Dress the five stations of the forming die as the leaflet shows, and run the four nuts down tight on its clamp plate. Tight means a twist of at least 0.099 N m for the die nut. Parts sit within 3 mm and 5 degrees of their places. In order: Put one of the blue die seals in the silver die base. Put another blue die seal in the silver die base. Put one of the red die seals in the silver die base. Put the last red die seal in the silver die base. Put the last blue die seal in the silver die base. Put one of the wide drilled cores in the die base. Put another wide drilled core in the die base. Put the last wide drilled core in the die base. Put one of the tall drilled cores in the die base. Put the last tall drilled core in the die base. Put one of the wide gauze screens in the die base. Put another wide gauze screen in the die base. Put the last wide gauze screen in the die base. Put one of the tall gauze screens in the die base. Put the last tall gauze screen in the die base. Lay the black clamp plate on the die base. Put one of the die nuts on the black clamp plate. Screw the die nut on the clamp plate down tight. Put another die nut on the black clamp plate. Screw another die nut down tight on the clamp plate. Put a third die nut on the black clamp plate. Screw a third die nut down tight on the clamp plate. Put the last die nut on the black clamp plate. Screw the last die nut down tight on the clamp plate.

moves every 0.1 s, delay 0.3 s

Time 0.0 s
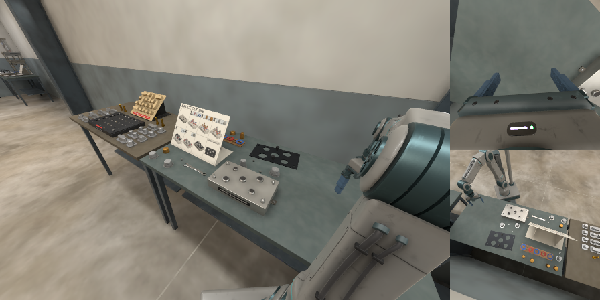C533 R613603342500600501400500496110e553527280 E498534

hold
R500498500
R500495500e500495500
R500489500e500489500
R500484500e500482500
R500479500e500479500
R500475500e500477500
R500472500e499477499
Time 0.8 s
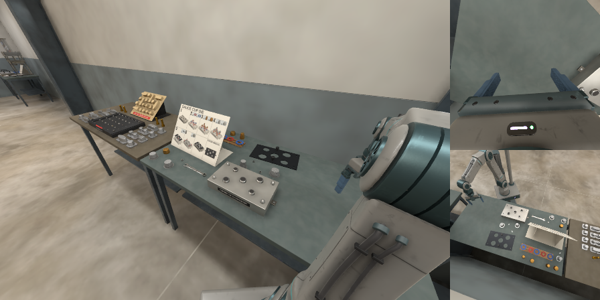C533 R613603342500600501400500496110e553527280 E498534

R500473500e499478500
R500478500e500479500
R500480500e500479500
R500479500e500479500
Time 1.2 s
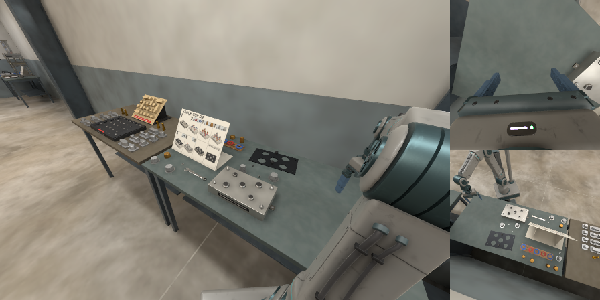C533 R613602342500600501400500496110e553527279 E498534

R500478500e500479500
R500480500e500479500
R500479500e500479500
R500479500e500479500
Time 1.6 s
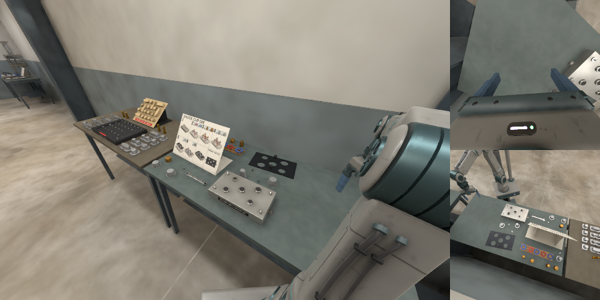C533 R613602342500600501400500496110e553526279 E498534

R500480500e500479500
R500480500e500479500
R500479500e500479500
R500479500e500479500
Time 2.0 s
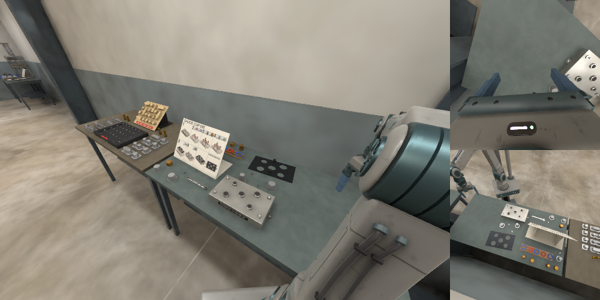C533 R613601342500600501400500496110e553527279 E498534

R500479500e500479500
R500479500e500479500
R500479500e500479500
R499479500e500479500
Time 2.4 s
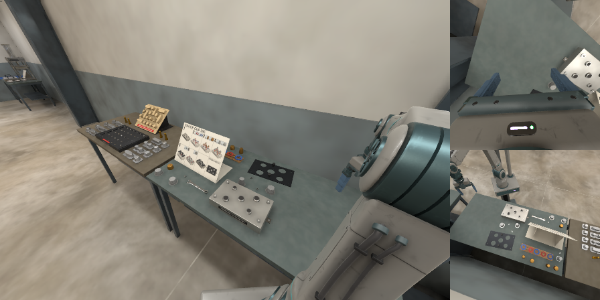C533 R613602342500600501400500496110e553527279 E498534

R500480500e500479500
R500481500e500479500
R500484500e501479500
R500489500e501483500
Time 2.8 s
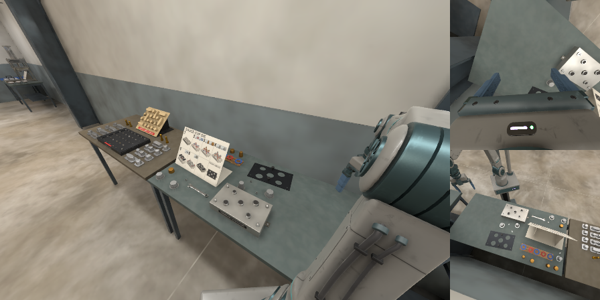C533 R613602342500600501400500496110e553527279 E498534

R500495500
hold
R500499500
hold
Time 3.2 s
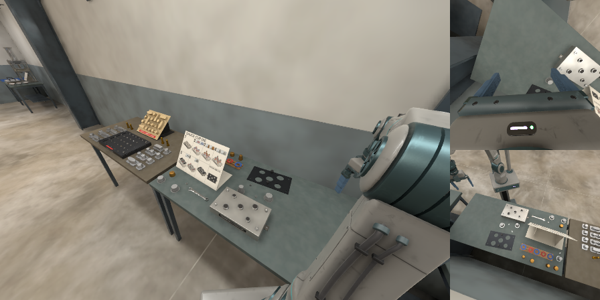C533 R613603342500600501400500496110e553527280 E498534

hold
hold
B502500504
B505500513
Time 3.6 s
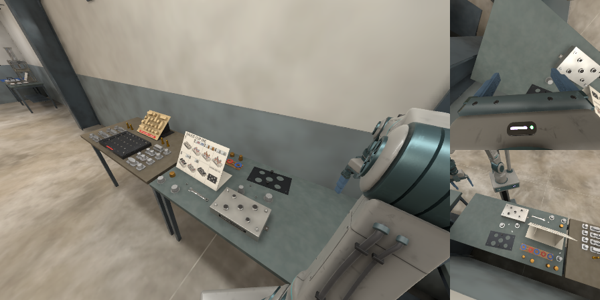C533 R613603342500600501400500496110e553527280 E498534

B510500526
R499500501 B515501538
B520501548
R499500502 B524501557
B527502564
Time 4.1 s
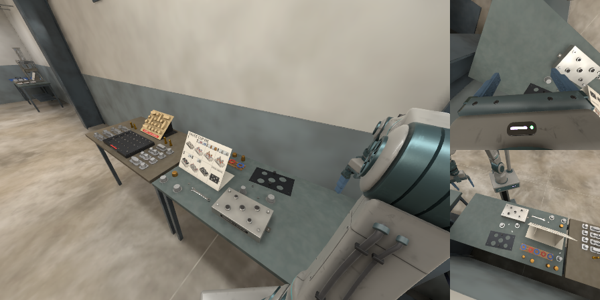C533 R613603342500600501400500496110e553527281 E498534

B530502572
B532502577
B534502580
R499500500 B535503583
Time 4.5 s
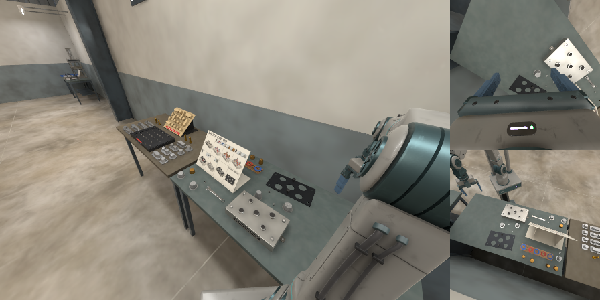C533 R613603343500600501400500496110e553527280 E498534

B536503584
B535503583
B534503579
B532502576
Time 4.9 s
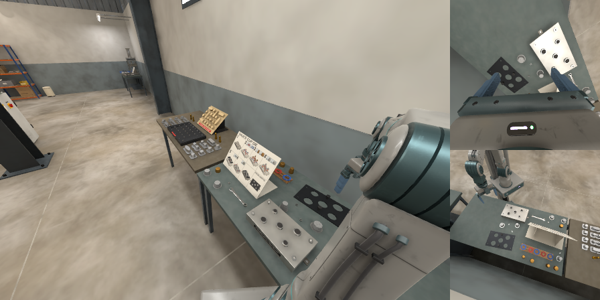C533 R613603343500600501400500496110e552527282 E498534

B529502569
B526502562
B523502555
B519501544
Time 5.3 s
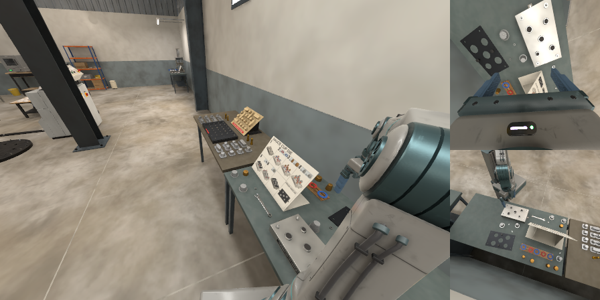C533 R612603343500600501400500496110e553527280 E498534

R501499499 B514501533
B509501522
B505501512
R501500499 B504501504
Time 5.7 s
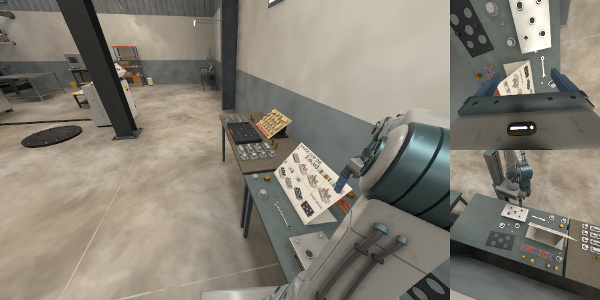C533 R612603343500600501400500496110e552527281 E498534

B510501501
B519501502
B529501503
B538501502
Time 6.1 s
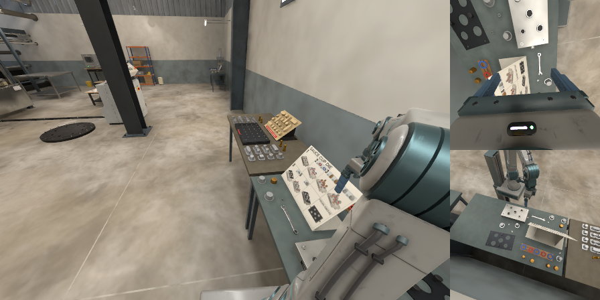C533 R613603342500600501400500496110e553527280 E498534

B546500502
B554500503
B560500506
B565501508
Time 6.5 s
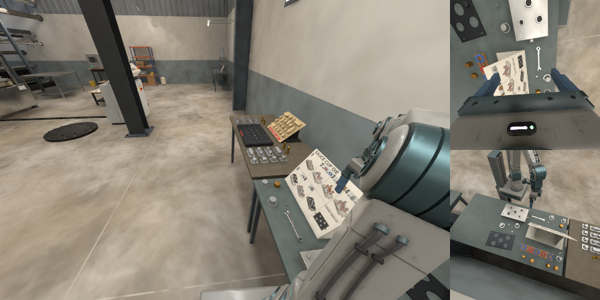C533 R613603342500600501400500496110e553527282 E498534

B569501509
B572501508
B573500507
B573500508
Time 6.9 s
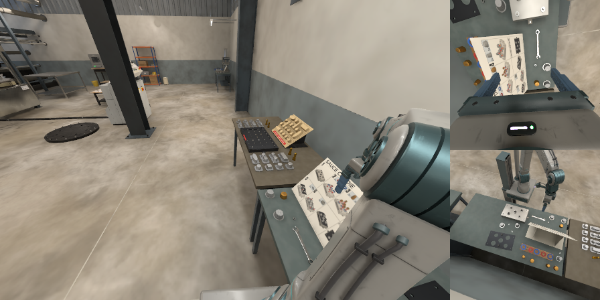C533 R613603342500600501400500496110e553527280 E498534

B573500509
B571501510
B567501509
B562500508
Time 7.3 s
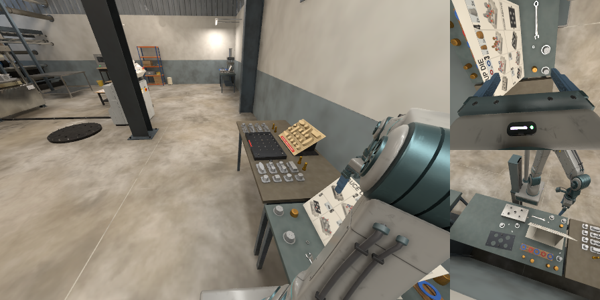C533 R613603342500600501400500496110e553527279 E498534

B556500506
B549500506
B541500507
B533500504
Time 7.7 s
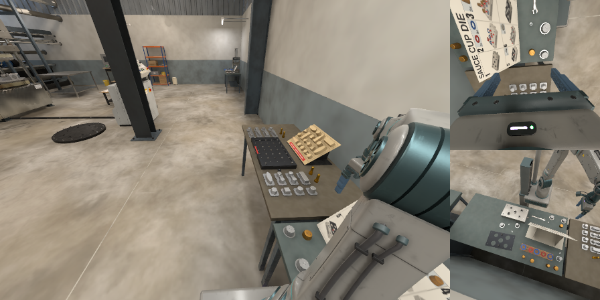C533 R613603342500600501400500496110e553527279 E498534

B524500504
B514500502
hold
hold
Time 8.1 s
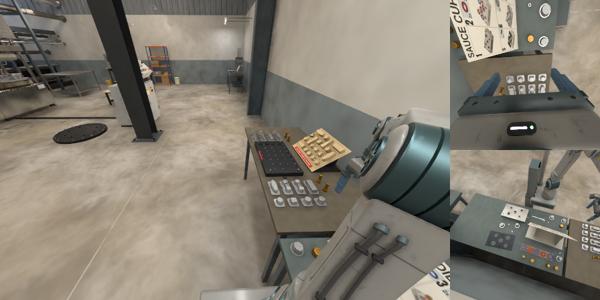C533 R613603342500600501400500496110e553527279 E498534

hold
hold
B500500500
E491501
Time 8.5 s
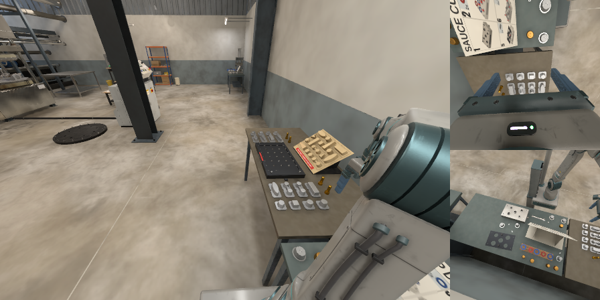C533 R613603342500600501400500496110e553527280 E498534

E472505
E443510
E411516
E382521
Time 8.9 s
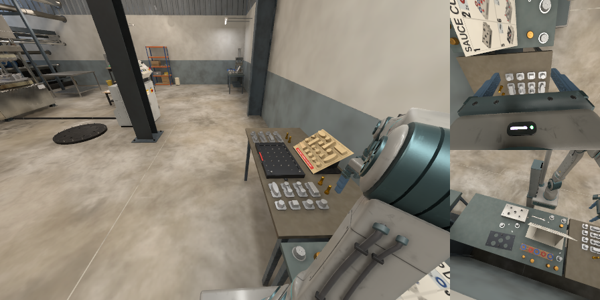C533 R613603342500600501400500496110e553527280 E498534

E358525
E341528
E331529
E330529
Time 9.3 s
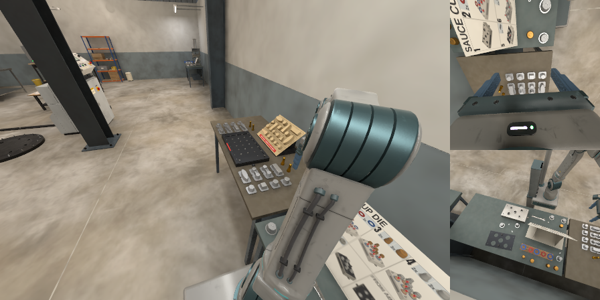C536 R573602372500600501406500466110e535526294 E480537

E338528
E354525
E377521
E407516
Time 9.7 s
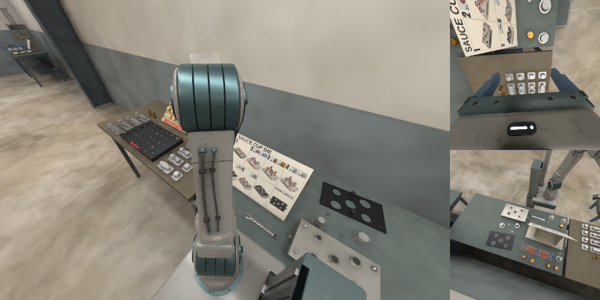C543 R466600389499600501448500414110e485523304 E441543

E440511
hold
hold
hold
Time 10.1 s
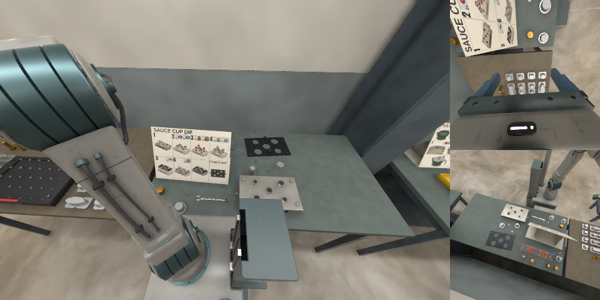C549 R386598349499600500502500400110e448521287 E409549

hold
hold
hold
R507501507500502500460
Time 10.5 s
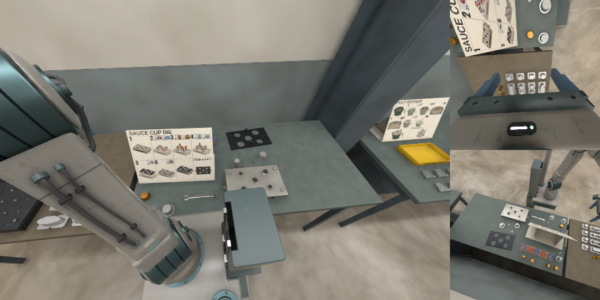C550 R374597336499600500512500401110e442521282 E403550

R515502515500504500460
R525504525500507500468
R532505532500509500500
R537506537500510500500
R539506539500510500500
R539506540500511500500
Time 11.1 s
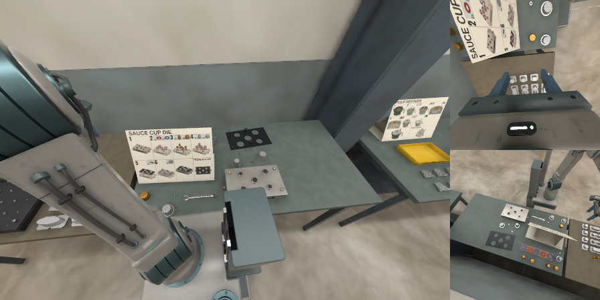C550 R380598342499600500507500400067e443521282 E403550

R539506540500511500500
R539506540500511500500
R540507540500510499500
R539506539500510499500
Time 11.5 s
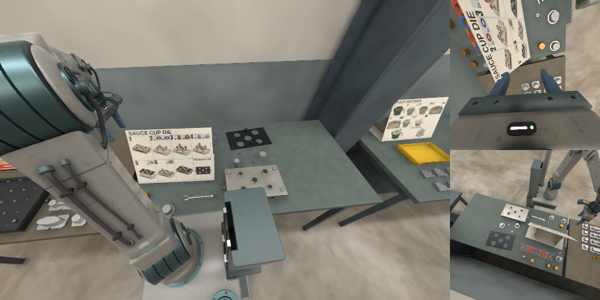C550 R395601358499600500493500400067e444522287 E403550

R539506539501511500500
R539506540501511500500
R540506540501511500500
R539507540500511500500
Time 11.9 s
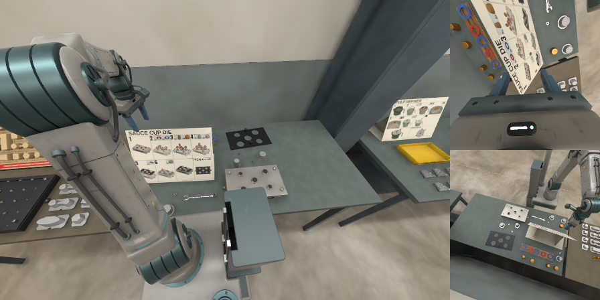C550 R411603374499600499478499402067e444524295 E403550

R539506540500511500500
R539506539500510499500
R539506539501510499500
R537506538500510500500
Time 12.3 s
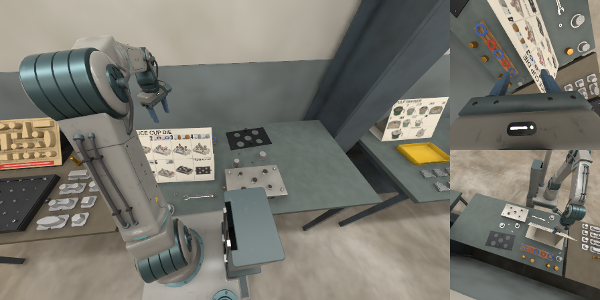C550 R427606391499600500463500407067e445529306 E403550

R534506535500510500500
R527505528500507500500
R518503519501505500500
R510501509
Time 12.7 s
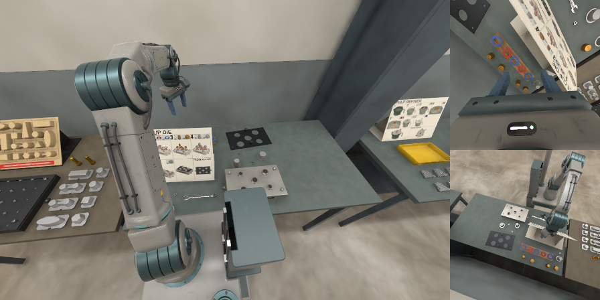C550 R443608407499600500449500414067e448537320 E403550

hold
R500500500
hold
R500501500
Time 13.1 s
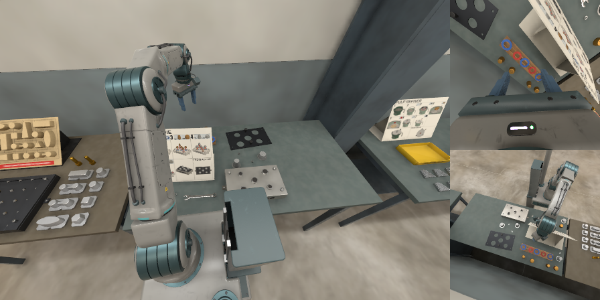C550 R452610416499600500443500418067e450543328 E403550

R498508502
R495518504
R490531507
R488539510e497514513
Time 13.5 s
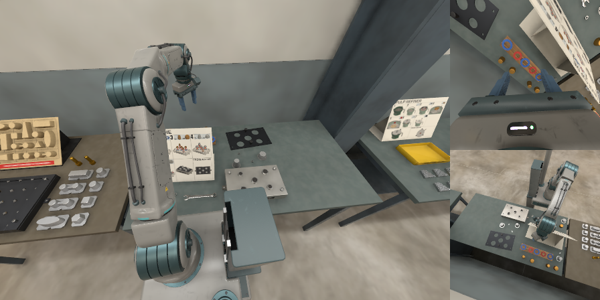C550 R452610416499600500443500418067e450543328 E403550

R486546511
R487549512
R485550511500499500500
R485549511
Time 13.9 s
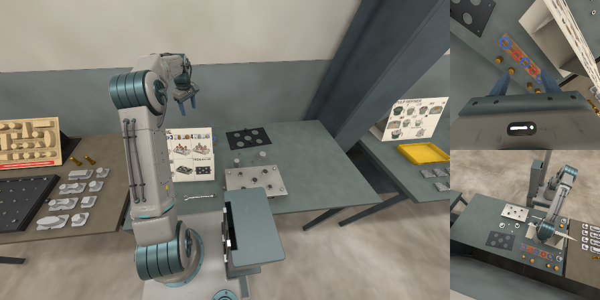C550 R448621418499600500443500418067e449547332 E403550

R486549512
R487550512501499500500
R488551510
R490550508
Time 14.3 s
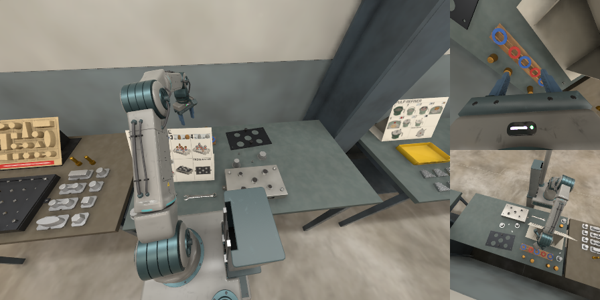C550 R443641423500600500443499418067e446556339 E403550

R493549506
R495545504
R497536501
R499524500
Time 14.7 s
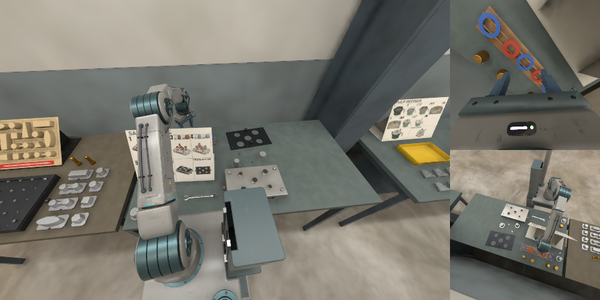C550 R438662427500600500444500417067e443568347 E403550

R500511500
R500504500
hold
hold
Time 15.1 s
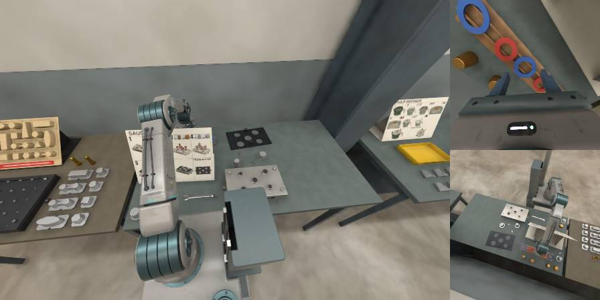C550 R436677428500600500444500417067e442577351 E403550

R501507499
R501515499
R501519499
R500516500
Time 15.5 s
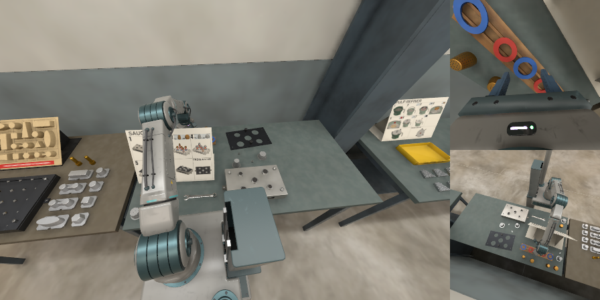C550 R436679428499600500444500417067e442578351 E403550

R501510499
hold
R500500500
R500499500500499499488
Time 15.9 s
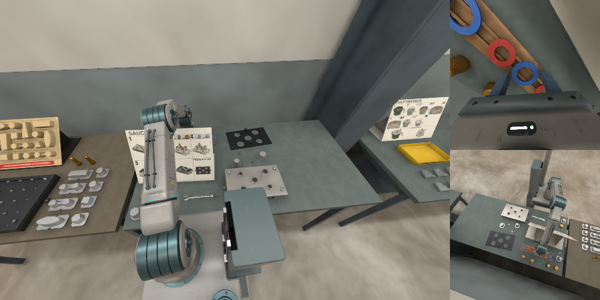C550 R437686428500600500444500417067e442581352 E403550

R500500500
R500500500500500500500
hold
hold
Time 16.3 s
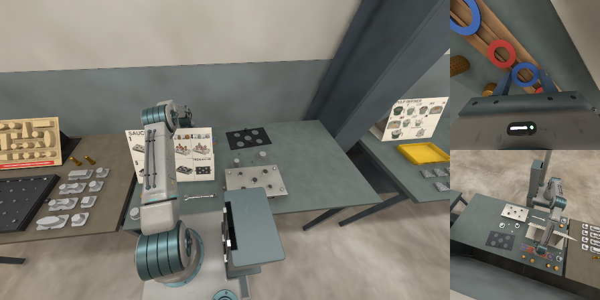C550 R437686428500600500445500417057e442582352 E403550

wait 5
R500490500
R500478500
R505464498
R512457496500501500500
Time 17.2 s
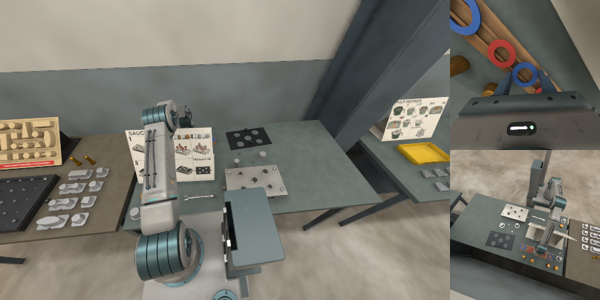C550 R437686428500600500444500417055e442582353 E403550

R526458494500504500500
R539466491499508500500
R549480488499512500500
R553490487500513500500
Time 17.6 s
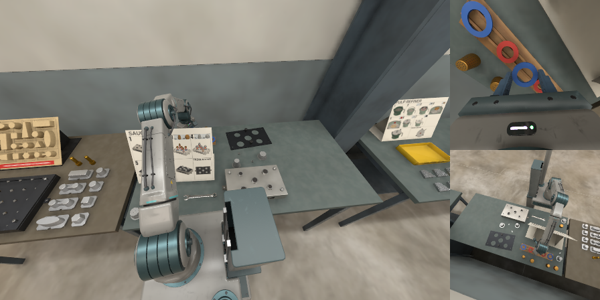C550 R439673428500600501444501417055e444573349 E403550

R554497486500513500500
R555499487500512500500
R555500487499512500500
R555500486500512500500
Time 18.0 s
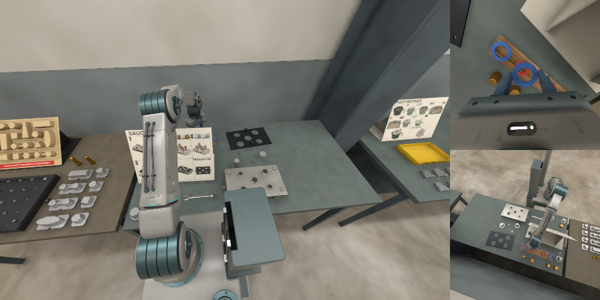C550 R457664423500600500433500426055e452564345 E403550

R554500484500512499500
R553500480500513499500
R550499476500513500500
R549499471500513500500
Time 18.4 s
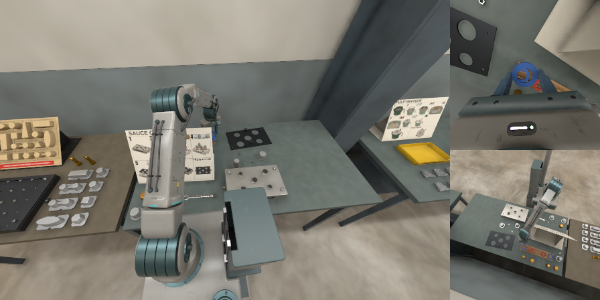C550 R480663418500600500421500439055e462561344 E403550

R545499466500513500500
R541500462500513500500
R536500457500513500500
R533500453500513500500
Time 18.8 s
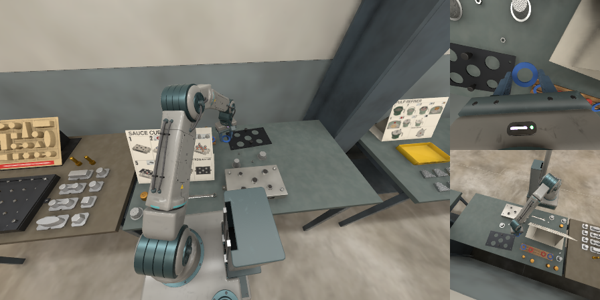C550 R498663410500600500412500452055e471557340 E403550

R527499451500512500500
R524499449499512500500
R522499448499512500500
R521500448500512500500
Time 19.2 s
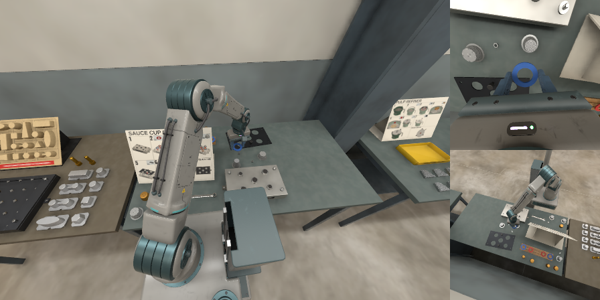C550 R515664394500600501405500470055e477551334 E403550

R521500448500512500500
R521501448500512500500
R520506452500511500500
R517511458499510500500
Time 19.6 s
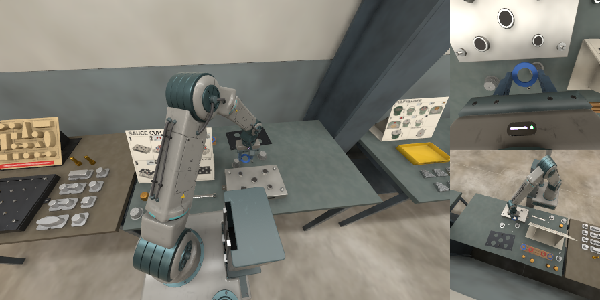C550 R526663371500600501401500489055e482543325 E403550

R511517473499506500500
R505519488
R501513496
hold
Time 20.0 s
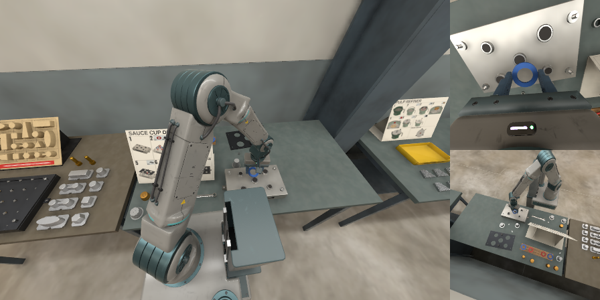C550 R535666351500600500400500505055e487540319 E403550

R500500500
hold
hold
hold
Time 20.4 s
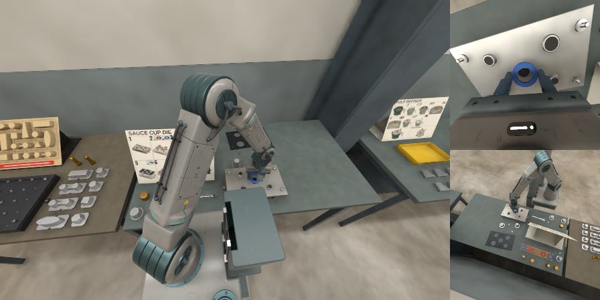C550 R536671347500600500400500506055e490542320 E403550

R501504502492500500500
R503509503484500501500
R502511504482500501500
R502508501485501501500
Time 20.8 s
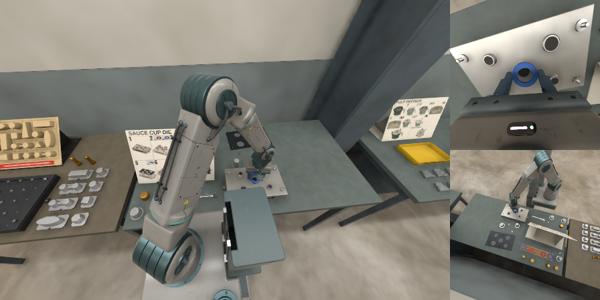C550 R536671348500600500400500506055e490542320 E403550

R501504496492500500500
R500502494498500500500
R499503496508500499500
R499505498515500499500
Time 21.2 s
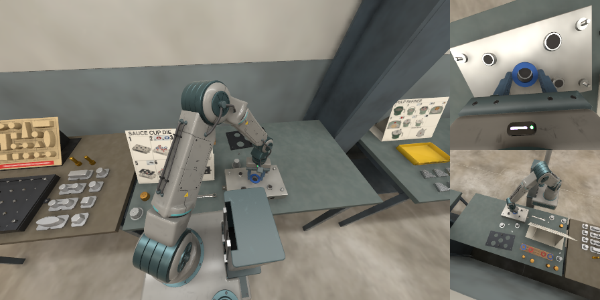C550 R537674348499598481400500506055e487552331 E403550

R500506500517500499500
R500505501515500499500
R500503502509500499500
R500500501
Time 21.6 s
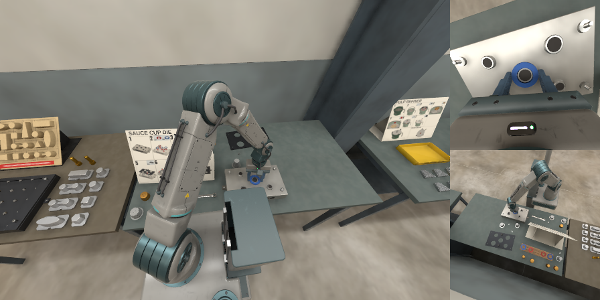C550 R537676347500599486400500507057e489549329 E403550

hold
hold
R500500500500500500509
hold
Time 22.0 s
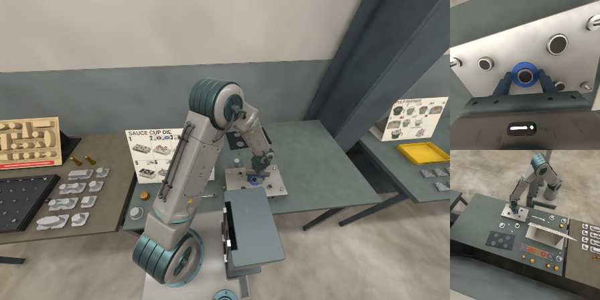C550 R537677348501600500400501507057e493546323 E403550

hold
hold
hold
hold
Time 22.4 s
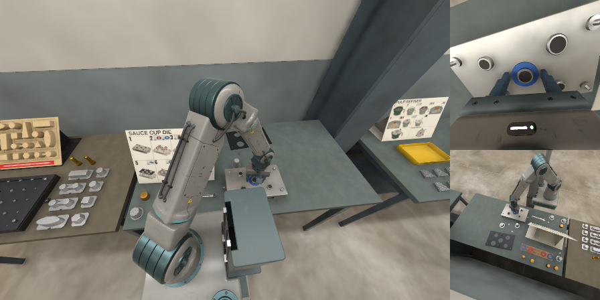C550 R537677348501600500400501507066e494546323 E403550

R500490500
R499479502
R497470512500502500500
R495469524500505500500
R494478540500509500500
R492490550500513500500
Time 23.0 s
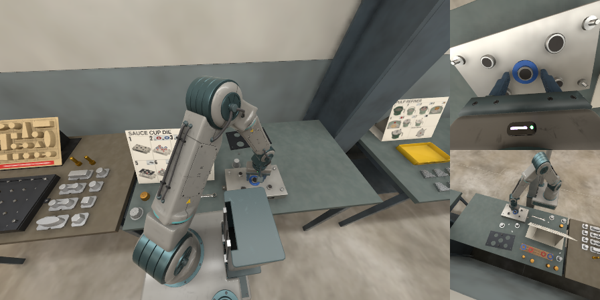C550 R537673348501600500400501507066e491544321 E403550

R491498555500515500500
R490500556500515500500
R490500555501514500500
R489500555501514500500
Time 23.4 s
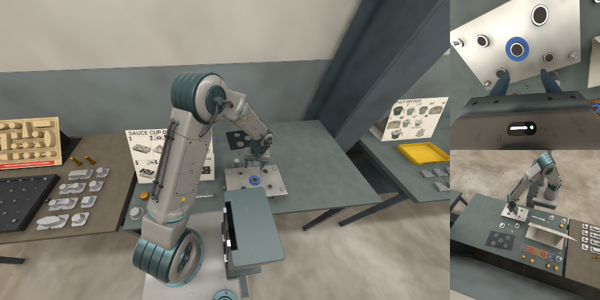C550 R534664362501600500402501519066e484544325 E403550

R486500555501515500500
R482500554500516500500
R476500551500516500500
R471500547501516500500
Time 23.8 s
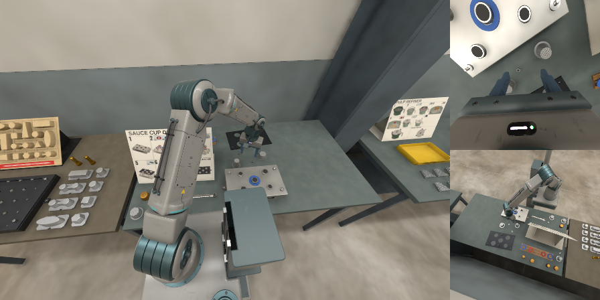C550 R531664382500600500407500536066e479553336 E403550

R465500542501516500500
R460500538501515500500
R455500533500515500500
R452500528500515500500
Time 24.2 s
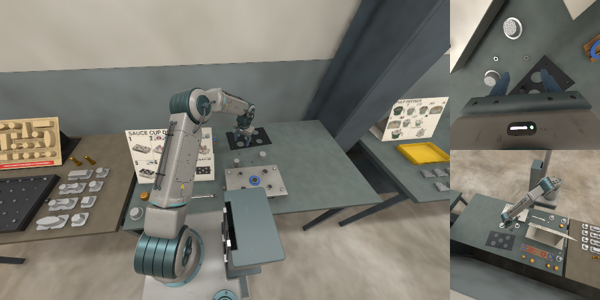C550 R522664404500600500417500556066e473564345 E403550

R449500523501514500500
R448500520501514500500
R448502519501517500500
R450508518500518500500
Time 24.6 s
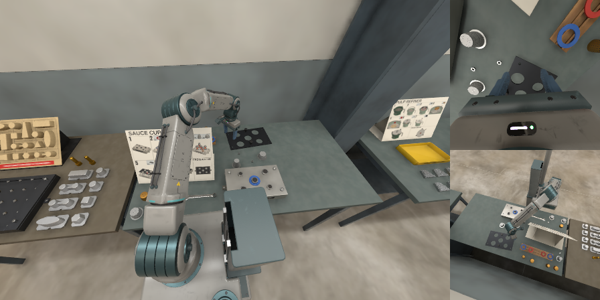C550 R502664420499600500434500575066e463571349 E403550

R458521514500512500500
R469531511
R483532506
R493525503
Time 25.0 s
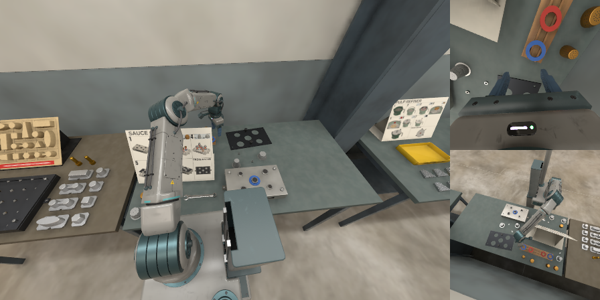C550 R481666428500600501453499588066e451575351 E403550

R499514500
hold
hold
hold
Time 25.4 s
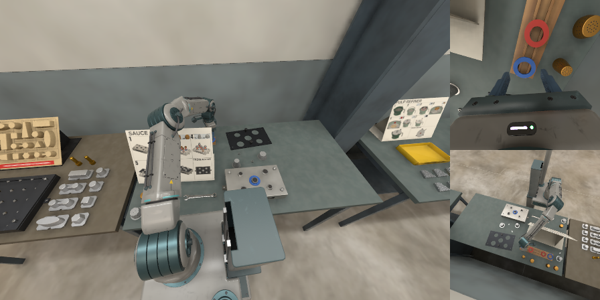C550 R472677431500600500456499590066e447583354 E403550

R501508500
R501516499
R501520499
R500516500
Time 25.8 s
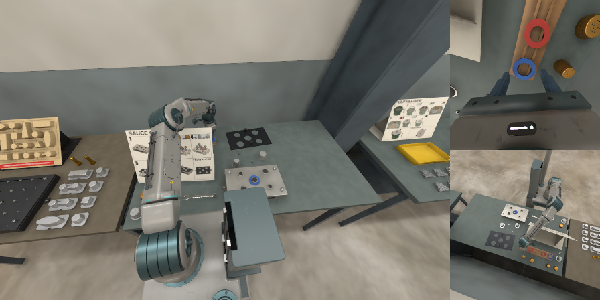C550 R472679431499600501456499590066e447584354 E403550

R500510500
hold
hold
R500499500500500500488
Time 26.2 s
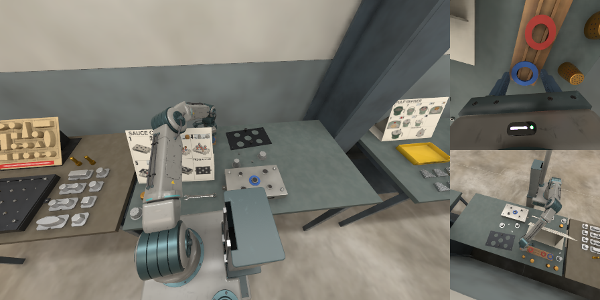C550 R472686431499600501456499590066e448588355 E403550

hold
hold
hold
hold
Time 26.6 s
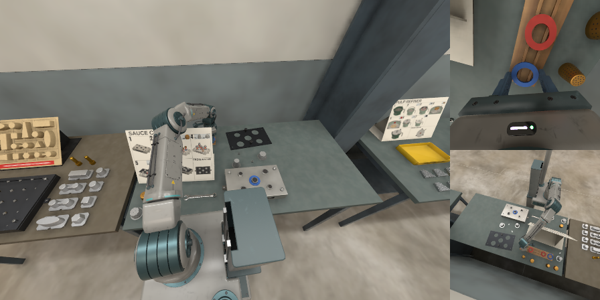C550 R472686431499600501456499590056e448588355 E403550

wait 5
R500490499
R501478499
R506463497
R512456493
R525458487
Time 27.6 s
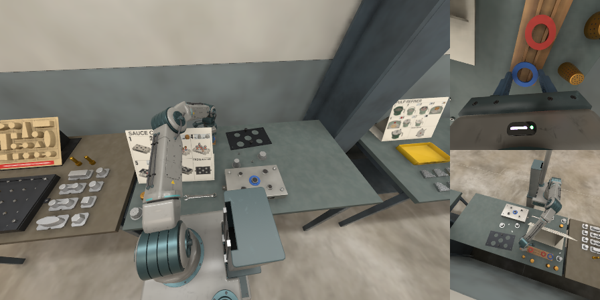C550 R472684431499600501456499590055e448588355 E403550

R537467480
R546481476
R550491474
R550498471
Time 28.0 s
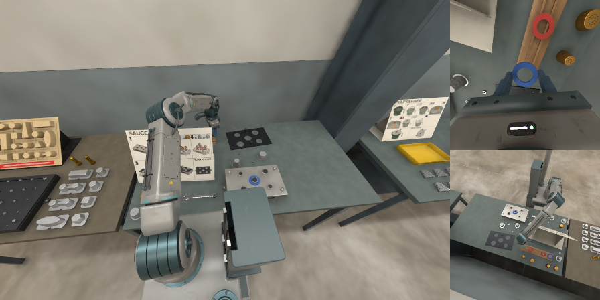C550 R480668427500600501456499590055e449576352 E403550

R549500468
R546500465
R544500463
R543500461e518487491
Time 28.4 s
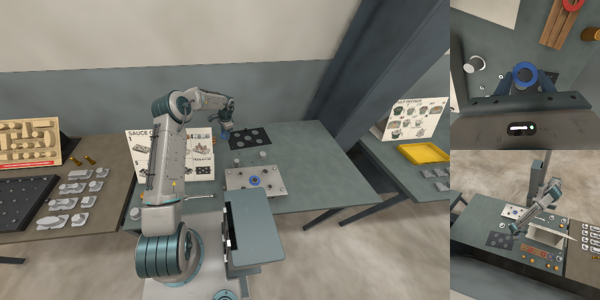C550 R500664416499600501456499590055e458568348 E403550

R542499459
R539500457
R538500457
R537500456
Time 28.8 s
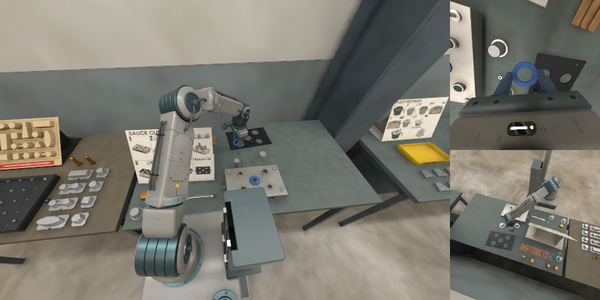C550 R518664401500600501456499590055e466562344 E403550

R537499456
R537500455
R536501455
R534506458
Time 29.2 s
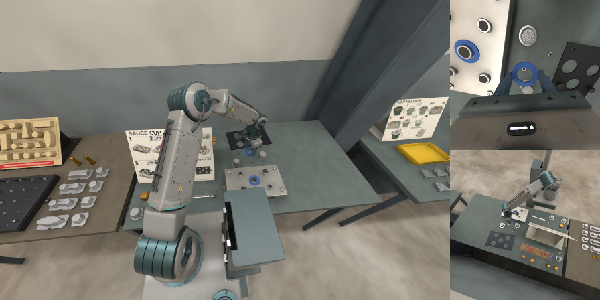C550 R534664383500600501456499590055e475556339 E403550

R530511463
R519517476
R509519489
R502513498
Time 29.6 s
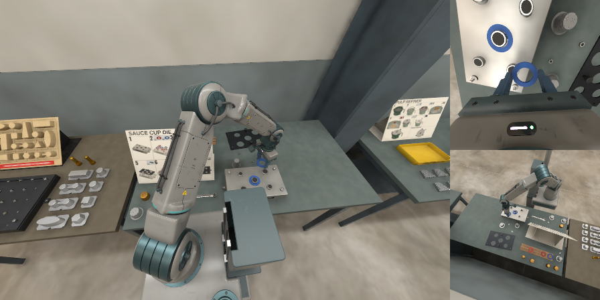C550 R549666365500600501456499590055e485553334 E403550

hold
hold
hold
hold
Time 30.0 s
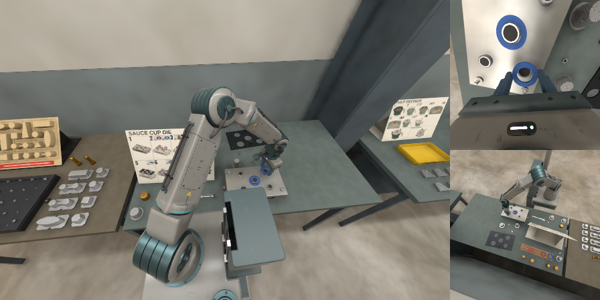C550 R553672361500600501456499590055e491556333 E403550

R502503500497500507500
R503506500493500514500
R503508500492501516500
R500507500494500513500
R497504498497500508500
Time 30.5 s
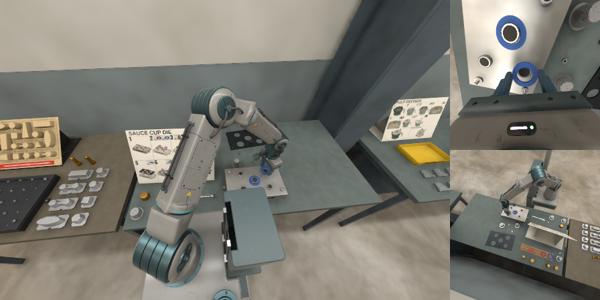C550 R553672361500600500456499590055e492557334 E403550

R496503497499500502500
R497503499503500493500
R498504500507500486500
R500505500508500485500
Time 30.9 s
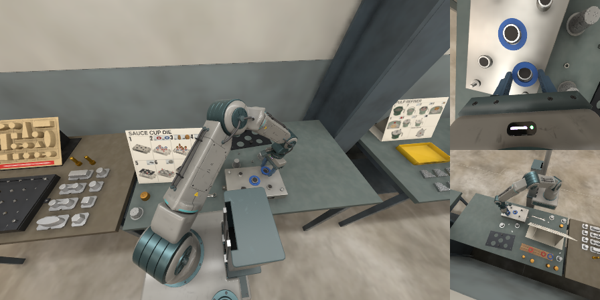C550 R553675361479597491456499590055e500566336 E403550

R501505500506500487500
R501503500503500492500
R500501500
hold
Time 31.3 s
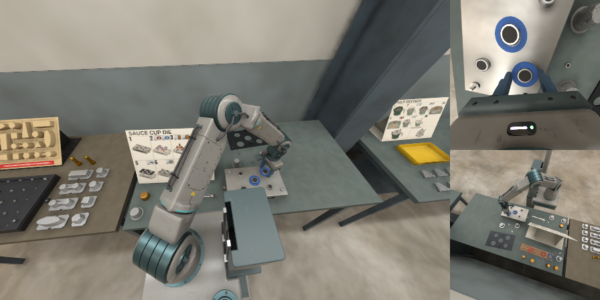C550 R552677360493600498456499590057e495561336 E403550

hold
R500500500500500500509
hold
hold
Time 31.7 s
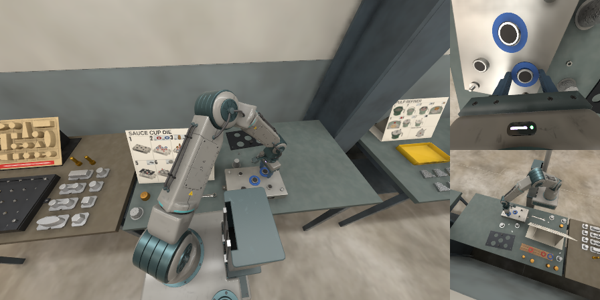C550 R552677360500600501456500590057e493559335 E403550

hold
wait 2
R500490500
R499479502501500500494
R494470512
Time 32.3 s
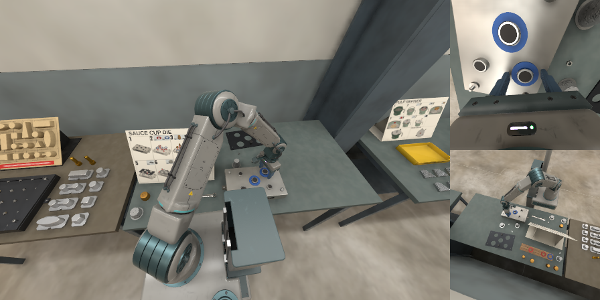C550 R553677360500600501456500590066e493559335 E403550

R487469523500499500500
R480478538
R476490545499498500500
R474498550
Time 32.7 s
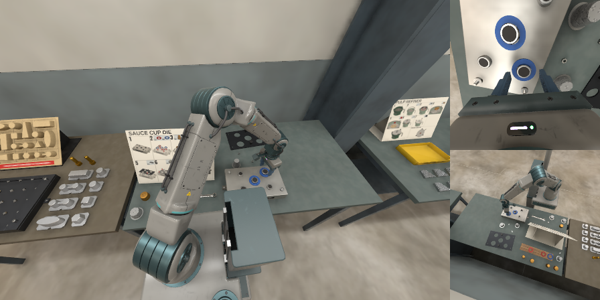C550 R552670362500600502456499590060e490555334 E403550

R474500551500498500500
R472500550501497500500
R470500547
R466500545500498500500
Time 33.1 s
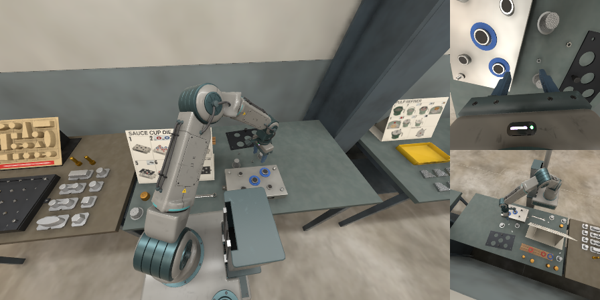C550 R542664379500600501454500589060e482557338 E403550

R463500543500498500500
R458501538500497500500
R455500533
R452499529501498500500
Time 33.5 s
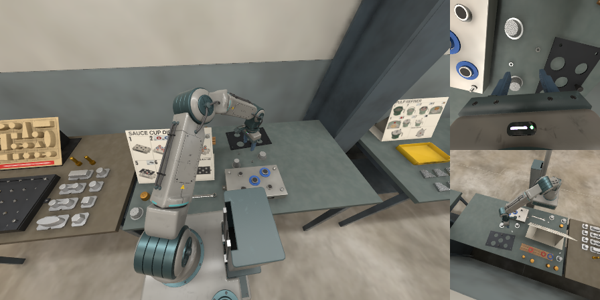C550 R530664399500600501452499588060e475563344 E403550

R450500526501497500500
R448500521500497500500
R446500517500498500500
R445500514500498500500
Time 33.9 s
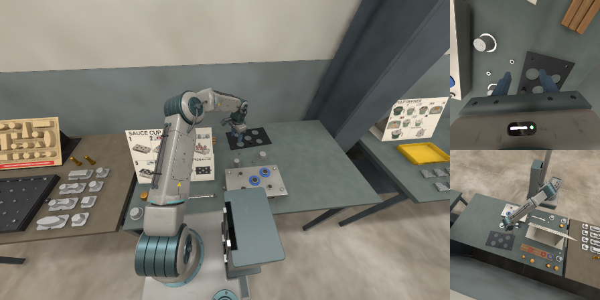C550 R512664413500600501449499586060e466568348 E403550

R444500514500498500500
R445500514500498501500
R445500514500498501500
R446503513500497500500
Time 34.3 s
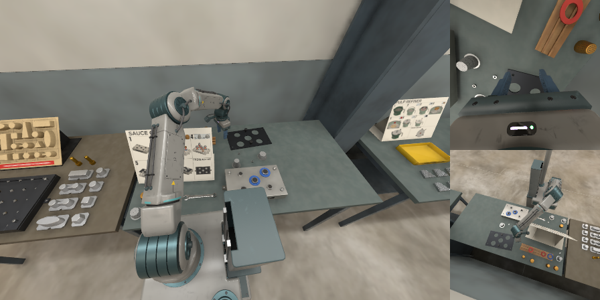C550 R492664420500600501446499584060e454569348 E403550

R447508512500497500500
R456521511
R468531508500499500500
R482532505
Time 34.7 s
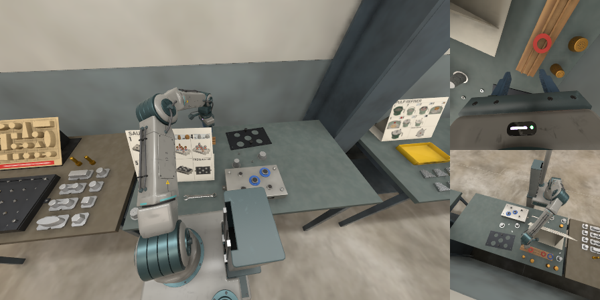C550 R467665426499600500443499582060e444572349 E403550

R492525502
R499514500
hold
hold
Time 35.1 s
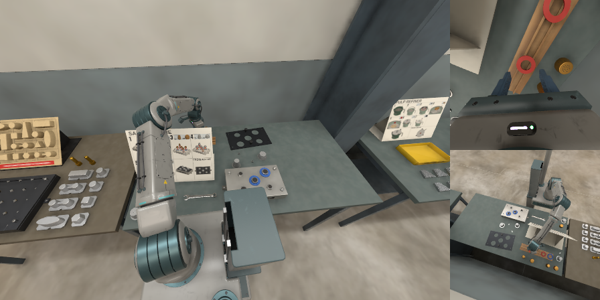C550 R453675430500600500441500581060e438580351 E403550

hold
hold
R500507500
R500515500
R500520500
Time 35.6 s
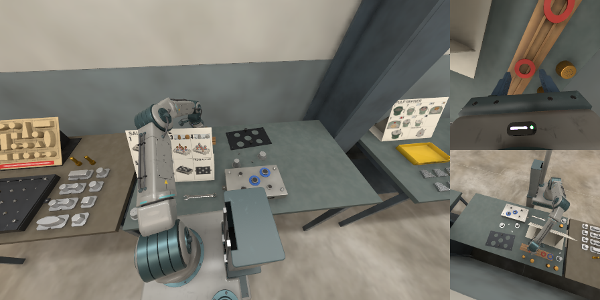C550 R452679430499600500441499581060e438582352 E403550

R500517500
R500511499
hold
hold
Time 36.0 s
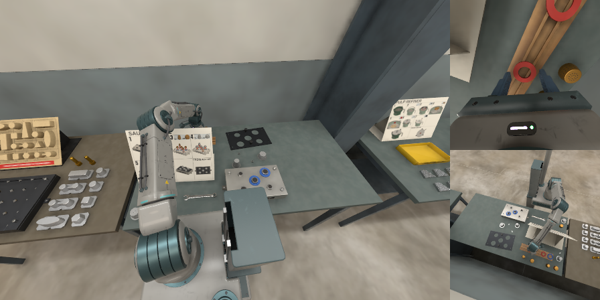C550 R452684430499600500441500581060e438585353 E403550

hold
R500499500501500500488
hold
hold
hold
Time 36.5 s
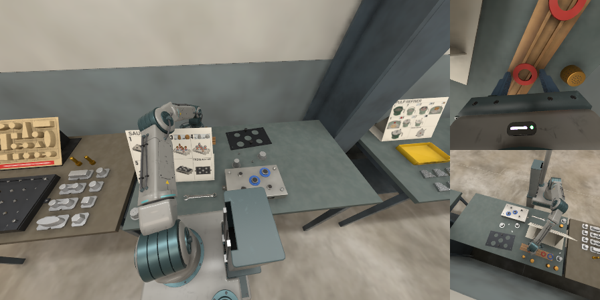C550 R452687430499600500441499581060e438587353 E403550

hold
R500500500500500500497
R500500500500500500496
R500500500500500500490
hold
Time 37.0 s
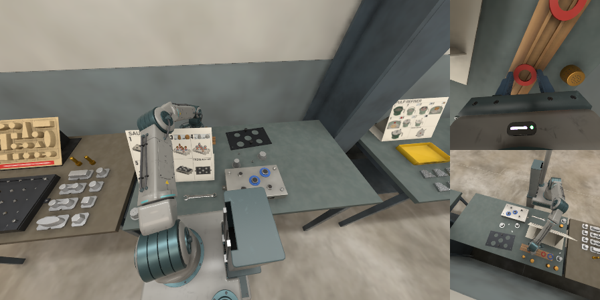C550 R452686430500600501441499581049e438586353 E403550

R500500500500500500504
hold
hold
hold
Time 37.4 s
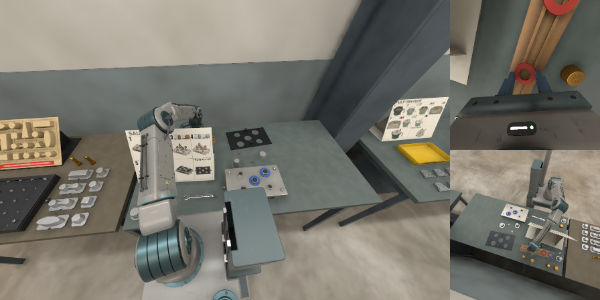C550 R452686430500600501442499581042e438586353 E403550

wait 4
R500489500
R501477499
R506462498
R514456495
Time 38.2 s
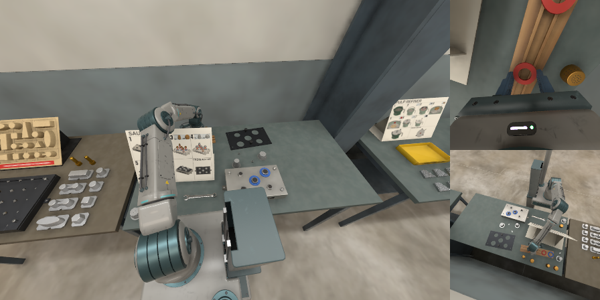C550 R452686430500600501442499581048e438586353 E403550

R529458493500499500500
R542468489500498500500
R551482487500498500500
R554493486499498500500
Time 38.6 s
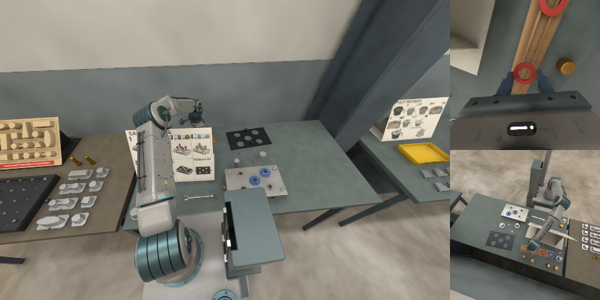C550 R455673429500600501442499581048e439578350 E403550

R556499486499498500500
R557500487500498500500
R557500486500497500500
R556500484
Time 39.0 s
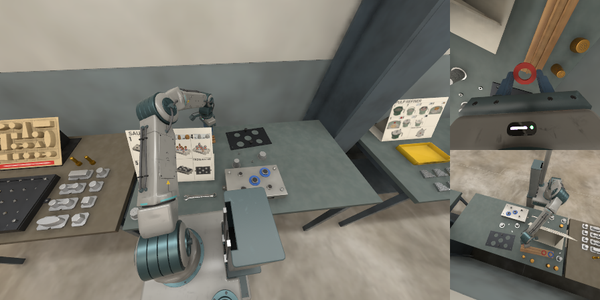C550 R474664424500600501439499580048e448569348 E403550

R555500480500498500500
R553500475500497499500
R547500467500497499500
R539500460500497500500
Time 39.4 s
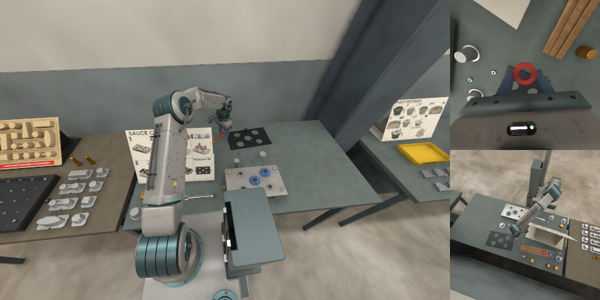C550 R497664419499600501437499577048e460568348 E403550

R529499452500497500500
R519499447500497500500
R507500443
R499500442500498500500
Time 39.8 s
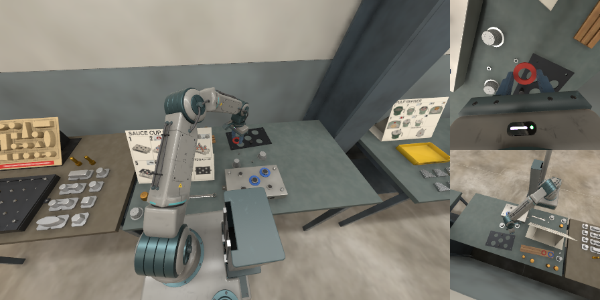C550 R517665406500600501434499575048e470563344 E403550

R495500442499498500500
R494501442499498500500
R493506446499498500500
R494511452500498500500
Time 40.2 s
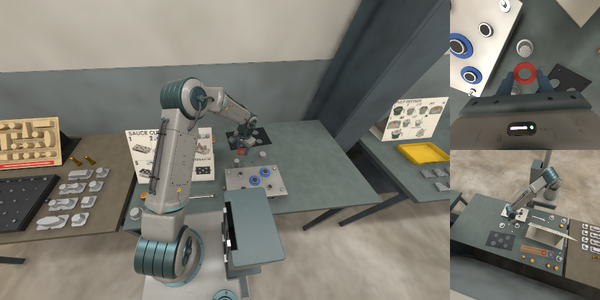C550 R522665386500600502432498573048e473550335 E403550

R496516469
R498519485
R499514496
R500505499499500500500
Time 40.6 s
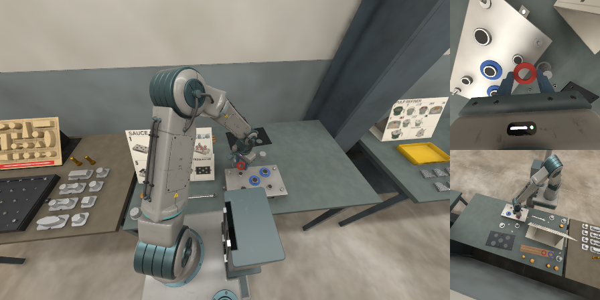C550 R520667362500600502429499570048e474541325 E403550

hold
hold
R501503502494500506500
R503506503489500511500
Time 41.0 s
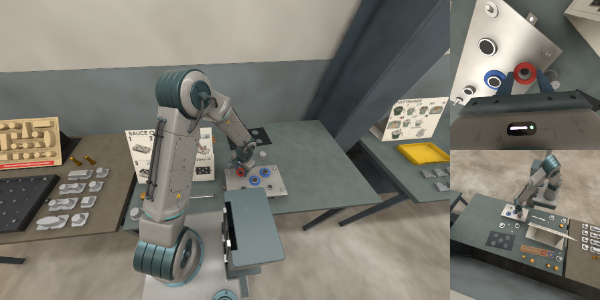C550 R519672357500600502429499570048e476543326 E403550

R503508503487500512500
R501508500490500510500
R497505497494500506500
R496503496499500502500
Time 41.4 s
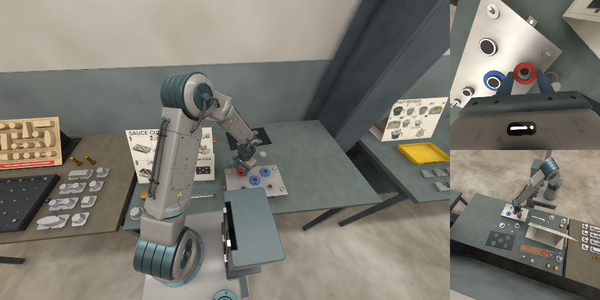C550 R519673358495600496429499570048e478547330 E403550

R497502498506500495500
R499503499511500489500
R500504500512500488500
R501505501510500490500
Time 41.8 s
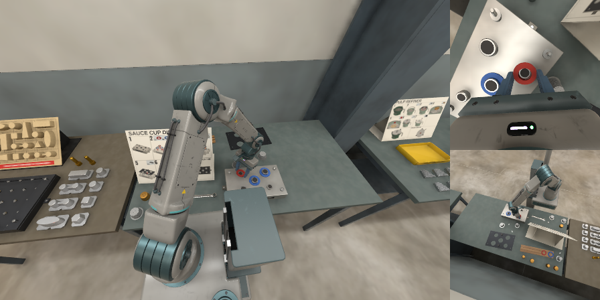C550 R519676357483597484429499570049e480552334 E403550

R502504501506500494500
hold
R500500500501500499500
hold
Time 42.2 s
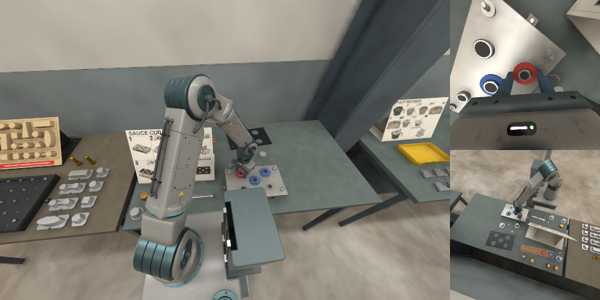C550 R519677358498600499429499570050e478547330 E403550

hold
R500500500500500500510
hold
hold
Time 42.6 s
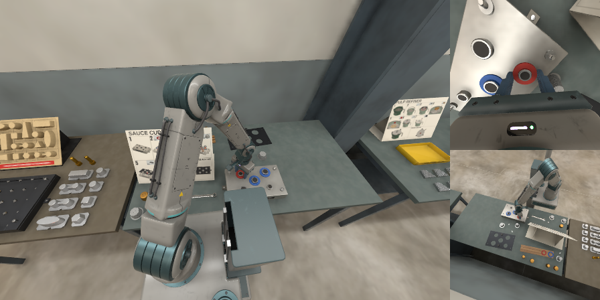C550 R519678357500600502429499570050e478546329 E403550

hold
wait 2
R499490500
R500480503
R501470513
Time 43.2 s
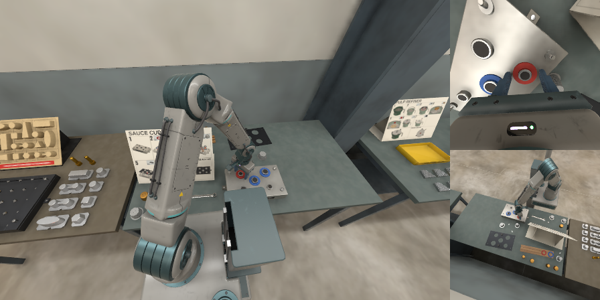C550 R519678357500600502429499570060e478546329 E403550

R503468525500501500500
R505477541500503500500
R506491551499503500500
R506499556499503500500
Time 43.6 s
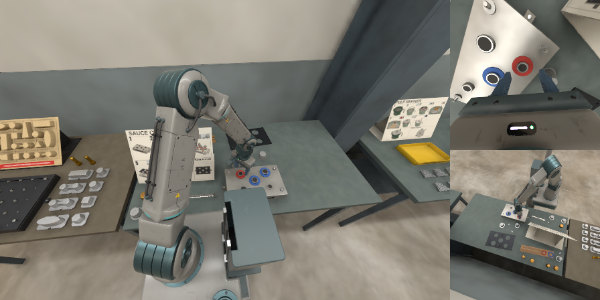C550 R519669361500600502429499570060e475543327 E403550

R506500556500504500500
R502500555501504500500
R496500555501504500500
R485500554500503500500
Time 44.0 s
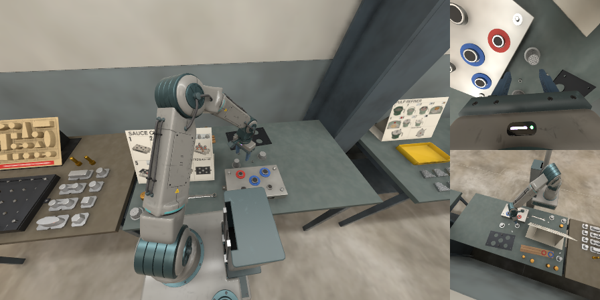C550 R522665381500600501432500573060e472548333 E403550

R475500549500504500500
R464500540501504500500
R455500531501505500500
R449499522501505500500
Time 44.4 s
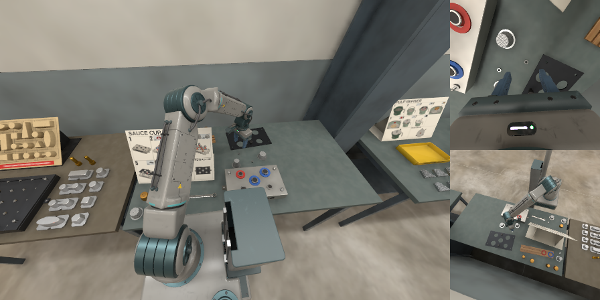C550 R519664401500600501435499576060e470561343 E403550

R446500515500504500500
R445500511500504500500
R444500509500503500500
R444499508500503501500
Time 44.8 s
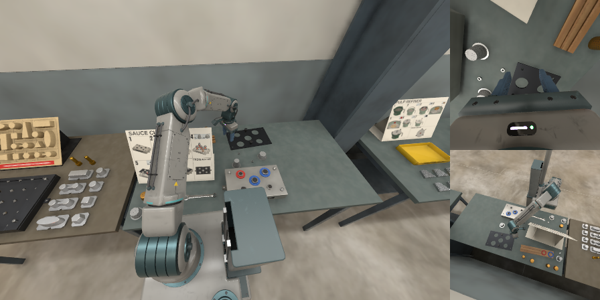C550 R502664415500600501441499581060e461566347 E403550

R444499507500503501500
R444500507500504500500
R443500508500504500500
R444500508500503500500
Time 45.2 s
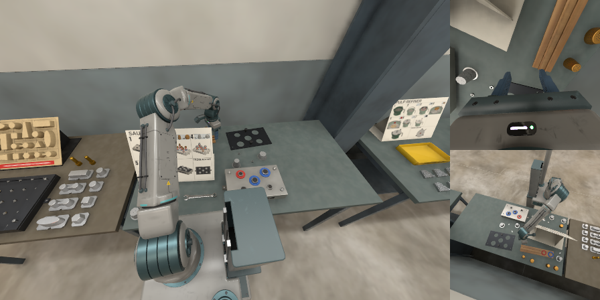C550 R479664419500600501445499583060e449566346 E403550

R444500508500503500500
R444500508500503500500
R443500508500503501500
R445503508500504501500
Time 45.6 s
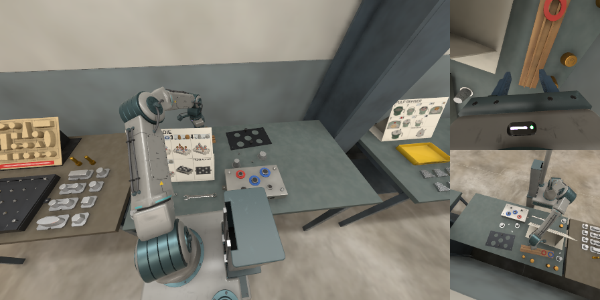C550 R453664422500600501450499586060e436567344 E403550

R447509507500505500500
R456521507
R467531505
R482532503
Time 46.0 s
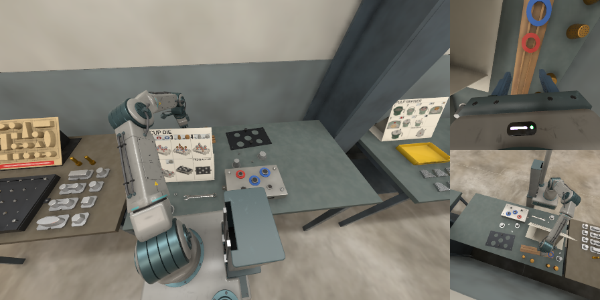C550 R430665425499600500455499589060e426572344 E403550

R492525501
R499514500
hold
hold
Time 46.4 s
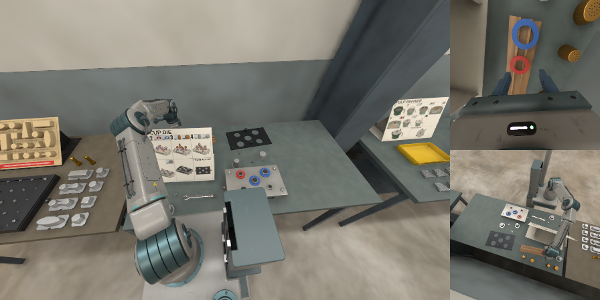C550 R418677427499600500456500590060e420583345 E403550

hold
R499497497499498502500
R499494495498496504500
R499494492496492508500
R499497491494489510500
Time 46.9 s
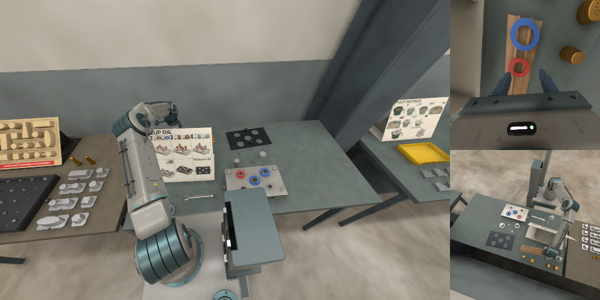C550 R418679427499600500456499590060e420585346 E403550

R500501492495490509500
R499502494497493506500
R499502495498496503500
hold
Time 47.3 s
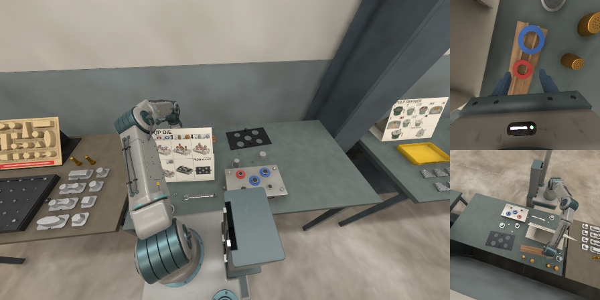C550 R417677425492600496449499586060e425582347 E403550

hold
hold
R500507500
R500515500
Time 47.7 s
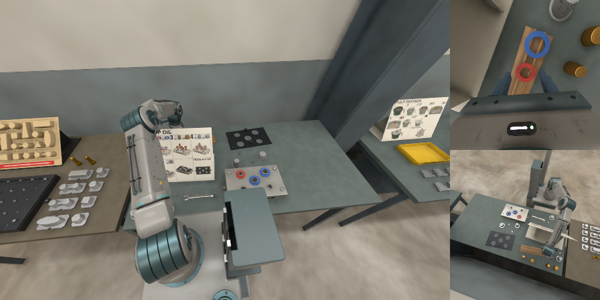C550 R417678422485598490441499581060e427582348 E403550

R500520500
R500517500
R500511500
hold
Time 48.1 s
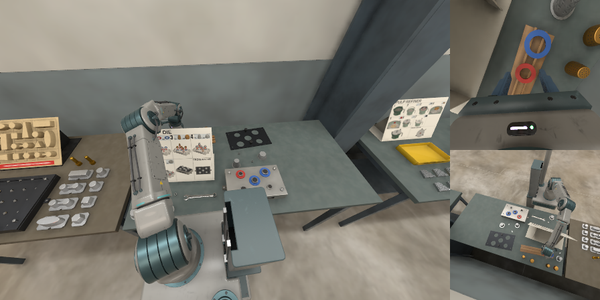C550 R417681422485598490441499581060e427584349 E403550

hold
R500499499500500500488
hold
R500500500
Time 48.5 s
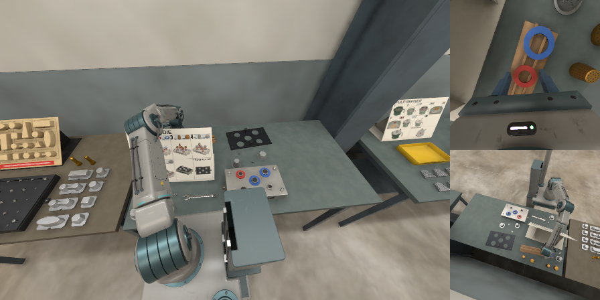C550 R417686422485598490441499581060e427587350 E403550

hold
hold
hold
hold
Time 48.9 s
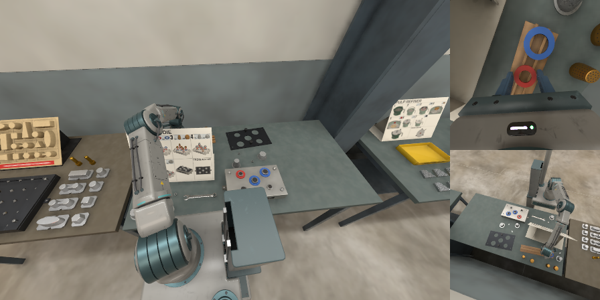C550 R417685422485598490441499581049e427587350 E403550

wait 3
R500490500
R501478500
R506462499
R514455497
R529457497e510471491
R543468495
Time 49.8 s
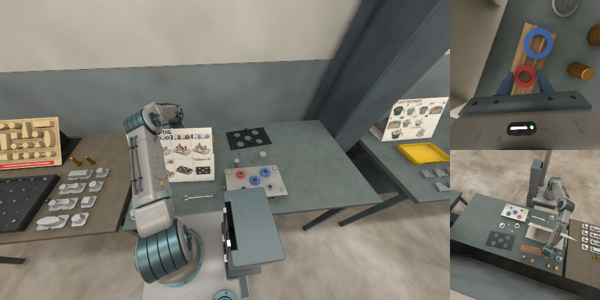C550 R417681422485598491441499581049e428584349 E403550

R553482494
R557493494
R558499493
R558500493
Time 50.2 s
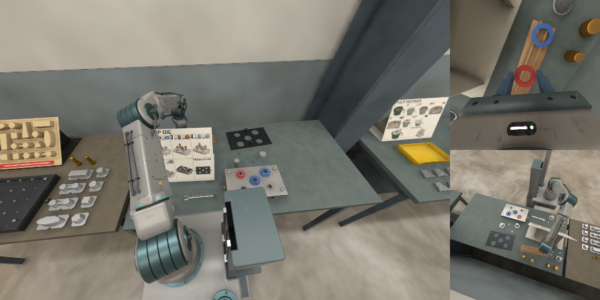C550 R428665421485598491441499581049e432573346 E403550

R558500493
R558500494
R558500494
R558500494
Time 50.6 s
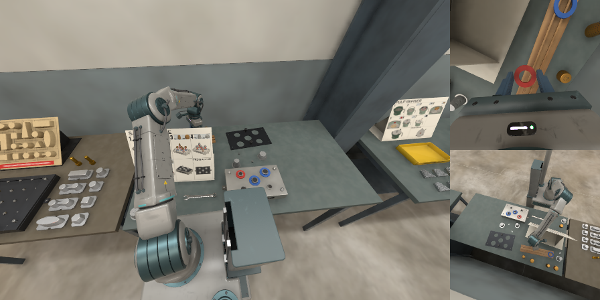C550 R452663419485598491441499581049e442568346 E403550

R558500493
R558500493
R558500492
R558500491
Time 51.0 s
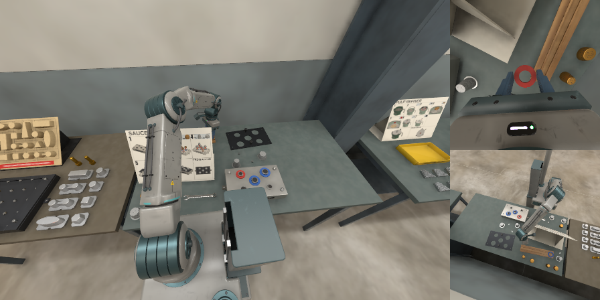C550 R473663417485598491441499581049e455568348 E403550

R557500486
R555500481
R551500474
R547500467
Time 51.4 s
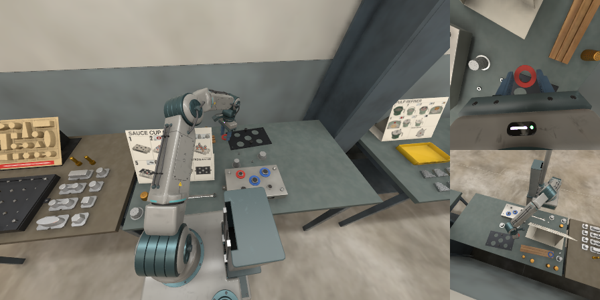C550 R500663413485598491441499581049e468570349 E403550

R542500461
R537500455
R531500451
R526500448
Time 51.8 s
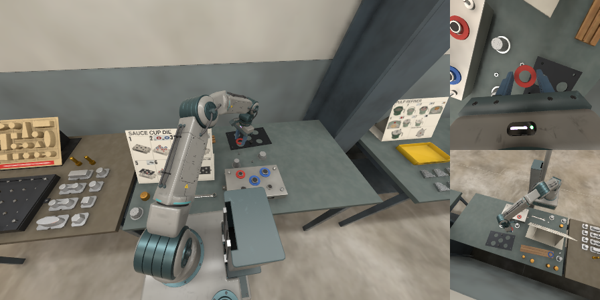C550 R519664405485598491441499581049e479569346 E403550

R523500447
R522500446e509482484
R522500445e510484484
R521499446e512485483
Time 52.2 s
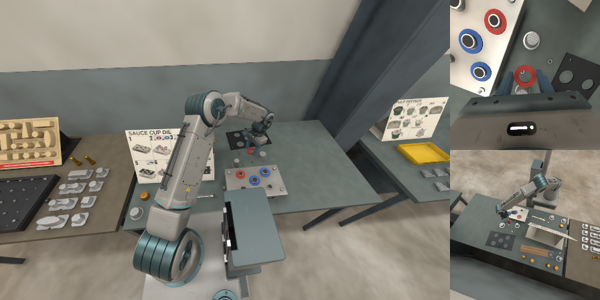C550 R535664384486599491441499581049e485562340 E403550

R521499446e514486482
R521501446e515489483
R520506449
R517511455
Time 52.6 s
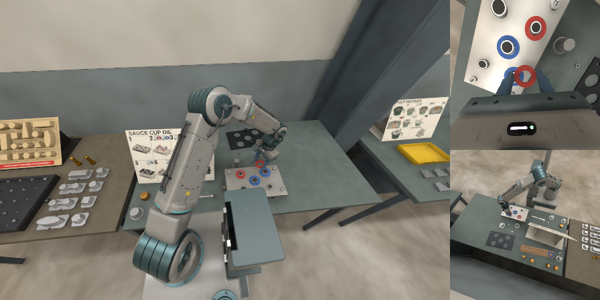C550 R544664362486599491441499581049e490555333 E403550

R511517471
R505519486
R502514497
R500505499
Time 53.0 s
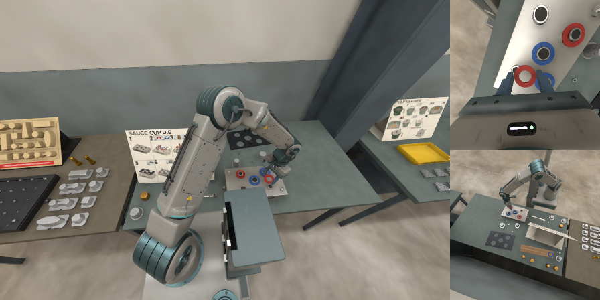C550 R552666341486599491441499581049e496551327 E403550

hold
hold
R502502502495500507500
R503504503491500513500
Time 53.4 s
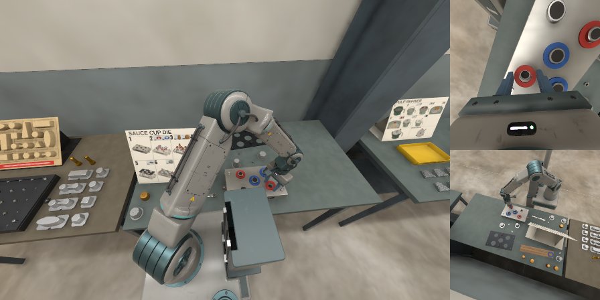C550 R554672337486599491441499581049e500554327 E403550

R503506502490500514500
R500506501492500512500
R497504498495500507500
R496503497499500502500
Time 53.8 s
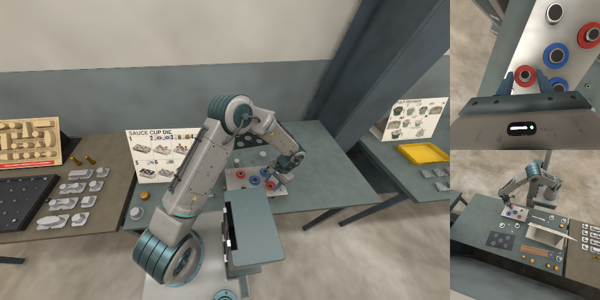C550 R555672338478596485441499581049e503559330 E403550

R497503498505500494500
R498505499509500487500
R500506500510500486500
R500507500508500488500
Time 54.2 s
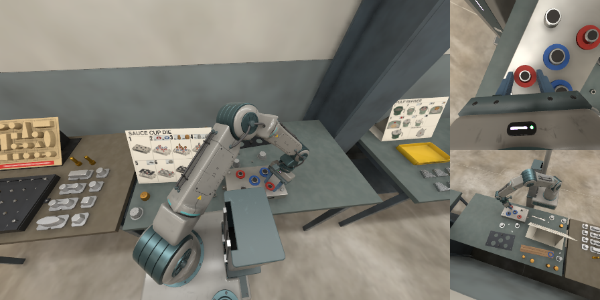C550 R554674338467592477441499581049e507565332 E403550

R501505500505500493500
hold
hold
R500501500500500500509
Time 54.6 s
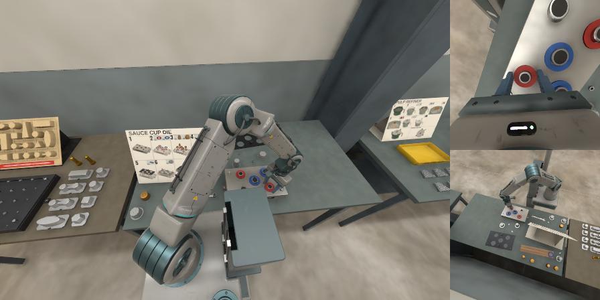C550 R554677337484598489441499581050e502558329 E403550

hold
hold
hold
hold
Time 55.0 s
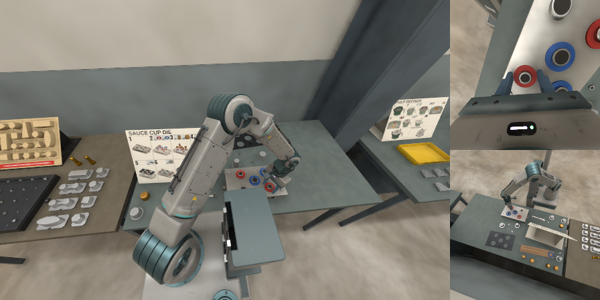C550 R554677337486599491441499581051e502557329 E403550

hold
R500490500
R500479501
R498464504
R494456508500500500507
R488453519
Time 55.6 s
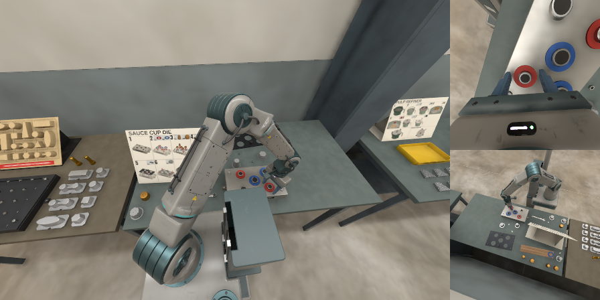C550 R554676337486599491441499581060e501556328 E403550

R483459528500499500500
R477470539500496500500
R474482544501493499500
R472491548501492499500
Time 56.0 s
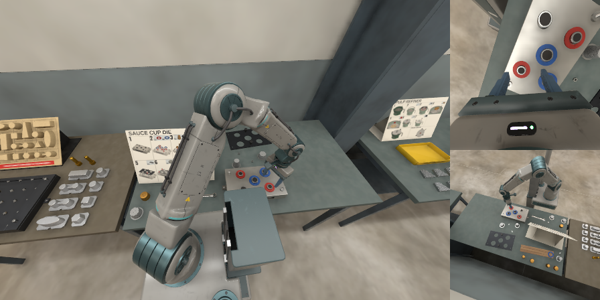C550 R551660341486599491441499581067e493548325 E403550

R472497548501493499500
R471500549501494499500
R471501549501494499500
R471500549501494499500
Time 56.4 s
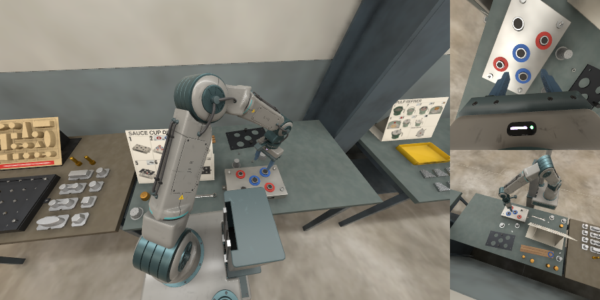C550 R541650358488599491435499576067e484545326 E403550

R471500549502494499500
R469500548502494499500
R467500545502494499500
R464500542501494499500
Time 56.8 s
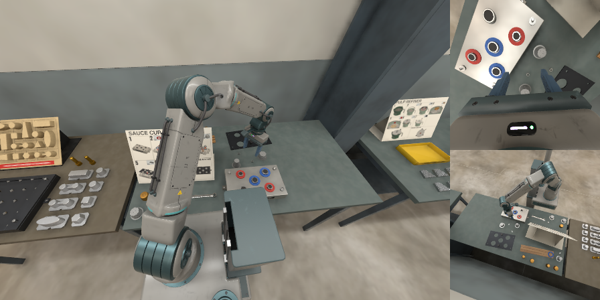C550 R531650376490599491429499571067e477549333 E403550

R460500539501494499500
R456499535502494499500
R452500530502494499500
R449500523502493499500
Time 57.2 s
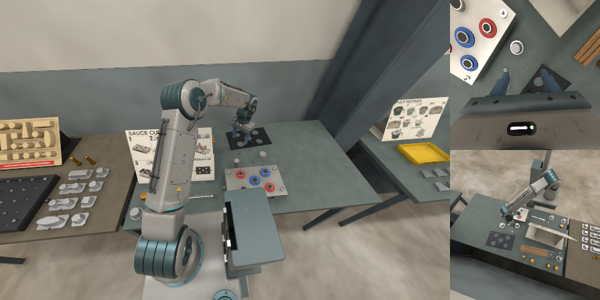C550 R515650397492599492423499564067e471555339 E403550

R447500519502493500500
R445499513501493500500
R445499509501494499500
R444500506502494499500
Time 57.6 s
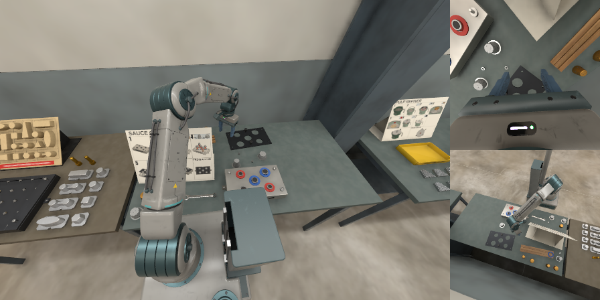C550 R496650410495600494417499556067e461557341 E403550

R443500505502494500500
R444499505501494500500
R444500506501494500500
R444500506501494499500
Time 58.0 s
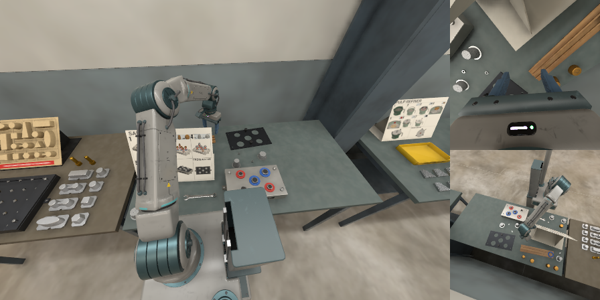C550 R473650414496600495413499548067e450556340 E403550

R444500505502495499500
R443499504502495500500
R443500505502494500500
R443500505501494500500
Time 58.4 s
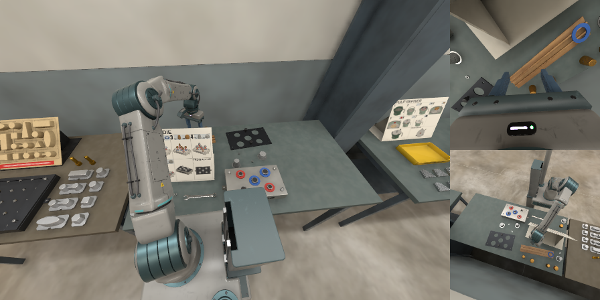C550 R453650416496600497409498542067e439556338 E403550

R444501505501494499500
R445505505502493499500
R448513505502492499500
R456527505
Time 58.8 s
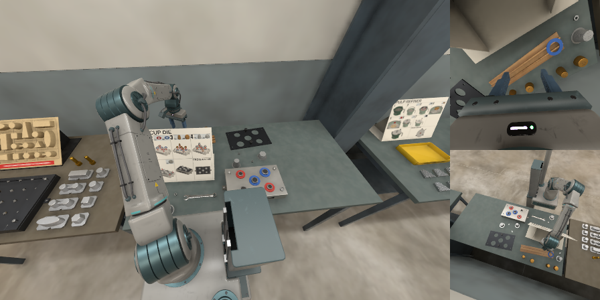C550 R429650418498600499406498534067e429559337 E403550

R468540504
R482549502
R493548501
R499539500
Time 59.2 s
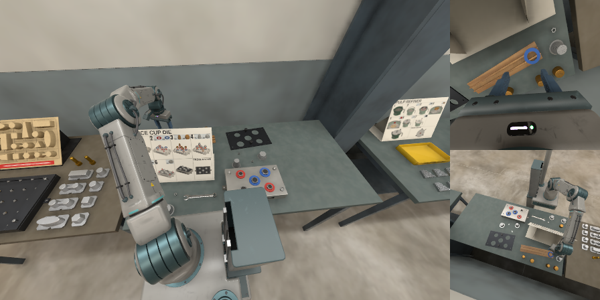C550 R405655420499600500403499525067e420567338 E403550

R500527500
R500514500
hold
hold
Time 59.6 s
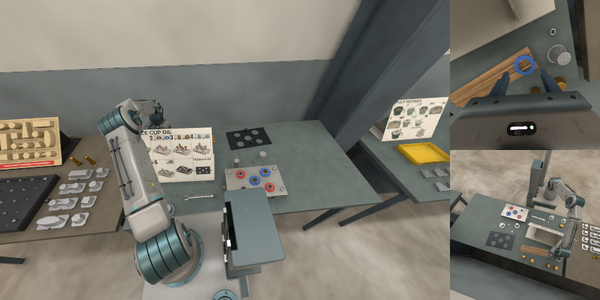C550 R400674420499600500403499525067e417578342 E403550

hold
hold
R500508499
R500516499500499500500
R500520499
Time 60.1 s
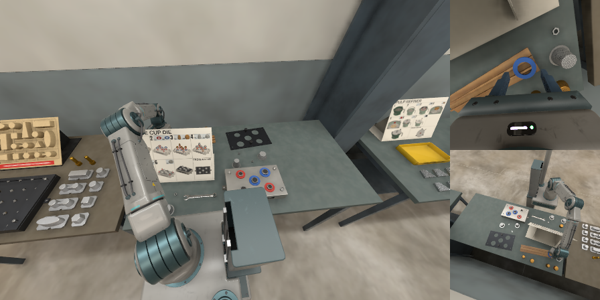C550 R400678420499600501403499525067e416580343 E403550

R501517500
R501510500
R500503500
hold
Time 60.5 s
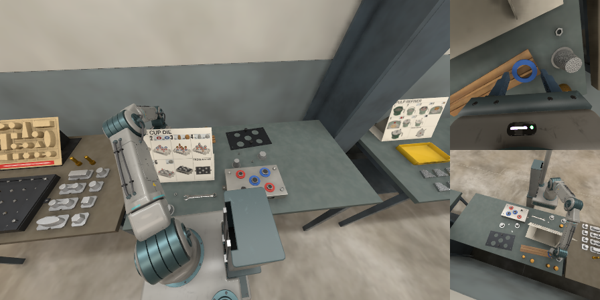C550 R400683420499600500403499524067e416583343 E403550

R500500499500500500488
hold
hold
hold
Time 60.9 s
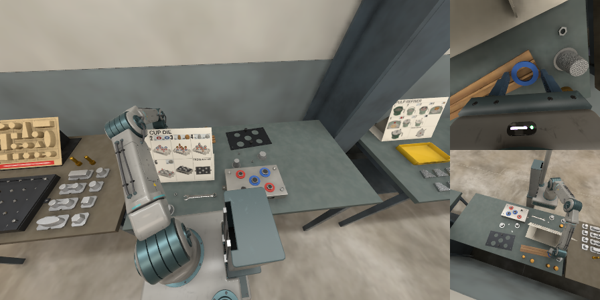C550 R401686420499600501403499524067e416585344 E403550

R500500500500500500497
hold
hold
hold
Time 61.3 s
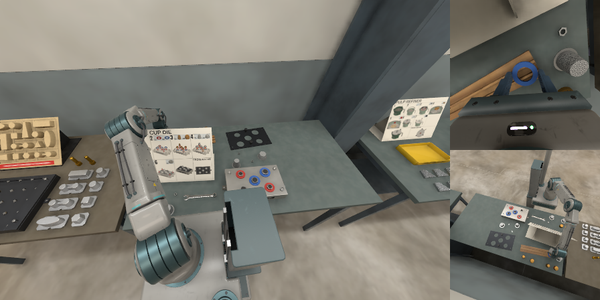C550 R401686420499600501403499524055e416584344 E403550

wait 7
R500490500
R501478500
R503462500
R507452499
R515447499
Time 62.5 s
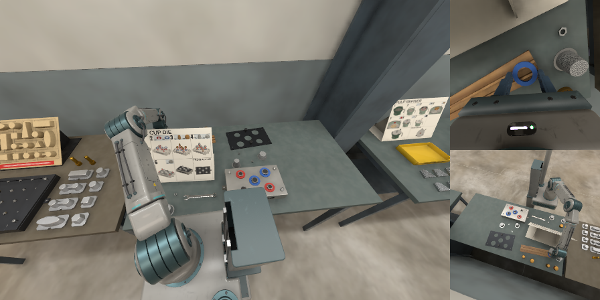C550 R401685420499600500403499524053e416584344 E403550

R524449499
R535457499
R544465499500501500500
R551476499500502500500
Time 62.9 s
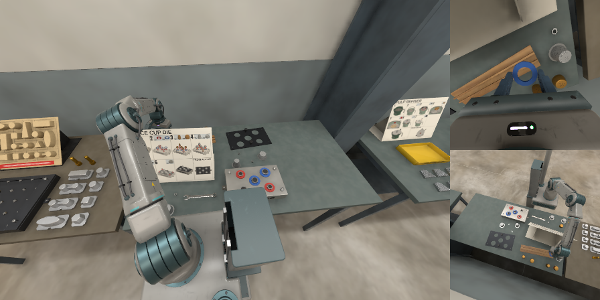C550 R404667420499600501403499524053e419572340 E403550

R555485499499502500500
R557493499499502500500
R558498499500502500500
R558499499
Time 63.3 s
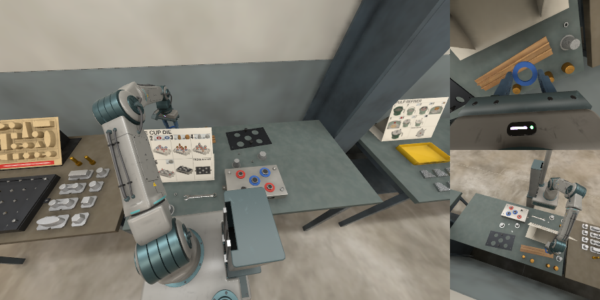C550 R420652420499600501403498525053e427561337 E403550

R558500499500502500500
R558500499
R558500499500502499500
R558499499
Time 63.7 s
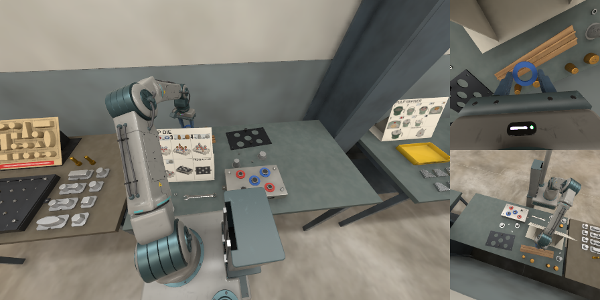C550 R444650420498600501404498527053e438557338 E403550

R558499499500501500500
R558500497500501500500
R558500494500502500500
R555500488500502500500
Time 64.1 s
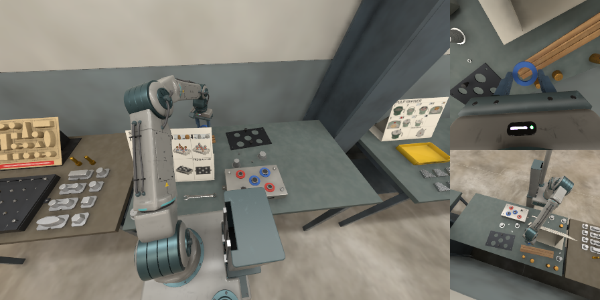C550 R465650419499600501405499530053e449557340 E403550

R553500481500502500500
R547500470500502499500
R539500460500502499500
R528499451500502500500
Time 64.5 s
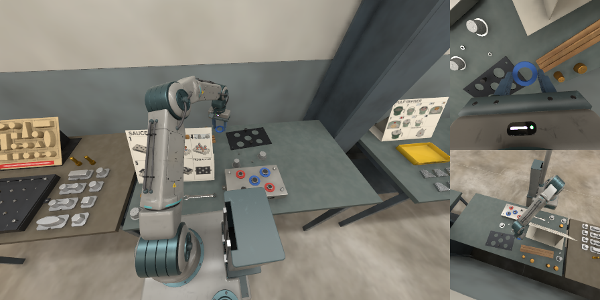C550 R489650418499600501405498532053e461557341 E403550

R519499446500502500500
R511500443500502500500
R505500442
R504500442499502500500
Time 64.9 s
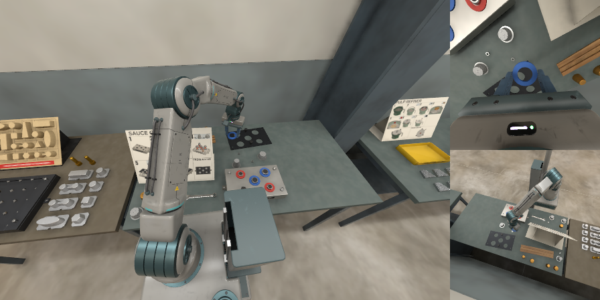C550 R509650402499600501406499534053e468550335 E403550

R505500443
R506500443500502500500
R507500443
R510500442499501500500
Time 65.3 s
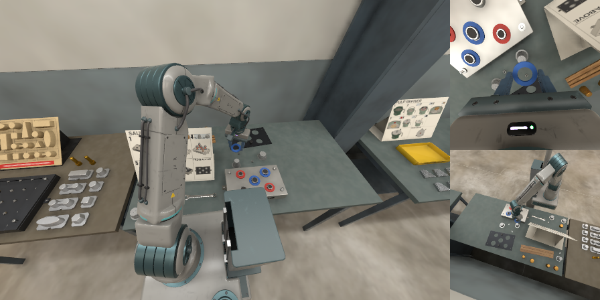C550 R512650381499600502407499536053e468539323 E403550

R512502444499501500500
R513511448499502500500
R513523454
R510537468
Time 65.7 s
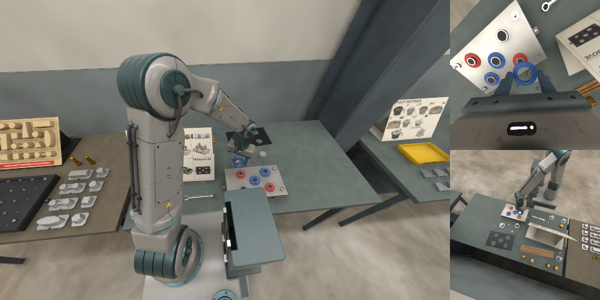C550 R515650355500600502408499538053e470530311 E403550

R506544483
R502539493
R500528498
R500514500
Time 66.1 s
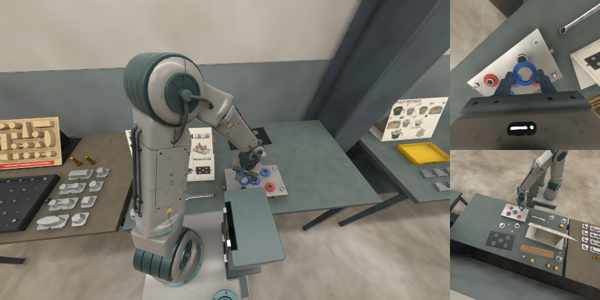C550 R521659337500600501408499540053e476530308 E403550

hold
hold
hold
R500500500
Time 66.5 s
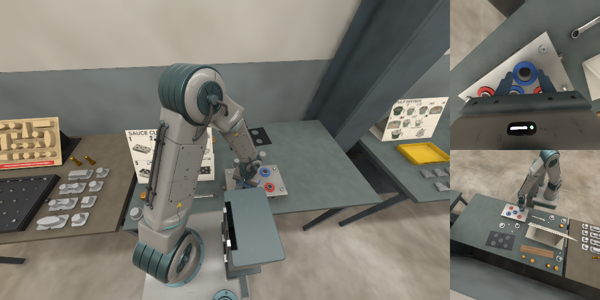C550 R521671335500600501408499540053e483536315 E403550

R500501500499501500500
R500503502493500503500
R500505503486500506500
R501507503484500507500
R500507501487500506500
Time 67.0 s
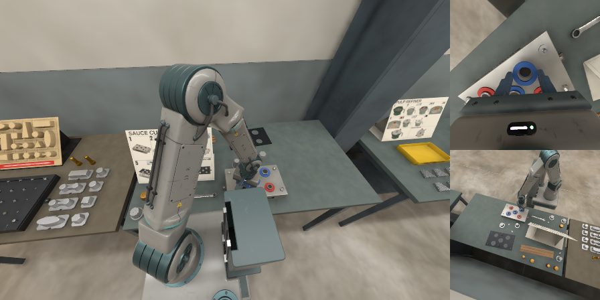C550 R521672335499600500409500541053e483536315 E403550

R499505496492500504500
R498502494498500501500
R498503497507500497500
R499505499514500494500
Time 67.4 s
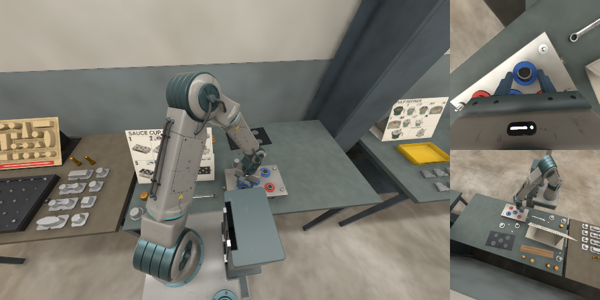C550 R521674336491598480408499540053e481544326 E403550

R500507500516500493496
R500507501514500494508
R501504501508500496500
R500501500
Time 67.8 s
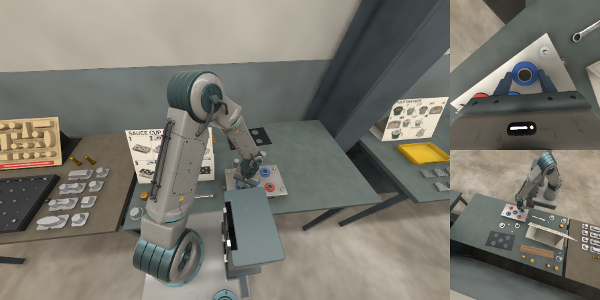C550 R521676335495600491408499540056e483542323 E403550

hold
hold
hold
hold
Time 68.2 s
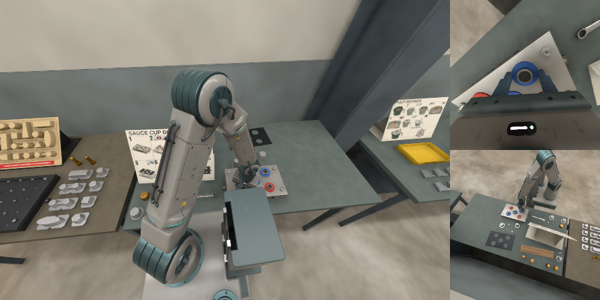C550 R521677335500600501408500540057e487539317 E403550

R500501500500500500510
R500501500500500500509
hold
hold
hold
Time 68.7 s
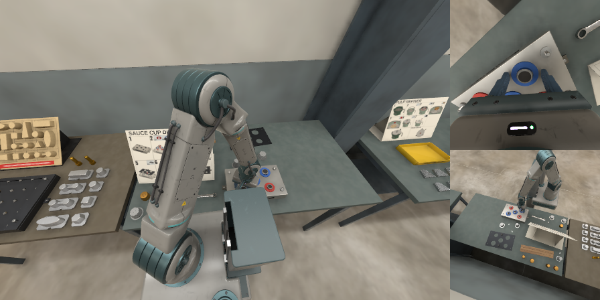C550 R521677335500600501408500540067e488539317 E403550

hold
R500490500
R497479501500500500489
R486470504
R473468509500499500500
R459478514500497500500
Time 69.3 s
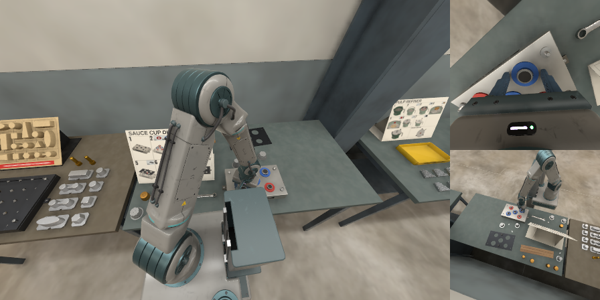C550 R521677335500600501408500540067e487538317 E403550

R450491518500496500500
R446499519499495500500
R446500520500495501500
R445500519500496501500
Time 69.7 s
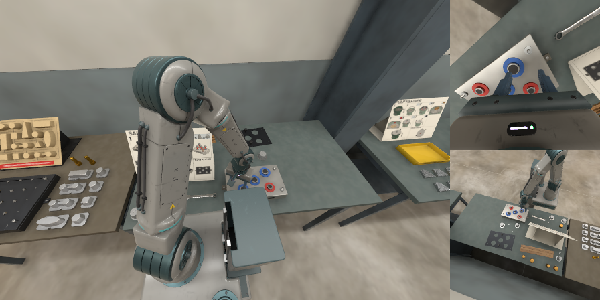C550 R511665338500600502408500539056e474531311 E403550

R445500518500496500500
R444500517500496500500
R443500514500495500500
R443500509500495501500
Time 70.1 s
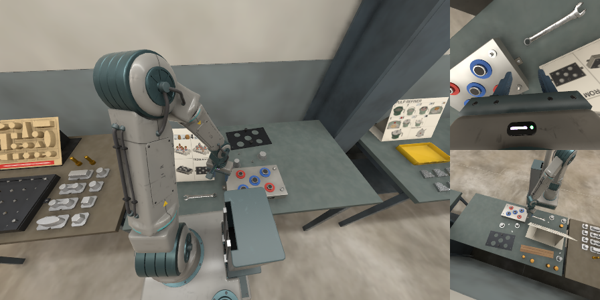C550 R492665345500600501406499533056e461530310 E403550

R443500504500496501500
R443500500500496500500
R443500496500495500500
R443500490500495501500
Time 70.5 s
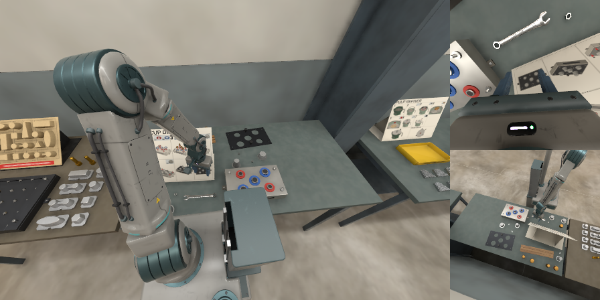C550 R468664351500600501404500527056e448530309 E403550

R444500486500496501500
R445500482500496500500
R445500480500496500500
R446500478500496500500
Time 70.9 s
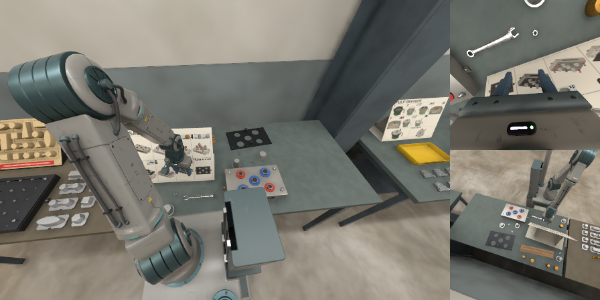C550 R442665350500600501402499520056e437530305 E403550

R447500478500496501500
R447501478500495501500
R448504478500495500500
R455515481500496500500
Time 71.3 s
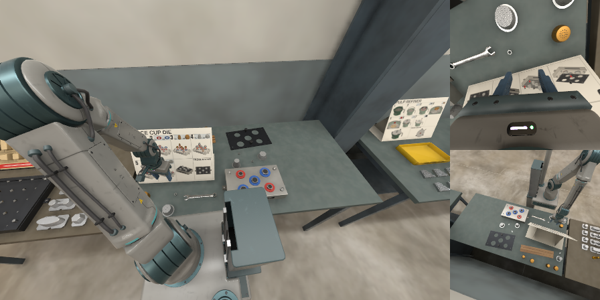C550 R419665342500600501401500515056e427530297 E403550

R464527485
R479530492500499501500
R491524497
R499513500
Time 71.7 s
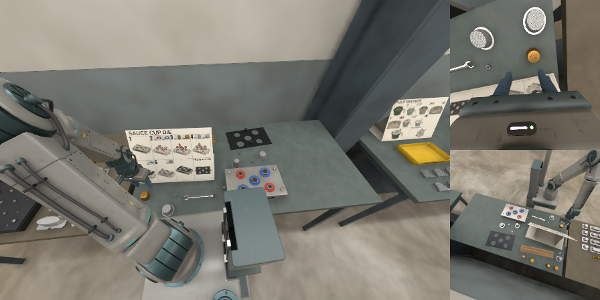C550 R398667333500600501400500508056e416532292 E403550

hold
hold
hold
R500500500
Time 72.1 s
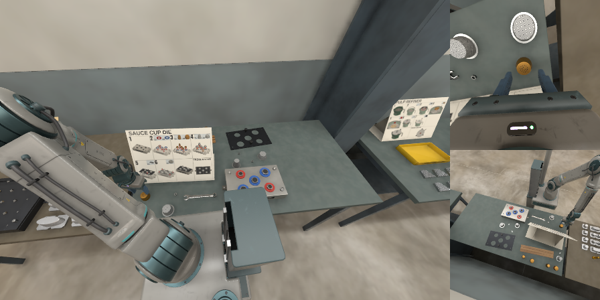C550 R392677330499600501400499508056e409539296 E403550

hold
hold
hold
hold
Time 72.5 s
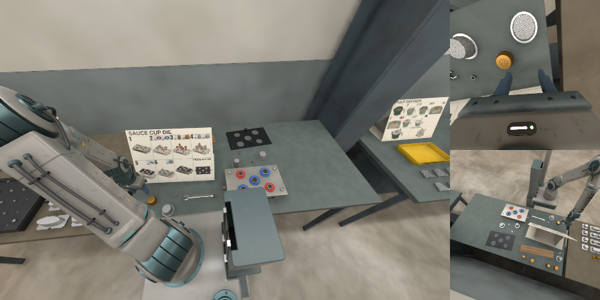C550 R392677330499600501400499508056e409539296 E403550

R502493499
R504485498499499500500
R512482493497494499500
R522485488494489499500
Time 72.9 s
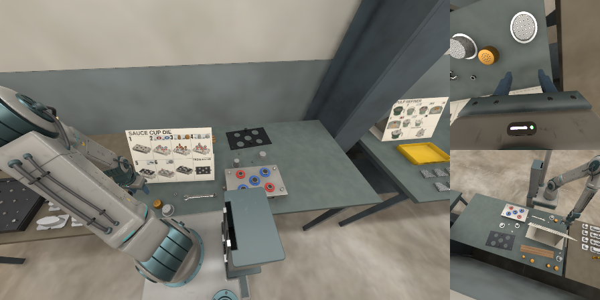C550 R392677330499600501400499508056e409539296 E403550

R533492482492483499500
R539498479490481499500
R535505480491482499500
R527511484493486499500
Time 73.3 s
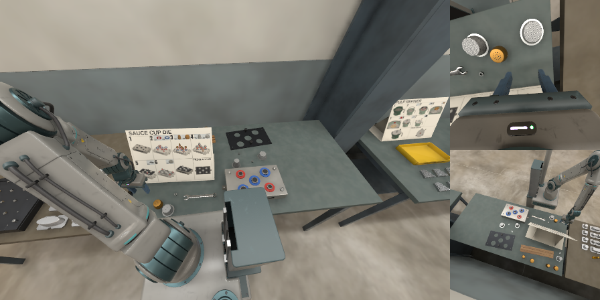C550 R396672328500600498400500502056e415534294 E403550

R516515491496492499500
R508515496
R502510499
hold
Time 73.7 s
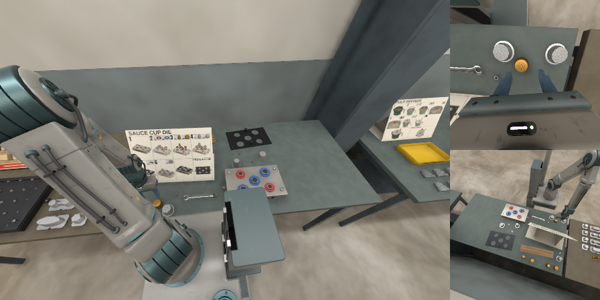C550 R411673320503599486403499475056e422533299 E403550

R500500500500500500500
hold
R500501500
R500508500
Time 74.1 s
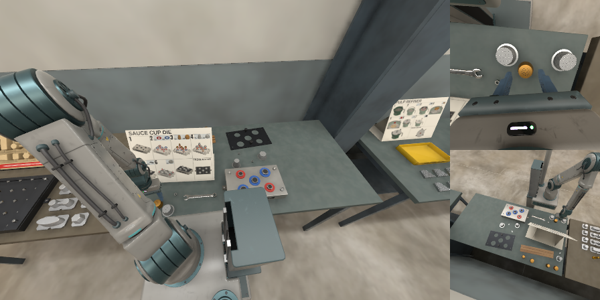C550 R413677319504599484404500473056e421535303 E403550

R500516500
R499521500
R499521501
R500519500
R501516500
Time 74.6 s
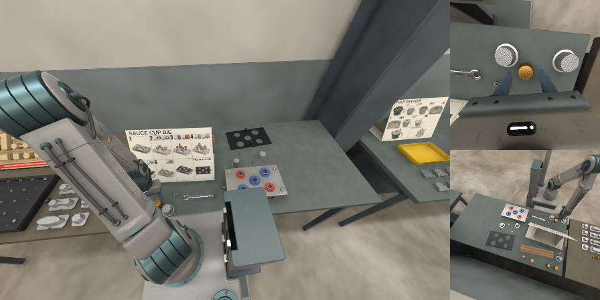C550 R413680319504599484404500473056e419537306 E403550

R500509500
R500503500
hold
R500500499500500500460
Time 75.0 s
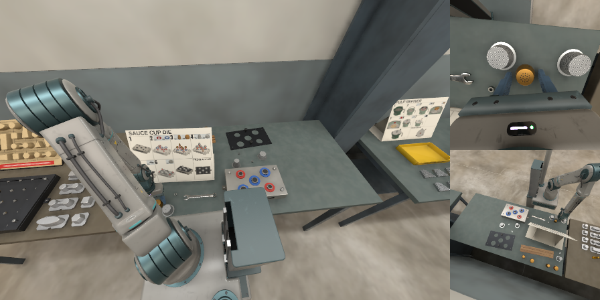C550 R413687319504599484404500473056e417543313 E403550

R500500500499500500460
R500500500500500500460
R500500500500500500490
R500500500500500500490
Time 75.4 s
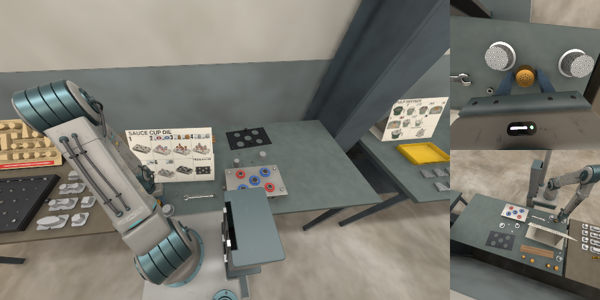C550 R413689319504599484404500473043e416544314 E403550

R500500500500500500490
hold
hold
hold
hold
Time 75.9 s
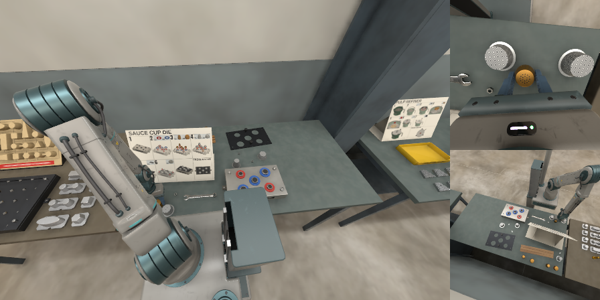C550 R413689319504599484404499473043e417544314 E403550

R500490500
R501478500
R505463501
R511454503
R522453508
R534460512499502500500
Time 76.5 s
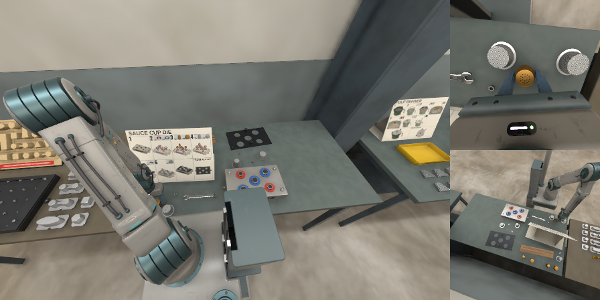C550 R413686319504599484404499473043e418541310 E403550

R545473516499506500500
R551485519500509499500
R554494519500509499500
R554498519500507499500
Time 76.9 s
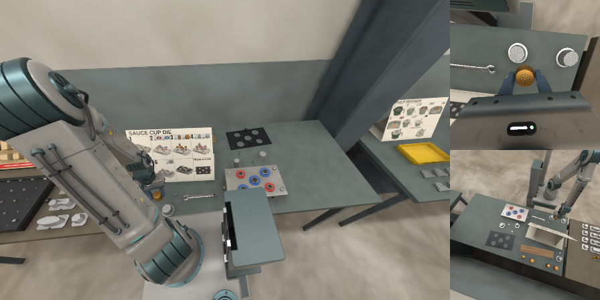C550 R419669321503599484404499473043e430529297 E403550

R555500520500507500500
R555501521500507500500
R555500520500507499500
R555500519500506499500
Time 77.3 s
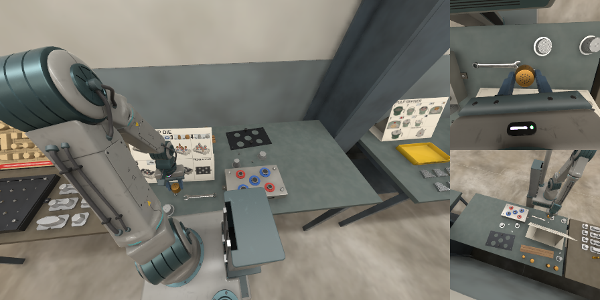C550 R443663330502599483401499485043e440526299 E403550

R554500520501506499500
R555500520501507499500
R554500520500507500500
R555500519500507500500
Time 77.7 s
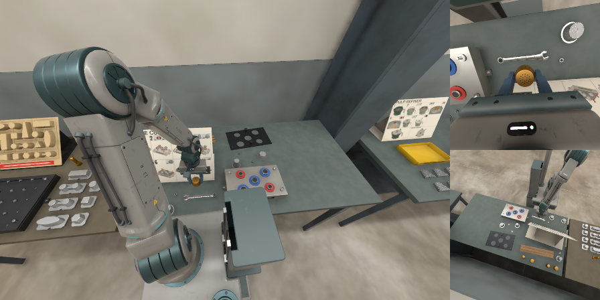C550 R466663338500599483400499495043e448529307 E403550

R555500518500508500500
R555499516500508499500
R556499513500507499500
R557500509501507499500
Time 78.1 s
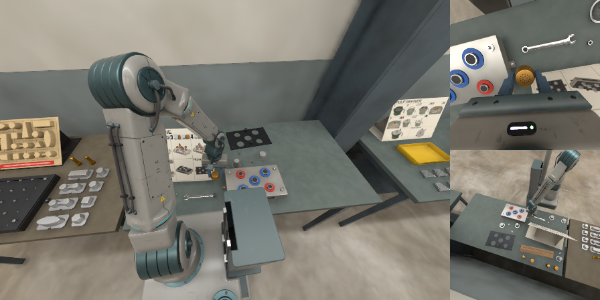C550 R488663346498599483400499504043e457533316 E403550

R558500502501506500500
R556500495500506500500
R552505489500506500500
R545511486500505499500
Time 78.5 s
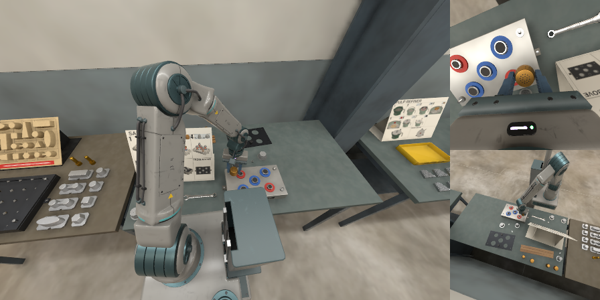C550 R509663352497599483401500514043e468539324 E403550

R529517489500503499500
R513519495
R503513499
hold
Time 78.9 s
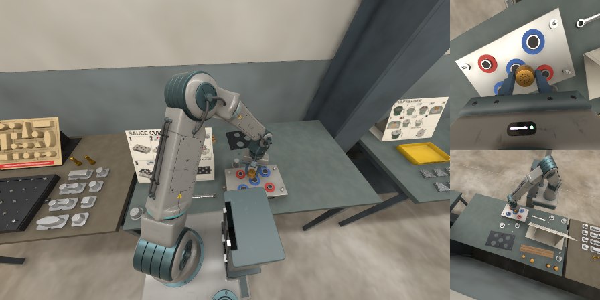C550 R533665349496599484403499523043e481545327 E403550

hold
hold
R500502502494500502500
R501505504487500504500
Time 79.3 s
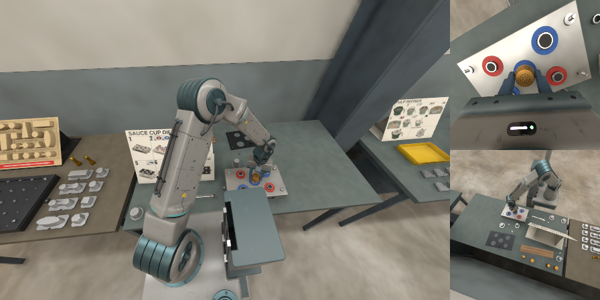C550 R537670347496599484403500524043e485548329 E403550

R501507504485500504500
R500507502488500503500
R499504498493500501500
R499502496498500500500
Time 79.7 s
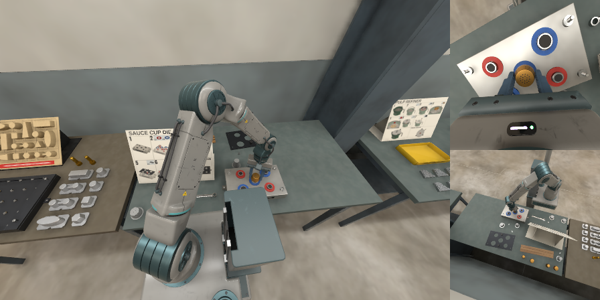C550 R537671348493597476403499524043e485553334 E403550

R499502497506500498500
R500504498513500497500
R500504499515500497500
R500503500512500497500
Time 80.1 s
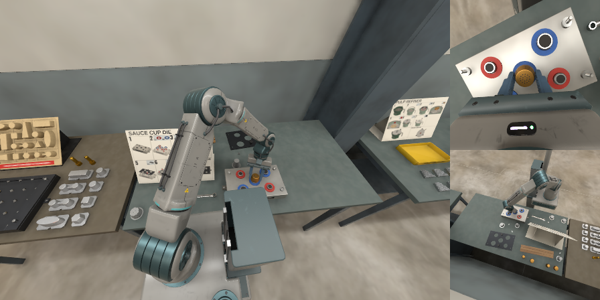C550 R537673348491593465403500524043e485559338 E403550

R500502501507500498500
hold
hold
hold
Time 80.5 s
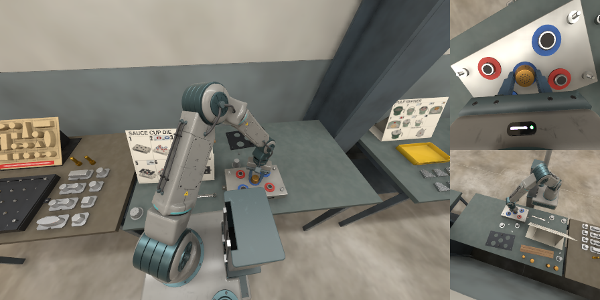C550 R537675347495598480403499524043e486552332 E403550

R500500500500500500512
hold
hold
hold
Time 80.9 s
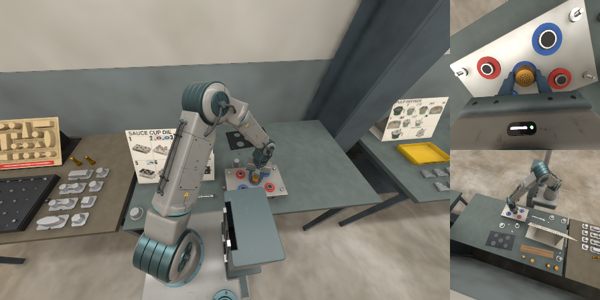C550 R537675347496599484403500524043e487551331 E403550

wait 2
R500490500
R500478500
R499464499
R499454499
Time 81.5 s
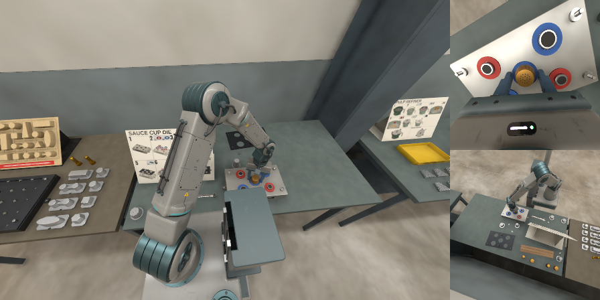C550 R537675347496599484403500524055e487551331 E403550

R500447499
R500444500
R500444500
R500444500
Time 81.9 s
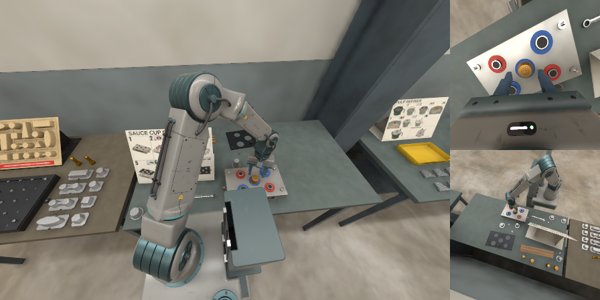C550 R536659347496599484403500524055e483544326 E403550

R500444500
R499444500500500500485
R491448504499502500500
R480454509499504499500
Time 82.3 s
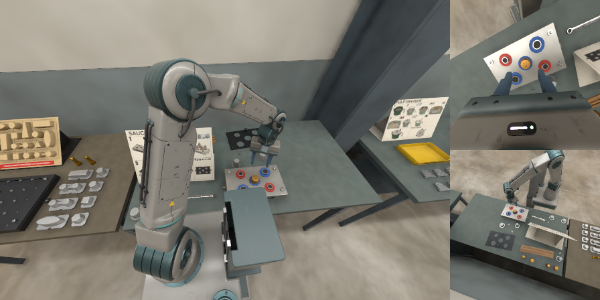C550 R536636347496599484403500524055e477534315 E403550

R466469515497510496500
R456484519495516494500
R450495522494518493500
R450499523495517493500
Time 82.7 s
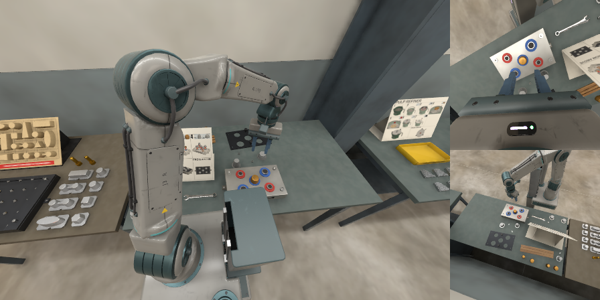C550 R533618349496599484404501527040e471528306 E403550

R449500522496516493500
R449500522496516494500e481503506
R449500522495517494500
R449500522495517494500
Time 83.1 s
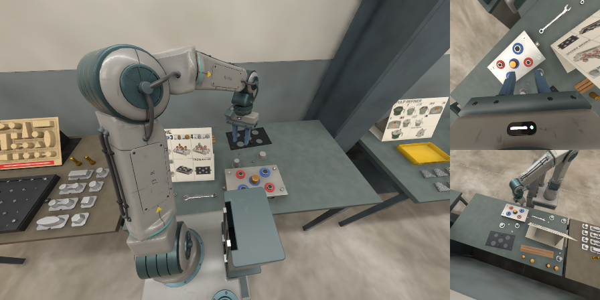C550 R514613357501598478413512548040e461527305 E403550

R449500522496517494500
R448499522496516494500
R449499522496516494500
R449500522496516493500
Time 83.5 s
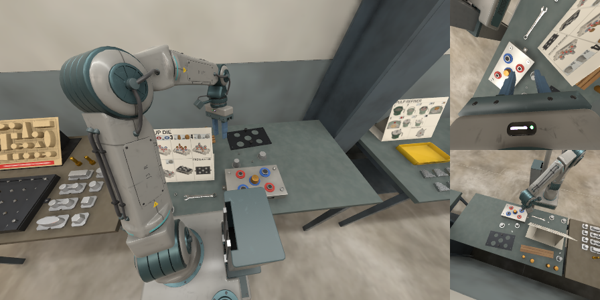C550 R492613366504596471428523565040e452529308 E403550

R449500522496517493500
R449500521495517494500
R449499522495516494500
R449499522496516494500
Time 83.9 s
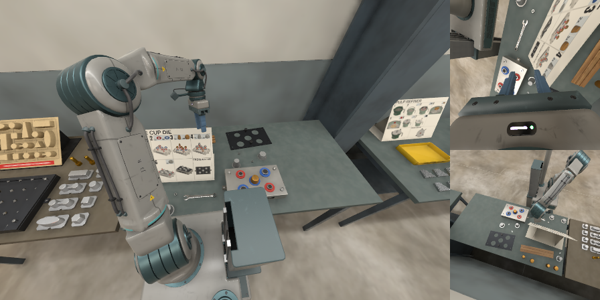C550 R468613376506593464450534580040e442534315 E403550

R448499522496516494500
R450501521496516494500
R455506519496515494500
R463512515497513495500
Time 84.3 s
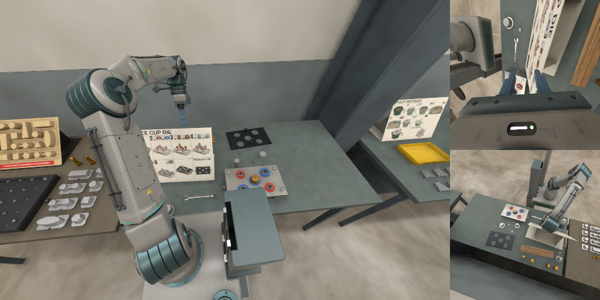C550 R447612385504590456473543586040e433543324 E403550

R477517509498508498500
R490518504
R498513501
hold
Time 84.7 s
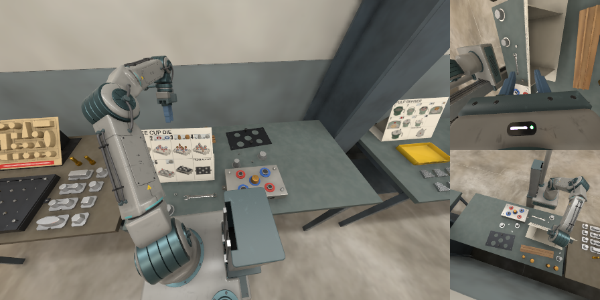C550 R430616392502587451494549587040e426555332 E403550

hold
R500499500
R500500500
R500505496
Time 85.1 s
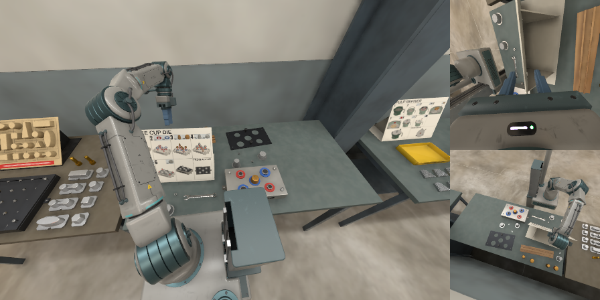C550 R428620392501587451495549587040e425558334 E403550

R500512491
R500518488
R501521487
R501520489
R501515491
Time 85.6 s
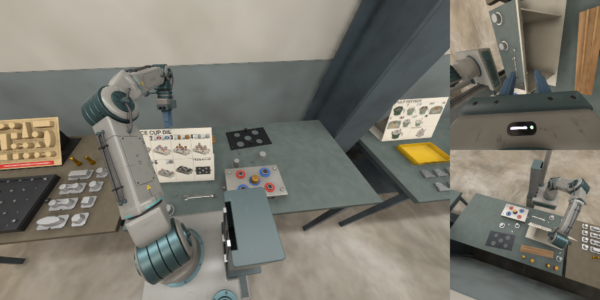C550 R428623390501587450495549587040e424557333 E403550

R500508495
hold
hold
R500500500500500500460
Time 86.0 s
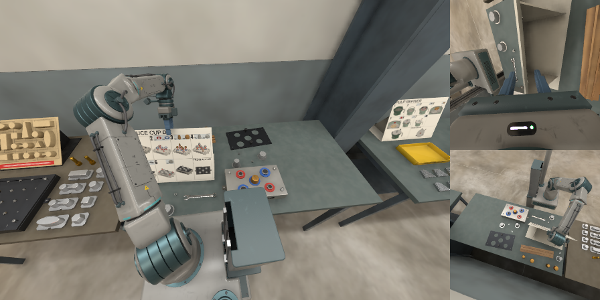C550 R429631386501587450495550587040e422556331 E403550

hold
hold
hold
hold
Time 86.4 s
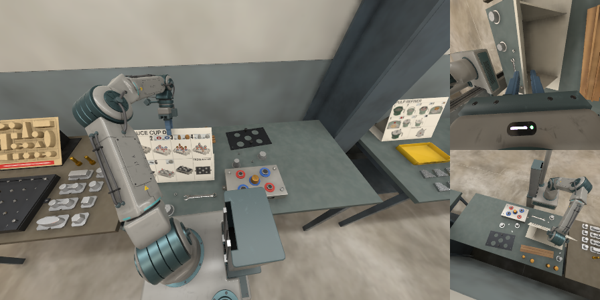C550 R429631386501587451495549587008e422556330 E403550

hold
R500493498500499500500
R500488496500497500500
R501488494500493500500
R502494493499488500500
R502498494499486500500
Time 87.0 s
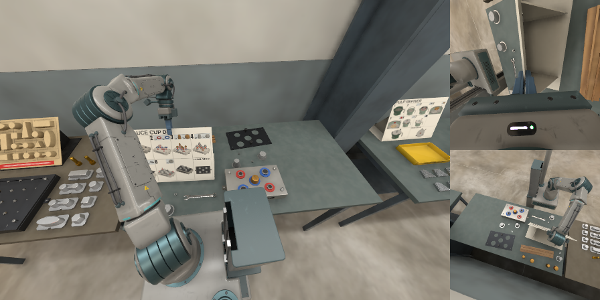C550 R429630386502587451494549587003e422555330 E403550

R501500494499486500500
R501502493500490500500
R501504494499494500500
hold
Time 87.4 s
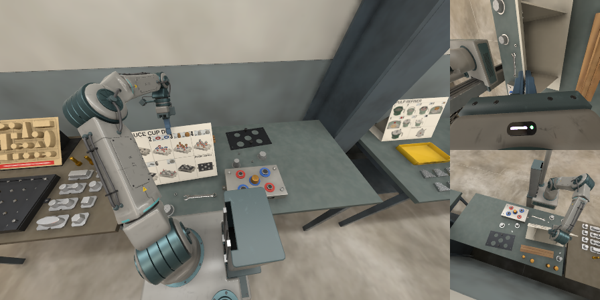C550 R429627383509587452482549585003e421553327 E403550

R500500499
hold
R500499499
hold
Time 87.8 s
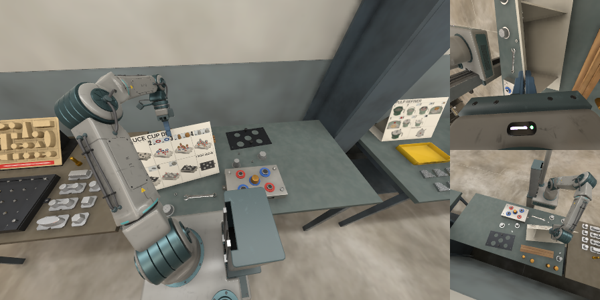C550 R429629381514587453473549583003e420552325 E403550

hold
R500500500
R500502500
R500503500
R501504499
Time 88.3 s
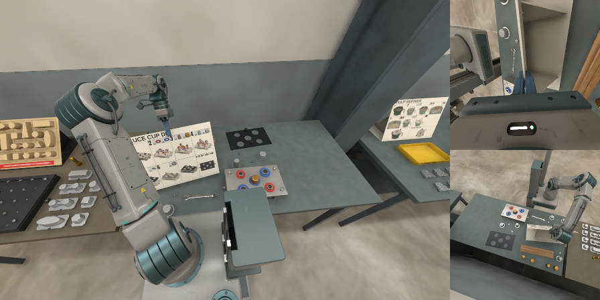C550 R429629381514587453473549583003e420551325 E403550

R500504499
R500503499
R500502500500499499500
R500499500500500500500
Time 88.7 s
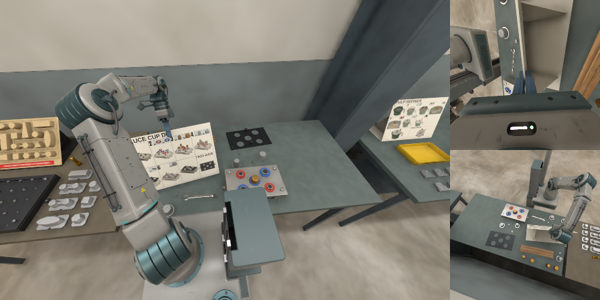C550 R429630381514587453473549583003e419552325 E403550

hold
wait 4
R500500500500499500537
hold
hold
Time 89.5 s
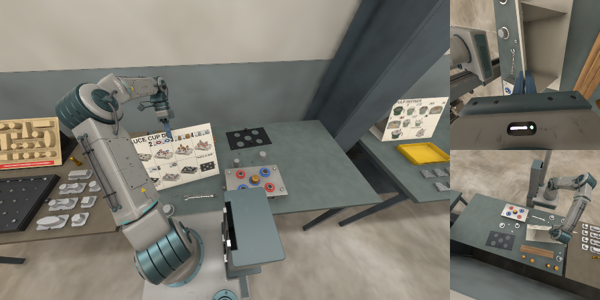C550 R429631381514587453473549583003e419552325 E403550

hold
R500499500
R499494503
R498487507
R497481510
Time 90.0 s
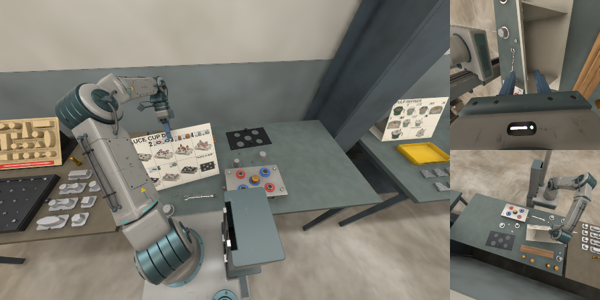C550 R429631381514587453472549582040e419552325 E403550

R496479511
R497481510501499499500
R498486508
R499492504500500500500
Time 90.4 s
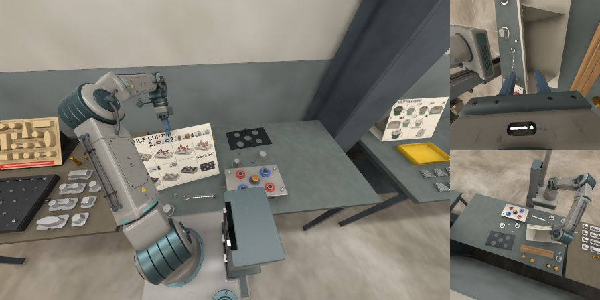C550 R429627383514587453472549582040e420553326 E403550

hold
hold
hold
R498499502499494501516
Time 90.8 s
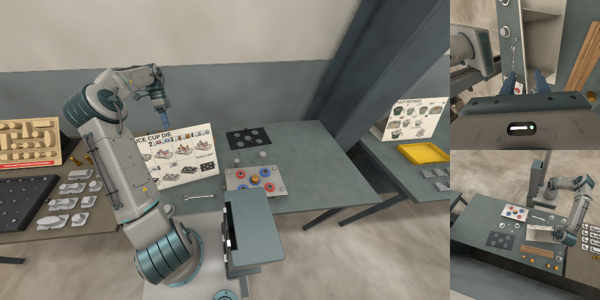C550 R428620387515587454472549583040e421553328 E403550

R496498505499488502500
R493497510498480503500
R491496512498474504500
R491495515497470505500
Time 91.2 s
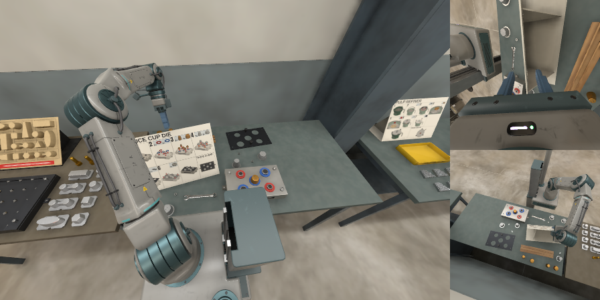C550 R427620387516587453470549582056e421554328 E403550

R490495515497468505500
R490496516497468505500
R489497516497468506500
R489497516497468506500
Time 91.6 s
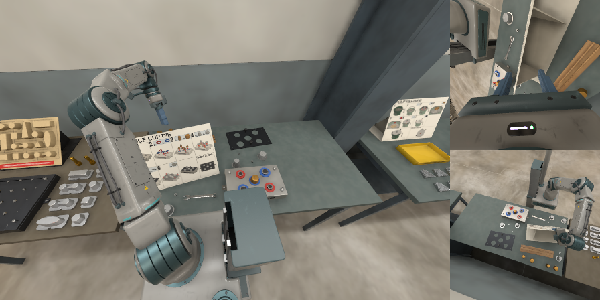C550 R425619391525587457446549568056e420557330 E403550

R490497516497468505500
R489498516497468505500
R488500516497468505500
R488501517497468506500
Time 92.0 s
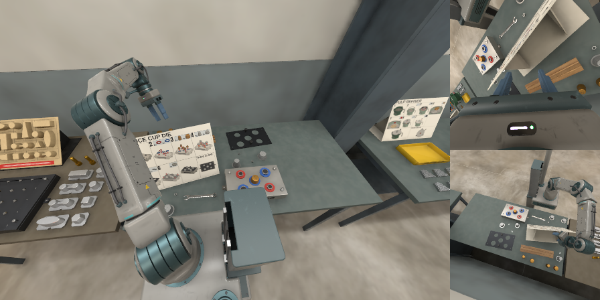C550 R420617399536588469416545529056e418559331 E403550

R487502517497467506500
R487502517498467506500
R487503516498468505500
R487504516497468505500
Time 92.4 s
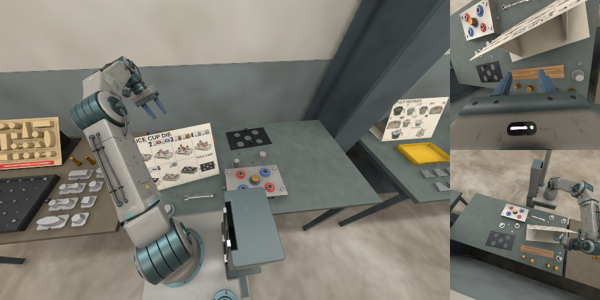C550 R415617405541590483409539486056e417560331 E403550

R487506517497468505500
R487507517497468504500
R487508516497468502500
R486509516497468499500
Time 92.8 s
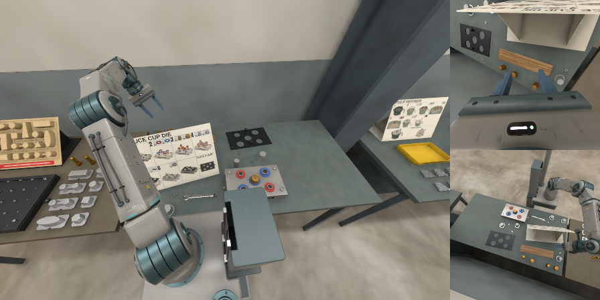C550 R409618412538592499423531445056e418559331 E403550

R487511516497468496500
R487512516497468495500
R488514516498468495500
R488516517498468495500
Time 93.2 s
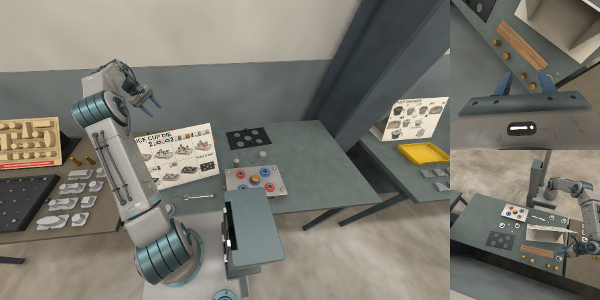C550 R404621419533594511455526415056e418560332 E403550

R487518516498468494500
R486521516497468494500
R486523516497468494500
R487524516498468495500
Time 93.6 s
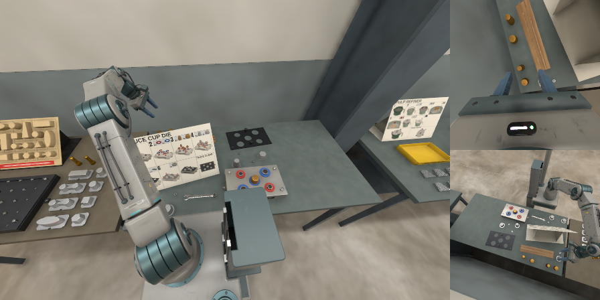C550 R399627426533592523499524403056e417563333 E403550

R486526515498467495500
R485527515498467495500
R486527516497468495500
R487526515497468495500
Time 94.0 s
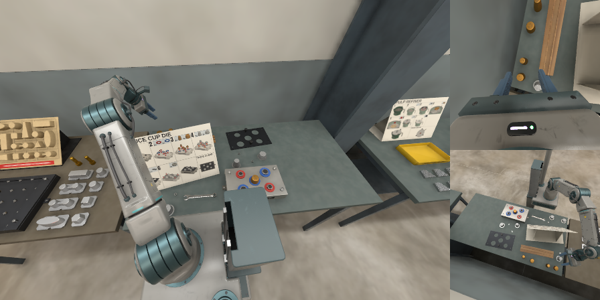C550 R393636432527590533544519412056e416567335 E403550

R487525514498468494500
R488522511498468494500
R489520509498468495500
R491522508498472496500
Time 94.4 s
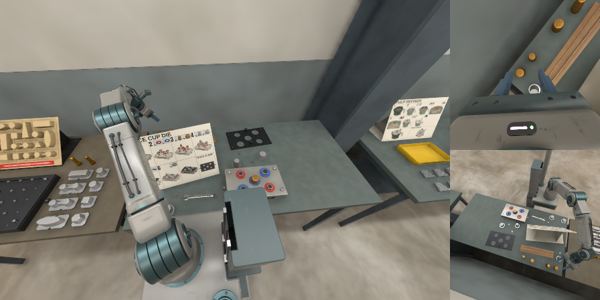C550 R388646438518590540577512437056e418572340 E403550

R492528508498477496500
R491538508498486498500
R493544508
R496539505
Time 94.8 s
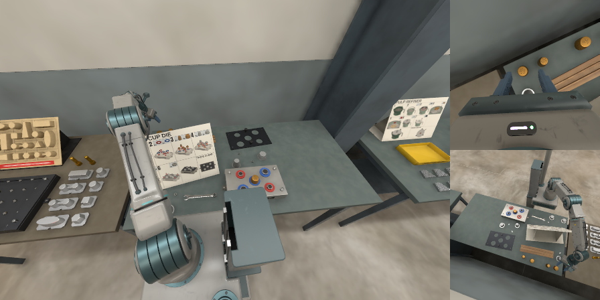C550 R383655442507590543597504477056e421578344 E403550

R498527502501500500500
R499513501
hold
hold
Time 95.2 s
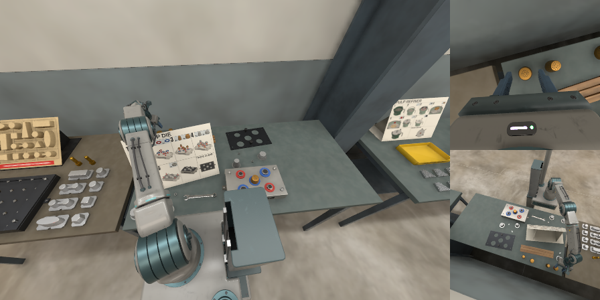C550 R380672446502591542600501493056e420591348 E403550

hold
R500507500
R500516500
R500522500
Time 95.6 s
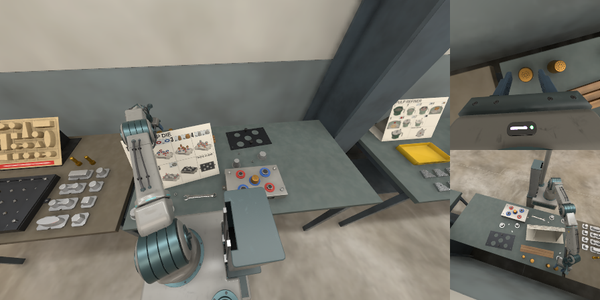C550 R380676446502590543600501493056e420594349 E403550

R499520500
R500519500
R500516500
R500510500
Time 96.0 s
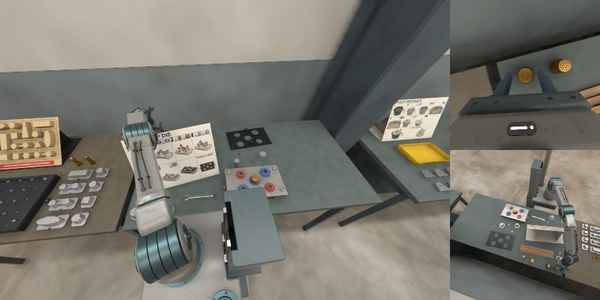C550 R380681446502591542600501493056e419597349 E403550

hold
hold
R500500500500500500460
R500500500500500500460
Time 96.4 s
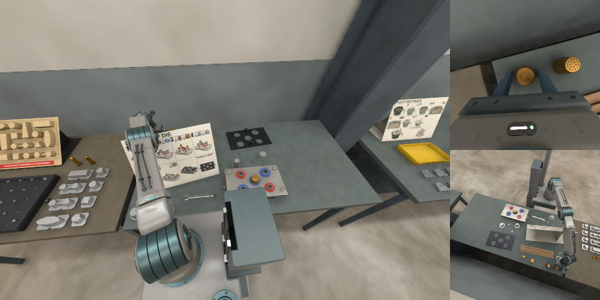C550 R380687446502590543600501493056e419602350 E403550

R500500500500500500460
R500500500500500500490
R500500500500500500490
R500500500500500500490
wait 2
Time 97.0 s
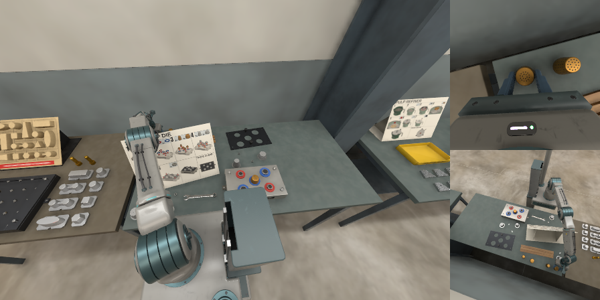C550 R380687446502590543600501493042e419602350 E403550

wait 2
R500490499
R501477499
R505461500
R512453499
R524453498500501500500
R536459496500503500500
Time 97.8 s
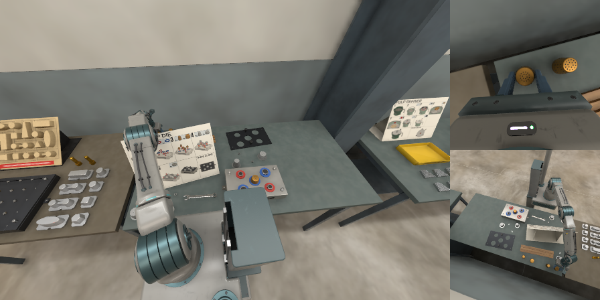C550 R380683446502590543600501493042e419599349 E403550

R544472495500514500500
R548484495499525500500
R552495494499527500500
R557499494500524500500
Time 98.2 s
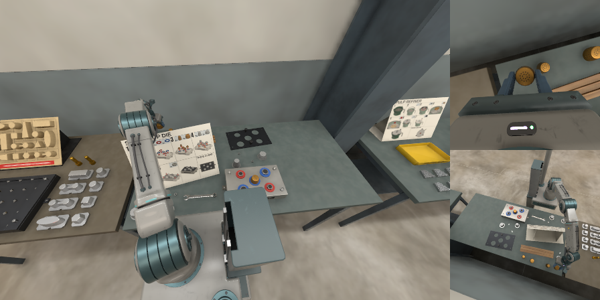C550 R389666446503590543600501492042e425581347 E403550

R562499494500521500500
R561499493500520500500
R560500493499520499500
R559500493500521499500
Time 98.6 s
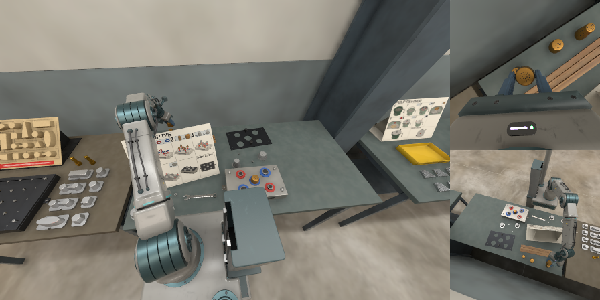C550 R410662443516591539591502459042e430573345 E403550

R559500493500521500500
R560500493500520500500
R560499493500520500500
R559499493500520500500
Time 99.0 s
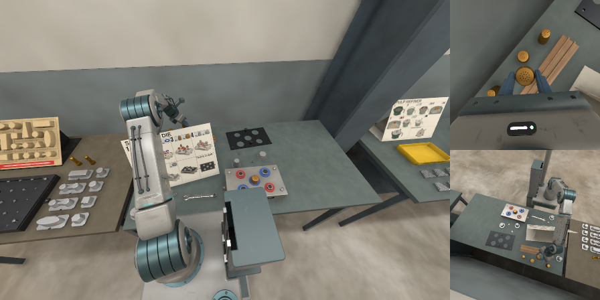C550 R435662441527591533576501435042e436568345 E403550

R559499493500520500500
R559500493499520499500
R559500492499520500500
R558500492500520500500
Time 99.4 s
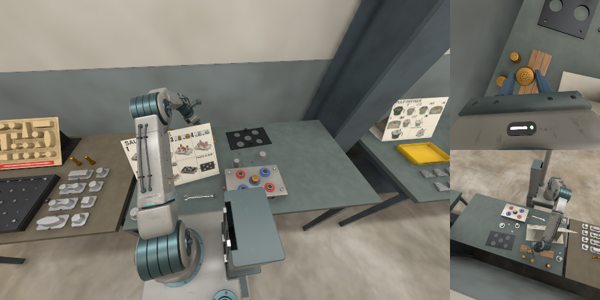C550 R456662438534591525557502418042e443567346 E403550

R559499490500521500500
R557499488500522499500
R555500481500525500500
R551500474500527500500
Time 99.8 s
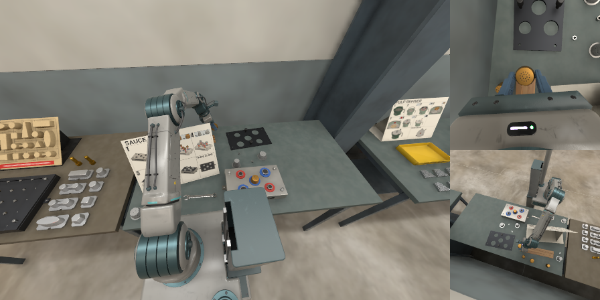C550 R484662435540591512528501404042e453570349 E403550

R546499463500526500500
R537500455500524500500
R527499448500523500500
R518499444500523500500
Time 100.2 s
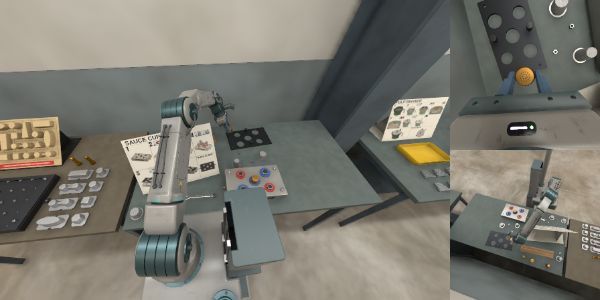C550 R504662429541591500498501400042e463574351 E403550

R509500441499522500500
R503500440499521500500
R500499440499520500500
R500499440499520500500
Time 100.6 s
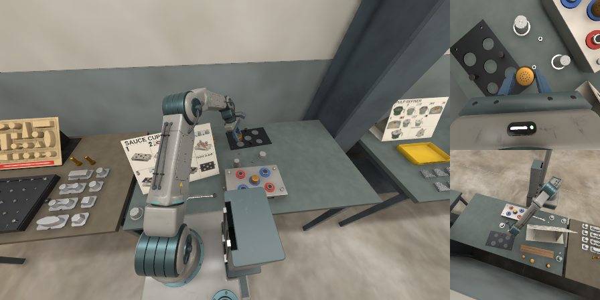C550 R518662411539591486464501407042e466565346 E403550

R501500439500520500500
R500500440500520500500
R500499440499520500500
R500500441499520500500
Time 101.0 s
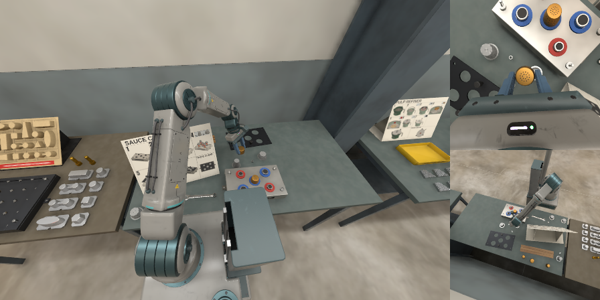C550 R520662383532591474435501424042e464555340 E403550

R500500441499520501500
R500501442500520501500
R500505448500519500500
R500511457500516500500
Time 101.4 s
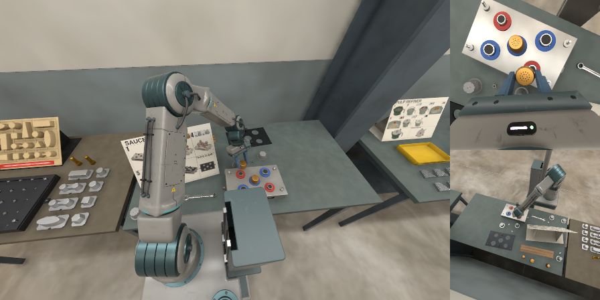C550 R521662359523591466416501445042e465547333 E403550

R499516473499510500500
R500518487
R500513497
hold
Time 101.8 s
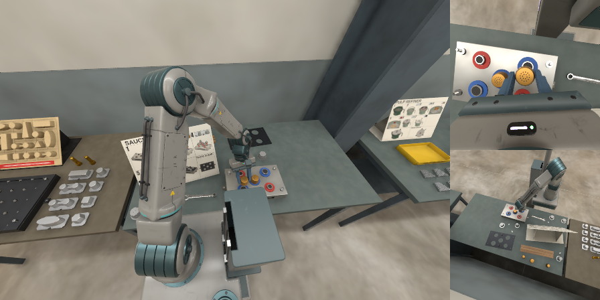C550 R521665338513591461405500469042e468543328 E403550

R500500500
hold
R500500500501500501500
R501503498507500502500
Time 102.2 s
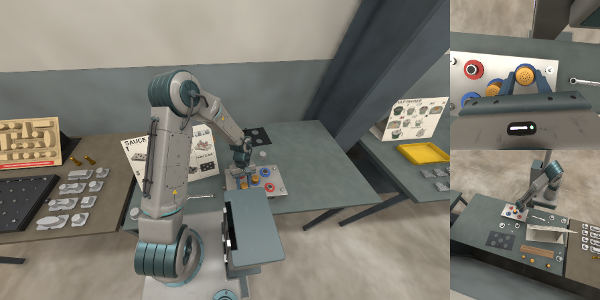C550 R521670334511591460404500473042e470546331 E403550

R502505496513500504500
R502506496514500504500
R501506498512500503500
R499505502507500502500
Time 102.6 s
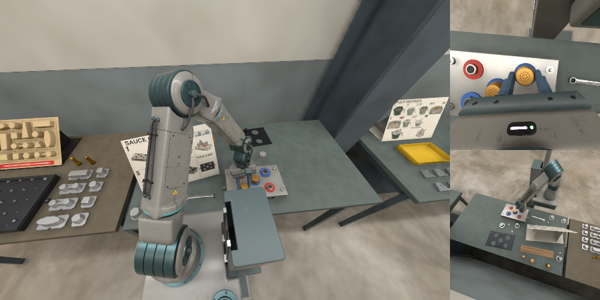C550 R521671334510592463404500472042e471545329 E403550

R498502504502500501500
R499502503494500498500
R499503501487500496500
R499504501486500496500
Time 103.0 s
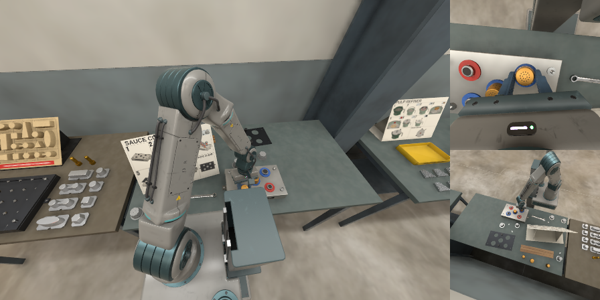C550 R522673333506598479404500472042e478540323 E403550

R500504501488500496500
R501503500493500498500
hold
hold
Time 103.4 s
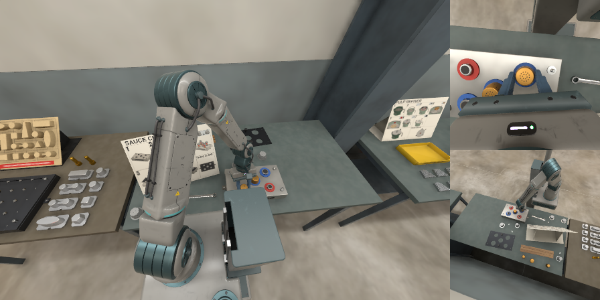C550 R521674334510594466404500472042e473546330 E403550

R500500500
hold
hold
hold
R500500500500500500512
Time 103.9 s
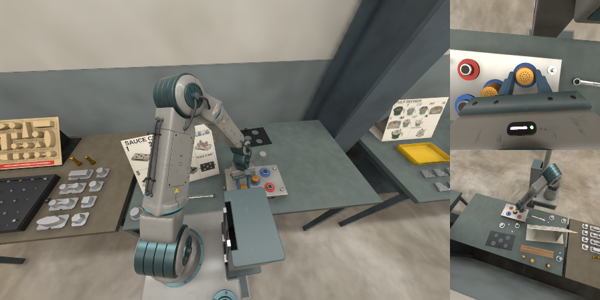C550 R521674334511591460404500472042e471548333 E403550

hold
hold
hold
hold
hold
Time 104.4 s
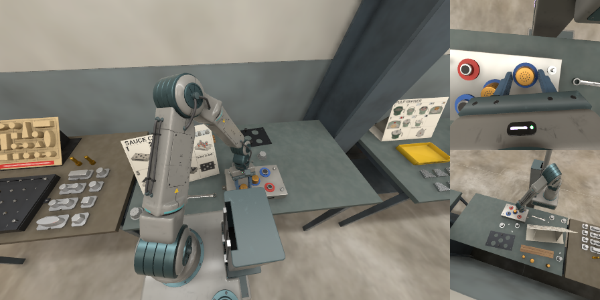C550 R521674334511591460404500472054e471548333 E403550

R500491499
R500480501
R498467508
R496462519
R493471537503501501500
R490487551506502502500
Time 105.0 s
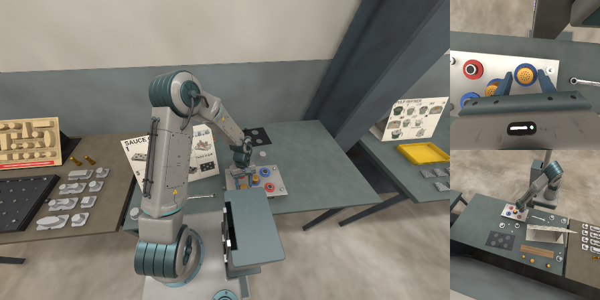C550 R521669334511591460404500472054e470546331 E403550

R488497558508502502500
R487500559507502501500
R487500559507502501500
R488501559507502502500
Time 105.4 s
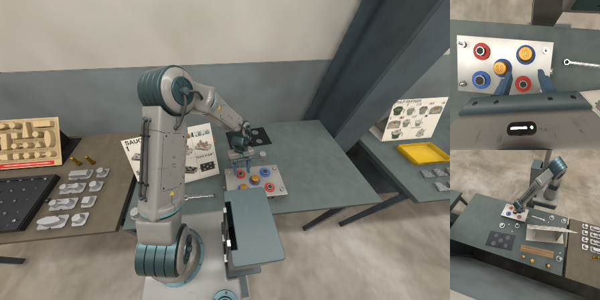C550 R518659351509593465403500474054e467542327 E403550

R489501559507502502500
R488501559507502502500
R487501559507502501500
R487500559507502501500
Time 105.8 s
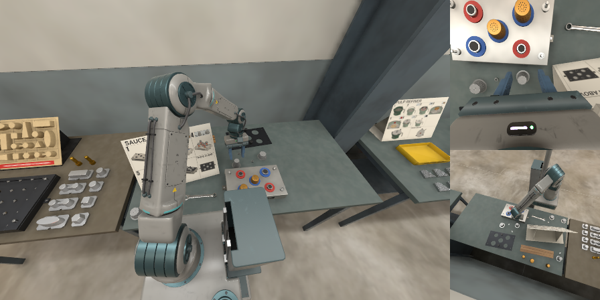C550 R512659375506596474403500477054e466548333 E403550

R485500558507501502500
R482500557507502502500
R476501554508502502500
R470500552508502501500
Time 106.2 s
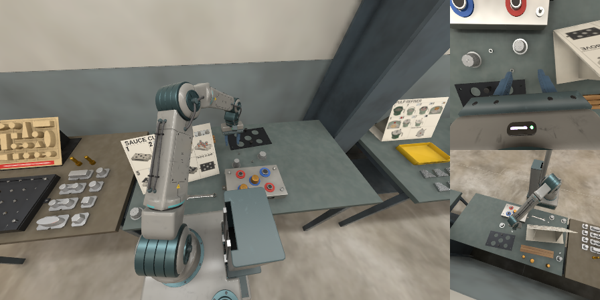C550 R508659396504598482402500479054e467557341 E403550

R464500548508502501500
R459500544508502501500
R455500538507502501500
R452500533507502501500
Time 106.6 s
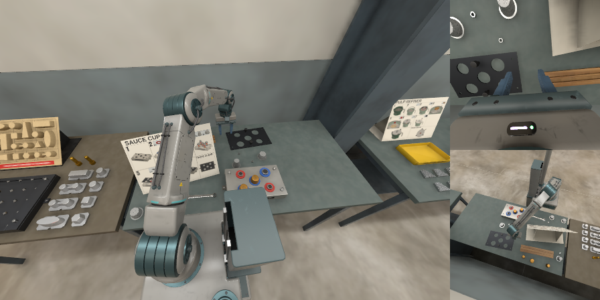C550 R498659418501600491402499482054e466568348 E403550

R448500529507502501500
R446500526507502501500
R446500524507502501500
R446501524507502501500
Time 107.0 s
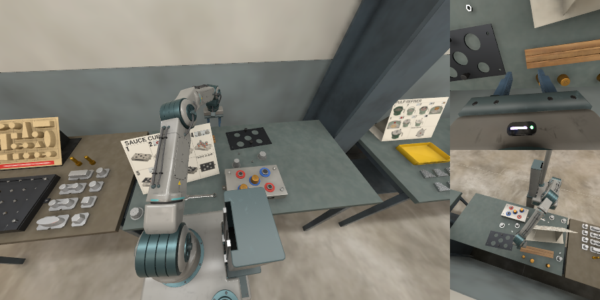C550 R477659436499600502401500485054e460576352 E403550

R447506524508502501500
R450514523508502501500
R460527517506501501500
R472537512
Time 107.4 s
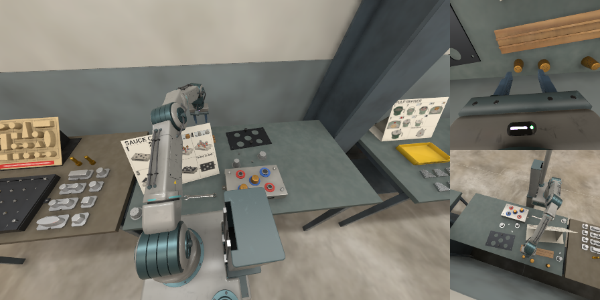C550 R455659446498599511401500488054e450581353 E403550

R486537506
R494528503
R499514501
hold
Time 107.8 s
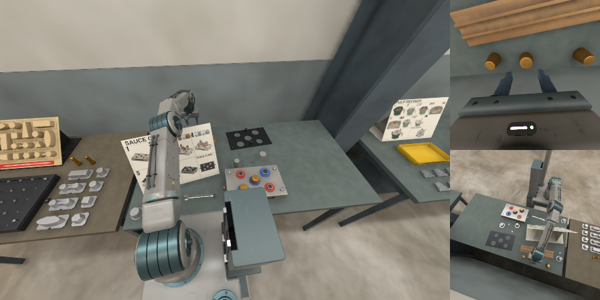C550 R440671452498598518401499489054e444592356 E403550

hold
hold
hold
R500507500
R501515501
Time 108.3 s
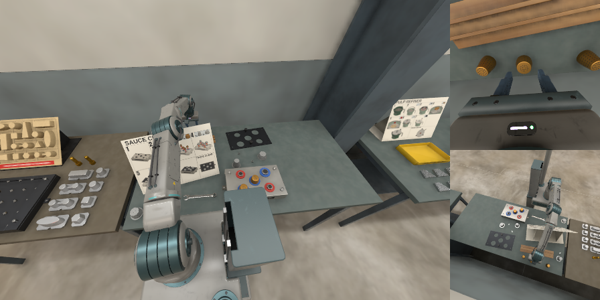C550 R439677453497598518401499489054e443598357 E403550

R501521501
R501521501
R500518500
R501516499
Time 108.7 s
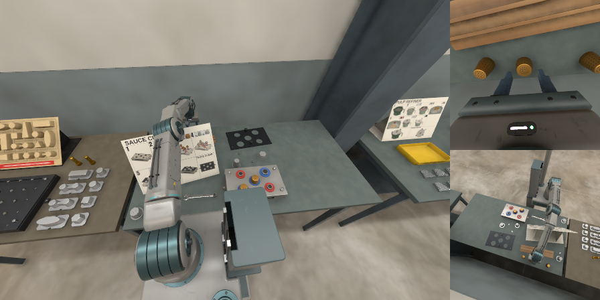C550 R439679453497598518401499489054e444600357 E403550

R500509500
hold
hold
hold
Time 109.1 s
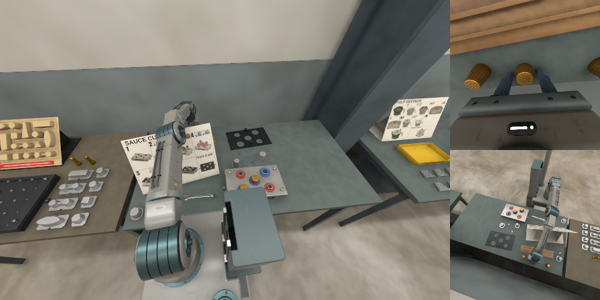C550 R439687453497598518401499489054e444605358 E403550

R500500500500500500460
R500500500500500500460
R501500500500500500460
R500500500500500500490
R500500500500500500490
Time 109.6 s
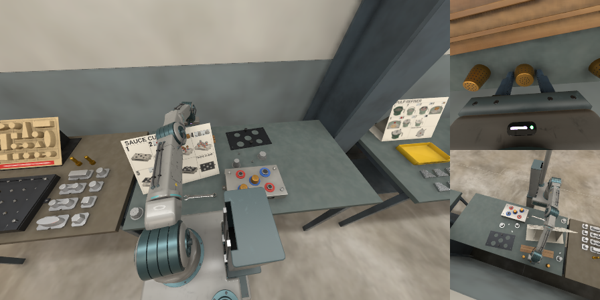C550 R439688453497598518401499489049e444606358 E403550

R500500500500500500490
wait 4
R500489499
R501477499
R504461499
R512453496
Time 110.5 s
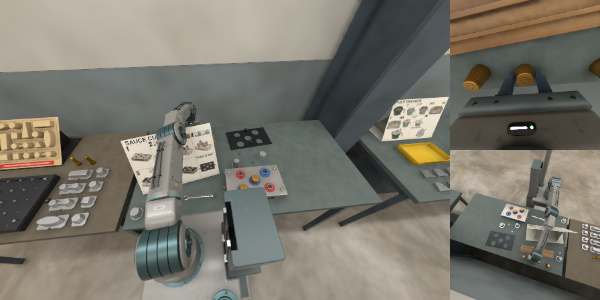C550 R440688453497598518401499489043e444607358 E403550

R524452493500501500500
R536459489500503500500
R547473487500505500500
R553485486499507500500
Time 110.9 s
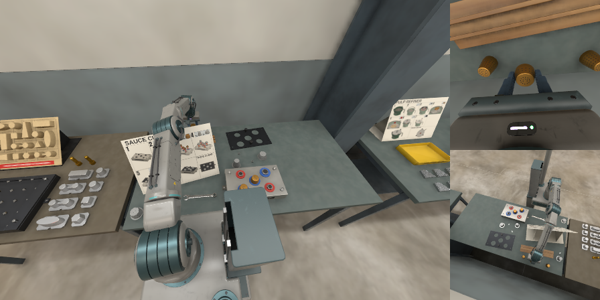C550 R441677453497598518401499489043e444595356 E403550

R557494484499507500500
R557498484500506500500
R557500484500505500500
R557500484500506500500e522491497
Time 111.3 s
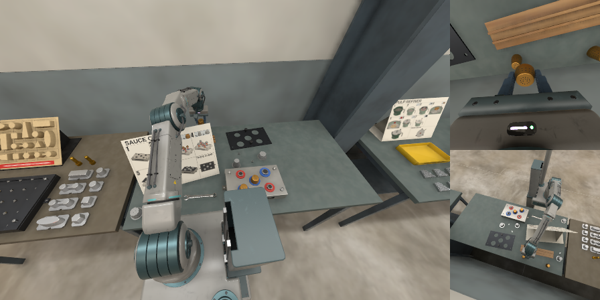C550 R456663449498598519400499494043e451580353 E403550

R556499483500506500500
R555499481500506499500
R554499477500506499500
R553500473500506500500
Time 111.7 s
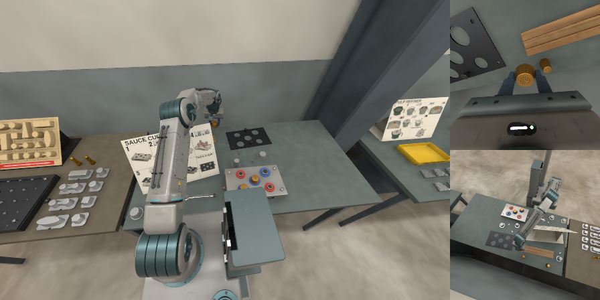C550 R480662443499598518400499503043e461574351 E403550

R549499468500506500500
R546500463500506500500
R541499459500506500500
R538500455500506500500
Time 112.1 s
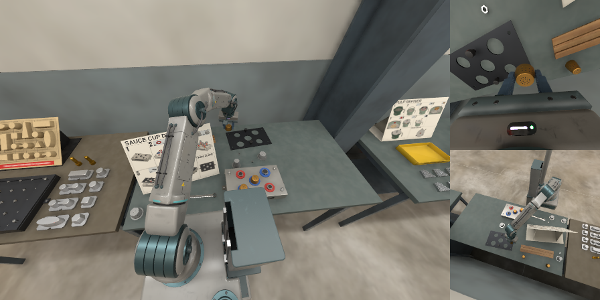C550 R505662433502598519401499513043e470570348 E403550

R534499452499506500500
R531500449499506500500
R528500448500505500500
R526500447500505500500
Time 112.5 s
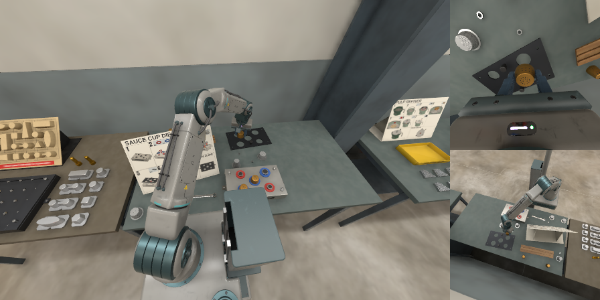C550 R523663416503598519402499521043e478562342 E403550

R526499447499506500500
R526500447499506500500
R526500447500505500500
R526500447500505500500
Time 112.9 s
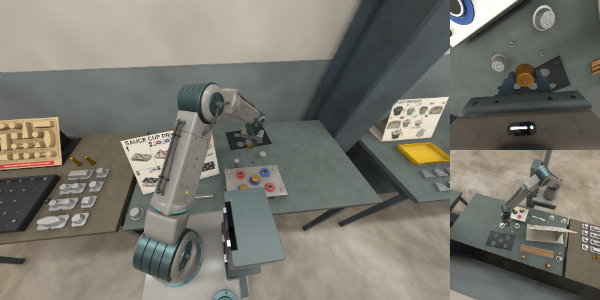C550 R535663396505598518404499529043e484552333 E403550

R525505450500506500500
R522511457499505500500
R514517472499503500500
R506519486
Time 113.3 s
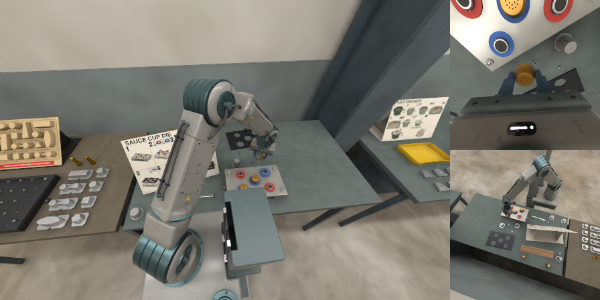C550 R546663374506598518407499536043e491546324 E403550

R502513496
R500505500
hold
hold
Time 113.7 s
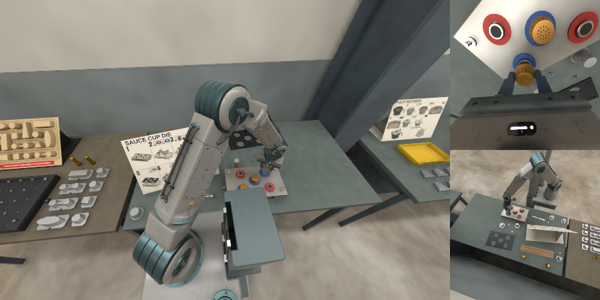C550 R553669361507598517409500541043e497546321 E403550

R501503502494500503500
R501506504488500506500
R501508505486500506500
R500507502488500504500
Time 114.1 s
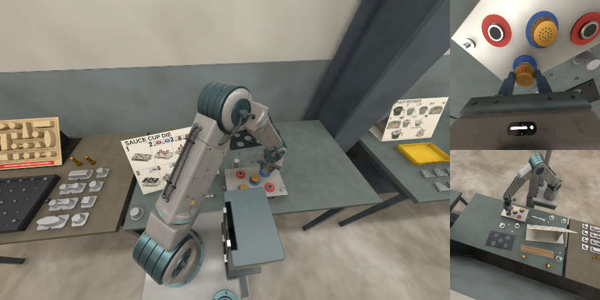C550 R553670361507598517409500541043e498547321 E403550

R499504497
R498502495499500501500
R499502496506500498500
R500503498512500495500
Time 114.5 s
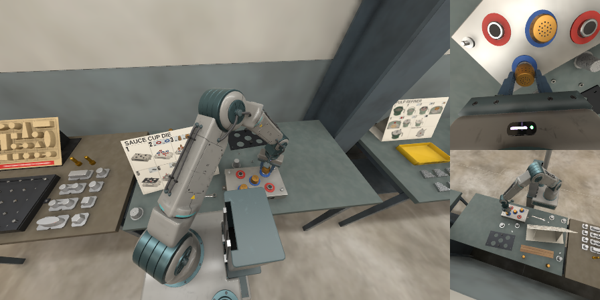C550 R553673362500600502409500541043e496555330 E403550

R500504499514500494500
R500504501511500495500
R500503501506500497500
hold
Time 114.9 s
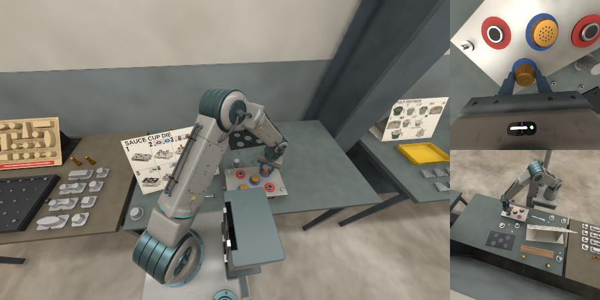C550 R553674361502600506409499541043e498553328 E403550

hold
hold
R500500500
hold
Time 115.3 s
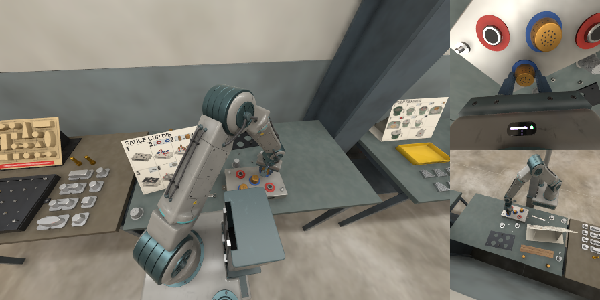C550 R553675361507598517409500541043e500549322 E403550

hold
hold
R500500500500500500512
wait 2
R500500500
hold
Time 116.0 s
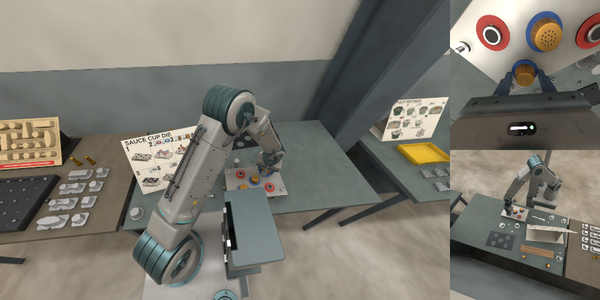C550 R553675361507598517409500541055e500549322 E403550

hold
R500491500
R499480502
R495467507
R490462513500498500494
R485471519498488499500
R482486523496477498500
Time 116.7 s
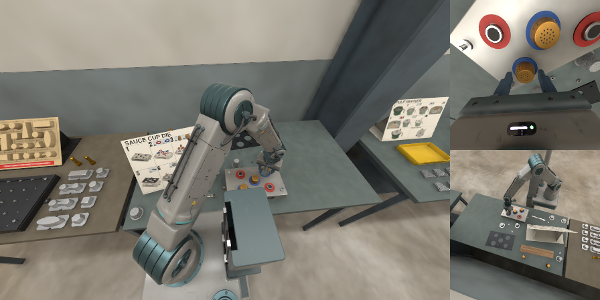C550 R553671361507598517409500541055e498547321 E403550

R477496531495470498500
R472500538495468498500
R468500541495468497500
R468500542495468497500
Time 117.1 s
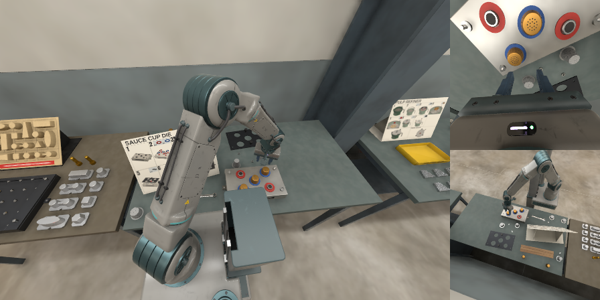C550 R548660367507598516405501530049e491543321 E403550

R468500541495468497500
R468500541495468497500
R468500541495468497500
R469500542495468498500
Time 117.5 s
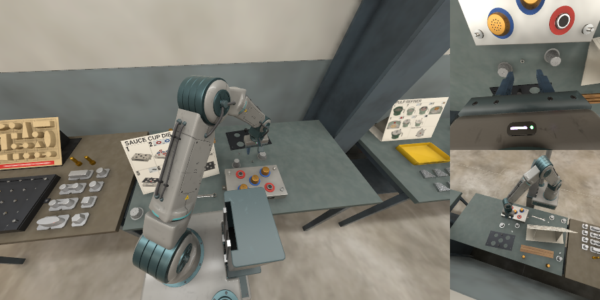C550 R536660382504599511401506485049e486546327 E403550

R470500540495468498500
R470500539496468498500
R470500536496468497500
R471500534496468497500
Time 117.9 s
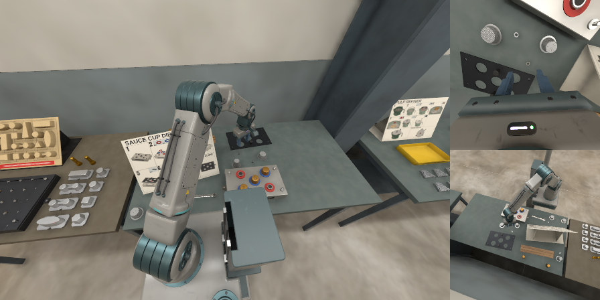C550 R522660401504600505422506438049e482553335 E403550

R470500533496468497500
R468500533497469497500
R465500535498470496500
R461499537500471496500
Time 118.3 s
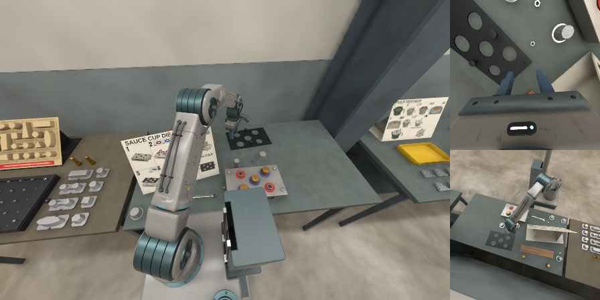C550 R509660416507600501458504409049e478561342 E403550

R458500537502470496500
R456500535502469496500
R455500532502468495500
R457500530502468495500
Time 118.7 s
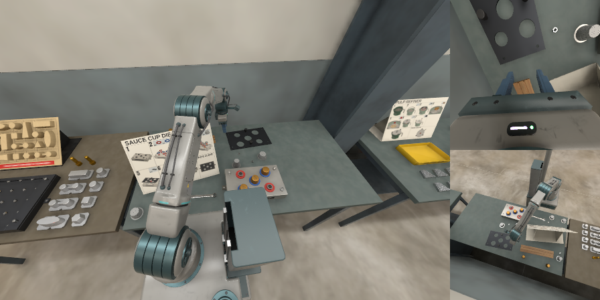C550 R495660430512599502501502400049e472570348 E403550

R462501526502468495500
R469505522502470495500
R473516518502478497500
R478526515501487499500
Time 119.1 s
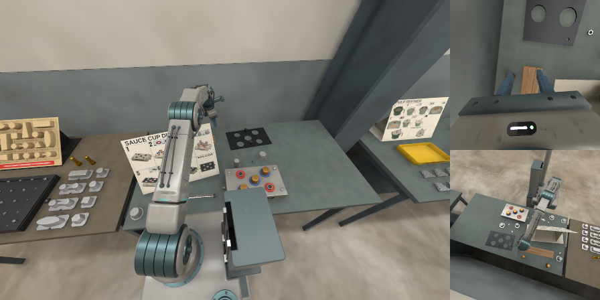C550 R477659444515598510545502411049e464578353 E403550

R485529510
R493523505501499500500
R499513501
hold
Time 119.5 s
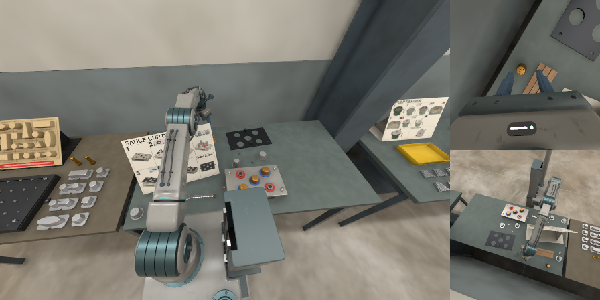C550 R465665452516597517571501430049e459587356 E403550

R500500500500500500500
hold
hold
R500508500
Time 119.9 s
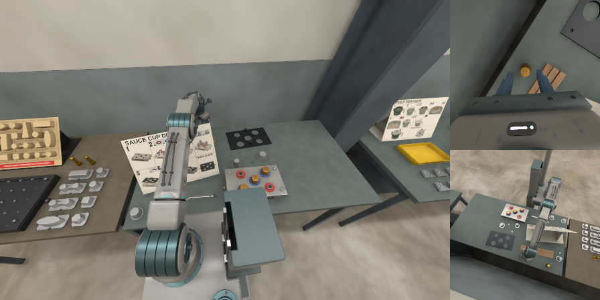C550 R463672453516597518572502430049e458592357 E403550

R500516501
R500522501
R500523501
R500523500
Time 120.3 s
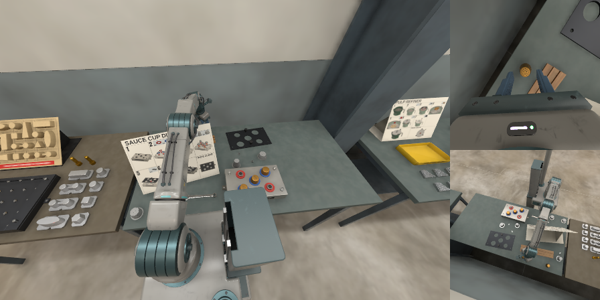C550 R463672453516597518572501430049e458593357 E403550

R500521500
R500517500
R500515499
R500509500
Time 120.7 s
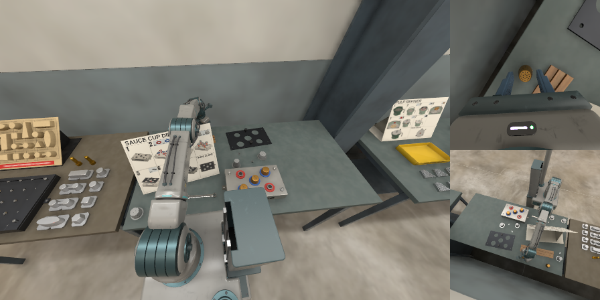C550 R463682453516597518572501430049e458599358 E403550

hold
hold
hold
R500500500500500500460
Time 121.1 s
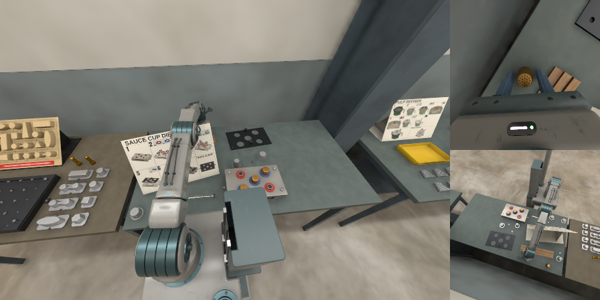C550 R463688453516597518572501430049e458604359 E403550

R500500500500500500460
R500500500500500500460
hold
hold
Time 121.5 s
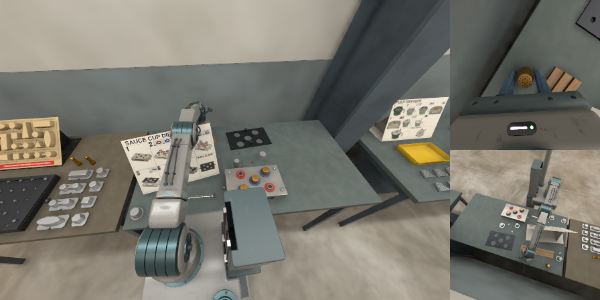C550 R463688453516597518572501430036e458604359 E403550

hold
R500489500
R501476499
R505460497
R510453492500501500500
R519454487500506500500
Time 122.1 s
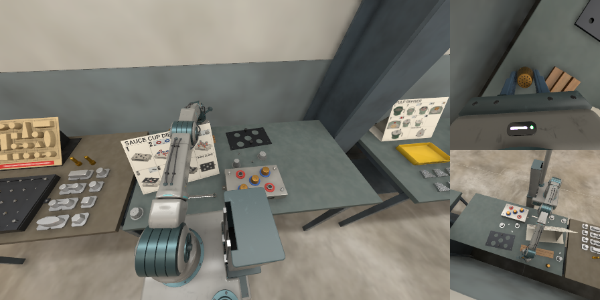C550 R463686453516597518572501430036e458603359 E403550

R528462481500512500500
R537474476499521500500
R542483471499529500500
R546493467499531500500
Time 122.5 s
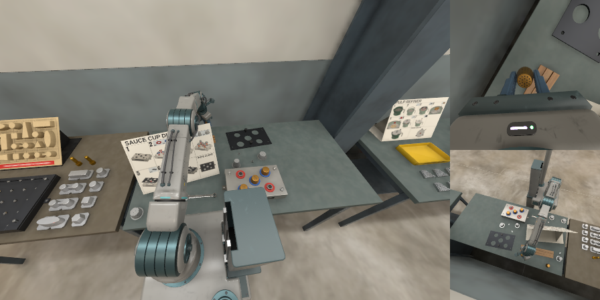C550 R469668450517597518568502427036e460587356 E403550

R546497463500529500500
R545500459500527500500
R540499455500527500500
R534499451499528500500
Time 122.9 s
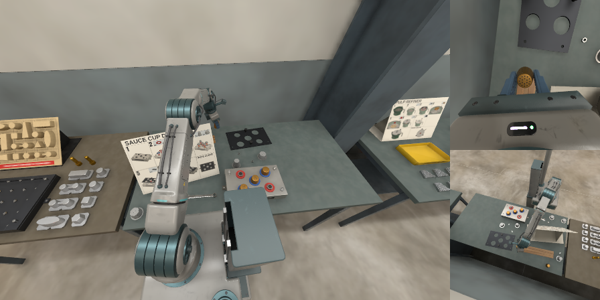C550 R486662438522597510535501406036e464574351 E403550

R529499447499530500500
R524500445499531500500
R520500443499532500500
R516500442499530500500
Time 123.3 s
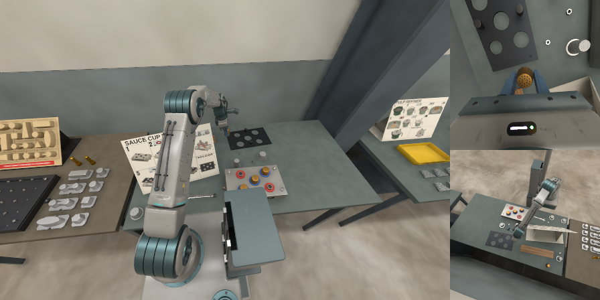C550 R501662422523597502502502400036e468564345 E403550

R514499441499529500500
R512499441500528500500
R512500440500528500500
R512500440499528500500
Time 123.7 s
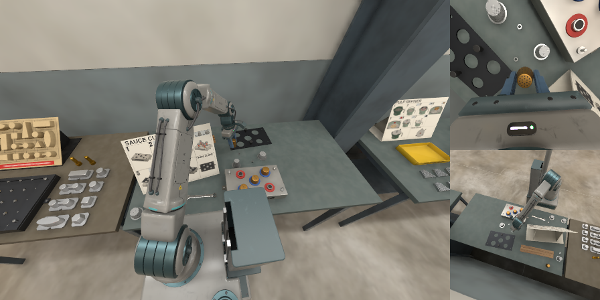C550 R510663398521597491459501409036e469554338 E403550

R512500443499527500500
R510505451499524501500
R507511461499520501500
R505517476499512500500
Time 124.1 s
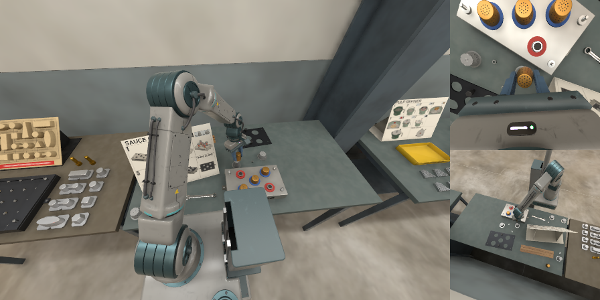C550 R516663371515597483423501436036e469545331 E403550

R502519488
R500513496
R500505499500500500500
hold
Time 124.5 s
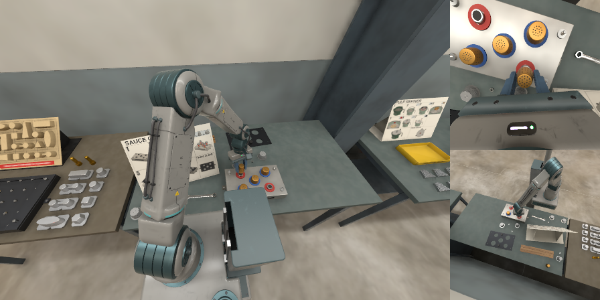C550 R519668357510597479410500456036e472544328 E403550

hold
R499502502494500497500
R499505503488500494500
R498507504486500493500
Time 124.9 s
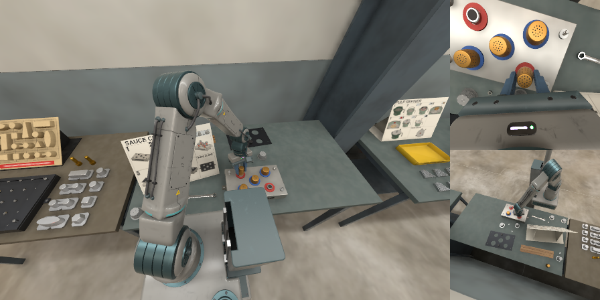C550 R519670357510597479410500457036e473545330 E403550

R499506502489500494500
R501504498494500497500
R502503496
R502503497506500503500
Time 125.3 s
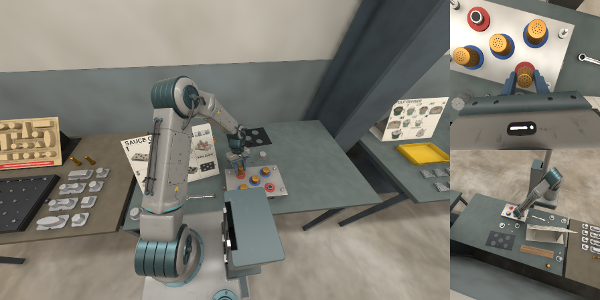C550 R518673357517592465410500457036e468551336 E403550

R501504498512500506500
R501504499514500506500
R500503500511500505500
R500502500506500503500
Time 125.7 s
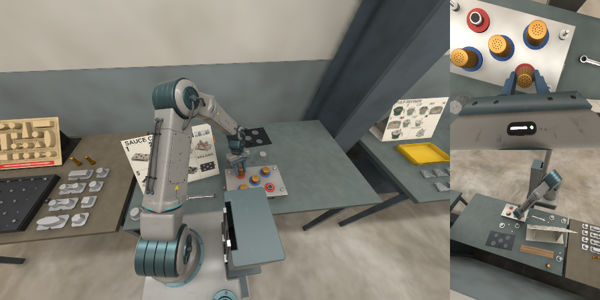C550 R519674356516593466410500457036e467553338 E403550

hold
hold
R500500500
hold
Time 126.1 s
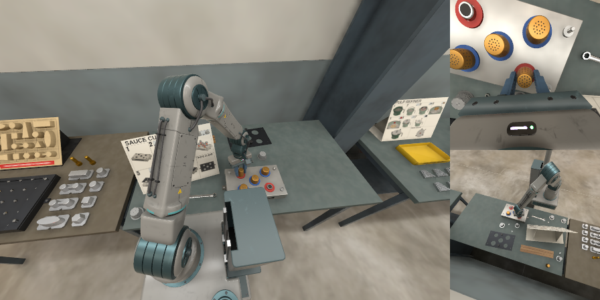C550 R519675357510597479410500457036e474548333 E403550

hold
hold
R500500500500500500512
hold
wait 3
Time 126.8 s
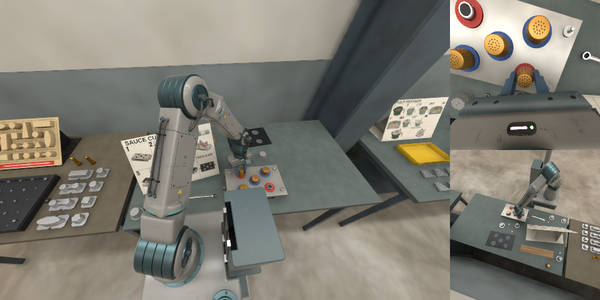C550 R519675357510597479410500457048e474548332 E403550

hold
R500490500
R500479500
R499463503
R498456507500501500500
R495461520500509500500
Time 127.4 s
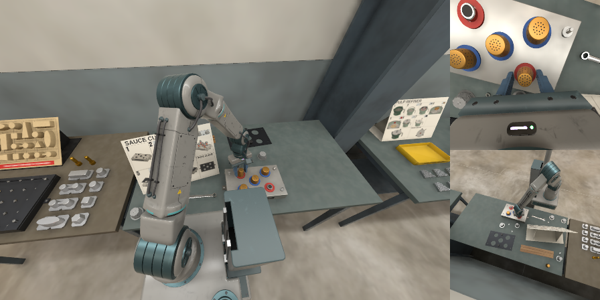C550 R519674356510597479410500457048e474547332 E403550

R491474532499518500500
R487488546498524500500
R485497554498526501500
R485501556499527501500
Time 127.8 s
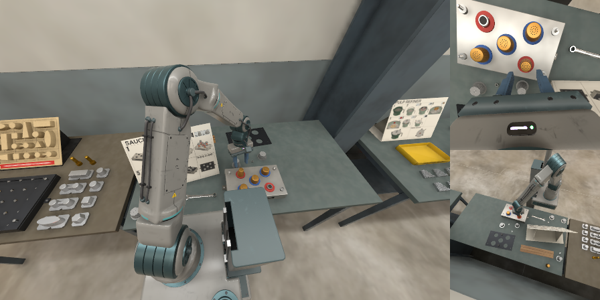C550 R518657362508597479407500464048e470540325 E403550

R485501557499527500500
R484500557499528500500
R482500557499528500500
R479500555499528501500
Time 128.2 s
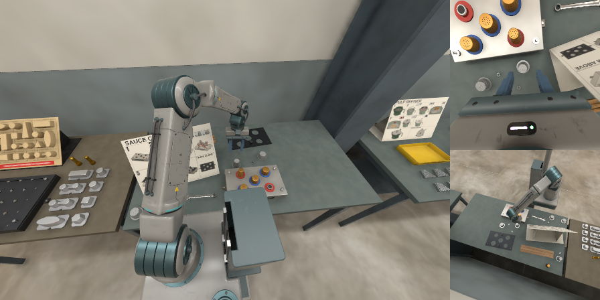C550 R512655380500597475400499495048e468550335 E403550

R475501553499528501500
R468501550500528501500
R462501546500529500500
R457500539500531501500
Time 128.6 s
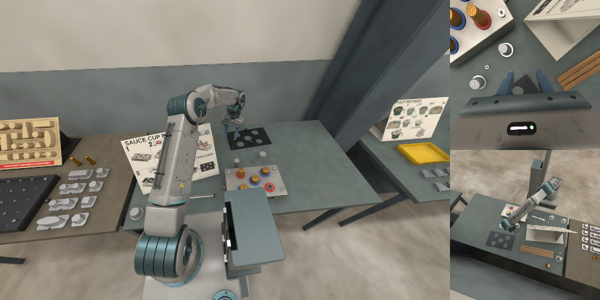C550 R503654406488596475408499539048e470567347 E403550

R453500533500532502500
R449500528500532502500
R445499523501532502500
R442499518501530502500
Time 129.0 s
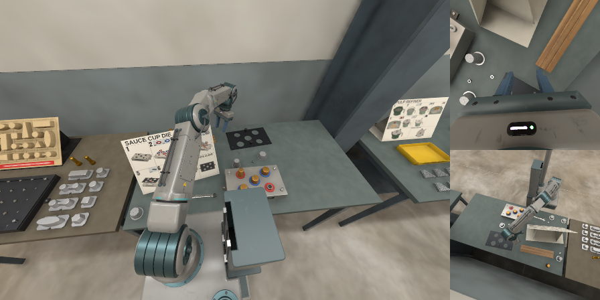C550 R487655424478596481432499573048e470582353 E403550

R442499515501528502500
R442500514500527502500
R443500515500528501500
R443499515500528501500
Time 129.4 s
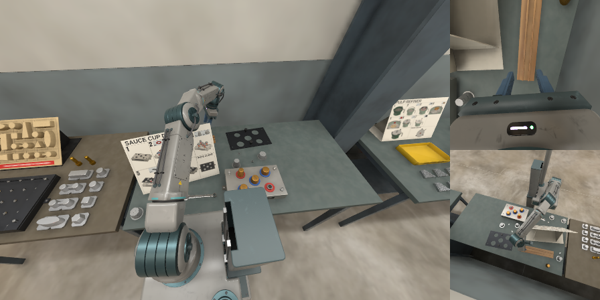C550 R467654432470595491465497594048e462581354 E403550

R443499514500527502500
R443499514500527502500
R444500514500527501500
R444500514500528501500
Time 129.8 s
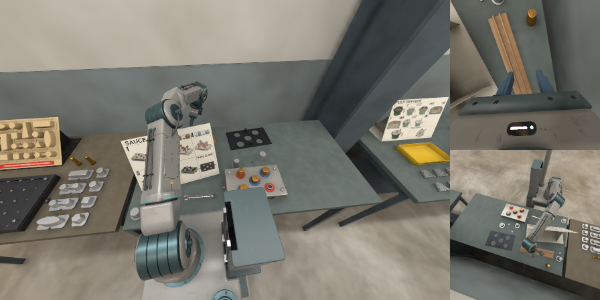C550 R441654439466594505509498600048e448578352 E403550

R447501513501529502500
R455506511501528502500
R464513509500525501500
R470526508500516501500
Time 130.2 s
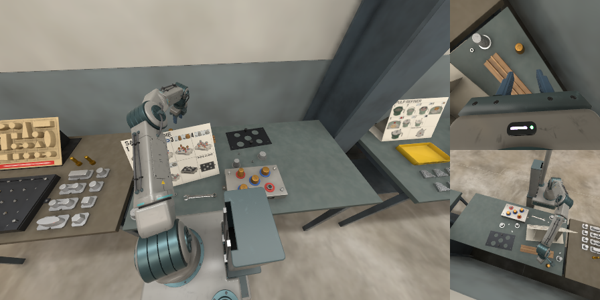C550 R420654443468593515541499591048e435578349 E403550

R475536507500506500500
R484536504
R493527501
R499514500
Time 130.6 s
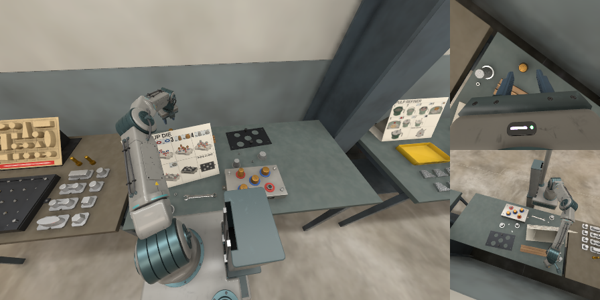C550 R403662448473593526570500572048e424583347 E403550

hold
hold
hold
R500507500
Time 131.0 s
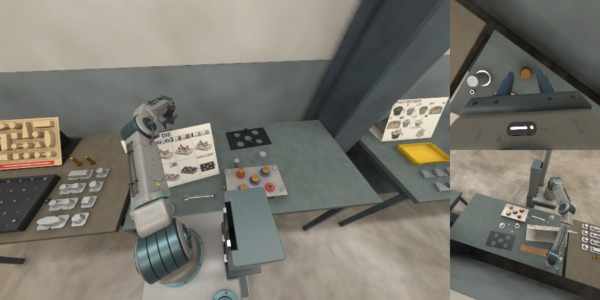C550 R400671448473593525570500572048e422592349 E403550

R500515500
R500522500
R500523500
R500523500
R500521500
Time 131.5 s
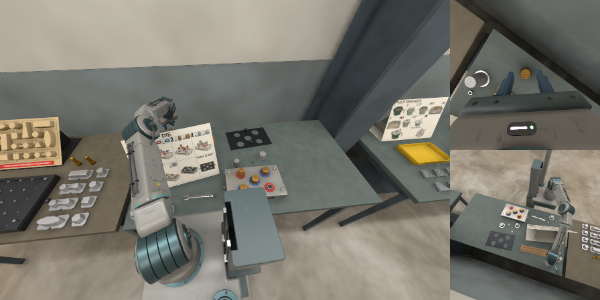C550 R400673449473593525569500572048e422594350 E403550

R500518500
R500515499
R500509500
hold
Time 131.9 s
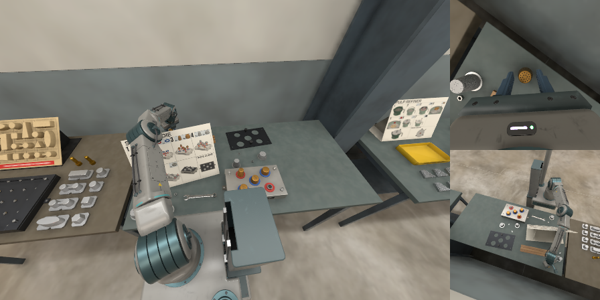C550 R400683449473593525569500572048e423599351 E403550

hold
hold
R500499500500500500460
R500500500500500500460
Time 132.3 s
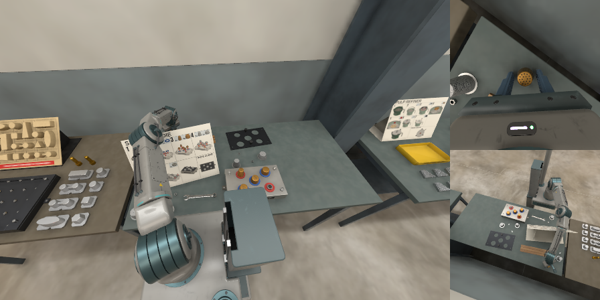C550 R400688449473593525570500572048e423602352 E403550

R500500500500500500464
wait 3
R500489499
R501477499
R505461499e496475494
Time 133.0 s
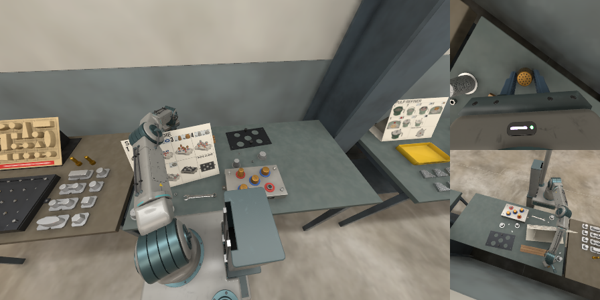C550 R400688449473593525570500572036e423602352 E403550

R512453497
R523452495
R535459492500499500500
R547473490500496500500
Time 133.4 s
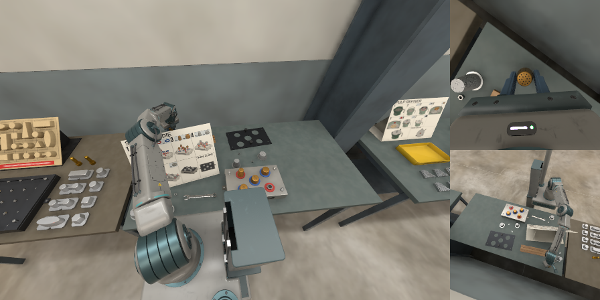C550 R401680448473593526570500572036e422596350 E403550

R553485488500494500500
R557494488499494500500
R557497488499495500500
R557500488500496500500
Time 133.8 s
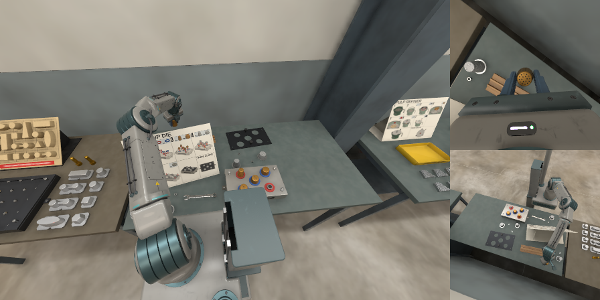C550 R414663446473593526568500574036e426581347 E403550

R557500488500496500500
R557500488500496500500
R557500488500496500500
R557500488500496500500
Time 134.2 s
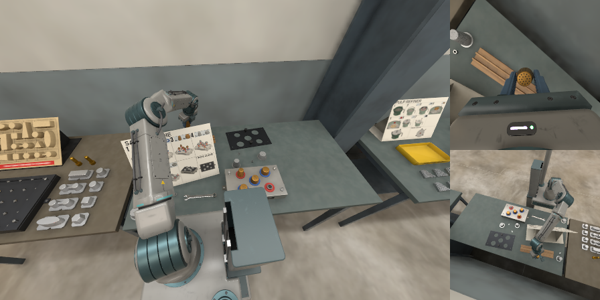C550 R434662441471593523563500578036e437573348 E403550

R557499487500496500500
R557500486500496500500
R557500484500495500500
R555500480499495499500
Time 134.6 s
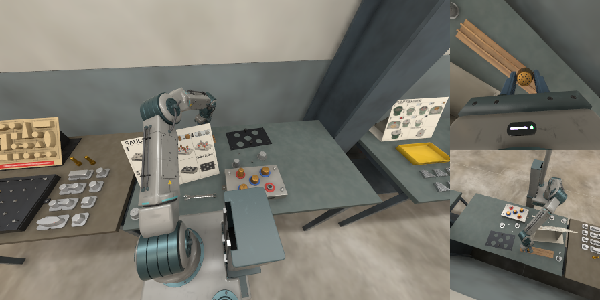C550 R461662436470593522557499582036e450570349 E403550

R553499475499496499500
R550499470500496500500
R548499466500495500500
R544500462500495500500e521491492
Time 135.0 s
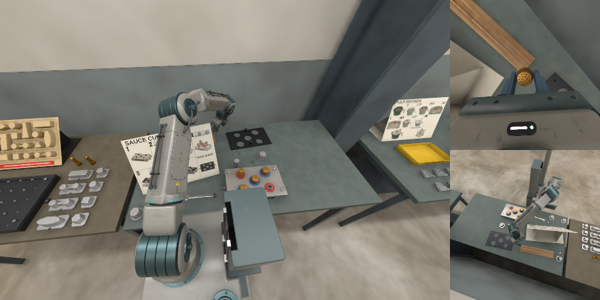C550 R484662430469593520552499585036e463570349 E403550

R540500459500496500500
R536500455500496500500
R534500452500495500500
R532500450499495500500
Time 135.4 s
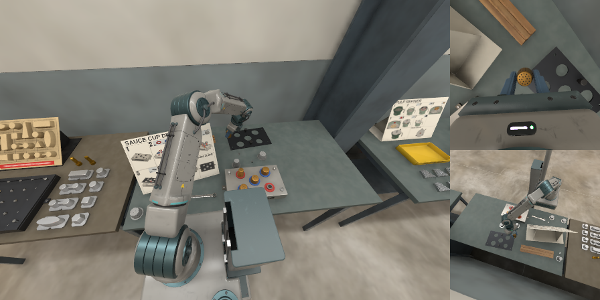C550 R502662418468593518547499588036e473566346 E403550

R531500449499496500500
R530500449500496500500
R530499450500496500500
R530499450499496500500
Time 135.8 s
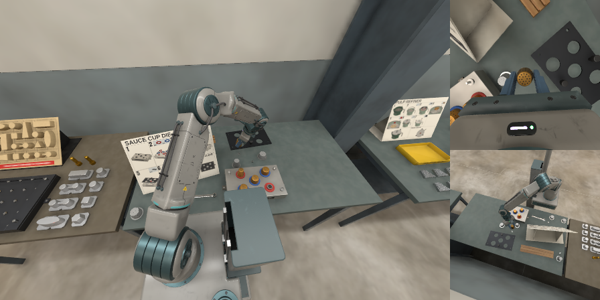C550 R518662397467593516541499591036e481560340 E403550

R530500450499496500500
R530500449500495500500
R530500449500495500500
R531500450500496500500
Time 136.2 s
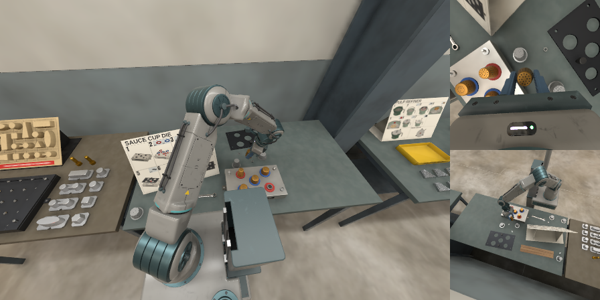C550 R531662377466593514535499593036e489555334 E403550

R530501451499496500500
R528505453500496500500
R525511458500496500500
R517517473
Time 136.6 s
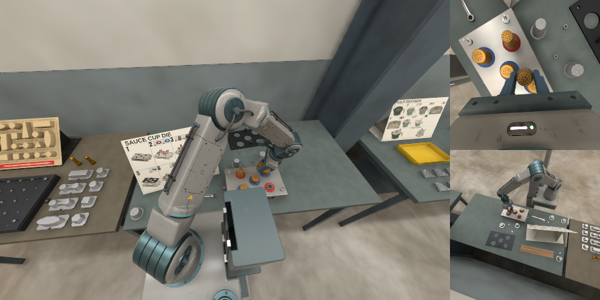C550 R544662356466593512529498596036e498553328 E403550

R508519487
R501513497
hold
R500500500500500499500
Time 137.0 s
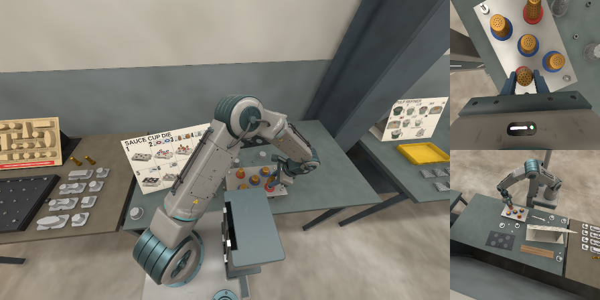C550 R554666340465593511525498597036e507556324 E403550

hold
hold
R498502501498500494500
R496505501497500487500
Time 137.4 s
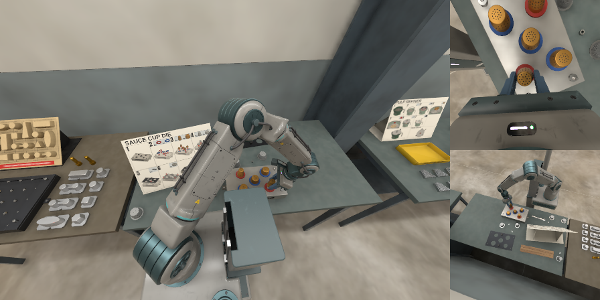C550 R554670338465593510525499597036e508558325 E403550

R495507501496500485500
R498506500497500488500
R503505499498500493500
R504503499499500498500
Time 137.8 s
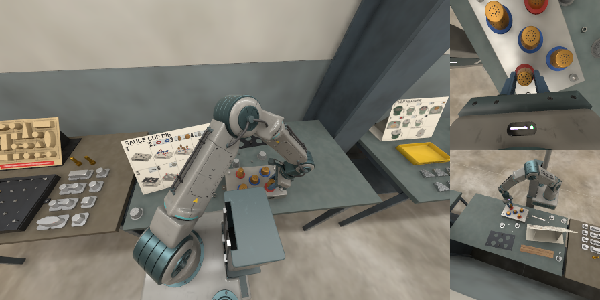C550 R554671339474596508524498597036e504556326 E403550

R503502499501500506500
R502503500504500512500
R502505500504500514500
R501504500504500512500
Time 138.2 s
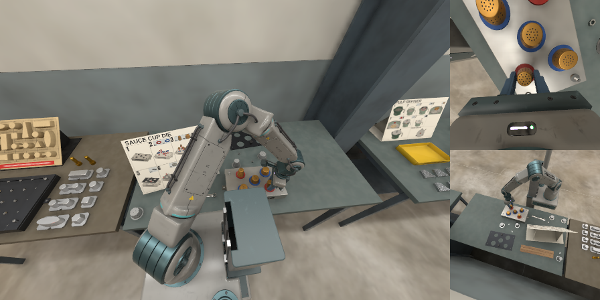C550 R554673339484599505524499597036e500555328 E403550

R501502501503500507500
hold
R500500500500500500500
hold
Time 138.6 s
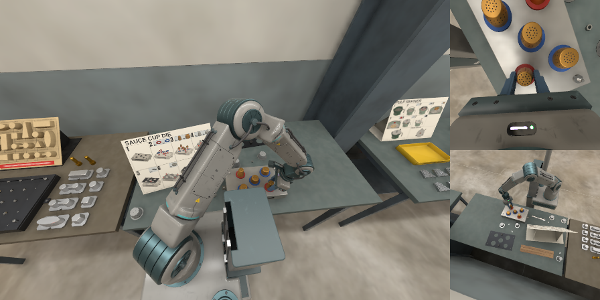C550 R554674338468594509524499597036e509560326 E403550

R500501500500500500511
hold
hold
hold
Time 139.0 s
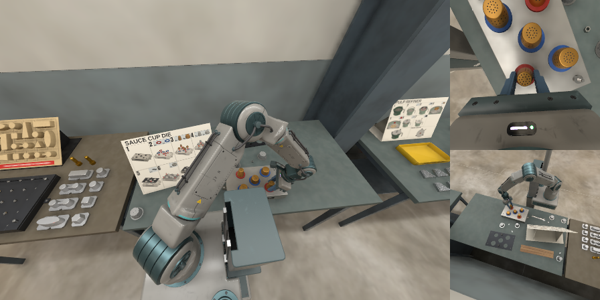C550 R554674338465593510524499597036e510560326 E403550

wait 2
R500490500
R500478501
R500463502
R500456507500499499514
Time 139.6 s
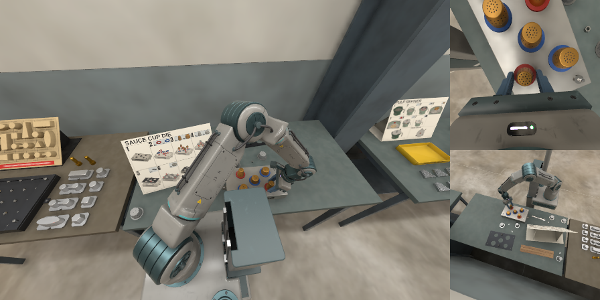C550 R554675338465593510524499597047e510561326 E403550

R501461523500496496500
R502474540499493493500
R502488552499491491500
R502497556499490490500
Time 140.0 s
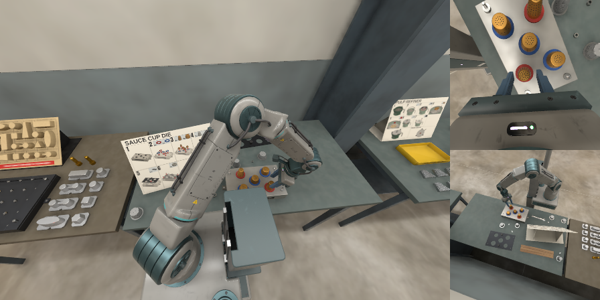C550 R554662340466593510524498597061e505554323 E403550

R502501556499490490500
R503501557499490489500
R503501557500490489500
R503504556500490489500
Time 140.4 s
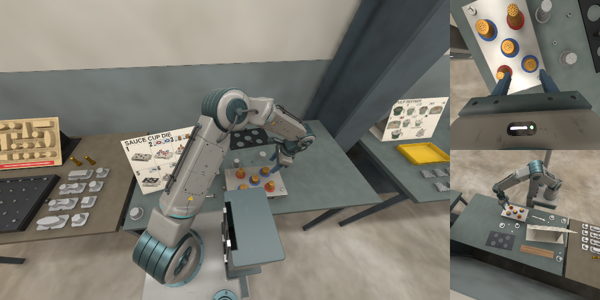C550 R555655358476597506512497599061e498554328 E403550

R503513553500491489500
R503525547499492490500
R502537534500495494500
R501544519
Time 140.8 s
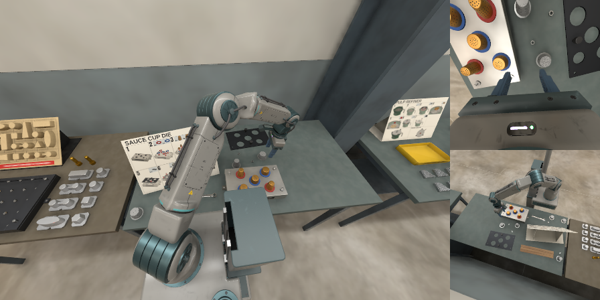C550 R556655382490600502498498600061e493562338 E403550

R501539507
R501528502
R501514500
R500505499
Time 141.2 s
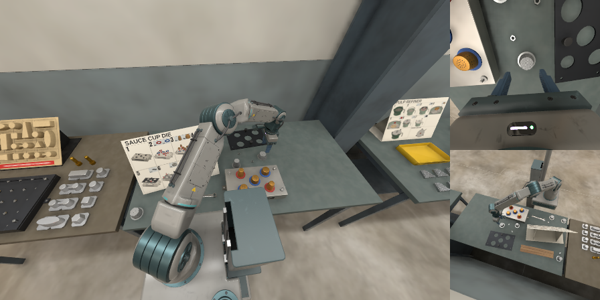C550 R557669397499600501490499599061e493577345 E403550

hold
hold
R499508500
R499517501
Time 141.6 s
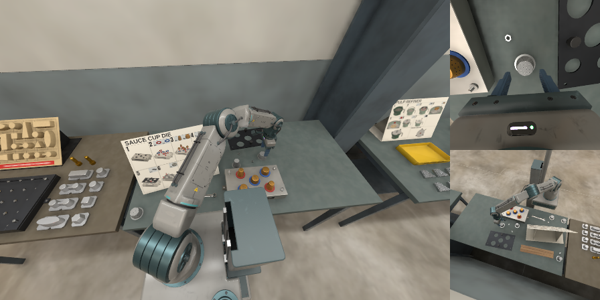C550 R557676397499600501490499600061e495581347 E403550

R499522501
R500521501
R499519500500499500500
R500517500
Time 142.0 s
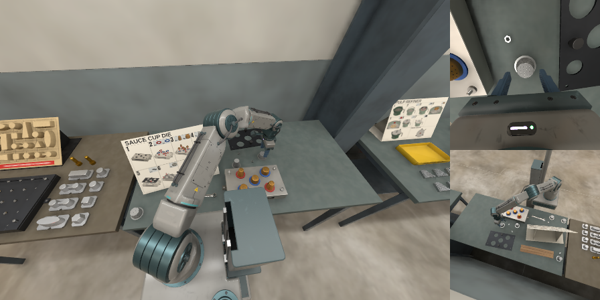C550 R557680397499600501490499600061e495583347 E403550

R500510500
hold
hold
R499500500500500500485
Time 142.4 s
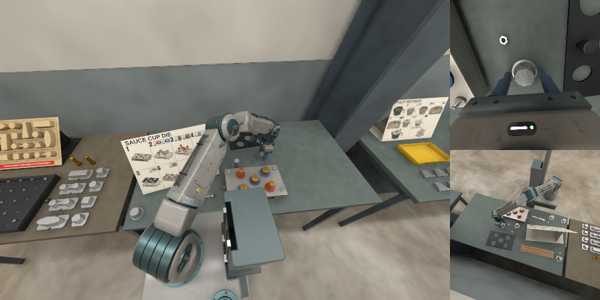C550 R556687398499600501490499599061e496588348 E403550

hold
hold
hold
hold
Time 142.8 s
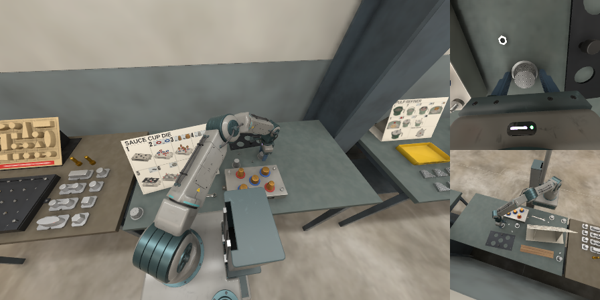C550 R556689398499600501489499599059e496588348 E403550

hold
R500489499
R500477499
R499462497
R497454492
R493450483
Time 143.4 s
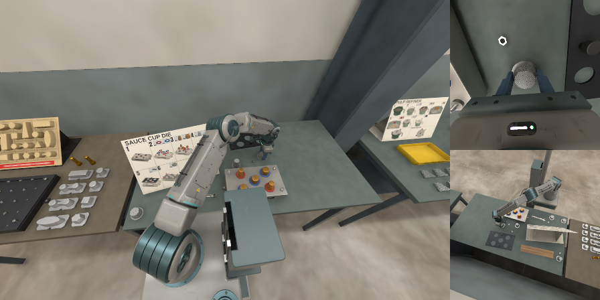C550 R556688397499600501489499599049e496587348 E403550

R490453473
R485463463500497500500
R482474455500494500500
R480485449499493500500
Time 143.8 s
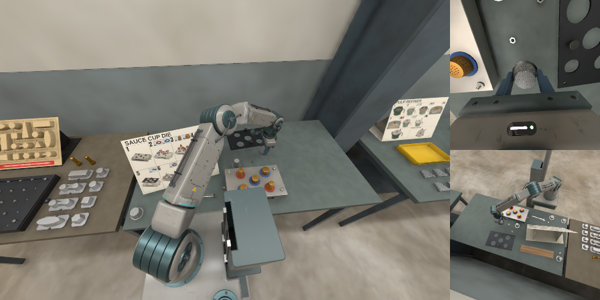C550 R555673395499600502489498599049e492574345 E403550

R480493447499494500500
R479498446499494500500
R479501446500494501500
R480506449500495501500
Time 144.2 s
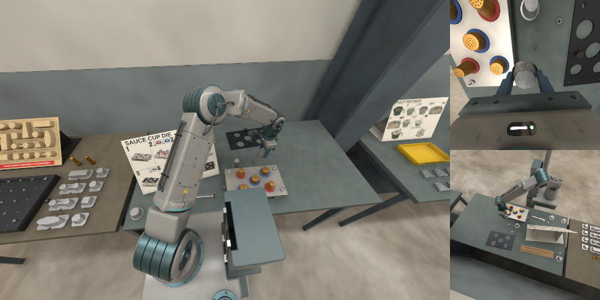C550 R548658377500600502483498599049e484555336 E403550

R483512456499496500500
R488517472499497500500
R494519487
R499513496
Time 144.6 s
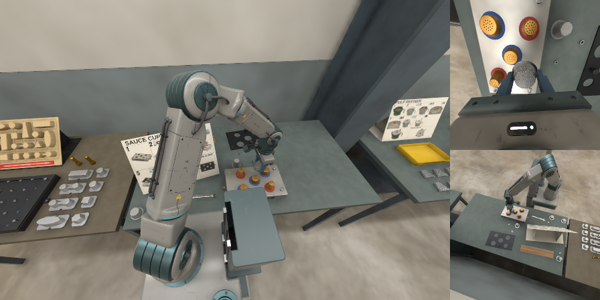C550 R540659355500600502475498597049e481542325 E403550

hold
hold
hold
R500508501
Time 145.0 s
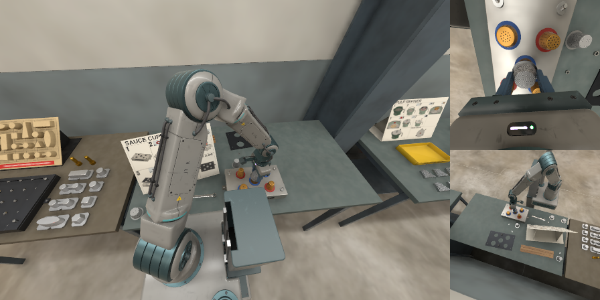C550 R537665347500600501472498596049e482542323 E403550

R500516501
R500519501
R500517500
R500515499
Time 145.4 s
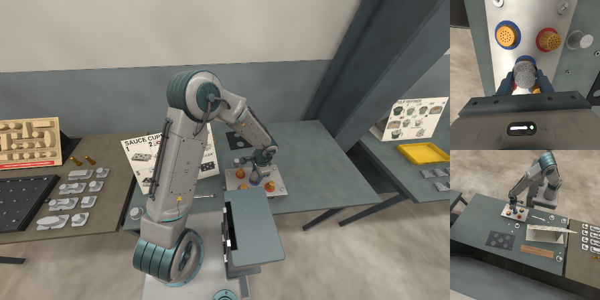C550 R537666348500600501473499596049e483543324 E403550

R500512500
R500507500
hold
hold
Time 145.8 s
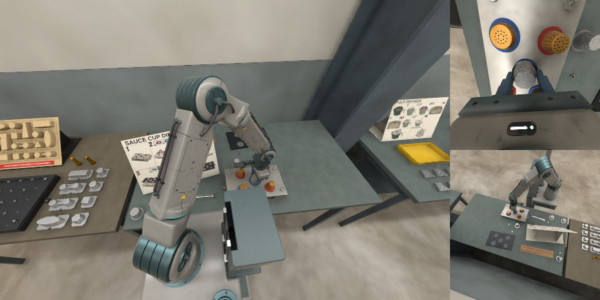C550 R537673348499600501473499596049e486546327 E403550

R500500500500500500511
hold
R500500500
hold
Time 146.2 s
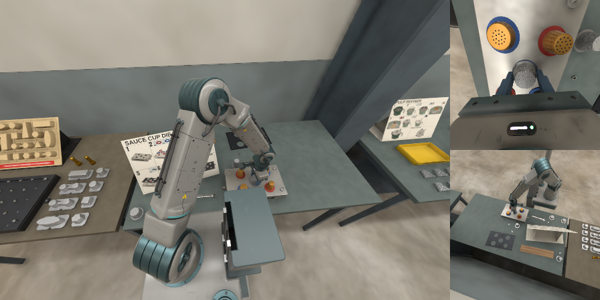C550 R537675348500600501473499596049e487547328 E403550

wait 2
R500490500
R499479500
R493467501
R484462501500498500500
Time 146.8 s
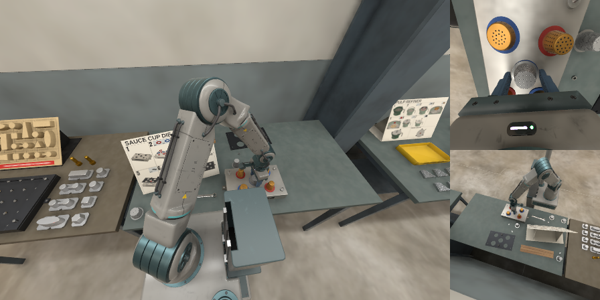C550 R537675348499600501473499596060e487547328 E403550

R469470503499490502500
R456484503497481503500
R448495505497478504500
R444499505497478504500
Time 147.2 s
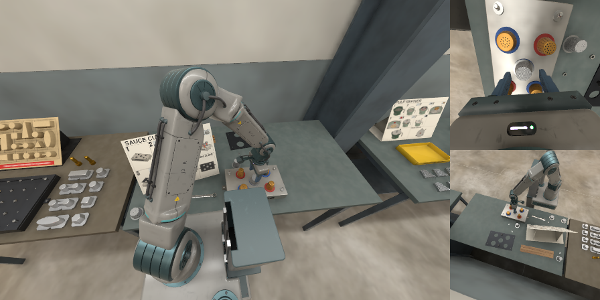C550 R533662348500600502470498595060e480540322 E403550

R444500502497479504500
R444500499498480503500
R444499495498481503500
R445499490497481503500
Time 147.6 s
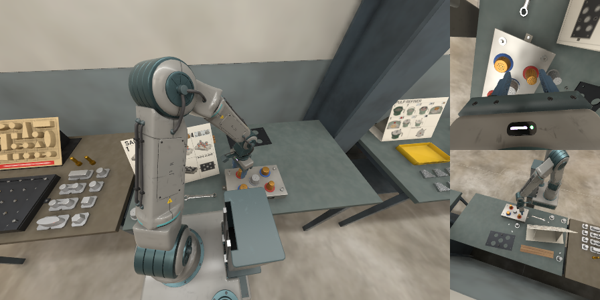C550 R511659350495600497443500582060e470534317 E403550

R446500486496479503500
R447500482496477503500
R449500478495476502500
R451499474495477501500
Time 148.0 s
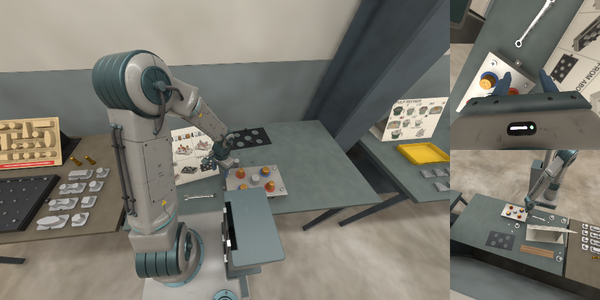C550 R491659348493599492425500566060e461530312 E403550

R452500472495478501500
R453500471496479501500
R453500470496479501500
R453500470495479501500
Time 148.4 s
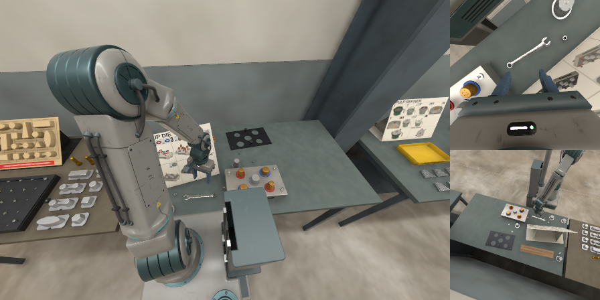C550 R470659339495599484407501538060e453527305 E403550

R454500470495479501500
R455501470495479501500
R459506473495478502500
R465513477495479502500
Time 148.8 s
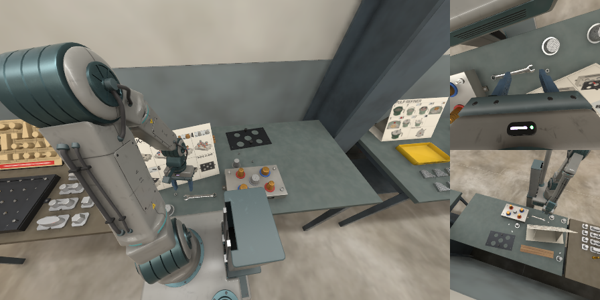C550 R448659325501597476400502504060e446525298 E403550

R472526483497486501500
R479535487
R487534492
R495525497
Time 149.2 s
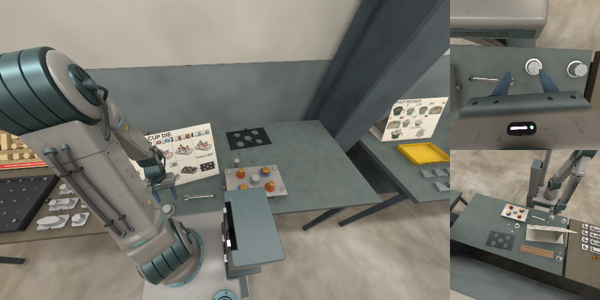C550 R432663314508595471403500474060e439526296 E403550

R499513500
hold
R500500500
hold
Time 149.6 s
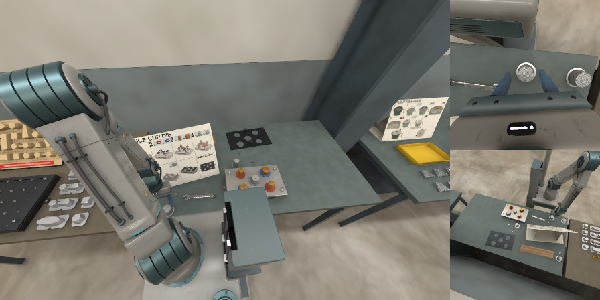C550 R427675311508595471404500472060e429534307 E403550

R500501500
R500508501
R500516501
R500521500
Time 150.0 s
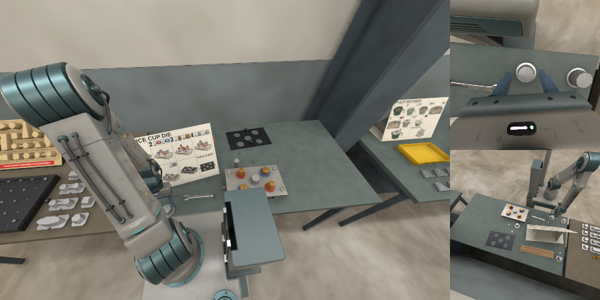C550 R427676311508595471404500473060e428534308 E403550

R499521500
R500519500
R500517501
R500510500
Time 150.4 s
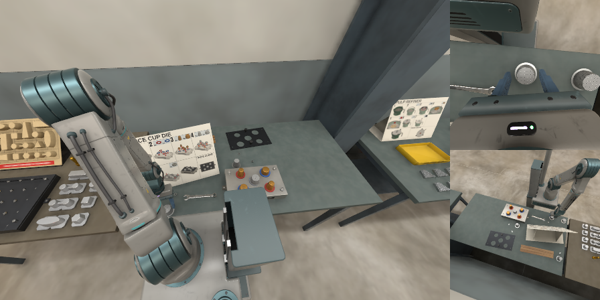C550 R427681311508595471404500473060e426539313 E403550

hold
hold
R500500500500500500486
hold
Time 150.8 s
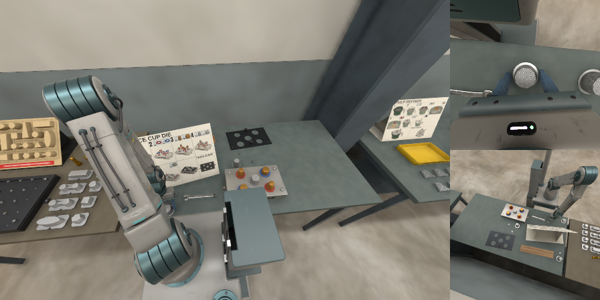C550 R427688311508595471404500473060e424544320 E403550

hold
hold
hold
hold
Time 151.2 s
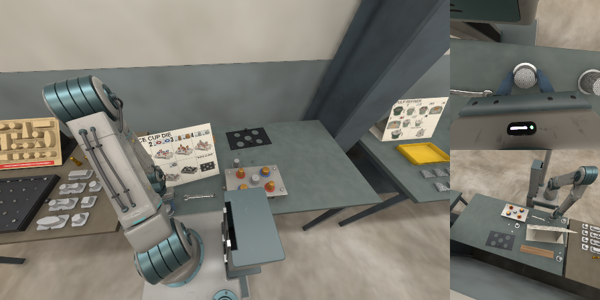C550 R427688312508595471404500473049e424544320 E403550

R500490500
R500478500
R503464501
R507455502
R516452506
R526454509500501500500
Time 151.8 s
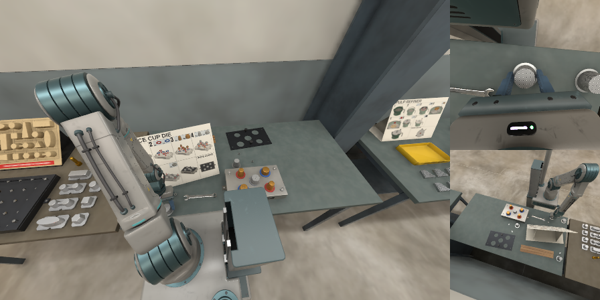C550 R427684311508595471404500473049e425541316 E403550

R536462513499503500500
R544472517499506500500
R549484520500507499500
R551492520500507499500
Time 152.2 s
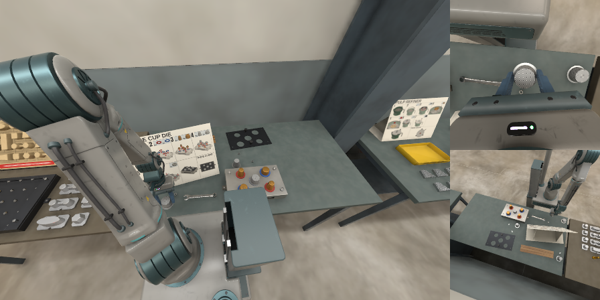C550 R432668313508595471404499473049e436527299 E403550

R553498520500506499500
R553500521500506500500
R554501521500506500500e518507521
R554500520500506499500e519508522
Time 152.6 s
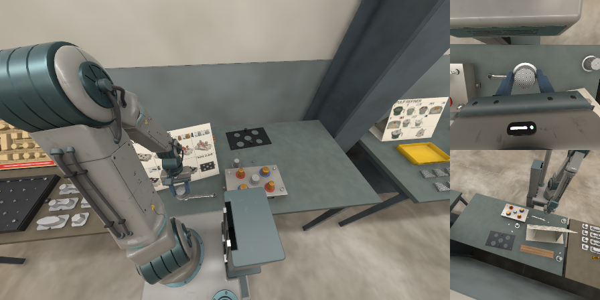C550 R452657321505595471402499482049e447524296 E403550

R554500518500506499500
R553500516500507499500
R554501513500506499500
R556500510500505499500
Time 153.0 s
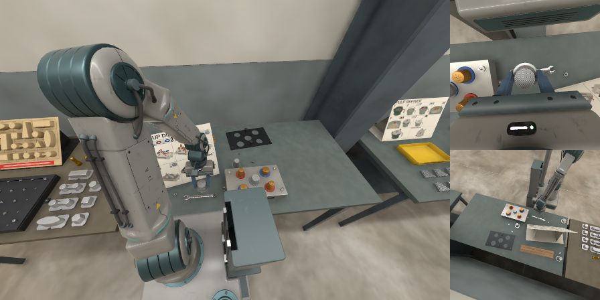C550 R471657329502595470401499489049e454527304 E403550

R556500504500505500500
R555501499501505500500
R551506494500505500500
R544512492500505499500
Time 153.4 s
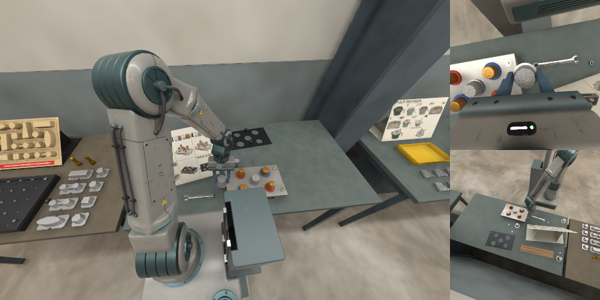C550 R497657336500595470400499499049e462531313 E403550

R528517494
R513518497
R503512499
hold
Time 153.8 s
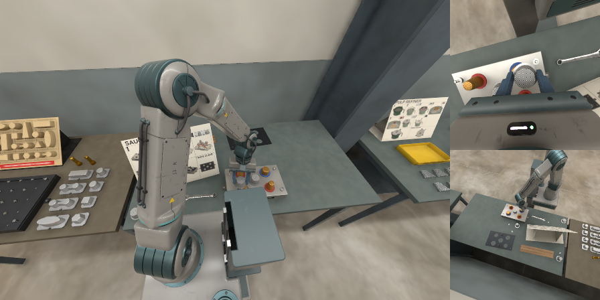C550 R518660334497595470400499506049e473536319 E403550

hold
R500500500
R500502500
R500508500
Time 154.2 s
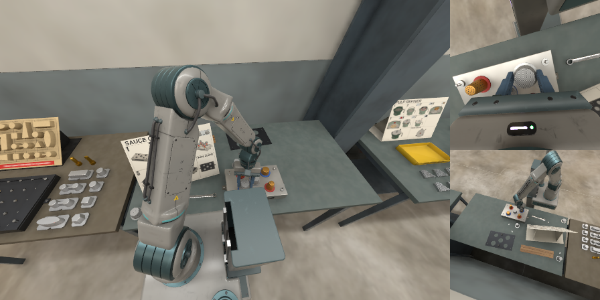C550 R521665333498595470400500507049e476540322 E403550

R500515500
R500518500
R500517500
R500514500
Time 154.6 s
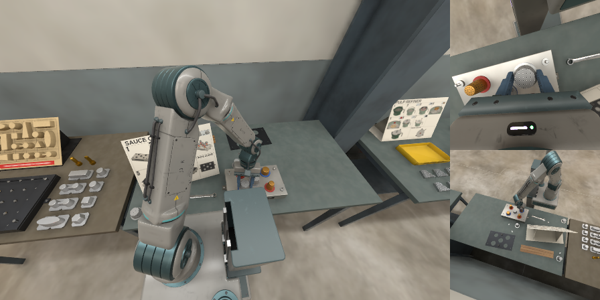C550 R521665333498595470400500507049e476540323 E403550

R499512500
R500507500
hold
hold
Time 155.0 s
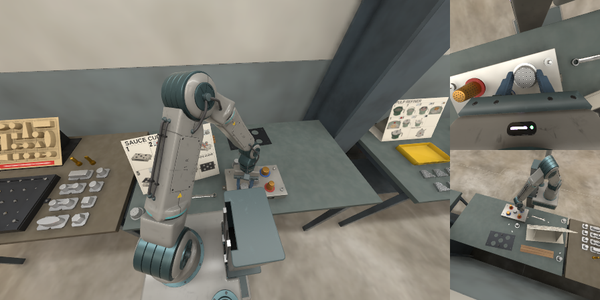C550 R521673333498595470400500507049e479544327 E403550

R500500500
R500500500500500500511
hold
hold
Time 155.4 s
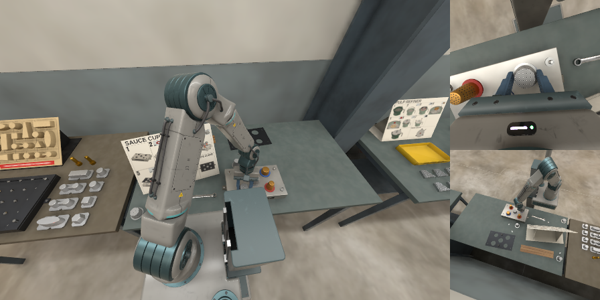C550 R521675333498595470400500507049e479545328 E403550

hold
R500490500
R499479500
R493466502
R484462505
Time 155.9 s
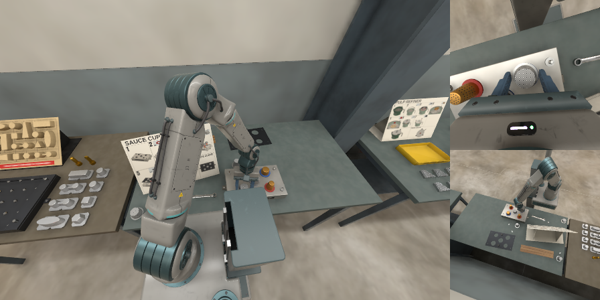C550 R521675333498595470400500507060e479545328 E403550

R469470510502500500500
R455485514503500500500
R448495517503500500500
R446499518503500500500
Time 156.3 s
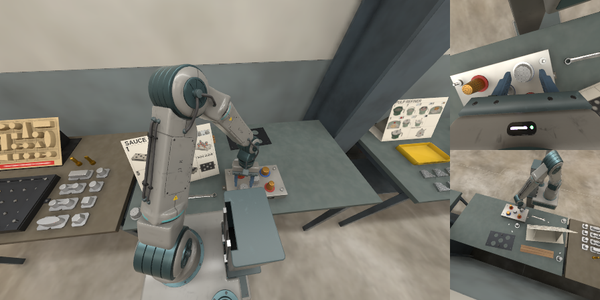C550 R518663334498596471400500507060e474538321 E403550

R446500518503500500500
R446500518503500500500
R446500517504500500500
R446500515504500500500
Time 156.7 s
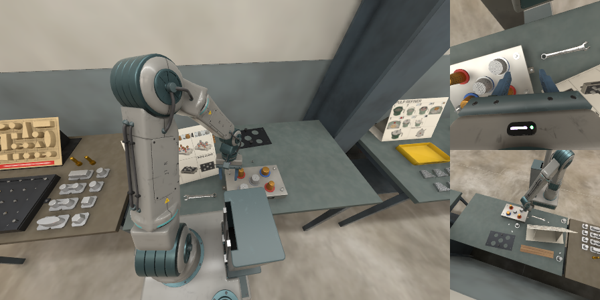C550 R499659341498597475400500507060e463533315 E403550

R445500511504500501500
R445500507503500501500
R444500501503500500500
R444500495504500500500
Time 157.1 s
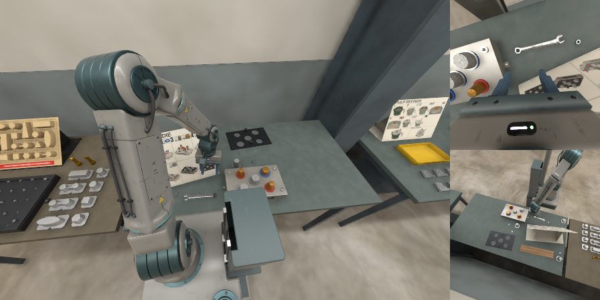C550 R479659347499598479400500507060e453531312 E403550

R445500489504500500500
R448500483504500500500
R450500478504500500500
R451500473504500500500
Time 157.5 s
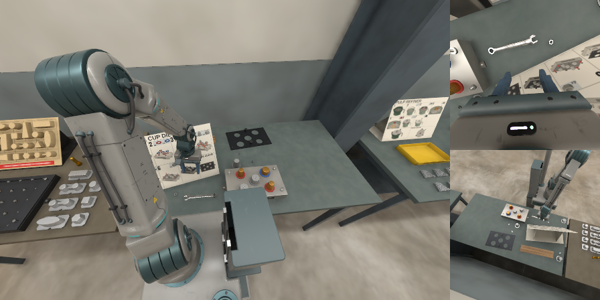C550 R453659348499599484400500507060e444529307 E403550

R454500469503500500500
R455500468503500500500
R455500467503500501500
R455499467503500501500
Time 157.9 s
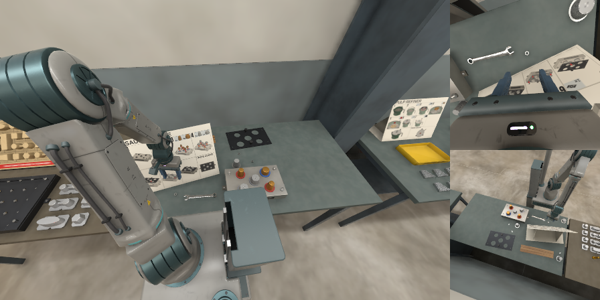C550 R432659340499599490400500507060e438527298 E403550

R456500467503500500500
R456501468503500500500e488500482
R456508468504500500500e482503486
R460516471504500500500
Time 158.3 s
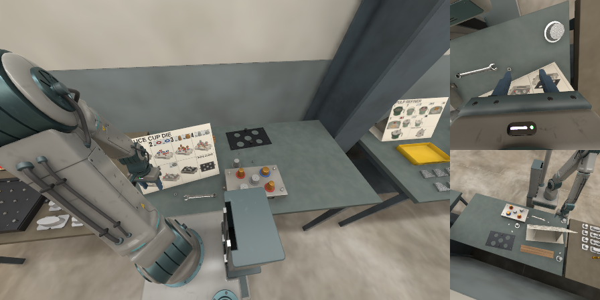C550 R413659326499600494400499507060e433525288 E403550

R468528477
R478537484
R489535492
R496526497
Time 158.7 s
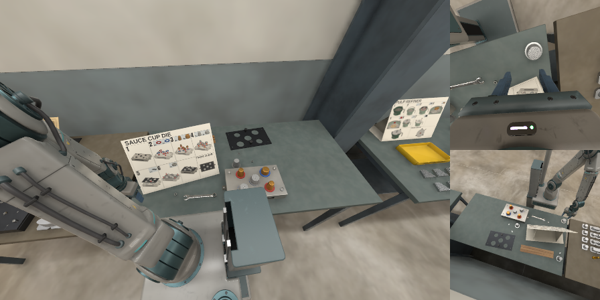C550 R395662313499600500400500507060e425526282 E403550

R499513499
hold
hold
hold
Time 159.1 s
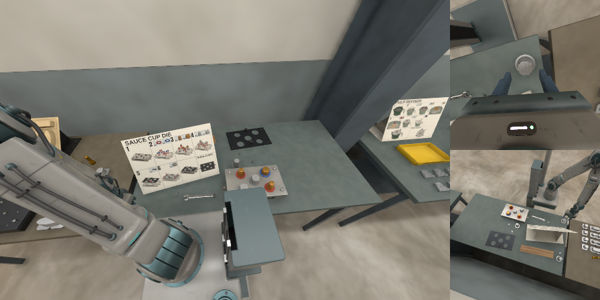C550 R390675308500600500400500507060e412534287 E403550

R501508501
R500517501
R500522500
R500521500
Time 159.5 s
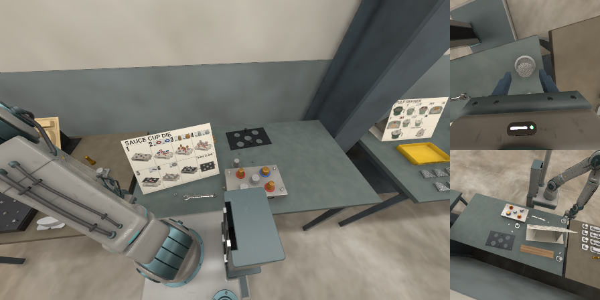C550 R389676308499600500400499507060e411534288 E403550

R501519500
R500516500
R499510500
hold
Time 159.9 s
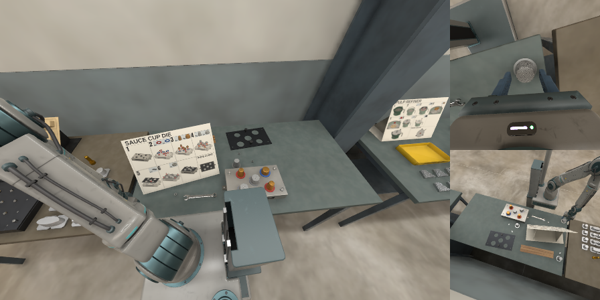C550 R389684308499600500400499507060e406540294 E403550

hold
R501500500500500500487
hold
R500500500
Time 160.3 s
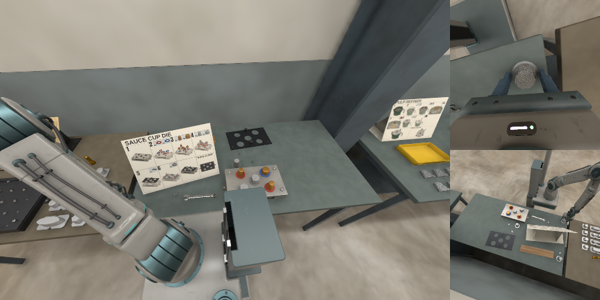C550 R389689308499600500400499507060e403544297 E403550

hold
hold
hold
R500490500
R501478500
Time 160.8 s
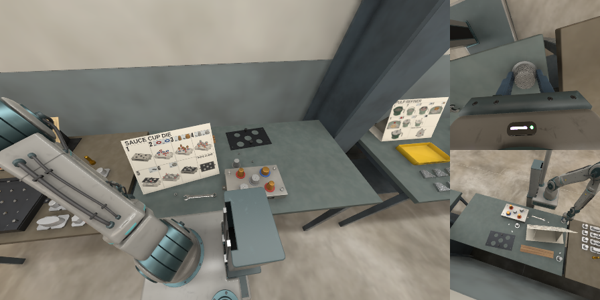C550 R389689308499600500400499507048e403543297 E403550

R503464501
R506454503
R511449506
R518450509
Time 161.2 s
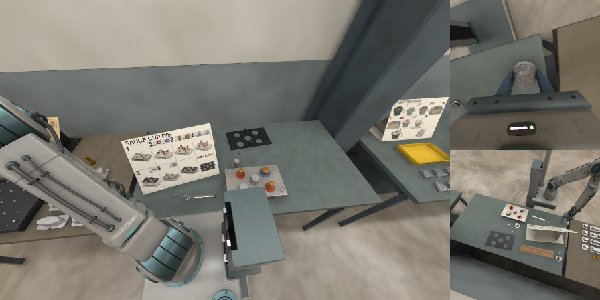C550 R390683308499600500400499507048e406540294 E403550

R528456515
R536463520500501500500
R542472523500502500500
R546481525500502499500
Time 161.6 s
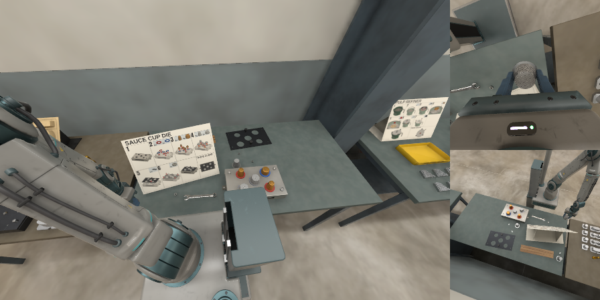C550 R395662311499600500400499507048e422527282 E403550

R549490527500502499500
R549496528500502499500
R550499528500502499500
R550500528500502499500
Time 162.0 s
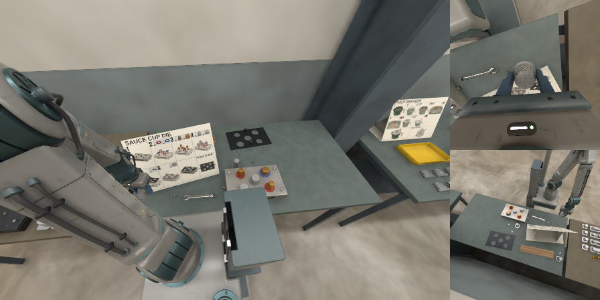C550 R413652321499600500400499509048e439521279 E403550

R550501528500502500500
R550501528501502500500
R550501528
R551500527500502499500
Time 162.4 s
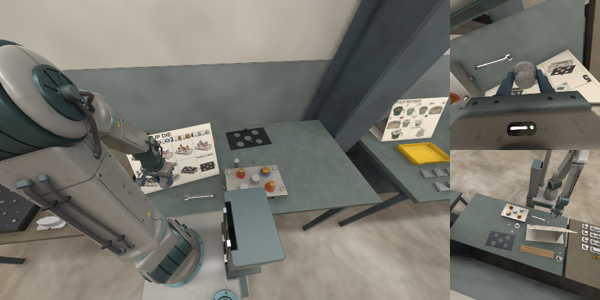C550 R433651333499600500401499512048e445520282 E403550

R551500526500502499500
R552500524
R553500520500502500500
R554500518
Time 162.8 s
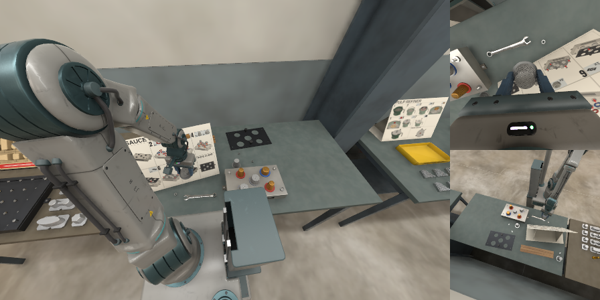C550 R451651343499600500401499514048e447522290 E403550

R554500516501502499500
R555500514501502499500
R556500511
R556500509500502500500
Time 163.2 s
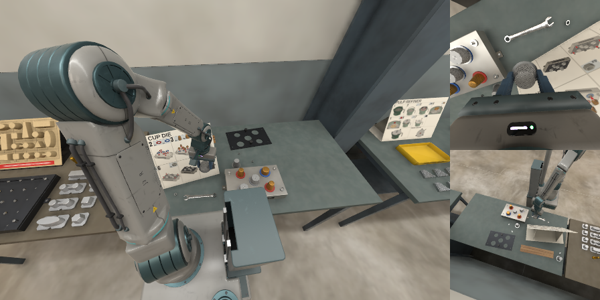C550 R476651352499600500401499517048e451525300 E403550

R556500506
R556500504500502499500
R557500503
R557500504500502500500
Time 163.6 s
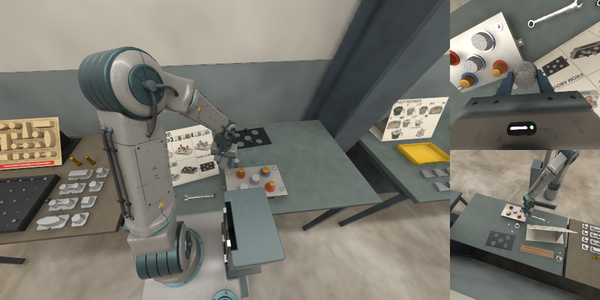C550 R499651357499600501402499519048e459529308 E403550

R557500503
R557500503500502500500
R556502503500502499500
R554507503501502499500
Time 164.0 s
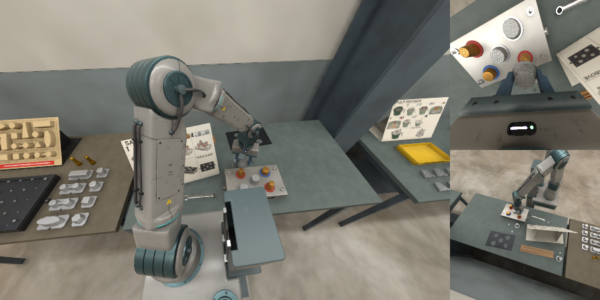C550 R523651359499600500402499522048e470534316 E403550

R546519502
R534530501
R519531501
R508525501
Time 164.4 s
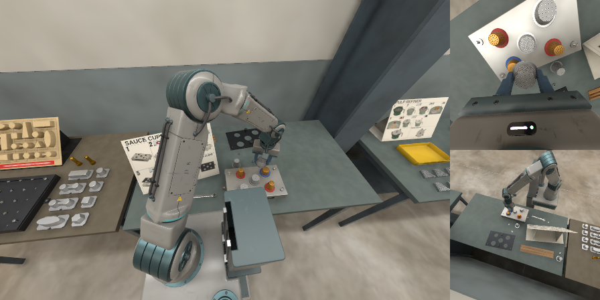C550 R545653360499600501403499524048e483541323 E403550

R502513501
R500504500
R499500500
hold
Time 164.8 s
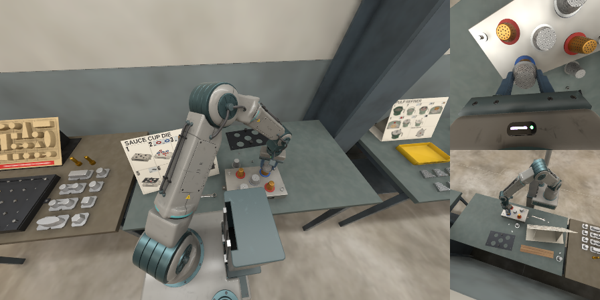C550 R553665360499600501403499524048e492550328 E403550

hold
R500500500
R500504500
R501512500
R501518501
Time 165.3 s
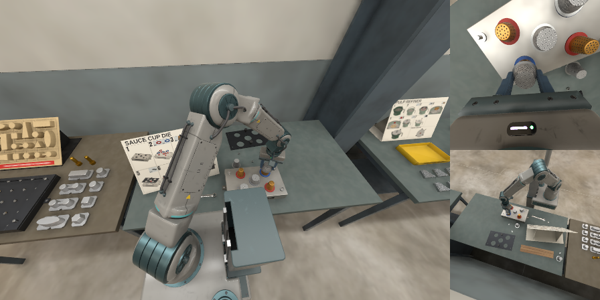C550 R552665360500600501403499524048e492551328 E403550

R500519501
R500517500
R500514499
R500509500
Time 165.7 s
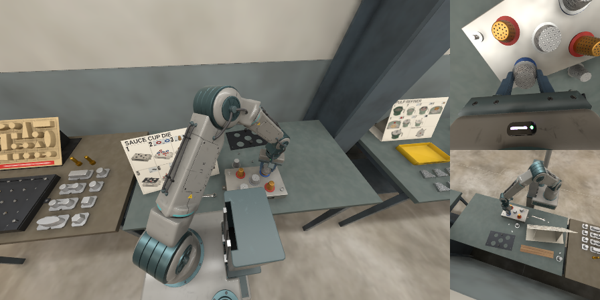C550 R553670360500600501403499524048e493553330 E403550

R500504500
hold
hold
R500500500500500500512
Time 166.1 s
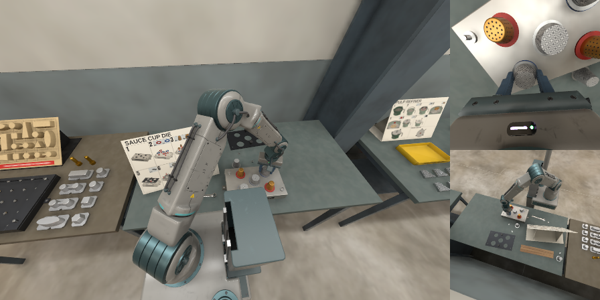C550 R553675360500600501403499524048e495556331 E403550

hold
hold
hold
hold
hold
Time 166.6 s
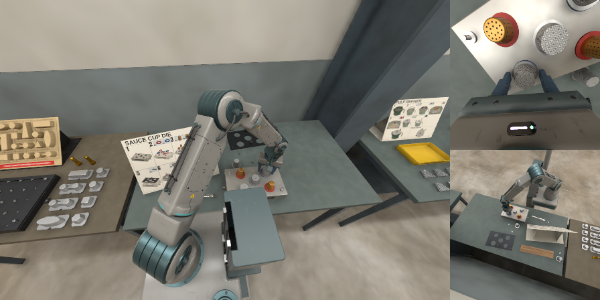C550 R553675360500600501403499524060e496556331 E403550

R500490500
R499478501500500500494
R494465506
R487461513
R477471527
R468486537499499500500
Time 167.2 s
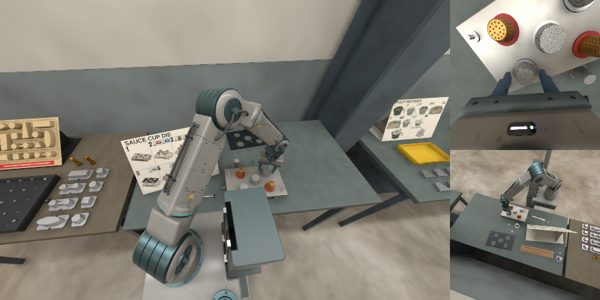C550 R553671361500600501403499524054e494554330 E403550

R464496545
R465499547500499500500
R469500549500498500500
R473500550
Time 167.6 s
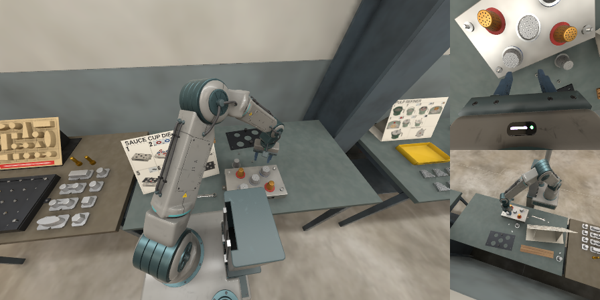C550 R544660370500600501403500524054e485549330 E403550

R476500553
R477500553501499500500
R478500554501498500500
R479500554
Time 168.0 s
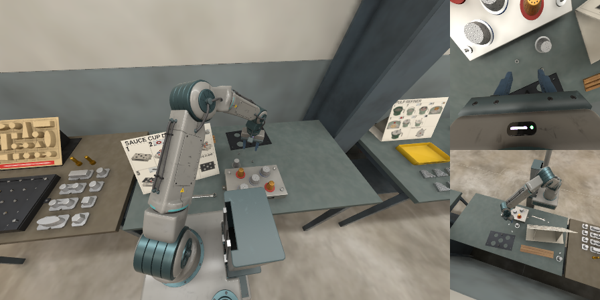C550 R531659390500600500402500522054e477555337 E403550

R475501552500498500500
R470501549
R462500542501499500500
R456500535501499500500
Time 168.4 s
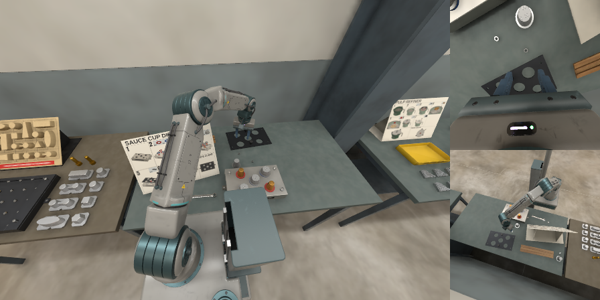C550 R523659409500600501402500520054e475566346 E403550

R449499525501498501500
R445499515500498501500
R443500506500498500500
R442500500
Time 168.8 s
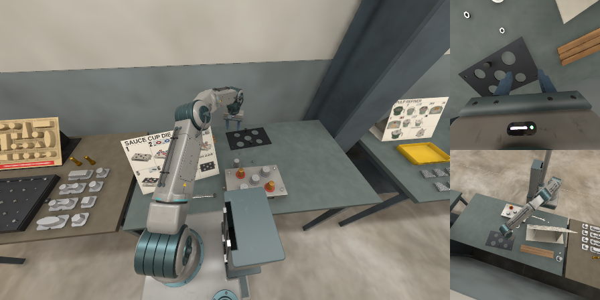C550 R506659430499600501402499518054e471578352 E403550

R442500496500498500500
R443499494
R443500493
R442499493500499500500
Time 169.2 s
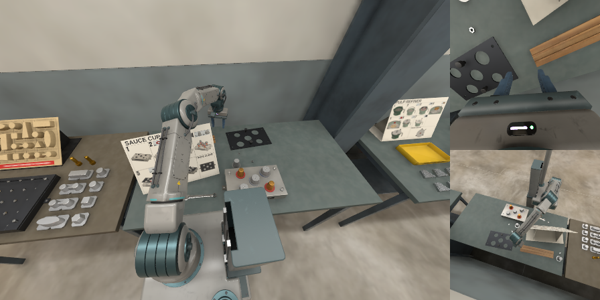C550 R483659433499600500401499516054e459577352 E403550

R442500493500498500500
R442499493
R443500493500499500500
R443500493500499500500
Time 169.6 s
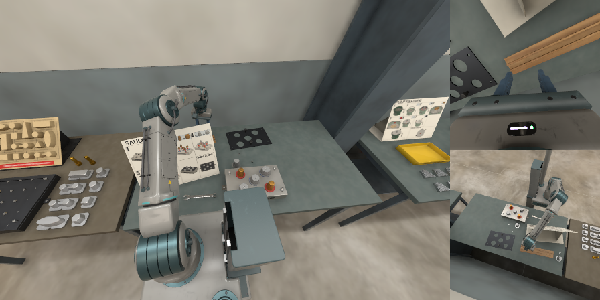C550 R460659431499600500401499514054e445572349 E403550

R443500494500498500500
R442500494
R442500493
R442500493500499501500
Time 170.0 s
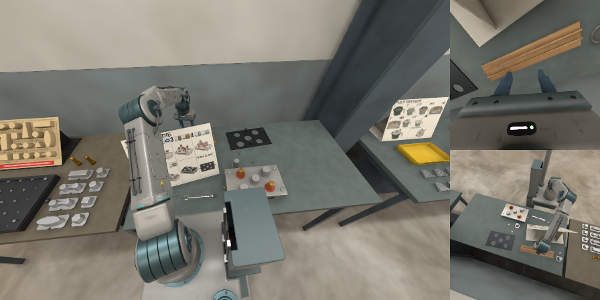C550 R436659428499600500401499512054e433570345 E403550

R442499494
R443499494500498500500
R443501493500498500500
R444504493500498500500
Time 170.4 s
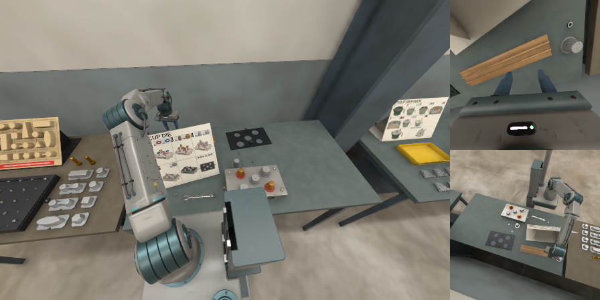C550 R415659425499600500401499511054e422572342 E403550

R451516494
R461527496
R477530498
R490524499
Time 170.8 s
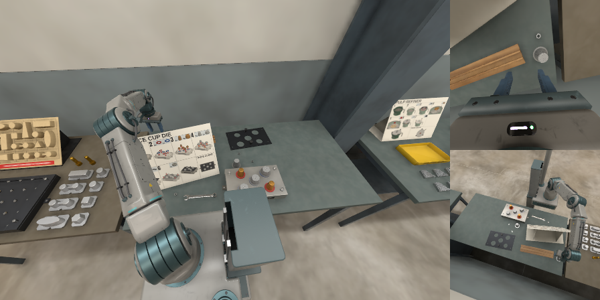C550 R388660422499600500400499508054e413579340 E403550

R498514500
R500505500
hold
hold
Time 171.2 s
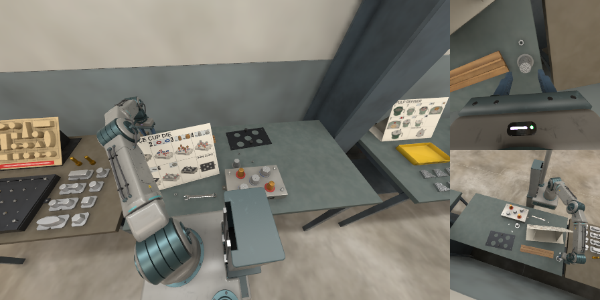C550 R377670421499600500400499508054e409590341 E403550

R500507500
R500515500
R500522500
R500523500
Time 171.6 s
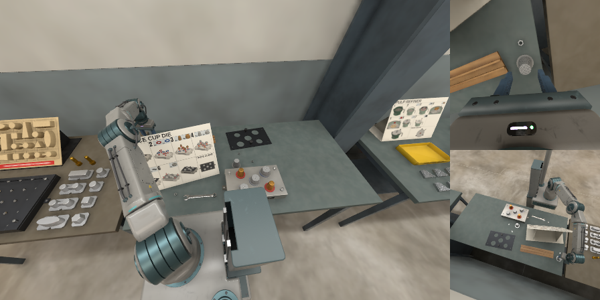C550 R377672421499600500400499508054e408590341 E403550

R500523499
R500520500
R500517500
R500515500
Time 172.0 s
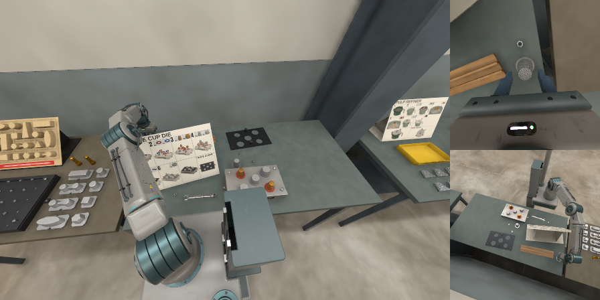C550 R377679421499600500400499508054e408595342 E403550

R500509500
hold
hold
R500500500500500500485
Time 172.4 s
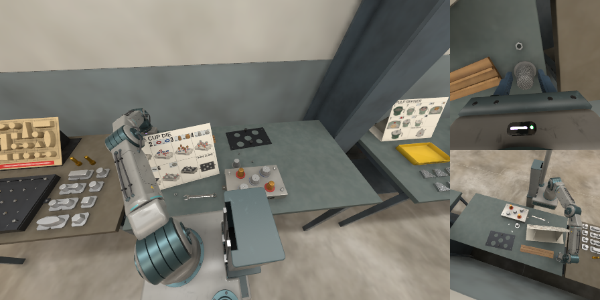C550 R377686421499600500400499508054e408599343 E403550

hold
hold
hold
hold
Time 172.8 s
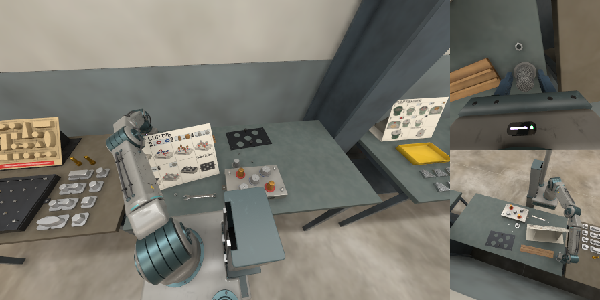C550 R377688421499600500400499508041e408600343 E403550

hold
R501490500
R501477500
R503461500e499474492
R507451499e500468492
R516446500
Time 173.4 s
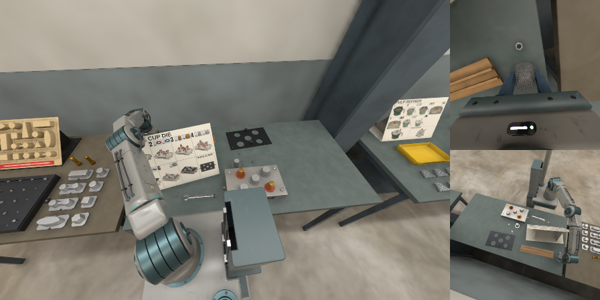C550 R377687421499600500400499508041e408599343 E403550

R526448501
R538457502
R546466501500501500500
R553477502500502500500
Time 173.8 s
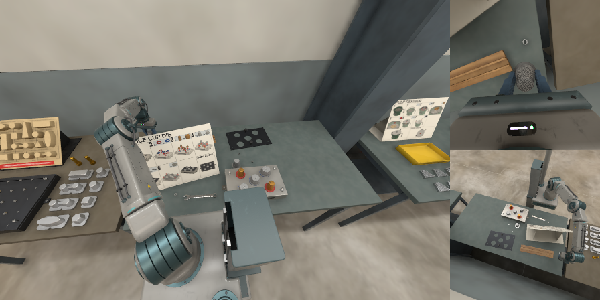C550 R382666421499600500400499507041e409587340 E403550

R557486502500502500500
R558494502499502500500
R558498502
R559500503500502499500
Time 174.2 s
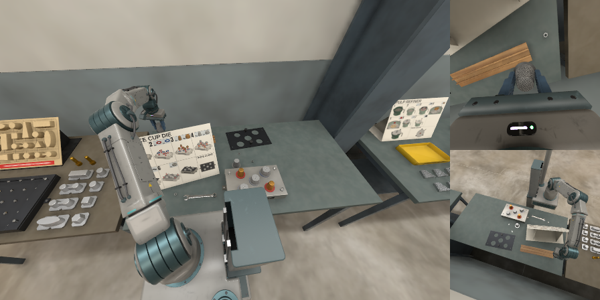C550 R401653422498600501400498509041e416572338 E403550

R559500503
R559500502500502500500
R559499502
R560499502500502500500
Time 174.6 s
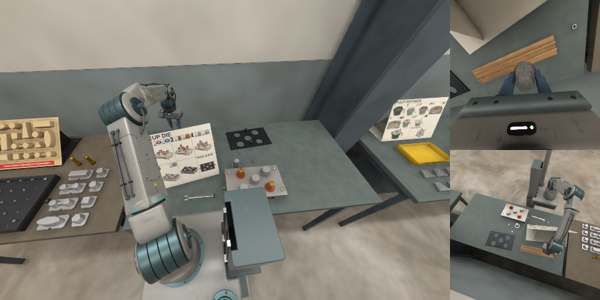C550 R425652423499600501401499512041e426565340 E403550

R559500502
R559501502
R559500502500501500500
R559500501500502500500
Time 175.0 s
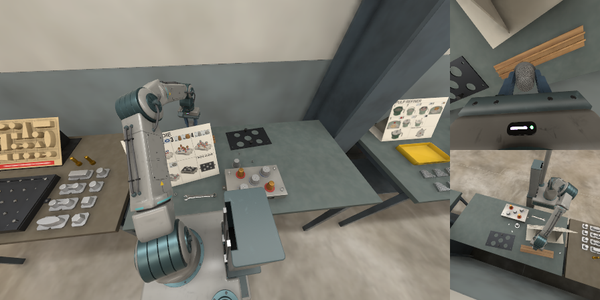C550 R447652424499600501401498513041e438563342 E403550

R559500499500502499500e527506507
R558500493500502499500e525502503
R556499485500502500500e524496499
R552499474500502500500
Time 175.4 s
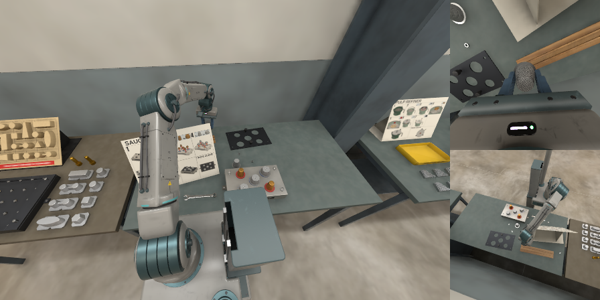C550 R474653425499600501401498516041e450564345 E403550

R546499466500502500500
R537500457500502500500
R531500451500502500500
R523500446
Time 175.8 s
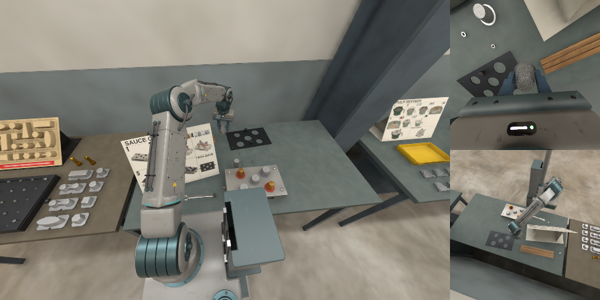C550 R497653418499600501402499518041e460562345 E403550

R517499443500502499500
R514499442
R513499442500502500500
R514500442
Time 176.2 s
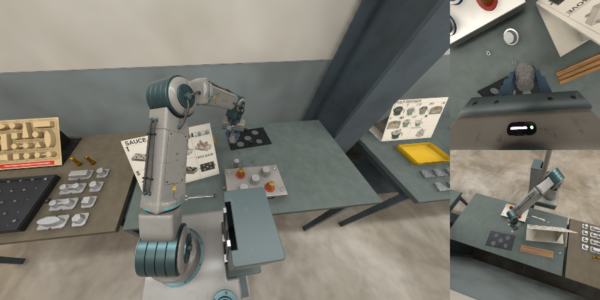C550 R508653400499600501402499520041e464551337 E403550

R513501443499501500500
R512505446499501500500
R511511452499502500500
R508517468
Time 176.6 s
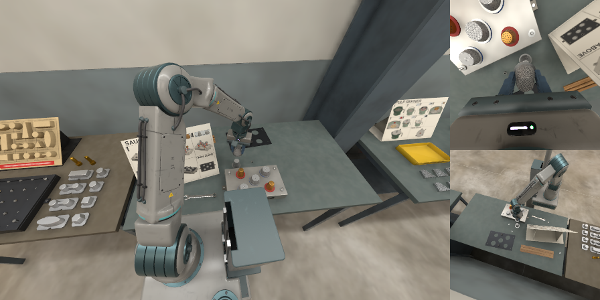C550 R514653377499600502403499523041e466540325 E403550

R504519485
R500513496
R500505500
hold
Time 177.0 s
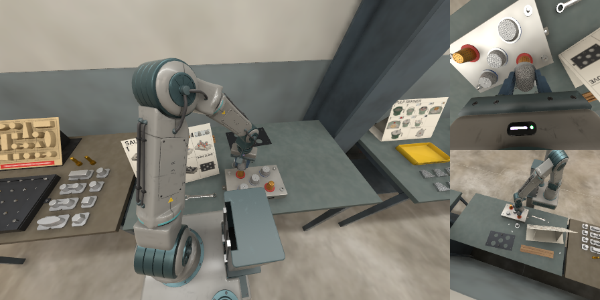C550 R519658357500600501403499525041e470535319 E403550

R500500500
R500502500
R500508501
R500515502
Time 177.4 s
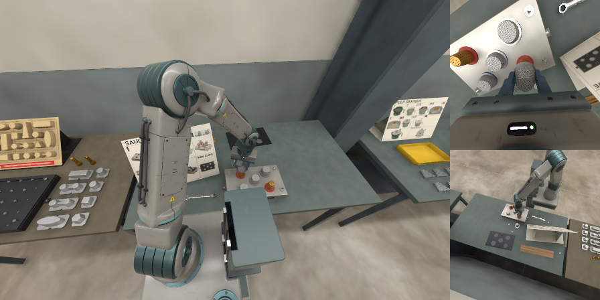C550 R519660357500600501403500525041e472537320 E403550

R500520502
R500522500
R500520499
R500517500
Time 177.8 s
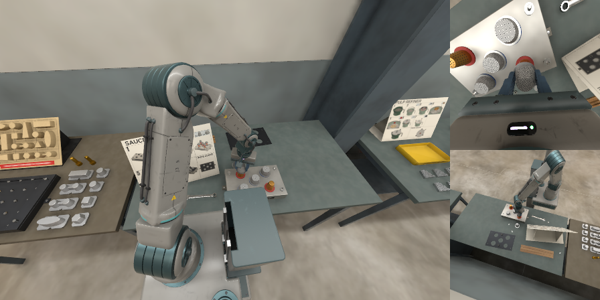C550 R519664357500600501403500525041e473538322 E403550

R500514500
R500512500
hold
hold
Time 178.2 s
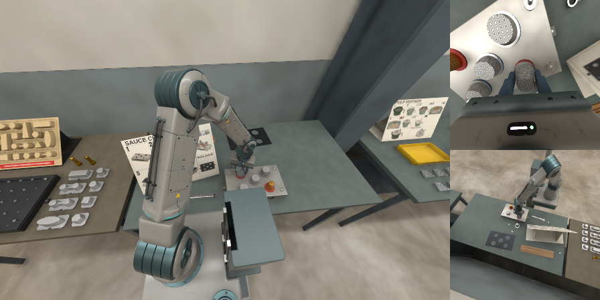C550 R519672357500600500403500525041e476543326 E403550

R500501500
hold
R500501500500500500512
hold
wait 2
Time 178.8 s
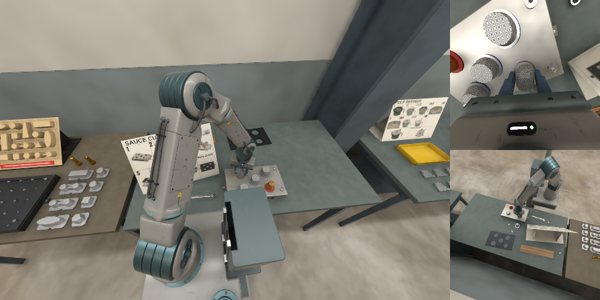C550 R519675357500600501403499525041e477544328 E403550

hold
hold
R500491500
R500481500
R499467502
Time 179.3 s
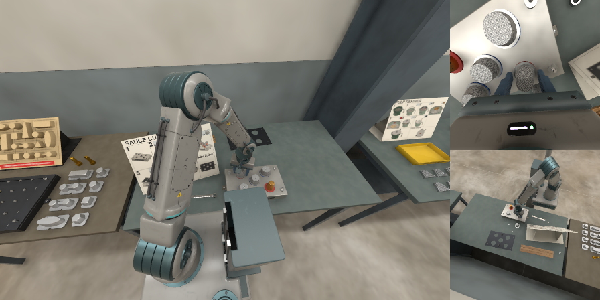C550 R519675357500600501403499525053e477544328 E403550

R499461506
R497466521
R494479536
R493495547
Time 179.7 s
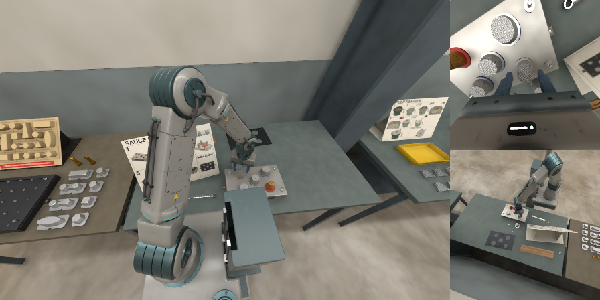C550 R519668357500600501403499525053e474541324 E403550

R493508548
R494523538
R496533526
R498532513
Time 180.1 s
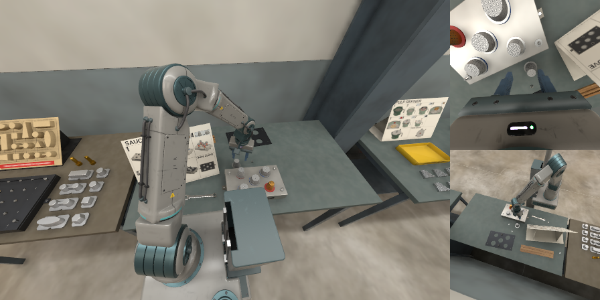C550 R517658370500600501403500525053e469540325 E403550

R499523505
R500511500
R500504500
hold
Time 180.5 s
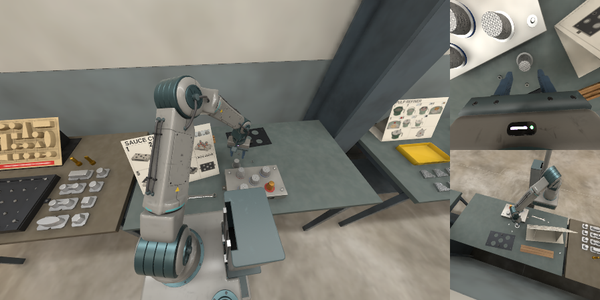C550 R515669382499600500403499525053e470551335 E403550

R500500500
R500501499
R500507497
R500515496
R500520497
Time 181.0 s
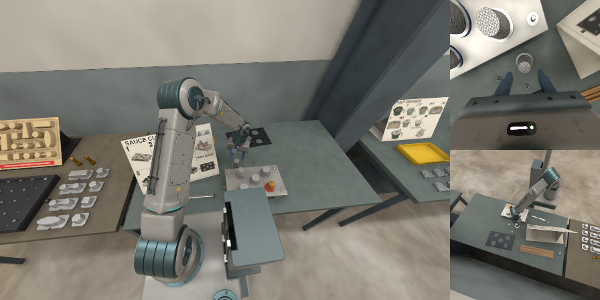C550 R515672382499600501403499525053e471552337 E403550

R499521498
R499521500
R500521500
R501519500
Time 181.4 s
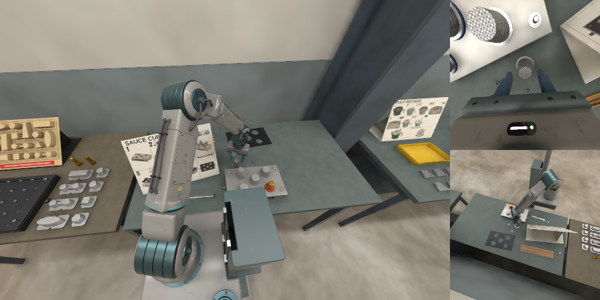C550 R515678381499600501403499525053e472555338 E403550

R500517500
R500510500
hold
hold
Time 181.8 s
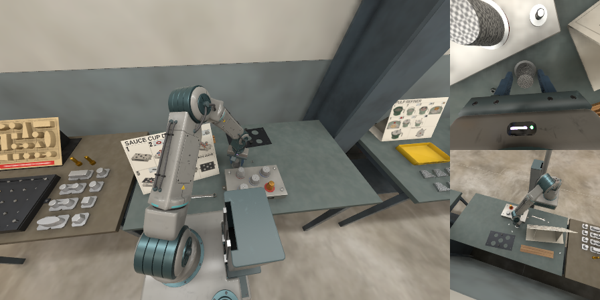C550 R515686381499600500403499525053e474560342 E403550

R499499500500500500486
hold
R500500500
hold
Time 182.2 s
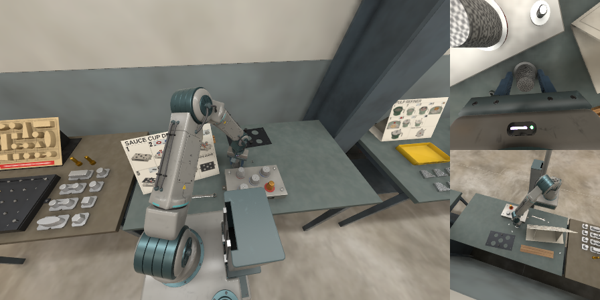C550 R515688381499600501403499525053e475561343 E403550

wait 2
R500490500
R500479499
R501465498
R503456496
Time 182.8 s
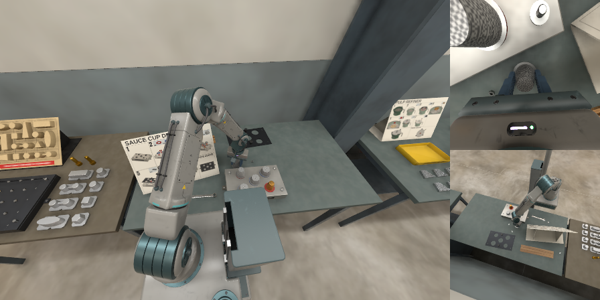C550 R515688381499600500403499525041e475561343 E403550

R508450491
R514450485
R522456477500503500500
R527464471500507500500
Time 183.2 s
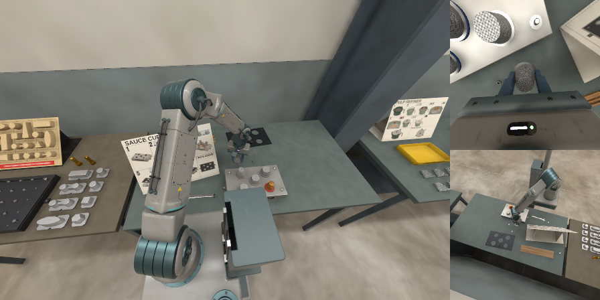C550 R516673380500600501403499525041e472553337 E403550

R532475465500510500500
R535483463500512500500
R537492460499511500500
R538497460499510500500
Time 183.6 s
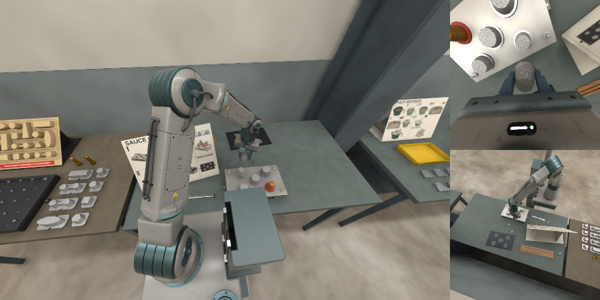C550 R525656370500600501405499531041e472542327 E403550

R538500460500510500500
R537501461500510500500
R535506463500509500500
R531512468500508500500
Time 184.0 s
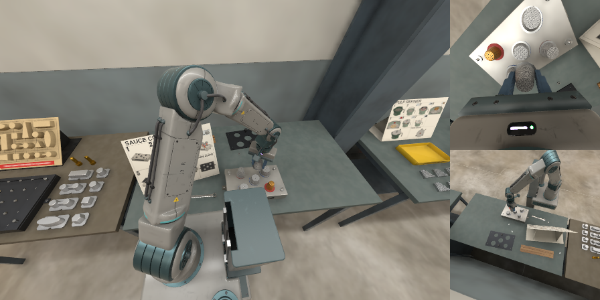C550 R539653356500600501410500543041e479539321 E403550

R520518479
R509518490
R501512498
hold
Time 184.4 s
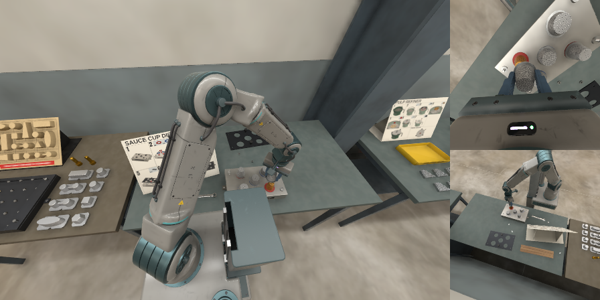C550 R554656340500600501417499556041e489541319 E403550

hold
R500500500
R500501500
R500508500
R500515499
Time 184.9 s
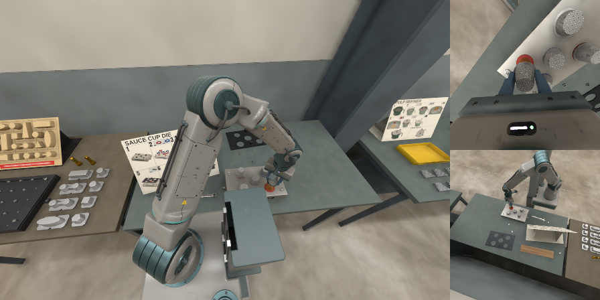C550 R555661338500600501417499556041e492543320 E403550

R500521499
R501522499
R500520500
R500517500
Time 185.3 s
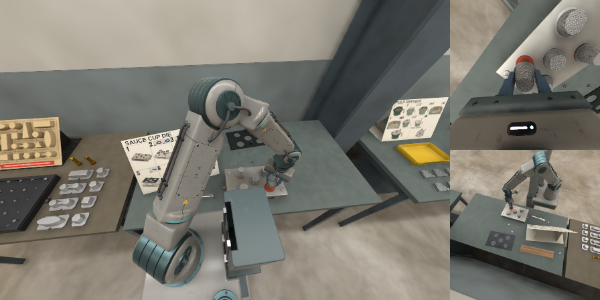C550 R555664338500600501417499556041e494544321 E403550

R500514500
R500512500
R500507500
hold
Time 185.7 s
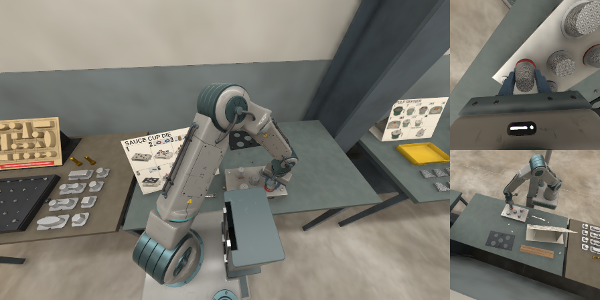C550 R555671338500600501417499556041e497549323 E403550

hold
R500500500500501500511
hold
hold
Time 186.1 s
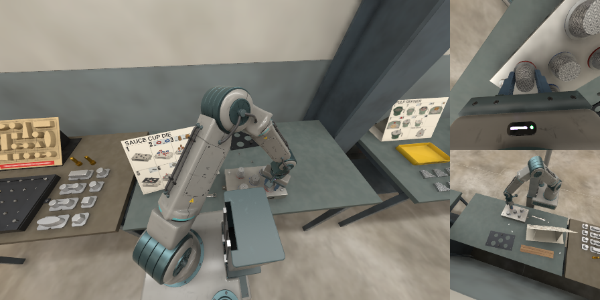C550 R555675338500600501417499556041e499550324 E403550

hold
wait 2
R500490500
R500477500
R499462503
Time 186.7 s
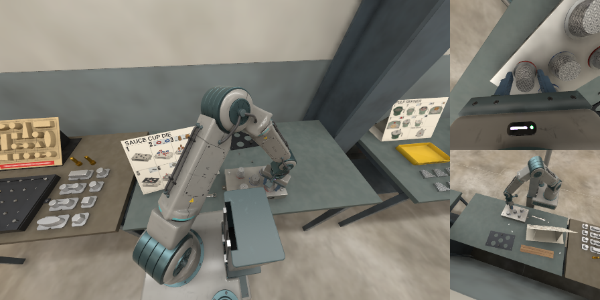C550 R555675338500600501417499556052e499550324 E403550

R498455508500501500484e476482493
R496462525500506500500
R493475542499511500500
R491489554499514501500
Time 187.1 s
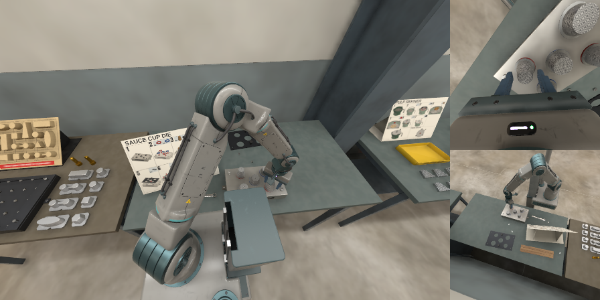C550 R555667339500600501417499556052e495546322 E403550

R491497558500515500500
R491500558500515500500
R491500558500515500500
R491500558500515500500
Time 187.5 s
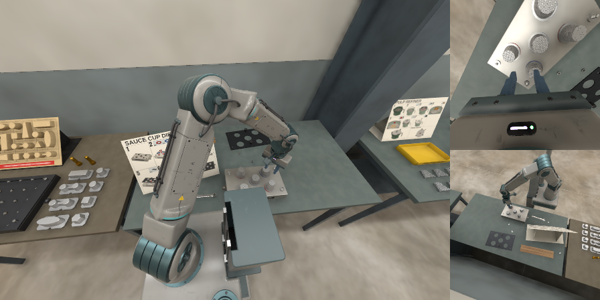C550 R553655353500600501425499567036e486546326 E403550

R491501558500515500500
R491500558501515500500
R491500558501515500500
R491500557501516500500
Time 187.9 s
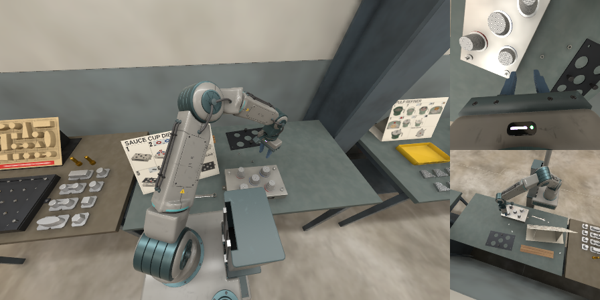C550 R549655377499600500441499581036e482556337 E403550

R491503557500516500500
R492511555501516500500
R493522549501515500500
R495535536501510500500
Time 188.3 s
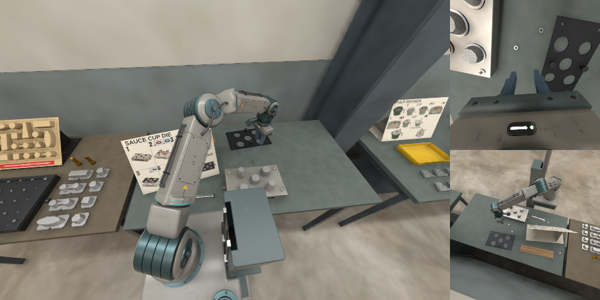C550 R545655401499600500460499592036e482569346 E403550

R497543522
R500540510
R501529504
R501515501
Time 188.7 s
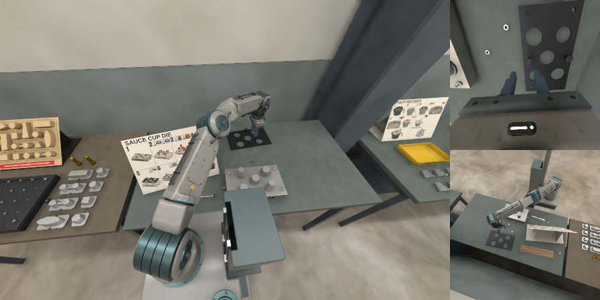C550 R541663421499600500479499598036e489590352 E403550

hold
hold
hold
hold
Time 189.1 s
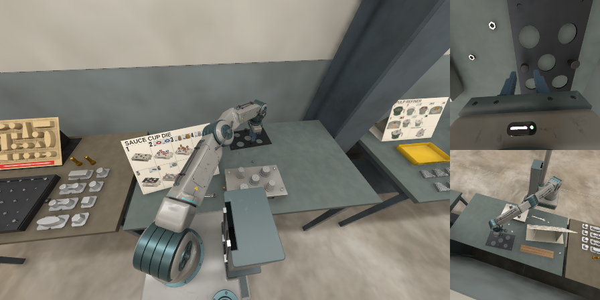C550 R541675423499600501480499598036e491599353 E403550

R499507499
R499515499
R499521499
R500521500
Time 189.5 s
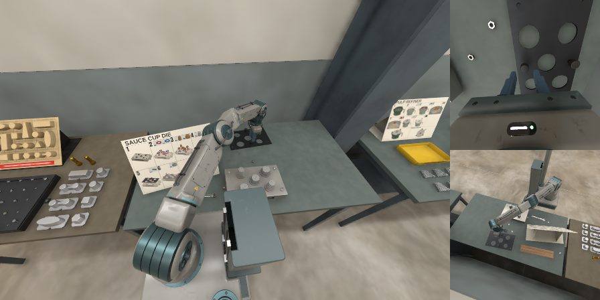C550 R541676424499600501480499598036e491599353 E403550

R500520500
R500516500
R500510500
hold
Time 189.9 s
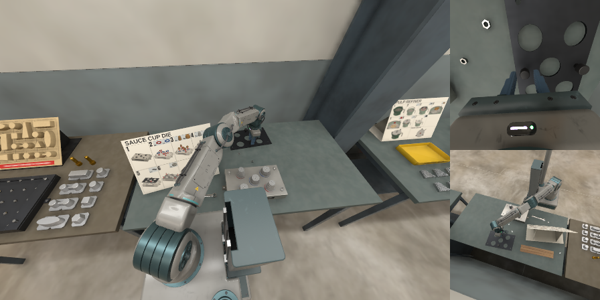C550 R541684423499600501480499598036e492603353 E403550

hold
R500500500500500500464
hold
hold
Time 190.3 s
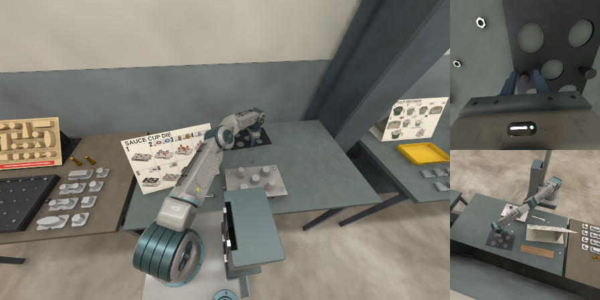C550 R541687423499600501480499598036e492606353 E403550

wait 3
R500489500
R500477500
R500459501
R500445500
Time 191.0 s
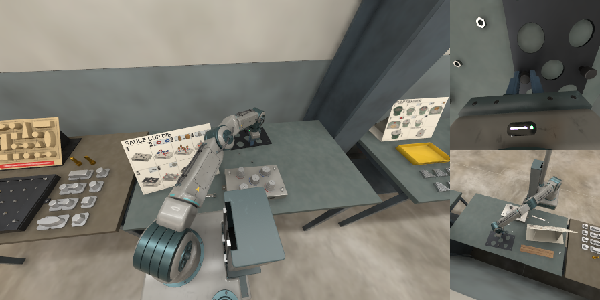C550 R541687423499600501480499598021e492606353 E403550

R500438500
R500439498
R500445487e486461494
R500453473501501500500e476450492
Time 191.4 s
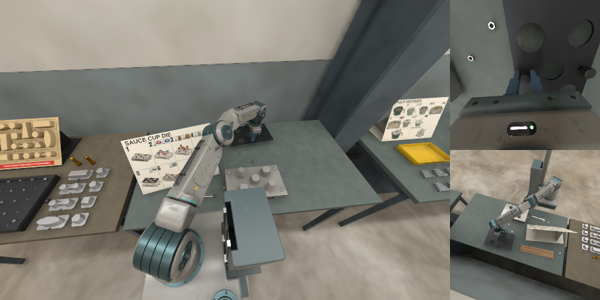C550 R541674423499600500480500598021e491598353 E403550

R498469457501502500500
R498484446501502500500
R498496440500502500500
R498498440500502500500
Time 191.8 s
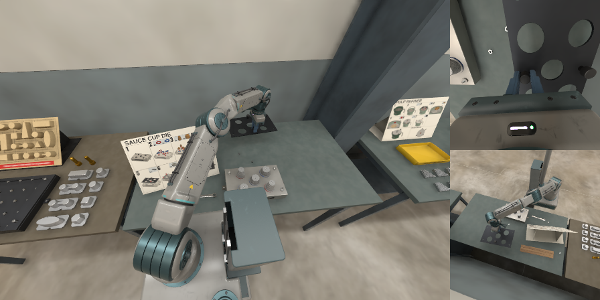C550 R541652418499600500480499598021e486582350 E403550

R497499441501502501500
R498498441501502501500
R498498440
R498498440500502500500
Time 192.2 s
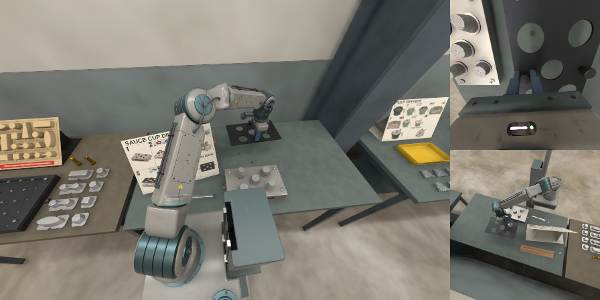C550 R540649395500600500483500598021e475562343 E403550

R498498441501502500500
R498498441501502500500
R499498441501502501500
R499499441501503501500
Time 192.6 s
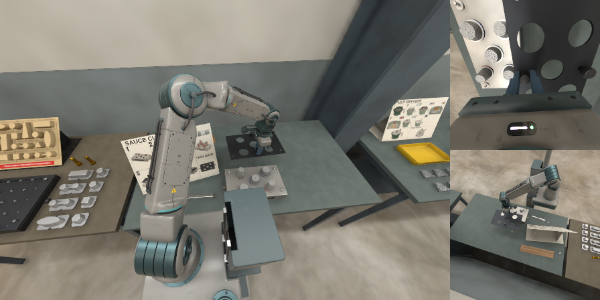C550 R540649371500600500485500599021e472548333 E403550

R499504445
R498509451500502500500
R498515468
R499518485
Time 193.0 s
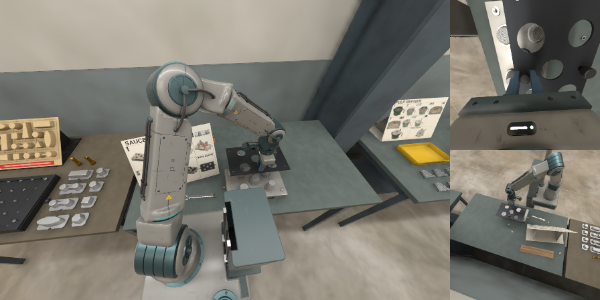C550 R539649346499600501488499599021e472539322 E403550

R500512497
hold
R500498501
R500498500502500500500
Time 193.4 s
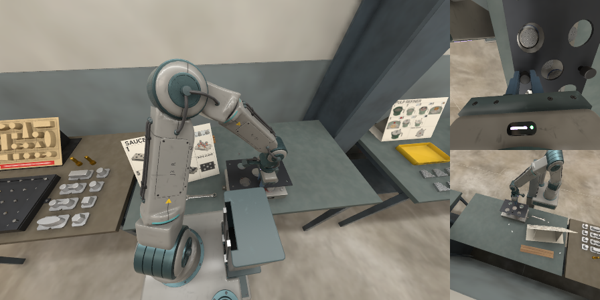C550 R539655332500600500489500599021e475537319 E403550

hold
hold
R499506500502500500500
R499514500
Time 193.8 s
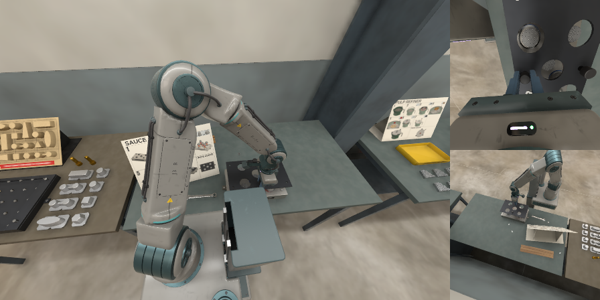C550 R539656332500600500489500599021e476537319 E403550

R500520500502500500500
R500520500
R499519500
R499516500
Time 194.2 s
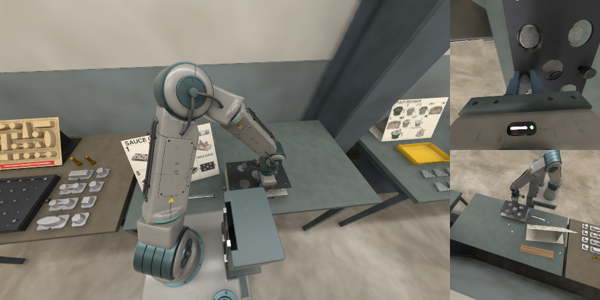C550 R539659332500600501490499599021e478538320 E403550

R499509500
R500502500
hold
hold
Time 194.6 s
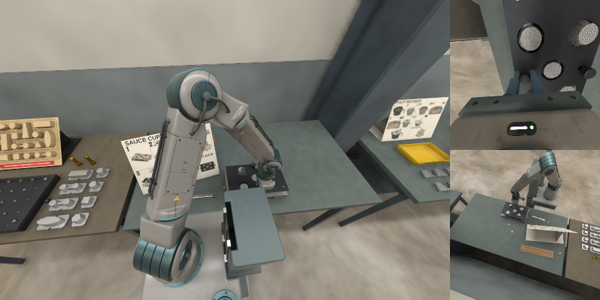C550 R539668332500600502490498599021e482542324 E403550

hold
R500500500
R500502500
R500504500
R500503501
R500503500
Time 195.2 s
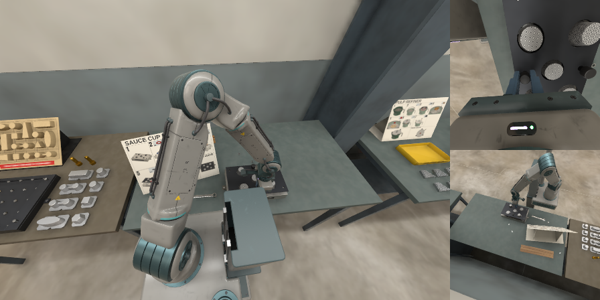C550 R539669332500600502489498599021e483543324 E403550

R500503500
R500504500
R500503500
R499503500
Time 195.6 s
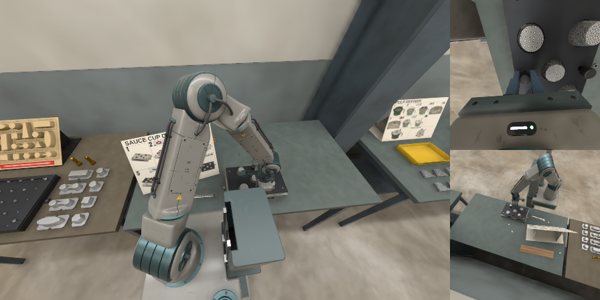C550 R539671332500600502490498599021e484544325 E403550

R499503500
hold
R500498500
hold
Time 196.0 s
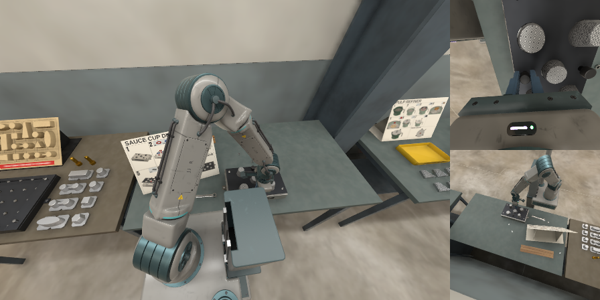C550 R539674332500600502490498599021e485545326 E403550

hold
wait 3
R500500500500500500510
hold
R499500500
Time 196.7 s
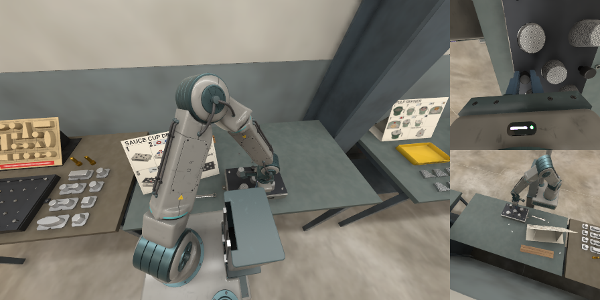C550 R539673332500600502490498599021e485545326 E403550

hold
hold
hold
R500491500
R500480501
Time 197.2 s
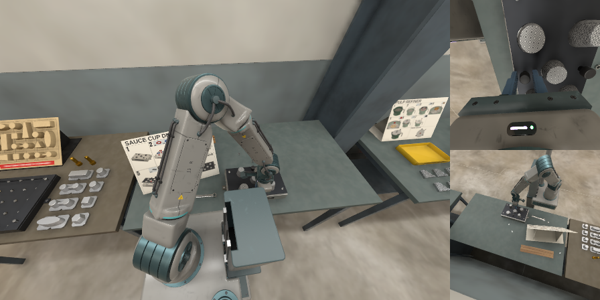C550 R539673332500600502490498599031e485545326 E403550

R500468507
R500464514500498500496
R501471523500489500500
R501484530500478500500
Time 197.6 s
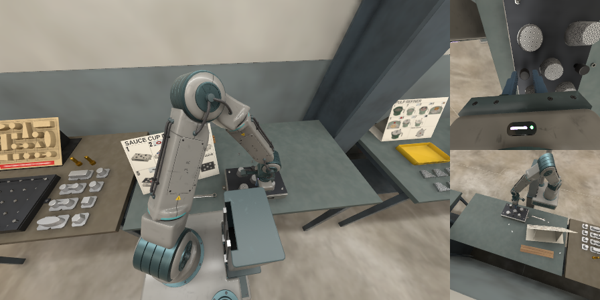C550 R539668332500600502490498599031e483543324 E403550

R501495541499471500500
R501499549499469500500
R501500554500469500500
R501500553501469500500
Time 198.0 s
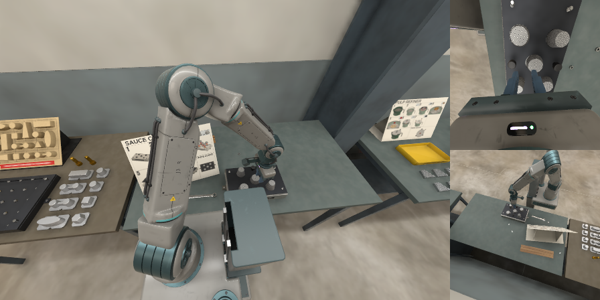C550 R539658343500600502470498595027e477539322 E403550

R502500552501469499500
R501502550500469499500
R501505542500469500500
R501510534500471500500
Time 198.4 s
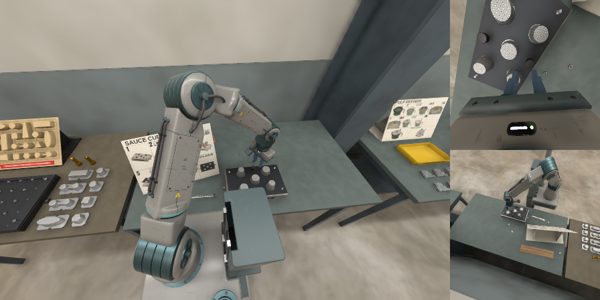C550 R539658361499600501435499576027e479545328 E403550

R501522530501480500500
R500534528501490500500
R500543520
R501544510
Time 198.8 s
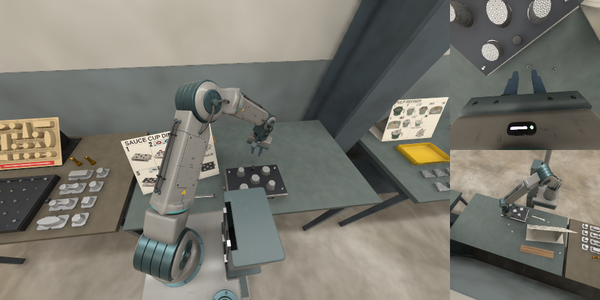C550 R539660379499600500409499542027e482552334 E403550

R500536502
R500525500
R500512500
R500504499
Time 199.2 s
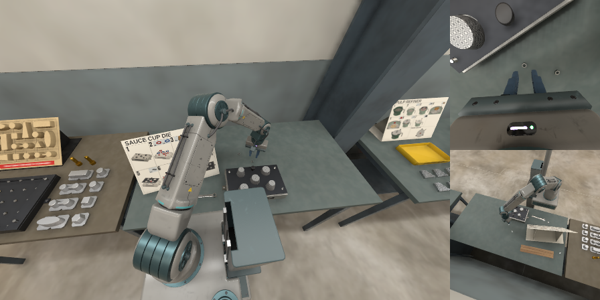C550 R540678388499600501406499533027e486564342 E403550

hold
hold
R500508499
R500516499500499499500
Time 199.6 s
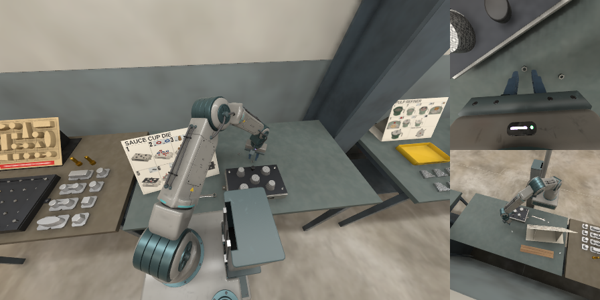C550 R540683388499600501406499534027e488568343 E403550

R500519499
R501516500
R501510499
hold
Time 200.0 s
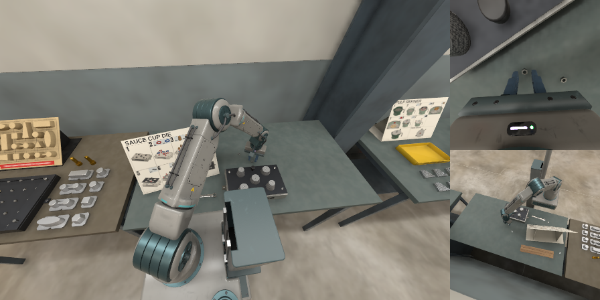C550 R539687387500600501406499533027e488570344 E403550

R499500500
R499500500500500500473
hold
hold
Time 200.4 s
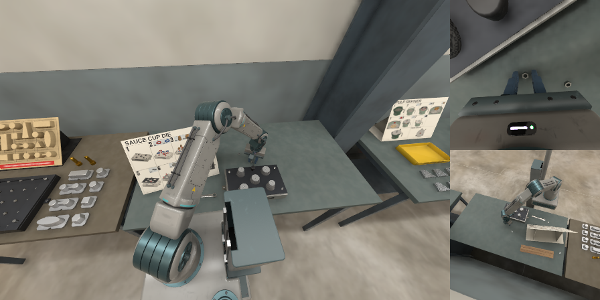C550 R540690387500600501406500533027e489573345 E403550

hold
hold
hold
hold
hold
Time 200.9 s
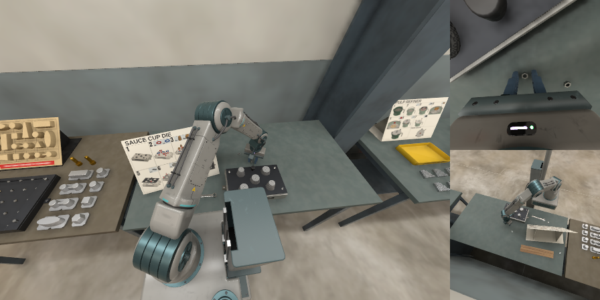C550 R540690387500600501406500533019e489573345 E403550

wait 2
R500489500
R500477499
R498462497
R496454492
R491449484
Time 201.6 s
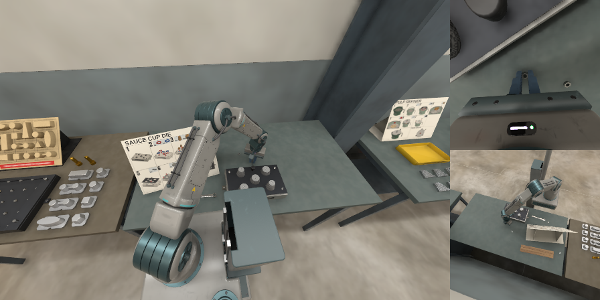C550 R540689387500600501406500533012e489572345 E403550

R485452476
R480462465499498500500
R475473458499495501500
R473484452499494501500
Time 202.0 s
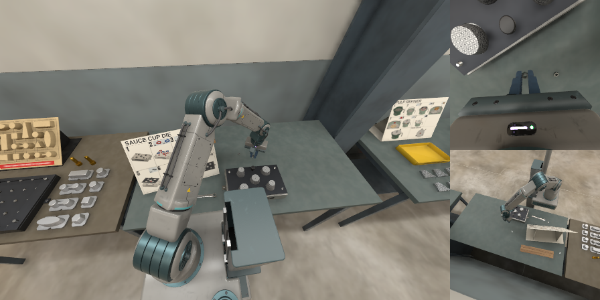C550 R538672384500600502406500533012e484559338 E403550

R472492450499494500500
R471497449499495500500
R470499450500495500500
R471500449500496500500
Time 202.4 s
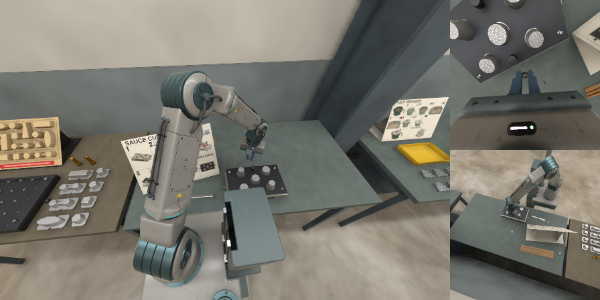C550 R529659368500600501404499528012e477542326 E403550

R471501449499496500500
R473506453499496500500
R476512459500496500500
R485517473
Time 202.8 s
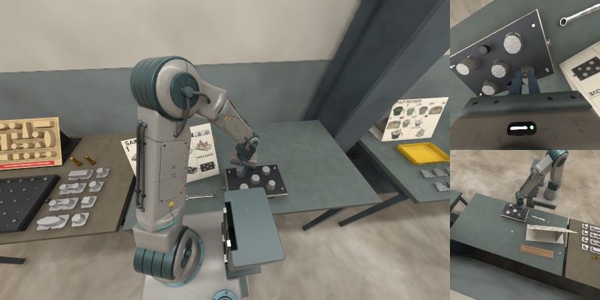C550 R518658350500600502402500522012e472532312 E403550

R493519487
R498513497
R500505500
hold
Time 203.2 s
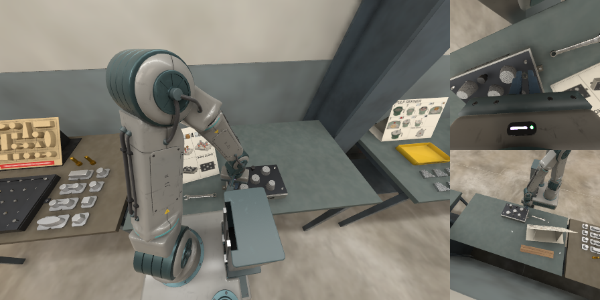C550 R508663331501600502401501516012e472527305 E403550

hold
R499507499
R499513497
R499515496
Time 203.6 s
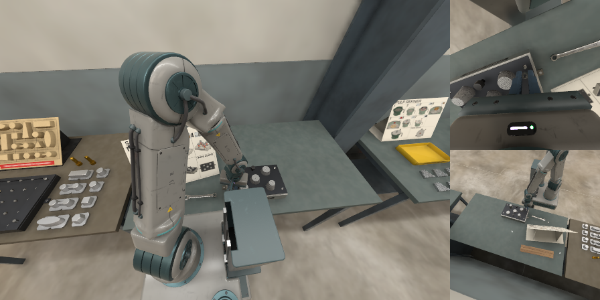C550 R507666330501600501401500516012e474529307 E403550

R500513498
R500509499
R500506500
R500505500
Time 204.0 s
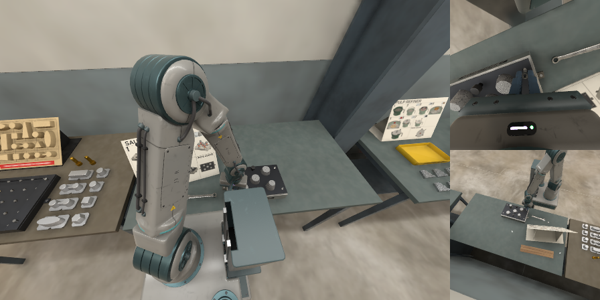C550 R507670329501600501401500517012e477531309 E403550

R499504500
R499503500
R498501500
hold
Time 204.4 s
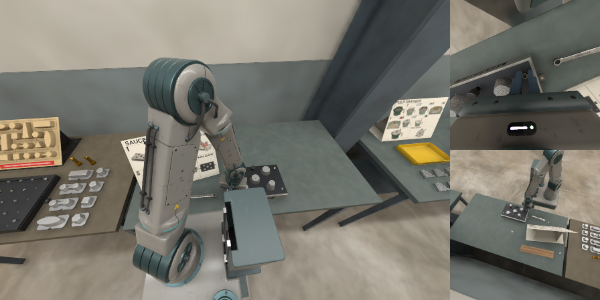C550 R507673329501600501401500517012e480533311 E403550

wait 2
R499500500
R500500500500509500500
R500500500500526501500
R500500500500540501500
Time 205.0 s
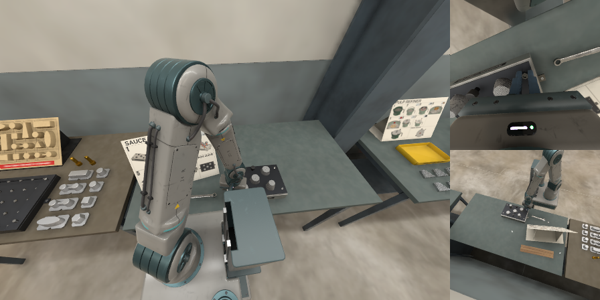C550 R507674329501600501401501517012e480533311 E403550

R500500500500547500500
R500500500500548500500
R500500500500548500500
R500500500500549500500
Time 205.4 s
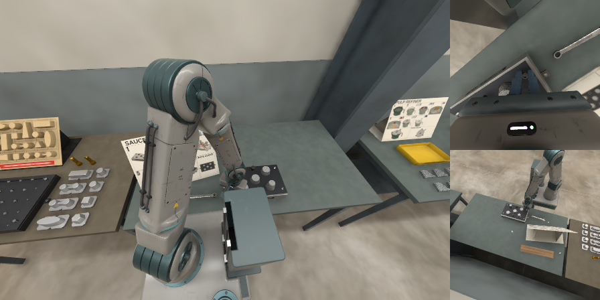C550 R507674329500600501411500546012e478533313 E403550

R500501500500549500500
R500501500500548500500
R500501500500548500500
R500501500500549500500
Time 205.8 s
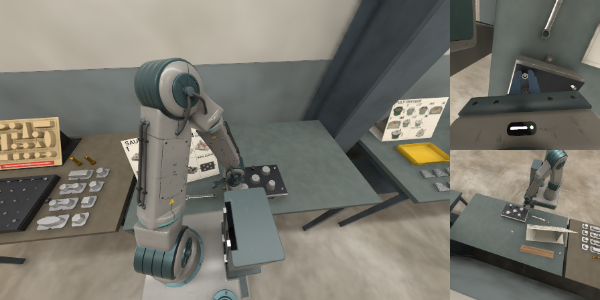C550 R507674329501600501462500592012e472535317 E403550

R500501500500549500500
R500501499500548500500
R500500499500548500500
R500500499500548500500
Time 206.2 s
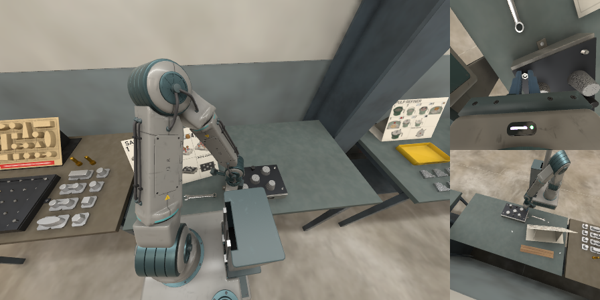C550 R507674329501600501530499595012e465538322 E403550

R500500499500549500500
R500501499500548500500
R500501499500547500500
R500501499500542500500
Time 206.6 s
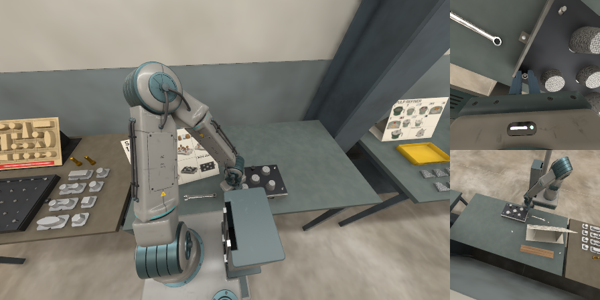C550 R507674329501600501584499555012e459541327 E403550

R500501499500526500500
hold
hold
R500500500500497500510
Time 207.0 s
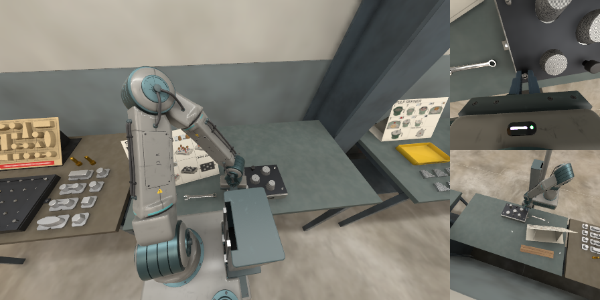C550 R507674329500600501600500492012e453546331 E403550

R500500500500484500509
R500499500500468500500
R500499500500452500500
R500499499500442500500
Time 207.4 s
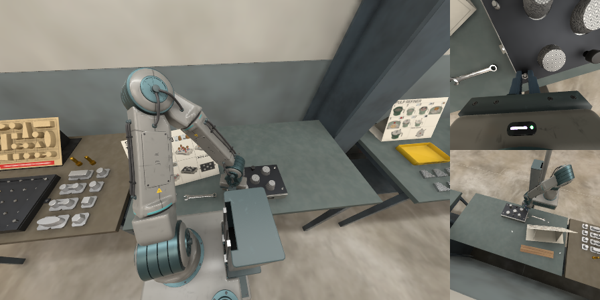C550 R507674329501600501599500484012e453546332 E403550

R500500500500438500500
R499500500500437500500
R499500500500437500500
R500500500500437499500
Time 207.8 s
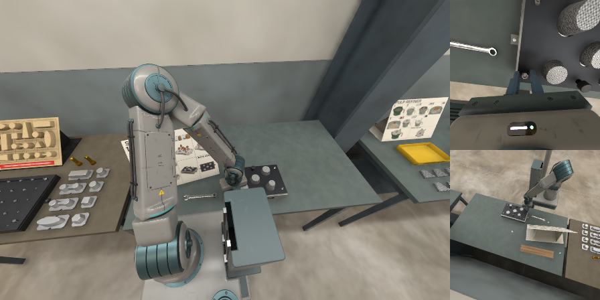C550 R507674329500600501594499534021e458542328 E403550

R500500500500437499500
R500500500500437500500
R500500500499437500500
R500500500499438500500
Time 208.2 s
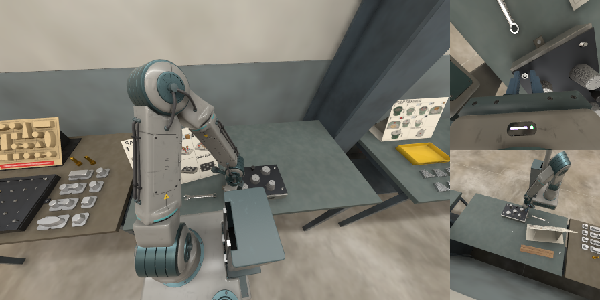C550 R507674329500600501533499594021e466538322 E403550

R500499500500438500500
R500499499500439500500
R500500499500446500500
R499500500500461500479
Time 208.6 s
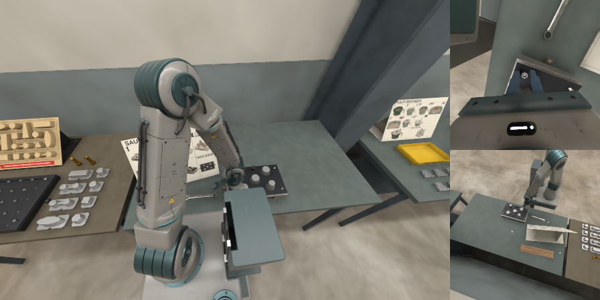C550 R507674329501600501447500585021e473535317 E403550

R500500501500495500500
R500500500500528500500
R500500500500550500500
R499500500500560500500
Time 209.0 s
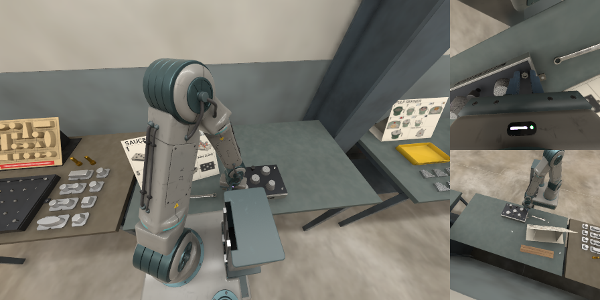C550 R507674329500600501401500515019e479533312 E403550

R499500500500563500500
R499500500500563501500
R499500500500563501500
R499500500501563500500
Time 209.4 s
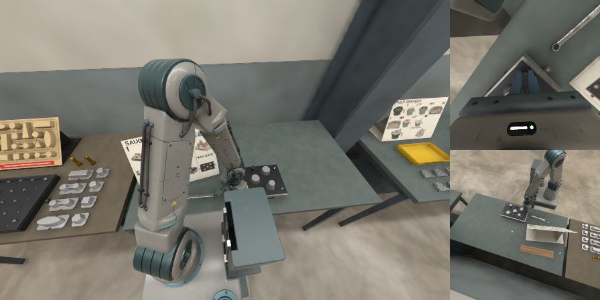C550 R507674329501600501418500558012e474534315 E403550

R499500500501563500500
R499500501500563500500
R499500501500563501500
R499500501501562500500
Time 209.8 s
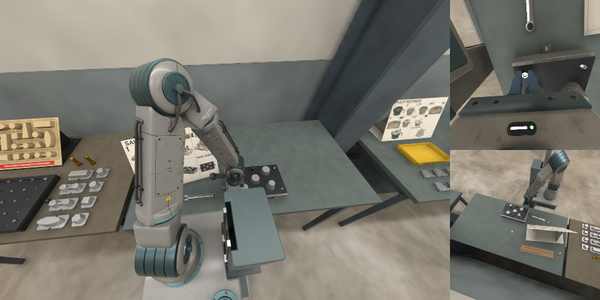C550 R507674329501600501506499600012e466537321 E403550

R499500501501562500500
R500500501500562500500
R500500501500557500500
R500500501500545500510
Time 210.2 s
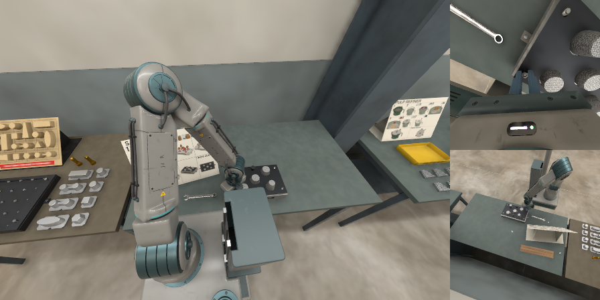C550 R507674329500600501581499558012e458542328 E403550

R500500501501511500509
R500500501500475500500
R500500499500450500500
R500500500500440500500
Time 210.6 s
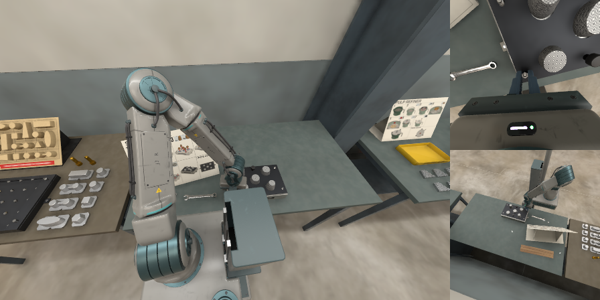C550 R507674328501600500599500490012e452547332 E403550

R500500500500437500500
R500500500500437500500
R500500499500437500500
R500500500500437500500
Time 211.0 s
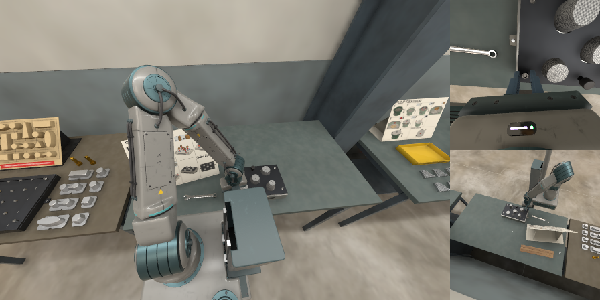C550 R507674329500600501593499538021e456543329 E403550

R500500500500437500500
R500500500500437499500
R500499499500437500500
R500499500500438500500
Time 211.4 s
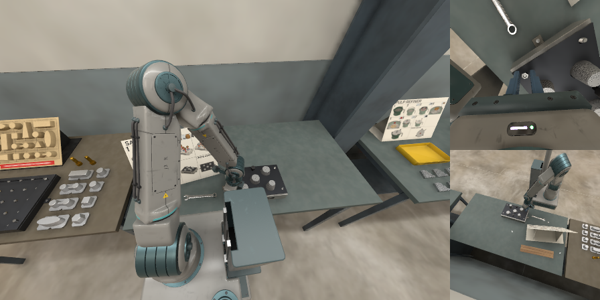C550 R507674329500600501539499592021e464539323 E403550

R500500500500438500500
R500500500500438500500
R500500500500443500500
R500500500500455500479
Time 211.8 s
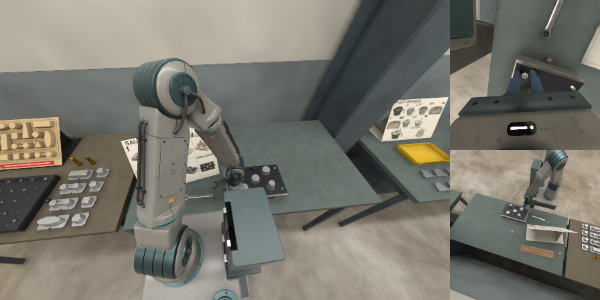C550 R507674329500600501443499582021e472535318 E403550

R500500500500490500500
R500500500500526500500
R500500500500550500500
R499500500500559500500
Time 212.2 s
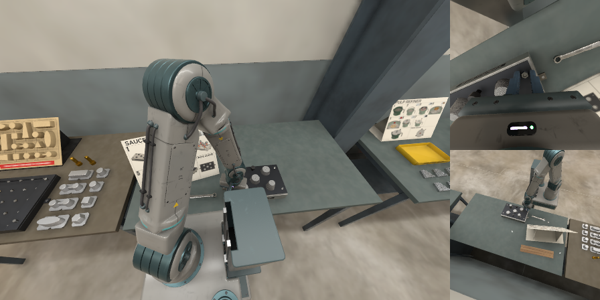C550 R507674329500600501401500517021e479533313 E403550

R499500500500563500500
R499500500500563500500
R499500500500563500500
R499500500500563500500
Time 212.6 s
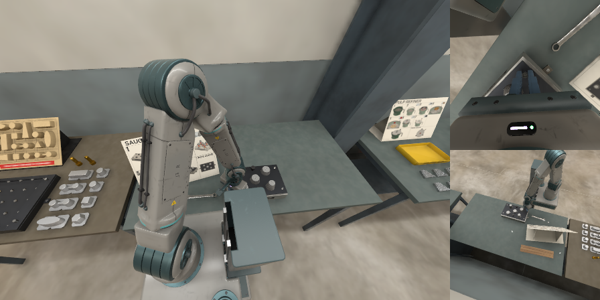C550 R507674329500600501425500566012e474534316 E403550

R499500500500563501500
R499500501501563501500
R499500501500563500500
R499500501500563500500
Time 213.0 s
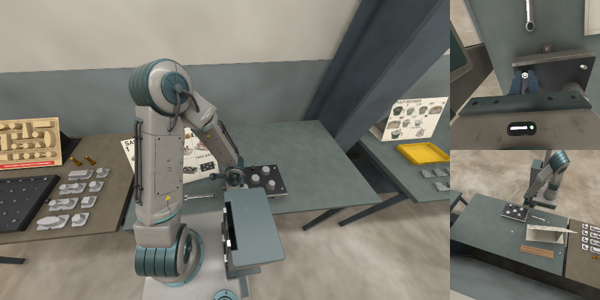C550 R507674329501600500506500600012e466538322 E403550

R500500501500562500500e484511512
R500500501501561500500
R500500501501557500500
R500500501500546500510
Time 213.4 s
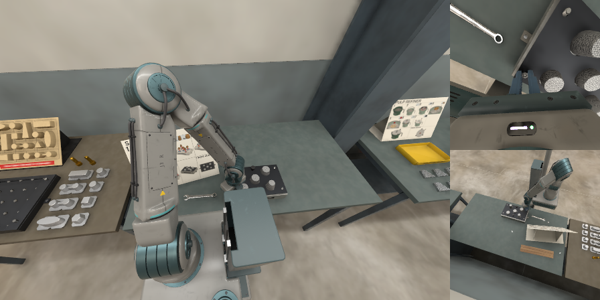C550 R507674329500600500582499558012e457542328 E403550

R500500501500514500509
R500500500500479500500
R500500499500454500500
R500500499500443500500
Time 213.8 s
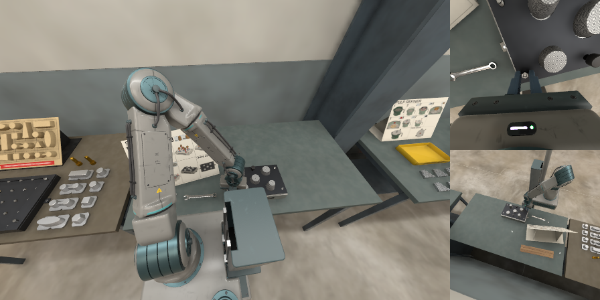C550 R507674329500600501599500483022e452547332 E403550

R500500500500438500500
R500500500500437500500
R500500500500437500500
R500500500500437500500
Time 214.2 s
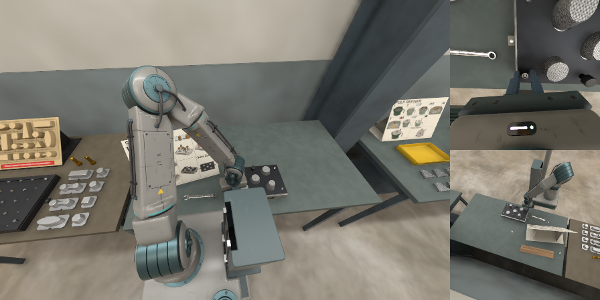C550 R507674329500600501597500522021e456544330 E403550

R500500500500437500500
R500500500500437500500
R500499500500437500500
R500499500500437500500
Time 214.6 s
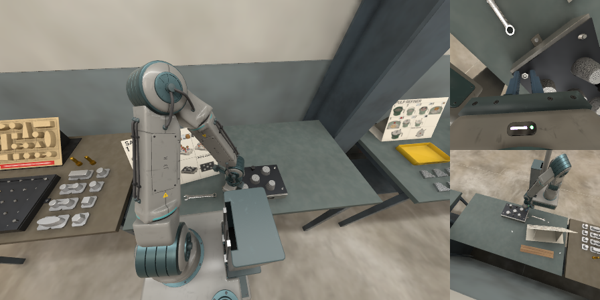C550 R507674329500600501544499590021e464539324 E403550

R500500500500437500500
R500500500500439500500
R500500500500446500500
R500500500500457500500
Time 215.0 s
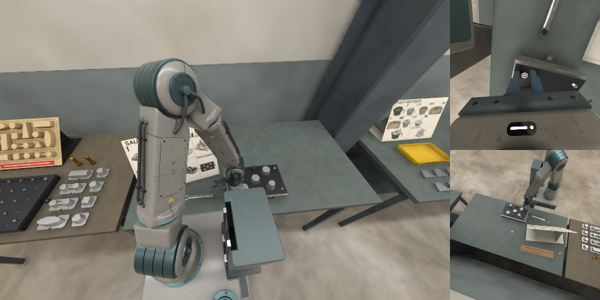C550 R507674329500600501457499590021e472535318 E403550

R500500500500475500500
R499500500500491500500
hold
hold
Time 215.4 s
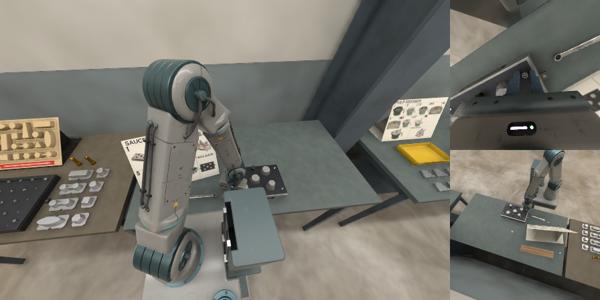C550 R507674329500600501403500524021e478534313 E403550

R500499499500516500479
R500499499500534500500
R500500500500549500500
R500500500500557500500
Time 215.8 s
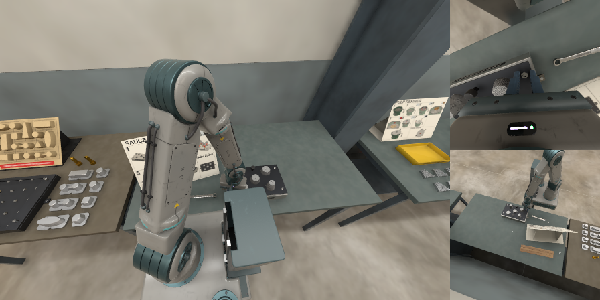C550 R507674329500600501401500516021e479533313 E403550

R500500500500562500500
R500500500500560500500
R500500500500546500500
R500500500500531500500
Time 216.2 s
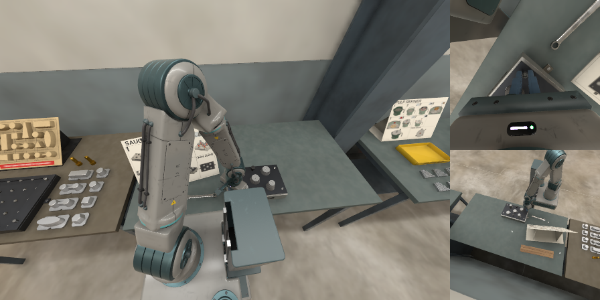C550 R507674329500600501429500570012e474535316 E403550

R500500500500523500500
R500500500500521500500
R500500500500520500500
R500500500501523500500
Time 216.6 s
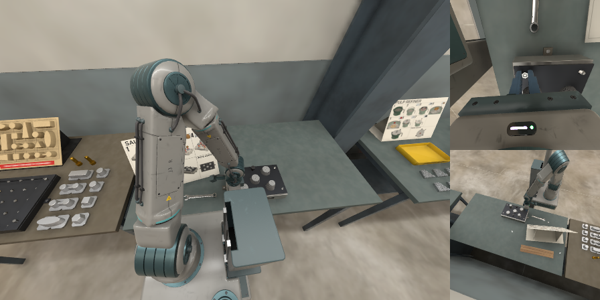C550 R507674329501600500489500599012e468537321 E403550

R500500500501537500500
R500500500500553500500
R500500500500561500500
R500500500500563500500
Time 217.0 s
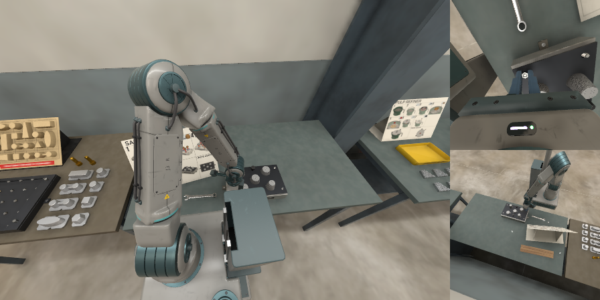C550 R507674329501600500515500599012e465538323 E403550

R500500500500563500500
R500500500500561500500
R500500500500554500500
R500500500500540500510
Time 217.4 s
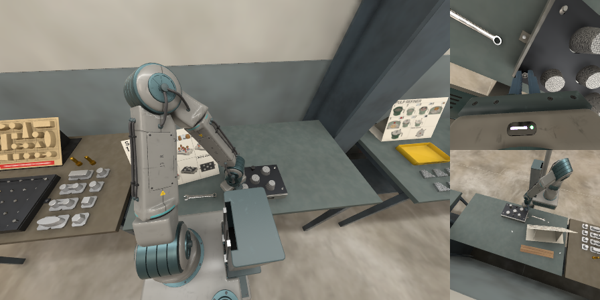C550 R507674329500600501584499554012e457543328 E403550

R500500500500507500509
R500500500500472500500
R500500500500449500500
R500500500500441500500
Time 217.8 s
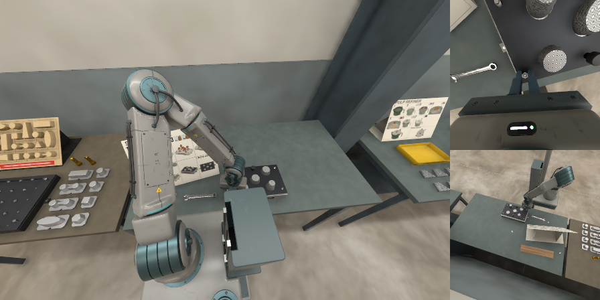C550 R507674329500600500598500482017e451547333 E403550

R500499500500438500500
R500499500500437500500
R500500500500437500500
R500500500500437500500
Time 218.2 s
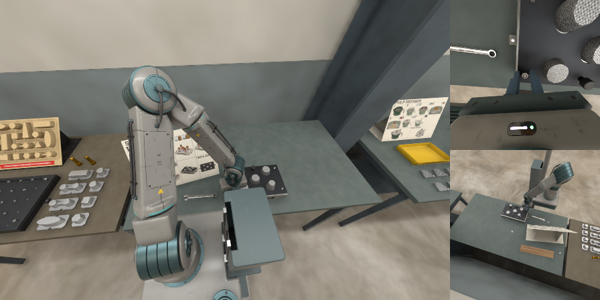C550 R507674329500600500593500538021e456544330 E403550

R500500500500437500500
R500500499500437500500
R500500499500437500500
R499500500500437500500
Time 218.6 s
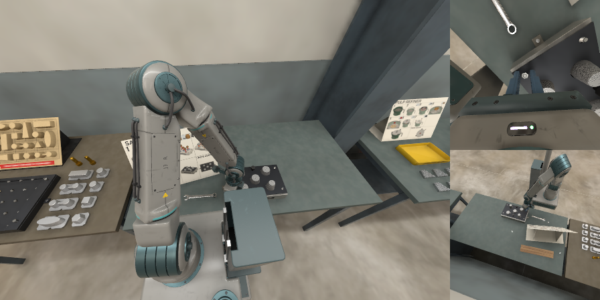C550 R507674329500600501528499596021e464539324 E403550

R499500500500437500500
R500499500500438500500
R500499500500443500500
R500500500500455500479
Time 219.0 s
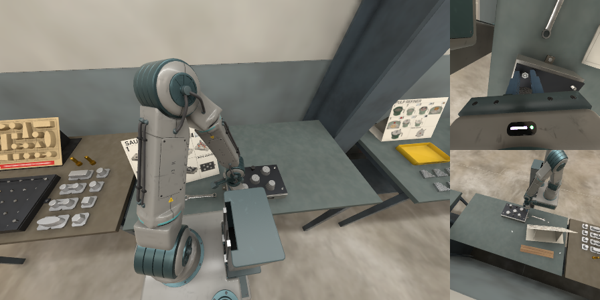C550 R507674329500600501443500582021e472535318 E403550

R500500500500490500500
R500500500500526500500
R500500500500550500500
R500500500500560500500
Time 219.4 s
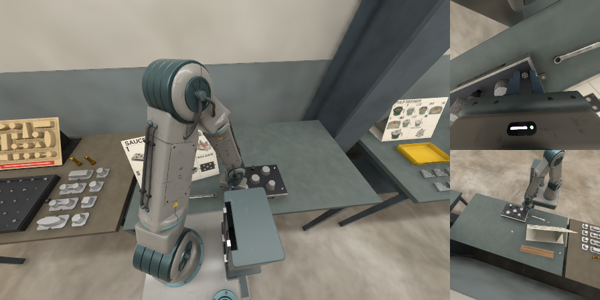C550 R507674329500600501401500517013e478533313 E403550

R500500500500563500500
R500500500500563500500
R500500500500563500500
R500500500500563500500
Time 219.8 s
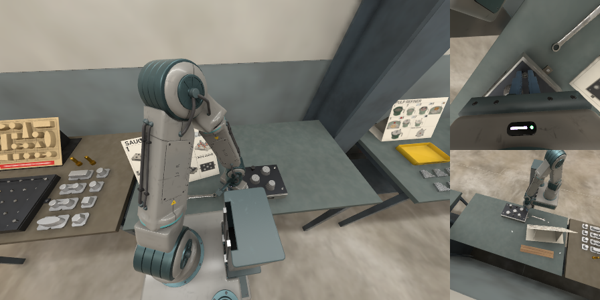C550 R507674329500600501425500567012e474535316 E403550

R500500500500563500500
R500500500500562500500
R500500500500562500500
R500500500500560500500
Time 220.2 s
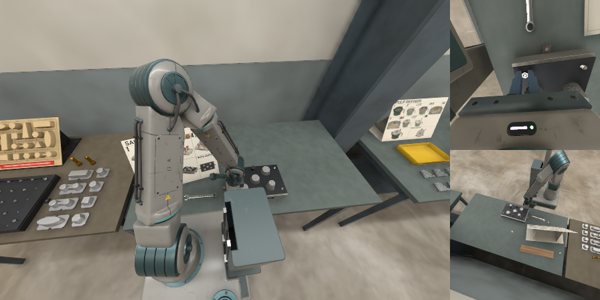C550 R507674329500600501506499600012e465538322 E403550

R500500500501547500500
R500500500500531500500
R500500500500523500500
R500500500500521500500
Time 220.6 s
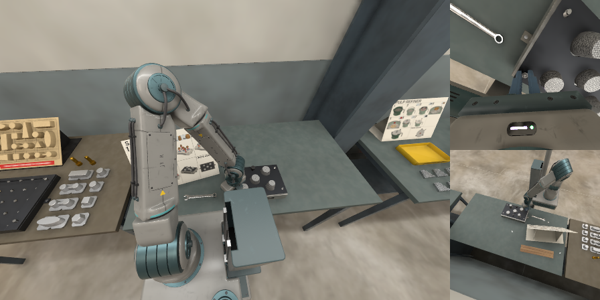C550 R507674329500600500580500559012e457543328 E403550

R500500500500521500500
R500500500500522500500
R500500500500531500500
R500500500500535500510
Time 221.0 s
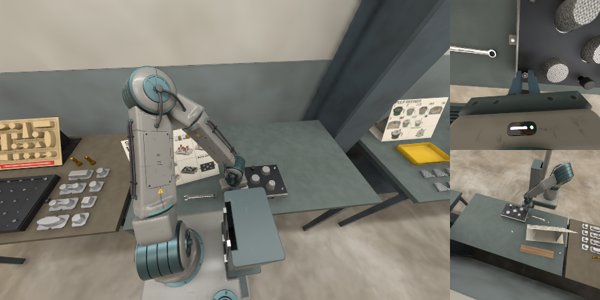C550 R507674329500600501597500524012e454545331 E403550

R500500500500509500509
R500500500500474500500
R500500500500450500500
R500500500500440500500
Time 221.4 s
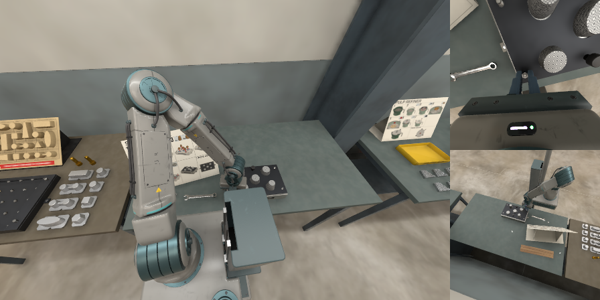C550 R507674329500600501599500489012e451548333 E403550

R500500500500437500500
R500500499500437500500
R500500499500437500500
R499500500500437500500
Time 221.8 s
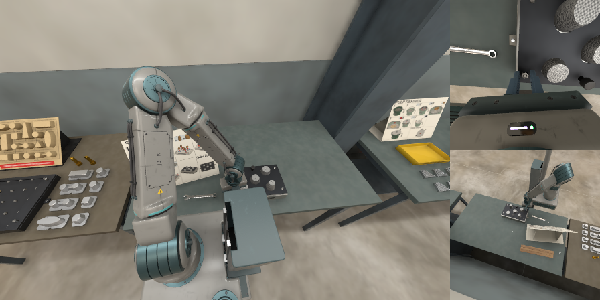C550 R507675329500600501593500538021e456544330 E403550

R500500500500437500500
R500500500500437500500
R500499500500437500500
R500499500500437500500
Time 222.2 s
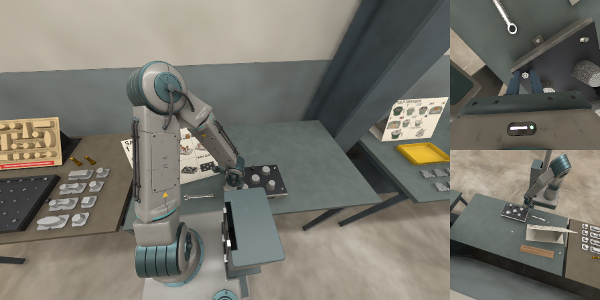C550 R507675329500600501528499596021e463539324 E403550

R500500500500438500500
R500500500500439500500
R500500500500443500500
R500500500500454500479
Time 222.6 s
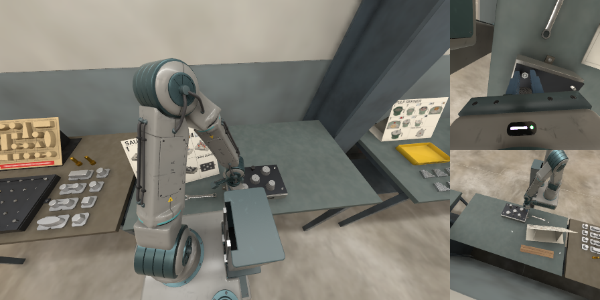C550 R507674329500600501442500582021e471536318 E403550

R500500500500486500500
R500500500500520500500
R500500500500546500500
R500500500500558500500
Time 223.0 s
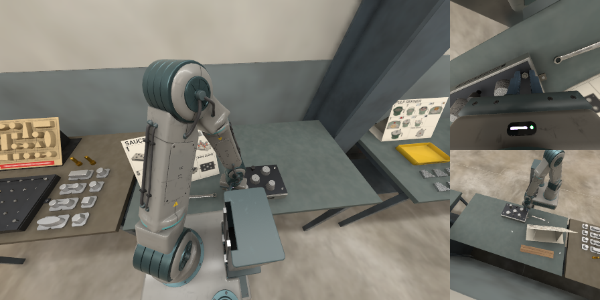C550 R507674329500600501401500517013e478534314 E403550

R500500500500562500500
R500500500500563500500
R500500500500563500500
R500500500500563500500
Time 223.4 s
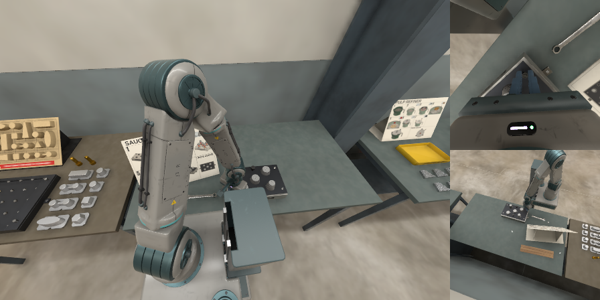C550 R507674329500600501415500553012e474535317 E403550

R500500500500562500500
R500500500500562500500
R500500500500563500500
R500500500500563500500
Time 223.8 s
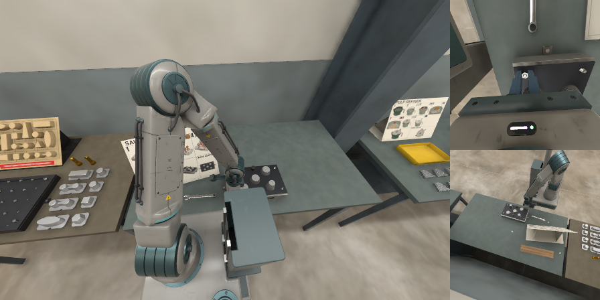C550 R507675329500600501488499599012e466538323 E403550

R500500500500563500500
R500500500500560500500
R500500500500543500500
R500500500500525500500
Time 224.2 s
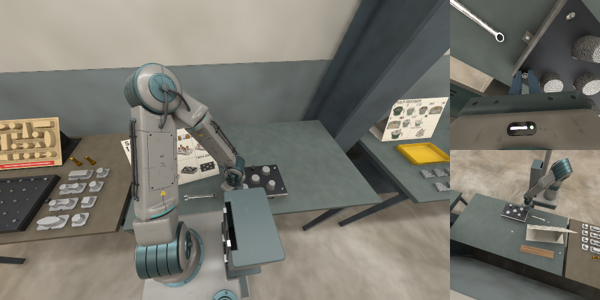C550 R507675329500600501578500563012e458543328 E403550

R500500500500515500500
R500500500500513500500
R500500500500513500500
R500500500500512500500
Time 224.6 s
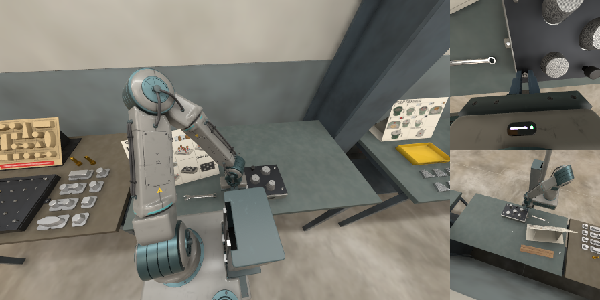C550 R507675329500600501600500505012e453547332 E403550

R500500500500508500500
hold
hold
R500500500500484499510
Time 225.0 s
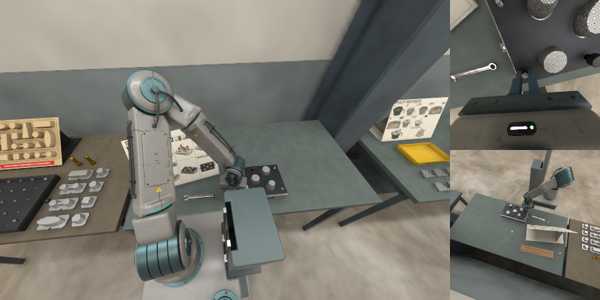C550 R507675329500600501599500487012e451548333 E403550

R500500500500467499509
R500500499500452500500
R500499499500443500500
R500499500500438500500
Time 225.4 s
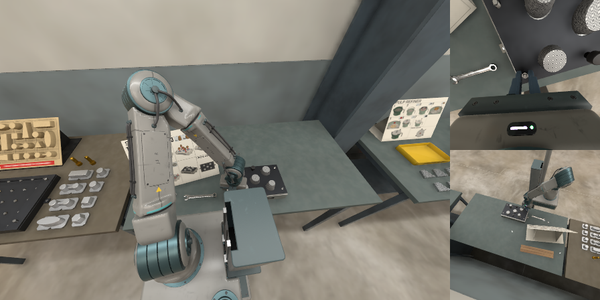C550 R507675329500600501600500491023e452547333 E403550

R500500500500437500500
R500500500500437500500
R500500500500437500500
R500500500500437499500
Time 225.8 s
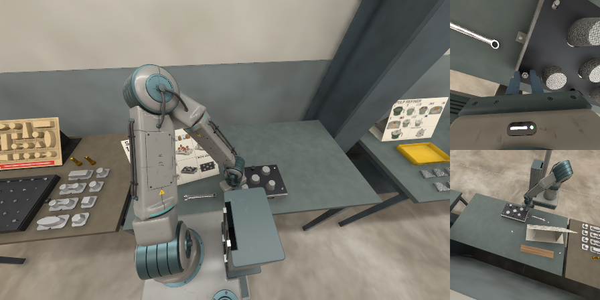C550 R507675329500600501578499562021e458543328 E403550

R500500500500437499500
R500499500500437500500
R499500500499437500500
R500500500499437500500
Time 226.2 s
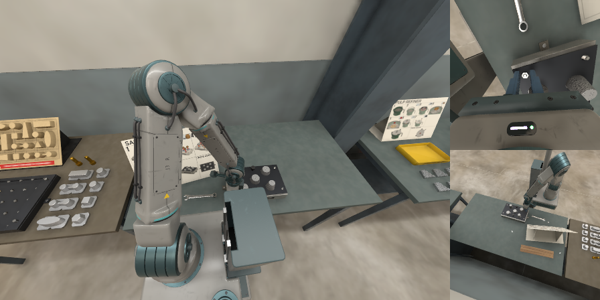C550 R507675329501600501500499600021e466538323 E403550

R500500500500439500500
R500499500500447500500
R500500499500461500479
R499500500500494500500
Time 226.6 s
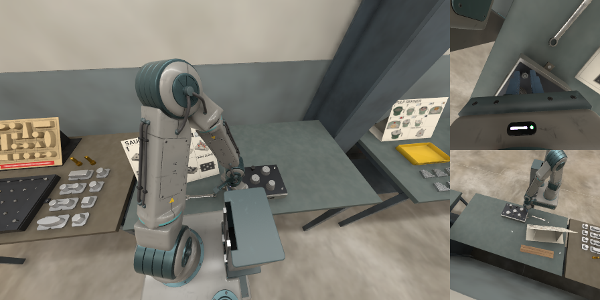C550 R507675329501600500422500562021e473535317 E403550

R500500500500528500500
R500500500500551500500
R500500500500560500500
R500500500500563500500
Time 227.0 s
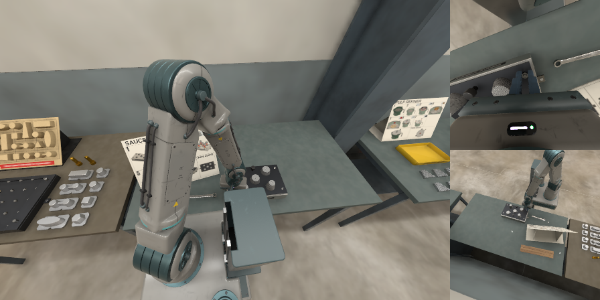C550 R507674329500600501401500516012e477534314 E403550

R500500500500563500500
R500500500500563500500
R500500500500563500500
R500500500500563500500
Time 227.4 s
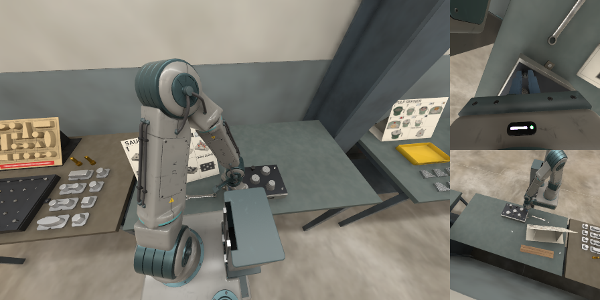C550 R507675329500600501442500582012e471536319 E403550

R500500500500562500500
R500500499500562500500
R500500499500563500500
R500500499500563500500
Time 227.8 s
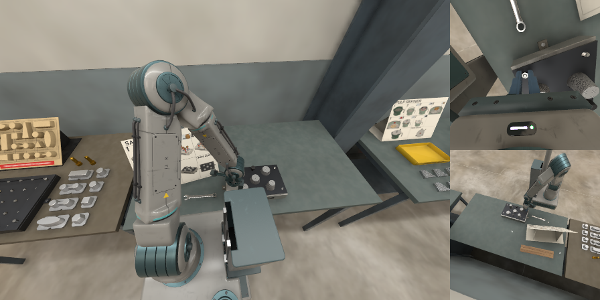C550 R507675329500600501528499596012e463540325 E403550

R500500499500562500500
R500500499500557500500
R500500499500547500510
R500500499500522500509
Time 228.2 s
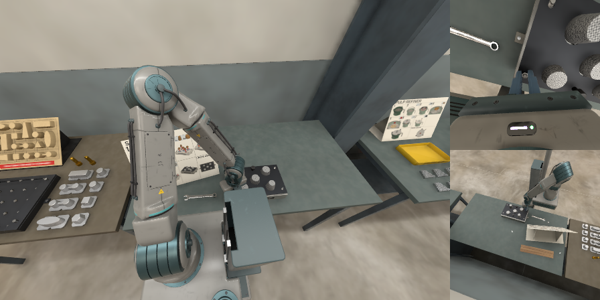C550 R507675329500600501592499539012e455545330 E403550

R500500500500495500500
R500500500500467500500
R500500500500448500500
R500500500500438500500
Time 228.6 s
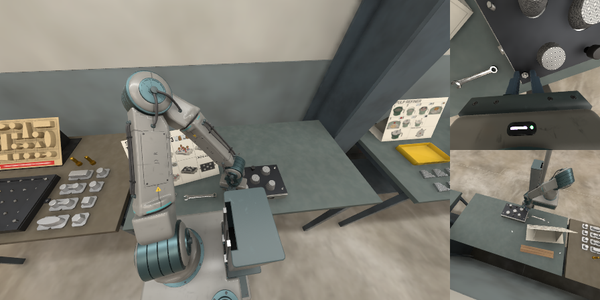C550 R507675328500600501598500478022e451549334 E403550

R500500500500437499500
R500500500500437499500
R500500499500437500500
R500500500499437500500
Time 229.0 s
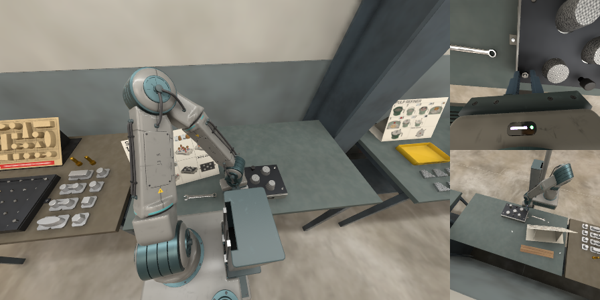C550 R507675329500600501592500539021e455545331 E403550

R500499500500437500500
R500499500500437500500
R500500499500437500500
R500500500500437500500
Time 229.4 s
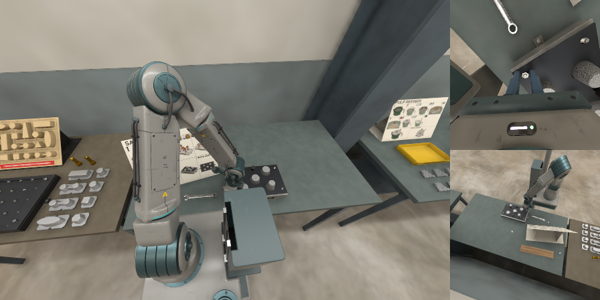C550 R507675328500600501527499596021e462540325 E403550

R500500500500437500500
R500500500500437499500
R500500500500440499500
R500500500500455500500
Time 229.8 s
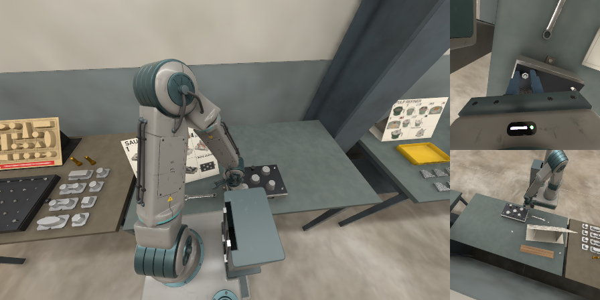C550 R507675329500600501451499587021e471536319 E403550

R500500500500475500479
R500500500500502500500
R500500500500525500500
R500500500500545500500
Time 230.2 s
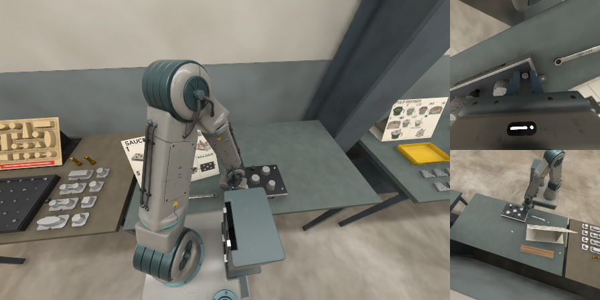C550 R507675329501600501401500514021e478534314 E403550

R500500500500556500500
R500500500500562500500
R500500500500563500500
R500500500500563500500
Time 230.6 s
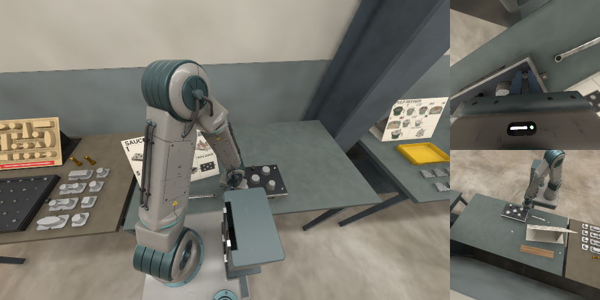C550 R507675329501600501408500539012e475535316 E403550

R500500500500563500500
R500500500500563500500
R500500500500562500500
R500500500500562500500
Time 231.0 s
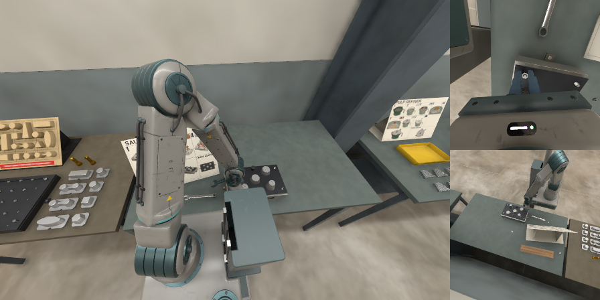C550 R507675329501600501472500596012e467537322 E403550

R500500499501563500500
R500500499501563500500
R500500499500563500500
R500500499500563500500
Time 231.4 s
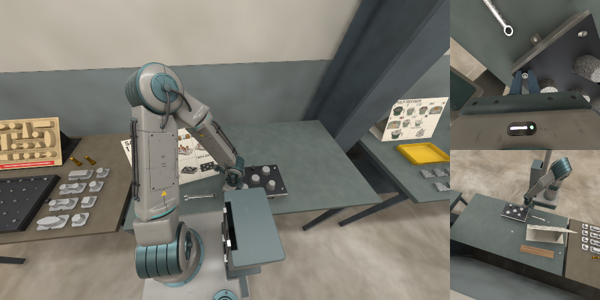C550 R507675329500600500557500582012e459542328 E403550

R500500499500561500500
R500500499500552500500
R500500499500540500500
R500500499500523500500
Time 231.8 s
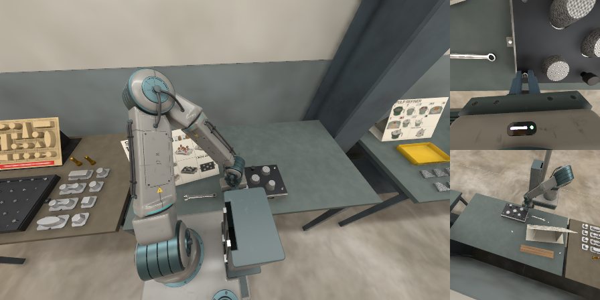C550 R507675329500600501600500507012e452547333 E403550

hold
R500500499500502500500
hold
R500500499500501500512
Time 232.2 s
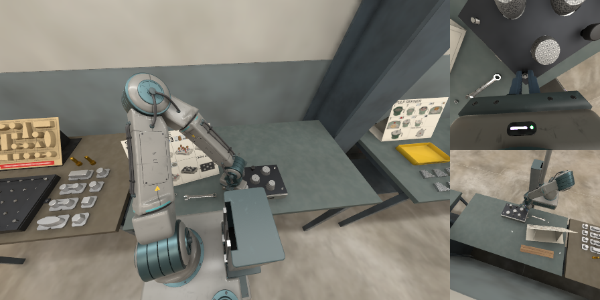C550 R507675329501600501587500452012e448551335 E403550

hold
hold
hold
hold
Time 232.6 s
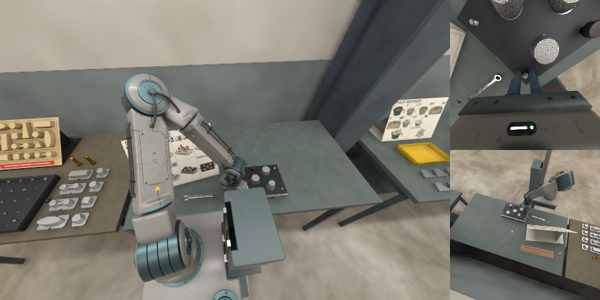C550 R507675329501600501587500450017e448551335 E403550

hold
R500489500
R499479502500499500503
R493471506500495500500
R488470513499489500500
R483478522499479500500
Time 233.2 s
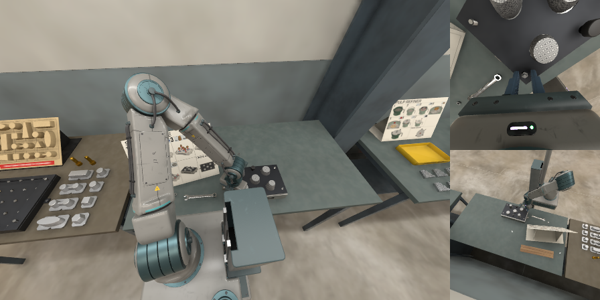C550 R507674328501600501586500450024e448550334 E403550

R482490529500472500500
R489497538500469501500
R498499543500469501500
R504500539500469500500
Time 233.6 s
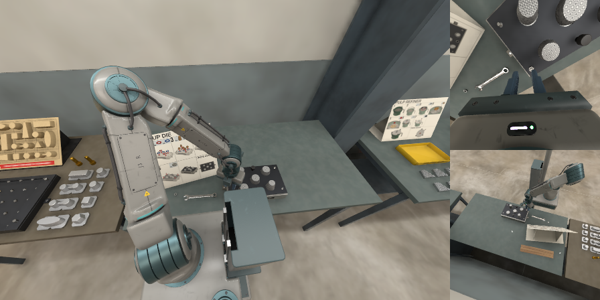C550 R503663334501600501593499464027e439543326 E403550

R506501531500468500500
R507500527501467500500
R509500529501467500500
R511500532500467500500
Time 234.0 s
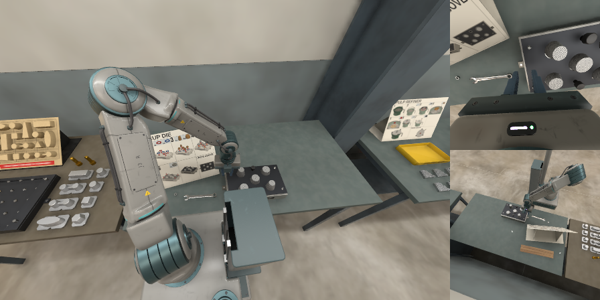C550 R500662349500600500600500508027e439544327 E403550

R512500534500467500500
R514500535500467500500
R515499536501467500500
R515499538501467500500
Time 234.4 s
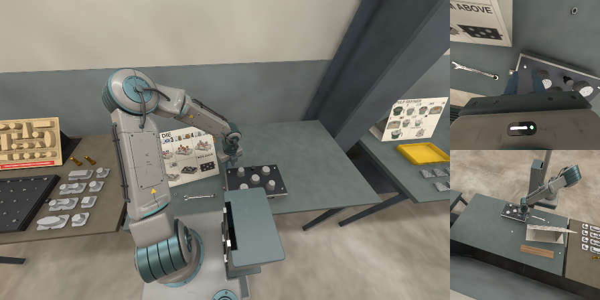C550 R504662361500600500585500552027e444546330 E403550

R515500538500468500500
R514501536500468500500
R514501534500467500500
R512502529501467500500
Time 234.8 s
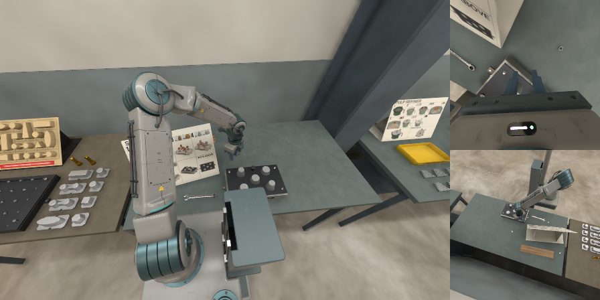C550 R510662377500600501552499586027e452550336 E403550

R510506525501468500500
R509512524501473500500
R510520525500479500500
R509532522500488500500
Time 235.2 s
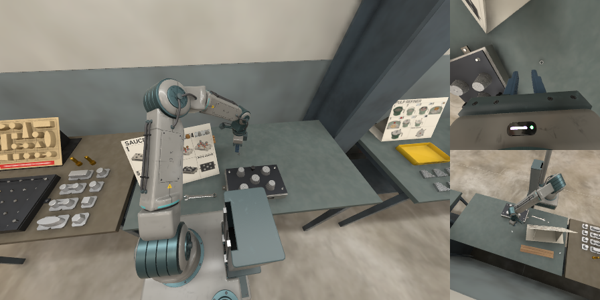C550 R515662389500600500513500599027e460556341 E403550

R506541516
R503538508
R501528503
R500514500
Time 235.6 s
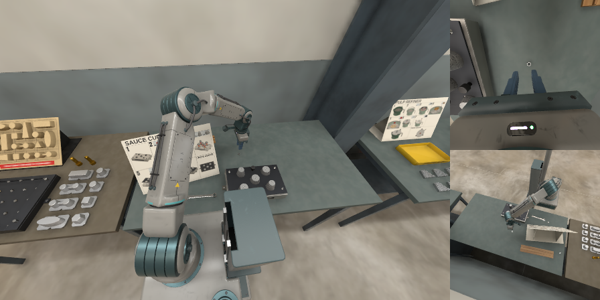C550 R519670400500600500476500597027e467565346 E403550

R500505499
hold
hold
R500508500
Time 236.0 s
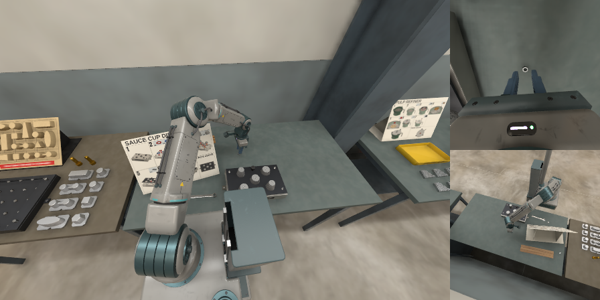C550 R520683402500600500476500597027e470574350 E403550

R500516501
R500519501
R500516501
R500510500
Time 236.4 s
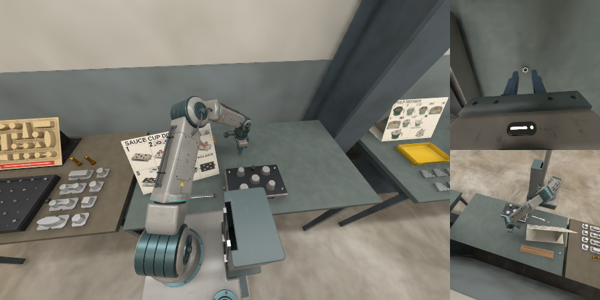C550 R520684402500600501476499597027e470574351 E403550

hold
hold
R500500499500500500473
hold
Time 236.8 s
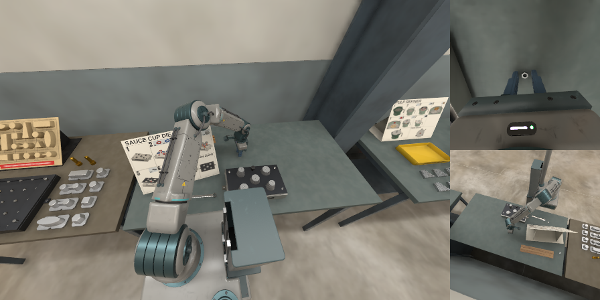C550 R520690403500600501476499597027e471578352 E403550

hold
hold
hold
hold
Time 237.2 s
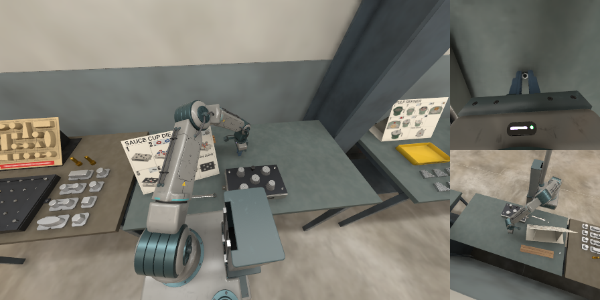C550 R520690403500600501476499597012e471578352 E403550

R500490500
R500478500
R502463498
R506455495
R513451490
R521453485500498500500
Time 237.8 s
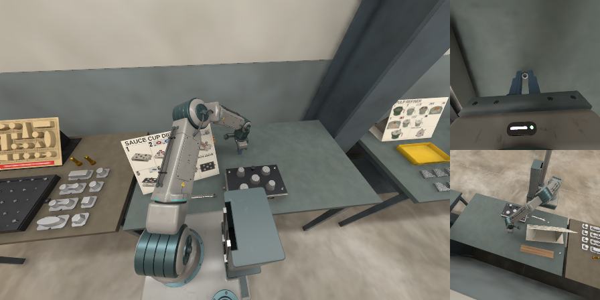C550 R520685402500600501476499597012e470576351 E403550

R527462480500489501500
R532473476500479500500
R537483471500473500500
R541489469500472500500
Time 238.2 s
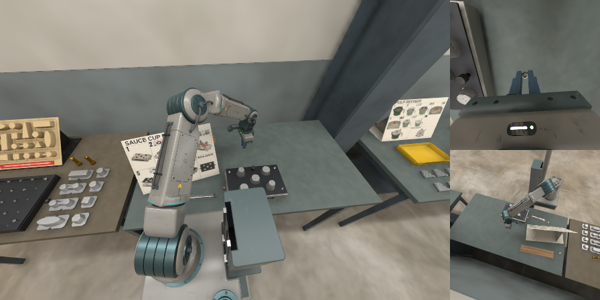C550 R526665398500600501474499597012e471564345 E403550

R544495466500473500500
R545499466499475500500
R545500466500476499500
R544501467500476499500
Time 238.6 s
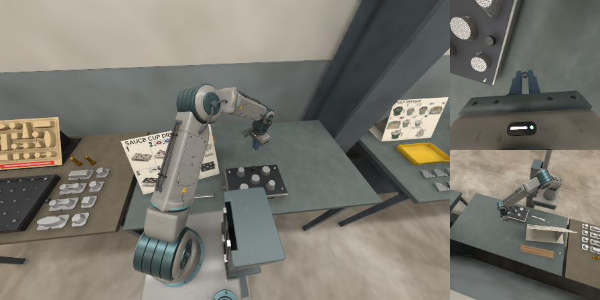C550 R540659388500600501444499583012e481557338 E403550

R539505470500478500500
R531511476500482500500
R519517486500490500500
R508519494
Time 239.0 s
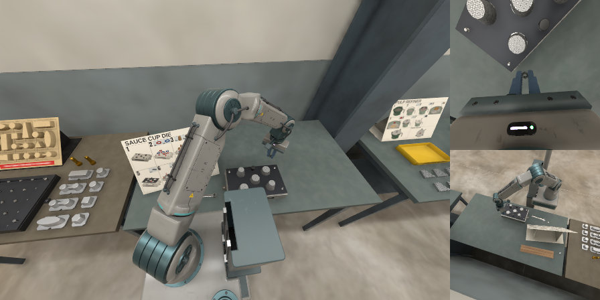C550 R560659373500600501417500555012e494556332 E403550

R502513499
hold
R500500499
hold
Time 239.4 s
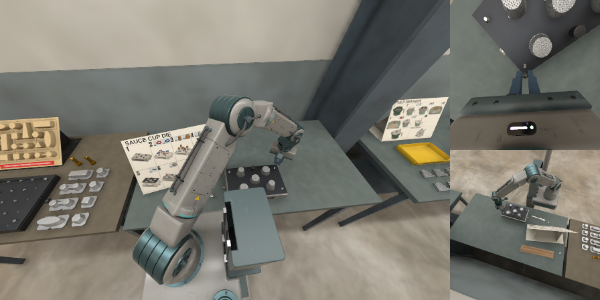C550 R567666367500600501410499544012e503559330 E403550

R499501500
R499506499
R498512497
R499515497
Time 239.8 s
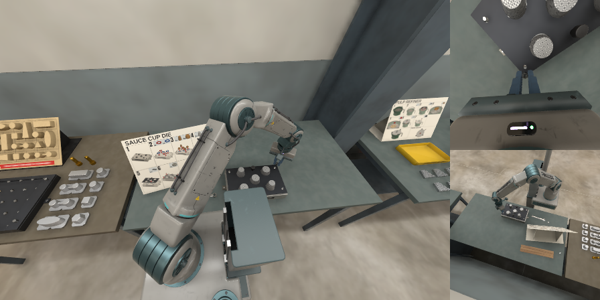C550 R567666367500600501411499545012e503560330 E403550

R499513498
R499510499
R500506500
R500505500500499500500
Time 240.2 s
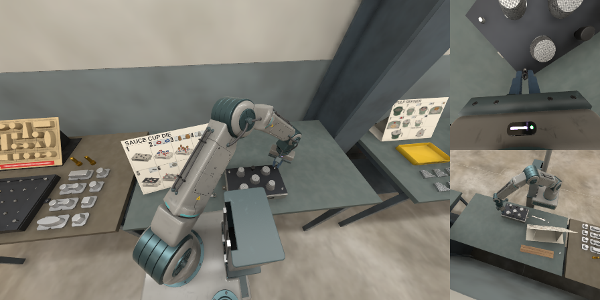C550 R567670366500600501411499545012e504561331 E403550

R500504500
R499503500
R498501501
hold
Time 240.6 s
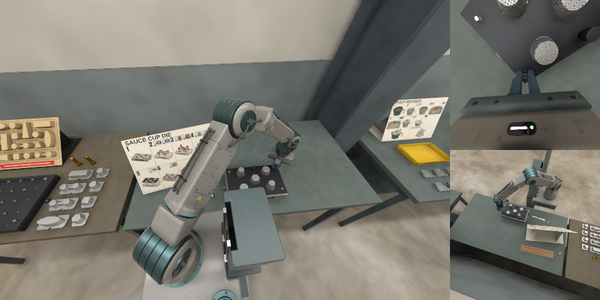C550 R567673366500600501410499544012e505563331 E403550

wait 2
R499500500
R500500500500510500500
R500501500500527500500
R500501500500541500500
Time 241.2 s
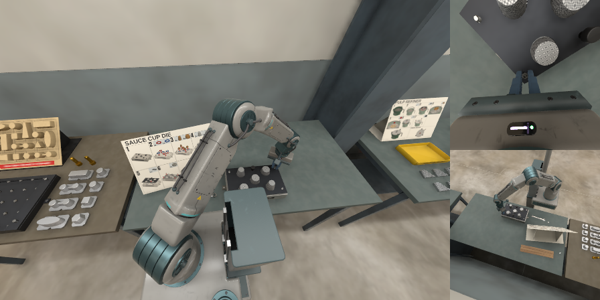C550 R566674366500600501410500544012e504563331 E403550

R500500500500547500500
R500500500500548500500
R500500500500549500500
R500501500500549500500
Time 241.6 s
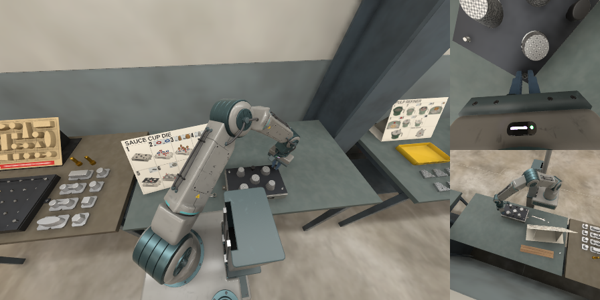C550 R567674366500600501429499570012e503564334 E403550

R500501500500549500500
R500500500500548500500
R500500500500548500500
R500500500500549500500
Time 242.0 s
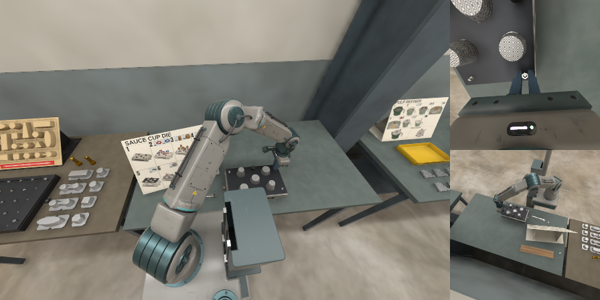C550 R567674366500600501499499600012e498567338 E403550

R500500500500549500500
R500501500500548500500
R500501500500548500500
R500501500500549500500
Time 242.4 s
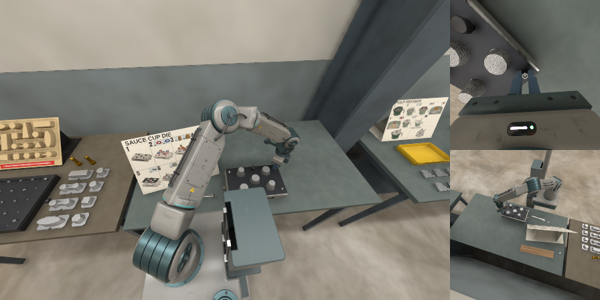C550 R567674366500600501563499578012e495571342 E403550

R500501500500549500500
R500501500500548500500
R500501500500547500500
R500501500500542500500
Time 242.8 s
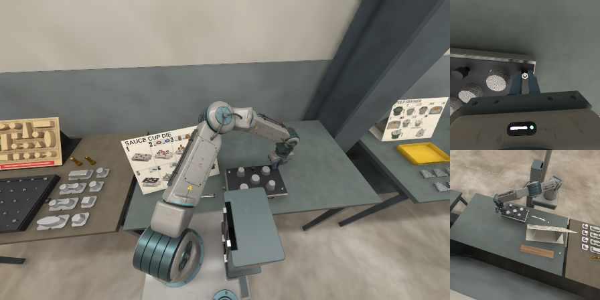C550 R567674366500600501598500519012e491575346 E403550

R499501500500526500500
hold
hold
R500500500500497500510
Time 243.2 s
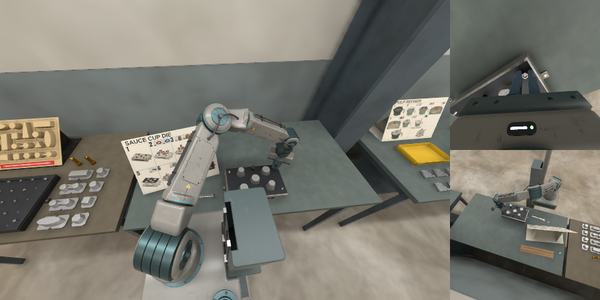C550 R567674366500600501593500464012e489579348 E403550

R500499500500484500509
R500498500500469500500
R500498499500453500500
R500499499500443500500
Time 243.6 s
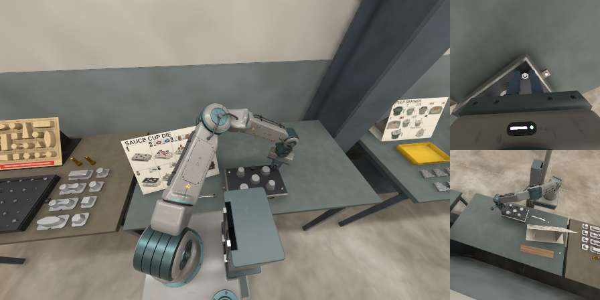C550 R567674366500600501591500459022e488579348 E403550

R500500500500438500500
R500500500500437500500
R500500500500437500500
R500499500500437500500
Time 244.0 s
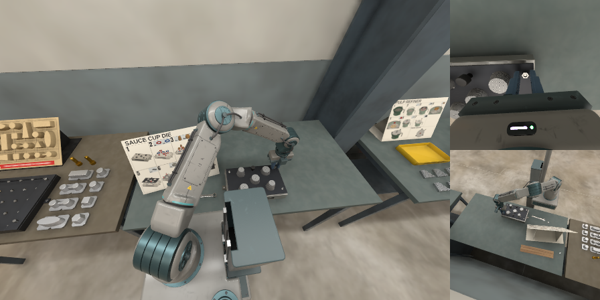C550 R567674366500600501597500526021e491575346 E403550

R500499500500437500500
R500500500500437500500
R500500500500437500500
R500500500500437500500
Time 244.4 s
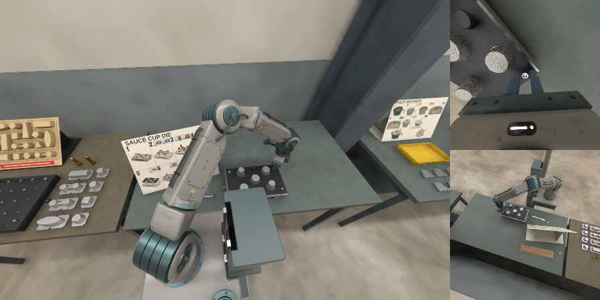C550 R567674366500600501540499592021e496569341 E403550

R500499500500437500500
R500500499500439500500
R500500500500447500500
R500500500500461500479
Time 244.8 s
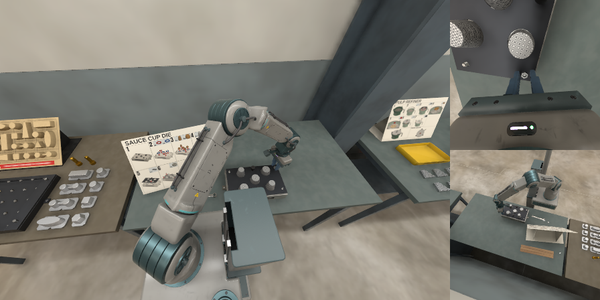C550 R567674366500600501463499593021e501565335 E403550

R499500500500494500500
R500500500500528500500
R499500500500551500500
R499500500500559500500
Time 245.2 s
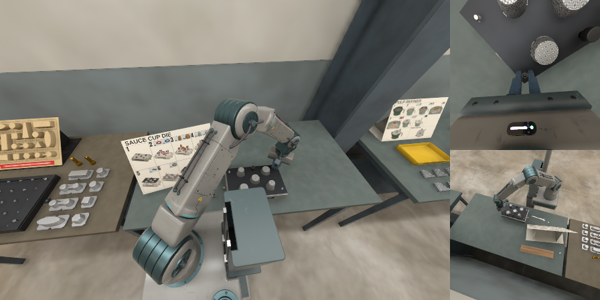C550 R567674366500600501409500541012e506562330 E403550

R499500500500562500500
R499500500500563500500
R499500500500563500500
R499500500500563500500
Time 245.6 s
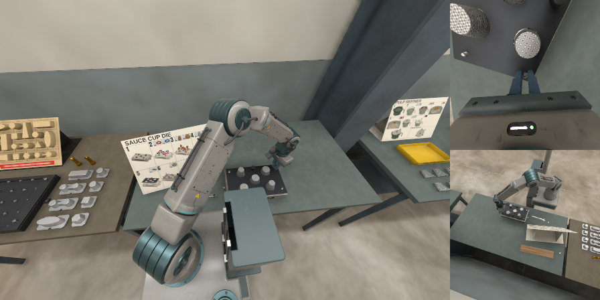C550 R567674366500600501458499591012e502564334 E403550

R499500500500563500500
R499500500500563500500
R499500500500563500500
R500500501500563500500e488516513
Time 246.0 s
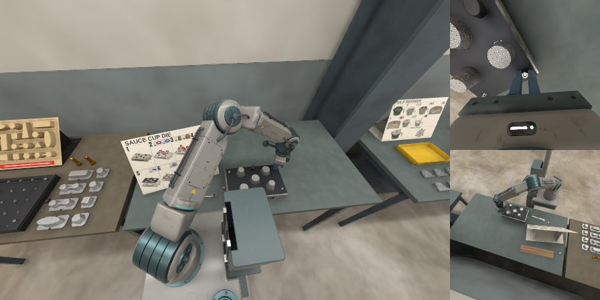C550 R567674366500600501544499590012e496569340 E403550

R500500501500563500500
R500500501500562500500
R500500501500557500500
R500500501500545500510
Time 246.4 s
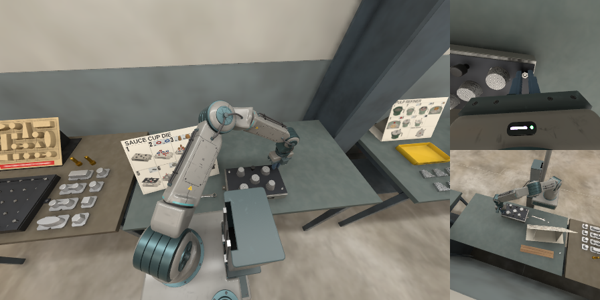C550 R567674366500600501598500521012e492574345 E403550

R500500501500511500509
R500500501500474500500
R501500499500450500500
R501499499500441500500e507488492
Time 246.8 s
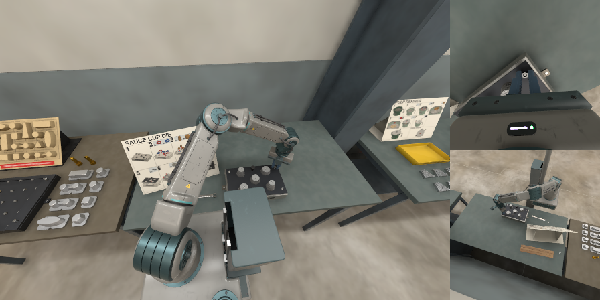C550 R567674366500600501588500452022e488579348 E403550

R500499500500438500500
R500500499500437500500
R500500499501436500500
R500500499500437500500
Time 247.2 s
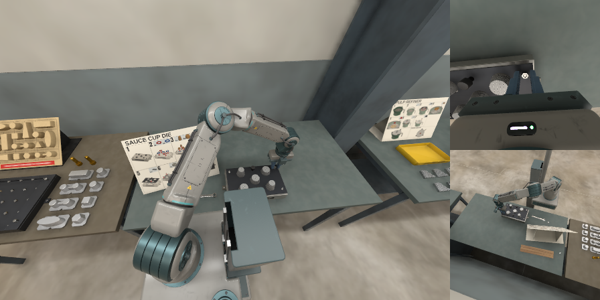C550 R567674366500600501600500509021e491576346 E403550

R499499500500437500500
R499500501500437500500
R500500500500437500500
R500500500500437500500
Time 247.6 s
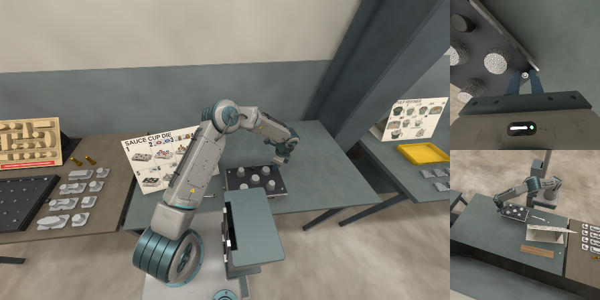C550 R567674366500600501545499589021e495570342 E403550

R500499500500437500500
R500499500500438500500
R500500499500443500500
R500500500500455500479
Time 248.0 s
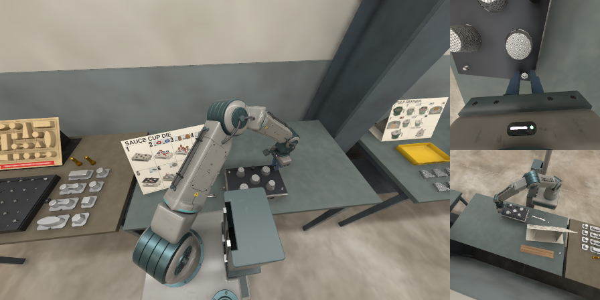C550 R566674367500600501458499591021e500566336 E403550

R500500500500490500500
R500500500500526500500
R500500500500550500500
R500500500500559500500
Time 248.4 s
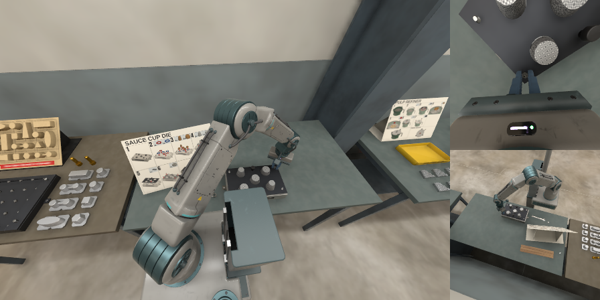C550 R567674366500600501409500542012e505563331 E403550

R500500500500563500500
R500500500500563500500
R500500500500563500500
R500500500500563500500
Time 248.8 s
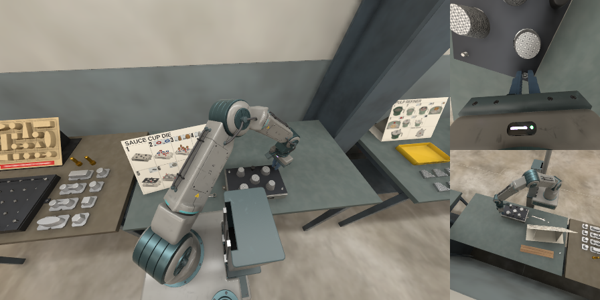C550 R567674366500600501458499591012e502565335 E403550

R500500500500563500500
R500500500500563500500
R500500500500563500500
R500500500500563500500
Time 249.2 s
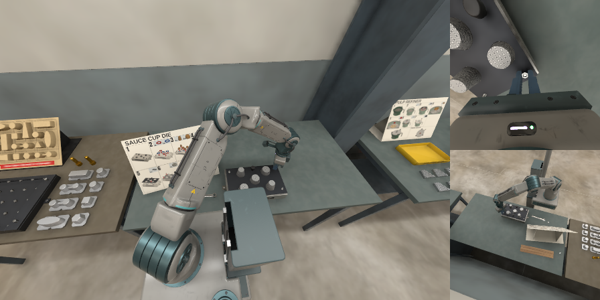C550 R567674366500600501545499589012e496569340 E403550

R500500500500563500500e488516512
R500500500500562500500
R500500500499557500500
R500500500500546500510
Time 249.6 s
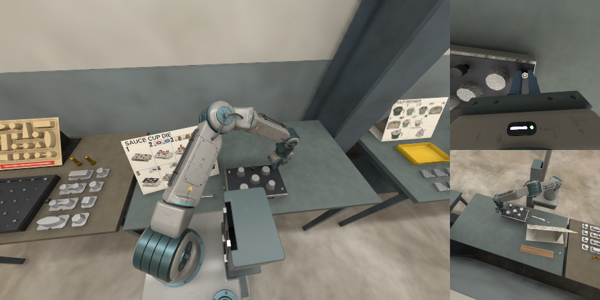C550 R567674366500600501598500521012e492574345 E403550

R500500500500513500509
R500500500500479500500
R500500500500454500500
R500500500500443500500
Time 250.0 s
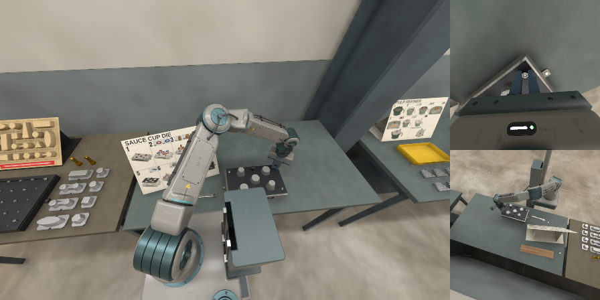C550 R567674366500600501587501451021e488580349 E403550

R500499500500438499500
R500500500500437499500e508488491
R499500500500437500500
R499500499500437500500
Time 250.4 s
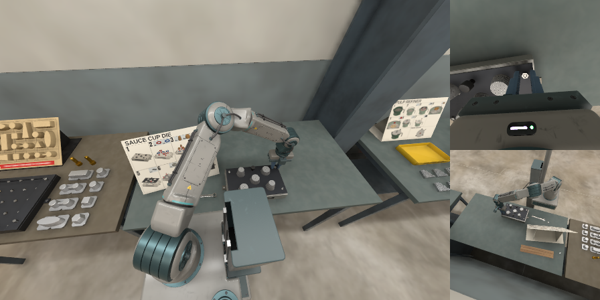C550 R567674366500600501600500504021e491576346 E403550

R500499500500437500500
R500500499500437500500
R500500500500437500500
R500500500500437500500
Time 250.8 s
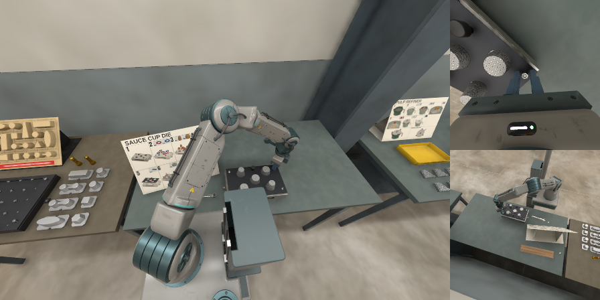C550 R566674366500600501550499587021e494571342 E403550

R500499500500437500500
R500499500500439500500
R500500500500446500500
R500500500500456500500
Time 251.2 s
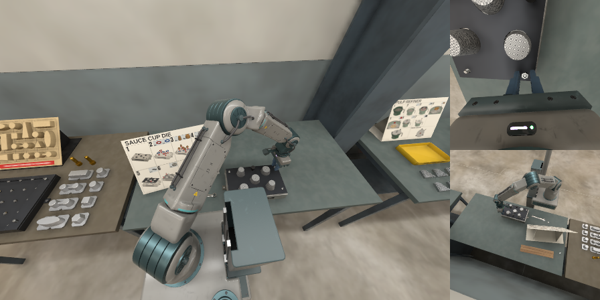C550 R567674366500600501463499593021e500566337 E403550

R500500500500474500500
hold
hold
hold
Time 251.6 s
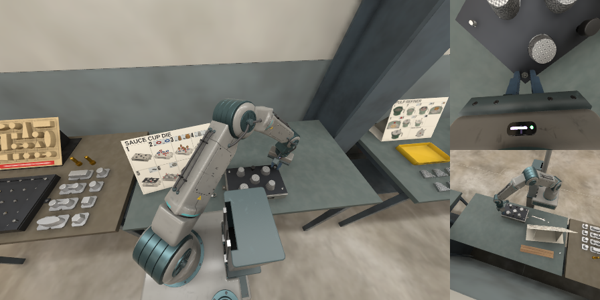C550 R567674366500600501412499547021e505563331 E403550

R500499499500516500479
R500499499500534500500
R499500500500549500500
R499500501500558500500
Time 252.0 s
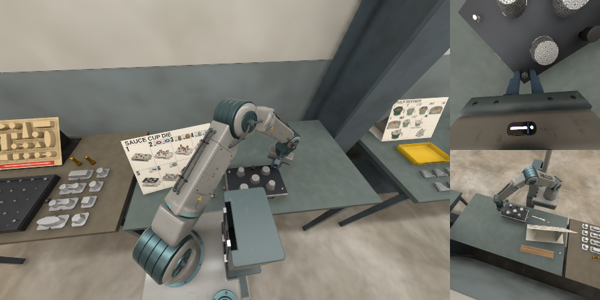C550 R567674366500600501411499545021e505563331 E403550

R500500501500562500500
R500500500500563500500
R500500500500562500500
R500500500500563500500
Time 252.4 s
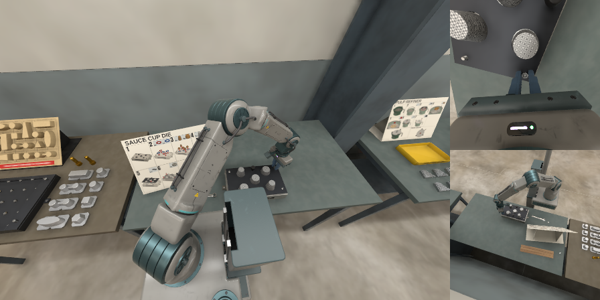C550 R566674366500600501463499593014e501565335 E403550

R500500500500563500500
R500500500500563500500
R500500500500563500500
R500500500500563500500
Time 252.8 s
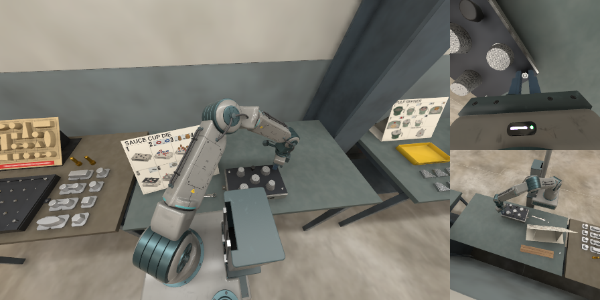C550 R566674366500600501549499587014e496569341 E403550

R500500500500563500500
R500500500500561500500e490516511
R500500500500554500500
R500500500500540500510
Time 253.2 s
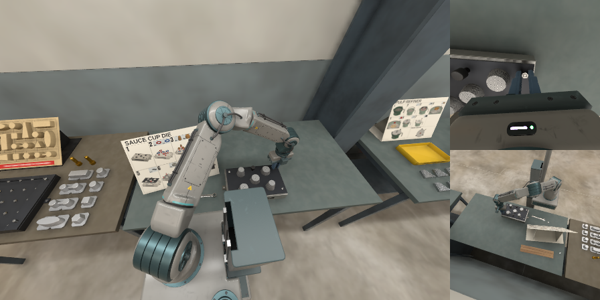C550 R567674366500600501599500516014e491575345 E403550

R499500500500507500507
R499500500500473500500
R500499499500450500500
R501500499500440500500
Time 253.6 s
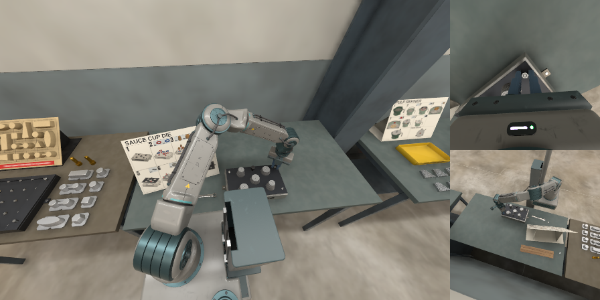C550 R567674366500600501588500452024e488580349 E403550

R500500500500437500500
R500500500500437500500e508489492
R500499500500437500500
R500500499500437500500
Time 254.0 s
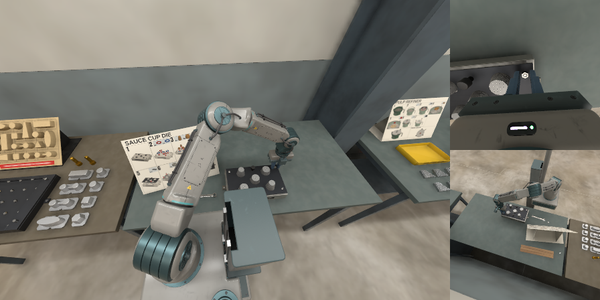C550 R567674366500600501598500520021e490576346 E403550

R500500500500437500500
R500500499500437500500
R500499500500437500500
R499499500500437500500
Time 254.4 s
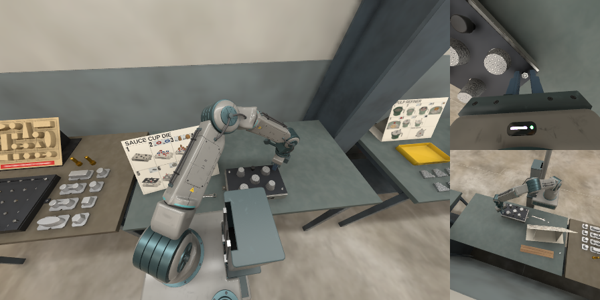C550 R567674366500600501555499584021e494571342 E403550

R500499500500437500500
R500500500500438500500
R500500500500443500500
R500500500500455500479
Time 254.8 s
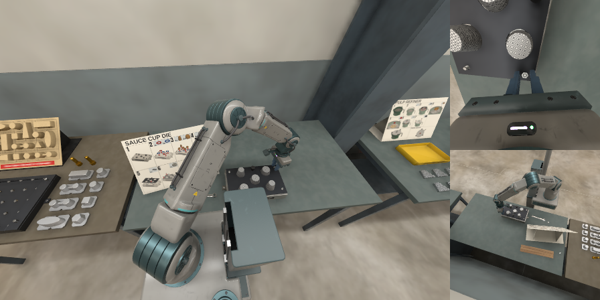C550 R567674366500600501469499595021e499566337 E403550

R499500500500490500500
R499500500500526500500
R499500500500550500500
R499500500500559500500
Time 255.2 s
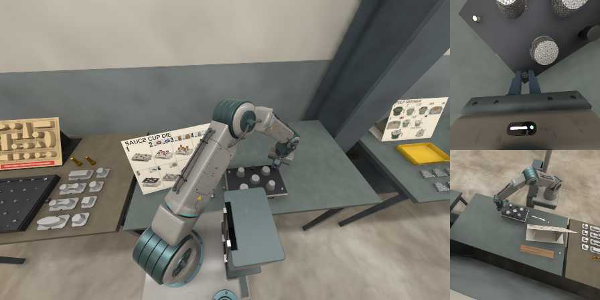C550 R567674366500600501411499545014e505563332 E403550

R499500500500563500500
R499500500500563500500
R499500500500563500500
R499500500500563500500
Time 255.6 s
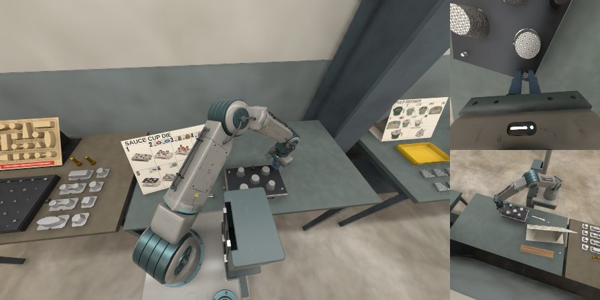C550 R567674366500600501458499591014e501565335 E403550

R499500500500563500500
R499500500500563500500
R499500500500563500500
R500500500500563500500
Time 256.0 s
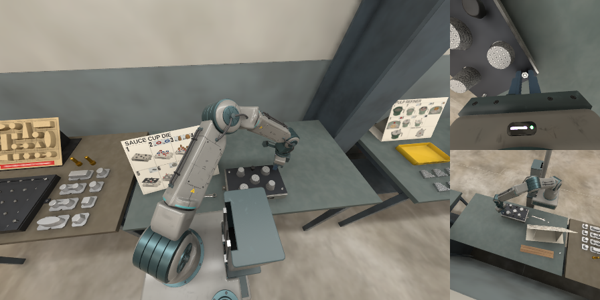C550 R567674366500600501545499589014e495570341 E403550

R500500500500563500500
R500500500500562500500
R500500500500557500500
R500500500500545500510
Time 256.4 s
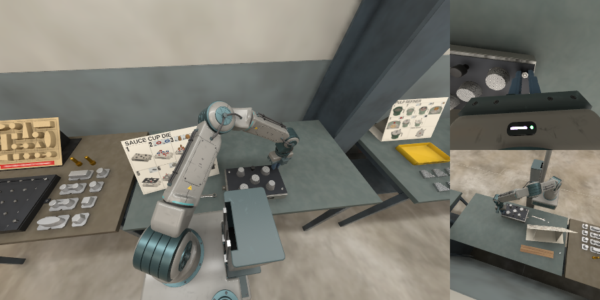C550 R567674366500600501598500521014e491575346 E403550

R500500500500510500507e497504502
R500500500500474500500
R500500500500450500500
R500500500500441500500
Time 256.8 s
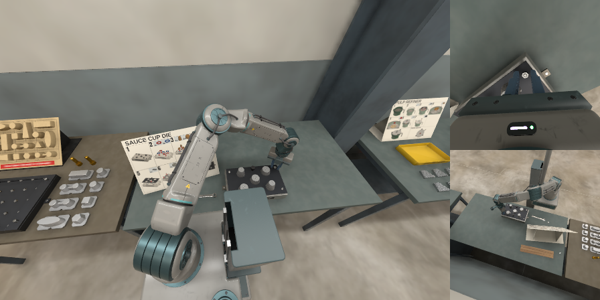C550 R567675366500600501588500452024e488580349 E403550

R500500499500438500500
R500499499500437500500
R500499500500437500500e509487490
R500500500500437500500
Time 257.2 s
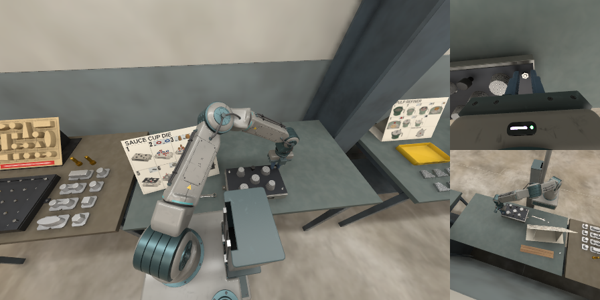C550 R566674366500600501598500521021e490577347 E403550

R499500500500437500500
R500500499500437500500
R500499500500437500500
R500500500500437500500
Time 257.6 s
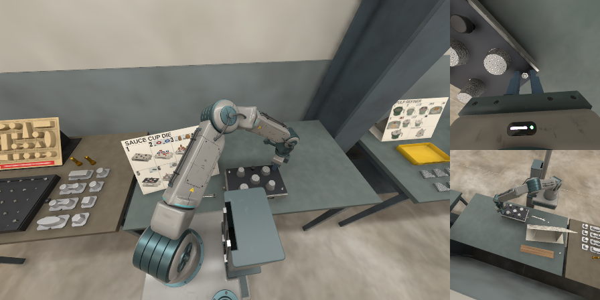C550 R567674366500600501545499589021e494571342 E403550

R500500500500437500500
R500500500500438500500
R500499500500443500500
R500499500500455500479
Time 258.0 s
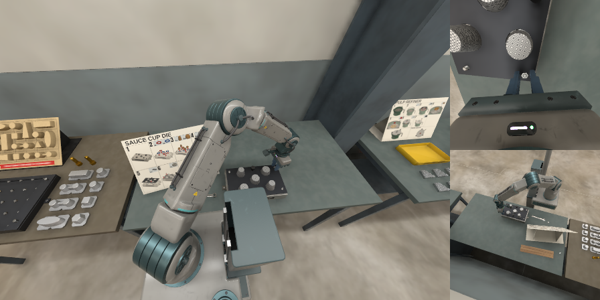C550 R566674366500600501469499595021e499566337 E403550

R500500500500486500500
R499500500500520500500
R499500500499545500500
R499501500500557501500
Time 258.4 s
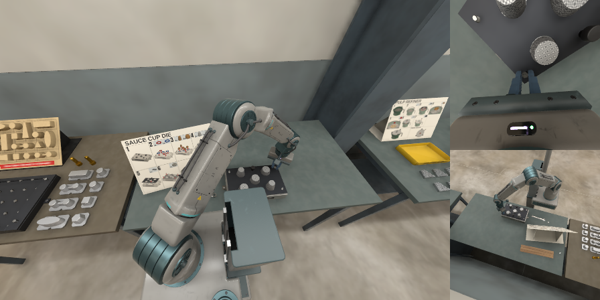C550 R567674366500600501409499541013e505563331 E403550

R499501500500562500500
R500501500500563500500
R500501500500563500500
R500501500500563500500
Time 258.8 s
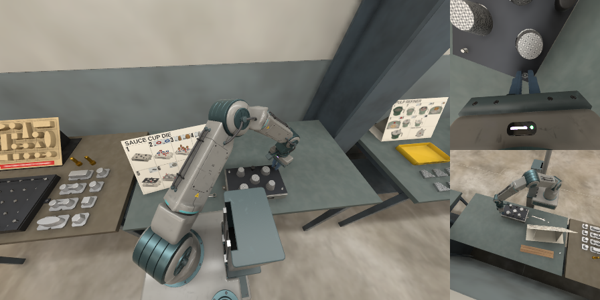C550 R567674366500600501443499582012e501565335 E403550

R500501500500563500500
R500501500500563500500
R500501500500563500500
R500501500500563500500e488516513
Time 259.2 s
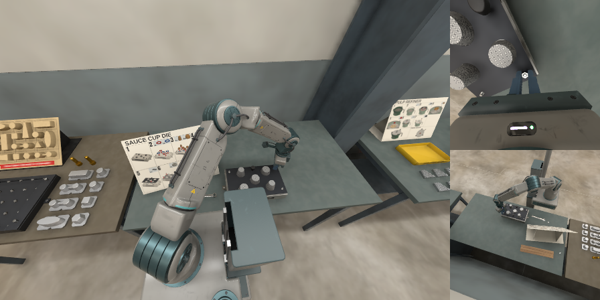C550 R567674366500600501538499592012e496569340 E403550

R500500500500563500500
R500500500500562500500
R500500500500554500500
R499500500500543500500
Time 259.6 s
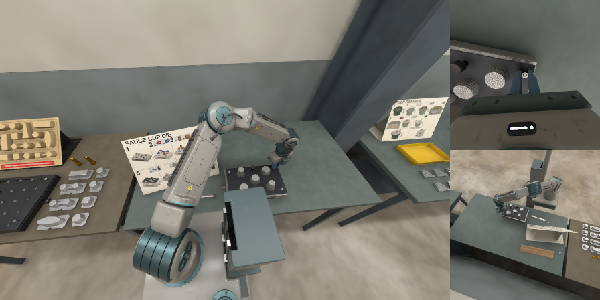C550 R567674366500600501592500538012e491575345 E403550

R499500500500525500500
hold
hold
hold
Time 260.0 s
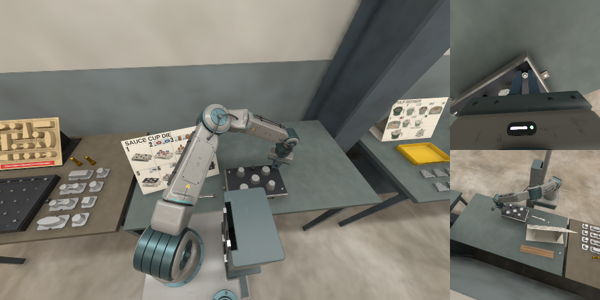C550 R567675366500600501591500459012e488580349 E403550

R500501500500484500510
R500501500500467500509
R500501500500452500500e506492494
R500500499500443500500
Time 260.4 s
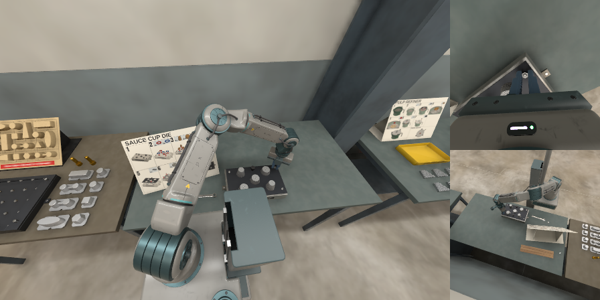C550 R567675366500600501590500457012e488580349 E403550

R500500500500438500500
R500499500500437500500
R500500500500437500500
R500500500500437500500
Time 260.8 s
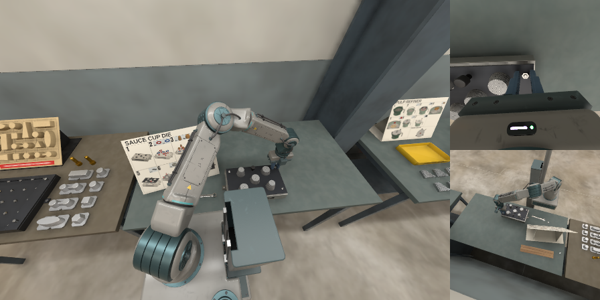C550 R566675366500600501596500527021e490577347 E403550

R500499500500437500500
R500499499500437500500
R500499499500437500500
R500500500500437500500e511491489
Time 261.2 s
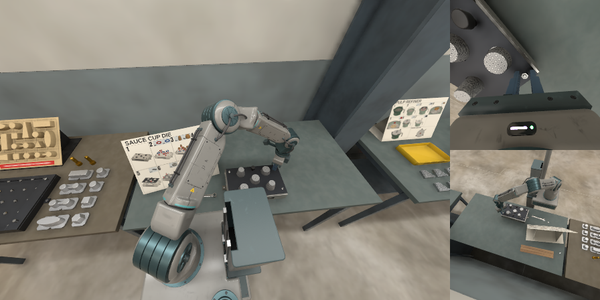C550 R567675366500600501540499592021e495571342 E403550

R500500500500437500500
R500500500500439500500
R500500500500447500500
R500500500500461500479
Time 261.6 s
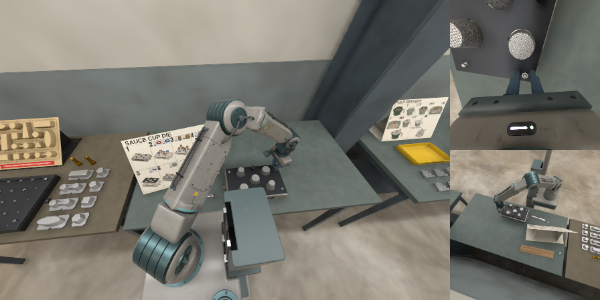C550 R567675366500600501453499588021e500566337 E403550

R499500500500494500500
R499499500500528500500
R499499500500551500500
R499500500500560500500
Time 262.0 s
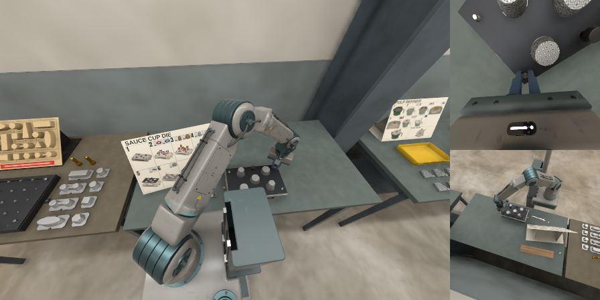C550 R567675366500600501410500543012e504564332 E403550

R499500500500562500500
R499500500500563500500
R499500500500563500500
R499500500500563500500
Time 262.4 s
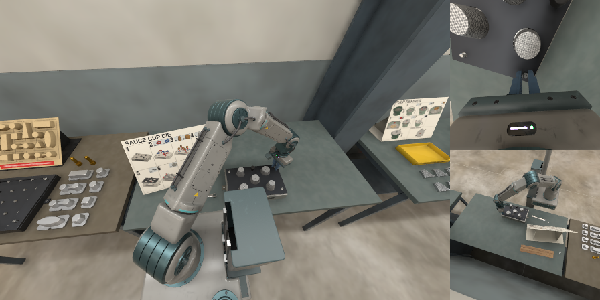C550 R567675366500600501458499591012e500566336 E403550

R499500500500563500500
R500500500500563500500
R500499500500563500500
R500499500500563500500
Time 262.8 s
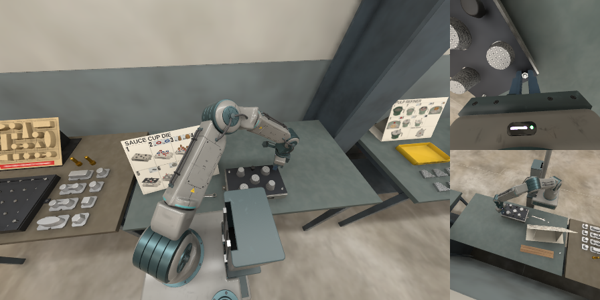C550 R567675366500600501534499594012e495570341 E403550

R500499500500563500500
R500499500500562500500
R500499501500557500500
R500499501500545500510
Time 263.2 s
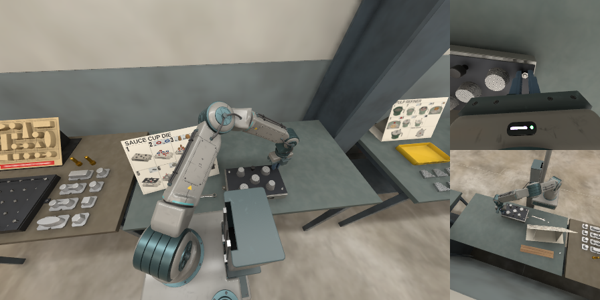C550 R567675366500600501598500521012e491576346 E403550

R500499501500511500509e497505503
R500499500500476500500
R500501499500451500500
R500500499500441500500
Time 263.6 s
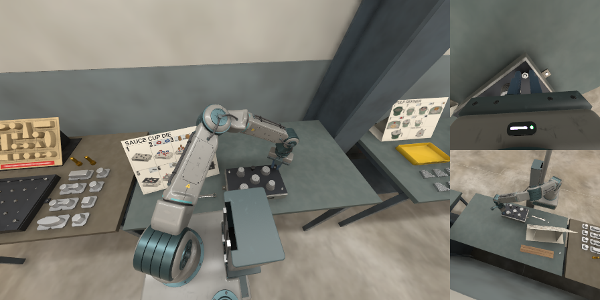C550 R567675366500600501588501452022e488581349 E403550

R500500499500438500500
R499500500500437500500
R500500499500437500500
R500500500500437500500e510489490
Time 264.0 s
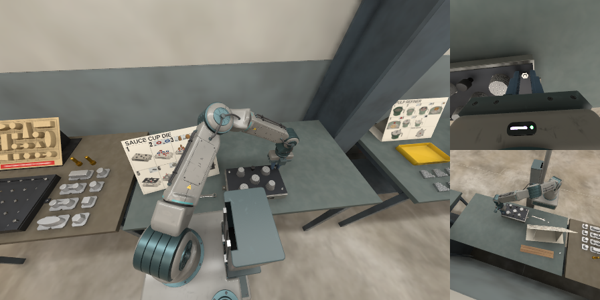C550 R567675366500600501598500519021e490578347 E403550

R500500500500437500500
R500500500500437500500
R500499500500437500500
R500499499500437500500
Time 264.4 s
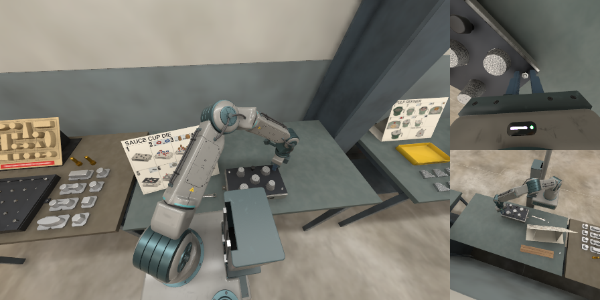C550 R566675366500600501547499589021e494572343 E403550

R499499500500437500500
R500500500500438500500
R500500500500444500500
R500500500500455500479
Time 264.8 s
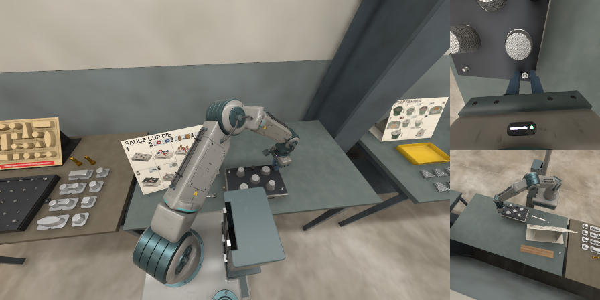C550 R567675366500600501470499595021e499567338 E403550

R499500500500484500500
R500500500500515500500
R499500500500541500500
R500500500500556500500
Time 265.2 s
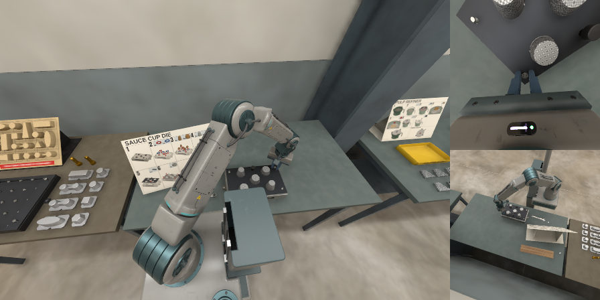C550 R567675366500600501410500543012e504563332 E403550

R500500500500562501500
R500500500500563500500
R500500500500563500500
R500500500500563500500
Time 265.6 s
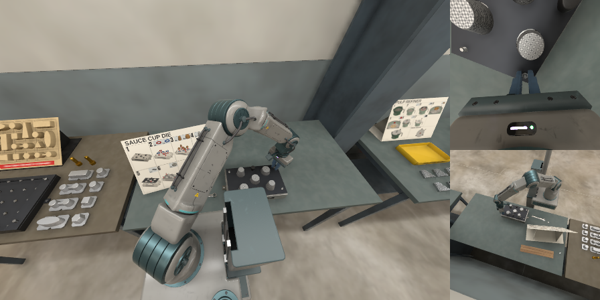C550 R567675366500600501450499587012e501565335 E403550

R500500500500563500500
R500500500500563500500
R500500500500563500500
R500500500500563500500
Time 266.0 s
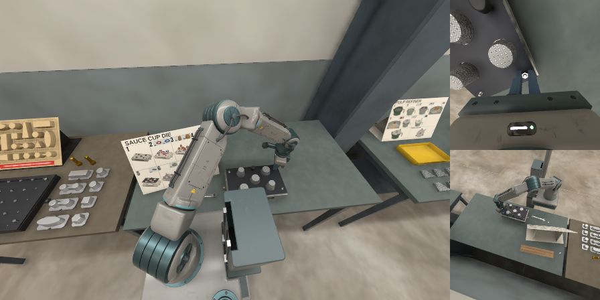C550 R567675366500600501536499593012e496570341 E403550

R500500500500563500500e488516512
R500500500500563500500
R500500500500563500500
R500500500500561500500
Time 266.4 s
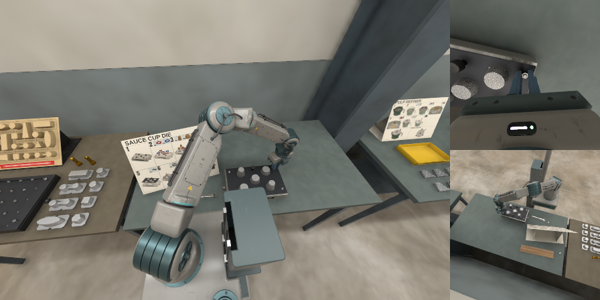C550 R567675366500600501592499540012e491575345 E403550

R500500500500550500500
R500500500500537500500
R500500500500521500500
hold
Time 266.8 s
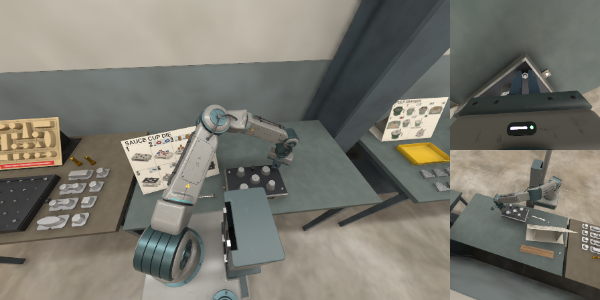C550 R567675366500600501584500446012e488581349 E403550

hold
hold
R500499500500500501510
R500499500500500501509
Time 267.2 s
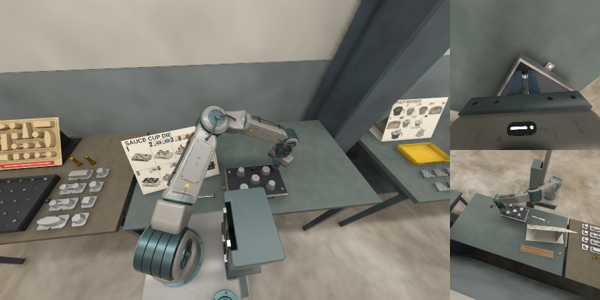C550 R567675366500600501568501427012e487583350 E403550

R500499500500500500500
R499500500
R499500500500490500500
R500500499500474500500
R501499499500457500500e504493496
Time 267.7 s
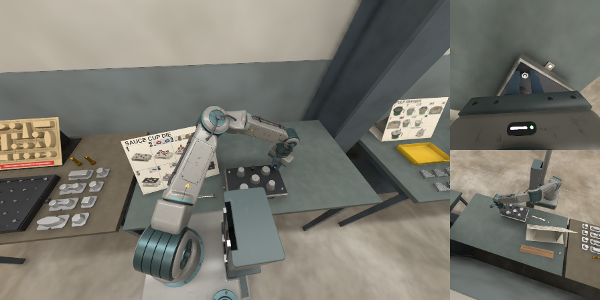C550 R567675366499600501568501427021e487583350 E403550

R500499500500445500500
R499500500500443500500
R500500500500448500500
R500500499500463500479
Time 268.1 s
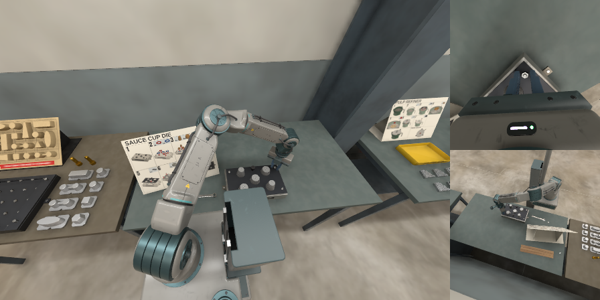C550 R567675366500600501588501453021e488581349 E403550

R500499501500482500500
R500500500500495500500
hold
hold
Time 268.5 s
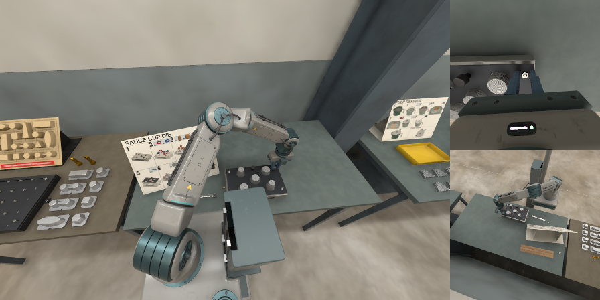C550 R566675366500600501598500521021e490577347 E403550

hold
R500500500500509500500
R500500500500526500500
R500500500500543500500
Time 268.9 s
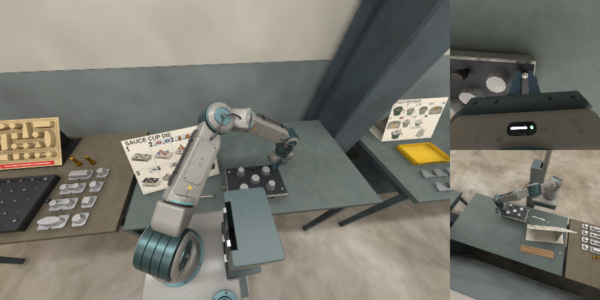C550 R567675366500600501597500526012e491576346 E403550

R500500500500554500500
R500500499500556500500e491515509
R500500499500551500500
R499500500500537500500
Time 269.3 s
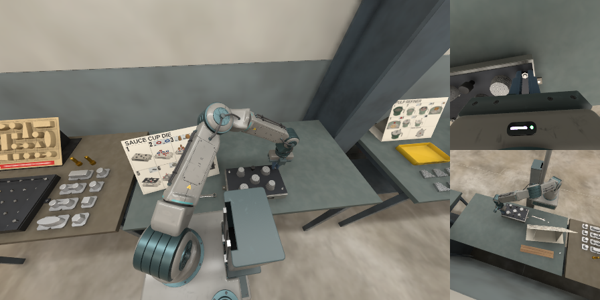C550 R567675366500600501600500502012e489578348 E403550

R499500500499518500500
hold
R499500500500501500500
hold
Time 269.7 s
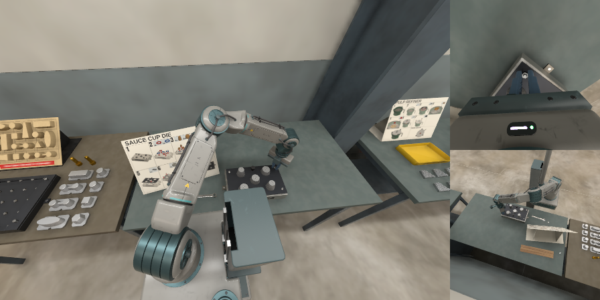C550 R567675366500600501573501431012e487583350 E403550

hold
R500500500500501500512
hold
hold
R500499499
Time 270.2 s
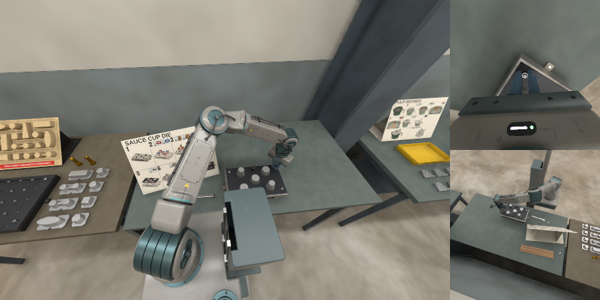C550 R567675366500600501570501428012e486583351 E403550

hold
hold
R500500500
hold
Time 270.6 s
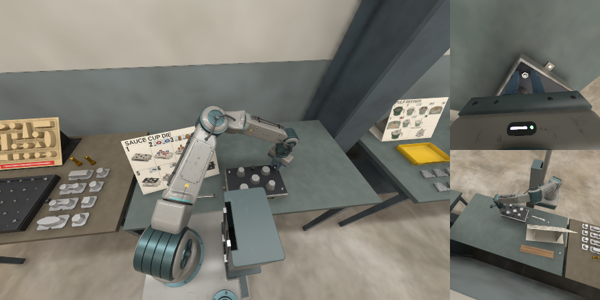C550 R567675366500600501569500428024e486583351 E403550

hold
R500490500
R498479502500499500503
R492469510500497500500
R484469519500494501500
R476478531500486500500
R471490538500479500500
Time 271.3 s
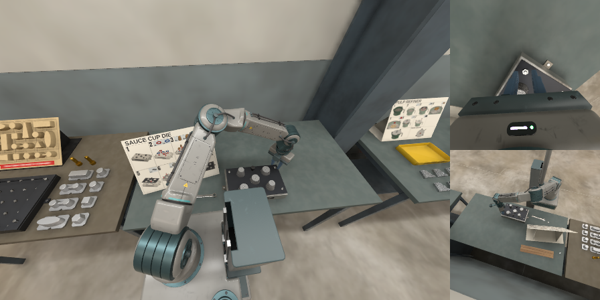C550 R566671366500600501569500428027e485581350 E403550

R467498544500476500500
R465500545500477500500
R465500545500478500500
R464500546500478500500e484509506
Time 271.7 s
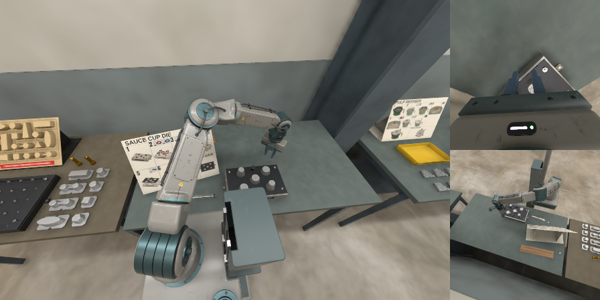C550 R558662378500600501581500442027e478576350 E403550

R465500546500477500500e486511506
R464500545500477500500e489511506
R463500544501478501500e491510505
R461500542501478501500
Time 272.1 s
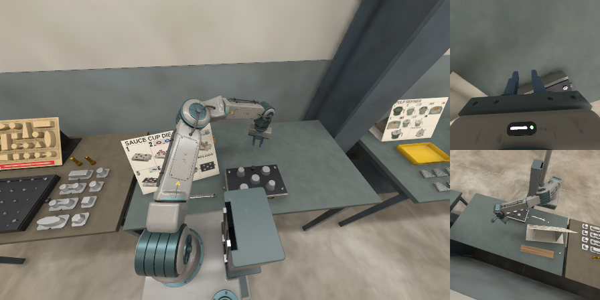C550 R543662396500600501596500471027e471578352 E403550

R457500538500478500500
R453500533500478500500
R449500526500476500500
R447500519501475500500
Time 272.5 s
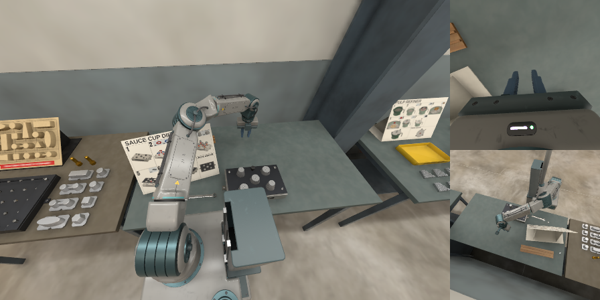C550 R526662416499600501600501507027e467583354 E403550

R444499511501473500500
R443499504500473500500
R443499498500474500500
R443500494500476500500e461486489
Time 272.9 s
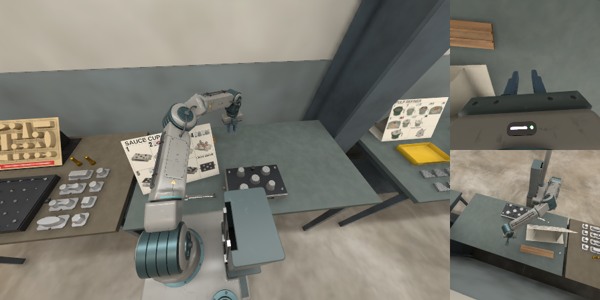C550 R504662426499600501592500540027e458584355 E403550

R443500491500477500500e461486486
R443500490500478500500e464486485
R443499489500478501500e467486484
R443499489500478500500e469487484
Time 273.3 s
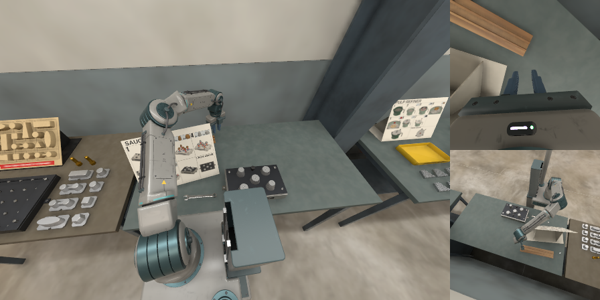C550 R484662425499600501574500568027e443578351 E403550

R443500489499478500500
R443500490499478500500
R444500490500478500500
R443500490500477500500
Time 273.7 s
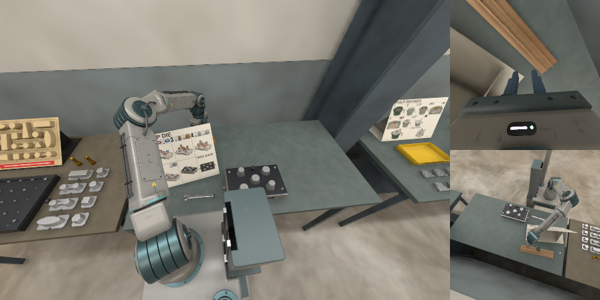C550 R460661421499600501549499587027e429572344 E403550

R443499489500477500500
R443500489500478500500
R443499490500478500500
R443500490500478500500
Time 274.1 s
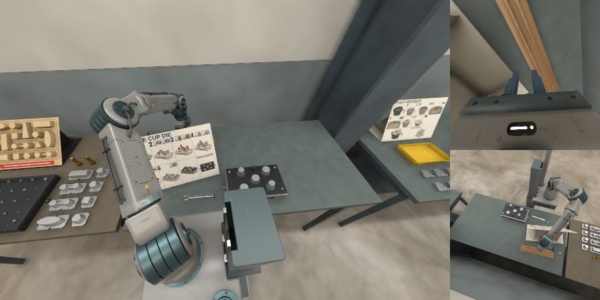C550 R434662416499600501514500599027e418568338 E403550

R444500490500478500500
R444500490500478501500
R446501490499475500500
R449504491500474500500
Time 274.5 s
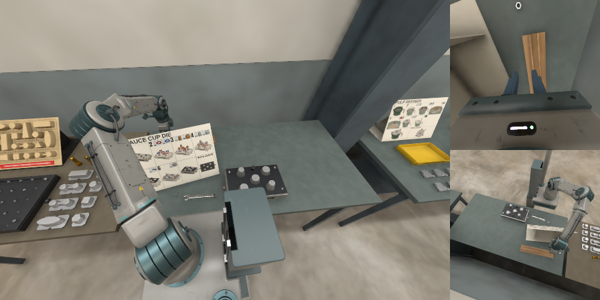C550 R413661412499600501486499599027e410567332 E403550

R455513492500479500500
R461522493500486501500
R471535495500492500500e485526502
R481542497500497500500e487529504
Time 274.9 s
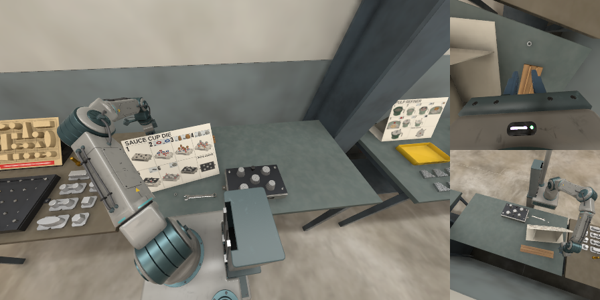C550 R388663408499600500450499587027e404569328 E403550

R491539498
R498528499
R501514500
hold
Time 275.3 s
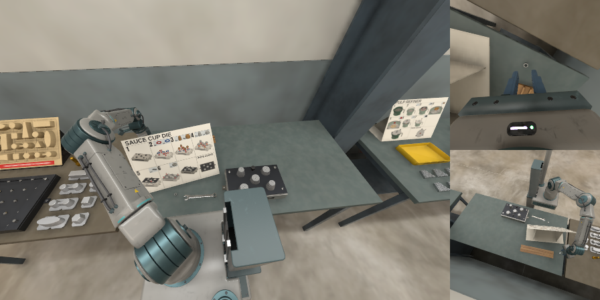C550 R378677406500600500442500581027e398579328 E403550

R500500500
hold
R500501500
R500508501500499500500
R501515502
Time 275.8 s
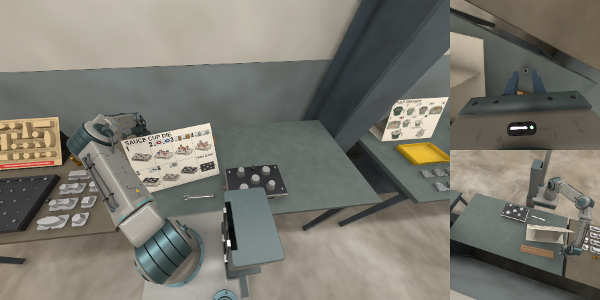C550 R377682406499600500442500581027e397583330 E403550

R501519502500499500500
R501517501
R500511500
hold
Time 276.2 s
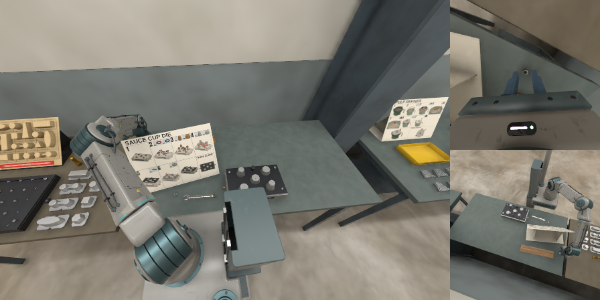C550 R377685406499600500441500581027e397586331 E403550

hold
R500499500500500500473
hold
R500500500
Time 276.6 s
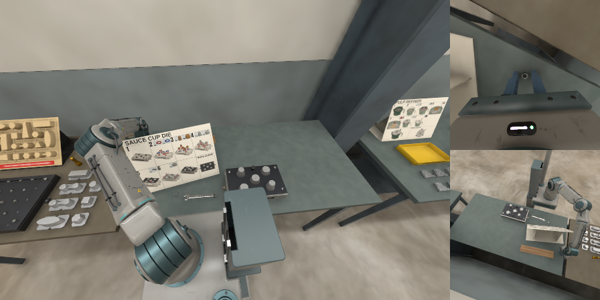C550 R378690406499600500441500581027e397589332 E403550

hold
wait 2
R500490500
R500478500
R500462500
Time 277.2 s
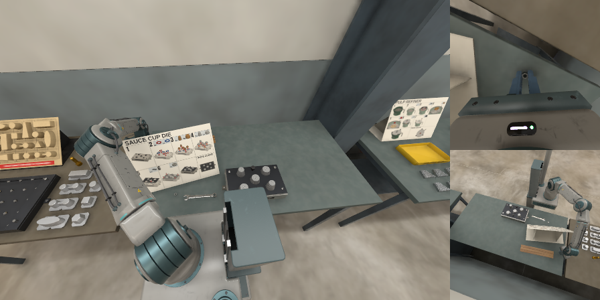C550 R378690406499600500441500581012e397589332 E403550

R501453499
R501445499
R503444500
R512448502500499500500
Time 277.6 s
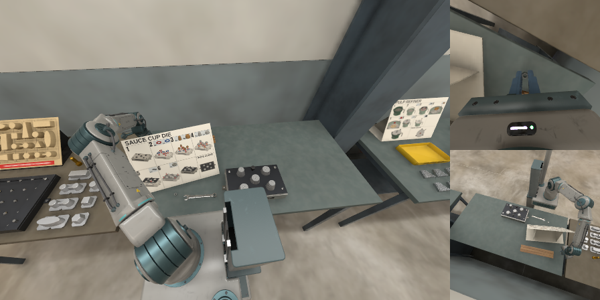C550 R378680406499600500441499581012e398584330 E403550

R526456504500497500500
R542471506500494500500
R551486508499491500500
R556497509499490500500
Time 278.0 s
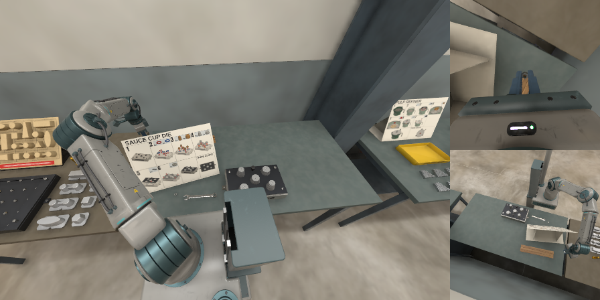C550 R379660407499600500440499580012e401571326 E403550

R556500510500490500500
R557500509500491500500e522492510
R557500509500491500500
R556500509500491499500
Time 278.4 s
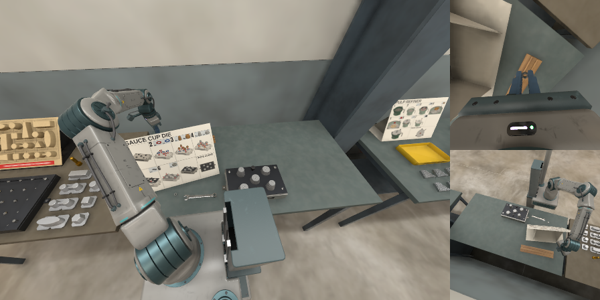C550 R402652410499600500430499572012e410563328 E403550

R557500509500491499500
R557500508500492500500
R557500509500492500500
R556500509500491500500
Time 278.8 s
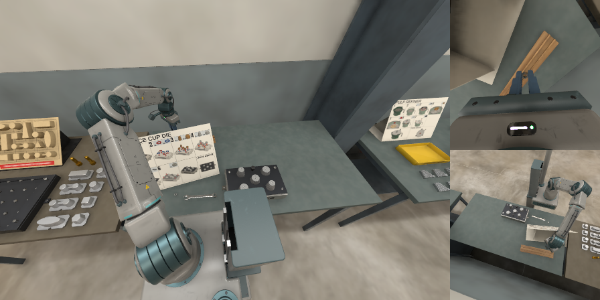C550 R425652414499600500422499562012e420560332 E403550

R556500509501491500500
R557500509501491500500
R557500509500491500500
R557500509500491500500
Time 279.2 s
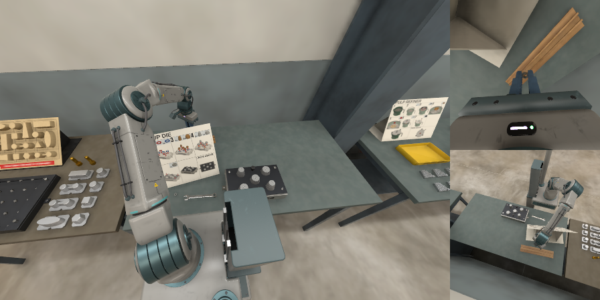C550 R448653418499600500414499552012e432559338 E403550

R556500507500491500500
R556500501501489499500
R555500494501487499500
R552500481500487500500
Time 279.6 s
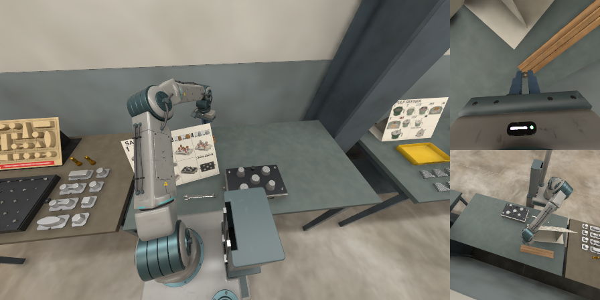C550 R472653422499600501408499540012e445562343 E403550

R545499469500488500500
R533499457500489500500
R521499449500489500500
R512500444499490500500
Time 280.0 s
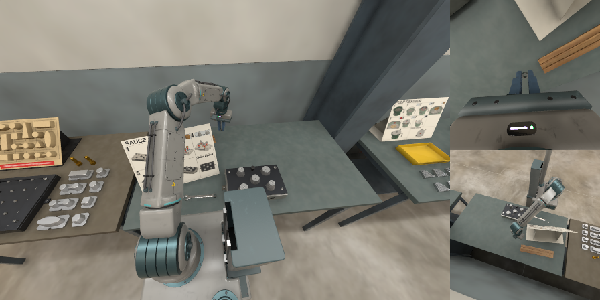C550 R492653419499600501403499526012e458561344 E403550

R505500443499491499500
R502500442500491499500
R501500442500491500500
R501502443499489500500
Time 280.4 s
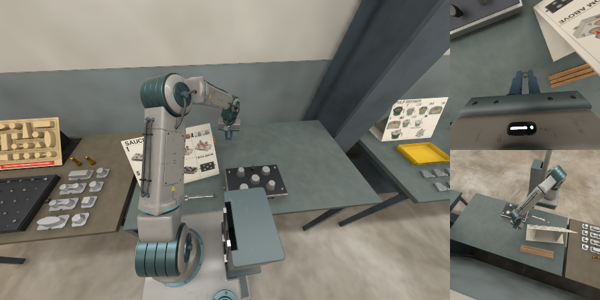C550 R502653397499600501400499509012e463549335 E403550

R501506445499489500500
R500518454499492500500
R501529464
R501532480
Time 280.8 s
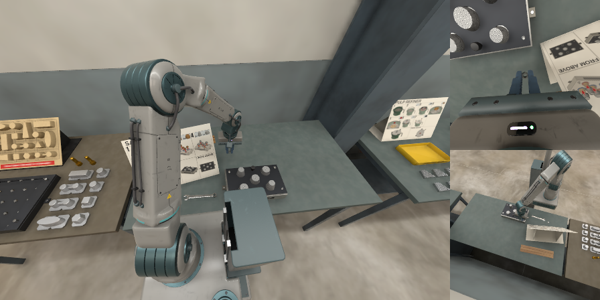C550 R503653374500600502400500494012e464537322 E403550

R500525492500500500500
R500514498
hold
R500500500
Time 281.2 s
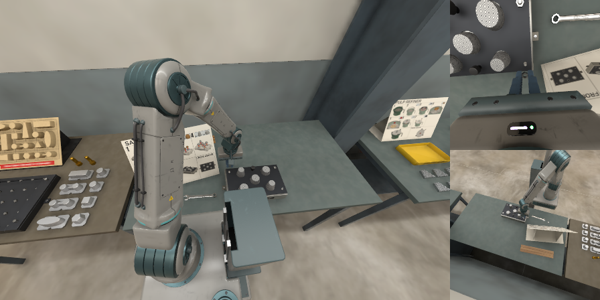C550 R504664361500600501401500489012e467536319 E403550

hold
R500501500
R500506498
R500511497
R499513497
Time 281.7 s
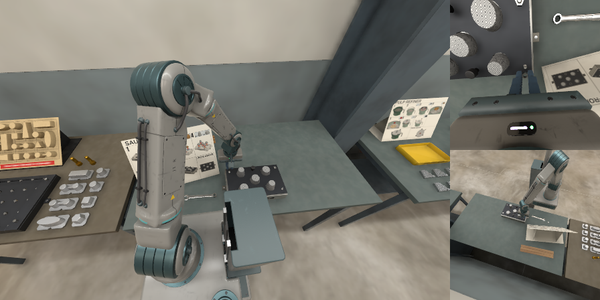C550 R503666361500600501401500489012e468537321 E403550

R499512498
R500509498
R500506499
R500505500
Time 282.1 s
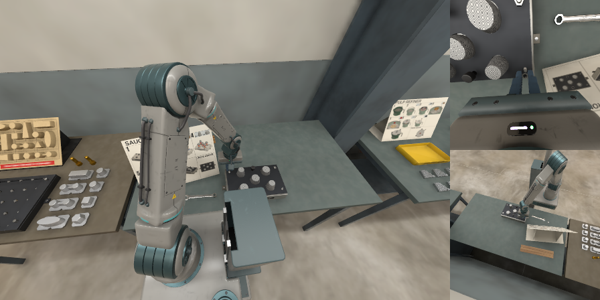C550 R504669360500600501401500489012e470539323 E403550

R499505500
R499503500
R498501500
hold
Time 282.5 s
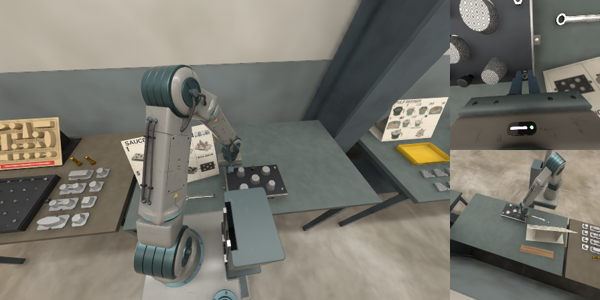C550 R503673359500600501401500489012e471540324 E403550

hold
R498500500
R499500500
R499500500500509501500
R500500500500526501500
R500500500500540500500
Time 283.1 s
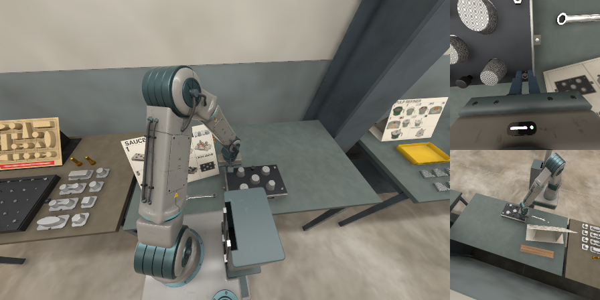C550 R503674359500600501401500489012e471540325 E403550

R499500500500547500500
R499501500500548500500
R500501500500548501500
R500501500500549501500
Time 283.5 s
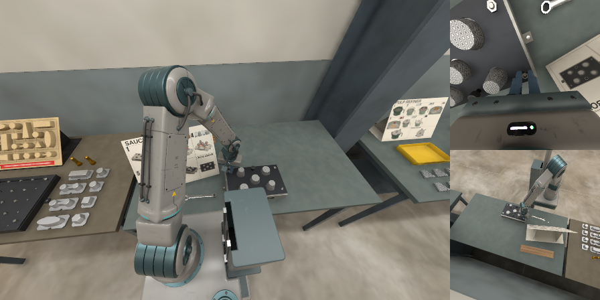C550 R503674359500600501402500521012e468541326 E403550

R500500500500549500500
R500500500500548500500
R500501500500548500500
R500501500500549500500
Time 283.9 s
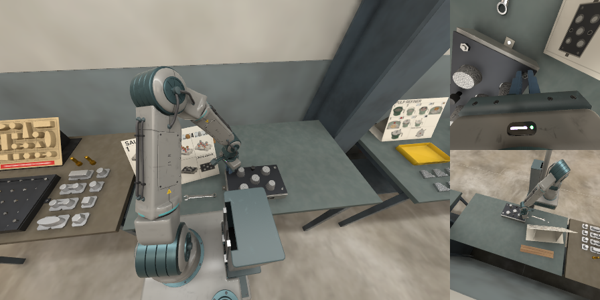C550 R503674359500600501438499579012e461544330 E403550

R500501500500549500500
R500500500500549500500
R500501499500548501500
R500501499500541501500
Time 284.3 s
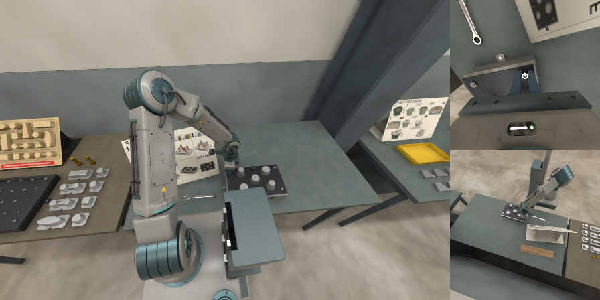C550 R503674360500600501511499599012e454547333 E403550

R500501499499529500500
R500500499499520500500
R500500499499517500500
R500501499500516500500
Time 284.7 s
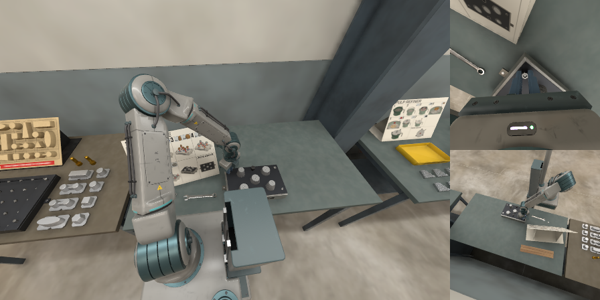C550 R503674360500600502567499574012e448551336 E403550

R500501499500516500500
R500501499500516500500
R500500499499521500500
R500500499499532501500
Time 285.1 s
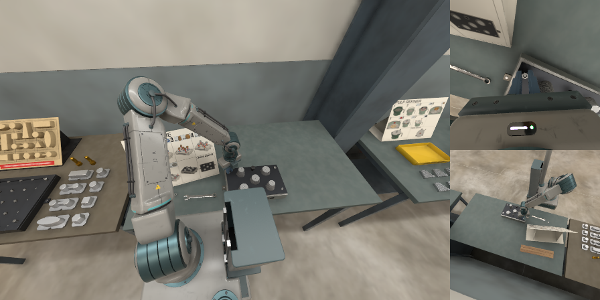C550 R503674360500600501582499558012e445553337 E403550

R500501499500533500500
R500501499500520500500
hold
hold
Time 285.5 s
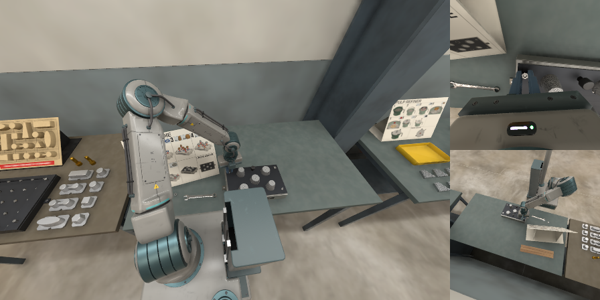C550 R503674360500600501598500522012e442556338 E403550

R500499500500484500510
R500498500500467500509
R500498500500451500500
R500499499500442500500
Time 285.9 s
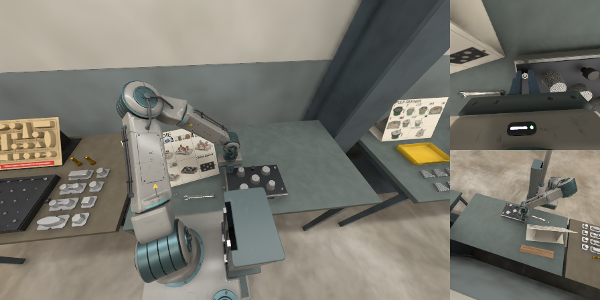C550 R503674360500600501599500511012e440557339 E403550

R500500500500438500500
R500500500500437499500
R500500500500437499500
R500499500500437500500
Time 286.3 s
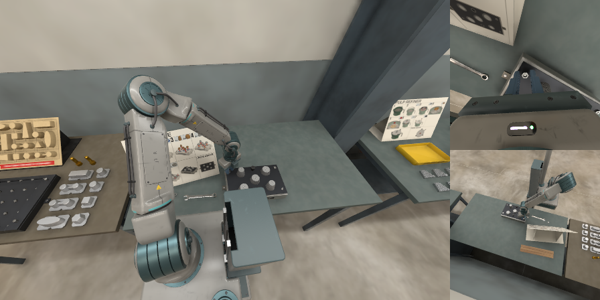C550 R503674360499600501575500566021e446552336 E403550

R500499500500437500500
R500500500500437500500
R500500499500438500500
R500500500500438500500
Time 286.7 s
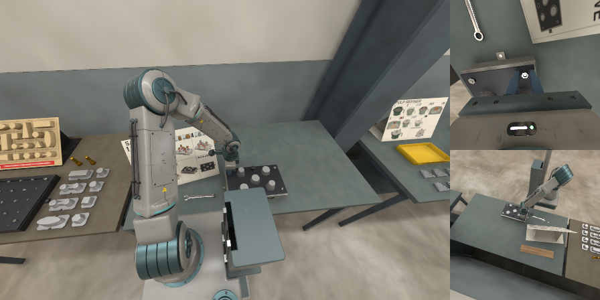C550 R503674360500600501484499599021e455547332 E403550

R500500500500437500500
R500500500500438500500
R500500500500447500500
R500499500500461500479
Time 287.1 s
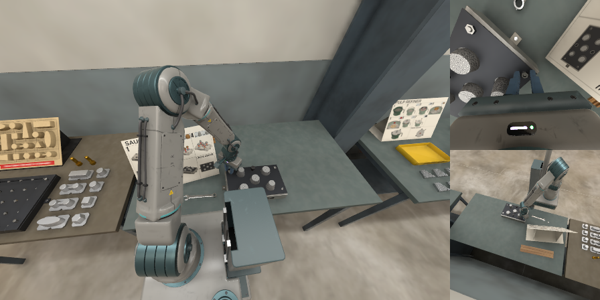C550 R503674360500600501419499559021e464542328 E403550

R500500500500494500500
R500500500500528500500
R499500500500551500500
R499500500500560500500
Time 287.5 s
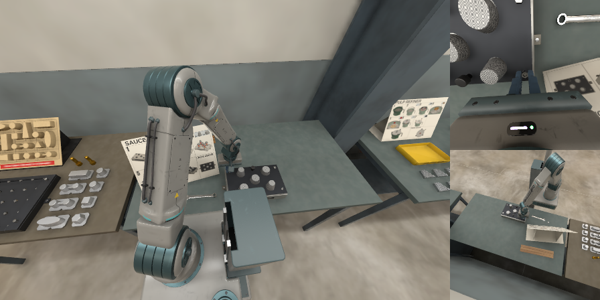C550 R503673360500600501401500485012e472540325 E403550

R499500500500563500500
R499500500500563501500
R499500500500562501500
R499500500500563500500
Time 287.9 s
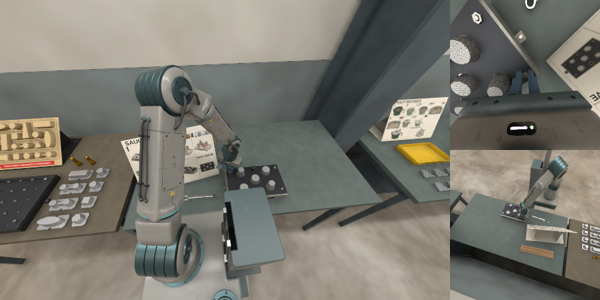C550 R503674360500600501416500554012e466542327 E403550

R499500500500563500500
R499500500500563500500
R499500500500563501500
R499500500500563501500
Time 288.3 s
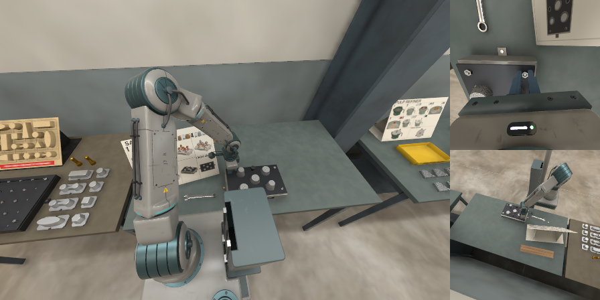C550 R503674360500600501490499599012e456546331 E403550

R499500500500562500500
R500500501500561500500
R500500501500557500500
R500500501500546500510
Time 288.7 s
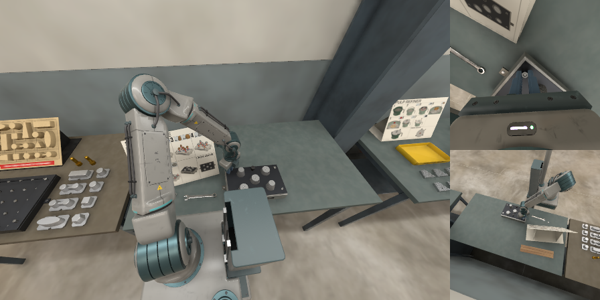C550 R503674359499600501563500578012e448551336 E403550

R500500501500511500509
R500500500500474500500
R501500499500450500500
R500500499500441500500e516486492
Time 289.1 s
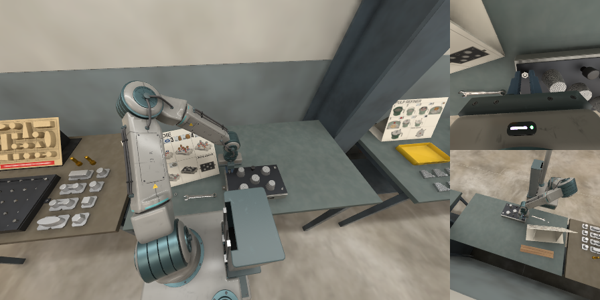C550 R503674360500600501600500507022e440557339 E403550

R500500500500437500500
R500500500500437500500
R500499500501437500500
R500500500501437500500
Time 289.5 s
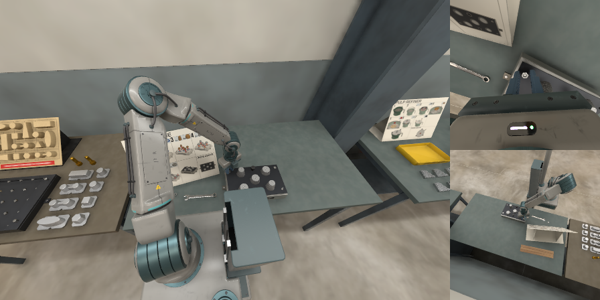C550 R503674360500600501579500561021e445553337 E403550

R500500499500437500500
R500500500500437500500
R500499500500437500500
R500500500500437500500
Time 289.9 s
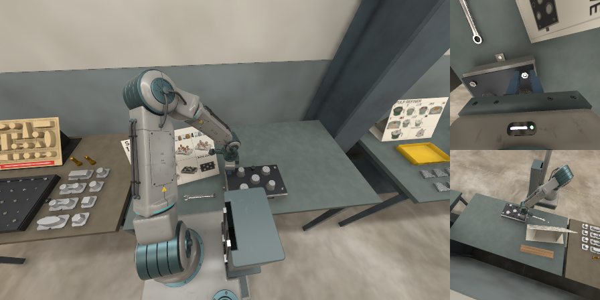C550 R503674360500600501490499599021e454547333 E403550

R500500500500437500500
R499500500500438500500
R500499500501444500500
R500500499500455500479
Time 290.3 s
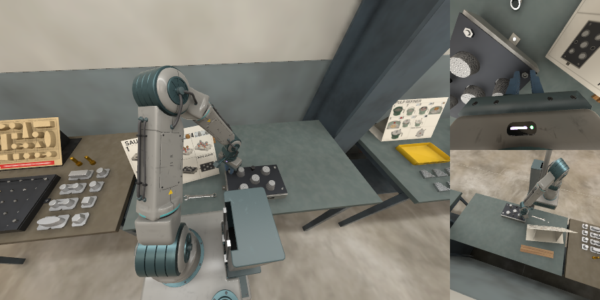C550 R503674360499600501416499554021e463543329 E403550

R500500500500490500500
R499500500500526500500
R499500500500550500500
R499500500500559500500
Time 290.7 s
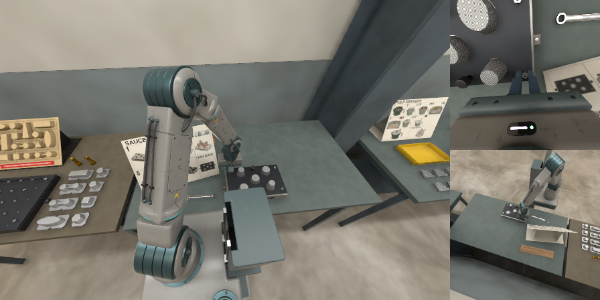C550 R503674360499600501401500490013e471540325 E403550

R500500500500563500500
R500500500499563500500
R500500500499563500500
R499500500500563500500
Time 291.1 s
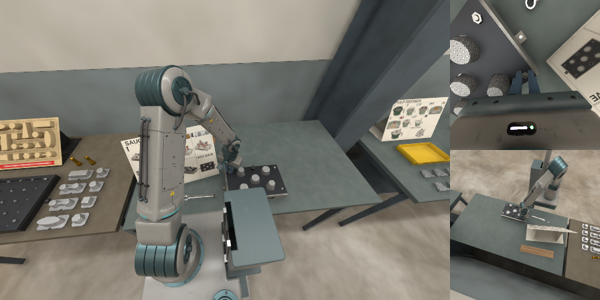C550 R503674360500600501416499554012e466542327 E403550

R500500500500563500500
R500500500500563500500
R500500500500563500500
R500500500500563500500
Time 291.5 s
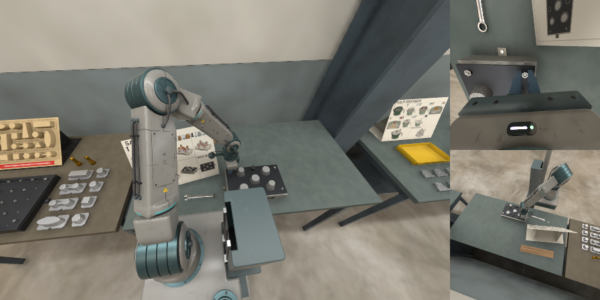C550 R503674360500600501489499599012e456546332 E403550

R500500500500563500500
R500500500500562500500
R500500500500557500500
R500500500500545500510
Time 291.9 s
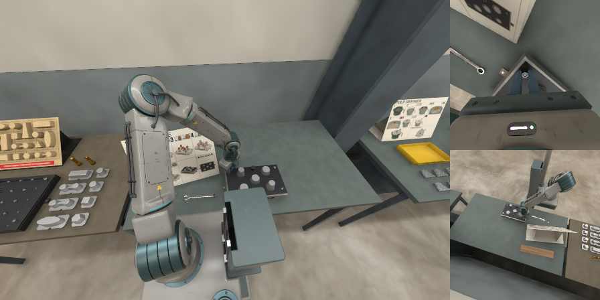C550 R503674360500600501563500578012e447552336 E403550

R500500500500513500509
R500500500500479500500
R500500500500454500500
R500500500500443500500e515487493
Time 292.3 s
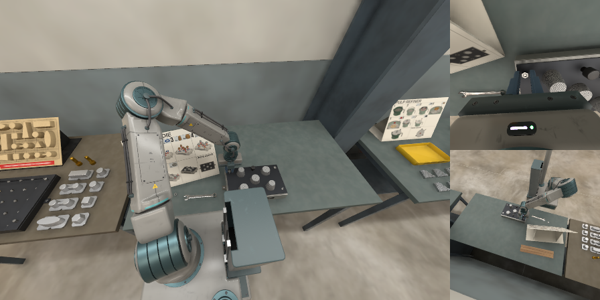C550 R503674360500600501600500507022e440557339 E403550

R500500499500438500500
R500500500500437500500
R500500500500437500500
R500500500500437500500
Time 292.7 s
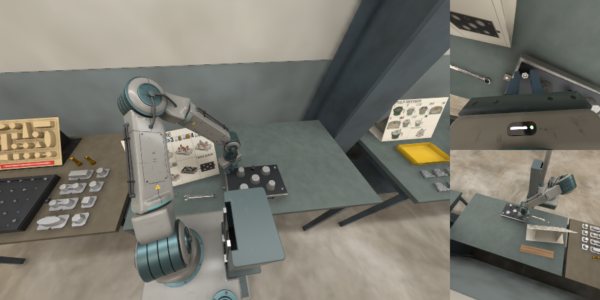C550 R503674360500600501582500557021e444554337 E403550

R500500500501437500500
R500499500501437500500
R500499499500437500500
R500500499500437499500
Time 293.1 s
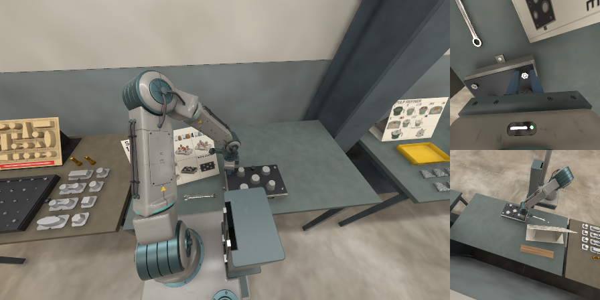C550 R503674360500600500507500600021e453548334 E403550

R500500500500437500500
R500500500500439500500
R500500500500446500500
R499500500500457500500
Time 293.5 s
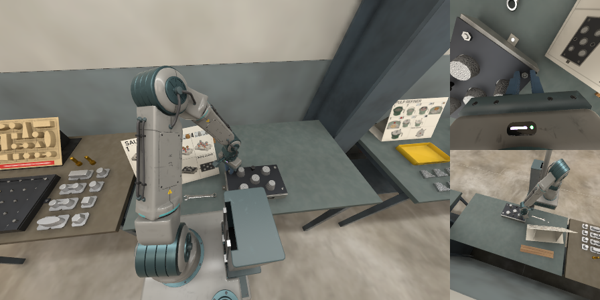C550 R503674360500600501419499559021e462543329 E403550

R500499500500475500500
hold
R500500500500499500500
R499501500
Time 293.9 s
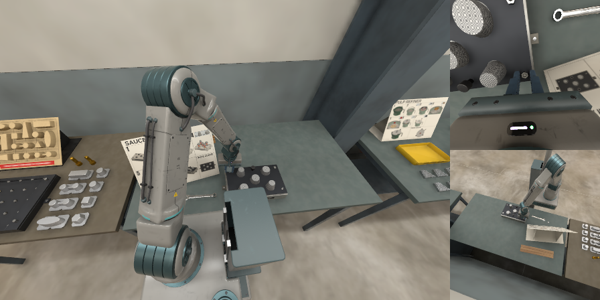C550 R503674360500600501400500492021e470541325 E403550

R499501500500503500479
R499500499500516500500
R499500499500532500500
R499500499500548500500
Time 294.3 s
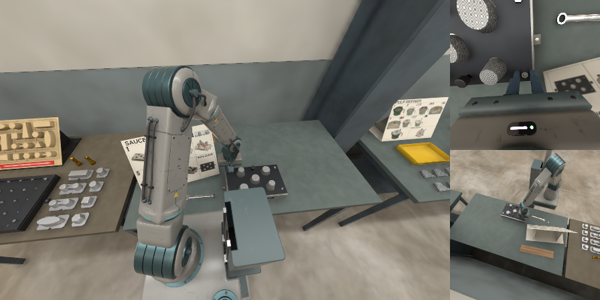C550 R503674360500600501401500489021e471541325 E403550

R499500499500558501500
R499500499500562501500
R499500499500563501500
R499500500499564500500
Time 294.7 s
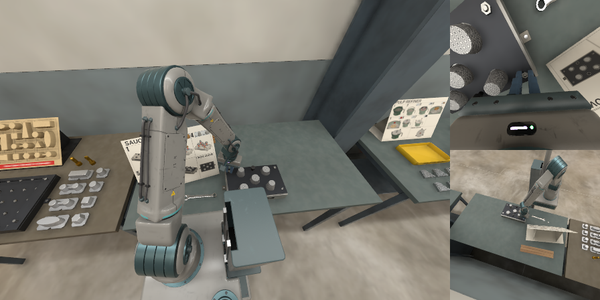C550 R503674360500600501408500538012e467542327 E403550

R499500500499564500500
R499500500500564500500
R499500500500563500500
R499500500500563501500
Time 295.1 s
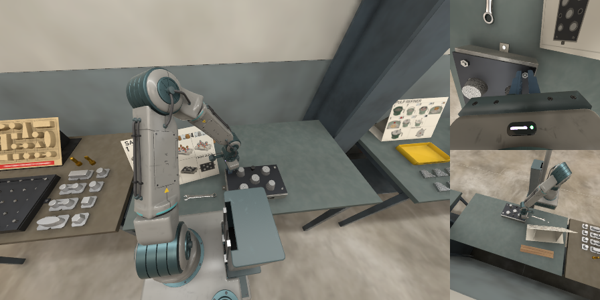C550 R503674360500600501461499592012e458545331 E403550

R499500500500563500500
R499500500500563500500
R499500500500562500500
R499500500500555500500
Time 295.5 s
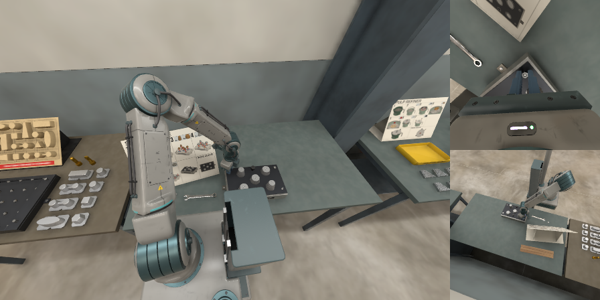C550 R503674359500600501558500582012e449551335 E403550

R499500501500540500510
R499500501500506500509
R501500500500473500500
R501499499500450500500
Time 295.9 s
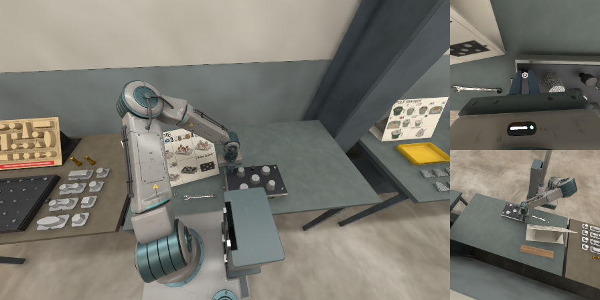C550 R503674359500600501599500514014e441557339 E403550

R501499499500441500500e517485493
R500500500500437500500
R500500500501437500500
R500500500501437500500
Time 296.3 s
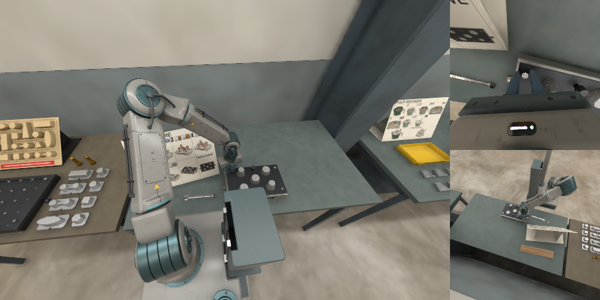C550 R503674360500600501585500552021e443555338 E403550

R500499499500437500500
R499500500500437500500
R500500500500437500500
R500500499500437500500
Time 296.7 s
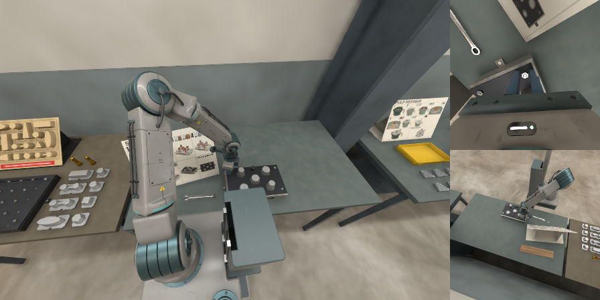C550 R503674360500600501524499597021e451549334 E403550

R500500500500437500500
R500500500500438500500
R500500500500439500500
R500499500501443500500
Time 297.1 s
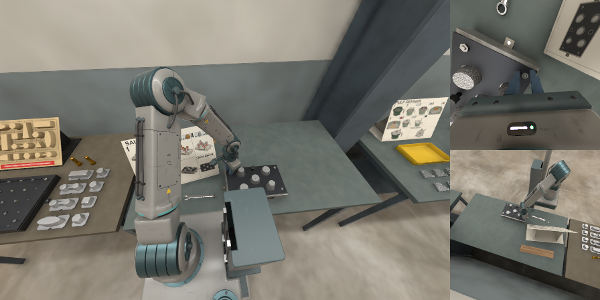C550 R503674360499600501430499571021e461544330 E403550

R500499500500454500479
R500500500500489500500
R499500500500526500500
R499500500500551500500
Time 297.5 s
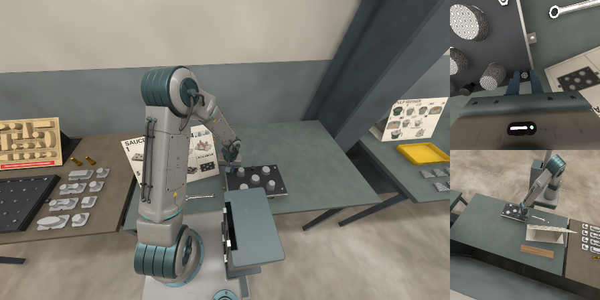C550 R503674360499600501400499496020e470541326 E403550

R499500500500560500500
R499500500500563500500
R499500500500563500500
R499500500500563500500
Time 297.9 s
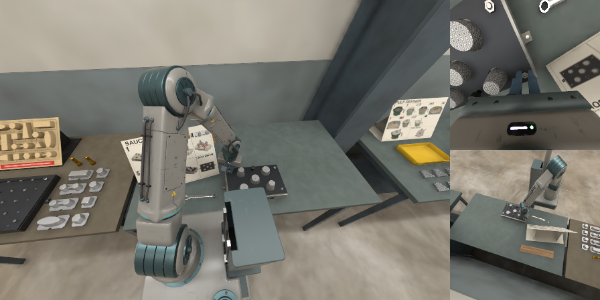C550 R503674360500600501406499534012e467542327 E403550

R499500500500563501500
R499500500500563501500
R499500500500563501500
R499500500500562500500
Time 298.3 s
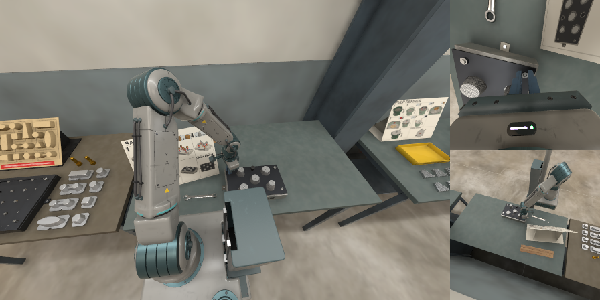C550 R503674360500600501468499595012e458545331 E403550

R500500500499562500500e475518511
R500500500500563500500
R499500500500562500500
R499500500500557500500
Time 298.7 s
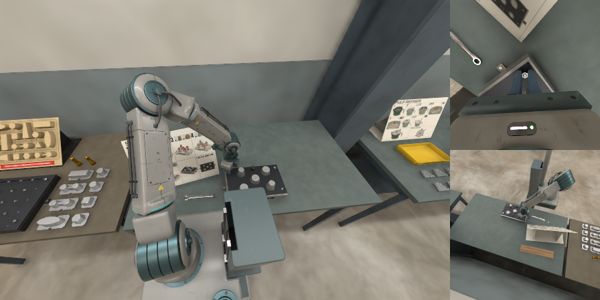C550 R503674360500600501553499585012e449551335 E403550

R499500500500545500510
R499500500500511500509
R500500500500475500500
R501500499500450500500
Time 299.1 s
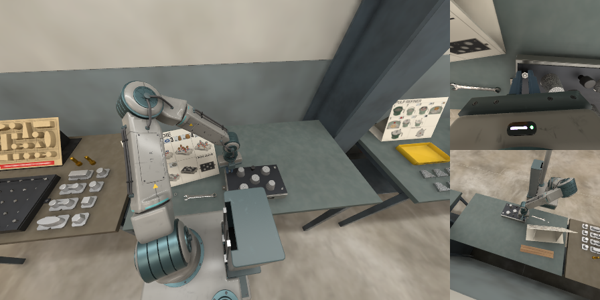C550 R503674359500600501599500517012e440557339 E403550

R501500499500440500500
R500500500500437500500
R500500500500437500500e518486492
R500500500500437500500
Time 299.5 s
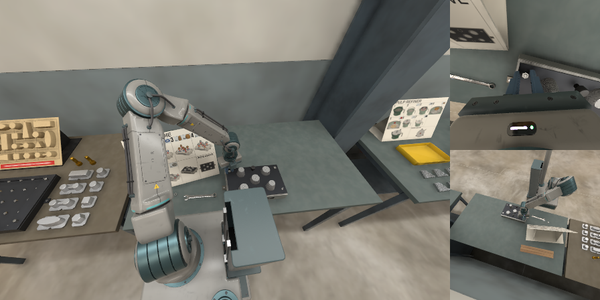C550 R503674360500600501585500552021e442556338 E403550

R500500499500437500500
R500499500500437500500
R500499500500437500500
R500500500500437500500
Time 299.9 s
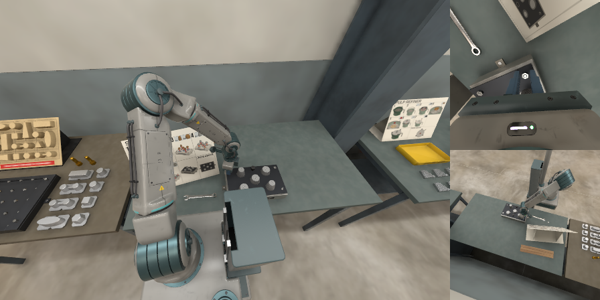C550 R503675360500600501512499599021e450550335 E403550

R500500500500438500500
R500500500500438500500
R500500500501438500500
R500500500501443500500
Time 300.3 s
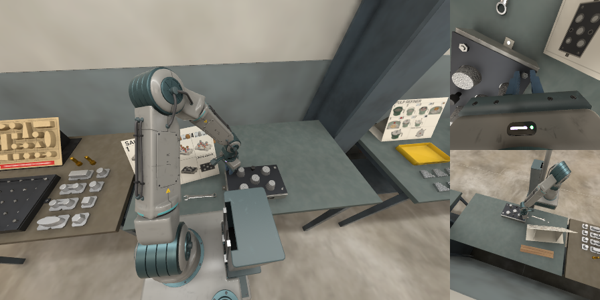C550 R503675360500600501430499571021e460545331 E403550

R500499499500454500479
R499499500500486500500
R499500500500520500500
R499500500500546500500
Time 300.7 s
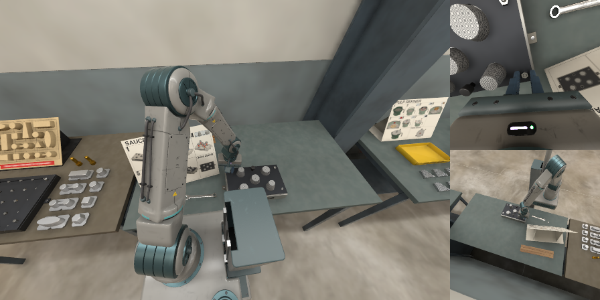C550 R503674360500600501400500496020e469541326 E403550

R499500500500558500500
R499500500500563500500
R499500500500563501500
R499500500500563501500
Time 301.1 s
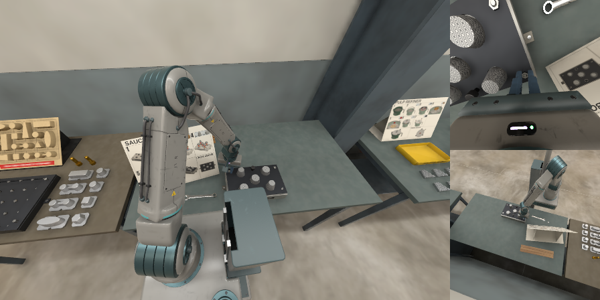C550 R503674360500600501404500528012e467542327 E403550

R499500500500563501500
R499500500500563500500
R499500500500563500500
R499500500500563501500
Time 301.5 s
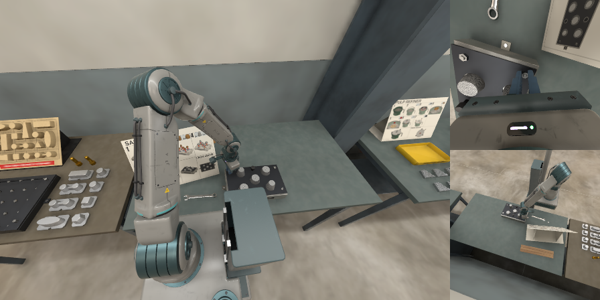C550 R503675360500600501462499592012e458545331 E403550

R499500500500563501500
R499500500500563501500
R499500500499561500500
R499500500499553500500
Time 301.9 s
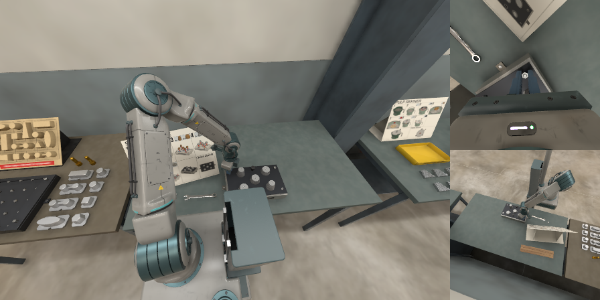C550 R503675359500600501548499587012e449551335 E403550

R499500500500542500500
R499500500500525500500
hold
hold
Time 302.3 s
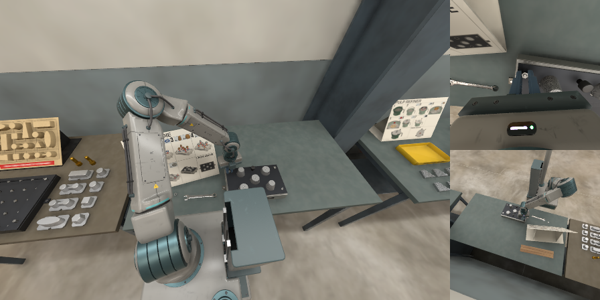C550 R503675359500600501597500526012e441557339 E403550

hold
R500499500500484500510e503497499
R500499500500467500509
R500499500500451500500
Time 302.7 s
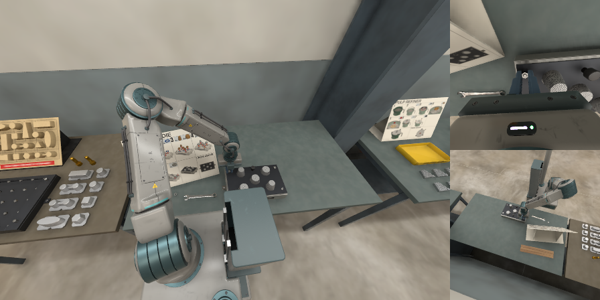C550 R503675360500600501599500511012e439559340 E403550

R500499499500442500500
R500499499500438500500
R500500499500437500500
R500500500500437500500
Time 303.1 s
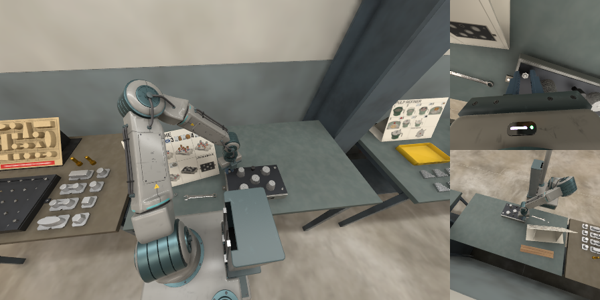C550 R503675360500600501582500558021e442556339 E403550

R500500500500437500500
R500500500500437500500
R500500500500437500500
R500499500500437500500
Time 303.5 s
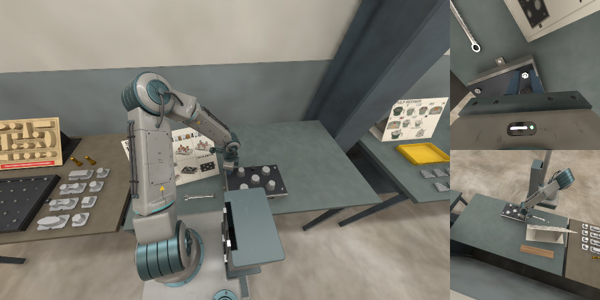C550 R503675360500600501506499600021e451549335 E403550

R500499500500438500500
R500500500500438500500
R500500500500439500500
R500500500500446500500
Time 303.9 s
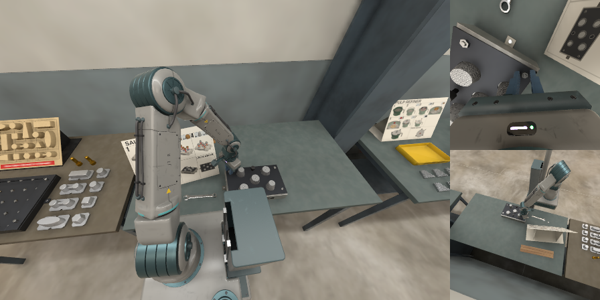C550 R503674360500600501426499567021e460544330 E403550

R500500499500461500479
R500500500500494500500
R499500500500528500500e487503505
R499500500500551500500
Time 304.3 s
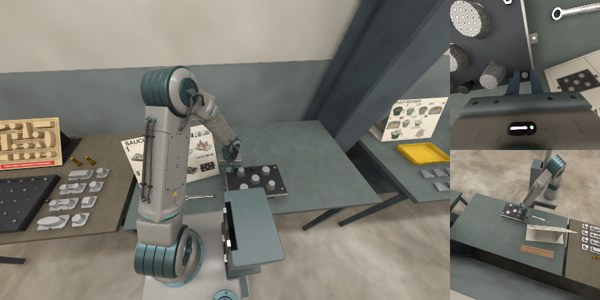C550 R503675360500600501400500493016e469541326 E403550

R499500500500560500500
R499500500500563500500
R499500500500563500500
R499500500500563501500
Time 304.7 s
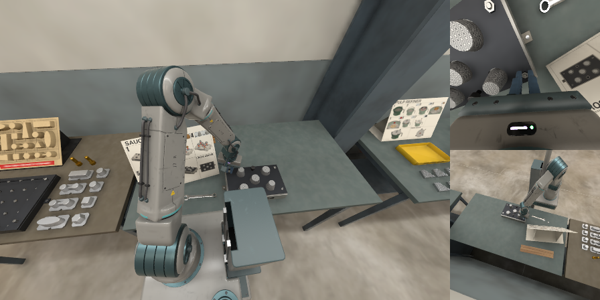C550 R503674360500600501406500534012e466542327 E403550

R499500500500563501500
R500500500500563500500
R500500500500563500500
R500500500500563500500
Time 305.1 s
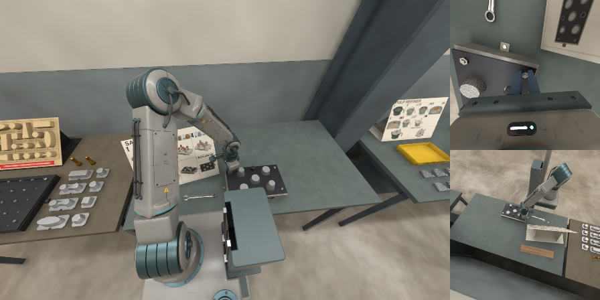C550 R503675360500600501468499595012e457546332 E403550

R500500500500562500500
R500500500500562500500
R500500500500562500500
R500500500500557500500
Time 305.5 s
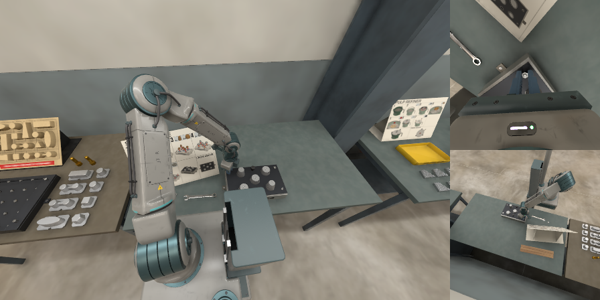C550 R503675360500600501554499584012e448551336 E403550

R500499500500546500510
R500499500500511500509e495505502
R500500500500475500500
R500501499500450500500
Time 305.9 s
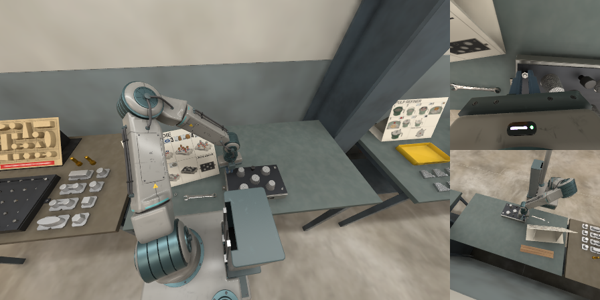C550 R503675359500600501598500517012e440558339 E403550

R500500499500440500500
R500499499500437500500
R500500500500437500500
R500500500500437499500
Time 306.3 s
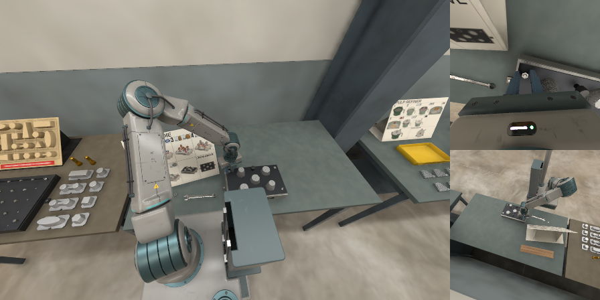C550 R503675359500600501585500552021e442557339 E403550

R500500500500437499500
R499499500500437500500
R500500500500437500500
R500500500500437500500
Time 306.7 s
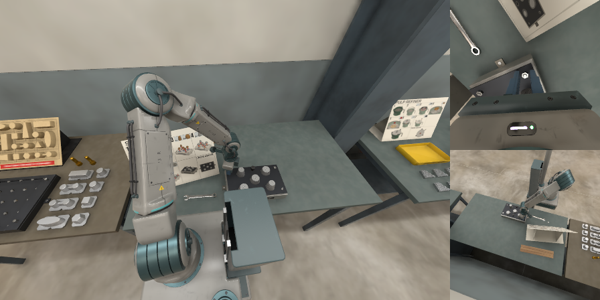C550 R503675360500600501512499599021e450550335 E403550

R500500499500438500500
R500499500500438500500
R500499500500438500500
R500500500500443500500
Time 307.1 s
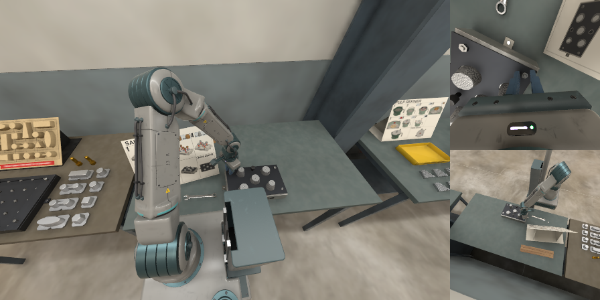C550 R503675360500600501430499572021e459545331 E403550

R500500500500454500479
R500500500500484500500
R499500500500516500500
R499500500500542500500
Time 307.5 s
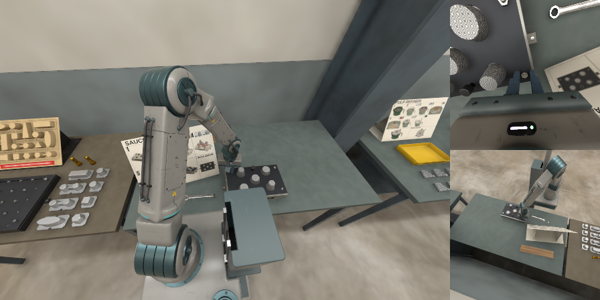C550 R503674360500600501400500505021e468542327 E403550

R499500500500556500500
R499500500500563500500e475509512
R499500500500563501500
R499500500500563501500
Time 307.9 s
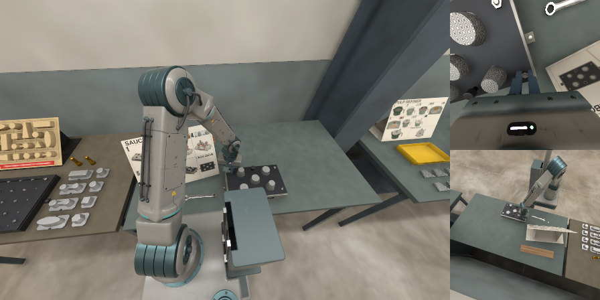C550 R503675360500600501401500514012e467542327 E403550

R499500500500563500500
R500500500500563500500
R500500500500563500500
R500500500500563500500
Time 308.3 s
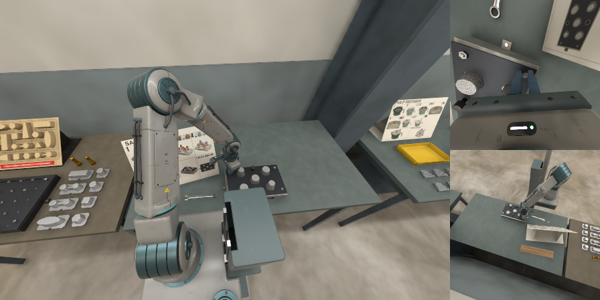C550 R503675360500600501458499591012e458546332 E403550

R500500500500563500500
R500500500500563500500
R500500500500563500500
R500500500500562500500
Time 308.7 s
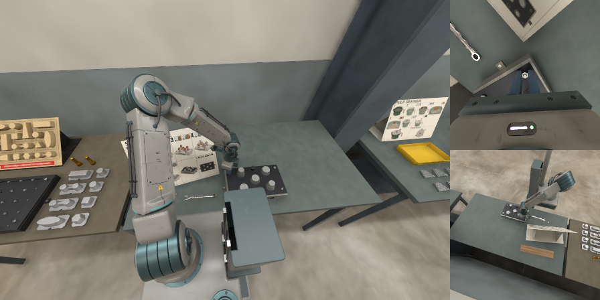C550 R503675359500600501545499589012e448551336 E403550

R500500500500560500500
R500499500500551500500
R500499500500539500500e488513505
R500499500500522500500
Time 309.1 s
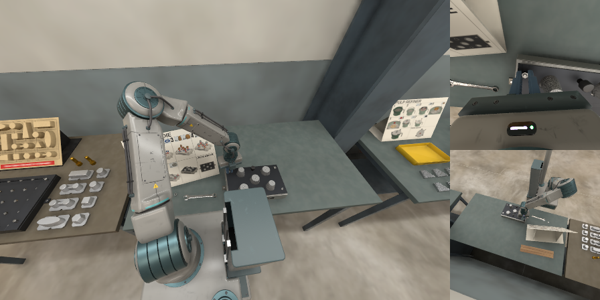C550 R503675359500600501598500522012e440558340 E403550

hold
hold
hold
hold
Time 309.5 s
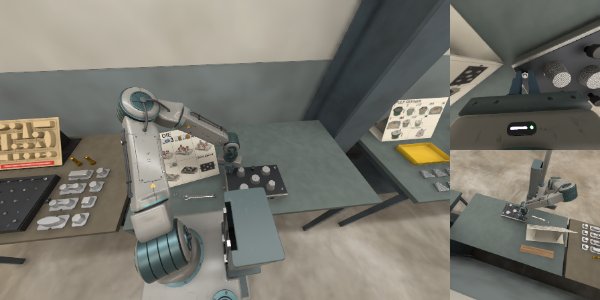C550 R504675359500600501597500476012e436563342 E403550

R500499500500501500512
hold
hold
hold
hold
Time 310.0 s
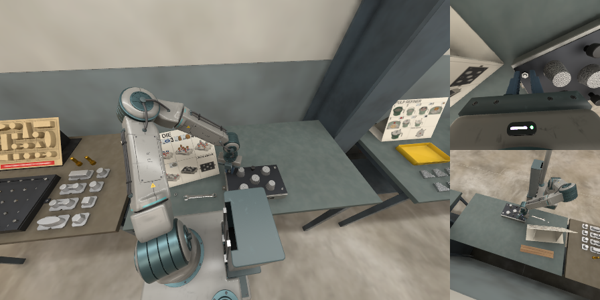C550 R503675360500600501597500475020e436563342 E403550

hold
R500490499
R500478500
R500462500
R500452500
R500445499
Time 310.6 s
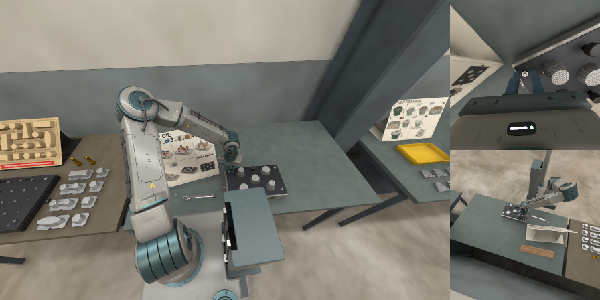C550 R504672359500600501597500475024e435562341 E403550

R500443499
R500442500
R500442500e492482477
R499442501
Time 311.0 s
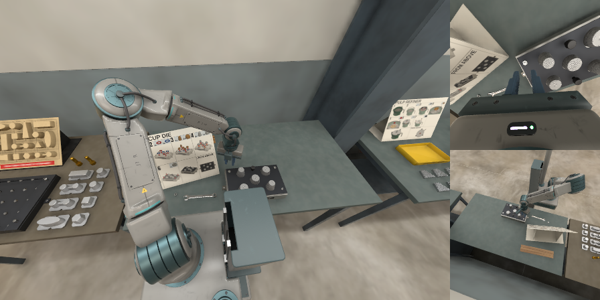C550 R504652359500600501597500475024e432552332 E403550

R497443502499499501516
R489451504498493502500
R480462507497486503500
R470477511495478504500
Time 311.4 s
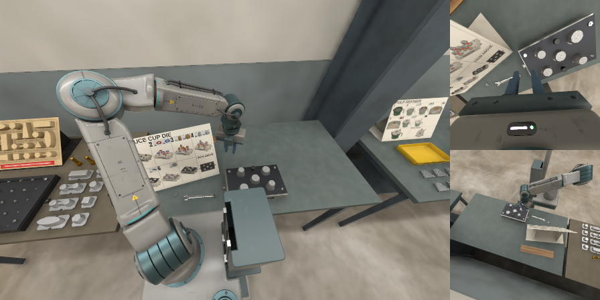C550 R503628360500600501597500475024e429544322 E403550

R465488513493472506500
R462496514493469507500
R460499514493468507500
R458500514493468507500
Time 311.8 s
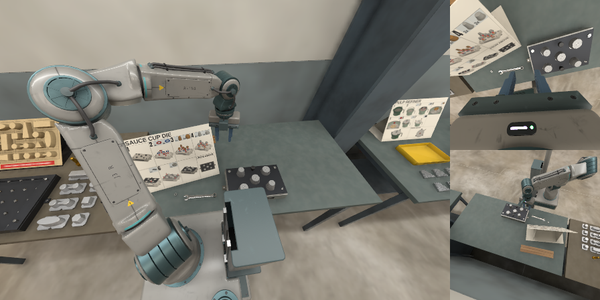C550 R494614363496600496600504498040e427539315 E403550

R458500515493468507500
R459499515493468507500
R459499515493468507500
R459499515493468507500
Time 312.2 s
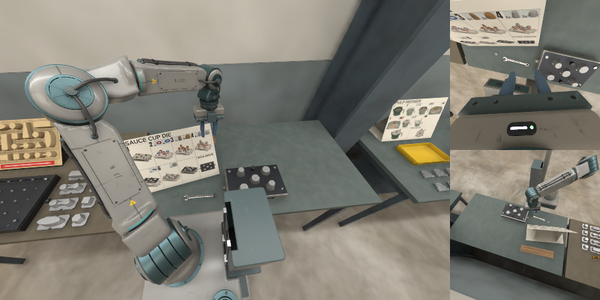C550 R477614369492598482590515541040e427538313 E403550

R460500515493468507500
R461499515493468507500
R460499515493468507500
R460499515493469507500
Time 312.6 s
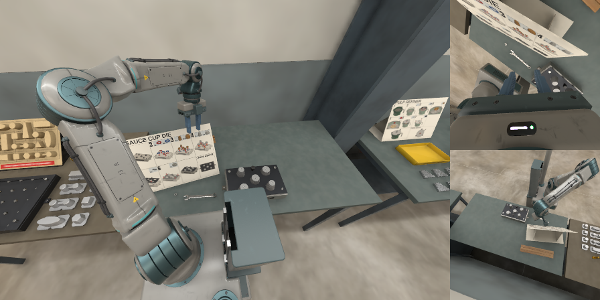C550 R460614375494595469561528574040e425540315 E403550

R461500516493469507500
R463500515493468507500
R465501515493469507500
R470505512494474506500
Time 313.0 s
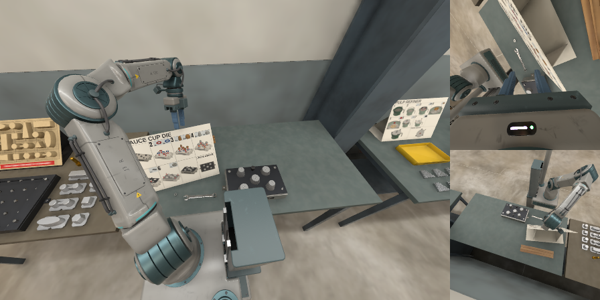C550 R446613380501591460524539589040e423545320 E403550

R477510510495480505500
R486516506497489503500
R492519503499496501500
R497514501
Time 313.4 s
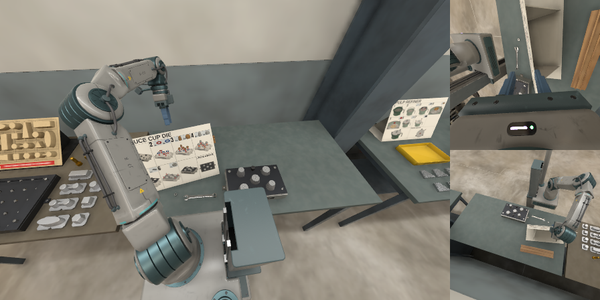C550 R432614386512588454482548586040e420552326 E403550

R499505500
hold
hold
R501506497
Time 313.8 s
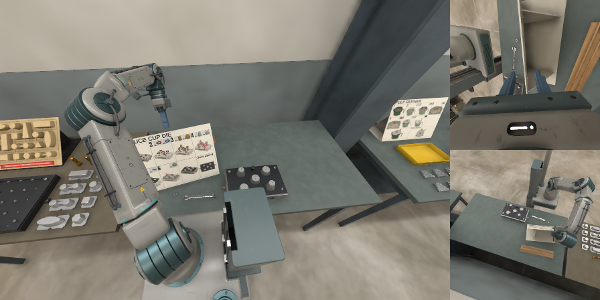C550 R427620388515587453472550582040e418556328 E403550

R502513494
R503519490e492499494
R504521488e491499493
R503519489
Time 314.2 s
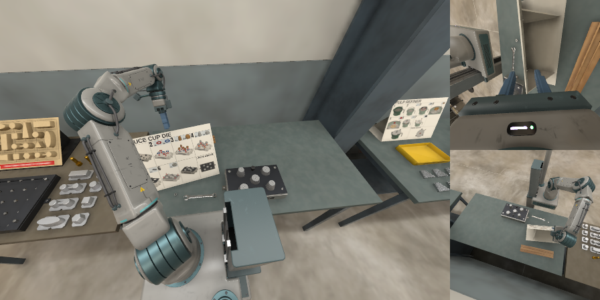C550 R427621387514587453472549582040e418556328 E403550

R503515492
R502508496
R500503498
hold
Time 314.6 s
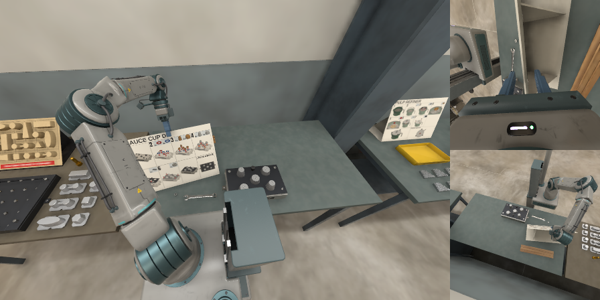C550 R429629383514587452473550582040e415556326 E403550

R500500500500500500460
hold
hold
hold
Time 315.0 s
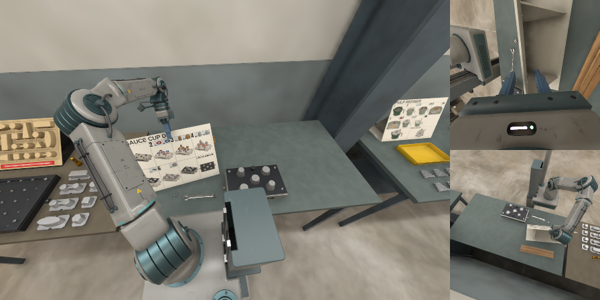C550 R429632382514587453472550582040e414556325 E403550

hold
hold
R500494501500501500500
R500488503500502500500
R500488504500507500500
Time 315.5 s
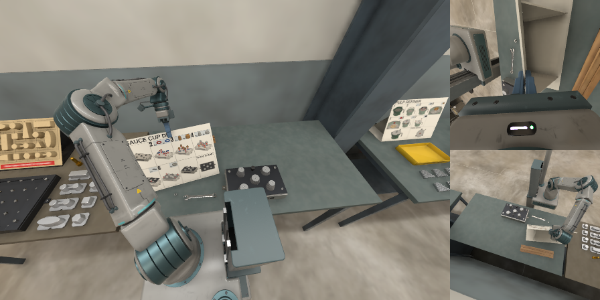C550 R429631382514587453473549582003e414556326 E403550

R499493505500512500500
R499498506499514500500
R499501506499514500500
R499503505499510499500
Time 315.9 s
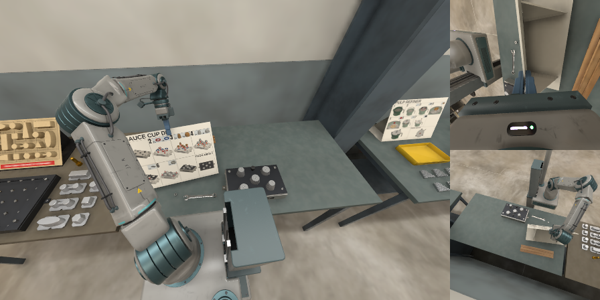C550 R429628383511587452478549584003e415555326 E403550

R499504504500506499500
hold
hold
R500499499499500500500
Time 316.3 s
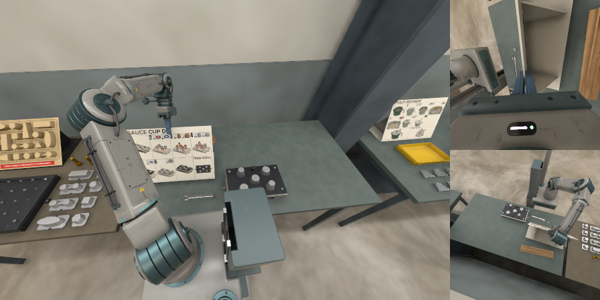C550 R428629385503587451492549587003e417557329 E403550

hold
hold
R500501500
R500502500
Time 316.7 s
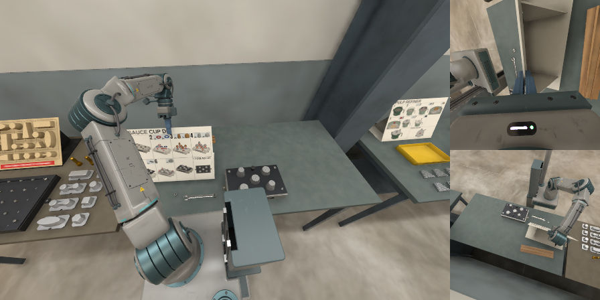C550 R428629386502587451494549587003e417558330 E403550

R500503500
R500504499
R500504499
R500503499
hold
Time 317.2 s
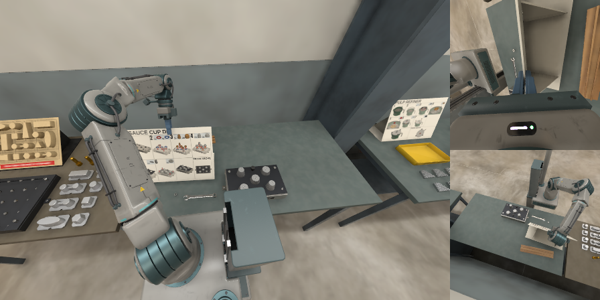C550 R428630386502587451494549587003e417559330 E403550

R500499500
hold
hold
hold
hold
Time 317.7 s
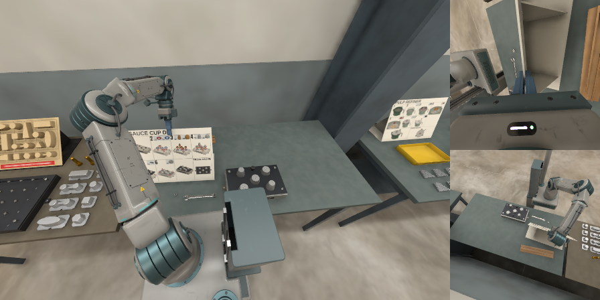C550 R428631386502587450494550587003e417559330 E403550

hold
R501500500500500500537
hold
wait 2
R500498501
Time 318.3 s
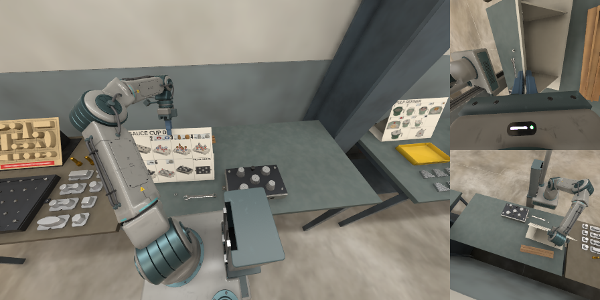C550 R428631386502587451494549587020e417559330 E403550

R500492504
R500485509
R500480512
R500480512500501500500
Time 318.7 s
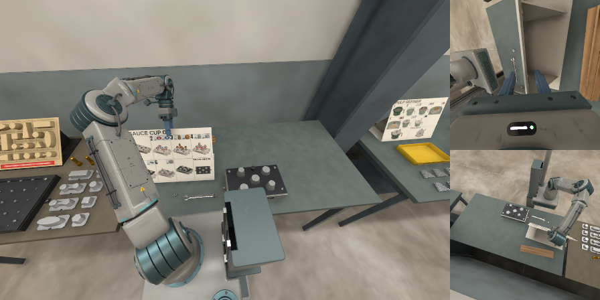C550 R429631386502587451494550587040e417559330 E403550

R500483510
R500488507
hold
R500498501
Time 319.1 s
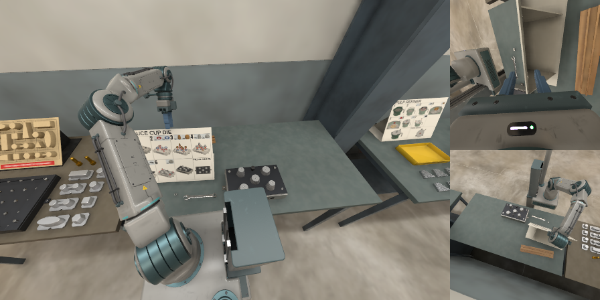C550 R428623391502587451495549587040e420560333 E403550

hold
hold
R501497491502498501487
R501495480504496502500
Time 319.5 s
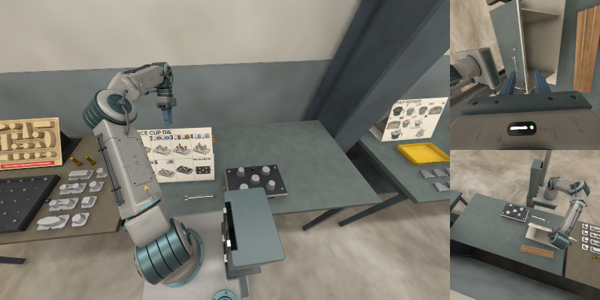C550 R428621392502587451495549587040e421560334 E403550

R500492466508493504500
R501495456510491505500
R502502450511490506500
R503512449511490506500
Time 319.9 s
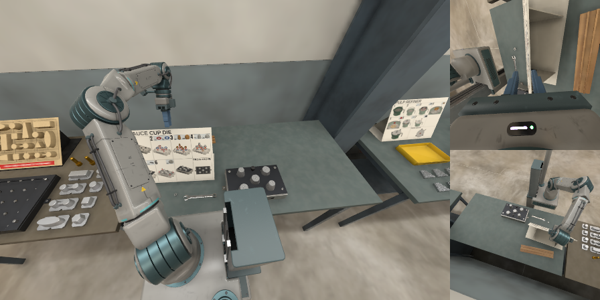C550 R429620387502589454491546588027e420556329 E403550

R503522452510490506500
R502530456510490507500
R502537461509490507500
R502542465507492506500
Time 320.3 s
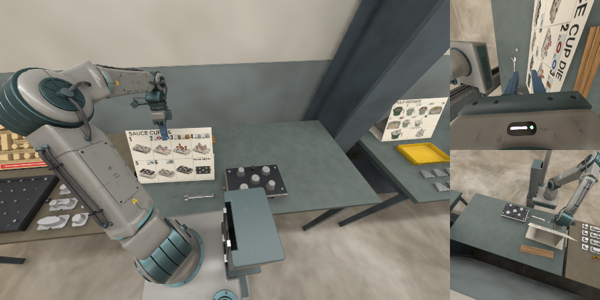C550 R429622367499595469475530592027e421537307 E403550

R502545469506493505500
R501546471506494505500
R502546471506494505500
R502547471506494505500
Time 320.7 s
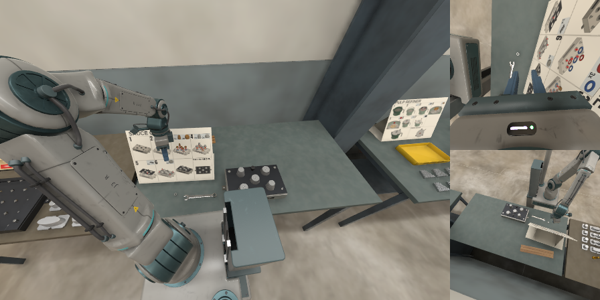C550 R430638352493598480461516591027e428528294 E403550

R501549474506493506500
R501550478506494505500
R502549484504496503500
R502547488
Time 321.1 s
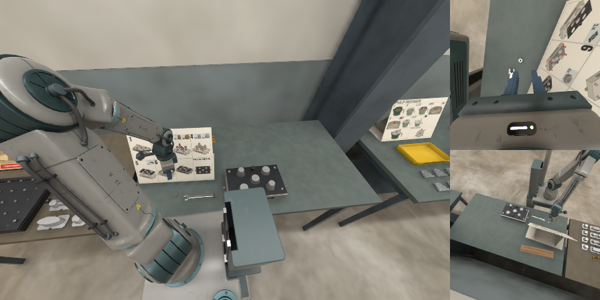C550 R431658340488598487452505588027e429528295 E403550

R501538494
R500526497
R500513499
hold
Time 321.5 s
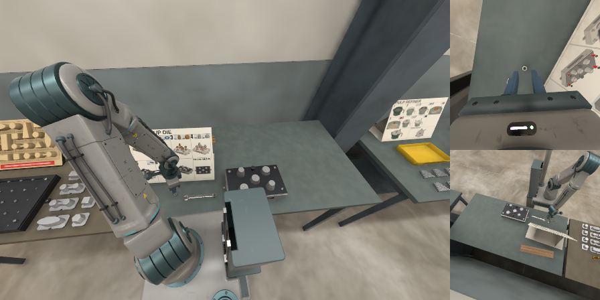C550 R432678333485598491448500585027e429535310 E403550

hold
hold
R499508500500501500500
R499515500
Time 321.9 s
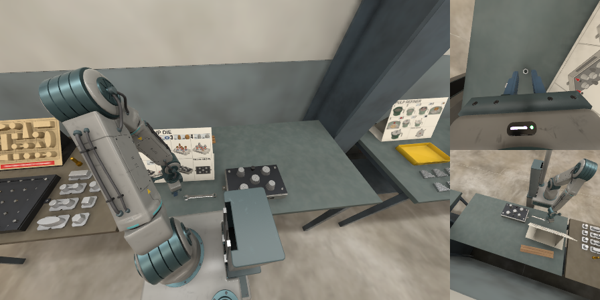C550 R432683333485598491448500585027e429540318 E403550

R499519500
R499516501e499513516
R499510500e499509509
R500504500501500500500e500503503
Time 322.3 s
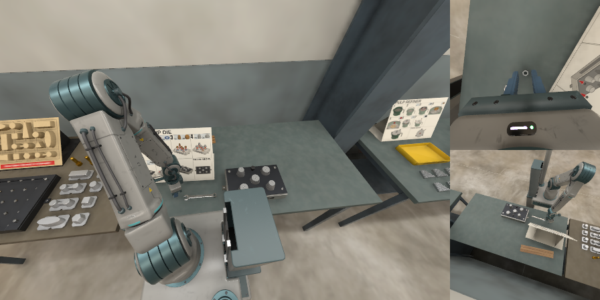C550 R432686333485598491449500586027e429543321 E403550

hold
hold
hold
R500500500500500500473
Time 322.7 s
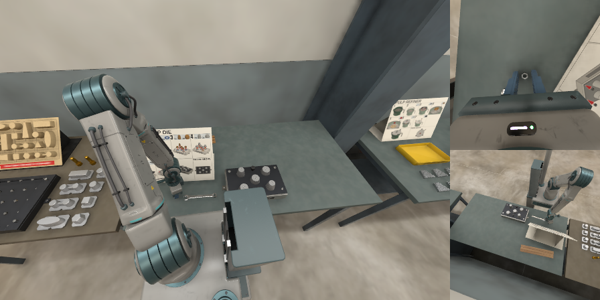C550 R431690333485598491449500586027e429546325 E403550

hold
hold
hold
hold
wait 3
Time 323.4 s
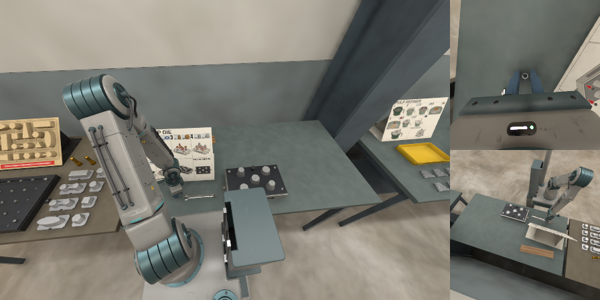C550 R431690333485598492449499586012e429546325 E403550

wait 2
R500489500
R501477500
R504462500
R509453499
R519450500
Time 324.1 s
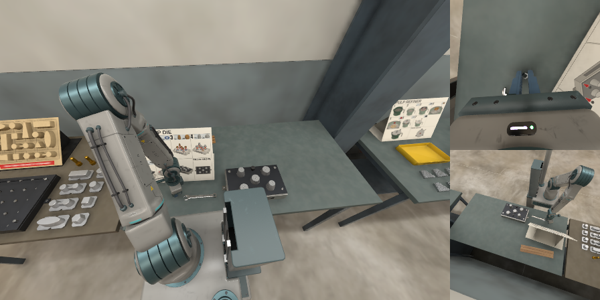C550 R431688333485598492449499586012e429545323 E403550

R529453500
R541462500499501500500
R550473501499502500500
R556485501499503500500
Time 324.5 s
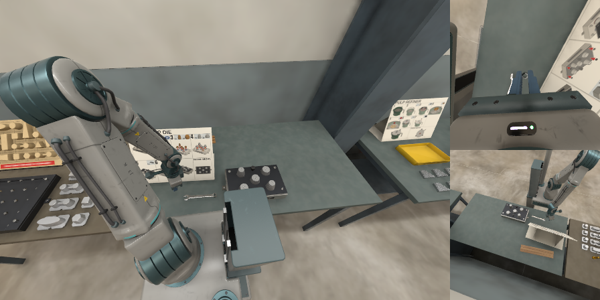C550 R435671333484598492449499586012e432532306 E403550

R559493501500503499500
R560498501500503499500
R559500501
R559501502500502499500
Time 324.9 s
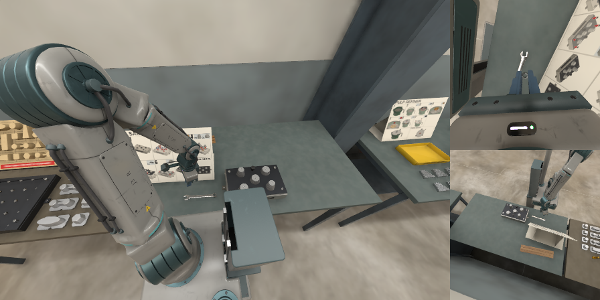C550 R457659334484598492451499587012e443526298 E403550

R559501502500502499500
R559500501500502500500
R560500501500502500500
R559500501500502500500
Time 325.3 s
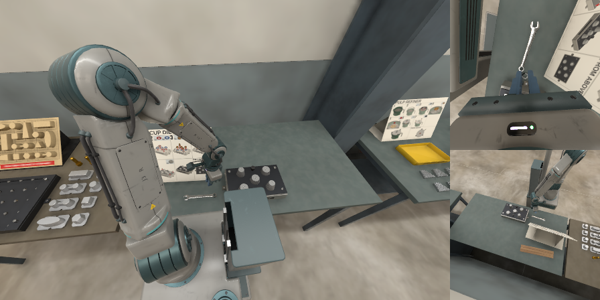C550 R482659334484598493454499589012e451528306 E403550

R559501501500502499500
R558501501500502499500
R559500501500503499500
R559500501
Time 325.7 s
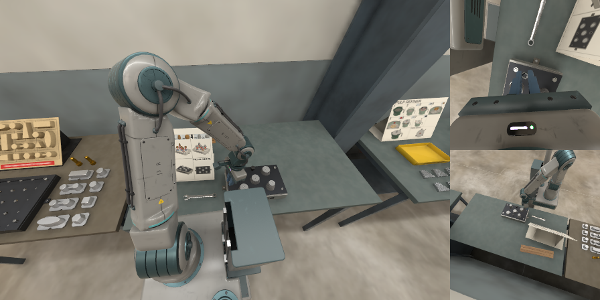C550 R506659335483598493457499590012e462533316 E403550

R559500501500502500500
R558500501500502500500
R559500501501502500500
R559500500501502499500
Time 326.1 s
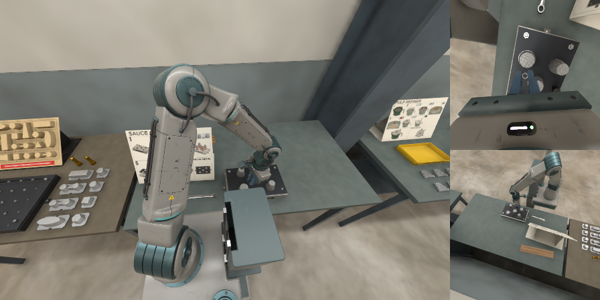C550 R531659335484598493459499591012e475540324 E403550

R558501500500502499500
R554506501500502499500
R548512501500502500500
R532517501
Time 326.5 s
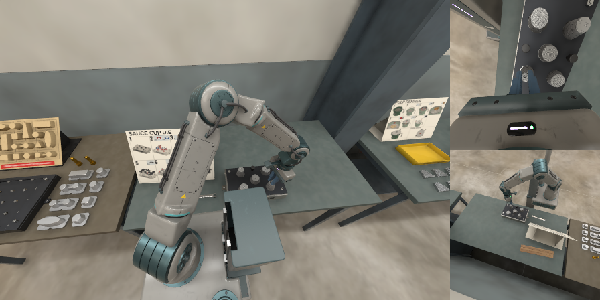C550 R552659336483598494462499592012e491550328 E403550

R515519500
R504513501
R500505500
hold
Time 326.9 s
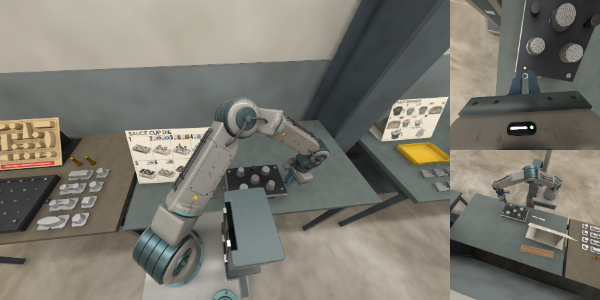C550 R571664336483598494464499593012e505561330 E403550

hold
hold
hold
R496506499
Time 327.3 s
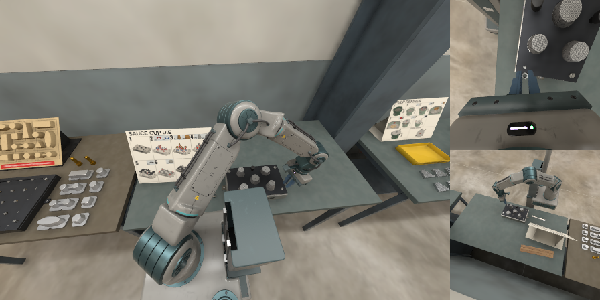C550 R572666336483598495464499593012e507563330 E403550

R493512498
R493515498
R496513499
R498510499
R499507500
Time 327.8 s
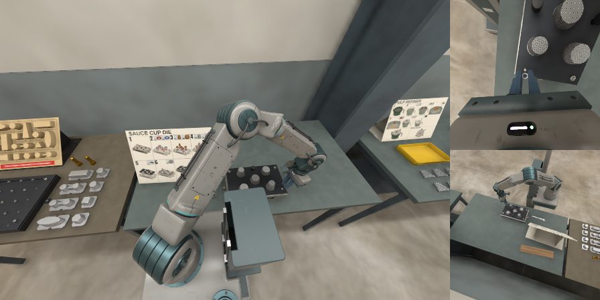C550 R571669336483598495464499593012e507564330 E403550

R500505500
R500504500
R500502501
R499502502
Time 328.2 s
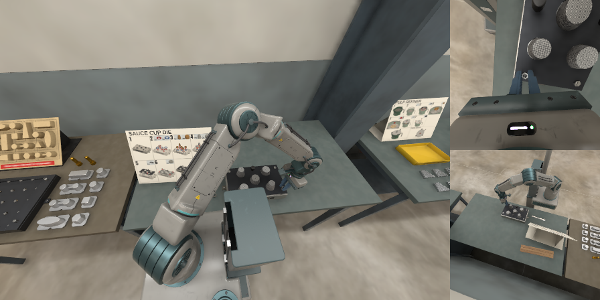C550 R570673335483598494464499593012e507565331 E403550

hold
hold
R500501502
R500501501501500500510
R500501501501500500509
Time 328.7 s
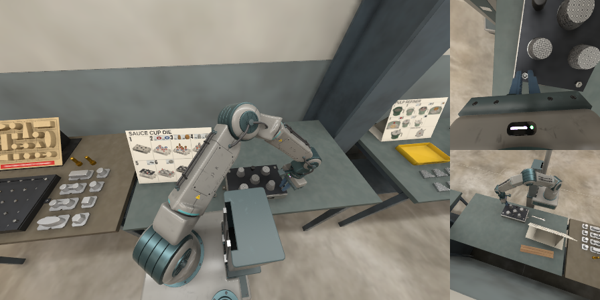C550 R570674336484598494464499593012e508566332 E403550

hold
hold
R500499499500501499500
R501500500502501495500
R501500501503500491500
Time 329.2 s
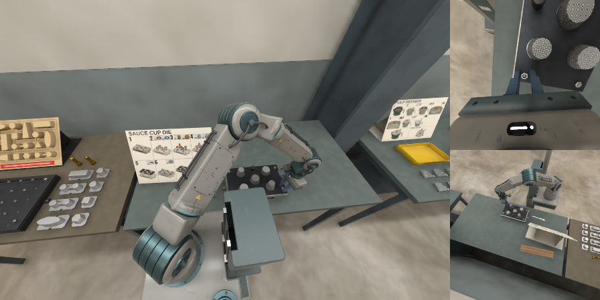C550 R570674336483598495464499593021e508566331 E403550

R500500500504500489500
R500501500504497489500
R501501500503483493500e495490496
R501500501501467497500
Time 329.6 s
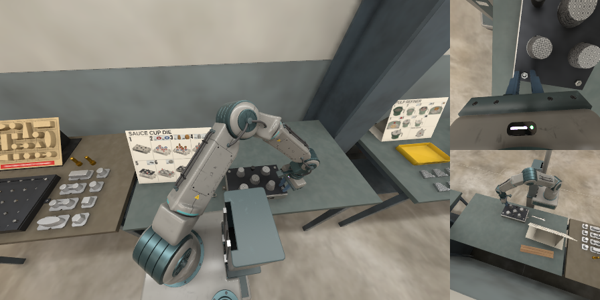C550 R570674336490599497465499593021e506563331 E403550

R500500500500452500500
R500500499500444500500
R500499499501446500500
R500499500500455500500
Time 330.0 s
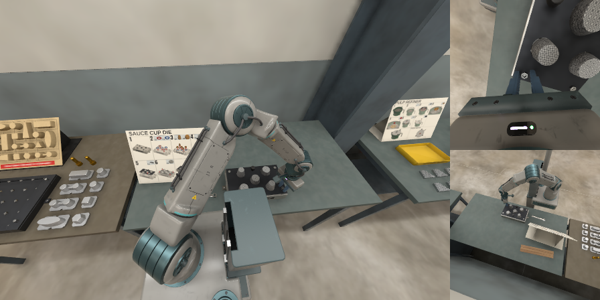C550 R570675336500600501444499583021e503559329 E403550

R500500500500473500500
hold
R500500500
hold
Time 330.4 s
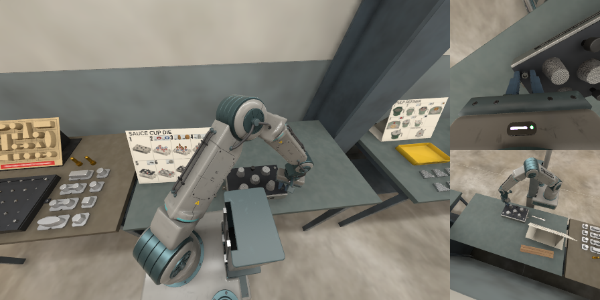C550 R570674336500600501403500525021e508555322 E403550

hold
hold
R500500499500500500479
hold
hold
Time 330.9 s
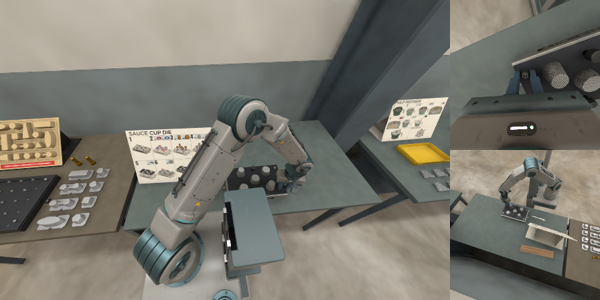C550 R570675336500600501401500516021e508555322 E403550

hold
hold
R500501500
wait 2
R500501500500503500500
R500501500500518500500
R500501500500534500500
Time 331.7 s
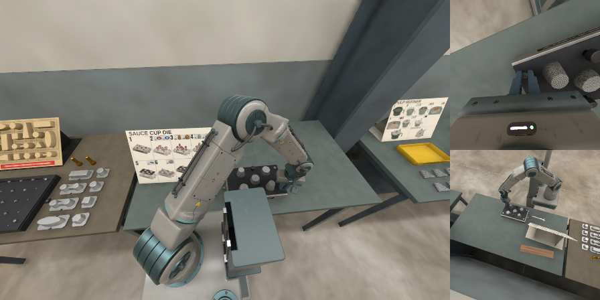C550 R570675336500600501401500516012e508555322 E403550

R500501500500545500500
R500501500500548500500
R500501500500549500500
R500501500499549500500
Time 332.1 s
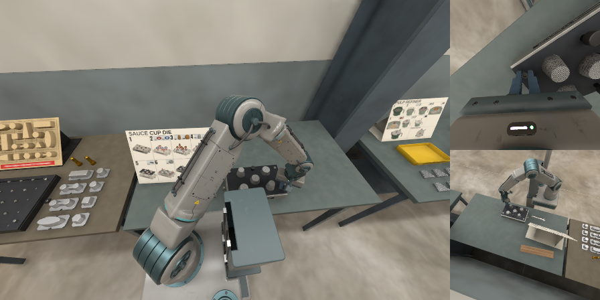C550 R570675336500600501411499546012e507556324 E403550

R499500500499549500500
R499500500500549500500
R499500500500549500500
R499501500500549501500
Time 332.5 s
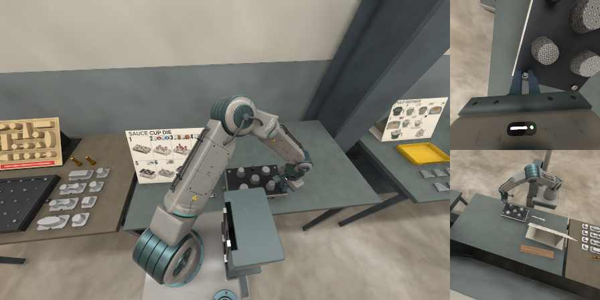C550 R570675336500600501453499588012e503559329 E403550

R499501501500549501500
R499501501500549500500
R499500501500548500500
R500500501500548500500
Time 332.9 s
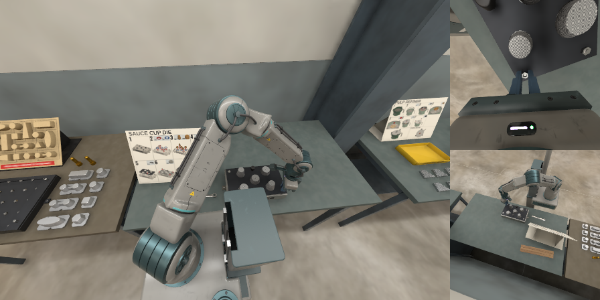C550 R570675335500600501529499596012e500563335 E403550

R500501501500548500500
R500501501500549500500
R500501502500548500500
R500501502500546500500
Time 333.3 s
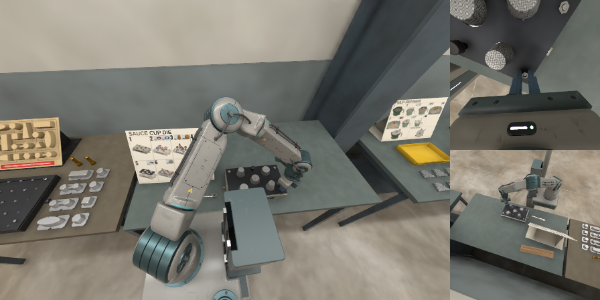C550 R570675335500600501583500555012e497568340 E403550

R500501502500534500500
R500501502500517500500
hold
hold
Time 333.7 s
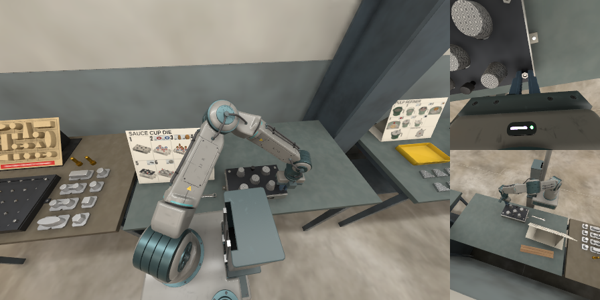C550 R570675335500600501600500492012e494573344 E403550

R500500500500497500510
R500500501500484500509
R500500501501468500500
R501500500501452500500
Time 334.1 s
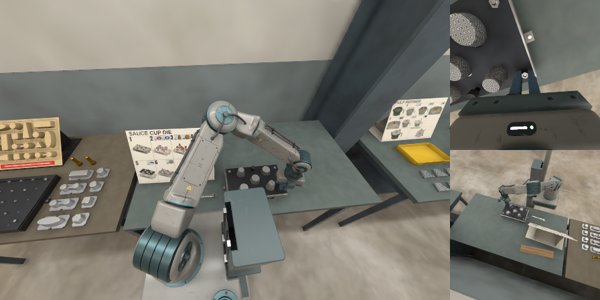C550 R570675335500600500599500484013e494574344 E403550

R500500500500442500500
R500499500500438500500
R500499500500437500500e508485487
R500499499500437500500
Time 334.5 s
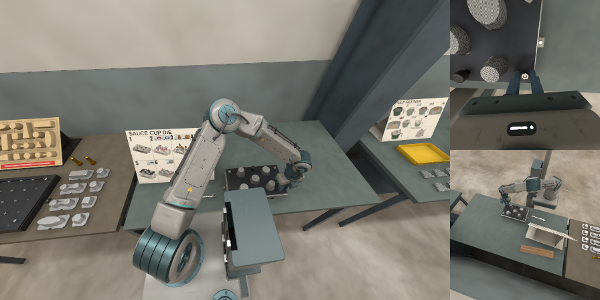C550 R570675335500600501594500534021e495571342 E403550

R500500500500437500500
R500499500501437500500
R500499500501437500500
R500499500500438500500
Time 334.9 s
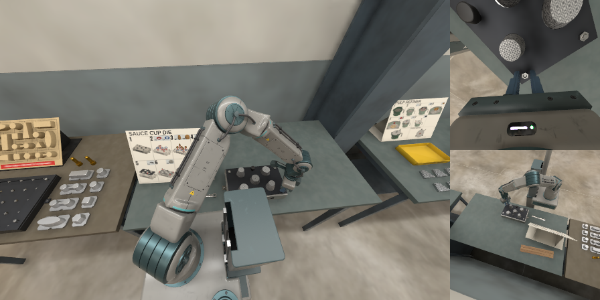C550 R570675335500600501533500595021e499565336 E403550

R500500500500438500500
R500500500500437500500
R500499500501438500500
R500499500500446500500
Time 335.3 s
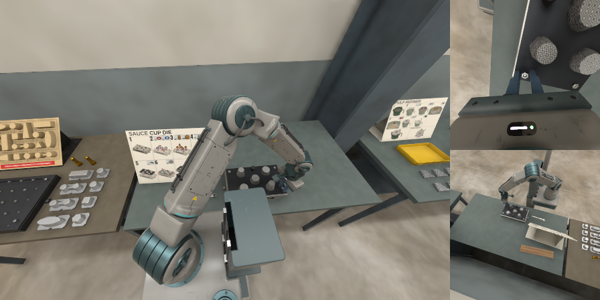C550 R570675336500600501447499585021e504559329 E403550

R500500500500461499479
R500500500500495500500
R500500500500528500500e493505511
R500500500500550500500
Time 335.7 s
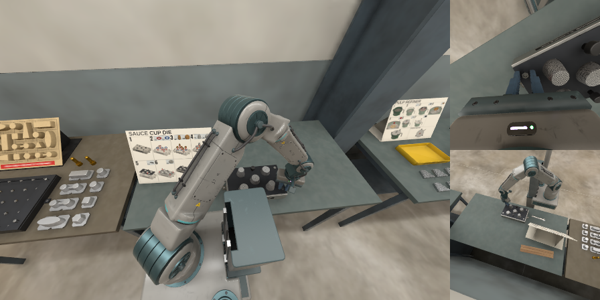C550 R570674336500600501402500520020e509554321 E403550

R500500500500560500500
R500501500500563500500
R500501500500563500500
R500501500499563500500
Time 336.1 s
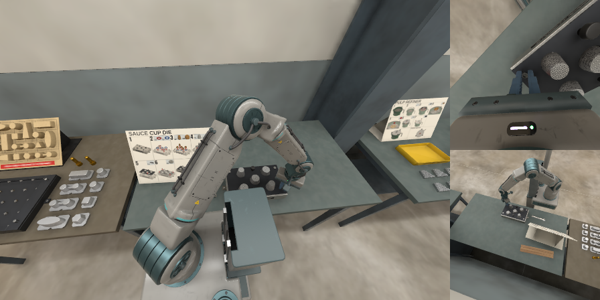C550 R570675335500600501418499557012e507556323 E403550

R500501500499563500500
R500501500500563500500
R500501500500563500500
R500501500500563500500
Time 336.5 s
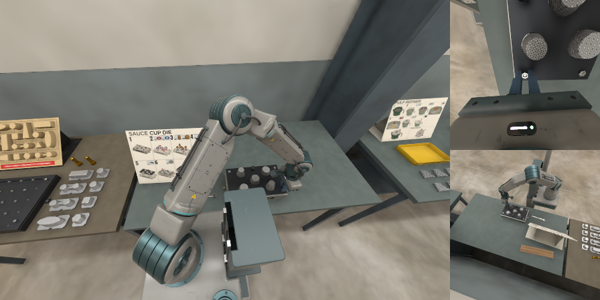C550 R570675335500600501494499600012e502560331 E403550

R500501500500563500500
R500501500500563500500
R500501500500562500500e491520515
R500502500500557500500
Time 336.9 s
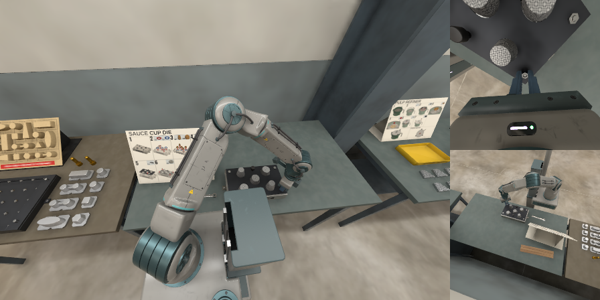C550 R570675335500600501566499575012e498566338 E403550

R500502500499545500510
R500501500500511500509
R500501500500475500500
R500500499500450500500
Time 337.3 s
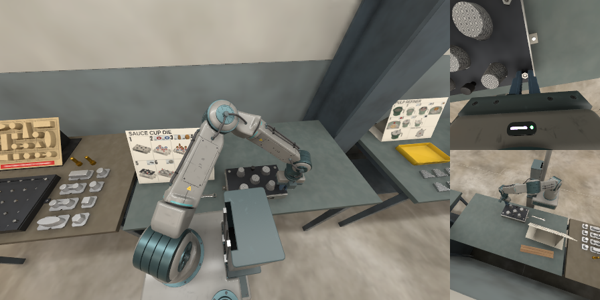C550 R570675335500600501600500490012e494573343 E403550

R500500499500440500500
R500499500500437500500e508485488
R500499500500437500500
R500500500500437500500
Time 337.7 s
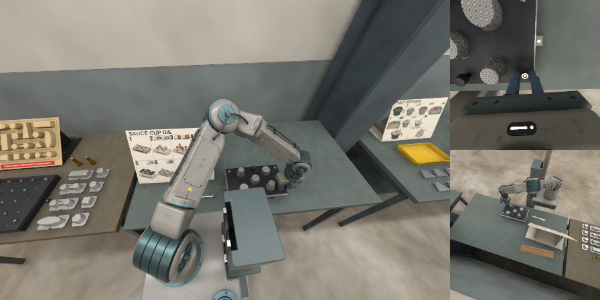C550 R570675335500600501599500517021e495571342 E403550

R500500500500437500500
R500499500500437500500
R500499500500437500500
R500499500501437500500
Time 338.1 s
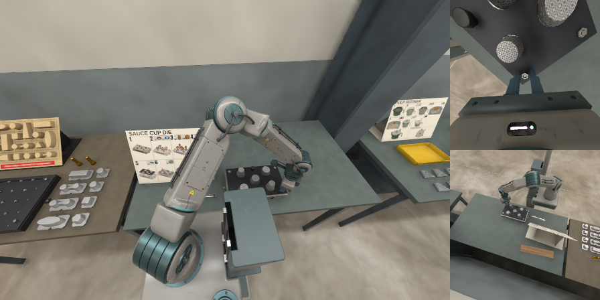C550 R570675335500600501538499592021e499565337 E403550

R500500500500437500500
R500499500500438500500
R500499500500438500500
R500499500501443500500
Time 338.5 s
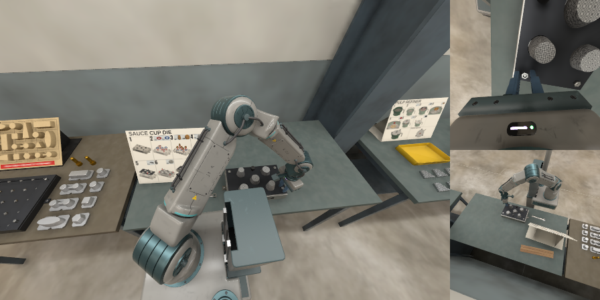C550 R570675335500600501452499588021e503559329 E403550

R500500500501455500479e507494488
R500500500500490500500
R500500500499526500500
R500501500499550500500
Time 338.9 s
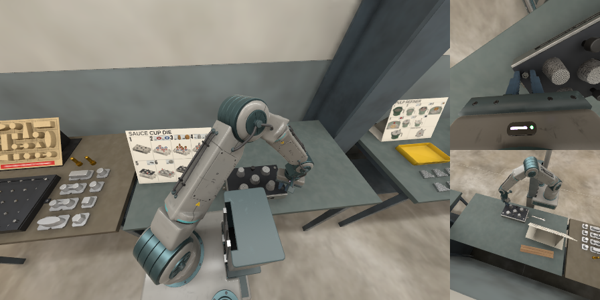C550 R570675336500600501403499523020e508555322 E403550

R500501500500559500500
R500501500500563500500
R500501500499563500500
R500501500499563500500
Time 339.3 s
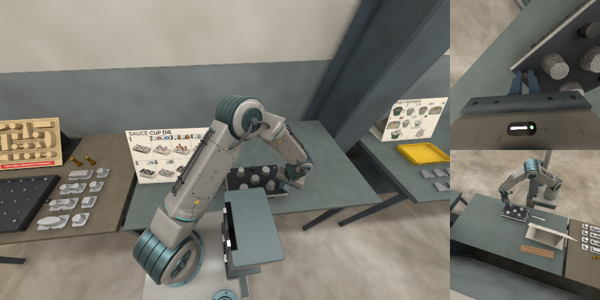C550 R570675336499600501413499548012e507556324 E403550

R500501500499563500500
R500501500500563500500
R500501500500563500500
R500501500500563500500
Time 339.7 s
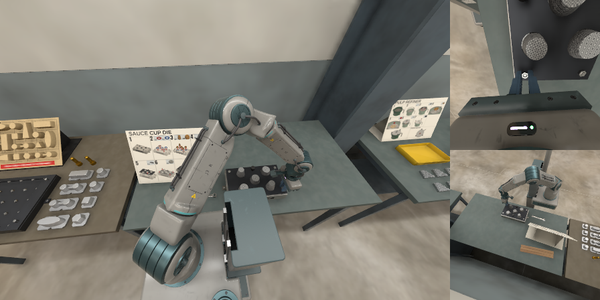C550 R570675335500600501494499600012e502561332 E403550

R500502500499563500500
R500502500499563500500
R500502500500562500500
R500502500500557500500e492517512
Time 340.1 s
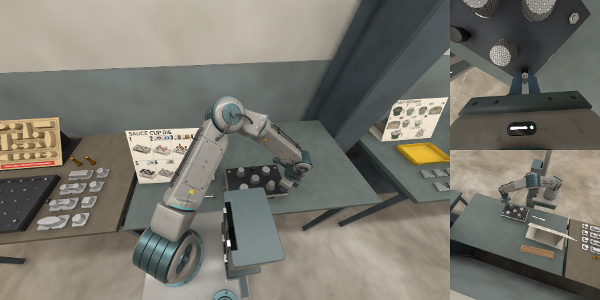C550 R570675335500600501566499575012e498566338 E403550

R500502500500546500510
R500502500500514500509
R500501500500479500500
R500500499500454500500
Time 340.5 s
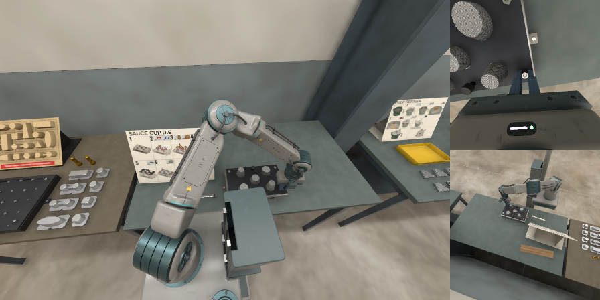C550 R570675335500600501600500498012e494573343 E403550

R500499500500442500500e507487490
R500500500500438500500
R500499500500437500500
R500499500500437500500
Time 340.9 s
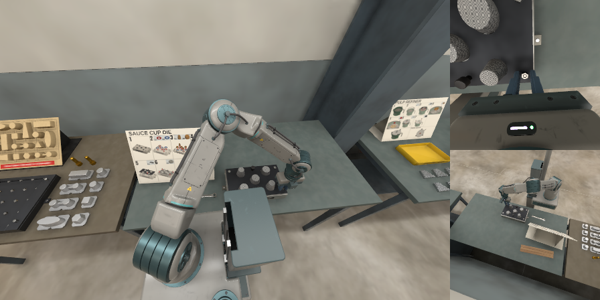C550 R570675335500600501597500523021e495572343 E403550

R500499500500437500500
R500500500500437500500
R500500500500437500500
R500499500500437500500e511488485
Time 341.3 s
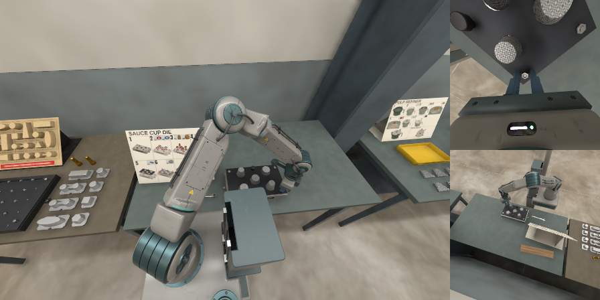C550 R570675336500600501543499590021e498566337 E403550

R500499500500437500500
R500499500500437500500
R500500499500439500500
R500499500501446500500
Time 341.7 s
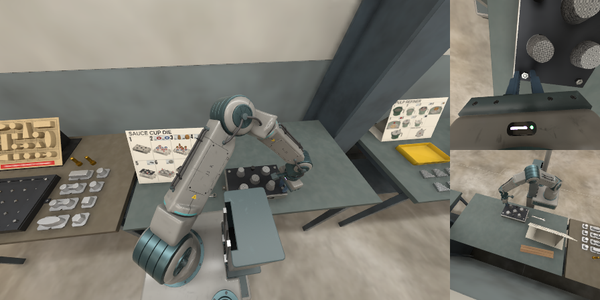C550 R570675336500600501467499594021e503560330 E403550

R499500500500457500500
R500500500500475500500
hold
R500500500500499500500
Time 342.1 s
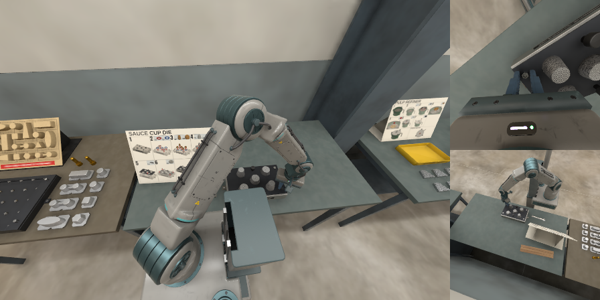C550 R570675336500600501405500530021e508555323 E403550

R500499500500500500500
R500499500500503500479
R500499500500516500500
R499500500500532500500
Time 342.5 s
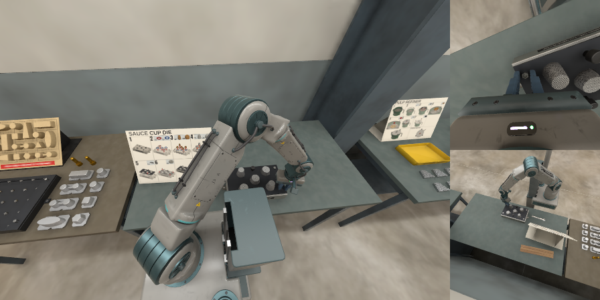C550 R570675336500600501401500516021e509555321 E403550

R500500499500548500500
R500500499500558500500
R500500499499562500500
R499500499499563501500
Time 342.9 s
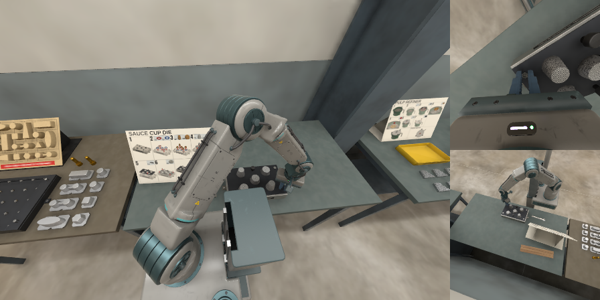C550 R570675336500600501410500545012e507555323 E403550

R499500500500563500500
R499500500500563500500
R499501500500562500500e488518519
R499501500500563501500
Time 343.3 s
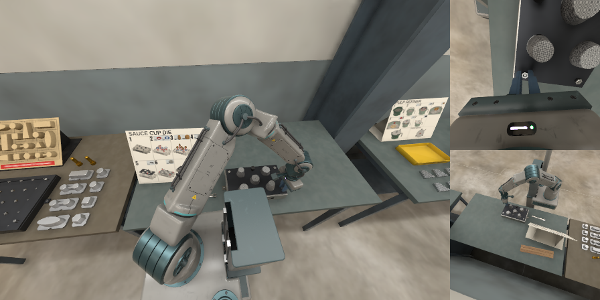C550 R570675335500600501477499597012e503560330 E403550

R499501500500563501500
R500501500500563500500
R500501500499563500500
R500501500499561500500
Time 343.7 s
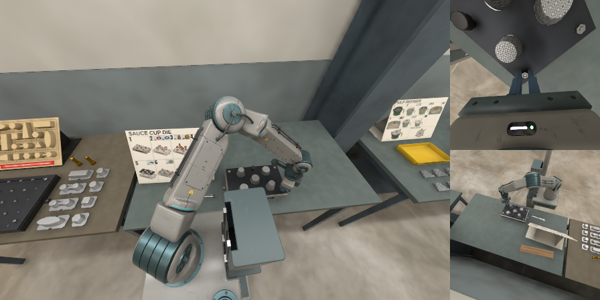C550 R570675335500600501562499579012e498566337 E403550

R500501500500554500500
R500501500500540500510
R500501500500507500509
R500501500500473500500e503496497
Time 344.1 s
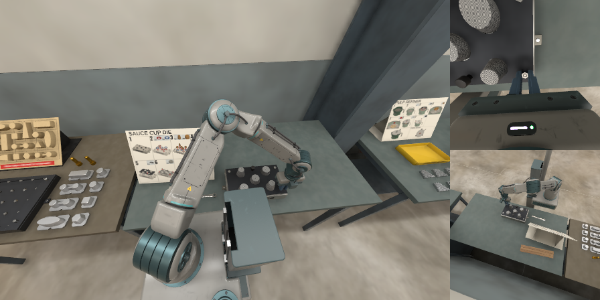C550 R570675335500600501599500513012e494572343 E403550

R500500499500450500500
R500499500500440500500
R500500500500437500500
R500499500501437500500
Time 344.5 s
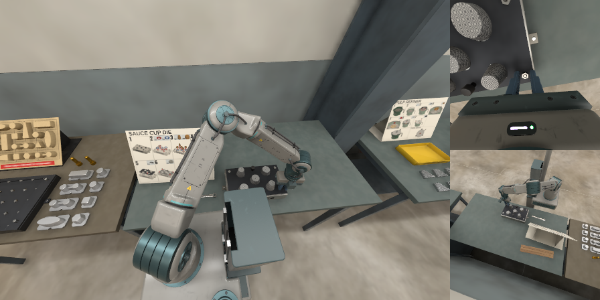C550 R570675335500600501600500506021e494574344 E403550

R500499500501437500500e509485486
R500499500500437500500
R500500500500437499500
R500499500500437500500
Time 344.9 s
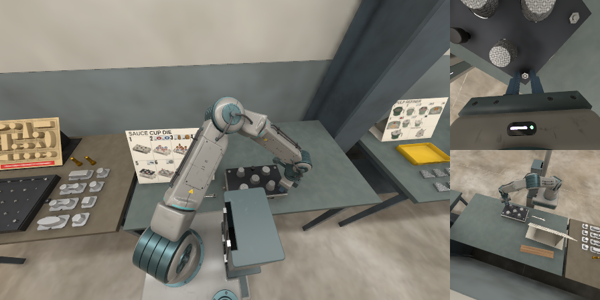C550 R570675335500600501558499581021e497567338 E403550

R500499499500437500500
R500500500500437500500
R500500500500437500500
R500500500500438500500
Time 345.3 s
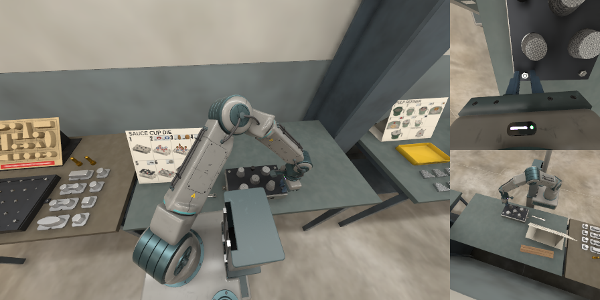C550 R570675335500600501473499596021e501561332 E403550

R500499500501443500500
R500499500501455500479
R500500499500490500500
R500500500500526500500
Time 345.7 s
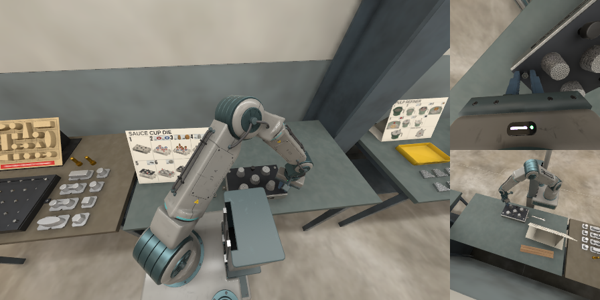C550 R570675335500600501408500540021e507556324 E403550

R500500500499550500500
R500501500499560500500
R500501500500563500500e486514523
R500501500500563500500
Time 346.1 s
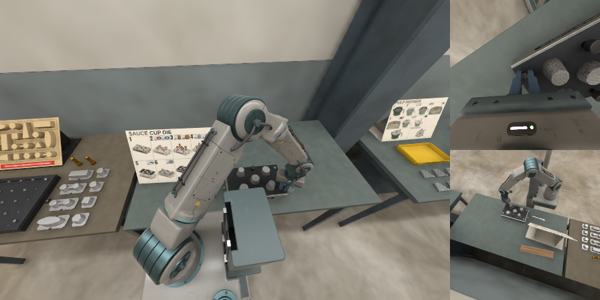C550 R570675335500600501405499530012e508555322 E403550

R500501500499563500500
R500501500499563500500
R500501500500563500500
R500501500500563500500
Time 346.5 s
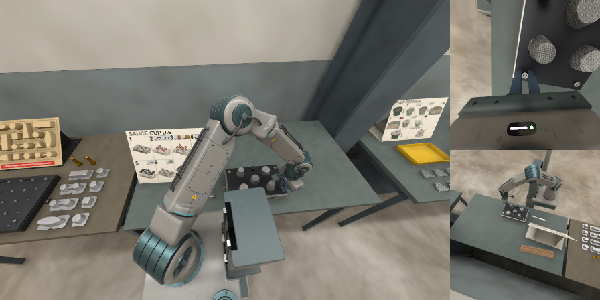C550 R570675335500600501472499596012e503560330 E403550

R500501500500563500500
R500501499499563500500
R500501499499563500500
R500502499500562500500
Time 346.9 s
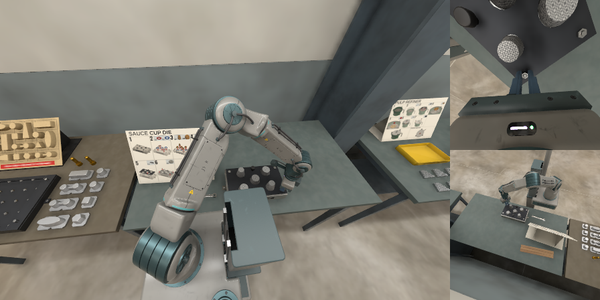C550 R570675335500600501557499582012e498566337 E403550

R500502499500557500500
R500502499500546501510e494515510
R500502499500511500509
R500501500500474500500
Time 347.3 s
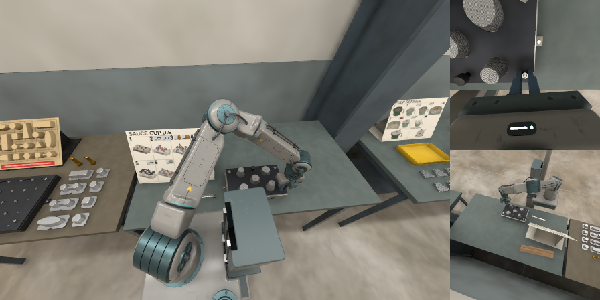C550 R570675335500600501600500508012e495572343 E403550

R500499500500450500500
R500499499500441500500
R500500500500437500500
R500499500500437499500
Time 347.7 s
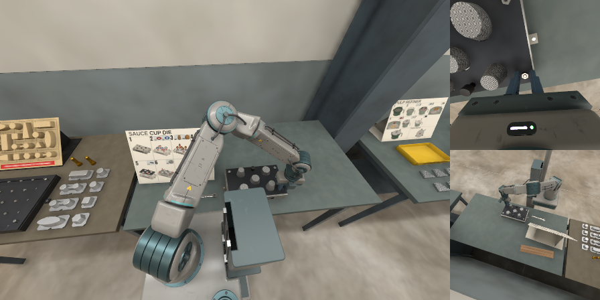C550 R570676335500600501600500507021e494574344 E403550

R500499500500437500500e507486487
R499499500500437500500
R500500500500437500500
R500499500500437500500
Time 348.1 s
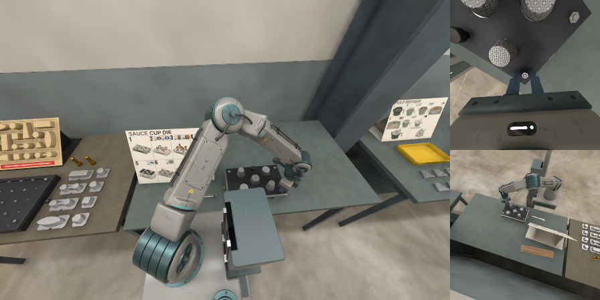C550 R570675335500600501558499581021e497567339 E403550

R500500499500437500500
R500500500500437500500
R500499500501437500500
R500499500501438500500
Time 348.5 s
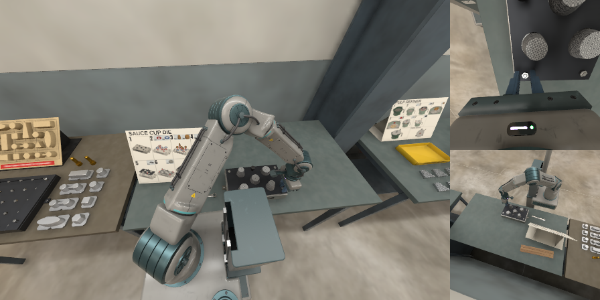C550 R570675335500600501473499596021e501561333 E403550

R500499500500443500500
R500500500500455500479
R500500500500486500500
R500500500500520500500e494504510
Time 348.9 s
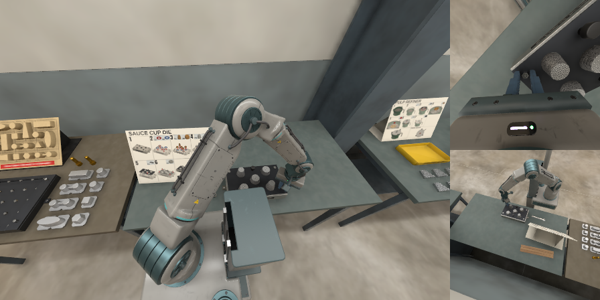C550 R570675335500600501408499540021e507556324 E403550

R500500500500545500500
R500501500499558500500
R500501500499563500500
R500501500499563500500
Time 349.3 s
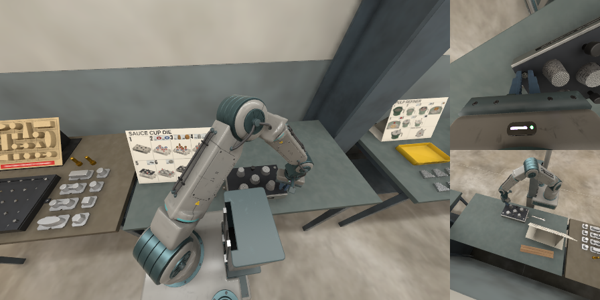C550 R570675335500600501406499534012e508555323 E403550

R500501500500563500500
R500501500500563500500
R500501500500563500500
R500501500499563500500
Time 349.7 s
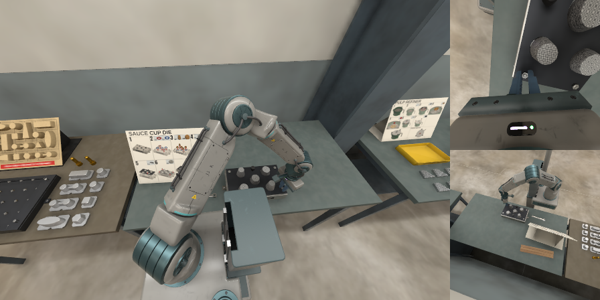C550 R570675335500600501456499590012e503560330 E403550

R500501500499563500500
R500501500500563500500
R500502500500562500500
R500502499500561500500e491518514
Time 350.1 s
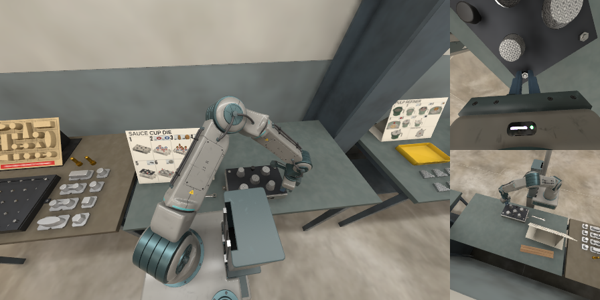C550 R570675335500600501552499585012e498566337 E403550

R500502499500554500500
R500502499499543500500
R500502500499525500500
hold
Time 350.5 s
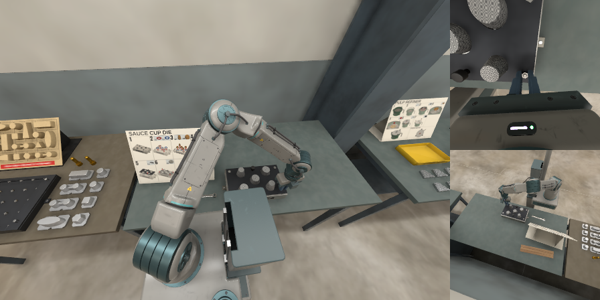C550 R570675335500600501599500515012e495572343 E403550

R500502500500501500500
hold
R500500500500500500500
hold
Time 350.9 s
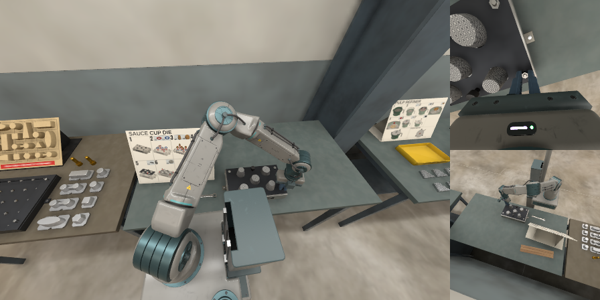C550 R570675335500600501599500484012e493575345 E403550

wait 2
R500501500500484500510
R500502500500467500509
R500502499500451500500
R500500499500442500500
R499499500500438500500e508485488
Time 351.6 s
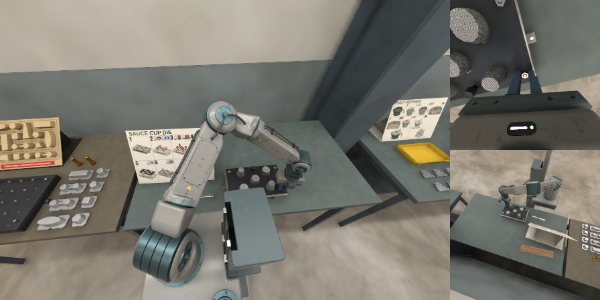C550 R570676335500600501600500498021e493575345 E403550

R500499500501437500500
R500500500501437500500
R500500499500437500500
R500499500500437500500
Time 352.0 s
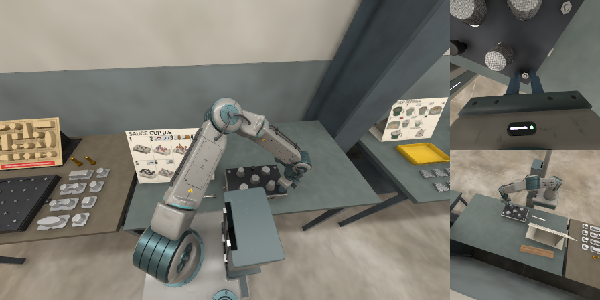C550 R570676335500600501570500571021e496569340 E403550

R500499501500437500500e509488486
R500499500500437500500
R500500500500438500500
R500499500501438500500
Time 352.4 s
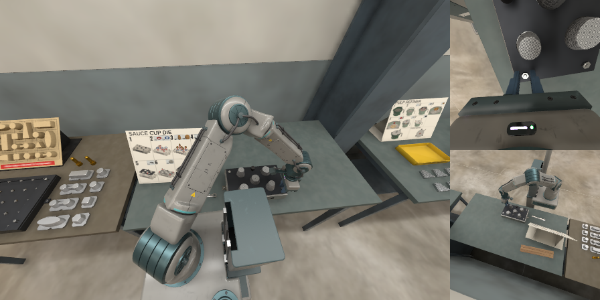C550 R570676335500600501488499599021e501563333 E403550

R500500499501439500500
R500499500500446499500
R500500500500460499479
R500500500500494500500
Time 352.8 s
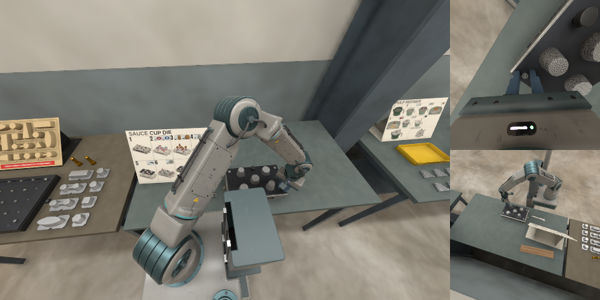C550 R570675335500600501416499554021e505558327 E403550

R500501499500528501500
R500501499499551500500
R500501499499561500500
R500501499500564500500
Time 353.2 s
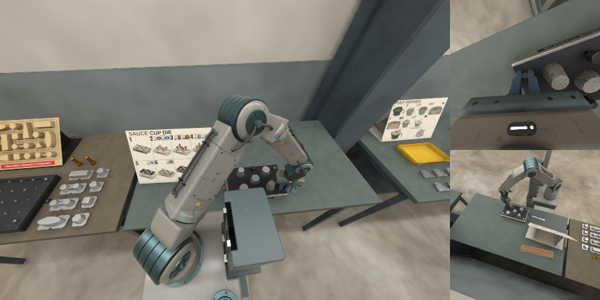C550 R570675336500600501402500522012e508555322 E403550

R500501499500564500500
R500501499499564500500
R500501499499564501500
R500501499499565501500e487519521
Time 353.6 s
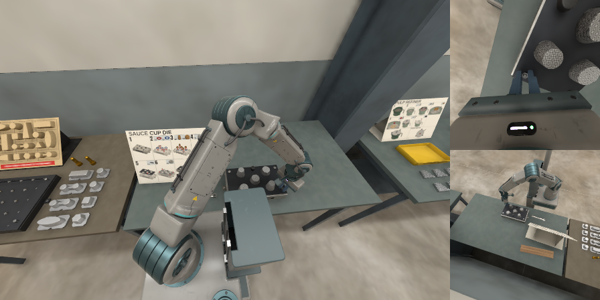C550 R570675335500600501450499587012e504559328 E403550

R500502499499565500500
R500502499499564500500
R500502500499564500500
R500502500499564500500
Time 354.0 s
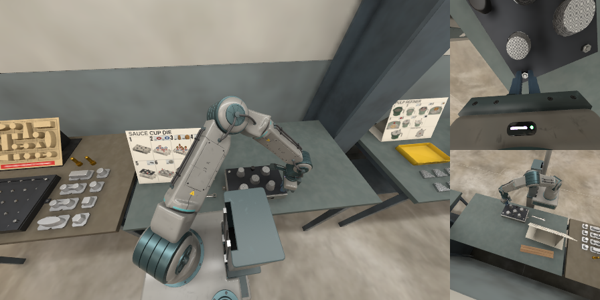C550 R570676335499600501537499593012e499565336 E403550

R500502500499563500500
R500502500500559500500
R500502500500547500510
R500502500500512500509e497507504
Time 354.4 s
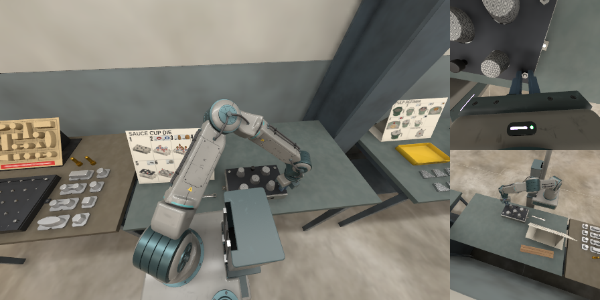C550 R570676335500600501592500540012e496571342 E403550

R500501500500475500500
R500500500500450500500
R500500500500440500500
R500500500500437500500
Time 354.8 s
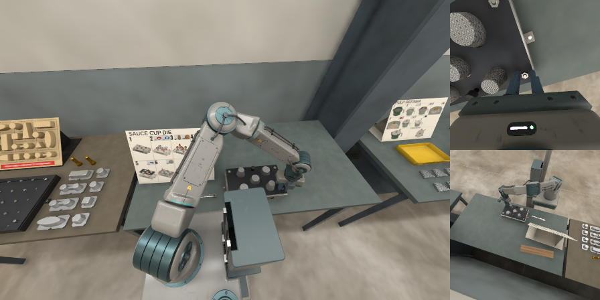C550 R570676335500600501599500490021e494575345 E403550

R500500501500437500500e508485488
R500500501500437500500
R500499500501437500500
R499499500501437500500
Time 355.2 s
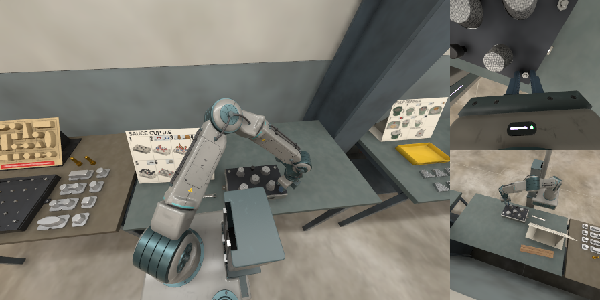C550 R570676335500600501574500567021e496570341 E403550

R500499499500437500500
R500500500500437499500e509488486
R501500500500437500500
R500500500500437500500
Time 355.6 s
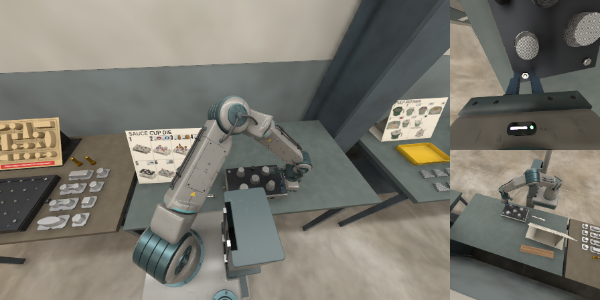C550 R570676335500600501494499600021e500563334 E403550

R500499500500438500500
R500499500500443500500
R500499500500453500479
R500500500500483500500
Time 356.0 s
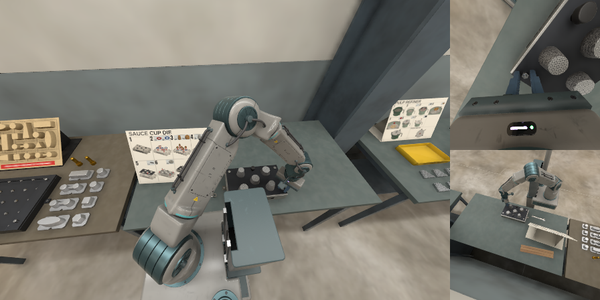C550 R570676335500600501418499558021e505559328 E403550

R500500500500517500500
R500500500500543500500
R500500500500556500500
R500500500500562500500
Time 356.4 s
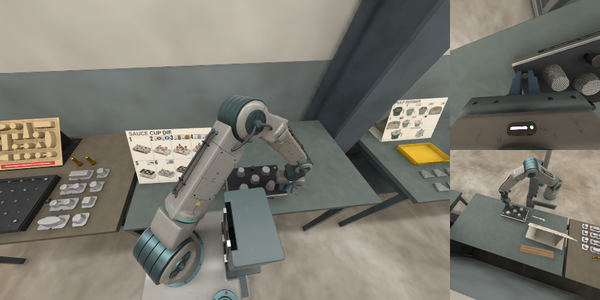C550 R570676336500600501401500516012e508555322 E403550

R500501500500563500500
R500501500500563500500
R500501500499563500500
R500501500499563500500e487518520
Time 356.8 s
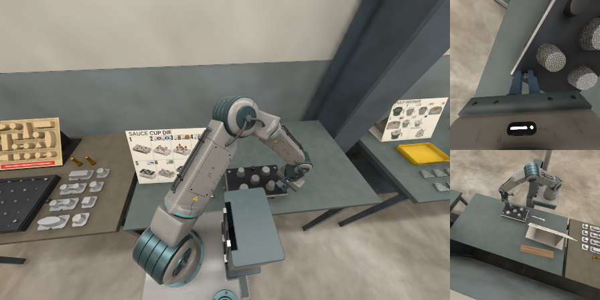C550 R570676335500600501442499582012e504559328 E403550

R500501499500563500500
R500501499500563500500
R500501499500563500500
R500501499500563500500
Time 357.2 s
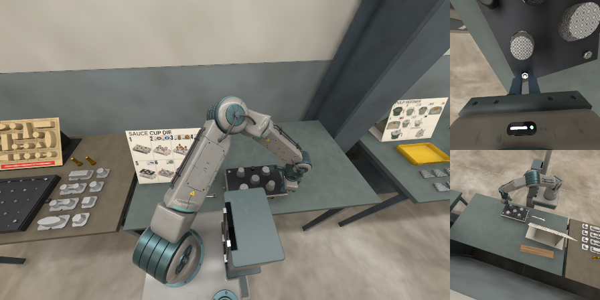C550 R570676335500600501527499596012e499565336 E403550

R500501499499563500500
R500501499499563501500e492519513
R500501499500561500500
R500502499500552500500
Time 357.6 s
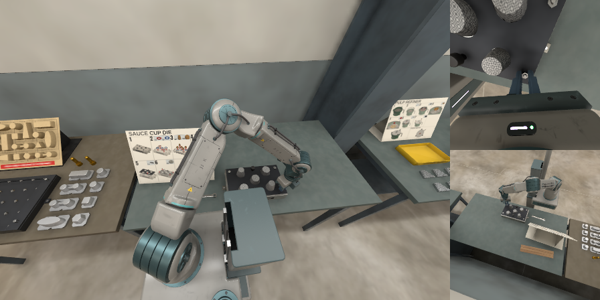C550 R570676335500600501587499549012e496571341 E403550

R500502499500540500500
R500502499499522500500
R500502499499509500500
hold
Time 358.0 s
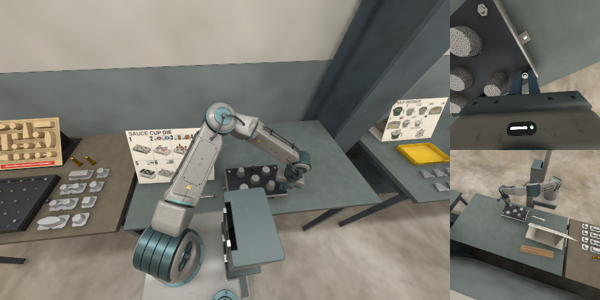C550 R570676335500600501592501462012e493577346 E403550

hold
R500500500500500500500
hold
hold
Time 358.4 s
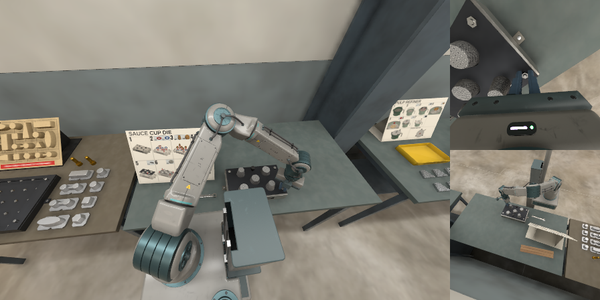C550 R570676335500600501587501450012e492578347 E403550

hold
R500500500500500500512
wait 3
R500492499
R500482499
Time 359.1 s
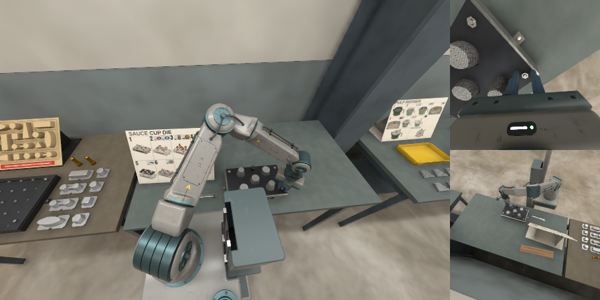C550 R570676335500600501587501450024e492578347 E403550

R500468499
R498458499500500500540
R495451497500500500540
R490450493500500501540e482474491
R483453487500500501516
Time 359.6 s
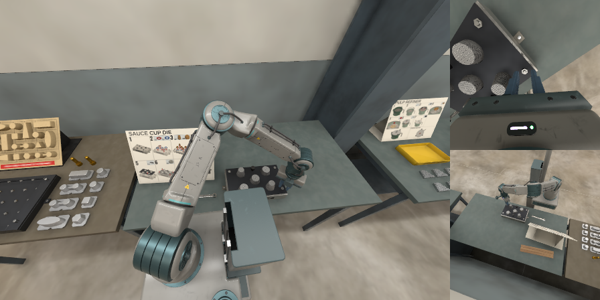C550 R570669335500600501587500450024e491574345 E403550

R477458483
R473463481
R472469481
R477477485
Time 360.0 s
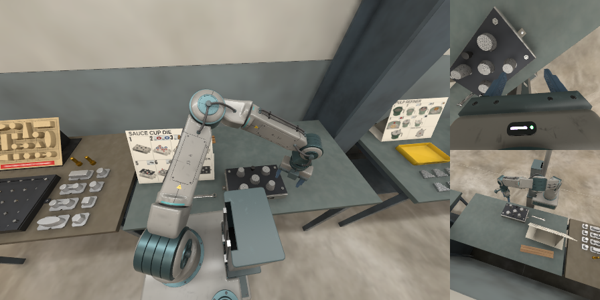C550 R566649332500600501587501450080e483563341 E403550

R484484489
R493492494
hold
R500500500
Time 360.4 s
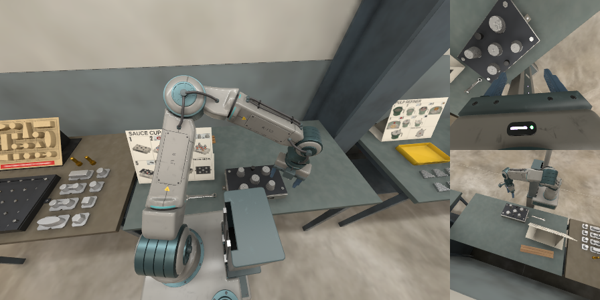C550 R557637326500600501587501450080e473552336 E403550

hold
hold
hold
hold
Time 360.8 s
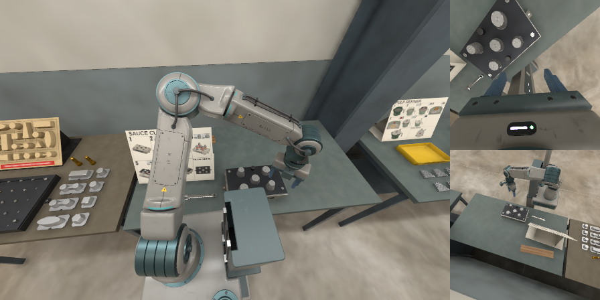C550 R554633323500600501587501450080e471550335 E403550

hold
hold
hold
hold
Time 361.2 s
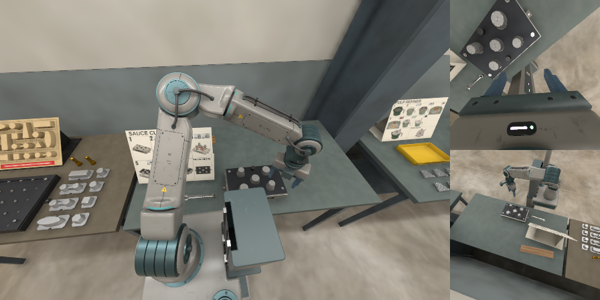C550 R554633323500600501587501450080e471550335 E403550

hold
hold
hold
hold
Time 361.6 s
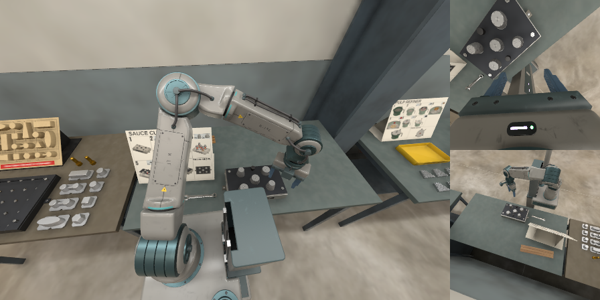C550 R554633323500600501587501450080e471550335 E403550

done
